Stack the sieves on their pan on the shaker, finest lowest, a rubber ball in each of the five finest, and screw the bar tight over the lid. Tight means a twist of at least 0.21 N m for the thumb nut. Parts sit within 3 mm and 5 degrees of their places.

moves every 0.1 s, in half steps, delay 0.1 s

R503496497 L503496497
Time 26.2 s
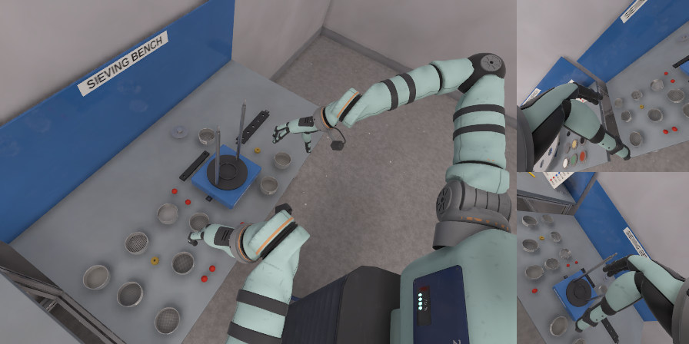C558 R546655373500600500404500529080t513490603i518589604m503590605e637587379 L500644295500600500596500471080t513510603i518411604m503411605e510609214

R510512501502502501500e521562516
R524534513503504505500e545616521
R537556527505508510500e562624508 L501498498
R546572532506510511500e562608493
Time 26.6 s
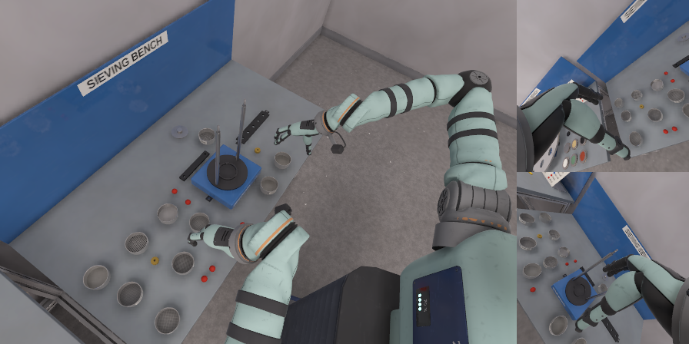C558 R550663376496600502405496532080t513490603i518589604m503590605e646606382 L500644295500600500596500471080t513510603i518411604m503411605e510608214

R550582530508510509500e557596480
R554584529511512509500 L502498494
R554582526512512508500
R556582524512510505500
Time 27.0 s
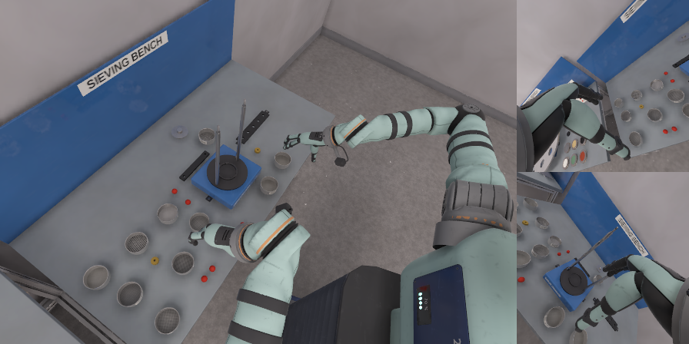C558 R561682384490599509409487540080t513490603i518589604m503590605e659626375 L500644295500600500596500471080t513510603i518411604m503411605e510609214

R558582524513510503500
R557584526513512503500
R554584529513514503500
R550584530513514503500
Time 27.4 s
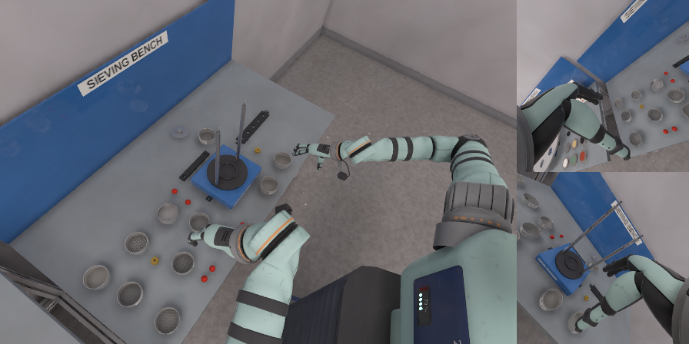C558 R573701391488598518413481546080t513490603i518589604m503590605e669642363 L500644295500600500596500471080t513510603i518411604m503411605e510609214

R548584531513516503500
R545586534513516503500
R541586535512516505500
R537586537510514506500
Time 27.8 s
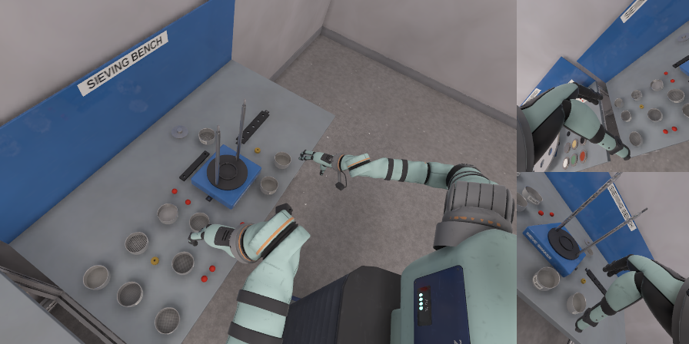C558 R583720399488595528420474554080t513490603i518589604m503590605e671658349 L500644295500600500596500471080t513510603i518411604m503411605e510609214

R535588539509512505500
R535588539509512505500
R538586538508510507500
R537584537505506507500
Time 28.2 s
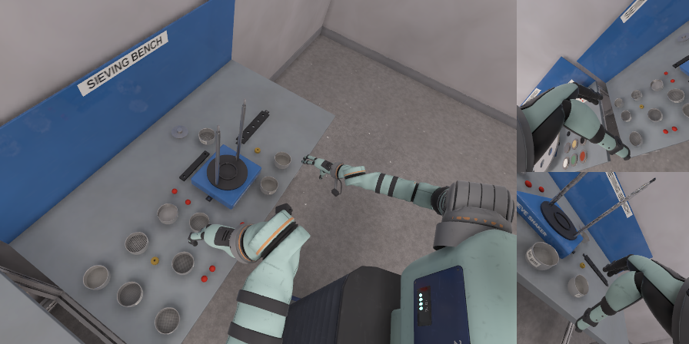C558 R591740408487593535426468558080t513490603i518589604m503590605e664671339 L500644295500600500596500471080t513510603i518411604m503411605e510609214

R532574533505506507500
R526558528505506507500
R515536516505504504500
R506512505
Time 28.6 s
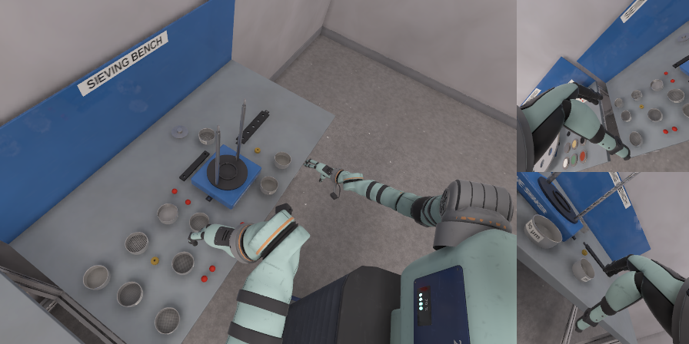C558 R597755414484591537429463560080t513490603i518589604m503590605e653678336 L500644295500600500596500471080t513510603i518411604m503411605e510609214

hold
R500494500500502500500
hold
hold
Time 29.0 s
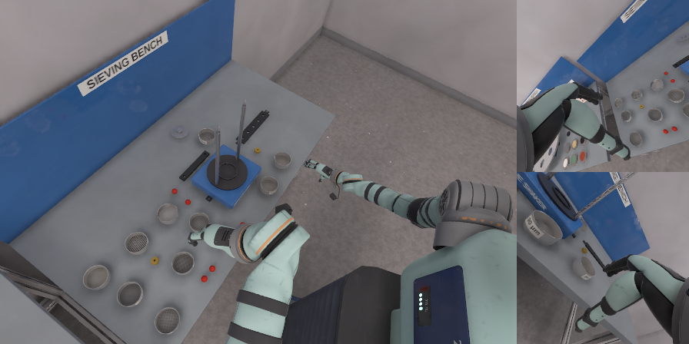C558 R597755414484591538429463560080t513490603i518589604m503590605e652678336 L500644295500600500596500471080t513510603i518411604m503411605e510609214

R489486501497504500500
R469468502493510499500
R451450502491514498500
R438438502486518498500
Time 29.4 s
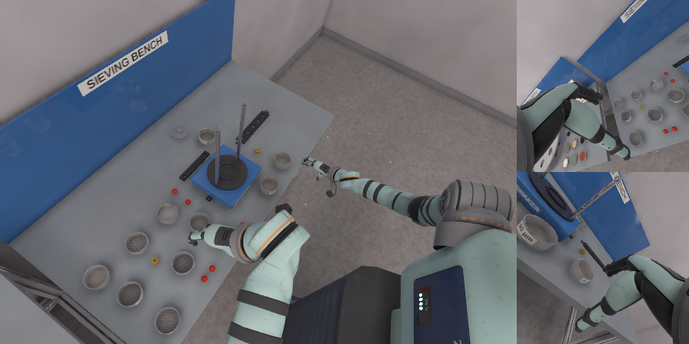C558 R591749415487593535433466566080t513490603i518589604m503590605e653677338 L500644295500600500596500471080t513510603i518411604m503411605e510609214

R428432501483520498500
R426432500483520498500e477488538
R425430501482520500500
R423430500482522500500
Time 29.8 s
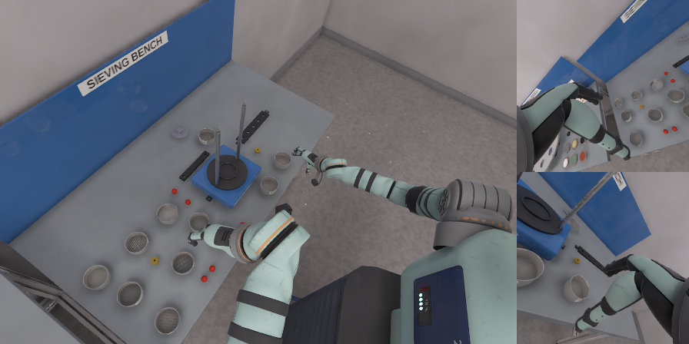C558 R574735415492597523444477580080t513490603i518589604m503590605e649675346 L500644295500600500596500471080t513510603i518411604m503411605e510608214

R427440492477520499500
R431454485472516499500
R441468483469512499500
R451482486467508498500
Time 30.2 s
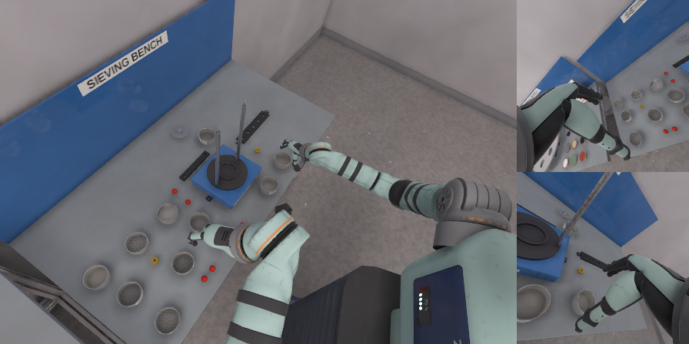C558 R559725412494600504455494589080t513490603i518589604m503590605e635676350 L500644295500600500596500471080t513510603i518411604m503411605e510608214

R454486498466504500500
R450478512466504500500
R438470523467506501500
R424464527469510502500
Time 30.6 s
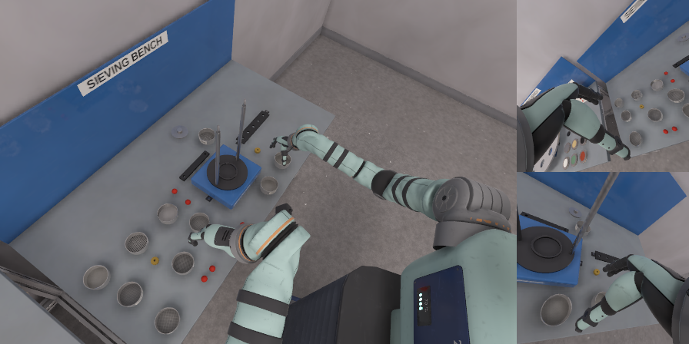C558 R547722414494597478459518589080t513490603i518589604m503590605e619672358 L500644295500600500596500471080t513510603i518411604m503411605e510608214

R417462526470512503500
R417462523475512505500
R428468519479512506500
R447476512485512505500
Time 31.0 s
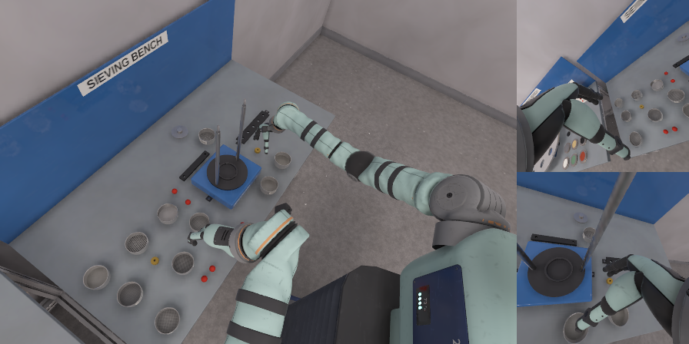C558 R529715419488590459466535587080t513490603i518589604m503590605e595658365 L499644295500600500596500471080t513510603i518411604m503411605e510608214

R472482505490508502500
R492488501496504502500
hold
hold
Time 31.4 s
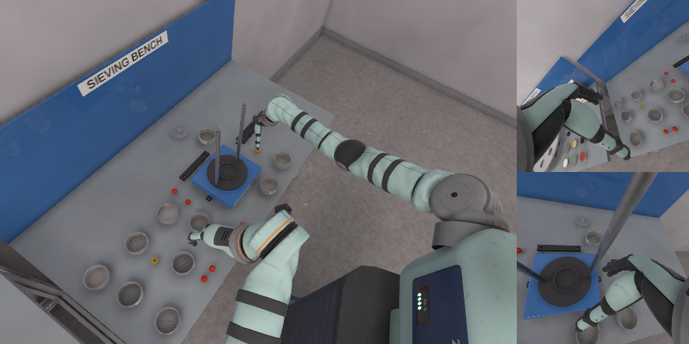C558 R525713420485588455469539587080t513490603i518589604m503590605e589653366 L500644295500600500596500471080t513510603i518411604m503411605e510608214

hold
hold
hold
R504494493
R504492493
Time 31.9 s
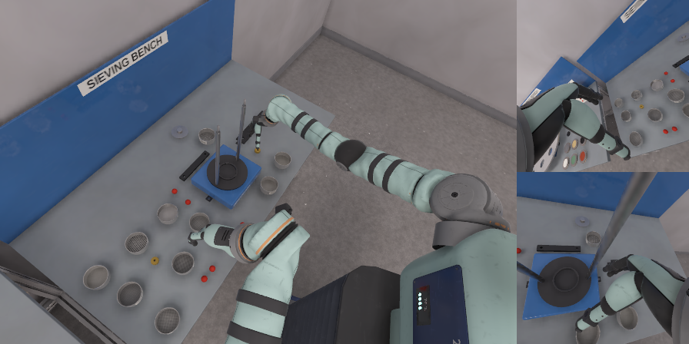C558 R525713420485588455469539587080t513490603i518589604m503590605e590654366 L500644295500600500596500471080t513510603i518411604m503411605e510608214

hold
hold
hold
R510490479504492501500 L501480474504498501500
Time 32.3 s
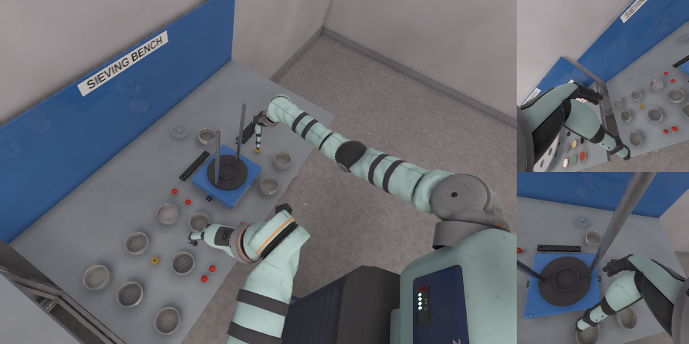C558 R525713419485588455469539587080t513490603i518589604m503590605e590654365 L500644295500600500596500471080t513510603i518411604m503411605e510608214

R520486462507482501500 L502460449506496502500
R529482446509474502500 L502444428509494502500
R532478435509468502500 L503434415510492504500
R529474430509466502500 L501432411510492504500
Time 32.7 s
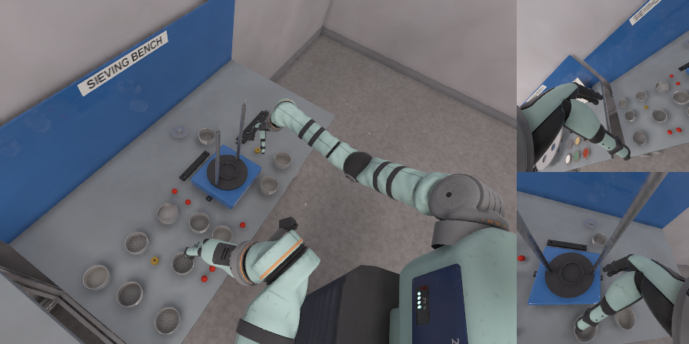C558 R530710410492591459453532582080t513490603i518589604m503590605e603665361 L500633281498600507597504475080t513510603i518411604m503411605e509601199

R525470426510466501500 L499434409509494502500e508472414
R514462422513466501500 L496436410509494502500
R501454419511466499500 L495438411507494504500
R493448417513466498500 L496436410507494504500
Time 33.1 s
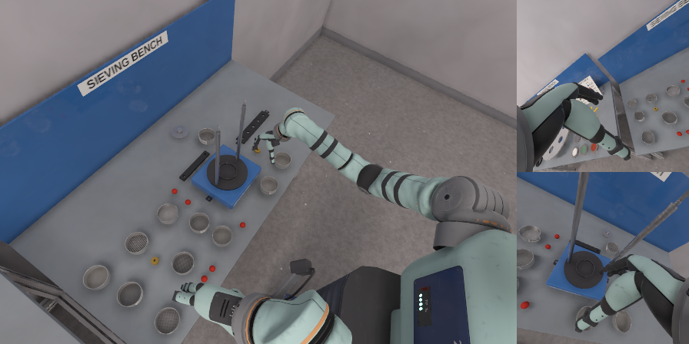C558 R533702394501595468434525571080t513490603i518589604m503590605e612671357 L499620263494599514598509480080t513510603i518411604m503410605e512595179

R489444419514468499500 L498434408507494501500
R486440424514468499500 L501436408507496501500e542482415
R482438432514468499500 L505436406507496504500e548490414
R480438440514466502500 L508438406506496505500
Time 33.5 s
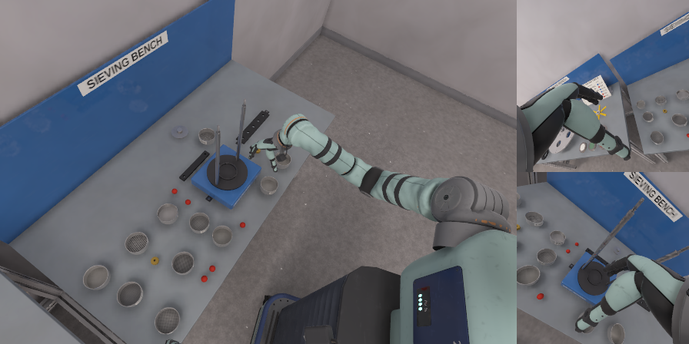C558 R530690378508598481419517556080t513490603i518589604m503590605e612672357 L498606243491598520598512484080t513510603i518411604m503410605e521591160

R479434448513466503500 L512440407505496504500
R481432452512466505500 L521444409503494503500
R481430455509466508500 L525448413503494503500
R484426452508468509500 L523456425503494503500
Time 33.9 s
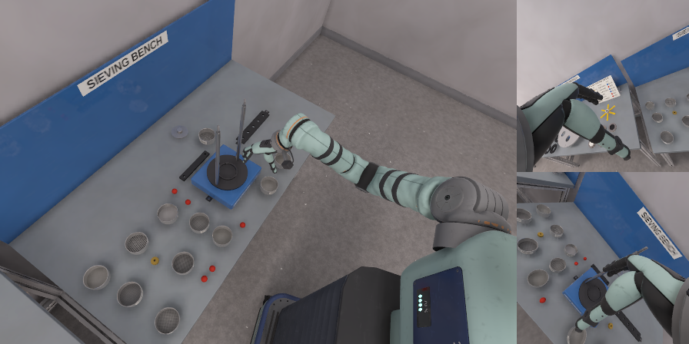C558 R525676368507599492407509534080t513490603i518589604m503590605e607668360 L502595224488596523598515488080t513510603i518411604m503410605e537587143

R485426447506468511500 L520468440503496503500
R488436453504470511500 L513482466
R493450462499474510500
R497472479500484506500
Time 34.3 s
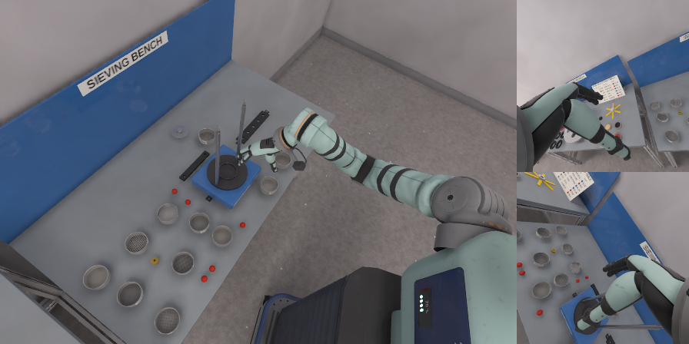C558 R522663357500600497401501513080t513490603i518589604m503590605e602664363 L504591215486596525598517490080t513510603i518411604m503410605e547585136

L500496503
hold
hold
hold
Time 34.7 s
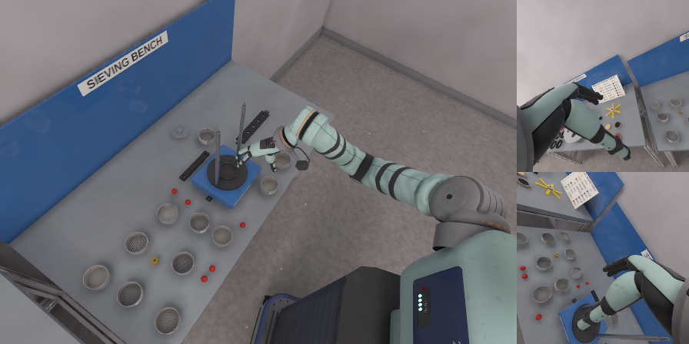C558 R522662357500600497401500511080t513490603i518589604m503590605e602663363 L504591216486596524598517490080t513510603i518411604m503410605e547585136

hold
R503496500 L504496498
R503498503 L505496497
R503498503 L504496498
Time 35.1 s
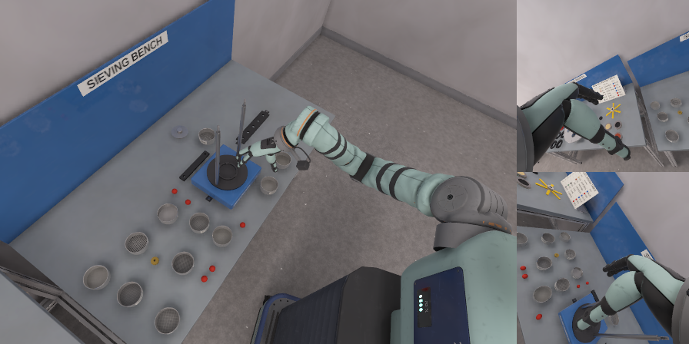C558 R522662357500600497401500511080t513490603i518589604m503590605e602663363 L504590215486596524598517490080t513510603i518411604m503410605e547585136

hold
hold
hold
B502500495
B506500484
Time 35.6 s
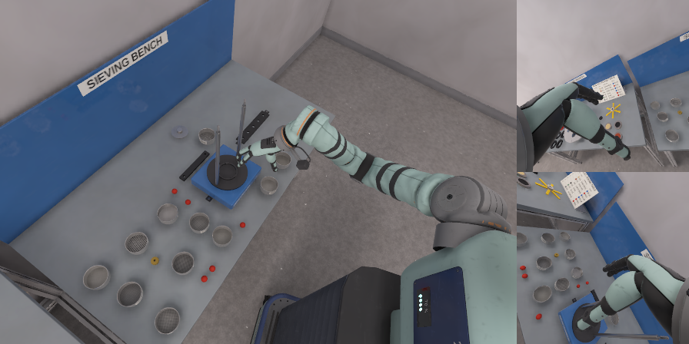C558 R522662357500600497401500511080t513490603i518589604m503590605e603663363 L504590216486596524598517490080t513510603i518411604m503410605e546585137

B511500470
B516499457
B521499446
B524499437
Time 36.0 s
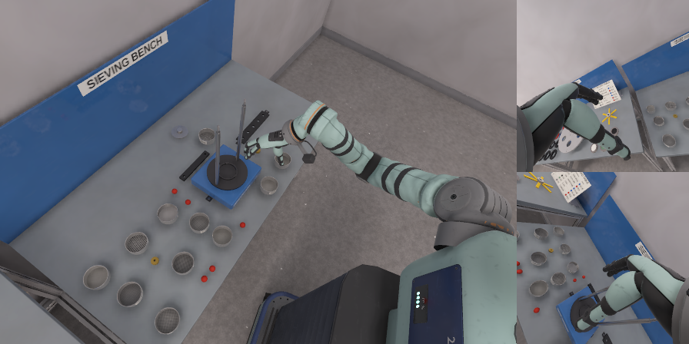C558 R529661367499600497402500521080t513490603i518589604m503590605e610663365 L497590228489596526596517480080t513510603i518411604m503410605e526585148

B526498430
B527498428
B527498428
R506496500499500502500 B526498430
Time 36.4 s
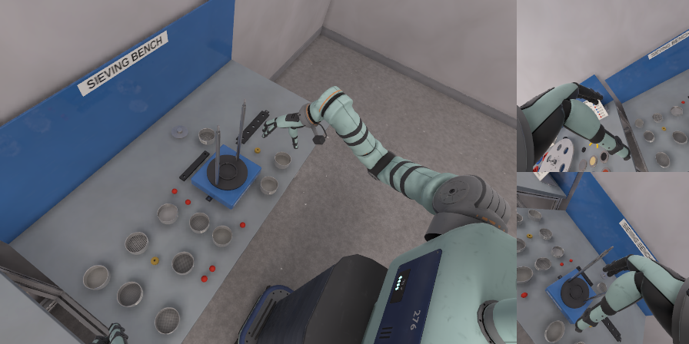C558 R544662386499600497409500541080t513490603i518589604m503590605e624663367 L482590257495596527590516460080t513510603i518411604m503410605e495585173

B524498437
B520499446
B516499458
B511500471
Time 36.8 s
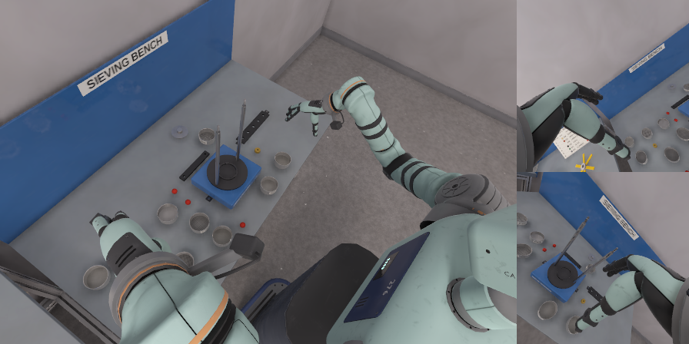C558 R560662400498600497418500557080t513490603i518589604m503590605e635663366 L477590285500596528581516444080t513510603i518411604m503410605e475585196

B506500485
hold
hold
hold
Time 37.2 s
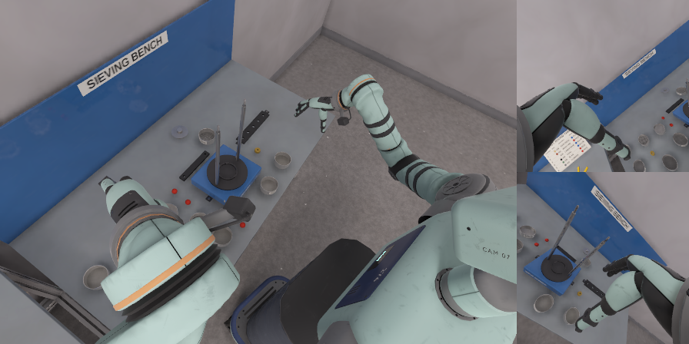C558 R565662402498600497420500561080t513490603i518589604m503590605e637663366 L476590290501596528579517441080t513510603i518411604m503410605e472585200

hold
hold
hold
hold
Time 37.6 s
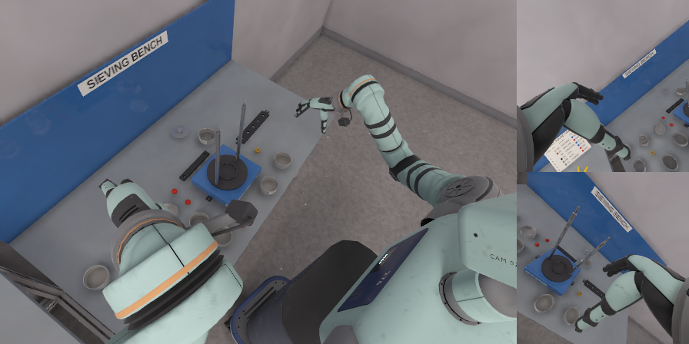C558 R564662402498600497420500560080t513490603i518589604m503590605e636663366 L476590290501596528579517441080t513510603i518411604m503410605e472585200

hold
hold
hold
R501498498 L501500498
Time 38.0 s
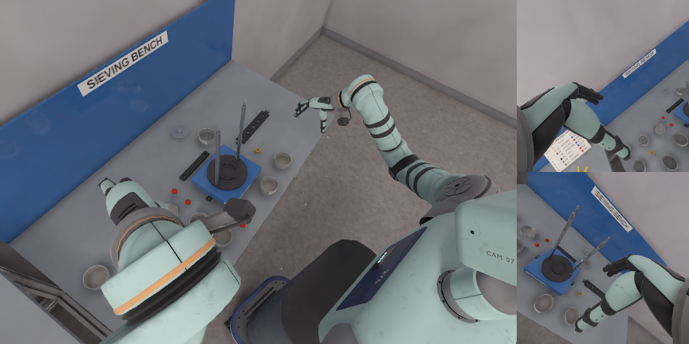C558 R564662402498600497420500560080t513490603i518589604m503590605e636663366 L476590290501596528579517441080t513510603i518411604m503410605e472585200

R500504500e512496508 L500506500e500506500
R500512500e525494514 L501512498e501512498
R503520500e527500515 L504518498e501520498
R504524498e522508514 L504524498e500526500
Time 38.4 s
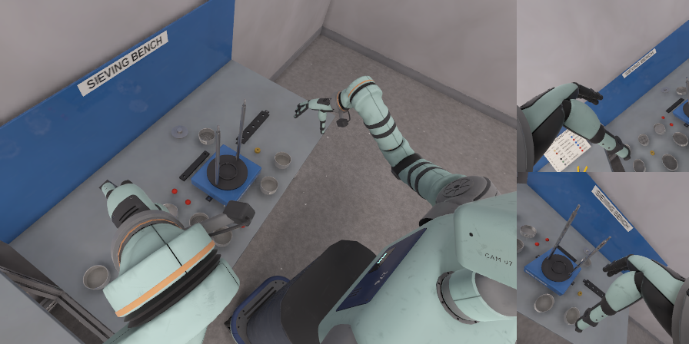C558 R564664402498600497420500560080t513490603i518589604m503590605e640663368 L476593290501596528579517441080t513510603i518411604m503410605e473587200

R503530497e521514513 L503532497e501534498
R501538498e521518513 L500538497e501538498
R501544498e519522511 L500544497e503540497
R501546498e516526509 L501546498e503540497
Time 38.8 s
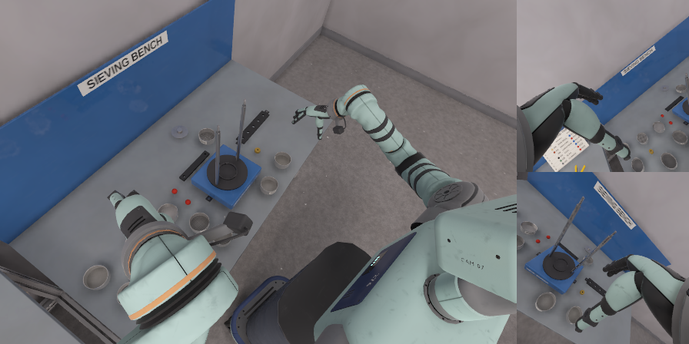C558 R564673402498600497420500560080t513490603i518589604m503590605e645667370 L476601290501596528579517441080t513510603i518411604m503410605e473595199

R501540498e513526509 L501540498e500540500
R501538498e512526510 L501536498e499538502
R501536498e509526511 L501536498e499540502
R503536500e509526511 L501536498e499540502
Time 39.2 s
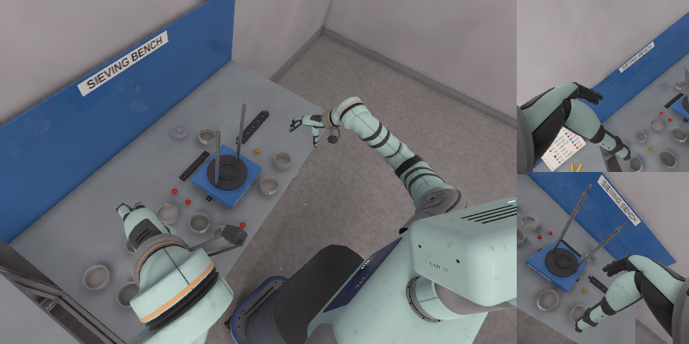C558 R564683402498600497420500560080t513490603i518589604m503590605e648673372 L476611290501596528579517441080t513510603i518411604m503410605e473604199

R501536498e508528509 L501538498e499540502
R501538498e508528509 L501540498498500499500e499540502
R501540498e508528509 L501540498e499540502
R501538498498500499500e506528511 L501538498e497542503
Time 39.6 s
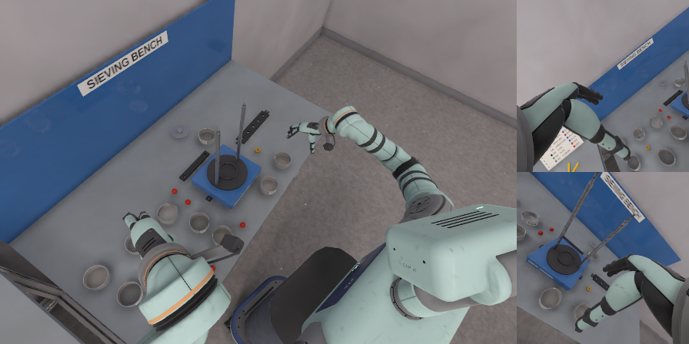C558 R564692402498600497420500560080t513490603i518589604m503590605e650679374 L476621290501596527579516441080t513510603i518411604m503410605e473613199

R501538498e506528511 L501540498e499542502
R501538498e508530509 L501538498e499542502
R503540500e509530508 L501538498e499542502
R501540498e506530508 L501538498e499542502
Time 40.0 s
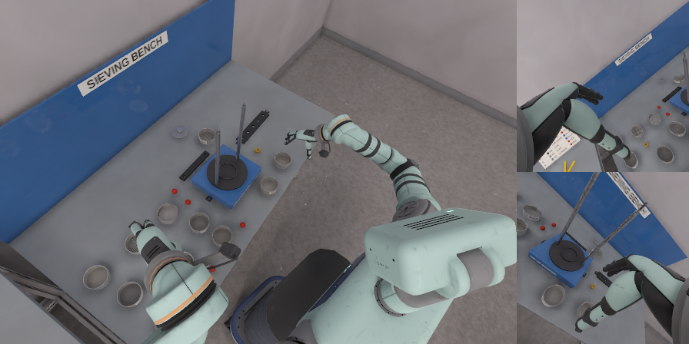C558 R564701402498600497420501560080t513490603i518589604m503590605e651686377 L476630291501596527579516441080t513510603i518411604m503410605e473622199

R501538498e506528508 L501538498e497542503
R501536498e506528508 L501538498e497540503
R501536498e506526508 L501536498e499538502
R501536498e505526510 L501536498e500538500
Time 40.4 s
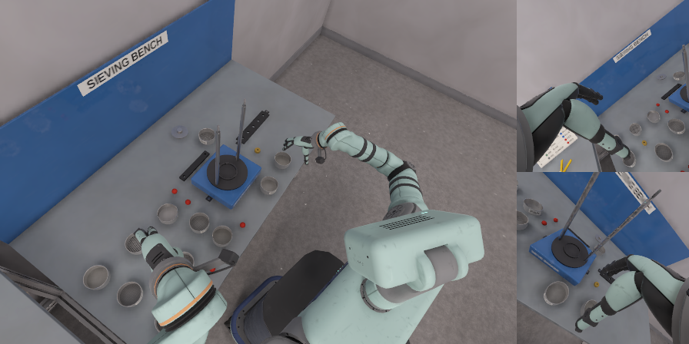C558 R564710402498600497420501560080t513490603i518589604m503590605e653692378 L476639291501596527579516441080t513510603i518411604m503410605e472631199

R501540498e506528508 L501540498e501540498
R501540498e505528510 L501540498e500540500
R503536500e505526510 L501536498e499540502
R501538498e505526510 L500536497e502540501
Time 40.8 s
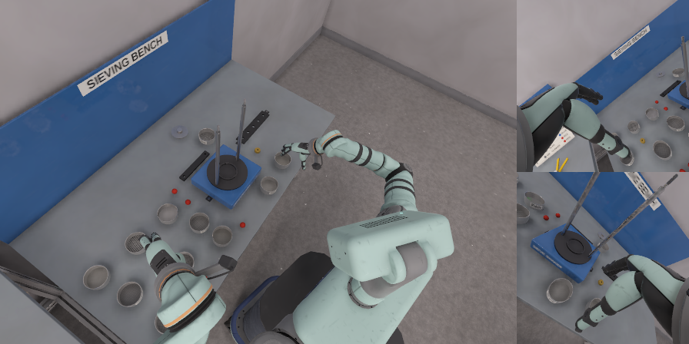C558 R564720403499600497420501560080t513490603i518589604m503590605e654697380 L476648291501596527579516441080t513510603i518411604m503410605e473640199

R500536497e504524511 L500536497e502542501
R501536498e504524511 L501538498e502542501
R501538498e505524510 L501540498e504540501
R501538498e505522510 L501538498e506540500
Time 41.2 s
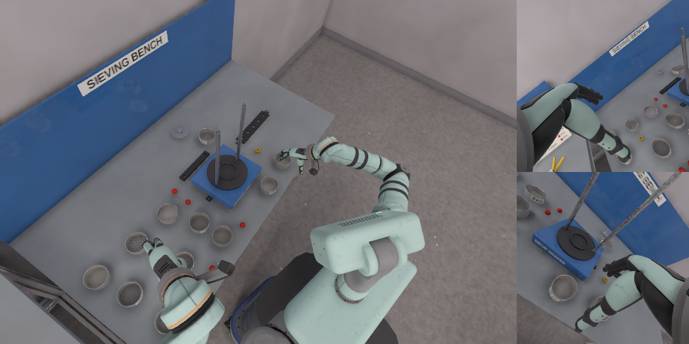C558 R564728403498600497420501560080t513490603i518589604m503590605e656703383 L476657291501596527579516441080t513510603i518411604m503410605e474648198

R501540498e504522511 L501538498e508540499
R501540498e504522511 L503540497e510542498
R501540498e505522510 L501542496e514542496
R501536498e503518508 L500538497e517540496
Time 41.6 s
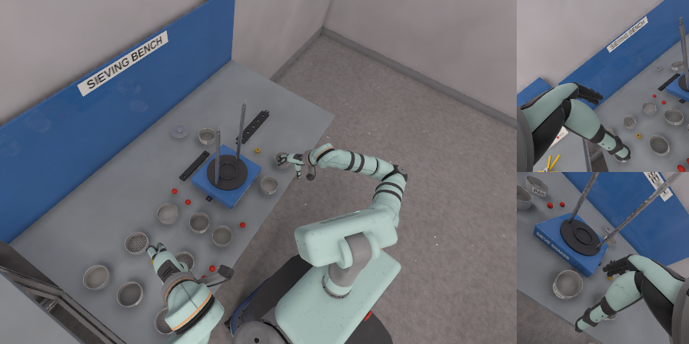C558 R564738402498600497420501560080t513490603i518589604m503590605e657707385 L476666291501596527579516441080t513510603i518411604m503410605e477657197

R501536498e503516508 L503536497e518538497
R501536498e503514508 L503536497e522538496
R501534498e502514507 L503534497e527538497
R503530497e502516507 L503530497e525540498
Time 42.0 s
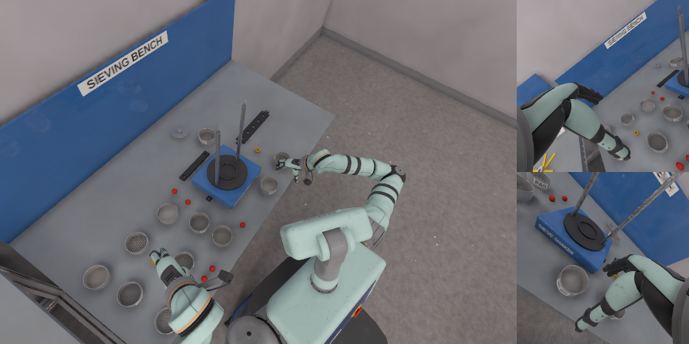C558 R564746403498600497420501560080t513490603i518589604m503590605e658710387 L476675291501596527579516441080t513510603i518411604m503410605e482666196

R503522497e502516504 L503522497e524536500
R501514498502500501500e500508503 L502514494e525524498
R501506498e502498501 L502508494502500501500e524510494
R504500495e500492500 L504502495e518498494
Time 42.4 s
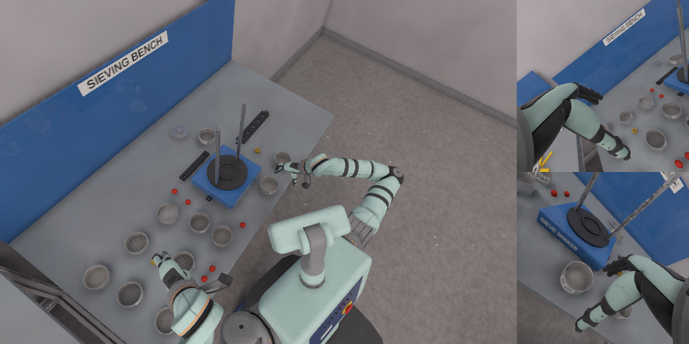C558 R564751403498600497420500560080t513490603i518589604m503590605e658712387 L476679290501596528579516441080t513510603i518411604m503410605e489671195

R504498495e503492500 L504500495
hold
hold
hold
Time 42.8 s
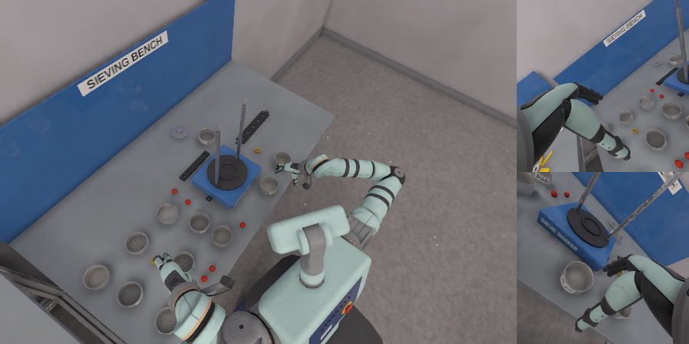C558 R564751402498600497420500560080t513490603i518589604m503590605e659711387 L477679290500596528579517441080t513510603i518411604m503410605e490671195

R475496489500498500500
R449492479499496502500e450432536
R443490477e441476544
R442492476499498502500e435544547
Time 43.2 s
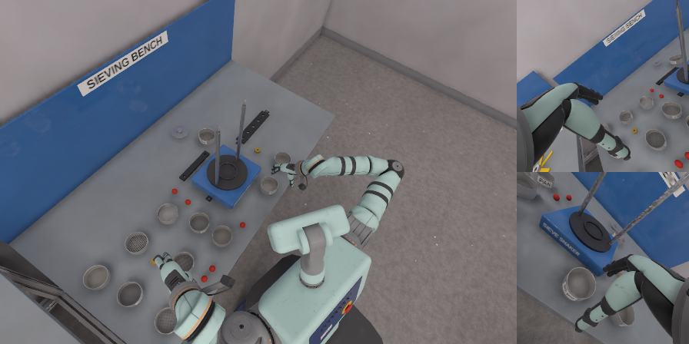C558 R557750400498600497419500559080t513490603i518589604m503590605e650704393 L477679290500596528579517441080t513510603i518411604m503410605e490671195

R437492475499496502500
R426496470500492500500
R411504460501490498500
R402508454504490498500
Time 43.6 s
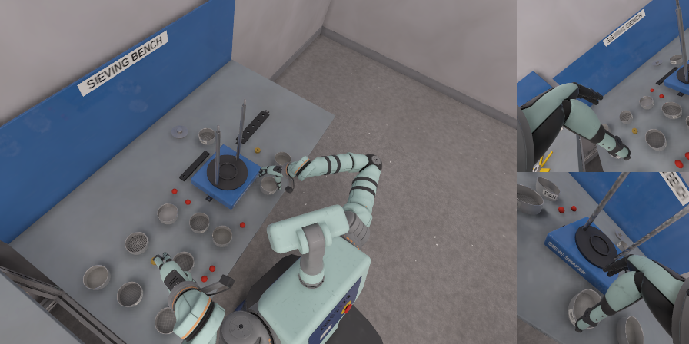C558 R542749394498600496417500556080t513490603i518589604m503590605e630719404 L477679290500596528579517441080t513510603i518411604m503410605e490671195

R400510456507490498500
R402510457506490500500
R405508457504490498500e379538496
R405506460503490500500
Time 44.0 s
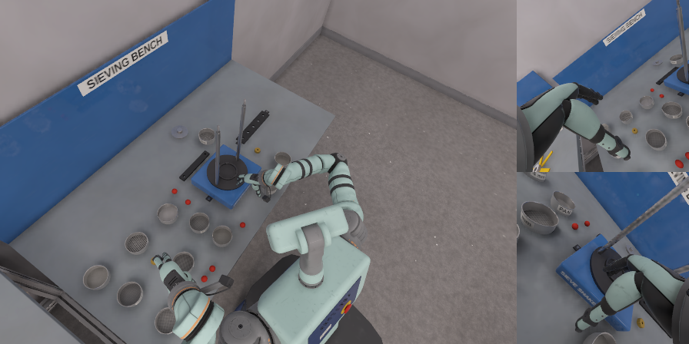C558 R520752385501600500413501549080t513490603i518589604m503590605e601727406 L476679290500596528579517441080t513510603i518411604m503410605e490671195

R402504463504490501500
R401498464503490503500
R401494467500488503500
R400490472499488502500
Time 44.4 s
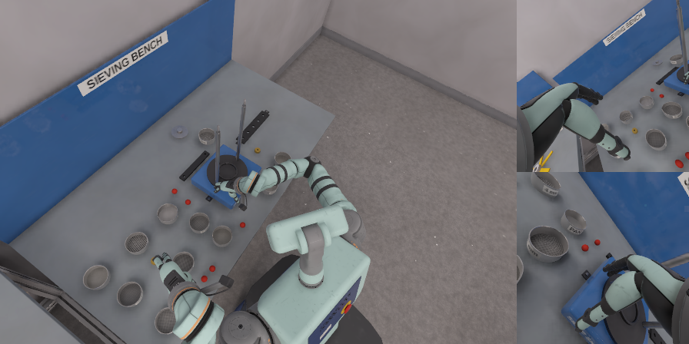C558 R498753376502600503409501542080t513490603i518589604m503590605e578729401 L476679290501596528579517441080t513510603i518411604m503410605e490671195

R400488474497488503500
R401488477496486505500
R401488477496486505500
R399492479498486506500
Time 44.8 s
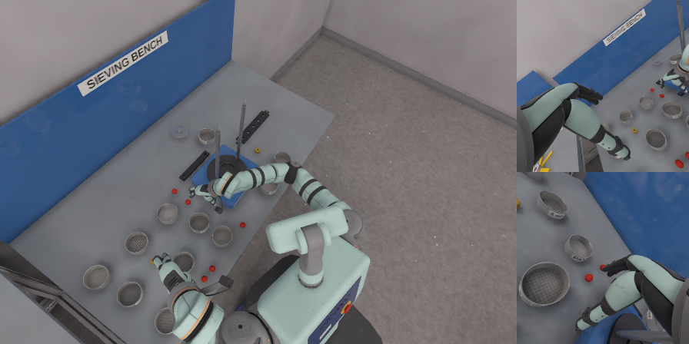C558 R472751370502600501405502531080t513490603i518589604m503590605e559727391 L476680290501596528579517441080t513510603i518411604m503410605e490671195

R399498482498486506500
R405508484496486505500
R415520485496488505500
R440534490498490506500
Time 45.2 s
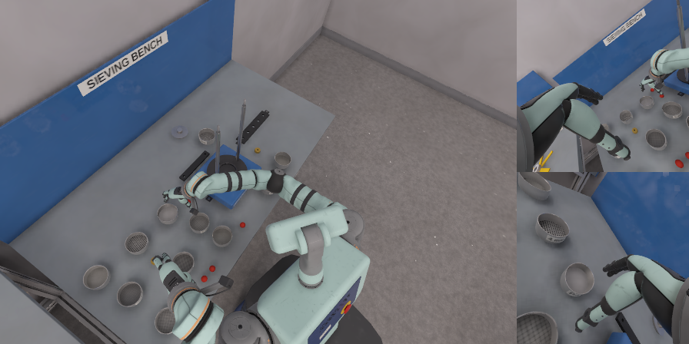C558 R453752365502600499402502522080t513490603i518589604m503590605e544723377 L476680290501596528579517441080t513510603i518411604m503410605e490671195

R466542497499494504500
R486532504
R499512504499500504500
R503502503 L503496500
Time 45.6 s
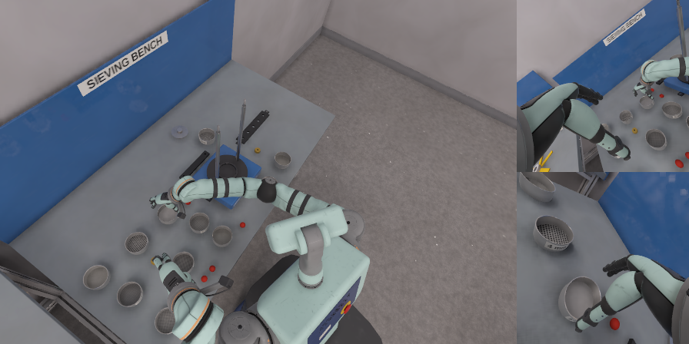C558 R446759364501600499402501518080t513490603i518589604m503590605e541725372 L476680290501596528579517441080t513510603i518411604m503410605e490671195

R503498503
hold
R503512503
R505532504
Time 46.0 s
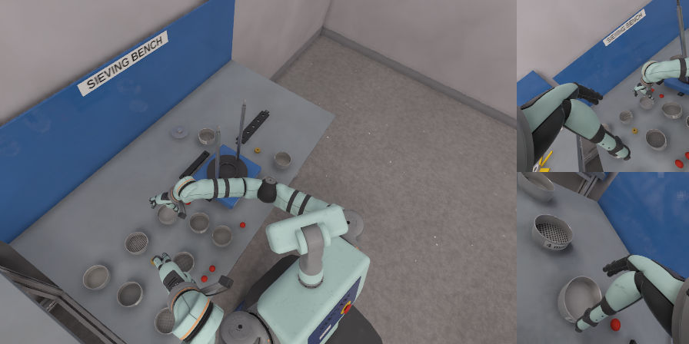C558 R446760364500600499402500518080t513490603i518589604m503590605e542726372 L476679290501596528579517441080t513510603i518411604m503410605e490671195

R506540502
R504538501
R503528500
R506518500
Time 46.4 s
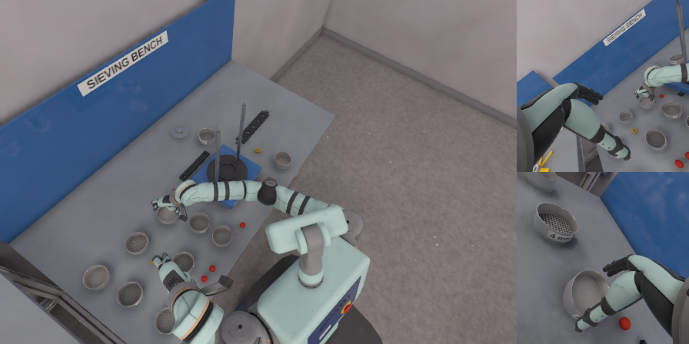C558 R446769365500600499402500518080t513490603i518589604m503590605e542730371 L476679290501596528579517441080t513510603i518411604m503410605e490671195

hold
R503500500
R503498500
hold
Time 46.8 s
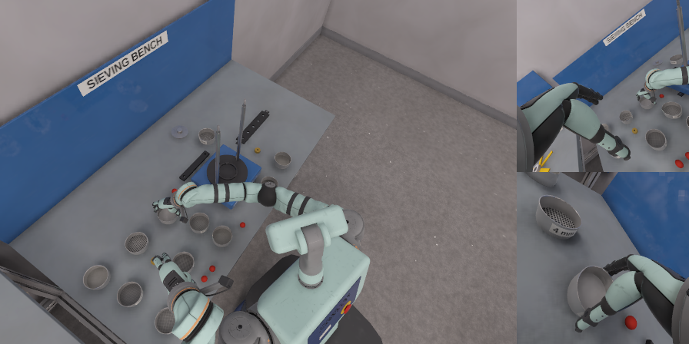C558 R446771365500600499402500518080t513490603i518589604m503590605e543731371 L476679290501596528579517441080t513510603i518411604m503410605e490671195

Rt500501501i500499501m500498500
Rt500505501i500495501m500495500
Rt500504501i500495501m500495500
Rt500504501i500501500m500495500
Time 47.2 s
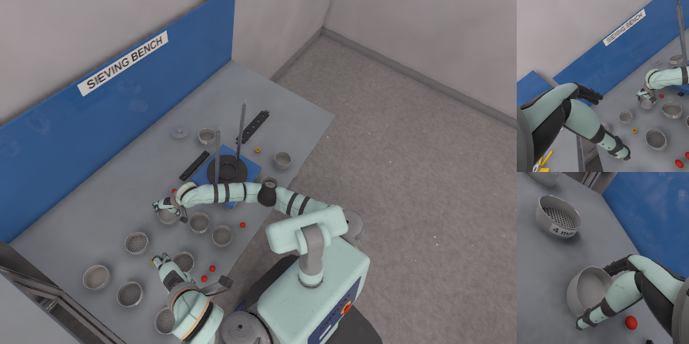C558 R446771365499600499402500518080t513492604i518585606m503586605e543731371 L476679290501596528579517441080t513510603i518411604m503410605e490671195

Rt500503501m500495500
Rm500495500
Rm500495500
Rt500507502i500497501m500499500
Rt500514502i500493502m500497500
Rt500521502i500489502m500495500
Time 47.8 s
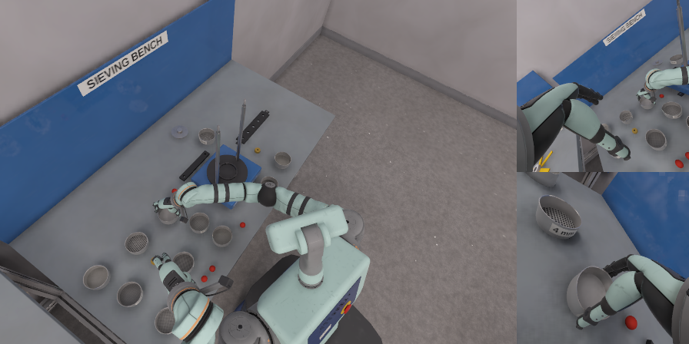C558 R446771365500600499402500518077t513493604i518585605m503582605e543731371 L476679290501596528579517441080t513510603i518411604m503410605e490671195

Rt500519502m500493500
R503500500i499490502
R503502500m500492500
R503504500
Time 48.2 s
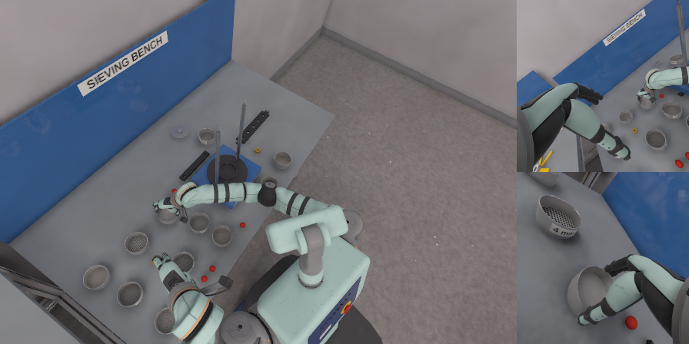C558 R446771365499600499402500518074t513496605i518585606m503582605e543731371 L476679290501596528579517441080t513510603i518411604m503410605e490671195

R503506500
R503504500
R503500500
R503498500
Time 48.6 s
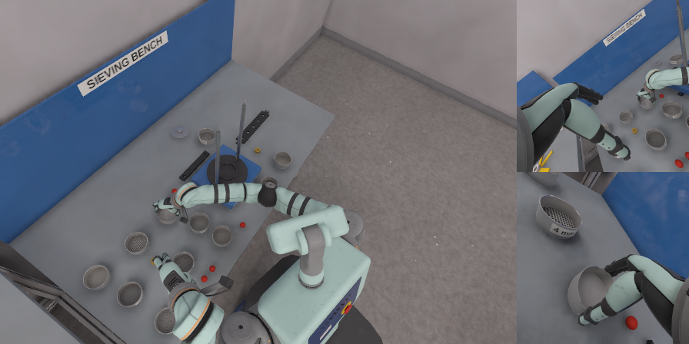C558 R446771365499600499402500518074t512496605i517585606m503582605e543731371 L476680290501596528579517441080t513510603i518411604m503410605e490671195

hold
hold
R503478500
R506454500
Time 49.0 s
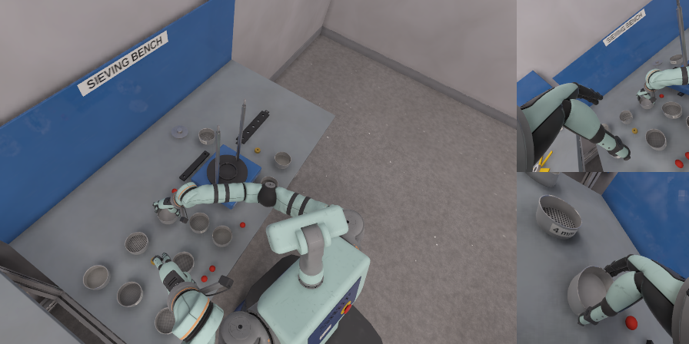C558 R446770365500600499402500518074t512496605i517584606m503582605e543730371 L476680290501596528579517441080t513510603i518411604m503410605e490671195

R516432500500502500500
R530424505
R555434510500502500500
R578448514498504499500
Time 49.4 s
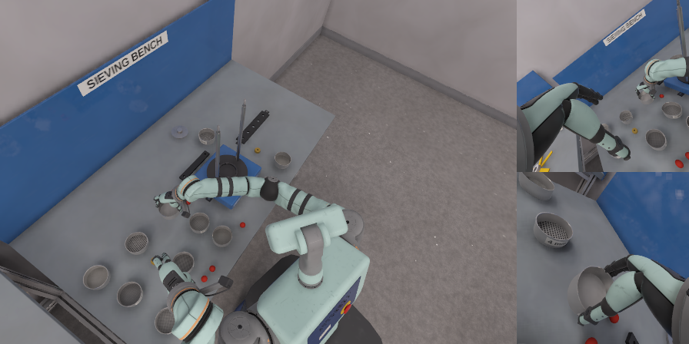C558 R452756366499600499402499519074t512496605i517584606m503582605e547727378 L476679290501596528579517441080t513510603i518411604m503410605e490671195

R596464517498504499500e564506566
R603472518498504499500
R605476520498506499500
R606480521500508497500
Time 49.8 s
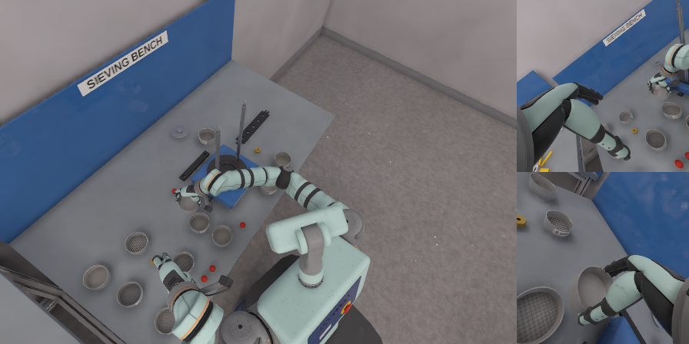C558 R473749370498600499403498523074t512496605i517584606m503582605e562729392 L476679290501596528579517441080t513510603i518411604m503410605e490671195

R608484522500510497500
R608486522498512499500
R605486525498514499500
R603486531500516497500
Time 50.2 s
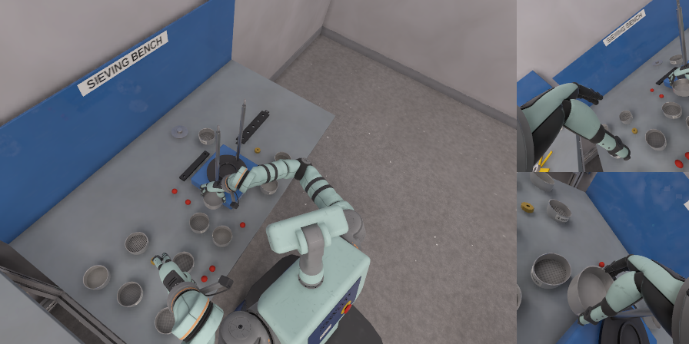C558 R496747375497600499405498532074t512496605i517584606m503582605e581728402 L476679290501596528579517441080t513510603i518411604m503410605e490671195

R598492543498514496500
R590498555498512496500
R567502569e584504510
R540504579
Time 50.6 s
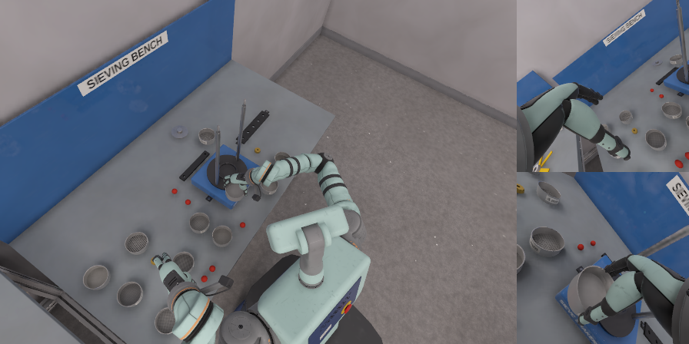C558 R515746387498600499408499539074t512496605i517584606m503582605e602726407 L476679290501596528579517441080t513510603i518411604m503410605e490671195

R505502586
R475496590500502500500
R453496581500504500500
R445500569
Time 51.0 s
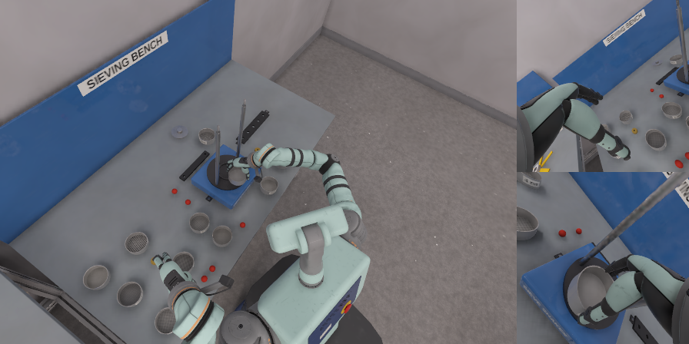C558 R511747405499600497409500540074t512496605i517584606m503582605e602727406 L476679290501596528579517441080t513510603i518411604m503410605e490671195

R451512550503504500500
R464520532
R483512514
R496502502502502501500
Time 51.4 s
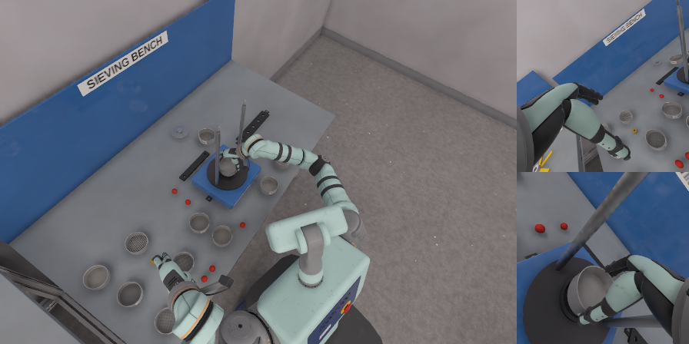C558 R503750414500600498409501542074t512496605i517584606m503582605e595729405 L476679290501596528579517441080t513510603i518411604m503410605e490671195

R501498498
hold
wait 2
R500496500
Rt500515502m501492501
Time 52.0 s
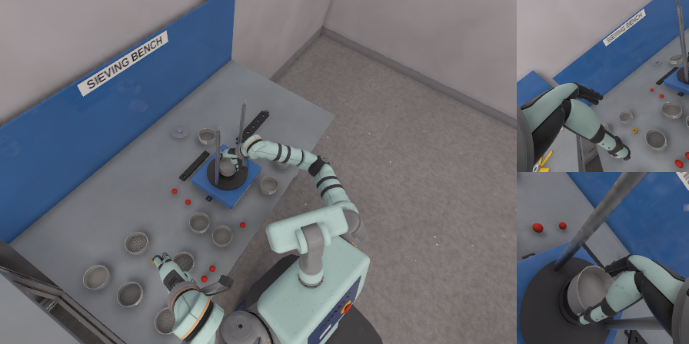C558 R503751414500600498410500543074t512496605i517584606m503582605e594729405 L476679290501596528579517441080t513510603i518411604m503410605e490671195

hold
hold
R503506500508500499500
R503516500517500496500
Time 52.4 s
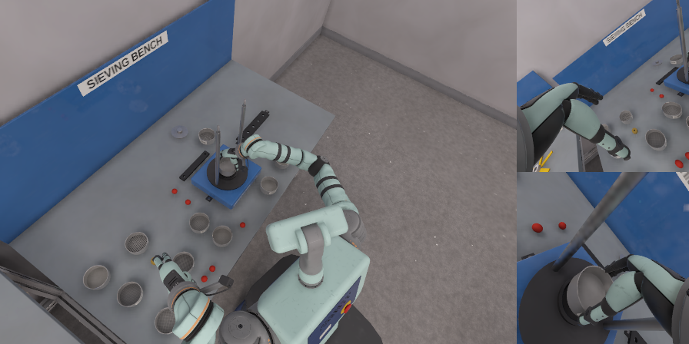C558 R502751414500600499410500543074t512495605i517584606m503582606e595730405 L476679290501596528579517441080t513510603i518411604m503410605e490671195

R503516500513500498500
R501510498
R500506494
R499500492
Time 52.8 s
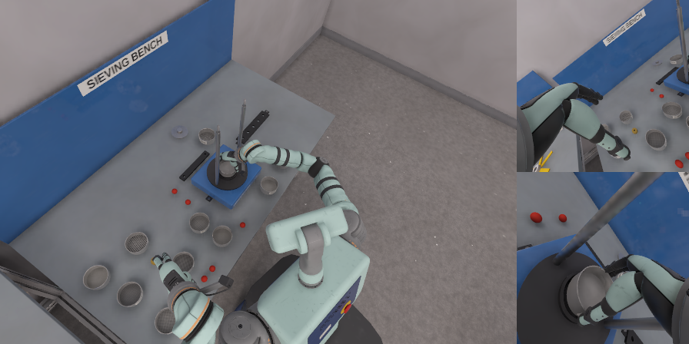C558 R502755414501600507410498543075t512495605i517584606m503582606e595731405 L476679290501596528579517441080t513510603i518411604m503410605e490671195

R501498496495500503500
R503502500490500505500
R505506504489500504500
R503504505492500503500
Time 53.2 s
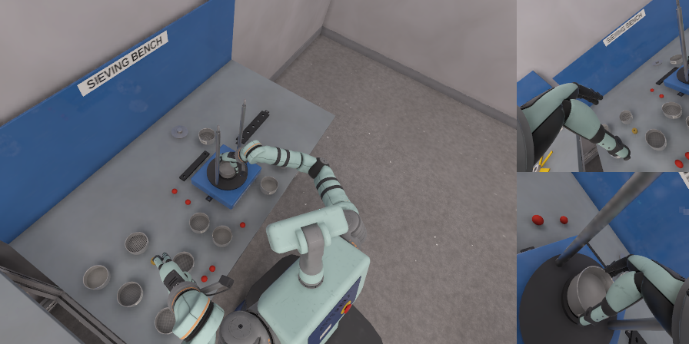C558 R503756414499600502410498543075t512495605i517584606m503582606e596732404 L476679290501596528579517441080t513510603i518411604m503410605e490671195

R503500503
R503498500499500502500
hold
hold
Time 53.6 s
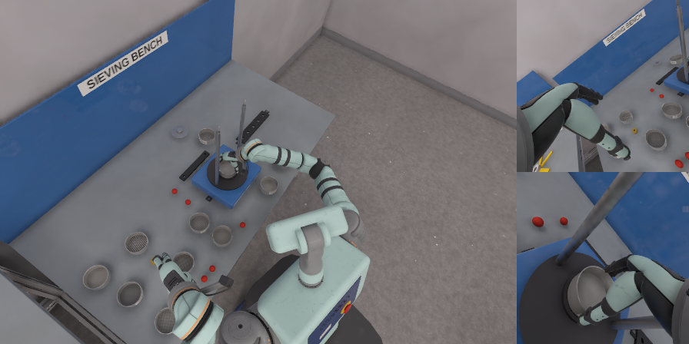C558 R503756414497600499410498543075t512495605i518584606m503582606e596733404 L476679290501596528579517441080t513510603i518411604m503410605e490671195

Rt500508501i500496501m500496500
Rt499500500i500499500m500500501
Rt500499500i500501500m500501500
R503498500t500499500i500502500m500502500
Rt500499500i500502500m500502500
Rt500498500i500501500m500503500
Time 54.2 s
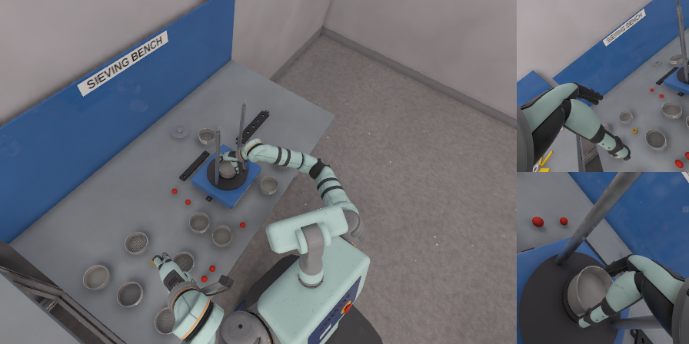C558 R503756414497600499410498543080t512492604i518587605m503584606e596733404 L476679290501596528579517441080t513510603i518411604m503410605e490671195

Rt500498499m500503500
hold
hold
hold
hold
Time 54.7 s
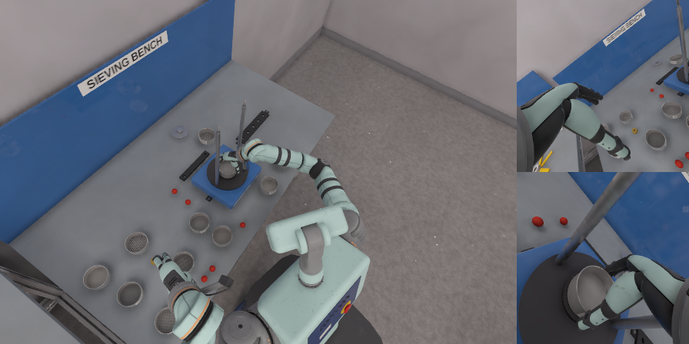C558 R503756414497600499410498543080t512490603i518587605m503587606e596733404 L476679290501596528579517441080t513510603i518411604m503410605e490671195

hold
Ri499500500
hold
hold
hold
hold
Ri500501500
hold
Ri501500500
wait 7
Ri500502500
hold
Rm500501500
Rm500502500
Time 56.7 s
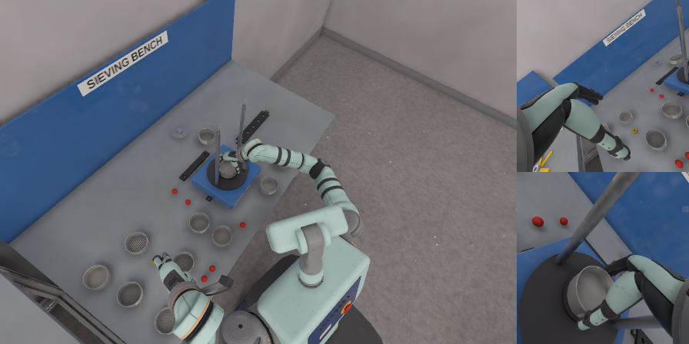C558 R503756414497600499410498543080t512490603i518588605m503587606e597733404 L476679290501596528579517441080t513510603i518411604m503410605e490671195

Rt501499500i500501500m500502499
Rm500502499
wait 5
R501494498
R501492498
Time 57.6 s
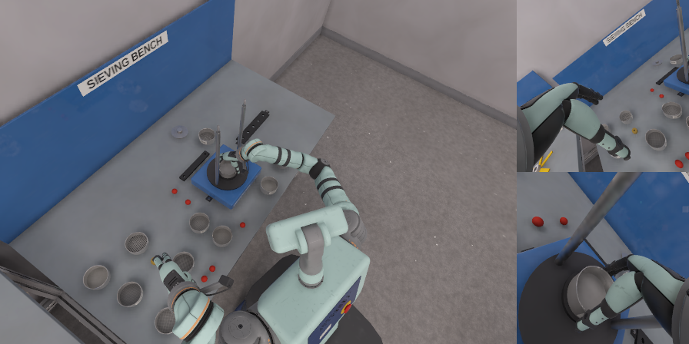C558 R503756414497600499410498543080t513489603i518589604m503590605e596733404 L476679290501596528579517441080t513510603i518411604m503410605e490671195

R501484498
R501472498
R501466498
R501464498
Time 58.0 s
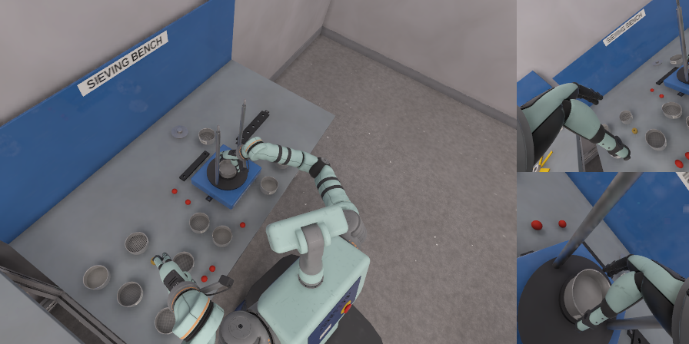C558 R503752414497600499410498543080t513489603i518589604m503590605e596730405 L476679290501596528579517441080t513510603i518411604m503410605e490671195

R503470500
hold
hold
hold
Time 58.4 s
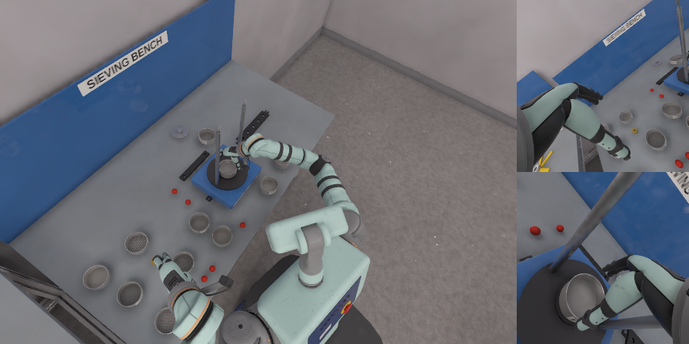C558 R503748414497600499410498543080t513489603i518589604m503590605e595728406 L476679290501596528579517441080t513510603i518411604m503410605e490671195

R510484488500502500500
R524472476500504500500
R540478458500506500500
R550490440498508499500e534498503
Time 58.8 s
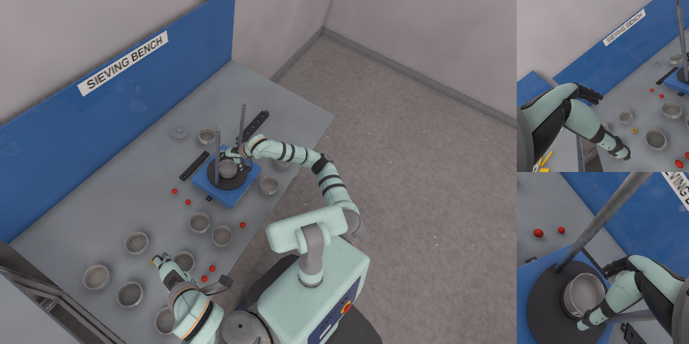C558 R507745409497600499411498545080t513489603i518589604m503590605e599726406 L476679290501596528579517441080t513510603i518411604m503410605e490671195

R551496425498508499500
R548498414498506499500
R532500406498504499500
R513502400
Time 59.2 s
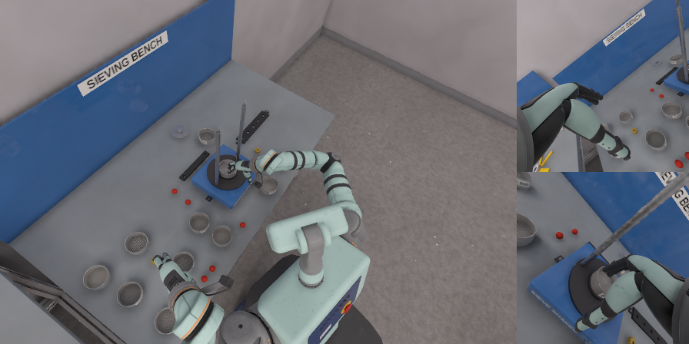C558 R517745391497600499413498550080t513489603i518589604m503590605e604724407 L476679290501596528579517441080t513510603i518411604m503410605e490671195

R489502400500502497500
R470504403
R461506405e404498483
R457506407498500499500e400500474
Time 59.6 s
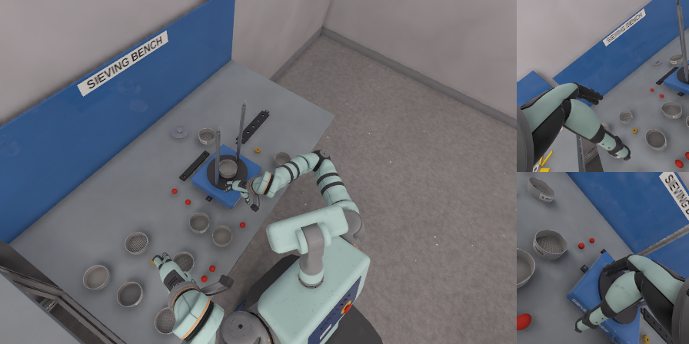C558 R511747370498600500414499551080t513489603i518589604m503590605e587722405 L476679290501596528579517441080t513510603i518411604m503410605e490671195

R459508406
R468512406
R476522415500500500500
R485534429
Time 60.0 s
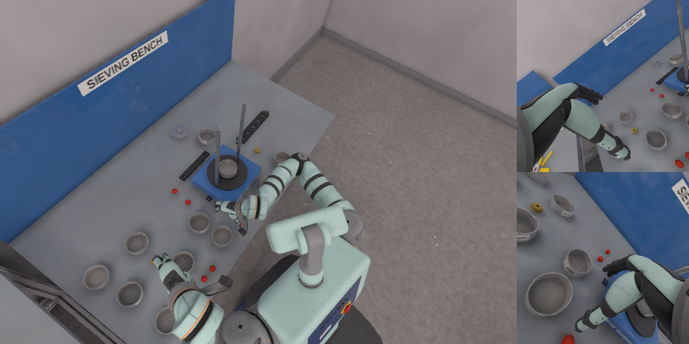C558 R503751351499600500414499551080t513489603i518589604m503590605e567720398 L476679290501596528579517441080t513510603i518411604m503410605e490671195

R491542452
R497542476e489544482
R502526491e499534492
R503508497500498500500e501514496
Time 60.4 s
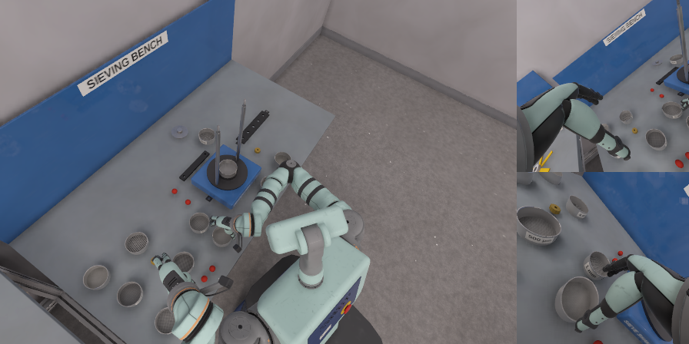C558 R502759344499600500414500551080t513489603i518589604m503590605e563726394 L476680290501596528579517441080t513510603i518411604m503410605e490671195

Re501504498
R504496498500500500500
hold
hold
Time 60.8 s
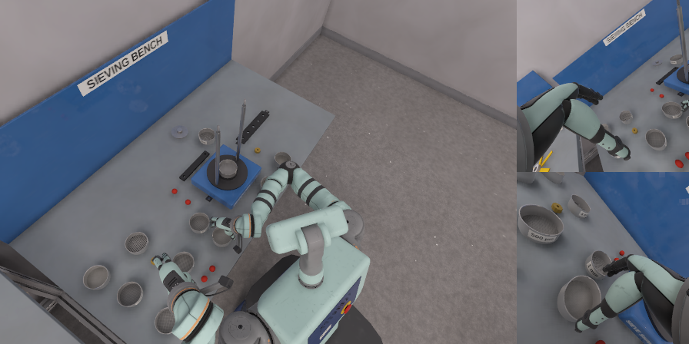C558 R502759344500600500414500551080t513489603i518589604m503590605e563726394 L476679290501596528579517441080t513510603i518411604m503410605e490671195

hold
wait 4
R503516503
R503536503
R503540503
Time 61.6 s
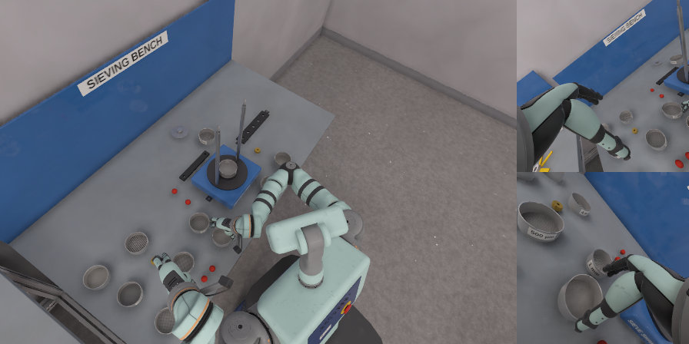C558 R502764344500600500414500551080t513489603i518589604m503590605e564729394 L476679290501596528579517441080t513510603i518411604m503410605e490671195

R502536501
R504526498
R505516497
R504506498
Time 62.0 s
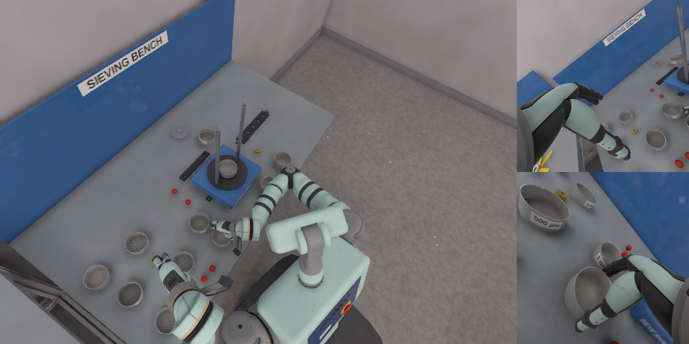C558 R502770344500600500414500551080t513489603i518589604m503590605e566734393 L476679290501596528579517441080t513510603i518411604m503410605e490671195

hold
hold
Rt500508502i500497501m500497500
Rt500510501i500495501m500495500
Rt500509501m500495500
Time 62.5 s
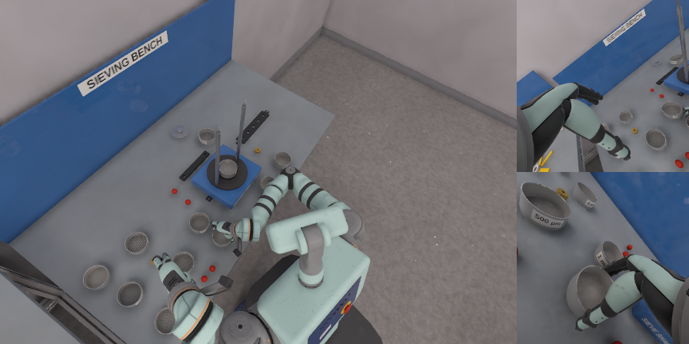C558 R502770344500600500414500551079t513494604i518586605m503587605e566735393 L476679290501596528579517441080t513510603i518411604m503410605e490671195

Rt500501500i499500500m500495500
Ri500501500m500495500
Rm500495500
Rt500508501i500495501m500499500
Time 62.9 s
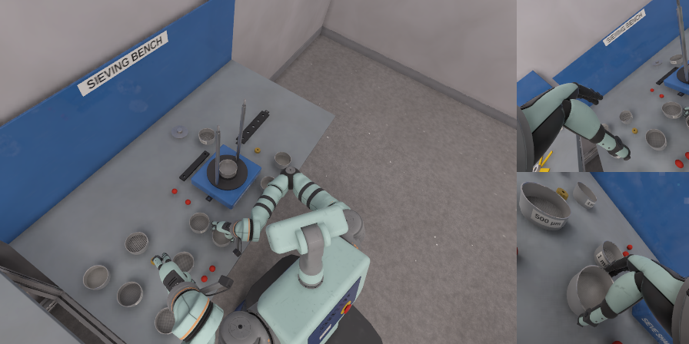C558 R502771344500600500414500551077t513494604i518587605m503582605e566735393 L476679290501596528579517441080t513510603i518411604m503410605e490671195

Rt500516501i500491502m500498500
Rt500521501i499488502m500496500
Rt500520501m500494500
Ri499488502
R503500500
R503502500m501494501
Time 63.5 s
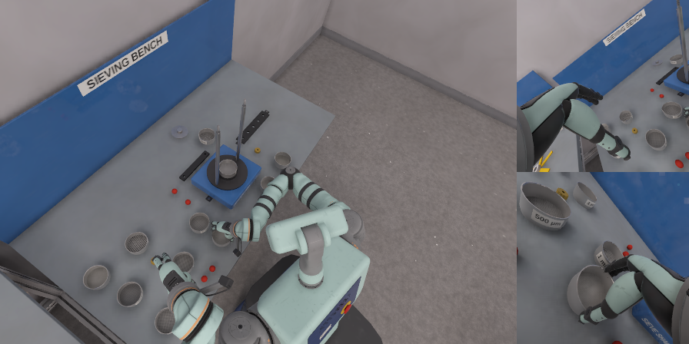C558 R502771344500600500414500551073t513498604i518585605m503583605e566735393 L476679290501596528579517441080t513510603i518411604m503410605e490671195

R503504500
R503506500
R503504500
R503500500
R503498500
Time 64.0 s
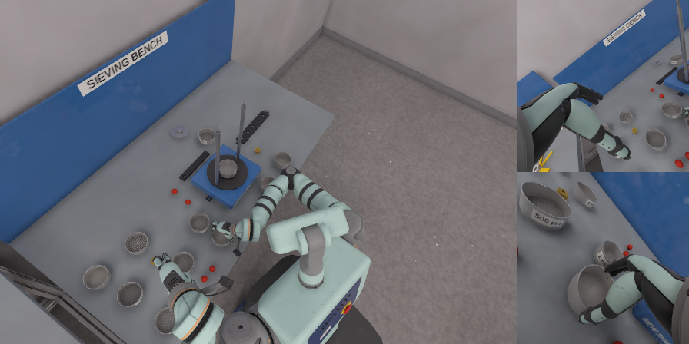C558 R502771344500600500414500551073t512498604i518585605m503583605e566735393 L476679290501596528579517441080t513510603i518411604m503410605e490671195

hold
hold
R503480500
R503456500
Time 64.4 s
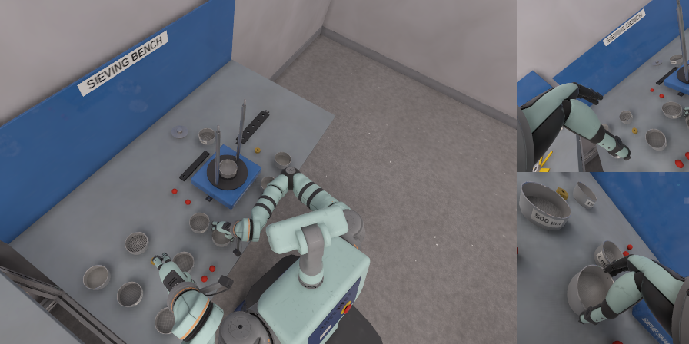C558 R502770344500600500414500551073t512498604i518585605m503583605e566734393 L476680290501596528579517441080t513510603i518411604m503410605e490671195

R503434505
R505422512500502500500
R508426533e514456520
R512438556500504500500
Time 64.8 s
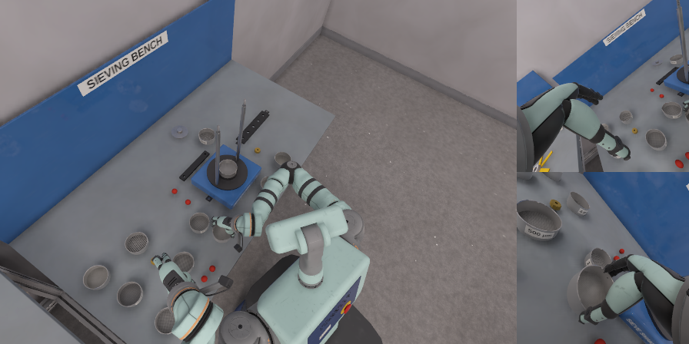C558 R503756346499600500414500551073t512498604i518585605m503583606e566723396 L476679290501596528579517441080t513510603i518411604m503410605e490671195

R519452575500504500500
R527460585500504500500
R536466587
R542470586e586504527
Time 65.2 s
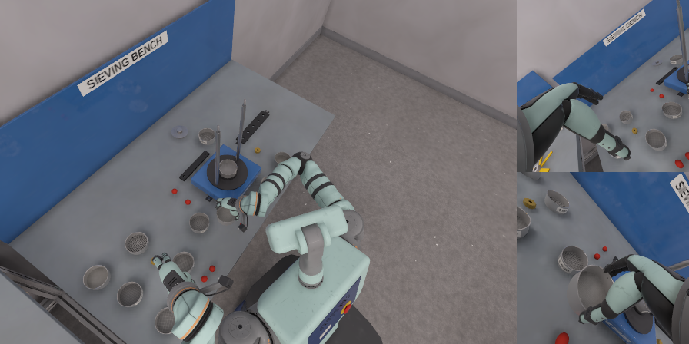C558 R507747363499600499416500554073t512498604i518585605m503583605e581719404 L476679290501596528579517441080t513510603i518411604m503410605e490671195

R542476589
R536480592
R521482595
R505482595
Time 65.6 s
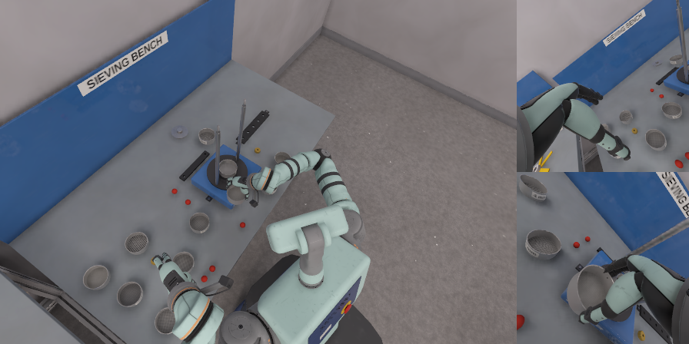C558 R515742383499600499416500554073t512498604i518585605m503583606e598720407 L476679290501596528579517441080t513510603i518411604m503410605e490671195

R485484593
R468486589
R457492580e468518494
R454498568e458520493
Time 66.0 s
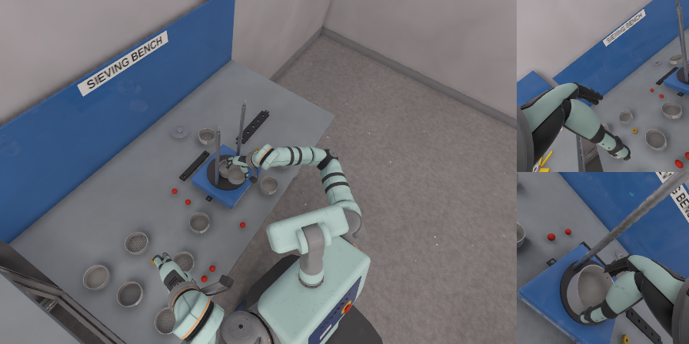C558 R510740404500600499416501554073t512498604i518585605m503583605e597722407 L476679290501596528579517441080t513510603i518411604m503410605e490671195

R462510549
R474520533
R487512515
hold
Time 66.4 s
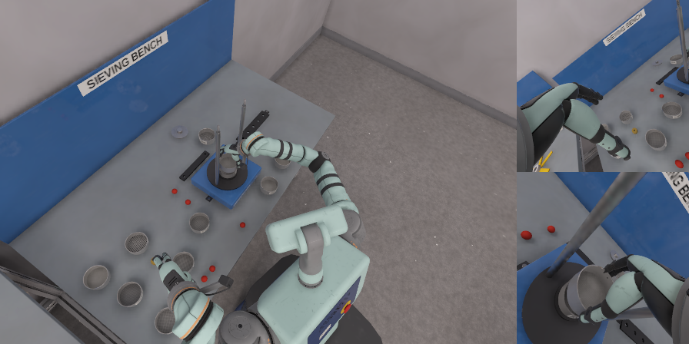C558 R503743414500600499416501554073t512498604i518585605m503583606e593725406 L476679290501596528579517441080t513510603i518411604m503410605e490671195

hold
R500498497t502518501m500494500
R500500497499500502500
R503506500495500506500
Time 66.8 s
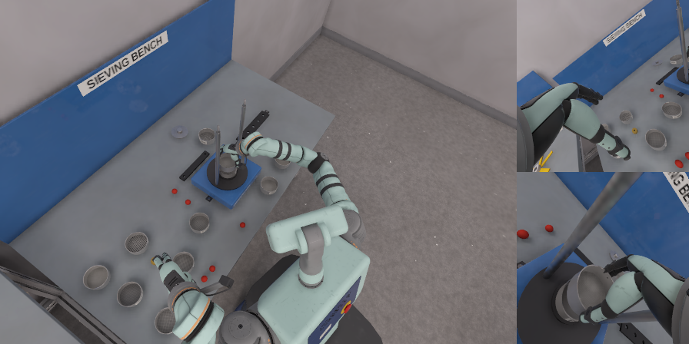C558 R503743414500600499416500554073t513498604i518585605m503583605e593725406 L476679290501596528579517441080t513510603i518411604m503410605e490671195

R506512502489500509500
R506514500491500508500
R504512498
R504506501
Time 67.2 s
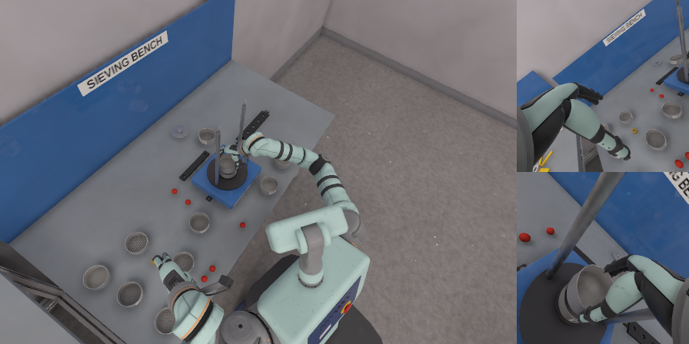C558 R503746414495600494416499554073t514498604i518585605m503583605e595728406 L476679290501596528579517441080t513510603i518411604m503410605e490671195

R505500504
R502498501505500497500t500518501i500488502
R500502497511500494500
R498506493511500494500
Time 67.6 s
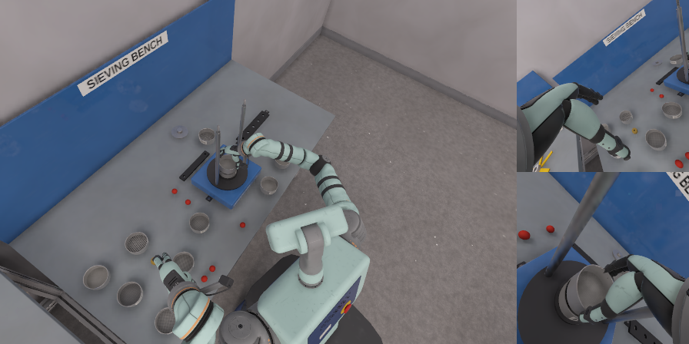C558 R503747415496600496416499554073t513498604i518584605m503583605e595728405 L476679290501596528579517441080t513510603i518411604m503410605e490671195

R498506493507500495500
R500502494
hold
hold
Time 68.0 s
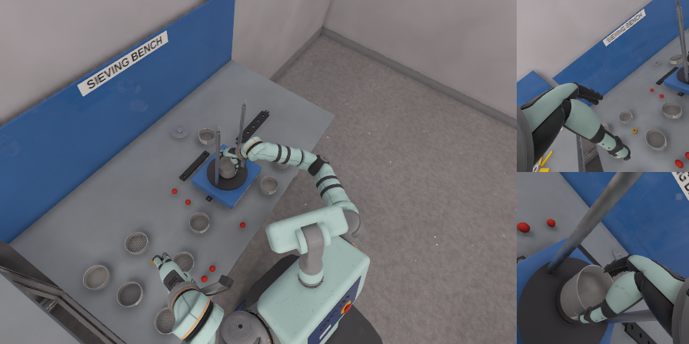C558 R503749414499600500416499554073t513497604i518584605m503583605e594728405 L476679290501596528579517441080t513510603i518411604m503410605e490671195

hold
Rt500509501i500495501m500497500
Rt500501500i500500501m500500501
Rt500499500i500501500m500501500
Rt500499500i500501500m500502500
Rt500498501i500501500m500502500
Rt500498501i500502500m500503500
Rt501494499i500502499m500505500
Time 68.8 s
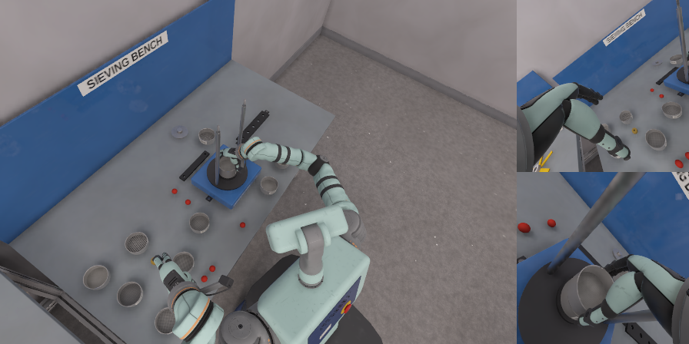C558 R503749414499600500416499554080t512494604i518588605m503585606e594728405 L476679290501596528579517441080t513510603i518411604m503410605e490671195

Rt501496499
Ri499502499
hold
hold
R503492500i500503499
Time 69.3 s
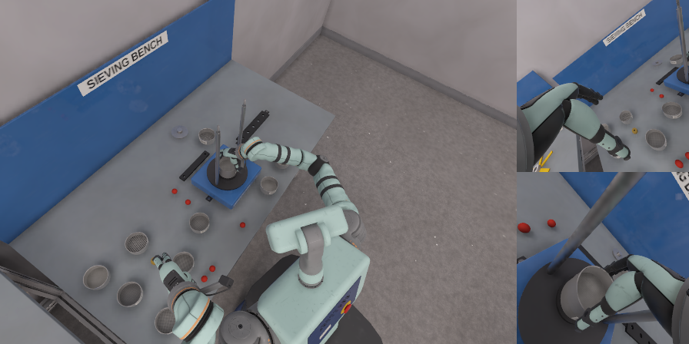C558 R503749414499600500416499554080t513489603i517587605m503590606e594728405 L476679290501596528579517441080t513510603i518411604m503410605e490671195

R503484500i500504499
R501472498i500503499
R501466498i500501500
R503464500
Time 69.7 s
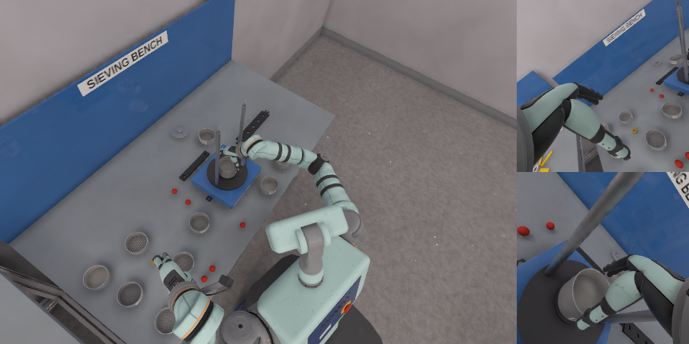C558 R503744414499600500416499554080t513489603i517590604m503590606e593726406 L476679290501596528579517441080t513510603i518411604m503410605e490671195

R503470500i500499500
R501484498501500498500
R501494498
hold
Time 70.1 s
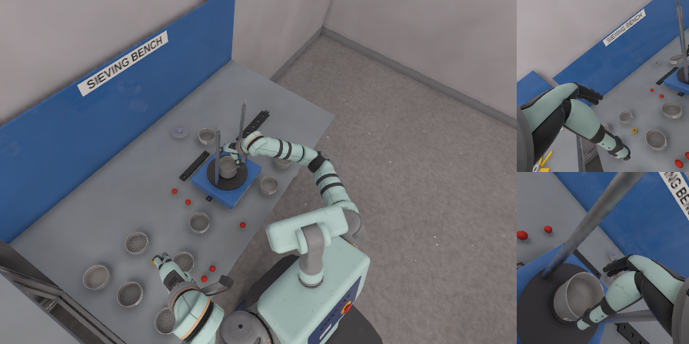C558 R503741414500600501416499554080t513489603i517589604m503590606e592723406 L476679290501596528579517441080t513510603i518411604m503410605e490671195

hold
R510484488497494503500t500505501i500490501m500494499
R522472472493486505500t500511501i500484501m500489499
R535480451490482505500t500512501i500485501m500488500
R545494433489480504500t500512500i500488500m500487500
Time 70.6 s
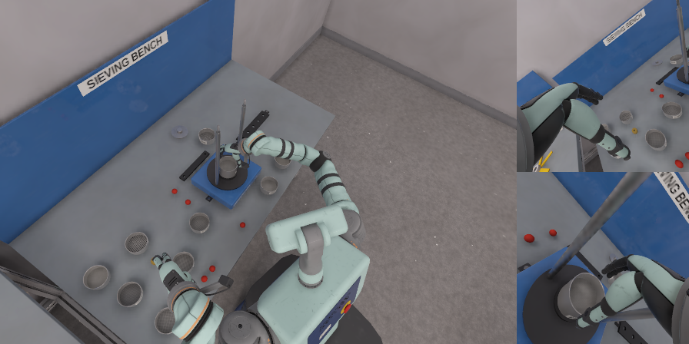C558 R506738410497600498412499548069t513497605i517577605m503582605e597723407 L476679290501596528579517441080t513510603i518411604m503410605e490671195

R550510419488478505500t500512500i500494500m500488500e547522498
R548520412485478505500t500501500i500499500m500499500e543532493
R536532410480476504500t500506500i500495500m500499500
R525540408480474504500t500502500i500499500m500498500
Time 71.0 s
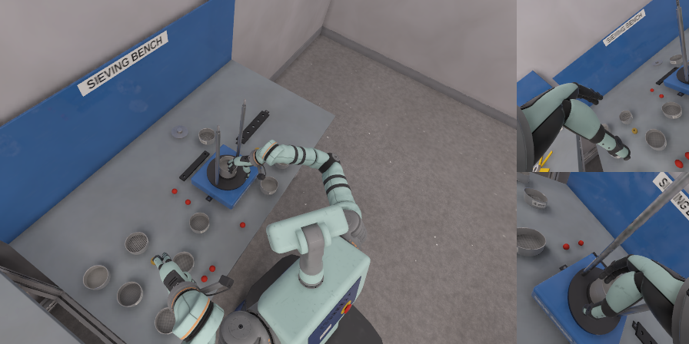C558 R516742389494599486405499531051t513507605i517569605m503573605e607728406 L476679290501596528579517441080t513510603i518411604m503410605e490671195

R519544405482472503500t500504500m500495500
R519542405483470501500t500504500i500498500m500498500
R519548414486472501500t500510499i500493500m500497500
R520556425489476501500t500502500i500499500m500499500e505562476
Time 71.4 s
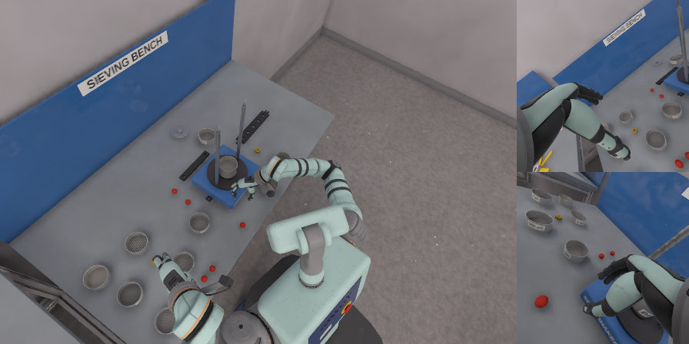C558 R520751371496597475401499513043t513511605i517566605m503569605e609738403 L476679290501596528579517441080t513510603i518411604m503410605e490671195

R515558447493484499500t500498500i500503500e507560474
R509552468496492499500
R505528485
R502508494
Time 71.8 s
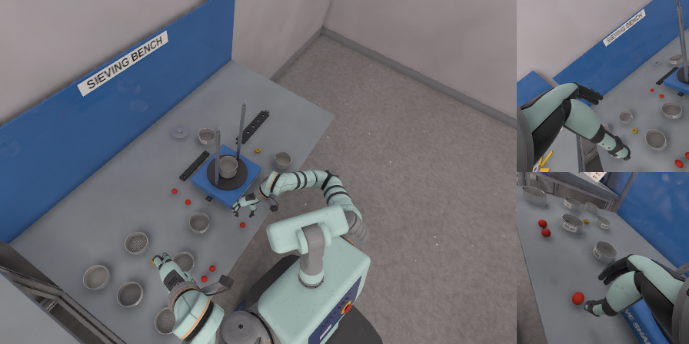C558 R522763361499596471400500503042t513512605i517567605m503568605e611747398 L476679290501596528579517441080t513510603i518411604m503410605e490671195

hold
hold
R501512496t500503500i500497500m500497500
R501530490t500505500i500495500m500495500
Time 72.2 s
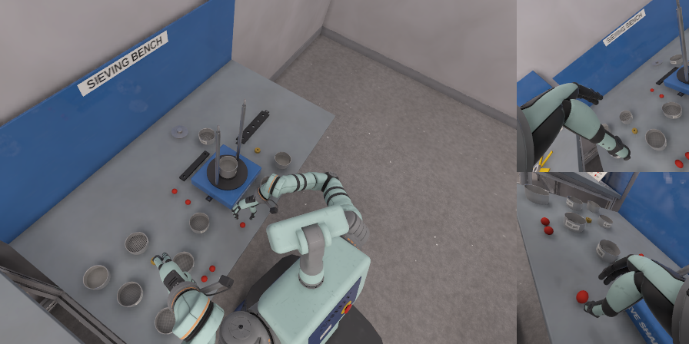C558 R522764361499596470400500503043t513512605i517568605m503568605e611748397 L476679290501596528579517441080t513510603i518411604m503410605e490671195

R502536486
R502536486t500505500i500495500m500495500
R501528490t500504500i500495500m500495500
R501518493t500504500i500495500m500495500
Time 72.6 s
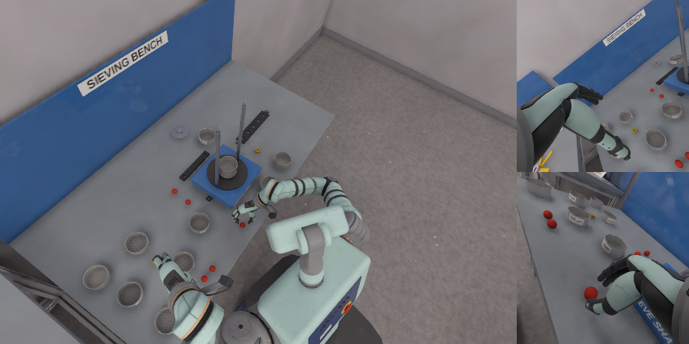C558 R522772358499595470400500503032t513517605i517562605m503562605e612754394 L476679290501596528579517441080t513510603i518411604m503410605e490671195

R501508496t500504500i500495500m500495500
Rt499504500i500495500m500495500
Rt499505500i500495500m500495500
Rt500505500i500495500m500495500
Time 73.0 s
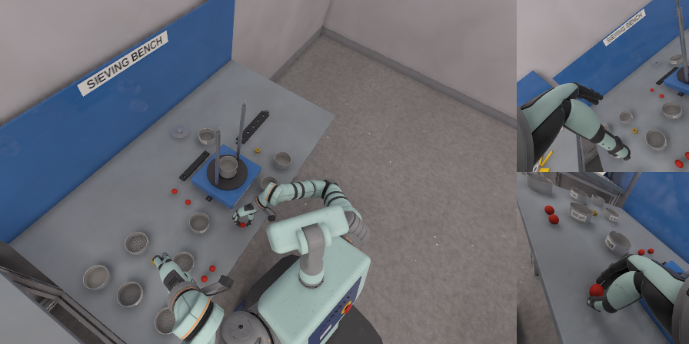C558 R522774358499596470400500503021t513521605i517555605m503555605e612755393 L476679290501596528579517441080t513510603i518411604m503410605e490671195

Rt500500499i501500500m500495500
Rt500504499i500498499m500499499
Rt501510497i500494498m500498498
Rt501513497i500493498
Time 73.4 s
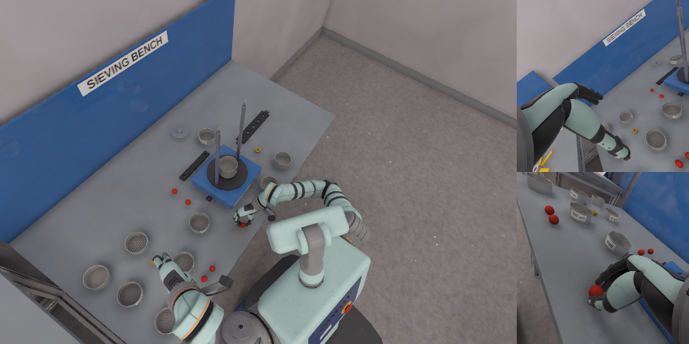C558 R522774358499596470400500503018t513522604i518554605m503553605e612755393 L476679290501596528579517441080t513510603i518411604m503410605e490671195

Rt501511497
Rm501497499
Ri499493498m501496499
hold
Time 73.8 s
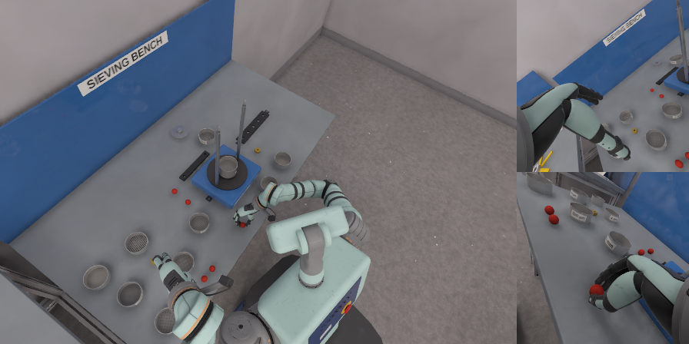C558 R522774358499596470400500503016t513524604i518553605m503553605e612755393 L476679290501596528579517441080t513510603i518411604m503410605e490671195

R501494498
R501476498
R502456501e488482514
R500438506502502501500
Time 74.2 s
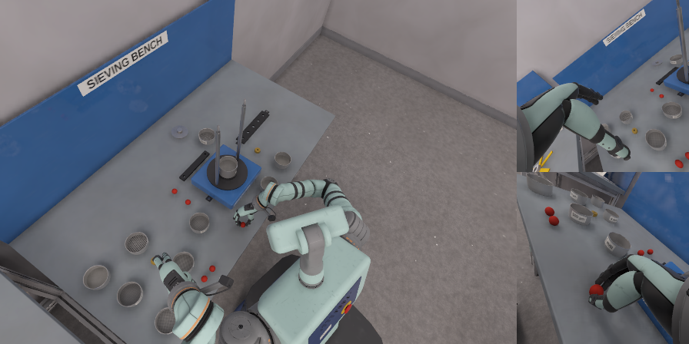C558 R522771358499596470400500503016t513524604i518553605m504553605e611752395 L476679290501596528579517441080t513510603i518411604m503410605e490671195

R498428511504502501500t500511497
R491430529506504502500i500492498
R484440549509508502500t501512497
R479448567511510502500m500496498
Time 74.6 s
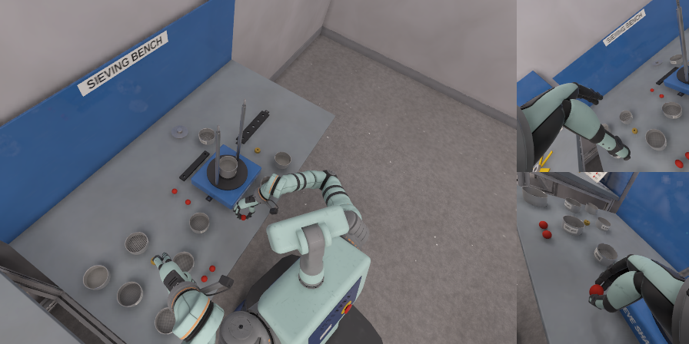C558 R520757363497597474400499506016t512524604i518553605m504553605e607742401 L476679290501596528579517441080t513510603i518411604m503410605e490671195

R479454579513512503500i499492497m500495498e491468513
R486454583517512504500t501513496i499491497e498472511
R493452584520510504500t501514496e501468511
R490454584519510503500e499472510
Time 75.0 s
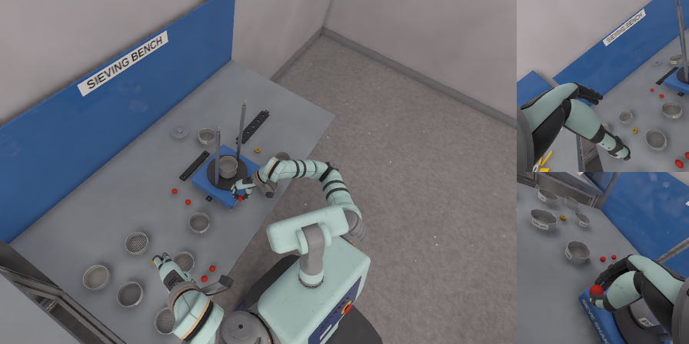C558 R516747381493599485401495514016t512524604i518552605m503553605e607734404 L476679290501596528579517441080t513510603i518411604m503410605e490671195

R486460586516510503500
R476466585514508502500
R468470583513506501500
R463474574511506502500
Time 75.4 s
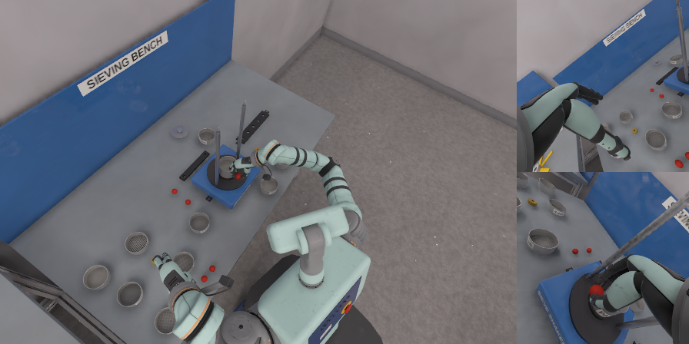C558 R512739400492600497402493519016t512524604i518552605m503553605e603728406 L476679290501596528579517441080t513510603i518411604m503410605e490671195

R460482561511506502500
R468502543511504502500
R478518526509504502500
R488514511506502502500
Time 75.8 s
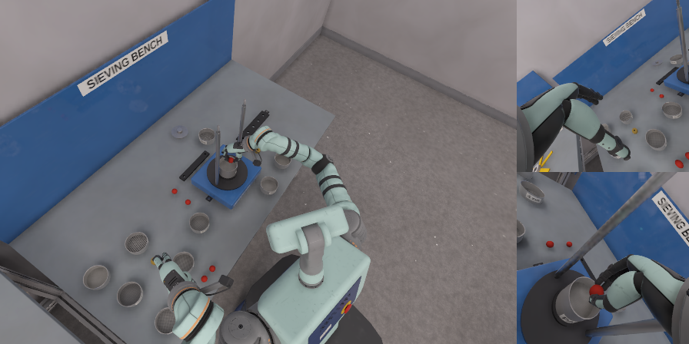C558 R504738413491600504403490522015t512524604i518552605m503553605e596728405 L476679290501596528579517441080t513510603i518411604m503410605e490671195

hold
hold
hold
hold
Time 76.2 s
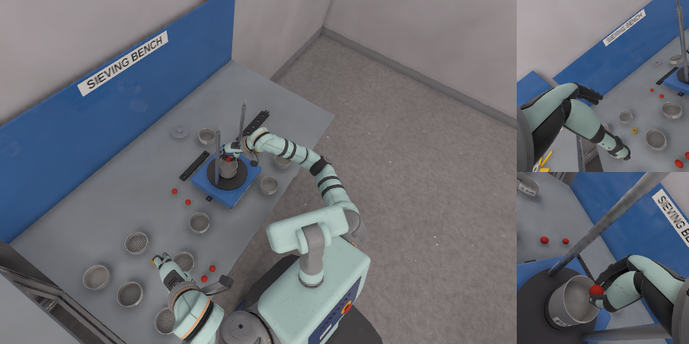C558 R503739414490599506403489522015t512524604i518552605m503553605e596729405 L476679290501596528579517441080t513510603i518411604m503410605e490671195

hold
R504516495e497518495
R504532493
R502536494
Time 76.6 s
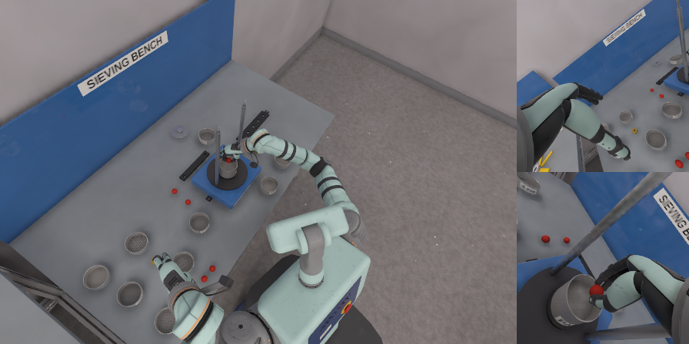C558 R503743413490599506403489522015t512524604i518552605m503553605e597732404 L476679290501596528579517441080t513510603i518411604m503410605e490671195

R503532497t503514496
R503524497
R501514498
hold
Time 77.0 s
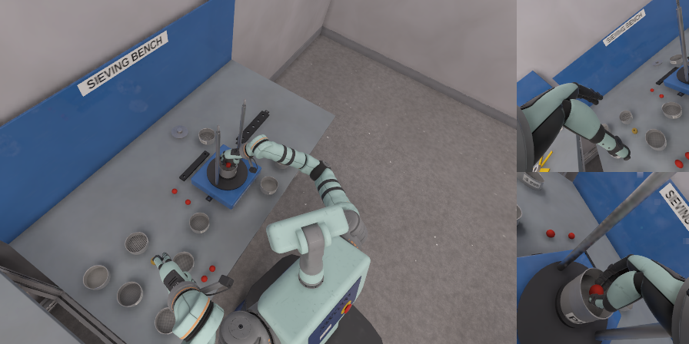C558 R503749413490599506403489522015t513524604i518553605m503553605e598736403 L476679290501596528579517441080t513510603i518411604m503410605e490671195

hold
hold
Rt500507498i500496498m500498499
Rt499500500i500499500m500499500
Rt500499500i500501500m500501500
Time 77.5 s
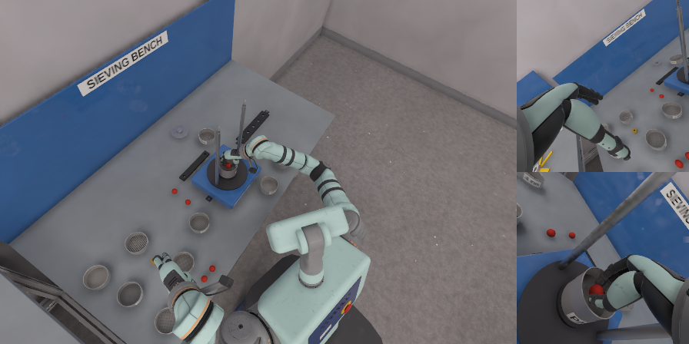C558 R503749413490599506403489522017t513523604i518553605m503553605e598736403 L476679290501596528579517441080t513510603i518411604m503410605e490671195

Rt500499500i500502500m500502500
Rt500499500i500502500m500503500
Rt500498500i500502500
hold
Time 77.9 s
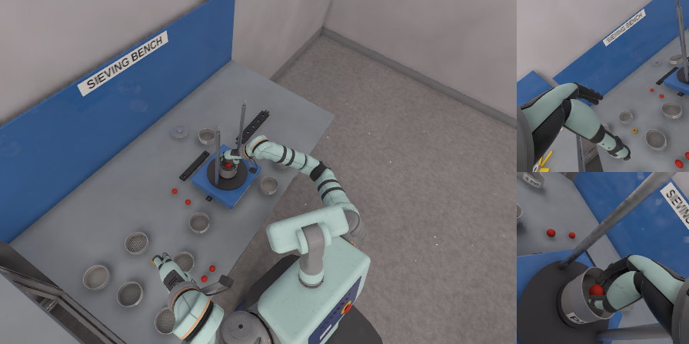C558 R503749413490599506403489522021t513521604i518555605m503556605e598736403 L476679290501596528579517441080t513510603i518411604m503410605e490671195

Rt500499500i500502500m500502500
hold
R504492498
R504482498
R504472498
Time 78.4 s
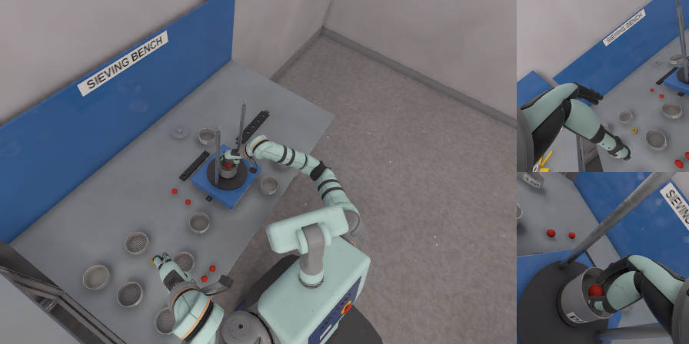C558 R503748413490599506403489522024t513520604i518557605m503558605e598735404 L476679290501596528579517441080t513510603i518411604m503410605e490671195

R503464497
R501462498
R501470498
Ri499500500
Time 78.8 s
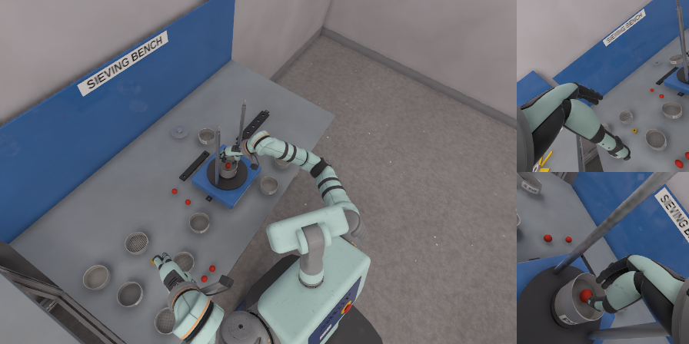C558 R503741413490599506403489522024t513520604i518557605m503558605e597731405 L476679290501596528579517441080t513510603i518411604m503410605e490671195

hold
hold
R514484496498502499500t500495500i500506500m500506500
R529472494498504499500t500489500i500511500m500511500
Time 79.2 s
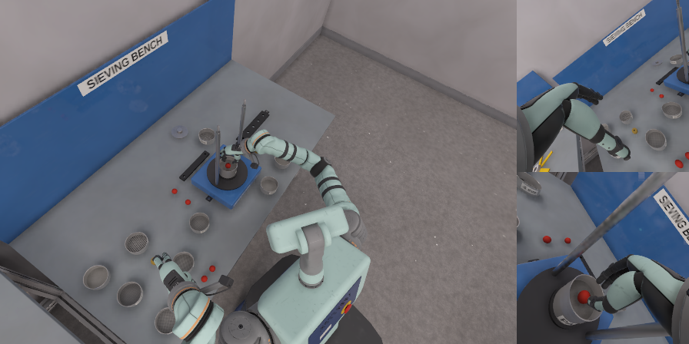C558 R504740412491599505403490523026t513520604i517559605m503559605e598730405 L476680290501596528579517441080t513510603i518411604m503410605e490671195

R549478489498504499500t500484500i500516500m500516500
R567492484497506497500t500482500i500517500m500517500
R582502481495506496500t500482500i500518500m500518500e572498499
R589510482495506496500t500484499i500513500m500516500
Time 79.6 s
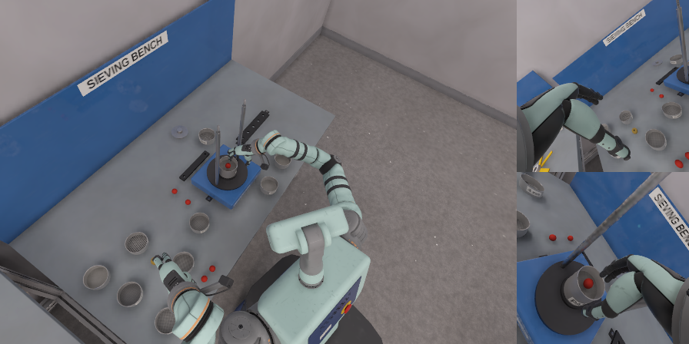C558 R518738409492600504404491527067t513499605i518580606m503579606e610727406 L476679290501596528579517441080t513510603i518411604m503410605e490671195

R591518484497506495500i500509498
R591526486495506493500
R589534490494506492500
R584540491494506492500e582498470
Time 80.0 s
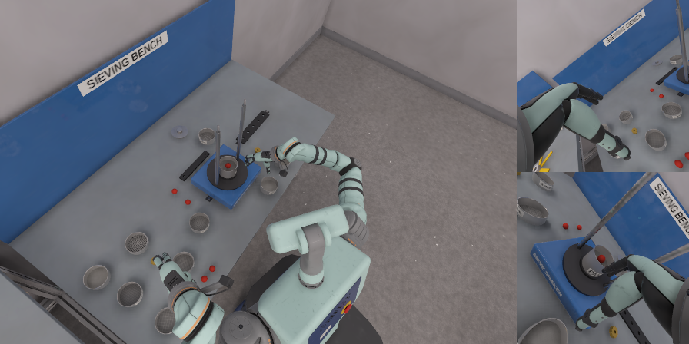C558 R538744406496600502405496531080t513490603i517586605m503589605e631725402 L476679290501596528579517441080t513510603i518411604m503410605e490671195

R572548491497504492500
R555554492
R534554495498502496500
R517548496
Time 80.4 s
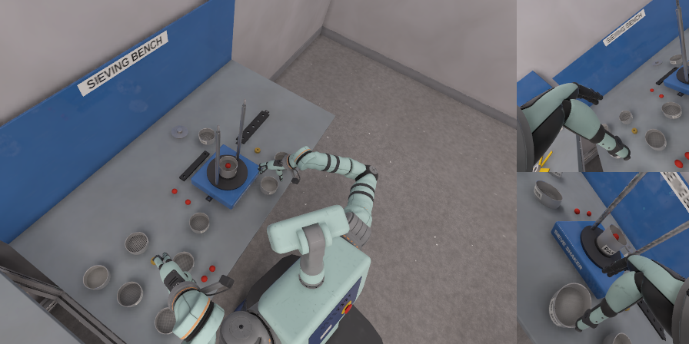C558 R550755405500600500406500534080t513490603i517586605m503589605e644728395 L476679290501596528579517441080t513510603i518411604m503410605e490671195

R505528497
hold
hold
hold
hold
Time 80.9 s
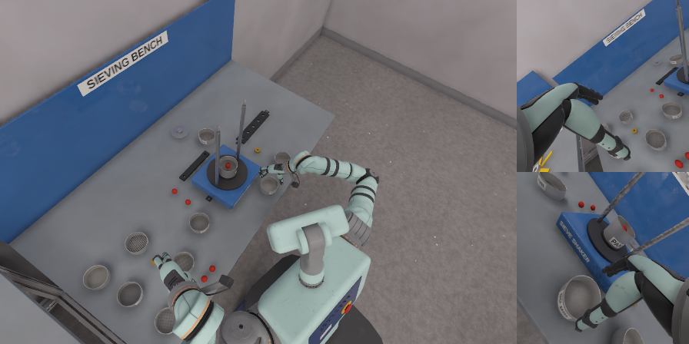C558 R550759405500600500406500534080t513490603i517586605m503589605e644730394 L476679290501596528579517441080t513510603i518411604m503410605e490671195

hold
hold
hold
R500496497
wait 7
R499518502
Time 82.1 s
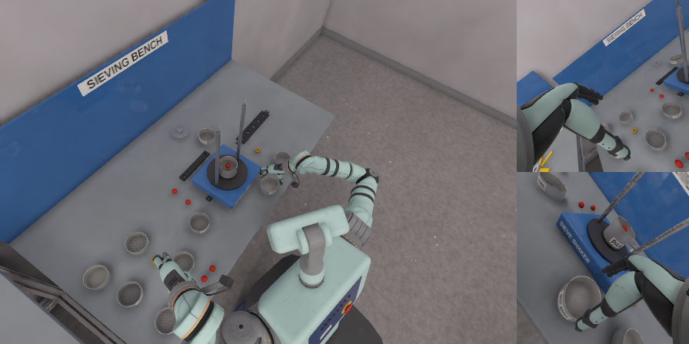C558 R550759404500600500406500534080t513490603i517586605m503590605e644730394 L476679290501596528579517441080t513510603i518411604m503410605e490671195

R497536503
R499540502e498540487
R503536500e499538486
R505526497
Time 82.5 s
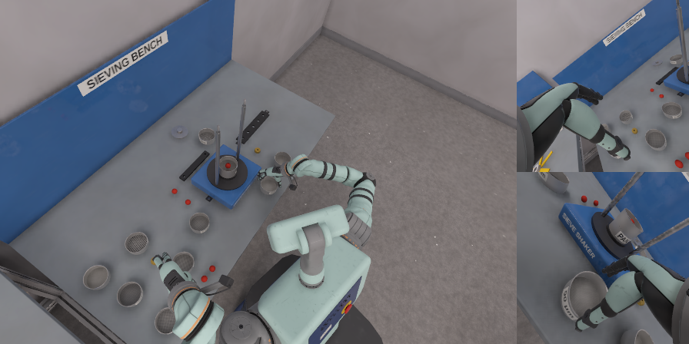C558 R550768405500600500406500534080t513490603i517586605m503590605e644737392 L476679290501596528579517441080t513510603i518411604m503410605e490671195

R505516497
R503506497
hold
Ri500504499
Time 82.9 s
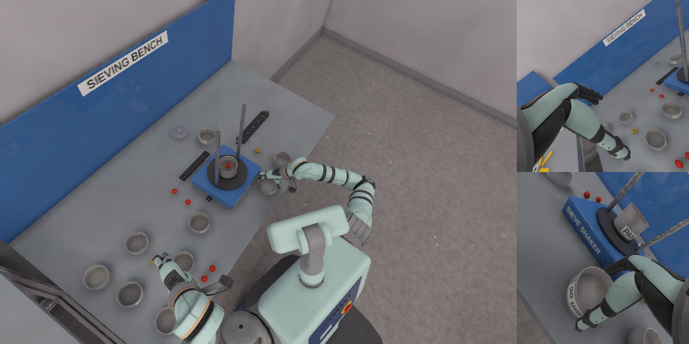C558 R550770405500600500406500534080t513490603i517586605m503590605e644739391 L476679290501596528579517441080t513510603i518411604m503410605e490671195

Ri501505498
Ri500504499
Rt500507501i500497501m500497500
Rt500509502i500491502m500495500
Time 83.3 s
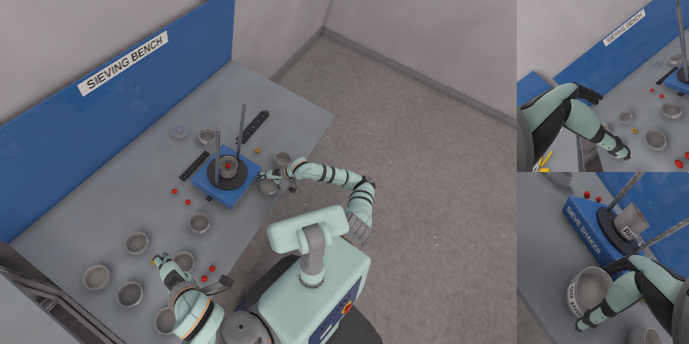C558 R550770405500600500406500534080t513491604i518589604m503589605e644739391 L476679290501596528579517441080t513510603i518411604m503410605e490671195

Rt500508501
Rt500501500i500497500m500495500
Ri500501500m500495500
Rm500495500
Rt500505501i500496501m501500500
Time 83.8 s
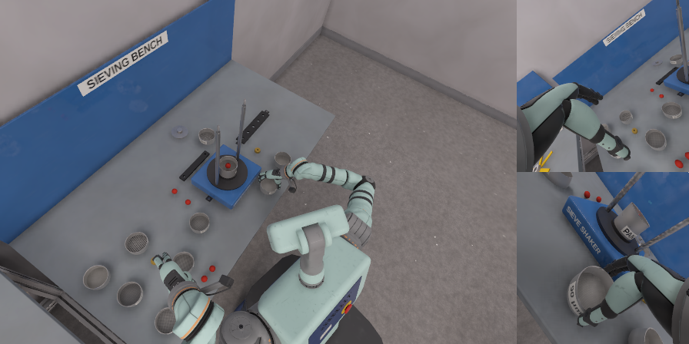C558 R550770405500600500406500534077t513494604i518585605m503582605e644739391 L476679290501596528579517441080t513510603i518411604m503410605e490671195

Rt500513502i500491501m500499500
Rt500519502i499488501m500496500
Rt500520501i499489501m500494500
Ri499488502
R501500498
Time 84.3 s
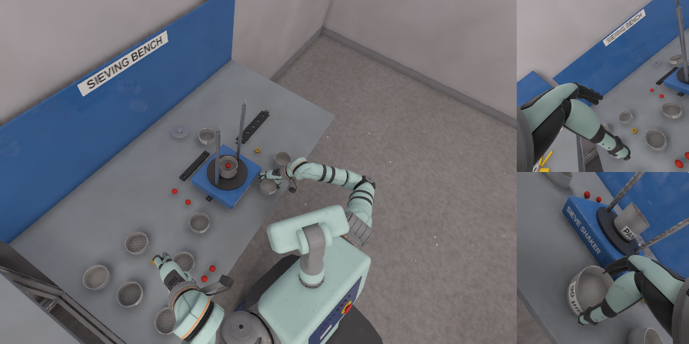C558 R550770405500600500406500534073t513497604i518584605m503583605e644739391 L476679290501596528579517441080t513510603i518411604m503410605e490671195

R501502498m500494500
R501504498i500487502
R501506498
R501504498
R503500500
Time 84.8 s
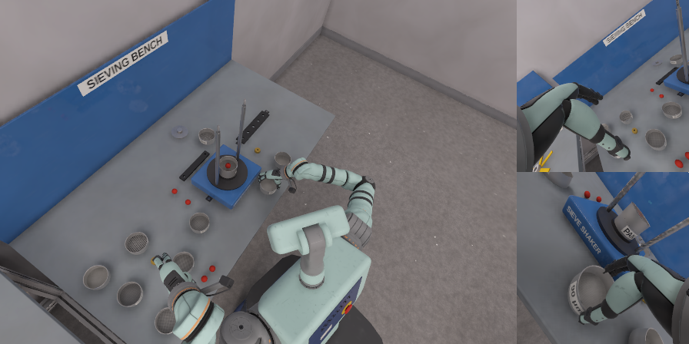C558 R550771405500600500406500534073t512497604i518584605m503583605e644739391 L476679290501596528579517441080t513510603i518411604m503410605e490671195

R503498500
hold
R501500498
hold
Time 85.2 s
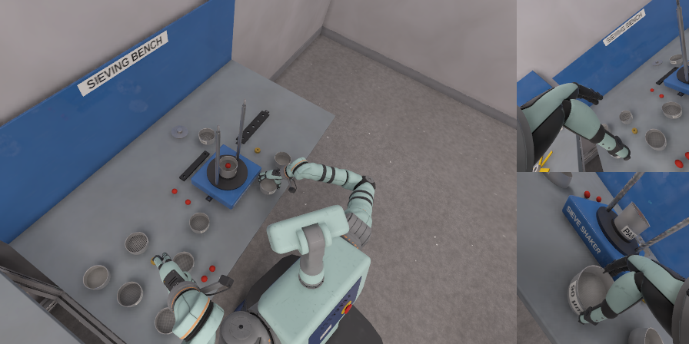C558 R550771405500600500406500534073t513497604i518584605m503583605e644739391 L476679290501596528579517441080t513510603i518411604m503410605e490671195

R501496498
R501480498
R501456498
R497432500
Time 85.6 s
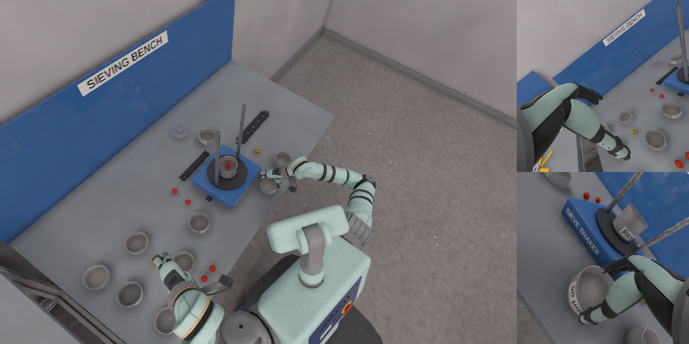C558 R550767405500600500406500534073t512497604i518583605m503583605e645736392 L476679290501596528579517441080t513510603i518411604m503410605e490671195

R490418502500502500500
R472418505e460458534
R452424509500504500500e440474538
R437428512500506500500
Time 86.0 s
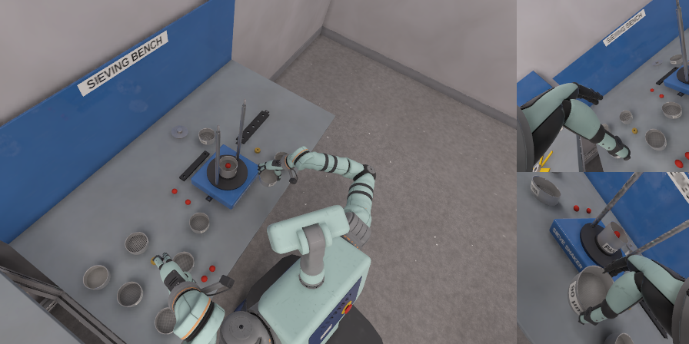C558 R544750406501600500407501536073t512497604i518583605m503583605e637726400 L476679290500596528579517441080t513510603i518411604m503410605e490671195

R430428511502506501500
R427432508500506503500
R421438508
R413454512502502501500
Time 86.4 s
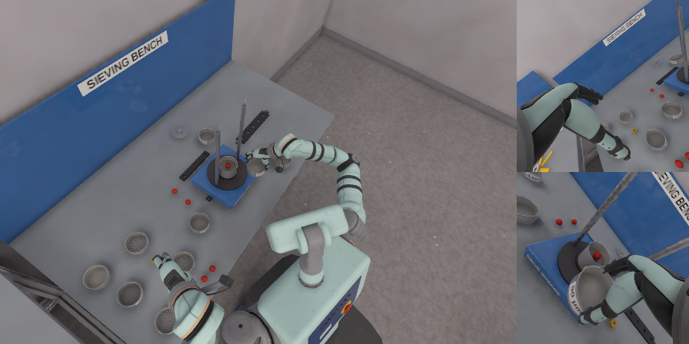C558 R525735409500600499408501540073t512497604i518583605m503583605e617720407 L476679290500596528579517441080t513510603i518411604m503410605e490671195

R409468514502502501500
R410482515e401508498
R419494514
R440510511t502517501i499487501
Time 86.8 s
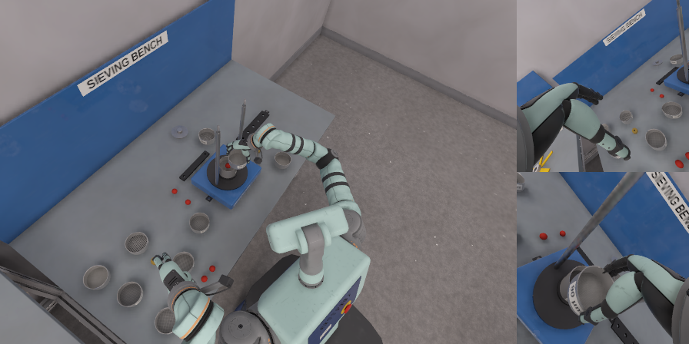C558 R508732413501600499409501540073t512497604i518583605m503583605e596720407 L476679290501596528579517441080t513510603i518411604m503410605e490671195

R462522507
R482518503
hold
hold
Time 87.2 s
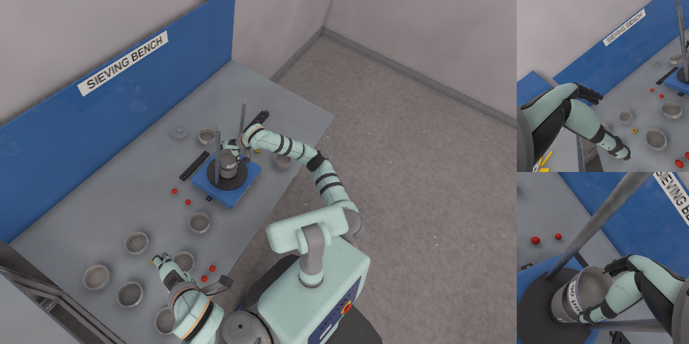C558 R502736414500600499409501540073t514497604i518583605m503583605e591722406 L476679290501596528579517441080t513510603i518411604m503410605e490671195

hold
hold
R507506501505500510500t500518501m501494501
R509516502510500516500
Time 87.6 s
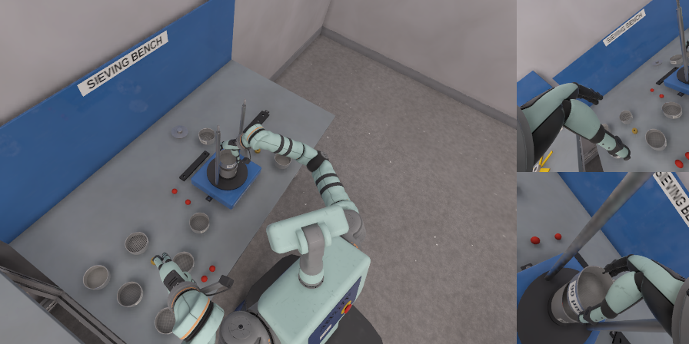C558 R503736414497600501409497540073t514497604i518583605m503583605e593724406 L476679290501596528579517441080t513510603i518411604m503410605e490671195

R507516501507500514500
R506510500
R505504497500500500500
R507500495500500497500
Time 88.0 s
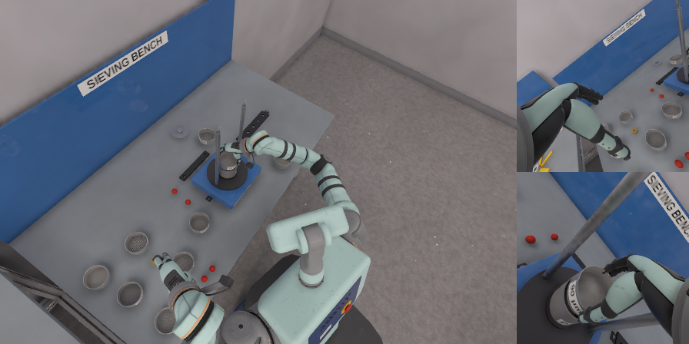C558 R503740414492600504409491540073t513497604i518583605m503583606e596728406 L476679290501596528579517441080t513510603i518411604m503410605e490671195

R504500498498500493500
R500502500495500490500
R496504499495500490500
R496504502497500492500t499517501
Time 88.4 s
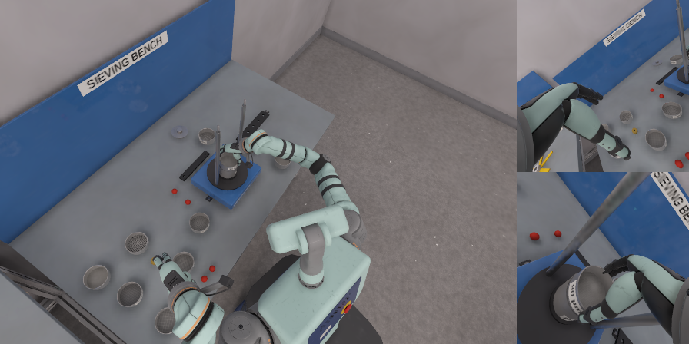C558 R503741414498600501409497540073t513497604i518583605m504583606e594726406 L476679290501596528579517441080t513510603i518411604m503410605e490671195

R499502502
R500500503
hold
hold
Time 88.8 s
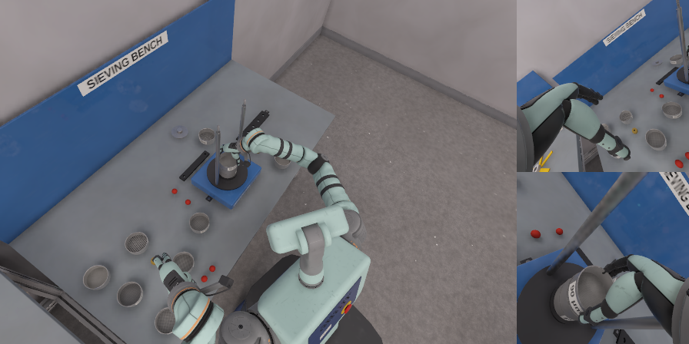C558 R503742414500600501409500540073t513497604i518583605m504582606e593726406 L476679290501596528579517441080t513510603i518411604m503410605e490671195

R501498498
hold
Rt500513501i499491502m500495500
Rt500504501i500497501m500498500
Rt500499500i500501500m500501500
Rt500499500i500501500
Rt500499500i500502500m500502500
Rt500499500i500502500m500503500
Rt501495499i500504499m500505500
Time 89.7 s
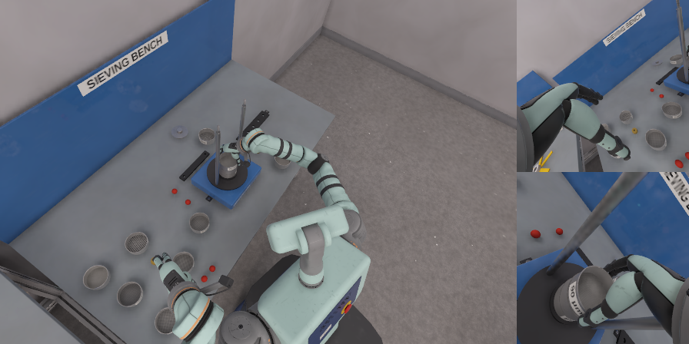C558 R503742414500600501409499540079t512494604i518586605m503585606e593726406 L476679290501596528579517441080t513510603i518411604m503410605e490671195

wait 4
Rm500501499
hold
Rm500501500
R501498498
hold
hold
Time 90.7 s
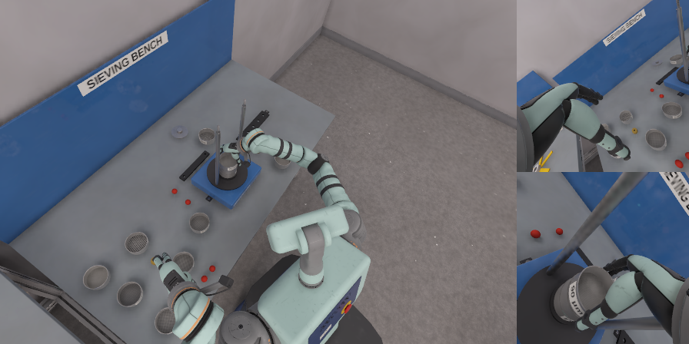C558 R503742414500600501409499540080t513489603i518589604m503590605e593726405 L476679290501596528579517441080t513510603i518411604m503410605e490671195

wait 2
R503492500
R503488500
R501478498
R501468498
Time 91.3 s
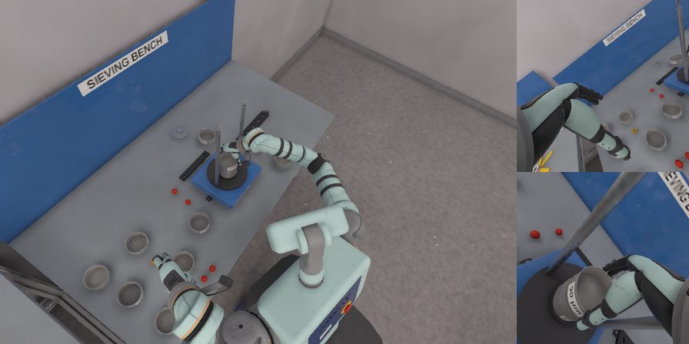C558 R503740414500600501409499540080t513489603i518589604m503590605e593725406 L476679290501596528579517441080t513510603i518411604m503410605e490671195

R501464498
R503466500
R503476500
hold
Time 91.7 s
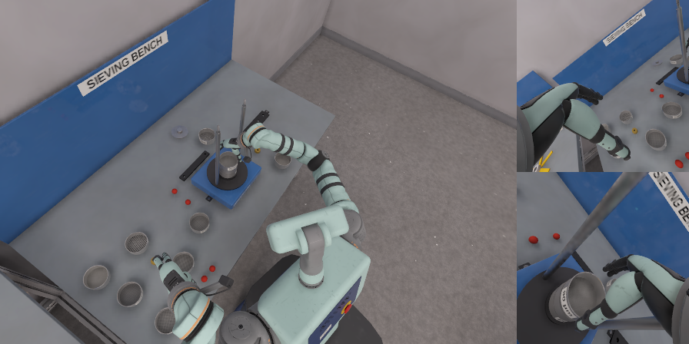C558 R503734415500600501409499540080t513489603i518589604m503590605e592721406 L476679290501596528579517441080t513510603i518411604m503410605e490671195

hold
hold
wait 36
R512482486t500509502i499492502m500496500
R522470472497500500500t500515502i499486502m500490500
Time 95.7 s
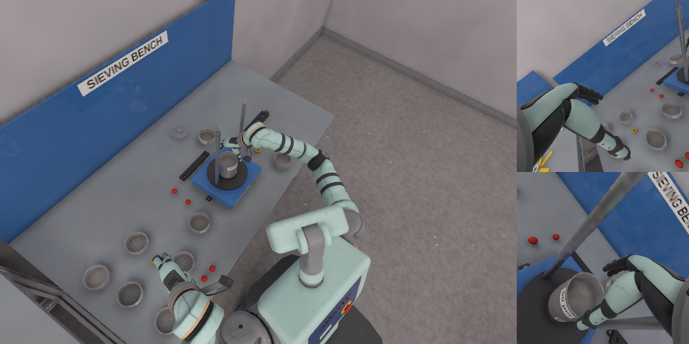C558 R504732414500600501409499540080t513491603i518588605m503589605e592720407 L476680290501596528579517441080t513510603i518411604m503410605e490671195

R535478451t500516501i500485501m500489500
R542494430t500512500i500490500m500489500e530500505
R538508414497500500500t499509500i500491500m500488500
R529516403497502500500i500497500m500489500
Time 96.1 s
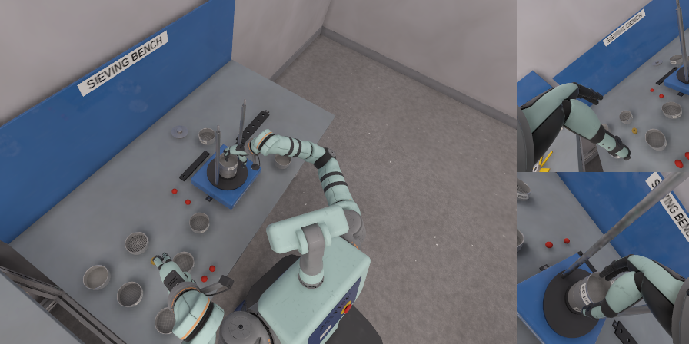C558 R511731399499600500409499541052t513508605i518571606m503575605e598718408 L476679290501596528579517441080t513510603i518411604m503410605e490671195

R515524397497502500500t500503500i500497500m500495500
R504528395i500500499m500500499
R490528396497500500500t501506499i500496499m500500499
R480528398497502500500t500501500i500500499m500499500e430508487
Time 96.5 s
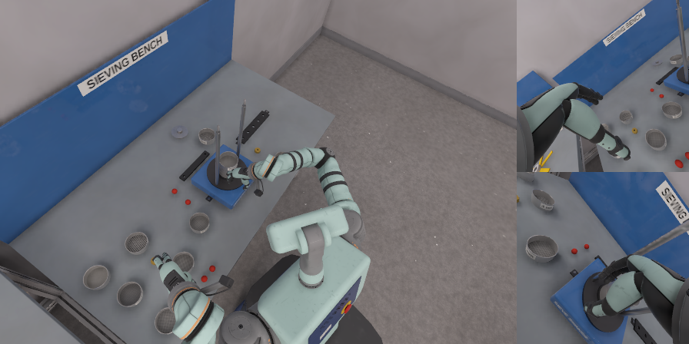C558 R512737377498600499409499542044t513512605i518568605m503570605e593718407 L476679290501596528579517441080t513510603i518411604m503410605e490671195

R470528400t500507499i500496500m500495500e418510479
R465526403t500497500i500501500m500498500e413508472
R463524402t500497500e411506465
R465524400497500500500e411504460
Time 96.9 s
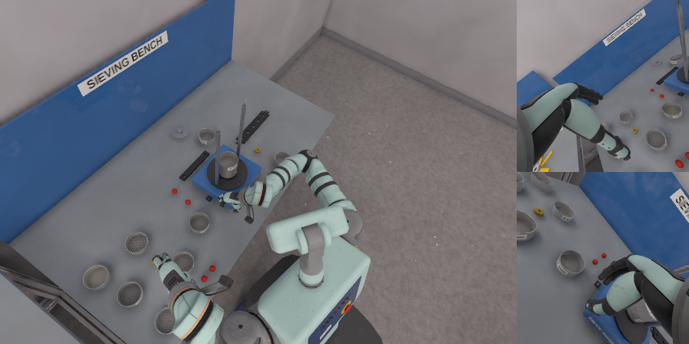C558 R504744355499600498410499543041t513513604i518567605m503567605e573718401 L476679290501596528579517441080t513510603i518411604m503410605e490671195

R469522402e416502453
R473520400496500502500e420504449
R480520398e425504443
R484524399497500503500
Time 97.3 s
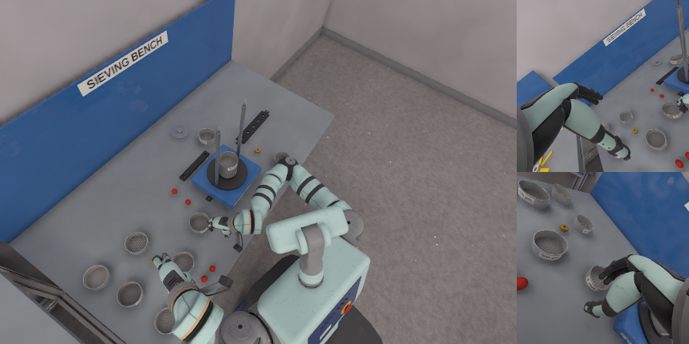C558 R498750333499600496410500543043t513511604i518568605m503567605e555718390 L476680290501596528579517441080t513510603i518411604m503410605e490671195

R488530404497500503500
R493540414496498502500
R496546438496498502500
R498546466
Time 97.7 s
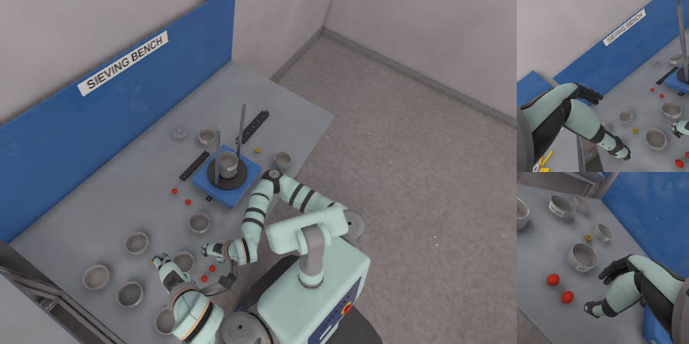C558 R495759315498600495410500543043t513511604i518568605m503567605e544721377 L476680290501596528579517441080t513510603i518411604m503410605e490671195

R502528486
hold
R503498500499500502500
hold
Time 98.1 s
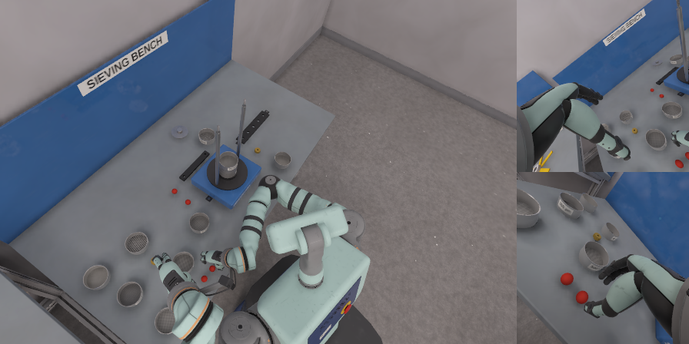C558 R495763313497600494410500543043t513511604i518568605m503567605e544725376 L476679290501596528579517441080t513510603i518411604m503410605e490671195

hold
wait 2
R504496501
hold
hold
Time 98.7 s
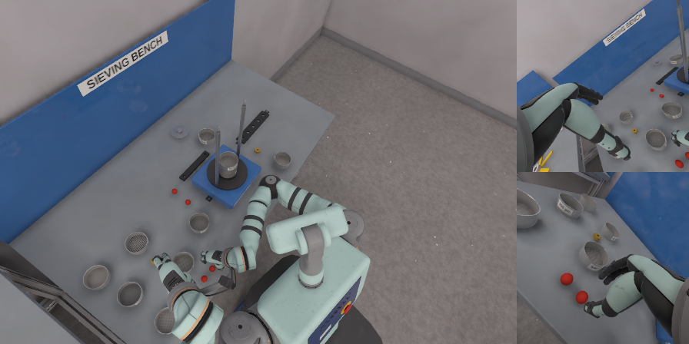C558 R495763313497600494410500543043t513511604i518568605m503567605e544725376 L476679290501596528579517441080t513510603i518411604m503410605e490671195

hold
R503514500t500505500i500495500m500496500e504524498
R501532498e508536497
R501540496t500505500m500496500
R501538496t500504500i500496500m500496500
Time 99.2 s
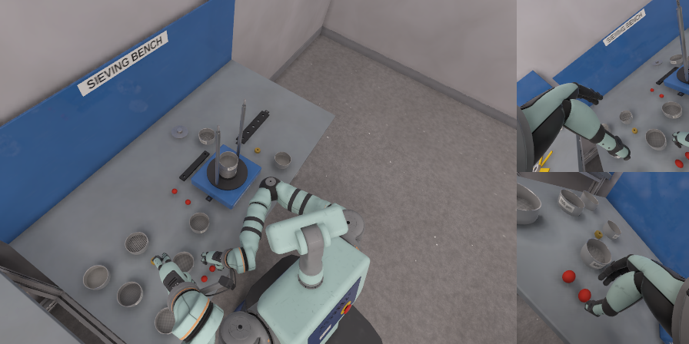C558 R495768313497600494410500543036t513515604i518564605m503564605e545730375 L476679290501596528579517441080t513510603i518411604m503410605e490671195

R503528497t500504500i500496500m500496500
R503518500t500504500i500496500m500496500
R503508500t500504500i500496500m500496500
Rt500504500i500496500m500496500
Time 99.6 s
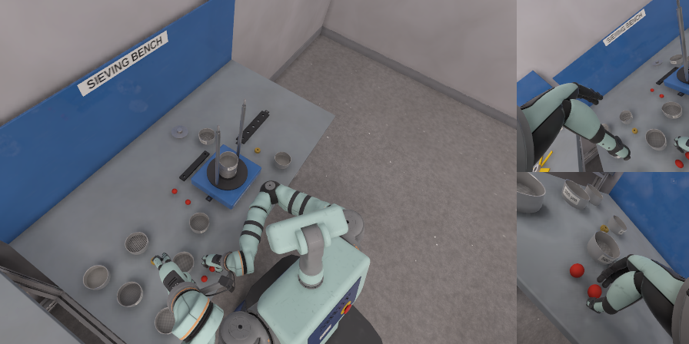C558 R495774313497600494410500543027t513519604i518559605m503559605e546734374 L476679290501596528579517441080t513510603i518411604m503410605e490671195

Rt500504500i500496500m500496500
Rt500504500i500496500m500496500
Rt500504500i500496500m500496500
Rt500499500i500501500m500496500
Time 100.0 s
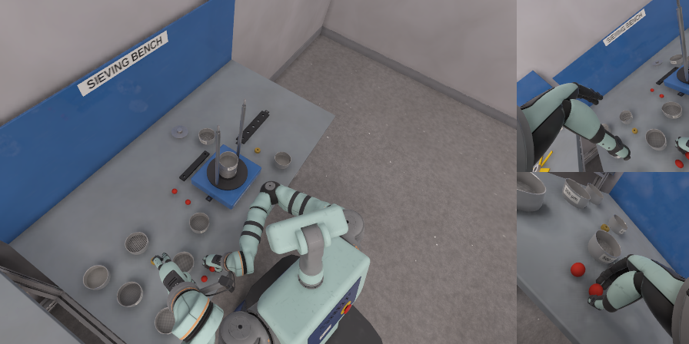C558 R495774313497600494410500543019t513523605i518556605m503555605e546734374 L476679290501596528579517441080t513510603i518411604m503410605e490671195

Rm500498500
Rt500507498i500497499m500500499
Rt500513497i500493499m500499499
Rt500509498i500495499m500499499
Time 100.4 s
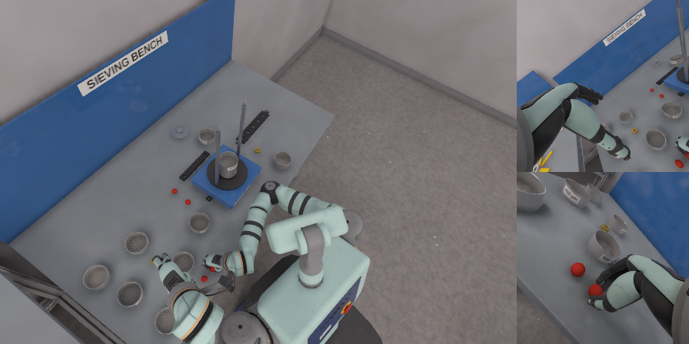C558 R495774313497600494410500543017t513524604i518555605m503554605e546734375 L476679290501596528579517441080t513510603i518411604m503410605e490671195

Rt500508498i500495499m500497499
Rt501508498i500493498
R503494500t501510497m500496499
R503476500i499493498
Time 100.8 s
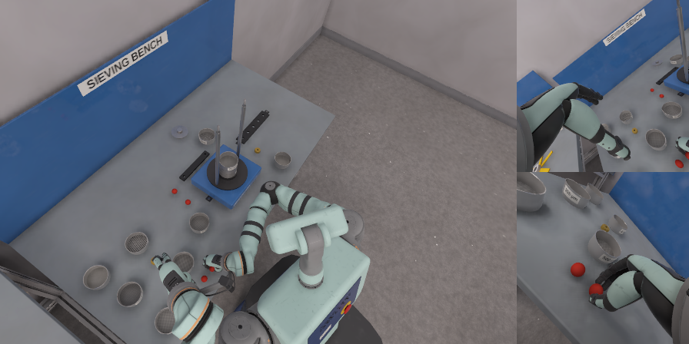C558 R495774313497600494410500543016t513525604i518555605m503554605e546733375 L476679290501596528579517441080t513510603i518411604m503410605e490671195

R502452501i499493498
R502434513t501511497i499492498
R503428527
R504436554502502501500t501512497
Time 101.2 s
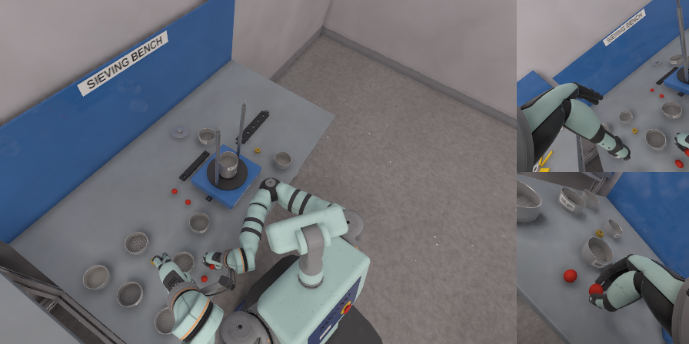C558 R495763315497600494410500543016t513525604i518554605m503553605e545725378 L476679290501596528579517441080t513510603i518411604m503410605e490671195

R504446578500504503500t502513496i500491497m501495498
R507456593t502514496i500490497e558494561
R510464599502502501500e567504561
R513468601
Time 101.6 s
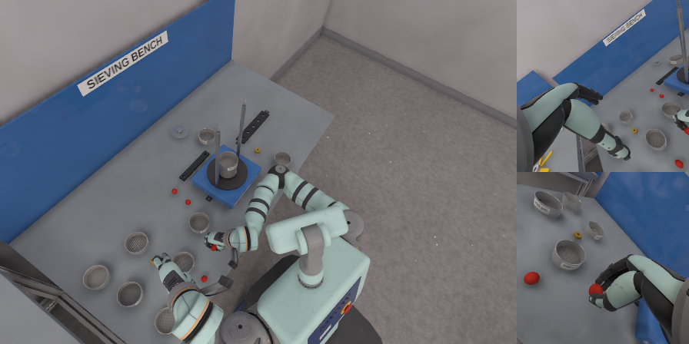C558 R495753332495600494410499544015t513525604i518554605m504553605e557722391 L476679290501596528579517441080t513510603i518411604m503410605e490671195

R518470601502502501500
R525468599503502503500
R531464596
R539460592500500503500
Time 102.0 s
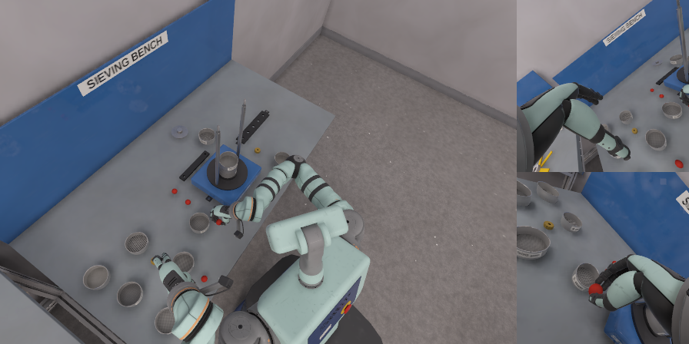C558 R500746355494600495411497545015t513525604i518554605m504553605e574720401 L476679290501596528579517441080t513510603i518411604m503410605e490671195

R545460589500500503500e587496531
R545460589503500503500e585498524
R540462591503500503500
R531466596
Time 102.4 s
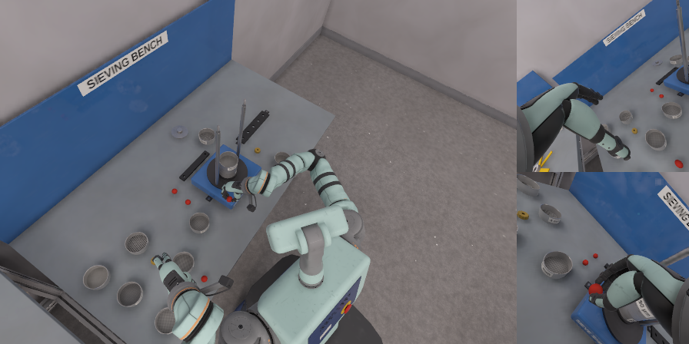C558 R509738375491600495411494545015t513525604i518554605m504553605e594719407 L476679290501596528579517441080t513510603i518411604m503410605e490671195

R517470599500500503500
R500472601502500504500
R486476599502500504500
R474478591
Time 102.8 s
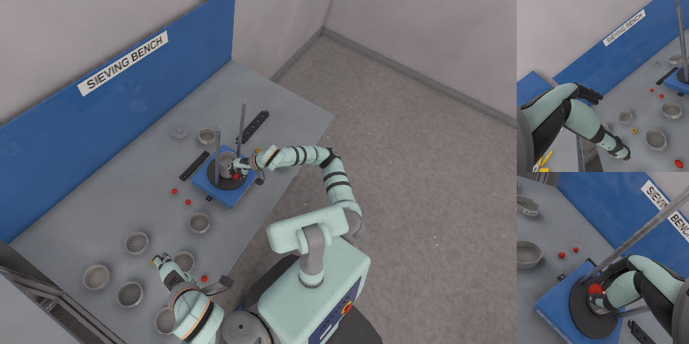C558 R511732397489599495411492544015t513525604i518554605m504553605e602718408 L476679290501596528579517441080t513510603i518411604m503410605e490671195

R466484579503502503500
R469498558e470520495
R479512537503500503500
R488512516
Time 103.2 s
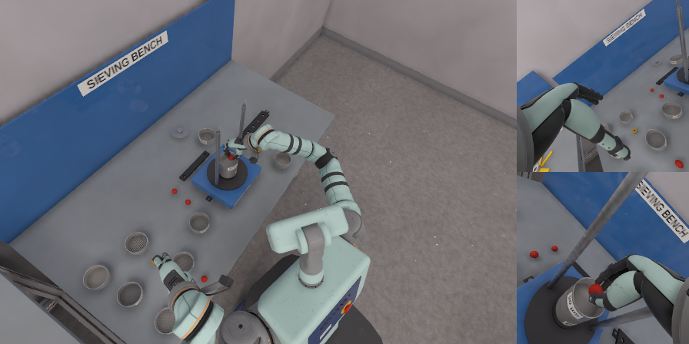C558 R504730413488599496411491544015t513525604i518554605m504553605e597721407 L476679290501596528579517441080t513510603i518411604m503410605e490671195

hold
R503498497502502501500
R503498497
hold
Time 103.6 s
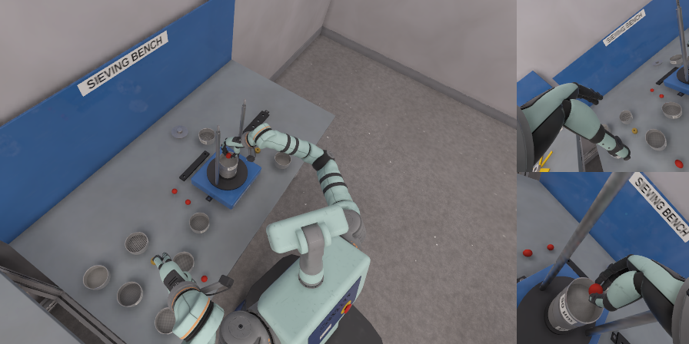C558 R503732414487599497411490545015t513525604i518554605m504553605e597722407 L476679290501596528579517441080t513510603i518411604m503410605e490671195

hold
hold
R500496497
hold
hold
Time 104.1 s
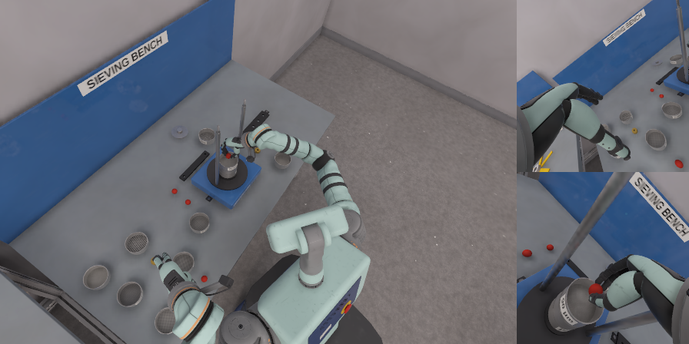C558 R503732414487599497411490545015t513525604i518554605m504553605e597722407 L476679290501596528579517441080t513510603i518411604m503410605e490671195

hold
R504514498
R506530500
R504534498
R504532498
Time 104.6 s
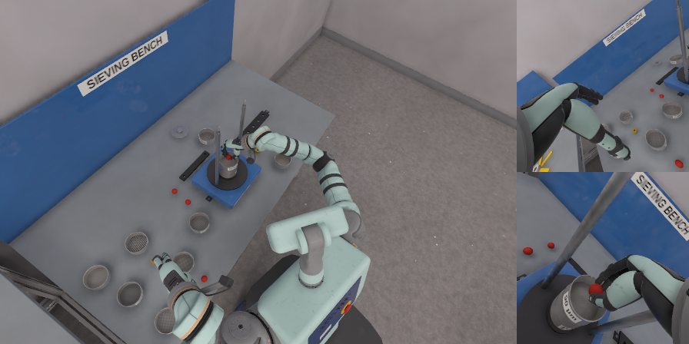C558 R503736414487599497411490545015t513525604i518554605m504553605e598725406 L476679290501596528579517441080t513510603i518411604m503410605e490671195

R501522498t503514496i499489497m500495498
R501514498
hold
hold
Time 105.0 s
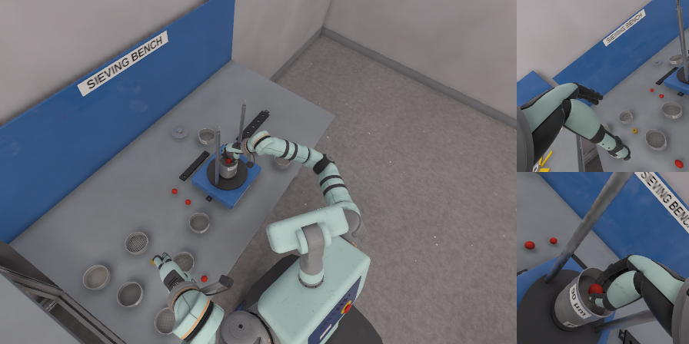C558 R503742414487599497411490545015t514525604i518554605m504552605e599727406 L476679290501596528579517441080t513510603i518411604m503410605e490671195

hold
Rt500507498i499495498m500498499
Rt499500500i501500500m500501500
Rt500499500i500501500
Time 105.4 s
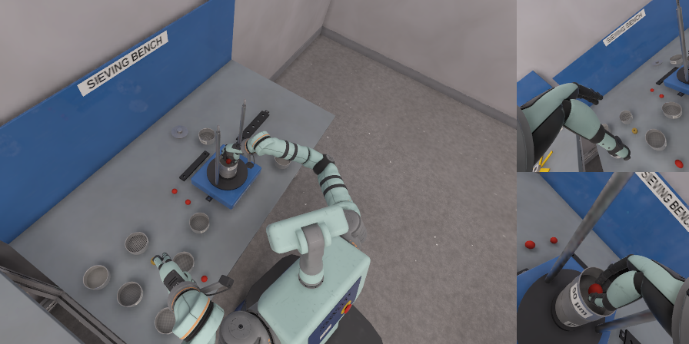C558 R503742414487599497411490545016t514524605i518554605m504553605e599727406 L476679290501596528579517441080t513510603i518411604m503410605e490671195

Rt500499500i500501500m500502500
Rt500498500i500502500m500502500
Rt500498500i500503500m500503500
hold
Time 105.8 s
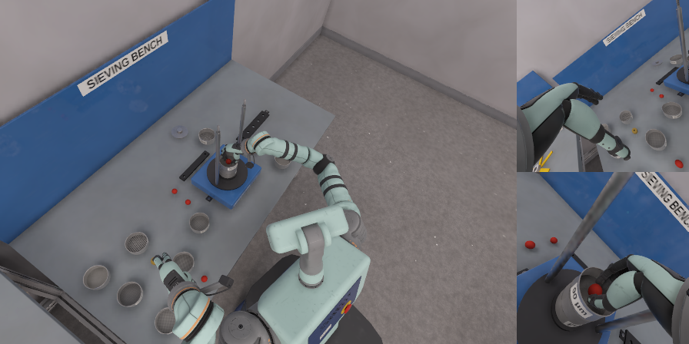C558 R503741414487599497411490545021t514522605i518557606m504555605e599727406 L476679290501596528579517441080t513510603i518411604m503410605e490671195

hold
Rt499499500m500501500
R504492498
R504482498
R504470498
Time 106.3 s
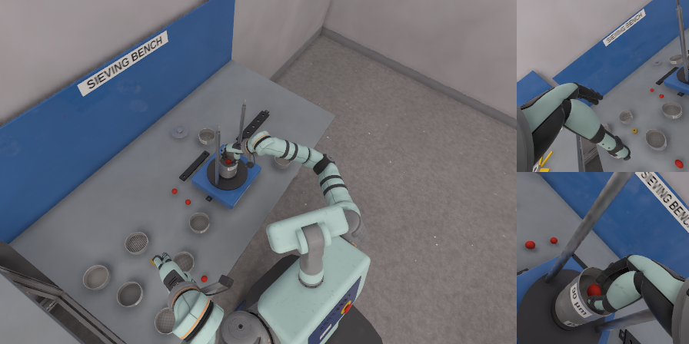C558 R504740414487599497411490545024t513521605i518558606m504557605e599726406 L476679290501596528579517441080t513510603i518411604m503410605e490671195

R503464497i499499500
R501464498
R501470498
R503484500
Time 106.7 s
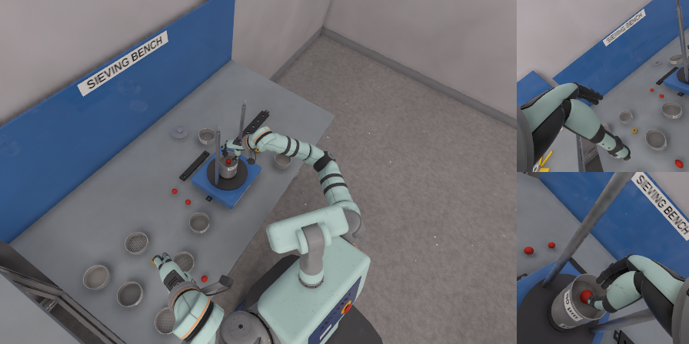C558 R504733413487599497411490545024t513521605i517558606m504557605e598722407 L476679290501596528579517441080t513510603i518411604m503410605e490671195

hold
hold
hold
R512480492500494503500 L482516503496504502500e462512510
R529466485498486506500 L458536506490506502500e442522515
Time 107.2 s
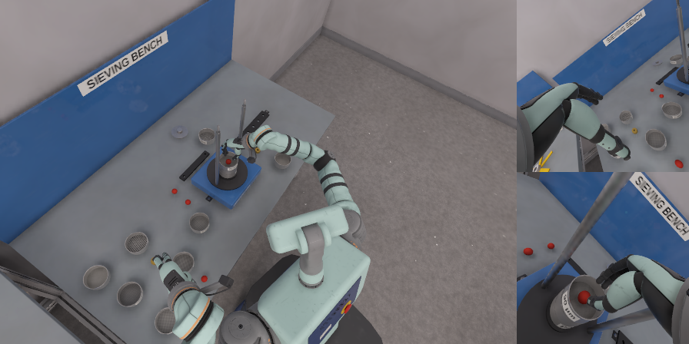C558 R504733413487599497411490544024t513521605i517557606m504557605e599722407 L476680290501596528579517441080t513510603i518411604m503410605e487672195

R551472475496482507500 L441550510488508505500
R574486464495480506500 L433558510486510507500
R591494457495476506500 L430562511488510505500
R599496453498474506500e599510483 L427566511489510504500
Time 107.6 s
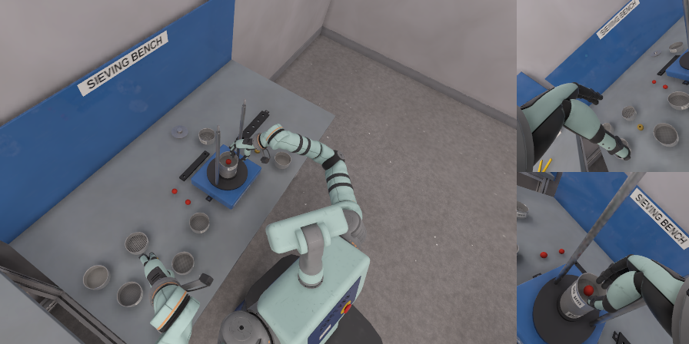C558 R516728407482598492406485532024t513521605i517557606m504557605e616721407 L462692292500598518574513434080t513510603i518411604m503410605e479676198

R602498453498474506500e602508474 L424566511492508503500
R602500453496472505500e603504467 L421566508493508502500
R602502456497470503500e598508460 L421566508493508502500
R603504457497468503500e588522454 L420566510496506502500
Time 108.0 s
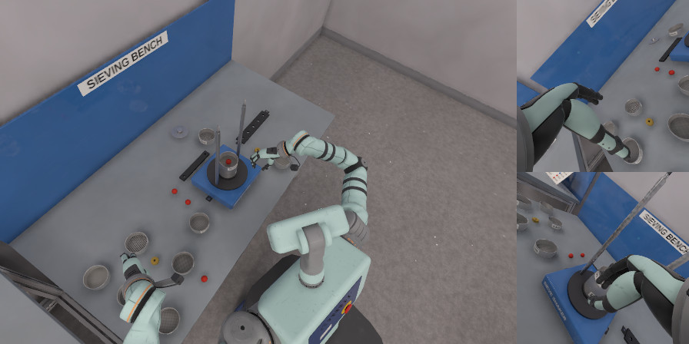C558 R538728397479597488403480513024t513521605i517557606m504557605e639723399 L445707295501599512568508428080t513510603i518411604m503410605e473678200

R603504457495468503500e576538449 L421566511496506502500
R602504456492470503500e564546447 L423564510496508502500
R599506453487474502500e557546444 L421564508496508502500
R593508451486478501500e547542443 L420564510496506502500
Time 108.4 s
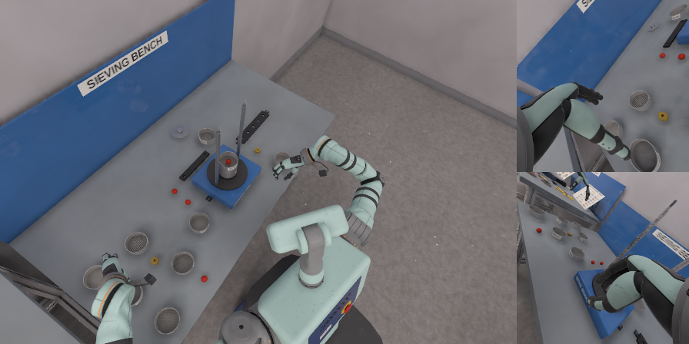C558 R560729387478595480403476492024t513521605i517557606m504557605e654733387 L428722297502600509564505423080t513510603i518411604m503410605e465682206

R576506458484480500500 L420564510496506502500
R557504468484484500500 L421566508496508502500
R533500481 L421568508496508502500
R512498492497496497500 L423568510496508502500
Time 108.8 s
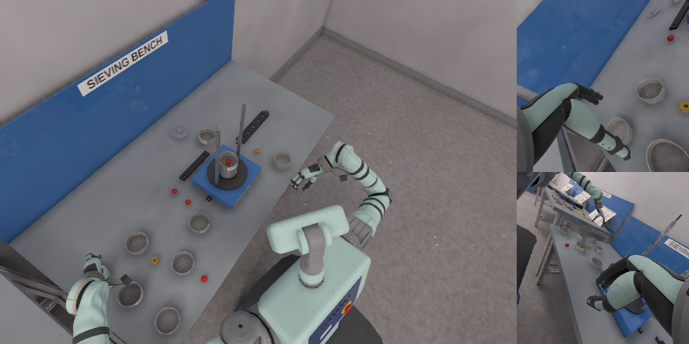C558 R575731379479592468405473483024t513521605i517557606m504557605e661739378 L411737300503600505559502419080t513510603i518411604m503410605e456687215

L430572508496506502500
L444576507496506502500
R501498498 L465568504497504503500
L483554498499502504500
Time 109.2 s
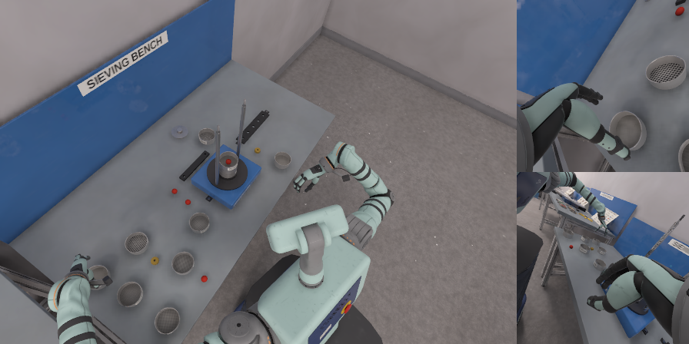C558 R575731378481592467405474482024t513521605i517557606m504557605e661738378 L397754302504600501554499416080t513510603i518411604m503410605e449695224

L494530498
hold
L501498498
hold
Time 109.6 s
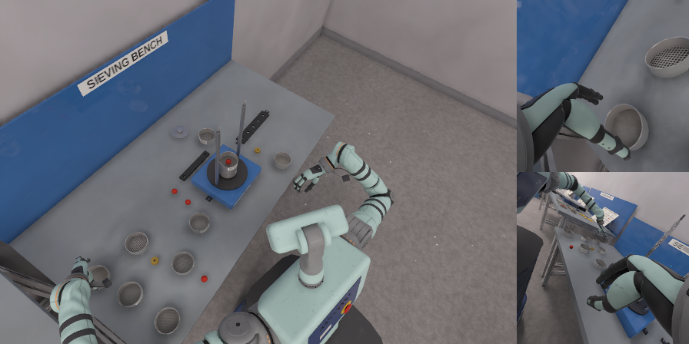C558 R575731378481592467405474482024t513521605i517557606m504557605e661738378 L395759302502600501554500416080t513510603i518411604m503410605e449696225

hold
hold
L500496500
L500496503
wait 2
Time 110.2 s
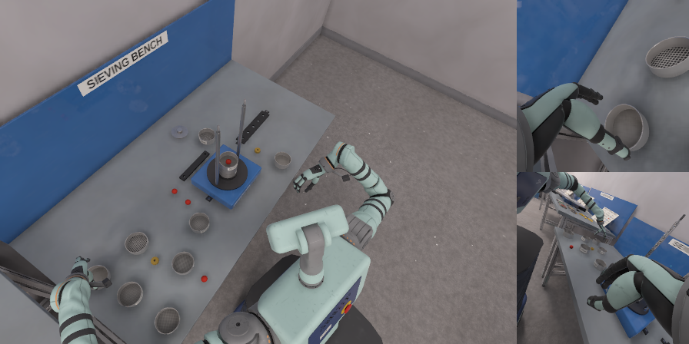C558 R575731378481592467405474482024t513521605i517557606m504557605e661738378 L395759303502600501554500416080t513510603i518411604m503410605e448697225

hold
L501516496
L502534494
L502540494
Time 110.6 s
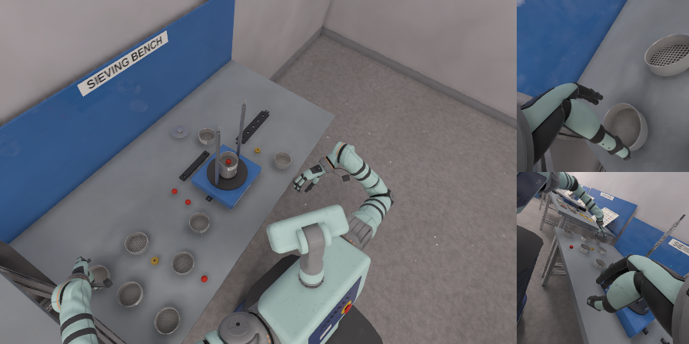C558 R575731378481592467405474482024t513521605i517557606m504557605e661738378 L395763302502600501554500416080t513510603i518411604m503410605e448698225

L503536497
L503526500
L504516498
hold
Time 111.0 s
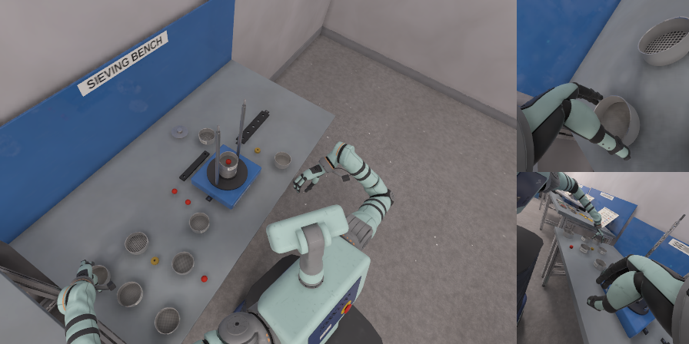C558 R575731378481592467405474482024t513521605i517557606m504557605e661738378 L396770302502600501554500416080t513510603i518411604m503410605e447700226

L501498498
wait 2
Lt500498501i500502501m500503500
Lt500495501i500505501m500505500
Lt500496501m500505500
Lt500494500i500505500m500505500
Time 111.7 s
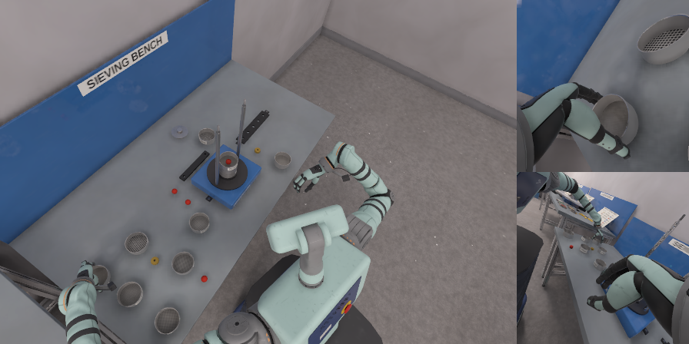C558 R575731378481592467405474482024t513521605i517557606m504557605e661738378 L396771302502600501554500416080t513507604i518415605m503414605e447700226

Lt500499500i500499500m500505500
Li500499500m500505500
Lt500495501i500504501m500501500
Lt500487502i500509501m500502500
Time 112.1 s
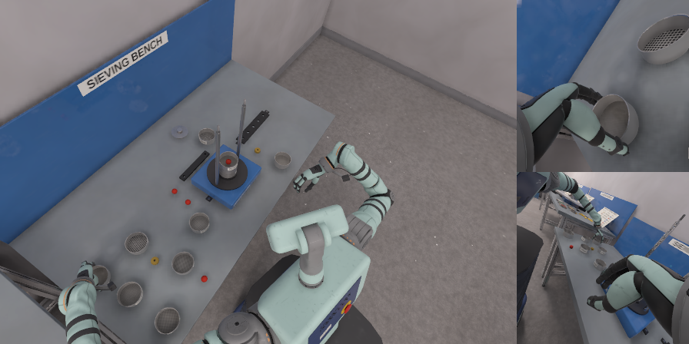C558 R575731378481592467405474482024t513521605i517557606m504557605e661738378 L396771302502600501554500416075t513505604i518417605m503418605e447700226

Lt500481502i500512501m500504500
Lt500479501i499512501m500506500
hold
L501500498t500481501
L501502498i500513502
L501504498
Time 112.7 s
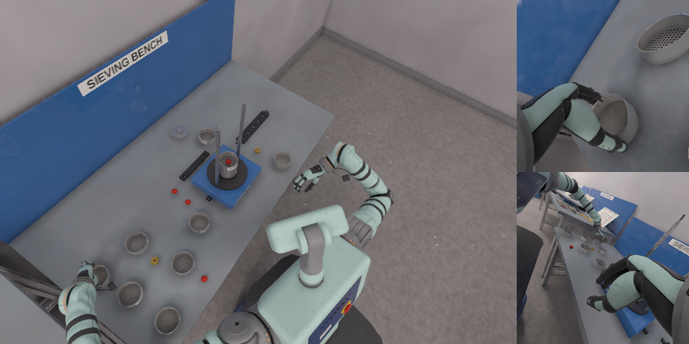C558 R575731378481592467405474482024t513521605i517557606m504557605e661738378 L395771302502600501554500416073t513503604i518417605m503418605e447701226

L501506498
L501502498
L501500498
hold
hold
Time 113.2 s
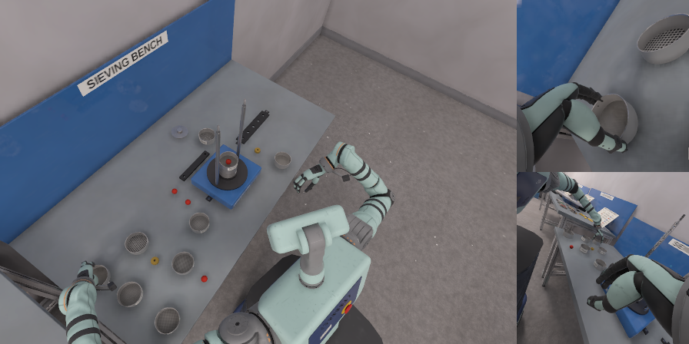C558 R575731378481592467405474482024t513521605i517557606m504557605e661738378 L395771302502600501554500416073t513503604i518417605m503418605e447701226

L501480498
L503458500
L504434501
L510420504500502500500
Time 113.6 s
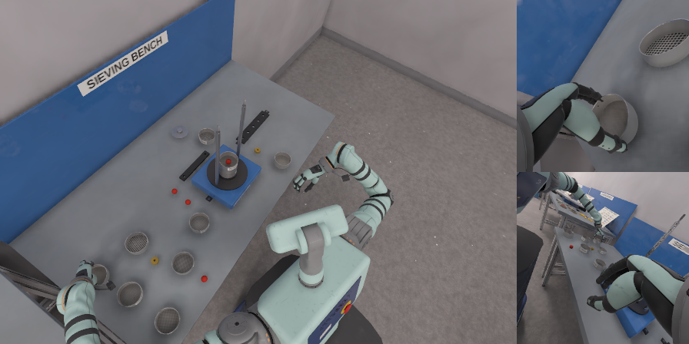C558 R575731378481592467405474482024t513521605i517557606m504557605e661738378 L396765302502600501554500416073t513503604i518417605m503418605e448698225

L522420511500504500500
L537426524500506500500
L551434533500506500500
L565442538t502482501i499513501
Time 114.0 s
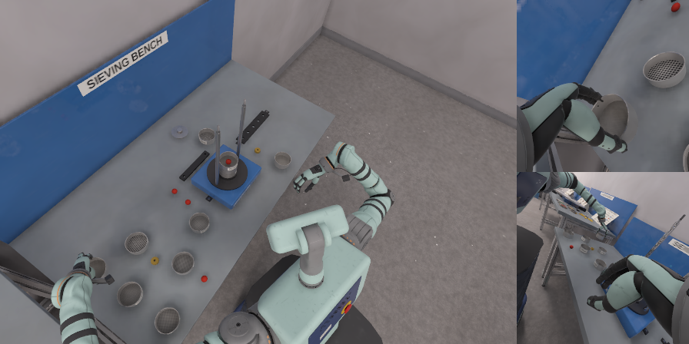C558 R575731378481592467405474482024t513521605i517557606m504557605e661738378 L401749306502600501551500414073t512503604i518417605m503418605e450693223

L574448540500504500500
L577454540500506500500
L580460543
L581466541500502497500
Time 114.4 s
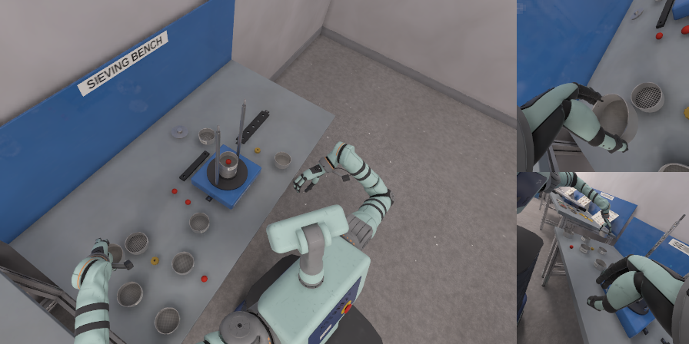C558 R575731378481592467405474482024t513521605i517557606m504557605e661738378 L417739315501600501548500413073t514503604i518417605m503418605e450691224

L574472537
L564478529501502498500e493494520
L539484516t499482501i499513502m501507500
L515492505
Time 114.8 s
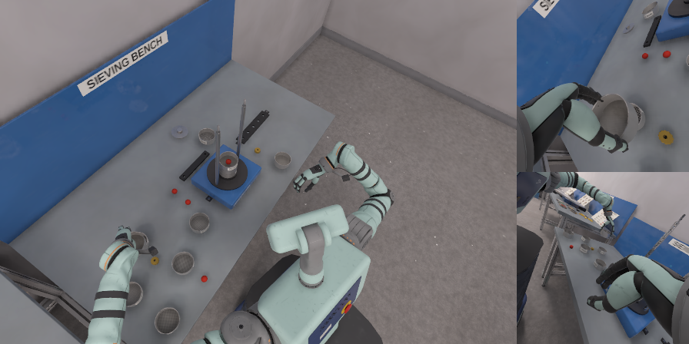C558 R575731379481592467405474482024t513521605i517557606m504557605e661738378 L432734322502600501548500412073t514503604i518417605m503418605e449690227

hold
hold
hold
hold
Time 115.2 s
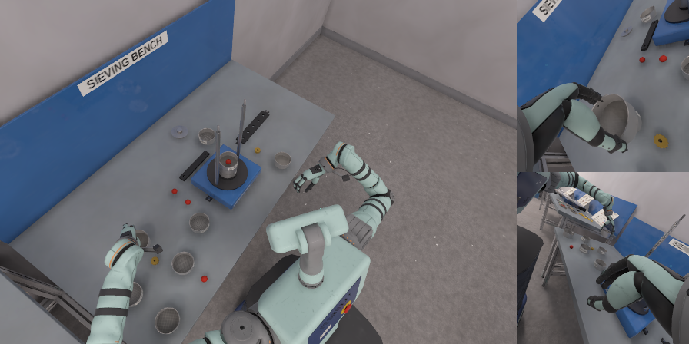C558 R575731378481592467405474482024t513521605i517557606m504557605e661738378 L433734323502600501548500412073t513503604i518417605m504418605e449690227

B500497501
B501490505
B503479511
B505467516
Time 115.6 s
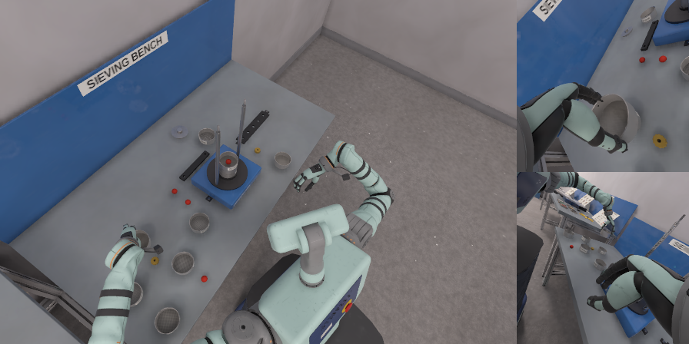C558 R576730381482593467405475481024t513521605i517557606m504557605e662738383 L434734323503600501549500413073t513503604i518417605m504418605e453690229

B507457520
B508449524
B509443527
B510439530
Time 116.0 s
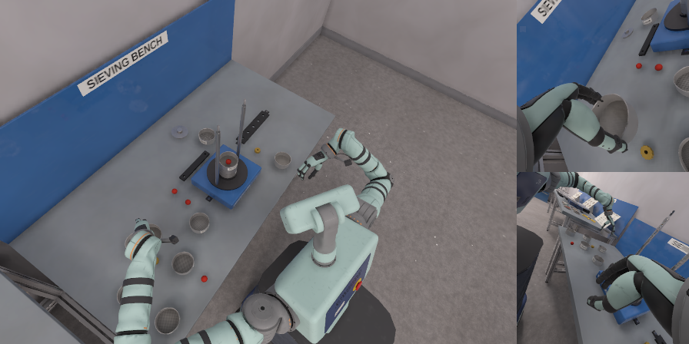C558 R582731398484592465407474474024t513521605i517557606m504557605e667738405 L445734330502600501555500416073t513503604i518417605m504418605e469690237

B510436531
B510435531
B510438530
B509441528
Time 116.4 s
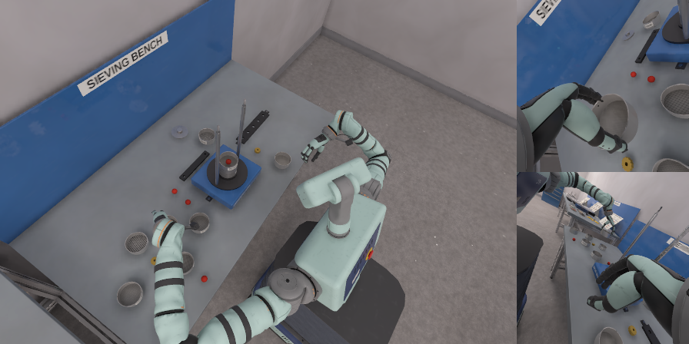C558 R587731420487592464410474465024t513521605i517557606m504557605e671738435 L457734339502600501563500422073t513503604i518417605m504418605e490690248

B508447525
B507455522
B506464517
L498498493 B504474512
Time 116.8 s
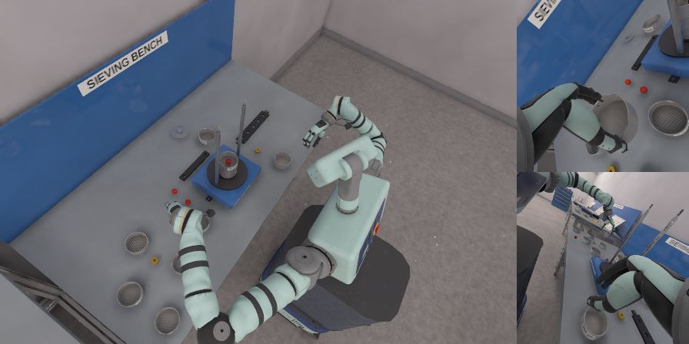C558 R590731436490592463412474460024t513521605i517557606m504557605e672738456 L465734347502600501568500426073t513503604i518417605m504418605e504690258

B502486507
hold
hold
hold
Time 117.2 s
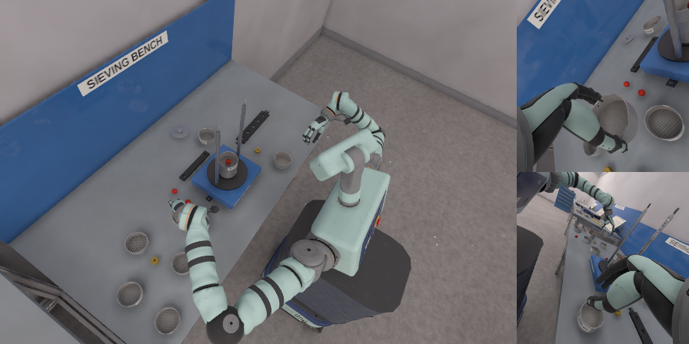C558 R589731438490593463413474458024t513521605i517557606m504557605e673738460 L466734347502600502569500427073t513503604i518417605m504418605e507690259

Lt501483501
hold
hold
hold
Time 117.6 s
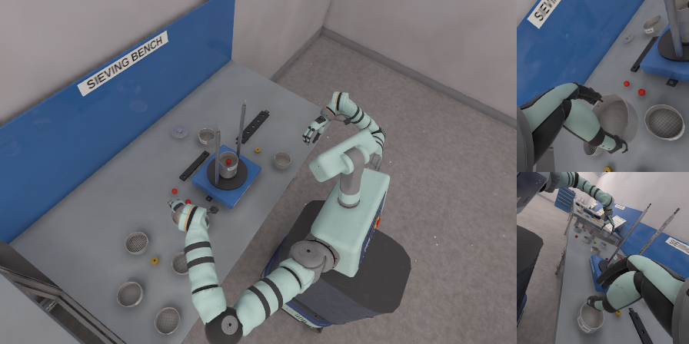C558 R590731438490592463413474458024t513521605i517557606m504557605e673738460 L466734348502600501569500427073t513503604i518417605m504418605e507690260

hold
L518494510
L537490524500498500500
L558488537
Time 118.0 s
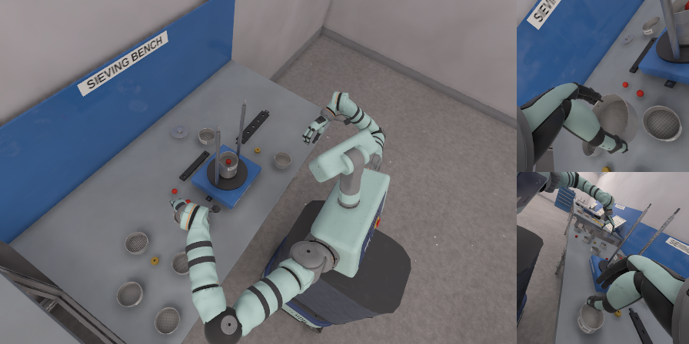C558 R589731438490592463413474458024t513521605i517557606m504557605e673738460 L470733350502600501569500428073t513503604i518417605m504418605e506690261

L571486543500496500500
L581486547
L586486548
L587488549
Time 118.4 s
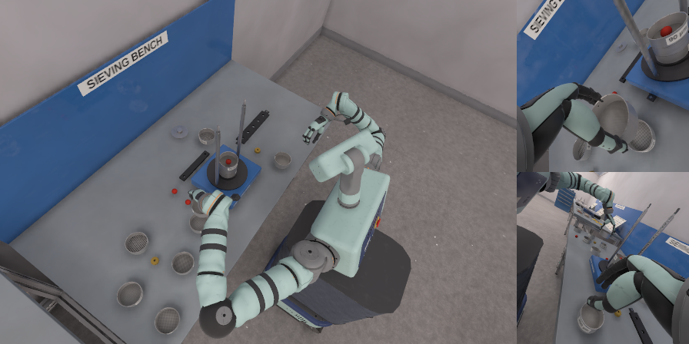C558 R589731438490592463413474458024t513521605i517557606m504557605e673738460 L487731360502600501571500429073t513503604i518417605m504418605e501689268

L584488552
L582488555500498500500
L579488558
L571486567501500498500e480476599
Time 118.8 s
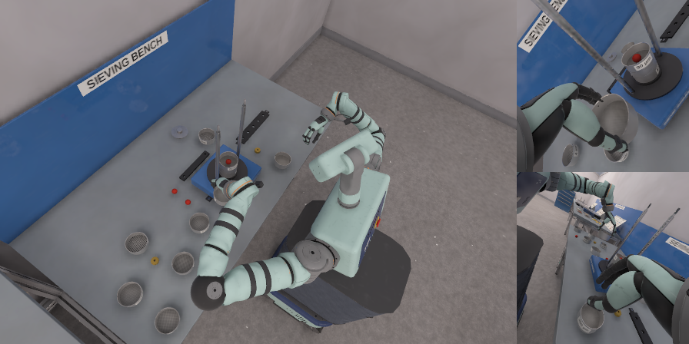C558 R589731438490592463413474458024t513521605i517557606m504557605e673738460 L505729372501600501571500430073t513503604i518417605m504418605e495687285

L560484574e489476607
L543484582
L520484589501498498500
L495484591503494500500
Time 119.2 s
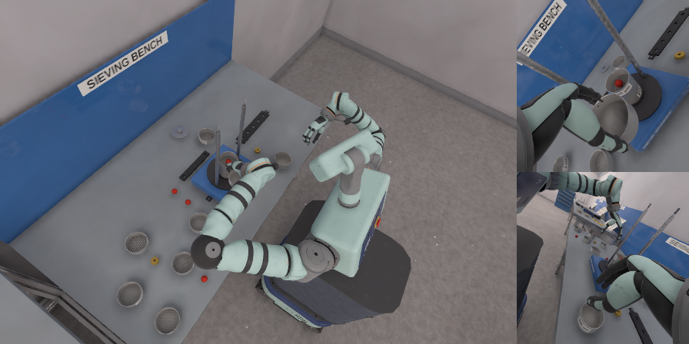C558 R590731438490592463413474458024t513521605i517557606m504557605e673738460 L514726391502600501572499430073t513504604i518417605m504418605e494683308

L474486588502492501500
L459492578502492501500
L455498567503492500500
L461510548503492500500
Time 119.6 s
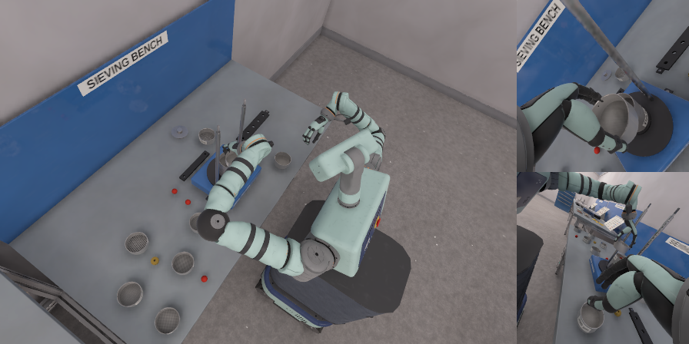C558 R590731438490592463413474458024t513521605i517557606m504557605e673738460 L507725409502600501576499435073t513504604i518417605m504418605e496684324

L471520530502494501500
L483514514
hold
hold
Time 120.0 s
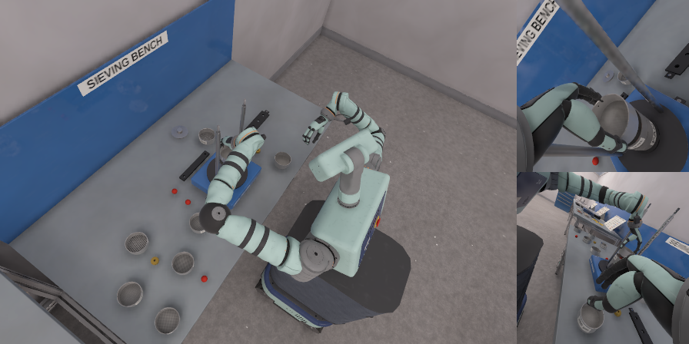C558 R590731438490592463413474458024t513521605i517557606m504557605e673738460 L503728414502600501578499437073t513504604i518417605m504418605e496687327

hold
L500496497502498501500
hold
L500500497497500503500
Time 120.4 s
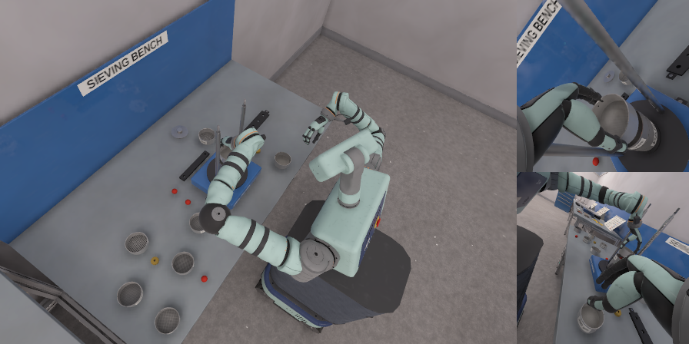C558 R590731438490592463413474458024t513521605i517557606m504557605e673738460 L503728414501600501578500438073t513504604i518417605m504418605e496687327

L500508497491500511500
L500514497490500512500
L501514498
L503508500
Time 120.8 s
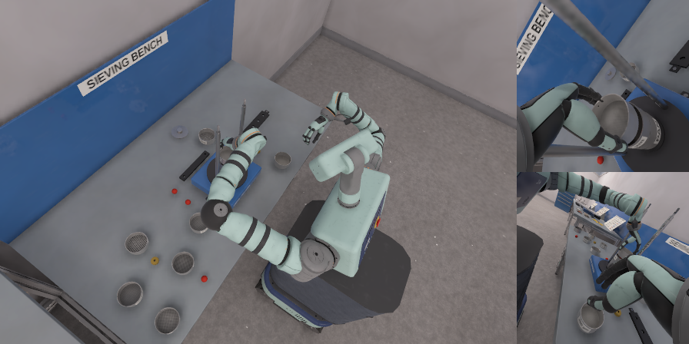C558 R590731438490592463413474458024t513521605i517557606m504557605e673738460 L503732414495600496578501437073t513504604i518417605m504418605e497687330

L504502501
L503500500503500497500
L500500497507500495500
L498502493509500492500
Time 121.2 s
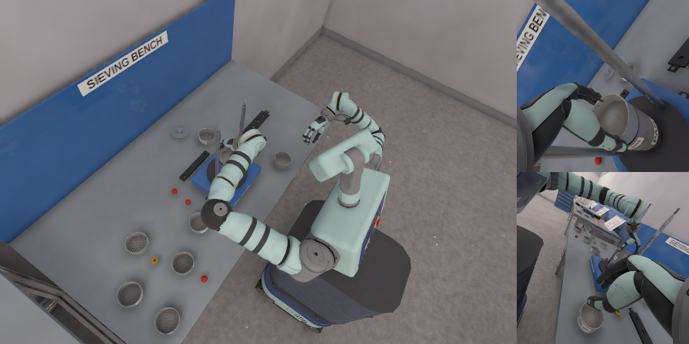C558 R590731438490592463413474458024t513521605i517557606m504557605e673738460 L503733415497600498578501437073t513504604i518417605m504418605e497688330

L497504492509500492500
L497504492
L500502494
L500500497501500498500
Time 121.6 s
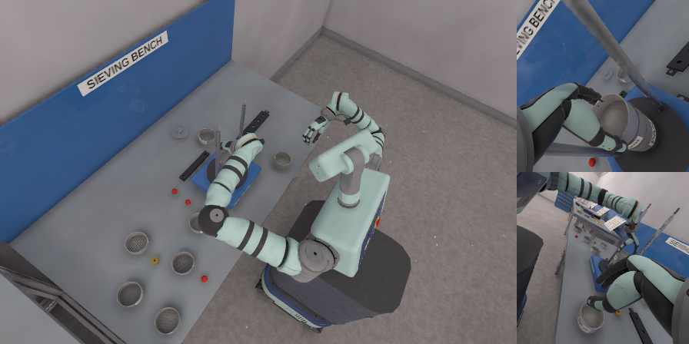C558 R590731438490592463413474458024t513521605i517557606m504557605e673738460 L502734414500600502578501437073t513504604i518417605m504418605e495690327

L500498497
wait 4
L501496496
L501498496
hold
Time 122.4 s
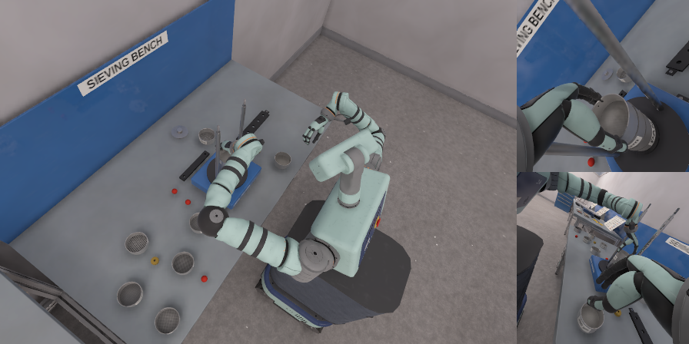C558 R590731438490592463413474458024t513521605i517557606m504557605e673738460 L502734413501600502578501437073t513504604i518417605m504418605e495691326

hold
Lt500487501i500509501m500505500
Lt500496501i500503501m500502501
Lt500501500i500499500m500499500
Lt500501500i500499500m500499500
Lt500501500i500498500m500498500
Lt500501500i500498500m500497500
Lt500505499i500496499m500494500
hold
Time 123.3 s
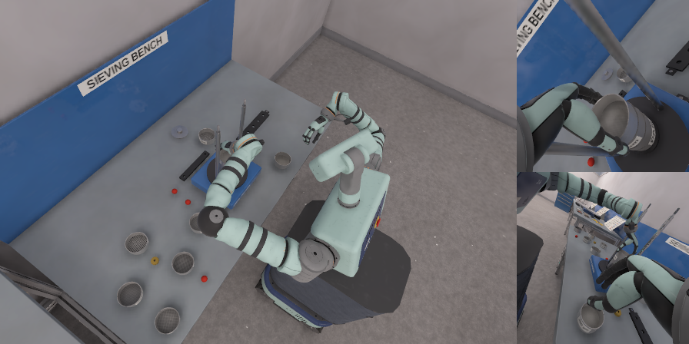C558 R590731438490592463413474458024t513521605i517557606m504557605e673738460 L502735413501600502578501437080t513508604i518413605m503414605e495691326

hold
Lt500501500
hold
hold
Lt500499500
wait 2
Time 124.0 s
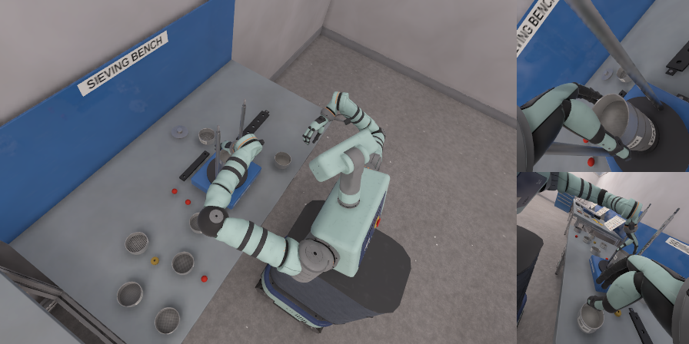C558 R590731438490592463413474458024t513521605i517557606m504557605e673738460 L502735413501600502578501437080t513510603i518411604m503411605e495691326

L500492497
L500488497
L501478496
L501470496
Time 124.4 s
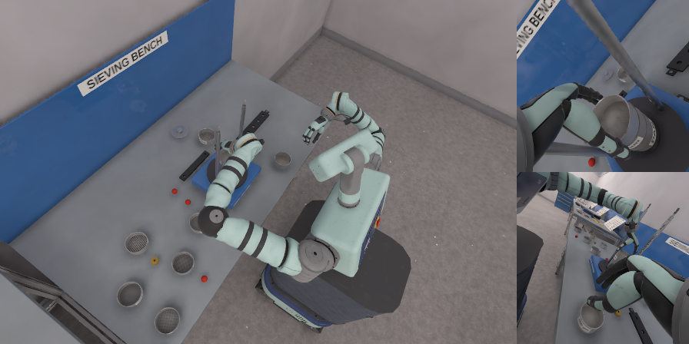C558 R590731438490592463413474458024t513521605i517557606m504557605e673738460 L502733413501600502578501437080t513510603i518411604m503411605e495689326

L503464497
L501464498
L501478498
hold
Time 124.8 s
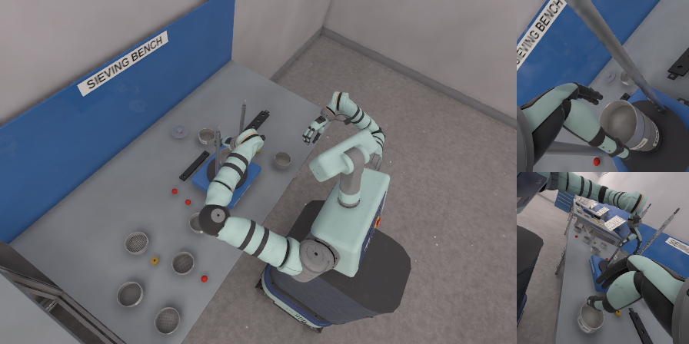C558 R590731438490592463413474458024t513521605i517557606m504557605e673738460 L502726413501600503578501437080t513510603i518411604m503411605e496686326

L500496497
hold
hold
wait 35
L512480486500506500500t500492501i500507501m500503500
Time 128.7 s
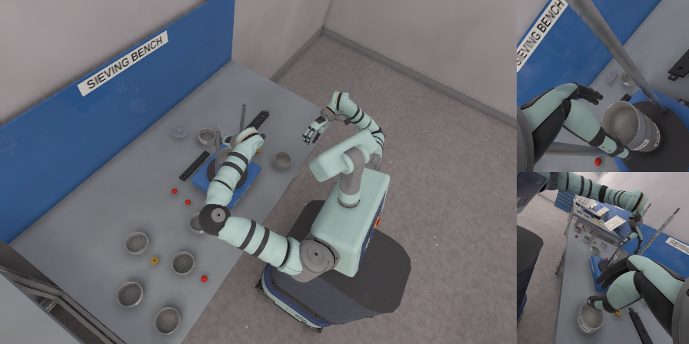C558 R590731438490592463413474458024t513521605i517557606m504557605e673738460 L503726413501600502578501437080t513510603i518411604m503411605e496686326

L524466473500512500500t500486501i500512501m500508500
L535470454500516500500t500484501i500515501m500512500
L542482433500518500500t499486500i500513500m500512500
L535494414501518498500t499493500i500505500m500512500
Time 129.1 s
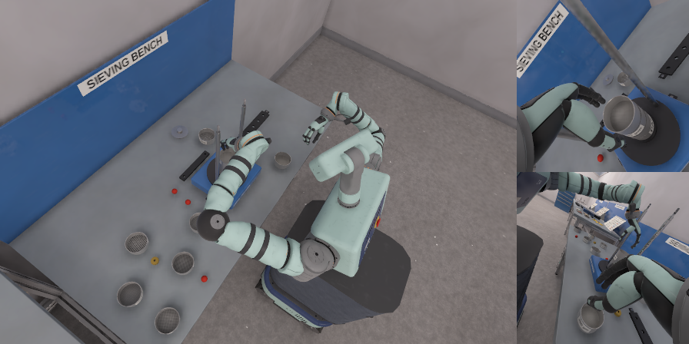C558 R590731438490592463413474458024t513521605i517557606m504557605e673738460 L509721404501600503570502429057t513494604i518427605m503422605e495683317

L521506402501516496500t500495500i500505500m500510500
L503516396502514494500m500505500
L487522396504512493500t500498500i500501500m500499500
L474522398502512491500t500492500i500504500m500501500
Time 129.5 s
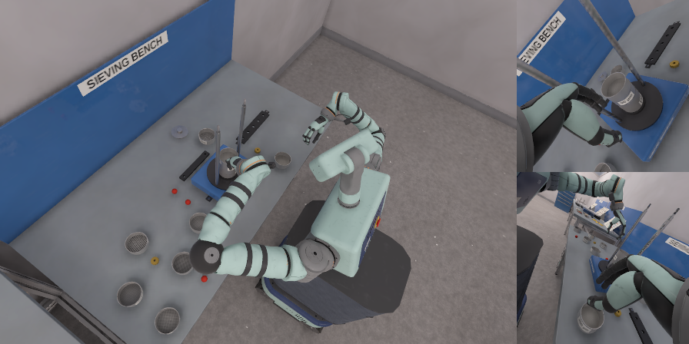C558 R590731438490592463413474458024t513521605i517557606m504557605e673738460 L510724383504600506562502422046t513490604i518431605m503430605e493687293

L465522403501512493500t500498500i500502500
L458522405502510494500t500492499i500506499m500505499
L452522408502508494500t500503500i500499500m500502500
L451522410501508496500
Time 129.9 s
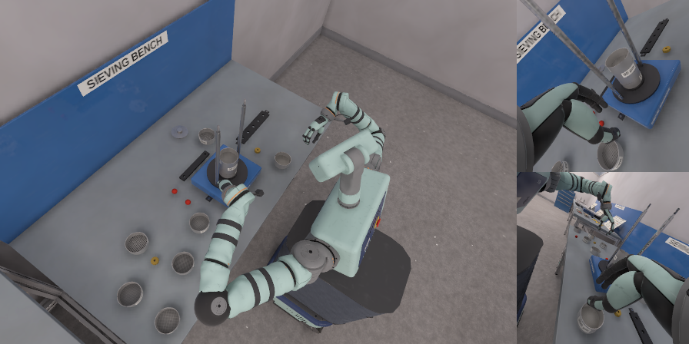C558 R590731438490592463413474458024t513521605i517557606m504557605e673738460 L502730362509599507556501417037t513484604i518435605m503433605e503690265

L450520411500508497500
L450522411500508497500
L451524410500508497500
L455526408501508498500t500501500
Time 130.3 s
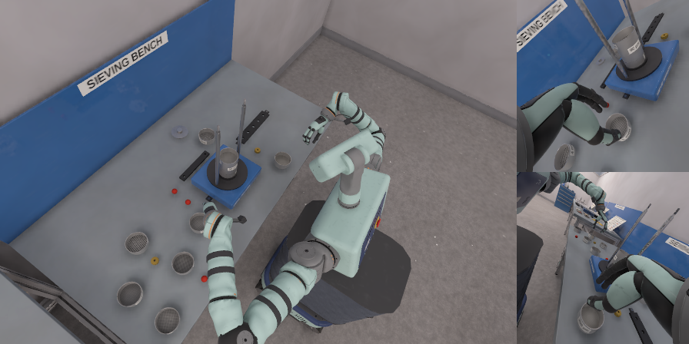C558 R590731438490592463413474458024t513521605i517557606m504557605e673738460 L491735343512599508551501414043t513488604i518432605m503433605e519685249

L461528408501508498500
L472532407498508499500
L482536405498506499500
L492542406498504499500
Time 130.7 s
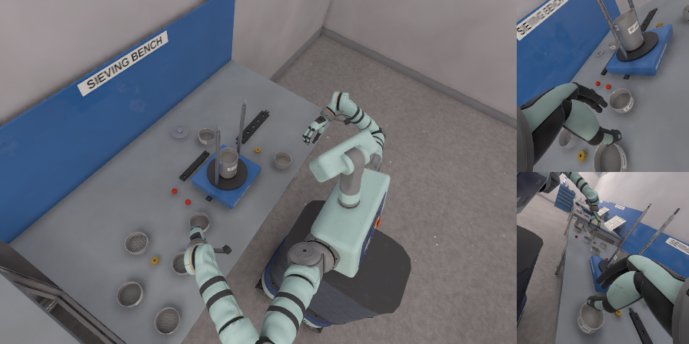C558 R589731438490592463413474458024t513521605i517557606m504557605e672738460 L484743323514599508547501412044t513489604i518432605m503433605e531680243

L499548409498504499500e534502482
L507554419500504497500
L512562431500504497500
L514560454
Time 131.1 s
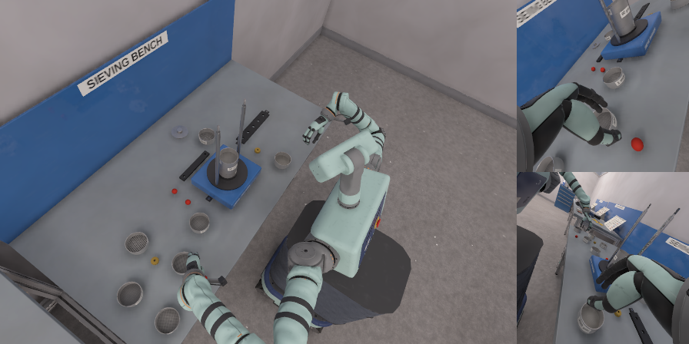C558 R589731438490592463413474458024t513521605i517557606m504557605e672738460 L485755305516598509544501410044t513489604i518432605m503433605e538681239

L513552476500502500500
L508528491
L503506497
hold
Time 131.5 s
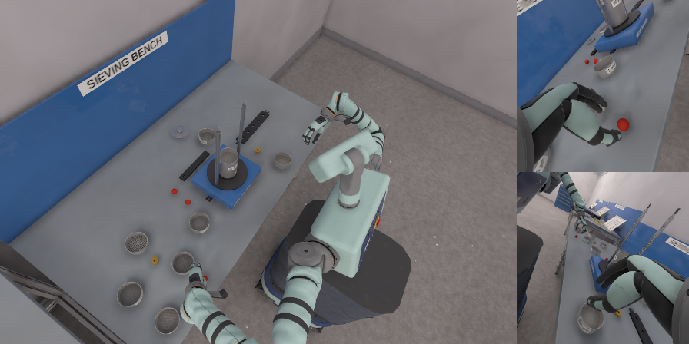C558 R589731438490592463413474458024t513521605i517557606m504557605e672738460 L486763302516598509544501410044t513489604i518432605m503433605e537682239

hold
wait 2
L502498501
hold
L502496501
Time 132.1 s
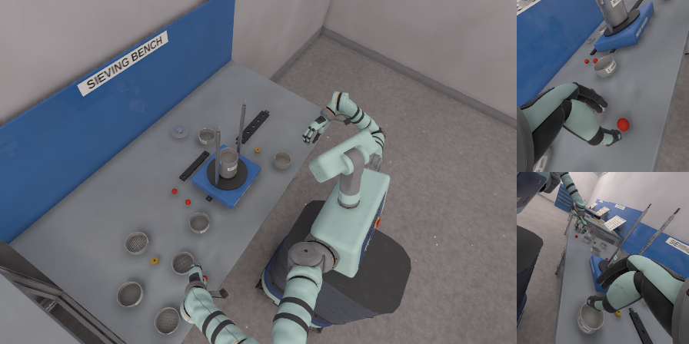C558 R589731438490592463413474458024t513521605i517557606m504557605e672738460 L486763302516598509544501410044t513489604i518432605m503433605e537682239

hold
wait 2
L504514501t500495500i500505500m500505500
L507532501
L509538502t500495500i500505500m500505500
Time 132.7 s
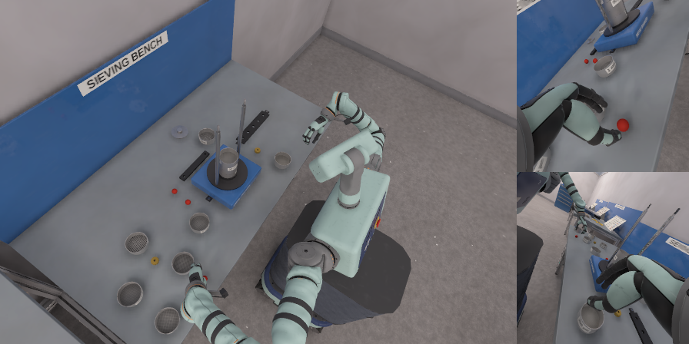C558 R590731438490592463413474458024t513521605i517557606m504557605e672738460 L487765303516598509544501410039t513487604i518435605m503435605e535683239

L509536502t500496500i500505500m500505500
L507528501t500496500i500505500m500505500
L506518500i500505500m500505500
L503508500t500496500i500506500m500505500
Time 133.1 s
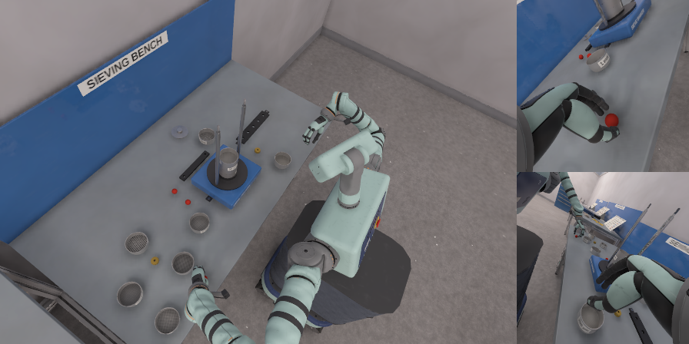C558 R589731438490592463413474458024t513521605i517557606m504557605e672738460 L488773303516598509544501410028t513482604i518441605m504441605e532685240

Lt500496500i500506500m500505500
Lt500496500i500506500m500505500
Lt500496500i500506500m500505500
Lt500499500i500501500m500501500
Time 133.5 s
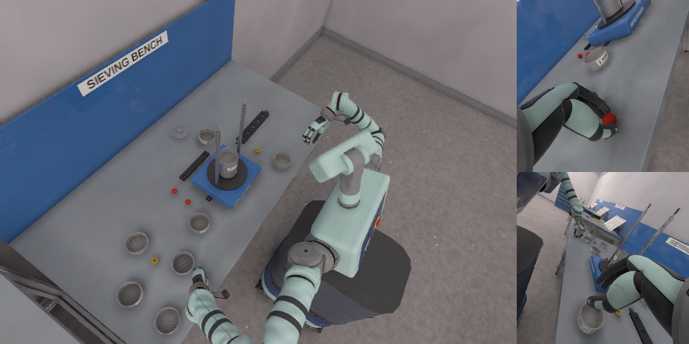C558 R589731438490592463413474458024t513521605i517557606m504557605e672738460 L488774303516598509544501410019t513479605i518447606m503447606e531685240

Lt500494499i499504499m500501499
Lt501488497i499507497m500503498
Lt501484495i499510496m500505498
hold
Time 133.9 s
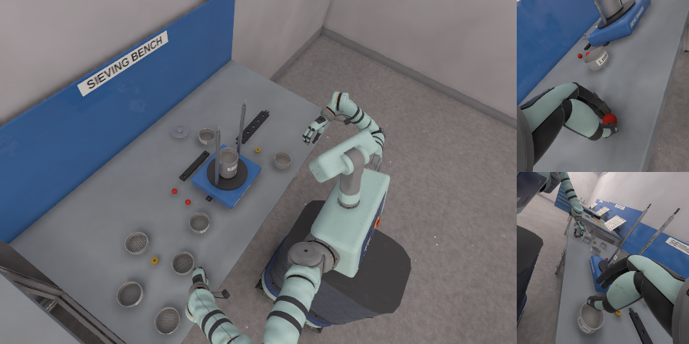C558 R589731438490592463413474458024t513521605i517557606m504557605e672738460 L488774303516598509544501410017t513477604i518448605m503448605e531685240

Lt501485496i500510497m500506498
hold
hold
L503476500
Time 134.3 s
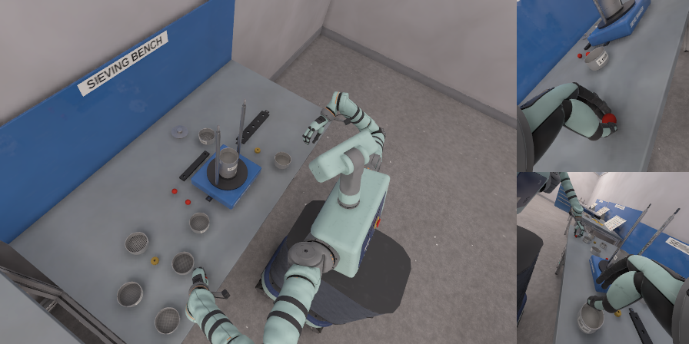C558 R589731438490592463413474458024t513521605i517557606m504557605e672738460 L488774303516598509544501410015t513477604i518449605m503448605e531685240

L502450501499500502500
L501430508499502502500
L499422523500502503500
L493428547500502506500
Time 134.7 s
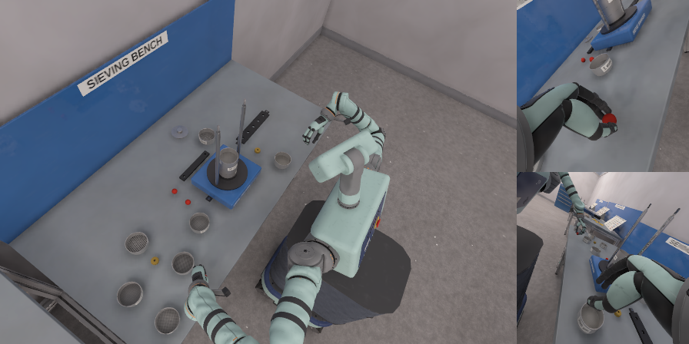C558 R590731438490592463413474458024t513521605i517557606m504557605e672738460 L488763305515599508543500410015t513477604i518449605m503448605e537681239

L490438573500504506500
L494450590499506507500
L503458598501504508500
L515462598502504507500
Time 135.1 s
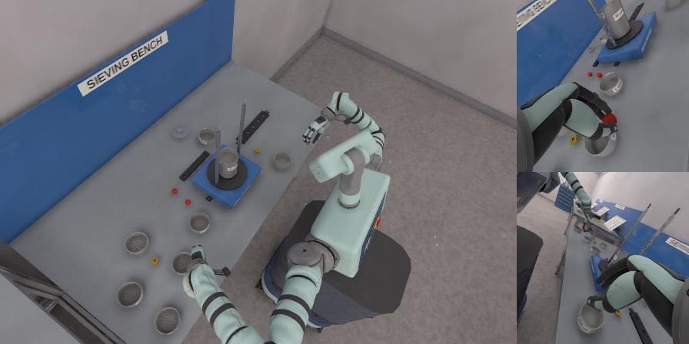C558 R589731438490592463413474458024t513521605i517557606m504557605e672738460 L486750321510599506540501408015t513477604i518449605m503448605e529681243

L527464597502504507500
L535468597502502507500
L542470595503500505500
L546470593502500504500e429534555
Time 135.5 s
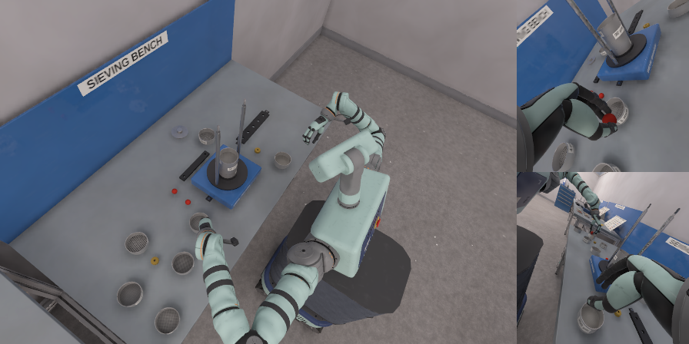C558 R589731438490592463413474458024t513521605i517557606m504557605e672738460 L492744343505600506538503407015t513477604i518449605m503448605e516687250

L549468593500500506500e425530568
L549468593500498506500e425530583
L548468592502498504500
L543466593502498507500
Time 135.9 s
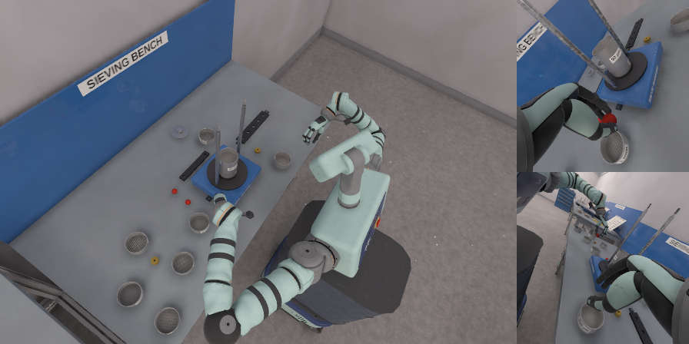C558 R589731438490592463413474458024t513521605i517557606m504557605e672738460 L502737364501600506538505408015t513477604i518449605m503448605e500693268

L538464594502496507500
L528462596502494507500
L518460595501494508500
L505460597501492508500
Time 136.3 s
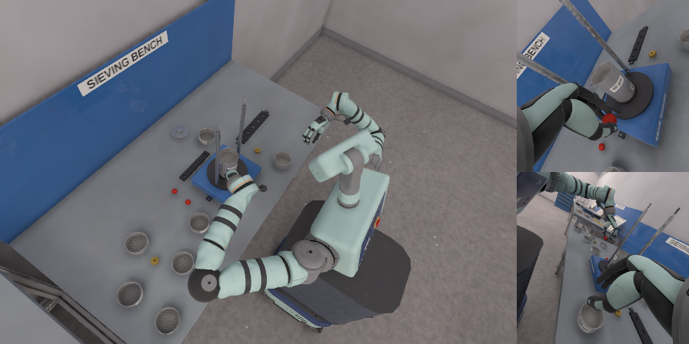C558 R589731438490592463413474458024t513521605i517557606m504557605e672738460 L508730385496600506541507409015t513477604i518449605m503448605e492692295

L494462595501492508500
L484470589499490510500
L477478581499490510500
L479498561501492508500
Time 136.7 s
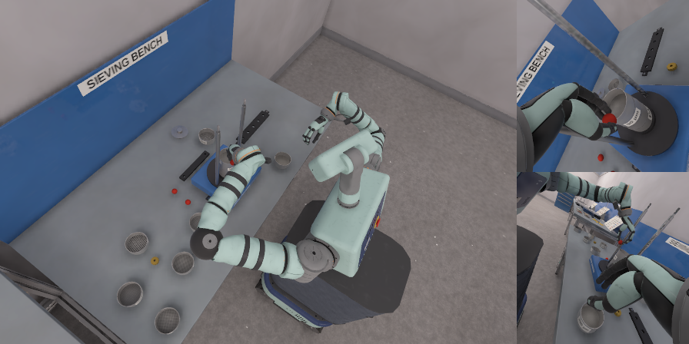C558 R590731438490592463413474458024t513521605i517557606m504557605e673738460 L506723406489599504546508412015t513477604i518449605m503448605e493689317

L483514538502494507500
L488512516
L494504500502498501500
L498498496
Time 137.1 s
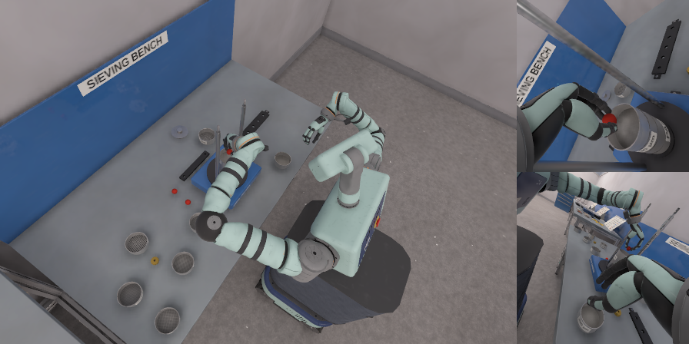C558 R589731438490592463413474458024t513521605i517557606m504557605e673738460 L503724414485599503549510413015t513477604i518449605m503448605e494690323

hold
L500500497
L501516498
L501530498
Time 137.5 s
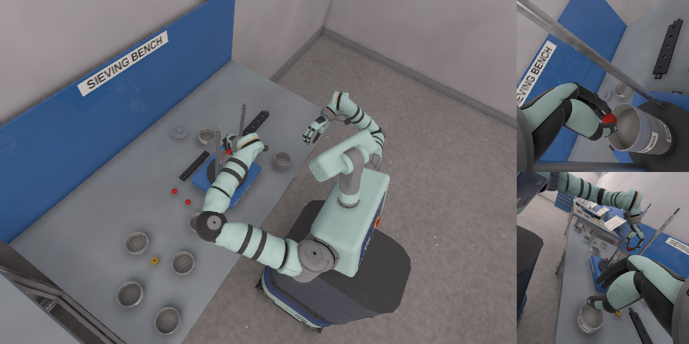C558 R590731438490592463413474458024t513521605i517557606m504557605e673738460 L503725414485599503549511414015t513477604i518449605m503448605e494691323

L501534498
L501532498
L501524496
L501512496
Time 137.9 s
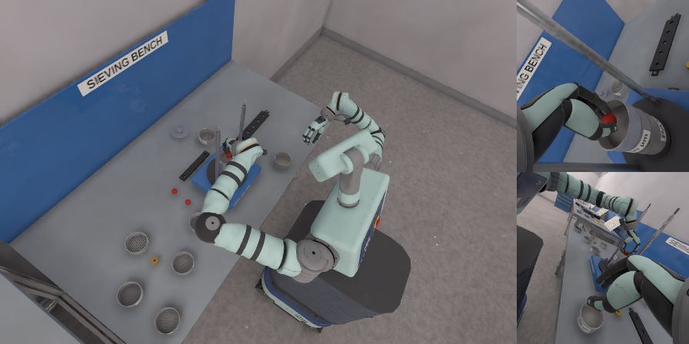C558 R590731438490592463413474458024t513521605i517557606m504557605e673738460 L503733414485599503549510414015t513477604i518449605m503448605e493695323

L500504497
hold
hold
hold
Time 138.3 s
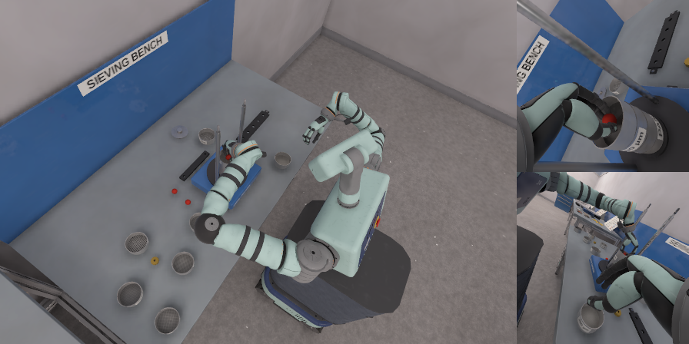C558 R590731438490592463413474458024t513521605i517557606m504557605e673738460 L503734414485599503549511414015t513477604i518449605m503448605e493696323

L503496497
Lt501489497i499508498m501504499
Lt500496499i500503499m500501499
Lt500501500i500499500m500499500
Lt500501500i500499500
Lt500501500i500498500m500498500
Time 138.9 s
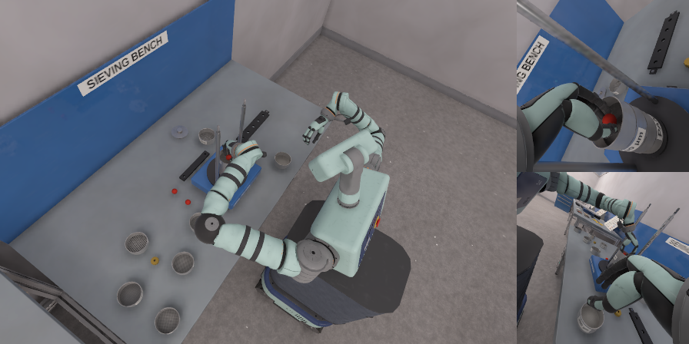C558 R590731438490592463413474458024t513521605i517557606m504557605e673738460 L503734414485599503549511414019t513479605i519448606m503447605e493696323

Lt500502500i500498500m500497500
Lt500503500i500497500m500497500
Lt500502500i500496500m500497500
Lt500499500
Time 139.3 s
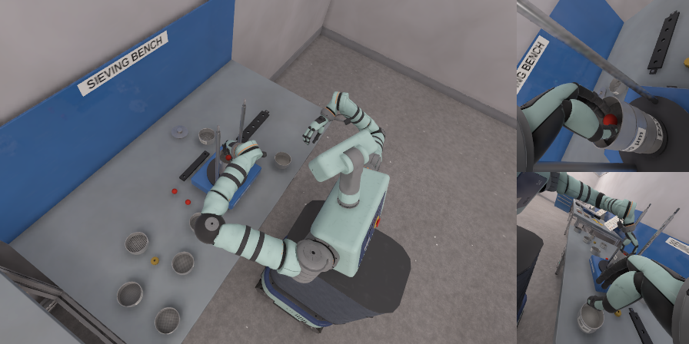C558 R590731438490592463413474458024t513521605i517557606m504557605e673738460 L503734414485599503549511414024t512481605i519444606m503444605e493696323

Li499498500
hold
L501494496
L501488496
L501476496
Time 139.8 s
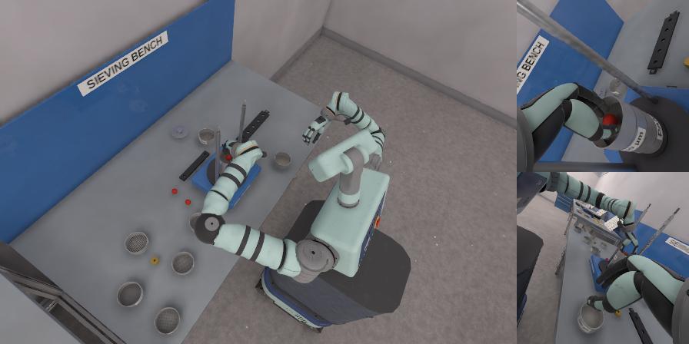C558 R590731438490592463413474458024t513521605i517557606m504557605e673738460 L503734414485599503549511414024t513479605i518443606m503443605e493695323

L501468496
L503462497
L503464497
L500478497
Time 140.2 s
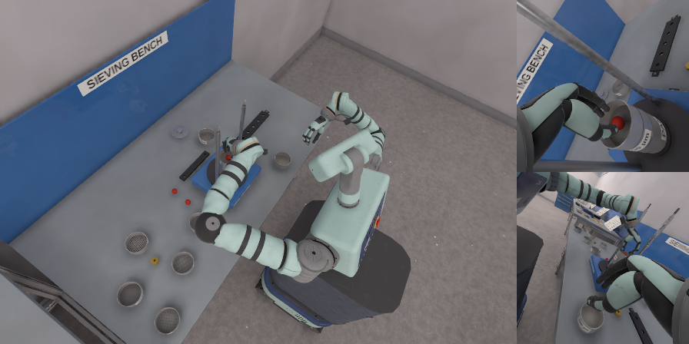C558 R590731438490592463413474458024t513521605i517557606m504557605e673738460 L504727414485599503549511414024t513479605i518443606m503443605e494691323

hold
L500496497
hold
hold
hold
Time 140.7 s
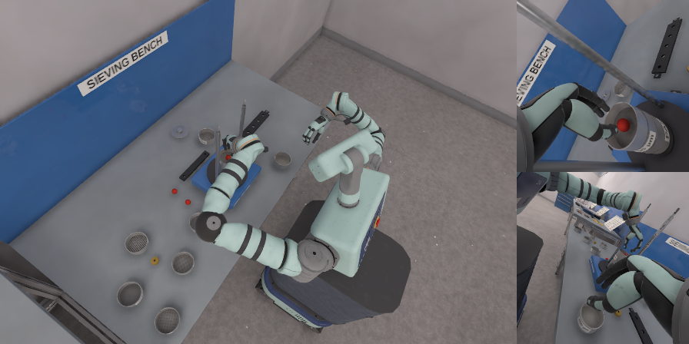C558 R590731438490592463413474458024t513521605i517557606m504557605e673738460 L504726414485599503549511414024t513479605i518443606m503443605e494691323

L501498496
hold
L501496496
L501496496
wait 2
L514488491500506497500t500505500i500495500m500495500
L530482481501514496500t500510500i500489500m500489500
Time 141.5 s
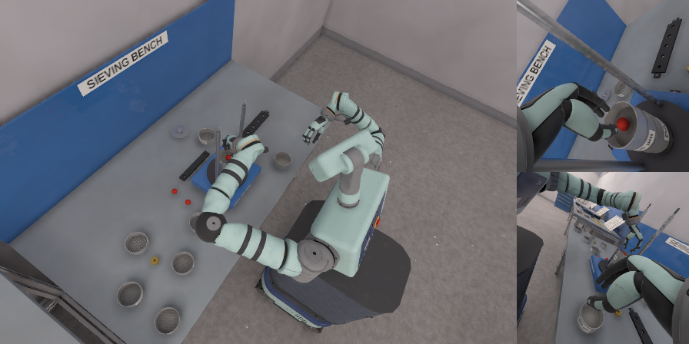C558 R590731438490592463413474458024t513521605i517557606m504557605e673738460 L504726413485599503549510413024t513479605i518442606m503442605e494691322

L548494473501518496500t500515500i500485500m500485500
L566512470500520494500t500517500i500483500m501483500
L582524479498522493500t500518500i500482500m501482500
L590528496498522493500t500517499i500485499m500483500
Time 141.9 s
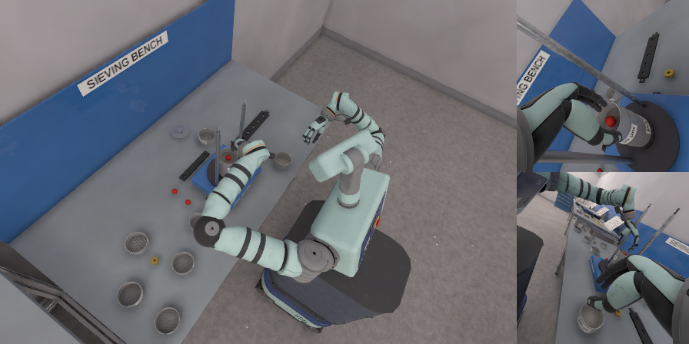C558 R590731438490592463413474458024t513521605i517557606m504557605e673738460 L516726408489599505537509407059t512496605i518424606m503425606e493691319

L589528522498520493500i500490498
L587528544498518493500
L579526558498516493500
L574524567498516493500
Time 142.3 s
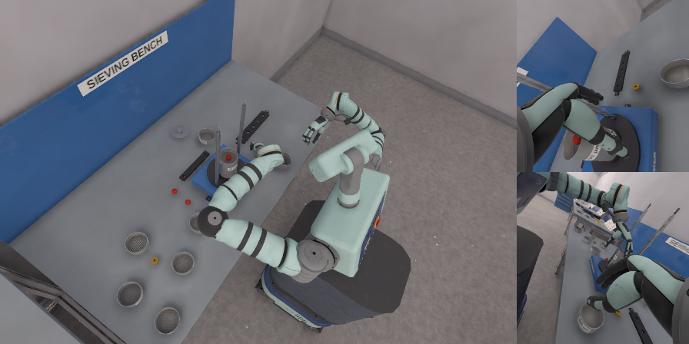C558 R590731438490592463413474458024t513521605i517557606m504557605e673738460 L535733415495600505523506403080t512509603i518412605m503411606e497695334

L572528570498516493500
L569532567498518493500
L571536562498518493500
L573542553499516492500
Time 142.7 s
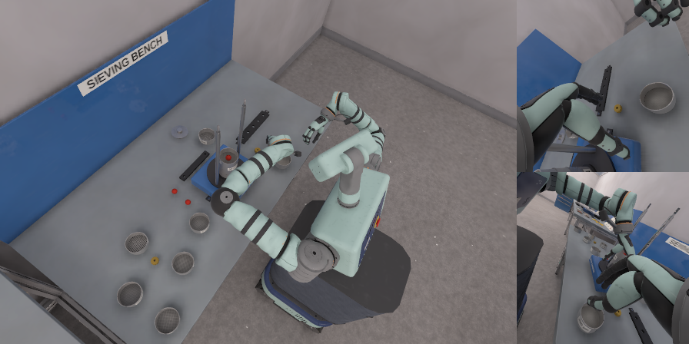C558 R590731438490592463413474458024t513521605i517557606m504557605e672738460 L551741430500600502510502401080t512510603i518412605m503411606e506701351

L568554543501514493500
L559562536500510494500
L540560521500506494500
L519554509501504496500
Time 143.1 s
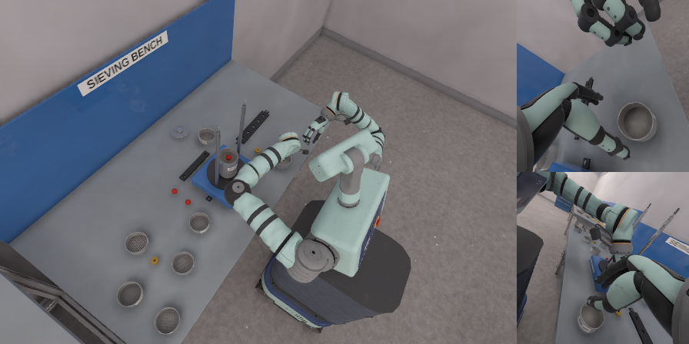C558 R590731438490592463413474458024t513521605i517557606m504557605e672738460 L565753439505600499501499400080t512510603i518412605m503411606e515711360

L507532501
hold
hold
hold
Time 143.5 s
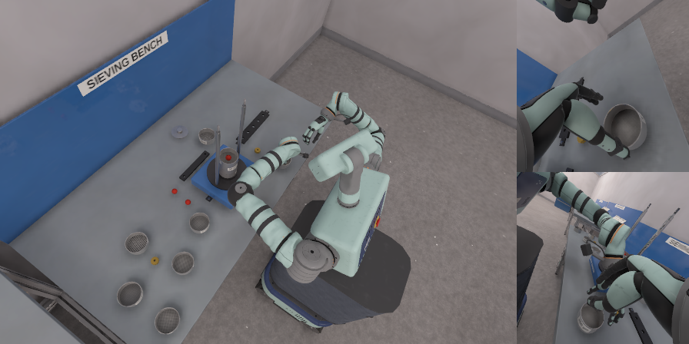C558 R590731438490592463413474458024t513521605i517557606m504557605e672738460 L567759440506600500500500400080t512510603i518412605m503411606e515714360

hold
hold
L498496499
hold
hold
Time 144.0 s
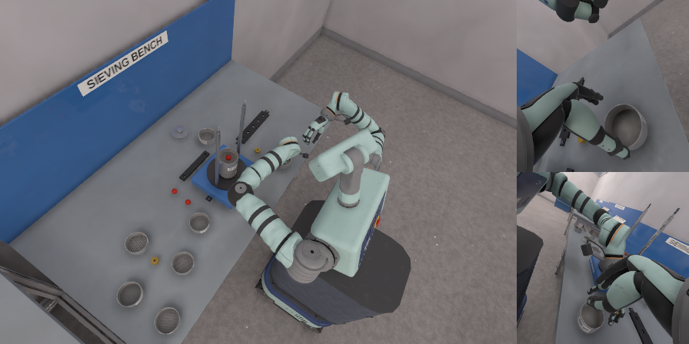C558 R590731438490592463413474458024t513521605i517557606m504557605e672738460 L567759440506600500500500400080t512510603i518412605m503411606e515714360

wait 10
L500516497
L500536497
L500540497
L501536496
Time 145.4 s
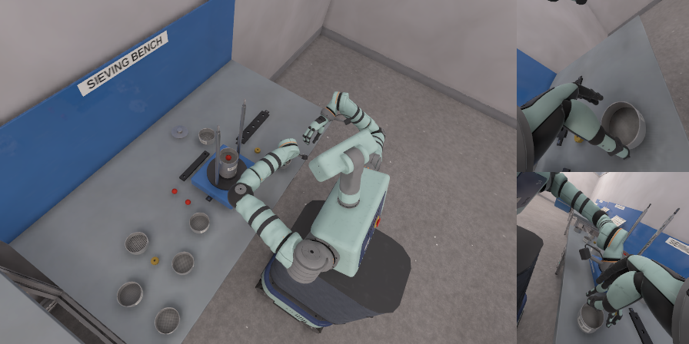C558 R590731438490592463413474458024t513521605i517557606m504557605e672738460 L567765440507600500500500400080t512510603i518412605m503411606e516719360

L504526495
L504516495
L501506496
hold
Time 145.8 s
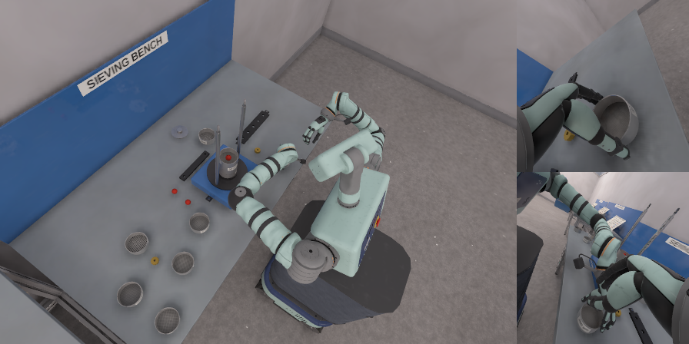C558 R590731438490592463413474458024t513521605i517557606m504557605e672738460 L567770440506600500500500400080t512510603i518412605m503411606e516722360

hold
Lt500493501i500501500m500503500
Lt500491501m500505500
hold
Lt500499501m500504500
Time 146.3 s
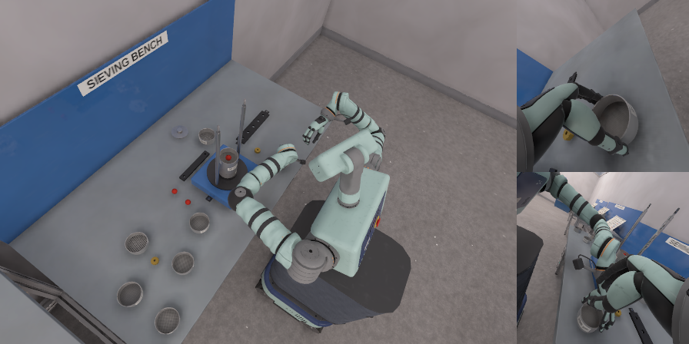C558 R590731438490592463413474458024t513521605i517557606m504557605e672738460 L567770440506600500500500400078t512505604i518413605m503414606e516722359

Lm500504500
Lm500504500
Lt500499500m500504500
Lt500495501i500501500m501500500
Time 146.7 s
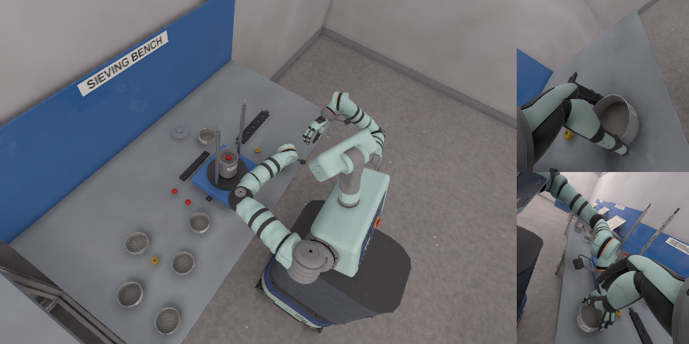C558 R590731438490592463413474458024t513521605i517557606m504557605e672738460 L567770440506600500500500400078t512507604i518414605m503418605e516722360

Lt500488502i500505501m500502500
Lt501481503i500509502m500504500
Lm500505500
L500502497t501481502i500509502m500505500
L501504498
L501508498
hold
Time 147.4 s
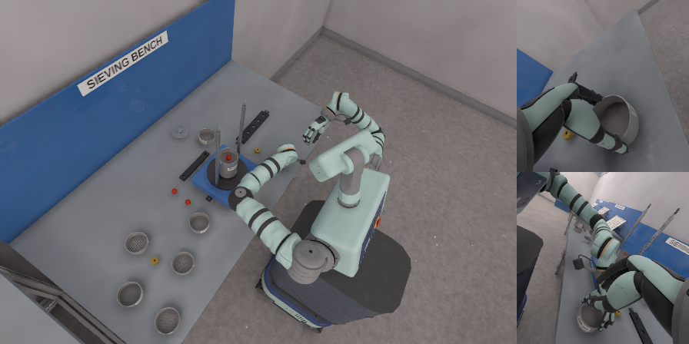C558 R590731438490592463413474458024t513521605i517557606m504557605e672738460 L567770440507600500500500400075t512505605i518416606m503419605e516722359

L500504497
L500502497
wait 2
Lt500491501i500504501m500502500
L501502498t500501500i500499500m500501500
Lm500499500
Lt500501500i500498499m500498500
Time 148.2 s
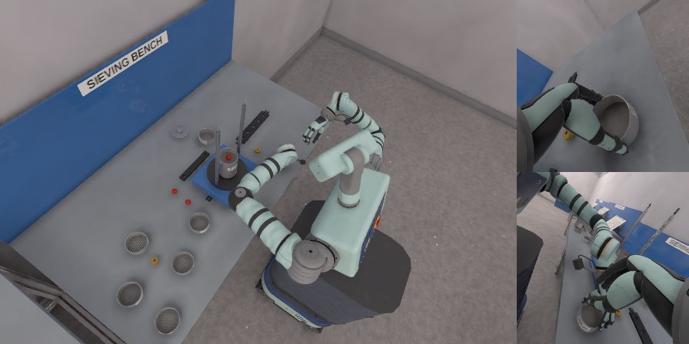C558 R590731438490592463413474458024t513521605i517557606m504557605e672738460 L567771440507600500500500400078t512507604i518415606m503419605e516722359

Lt501500500m500497500
Lt500501500m500497500
Lt500502500m500497500
hold
hold
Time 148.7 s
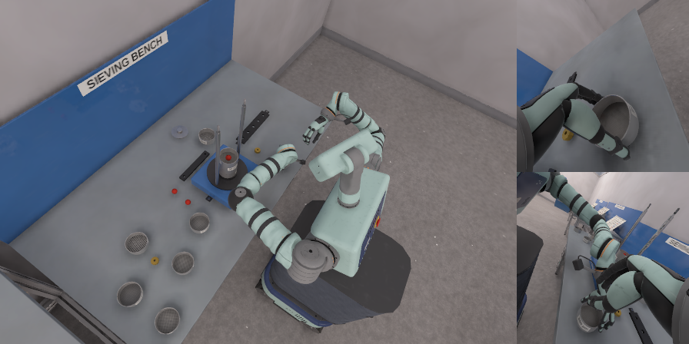C558 R590731438490592463413474458024t513521605i517557606m504557605e672738460 L567771440507600500500500400080t512510603i518415606m503414605e516722360

Lm500499500
hold
Li500497499
hold
hold
hold
L500496497
hold
Li500498499
Li500499500
hold
Li500499500
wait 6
L501494498
hold
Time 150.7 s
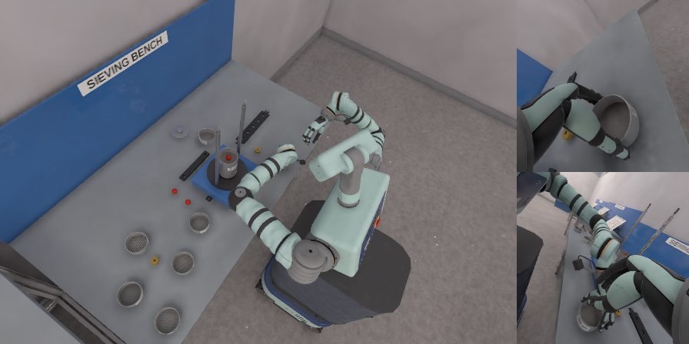C558 R590731438490592463413474458024t513521605i517557606m504557605e672738460 L567771440506600500500500400080t512511603i518414605m503413605e516722360

hold
L501496496
hold
L500496497m500497500
Li500498499
Lt500498501i500499500m501500500
Lt500490502i500503500m501505500
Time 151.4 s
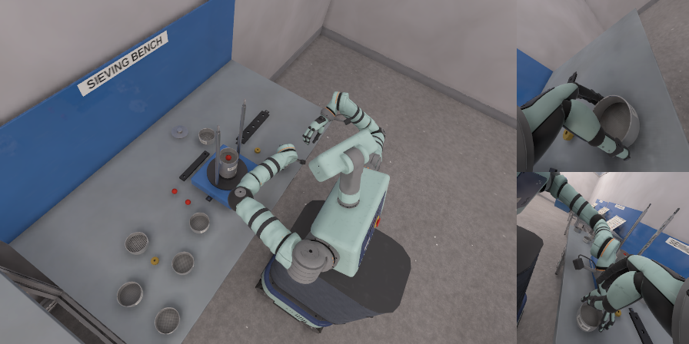C558 R590731438490592463413474458024t513521605i517557606m504557605e672738460 L567770440506600500500500400080t512510603i518415605m503411605e516722359

hold
Lt500498501i500504500m500505500
Li500499500m500505500
Lm500505500
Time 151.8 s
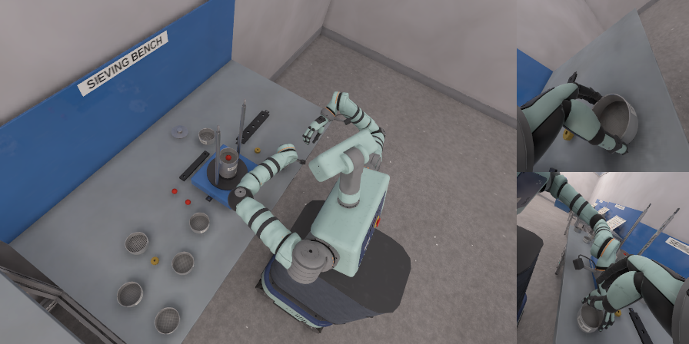C558 R590731438490592463413474458024t513521605i517557606m504557605e672738460 L567770440506600500500500400078t512507604i518416605m504417605e516722359

Lt500497501i500502501m500499500
Lt500490502i500507501m500501500
Lt500483502i499511501m500503500
Lt501480502i499512501m500506500
Lt501482502m500507500
L501498498i500512502
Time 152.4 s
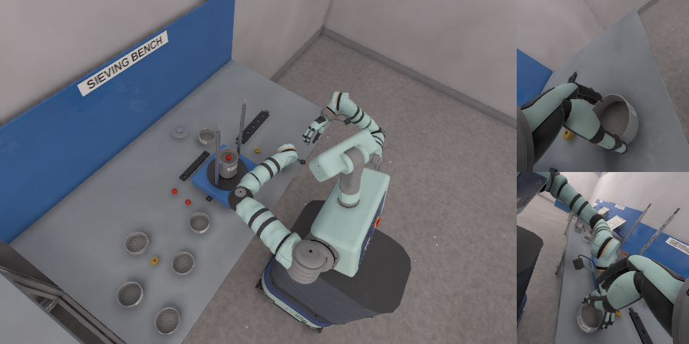C558 R590731438490592463413474458024t513521605i517557606m504557605e672738460 L567770440506600500500500400074t512504605i518417605m503418605e516722359

L501502498
L500504497
L500506497
hold
L500500497
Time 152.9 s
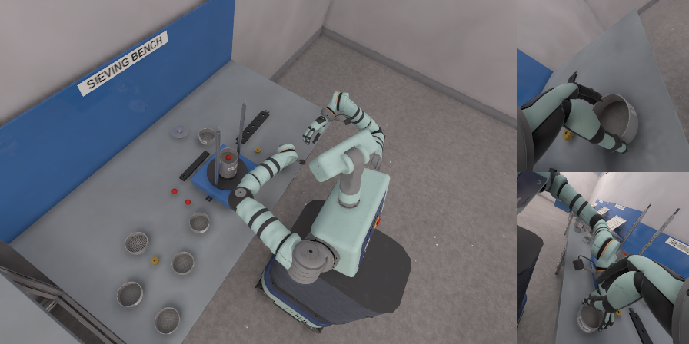C558 R590731438490592463413474458024t513521605i517557606m504557605e672738460 L567771440506600500500500400074t513504605i518417605m503418605e516722359

hold
hold
L501500496
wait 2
L500486497
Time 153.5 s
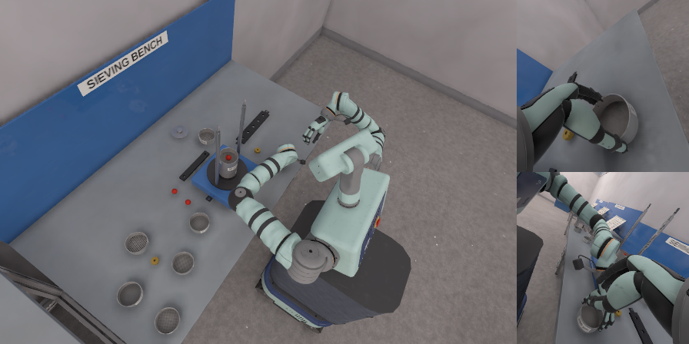C558 R590731438490592463413474458024t513521605i517557606m504557605e672738460 L567771440507600500500500400074t513504605i518417605m504418605e516722359

L500464497t499484502
L497438497502494501500
L490416494500488500500
L471414485500480500500
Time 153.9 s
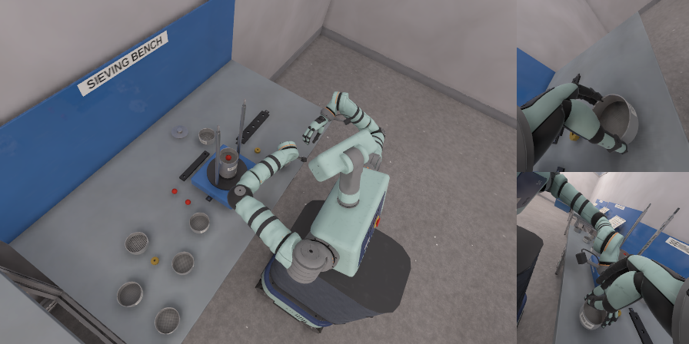C558 R590731438490592463413474458024t513521605i517557606m504557605e672738460 L566762440506600500503500400074t512504605i518417606m504418605e514715360

L450422475500474500500
L438430465500468500500
L436434455500464500500t502483502i499511501
L441436443500462500500
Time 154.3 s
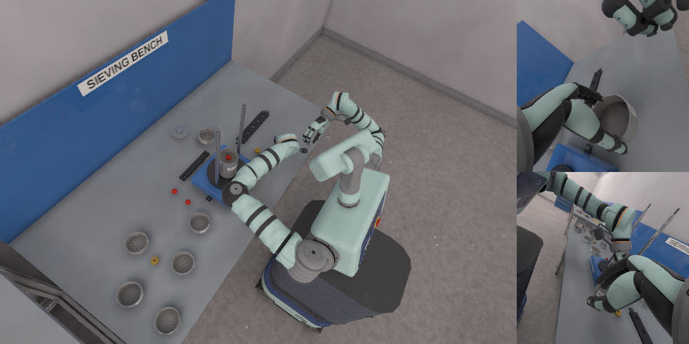C558 R589731438490592463413474458024t513521605i517557606m504557605e672738460 L555746434506600502524500403074t511504605i518418606m504418605e507702353

L447436433500462500500
L445438429497464500500
L440440429497468500500
L430444437497472500500
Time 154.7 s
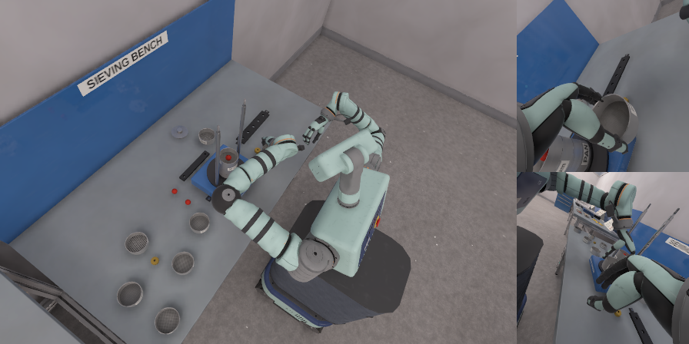C558 R590731438490592463413474458024t513521605i517557606m504557605e673738460 L542732420506600504550500413074t513504605i518417605m503418605e501688339

L420448449499472502500
L410452464499472502500
L404458480498474499500
L403466495500474500500
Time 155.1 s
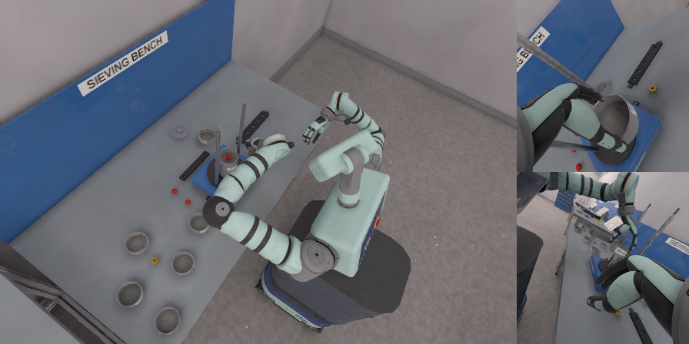C558 R590731438490592463413474458024t513521605i517557606m504557605e673738460 L524722411505600505566500425074t513504605i518417605m503418605e497682326

L406476508499474502500
L421492511499476502500t500484502i499512502
L444510510502482501500
L468514507502488501500
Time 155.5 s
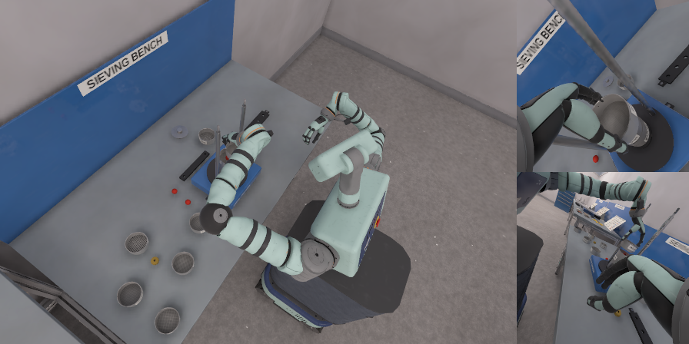C558 R590731438490592463413474458024t513521605i517557606m504557605e673738460 L506719413505600505579499438074t513504605i518417605m503418605e497683325

L487506502
hold
L501498496
hold
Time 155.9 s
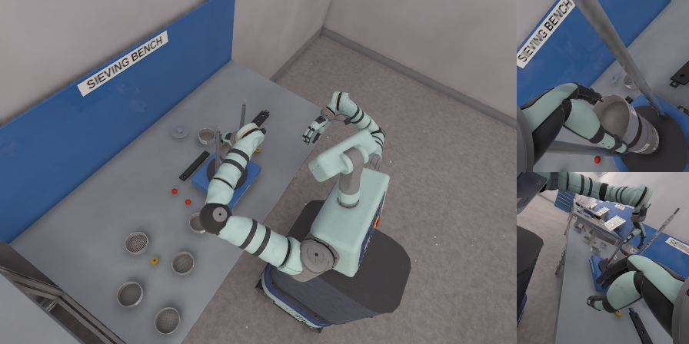C558 R590731438490592463413474458024t513521605i517557606m504557605e673738460 L503721414504600505581500441074t512504605i518417606m503418605e497684326

L500502497496500505500
L500510497488500511500
L501512498486500509500
L503512497t499484502
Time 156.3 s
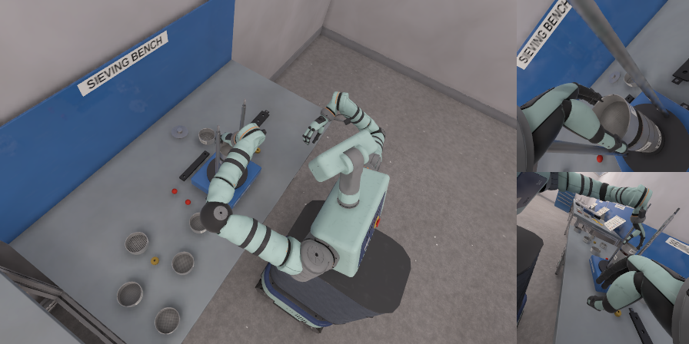C558 R590731438490592463413474458024t513521605i517557606m504557605e673738460 L502723414499600500581500441074t512504605i518417606m503418605e498683329

L503506497
L504500501
L504500501504500498500
L503502497508500494500
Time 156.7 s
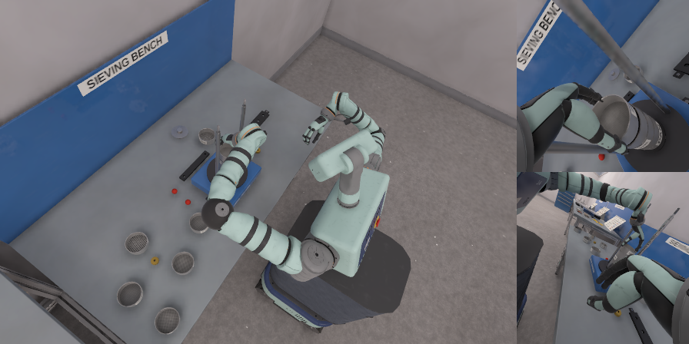C558 R589731438490592463413474458024t513521605i517557606m504557605e673738460 L503725414499600499581500441074t511505605i518418606m503418605e498684329

L498504493509500492500
L495506490508500494500
L498504493505500497500
L500500497504500498500
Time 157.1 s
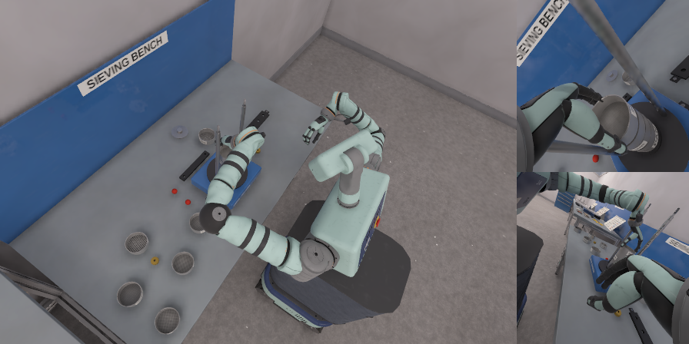C558 R589731438490592463413474458024t513521605i517557606m504557605e673738460 L502727413504600504581500441074t511505605i518418606m503418605e496686326

L500498497
hold
Lt501484502i499511501
Lt501493501i500505501m500503500
Lt500501500i500499500m500499500
hold
Lt500501500i500499500m500498500
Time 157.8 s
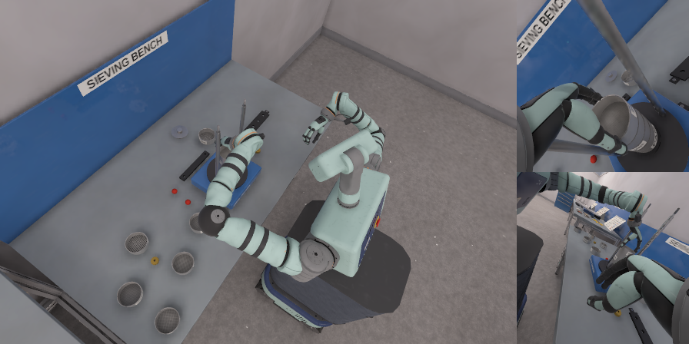C558 R590731438490592463413474458024t513521605i517557606m504557605e673738460 L502727413504600506581500441078t511507604i518416605m503417605e496687325

Lt500501500i500498500m500498500
Lt500502499i500497499m500497500
Lt501503499i500497499m500494500
hold
Li500497499
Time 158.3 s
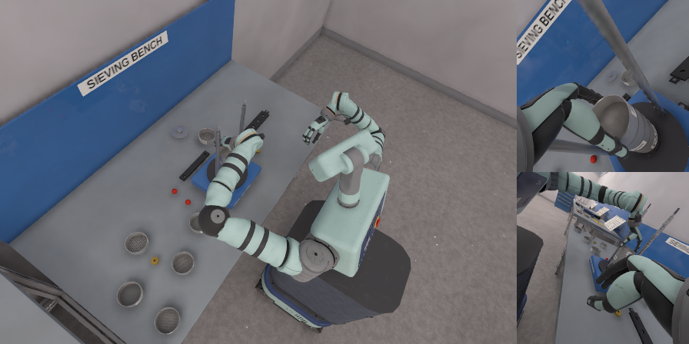C558 R590731438490592463413474458024t513521605i517557606m504557605e673738460 L502727413504600506581500441080t512510603i518414605m503412605e496687325

Li500496499
Lt501500500i500496498
Li500498499
hold
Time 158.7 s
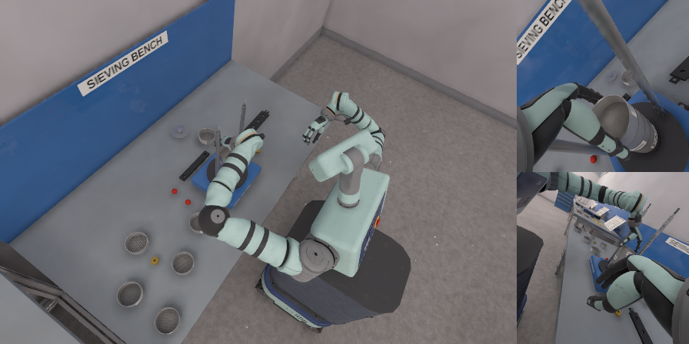C558 R590731438490592463413474458024t513521605i517557606m504557605e673738460 L502727413504600506581500441080t512510603i518411604m503410605e496687325

hold
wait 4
L501494498
L501490498
L500482497
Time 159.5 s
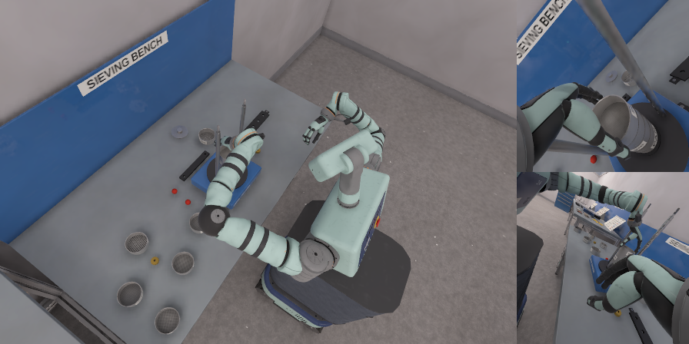C558 R590731438490592463413474458024t513521605i517557606m504557605e673738460 L502726414504600506581500441080t513510603i518410604m503410605e496686326

L501472496
L501466496
L500464497
L501472498
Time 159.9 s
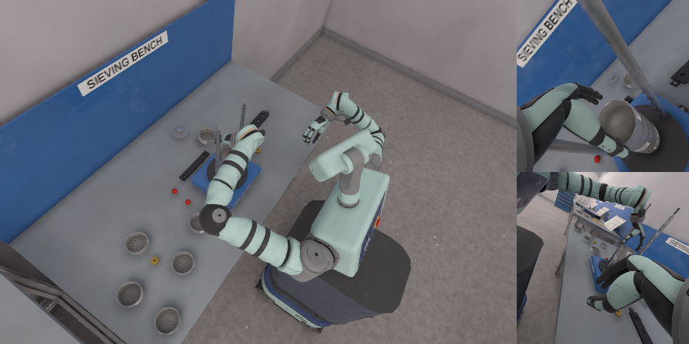C558 R590731438490592463413474458024t513521605i517557606m504557605e673738460 L502720413504600506581500441080t513510603i518410604m503410605e497683325

hold
hold
hold
hold
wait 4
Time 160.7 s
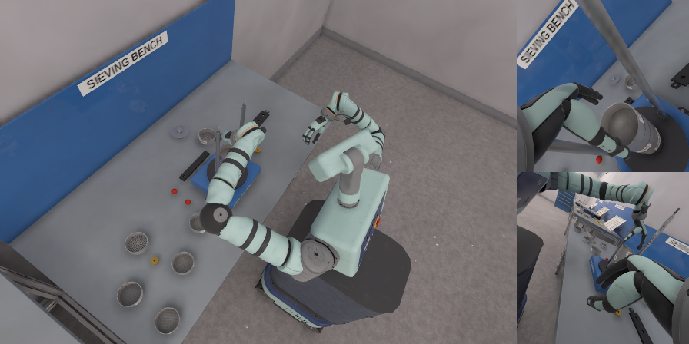C558 R590731438490592463413474458024t513521605i517557606m504557605e673738460 L502719414504600506581500441080t513510603i518410604m503410605e497682325

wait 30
L509486484t500493501i500507501m500503500
L520476467t500487501i500513501m500509500
L536486446499500502500t500484501i500516501m500512500
L543502429497502503500t500487500i500514500m500512500
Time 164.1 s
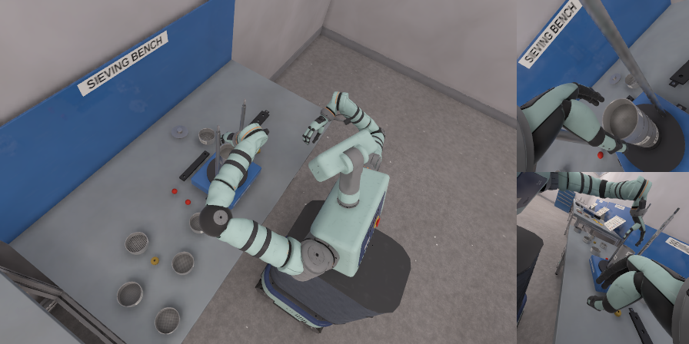C558 R590731438490592463413474458024t513521605i517557606m504557605e673738460 L507717407503600506581501441065t513499604i518423605m503418605e497679321

L538518414t500494500i500507500m500512500
L526532406499500502500i500502500m500507500
L501544408t500492500i500504500m500501500
L474552417t500497500i500503500m500502500
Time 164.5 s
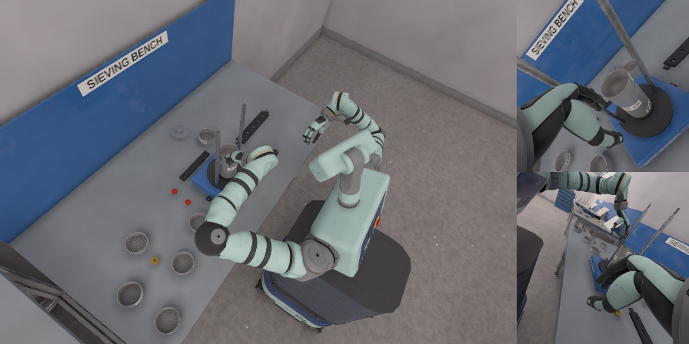C558 R590731438490592463413474458024t513521605i517557606m504557605e673738460 L511723388501600506581503441049t513491604i518430605m503428605e495679305

L448554431500498500500t500497500
L428552446t500492500i500506500m500505500
L414546462499500502500t500501500i500500501m500501500
L406542474497500503500t500502500i500499500m500502500
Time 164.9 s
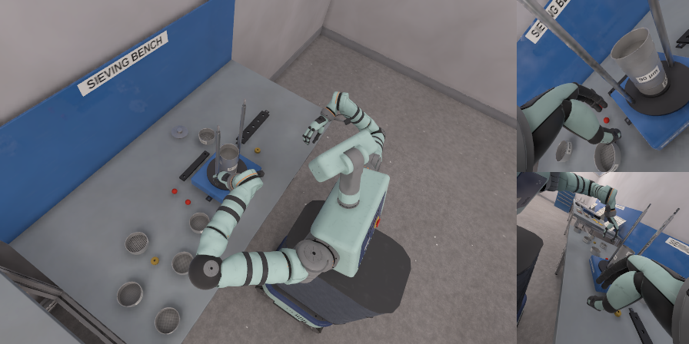C558 R590731438490592463413474458024t513521605i517557606m504557605e673738460 L496735377501600506581503441039t513485605i518435605m503432605e494690288

L403536487497498503500
L401534498
L400532511
L401530520503500503500
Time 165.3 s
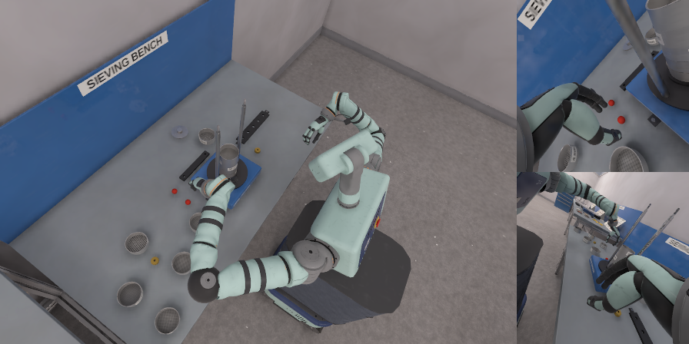C558 R590731438490592463413474458024t513521605i517557606m504557605e673738460 L474743376500600504581502442043t513489604i518433605m503432605e493697285

L404532531504500501500
L409536540506500500500
L421544545508500499500
L434550546508500499500
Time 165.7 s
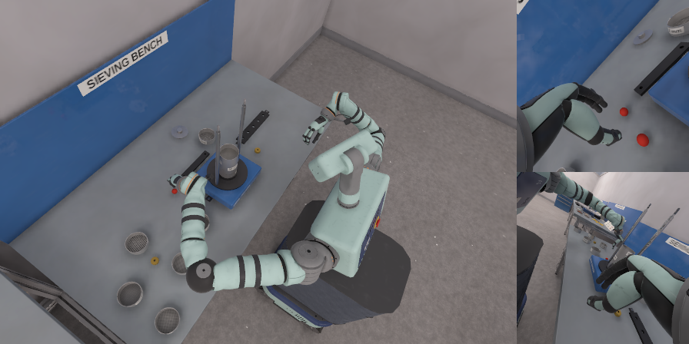C558 R589731438490592463413474458024t513521605i517557606m504557605e673738460 L454752385502600507581503442044t513489604i518433605m503432605e490705294

L457554534
L479550521504500501500
L494528510
hold
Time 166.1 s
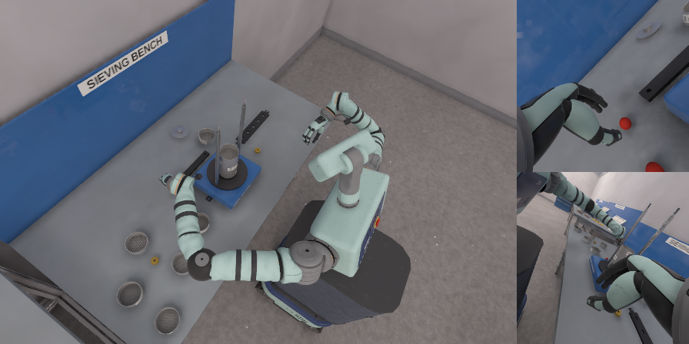C558 R589731438490592463413474458024t513521605i517557606m504557605e673738460 L448763390502600510581504441044t513489604i518433605m503432605e490712301

hold
hold
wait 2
L503498500
hold
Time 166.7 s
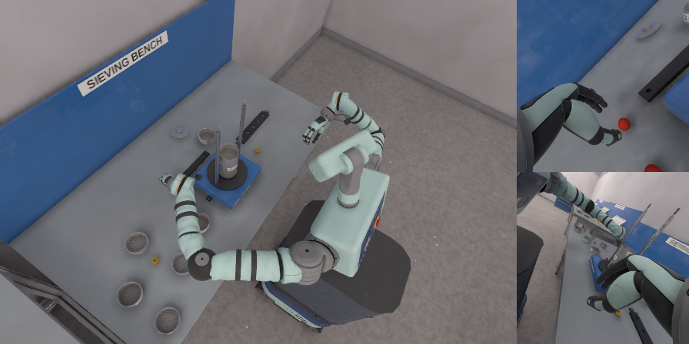C558 R589731438490592463413474458024t513521605i517557606m504557605e673738460 L448763390502599510581504442044t513489604i518433605m503432605e490712301

L503496500
hold
hold
hold
L501514498t500495500i500505500m500505500e501504508
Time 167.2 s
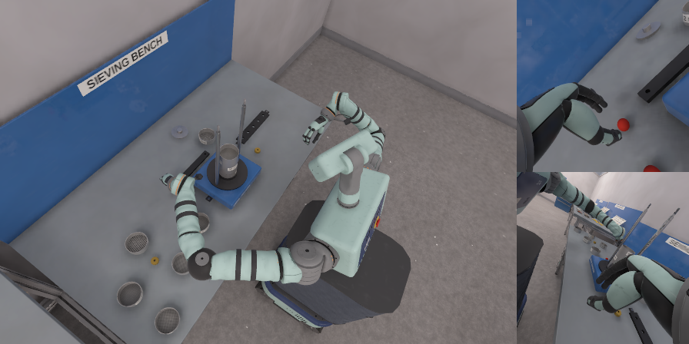C558 R590731438490592463413474458024t513521605i517557606m504557605e673738460 L448763390502599510581504442044t513489604i518433605m503432605e490712301

L502532501
L503538503t500495500i500505500m500505500
L502538501t500496500i500504500m500505500
L502530501t500496500i500504500m500505500
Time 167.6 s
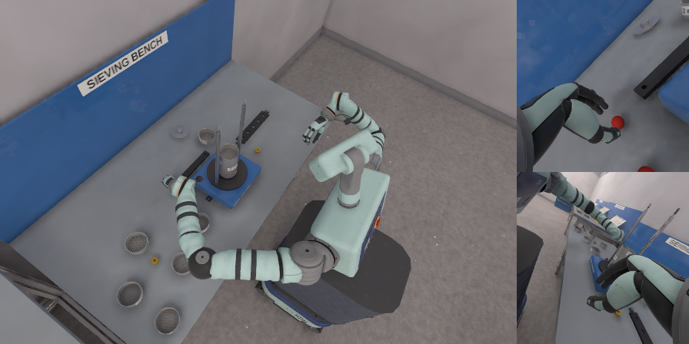C558 R590731438490592463413474458024t513521605i517557606m504557605e673738460 L448770391502599510581504441034t513484605i518438605m503438605e490716303

L502518501t500496500i500504500m500505500
L501508498t500496500i500504500m500505500
Lt500496500i500504500m500505500
Lt500495500i500504500m500505500
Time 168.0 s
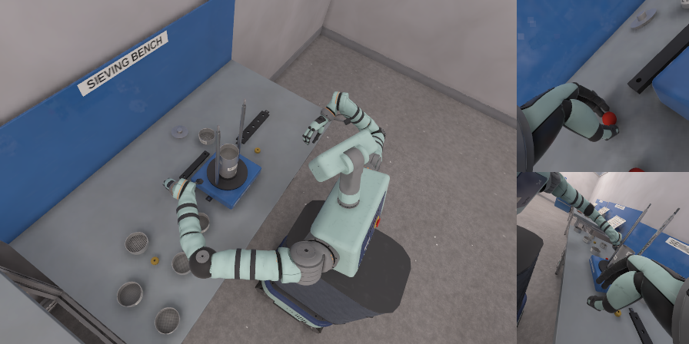C558 R590731438490592463413474458024t513521605i517557606m504557605e673738460 L448774391502599510581504441024t513480605i518443605m503444605e490718303

Lt500495500i500504500m500505500
Lt499500500i500504500m500501500
Lt500495498i500502499m500502499
Lt501489497i500505498m500503498
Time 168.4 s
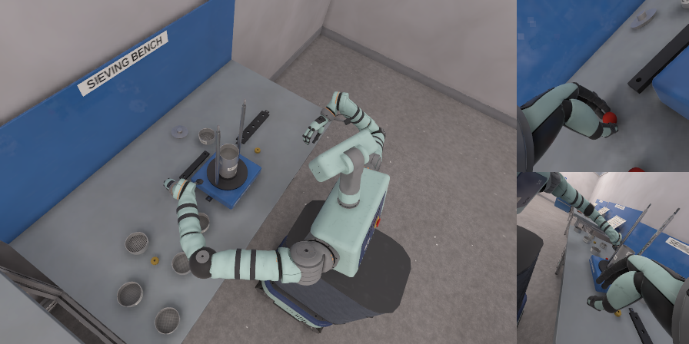C558 R590731438490592463413474458024t513521605i517557606m504557605e673738460 L448774392502599510581505442019t513478605i518446605m503447606e490718303

Lt501483495i499507497m500505498
Lt501485496i499508498
Li499509498
Lm501506498
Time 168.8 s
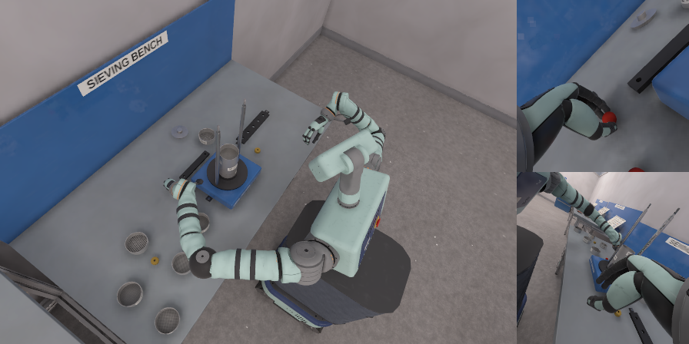C558 R590731438490592463413474458024t513521605i517557606m504557605e673738460 L448774392502599510581504442016t513475604i517446605m503447605e490718303

Li500509497
L501492498t501490497i500506498m500504498
L501474498t501491497
L504454498
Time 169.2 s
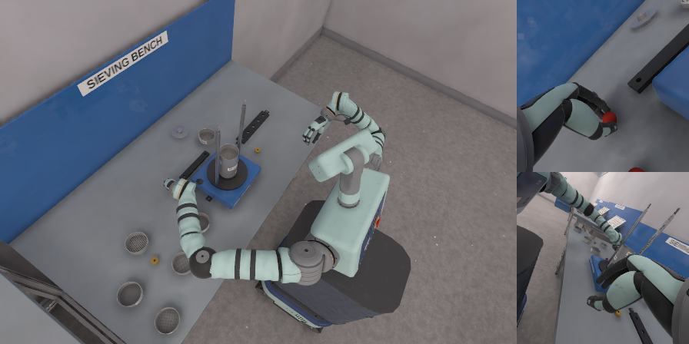C558 R589731438490592463413474458024t513521605i517557606m504557605e673738460 L448773392502599510581504442016t513476604i518446605m503448605e490717303

L511434494
L520420489
L541420477t500489497
L562428469502500501500t500488497i500507498m501504499
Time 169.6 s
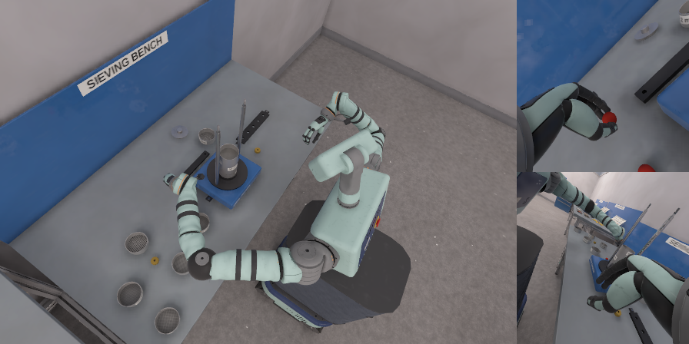C558 R589731438490592463413474458024t513521605i517557606m504557605e673738460 L451759390501599510581505442016t513476604i518446605m503448605e490709298

L577440466t501486497i500508498e506458460
L585448466499500502500t501486496m501505498
L592452471t501486496i499509497m500506498
L595456476
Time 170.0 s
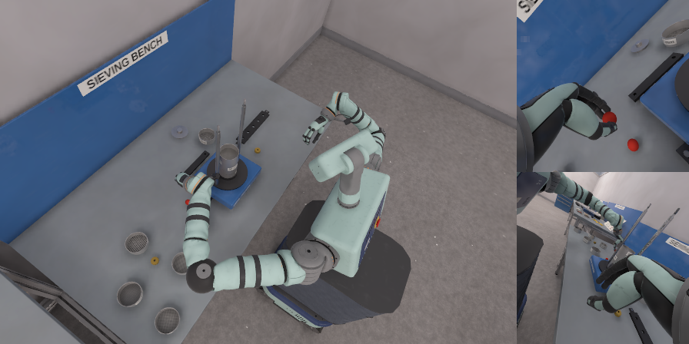C558 R590731438490592463413474458024t513521605i517557606m504557605e673738460 L468746383499599511581507442016t513476604i518446605m504447605e492700289

L598456482498498499500
L598456487
L596456496500498500500
L597456505500498500500
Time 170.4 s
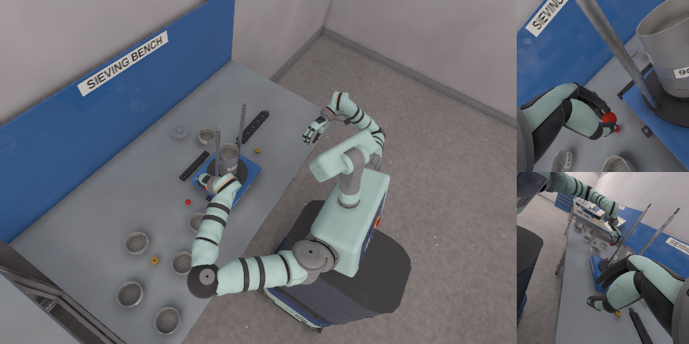C558 R590731438490592463413474458024t513521605i517557606m504557605e673738460 L489737380498599511582508443016t513476604i518447605m503448605e493693289

L593452518
L585450534
L566448552499500502500
L544446568
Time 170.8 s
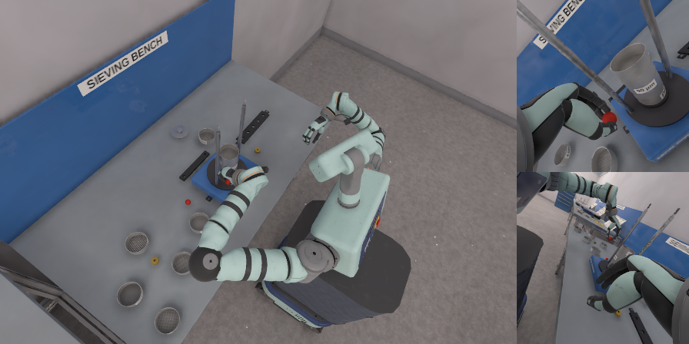C558 R590731438490592463413474458024t513521605i517557606m504557605e673738460 L508727385498599511582508444016t513476604i518447605m503448605e494683303

L517448581500502500500
L493452587502502501500
L474462578503502503500
L464474566
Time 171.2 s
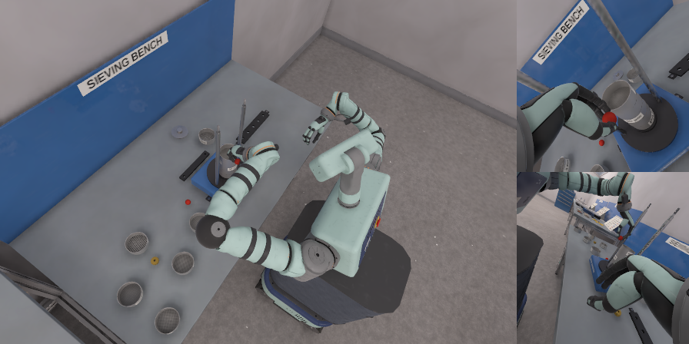C558 R590731438490592463413474458024t513521605i517557606m504557605e673738460 L510717404497599510582509443016t513476604i518447605m503448605e497679320

L464496548
L474514530503500503500
L484512512
Lt501488497i499508498m501505498
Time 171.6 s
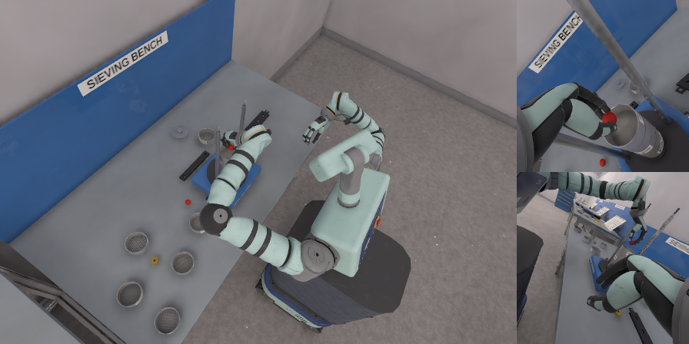C558 R589731438490592463413474458024t513521605i517557606m504557605e673738460 L503717414496599511581510443016t513476604i518447605m503448605e497683325

Lt501491497i499506498m501504498
hold
hold
hold
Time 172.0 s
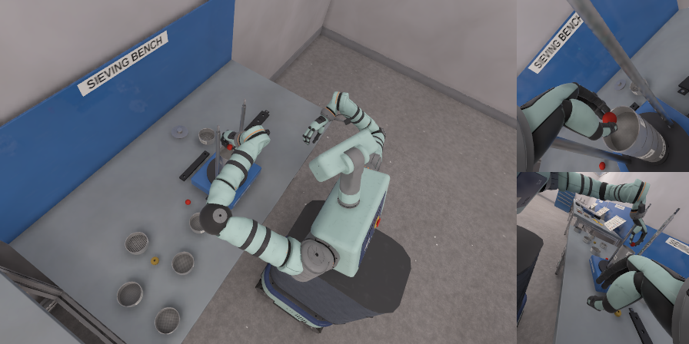C558 R590731438490592463413474458024t513521605i517557606m504557605e673738460 L503717414496599512581510443017t513477604i517447605m504448605e497683325

hold
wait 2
L500514494
L501532493
L501536496
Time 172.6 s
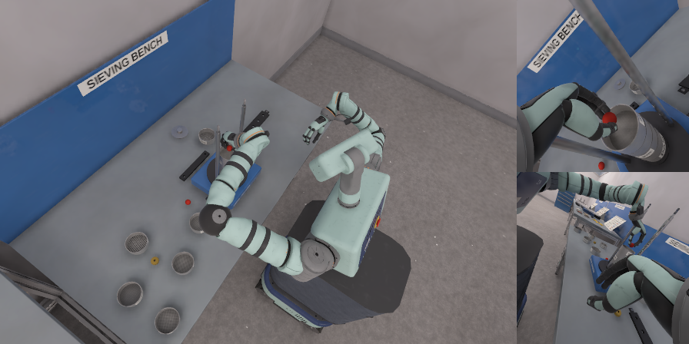C558 R590731438490592463413474458024t513521605i517557606m504557605e673738460 L503721413495599512581510443017t513477604i517447605m504448605e496685325

L501532498
L503524497
L501514496
L500504497
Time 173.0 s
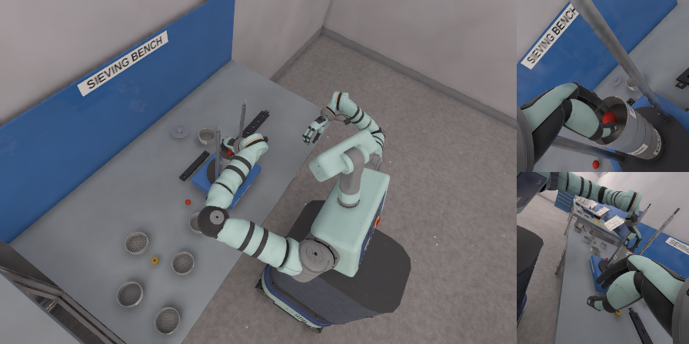C558 R590731438490592463413474458024t513521605i517557606m504557605e673738460 L503727413495599512581510443017t513477604i517447605m504448605e495688325

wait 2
Lt500492498i500504499m500503499
Lt500497500i500501500m500501500
Lt500501500i500499500m500499500
Lt500501500i500499500m500499500
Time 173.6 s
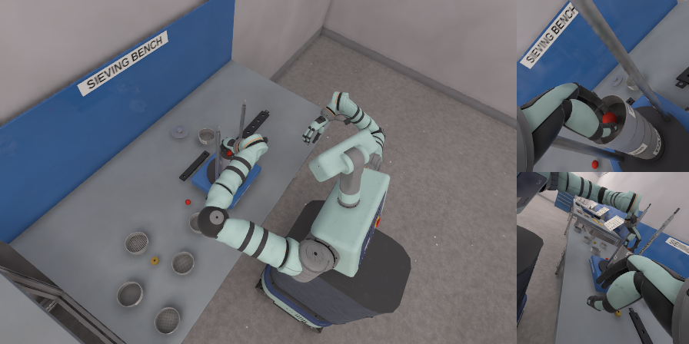C558 R590731438490592463413474458024t513521605i517557606m504557605e673738460 L503727413495599512581510443019t513478605i517446605m503447605e495688325

Lt500502500i500498500m500498500
hold
hold
Lm500497500
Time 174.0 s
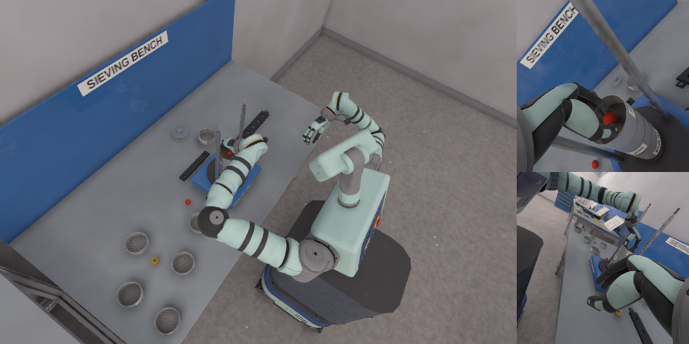C558 R590731438490592463413474458024t513521605i517557606m504557605e673738460 L503727413495599512581510443022t513479604i517444605m503446605e495688325

Li500499500
L501494496
L504488495i500499500
L504476495m500499500
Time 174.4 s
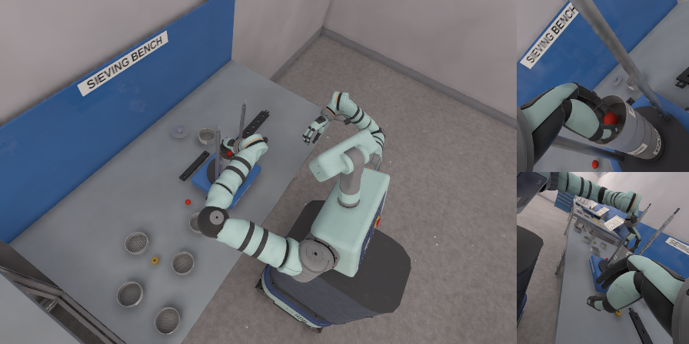C558 R590731438490592463413474458024t513521605i517557606m504557605e673738460 L503726413496599512581510443024t513480604i517443605m503443605e495688325

L503468497
L503464497
L501464496
L500478497
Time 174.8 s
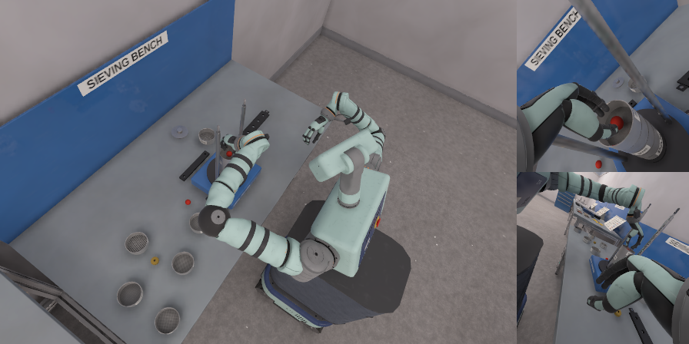C558 R590731438490592463413474458024t513521605i517557606m504557605e673738460 L503720413495599512581510443024t513480604i517443605m503442605e496684324

hold
L501496498
hold
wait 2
L512484484500492500500t500505500i500494500m500495500
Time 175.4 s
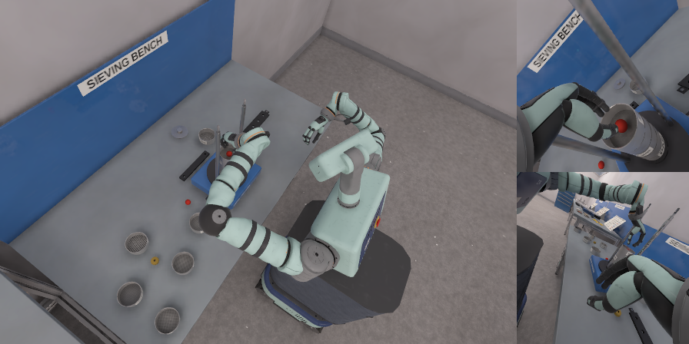C558 R590731438490592463413474458024t513521605i517557606m504557605e673738460 L503719413495599512581510443025t513480604i517443605m503442605e496683325

L525474468500484497500t500511500i500488500m500489500
L542480449501480496500t500516500i500484500m500484500
L552494431501478496500t500518500i500483500m500483500
L547506416501474496500t500518500i500483500m500482500
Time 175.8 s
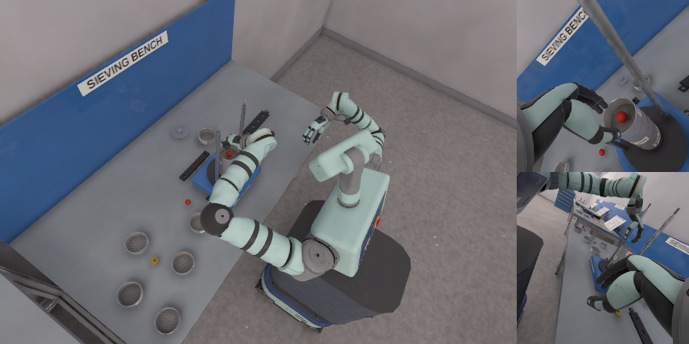C558 R590731438490592463413474458024t513521605i517557606m504557605e673738460 L510716405496599512588509453050t513492605i517429605m503429606e499675320

L530516407501472496500t500516498i500487499m500484499
L500526405498470496500t500510498i500491498
L471534408495470496500i500495499
L449536416495472496500m500498500
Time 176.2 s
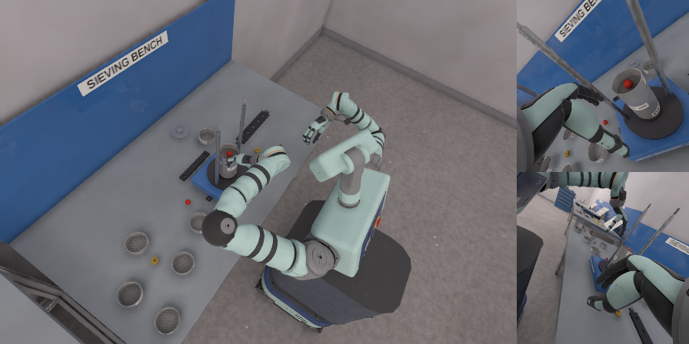C558 R590731438490592463413474458024t513521605i517557606m504557605e673738460 L513721386496599512596508473080t513510604i518413604m503411605e499670308

L435534420494476498500
L425530424494478498500
L421528429496480499500
L420524430497482500500
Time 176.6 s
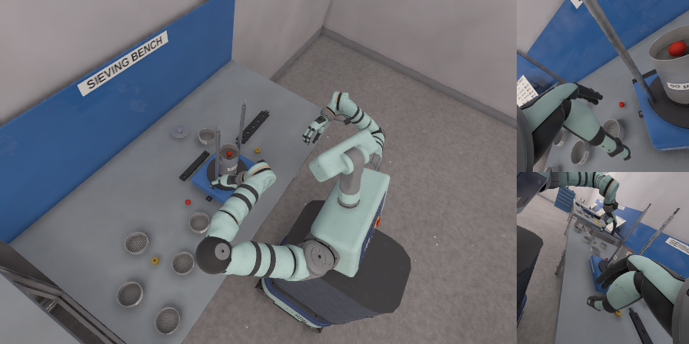C558 R590731438490592463413474458024t513521605i517557606m504557605e673738460 L498728369496600509599505490080t513511603i518411604m503410605e498676291

L417522431497482500500
L416520432497484500500
L417520434497486500500
L417518434497486500500
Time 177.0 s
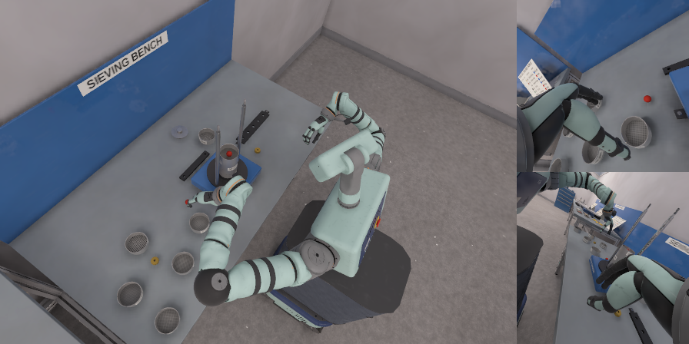C558 R590731438490592463413474458024t513521605i517557606m504557605e673738460 L480734355496600506600504502080t513511603i518411604m503410605e500683276

L416518432497486500500
L417516431497486500500
L419516432497488500500
L420516430500488500500
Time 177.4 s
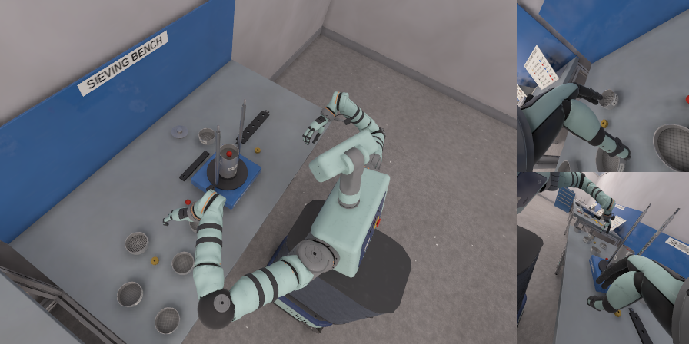C558 R589731438490592463413474458024t513521605i517557606m504557605e673738460 L461738340497600504599503512080t513511603i518411604m503410605e503687267

L423516427500488500500
L425514424499488502500
L428514421497490500500
L433516418498490499500
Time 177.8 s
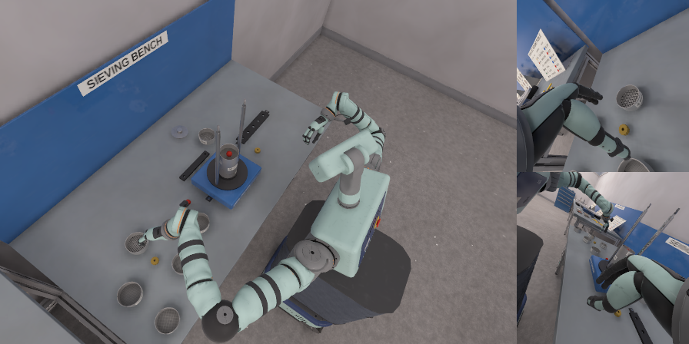C558 R589731438490592463413474458024t513521605i517557606m504557605e673738460 L444742324497600502598502521080t513511603i518411604m503410605e506689262

L440516413500490500500
L448518410500490500500
L457522407500490500500
L468530409500490500500
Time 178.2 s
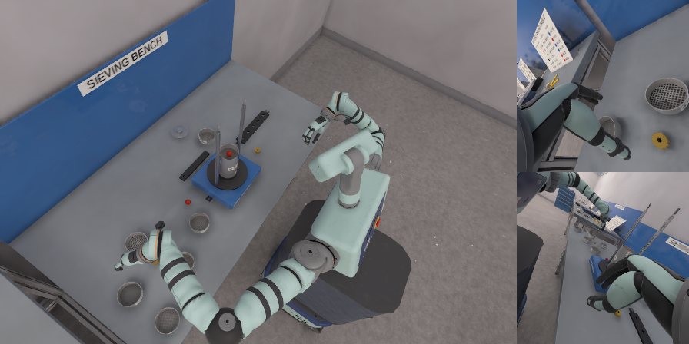C558 R589731438490592463413474458024t513521605i517557606m504557605e673738460 L431747304499600502596500528080t513511603i518411604m503410605e508690258

L477540417500490500500
L487546441500492500500
L496546468500494500500
L501528487
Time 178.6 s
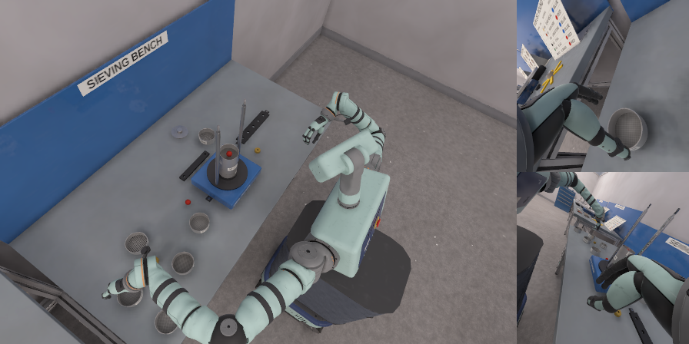C558 R589731438490592463413474458024t513521605i517557606m504557605e673738460 L427757289500600502594500534080t513511603i518411604m503410605e509692256

L501506496
hold
L503496500
hold
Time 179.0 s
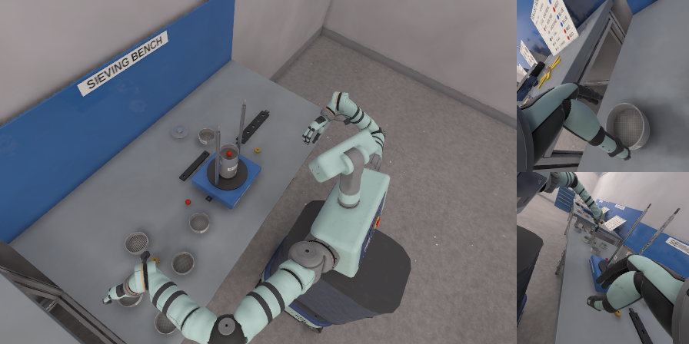C558 R589731438490592463413474458024t513521605i517557606m504557605e673738460 L427759288500600502594500535080t513511603i518411604m503410605e509693256

hold
L503496503
hold
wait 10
L503500500
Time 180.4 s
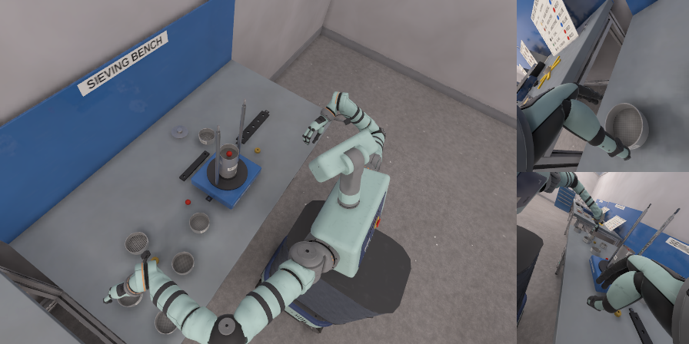C558 R589731438490592463413474458024t513521605i517557606m504557605e673738460 L427759288500600502594500535080t513511603i518411604m503410605e509693256

L503516500
L501534498e488506514
L501540498
L502536501
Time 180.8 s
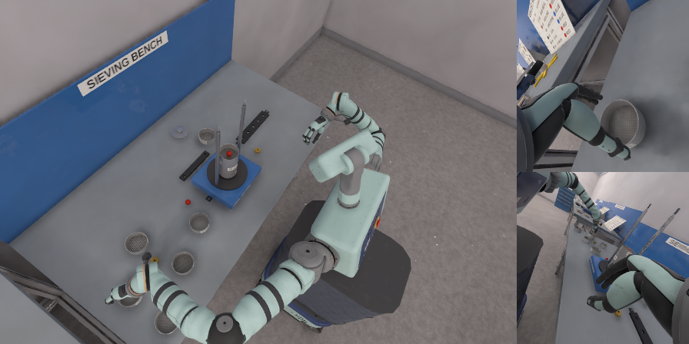C558 R589731438490592463413474458024t513521605i517557606m504557605e673738460 L427766288500600502594500535080t513511603i518411604m503410605e507694257

L503526500
L503516500
hold
L503498500
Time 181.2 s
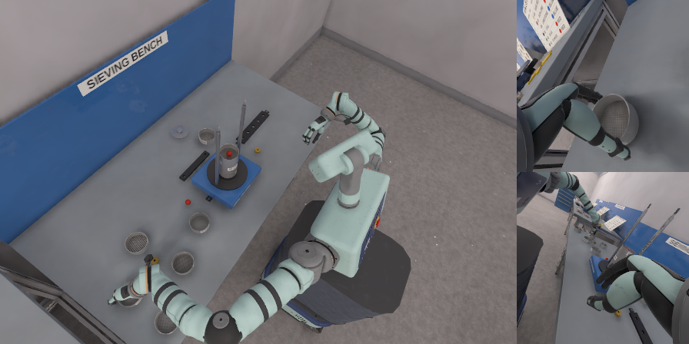C558 R589731438490592463413474458024t513521605i517557606m504557605e673738460 L427771288500600502594500535080t513511603i518411604m503410605e506695258

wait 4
Lt500492501i500505501m500503500
Lt500490501i500508501m500505500
Lt500491501i500507501m500505500
Lt500498500i500500501m500505500
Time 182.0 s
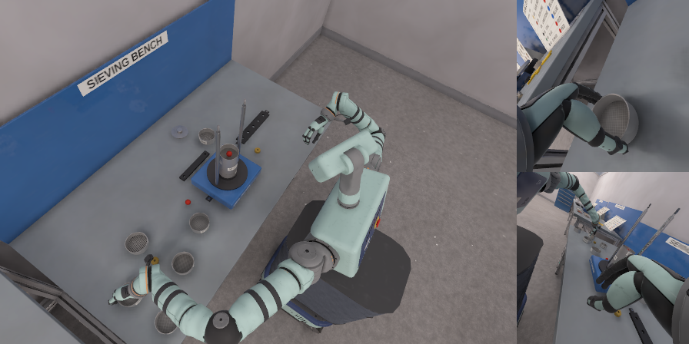C558 R589731438490592463413474458024t513521605i517557606m504557605e673738460 L427771288500600502594500535076t513504604i518416605m503414605e506695258

Lm500505500
Lm500506500
Lt500491501i500507501m500501500
Lt500484502i500511502m500502501
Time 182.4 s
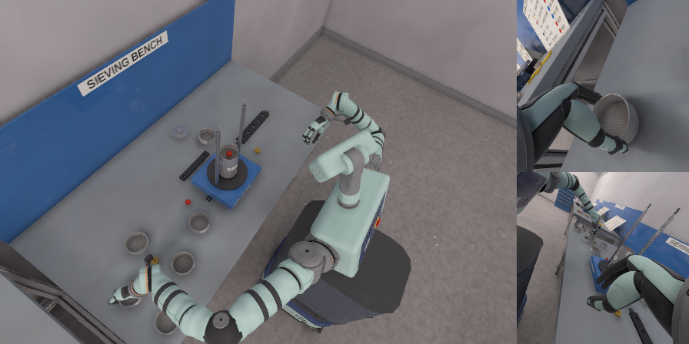C558 R589731438490592463413474458024t513521605i517557606m504557605e673738460 L427770288500600502594500535075t513504604i518415605m503417605e506695258

L503498500t500478501i500513502m500505501
L503500500
L501502498
L501506498t500481500
hold
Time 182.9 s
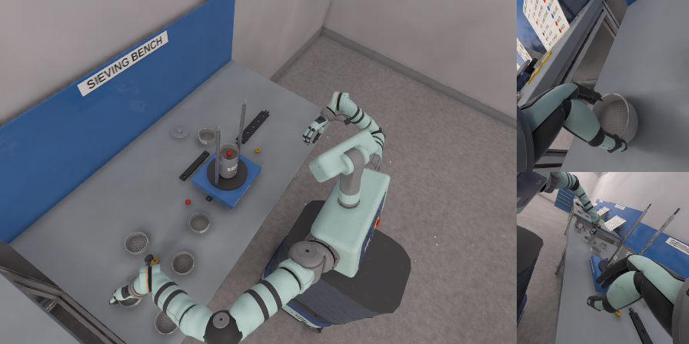C558 R590731438490592463413474458024t513521605i517557606m504557605e673738460 L427771288500600502594500535073t513502604i518416605m503417605e506695258

L501504498
L501500498
hold
hold
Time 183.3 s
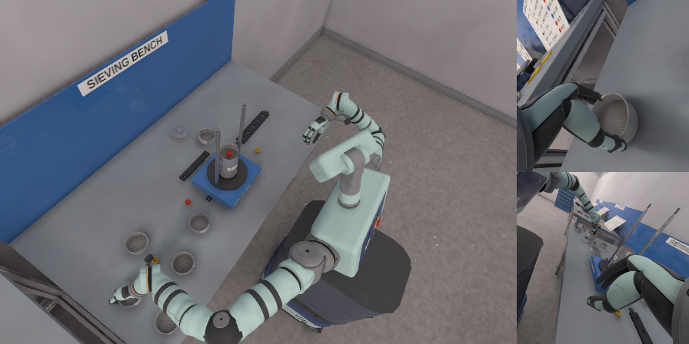C558 R589731438490592463413474458024t513521605i517557606m504557605e672738460 L427771289500600502594500535073t513502604i518415605m503417606e506695258

hold
L501478498
L502452501500502500500
L506428511499504502500
L516416522499506502500
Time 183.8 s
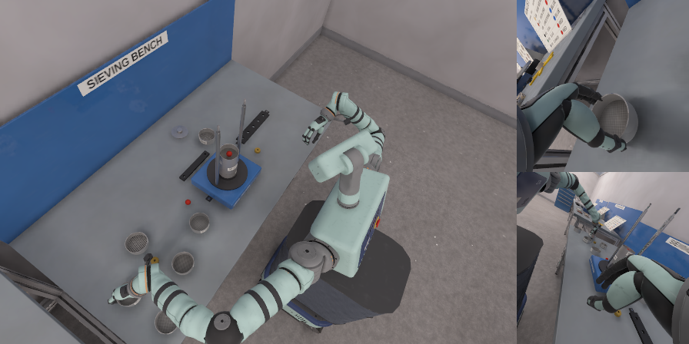C558 R589731438490592463413474458024t513521605i517557606m504557605e673738460 L427764289500600502594500534073t512501604i518415605m503416606e508693256

L527420545500508500500t502481501i499513502m501506500
L537432567501510498500
L547444578500510500500
L554452581500510500500
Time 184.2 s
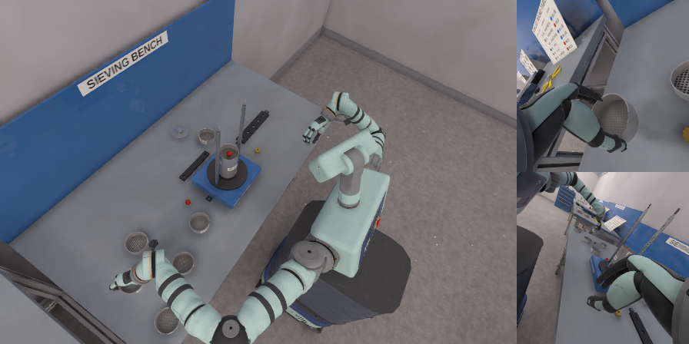C558 R589731438490592463413474458024t513521605i517557606m504557605e673738460 L433749300499600502596500528073t513502604i518416605m503417605e510689255

L558456582501510498500
L564460582501508498500
L568464580500508500500
L571464577498508499500e481486531
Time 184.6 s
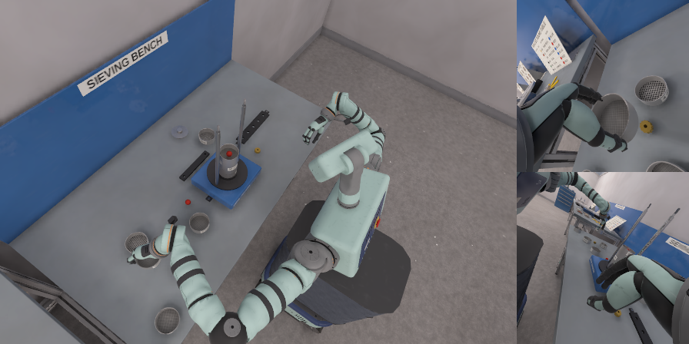C558 R589731438490592463413474458024t513521605i517557606m504557605e673738460 L446740318499600502598501522073t513502604i518416605m504417605e508688258

L573464577500506497500
L573466577501506498500
L575468576501506498500
L576468574500506497500
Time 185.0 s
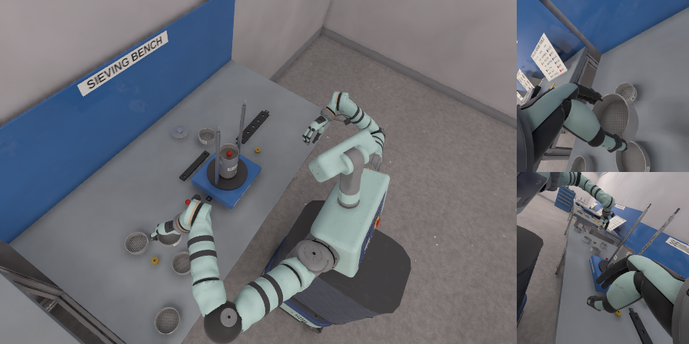C558 R589731438490592463413474458024t513521605i517557606m504557605e673738460 L462733335499600502599501517073t513502604i518416605m504417605e504685266

L578466575498506499500
L579466574500506500500
L577468573501506498500
L577468573501506498500
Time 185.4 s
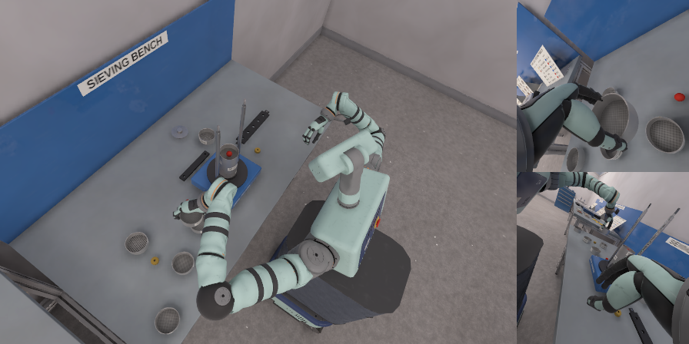C558 R589731438490592463413474458024t513521605i517557606m504557605e673738460 L479727351499600502599501513073t513502604i518416605m504417605e499679280

L577468573500506500500
L577468573500508500500
L575468573501508498500
L575468573501506498500
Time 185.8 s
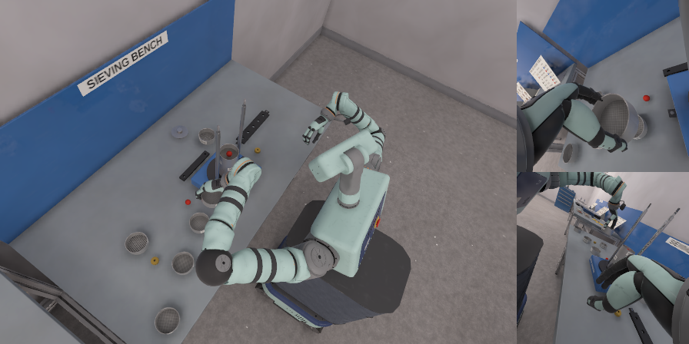C558 R589731438490592463413474458024t513521605i517557606m504557605e673738460 L495720367499600502600501507073t513502604i518416605m504417605e500669298

L570468574500508500500
L568466577500508500500
L561468582501510498500e537464585
L548470584501512498500e535476578
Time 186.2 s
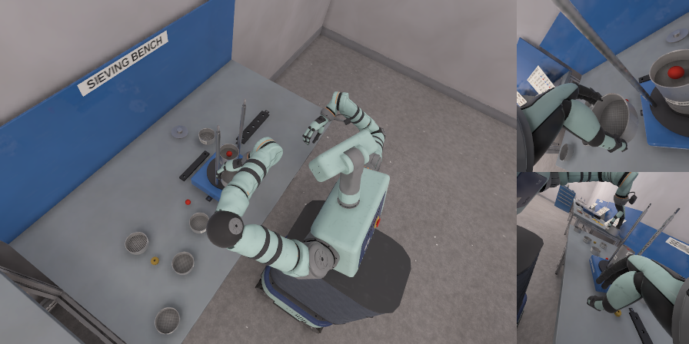C558 R590731438490592463413474458024t513521605i517557606m504557605e673738460 L510714384499600501600501502073t513502604i518416605m504417605e507660318

L522474585501514498500
L492480586503516500500
L460492579503518500500
L444502568503518500500
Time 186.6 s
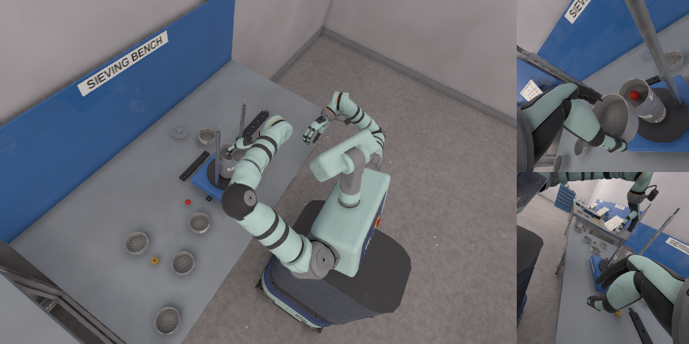C558 R590731438490592463413474458024t513521605i517557606m504557605e672738460 L513709404500600501600500491073t513502604i518416605m504417605e510663332

L447516549503514500500
L461526530503510503500
L480518511503506503500
hold
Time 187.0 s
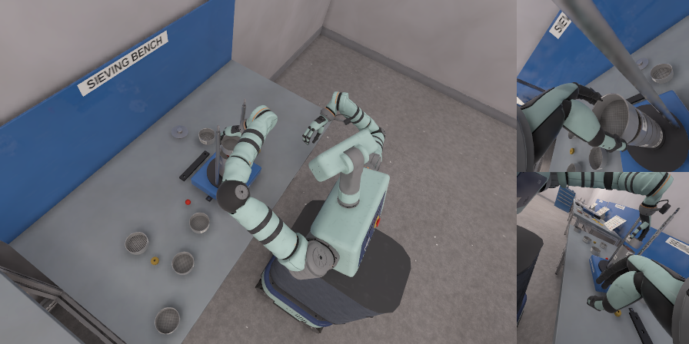C558 R589731438490592463413474458024t513521605i517557606m504557605e673738460 L504714414500600501598500482073t513502604i518416605m504417605e507671336

hold
hold
hold
hold
L498496496
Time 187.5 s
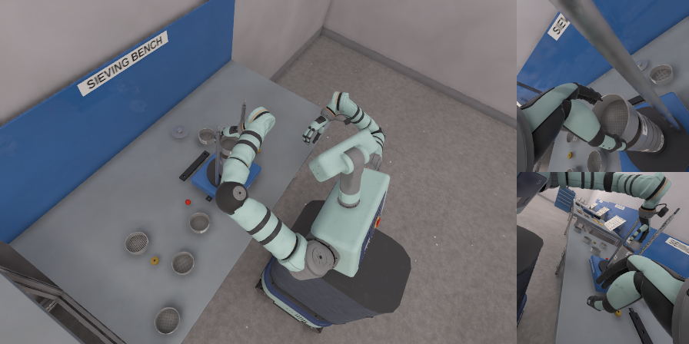C558 R590731438490592463413474458024t513521605i517557606m504557605e673738460 L503714414500600502598500481073t513502604i518416605m504417605e507671336

L500496494
hold
hold
hold
L501504493502500507500
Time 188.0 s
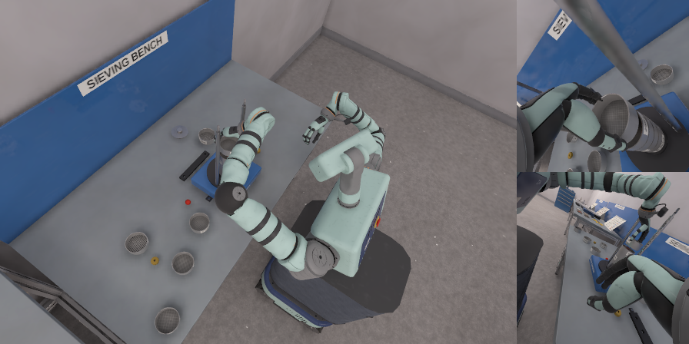C558 R590731438490592463413474458024t513521605i517557606m504557605e673738460 L503714414500600502598500481073t513502604i518416605m504417605e506671336

L504512490503500515500
L502512491
L502510494
L504506495
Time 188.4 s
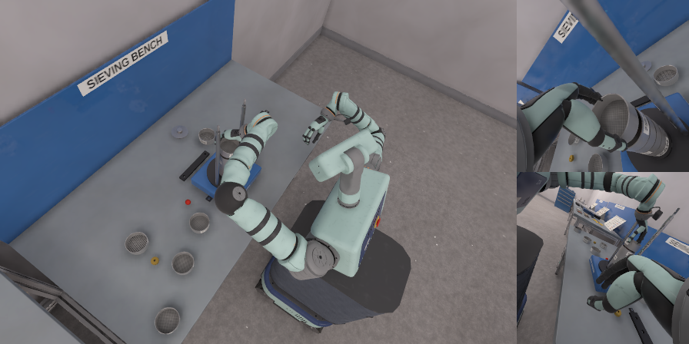C558 R590731438490592463413474458024t513521605i517557606m504557605e673738460 L503717413493600503598507481073t513502604i518416605m504417605e506671335

L505500497
L504498498500500494500e495514503
L500502497498500490500
L494506498499500489500
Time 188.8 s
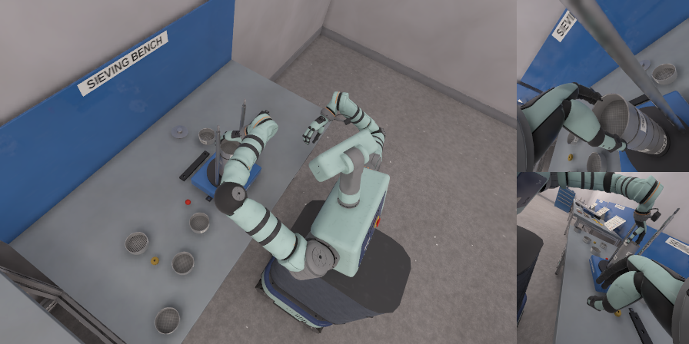C558 R590731438490592463413474458024t513521605i517557606m504557605e672738460 L504718413496600502598504481073t513502604i518416605m504417605e505673336

L493506499498500490500
hold
L501498498
L501496498
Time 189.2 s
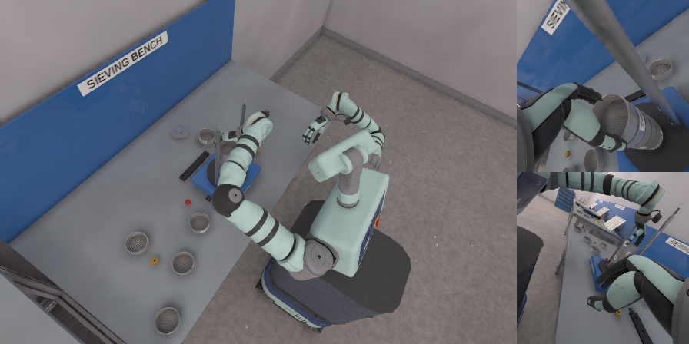C558 R590731438490592463413474458024t513521605i517557606m504557605e672738460 L503720413501600501598499481073t513502604i518416605m504417605e505675336

hold
Lt501485501i498509502m500504500
Lt500495501i499503501m500501500
Lt500501500i500499500m500499500
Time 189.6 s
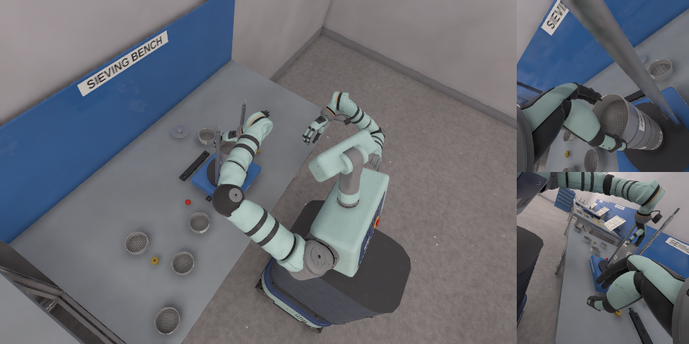C558 R590731438490592463413474458024t513521605i517557606m504557605e672738460 L503720413501600501598499481076t513504604i518414605m503416605e505675336

Lt500501500m500499500
Lt500501500i501499500m500498500
Lt500502500i500498500m500497500
Lt500506499i500497499m500495500
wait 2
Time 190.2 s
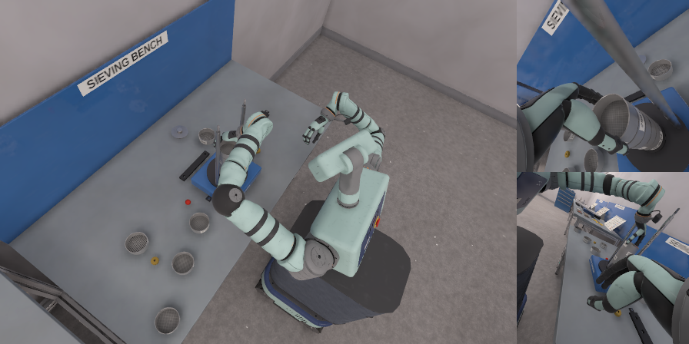C558 R590731438490592463413474458024t513521605i517557606m504557605e672738460 L503720413501600501598499481080t513509604i518412605m503412605e505675336

hold
Li500499500
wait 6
L500494497
L500488497
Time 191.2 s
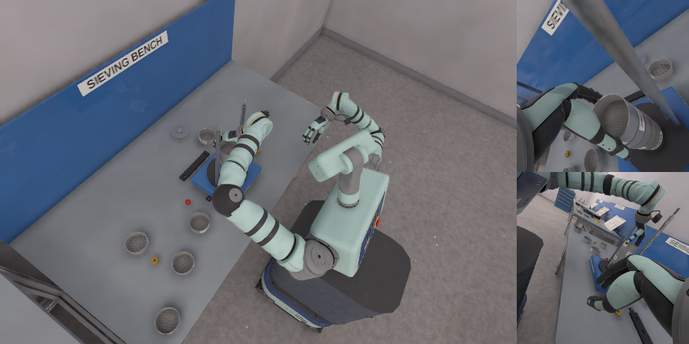C558 R590731438490592463413474458024t513521605i517557606m504557605e672738460 L503719413501600501598499481080t513511603i518411604m503411605e505675336

L503478497
L503470497
L500464497
L500464497
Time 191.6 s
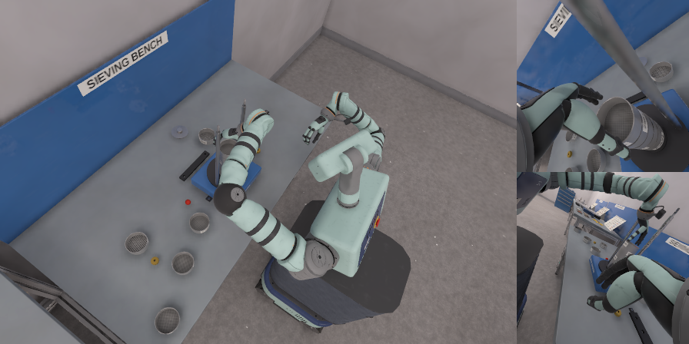C558 R590731438490592463413474458024t513521605i517557606m504557605e672738460 L503714413501600501598499481080t513511603i518411604m503411605e506672336

L501478496
hold
L500496497
hold
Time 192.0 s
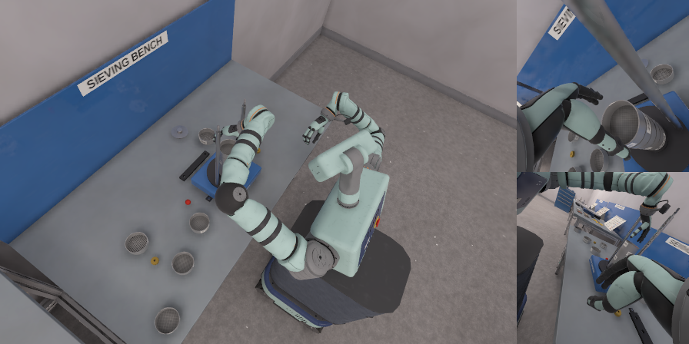C558 R590731438490592463413474458024t513521605i517557606m504557605e672738460 L503711413501600501598499481080t513511603i518411604m503411605e507670335

hold
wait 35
L512486486500502500500t500494501i500505501m500501500
L526478473499504502500t500488501i500510501m500507500
L543486453496502505500t500485501i500514501m500512500
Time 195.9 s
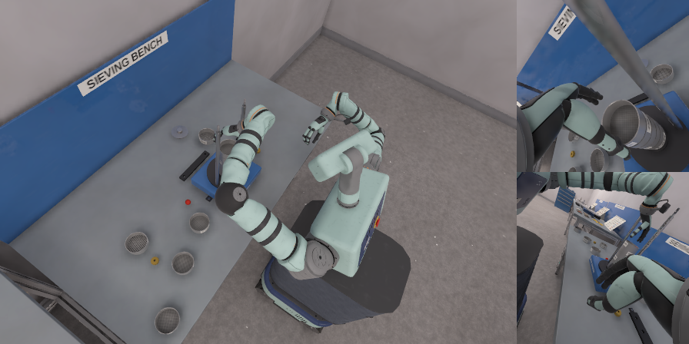C558 R589731438490592463413474458024t513521605i517557606m504557605e672738460 L504710412501600501598499480080t513507604i518414605m503411605e507668333

L554502438495500506500t500487500i500512500m500511500
L543520426496502505500t500489500i500512500m500512500
L525536419497506503500t500494500i500505500m500511500e478504449
L496548417499510502500t500496500i500504500m500505500e460530436
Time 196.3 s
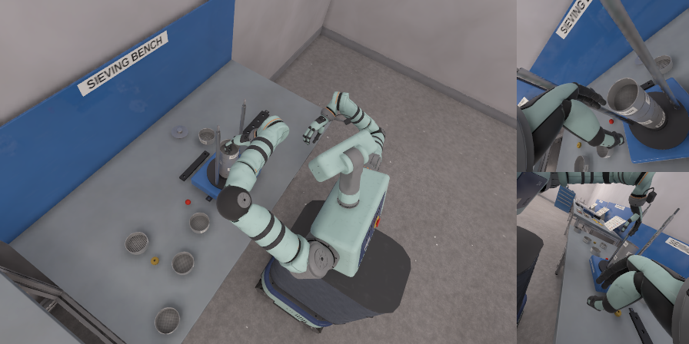C558 R590731438490592463413474458024t513521605i517557606m504557605e672738460 L513712398496600499598503478051t513492604i518430605m503426605e506664323

L469558420503512500500t500499500i500501500e451554423
L450564430506512500500t500494500i500503500
L436564442508512499500t500499500i500501500m500503500
L429562451510512501500t500496500i500503500m500503500
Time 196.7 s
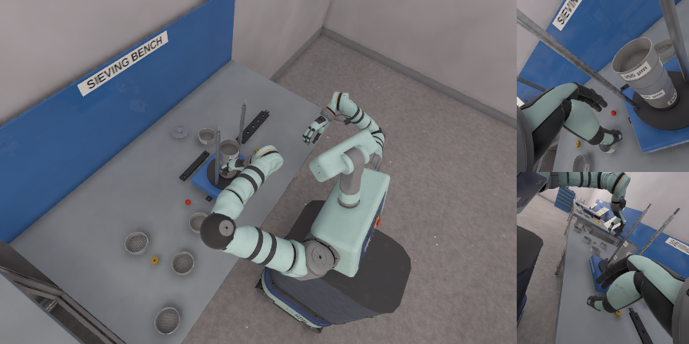C558 R589731438490592463413474458024t513521605i517557606m504557605e673738460 L505726382496600503595505470044t513487605i518432605m503429605e496677304

L425562459510510501500t500502500i500499500
L420562467508508499500i500499500
L416562478508508499500i500499500
L411558489506508502500
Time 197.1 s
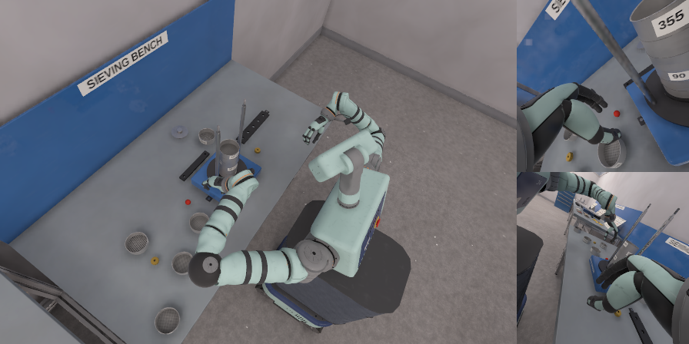C558 R590731438490592463413474458024t513521605i517557606m504557605e673738460 L488740375497599510593507463043t513488605i518432605m503432605e493693288

L412556501502508504500
L419556514496508507500
L431558522494508510500
L456558520495506509500
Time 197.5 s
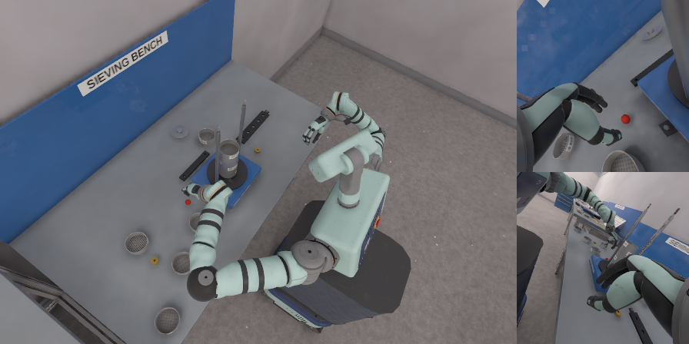C558 R589731438490592463413474458024t513521605i517557606m504557605e673738460 L470753376494599509590509457044t513489605i518432605m503432605e492702288

L478554513498504506500
L493532508
hold
hold
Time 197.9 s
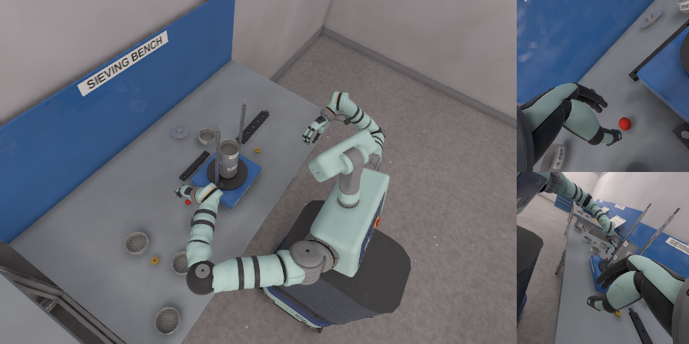C558 R589731438490592463413474458024t513521605i517557606m504557605e673738460 L465763379491599506588511454044t513489605i518432605m503432605e491707291

hold
hold
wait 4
L500514500t500495500i500505500m500505500
L499532502
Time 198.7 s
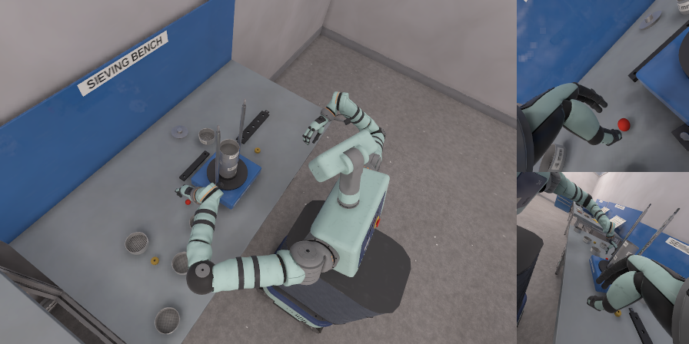C558 R590731438490592463413474458024t513521605i517557606m504557605e673738460 L465763379491599507588512454044t513489605i518433605m503432605e491708291

L497538503t500495500i500505500m500505500e499520513
L497536503t500496500i500505500m500505500e499518513
L498528499t500496500i500505500m500505500
L500520500t500496500i500506500m500506500
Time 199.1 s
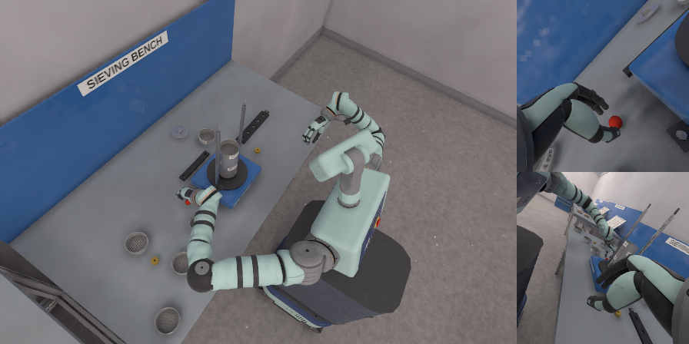C558 R590731438490592463413474458024t513521605i517557606m504557605e673738460 L464772380491599507588511454031t513483605i518439605m503439606e491712293

L500508500t500496500i500506500m500506500
Lt499496500i500506500m500506500
Lt499495500i500506500m500506500
Lt500495500i500506500m500506500
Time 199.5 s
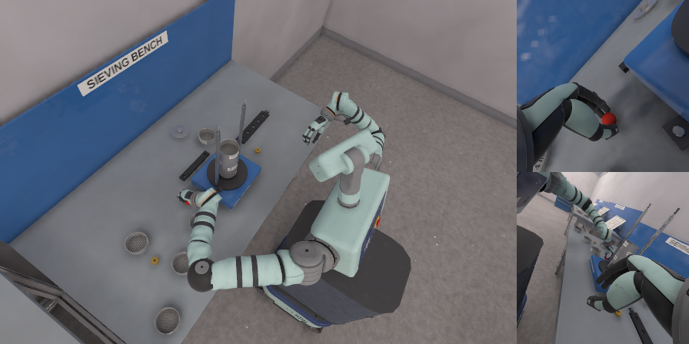C558 R589731438490592463413474458024t513521605i517557606m504557605e673738460 L464774380491599507588511454020t513479605i518446606m503446606e491712294

Lt500497499i500502499m500501499
Lt501491498i499505498m500502498
Lt501485496i499508497m500504498
Lt502484495i499510497m501505498
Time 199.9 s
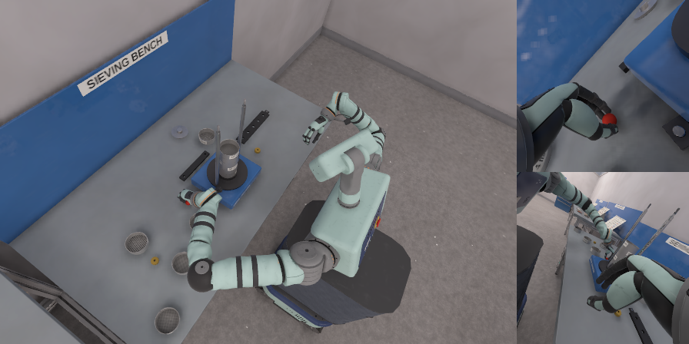C558 R590731438490592463413474458024t513521605i517557606m504557605e673738460 L464774380491599507588511454017t513478605i518448605m503447605e491712294

Lt501484495i500511496m501506498
hold
Lm500507498
hold
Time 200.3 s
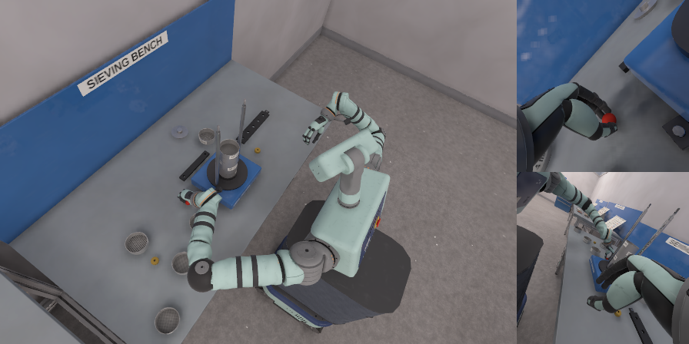C558 R590731438490592463413474458024t513521605i517557606m504557605e673738460 L464774380491599507588511454016t513477604i519449605m504448605e491712294

L501492498
L501474498
L501454498
L508432499
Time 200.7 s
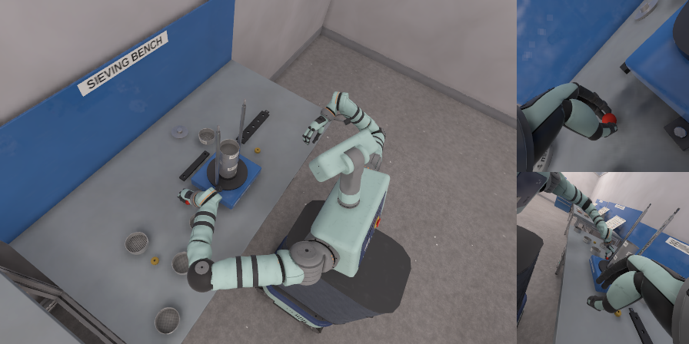C558 R589731438490592463413474458024t513521605i517557606m504557605e673738460 L464771380491599507588511454015t513477604i519449605m503448606e491710293

L518416497500502500500
L540414497
L561422497498502499500e503454500
L578430499e503454505
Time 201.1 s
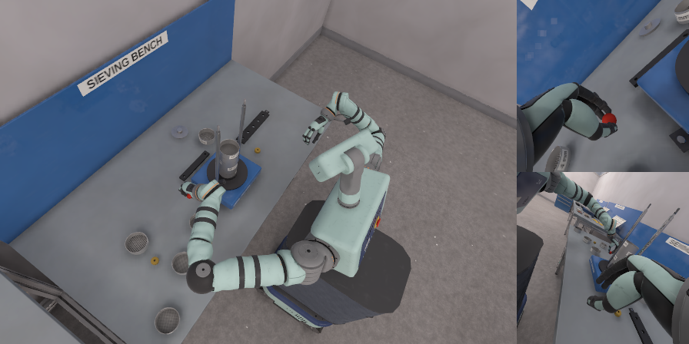C558 R590731438490592463413474458024t513521605i517557606m504557605e673738460 L470754380490599507588512453015t513477604i519449605m503448606e491701291

L586436498
L589438498
L588438499498502499500
L587436504
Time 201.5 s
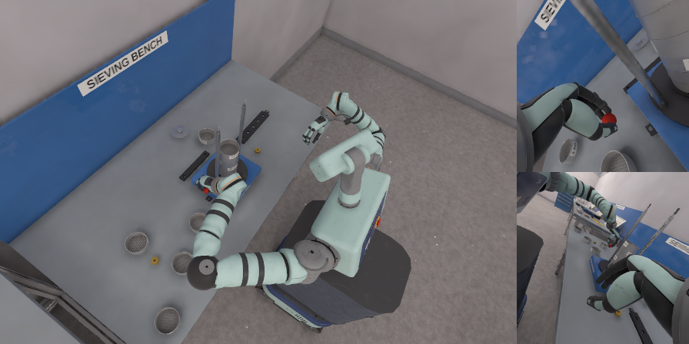C558 R590731438490592463413474458024t513521605i517557606m504557605e673738460 L488740380490599507587512453015t513477604i519449605m503448606e492691294

L586436511
L582432521
L573430532
L557430547498502499500
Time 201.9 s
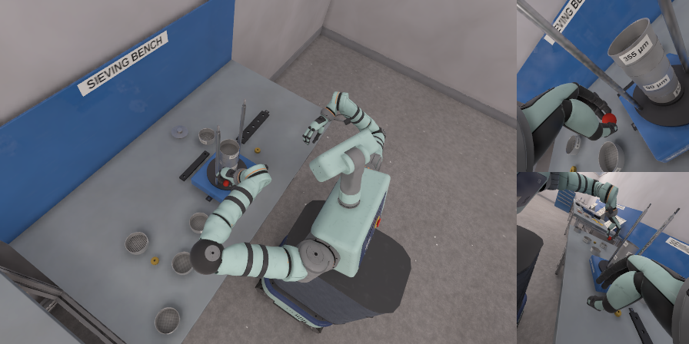C558 R590731438490592463413474458024t513521605i517557606m504557605e673738460 L506726383491599507587511452015t513477604i519449605m503448606e495678305

L534430561
L507438575498502499500
L486446580
L470458577
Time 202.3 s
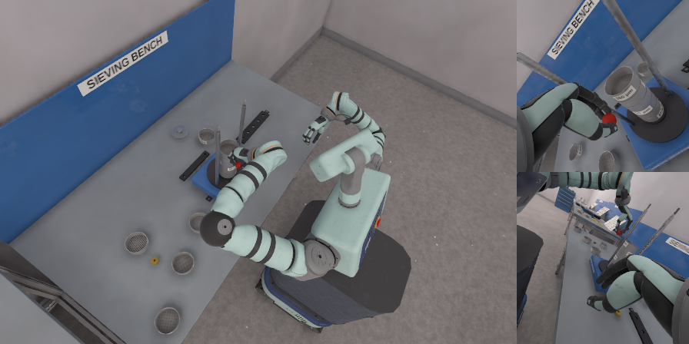C558 R590731438490592463413474458024t513521605i517557606m504557605e673738460 L511712398492600505587510451015t513477604i519449605m503448606e500672320

L462474571
L466496555
L474510536
L486510517t502484496i498510497m501507497
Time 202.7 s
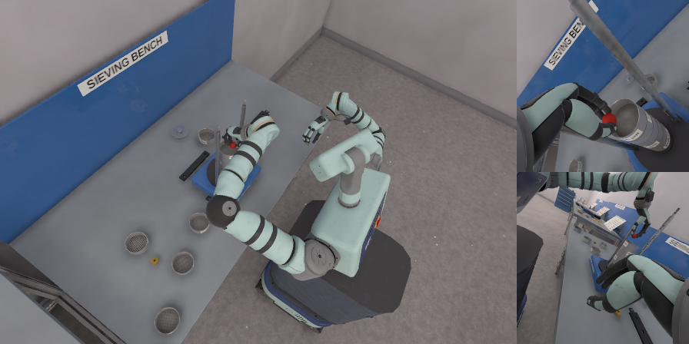C558 R590731438490592463413474458024t513521605i517557606m504557605e673738460 L504709412492600505587509451015t513477604i519449605m503448606e501675329

hold
L500498497
hold
L501500498
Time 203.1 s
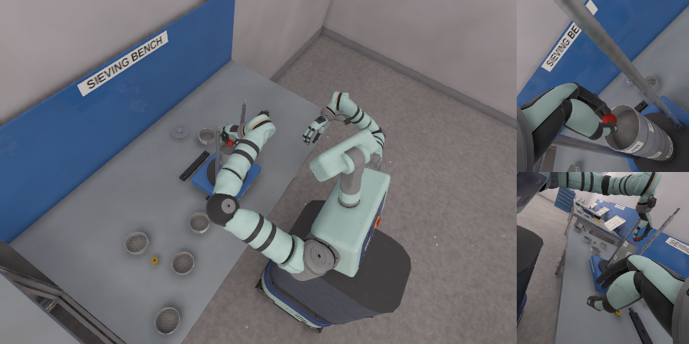C558 R590731438490592463413474458024t513521605i517557606m504557605e673738460 L503710414491599505587510451016t513477605i517449605m504448606e501676329

L500514500
L500530500
L500534497
L500532497
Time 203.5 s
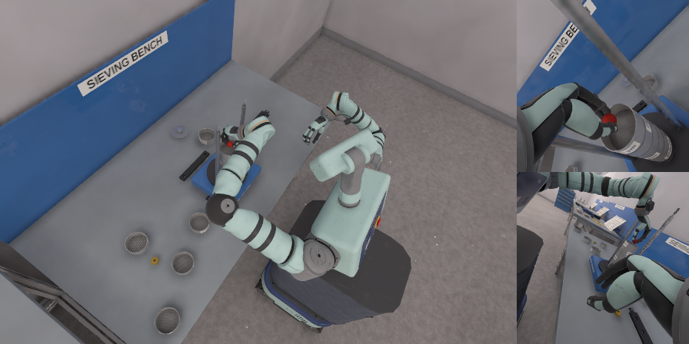C558 R590731438490592463413474458024t513521605i517557606m504557605e673738460 L503715415491599505586510451016t513477605i517449605m504448606e500678330

L500522497
L503514497
hold
hold
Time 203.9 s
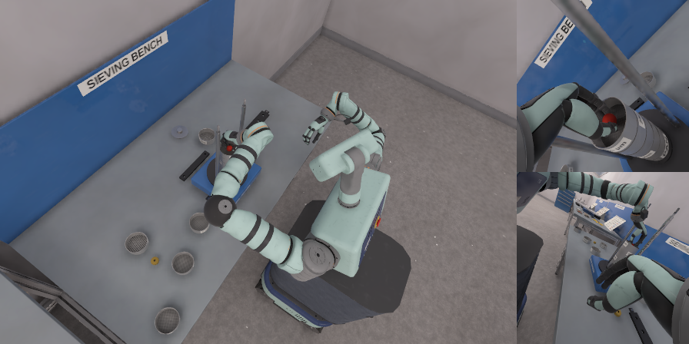C558 R590731438490592463413474458024t513521605i517557606m504557605e673738460 L503720415491599505586510451016t513477605i517449605m504448606e499680330

hold
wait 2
L500498494
hold
hold
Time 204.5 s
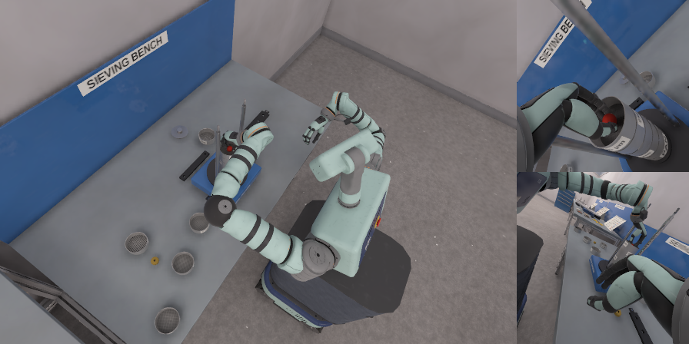C558 R590731438490592463413474458024t513521605i517557606m504557605e673738460 L503720414491599506586510451016t513477605i517449605m504448606e499681330

hold
Lt500492498i500505499m500503499
Lt499500500i500501500m500501500
Lt500501500i500499500m500499500
Lt500501500i500498500m500498500
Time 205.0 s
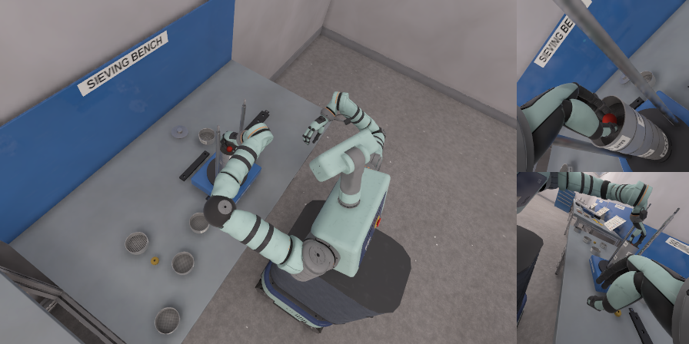C558 R590731438490592463413474458024t513521605i517557606m504557605e673738460 L503720414491599505586510451018t513479605i517448606m504448606e499681330

Lt500501500i500498500m500497500
Lt500502500i500497500m500497500
Lt500504500i500497500m500497500
Lt500501499i500496499m500497499
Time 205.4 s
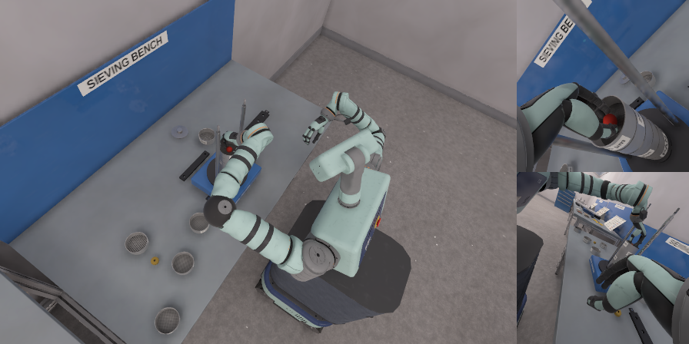C558 R590731438490592463413474458024t513521605i517557606m504557605e673738460 L503720414491599505586510451023t513480605i517445606m504445606e499681330

Lt500499499
hold
L500494497t500498500
L503490497
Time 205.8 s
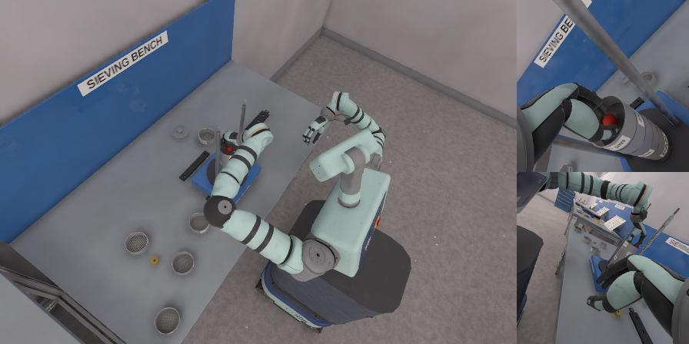C558 R590731438490592463413474458024t513521605i517557606m504557605e673738460 L503720414491599505586510451026t513480604i517442605m504442605e499680330

L504482495
L504472495
L503466497
L503464497
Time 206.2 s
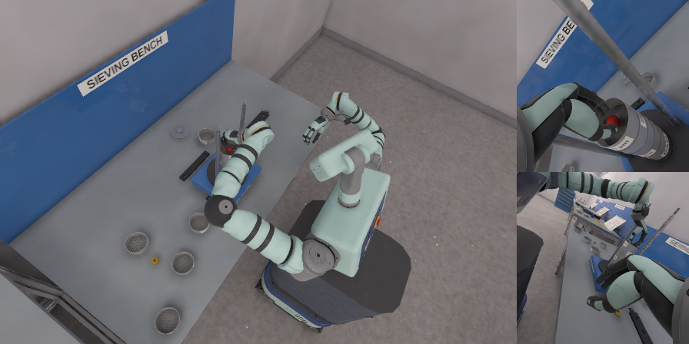C558 R590731438490592463413474458024t513521605i517557606m504557605e673738460 L503716414491599506587510451025t513479604i517442605m504442605e500678330

L500470497
L500484497
hold
hold
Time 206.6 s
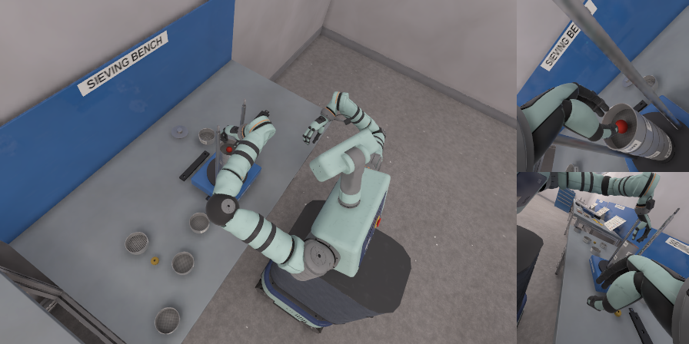C558 R590731438490592463413474458024t513521605i517557606m504557605e673738460 L503711414491599505587510451024t513479604i517442605m504442605e501676329

L512486489500490500500t500504500i500497500m500496500
L525478477500480500500t500509500i500491500m500491500
L544488459500476497500t500514500i500486500m500486500
L555504439501474496500t500517500i500484500m500484500
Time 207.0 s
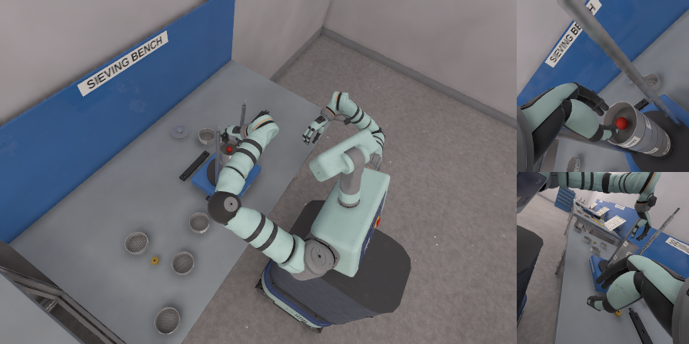C558 R590731438490592463413474458024t513521605i517557606m504557605e673738460 L507709411491599505591510459036t513485604i517436605m504436605e504669329

L550518424501472496500t500518500i500483500m500483500
L532526414501470496500t500518499i500484500m500482500
L508532409500470494500i500489499e498484456
L485536407498470496500i500494499e489498448
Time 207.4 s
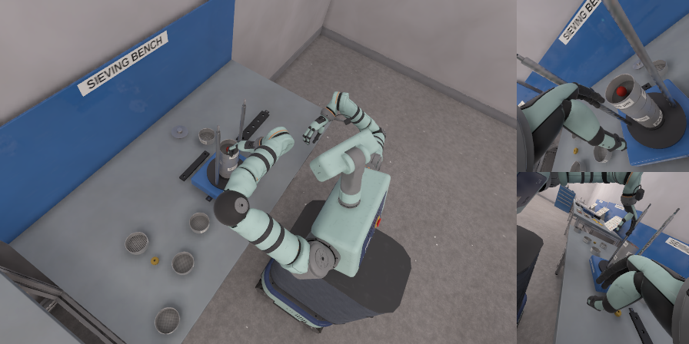C558 R590731438490592463413474458024t513521605i517557606m504557605e673738460 L516714394493600505598508480079t513507604i517414605m504414606e506662320

L465536409498472496500e485508442
L454534412497474497500t500501500e481514436
L449532416497476497500e481520433
L445532417497476497500e481528430
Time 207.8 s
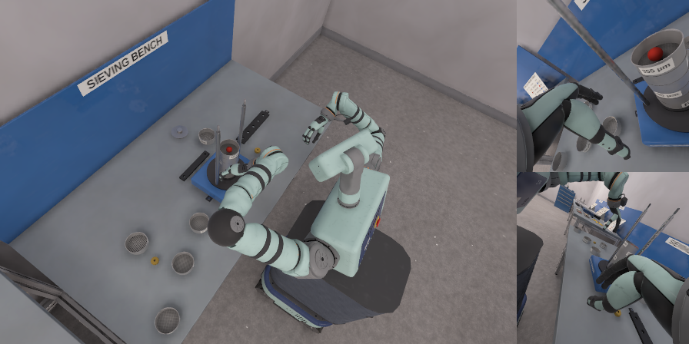C558 R589731438490592463413474458024t513521605i517557606m504557605e673738460 L508722376494600504600506500080t513510603i518411604m504411605e503664306

L440530419497478497500
L436530421497480497500
L436530421498480499500
L439530421498480499500
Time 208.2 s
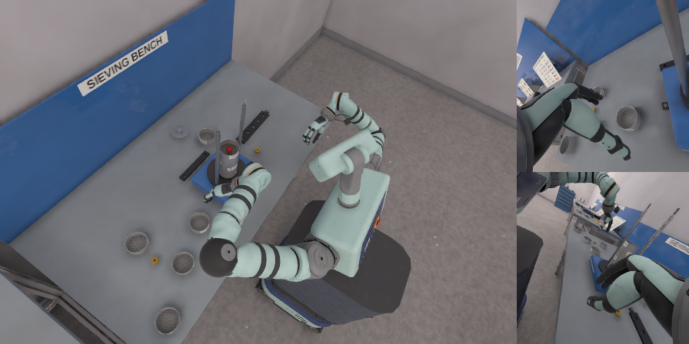C558 R590731438490592463413474458024t513521605i517557606m504557605e673738460 L494730358496600502599503516080t513510603i518411604m504411605e500671289

L440530419498480499500
L442530420498480499500
L443532419498478499500
L446534419500478500500
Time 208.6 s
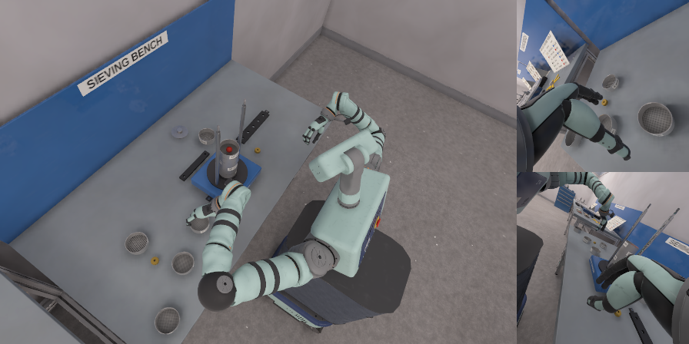C558 R590731438490592463413474458024t513521605i517557606m504557605e673738460 L480738339498600501595502533080t513510603i518411604m504411605e502679273

L452538418500478500500
L458542421498476499500
L465552427498476499500
L473560437500478500500
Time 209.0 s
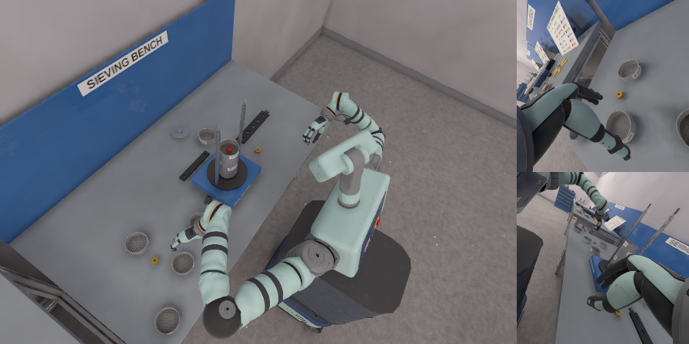C558 R590731438490592463413474458024t513521605i517557606m504557605e673738460 L471746324499600500588501547080t513510603i517411604m504411605e506685263

L483558456500484500500
L494550476500490500500
L499528492
hold
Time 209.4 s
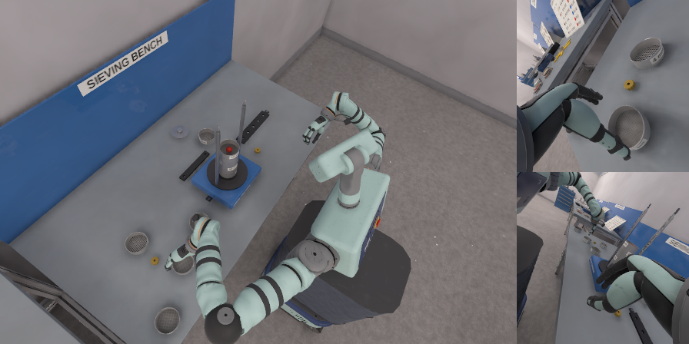C558 R589731438490592463413474458024t513521605i517557606m504557605e673738460 L467759316500600500583500556080t513510603i517411604m504411605e506688262

L501498498500500500500
hold
L503500500
L503516500
L504534498
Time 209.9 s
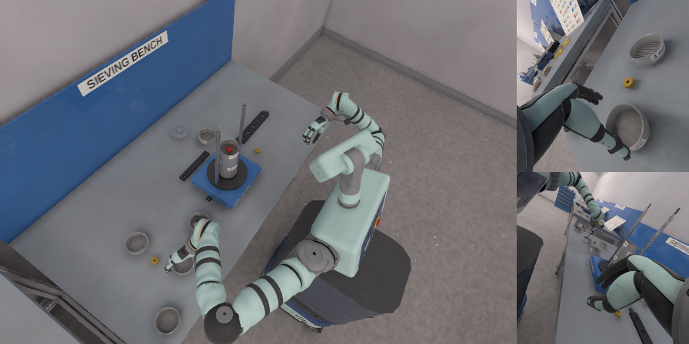C558 R589731438490592463413474458024t513521605i517557606m504557605e673738460 L467760316500600500583500556080t513510603i517411604m504411605e505688262

L503540497
L501536498
L501526498
L503516500
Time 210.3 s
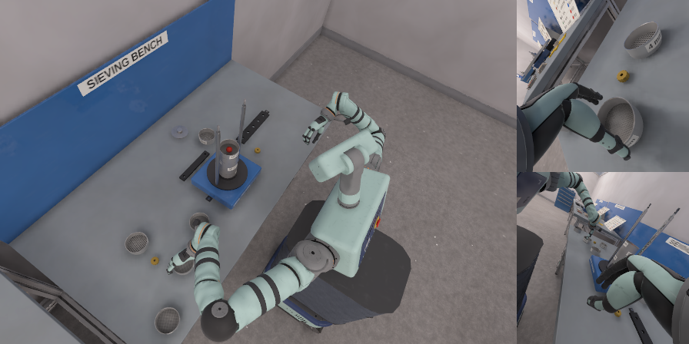C558 R589731438490592463413474458024t513521605i517557606m504557605e673738460 L468769316500600500583500556080t513510603i517411604m504411605e503691264

hold
L501500498
L501498498
hold
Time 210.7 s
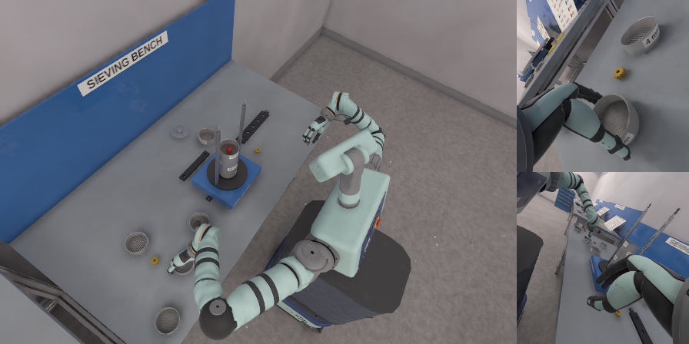C558 R589731438490592463413474458024t513521605i517557606m504557605e673738460 L468770316500600500583500556080t513510603i517411604m504411605e503691265

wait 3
L502496501
hold
hold
L501498498
hold
Lt500494501i500505501m500505500
hold
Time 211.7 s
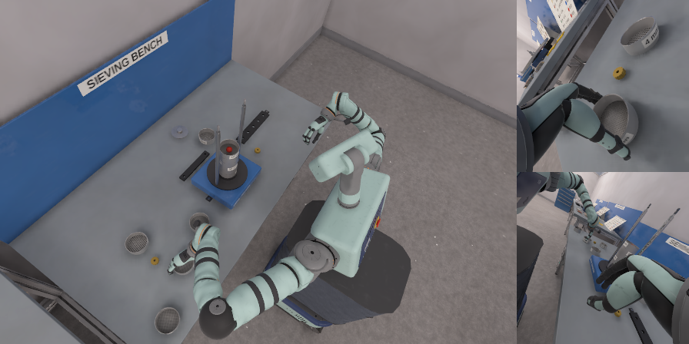C558 R589731438490592463413474458024t513521605i517557606m504557605e673738460 L468770316500600500583500556080t513509604i517412605m504412605e503691265

Li500505501m500505500
Lt500501500i500501500m500505500
Lm500505500
Lt500498501i500503501m500501500
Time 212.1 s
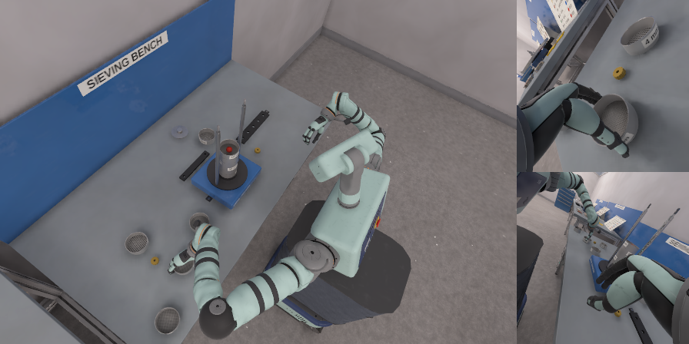C558 R589731438490592463413474458024t513521605i517557606m504557605e673738460 L468770316500600500583500556080t513509603i517415605m504417605e503691265

Lt500490503i500507502m500501501
Lt500483503i500511502m500503500
L501498498t500483503i500511502m500505500
L501502498t500484502i500512501m500506500
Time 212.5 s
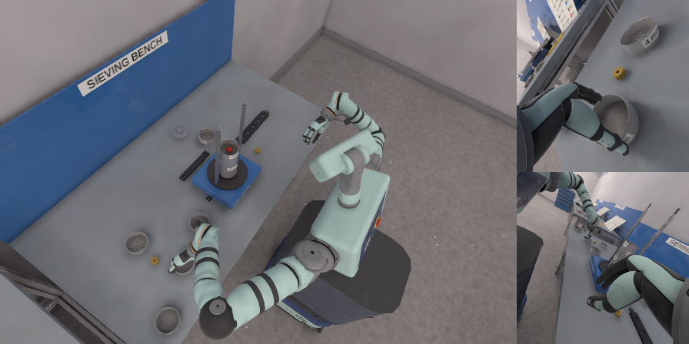C558 R590731438490592463413474458024t513521605i517557606m504557605e673738460 L468770316500600500583500556075t513505605i518417606m504418605e503691265

L501504498
L501506498
hold
L501500498
L501498498
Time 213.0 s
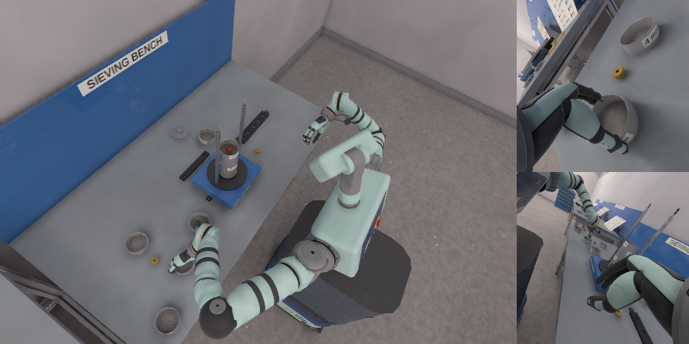C558 R590731438490592463413474458024t513521605i517557606m504557605e673738460 L468771316500600500583500556074t513504605i518417605m503418605e503691265

hold
hold
L501478498
L503454500500502500500
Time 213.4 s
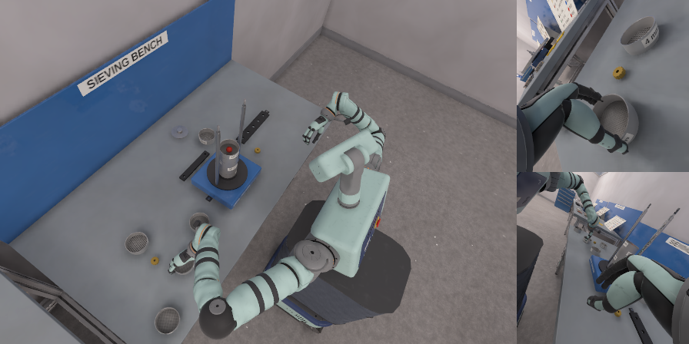C558 R589731438490592463413474458024t513521605i517557606m504557605e673738460 L468770316500600500583500556074t513505605i518418605m503418605e503691264

L506430505500506500500
L508418515500512500500
L520422535500522500500
L531432556500528500500e496478517
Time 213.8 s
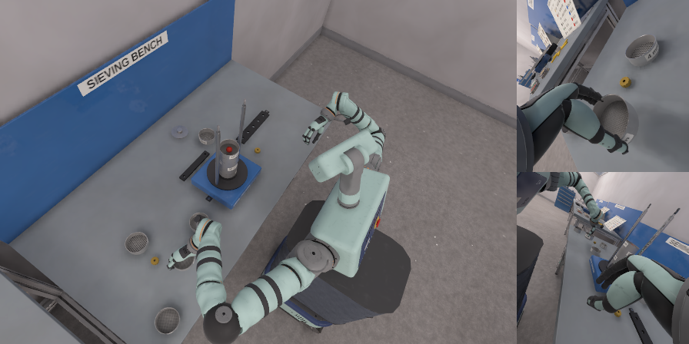C558 R590731438490592463413474458024t513521605i517557606m504557605e673738460 L470754320500600500588500547074t513505605i518418605m503418605e506687261

L540444569500528500500i499512501e485474535
L548452579500524500500
L552456580500522500500
L555456580500520500500
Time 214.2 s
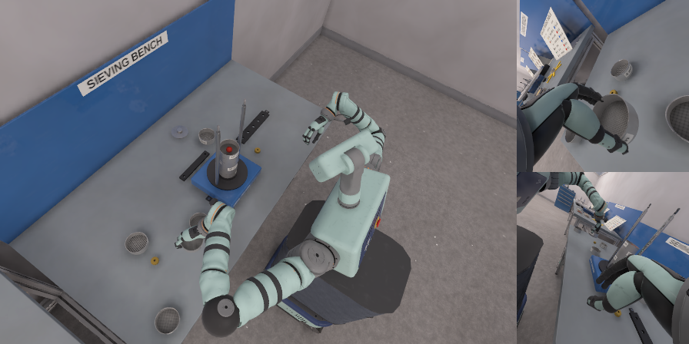C558 R589731438490592463413474458024t513521605i517557606m504557605e673738460 L478744335499600500595501532074t513505605i518418605m503418605e503681271

L558456580500516500500
L558456580501514498500
L557456578501514498500
L555454577500514500500
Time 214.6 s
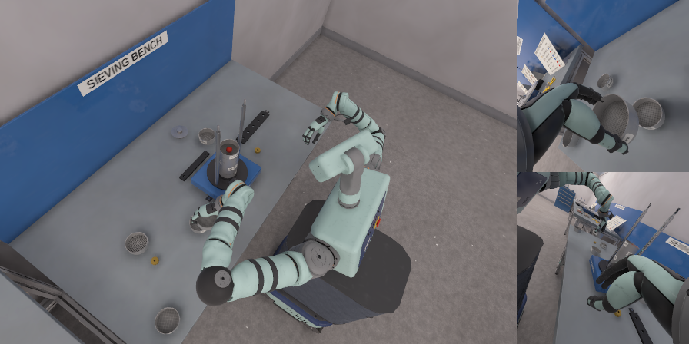C558 R589731438490592463413474458024t513521605i517557606m504557605e673738460 L491735352499600500598501520074t513505605i518418605m503418605e500673288

L556452575501512498500
L556450575501512498500
L554448576500512500500
L552446574500512500500
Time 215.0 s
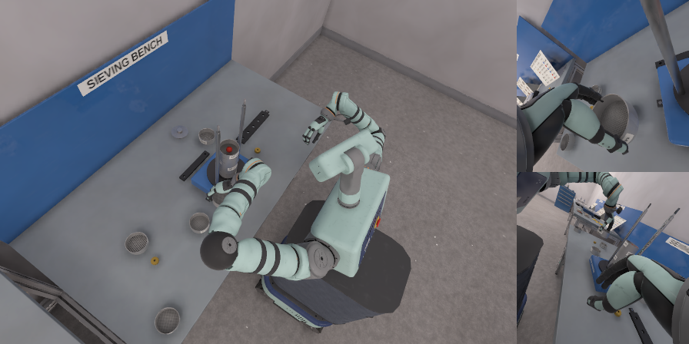C558 R590731438490592463413474458024t513521605i517557606m504557605e673738460 L503725370500600500599501510074t513505605i518418605m503418605e503663306

L549444575501512498500
L545442573503512500500t501486502
L536440574503512500500
L525442578501514498500e523496565
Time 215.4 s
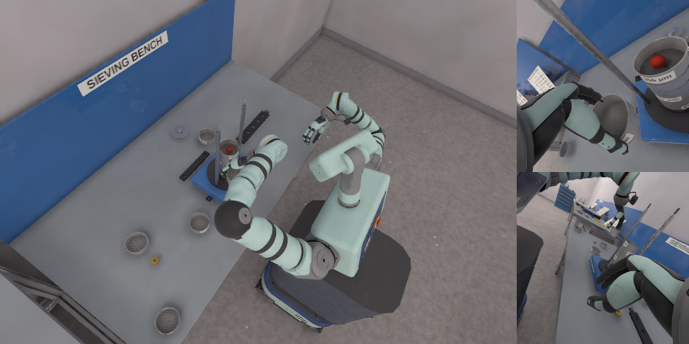C558 R590731438490592463413474458024t513521605i517557606m504557605e673738460 L513713387499600499600501501074t513505605i518418605m503418605e511656320

L506448582501516498500e511512560
L483458581503516500500e504524556
L458474572502516501500e491538547
L443490562502516501500e480550538
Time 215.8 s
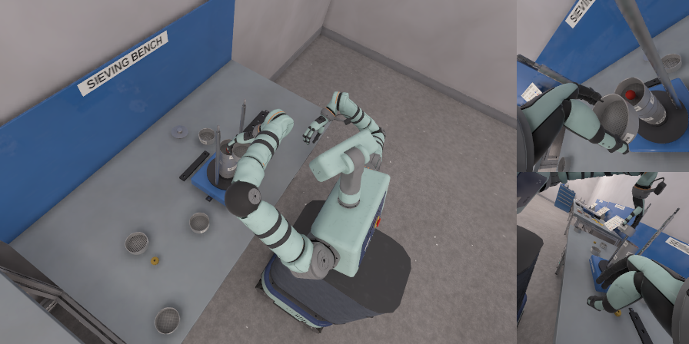C558 R590731438490592463413474458024t513521605i517557606m504557605e673738460 L513703405501600499600499490074t513505605i518418605m503418605e512660333

L449510543504514501500
L461526524503512503500
L477518509
L493504499502502501500
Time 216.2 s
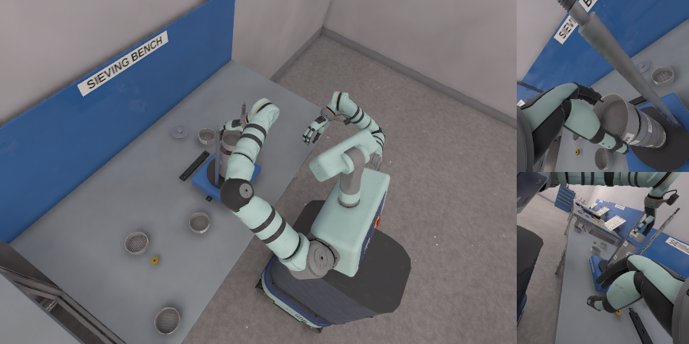C558 R589731438490592463413474458024t513521605i517557606m504557605e673738460 L503706414500600499598500480074t513505605i518418605m503418605e509668336

hold
hold
hold
hold
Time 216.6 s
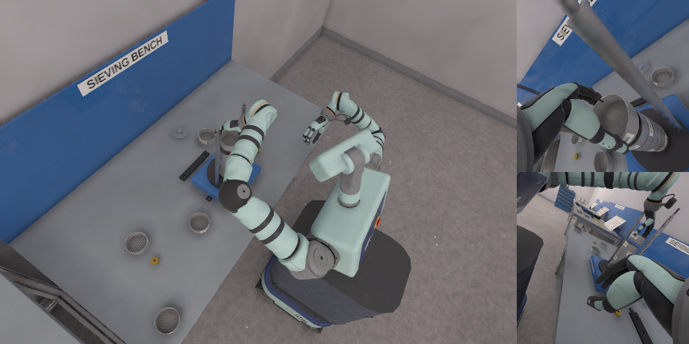C558 R590731438490592463413474458024t513521605i517557606m504557605e673738460 L503707414500600500598500480074t513505605i518418605m503418605e509668336

L498498496
Lt500486502m501505500
hold
Li498512501
hold
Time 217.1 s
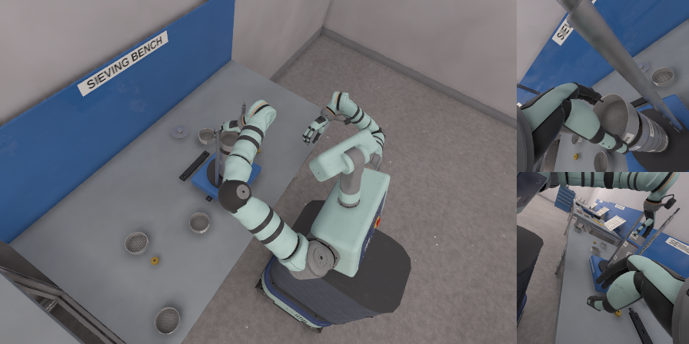C558 R590731438490592463413474458024t513521605i517557606m504557605e673738460 L503707414500600500598500480074t513505605i518418605m504418605e508668336

hold
L499504492510500498500
L498512487517500496500
L498514490
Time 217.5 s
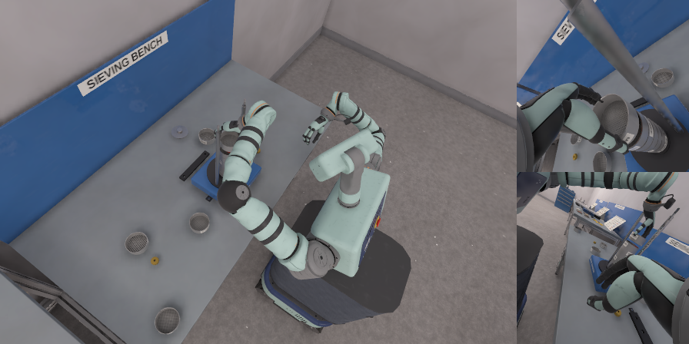C558 R590731438490592463413474458024t513521605i517557606m504557605e673738460 L503708414501600504598500480074t513505605i517418605m504418605e506669333

L500512494t499487502i500512502
L500506494502500501500
L499500492
L501498493494500500500
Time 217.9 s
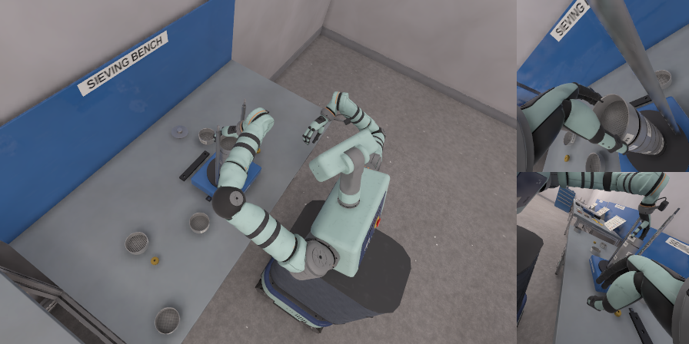C558 R590731438490592463413474458024t513521605i517557606m504557605e673738460 L502711413501600508598501480074t512505605i517418606m504419605e505671332

L503500500489500501500
L503504505489500504500
L502508504490500502500
hold
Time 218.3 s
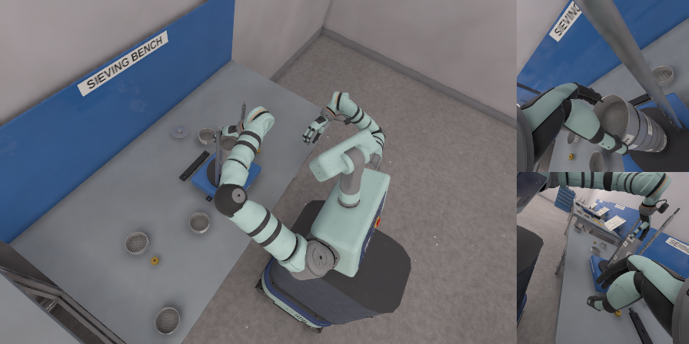C558 R590731438490592463413474458024t513521605i517557606m504557605e673738460 L502712413500600500598500480074t512506605i518418606m504419605e507670336

hold
L501498496
hold
hold
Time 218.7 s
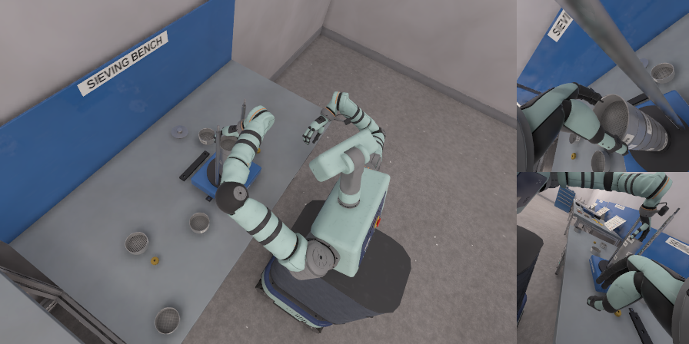C558 R590731438490592463413474458024t513521605i517557606m504557605e673738460 L502713413500600499598500480074t512506605i518418606m504419605e507670336

hold
Lt501493501i499506501m500502500
Lt501500500i500501500m500501500
Lt500501500i500499500m500499500
Lt500501500i500498500m500498500
Lt500501500i500498500m500497500
Lt500501500i500498500m500497500
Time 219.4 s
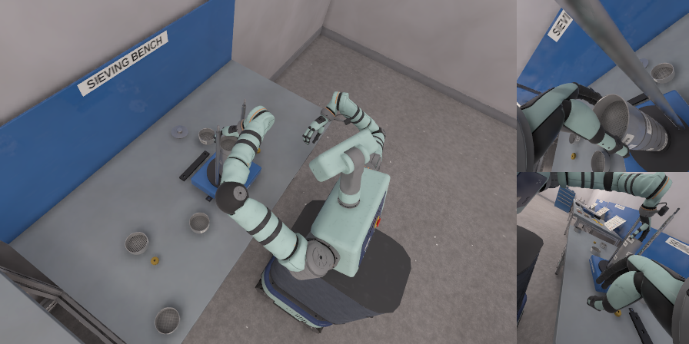C558 R590731438490592463413474458024t513521605i517557606m504557605e673738460 L502713413500600499598500480080t513509604i518415605m504417605e507670336

Lt500502499i500496499m500494500
hold
hold
Lt500501500
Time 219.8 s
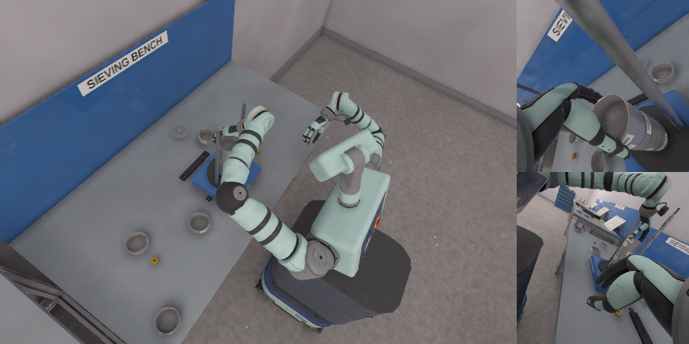C558 R590731438490592463413474458024t513521605i517557606m504557605e673738460 L502713413500600499598500480080t513510603i518412604m504411605e507670336

Li500499500
hold
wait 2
L501494498
L501492498
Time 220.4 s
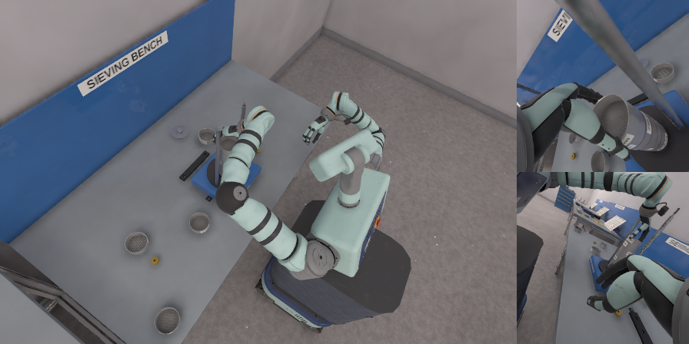C558 R590731438490592463413474458024t513521605i517557606m504557605e673738460 L502713413500600499598500480080t512511603i518411604m504411605e507670336

L503484497
L501472496
L501466496
L500464497
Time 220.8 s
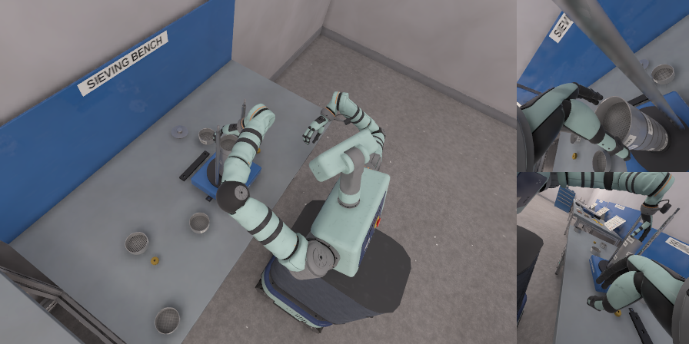C558 R590731438490592463413474458024t513521605i517557606m504557605e673738460 L502709413500600499598500480080t512511603i518411604m504411605e508668335

L500472497
L503484497
hold
hold
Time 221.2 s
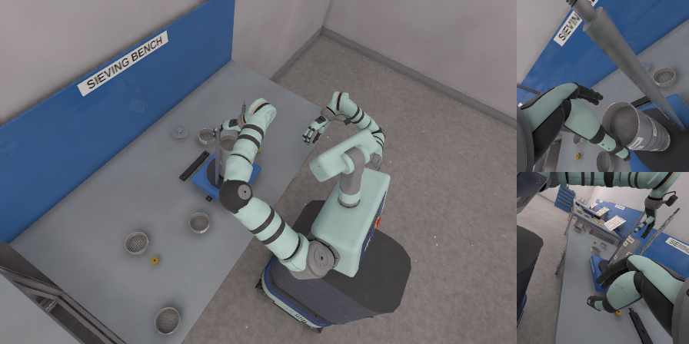C558 R590731438490592463413474458024t513521605i517557606m504557605e673738460 L502704413500600499598500480080t512511603i518411604m504411605e509666335

hold
L514482491499502502500
L530468481497504500500
L550472467494504500500
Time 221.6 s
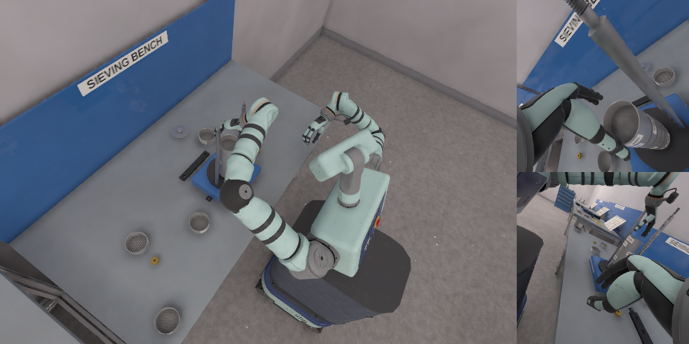C558 R589731438490592463413474458024t513521605i517557606m504557605e673738460 L505701412499600498598500479080t513511603i518411604m504411605e510664334

L563486452493504502500e511472481
L554502435493508502500
L537516424494514500500
L514530411498522499500
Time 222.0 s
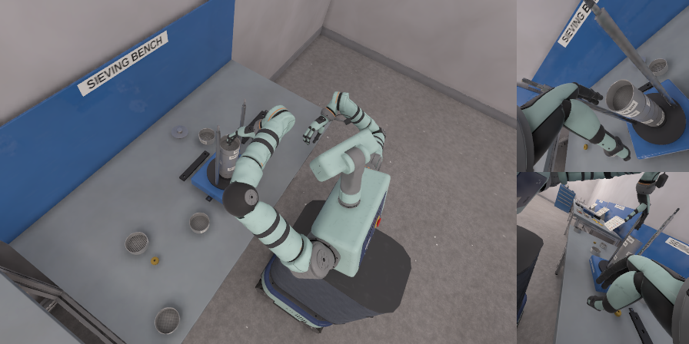C558 R590731438490592463413474458024t513521605i517557606m504557605e673738460 L517702399497600494596501472080t513511603i518411604m504411605e510658325

L492538406500526497500
L475542404498526499500e448556402
L467542407498524499500e455566400
L458540411500522497500
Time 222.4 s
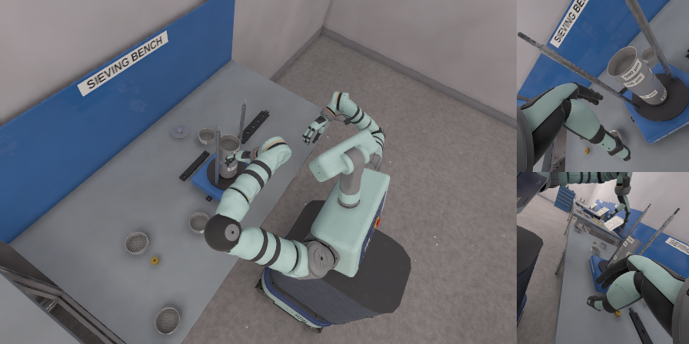C558 R589731438490592463413474458024t513521605i517557606m504557605e673738460 L512711379496600495589501454080t513511603i518411604m504411605e500669303

L453536411500520497500
L450538411498516499500
L447536414500514500500
L446532416500514500500
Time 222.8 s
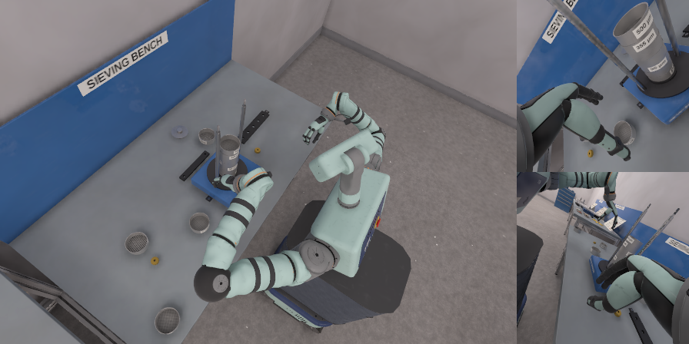C558 R590731438490592463413474458024t513521605i517557606m504557605e673738460 L501720360497600497582501442080t513511603i518411604m504411605e500682276

L444530415500514500500
L443530416498512499500
L445530417500510500500
L446530416500510500500
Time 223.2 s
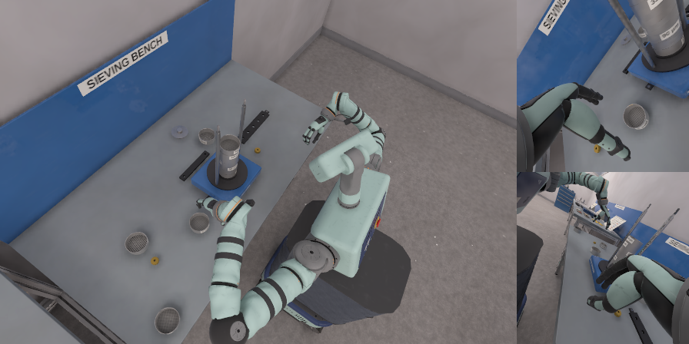C558 R590731438490592463413474458024t513521605i517557606m504557605e673738460 L488727342497600497576500435080t513511603i518411604m504411605e514685253

L446530416500510500500
L446528413500508500500
L448528413500506500500
L451528413500506500500e542498476
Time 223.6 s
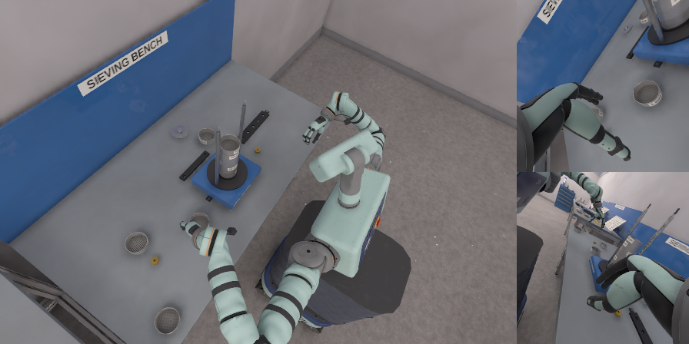C558 R589731438490592463413474458024t513521605i517557606m504557605e673738460 L476734324498600498571500430080t513511603i518411604m504411605e529682243

L453526411500506500500e533502481
L455526408500506500500e527504484
L462526406500504500500
L469526404501502498500
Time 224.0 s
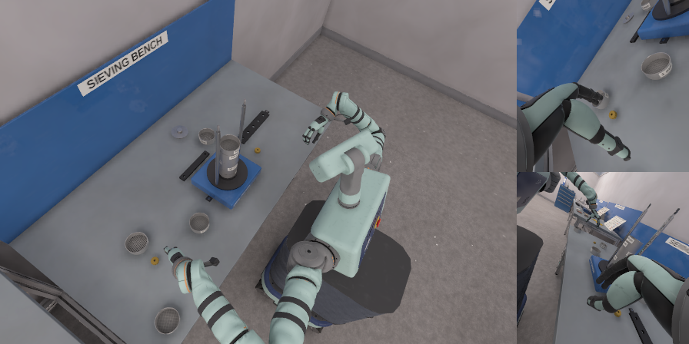C558 R589731438490592463413474458024t513521605i517557606m504557605e673738460 L466741304498600499569500427080t513511603i518411604m504411605e536683239

L473524403
L479526402501500498500
L485530402
L492536406501498498500
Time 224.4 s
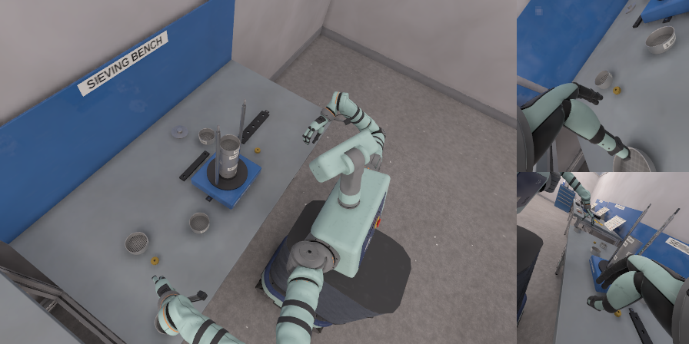C558 R589731438490592463413474458024t513521605i517557606m504557605e673738460 L461748282500600501569501427080t513511603i518411604m504411605e541684236

L498544414
L501548440498500499500
L502544467498500499500
L503526487
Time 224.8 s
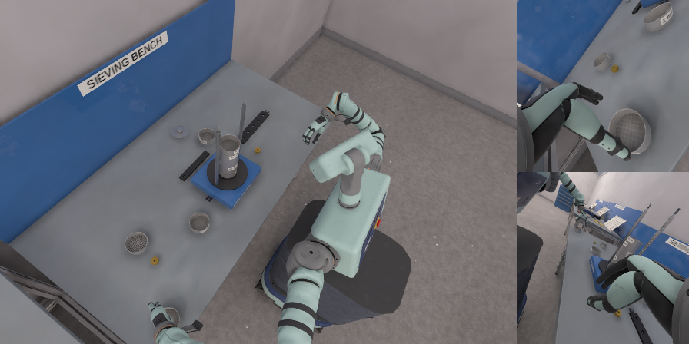C558 R589731438490592463413474458024t513521605i517557606m504557605e673738460 L461758269501600502569500428080t513511603i518411604m504411605e541687235

L503506497
hold
hold
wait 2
L503496503
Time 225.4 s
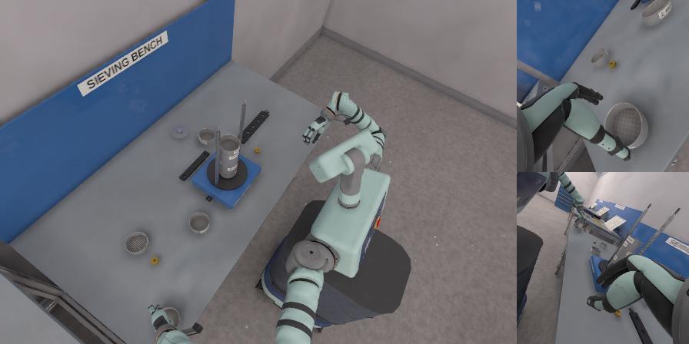C558 R589731438490592463413474458024t513521605i517557606m504557605e673738460 L461759268501600501569500428080t513511603i518411604m504411605e541687235

hold
hold
hold
L500516500
L500536500
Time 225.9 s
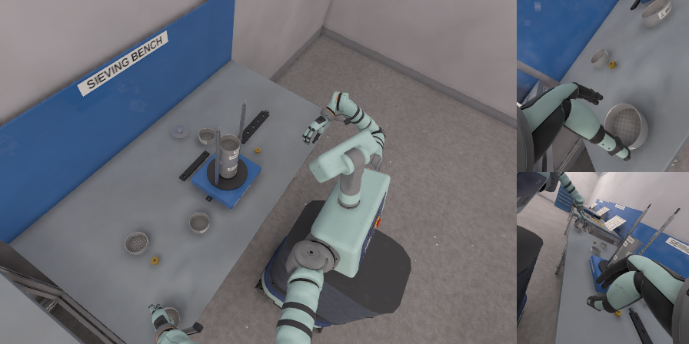C558 R589731438490592463413474458024t513521605i517557606m504557605e673738460 L461760269501600501569500428080t513511603i518411604m504411605e540688235

L501540498
L501536498
L501526498
L504516498
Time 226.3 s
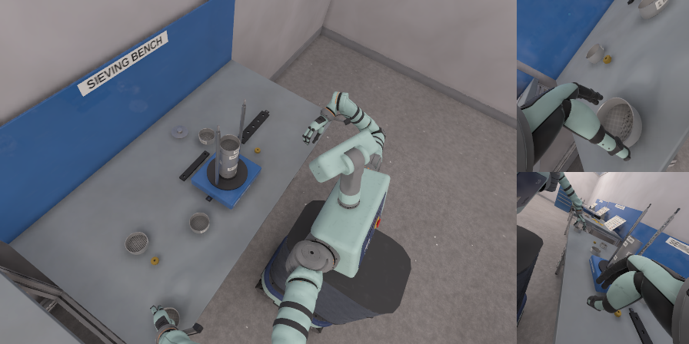C558 R589731438490592463413474458024t513521605i517557606m504557605e673738460 L461769269501600501569500428080t513511603i518411604m504411605e537689236

hold
hold
hold
Lt500495501i500505501m500505500
Li500505501
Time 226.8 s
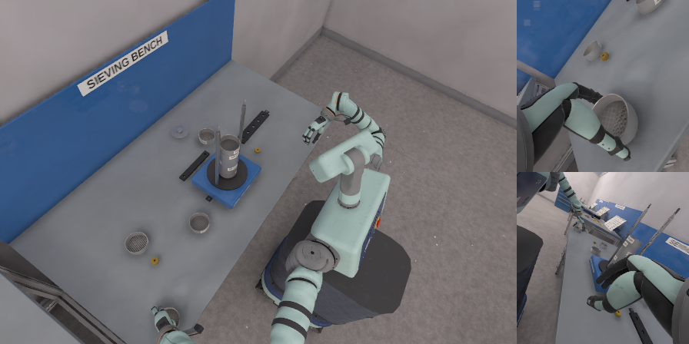C558 R589731438490592463413474458024t513521605i517557606m504557605e673738460 L461770269501600501569500428080t513511603i518411604m504411605e537690236

Lt500495501i500499500m500505500
Lt500498501i500497499m500505500
Lm500505500
Lm500505500
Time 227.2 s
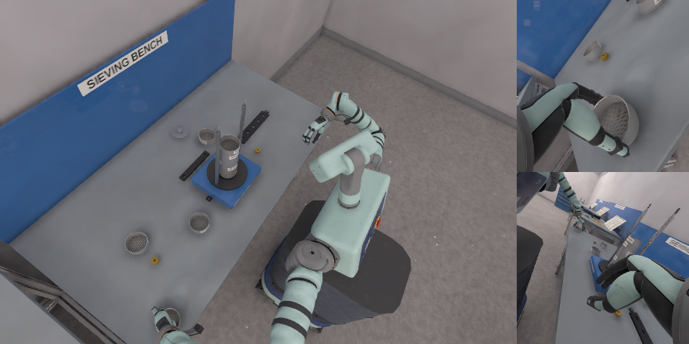C558 R589731438490592463413474458024t513521605i517557606m504557605e673738460 L461770269501600501569500428079t513508604i518414605m504418605e537690236

Lt500494501i500501500m500501500
Lt500487502i500505501m500502500
Lt500481503i500509502m500504500
Lt500481503i500509502m500506500
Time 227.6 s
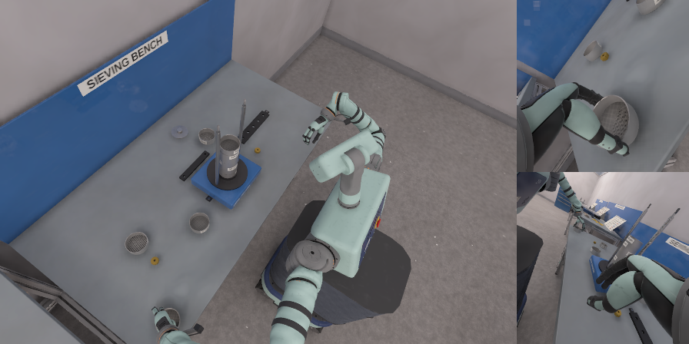C558 R589731438490592463413474458024t513521605i517557606m504557605e673738460 L461770269501600501569500428076t513506604i518416606m504418605e537690236

L500500500
L500504500
L501506498i499508502m500505500
L501508498
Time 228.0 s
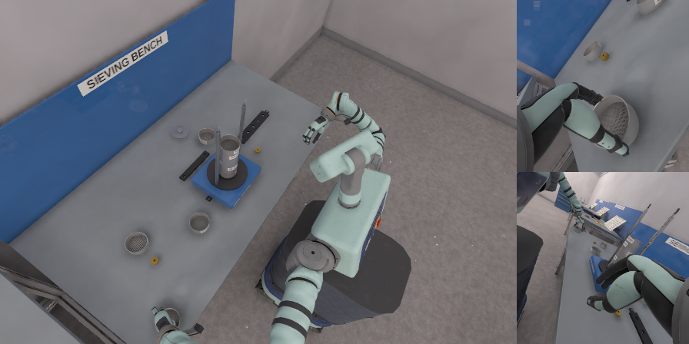C558 R590731438490592463413474458024t513521605i517557606m504557605e672738460 L461770269501600501569500428076t512507604i518416606m503419605e536690236

hold
L501502498e498508499
hold
L501502498
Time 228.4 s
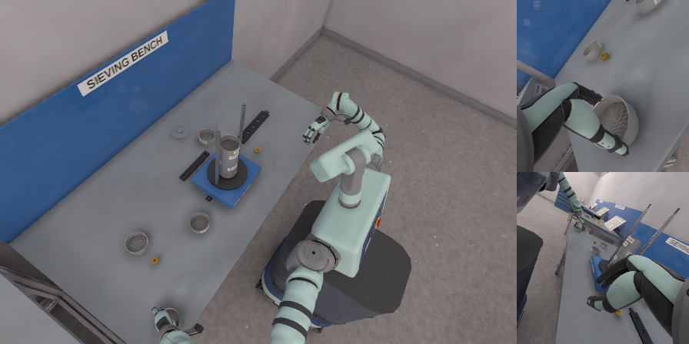C558 R590731438490592463413474458024t513521605i517557606m504557605e672738460 L461770269501600501569500428076t512506604i518416606m503419605e537690236

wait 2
Lt500491502i500504501m500502500
Lt501500500i500499500m500501500
Lt500501500m500499500
Lt500501500i500499500m500498500
Lt500501500m500497500
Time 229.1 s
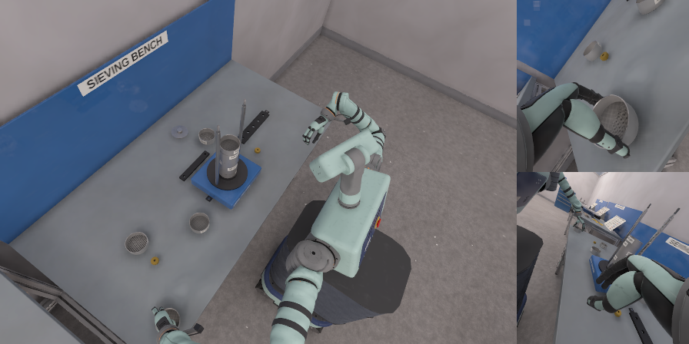C558 R589731438490592463413474458024t513521605i517557606m504557605e672738460 L461771269501600501569500428080t513509604i518415606m503418605e537691236

Lt500501500m500497500
hold
Lt500501500
Lm500499500
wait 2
L500494500
hold
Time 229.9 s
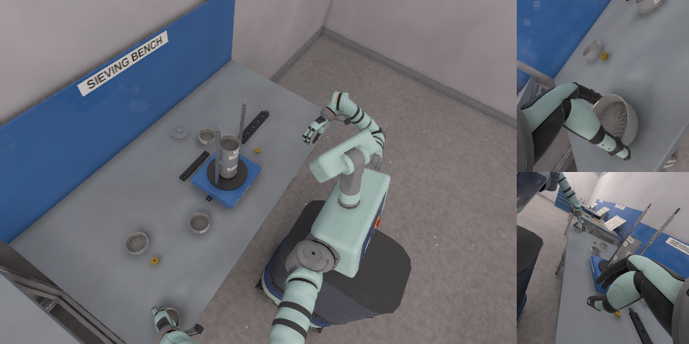C558 R589731438490592463413474458024t513521605i517557606m504557605e673738460 L461771269501600501569500428080t513511603i518414605m503414605e537690236

L503496500
L503496500i500499500m500498500
hold
Lm500498500
Li500499500m500497500
Lm500498500
Lt500491501i500503500m500505500
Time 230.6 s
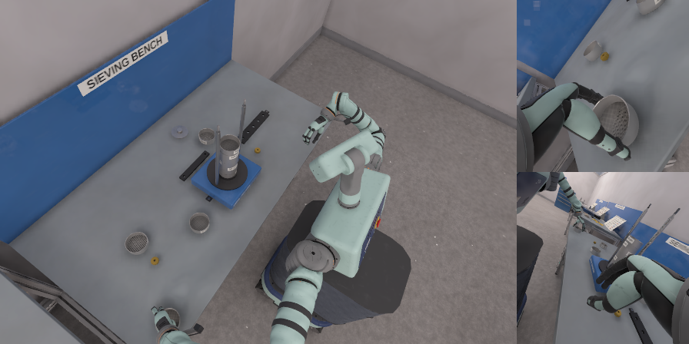C558 R589731438490592463413474458024t513521605i517557606m504557605e673738460 L461770269501600501569500428080t513511603i518414605m503411605e537690236

Li500504500m500505500
Lt500494501i500505500m500505500
Lt500500501i500499500m500505500
Lm500505500
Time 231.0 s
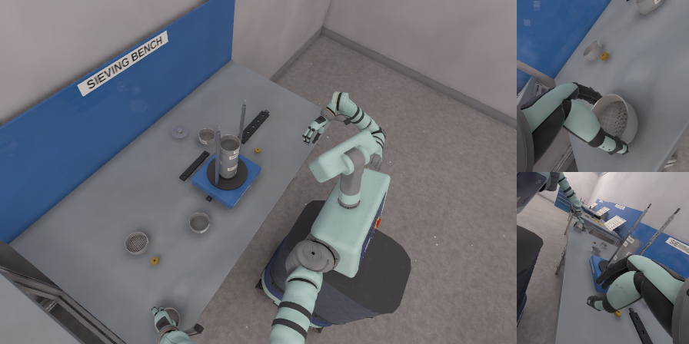C558 R589731438490592463413474458024t513521605i517557606m504557605e673738460 L461771269501600501569500428077t513506604i518416605m503417605e537690236

Lt500497501i500502501m500499500
Lt500489501i500507501m500501500
Lt500483502i499511501m500503500
Lt500480501i499513501m500507500
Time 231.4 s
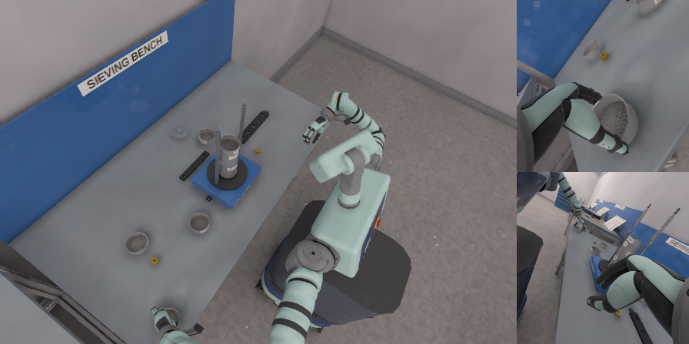C558 R589731438490592463413474458024t513521605i517557606m504557605e673738460 L461771269501600501569500428074t513504605i518417605m503417605e537690236

hold
L503498500
L503500500
L501502498
L501506498
hold
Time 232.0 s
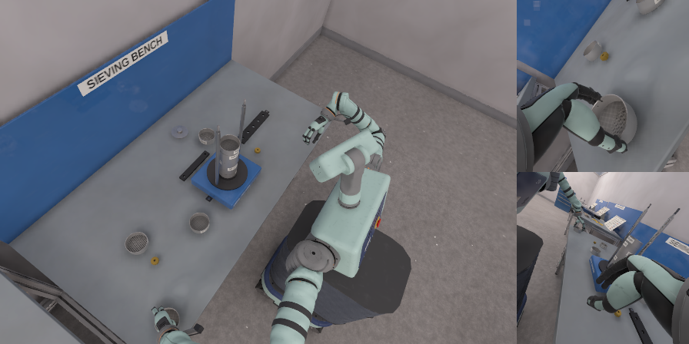C558 R590731438490592463413474458024t513521605i517557606m504557605e673738460 L461771269501600501569500428074t512503604i518417605m503417605e536691236

L501500498
L501498498
hold
hold
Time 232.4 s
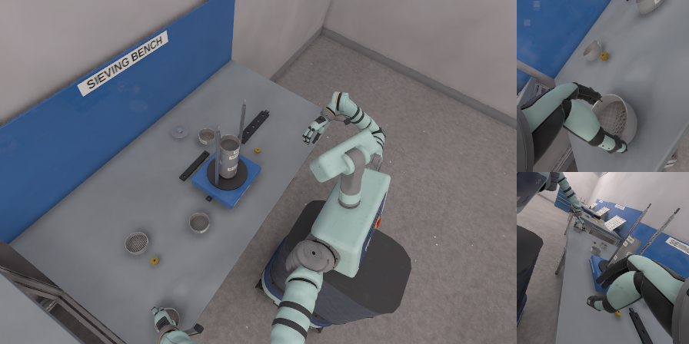C558 R589731438490592463413474458024t513521605i517557606m504557605e672738460 L461771269501600501569500428073t512503604i518417605m503417605e537690236

L501478498
L502454501
L501432511
L500420521
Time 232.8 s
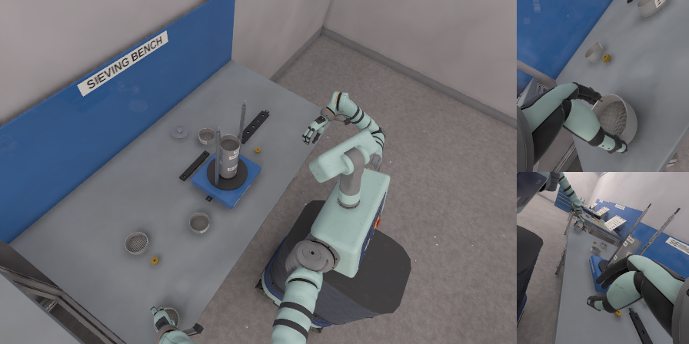C558 R589731438490592463413474458024t513521605i517557606m504557605e673738460 L461765269501600501569500428073t512503604i518417605m503417605e540688235

L499422547
L499430568
L500440582501502498500
L505448589
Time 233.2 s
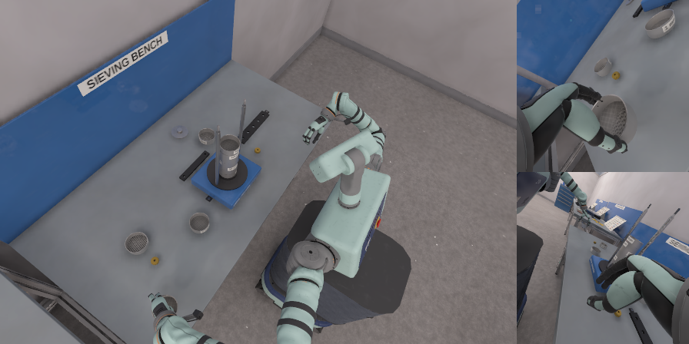C558 R589731438490592463413474458024t513521605i517557606m504557605e673738460 L461749281501600501569499428073t512503604i518417605m503417605e539684237

L516452591502502501500
L525456590
L532458591e478500510
L539460589e475504510
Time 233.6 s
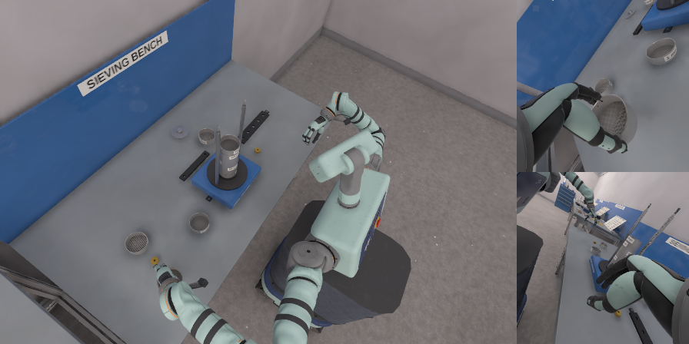C558 R589731438490592463413474458024t513521605i517557606m504557605e673738460 L464739301501600501568500427073t512503604i518417605m503417605e536682239

L543460588
L548462584
L553464583
L553464583t501483502i499513502
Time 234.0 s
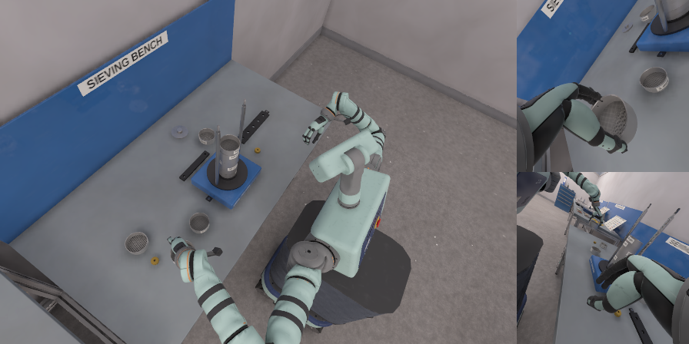C558 R589731438490592463413474458024t513521605i517557606m504557605e673738460 L474732320501600501568500427073t512503604i518417605m503417605e530682242

L554464581
L557466581
L558466580
L559464578
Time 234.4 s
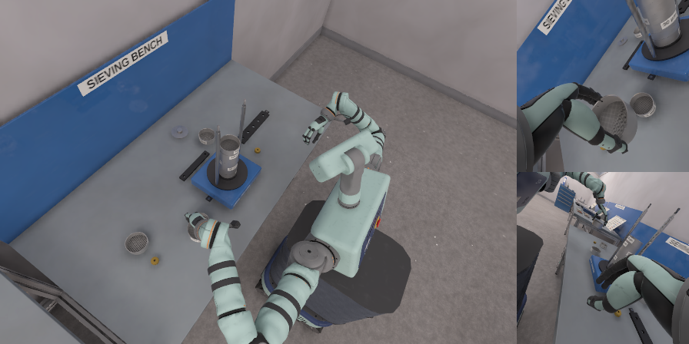C558 R589731438490592463413474458024t513521605i517557606m504557605e673738460 L486724338501600501568500427074t512504605i518417605m503417605e518684250

L559464578
L559464578e432500581
L559462578501498498500e438490592
L559460578e448482600
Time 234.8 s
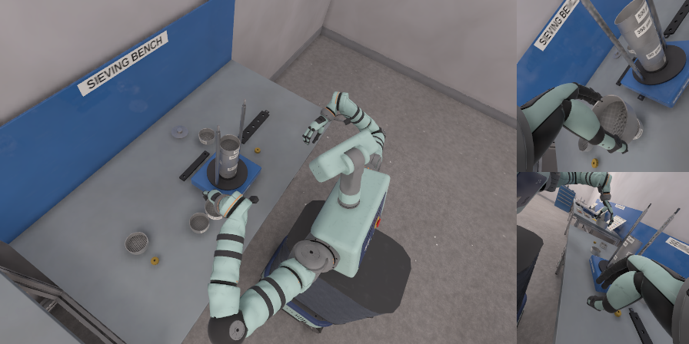C558 R589731438490593463413474458024t513521605i517557606m504557605e673738460 L499717356501600501568500427074t513504605i518417605m503417605e504684267

L557458578e459474605
L554458578e472468608
L548454579e485464606
L541454581502498501500
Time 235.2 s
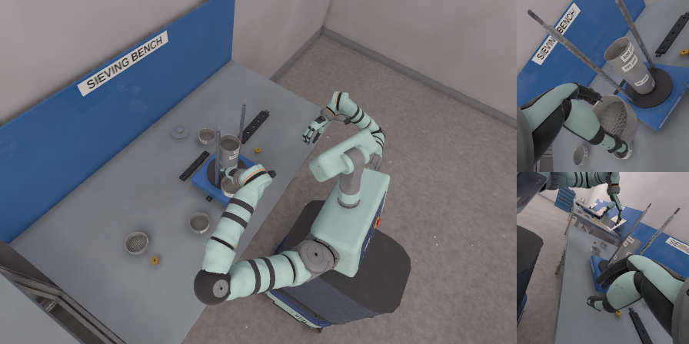C558 R589731438490592463413474458024t513521605i517557606m504557605e673738460 L510708373501600501569500428074t513504605i518417605m503417605e497676290

L527454585502496501500
L509454587503496500500
L486460589503494500500
L469470587503494500500
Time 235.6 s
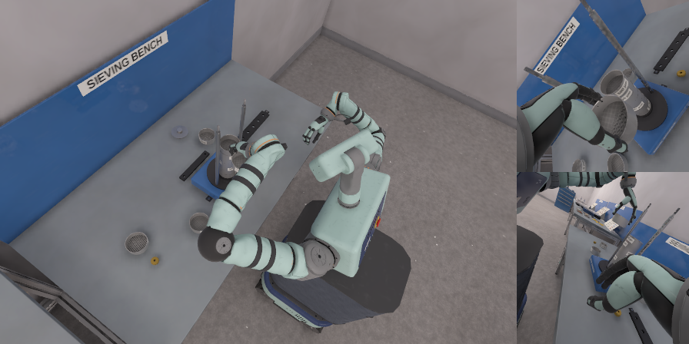C558 R590731438490592463413474458024t513521605i517557606m504557605e673738460 L515699393501600501571500430074t513504605i518417605m503418605e500670312

L458482582503492500500
L453494573502492501500
L458510554502494501500
L471520533
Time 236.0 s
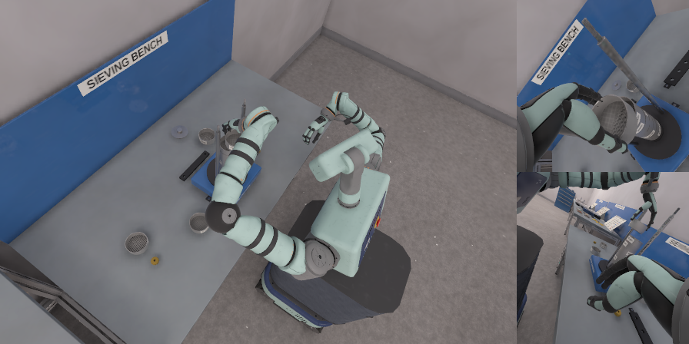C558 R590731438490592463413474458024t513521605i517557606m504557605e673738460 L506696411502600500575499434074t513504605i518417605m503418605e502671326

L483514514504498501500
hold
hold
hold
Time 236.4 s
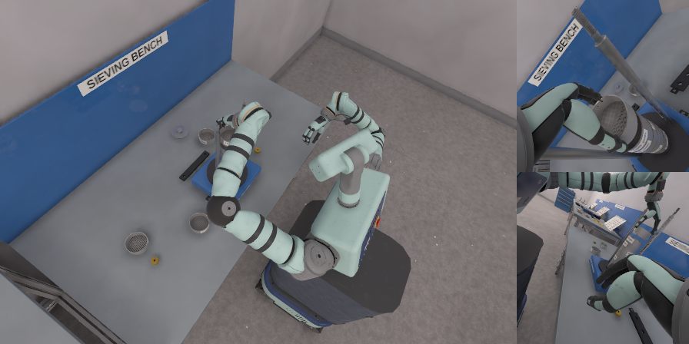C558 R590731438490592463413474458024t513521605i517557606m504557605e673738460 L503699414501600501576500435074t513504605i518417605m503418605e502673328

hold
hold
L501498496
L501498493t500483501
L500496494
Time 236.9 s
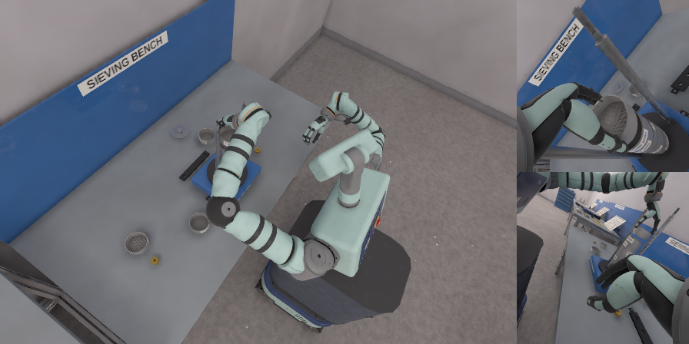C558 R590731438490592463413474458024t513521605i517557606m504557605e673738460 L503700414501600502576500435074t513504605i518417605m503418605e501674327

hold
hold
L503506497493500508500
L503514497487500512500
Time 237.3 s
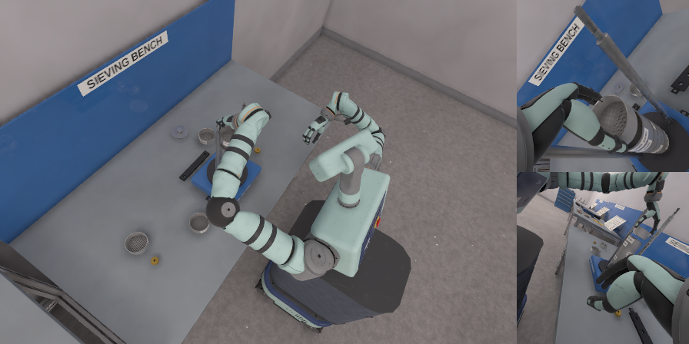C558 R590731438490592463413474458024t513521605i517557606m504557605e673738460 L503700414499600500576500435074t512504604i518417605m503418605e502673328

L503514497489500509500
L503510497
L503506500
L504500501
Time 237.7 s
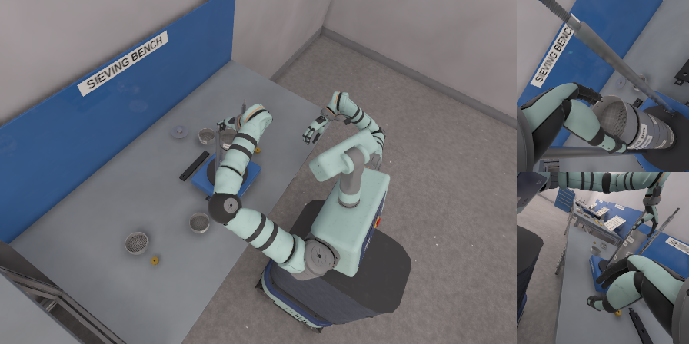C558 R590731438490592463413474458024t513521605i517557606m504557605e673738460 L503703414495600495576500435074t512504604i518417605m503418605e502673330

L503498500505500497500
L500500494509500492500
L497504492509500492500
L497506492508500494500
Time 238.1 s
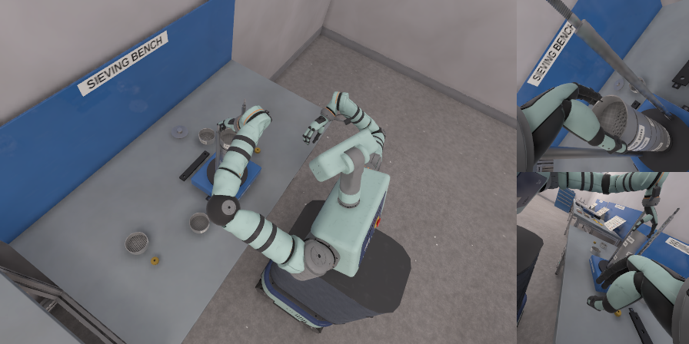C558 R590731438490592463413474458024t513521605i517557606m504557605e673738460 L503705414499600500576501435074t512504604i518417605m503418605e501675328

L498502496
L501500498
hold
hold
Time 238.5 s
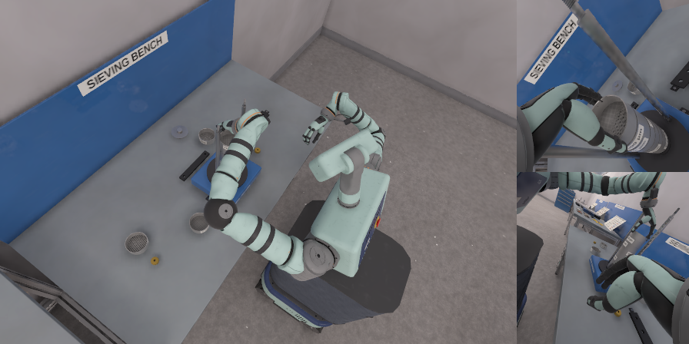C558 R590731438490592463413474458024t513521605i517557606m504557605e673738460 L503705414500600501576501435074t512504604i518417605m503418605e500676327

hold
L500498497t500492501i500506501m501503500
Lt499500500i500501500m500500501
Lt500501500i500499500m500499500
Lt500501500i500498500m500498500
Lt500501500i500498500m500498499
Lt500502500i500498500m500497500
Lt501505499i500496499m500495500
Lt501503499
hold
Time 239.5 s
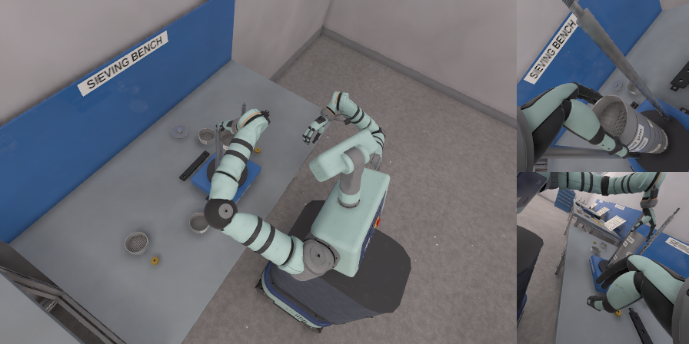C558 R590731438490592463413474458024t513521605i517557606m504557605e673738460 L503706414500600501576501435080t512510603i518412605m503412605e500676327

hold
Lm501499500
hold
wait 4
L501494498
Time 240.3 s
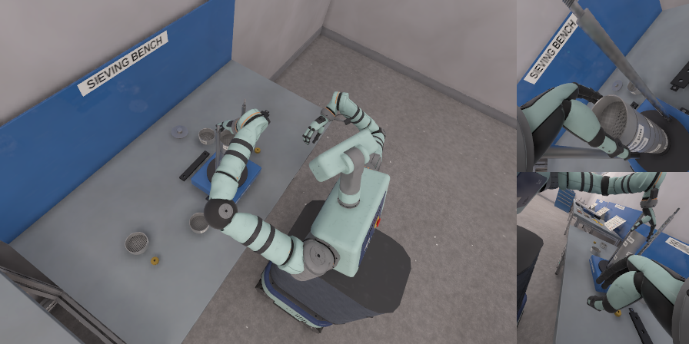C558 R590731438490592463413474458024t513521605i517557606m504557605e673738460 L503706414500600501576501435080t513511603i518411604m504410605e500676327

L501492498
L501484496
L501472496
L501466496
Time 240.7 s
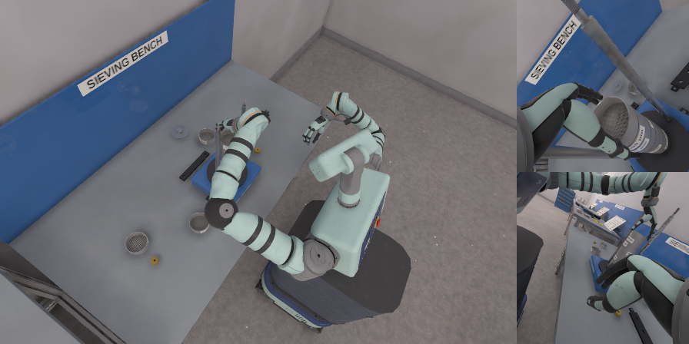C558 R590731438490592463413474458024t513521605i517557606m504557605e673738460 L503702414500600502576501435080t513511603i518411604m504410605e501675327

L503464497
L500470497
hold
hold
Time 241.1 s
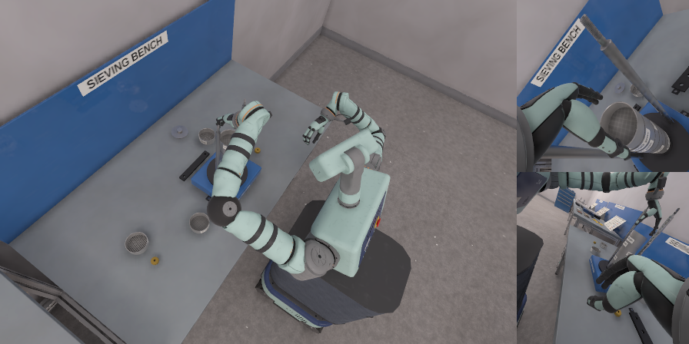C558 R590731438490592463413474458024t513521605i517557606m504557605e673738460 L503697414500600501576501435080t513511603i518411604m504410605e502672327

hold
hold
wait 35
L510484485501498498500
L523474470501494498500
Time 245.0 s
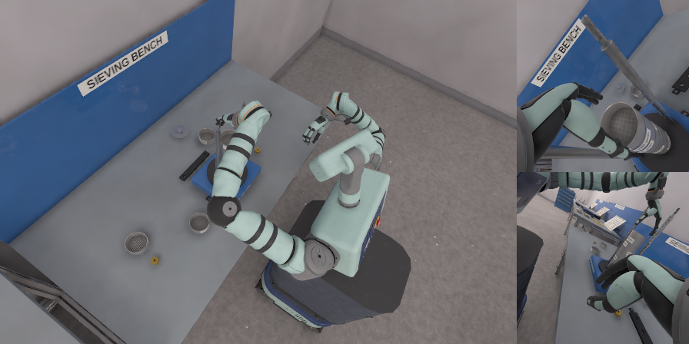C558 R589731438490592463413474458024t513521605i517557606m504557605e673738460 L503696413501600502576501435080t513511603i518411604m504410605e502671326

L538480451501492498500
L548494433501492498500
L547506419501490498500
L539518409501488498500e495490435
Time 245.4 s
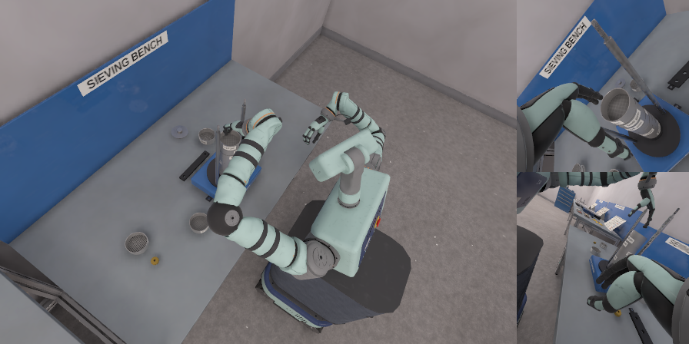C558 R590731438490592463413474458024t513521605i517557606m504557605e673738460 L513695400501600504580502441080t513511603i518411604m504410605e503666316

L520530406500488497500e489504427
L498542408497490497500e488516426
L476552418496490499500
L460562431494492500500
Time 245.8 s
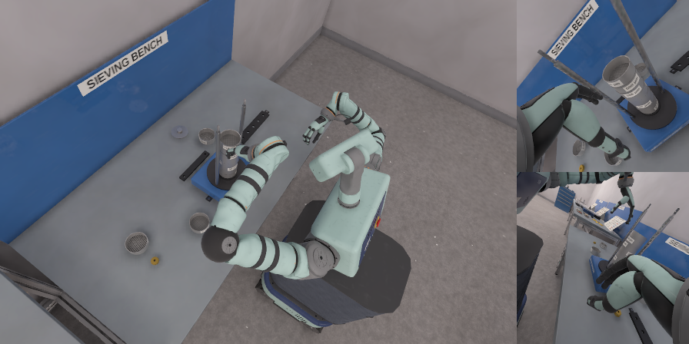C558 R590731438490592463413474458024t513521605i517557606m504557605e673738460 L513705381501600504585501447080t513511603i518411604m504410605e500668299

L449568445494494500500
L442572457
L439574463497498500500
L439574463
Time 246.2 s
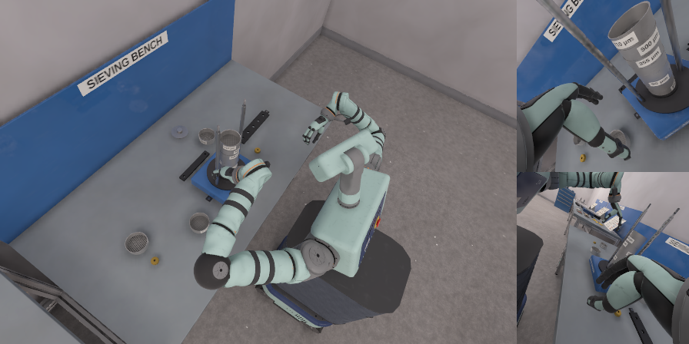C558 R590731438490592463413474458024t513521605i517557606m504557605e673738460 L500721371501600501587500450080t513511603i518411604m504410605e497679287

L440572459503498500500
L442572457
L445574457504500498500
L449576458504500498500
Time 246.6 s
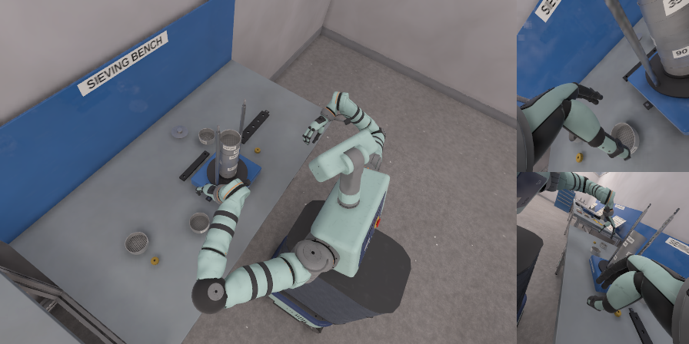C558 R590731438490592463413474458024t513521605i517557606m504557605e673738460 L487738363502600503587500450080t513511603i518411604m504410605e498690275

L455580461504498498500
L461580466504498498500
L476570476
L488554487
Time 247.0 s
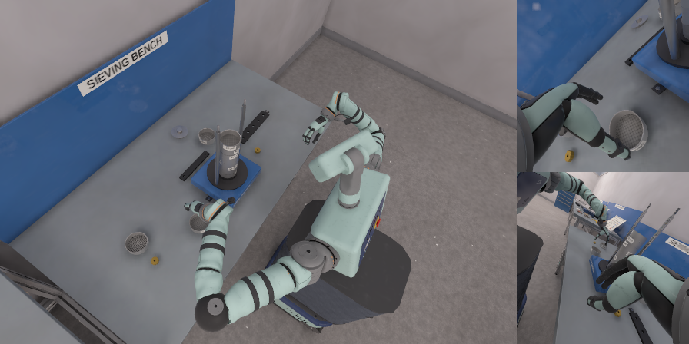C558 R589731438490592463413474458024t513521605i517557606m504557605e673738460 L479755356504600505587500451080t513511603i518411604m504410605e500697268

L497530495
hold
hold
hold
hold
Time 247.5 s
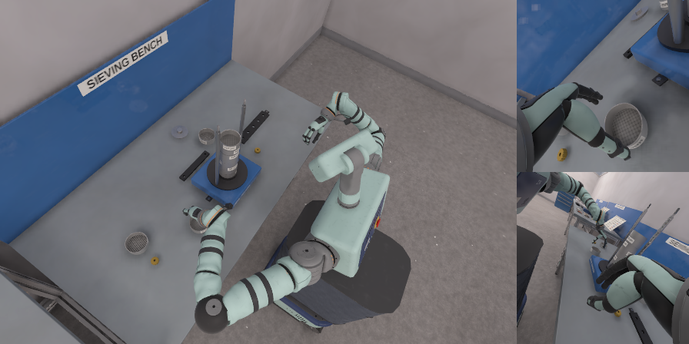C558 R589731438490592463413474458024t513521605i517557606m504557605e673738460 L478759355503600506587500451080t513511603i518411604m504410605e499698268

hold
L502496501
hold
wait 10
L501518498
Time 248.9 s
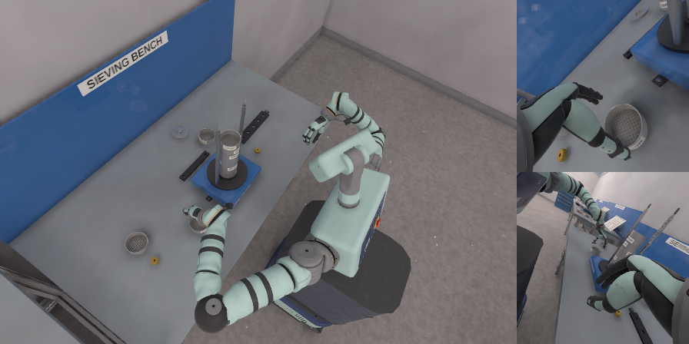C558 R589731438490592463413474458024t513521605i517557606m504557605e673738460 L478759356503600506587500451080t513511603i518411604m504410605e499698268

L501536498
L501540498
L503536500
L503528500
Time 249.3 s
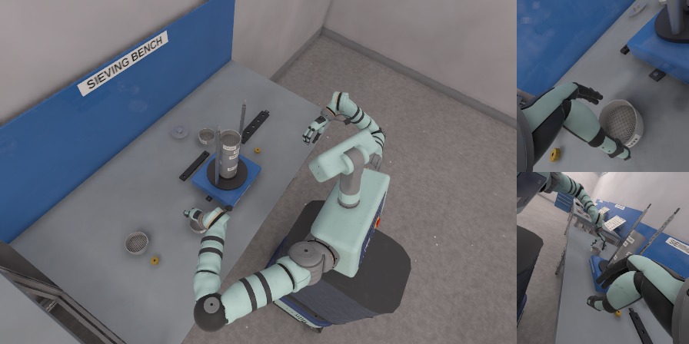C558 R589731438490592463413474458024t513521605i517557606m504557605e673738460 L478768356503600505587500451080t513511603i518411604m504410605e498703269

L503518500
hold
hold
hold
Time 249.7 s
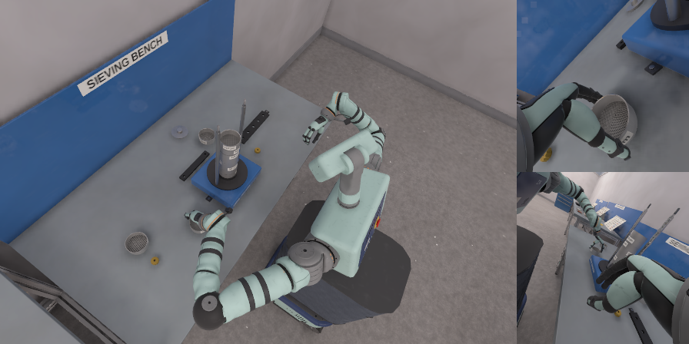C558 R589731438490592463413474458024t513521605i517557606m504557605e673738460 L478770356503600506587500451080t513511603i518411604m504410605e498704270

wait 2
Lt500489502i500508501m500505500
hold
Li500507501m500505500
Lt500499500i500500501m500505500
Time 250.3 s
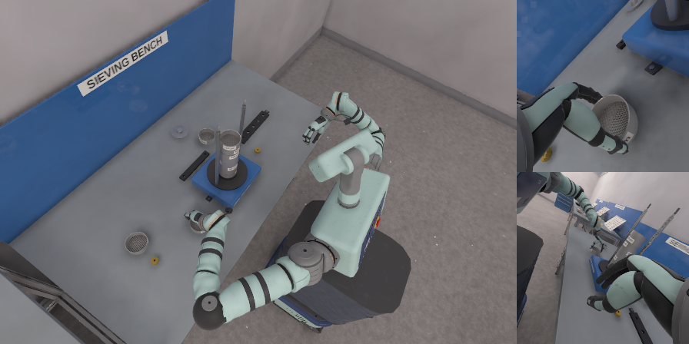C558 R589731438490592463413474458024t513521605i517557606m504557605e673738460 L478770356503600506587500451076t513504604i518416605m504415605e498704270

Li500500501m500505500
Lt500495501i500505501m500501500
L501498498t500488502i499510501m500501500
Lt500480501i499513501m500503500
L501498498t500479501m500505500
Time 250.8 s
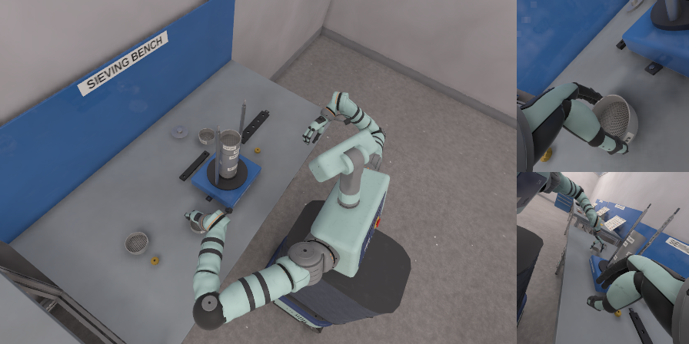C558 R590731438490592463413474458024t513521605i517557606m504557605e673738460 L478771356503600506587500451074t513503604i518417605m504416605e498704270

L500502500i500512501
L500504500t501481501i500513502
L501506498
hold
L501502498
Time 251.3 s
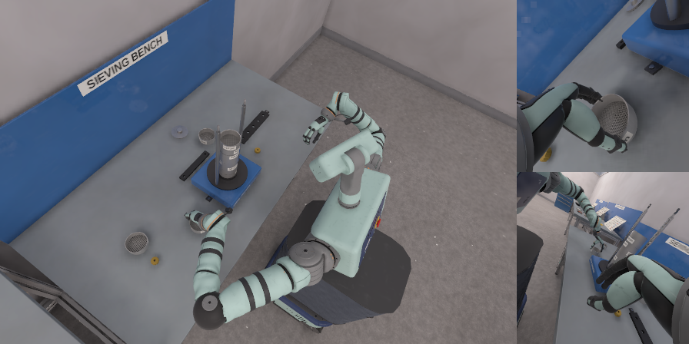C558 R590731438490592463413474458024t513521605i517557606m504557605e673738460 L478771356503600506587500451073t512503604i518416605m504417605e498705270

L501498498
hold
hold
hold
L501478498
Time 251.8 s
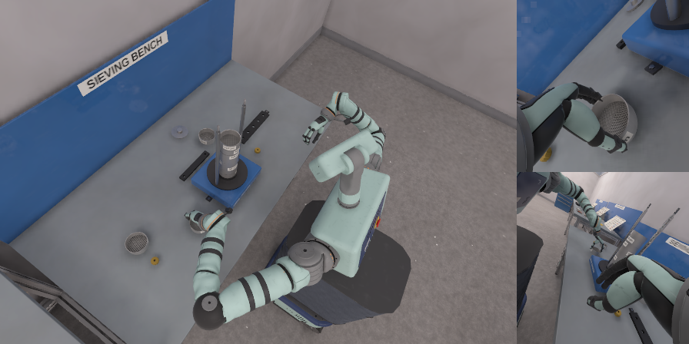C558 R590731438490592463413474458024t513521605i517557606m504557605e673738460 L478771356503600506587500451073t513503604i518417605m504417605e498704270

L503452500
L506428505e504464498
L514414512
L530416526
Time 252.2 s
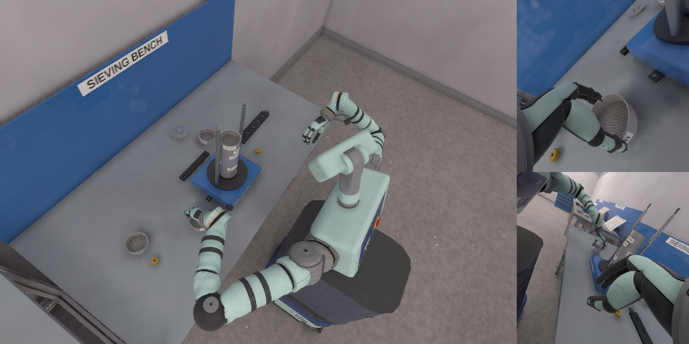C558 R589731438490592463413474458024t513521605i517557606m504557605e673738460 L479759357503600506587500451073t513503604i518417605m504417605e499698269

L546422542501502498500
L554422544
L561420540500502500500
L565414532
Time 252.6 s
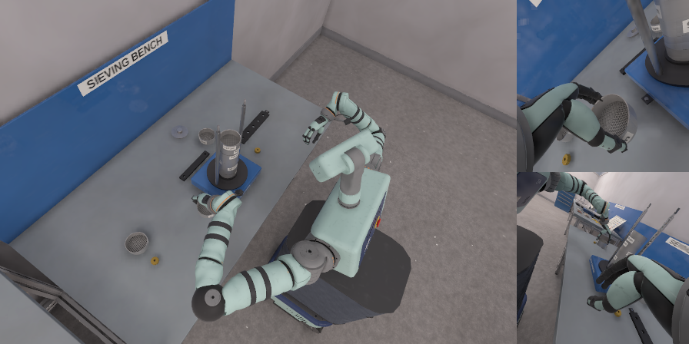C558 R589731438490592463413474458024t513521605i517557606m504557605e673738460 L489742365504600506587500450073t513503604i518417605m504417605e496692278

L561412527500502500500
L560410526
L557410526500502500500
L556410530
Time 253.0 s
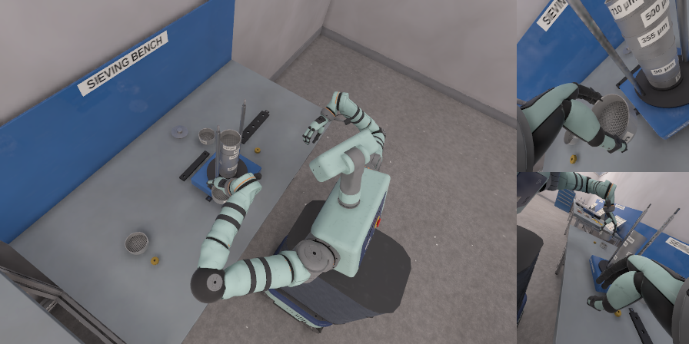C558 R590731438490592463413474458024t513521605i517557606m504557605e673738460 L502724372503600506586501449073t513503604i518417605m504417605e496681287

L553410533500502500500
L550410540
L545414549
L530420563
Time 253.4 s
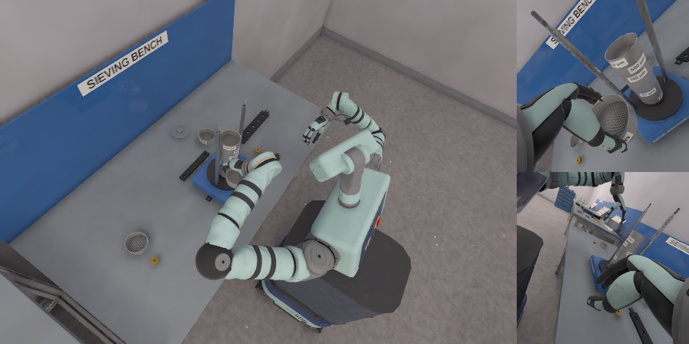C558 R590731438490592463413474458024t513521605i517557606m504557605e673738460 L513705380503600506586500449073t513503604i518417605m504417605e500668300

L512428574
L489444583500502500500
L468458586
L452476583503502500500
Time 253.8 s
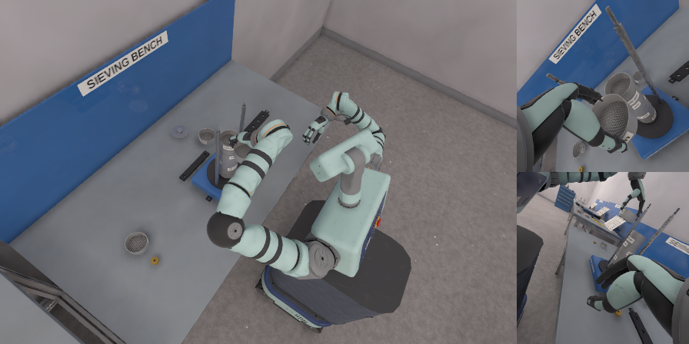C558 R590731438490592463413474458024t513521605i517557606m504557605e673738460 L514691398504600504585499448073t513503604i518417605m504417605e505663317

L447492573504504501500
L454510556
L467520535
L481516515
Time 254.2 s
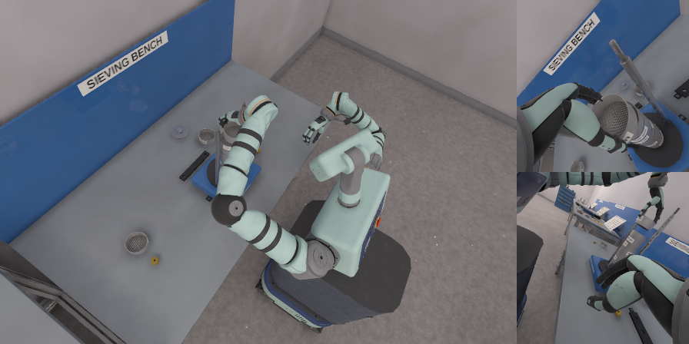C558 R589731438490592463413474458024t513521605i517557606m504557605e673738460 L504691413504600505584499446073t513503604i518417605m504417605e505668328

hold
hold
Lt502481501i498513501m500505501
hold
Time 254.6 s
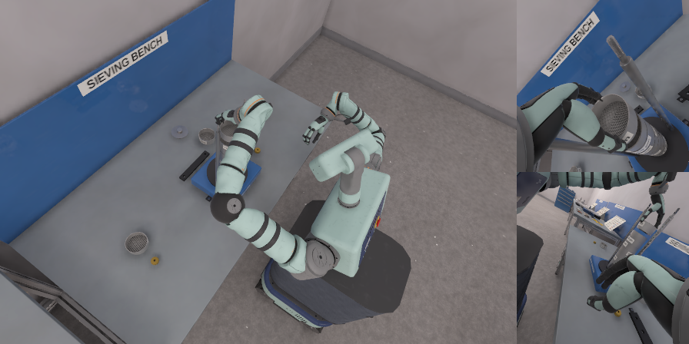C558 R590731438490592463413474458024t513521605i517557606m504557605e673738460 L503692414504600506584500446073t513503604i518417605m504417605e504669328

hold
hold
L500496494
hold
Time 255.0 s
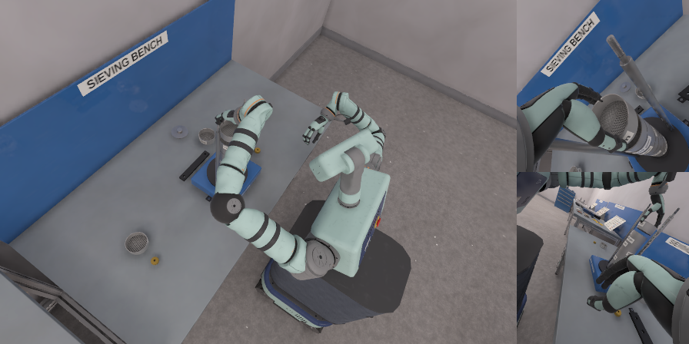C558 R590731438490592463413474458024t513521605i517557606m504557605e673738460 L503692414503600506584500446073t513503604i517417605m503417605e504669328

hold
hold
L500504494505500497500
L499512492509500492500t500481501i500512502
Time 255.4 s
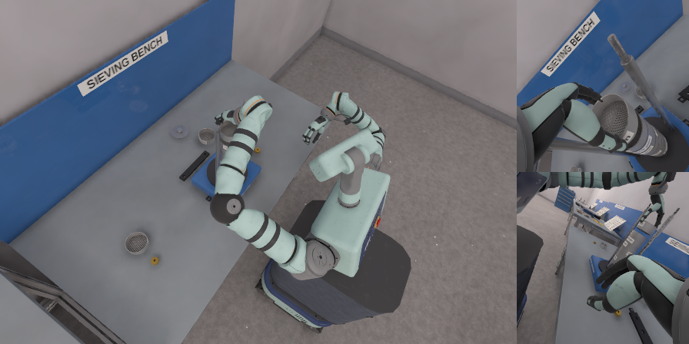C558 R590731438490592463413474458024t513521605i517557606m504557605e673738460 L503693414504600508584500446073t513503604i517417605m503417605e503670327

L498514493
L498512496
L500506494
L499500492
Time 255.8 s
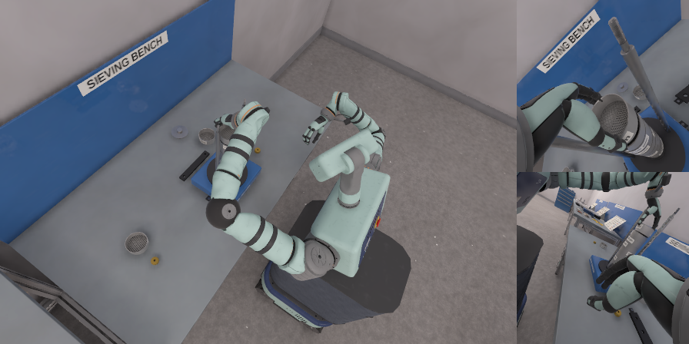C558 R590731438490592463413474458024t513521605i517557606m504557605e673738460 L502696413507599510584500446073t513502604i518416605m503416606e502672325

L500498494497500503500
L501502498492500506500
L504506501489500506500
L506506502492500506500
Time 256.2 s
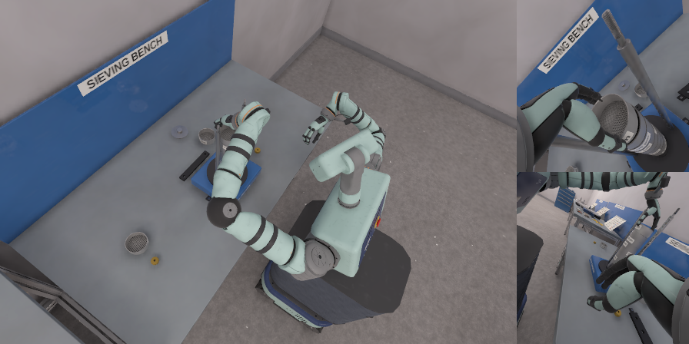C558 R590731438490592463413474458024t513521605i517557606m504557605e673738460 L502697413504600505584500446073t513502604i518416605m503416606e503671327

L504502501
hold
Lt499482501m501506500
hold
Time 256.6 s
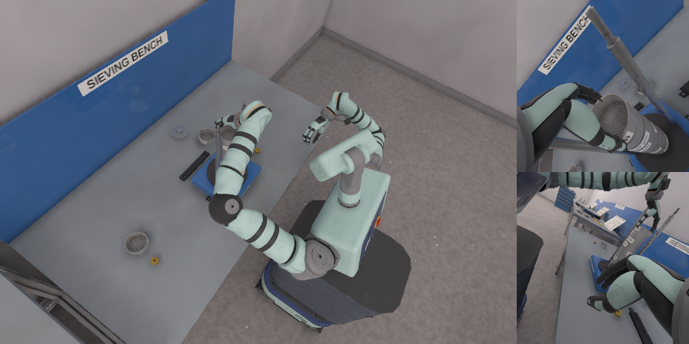C558 R590731438490592463413474458024t513521605i517557606m504557605e673738460 L503698414502600503584500446073t513502604i518416605m503416606e503671328

Lt500486501i499510501m501504500
Lt501495501i500503501m500501501
Lt501500500i500499500m499500500
Lt501501500i500499500m500499500
Lt501502500i500498500m500498500
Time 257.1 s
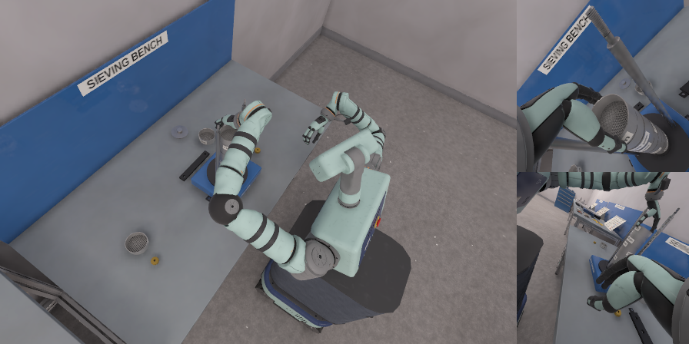C558 R590731438490592463413474458024t513521605i517557606m504557605e673738460 L503698414502600503584500446076t512504604i518415605m503415606e503671328

Lt500502500i500498500m500497500
Lt500506499i500496499m500496500
L500498497
hold
Li499500500
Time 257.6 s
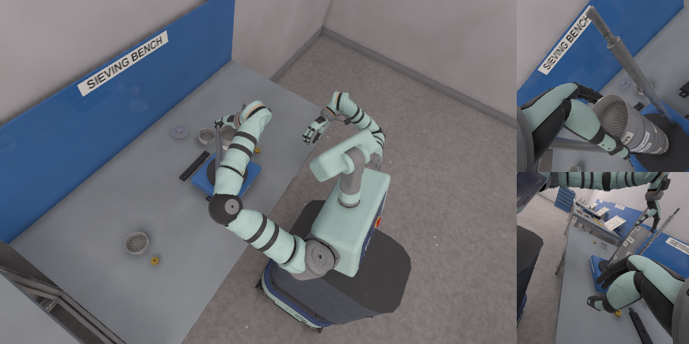C558 R590731438490592463413474458024t513521605i517557606m504557605e673738460 L502698414502600504584500446080t513511603i518410604m503411606e503671328

Li500501500
L503494497
L503488497
L501478496
L500468497
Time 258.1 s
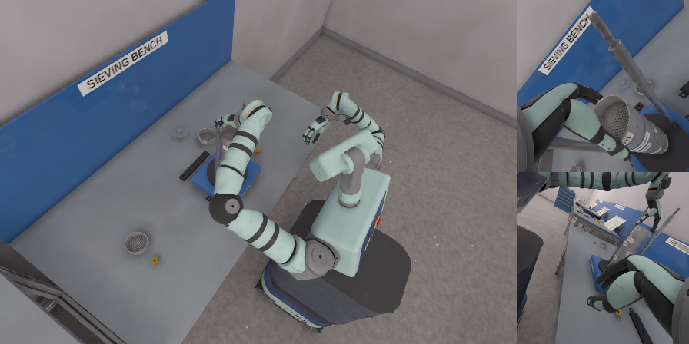C558 R590731438490592463413474458024t513521605i517557606m504557605e673738460 L503696414502600504584500446080t513511603i518411604m503411606e504670328

L500464497
L503466497
L503478497
hold
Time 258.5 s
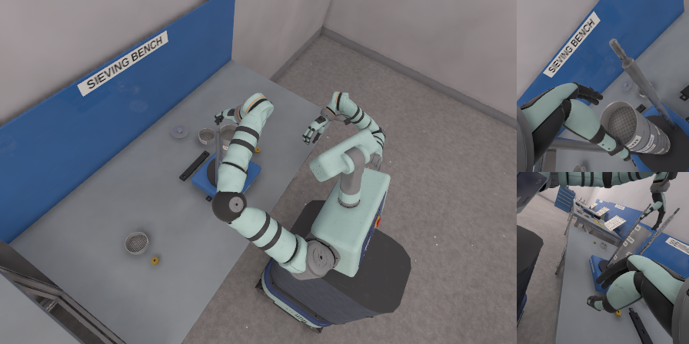C558 R590731438490592463413474458024t513521605i517557606m504557605e673738460 L503690414502600503584500446080t513511603i518411604m503411606e505667329

hold
hold
L509478489503498500500
L520460477506494500500
L537460461507490498500
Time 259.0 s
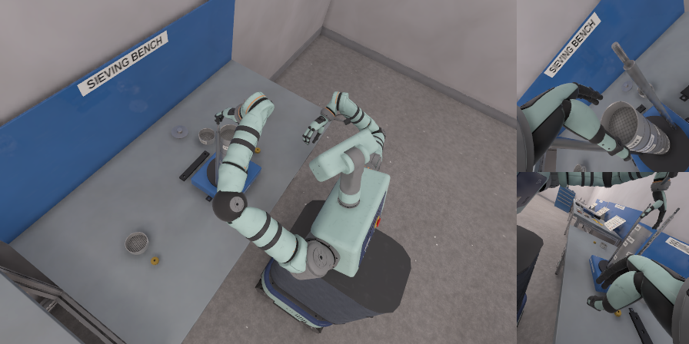C558 R589731438490592463413474458024t513521605i517557606m504557605e673738460 L504687413502600505585501447080t513511603i518411604m503411606e506664327

L550468443510488498500
L550474424510488498500
L545478412510488498500
L531482403510490498500
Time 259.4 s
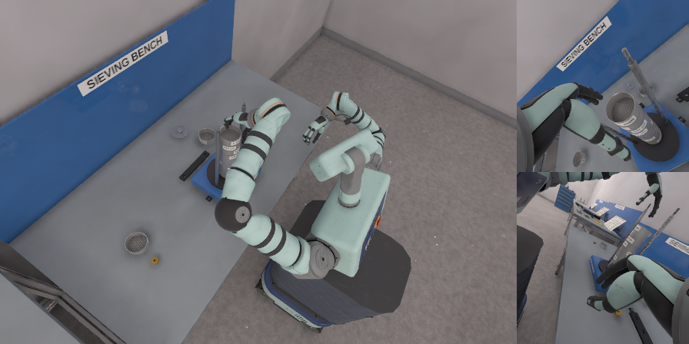C558 R590731438490592463413474458024t513521605i517557606m504557605e673738460 L514681400502599513589504455080t513511603i518411604m503411606e508657313

L517484398508490497500
L501484395507490498500
L490484396507490498500
L477482398507490498500e500528405
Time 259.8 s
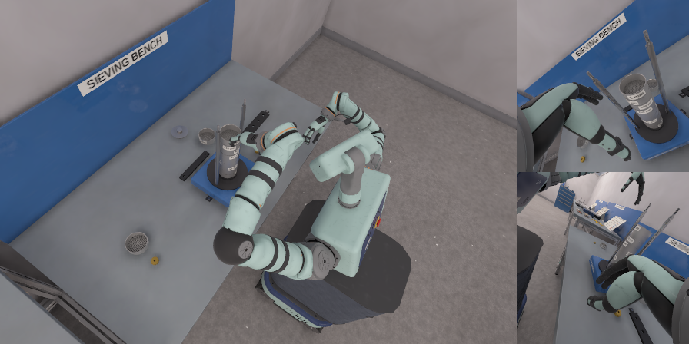C558 R590731438490592463413474458024t513521605i517557606m504557605e673738460 L516678378501598521592507462080t513511603i518411604m503411606e509657291

L470484400507490501500
L470490400507492501500
L473494400508492499500
L482500399506492500500
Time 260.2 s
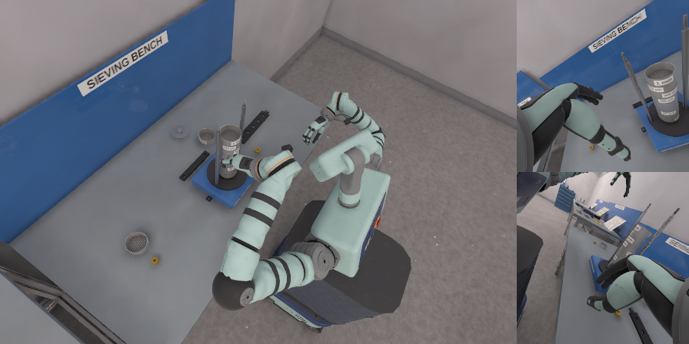C558 R589731438490592463413474458024t513521605i517557606m504557605e673738460 L510676357500596528595509469080t513511603i518411604m503411606e511666269

L490506401506492500500
L498508416507494501500
L501506435504494501500
L502504464
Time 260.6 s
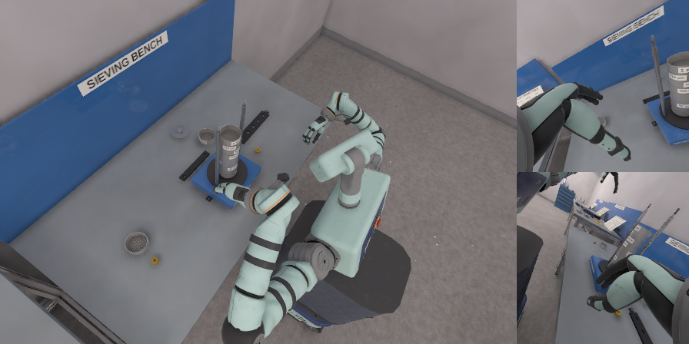C558 R590731438490592463413474458024t513521605i517557606m504557605e673738460 L508678338498594534596512474080t513511603i518411604m503411606e519676252

L501500490500498500500
hold
hold
hold
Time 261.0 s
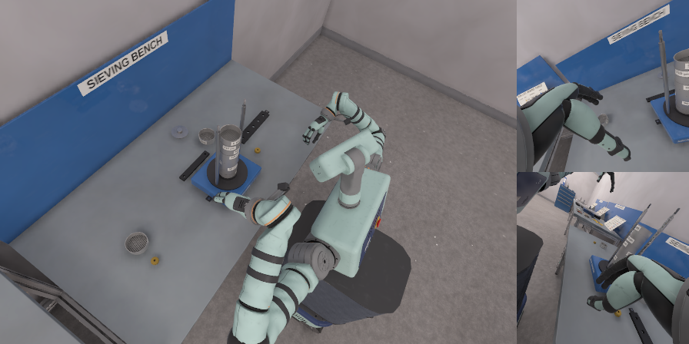C558 R589731438490592463413474458024t513521605i517557606m504557605e673738460 L508678336497594534596512476080t513511603i518411604m503411606e519677251

hold
L503496497
L504496498
hold
hold
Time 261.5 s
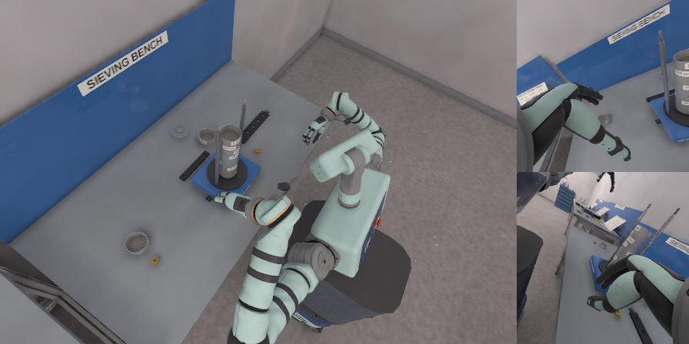C558 R589731438490592463413474458024t513521605i517557606m504557605e673738460 L508678336497594534596512476080t513511603i518411604m503411606e519677252

hold
R501504498e506494502 L498504499e495508503
R500520500498500499500e516490503 L497522500500500497500e484530510
R497538500e517500504 L496540502e473552519
R496548502e512518505 L495550503498500499500e469564521
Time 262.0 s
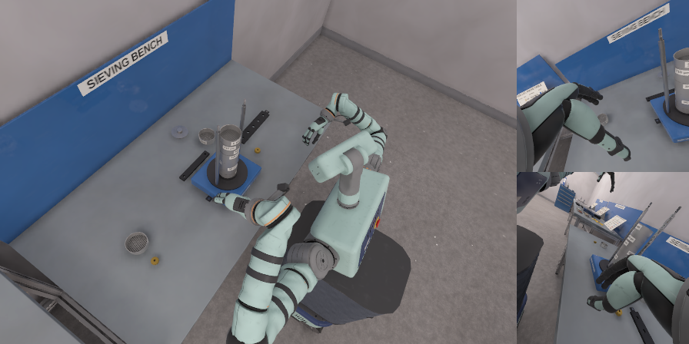C558 R590735438491592463413474459024t513521605i517557606m504557605e676737460 L508682336498594533597510476080t513511603i518411604m503411606e517683253

R500548500e506532502 L497548500e468566522
R503538497e502538504 L504538495e466564524
R504524495e498536506 L508524494502500501500e461556533
R507506495502500501500 L511504494e473530525
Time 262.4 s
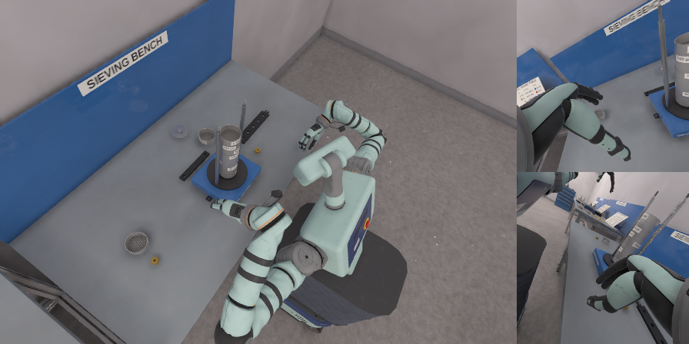C558 R589745439491592463413475459024t513521605i517557606m504557605e676745460 L507693336498594533597510476080t513511603i518411604m503411606e509697259

L510492495502500501500e491506511
Le499498502
hold
hold
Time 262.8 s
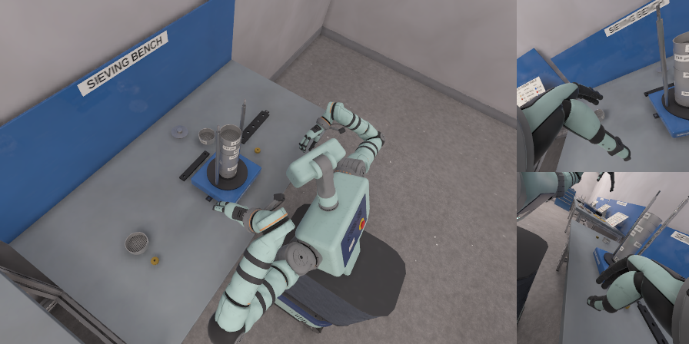C558 R590745438490593463413474458024t513521605i517557606m504557605e677746460 L509692335497594534596511476080t513511603i518411604m503411606e509698260

R481514510i500501500m500501501
R460530518501498498500t500494500i500506500m500507501
R444542525503498497500t500488500i500512500m500512500e464476532 L501498498
R434552530504500495500t500484500i500516500m500516500
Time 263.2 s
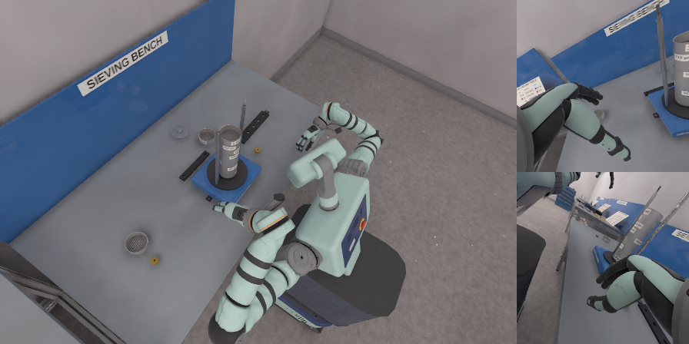C558 R584750441492593463413475457030t513518605i517561606m503561606e672744465 L508692336498594534596511476080t513511603i518411604m503411606e509698260

R429554533504500495500t500482500i500517500m500517500
R426550536504500495500t500482499i500518499m500518499
R421536540507502498500t500484498i500514498m500515499
R417520544508504499500i500509498e420460537
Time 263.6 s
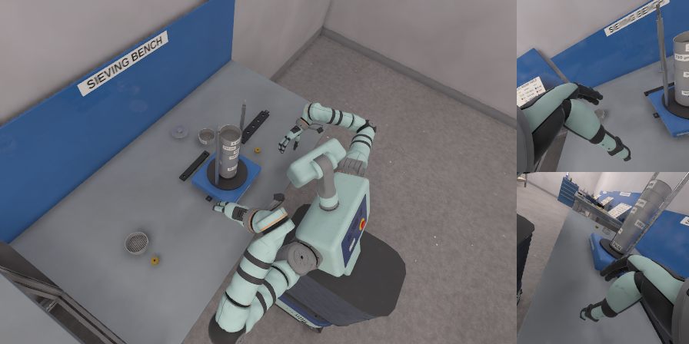C558 R568762449497593465412480456073t513497605i517583605m503583605e658735473 L508692336497594534596511476080t513511603i518411604m503411606e509698259

R415500546511508499500e416480533
R415484546513510501500e415504527
R414474544513512501500
R411470539513516501500
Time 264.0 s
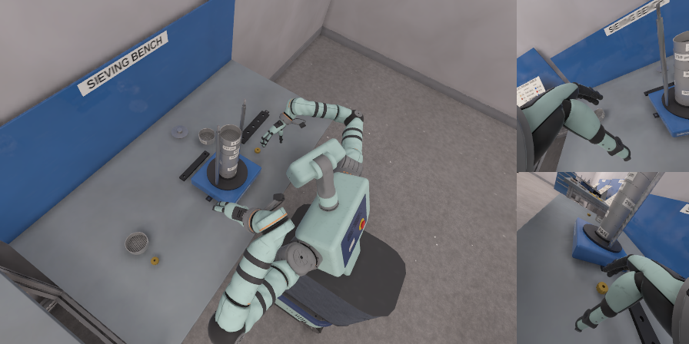C558 R549762459497596472410485459080t513490603i517589604m503589605e640734480 L508693336497594534596511476080t513511603i518411604m503411606e509698259

R408472529513522501500
R406478519514526499500
R407486507513530498500
R409492498510534498500
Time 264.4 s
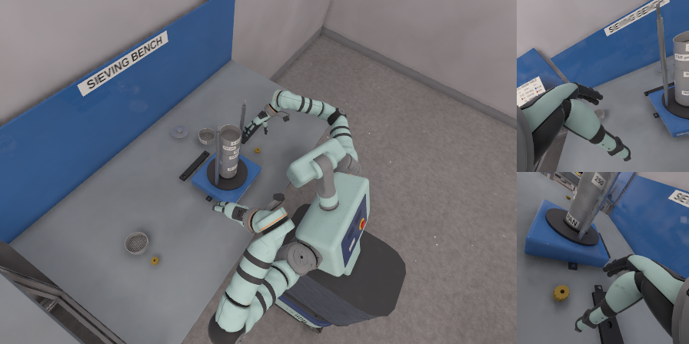C558 R529758466495598481404490473080t513489603i517589604m503589605e621736481 L508693335497594534596511476080t513511603i518411604m503411606e509698259

R406494492510532498500
R402492491510528498500
R399488494510522498500
R399484497508514497500
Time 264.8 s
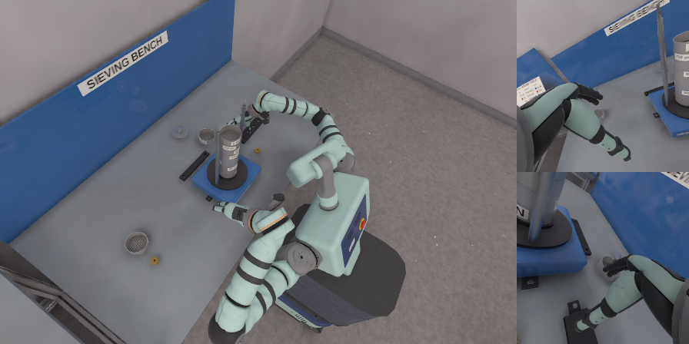C558 R508757465496599488400495493080t513489603i517589604m503589605e600735478 L508693335497594534596511476080t513511603i518411604m503411606e509698259

R399482500508508497500
R401482504510506498500
R411490505508502499500
R424502505508500499500
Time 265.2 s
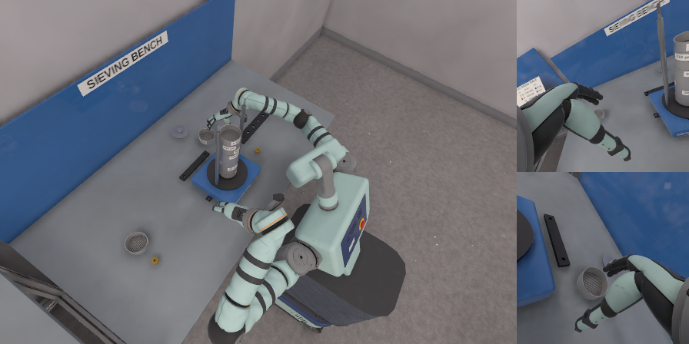C558 R486754466499600493400499499080t513489603i517589604m503589605e577731467 L508693335498594534596511476080t513511603i518411604m503411606e509698259

R446520504508500499500
R469530499
R487520499504502501500
hold
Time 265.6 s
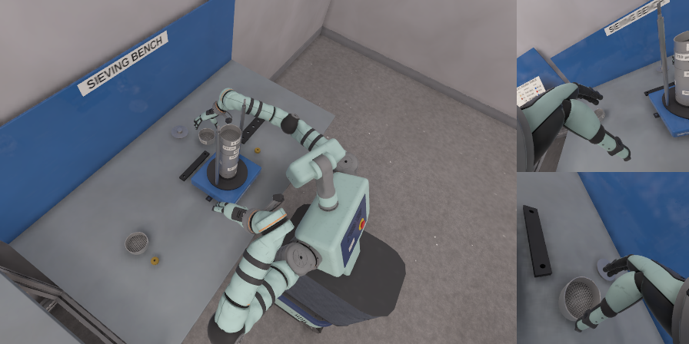C558 R475759467501600496400500498080t513489603i517589604m503589605e569731460 L508693335498594534596511476080t513511603i518411604m503411606e509698259

hold
hold
hold
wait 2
R506498500
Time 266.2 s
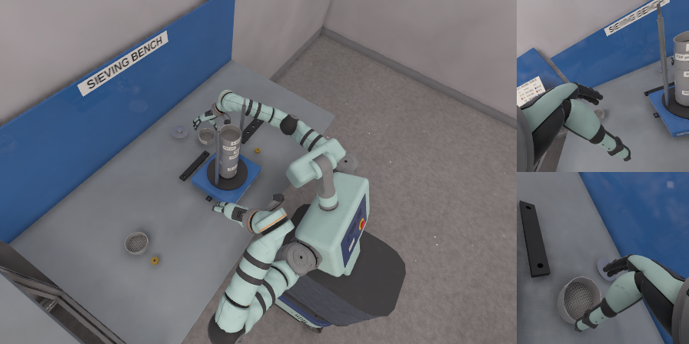C558 R475760467500600497400500499080t513489603i517589604m503589605e569731460 L508693335498594534596511476080t513511603i518411604m503411606e509698259

hold
hold
R503496500
hold
hold
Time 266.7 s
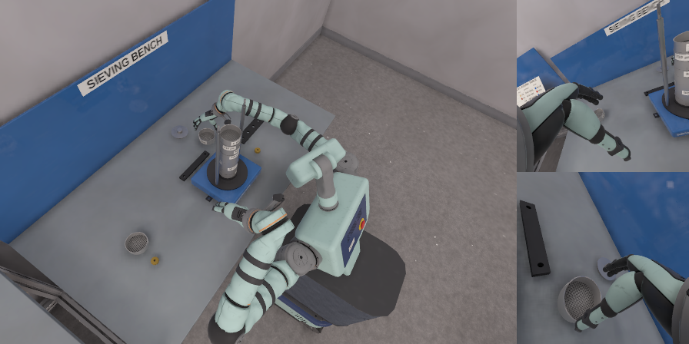C558 R475760467500600497400500499080t513489603i517589604m503589605e569731460 L508693335498594534596511476080t513511603i518411604m503411606e509698259

hold
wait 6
R504516501
R505534504
R503540503
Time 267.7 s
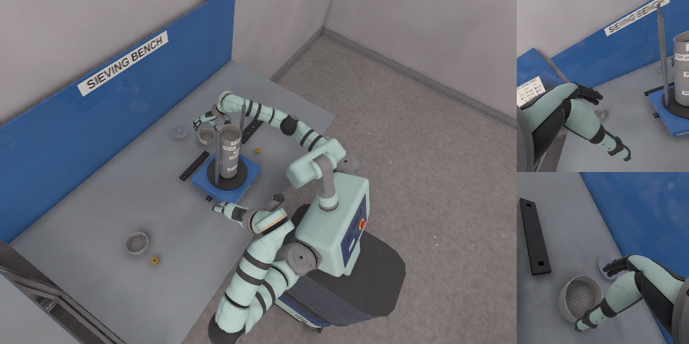C558 R475764468500600497400500499080t513489603i517589604m503589605e570734460 L508693335498594534596511476080t513511603i518411604m503411606e509698259

R503536500
R505526497
R507514498
R506506500
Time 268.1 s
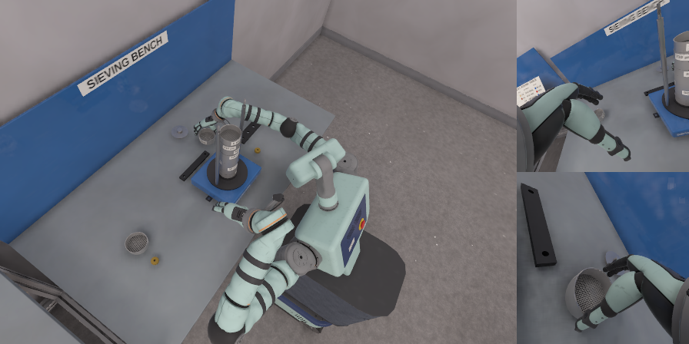C558 R475770468500600497400500499080t513489603i517589604m503589605e571737461 L508693335498594534596511476080t513511603i518411604m503411606e509698259

hold
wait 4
Rt500509501i500491501m500495500
Rt500510501i500490501m500494500
Rm500494500
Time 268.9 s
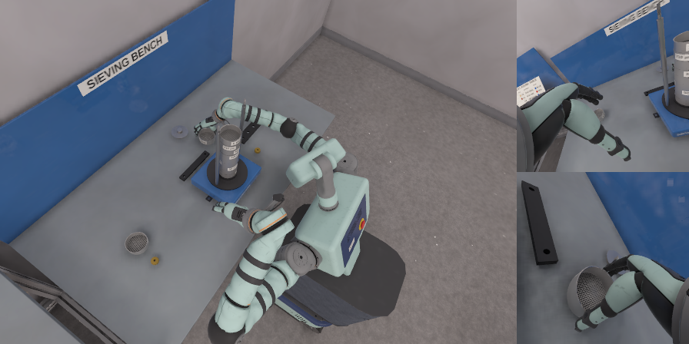C558 R475771468500600497400500499079t513494604i517584605m503587605e571737461 L508693335498594534596511476080t513511603i518411604m503411606e509698259

Rt500501501i500498501m500494501
Rt500504500i500495501m500499500
Rt500512501i500491501m500498500
Rt500520501i500488501m500497500
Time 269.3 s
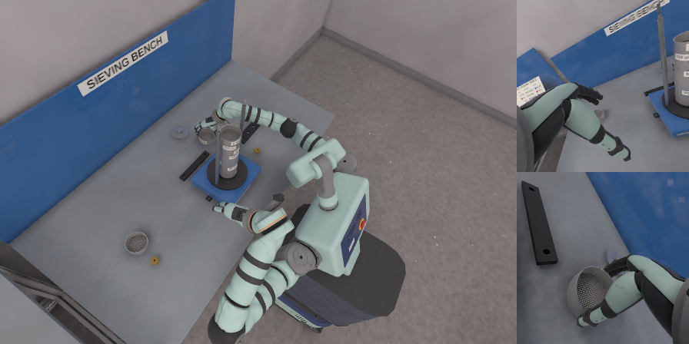C558 R475771468500600497400500499074t513495604i518582605m503583605e571737461 L508693335498594534596511476080t513511603i518411604m503411606e509698259

Rt501522501i500486501m500494500
hold
R504500498i499485501
R504502498
R504504498
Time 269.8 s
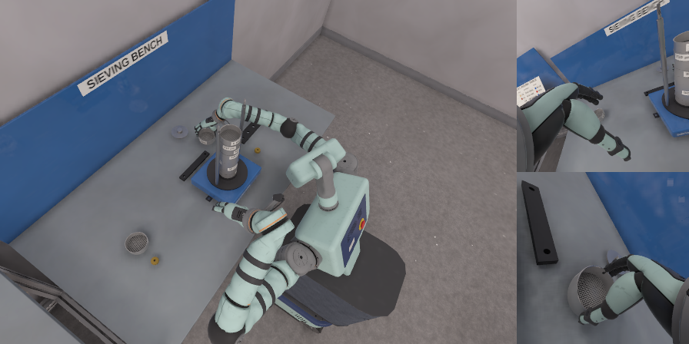C558 R475771468500600497400500499073t512497604i518583604m503583605e571738461 L508693335498594534596511476080t513511603i518411604m503411606e509698259

R503506500
R503502500
R503498500
hold
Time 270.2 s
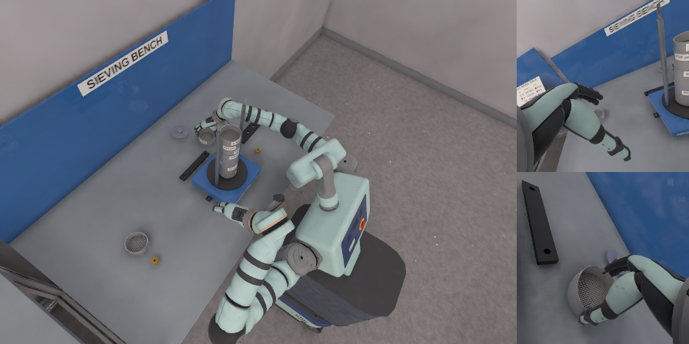C558 R475771468500600497400500499073t512497604i518583604m503583605e571738460 L508693335498594534596511476080t513511603i518411604m503411606e509698259

hold
R504476498
R507452498
R515426495
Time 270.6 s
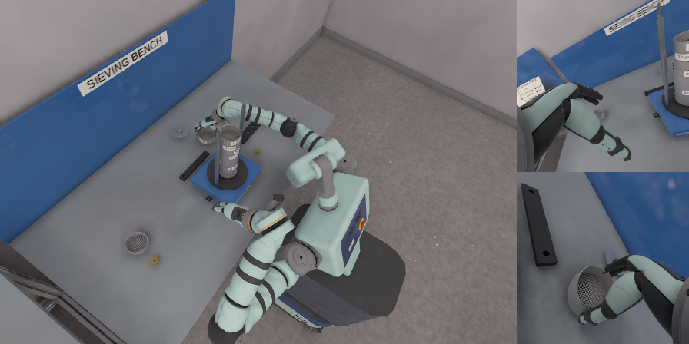C558 R476766468500600497400500499073t513497604i518583604m503583605e571735461 L508693335498594534596511476080t513511603i518411604m503411606e509698259

R528410492
R547408485500498500500
R564414481498496499500
R575422478498496499500e551468536
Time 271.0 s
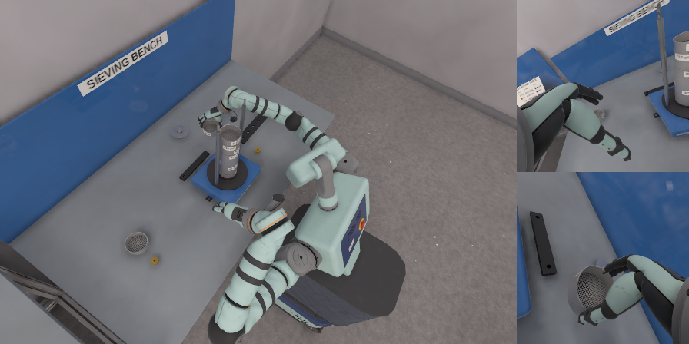C558 R485748465500600498400500498073t513497604i518583604m503583605e577728467 L508693335498594534596511476080t513511603i518411604m503411606e509698259

R580426474498496499500
R583430471498496499500
R581434467
R581436465498498499500
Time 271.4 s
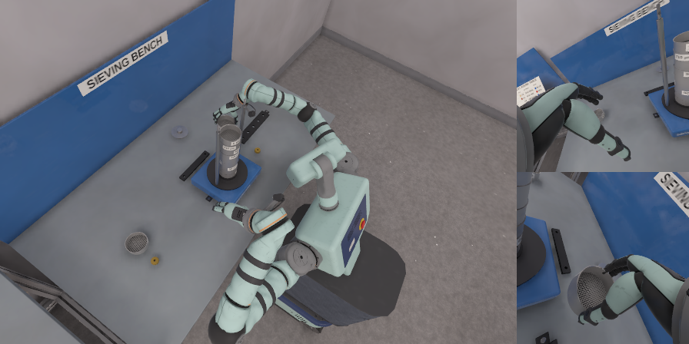C558 R502733458499600498400499496073t513497604i518583604m503583605e590721474 L508693335498594534596511476080t513511603i518411604m503411606e509698259

R582436460
R583440456497498497500
R582442452
R580444448
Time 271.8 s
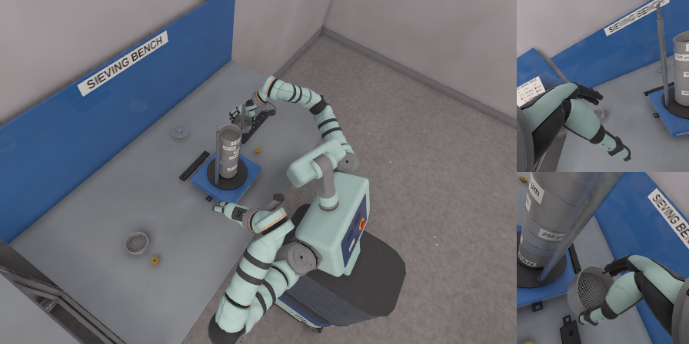C558 R520721449499600498400499495073t513497604i518583604m503583605e602713477 L508693335498594534596511476080t513511603i518411604m503411606e509698259

R578444443498500499500
R574442440
R566440436498502499500
R555434431
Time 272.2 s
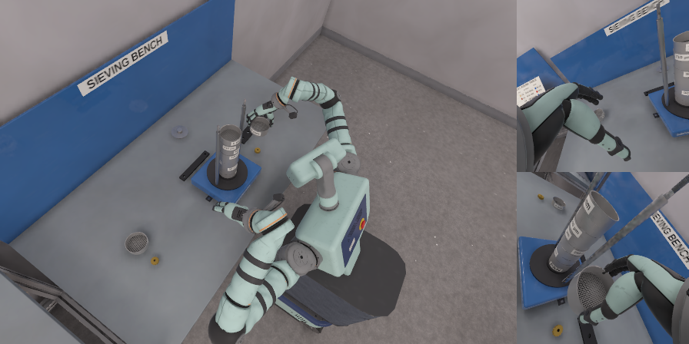C558 R535709436499600498400499496073t513497604i518583604m503583605e610703477 L508693335498594534596511476080t513511603i518411604m503411606e509698259

R539430428498504499500
R513426430
R486426437498504499500
R455432448498506499500
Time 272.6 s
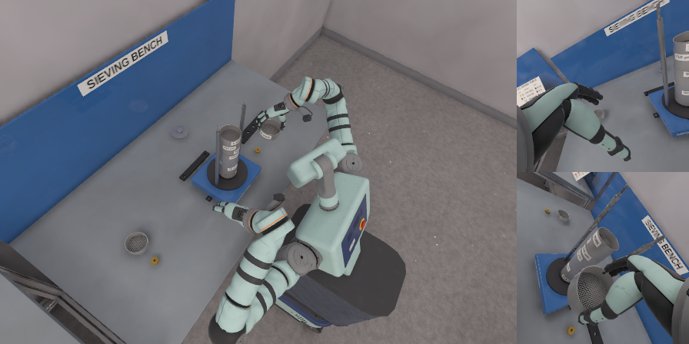C558 R538694422500600497400500499073t513497604i518583604m503583605e603690469 L508693335498594534596511476080t513511603i518411604m503411606e509698259

R432440457500506500500
R416452469502508501500
R406464480500510503500
R404478488499510502500
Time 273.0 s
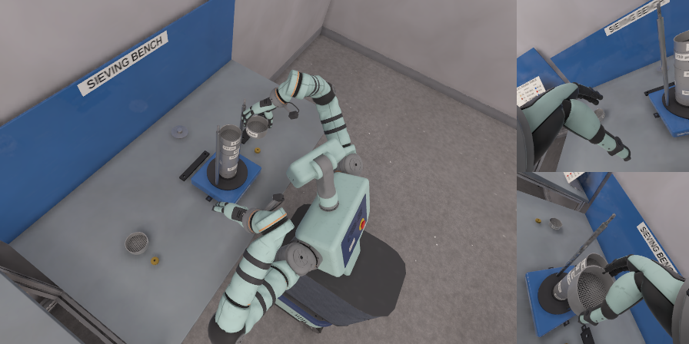C558 R520683414501600497400501505073t513497604i518583604m503583605e587681456 L508693335498594534597511476080t513511603i518411604m503411606e509698259

R410490494500508503500
R428506498500508503500
R452518501500506503500
R476514503
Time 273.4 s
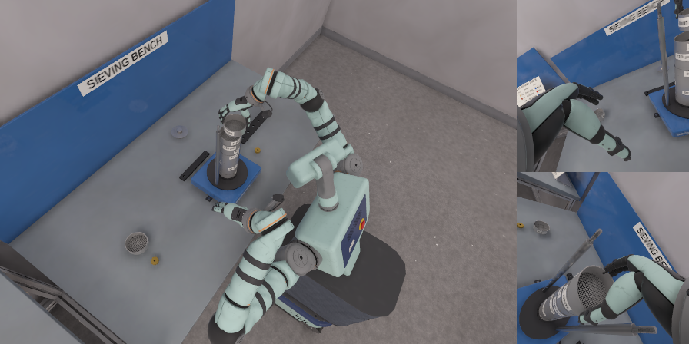C558 R504684413501600497401502510073t513497604i518583604m503583605e576682448 L508693335498594534597511476080t513511603i518411604m503411606e509698259

hold
R504496501500500503500
hold
R502500501
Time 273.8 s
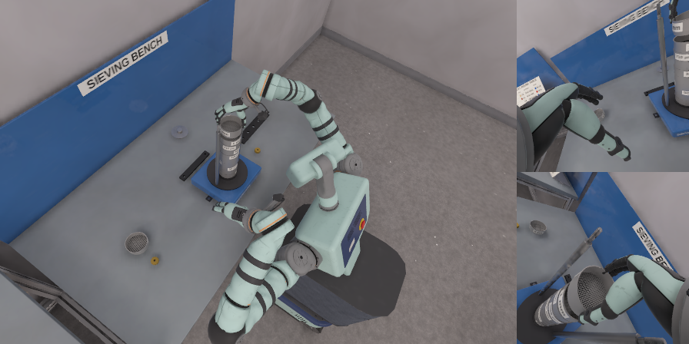C558 R503685413500600497401500511073t513497604i518583604m503583605e576682448 L508693335498594534596511476080t513511603i518411604m503411606e509698259

R500508503499500492500
R500514506499500486500
R502514504501500490500
R503512503
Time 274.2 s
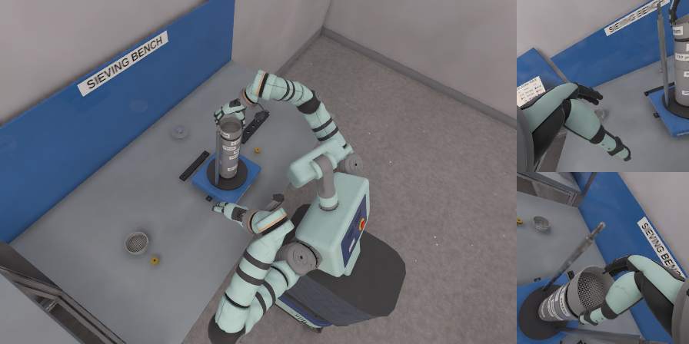C558 R502688414507600497401507511073t513497604i518583604m503583605e575683447 L508693335498594534596511476080t513511603i518411604m503411606e509698259

R502506501
R499500502
R500500500500500506500
R506502500501500511500t502520501i499485502m501494501e498520517
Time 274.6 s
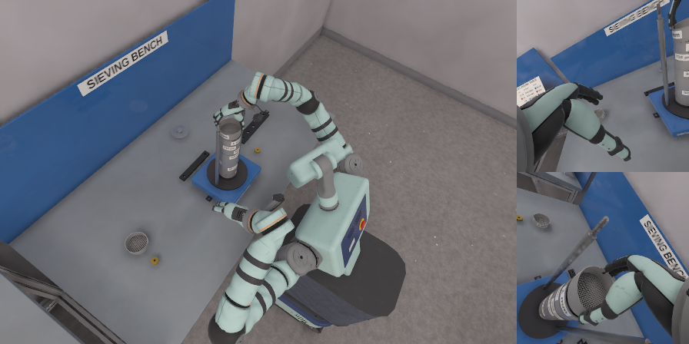C558 R502690414506600498401506511073t513497604i518583604m503583605e575684448 L508693335498594534596511476080t513511603i518411604m503411606e509698259

R510504501501500511500
R510506501501500508500
R508502499500500506500
hold
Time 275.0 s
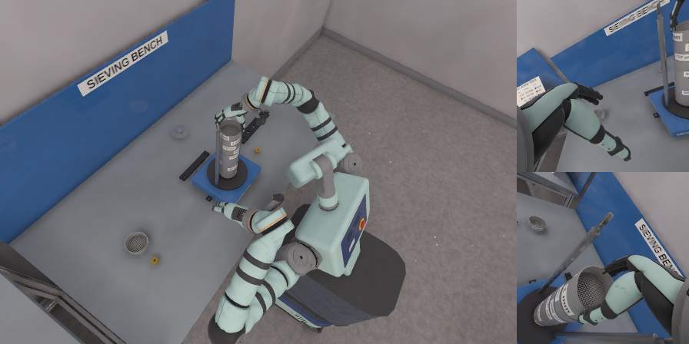C558 R503691414499600498401499511073t514497604i518583605m504583605e576687452 L508693335498594534596511476080t513511603i518411604m503411606e509698259

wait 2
R503500500t500510501i499492501m500497500
Rt500501500i500500501m500500501
Rt500499500i500501500m500501500
Rt500498500i500501500m500501500
Rt500498500i500501500m500502500
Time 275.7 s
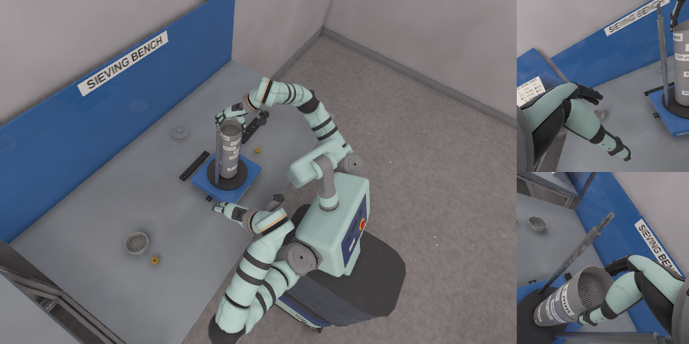C558 R503691414499600498401499511077t513495604i517585605m503584606e576687452 L508693335498594534596511476080t513511603i518411604m503411606e509698259

Rt500498500i500502500m500503500
Rt500494499i500505499m500505500
Rt500495499i500503499
Rt500497500
hold
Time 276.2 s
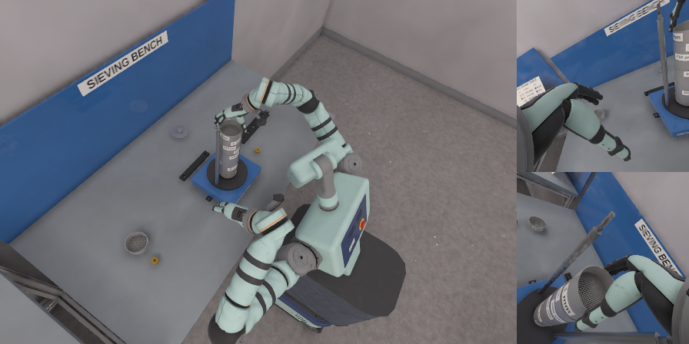C558 R503691414499600498401499511080t513488603i518589604m503589606e576687452 L508693335498594534596511476080t513511603i518411604m503411606e509698259

Rt500501500
hold
hold
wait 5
R504494501
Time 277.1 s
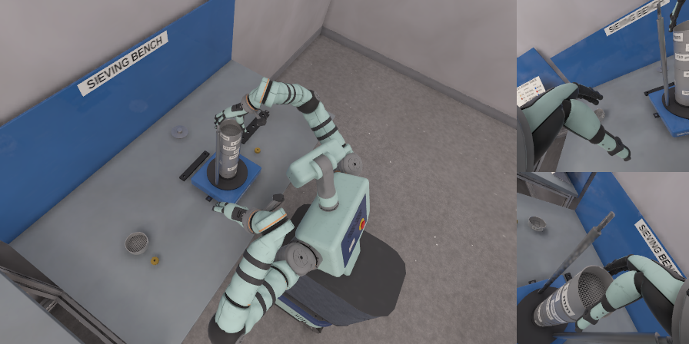C558 R503691414499600498401499511080t513489603i518590604m503589606e576687452 L508693335498594534596511476080t513511603i518411604m503411606e509698259

R503490500
R502484501
R503474500
R504466501
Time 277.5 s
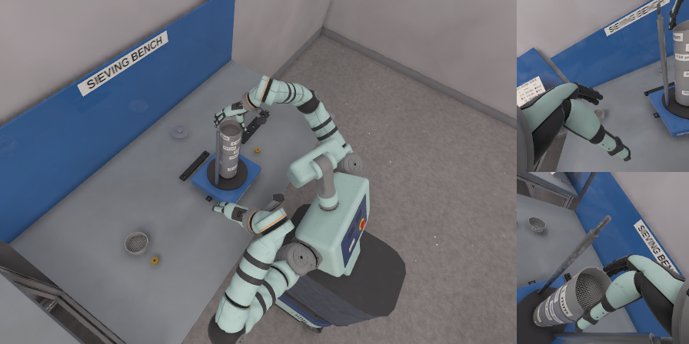C558 R502688414499600498401499511080t513489603i518590604m503589606e576685450 L508693335498594534596511476080t513511603i518411604m503411606e509698259

R504464501
R504472501
R503484500
R503494500
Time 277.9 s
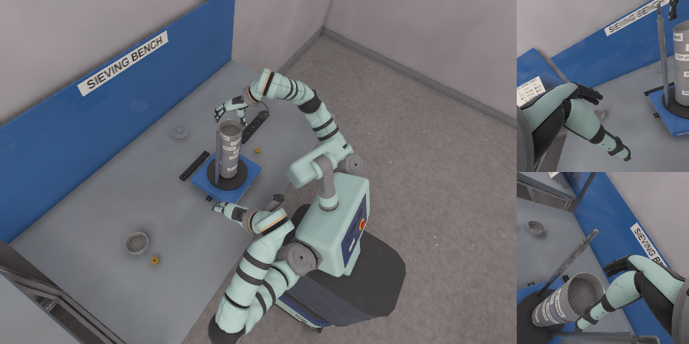C558 R503683414499600498401499511080t513489603i518590604m503589606e576682447 L508693335498594534596511476080t513511603i518411604m503411606e509698259

hold
hold
R514480496497508503500 L481506507494502500500
R528466490495516506500 L455518512489502501500
R555472479493522508500 L434528515485502503500
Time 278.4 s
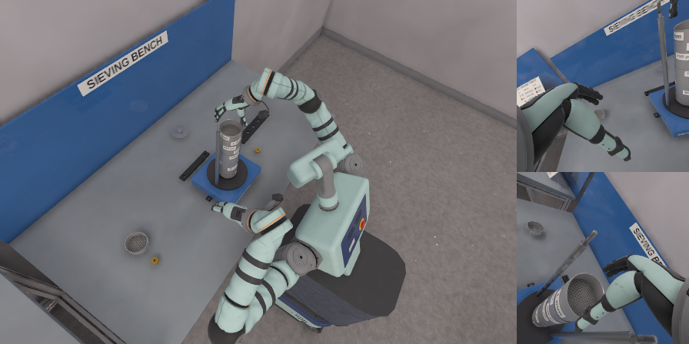C558 R504680413497600497401498515080t513489603i518590604m503589606e578680447 L504694336498595531596510475080t513511603i518411604m503411606e508699259

R580486474493528508500 L422536517483504501500
R597498489493530508500 L419540517483504501500
R604504505493526508500 L417544516486504501500
R604506524493524508500 L417548513487504502500
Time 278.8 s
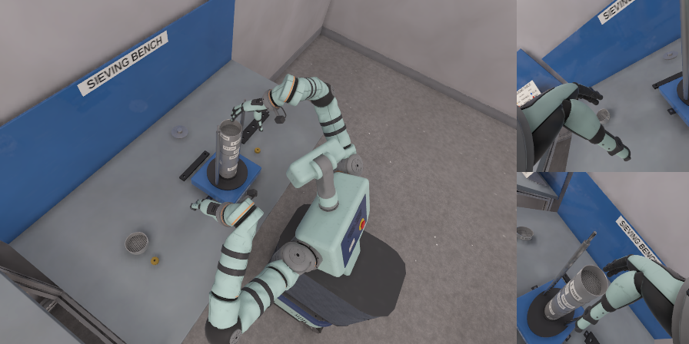C558 R521679410489599494407492535080t513489603i518590604m503589606e594674454 L487703339499598519596506471080t513511603i518411604m503411606e506701261

R599508538493522505500e577510546 L416552509490504502500
R591510550492522506500e570526548 L419556504493506502500
R585510561493524508500e580530545 L422560501492506503500
R581512568492524509500 L425562495492506503500
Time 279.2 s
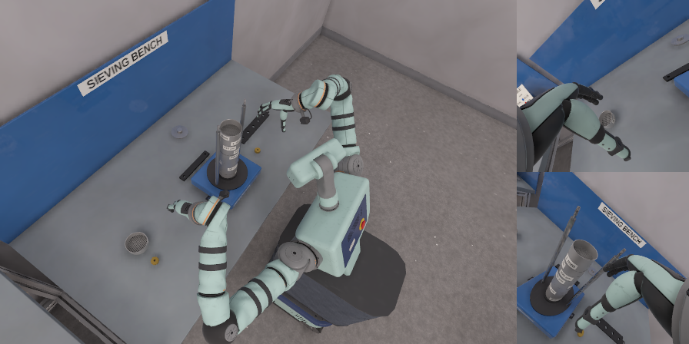C558 R541682418481598491415488551080t513489603i518590604m503589606e612678464 L469716341500599512594504467080t513511603i518411604m503411606e505704261

R579514571492524512500 L427562492493508502500
R581518568492526512500e590550531 L427564490493508502500
R586520559492524512500e591556523 L427564487493508502500
R590522546492522512500 L424562484495510503500
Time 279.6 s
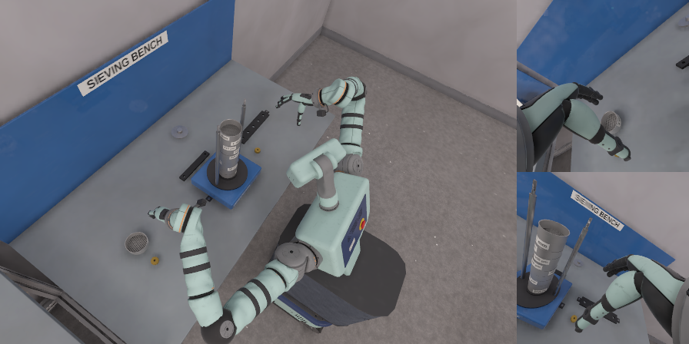C558 R558686433469595489427484567080t513489603i518590604m503589606e634688471 L452730339501600506592502461080t513511603i518411604m503411606e503708261

R590520533494522513500 L422556486496510502500
R578516520495520512500 L421556484496512502500
R559514511495516509500 L421556484496512502500
R533506505 L425562485496512502500
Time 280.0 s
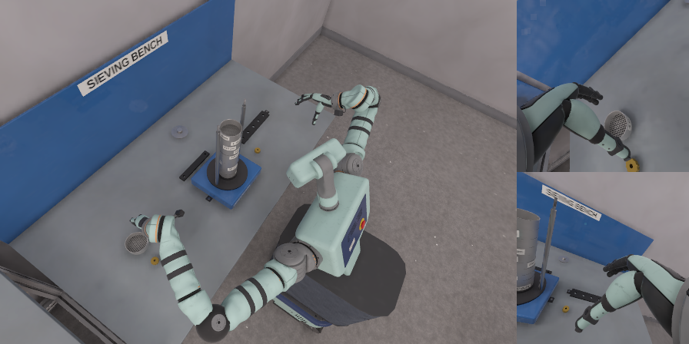C558 R575690439458590491440480578080t513489603i518590604m503589606e652698470 L435743336501600503588500453080t513511603i518411604m503411606e498714265

R513500501500502500500 L435564489496510502500
L457560492497506503500
L480552496499504502500
L494528498
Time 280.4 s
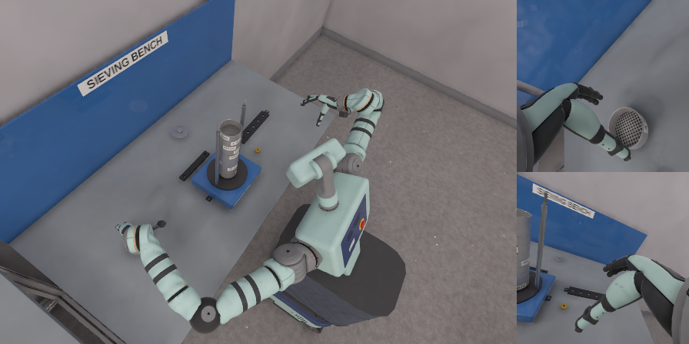C558 R577691440457590491442480579080t513489603i518590604m503589606e653699469 L423757334501600500585499447080t513511603i518411604m503411606e494720269

hold
hold
hold
hold
hold
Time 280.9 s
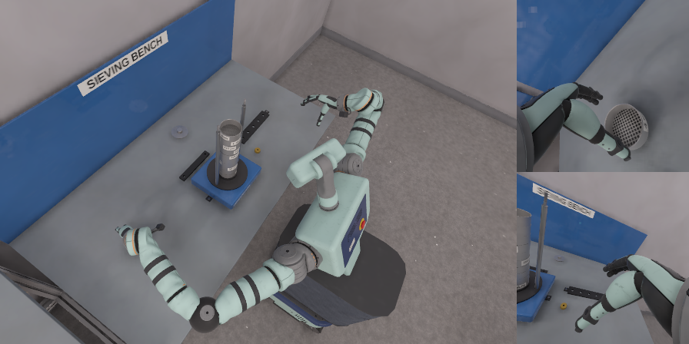C558 R578691440457590491442480579080t513489603i518590604m503589606e653699469 L422760334501600500585499447080t513511603i518411604m503411606e494721269

hold
L502496501
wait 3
L501516498
L501534496
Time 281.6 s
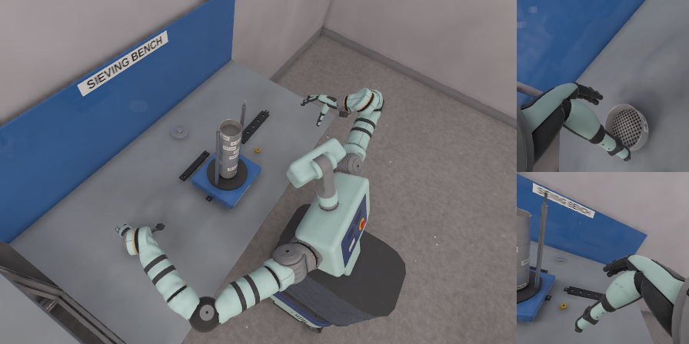C558 R578691440457590491442480579080t513489603i518590604m503589606e653699469 L422760334501600500585499447080t513511603i518411604m503411606e494721269

L500540497
L503536500
L504526498
L505514497
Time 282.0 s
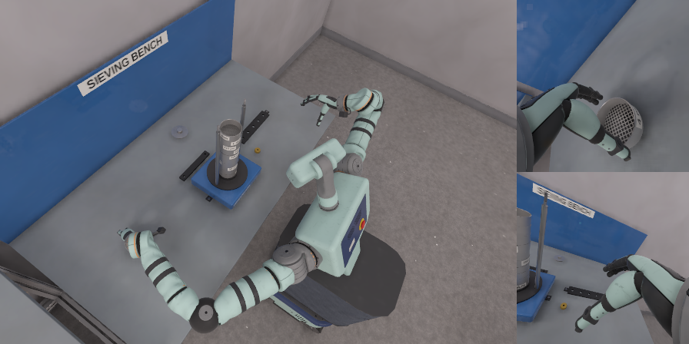C558 R578691440457590491442480579080t513489603i518590604m503589606e653699469 L422769333501600500585499447080t513511603i518411604m503411606e494724269

L505506497
hold
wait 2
Lt500495502i500510502m500504500
hold
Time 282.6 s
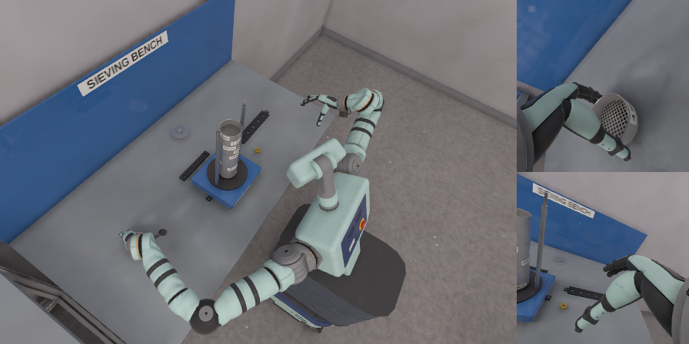C558 R578691440457590491442480579080t513489603i518590604m503589606e653699469 L423771333501600500585499447080t513511603i518412604m503411606e495724268

Li500508501m500504500
Li500499500m500504500
Li500499500m500504500
Lm500504499
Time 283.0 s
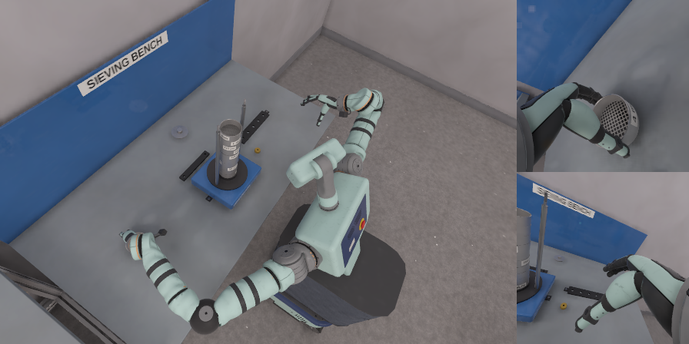C558 R578691440457590491442480579080t513489603i518590604m503589606e653699469 L423771333501600500585499447079t513508604i518417605m504417606e495724268

Lm500504499
Lt500494501i499504501m500501500
Lt500488502i499508501m500502500
Lt500481503i499511502m500504501
Li500512502m500506501
L502500501t500482502i500513501m500507500
L502504501
L501506498
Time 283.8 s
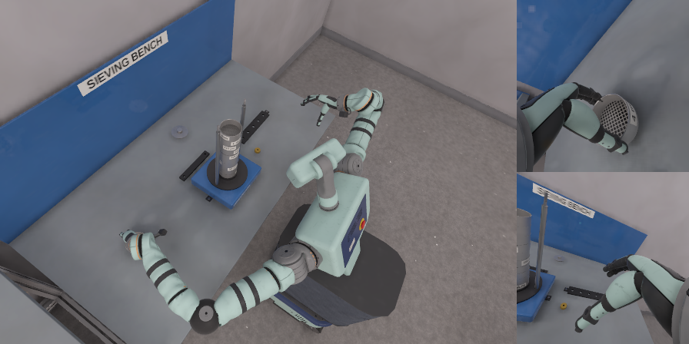C558 R578691440457590491442480579080t513489603i518590604m503589606e653699469 L422771333501600500585499447074t512505605i518418605m503418605e494724268

hold
L501500498
L501498498
hold
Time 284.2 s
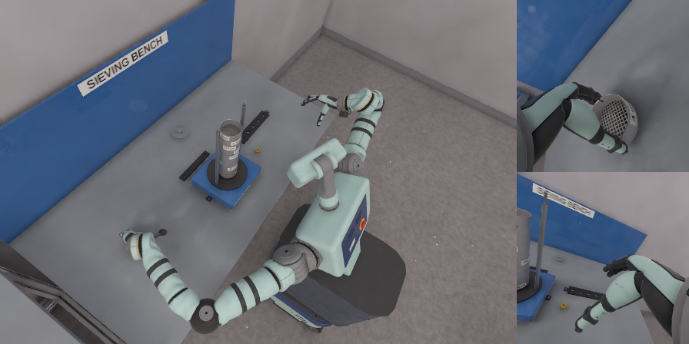C558 R578691440457590491442480579080t513489603i518590604m503589606e653699469 L422771333501600500585499447074t512505605i518418605m503418605e494724268

hold
L503478500
L504454501499502502500
L513428506499504502500
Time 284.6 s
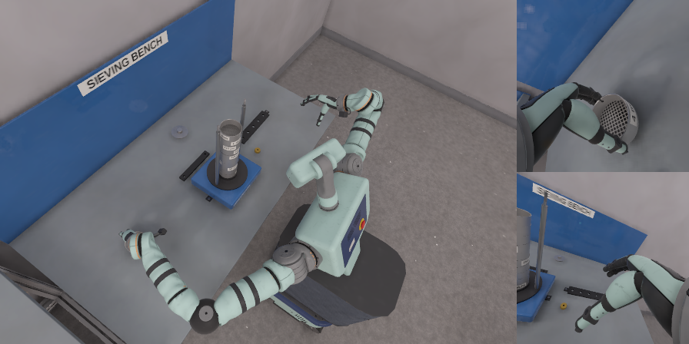C558 R577691440457590491442480579080t513489603i518590604m503589606e653699469 L422767333500600500584499446074t512505605i518418605m503418605e495723268

L525414514500506500500
L540414527500510500500
L554418539500512500500
L563426544500512500500
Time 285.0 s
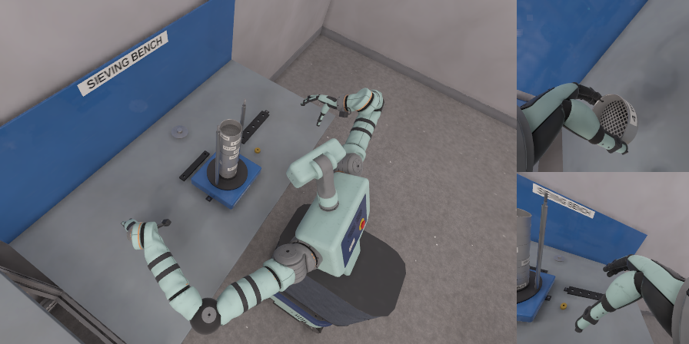C558 R578691440457590491442480579080t513489603i518590604m503589606e653699469 L431749339500600499581500441074t512505605i518418605m503418605e495717268

L567430545501514498500
L568432546501514498500
L571434546500512500500
L574434546500512500500
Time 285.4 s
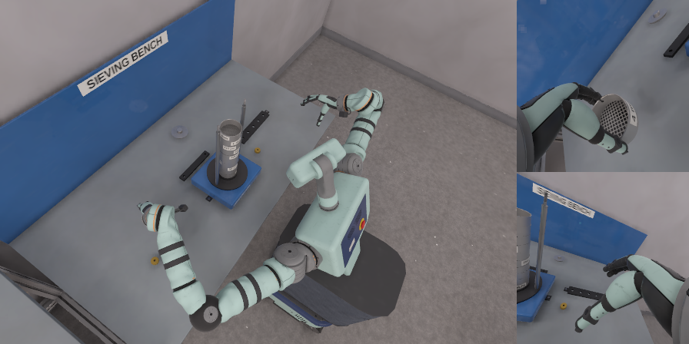C558 R578691440457590491442480579080t513489603i518590604m503589606e653699469 L445735349500600500575500433074t512505605i518418605m503418605e495714270

L574434543500512497500
L575434541500512497500t501483502
L577434540501510498500
L578434536501508498500
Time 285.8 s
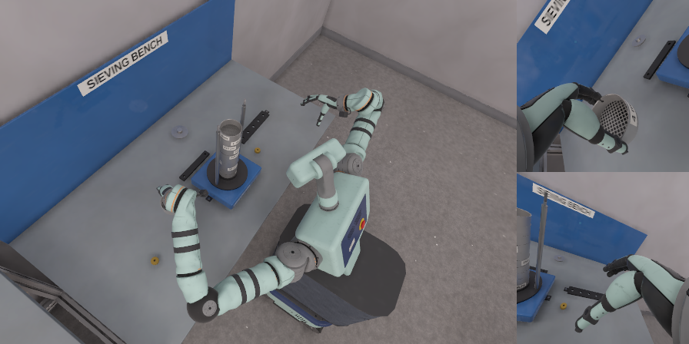C558 R578691440457590491442480579080t513489603i518590604m503589606e653699469 L461721358500600500569500428074t512505605i518418605m503418605e493709276

L579434531500508500500
L580434527500506500500
L582434524
L584432520501502498500
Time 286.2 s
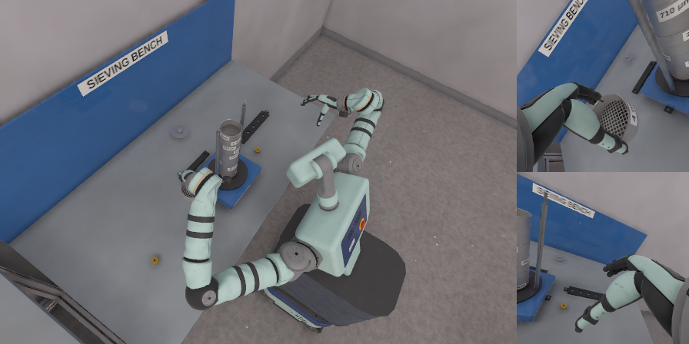C558 R578691440457590491442480579080t513489603i518590604m503589606e653699469 L478707364500600500566500425074t512505605i518418605m503418605e492702283

L583434517
L582434518
L581434520
L581436525
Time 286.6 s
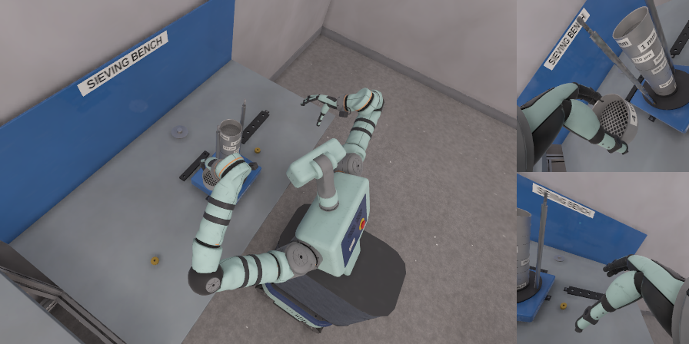C558 R578691440457590491442480579080t513489603i518590604m503589606e653699469 L496693368500600500566500425074t512505605i518418605m503418605e494690291

L577438533
L570440548500500500500
L558444564
L538452578
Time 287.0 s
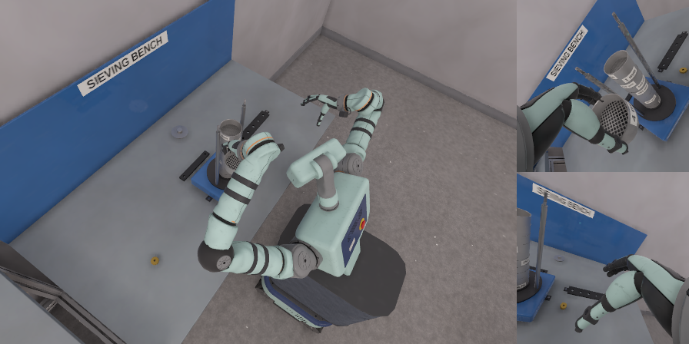C558 R578691440457590491442480579080t513489603i518590604m503589606e653699469 L511681379500600499566499425074t512505605i518418605m503418605e501677305

L515462587
L491472593
L473480593503498500500
L462492586
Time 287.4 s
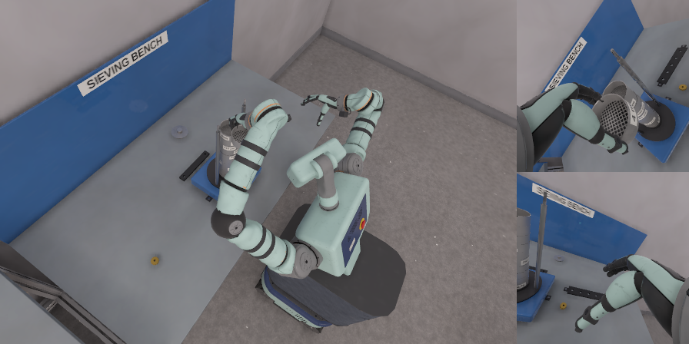C558 R578691440457590491442480579080t513489603i518590604m503589606e653699469 L511674400501600499566499425074t512505605i518418605m503418605e507672325

L459502578502498501500e509526584
L463514558503498503500
L473522537
L483516517
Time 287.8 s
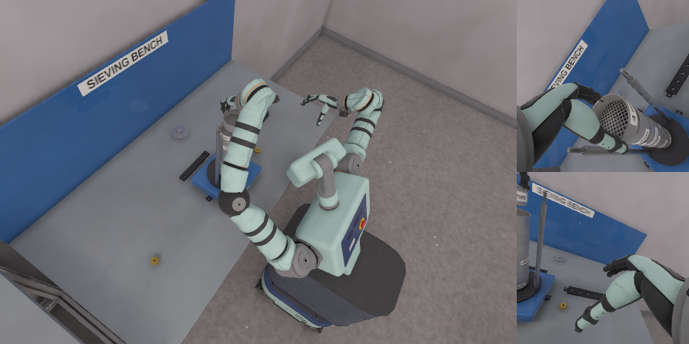C558 R578691440457590491442480579080t513489603i518590604m503589606e653699469 L504677414501600499567499426074t512505605i518418605m503418605e508677338

hold
hold
hold
hold
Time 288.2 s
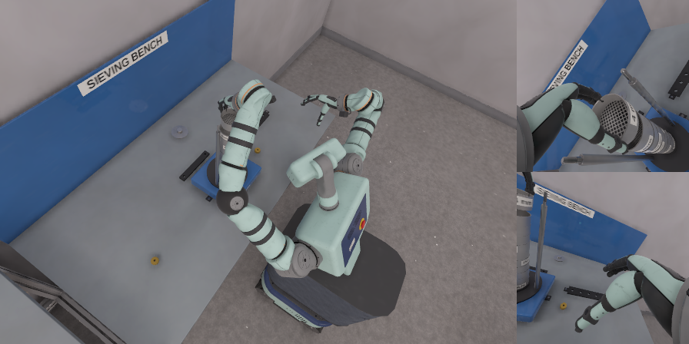C558 R578691440457590491442480579080t513489603i518590604m503589606e653699469 L503678415500600500567500426074t512505605i518418605m503418605e507678338

hold
L500496494
L498496493t501484502i499513502m501507501
hold
L501498496
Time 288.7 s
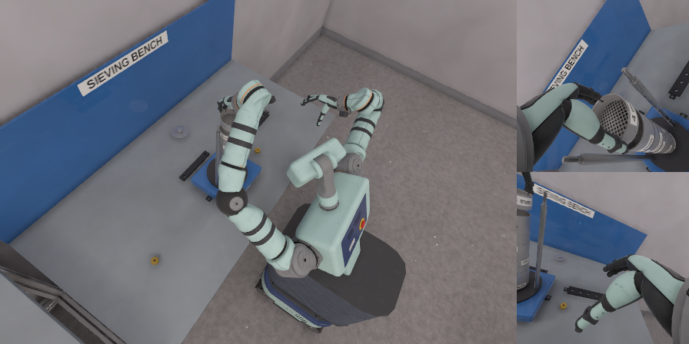C558 R578691440457590491442480579080t513489603i518590604m503589606e653699469 L502678414500600500567500426074t513505605i518418605m504419606e507678338

hold
hold
L500504494505500494500
L498512490512500489500
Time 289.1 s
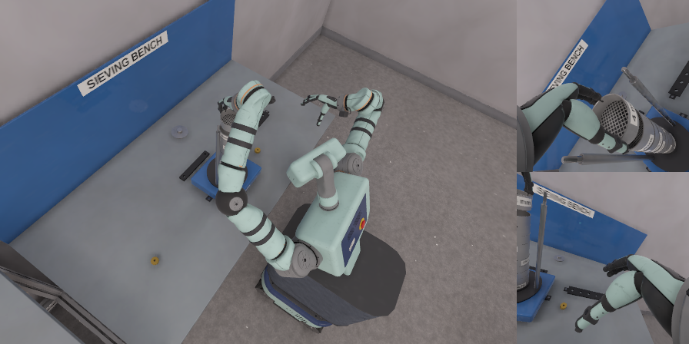C558 R578691440457590491442480579080t513489603i518590604m503589606e653699469 L502679414502600502567500426074t513505605i518418606m504419606e506679337

L498514490509500492500
L498510493
L498504496
L498500496
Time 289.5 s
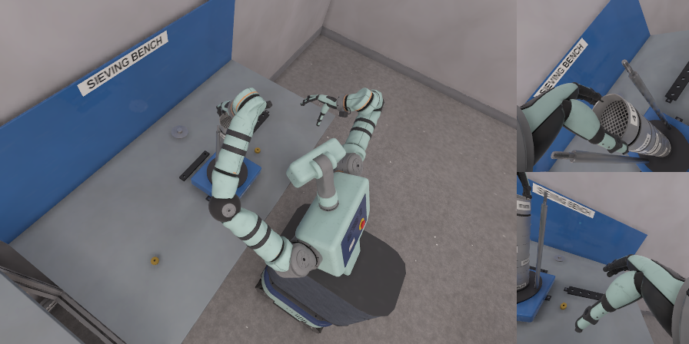C558 R578691440457590491442480579080t513489603i518590604m503589606e653699469 L502682413505600506567501426074t513505605i518418606m504419606e503681334

L500500494497500503500
L503502497493500508500
L507504501492500509500
L507506504493500508500
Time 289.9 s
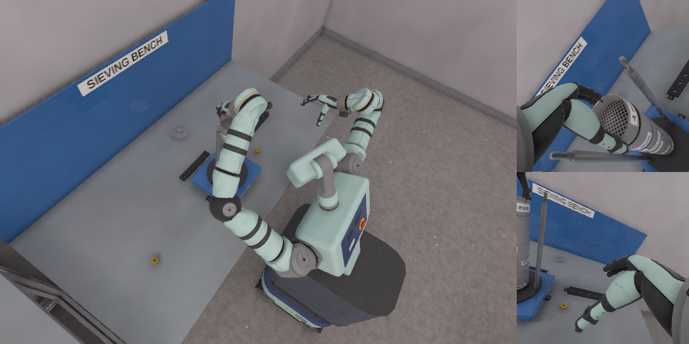C558 R578691440457590491442480579080t513489603i518590604m503589606e653699469 L502683413501600502567501426074t513505605i518418606m504419606e503681335

L504504501
L503500497499500502500
hold
hold
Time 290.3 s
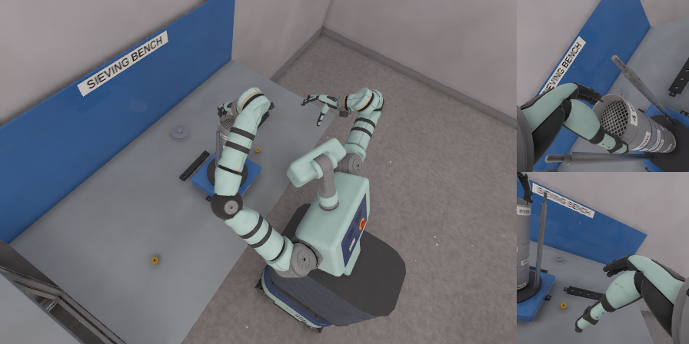C558 R578691440457590491442480579080t513489603i518590604m503589606e653699469 L502684414499600500567500426077t513507604i518417606m503418606e504681336

Lt500488502i499509501m500505500
Lt500496501i500503501m500502500
Lt500501500i500499500m500499500
Lt500501500i500499500
Lt500501500i500499500m500498500
Lt500501500i500498500m500497500
Lt500502499i500496499m500494500
Lt500502499i500496499
hold
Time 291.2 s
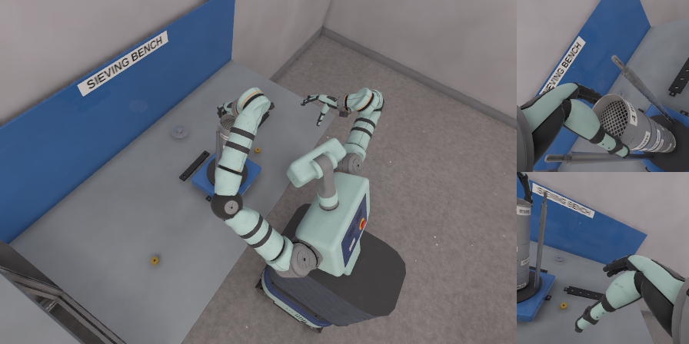C558 R578691440457590491442480579080t513489603i518590604m503589606e653699469 L502684414499600500567501426080t513509603i518412605m503412606e504681336

Lt500501500
Lm500499499
hold
hold
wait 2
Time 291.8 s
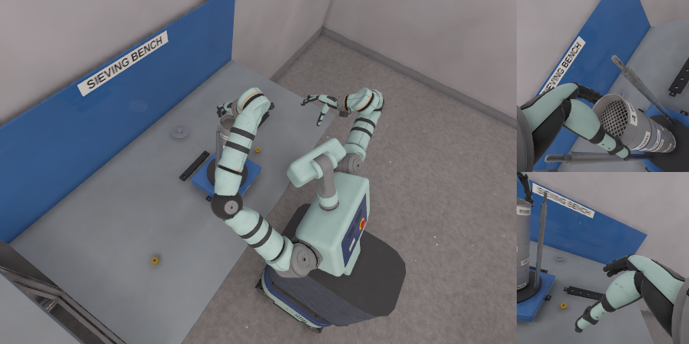C558 R578691440457590491442480579080t513489603i518590604m503589606e653699469 L502684414499600500567501426080t513510603i518411604m503411605e504681336

L500494497
L500488497
L501478496
L501468496
L501464496
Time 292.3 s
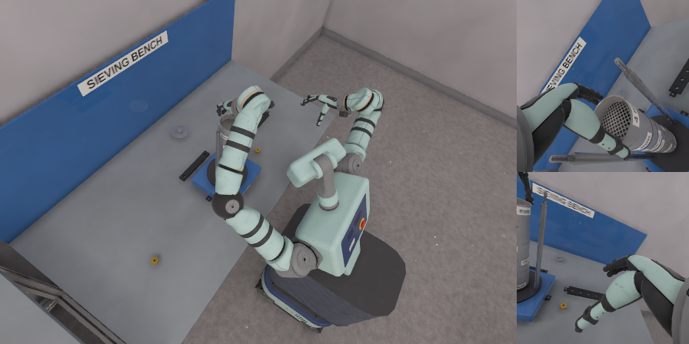C558 R578691440457590491442480579080t513489603i518590604m503589606e653699469 L502681414499600500567500426080t513510603i518411604m503411605e506679337

L503466497
L503480497
L501492496
hold
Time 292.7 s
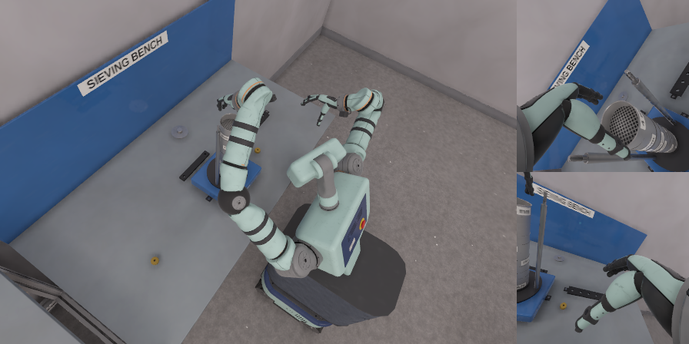C558 R578691440457590491442480579080t513489603i518590604m503589606e653699469 L502676414499600500567500426080t513510603i518411604m503411605e509676338

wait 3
L503496497
hold
hold
L504468493500504500500t500498501i500503501m500504500
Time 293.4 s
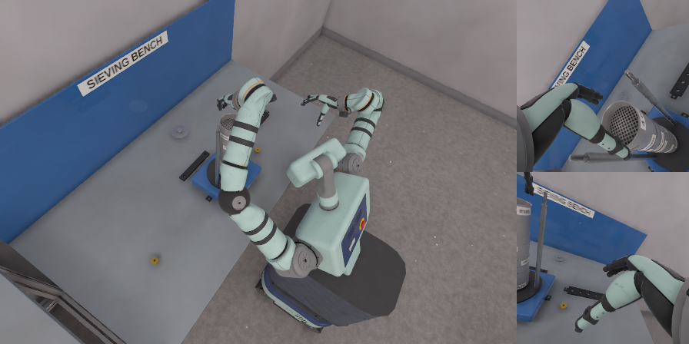C558 R578691440457590491442480579080t513489603i518590604m503589606e653699469 L503676414499600500567501426080t513510603i518411604m503411605e509676338

L506440484500508500500t500492501i500508501m500509500
L509434465500510500500t500488501i500511501m500513500
L507442443500510500500t500489501i500512500m500513500
L498458416503504497500t500491500i500511499m500512500
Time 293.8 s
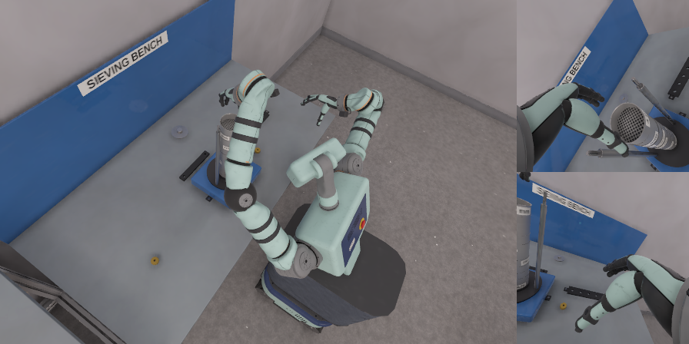C558 R578691440457590491442480579080t513489603i518590604m503589606e653699469 L504664409499600499563500422069t513503604i518421606m503421605e513670336

L493474398504496495500t500495499i500504500m500505500
L487486390505490494500t500497498i500505500m500504500
L482492389507488492500t500503499i500502500m500501500
L475498391505484491500t500497500i500507500m500504500
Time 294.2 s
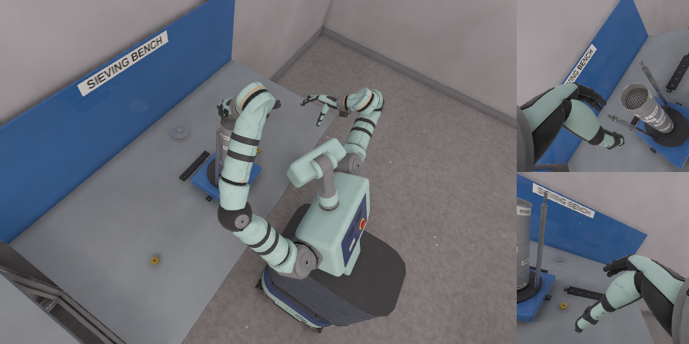C558 R578691440457590491442480579080t513489603i518590604m503589606e653699469 L502660388502600504565501424052t513495605i518429605m503430605e507670315

L470504394505484491500t500498500i500502500m500501500e478520415
L463508396504484493500t500497500i500501500e480528419
L456514398504482493500t500491500i500504500m500503500e484532420
L451520401505482494500t500499500i500499500m500500501
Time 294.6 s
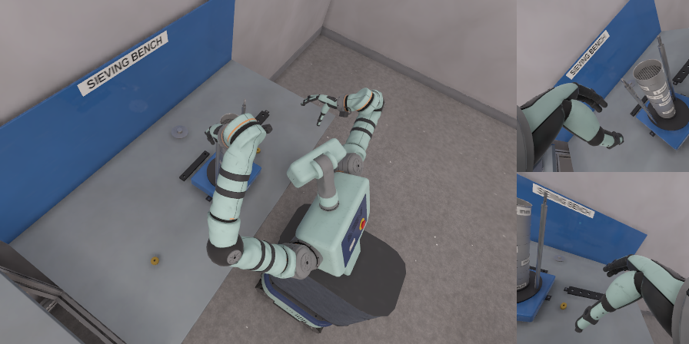C558 R578691440457590491442480579080t513489603i518590604m503589606e653699469 L494661365507599509574501433048t513493604i518432605m504431605e503675295

L447526409505482494500t500498500m500499500
L440534419504484495500t500501500
L437544432503486497500
L440552450500488497500
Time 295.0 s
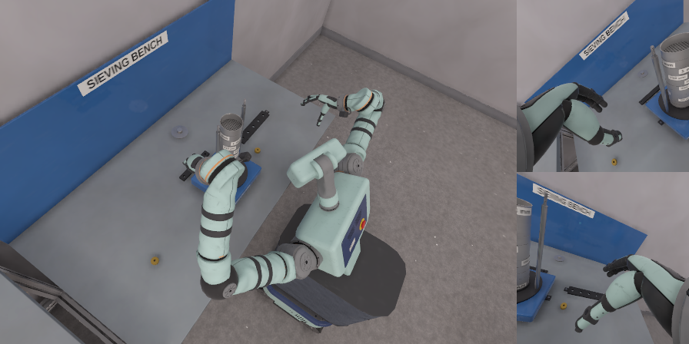C558 R578691440457590491442480579080t513489603i518590604m503589606e653699469 L482669347509599514582501442046t513490605i518432605m504431605e501685280

L448552468498488499500
L472530484
L494506495
hold
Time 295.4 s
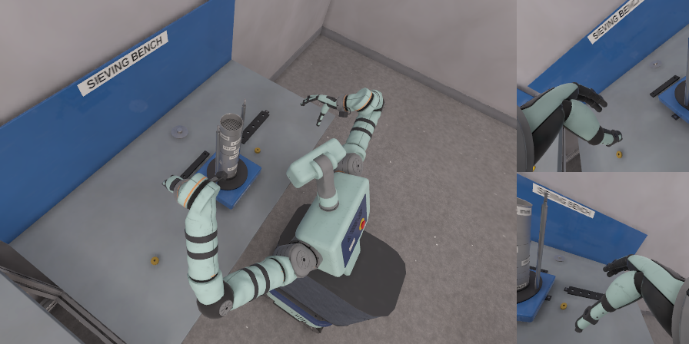C558 R578691440457590491442480579080t513489603i518590604m503589606e653699469 L472678341509598515585500448046t513490605i518432605m504431605e501690275

hold
hold
hold
hold
L502496501
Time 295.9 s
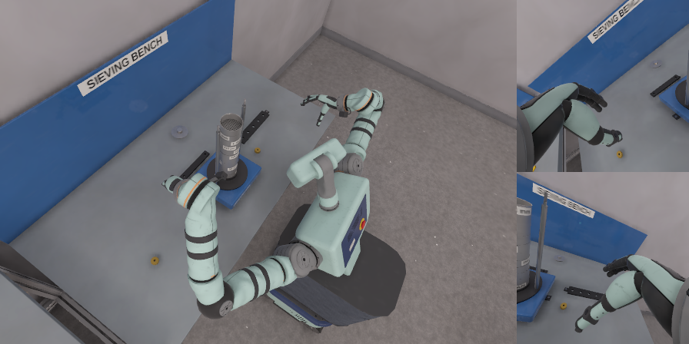C558 R578691440457590491442480579080t513489603i518590604m503589606e653699469 L472678341509598515585500448046t513490605i518432605m504431605e501690275

hold
L503498500
hold
hold
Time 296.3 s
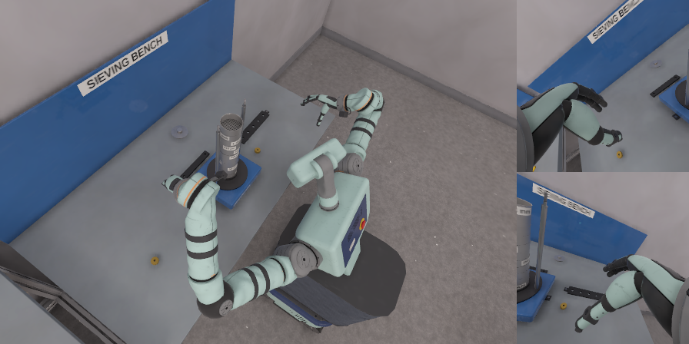C558 R578691440457590491442480579080t513489603i518590604m503589606e653699469 L472678341509599515585500448046t513490605i518432605m504431605e501690276

B501501497
B503504487
B505509472
B508513458
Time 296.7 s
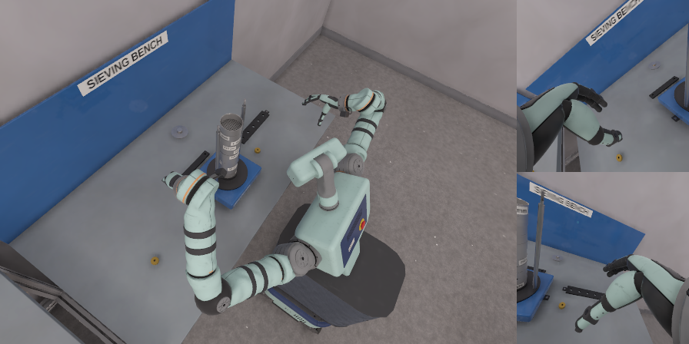C558 R581691441456590493446480581080t513489603i518590604m503589606e657699467 L471678347510599514583500444046t513490605i518432605m504431605e496690280

B511517447
B513520438
B515521432
B516522429
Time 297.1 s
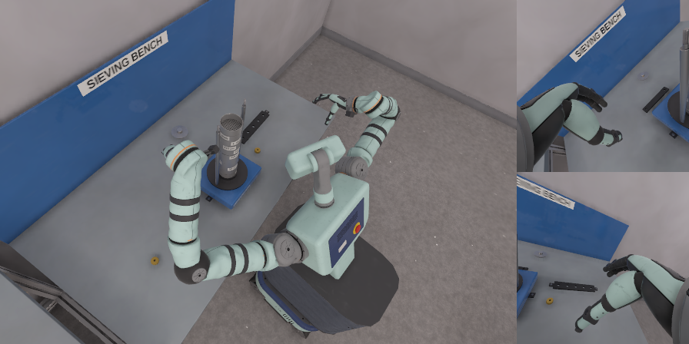C558 R591691444456590501461480590080t513489603i518590604m503589606e671699456 L467678371512598512572500430046t513490605i518432605m504431605e479690301

B515522428
B514521431
B513520438
B511517448
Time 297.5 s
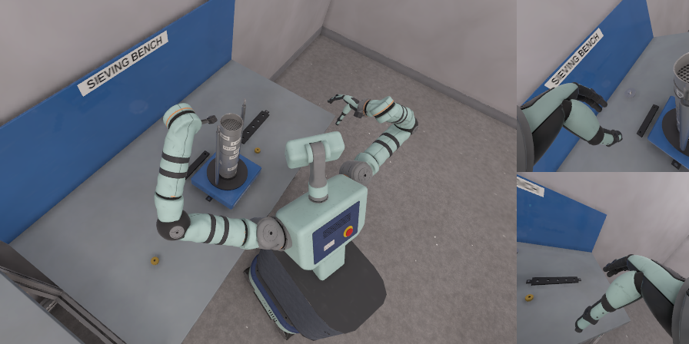C558 R605691445457590510481480596080t513489603i518590604m503589606e685699440 L467678400515599509556500417046t513490605i518432605m504431605e465690328

B509513459
B506508473
B503504487
hold
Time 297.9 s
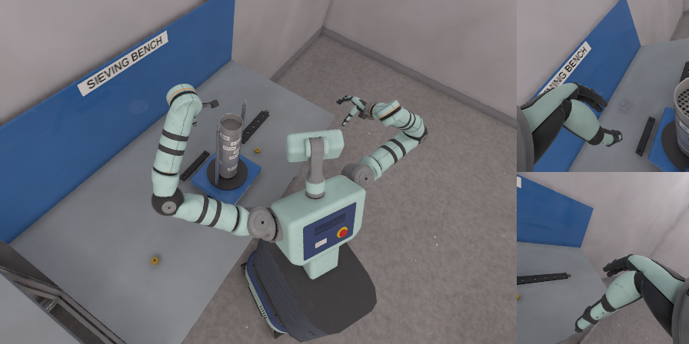C558 R610691445458590514489480597080t513489603i518590604m503589606e690699433 L469678412515598508548499412046t513490605i518432605m504431605e461690341

hold
hold
hold
L496514520500502500500
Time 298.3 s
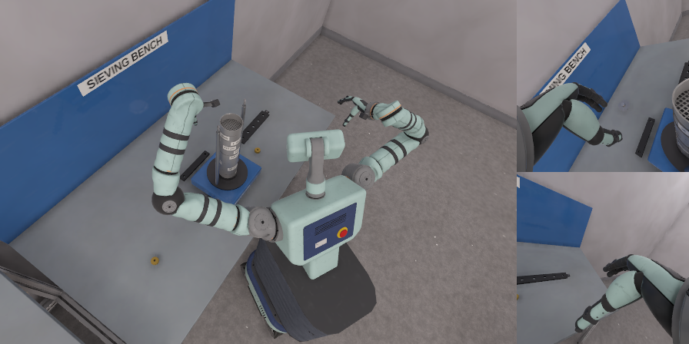C558 R610691445458590514489480597080t513489603i518590604m503589606e690699433 L470678412515598508548500412046t513490605i518432605m504431605e461690341

L493530542499504502500
L491542559499504502500
L488550569502506501500
L482558572503510500500
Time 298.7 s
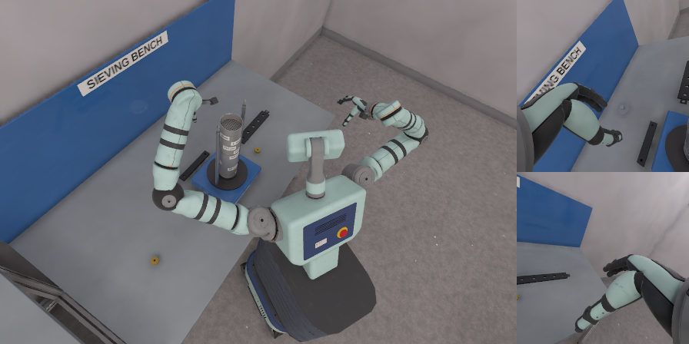C558 R610691445458590514489480597080t513489603i518590604m503589606e690699433 L467687424515599507545499411046t513490605i518431605m504431605e460694347

L481562571504512495500
L479564570504514493500
L479566567505514494500
L476570564505514494500
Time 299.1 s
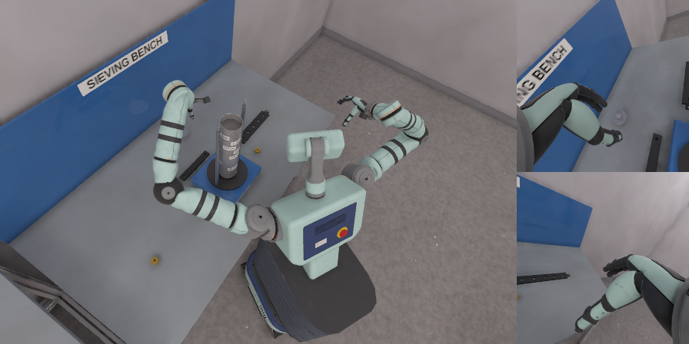C558 R610691445458590514489480597080t513489603i518590604m503589606e690699433 L463702440520598507535499406046t513490605i518431605m504431605e458701355

L474572560504512495500
L472576550
L470580543502500501500
L467580538500494506500
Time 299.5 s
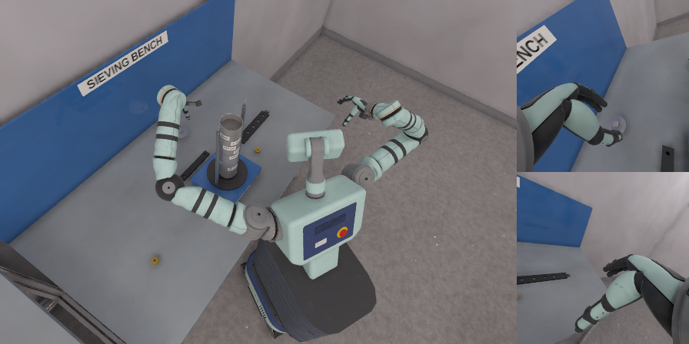C558 R610691445458590514489480597080t513489603i518590604m503589606e690699433 L457719452522597506530499405046t513490605i518431605m504431605e457710361

L463580534498492509500
L460580537498492509500
L459578541500492506500
L459576544500494503500
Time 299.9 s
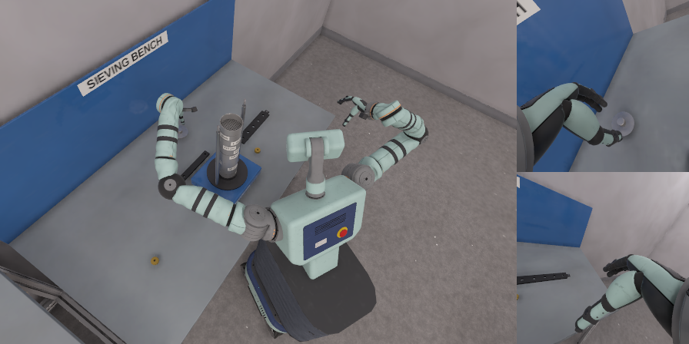C558 R610691445458590514489480597080t513489603i518590604m503589606e690699433 L448737461517598506536499407046t513490605i518431605m504431605e458718367

L462576544500496503500
L469576542
L476576537
L486566525502498501500
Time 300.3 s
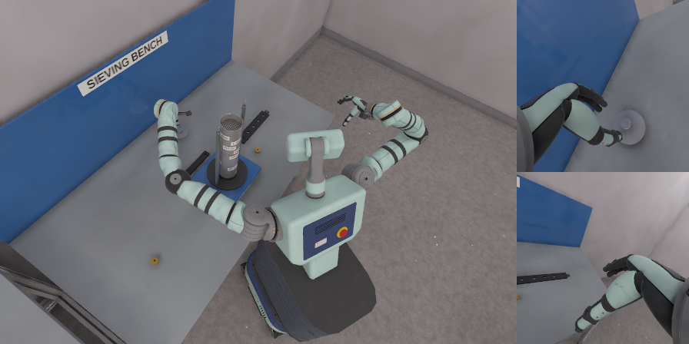C558 R610691445458590514489480597080t513489603i518590604m503589606e690699433 L440755471516598506537499407046t513490605i518431605m504431605e461726377

L497552513
L500526503
L501506498
hold
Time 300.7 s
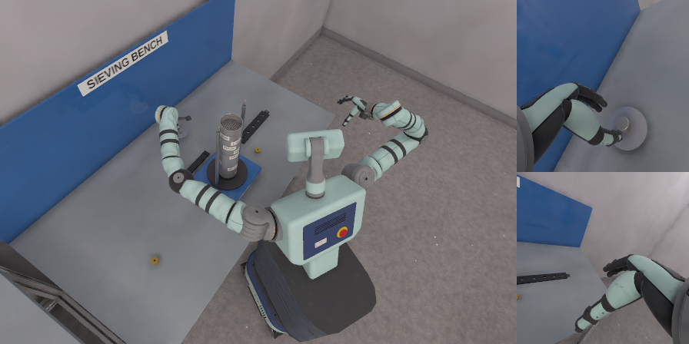C558 R610691445458590514489480597080t513489603i518590604m503589606e690699433 L440762473516599506538500407046t513490605i518431605m504431605e462730378

hold
L506514500t500497500i500503500m500503500e503502505
L510530501t500495500i500505500m500505500
L511536499t500495500i500505500
L508536499t500495500i500505500m500505500
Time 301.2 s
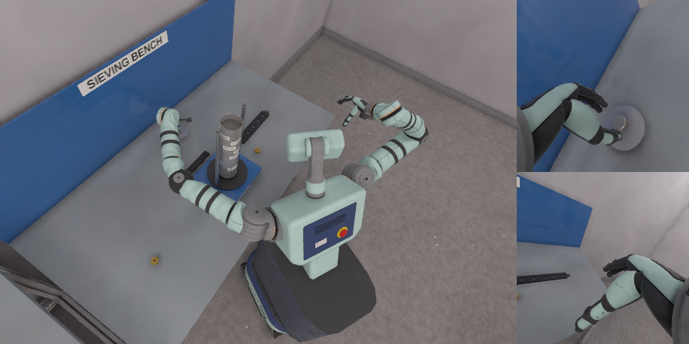C558 R610691445458590514489480597080t513489603i518590604m503589606e690699433 L441767473516599506538500407040t513487605i518435605m504434605e462731377

L506528500t500496500i500505500m500505500
L504518498t500496500i500505500m500505500
L503506497t500496500i500505500m500505500
L503498497t500496500i500505500m500505500
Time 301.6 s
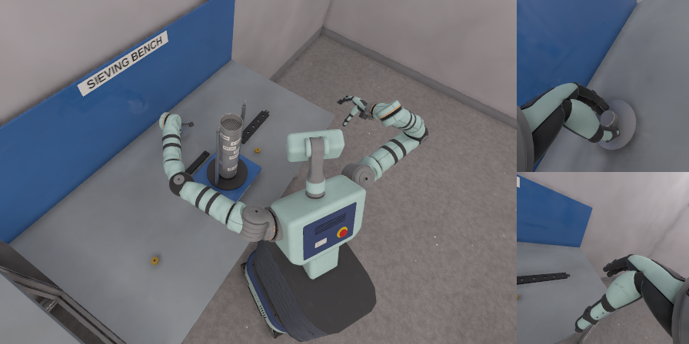C558 R610691445458590514489480597080t513489603i518590604m503589606e690699433 L442773473516599506538500407029t513482605i518441605m504440605e462734377

Lt500495500i500505500m500504500
Lt500495500i500505500m500504500
Lt500495500i499500500m500504500
Lt499500500i500499500m500504501
Lt500494499i500505499m500501500
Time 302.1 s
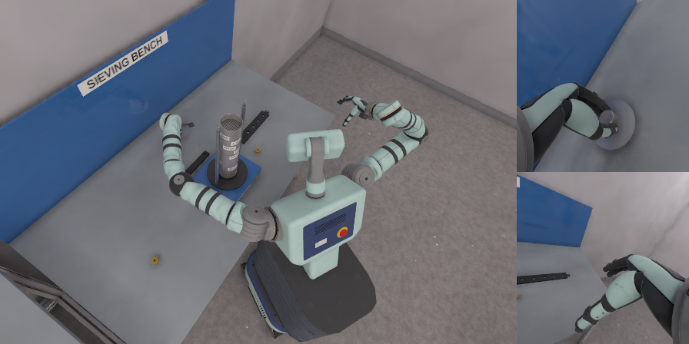C558 R610691445458590514489480597080t513489603i518590604m503589606e690699433 L442773473516599506538500407022t513479605i518444606m504445606e462734377

Lt501486496i500511497m500503498
Lt502478492i499515495m500505497
Lt502477492i499515495m500506497
Lm500507498
Li499515495
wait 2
L501476498
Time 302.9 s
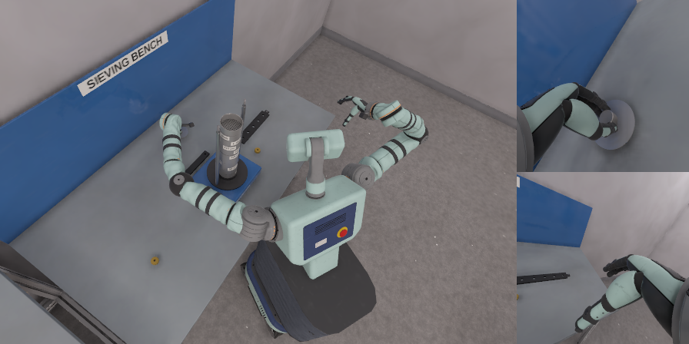C558 R610691445458590514489480597080t513489603i518590604m503589606e690699433 L442773473516599506538500407018t513477605i518446605m503446605e462734377

L501452496
L504426493500498500500
L509410487500496500500
L516404472500492500500
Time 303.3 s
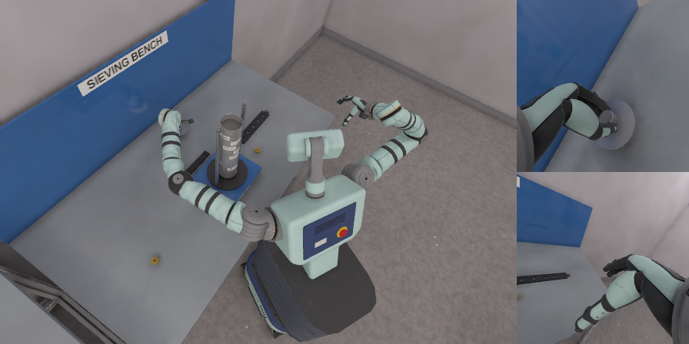C558 R610691445458590514489480597080t513489603i518590604m503589606e690699433 L442762473516599506539500408018t513477605i518446605m503446605e461728376

L524406457500490500500
L527410447500490500500
L530414444500490500500
L533414444498492499500
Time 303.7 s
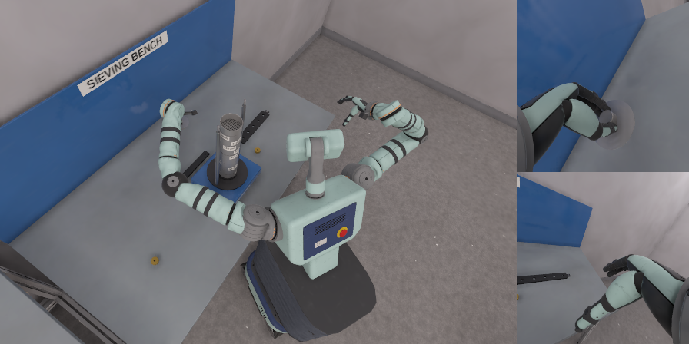C558 R610691445458590514489480597080t513489603i518590604m503589606e690699433 L447743463515599508545501411018t513477605i518446605m503446605e457718366

L534412445e496458468
L533412447e499458470
L533410447e502458473
L533410447e504464480
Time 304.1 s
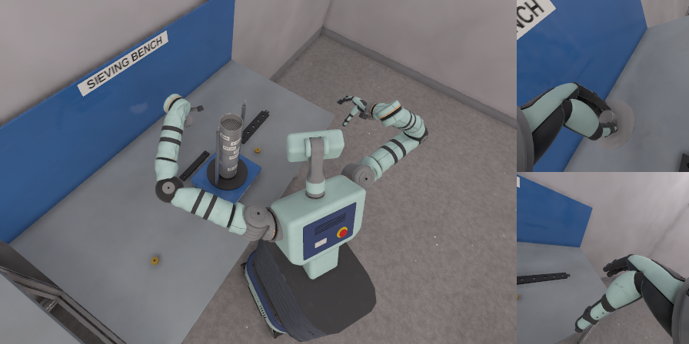C558 R610691445458590514489480597080t513489603i518590604m503589606e690699433 L454725452514599508548500412018t513477605i518446605m503446605e456709358

L533410447e507466482
L535410448498502499500
L533410449498504499500
L530408450500504500500
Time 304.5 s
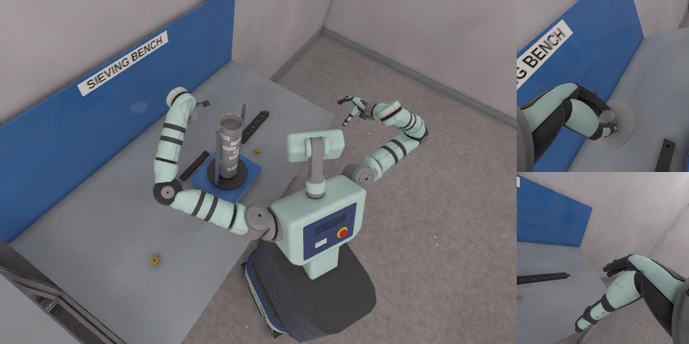C558 R610691445458590514489480597080t513489603i518590604m503589606e690699433 L461706441515599508547500412018t513477605i518446605m503446605e458701353

L529410451500504500500
L527414454500504500500
L523426462498504499500
L513454476498504499500
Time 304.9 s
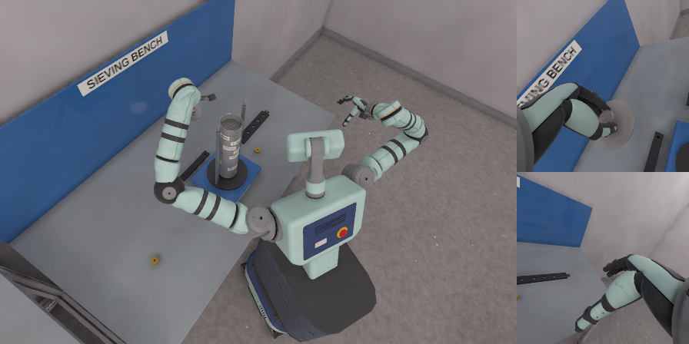C558 R610691445458590514489480597080t513489603i518590604m503589606e690699433 L467688431515599508545500411018t513477605i518446605m503446605e461693352

L505482491
hold
hold
R501494496 L503494497
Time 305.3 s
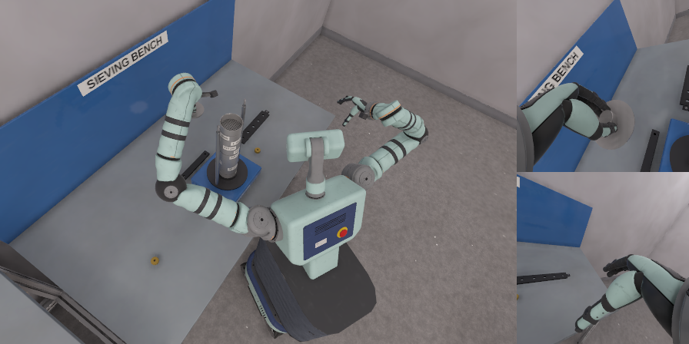C558 R610691445458590514489480597080t513489603i518590604m503589606e690699433 L468684429515599507543500410018t513477605i518446605m503446605e461692352

R504486493e501490496 L502482494e503488500
R505470491502500501500e509474487 L504466493502500501500e507470495
R505456488e513456476 L506452490e509456489
R504446490502500501500e513446476 L506444490502500501500m501508497e512448492
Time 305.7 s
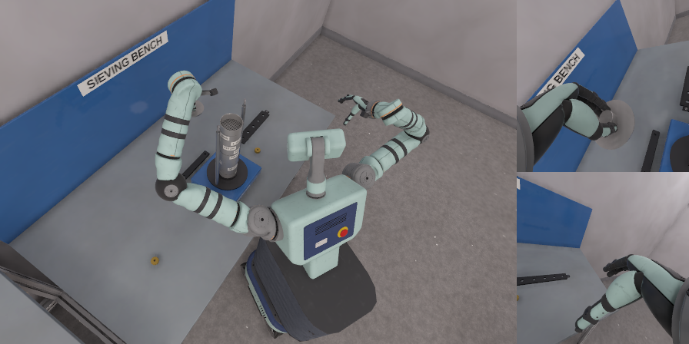C558 R610687445458589514489479597080t513489603i518590604m503589606e691694430 L468680428515599508543500410018t513477605i518446605m503446605e463686350

R502446494e510444479 L502444494e513446498
R501454498e510448479 L500454500e511452496
R500460500e510450479 L499460502e510456495
R498462499e511452478 L500462500e508458494
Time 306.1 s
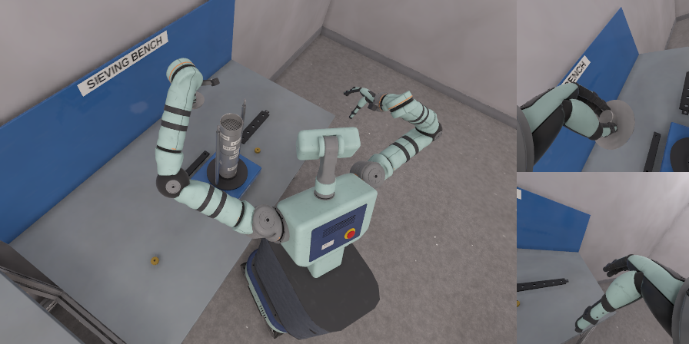C558 R611676444457589515489479597080t513489603i518590604m503589606e694682425 L469668427515599508543501410018t513477605i518446605m504446605e465675349

R500462497e511450478 L503460497e508458494
R503460497e510450479 L503460497e510456495
R501462498e509452484 L501462498e510458498
R500464500e507454485 L499464502e508462499
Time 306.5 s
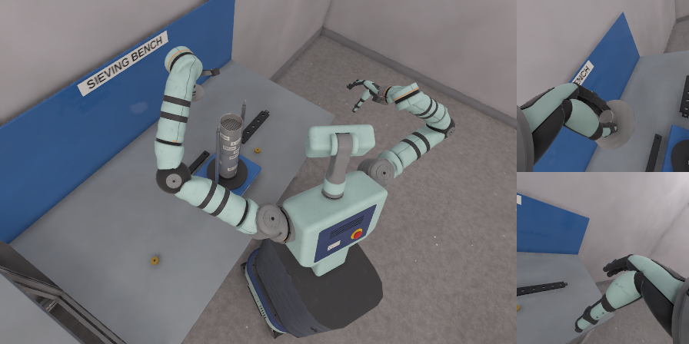C558 R611668443457589515489479597080t513489603i518590604m503589606e696671421 L469660427515599508543501410018t513477605i518446605m504446605e467665347

R499464502e506454487 L499466502e508462499
R499464502e504454490 L499466502e508462499
R500468500500500500500e504456493 L499468502e509464502
R500476500e504460493 L500478503498500499500e506470502
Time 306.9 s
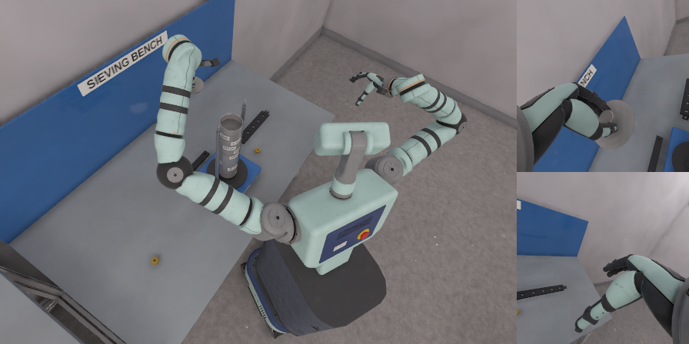C558 R610661444457589514489479597080t513489603i518590604m503589606e698661418 L468654428515599508543501410018t513477605i518446605m504446605e469656346

R500488503498500499500e504474498 L499490502e502482501
R500498503 L499498502
R499502502 Lt504478492m500508496
hold
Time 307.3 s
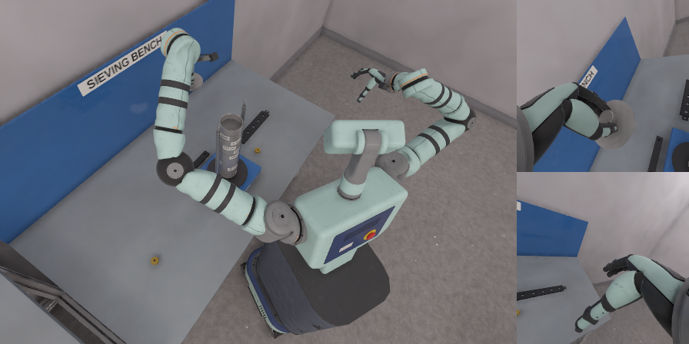C558 R610659445458590514489480597080t513489603i518590604m503589606e698658417 L468653429515599507543500410018t513477605i518446605m504446605e469654346

hold
L507500474500496500500
L513508448500494500500
L518514428502492501500
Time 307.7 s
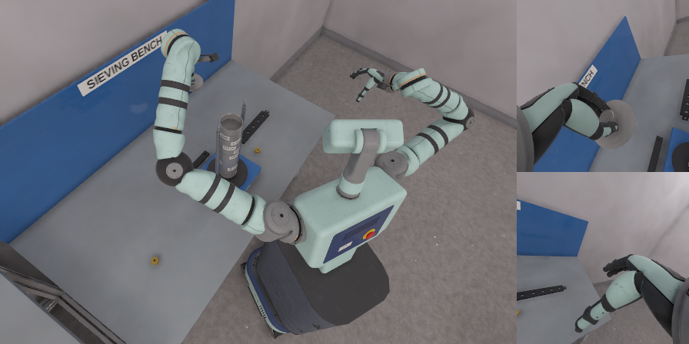C558 R610659445458590513489480597080t513489603i518590604m503589606e698658417 L469654426515599507545500411018t515477605i518446606m503447604e468655340

L523518419500490500500t501478492m501507497
L535516427500492497500
L549512444500492497500
L569508470498492499500
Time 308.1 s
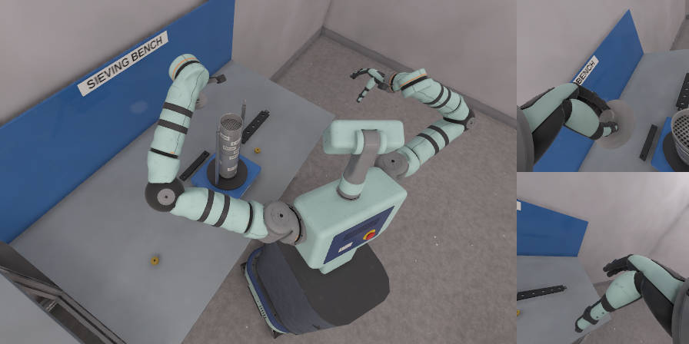C558 R610659445458590514489480597080t513489603i518590604m503589606e698658417 L475658411515598509551501414018t514477605i518446606m504446605e466656325

L587504491498492499500
L593506509500490500500
L587512522500486500500
L566524525498482499500
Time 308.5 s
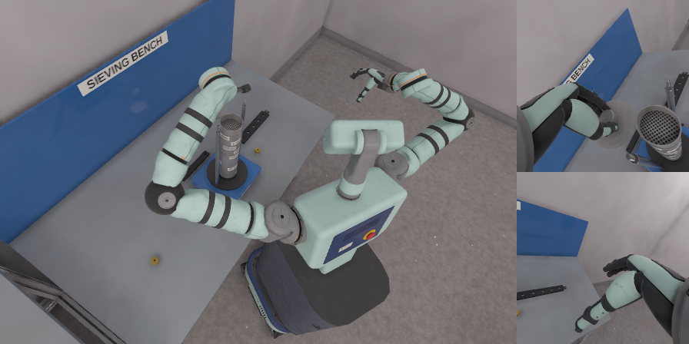C558 R610659445458590514489480597080t513489603i518590604m503589606e698658417 L493661410513599511558501418018t514477605i518446606m504446605e467652331

L543536521498482499500
L529544506500490500500
L522544493500500500500t500478492
L512526489
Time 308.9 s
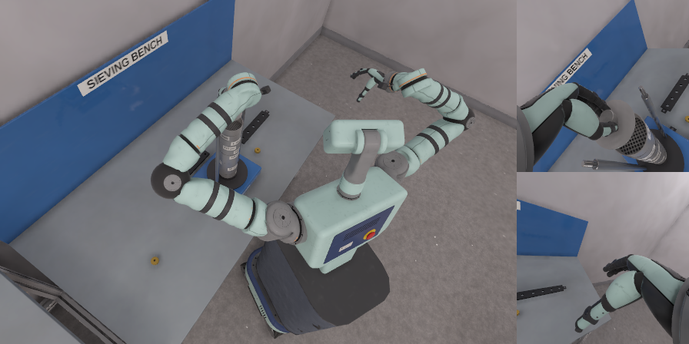C558 R610659445458590513489480597080t513489603i518590604m503589606e698658417 L502670414512599511565500424018t514477605i518446606m504446605e468652335

hold
hold
hold
L502504501495500506500
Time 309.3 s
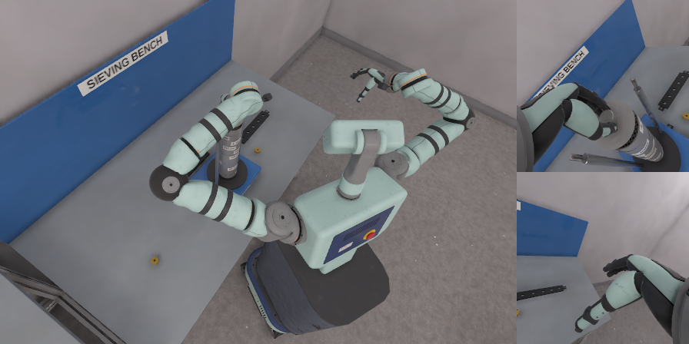C558 R610659445458590514489480597080t513489603i518590604m503589606e698658417 L503673413513599511565500424018t513477604i518446606m504446605e468653335

L500512503491500511500
L500512503492500509500
L501510498
L504504498
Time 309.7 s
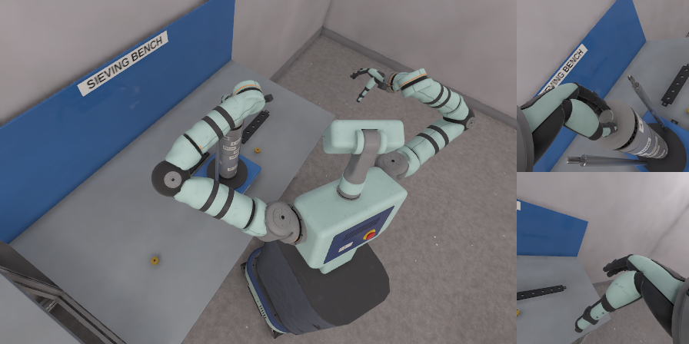C558 R610659445458590513489480597080t513489603i518590604m503589606e698658417 L503676414507600506565500424018t513477604i518446606m504446605e468652338

L504500501501500498500
L503498500504500495500
L500500497508500491500
L497506495508500491500
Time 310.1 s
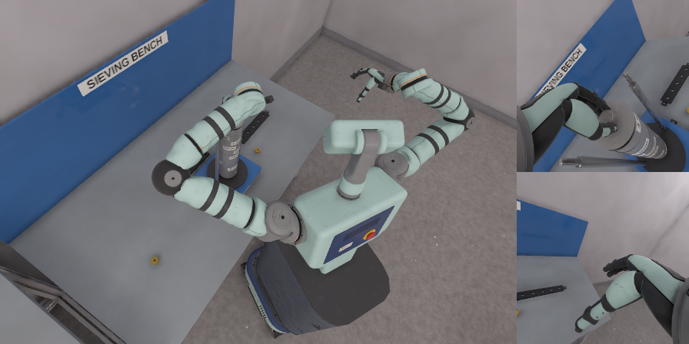C558 R610659445458590514489480597080t513489603i518590604m503589606e698658417 L503677415510599508565500424018t513477604i518446605m504446605e468653337

L495508493507502492500t503479493
L497504495
hold
hold
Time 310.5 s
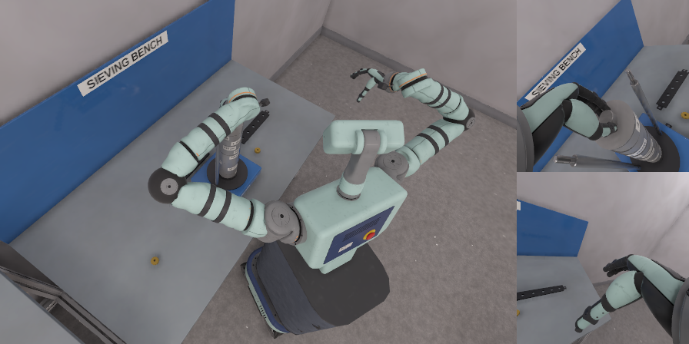C558 R610659445458590514489480597080t513489603i518590604m503589606e698658417 L502679414514598511564500423018t513477604i518446605m504446605e466655334

L501496498t502484495i499512496m500506498
Lt501494499i500504499m500502499
Lt500501500i500499500m500499500
Lt500501500m500498500
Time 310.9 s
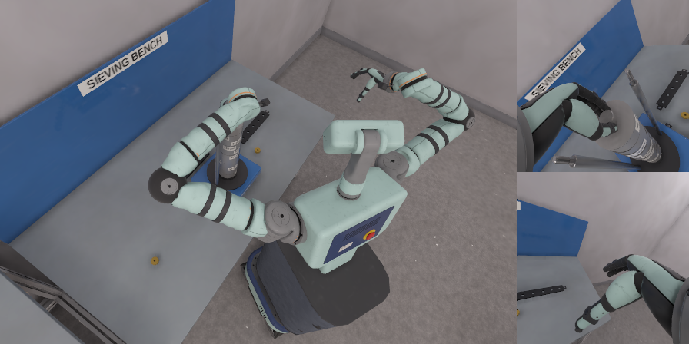C558 R610659445458590514489480597080t513489603i518590604m503589606e698658417 L503679414514598511564500423020t513478605i518445606m504446605e466655334

Lt500501500i500498500m500498500
Lt500502500i500498500m500498500
Lt500505500i500494500m500495500
Lt500507499i500492499m500492500
hold
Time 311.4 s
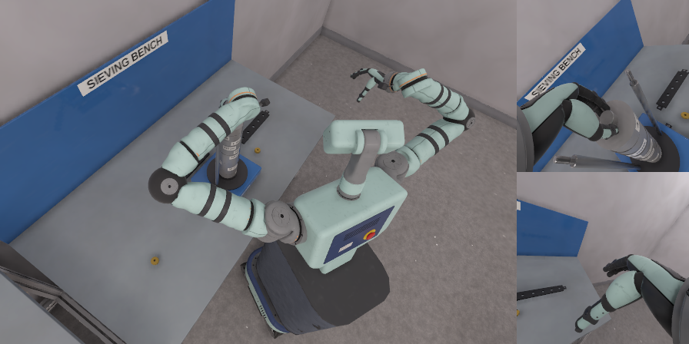C558 R610659445458590514489480597080t513489603i518590604m503589606e698658417 L503679414514598511564500423029t513482605i518440606m504441605e466655334

Lt500503500i499496500
hold
hold
hold
L500494497i500501500
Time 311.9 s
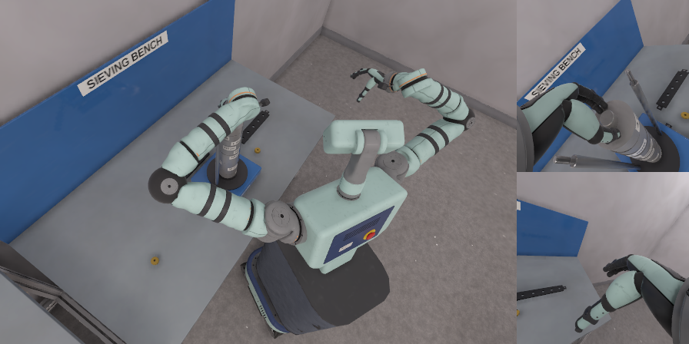C558 R610659445458590514489480597080t513489603i518590604m503589606e698658417 L503679414514598511564500423039t513486605i517435605m504435605e466655334

L500490497
L501480498
L503472497
L503468497
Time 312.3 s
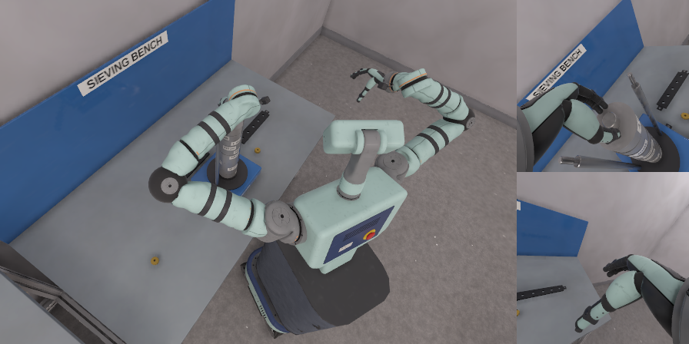C558 R610659445458590514489480597080t513489603i518590604m503589606e698658417 L503675414514598511564500423038t513486605i517435605m504435605e467654335

L500468497
L500478497
hold
hold
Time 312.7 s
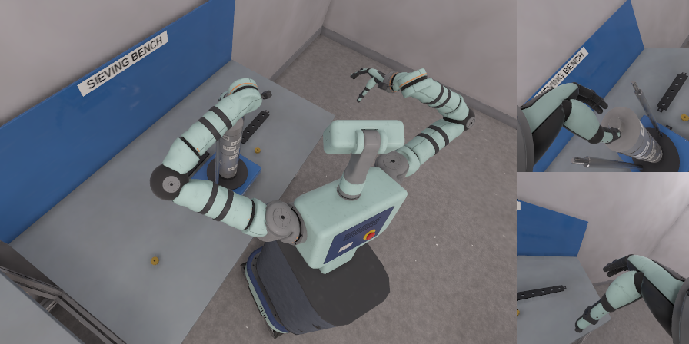C558 R610659445458590514489480597080t513489603i518590604m503589606e698658417 L503671414514598511564500423038t513486605i517436605m504435605e468652335

hold
L491478511502496494500t500505500i500494500m500494500
L481458525506494490500t500506500
L465456544512492484500
L452468559517492478500
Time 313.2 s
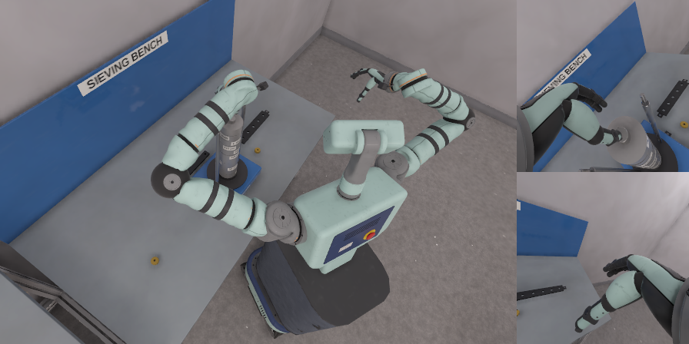C558 R610659445458590514489480597080t513489603i518590604m503589606e698658417 L499665420521596516567498426048t513491605i517430605m504430605e468652337

L446492553517492480500
L447518539513490485500
L450548521508492491500
L449570504504494495500
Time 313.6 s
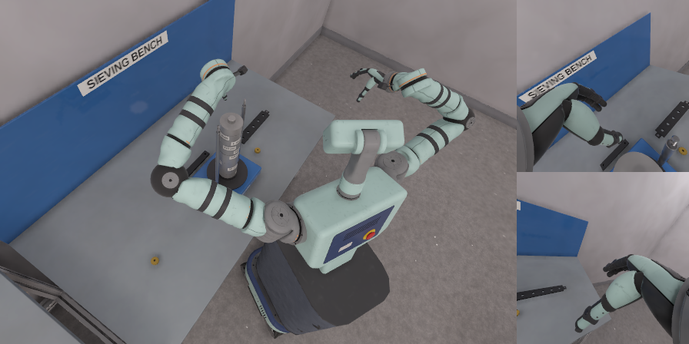C558 R610659445458590514489480597080t513489603i518590604m503589606e698658417 L487669430531591525571495430050t513492605i517430605m504430605e466659338

L447582491500496497500
L441586486497500500500
L434582485497502500500
L431578485498504499500
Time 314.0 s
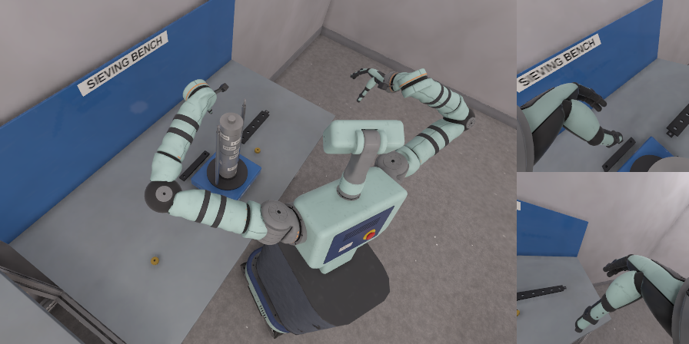C558 R610659445458590514489480597080t513489603i518590604m503589606e698658417 L474687428532591524571493430050t513492605i517430605m504430605e462667330

L428576485498504499500
L429576484498504499500
L435580483499502502500
L443584483497502503500
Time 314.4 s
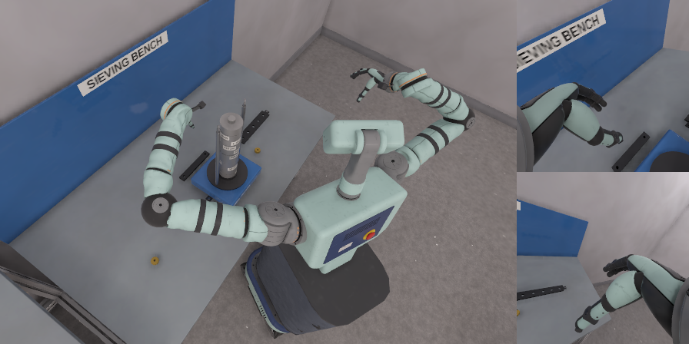C558 R610659445458590514489480597080t513489603i518590604m503589606e698658417 L459705425534591522569492428050t513492605i517430605m504430605e461673324

L457590479493500505500
L473596476491496508500
L487598475489494509500
L497600476488492511500
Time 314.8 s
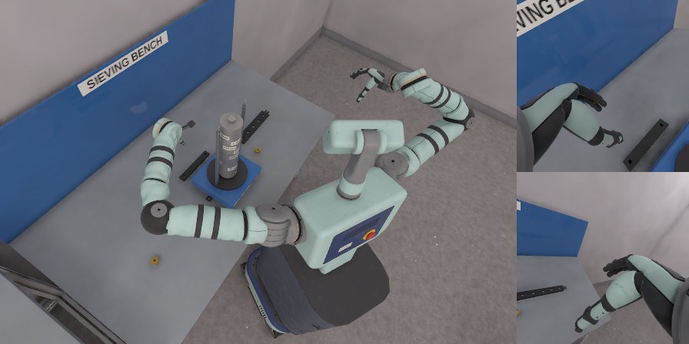C558 R610659445458590514489480597080t513489603i518590604m503589606e698658417 L452727420529594517571491430050t513492605i517430605m504430605e460679322

L505602476485492511500
L511600475485492511500
L516600479488492511500
L517594483489492509500e499536523
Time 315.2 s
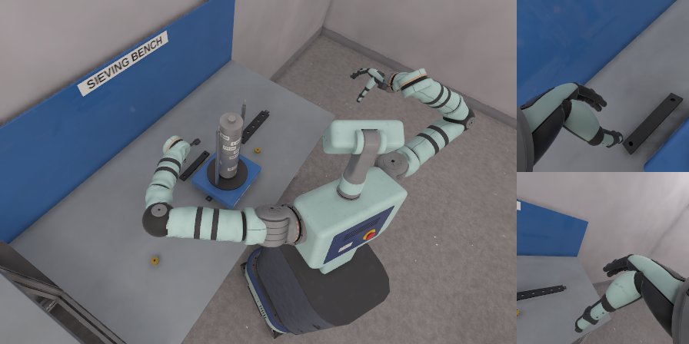C558 R610659445458590514489480597080t513489603i518590604m503589606e698658417 L453750415521597508575490435050t513492605i517430605m504430605e460686323

L513580488492494506500
L511560494495496503500
L508532497
hold
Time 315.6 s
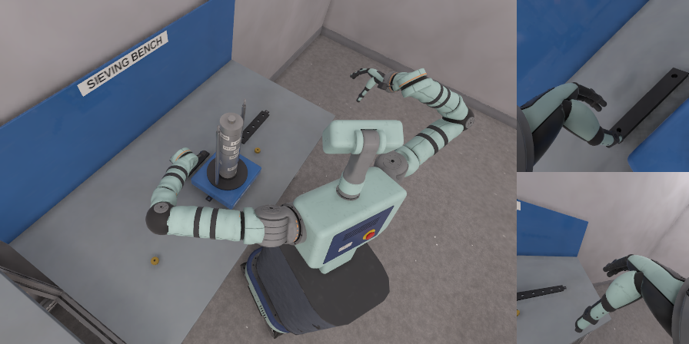C558 R610659445458590514489480597080t513489603i518590604m503589606e698658418 L455764414518598504578489438050t513492605i517430605m504430605e460692327

hold
hold
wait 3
L500496500
hold
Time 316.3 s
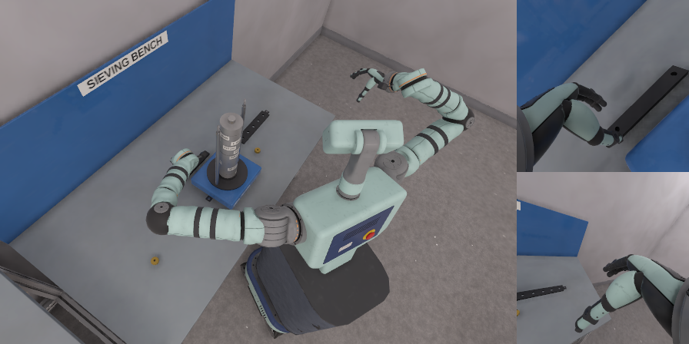C558 R610659445458590514489480597080t513489603i518590604m503589606e698658417 L455764414518598505578489438050t513492605i517430605m504430605e460692327

hold
hold
L504514498t500495500i500505500m500505501
L508532499
L510538501t500494500m500505500
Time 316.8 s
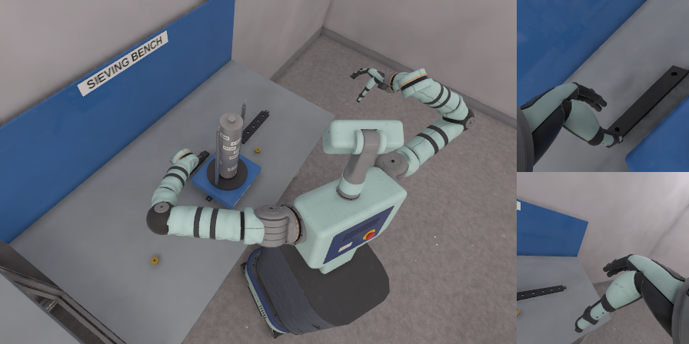C558 R610659445458590514489480597080t513489603i518590604m503589606e698658417 L455767414518598504578489438045t513490605i517432605m504432605e460694328

L508538499t500495500i500505500m500506500
L506528500t500496500i500505500m500506500
L506518500t500496500i500505500m500505500
L504506498t500496500i500506500m500506500
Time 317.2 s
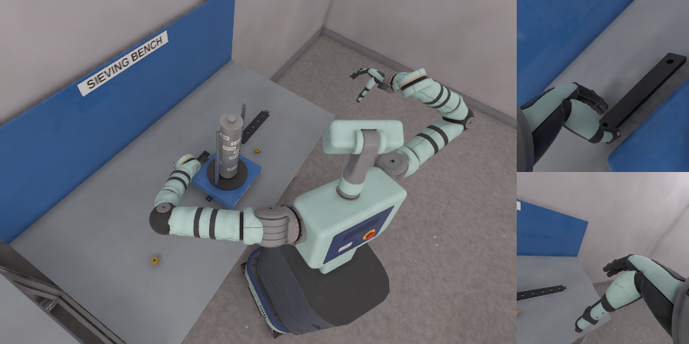C558 R610659445458590514489480597080t513489603i518590604m503589606e698658417 L457775414518598504578489438033t513485605i517438605m504439606e460699329

Lt500495500i500506500m500506500
L501498498t500495500i500506500m500505500
Lt500499500i500501500
Lt500494499i500504499m500502499
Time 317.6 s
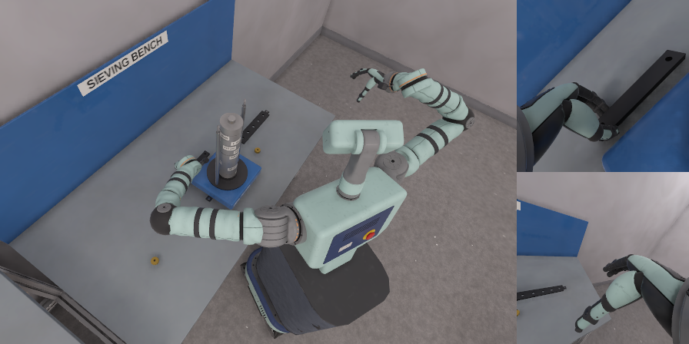C558 R610659445458590514489480597080t513489603i518590604m503589606e698658417 L457775414518598505578489438024t513480604i518444605m504445605e460699329

Lt501487496i500508497m500504498
Lt501482495i500511497m500505498
hold
Li500511497m500506498
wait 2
L489496480500498500500
L476496461500496500500
L469496447500496500500
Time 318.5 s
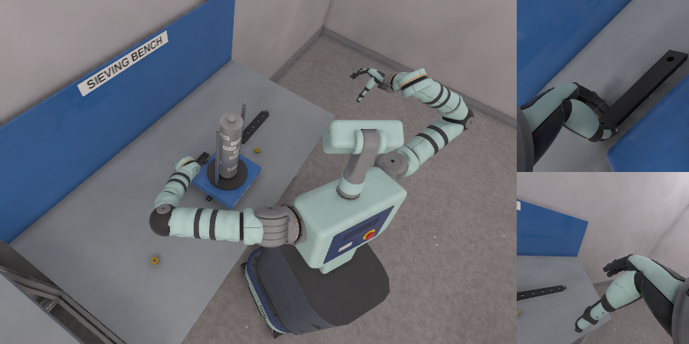C558 R610659445458590513489480597080t513489603i518590604m503589606e698658417 L455775410518598505579489440023t513480604i518444605m504445605e460697326

L466496441500496500500
L463496439500494500500
L465496440500494500500
L468496446500496500500
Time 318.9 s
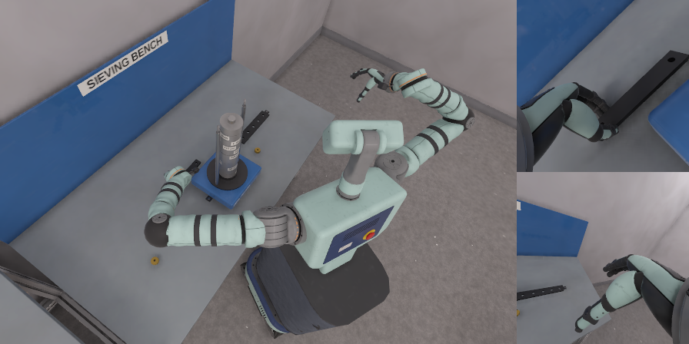C558 R610659445458590514489480597080t513489603i518590604m503589606e698658417 L447775397517598506581489443023t513480604i518444605m504445605e460692316

L473496455500496500500
L484496473
hold
hold
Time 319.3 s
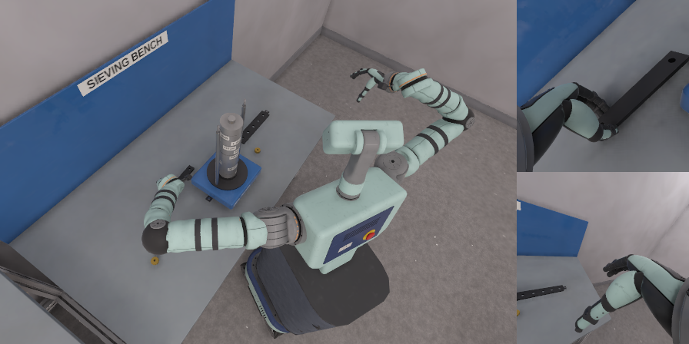C558 R610659445458590514489480597080t513489603i518590604m503589606e698658418 L443775391517598506582489444023t513480604i518444605m504445605e460689313

hold
Lt501487497i499508498m500504499
Lt500499500i500501500m500501500
Lt499504500i500498500m500498500
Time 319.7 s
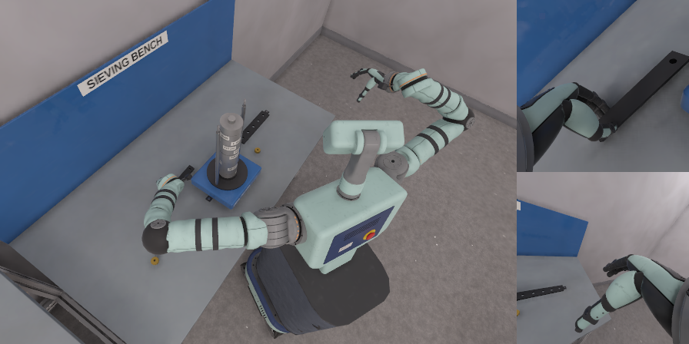C558 R610659445458590514489480597080t513489603i518590604m503589606e698658418 L443774392517598506582489444018t513477604i518445605m504446605e460689313

Lt499505501i500497500m500498500
Lt500506501i500497500m500497500
Lt500506501i500497500m500497500
Lt499510501i500493500m500492500
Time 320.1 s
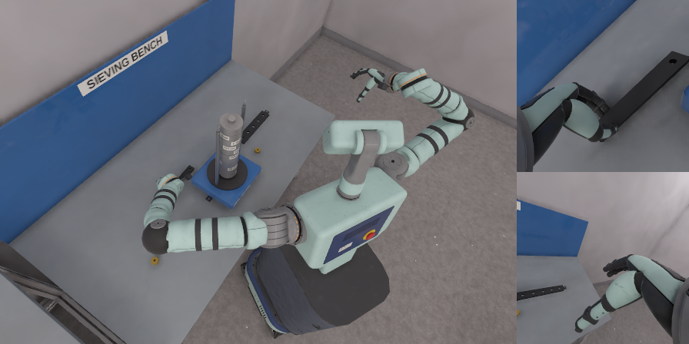C558 R610659445458590514489480597080t513489603i518590604m503589606e698658418 L443774392517598506582489444024t513479604i518442605m504442605e460689313

Lt499516500i500489500m500488500
Li500489500m500489500
Lt500505500m500493500
Lm500495500
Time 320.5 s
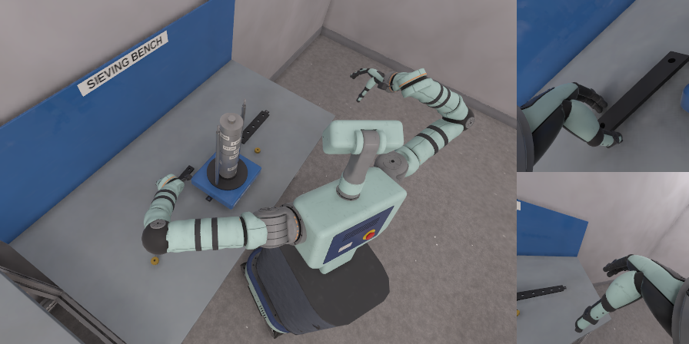C558 R610659445458590514489480597080t513489603i518590604m503589606e698658418 L443775391517598506582489444050t512494604i518430605m503431605e460689313

hold
L503496500m500497500
L508490509499500504500
L514482520498500509500m500499500
L526470534497498513500m500501500
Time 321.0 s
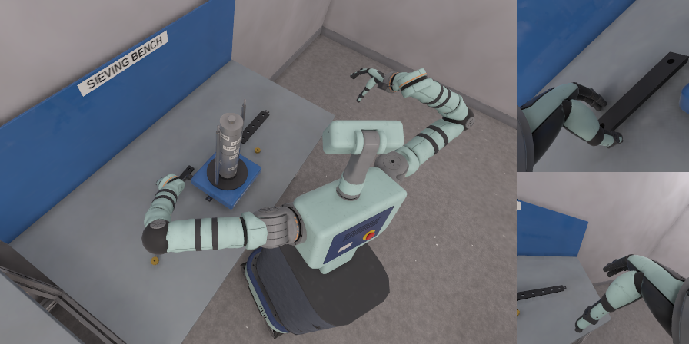C558 R610659445458590514489480597080t513489603i518590604m503589606e698658418 L444774393515599505582490444051t512492605i518429605m503427605e460690314

L533460544494496516500m500502500
L535458549493496518500e496506547
L530464542493498518500e498508546
L519476524
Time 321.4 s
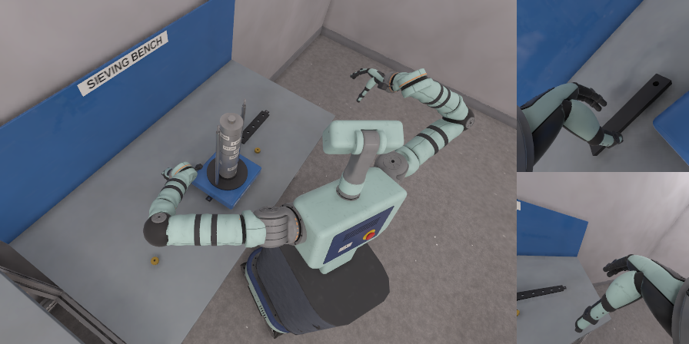C558 R610659445458590514489480597080t513489603i518590604m503589606e698658418 L450766402503600501584498446050t512492605i518429605m503429605e460691322

L508490507499500504500
L501496498
hold
L501500498t500497500i500503500m500503500
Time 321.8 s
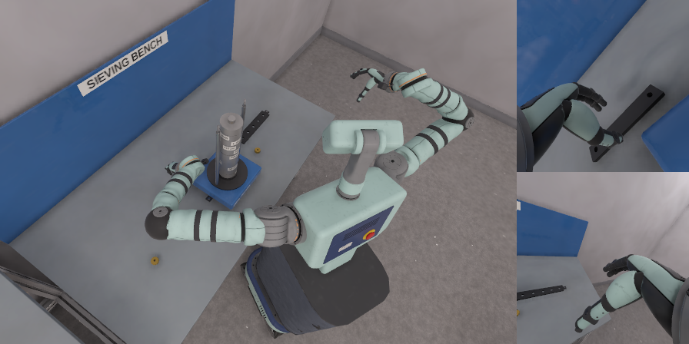C558 R610659445458590514489480597080t513489603i518590604m503589606e698658418 L451765404500600500584500447050t512492605i518429605m503429605e460692323

L500516500500494500500t500495500i500505500m500505500
L498532499500490500500i500505500m500505500
L501538498501492498500t500496500i500505500m500505500
L501538498t500496500i500505500m500505500
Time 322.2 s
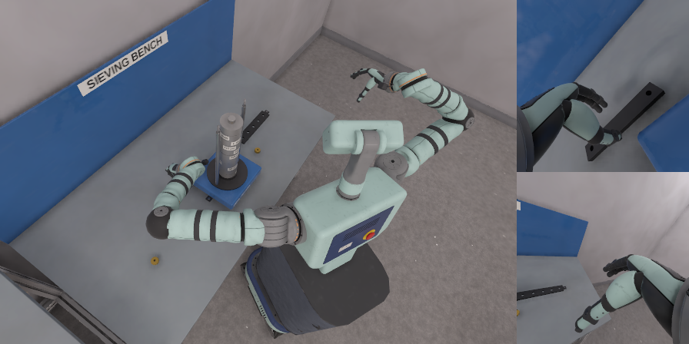C558 R610659445458590514489480597080t513489603i518590604m503589606e698658418 L451770404500600500587500450042t513488605i518434605m503434605e460696325

L501530498t500496500i500505500m500505500
L501518498t500496500i500505500m500505500
L501506498t500496500i500505500m500505500
L501500498t500495500i500505500m500505500
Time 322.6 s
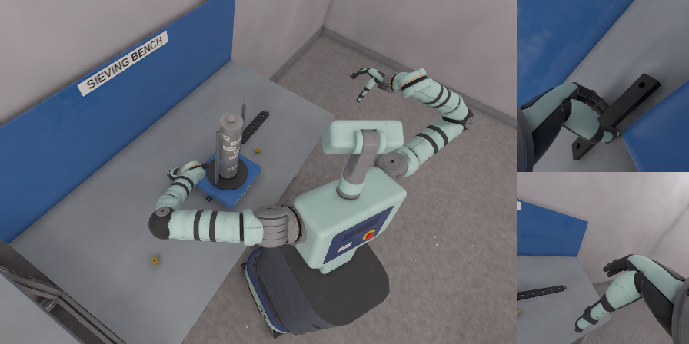C558 R610659445458590514489480597080t513489603i518590604m503589606e698658418 L451776404500600500587500451031t513484605i518440605m504440605e460699326

Lt500495500i500505500m500505500
Lt500495500i500505500m500499500
Lt500495499i500503499m500501499
Lt501486496i499508497m500505498
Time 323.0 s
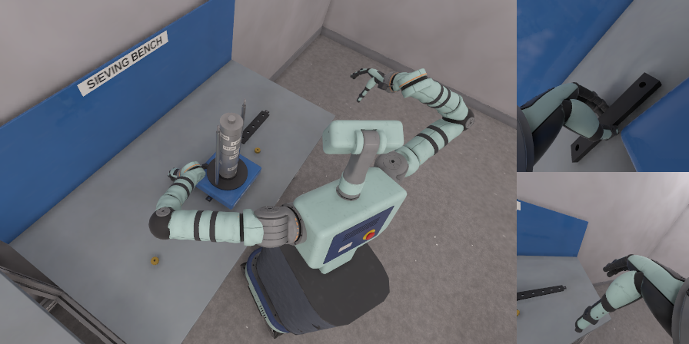C558 R610659445458590514489480597080t513489603i518590604m503589606e698658418 L451776404500600500587500451025t513481605i518444605m504443605e460699326

Lt502478492i499514495m500508497
Lt502476492i499515495
Lt502476492i499516495m500508497
hold
hold
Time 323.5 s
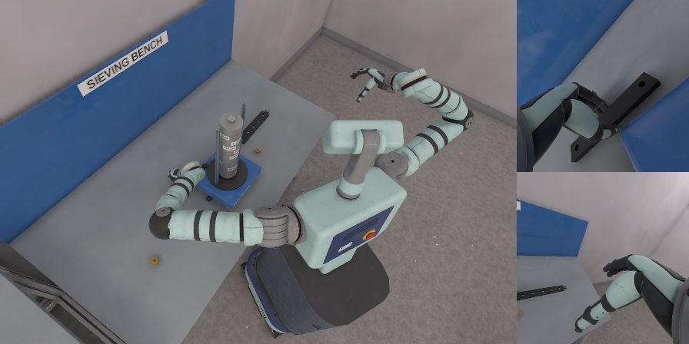C558 R610659445458590514489480597080t513489603i518590604m503589606e698658418 L451776405500600500587500451022t512479604i517444605m503444605e460699326

hold
L501476498
L501452498
L499428502
L498412506500498500500
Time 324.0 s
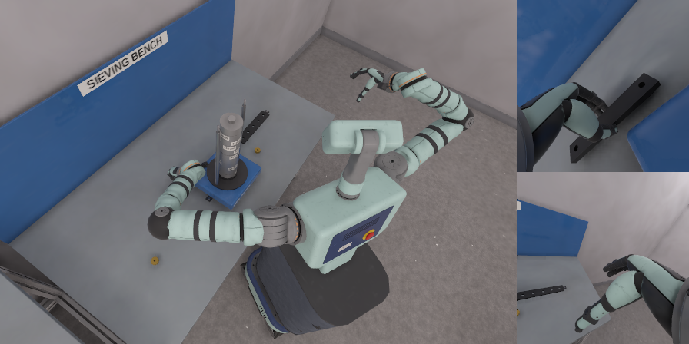C558 R610659445458590514489480597080t513489603i518590604m503589606e698658418 L451770405500600500587500451022t513479604i517444605m503444605e460694324

L488406516500490500500
L482406530500486500500e500466527
L481404534500488500500
L484400531500492500500
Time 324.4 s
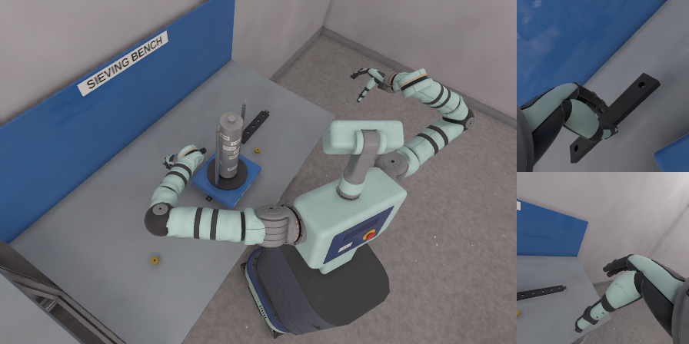C558 R610659445458590514489480597080t513489603i518590604m503589606e698658417 L448750409500600501590500457022t513479604i517444605m503444605e460686327

L490398523
L497396519
L505396512500504500500
L515396505500508500500
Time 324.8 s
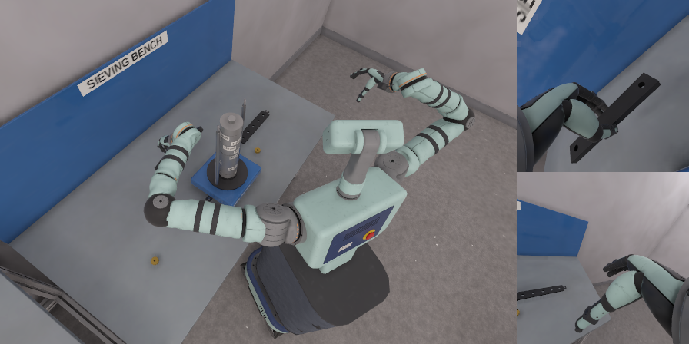C558 R610659445458590514489480597080t513489603i518590604m503589606e698658417 L446728415501600501591500459022t513479604i517444605m503444605e460679329

L527398500500510500500
L538402496500512500500
L548406494500512500500
L556410493500510500500
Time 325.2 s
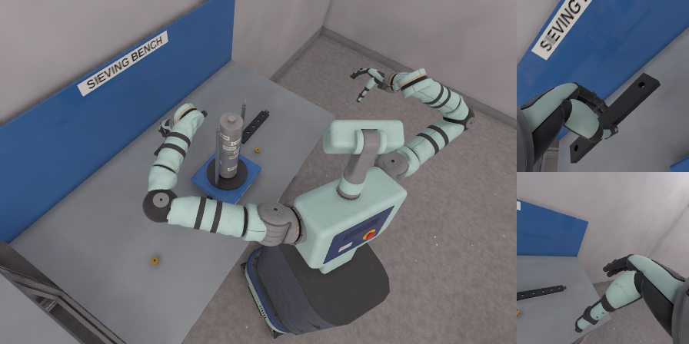C558 R610659445458590514489480597080t513489603i518590604m503589606e698658417 L453707415501600501588500452022t513479604i517444605m503444605e461671329

L561416494500508500500
L565420495500506500500
L572422496500504500500
L574424498498504499500
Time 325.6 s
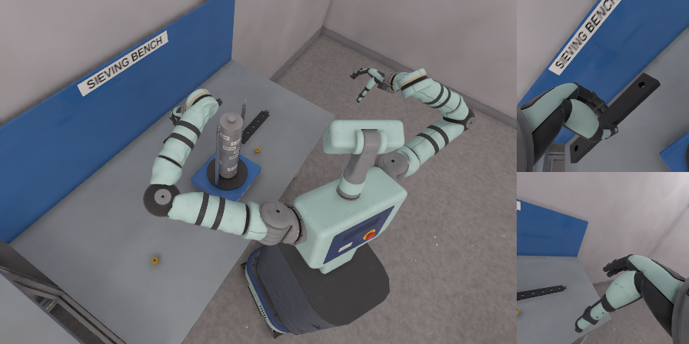C558 R610659445458590514489480597080t513489603i518590604m503589606e698658417 L466689414500600501585500447022t513479604i517444605m503444605e463664332

L578426499
L579430500
L579432500
L579434500t501477492
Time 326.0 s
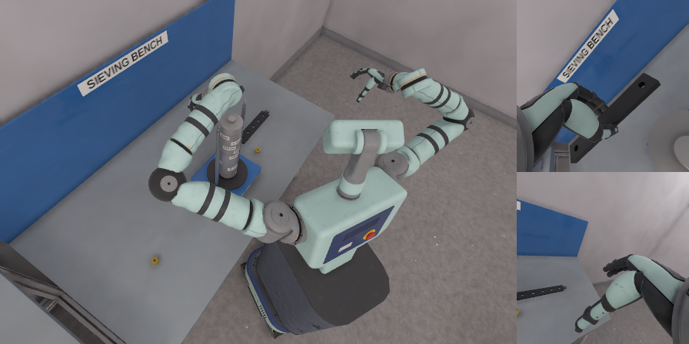C558 R610659445458590514489480597080t513489603i518590604m503589606e698658417 L483674414501600501584500446022t513479604i517444605m503444605e468653339

L577440500500500500500
L571450501e540440521
L558468500e536448510
L544484498e529462506
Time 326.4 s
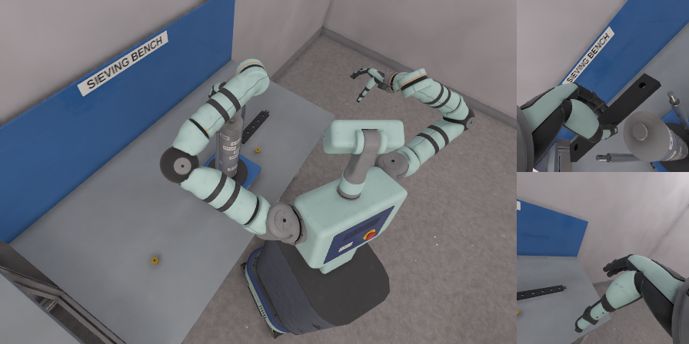C558 R610659445458590514489480597080t513489603i518590604m503589606e698658417 L498663414500600501584500446022t512479604i517444605m503444605e476640343

L524494497500500500500
hold
hold
hold
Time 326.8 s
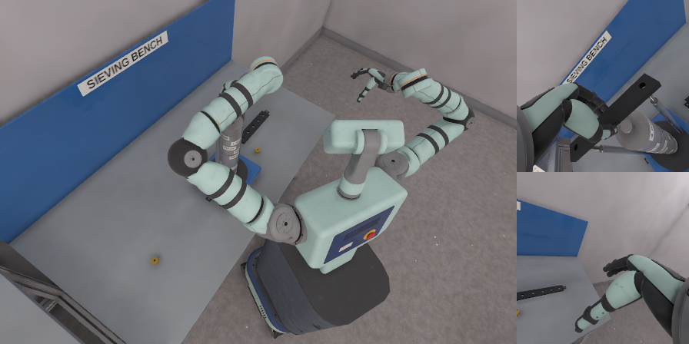C558 R610659445458590514489480597080t513489603i518590604m503589606e698658417 L503662414500600501584500446022t512479604i517444605m503444605e478638344

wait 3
L501496496
hold
hold
L497508497501500498500
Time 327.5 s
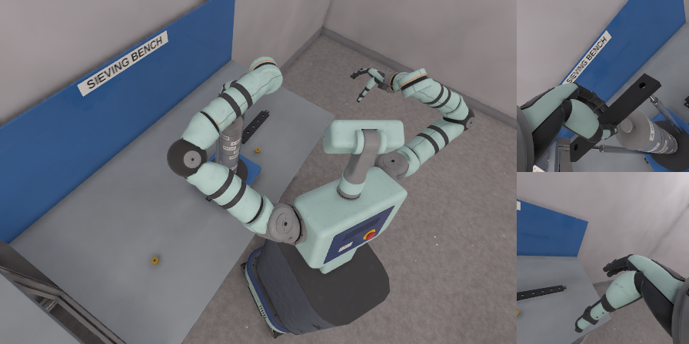C558 R610659445458590514489480597080t513489603i518590604m503589606e698658417 L503662414500600501584500446022t512479604i517444605m503444605e478638343

L496520499504498498500
L498520499
L500514497
L500508497
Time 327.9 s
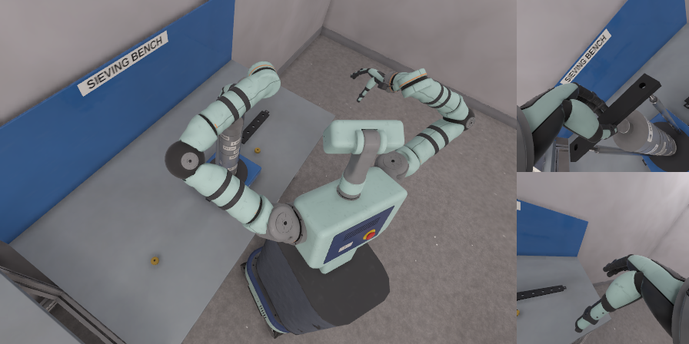C558 R610659445458590514489480597080t513489603i518590604m503589606e698658417 L502666414501600502585500447022t512479604i517444605m503444605e477640343

L498502499
L498500496
L500498494
L504496495
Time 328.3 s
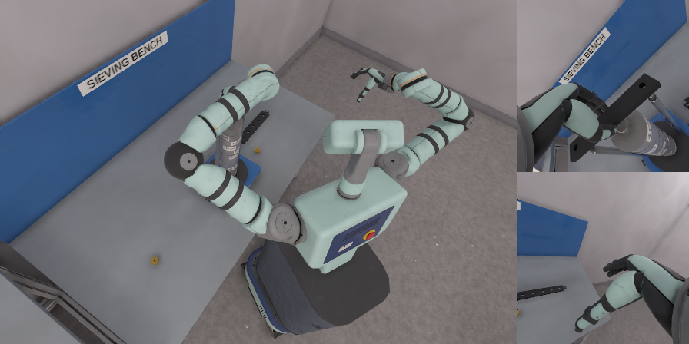C558 R610659445458590514489480597080t513489603i518590604m503589606e698658417 L502668414501600502585500447022t512479604i517444605m503444605e476641343

hold
L501498498
L500498500
L498500499
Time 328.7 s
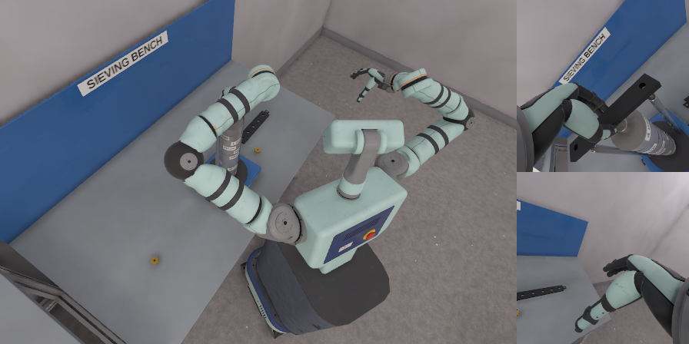C558 R610659445458590514489480597080t513489603i518590604m503589606e698658417 L503668414501600502585500447022t512479604i517444605m503444605e476640343

L498502496
hold
L501498496
hold
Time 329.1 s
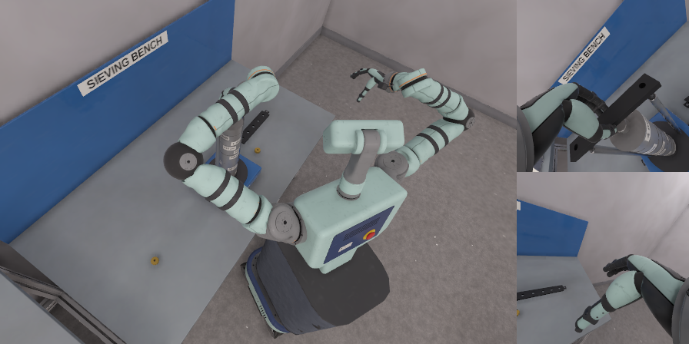C558 R610659445458590514489480597080t513489603i518590604m503589606e698658417 L502669414501600502585500447022t512479604i517444605m503444605e476641343

hold
L500506497
L500516497
L500520497
L500518497
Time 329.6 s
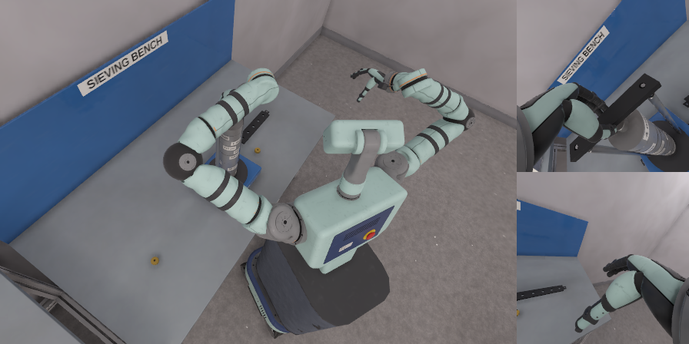C558 R610659445458590514489480597080t513489603i518590604m503589606e698658417 L502672414501600502585500447022t512479604i517444605m503444605e475642343

L500512497
L501510498
L501510498
L500510497
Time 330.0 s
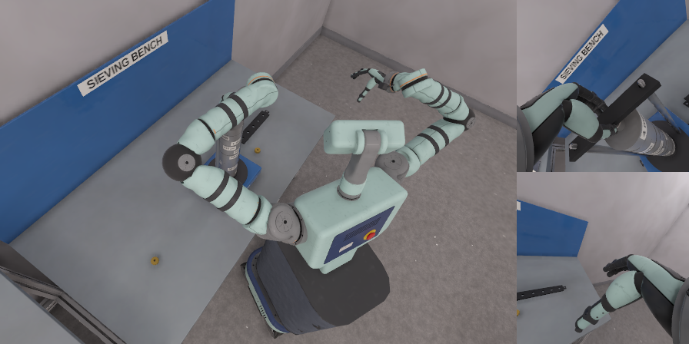C558 R610659445458590514489480597080t513489603i518590604m503589606e698658417 L502674414501600503585501447022t511479604i517444605m503444604e475643343

hold
hold
L500514500
L500520500500502500500
L501518498
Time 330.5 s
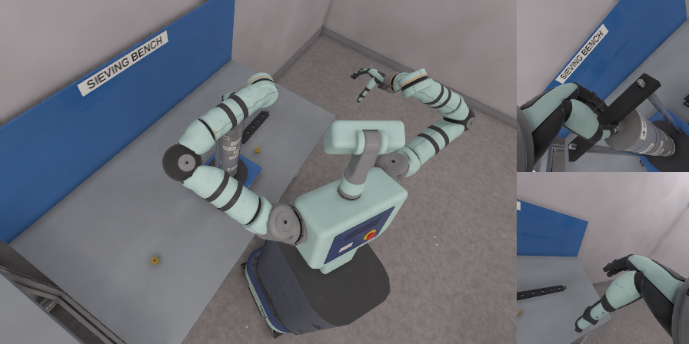C558 R610659445458590514489480597080t513489603i518590604m503589606e698658417 L502674414501600503585501447022t511479604i517445605m503444604e474643343

L501514496
L501512498t504477493i501516494m500507499
L501500498
hold
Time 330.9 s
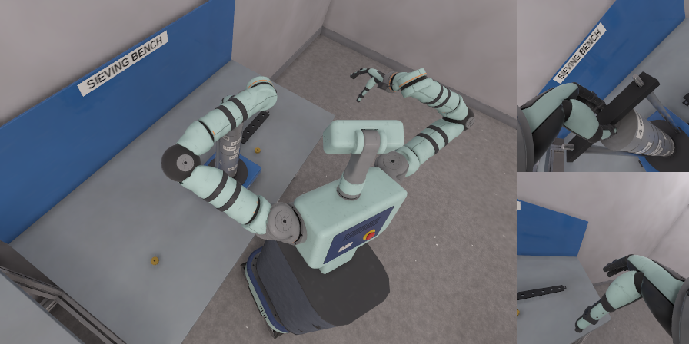C558 R610659445458590513489480597080t513489603i518590604m503589606e698658417 L503677415501600503584501446022t512479604i518445605m503444605e474644344

L500502497
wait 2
Lt501488497i499508498m500504499
Lt500499500i500500501m500501500
Lt500501500i500499500m500499500
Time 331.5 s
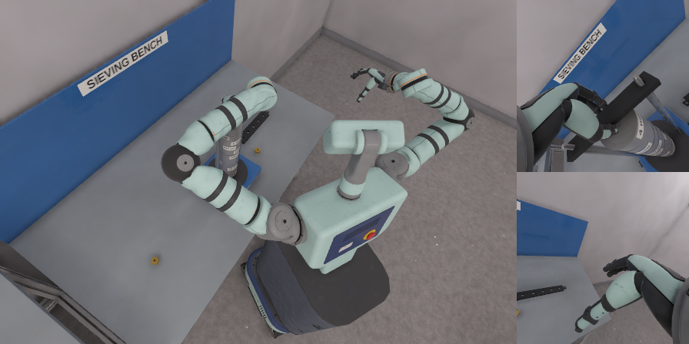C558 R610659445458590514489480597080t513489603i518590604m503589606e698658417 L502677414501600503584501446024t512480604i519444605m503444605e474644344

Lt500501500i500499500m500498500
Lt500502500i500498500m500498500
L501498496t500502500i500497500m500497500
Lt501507500i500492500m500492500
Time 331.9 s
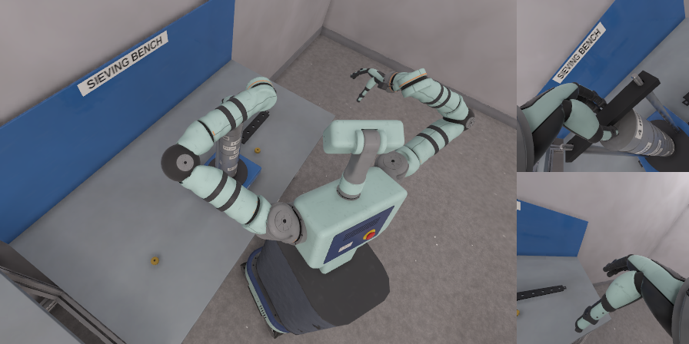C558 R610659445458590514489480597080t513489603i518590604m503589606e698658417 L503678414501600503584501446029t512483604i519442606m503441606e474644344

Li499492500m501492500
Lt500504500
Lt500501500
hold
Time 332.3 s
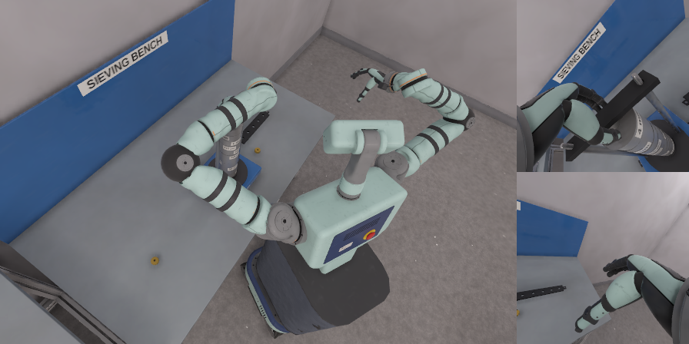C558 R610659445458590514489480597080t513489603i518590604m503589606e698658417 L503678414501600503584501446042t513488604i518434605m504433606e474644343

hold
L500496497
L500492497
L500484497
L501476498
L501470498
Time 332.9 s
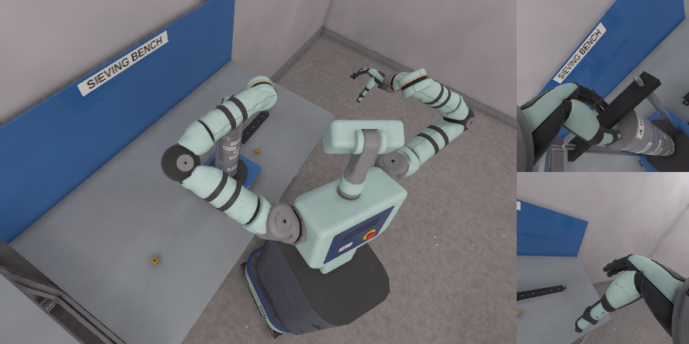C558 R610659445458590514489480597080t513489603i518590604m503589606e698658417 L503676414501600503584501446042t513488604i518434605m504433606e475643343

L500468497
L500474497
L500486497
hold
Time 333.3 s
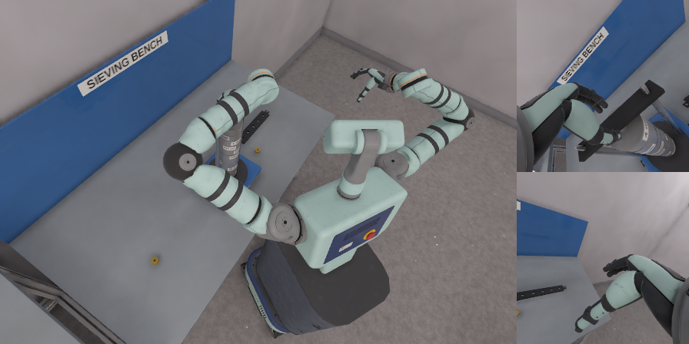C558 R610659445458590514489480597080t513489603i518590604m503589606e698658417 L503670414501600503584501446042t513488604i518434605m504433606e476641343

hold
hold
L506480502500502500500t500502500i500497500m500498500
L516464506503506500500t500504500i500495500m500496500
L533468505505504497500e511492518
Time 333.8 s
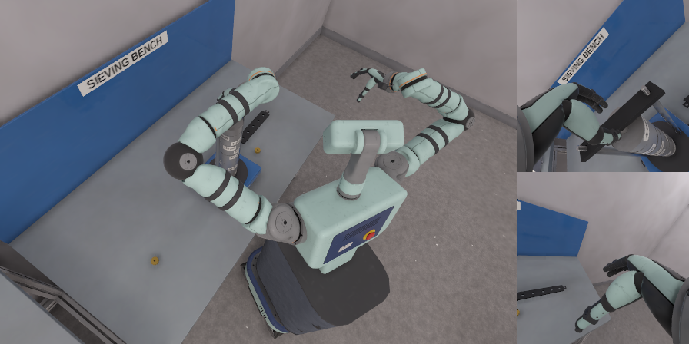C558 R610659445458590514489480597080t513489603i518590604m503589606e698658417 L503668415501600503584501445044t513489605i518433606m504432606e477640344

L548478502508500494500
L554482499512496492500
L556482493515494489500
L539476492515494489500
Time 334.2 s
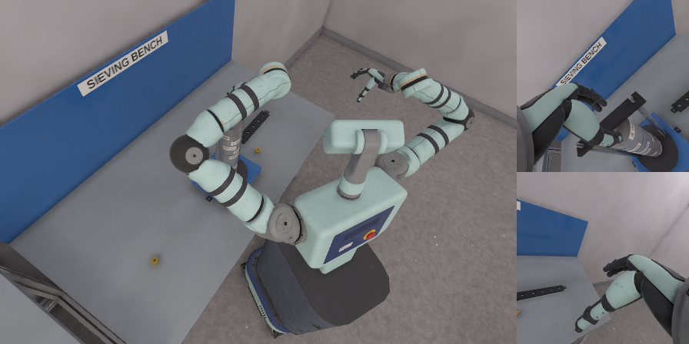C558 R610659445458590514489480597080t513489603i518590604m503589606e698658417 L514663416505599510584501446050t513492604i518429605m503430606e481636346

L518470492514494491500
L505478494
hold
hold
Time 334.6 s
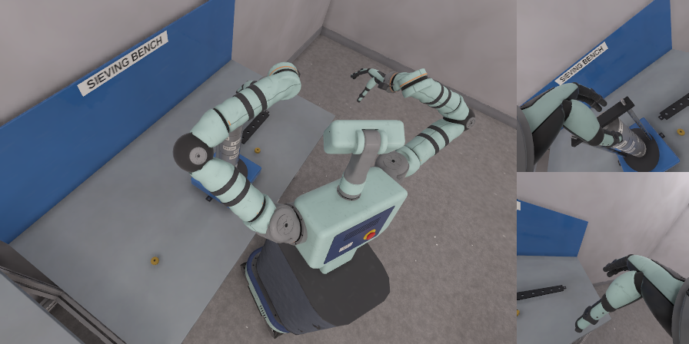C558 R610659445458590514489480597080t513489603i518590604m503589606e698658417 L518659415510598518586500449050t513492604i518429605m503430606e482634345

hold
hold
B499498507
L500496497 B496493520
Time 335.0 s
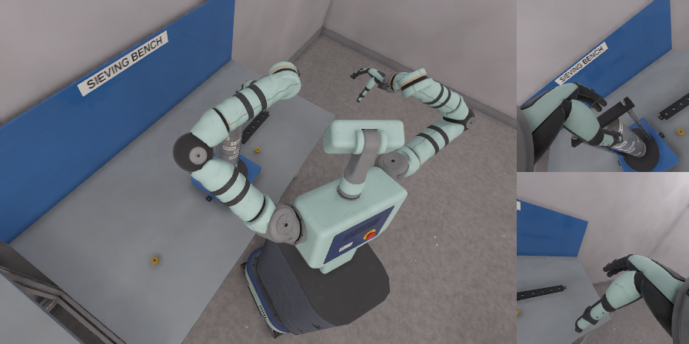C558 R609659445458590513487480597080t513489603i518590604m503589606e698658418 L517659414510598518587500450050t513492604i518429605m503430606e482634344

B493488535
B491484548
B489481558
B488478566
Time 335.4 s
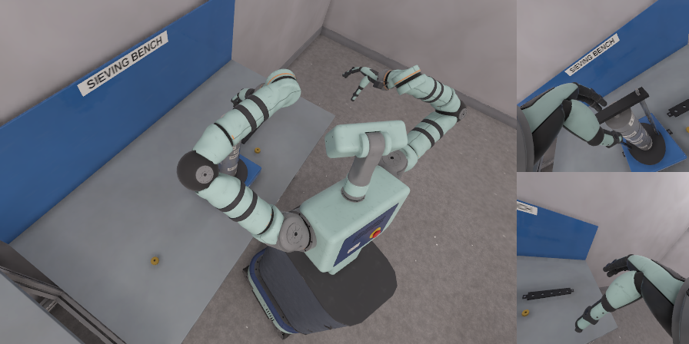C558 R601659445456590507475480595080t513489603i518590604m503589606e692658430 L514659403508598519592500462050t513492604i518429605m503430606e489634327

B487477571
B487476572
B487477570
B488478565
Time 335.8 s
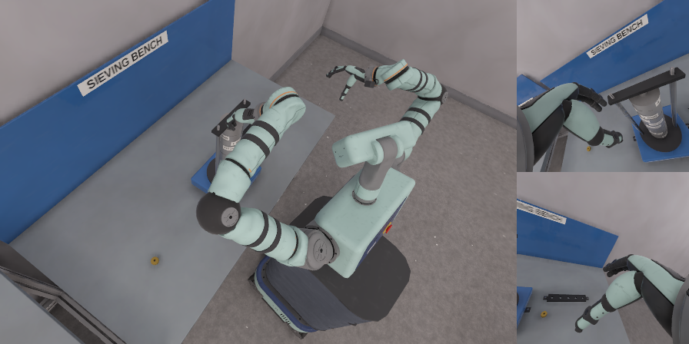C558 R587659443456590498455480587080t513489603i518590604m503589606e680658448 L512659383503598520598500482050t513492604i518429605m503430606e503634304

B490481558
B491485547
B493489534
B496493520
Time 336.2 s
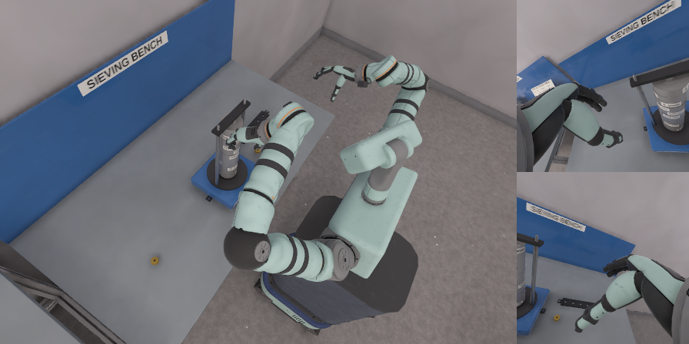C558 R579659440457590491443480580080t513489603i518590604m503589606e669658459 L513659369500598520600500497050t513492604i518429605m503430606e515634290

hold
hold
hold
hold
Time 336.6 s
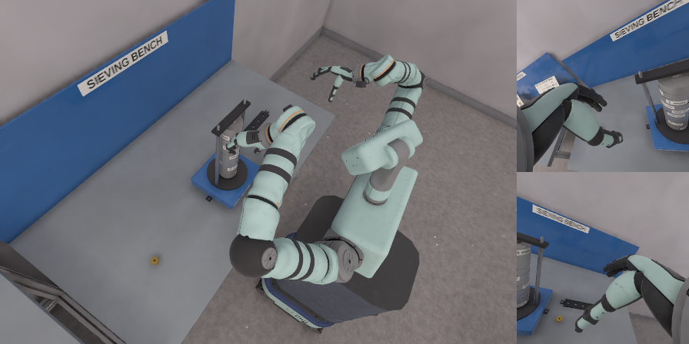C558 R578659440457590491442480579080t513489603i518590604m503589606e668658459 L513659368500598520600500498050t513492604i518429605m503430606e517634289

hold
hold
hold
hold
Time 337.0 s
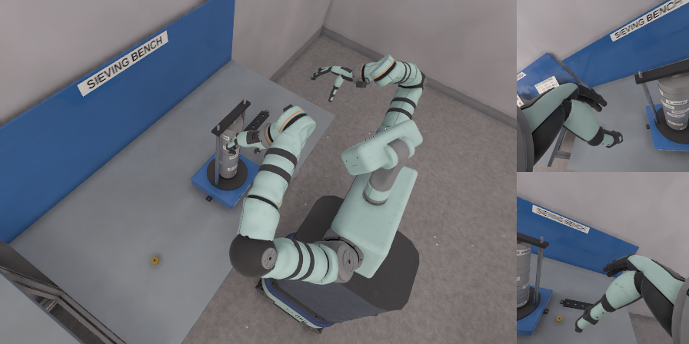C558 R578659440457590491442480579080t513489603i518590604m503589606e668658459 L513659368500598520600500498050t513492604i518429605m503430606e517634289

L484516488
L463536479497500500500
L448552471494498500500
L440564469494498500500
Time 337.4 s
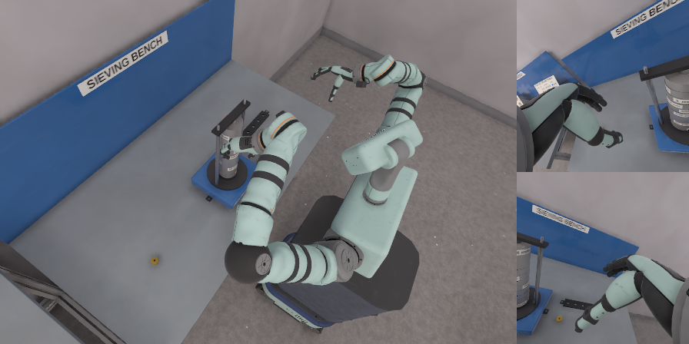C558 R578659440457590491442480579080t513489603i518590604m503589606e668658459 L506666365500598518600500499050t513492604i518429605m503430606e513640285

L438570465494498500500
L439572463494498500500
L443574461494498500500
L446574461494498500500
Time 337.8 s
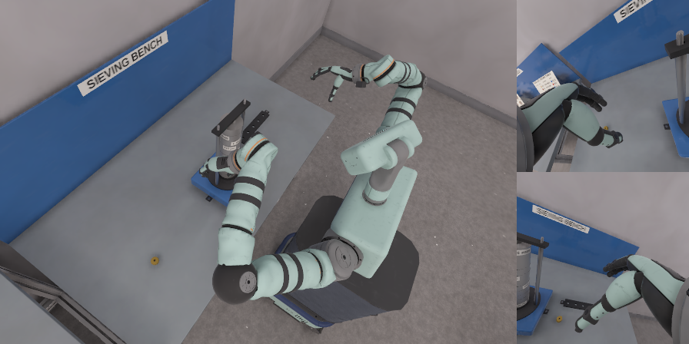C558 R578659440457590491442480579080t513489603i518590604m503589606e668658459 L492683357500599514600500500050t513492604i518429605m503430606e509651277

L448576463
L449576461496500499500
L449576458494498500500
L449576458496496502500
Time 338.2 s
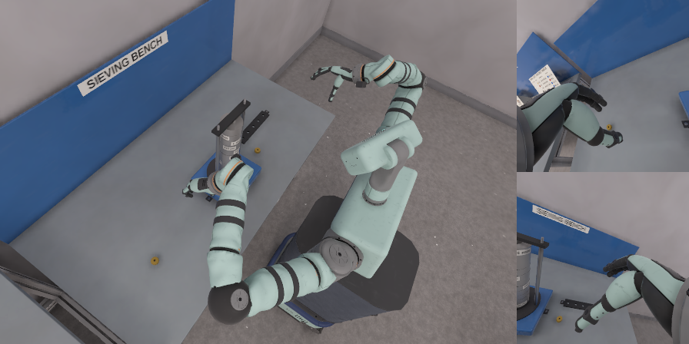C558 R578659439457590491442480579080t513489603i518590604m503589606e668658459 L480700349500599510600499501050t513492604i518429605m503430606e508660269

L449574458496496502500
L449574458
L447574457497496500500
L449574455494496500500
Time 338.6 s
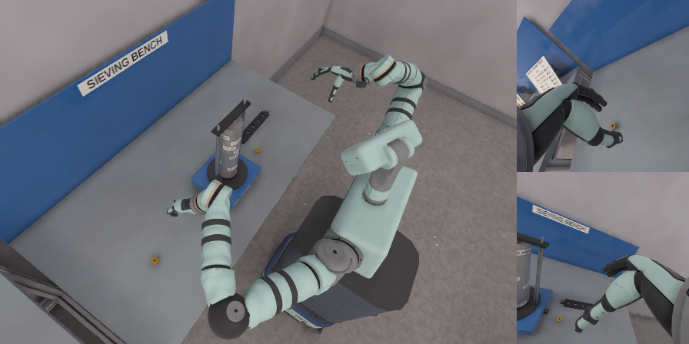C558 R578659439457590491442480579080t513489603i518590604m503589606e668658459 L468717340500600507600500503050t513492604i518429605m504430606e508667264

L449574455496496502500
L447572457497496500500
L446570456497498500500
L446572456
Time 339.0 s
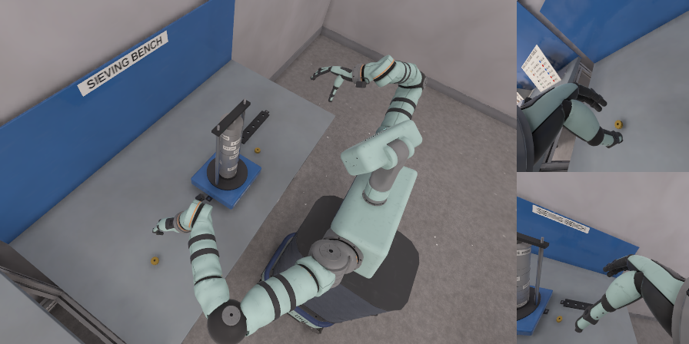C558 R578659439457590491442480579080t513489603i518590604m503589606e668658459 L456734330501600504600499505050t513492604i518429605m504430606e508674261

L447574457496500502500
L448574460
L454576465499500502500
L462578470499500502500
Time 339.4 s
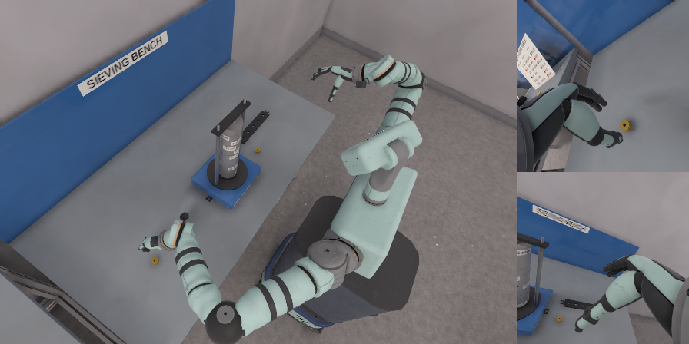C558 R578659439457590491442480579080t513489603i518590604m503589606e668658459 L445752321501600502600499505050t513492604i518429605m504430606e507681262

L475568481497500503500
L487554491499500502500
L497528497
L501506498
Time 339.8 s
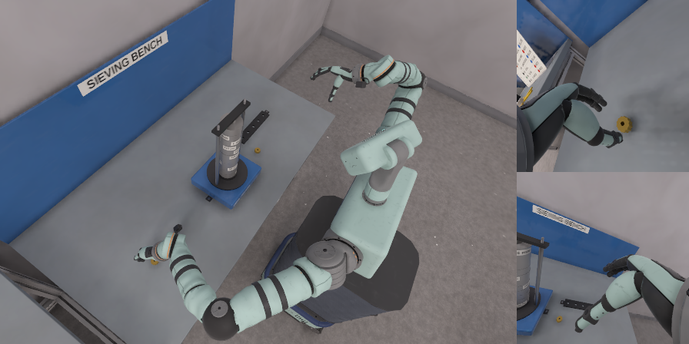C558 R578659439457590491442480579080t513489603i518590604m503589606e668658459 L441764318501600500600499505050t513492604i518429605m504430606e505687265

hold
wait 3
L502496501
L502496501
hold
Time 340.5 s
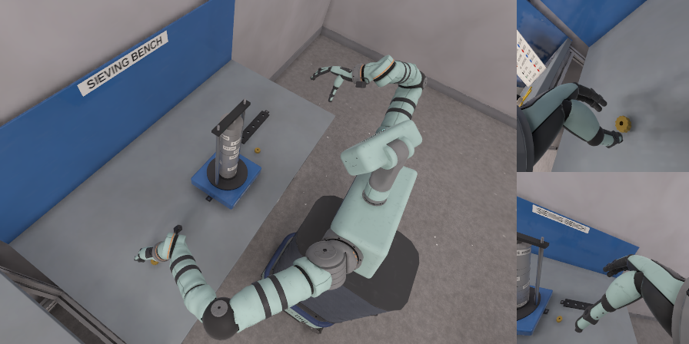C558 R578659439457590491442480579080t513489603i518590604m503589606e668658459 L441764318500600500600500505050t513492604i518429605m504430606e505688265

hold
L502514501t500494500i500505500m500505500
L502532501
L500538500t500494500i500505500m500505500e493520518
L501536498t500496500i500505500m500506500
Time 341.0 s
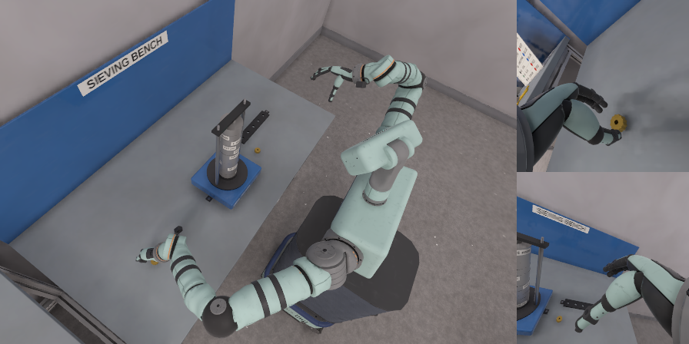C558 R578659439457590491442480579080t513489603i518590604m503589606e668658459 L441770319500600500600500505040t513487605i518434606m504434606e504691267

L501528498t500496500i500505500m500506500
L503518500t500496500i500506500m500506500
L503506500t500496500i500506500m500506500
L501500498t500496500i500506500m500506500
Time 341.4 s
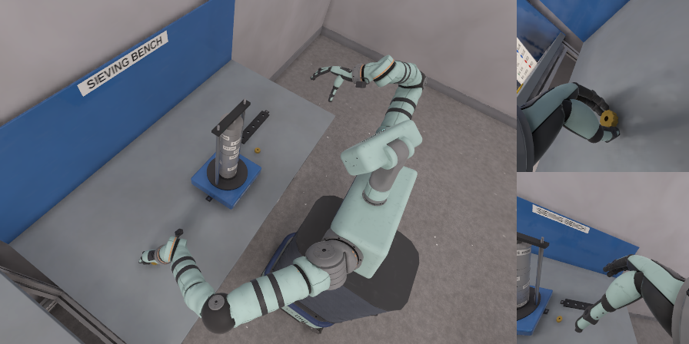C558 R578659439457590491442480579080t513489603i518590604m503589606e668658459 L441775319500600500600500505029t513482605i518441606m504441606e504693268

Lt500496500i500506500m500506500
Lt500501500i500506500m500506500
Lt500496499i500503499m500502499
Lt501487497i499507498m500503498
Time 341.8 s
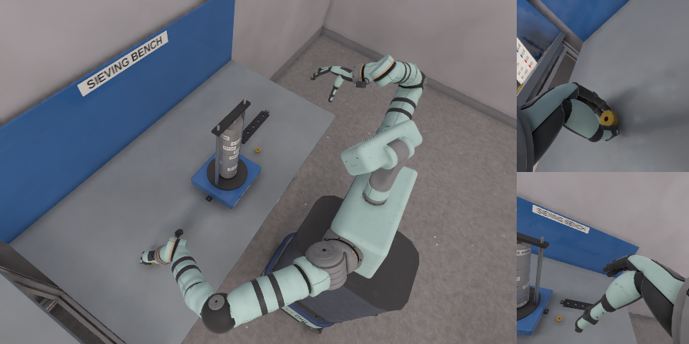C558 R578659439457590491442480579080t513489603i518590604m503589606e668658459 L441775319500600500600500505024t513483605i518446606m503446606e504693268

Lt502478494i499510496m500504497
Lt502478494i499512496m500506497
L503496500t502479494i499513496m500507498
Lt501486496i500510497m500505498
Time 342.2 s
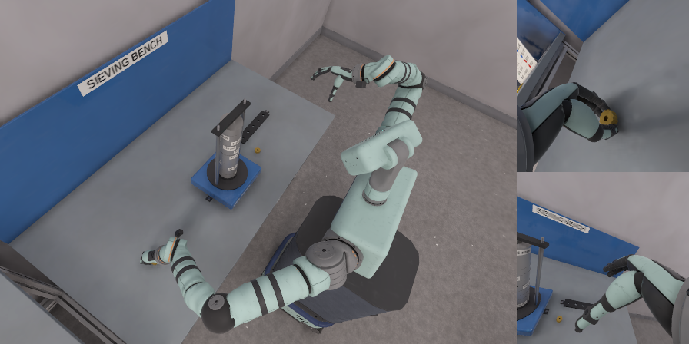C558 R578659439457590491442480579080t513489603i518590604m503589606e668658459 L441775319500600500600500505021t513480604i517445605m503446605e504693268

hold
hold
L501476498
L503452500
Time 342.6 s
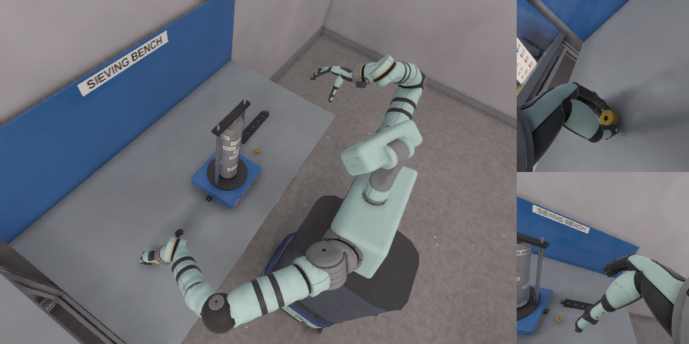C558 R578659439457590491442480579080t513489603i518590604m503589606e668658459 L441773319500600500600500505022t513480604i518445605m503446605e504692267

L505428504
L508412509500498500500
L518406519t501483496i499511497
L525406529t501481495i499512496m501506498
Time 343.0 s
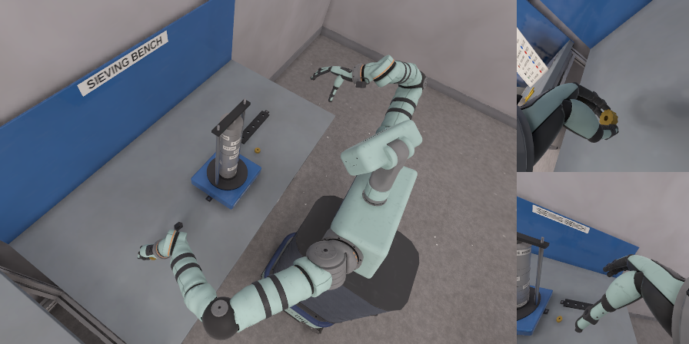C558 R578659439457590491442480579080t513489603i518590604m503589606e668658459 L443756321500600501600500506022t513480604i518445605m503446605e506684264

L531408538t501479494i499514495m501507498
L536410544498498499500e498462511
L539414550
L542416552500498500500
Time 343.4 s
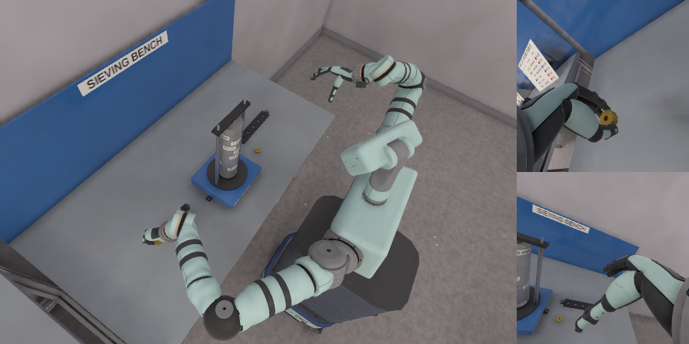C558 R578659439457590491442480579080t513489603i518590604m503589606e668658459 L450737330500600500600500507021t512480604i518446605m504446605e506676265

L545420555
L546424556500498497500
L549424556498498499500
L549424556500498500500
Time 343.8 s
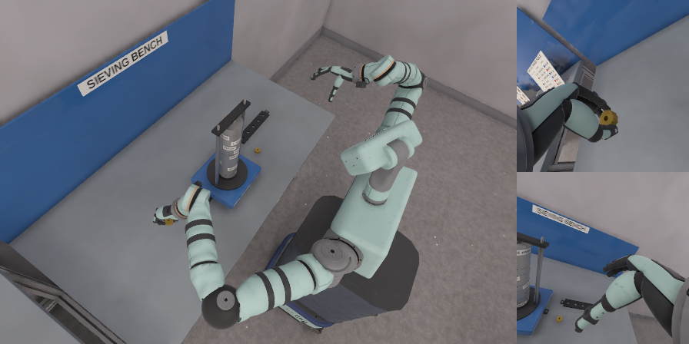C558 R578659439457590491442480579080t513489603i518590604m503589606e668658459 L460721342500600500600500508021t512480604i518446605m504446605e504670271

L548422555500498500500
L548420555
L545420555500498500500
L544422556
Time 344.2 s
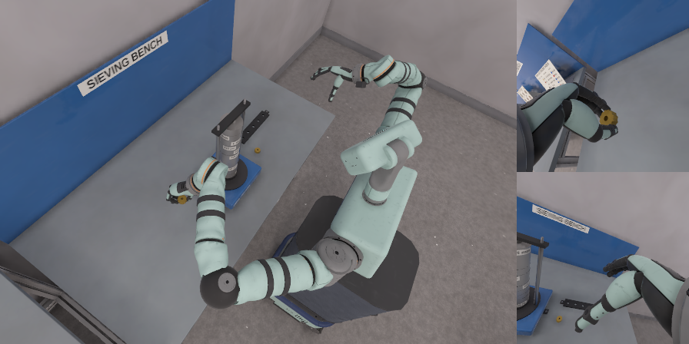C558 R578659439457590491442480579080t513489603i518590604m503589606e668658459 L470704354499600500600501510021t512480604i518446605m504446605e503662281

L540424558
L537424561t503479494
L536424563
L536426563
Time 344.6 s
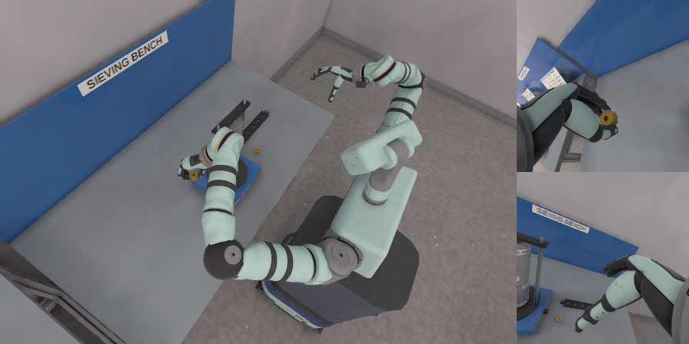C558 R578659440457590491442480579080t513489603i518590604m503589606e668658459 L478688368500600500600500510021t512480604i518446605m504446605e505653295

L536426563500498500500
L536428566
L534428567
L533430566
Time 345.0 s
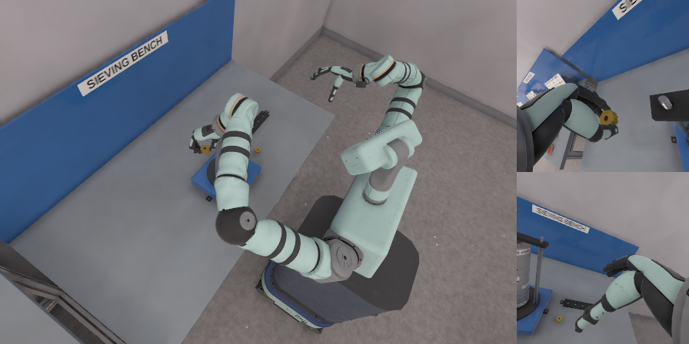C558 R578659440457590491442480579080t513489603i518590604m503589606e668658459 L485672383500600500599500511021t512480604i518446605m504446605e511643312

L531438562
L529448555
L524464545
L518480534
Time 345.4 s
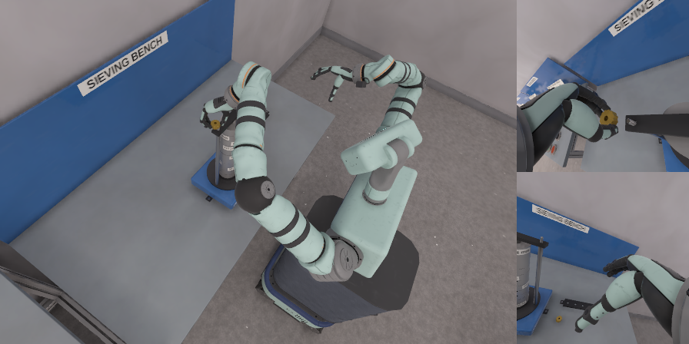C558 R578659440457590491442480579080t513489603i518590604m503589606e668658459 L491661396500600499599500511021t512480604i518446605m504446605e520637326

L510492516
hold
hold
hold
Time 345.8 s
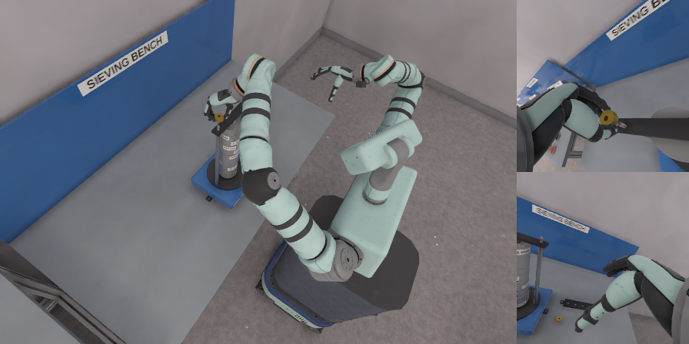C558 R578659440457590491442480579080t513489603i518590604m503589606e668658459 L492661398500600500599500511021t512480604i518446605m504446605e521637328

hold
Lt504479493
hold
L500498494t503482495i498512496m500506498
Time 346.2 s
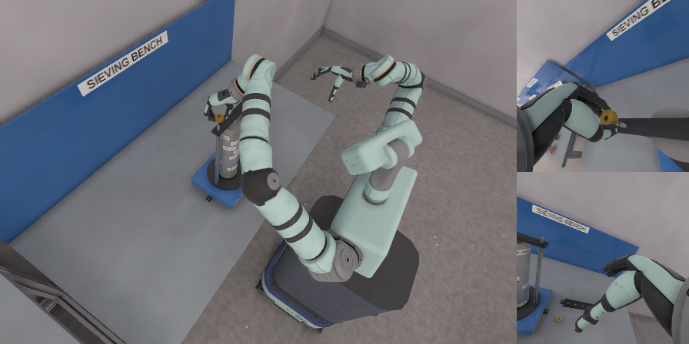C558 R578659440457590491442480579080t513489603i518590604m503589606e668658459 L493661399500600500599500511021t514480604i519445605m504446605e521637328

Lt502485496i499510497m500504498
Li499510497
Lt501485496
L503496497
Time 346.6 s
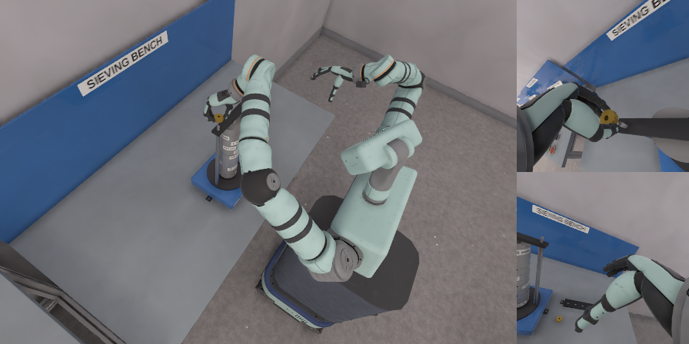C558 R578659440457590491442480579080t513489603i518590604m503589606e668658459 L492661398500600500599500511021t515480604i518445605m503446605e521637328

L503504497
L502518494501500498500
L501522493t500485497
L500518494
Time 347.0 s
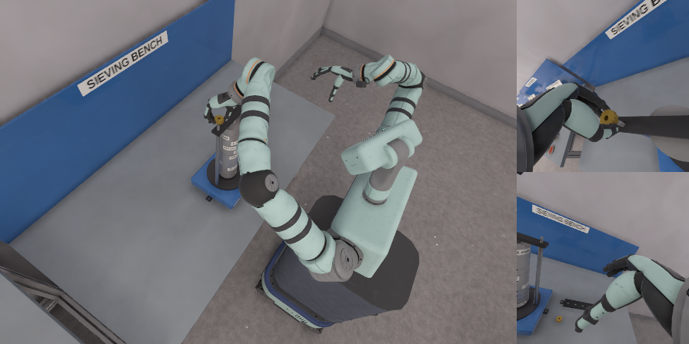C558 R578659440457590491442480579080t513489603i518590604m503589606e668658459 L493664398500600501599500511022t514480604i518445605m503446605e520638327

L500512497
L498508499
hold
L502498494t499485496
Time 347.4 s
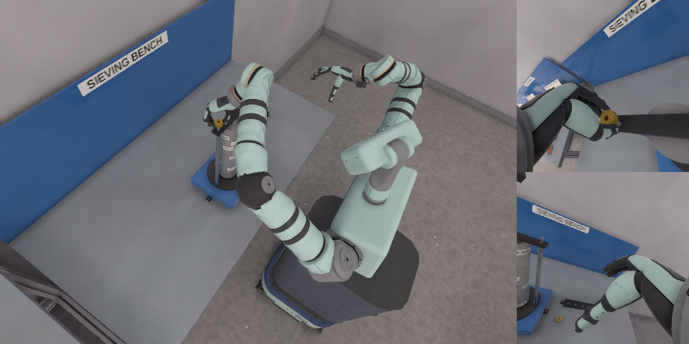C558 R578659440457590491442480579080t513489603i518590604m503589606e668658459 L492667398500600500599500511022t514480605i518445605m503446605e519639327

L504498493
hold
L504498495
L504498498
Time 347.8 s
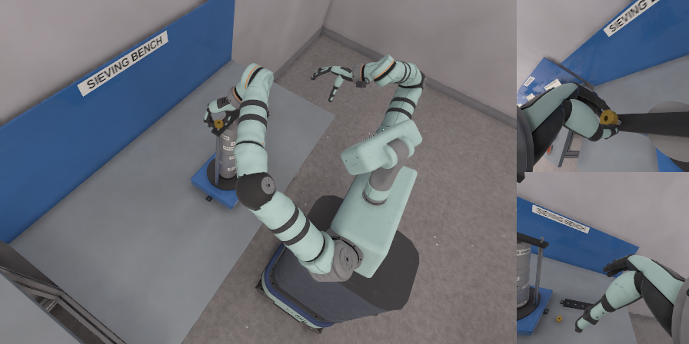C558 R578659440457590491442480579080t513489603i518590604m503589606e668658459 L493667398500600500599500511022t513480605i518445605m503446605e519639326

L503498500t501484496i499511497
L500498500t501482495i499512496m501506498
L498500499
L497500497
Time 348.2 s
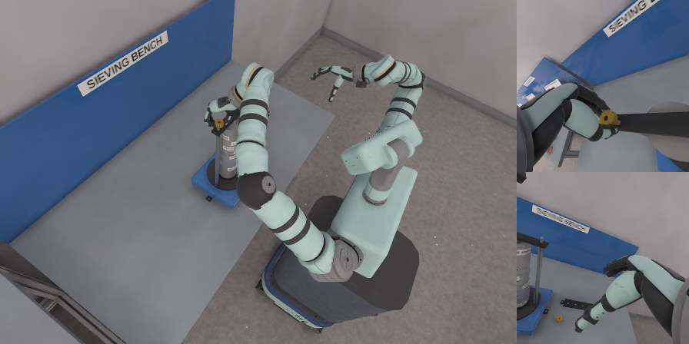C558 R578659440457590491442480579080t513489603i518590604m503589606e668658459 L493667398500600500599500511021t512480605i517445605m504446605e519639327

L498500496t501481494i500513496
L501504496t502480494
L502502494m500507498
hold
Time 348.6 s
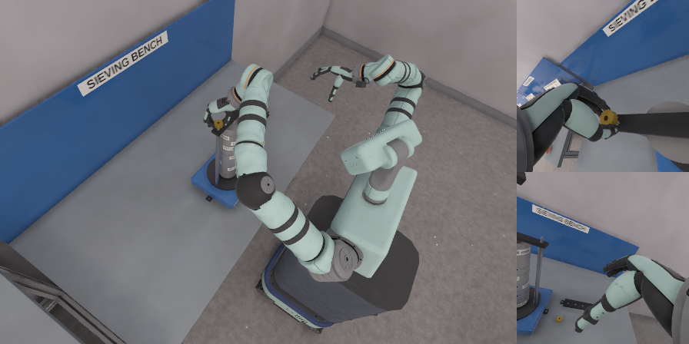C558 R578659440457590491442480579080t513489603i518590604m503589606e668658459 L492668398500600500599500511021t512479605i518445605m504446606e519639326

hold
hold
L501502496
L501508496
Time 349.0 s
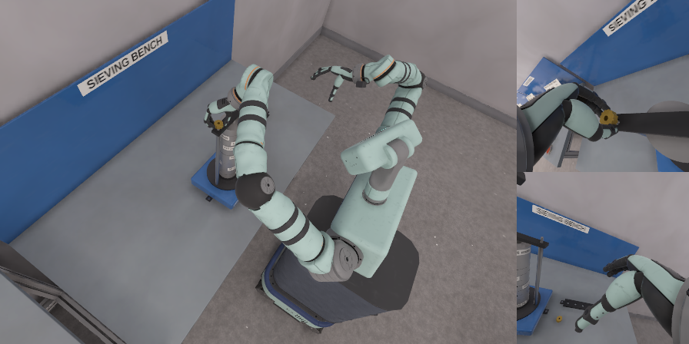C558 R578659440457590491442480579080t513489603i518590604m503589606e668658459 L492668398500600500599500511021t512479605i518445605m503446606e518640326

L501508496
L503506497
hold
Lt501484495i499512496m500506498
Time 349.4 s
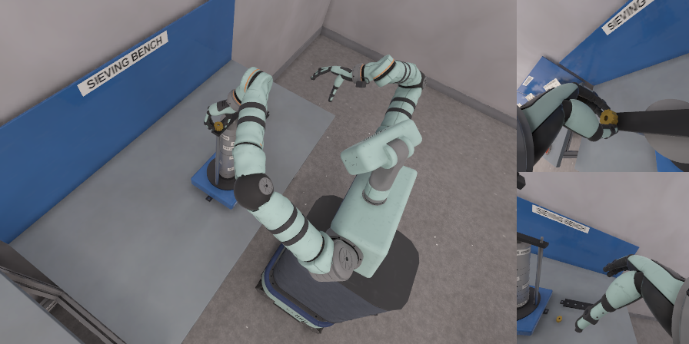C558 R578659440457590491442480579080t513489603i518590604m503589606e668658459 L492670398500600500599500511021t513479604i518445605m503446606e518640326

Lt501482495i499514496
Lt501481494i499514495m501507497
Lt501485496i499511497m501505498
Lt500495499i500504499m500502499
Lt500501500i500499500m499500500
Lt500501500i500499500m500499500
L501498496t500502500i500499500m500498500
Lt500502500i500498500m500498500
Lt500505500i500495500m500493500
Lt500505500i499493500m500492500
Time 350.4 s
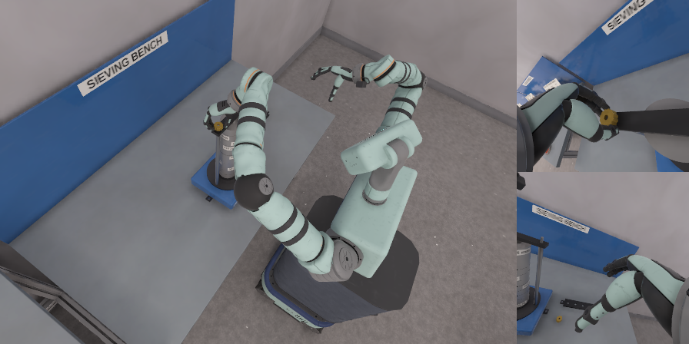C558 R578659440457590491442480579080t513489603i518590604m503589606e668658459 L493670398500600500599500511027t513482605i518441606m503442606e518640326

Lt500503500i499495500
Lm500498499
Li500500499
hold
L497496500
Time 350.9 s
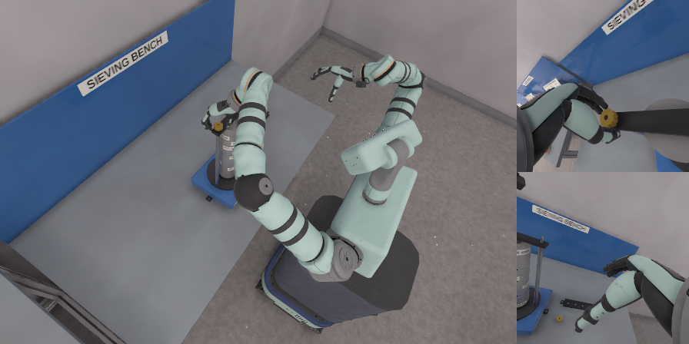C558 R578659440457590491442480579080t513489603i518590604m503589606e668658459 L492670398500600500599500511037t513486605i518436605m503436605e518640326

L480496517
L467496529e503530545
L483496504499500502500e495520515
L506498466e487496470
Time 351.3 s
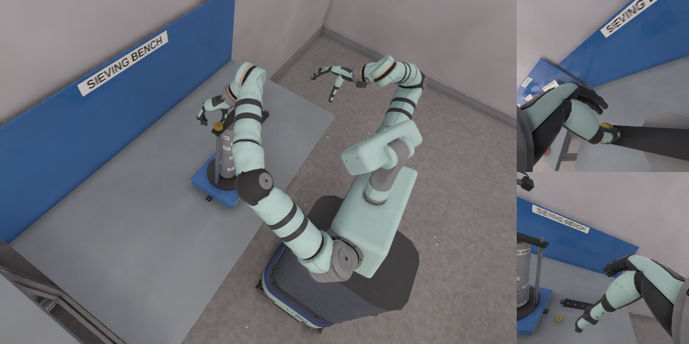C558 R578659440457590491442480579080t513489603i518590604m503589606e668658459 L488670402501600499599499511038t513486605i518436605m503436605e518644331

L507496443
L504496440
L530496460t493493499
L559498490t495494499
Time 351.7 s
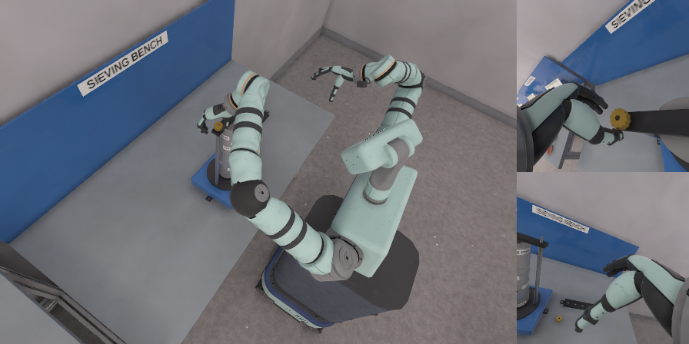C558 R578659439457590491442480579080t513489603i518590604m503589606e668658459 L492670392500600500599500511038t513487605i518436605m503436605e516640320

L541498525t499498500
L506496548t501500500
L497498556
L501500557i501506500
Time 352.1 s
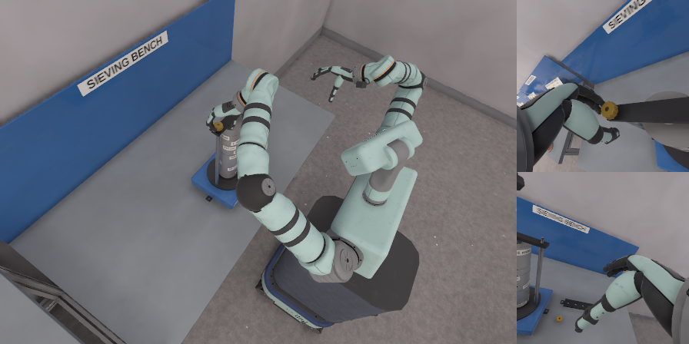C558 R578659439457590491442480579080t513489603i518590604m503589606e668658459 L495670400500600499599500512040t512485604i517432605m502432605e520639329

L475498532i501506500
L446496498i500502500m501507499
L462498467m501503500
L495498448i500499500m500501500e474500454
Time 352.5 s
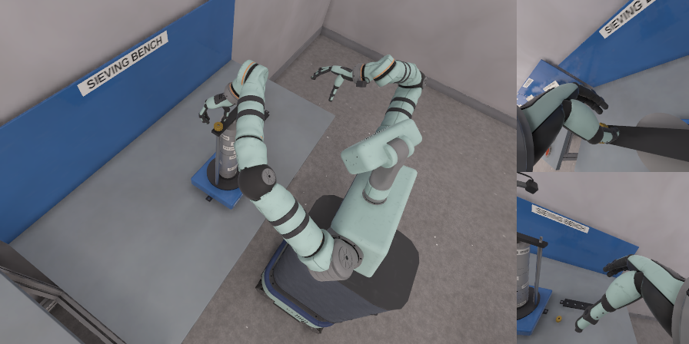C558 R578659440457590491442480579080t513489603i518590604m503589606e668658459 L489670402500600499599500511035t513485604i518437605m503437605e519643331

L506498441m500499500e476496448
L502496443t495498500e481496452
L530496462t493494500
L560498491t497495500
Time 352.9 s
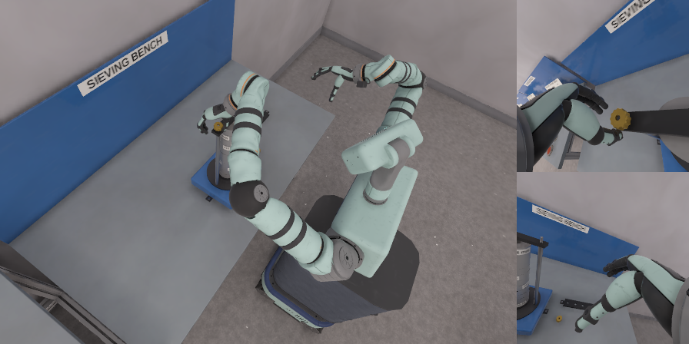C558 R578659439457590491442480579080t513489603i518590604m503589606e668658459 L492670392500600500599500511038t512487604i518436605m503436605e515640320

L540498524t500498500
L505496546t501500500
L498498557
L501500557i501506500
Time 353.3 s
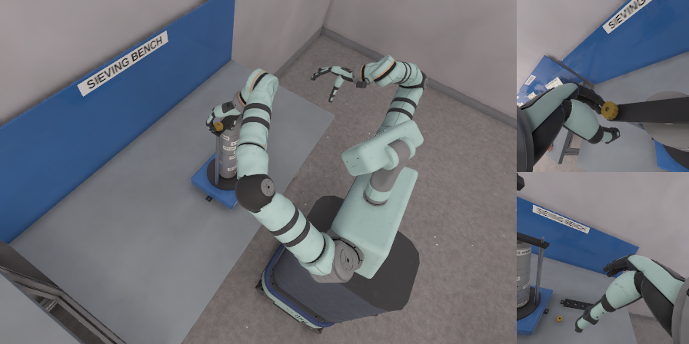C558 R577659439457590491442480579080t513489603i518590604m503589606e668658459 L495670401500600499599500511041t512485605i518434605m502430606e520640329

L474498530i501506500m501505500
L446498498i500502500m501507499
L462496467i500499500m500502500
L496498449i500499500
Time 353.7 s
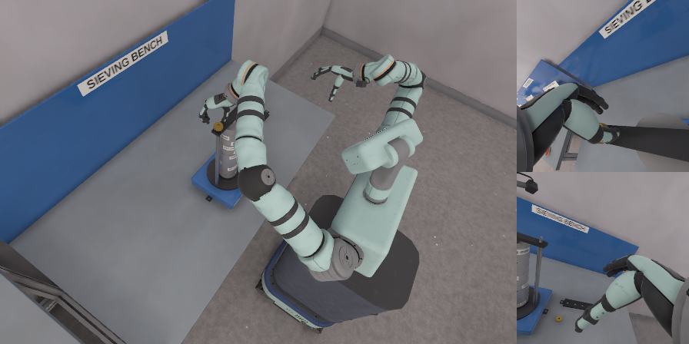C558 R578659440457590491442480579080t513489603i518590604m503589606e669658459 L488670402500600499599500511036t513485605i518437605m504436605e518643331

L506496441
L502496443e478502452
L529498464t494493499e494494473
L559500493
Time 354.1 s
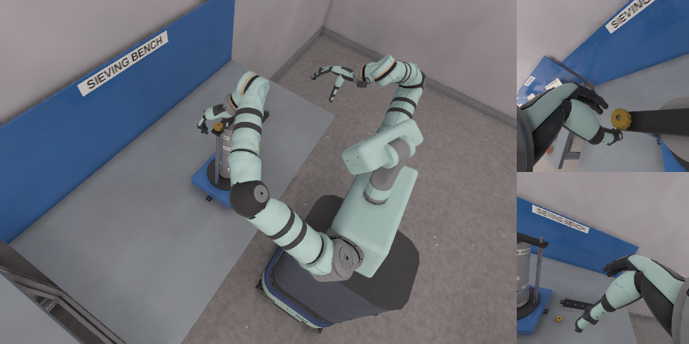C558 R578659439457590491442480579080t513489603i518590604m503589606e668658459 L492670392500600500599500511038t513487605i518436605m503436605e515641321

L543496524t500499500
L506496545
L497498556
L501498557i501506500
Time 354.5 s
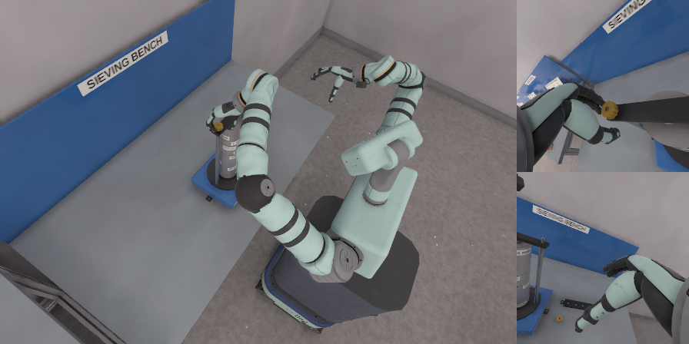C558 R578659439457590491442480579080t513489603i518590604m503589606e668658459 L495670400500600499599500512041t512486604i518432605m502432606e519640329

L475498532i500506500
L446498498i500502500m501507499
L462498467i500499500m501502500
L496498449i500499500
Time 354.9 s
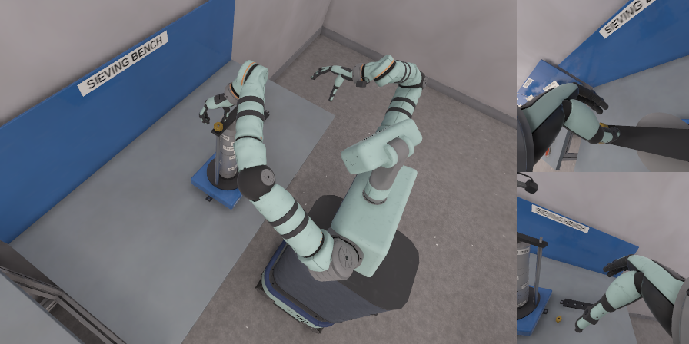C558 R578659440457590491442480579080t513489603i518590604m503589606e668658459 L489670402500600499599500511036t513486604i518437605m503436605e518643331

L504496443
L502496443
L530498462t494493500
L560498491e511484499
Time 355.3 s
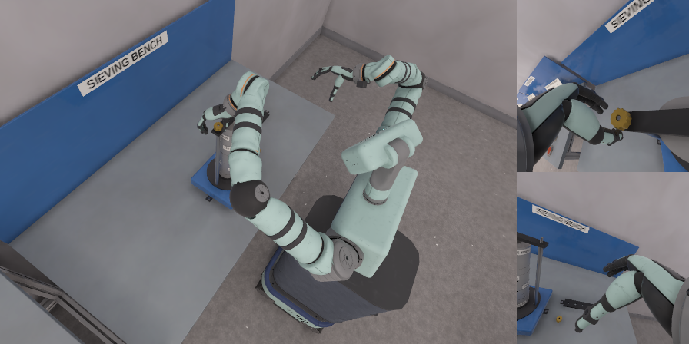C558 R578659439457590491442480579080t513489603i518590604m503589606e668658459 L492670392500600500599500511038t513487605i518436605m504436606e516640320

L540496524t500498500
L505496546t501500500
L498498557
L501500557
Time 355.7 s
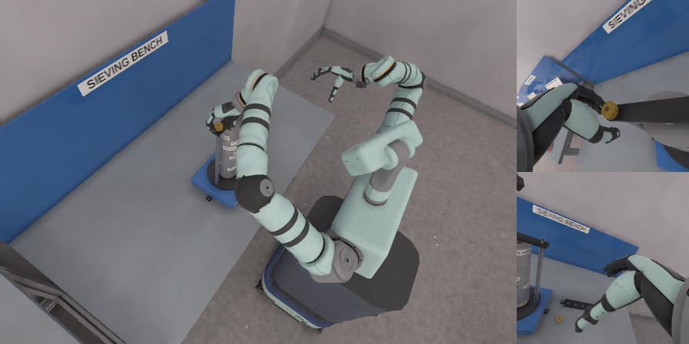C558 R578659439457590491442480579080t513489603i518590604m503589606e668658459 L495670400500600499599500512040t512485605i517432606m503432606e519640329

L475500532i501506500m500504499
L446498498i500502500m500507499
L462496467i500500499m500502500
L496498449i500499500
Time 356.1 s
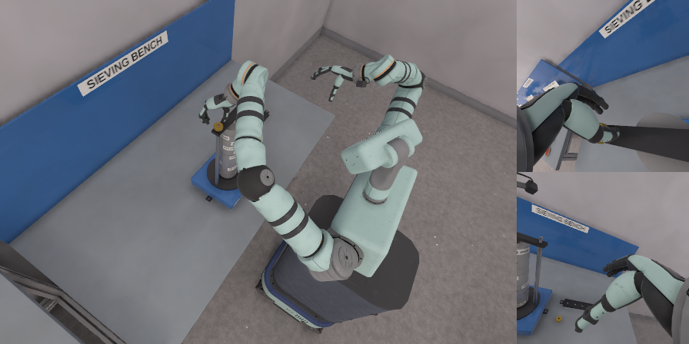C558 R578659440457590491442480579080t513489603i518590604m503589606e668658459 L488671402500600499599500511036t513485605i518437605m503437605e518643331

L504496443
L503496444
L530496462t493493499
L560498491
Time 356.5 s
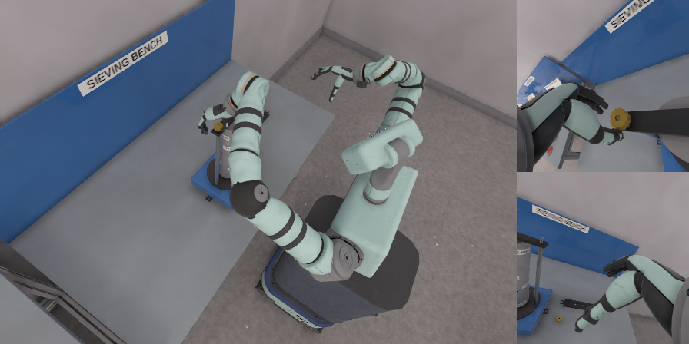C558 R578659439457590491442480579080t513489603i518590604m503589606e668658459 L492671392500600500599500511038t513487605i518436606m504436606e515640320

L540496524t499498500
L505496546t501500500e509520553
L498498557e512526563
L501500557i501506499
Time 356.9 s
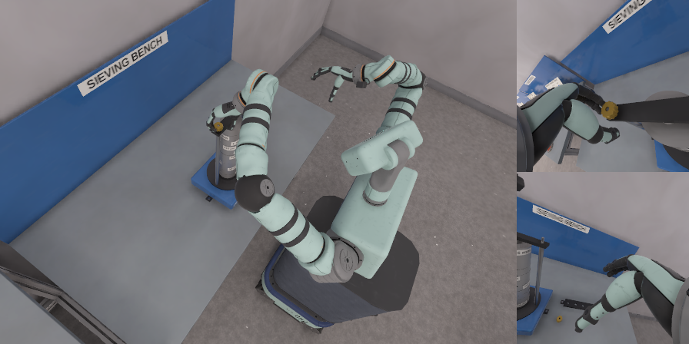C558 R578659439457590491442480579080t513489603i518590604m503589606e668658459 L495670400500600499599500512040t512485604i518432606m503432606e519641329

L475500532i500506499m501504499
L446498498i500501500m501507498
L462496467m500502499
L495498448
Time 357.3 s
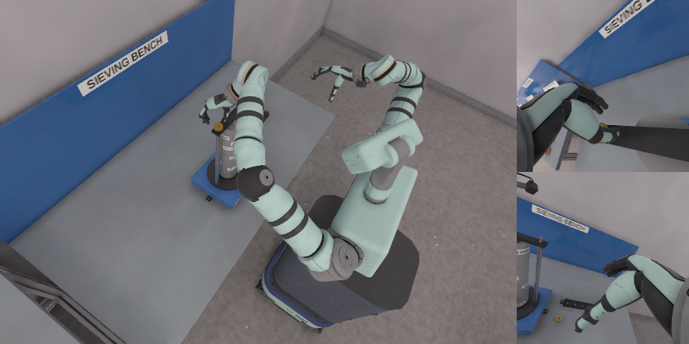C558 R578659440457590491442480579080t513489603i518590604m503589606e669658459 L489670402500600499599500511036t513485604i518436605m504437605e518644331

L503498442
L503496444
L531496464t493493500
L560498491t497494500
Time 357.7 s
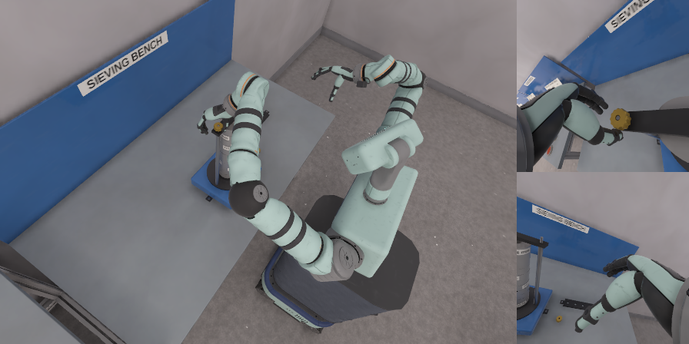C558 R578659439457590491442480579080t513489603i518590604m503589606e668658459 L494671392499600500599500511037t512486605i518436605m504437605e515640320

L540498524t500498500
L503496542t501500500
L492498530
L499500513
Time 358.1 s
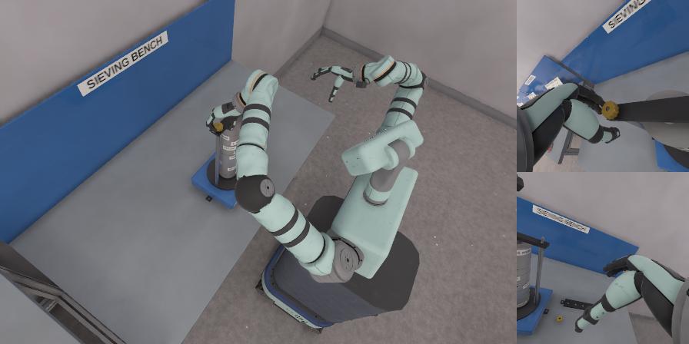C558 R578659439457590491442480579080t513489603i518590604m503589606e668658459 L495671398500600499599500511038t512485605i517432606m503436605e518640326

Li501506500
Li501506500
L506498502i500507499
L507498525i500508499
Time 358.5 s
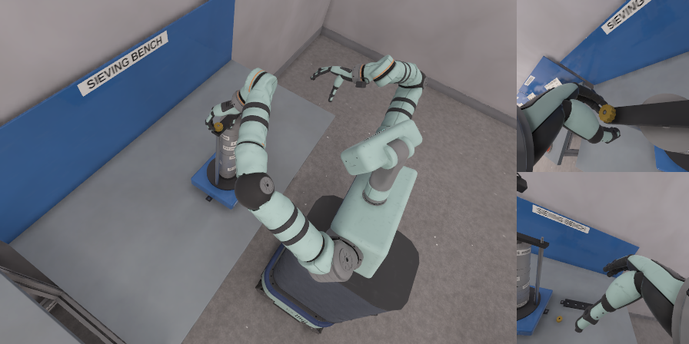C558 R578659439457590491442480579080t513489603i518590604m503589606e669658459 L495671398500600500599500511039t513485605i518432606m503434605e519640327

L507498543
L477498530i500506499m501505500
L445498500i500499500m501508500e482534508
L461498469i500497501m500503500e474520475
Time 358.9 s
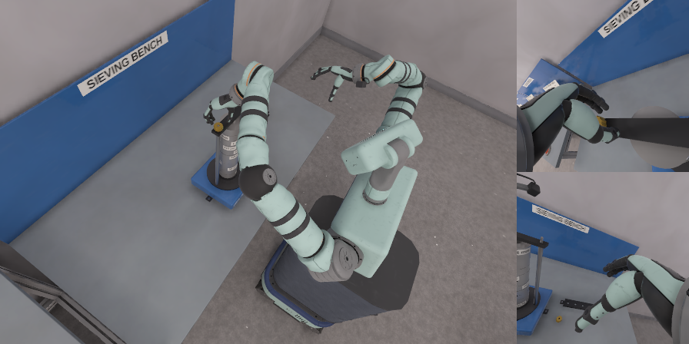C558 R579659440457590491442480579080t513489603i518590604m503589606e669658459 L490670404500600499599500511034t513485605i518440605m504436605e519644333

L495500448i500496501m500500499
L504496440m500499500
L504496443
L531496464t493493499m500499500
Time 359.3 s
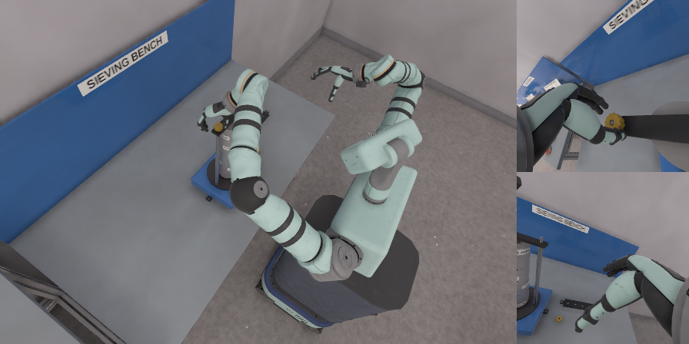C558 R579659440457590491442480579080t513489603i518590604m503589606e668658459 L490671394499600500599501511041t515490605i518436606m504436605e515642322

L559498493t496494499
L538498523t499498500
L505496546t501500500
L498498557
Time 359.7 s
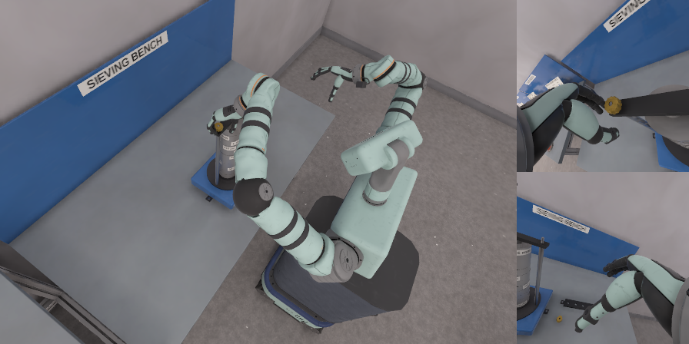C558 R578659439457590491442480579080t513489603i518590604m503589606e668658459 L496671397500600500599500511039t512485604i517430606m504436605e518639326

L501500557i501506499
L474498530i500506499
L444498497i500502499m501507499
L462498467i500499500e473520476
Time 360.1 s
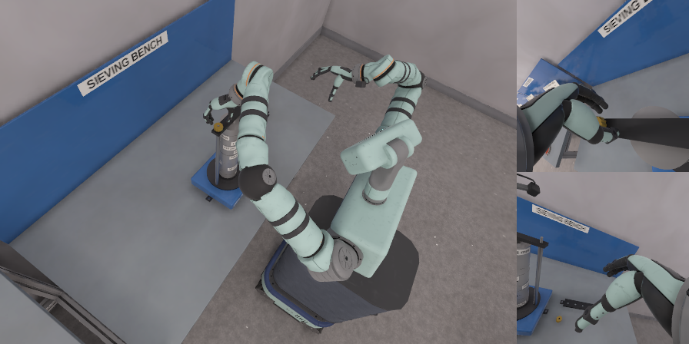C558 R579659440457590491442480579080t513489603i518590604m503589606e668658459 L489671403500600499599500511036t513485604i518437605m504436605e519643333

L496498449m500501500
L504496443
L503496444t495498500m500499500
L530496462t493493500
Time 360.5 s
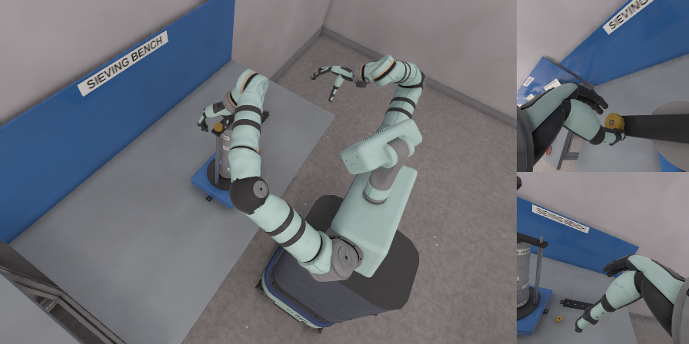C558 R578659440457590491442480579080t513489603i518590604m503589606e668658459 L490671393499600500599501511039t513488605i518436605m504436605e515642322

L560498491
L540498524t500498500
L505496546t501500500
L497498556i500502500
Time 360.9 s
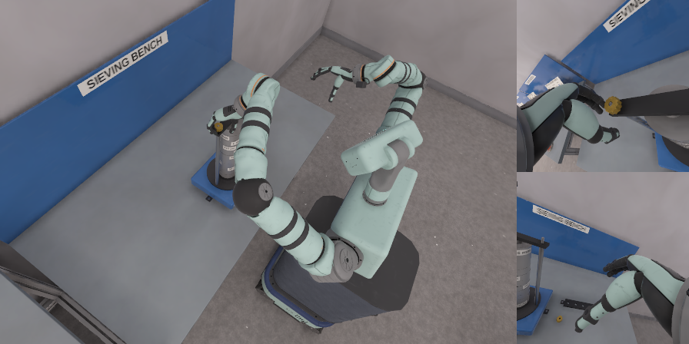C558 R578659439457590491442480579080t513489603i518590604m503589606e668658459 L496671397500600500599500511039t512485605i517430605m504436605e518640326

L501500557i501507500
L475498532i501506500
L446498498i500502500m500507500
L462498467m500503500e474518475
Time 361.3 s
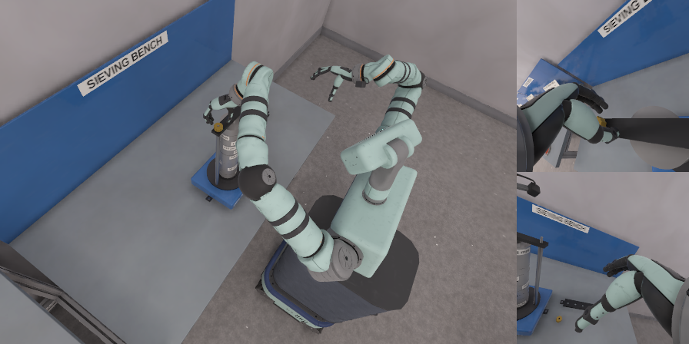C558 R578659440457590491442480579080t513489603i518590604m503589606e668658459 L490671404500600499599500511036t512485605i518437605m504435605e519643333

L495498448i500499500m500501500e474502456
L503496442
L502496443m500499500
L531496464t494493499
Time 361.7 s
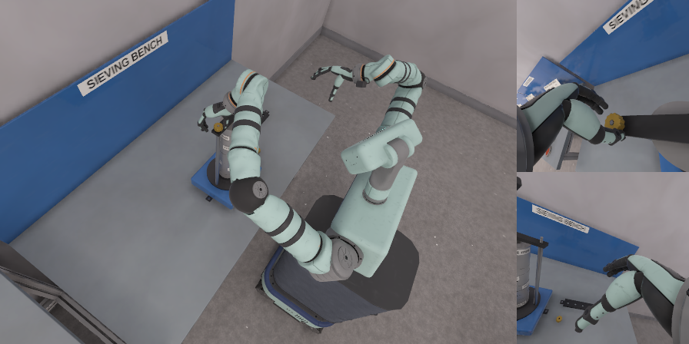C558 R578659440457590491442480579080t513489603i518590604m503589606e668658459 L490671392499600500599501511039t513488605i518436605m504436605e514642322

L560498491t497494499
L540498524t500498500
L505496546t501500500
L498498557
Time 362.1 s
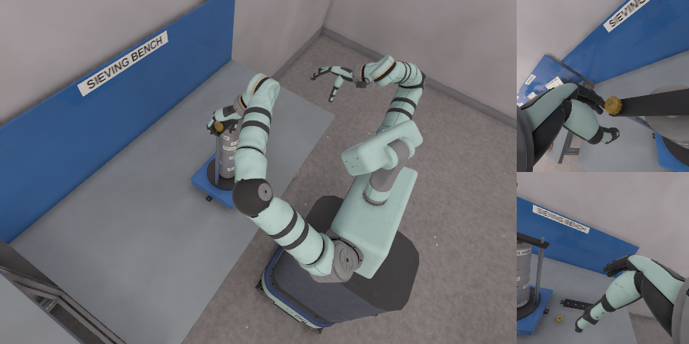C558 R578659439457590491442480579080t513489603i518590604m503589606e668658459 L496671397500600500599500511039t512485604i517431606m504436605e518640326

L501500557i501506500
L475498532i500506499
L446496498i500502500m501507499
L462498467i500499500m500503500
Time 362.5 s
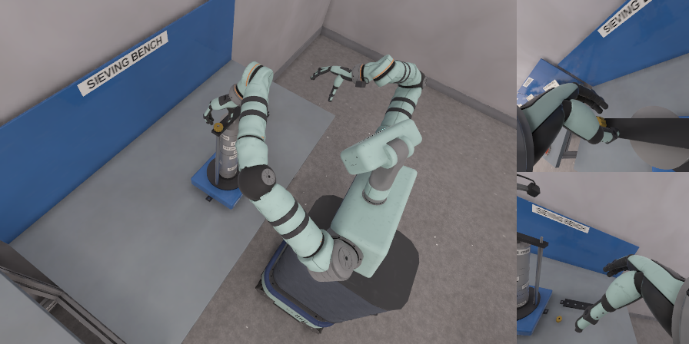C558 R578659440457590491442480579080t513489603i518590604m503589606e669658459 L490671404500600499599500511036t513485604i518437605m503435605e519644333

L495498448i500499500m500501500
L503496442e476498448
L503496444m500499500
L531496464t493493500
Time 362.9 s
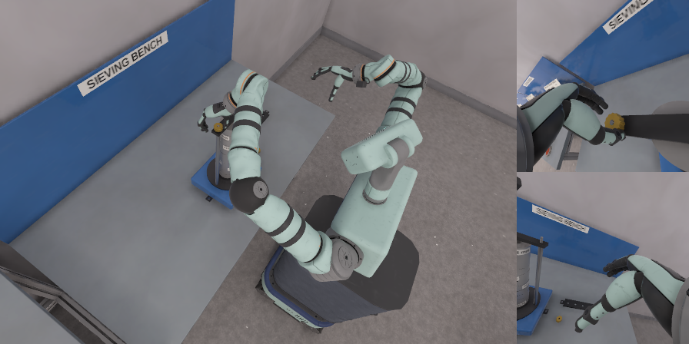C558 R579659440457590491442480579080t513489603i518590604m503589606e668658459 L490671394499600500599501511041t515490605i518436605m503436605e514642322

L560498491
L540496524t499498500
L505496546t501500500
L497498556i501502500
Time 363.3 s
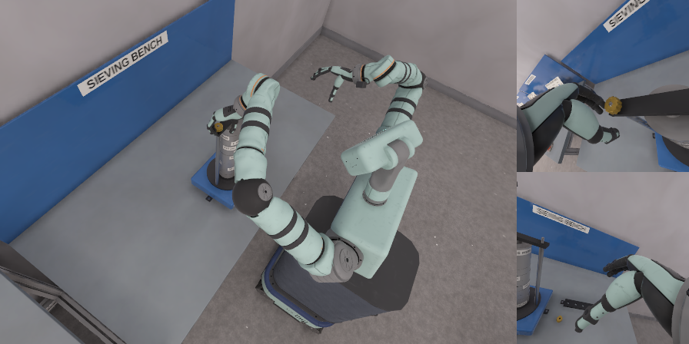C558 R578659439457590491442480579080t513489603i518590604m503589606e668658459 L496671397500600500599500511039t512485605i516431605m503436605e518640326

L501500557i501506500
L475498532i501506500m501504499
L446498498i500502500m501507499
L462498467i500499500m500503500
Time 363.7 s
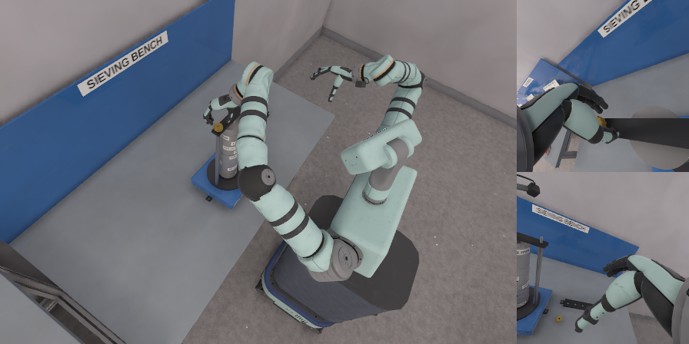C558 R578659440457590491442480579080t513489603i518590604m503589606e668658459 L490671404500600499599500511036t512485605i518437605m504436605e519644333

L496498449i500499500m500501500
L504496443m500499500e476500448
L502496443m500499500e478502452
L530496462t494493499
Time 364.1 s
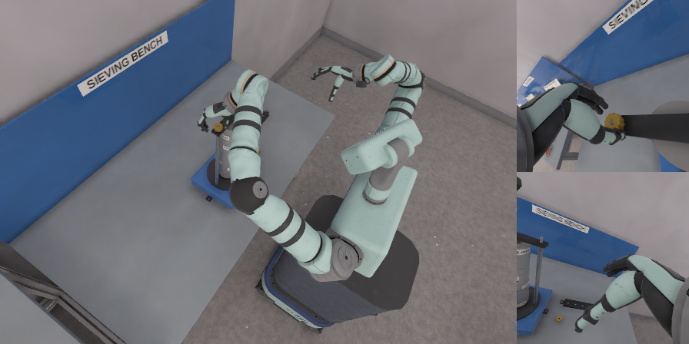C558 R579659440457590491442480579080t513489603i518590604m503589606e668658459 L490671394499600500599501511041t515489605i518436605m504436605e514643322

L560498491
L540496524t499499500
L505496546
L497498556t501501500
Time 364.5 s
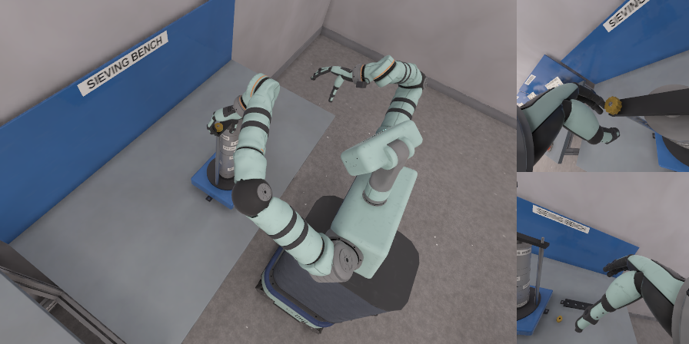C558 R578659439457590491442480579080t513489603i518590604m503589606e668658459 L496671396500600500599500512039t512485604i516431605m504436605e518640325

L505500555i501505500
L495500512i501506500
L480498465i500502500m501507499
L484496457m501506499
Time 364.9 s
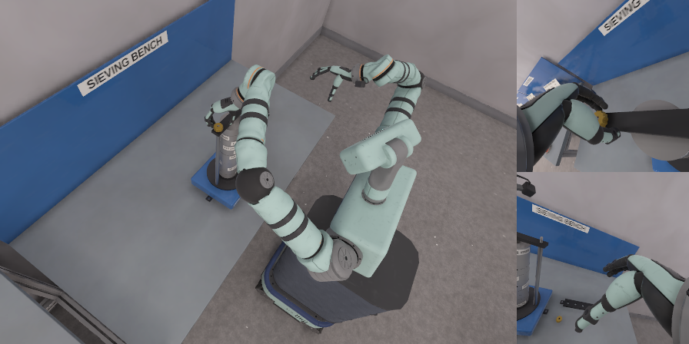C558 R578659441457590491442480579080t513489603i518590604m503589606e668658459 L493672400500600499599500511037t513486604i518437605m503435605e518642328

Li500499500m500502500
hold
Lm500499500
Lm500499500
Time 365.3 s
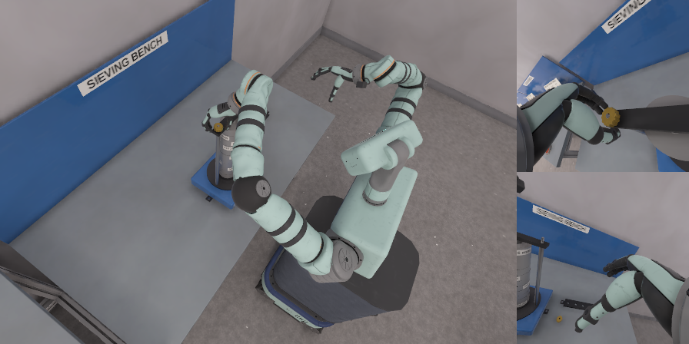C558 R578659440457590491442480579080t513489603i518590604m503589606e668658459 L492672397500600500599500511037t513486604i518436605m504437605e517642326

hold
Lt500495500i500506500m500506500
Lt500489500i500511500m500511500
Lt500496500i500504500m500503500
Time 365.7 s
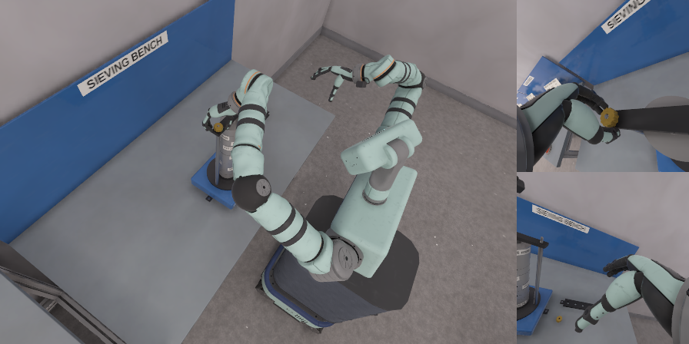C558 R578659440457590491442480579080t513489603i518590604m503589606e668658459 L493672397500600500599500511028t513481604i518441606m504441605e517642326

L500498497t500491498i500506498m500502499
Lt502479493i500514495m500504497
Lt504467486i499522492m500510496
L500496497500514500500t504468486i499521492
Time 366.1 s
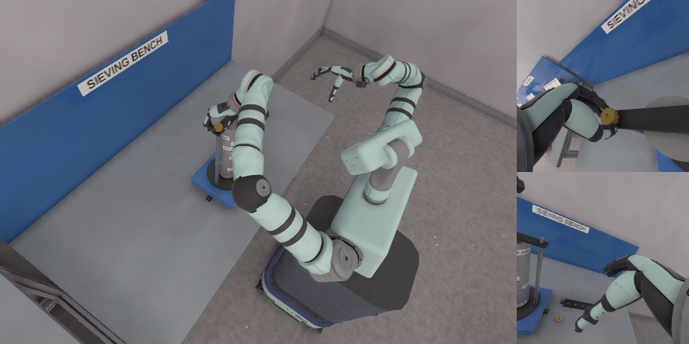C558 R578659440457590491442480579080t513489603i518590604m503589606e668658459 L493672398500600499600500509020t512477604i517443605m503446603e517642326

L500496497500538500500t504467485i499524491m500509498
L498496496501552498500i500525490m501509497e460546470
L500498497501558498500
L500498497500560500500m501507497
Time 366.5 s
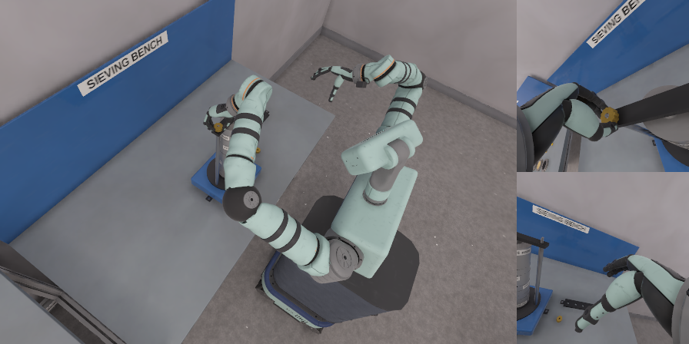C558 R578659439457590491442480579080t513489603i518590604m503589606e669658459 L493672397500600500597500476019t516477604i512443605m503448604e510649320

L500496497502560501500
L501496498503560500500
L502496501500560500500t495468485
L502496501500546500500
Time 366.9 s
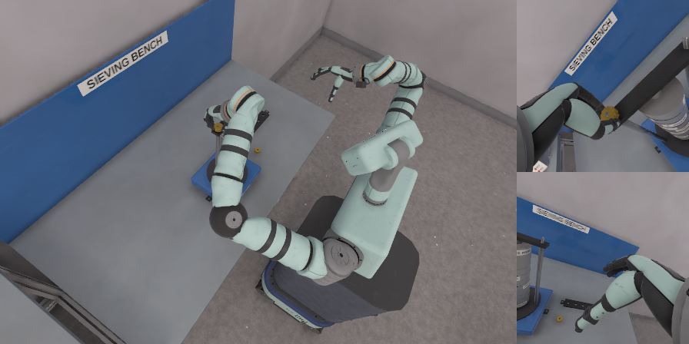C558 R578659439457590491442480579080t513489603i518590604m503589606e669658459 L492672397500600500575500434017t521475604i512443605m503449604e504659315

L504496501500522500500t492469485i504526489
hold
Lt489470485i503526489
L506496502t489470486i499523492m500504498
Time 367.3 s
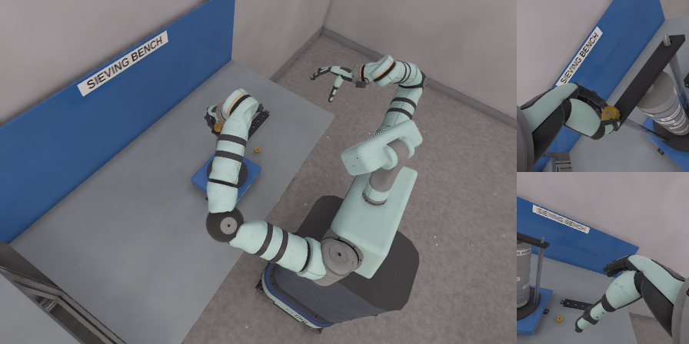C558 R578659439457590491442480579080t513489603i518590604m503589606e669658459 L492672397500600500572500431018t520476604i518442605m504449604e503660314

Lt496484495i500512497m500502499
Lt502500500i502501500m500501500
Lt502501500i501500500m501500500
Lt500501500i501499500m501498500
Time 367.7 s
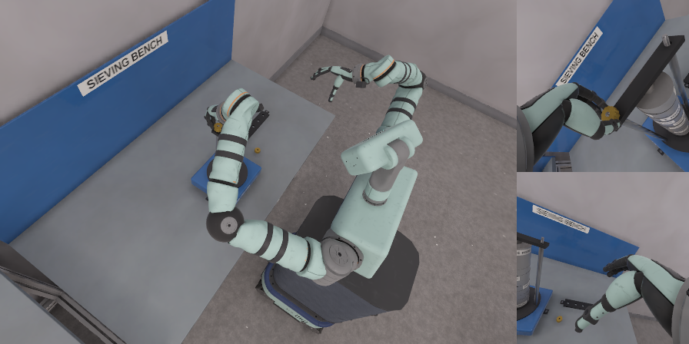C558 R578659439457590491442480579080t513489603i518590604m503589606e669658459 L492672397500600500572500430021t521478604i518440606m503449604e503660314

Lt500501500i501498500m500497500
Lt500502500i501498500m500496500
Lt496509500i500492500m500489501
Lt494509500m500486501
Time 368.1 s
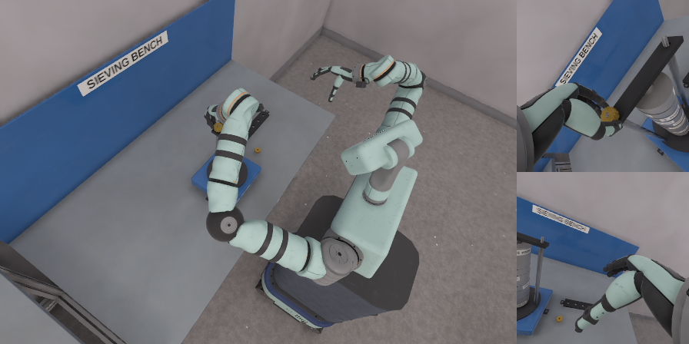C558 R578659439457590491442480579080t513489603i518590604m503589606e669658459 L492672397500600500571500430029t521481604i519437606m503443604e503660314

Lt494506500i499496499m500487500
Lt495502500i499501499m500496500
Lm500501500
hold
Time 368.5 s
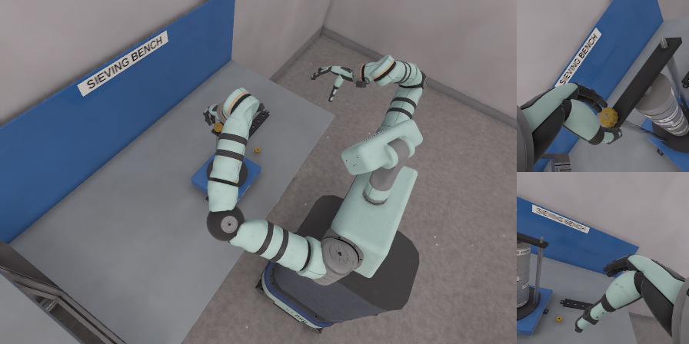C558 R578659440457590491442480579080t513489603i518590604m503589606e669658459 L492672398500600500571500430041t514487604i518434605m503433605e503660314

hold
Li500501500
Lt500496500i500502500
Lt499500500i500501500
L501494496
L503488497
L501480498
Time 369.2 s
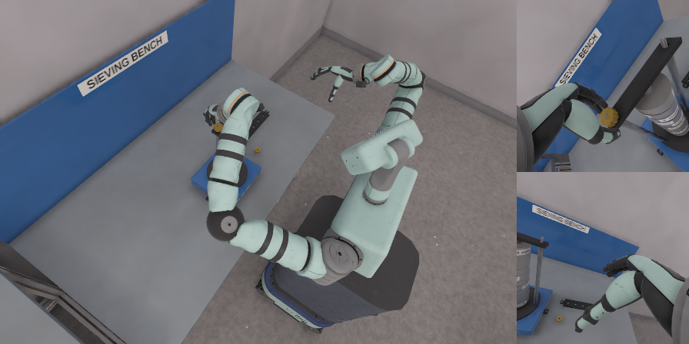C558 R578659440457590491442480579080t513489603i518590604m503589606e669658459 L492671397500600500571500430039t513486604i518435605m503434605e503660314

L501472498
L501468496
L501468496
L503480497
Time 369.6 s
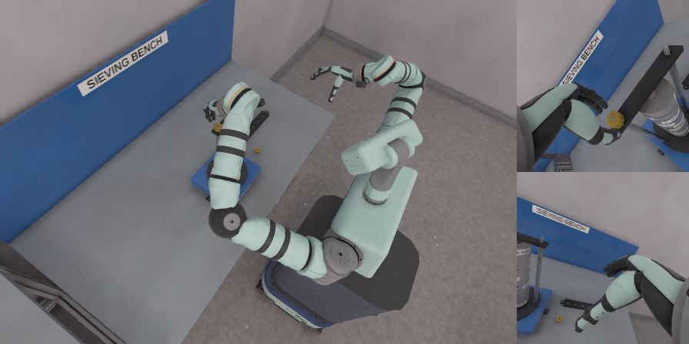C558 R578659440457590491442480579080t513489603i518590604m503589606e669658459 L492666397500600500571500430039t513487604i518435605m503434605e505656315

hold
hold
R489520504501494496500t499504502i500493502m500497500 L503484487500502500500
R474546512504490490500t499510502i500487502m500492500 L508472475500504500500
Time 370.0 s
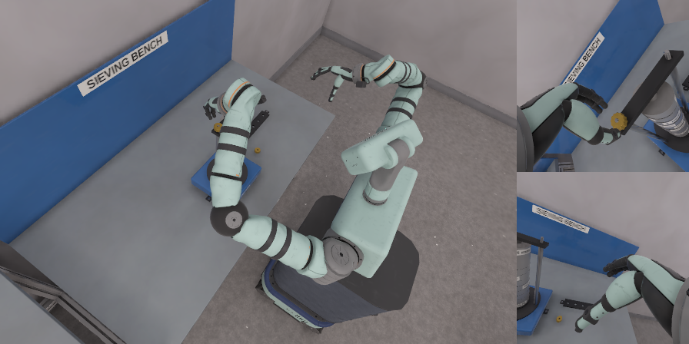C558 R578660440457590491441480578080t513489603i518589604m503589606e669658459 L493664397500600500571500430039t513487604i518435605m503434605e505655315

R464564517505486485500t500513501i500484501m500489499 L515482458500504500500
R459576520506484484500i500488500m500489500 L521500442498504499500
R457584519505484485500t500508500i500497500m500489500 L525512426498506499500
R460586516505486488500i500497500m500495500 L526516412500506497500
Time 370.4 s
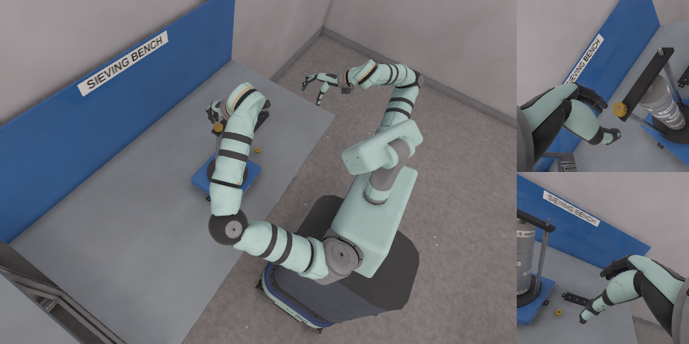C558 R570676444469594489431485571059t513503607i517572605m503577605e664662463 L496662388500600499569500427039t513487604i518435605m503434605e504655304

R463588513506490490500t500503498m500495500 L526516406498506496500e494518413
R464590511506490490500t500497500i500497500m500498500 L524516405497506497500e500518418
R463592513506490490500t500504500i500494499m500495499 L524518405497506497500
R464592511506492490500t500501500i501500500m500499500 L526518406497508497500
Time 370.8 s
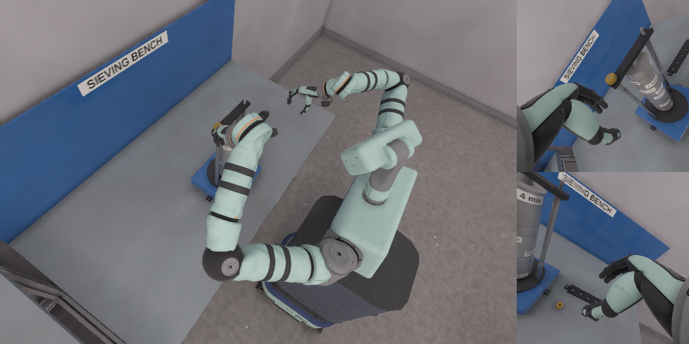C558 R561696448478597490424489564053t513505605i517570605m503571605e655670468 L501666368500600499565499424039t513487604i518435605m503434605e504658283

R467592511506492490500t500508500i500497500m500499500 L527518407495508496500
R467592511508490491500t500501499i500503500m500501500 L527518407495506496500
R467592511508490491500i500502500m500501500 L526520409497506497500
R465592510508492491500t500498500 L527520414498506496500
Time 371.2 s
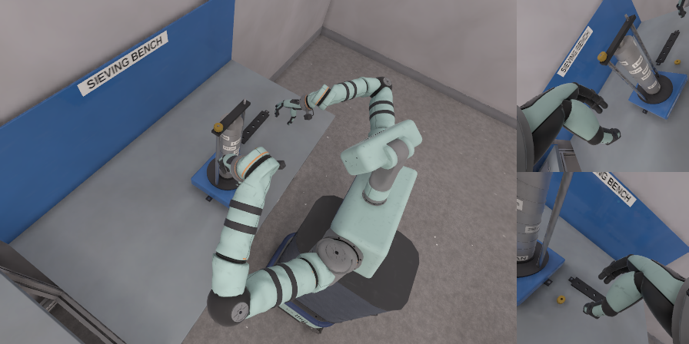C558 R554717451487599494419493558047t513510604i518569605m504570605e646683471 L507671348501600498561498421039t513487604i518435605m503434605e512660262

R462592510508492491500 L523516427498506496500
R461592508505492491500 L517512443497506497500
R459592507505492491500 L510506467
R459592504505494494500
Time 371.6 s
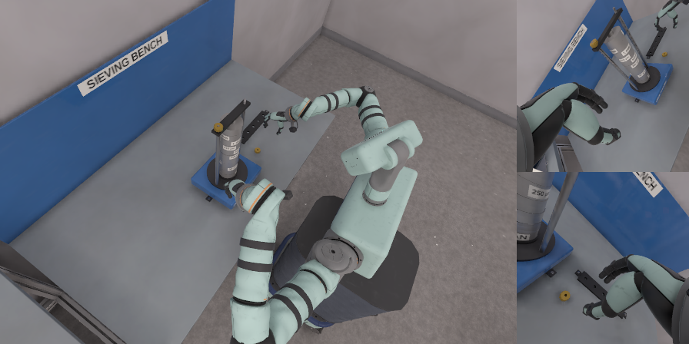C558 R545738453495600497415497552049t513508605i518570605m503571605e636697471 L511675333502600497558496418039t513487604i518435605m503434605e523660247

R463590503504494495500
R470586501504494495500
R482574500503496497500
R492556501
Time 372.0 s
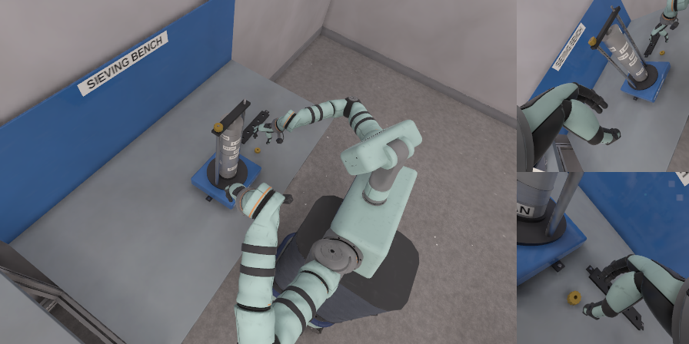C558 R538758453500600499412500548049t513508605i518570605m503571605e629709468 L511675333503600496558495418039t513487604i518435605m503434605e523660247

R497530500
R501508498502500501500 L503498500
hold
hold
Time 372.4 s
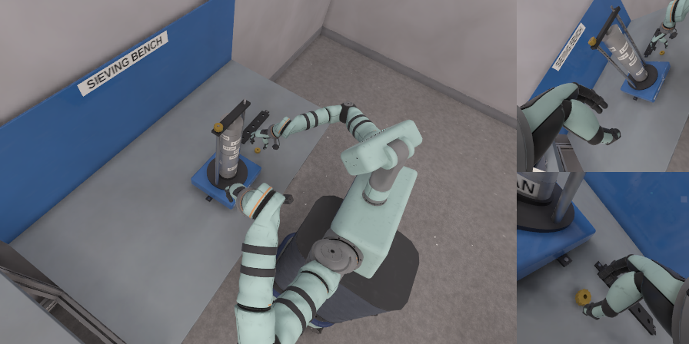C558 R537764453500600500412500547049t513508605i518570605m503571605e629712467 L511675333503600496558495418039t513487604i518435605m503434605e523660247

hold
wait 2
L504496501
hold
L503498500
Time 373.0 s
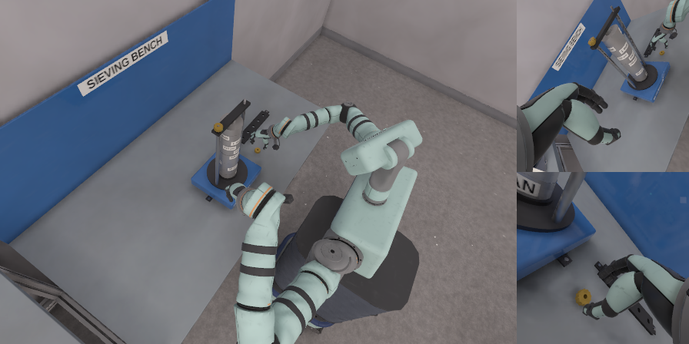C558 R537764453500600500412500547049t513508605i518570605m503571605e629712467 L511675333503600496558495418039t513487604i518435605m503434605e523660248

hold
hold
R502514501t500505500i500495500m500495500
R502532501e495512496
R503538500i500495500m500495500
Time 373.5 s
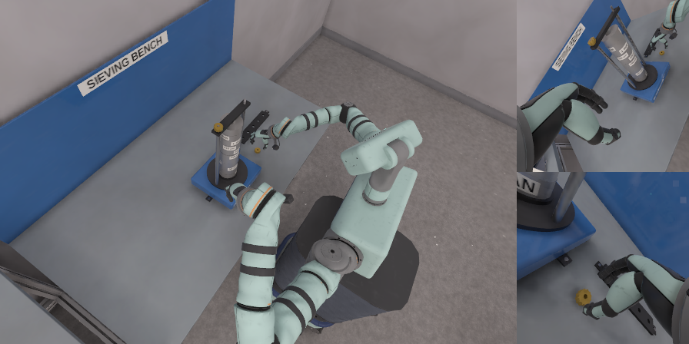C558 R537767454500600500412500547045t513510605i518568605m504568605e628713467 L511675333503600496558495418039t513487604i518435605m503434605e523660248

R503536500t500504500i500495500m500495500
R503528500t500504500i500495500m500495500
R501518498t500504500i500495500m500495500
R501508498t500504500i500495500m500495500
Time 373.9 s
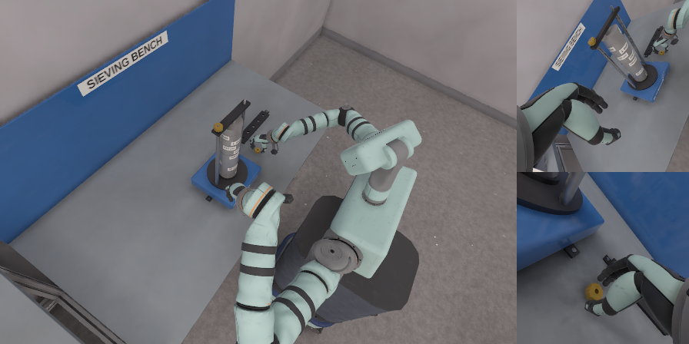C558 R537774454500600500412500547034t513515605i518562605m504562605e628717465 L511675333503600496558495418039t513487604i518435605m503434605e523660248

Rt500505500i500495500m500495500
Rt500505500i500495500m500495500
Rt500505500i500495500m500495500
Rt500501500i500499500m500499500
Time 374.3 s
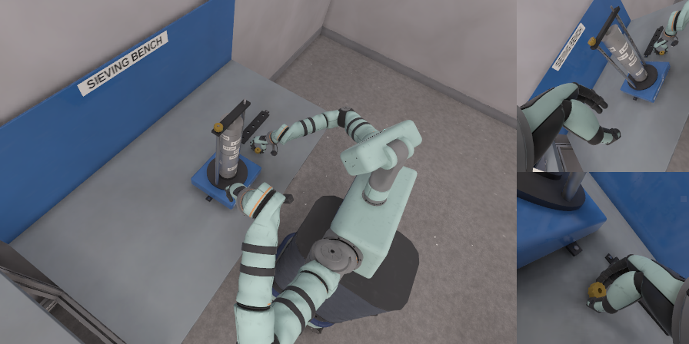C558 R537775454500600500412500547024t513519605i518556606m504556606e628717465 L511675333503600496558495418039t513487604i518435605m503434605e523660248

Rt500509498i500495499m500498499
Rt501517495i499491497m500496498
Rt502522493i499487495m500494497
hold
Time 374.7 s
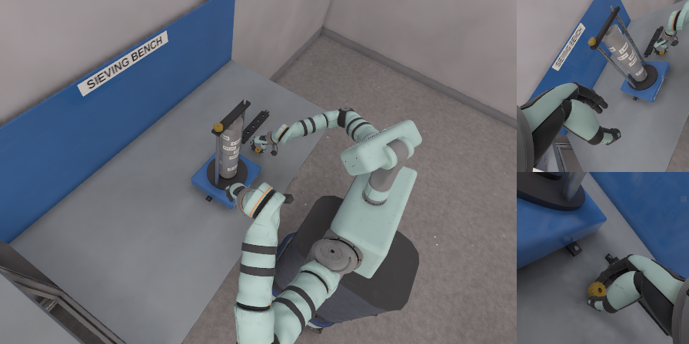C558 R537775454500600500412500547022t513521604i517556605m503556605e628717465 L511675333503600496558495418039t513487604i518435605m503434605e523660248

Ri500485495m500492497
Rt502520494
hold
hold
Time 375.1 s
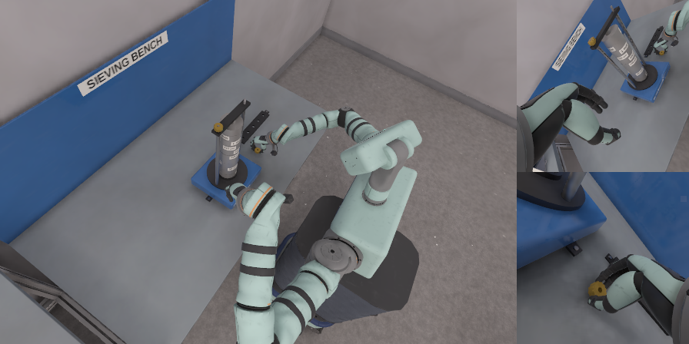C558 R537775454500600500412500547021t513521604i519556605m503555605e628717465 L511675333503600496558495418039t513487604i518435605m503434605e523660248

hold
R502476501
R502450501
R501426498
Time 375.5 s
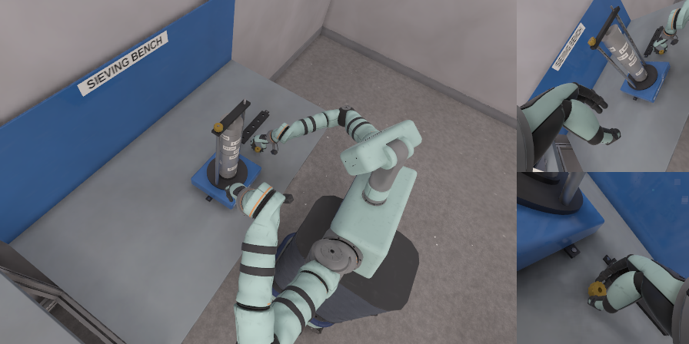C558 R537770454499600500412500547021t513521604i519556605m503555604e629715466 L511675333503600496558495418039t513487604i518435605m503434605e523660248

R498408496
R491398495
R485394495m501494498
R484392494
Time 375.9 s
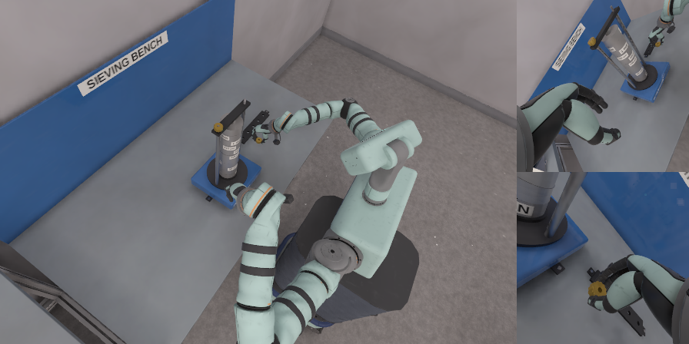C558 R535749453499600500412499547021t513521604i519556605m503555605e626704469 L511675333503600496558495418039t513487604i518435605m503434605e523660248

R485392493
R487392491498498499500
R488390492500496500500
R491390492
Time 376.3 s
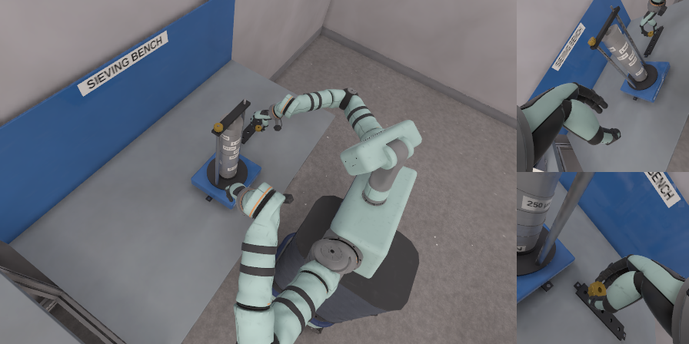C558 R532726452500600500411500546021t513521604i519556605m503555605e622693470 L511675333503600496558495418039t513487604i518435605m503434605e523660248

R489392491
R486392488
R485394484
R480396477
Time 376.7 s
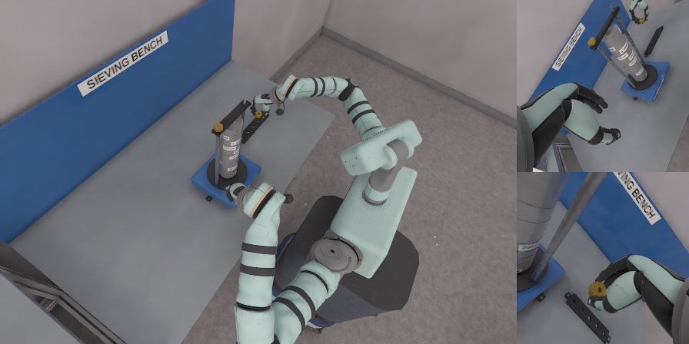C558 R529703449500600500411500546021t513521604i519556605m503555605e615680468 L511675333503600496558495418039t513487604i518435605m503434605e523660248

R477398472
R474400466
R470404461
R469406457500500500500t503521493
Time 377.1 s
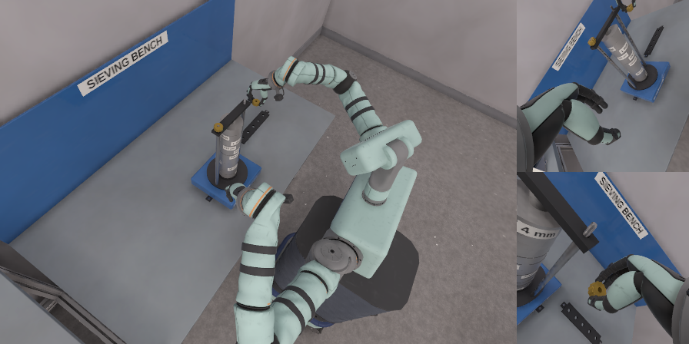C558 R522681442500600500411500546021t513521604i519556605m503555605e605667462 L511675333503600496558495418039t513487604i518435605m503434605e523660248

R470410455
R471418457
R473430461
R478452468
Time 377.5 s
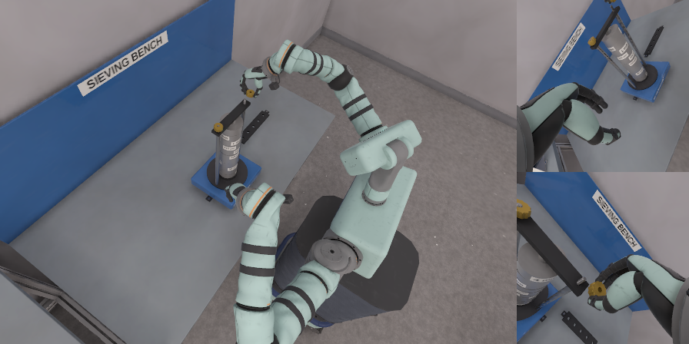C558 R515664433501600500411501546021t513522604i519556605m503555605e595655452 L511675333503600496558495418039t513487604i518435605m503434605e523660248

R483472474
R492488485
hold
hold
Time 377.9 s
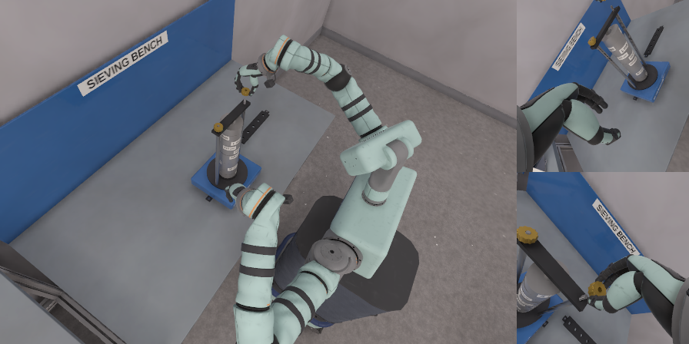C558 R512661429500600500411500546021t513522604i519556605m503555605e592653448 L511675333503600496558495418039t513487604i518435605m503434605e523660248

R504496501
R504498501
R504512501
R506524502500500503500
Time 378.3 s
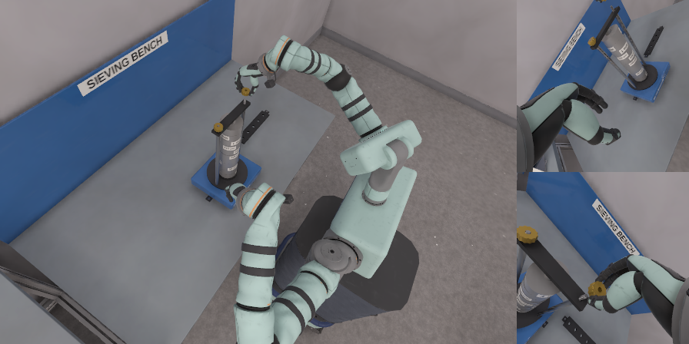C558 R513663429500600500411500546021t513522604i519556605m503555605e592653449 L511675333503600496558495418039t513487604i518435605m503434605e523660248

R506522502
R506514502
R503508500
R500504500
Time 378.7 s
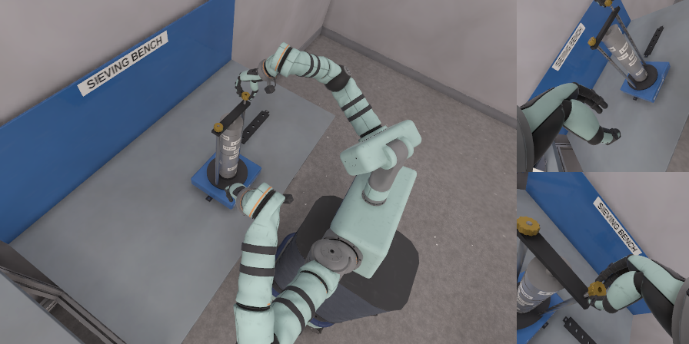C558 R513666430499600500411499546021t513522604i519556605m503555605e593656451 L511675333503600496558495418039t513487604i518435605m503434605e523660248

R501502498
R503498497
R507498498
hold
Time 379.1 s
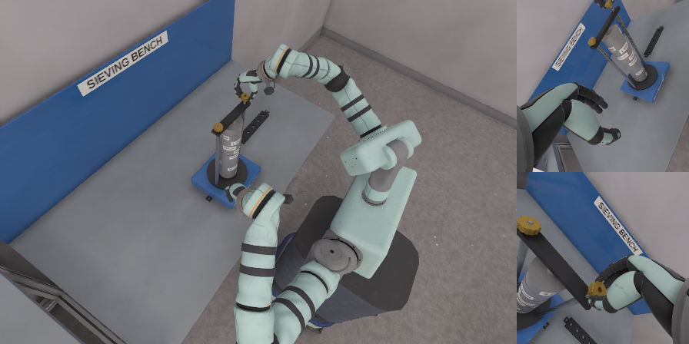C558 R513667429499600500411499546021t513522604i519556605m503555605e593656451 L511675333503600496558495418039t513487604i518435605m503434605e523660248

R506498502
R505498504
hold
R502498504
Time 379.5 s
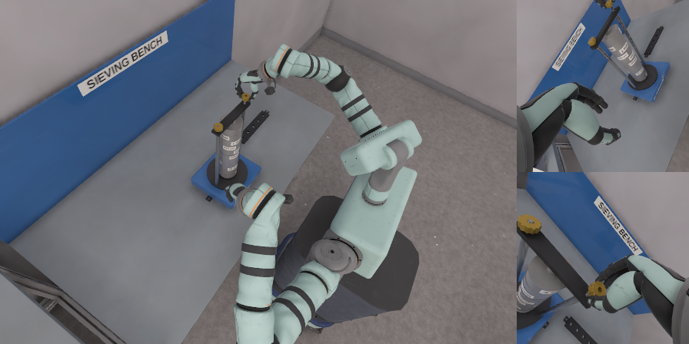C558 R513667429499600500411499546021t513522604i519556605m503555605e593656451 L511675333503600496558495418039t513487604i518435605m503434605e523660248

R500498503
R500498500t504521493i498484495
R503500497
R505504497
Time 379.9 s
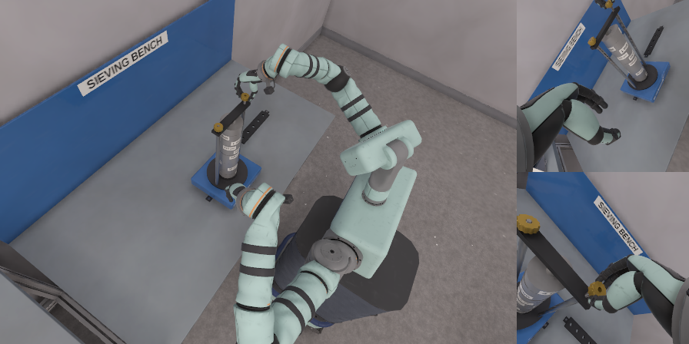C558 R513667430499600500411499546021t514522604i518556605m503555605e593656451 L511675333503600496558495418039t513487604i518435605m503434605e523660248

R506502500
hold
L503496500
hold
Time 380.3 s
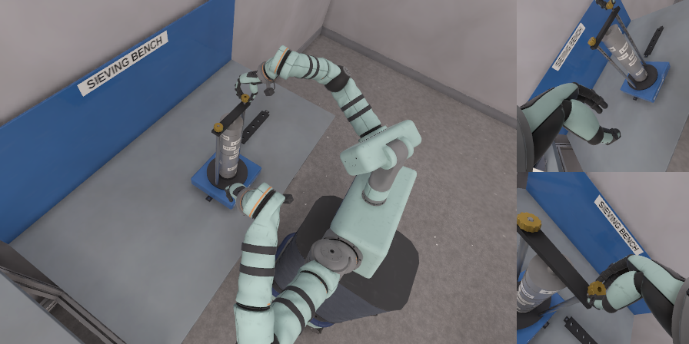C558 R513668430499600500411499546021t515522604i518556605m503555605e593657451 L511675333503600496558495418039t513487604i518435605m503434605e523660248

Rt501520494
R503502500
R503506500
R503506500
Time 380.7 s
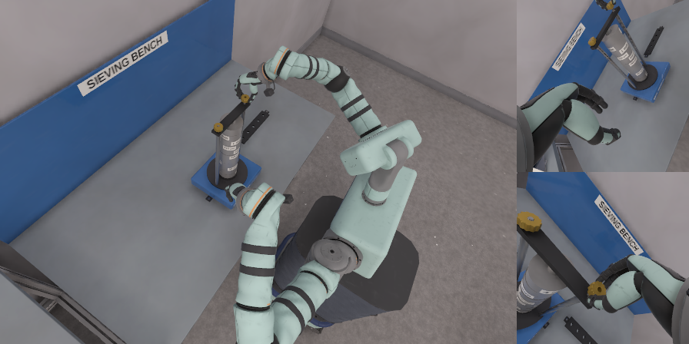C558 R513669430499600500411499546021t514521605i518556605m503555605e593657452 L511675333503600496558495418039t513487604i518435605m503434605e523660248

R503506500
hold
hold
hold
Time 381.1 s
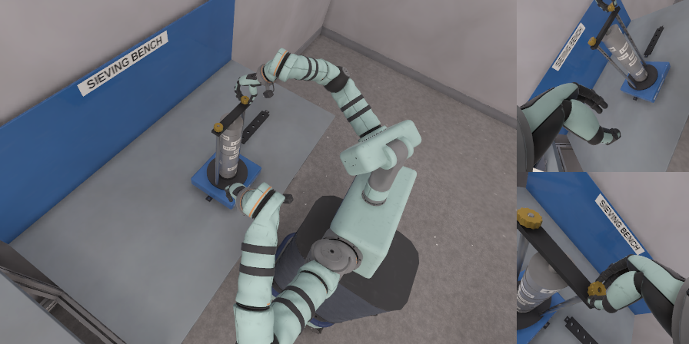C558 R513670430499600500411499546023t514520605i518557606m503555605e593658452 L511675333503600496558495418039t513487604i518435605m503434605e523660248

Rt500511497i499492498m500497499
Rt500499500i500499500m500499500
Ri500501500m500501500
Rt500498500i500501500m500502500
Rt500498500i500502500m500502500
Rt500498500i500502500m500503500
Rt500495500i500507500m500507500
Ri500506500
Rt499497500i500504500
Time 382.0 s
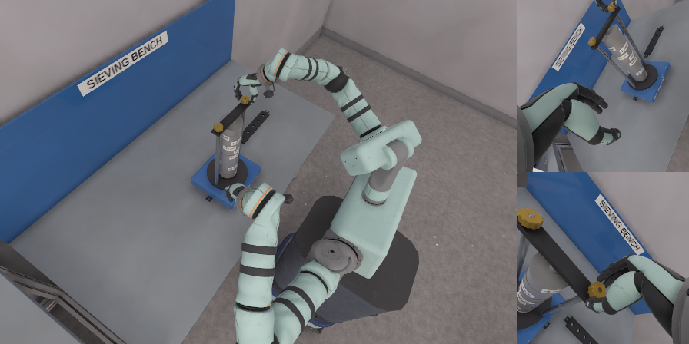C558 R513670429499600500411499546035t513515605i518564606m503563605e593658452 L511675333503600496558495418039t513487604i518435605m503434605e523660248

hold
hold
hold
R500496516
R492496543500500497500
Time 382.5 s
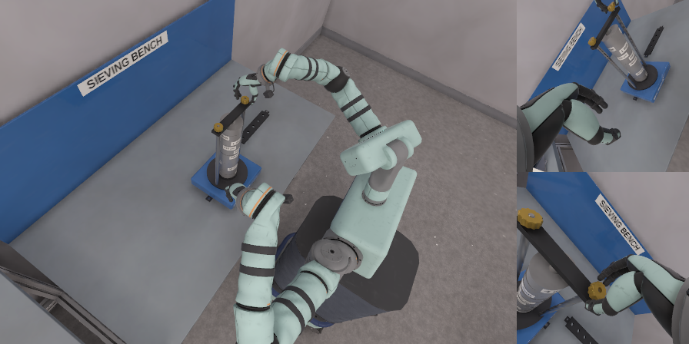C558 R512670431499600500411499546037t513514605i518565606m503564605e593658452 L511675333503600496558495418039t513487604i518435605m503434605e523660248

R490496533
R491498489t500502500
R486496458
R474496451t504503500
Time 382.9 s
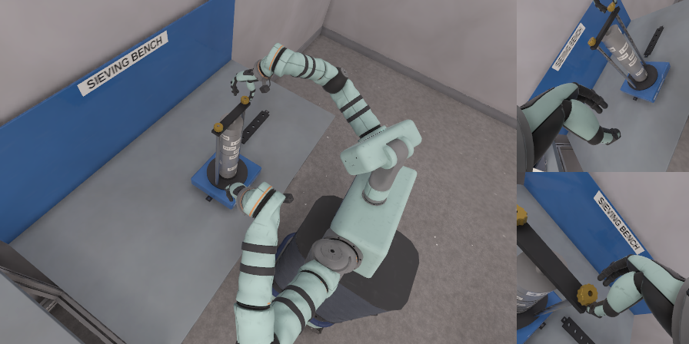C558 R510670432500600500411501546042t506509604i518565606m503564605e591658450 L512675334503600496558495418039t513487604i518435605m503434605e523660248

R489496451t508507500
R531498452t507510499
R552498479t502504499e526498522
R543496524t499500500
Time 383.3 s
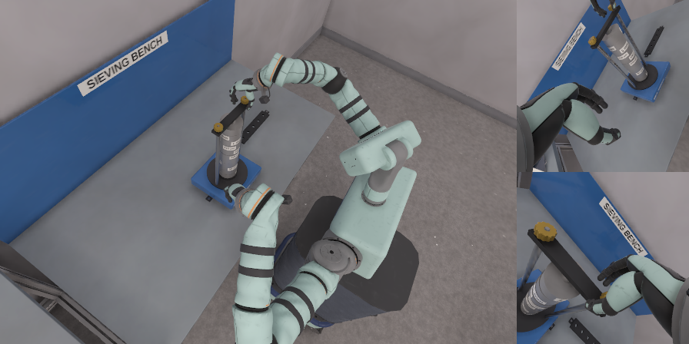C558 R513670423500600500411500546035t514516604i518565606m503564605e592656450 L511675333503600496558495418039t513487604i518435605m503434605e523660248

R532496549
R539496553m499494499
R519496545i499497499m500493499
R472496542i498492499m500498500
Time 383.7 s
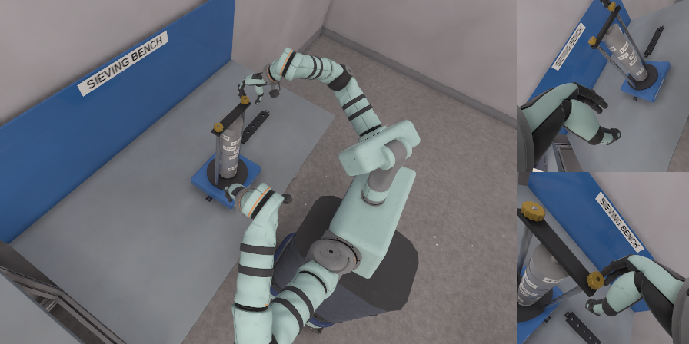C558 R517670433500600500411500545038t513515604i518567606m503564605e598658455 L511675333503600496558495418039t513487604i518435605m503434605e523660248

R449498516
R464500477i500499500m500501500
R478498455
R474496451t505501500
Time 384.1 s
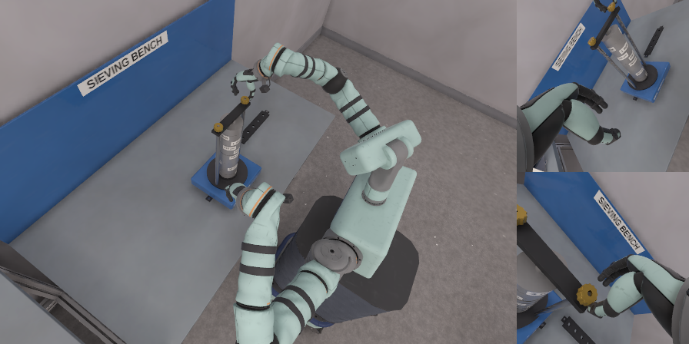C558 R510670432501600500411501546042t506509604i517564605m503564605e591658450 L511675334503600496558495418039t513487604i518435605m503434605e523660248

R491498452t509506500
R532498454t508509500
R552498479t502504500
R541496523t499501500
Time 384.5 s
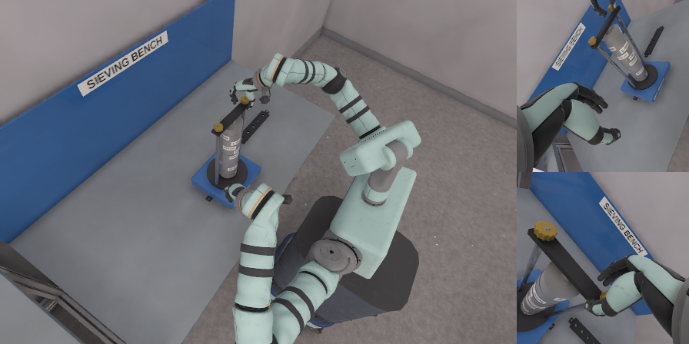C558 R513670423500600500411500546036t515515604i518564605m503565605e592656450 L511675333503600496558495418039t513487604i518435605m503434605e523660248

R532496549
R538498554t499499500m499494499e529518528
R519496548m499492499
R472496542i499492500m500497500
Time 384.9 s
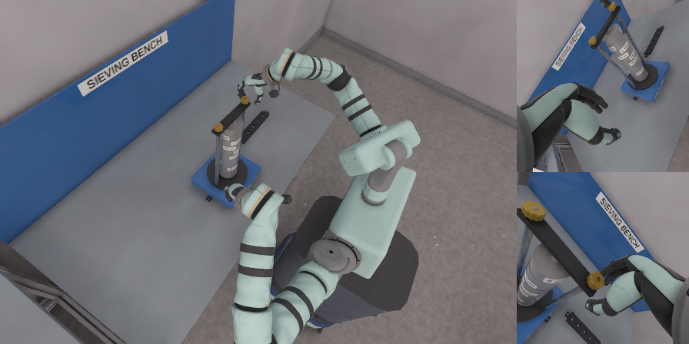C558 R517670433500600500411500545038t513515604i518567605m503564605e597659455 L511675333503600496558495418039t513487604i518435605m503434605e523660248

R450498515m500500501
R464500477i500499500m500501500
R478500455i500501500m500501500
R474498451
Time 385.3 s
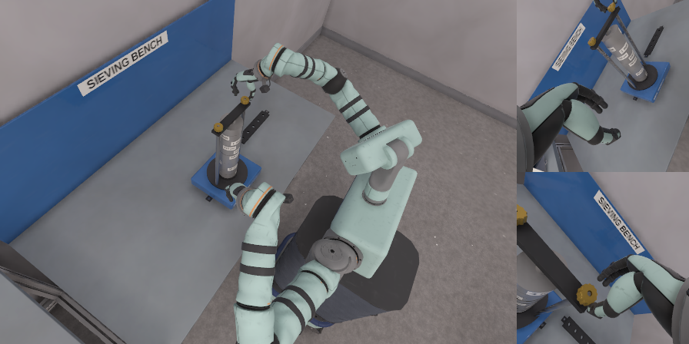C558 R510670431501600500411501546042t506509604i518563605m503564605e591659450 L511675334503600496558495418039t513487604i518435605m503434605e523660248

R490498454t508507501
R532498454t506509501
R555496479t502504500
R541494523t499500500
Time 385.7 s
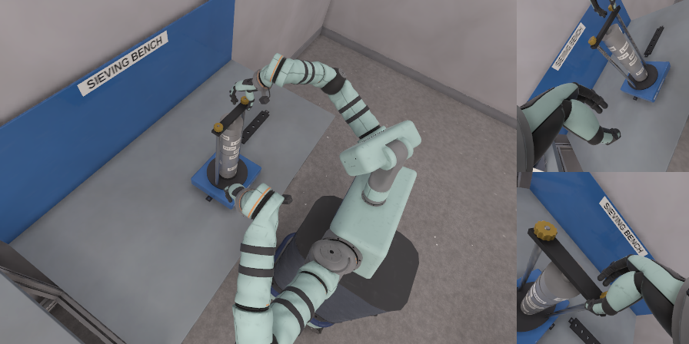C558 R513670423500600500411500546036t514515605i518564605m503564605e592657450 L511675333503600496558495418039t513487604i518435605m503434605e523660248

R532496549
R538498554m499494499
R519498548m499492499
R472496542i498492500m500497500
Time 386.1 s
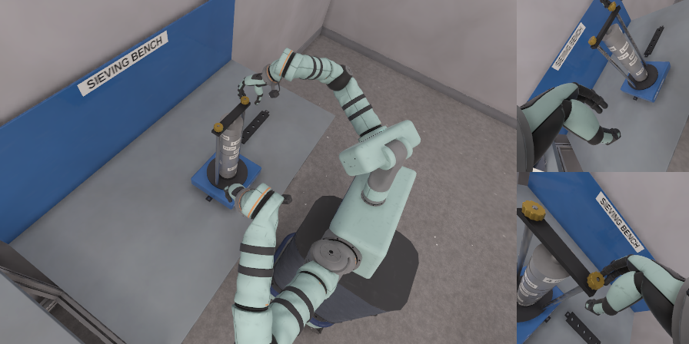C558 R517670433500600500411500545038t513515605i518567606m503564605e598659455 L511675333503600496558495418039t513487604i518435605m503434605e523660248

R450496515m500500499
R464500477i500499500m500501500
R477500456e468504475
R474498451t505502500
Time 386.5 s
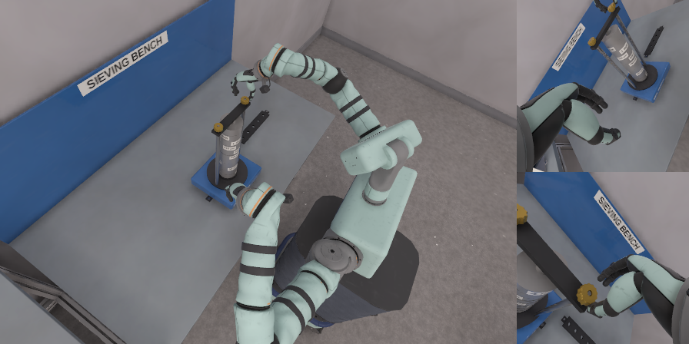C558 R510670432501600500411501546042t505509604i518564606m503564605e590659450 L511675334503600496558495418039t513487604i518435605m503434605e523660248

R491498452t509507500
R532498454t508510500
R552496479t502504500
R541494523t499500500
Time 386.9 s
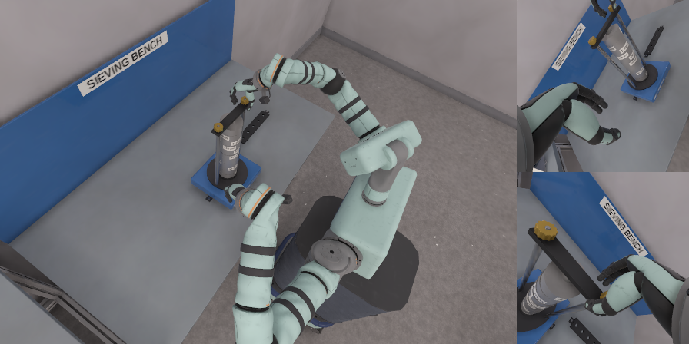C558 R513670423500600500411500546035t515516604i518564606m503564605e591657450 L511675333503600496558495418039t513487604i518435605m503434605e523660248

R532496549
R538498554
R519498548m499492498
R473496543i498492499m500497499
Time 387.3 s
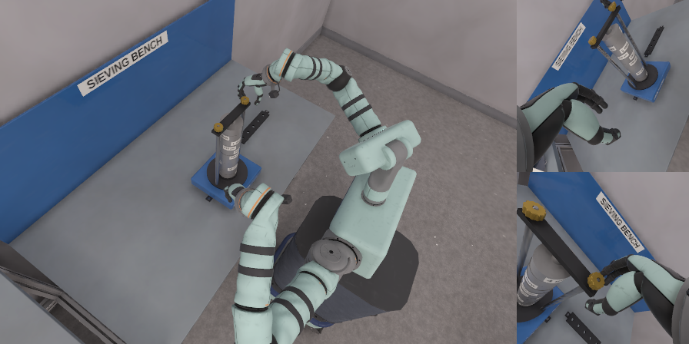C558 R517670433500600500411500545038t513515604i518567606m503564605e597659455 L511675333503600496558495418039t513487604i518435605m503434605e523660248

R450498518m500499500
R464500477i500499500m500501501
R478498455
R474496451
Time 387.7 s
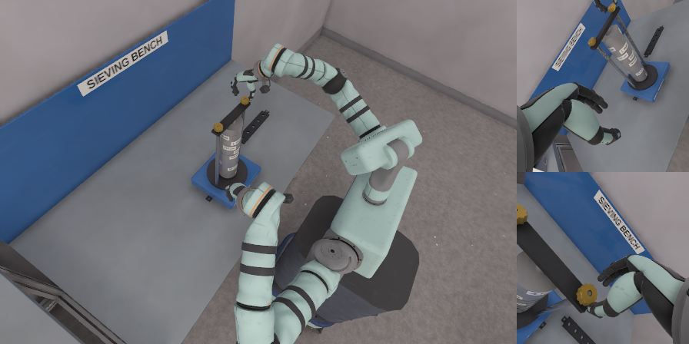C558 R510670431501600500411501546042t506509604i518564605m503564605e591659450 L511675334503600496558495418039t513487604i518435605m503434605e523660248

R490498454t508506501
R532498454t507509500
R554498478t502504500
R541496523t500501500e522512524
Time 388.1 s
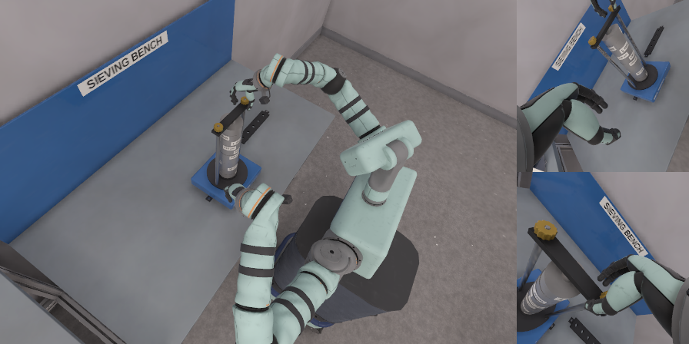C558 R513671423500600500411500546036t514515605i518564605m503564606e592657450 L511675333503600496558495418039t513487604i518435605m503434605e523660248

R530496550t499499500e520520526
R538496554t499499500m499494499
R519496548m499493498
R473496543
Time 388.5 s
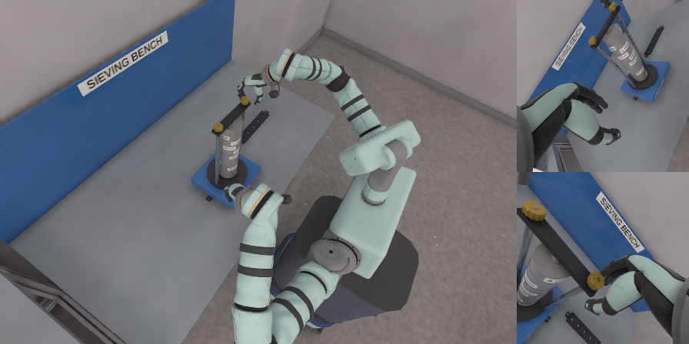C558 R517671433500600500411500545038t513515605i518567606m503564605e597660455 L511675333503600496558495418039t513487604i518435605m503434605e523660248

R452498516m500500499
R464500477m500501501
R477498453m500501501
R473496452
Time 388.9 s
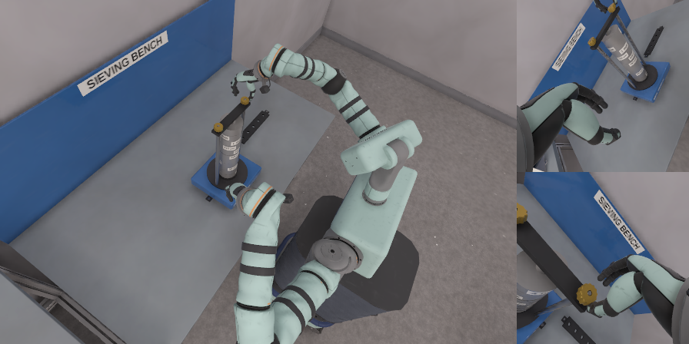C558 R510671431501600500411501546042t506509604i518564606m503564605e590660450 L511675334503600496558495418039t513487604i518435605m503434605e523660248

R490496454t508507500
R532498454t506509500
R554498478t502504500
R543496524t499500500
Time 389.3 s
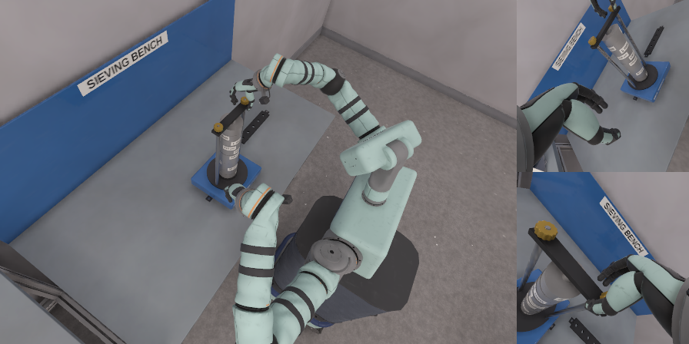C558 R513671423500600500411500546036t514515605i518564606m503564606e591658450 L511675333503600496558495418039t513487604i518435605m503434605e523660248

R521496540
R510498528m499494499
Rm499493498
Rm500494499
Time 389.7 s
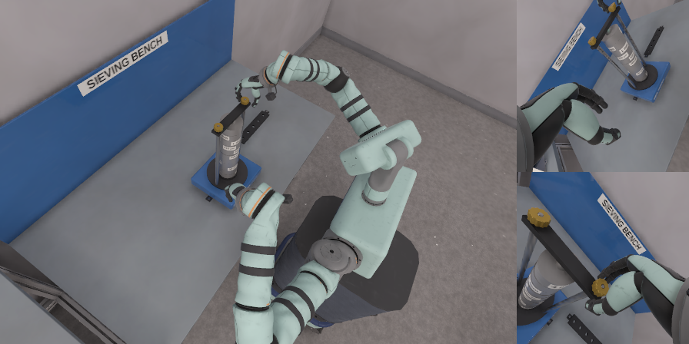C558 R515671428500600500411500545039t513515605i518566606m503567606e594659453 L511675333503600496558495418039t513487604i518435605m503434605e523660248

Rm500494499
Rm500494499
R516496512i499497499m500493498
R535496527
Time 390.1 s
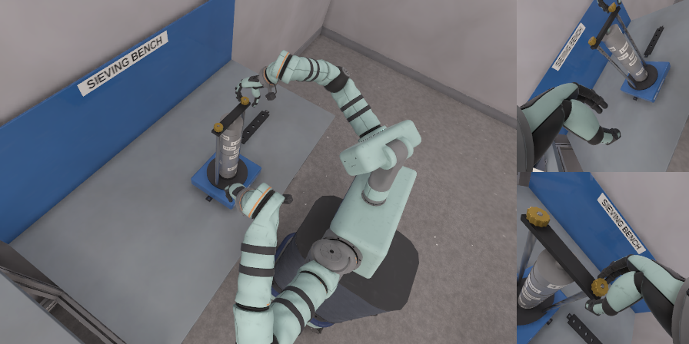C558 R515671429500600500411500546039t513515605i518568606m503566605e595659453 L511675333503600496558495418039t513487604i518435605m503434605e523660248

R518496540i499494499m500493498
R472496542i499490499m500499500
R450498518i499495500m500503501
R464500477i500501500m500504501e460510473
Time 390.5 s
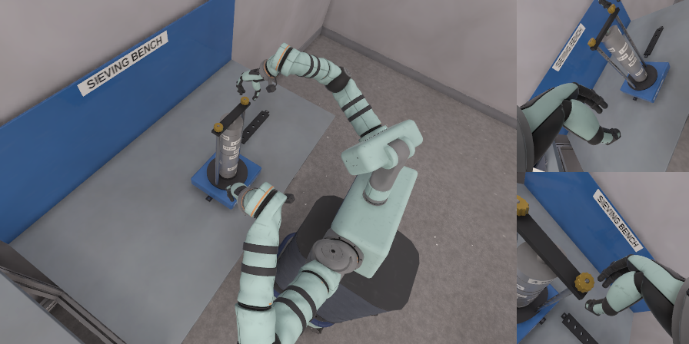C558 R512671436501600499411501546034t513514605i517562605m503561604e593660453 L512675334503600496558495418039t513487604i518435605m503434605e523660248

R478498455i500502501m500503501e467502474
R474498451
R491496452t508507500
R532498454t507509500
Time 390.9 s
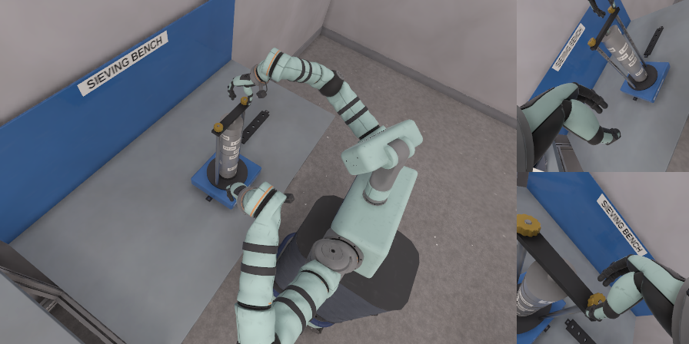C558 R508671426500600500411500546039t511512604i517564606m503564605e587659448 L512675333503600496558495418039t513487604i518435605m503434605e523660248

R554498481t502504500
R541496525t500501500
R530496550t499499500
R538496554t499499500
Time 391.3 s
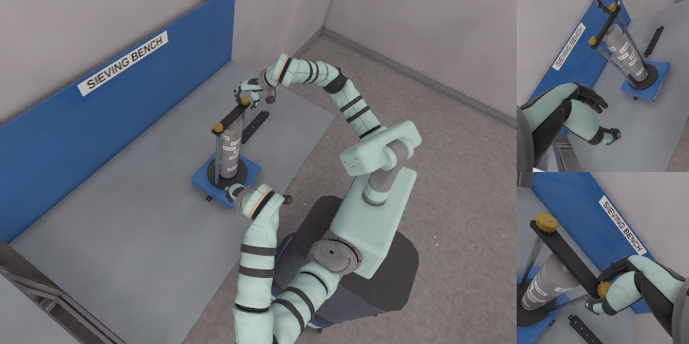C558 R515671428500600500411500545040t514515604i518567606m504569606e594659453 L511675333503600496558495419039t513487604i518435605m503434605e523660248

R520496547m499493498
R472496542m500498499
R450496515
R464500477m500501501
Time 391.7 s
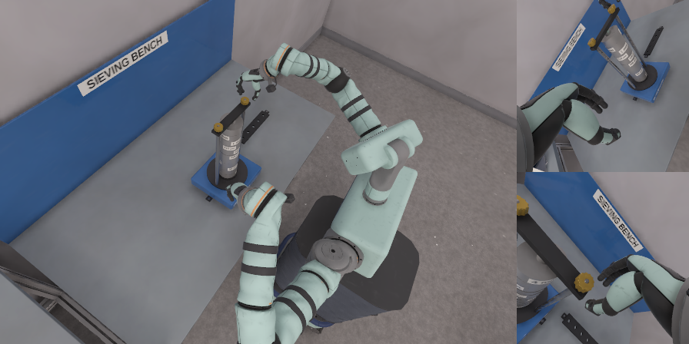C558 R512671436500600499411501546036t513515604i517564606m503563605e593661453 L512675334503600496558495418039t513487604i518435605m503434605e523660248

R477500456
R473498452
R491498452t508507501
R532498454t507510500
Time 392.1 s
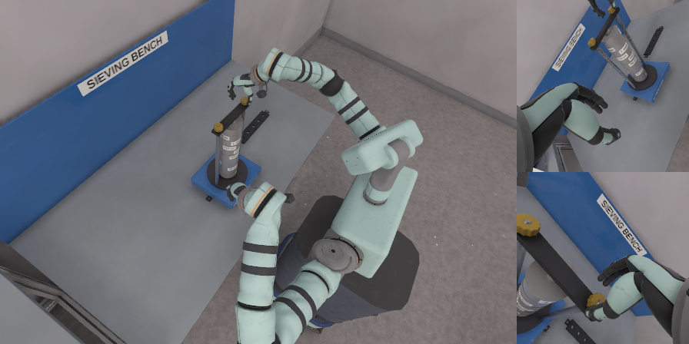C558 R508671426501600500411500546039t512512605i517564606m503564606e588659448 L512675333503600496558495418039t513487604i518435605m503434605e523660248

R552496479t502504500e526498522
R541494523t500501500
R532496549t499499500
R538498554m499495499
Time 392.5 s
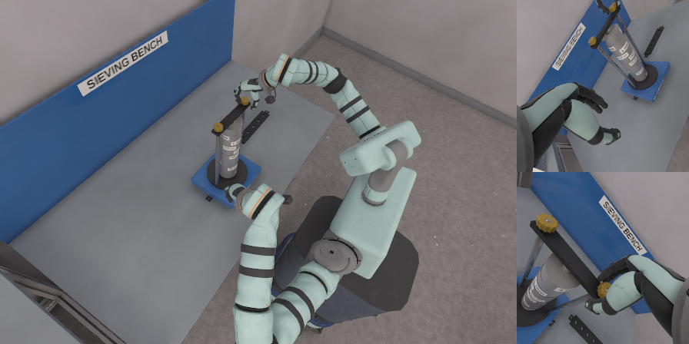C558 R515671427500600500411500545040t514515605i518567606m504570606e594659453 L511675333503600496558495419039t513487604i518435605m503434605e523660248

R519498548t499499500m500493499
R473496543m500497499
R452496516m500499500
R464500477m500501500
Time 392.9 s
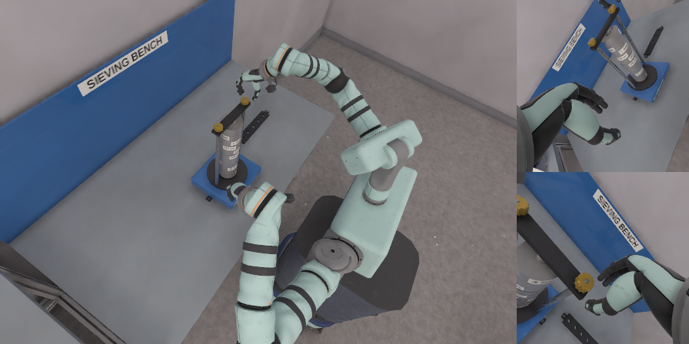C558 R512671436500600499411501546036t513515605i517564606m503563605e593661453 L512675334503600496558495418039t513487604i518435605m503434605e523660248

R477500453
R474498451
R490496454t509507500
R532498454t510511500
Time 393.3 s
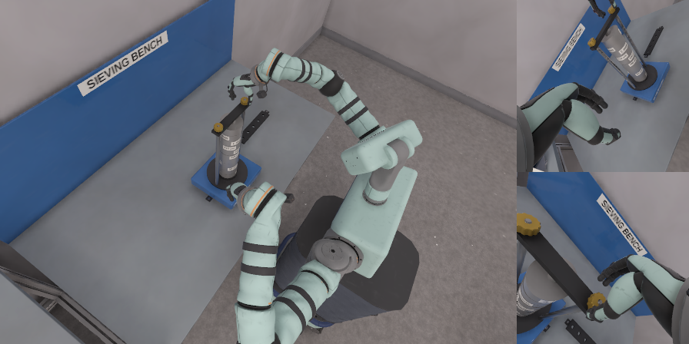C558 R508671426500600500411500546039t511512605i517564606m503564605e588659448 L512675333503600496558495418039t513487604i518435605m503434605e523660248

R554498478t502504500
R541494523t499500500
R530494550e523516525
R537498558m499496499e532516530
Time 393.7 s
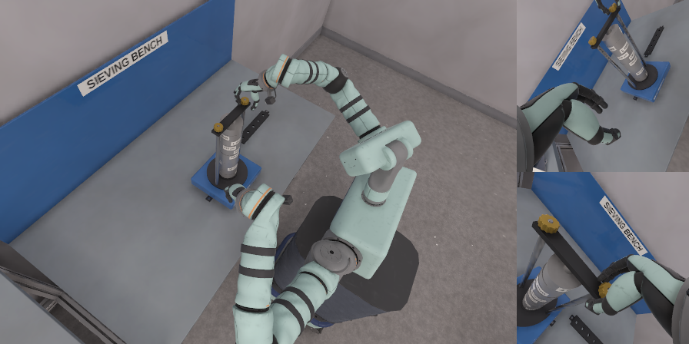C558 R515671427500600500411500545040t513515604i518565606m506571606e594660453 L511675332503600497558495419039t513487604i518435605m503434605e523660248

R521498555m498492499e518514519
R478496550m499494499e477518490
R453498517m499499500e455512472
R463500473
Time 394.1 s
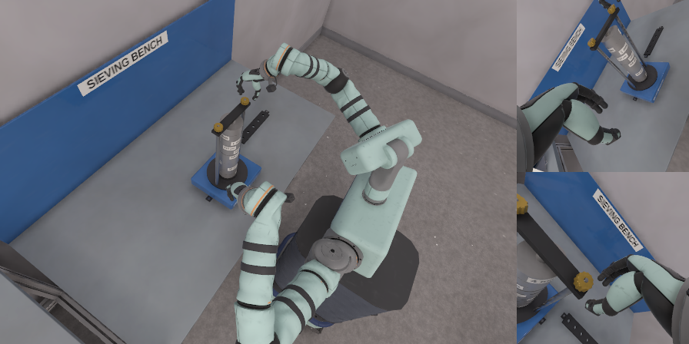C558 R512671436500600499411501546036t513515604i517564606m504563605e592662453 L512675334502600496558495418039t513487604i518435605m503434605e523660248

R475498452
R474496451
R491496452t510506501
R530498450t512510501
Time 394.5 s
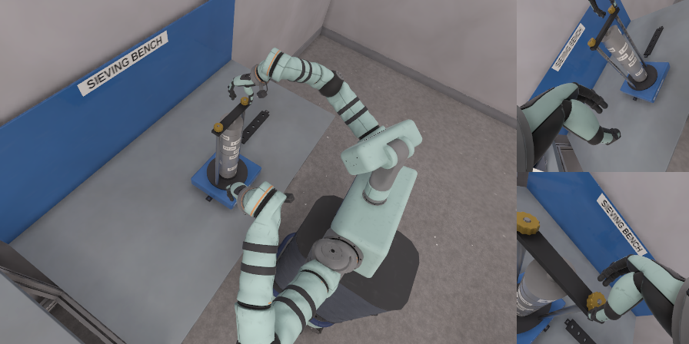C558 R508671427500600500411500546040t510511604i517564606m503564605e587660448 L512675334503600496558495418039t513487604i518435605m503434605e523660248

R551498475t504505500
R540496524t500501500
R532496552
R538498557
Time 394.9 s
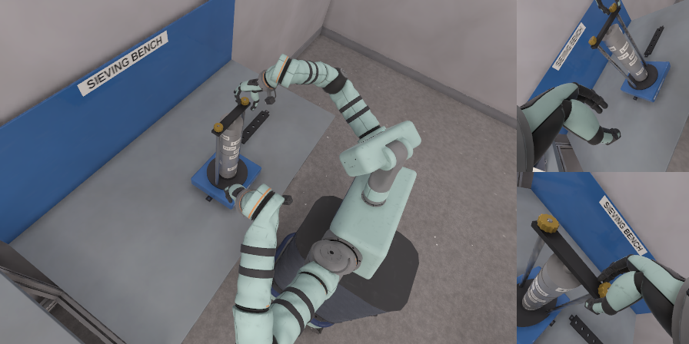C558 R515671427500600500411500545040t514515605i518566606m505570606e594660453 L511675333503600496558495419039t513487604i518435605m503434605e523660248

R519496551t499499500m499492499
R476496546i498492499
R453498517m500499500e453518472
R463500476i500499500m500501500
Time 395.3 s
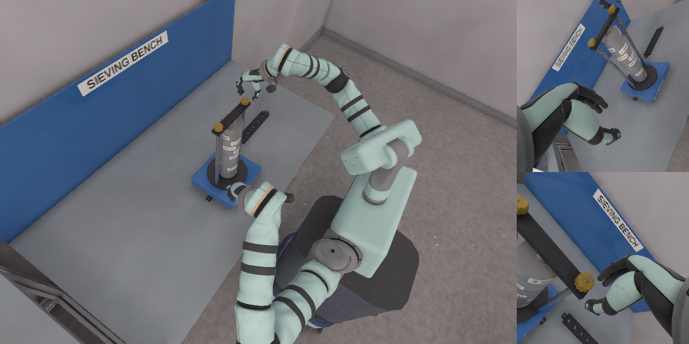C558 R512671436500600499411501546035t513515605i517563605m504563605e592662453 L512675334502600496558495418039t513487604i518435605m503434605e523660248

R475500452i500501500
R473498452t503502500
R490496454t510506500
R532496451t510510500
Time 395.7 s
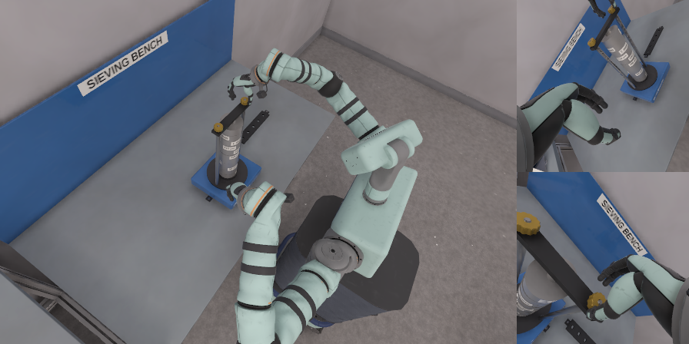C558 R508671426500600500411500546040t511511605i517564605m504564605e587661448 L512675334503600496558495418039t513487604i518435605m503434605e523660248

R552496476t503505500
R540496524t500501500
R530496550t498499500
R539498555
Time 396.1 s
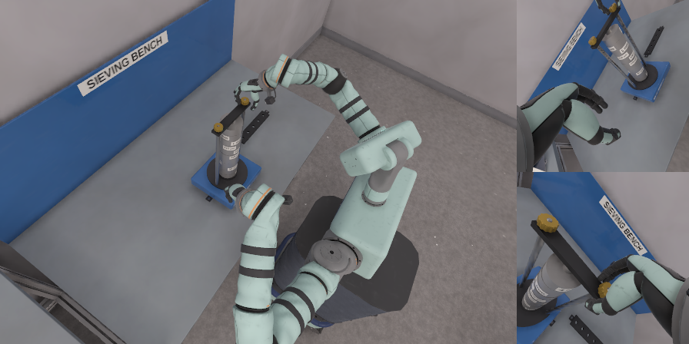C558 R515671427500600500411500545040t514515604i518566605m505570606e593660453 L511675333503600496558495419039t513487604i518435605m503434605e523660248

R525498535m498492499
R488498505i498492500m499495499
R466498484i499492500m500499500
R476498485i500495500
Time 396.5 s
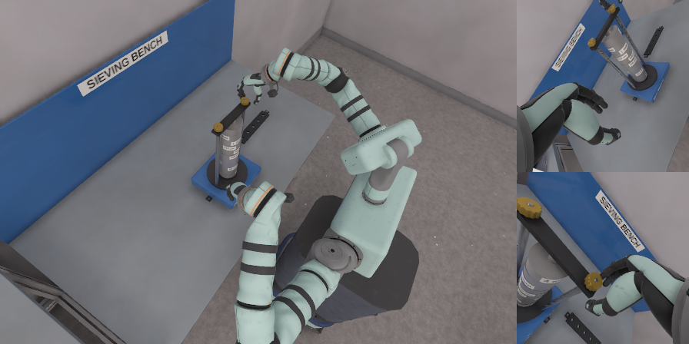C558 R514671430500600500411500546036t513514604i517564605m503563605e593661453 L512675334502600496558495418039t513487604i518435605m503434605e523660248

Ri500499500
Ri500501500
Ri500502500
hold
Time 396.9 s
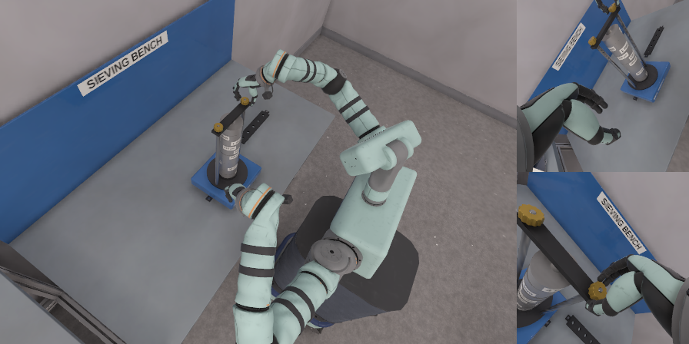C558 R513672430500600500411500546036t513514604i517563605m504564605e592661452 L511675333503600496558495418039t513487604i518435605m503434605e523660248

Rt500503500i500497500m500497500
Rt500508500i500490500m500491500
Rt500504500i500496500m500497500
R503498500t501510499i500494499m500497499
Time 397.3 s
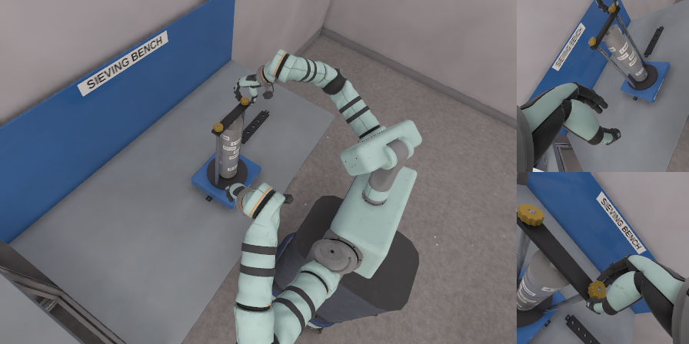C558 R513672430500600500411500546026t513519604i517559606m504558606e592661452 L511675333503600496558495418039t513487604i518435605m503434605e523660248

Rt502520494i500487496m500495498
Rt504532487i500479492m500490496
R504496501500504500500t504532485i499478491m500490496
R502496501500524500500t504533484i498476490m501487495
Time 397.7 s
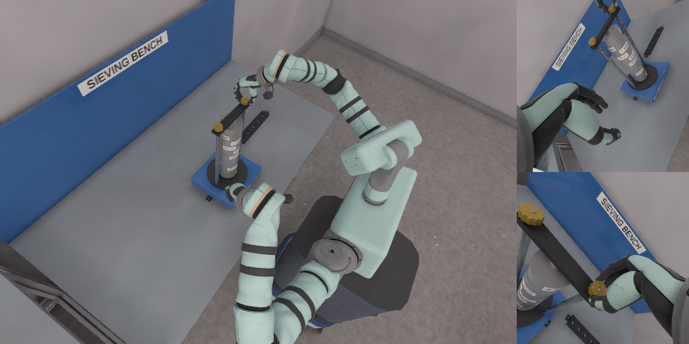C558 R513672429500600500412500547020t513523604i519557605m503557604e592661452 L511675333503600496558495418039t513487604i518435605m503434605e523660248

R502496501500546500500t504533485
R504496501500558500500m501488496
R504496501500560500500t507534484
R506496502502558501500
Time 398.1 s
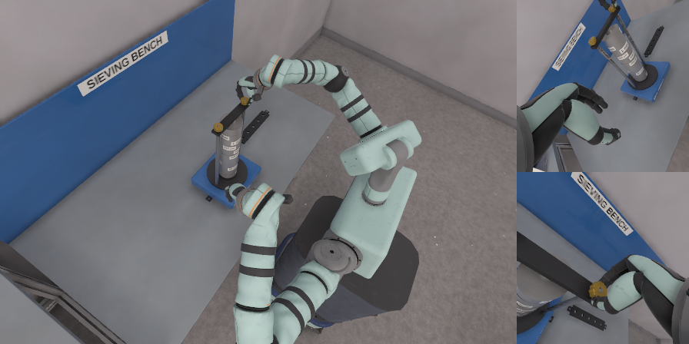C558 R512672429501600499436501577020t506523603i513556604m504556605e590652446 L511675333503600496558495419039t513487604i518435605m503434605e523660248

R506496502502560501500e478466455
R506496502500560500500t513534484
R507496501500556500500
R509494502502536501500t517534484
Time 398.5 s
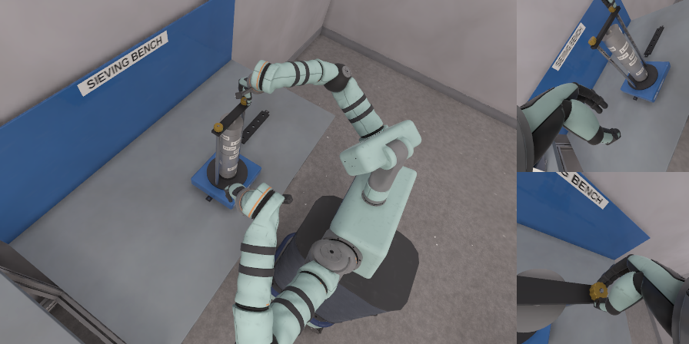C558 R512672430500600499473501596019t503524603i515555604m504556605e587644436 L511675333503600496558495418039t513487604i518435605m503434605e523660248

hold
Rt519534484i502479492
hold
Rt515526491i500485495m500492497
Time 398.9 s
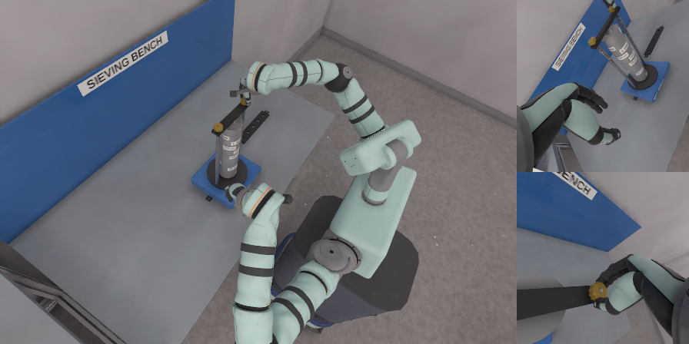C558 R513672430499600500479500598017t507524603i522554605m504554605e587642435 L512675333503600496558495418039t513487604i518435605m503434605e523660248

Rt503509498i495495498m500498499
Rt496499499i495500499m500502500
Rt497498499i497501499m500502500
Rt499498500i497502500m500502500
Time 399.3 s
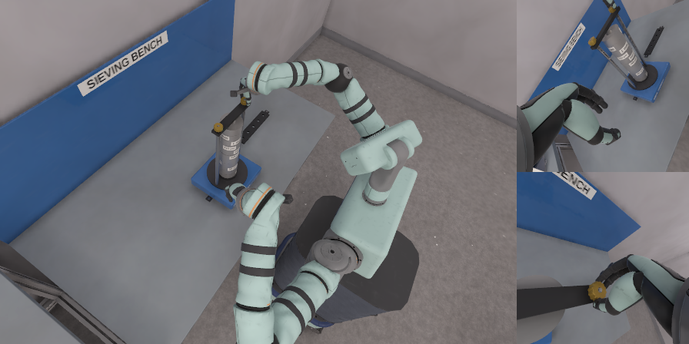C558 R512672430500600500479500598022t502522603i518556604m504557605e586643435 L511675333503600496558495418039t513487604i518435605m503434605e523660248

Rt500498500i498502500m500502500
Rt502494500i499506500m500505500
Rt506491501i500511500m500508500
Rt507493501
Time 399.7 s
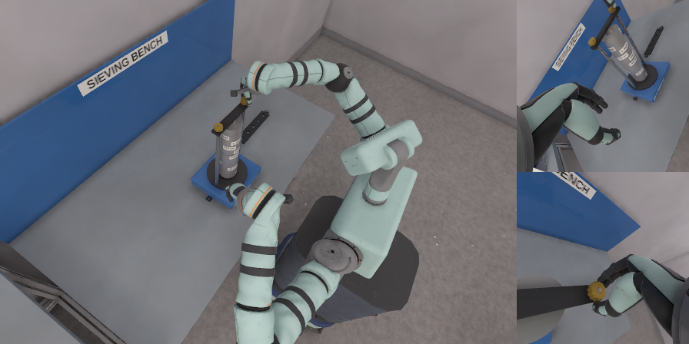C558 R513671430500600500479500598033t505516603i516563605m504562605e586642435 L511675333503600496558495418039t513487604i518435605m503434605e523660248

R503498500t507497501i501504500
Ri501498501
Rt503500501
hold
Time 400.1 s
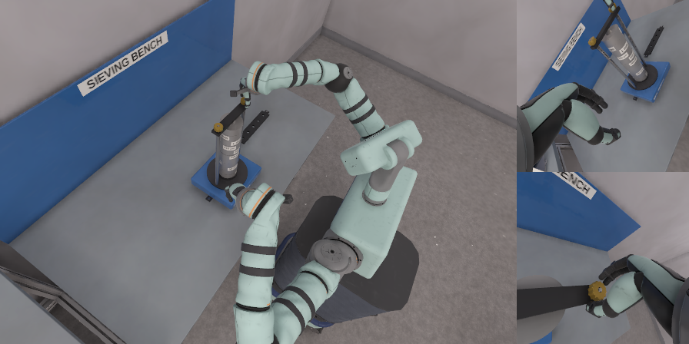C558 R513672430500600500479500598040t512513604i517566606m504566605e586642434 L511675333503600496558495418039t513487604i518435605m503434605e523660248

Rt501500500
hold
R504498501500496500500
R503498500498468499500
R503498500498438499500
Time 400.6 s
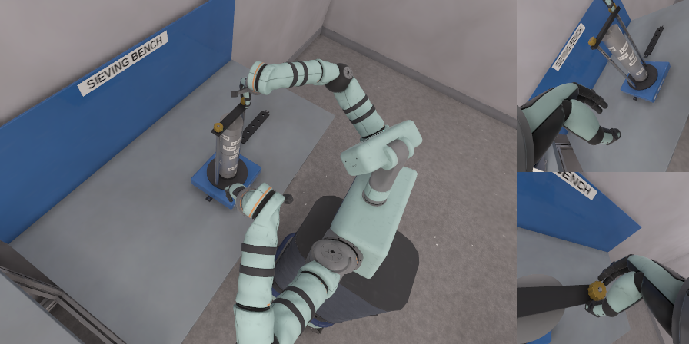C558 R512672429500600500469500595040t512513604i517565606m504566605e587644437 L511675333503600496558495418039t513487604i518435605m503434605e523660248

R506498502500424500500
R506496502502422501500
R504496501499422502500
R503498500500428500500
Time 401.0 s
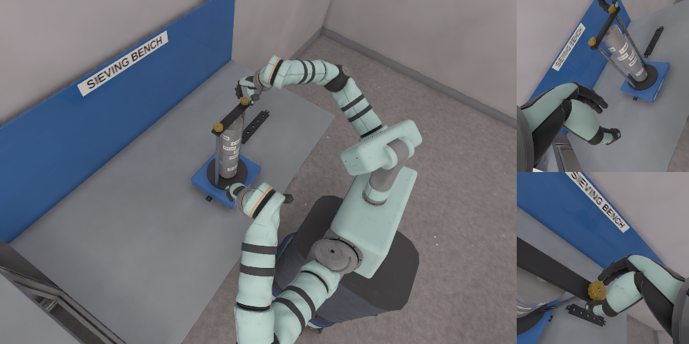C558 R513671430500600500422500562040t512513604i517565606m504566605e591656450 L511675333503600496558495418039t513487604i518435605m503434605e523660248

R503498500500456500500
hold
R503498500
hold
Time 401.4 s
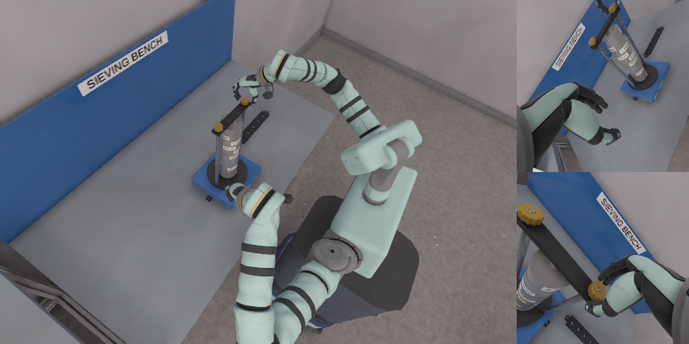C558 R513672430500600500411500546040t512513604i517565606m504566605e592660452 L511675333503600496558495418039t513487604i518435605m503434605e523660248

Rt500503500i501496499m500498500
Rt500508500i501491499m500492500
Rt500512500i500488500m500489500
Rt500508500i500496500
Rt501508498i499496498m500499499
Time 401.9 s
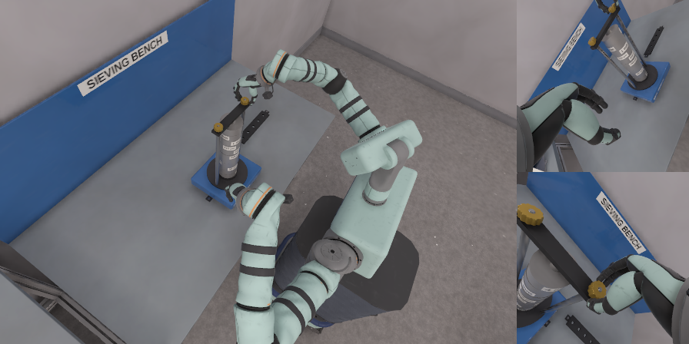C558 R513672430500600500411500546025t512520605i518557606m504557605e592660452 L511675333503600496558495418039t513487604i518435605m503434605e523660248

Rt502522493i499487495m500497498
Rt503529488i499481493m500494497
Rt503529488i499481493m500493497
R503496503500502500500t504531486i499479492m500492497
R503496503500520500500
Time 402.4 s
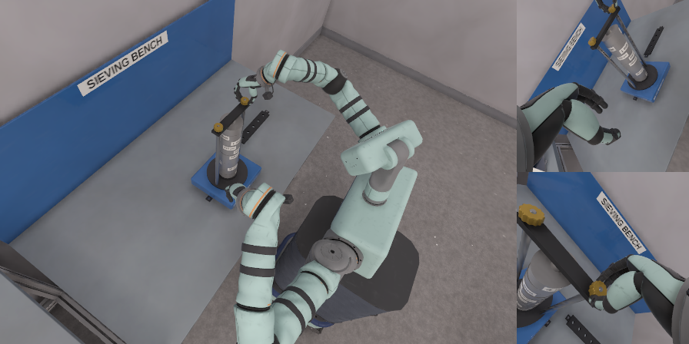C558 R513672429500600500411500546021t513523604i517557604m503557604e592660452 L511675333503600496558495418039t513487604i518435605m503434605e523660248

R503496503500538500500t504533485i500475491m500488497
R505496504500548500500
R505496504500550500500
R505496504502550501500
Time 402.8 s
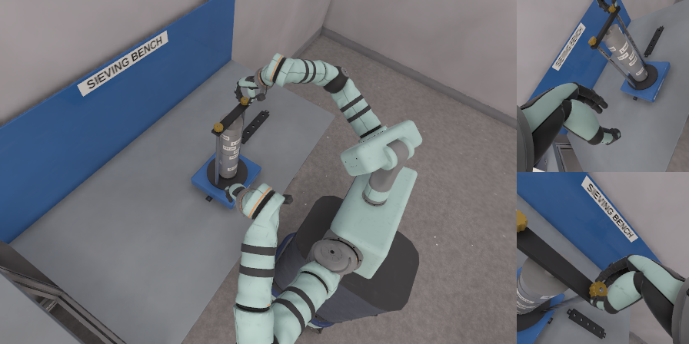C558 R513672429501600500431501572019t508523604i521554605m503556605e591653447 L511675333503600496558495418039t513487604i518435605m503434605e523660248

R506496502502548501500t509530487i496481492m501490496
R506496502500548500500t511528489i495483493
R505496504500546500500t513527489
R507494504500530500500t515525491i495484494m501490496
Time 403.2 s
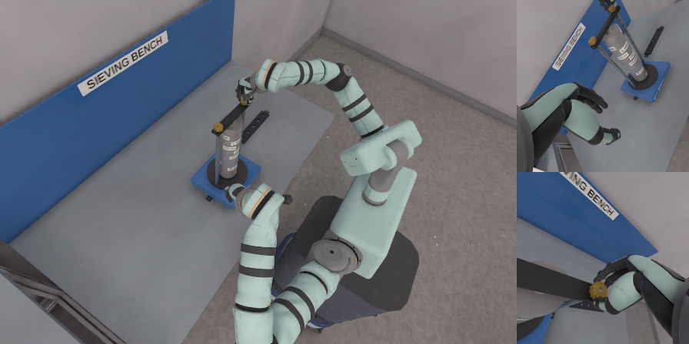C558 R512672429500600500456500590018t504524603i521553605m503557605e588645440 L511675333503600496558495419039t513487604i518435605m503434605e523660248

hold
R510496506t517525491i497485494
hold
Rt513520493i498487495m500493497
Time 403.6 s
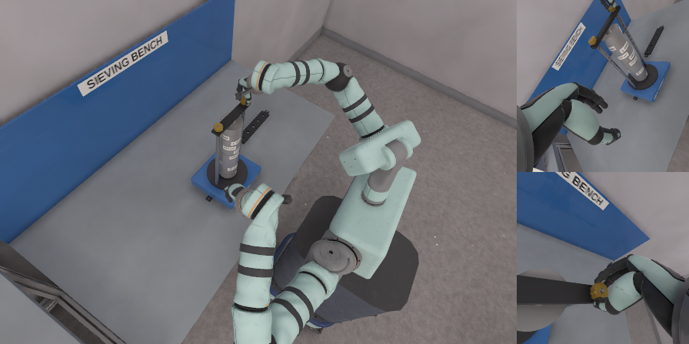C558 R512672430500600500464500593019t506523604i520554605m503555605e589644439 L511675333503600496558495418039t513487604i518435605m503434605e523660248

Rt501508498i499495499m499500500
Rt495500499i500499500m500503501
Rt496499499i500500499m500504501
Ri500501500m500504501
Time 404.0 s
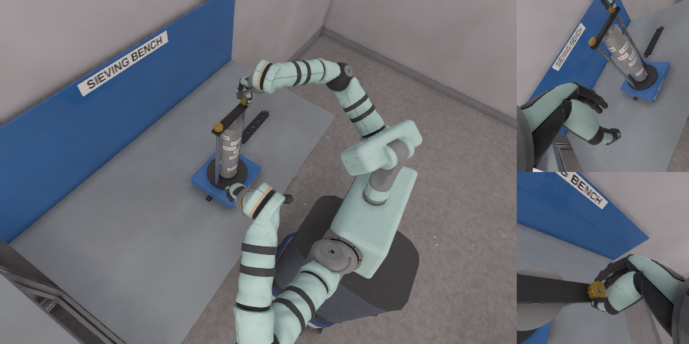C558 R513672430500600500464500593022t505522603i520556606m503557605e588644438 L511675333503600496558495418039t513487604i518435605m503434605e523660248

Rt499498500i500502500m500504500
Rt501494500i500505500m500506500
Rt505491501i499509500m500508500
Rt506493501i498507500m500505500
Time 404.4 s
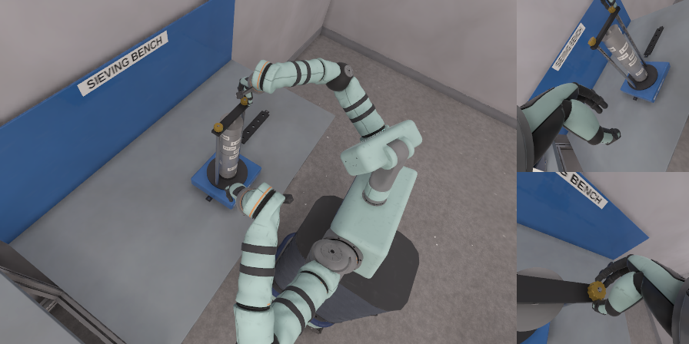C558 R513672430500600500464500593033t506516603i520561605m503564605e588644438 L511675333503600496558495418039t513487604i518435605m503434605e523660248

Rt506496501m500502500
hold
Rt503500500i499501500
hold
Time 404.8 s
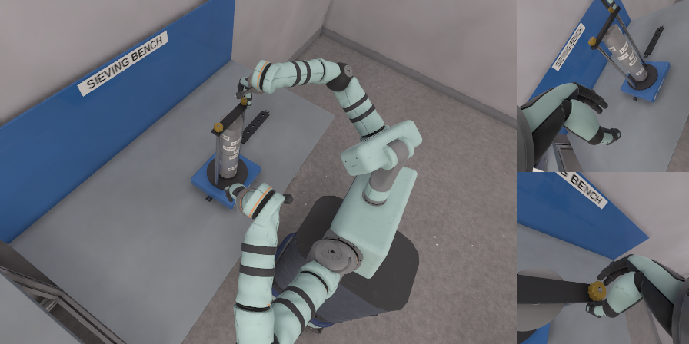C558 R513672430500600500464500593040t512513604i518565605m503566605e588644438 L511675333503600496558495418039t513487604i518435605m503434605e523660248

hold
Rt501501500m501499500
hold
R504496501m500499500
R504494501
R503490500
R503480500
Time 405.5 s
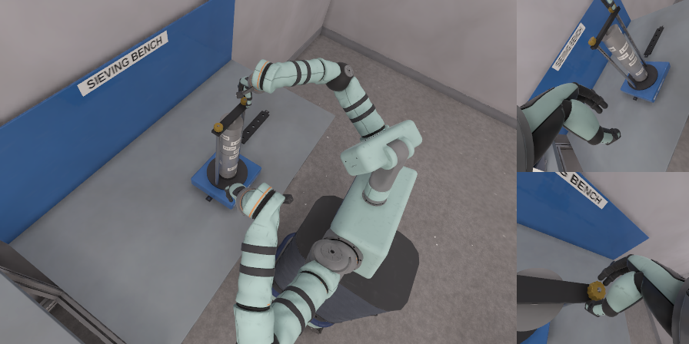C558 R513671430500600500464500593039t513513604i518566605m503565605e588644438 L511675333503600496558495418039t513487604i518435605m503434605e523660248

R504472498
R506468500
R504468501
R504478501
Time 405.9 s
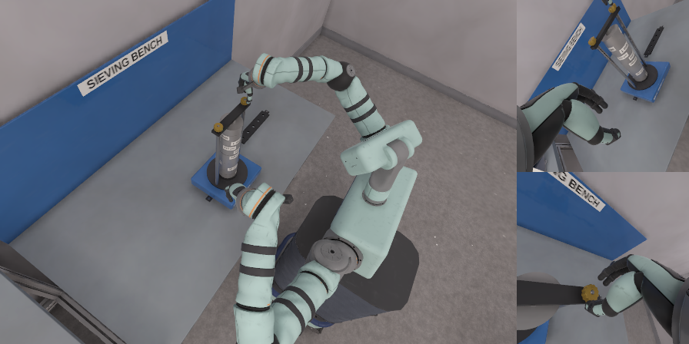C558 R513665430500600500464500593039t513513604i518566605m503565605e588641435 L511675333503600496558495418039t513487604i518435605m503434605e523660248

hold
hold
hold
R510480501t500494500i500505500m500506500
R521464497499500502500t500489500i500511500m500512500
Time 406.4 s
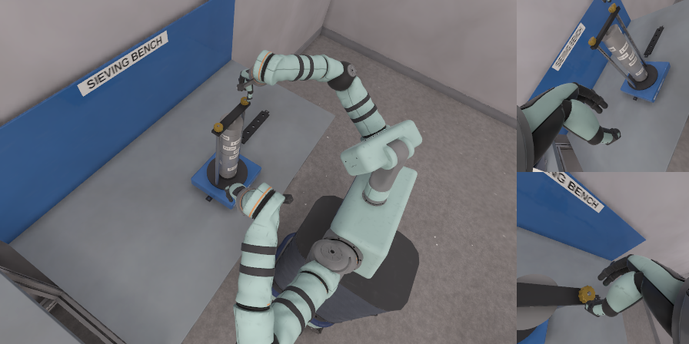C558 R513664430500600500464500593039t513513604i518566605m503565605e589640435 L511675333503600496558495418039t513487604i518435605m503434605e523660248

R541470493499500504500t500484500i500516500m500516500
R559484490t500482500i500514500m500517500e540486527
R577492487497500503500t500486499i500510500m500514500e559476530
R588496487497500503500i500508499e574468527
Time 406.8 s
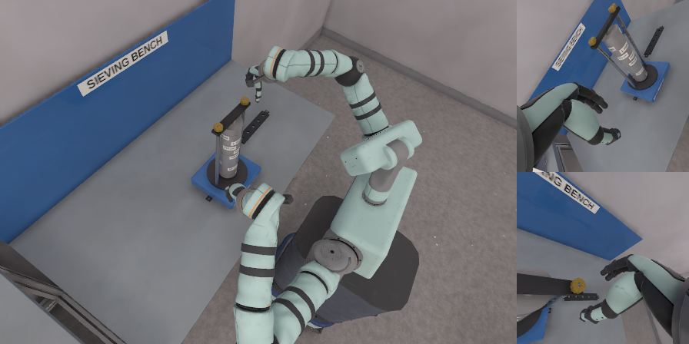C558 R522659428498600500464500593076t513494604i518583606m503584606e599635440 L511675333503600496558495418039t513487604i518435605m503434605e523660248

R595498485497500503500
R595498485
R587500485497500500500
R574502488
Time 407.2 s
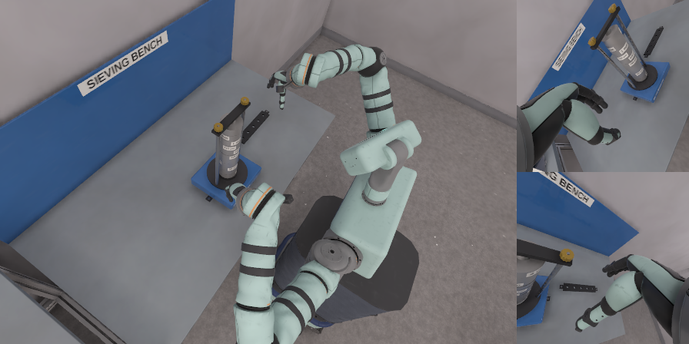C558 R542659424494600498464499593080t513490603i518588605m503590606e616629445 L511675333503600496558495418039t513487604i518435605m503434605e523660248

R545500494
hold
hold
R501498498500500500500
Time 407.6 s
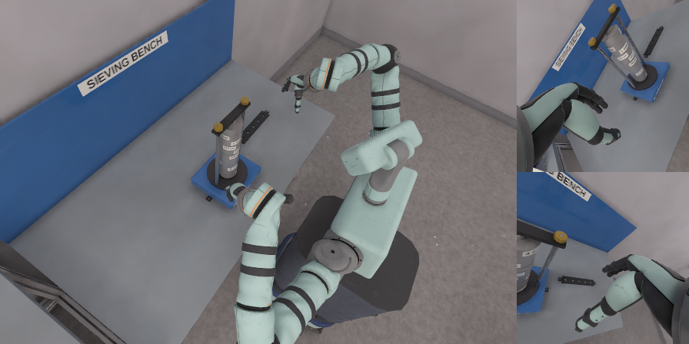C558 R549660423495600498464500593080t513490603i518588605m503590606e620629445 L511675333503600496558495418039t513487604i518435605m503434605e523660248

hold
hold
hold
hold
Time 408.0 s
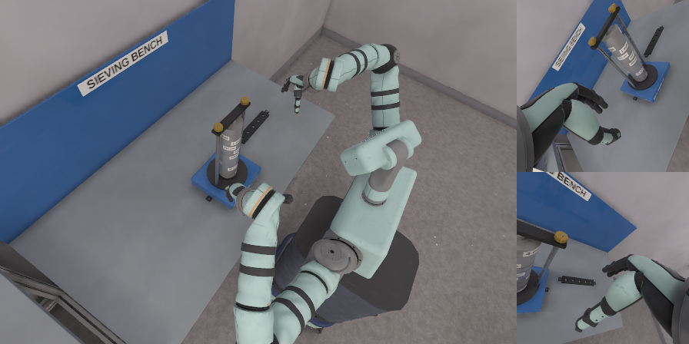C558 R549660423494600498464500593080t513490603i518588605m503590606e620628445 L511675333503600496558495418039t513487604i518435605m503434605e523660248

hold
hold
hold
hold
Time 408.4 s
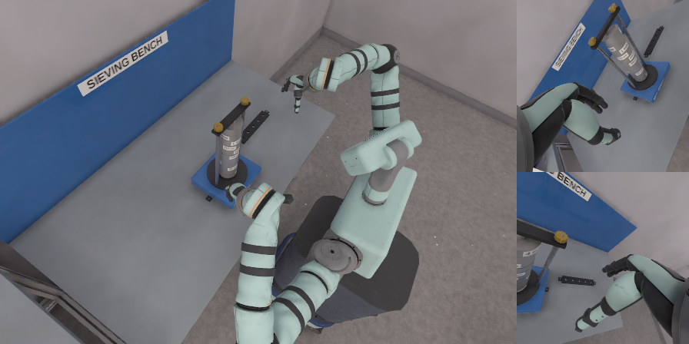C558 R549660423494600498464500593080t513490603i518588605m503590606e620628445 L511675333503600496558495418039t513487604i518435605m503434605e523660248

hold
hold
hold
hold
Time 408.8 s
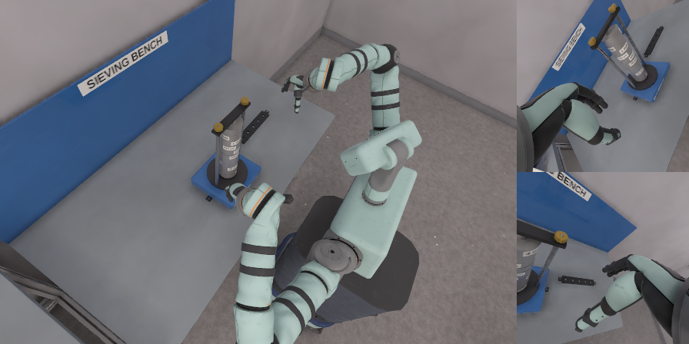C558 R549660423494600498464500593080t513490603i518588605m503590606e620628445 L511675333503600496558495418039t513487604i518435605m503434605e523660248

done
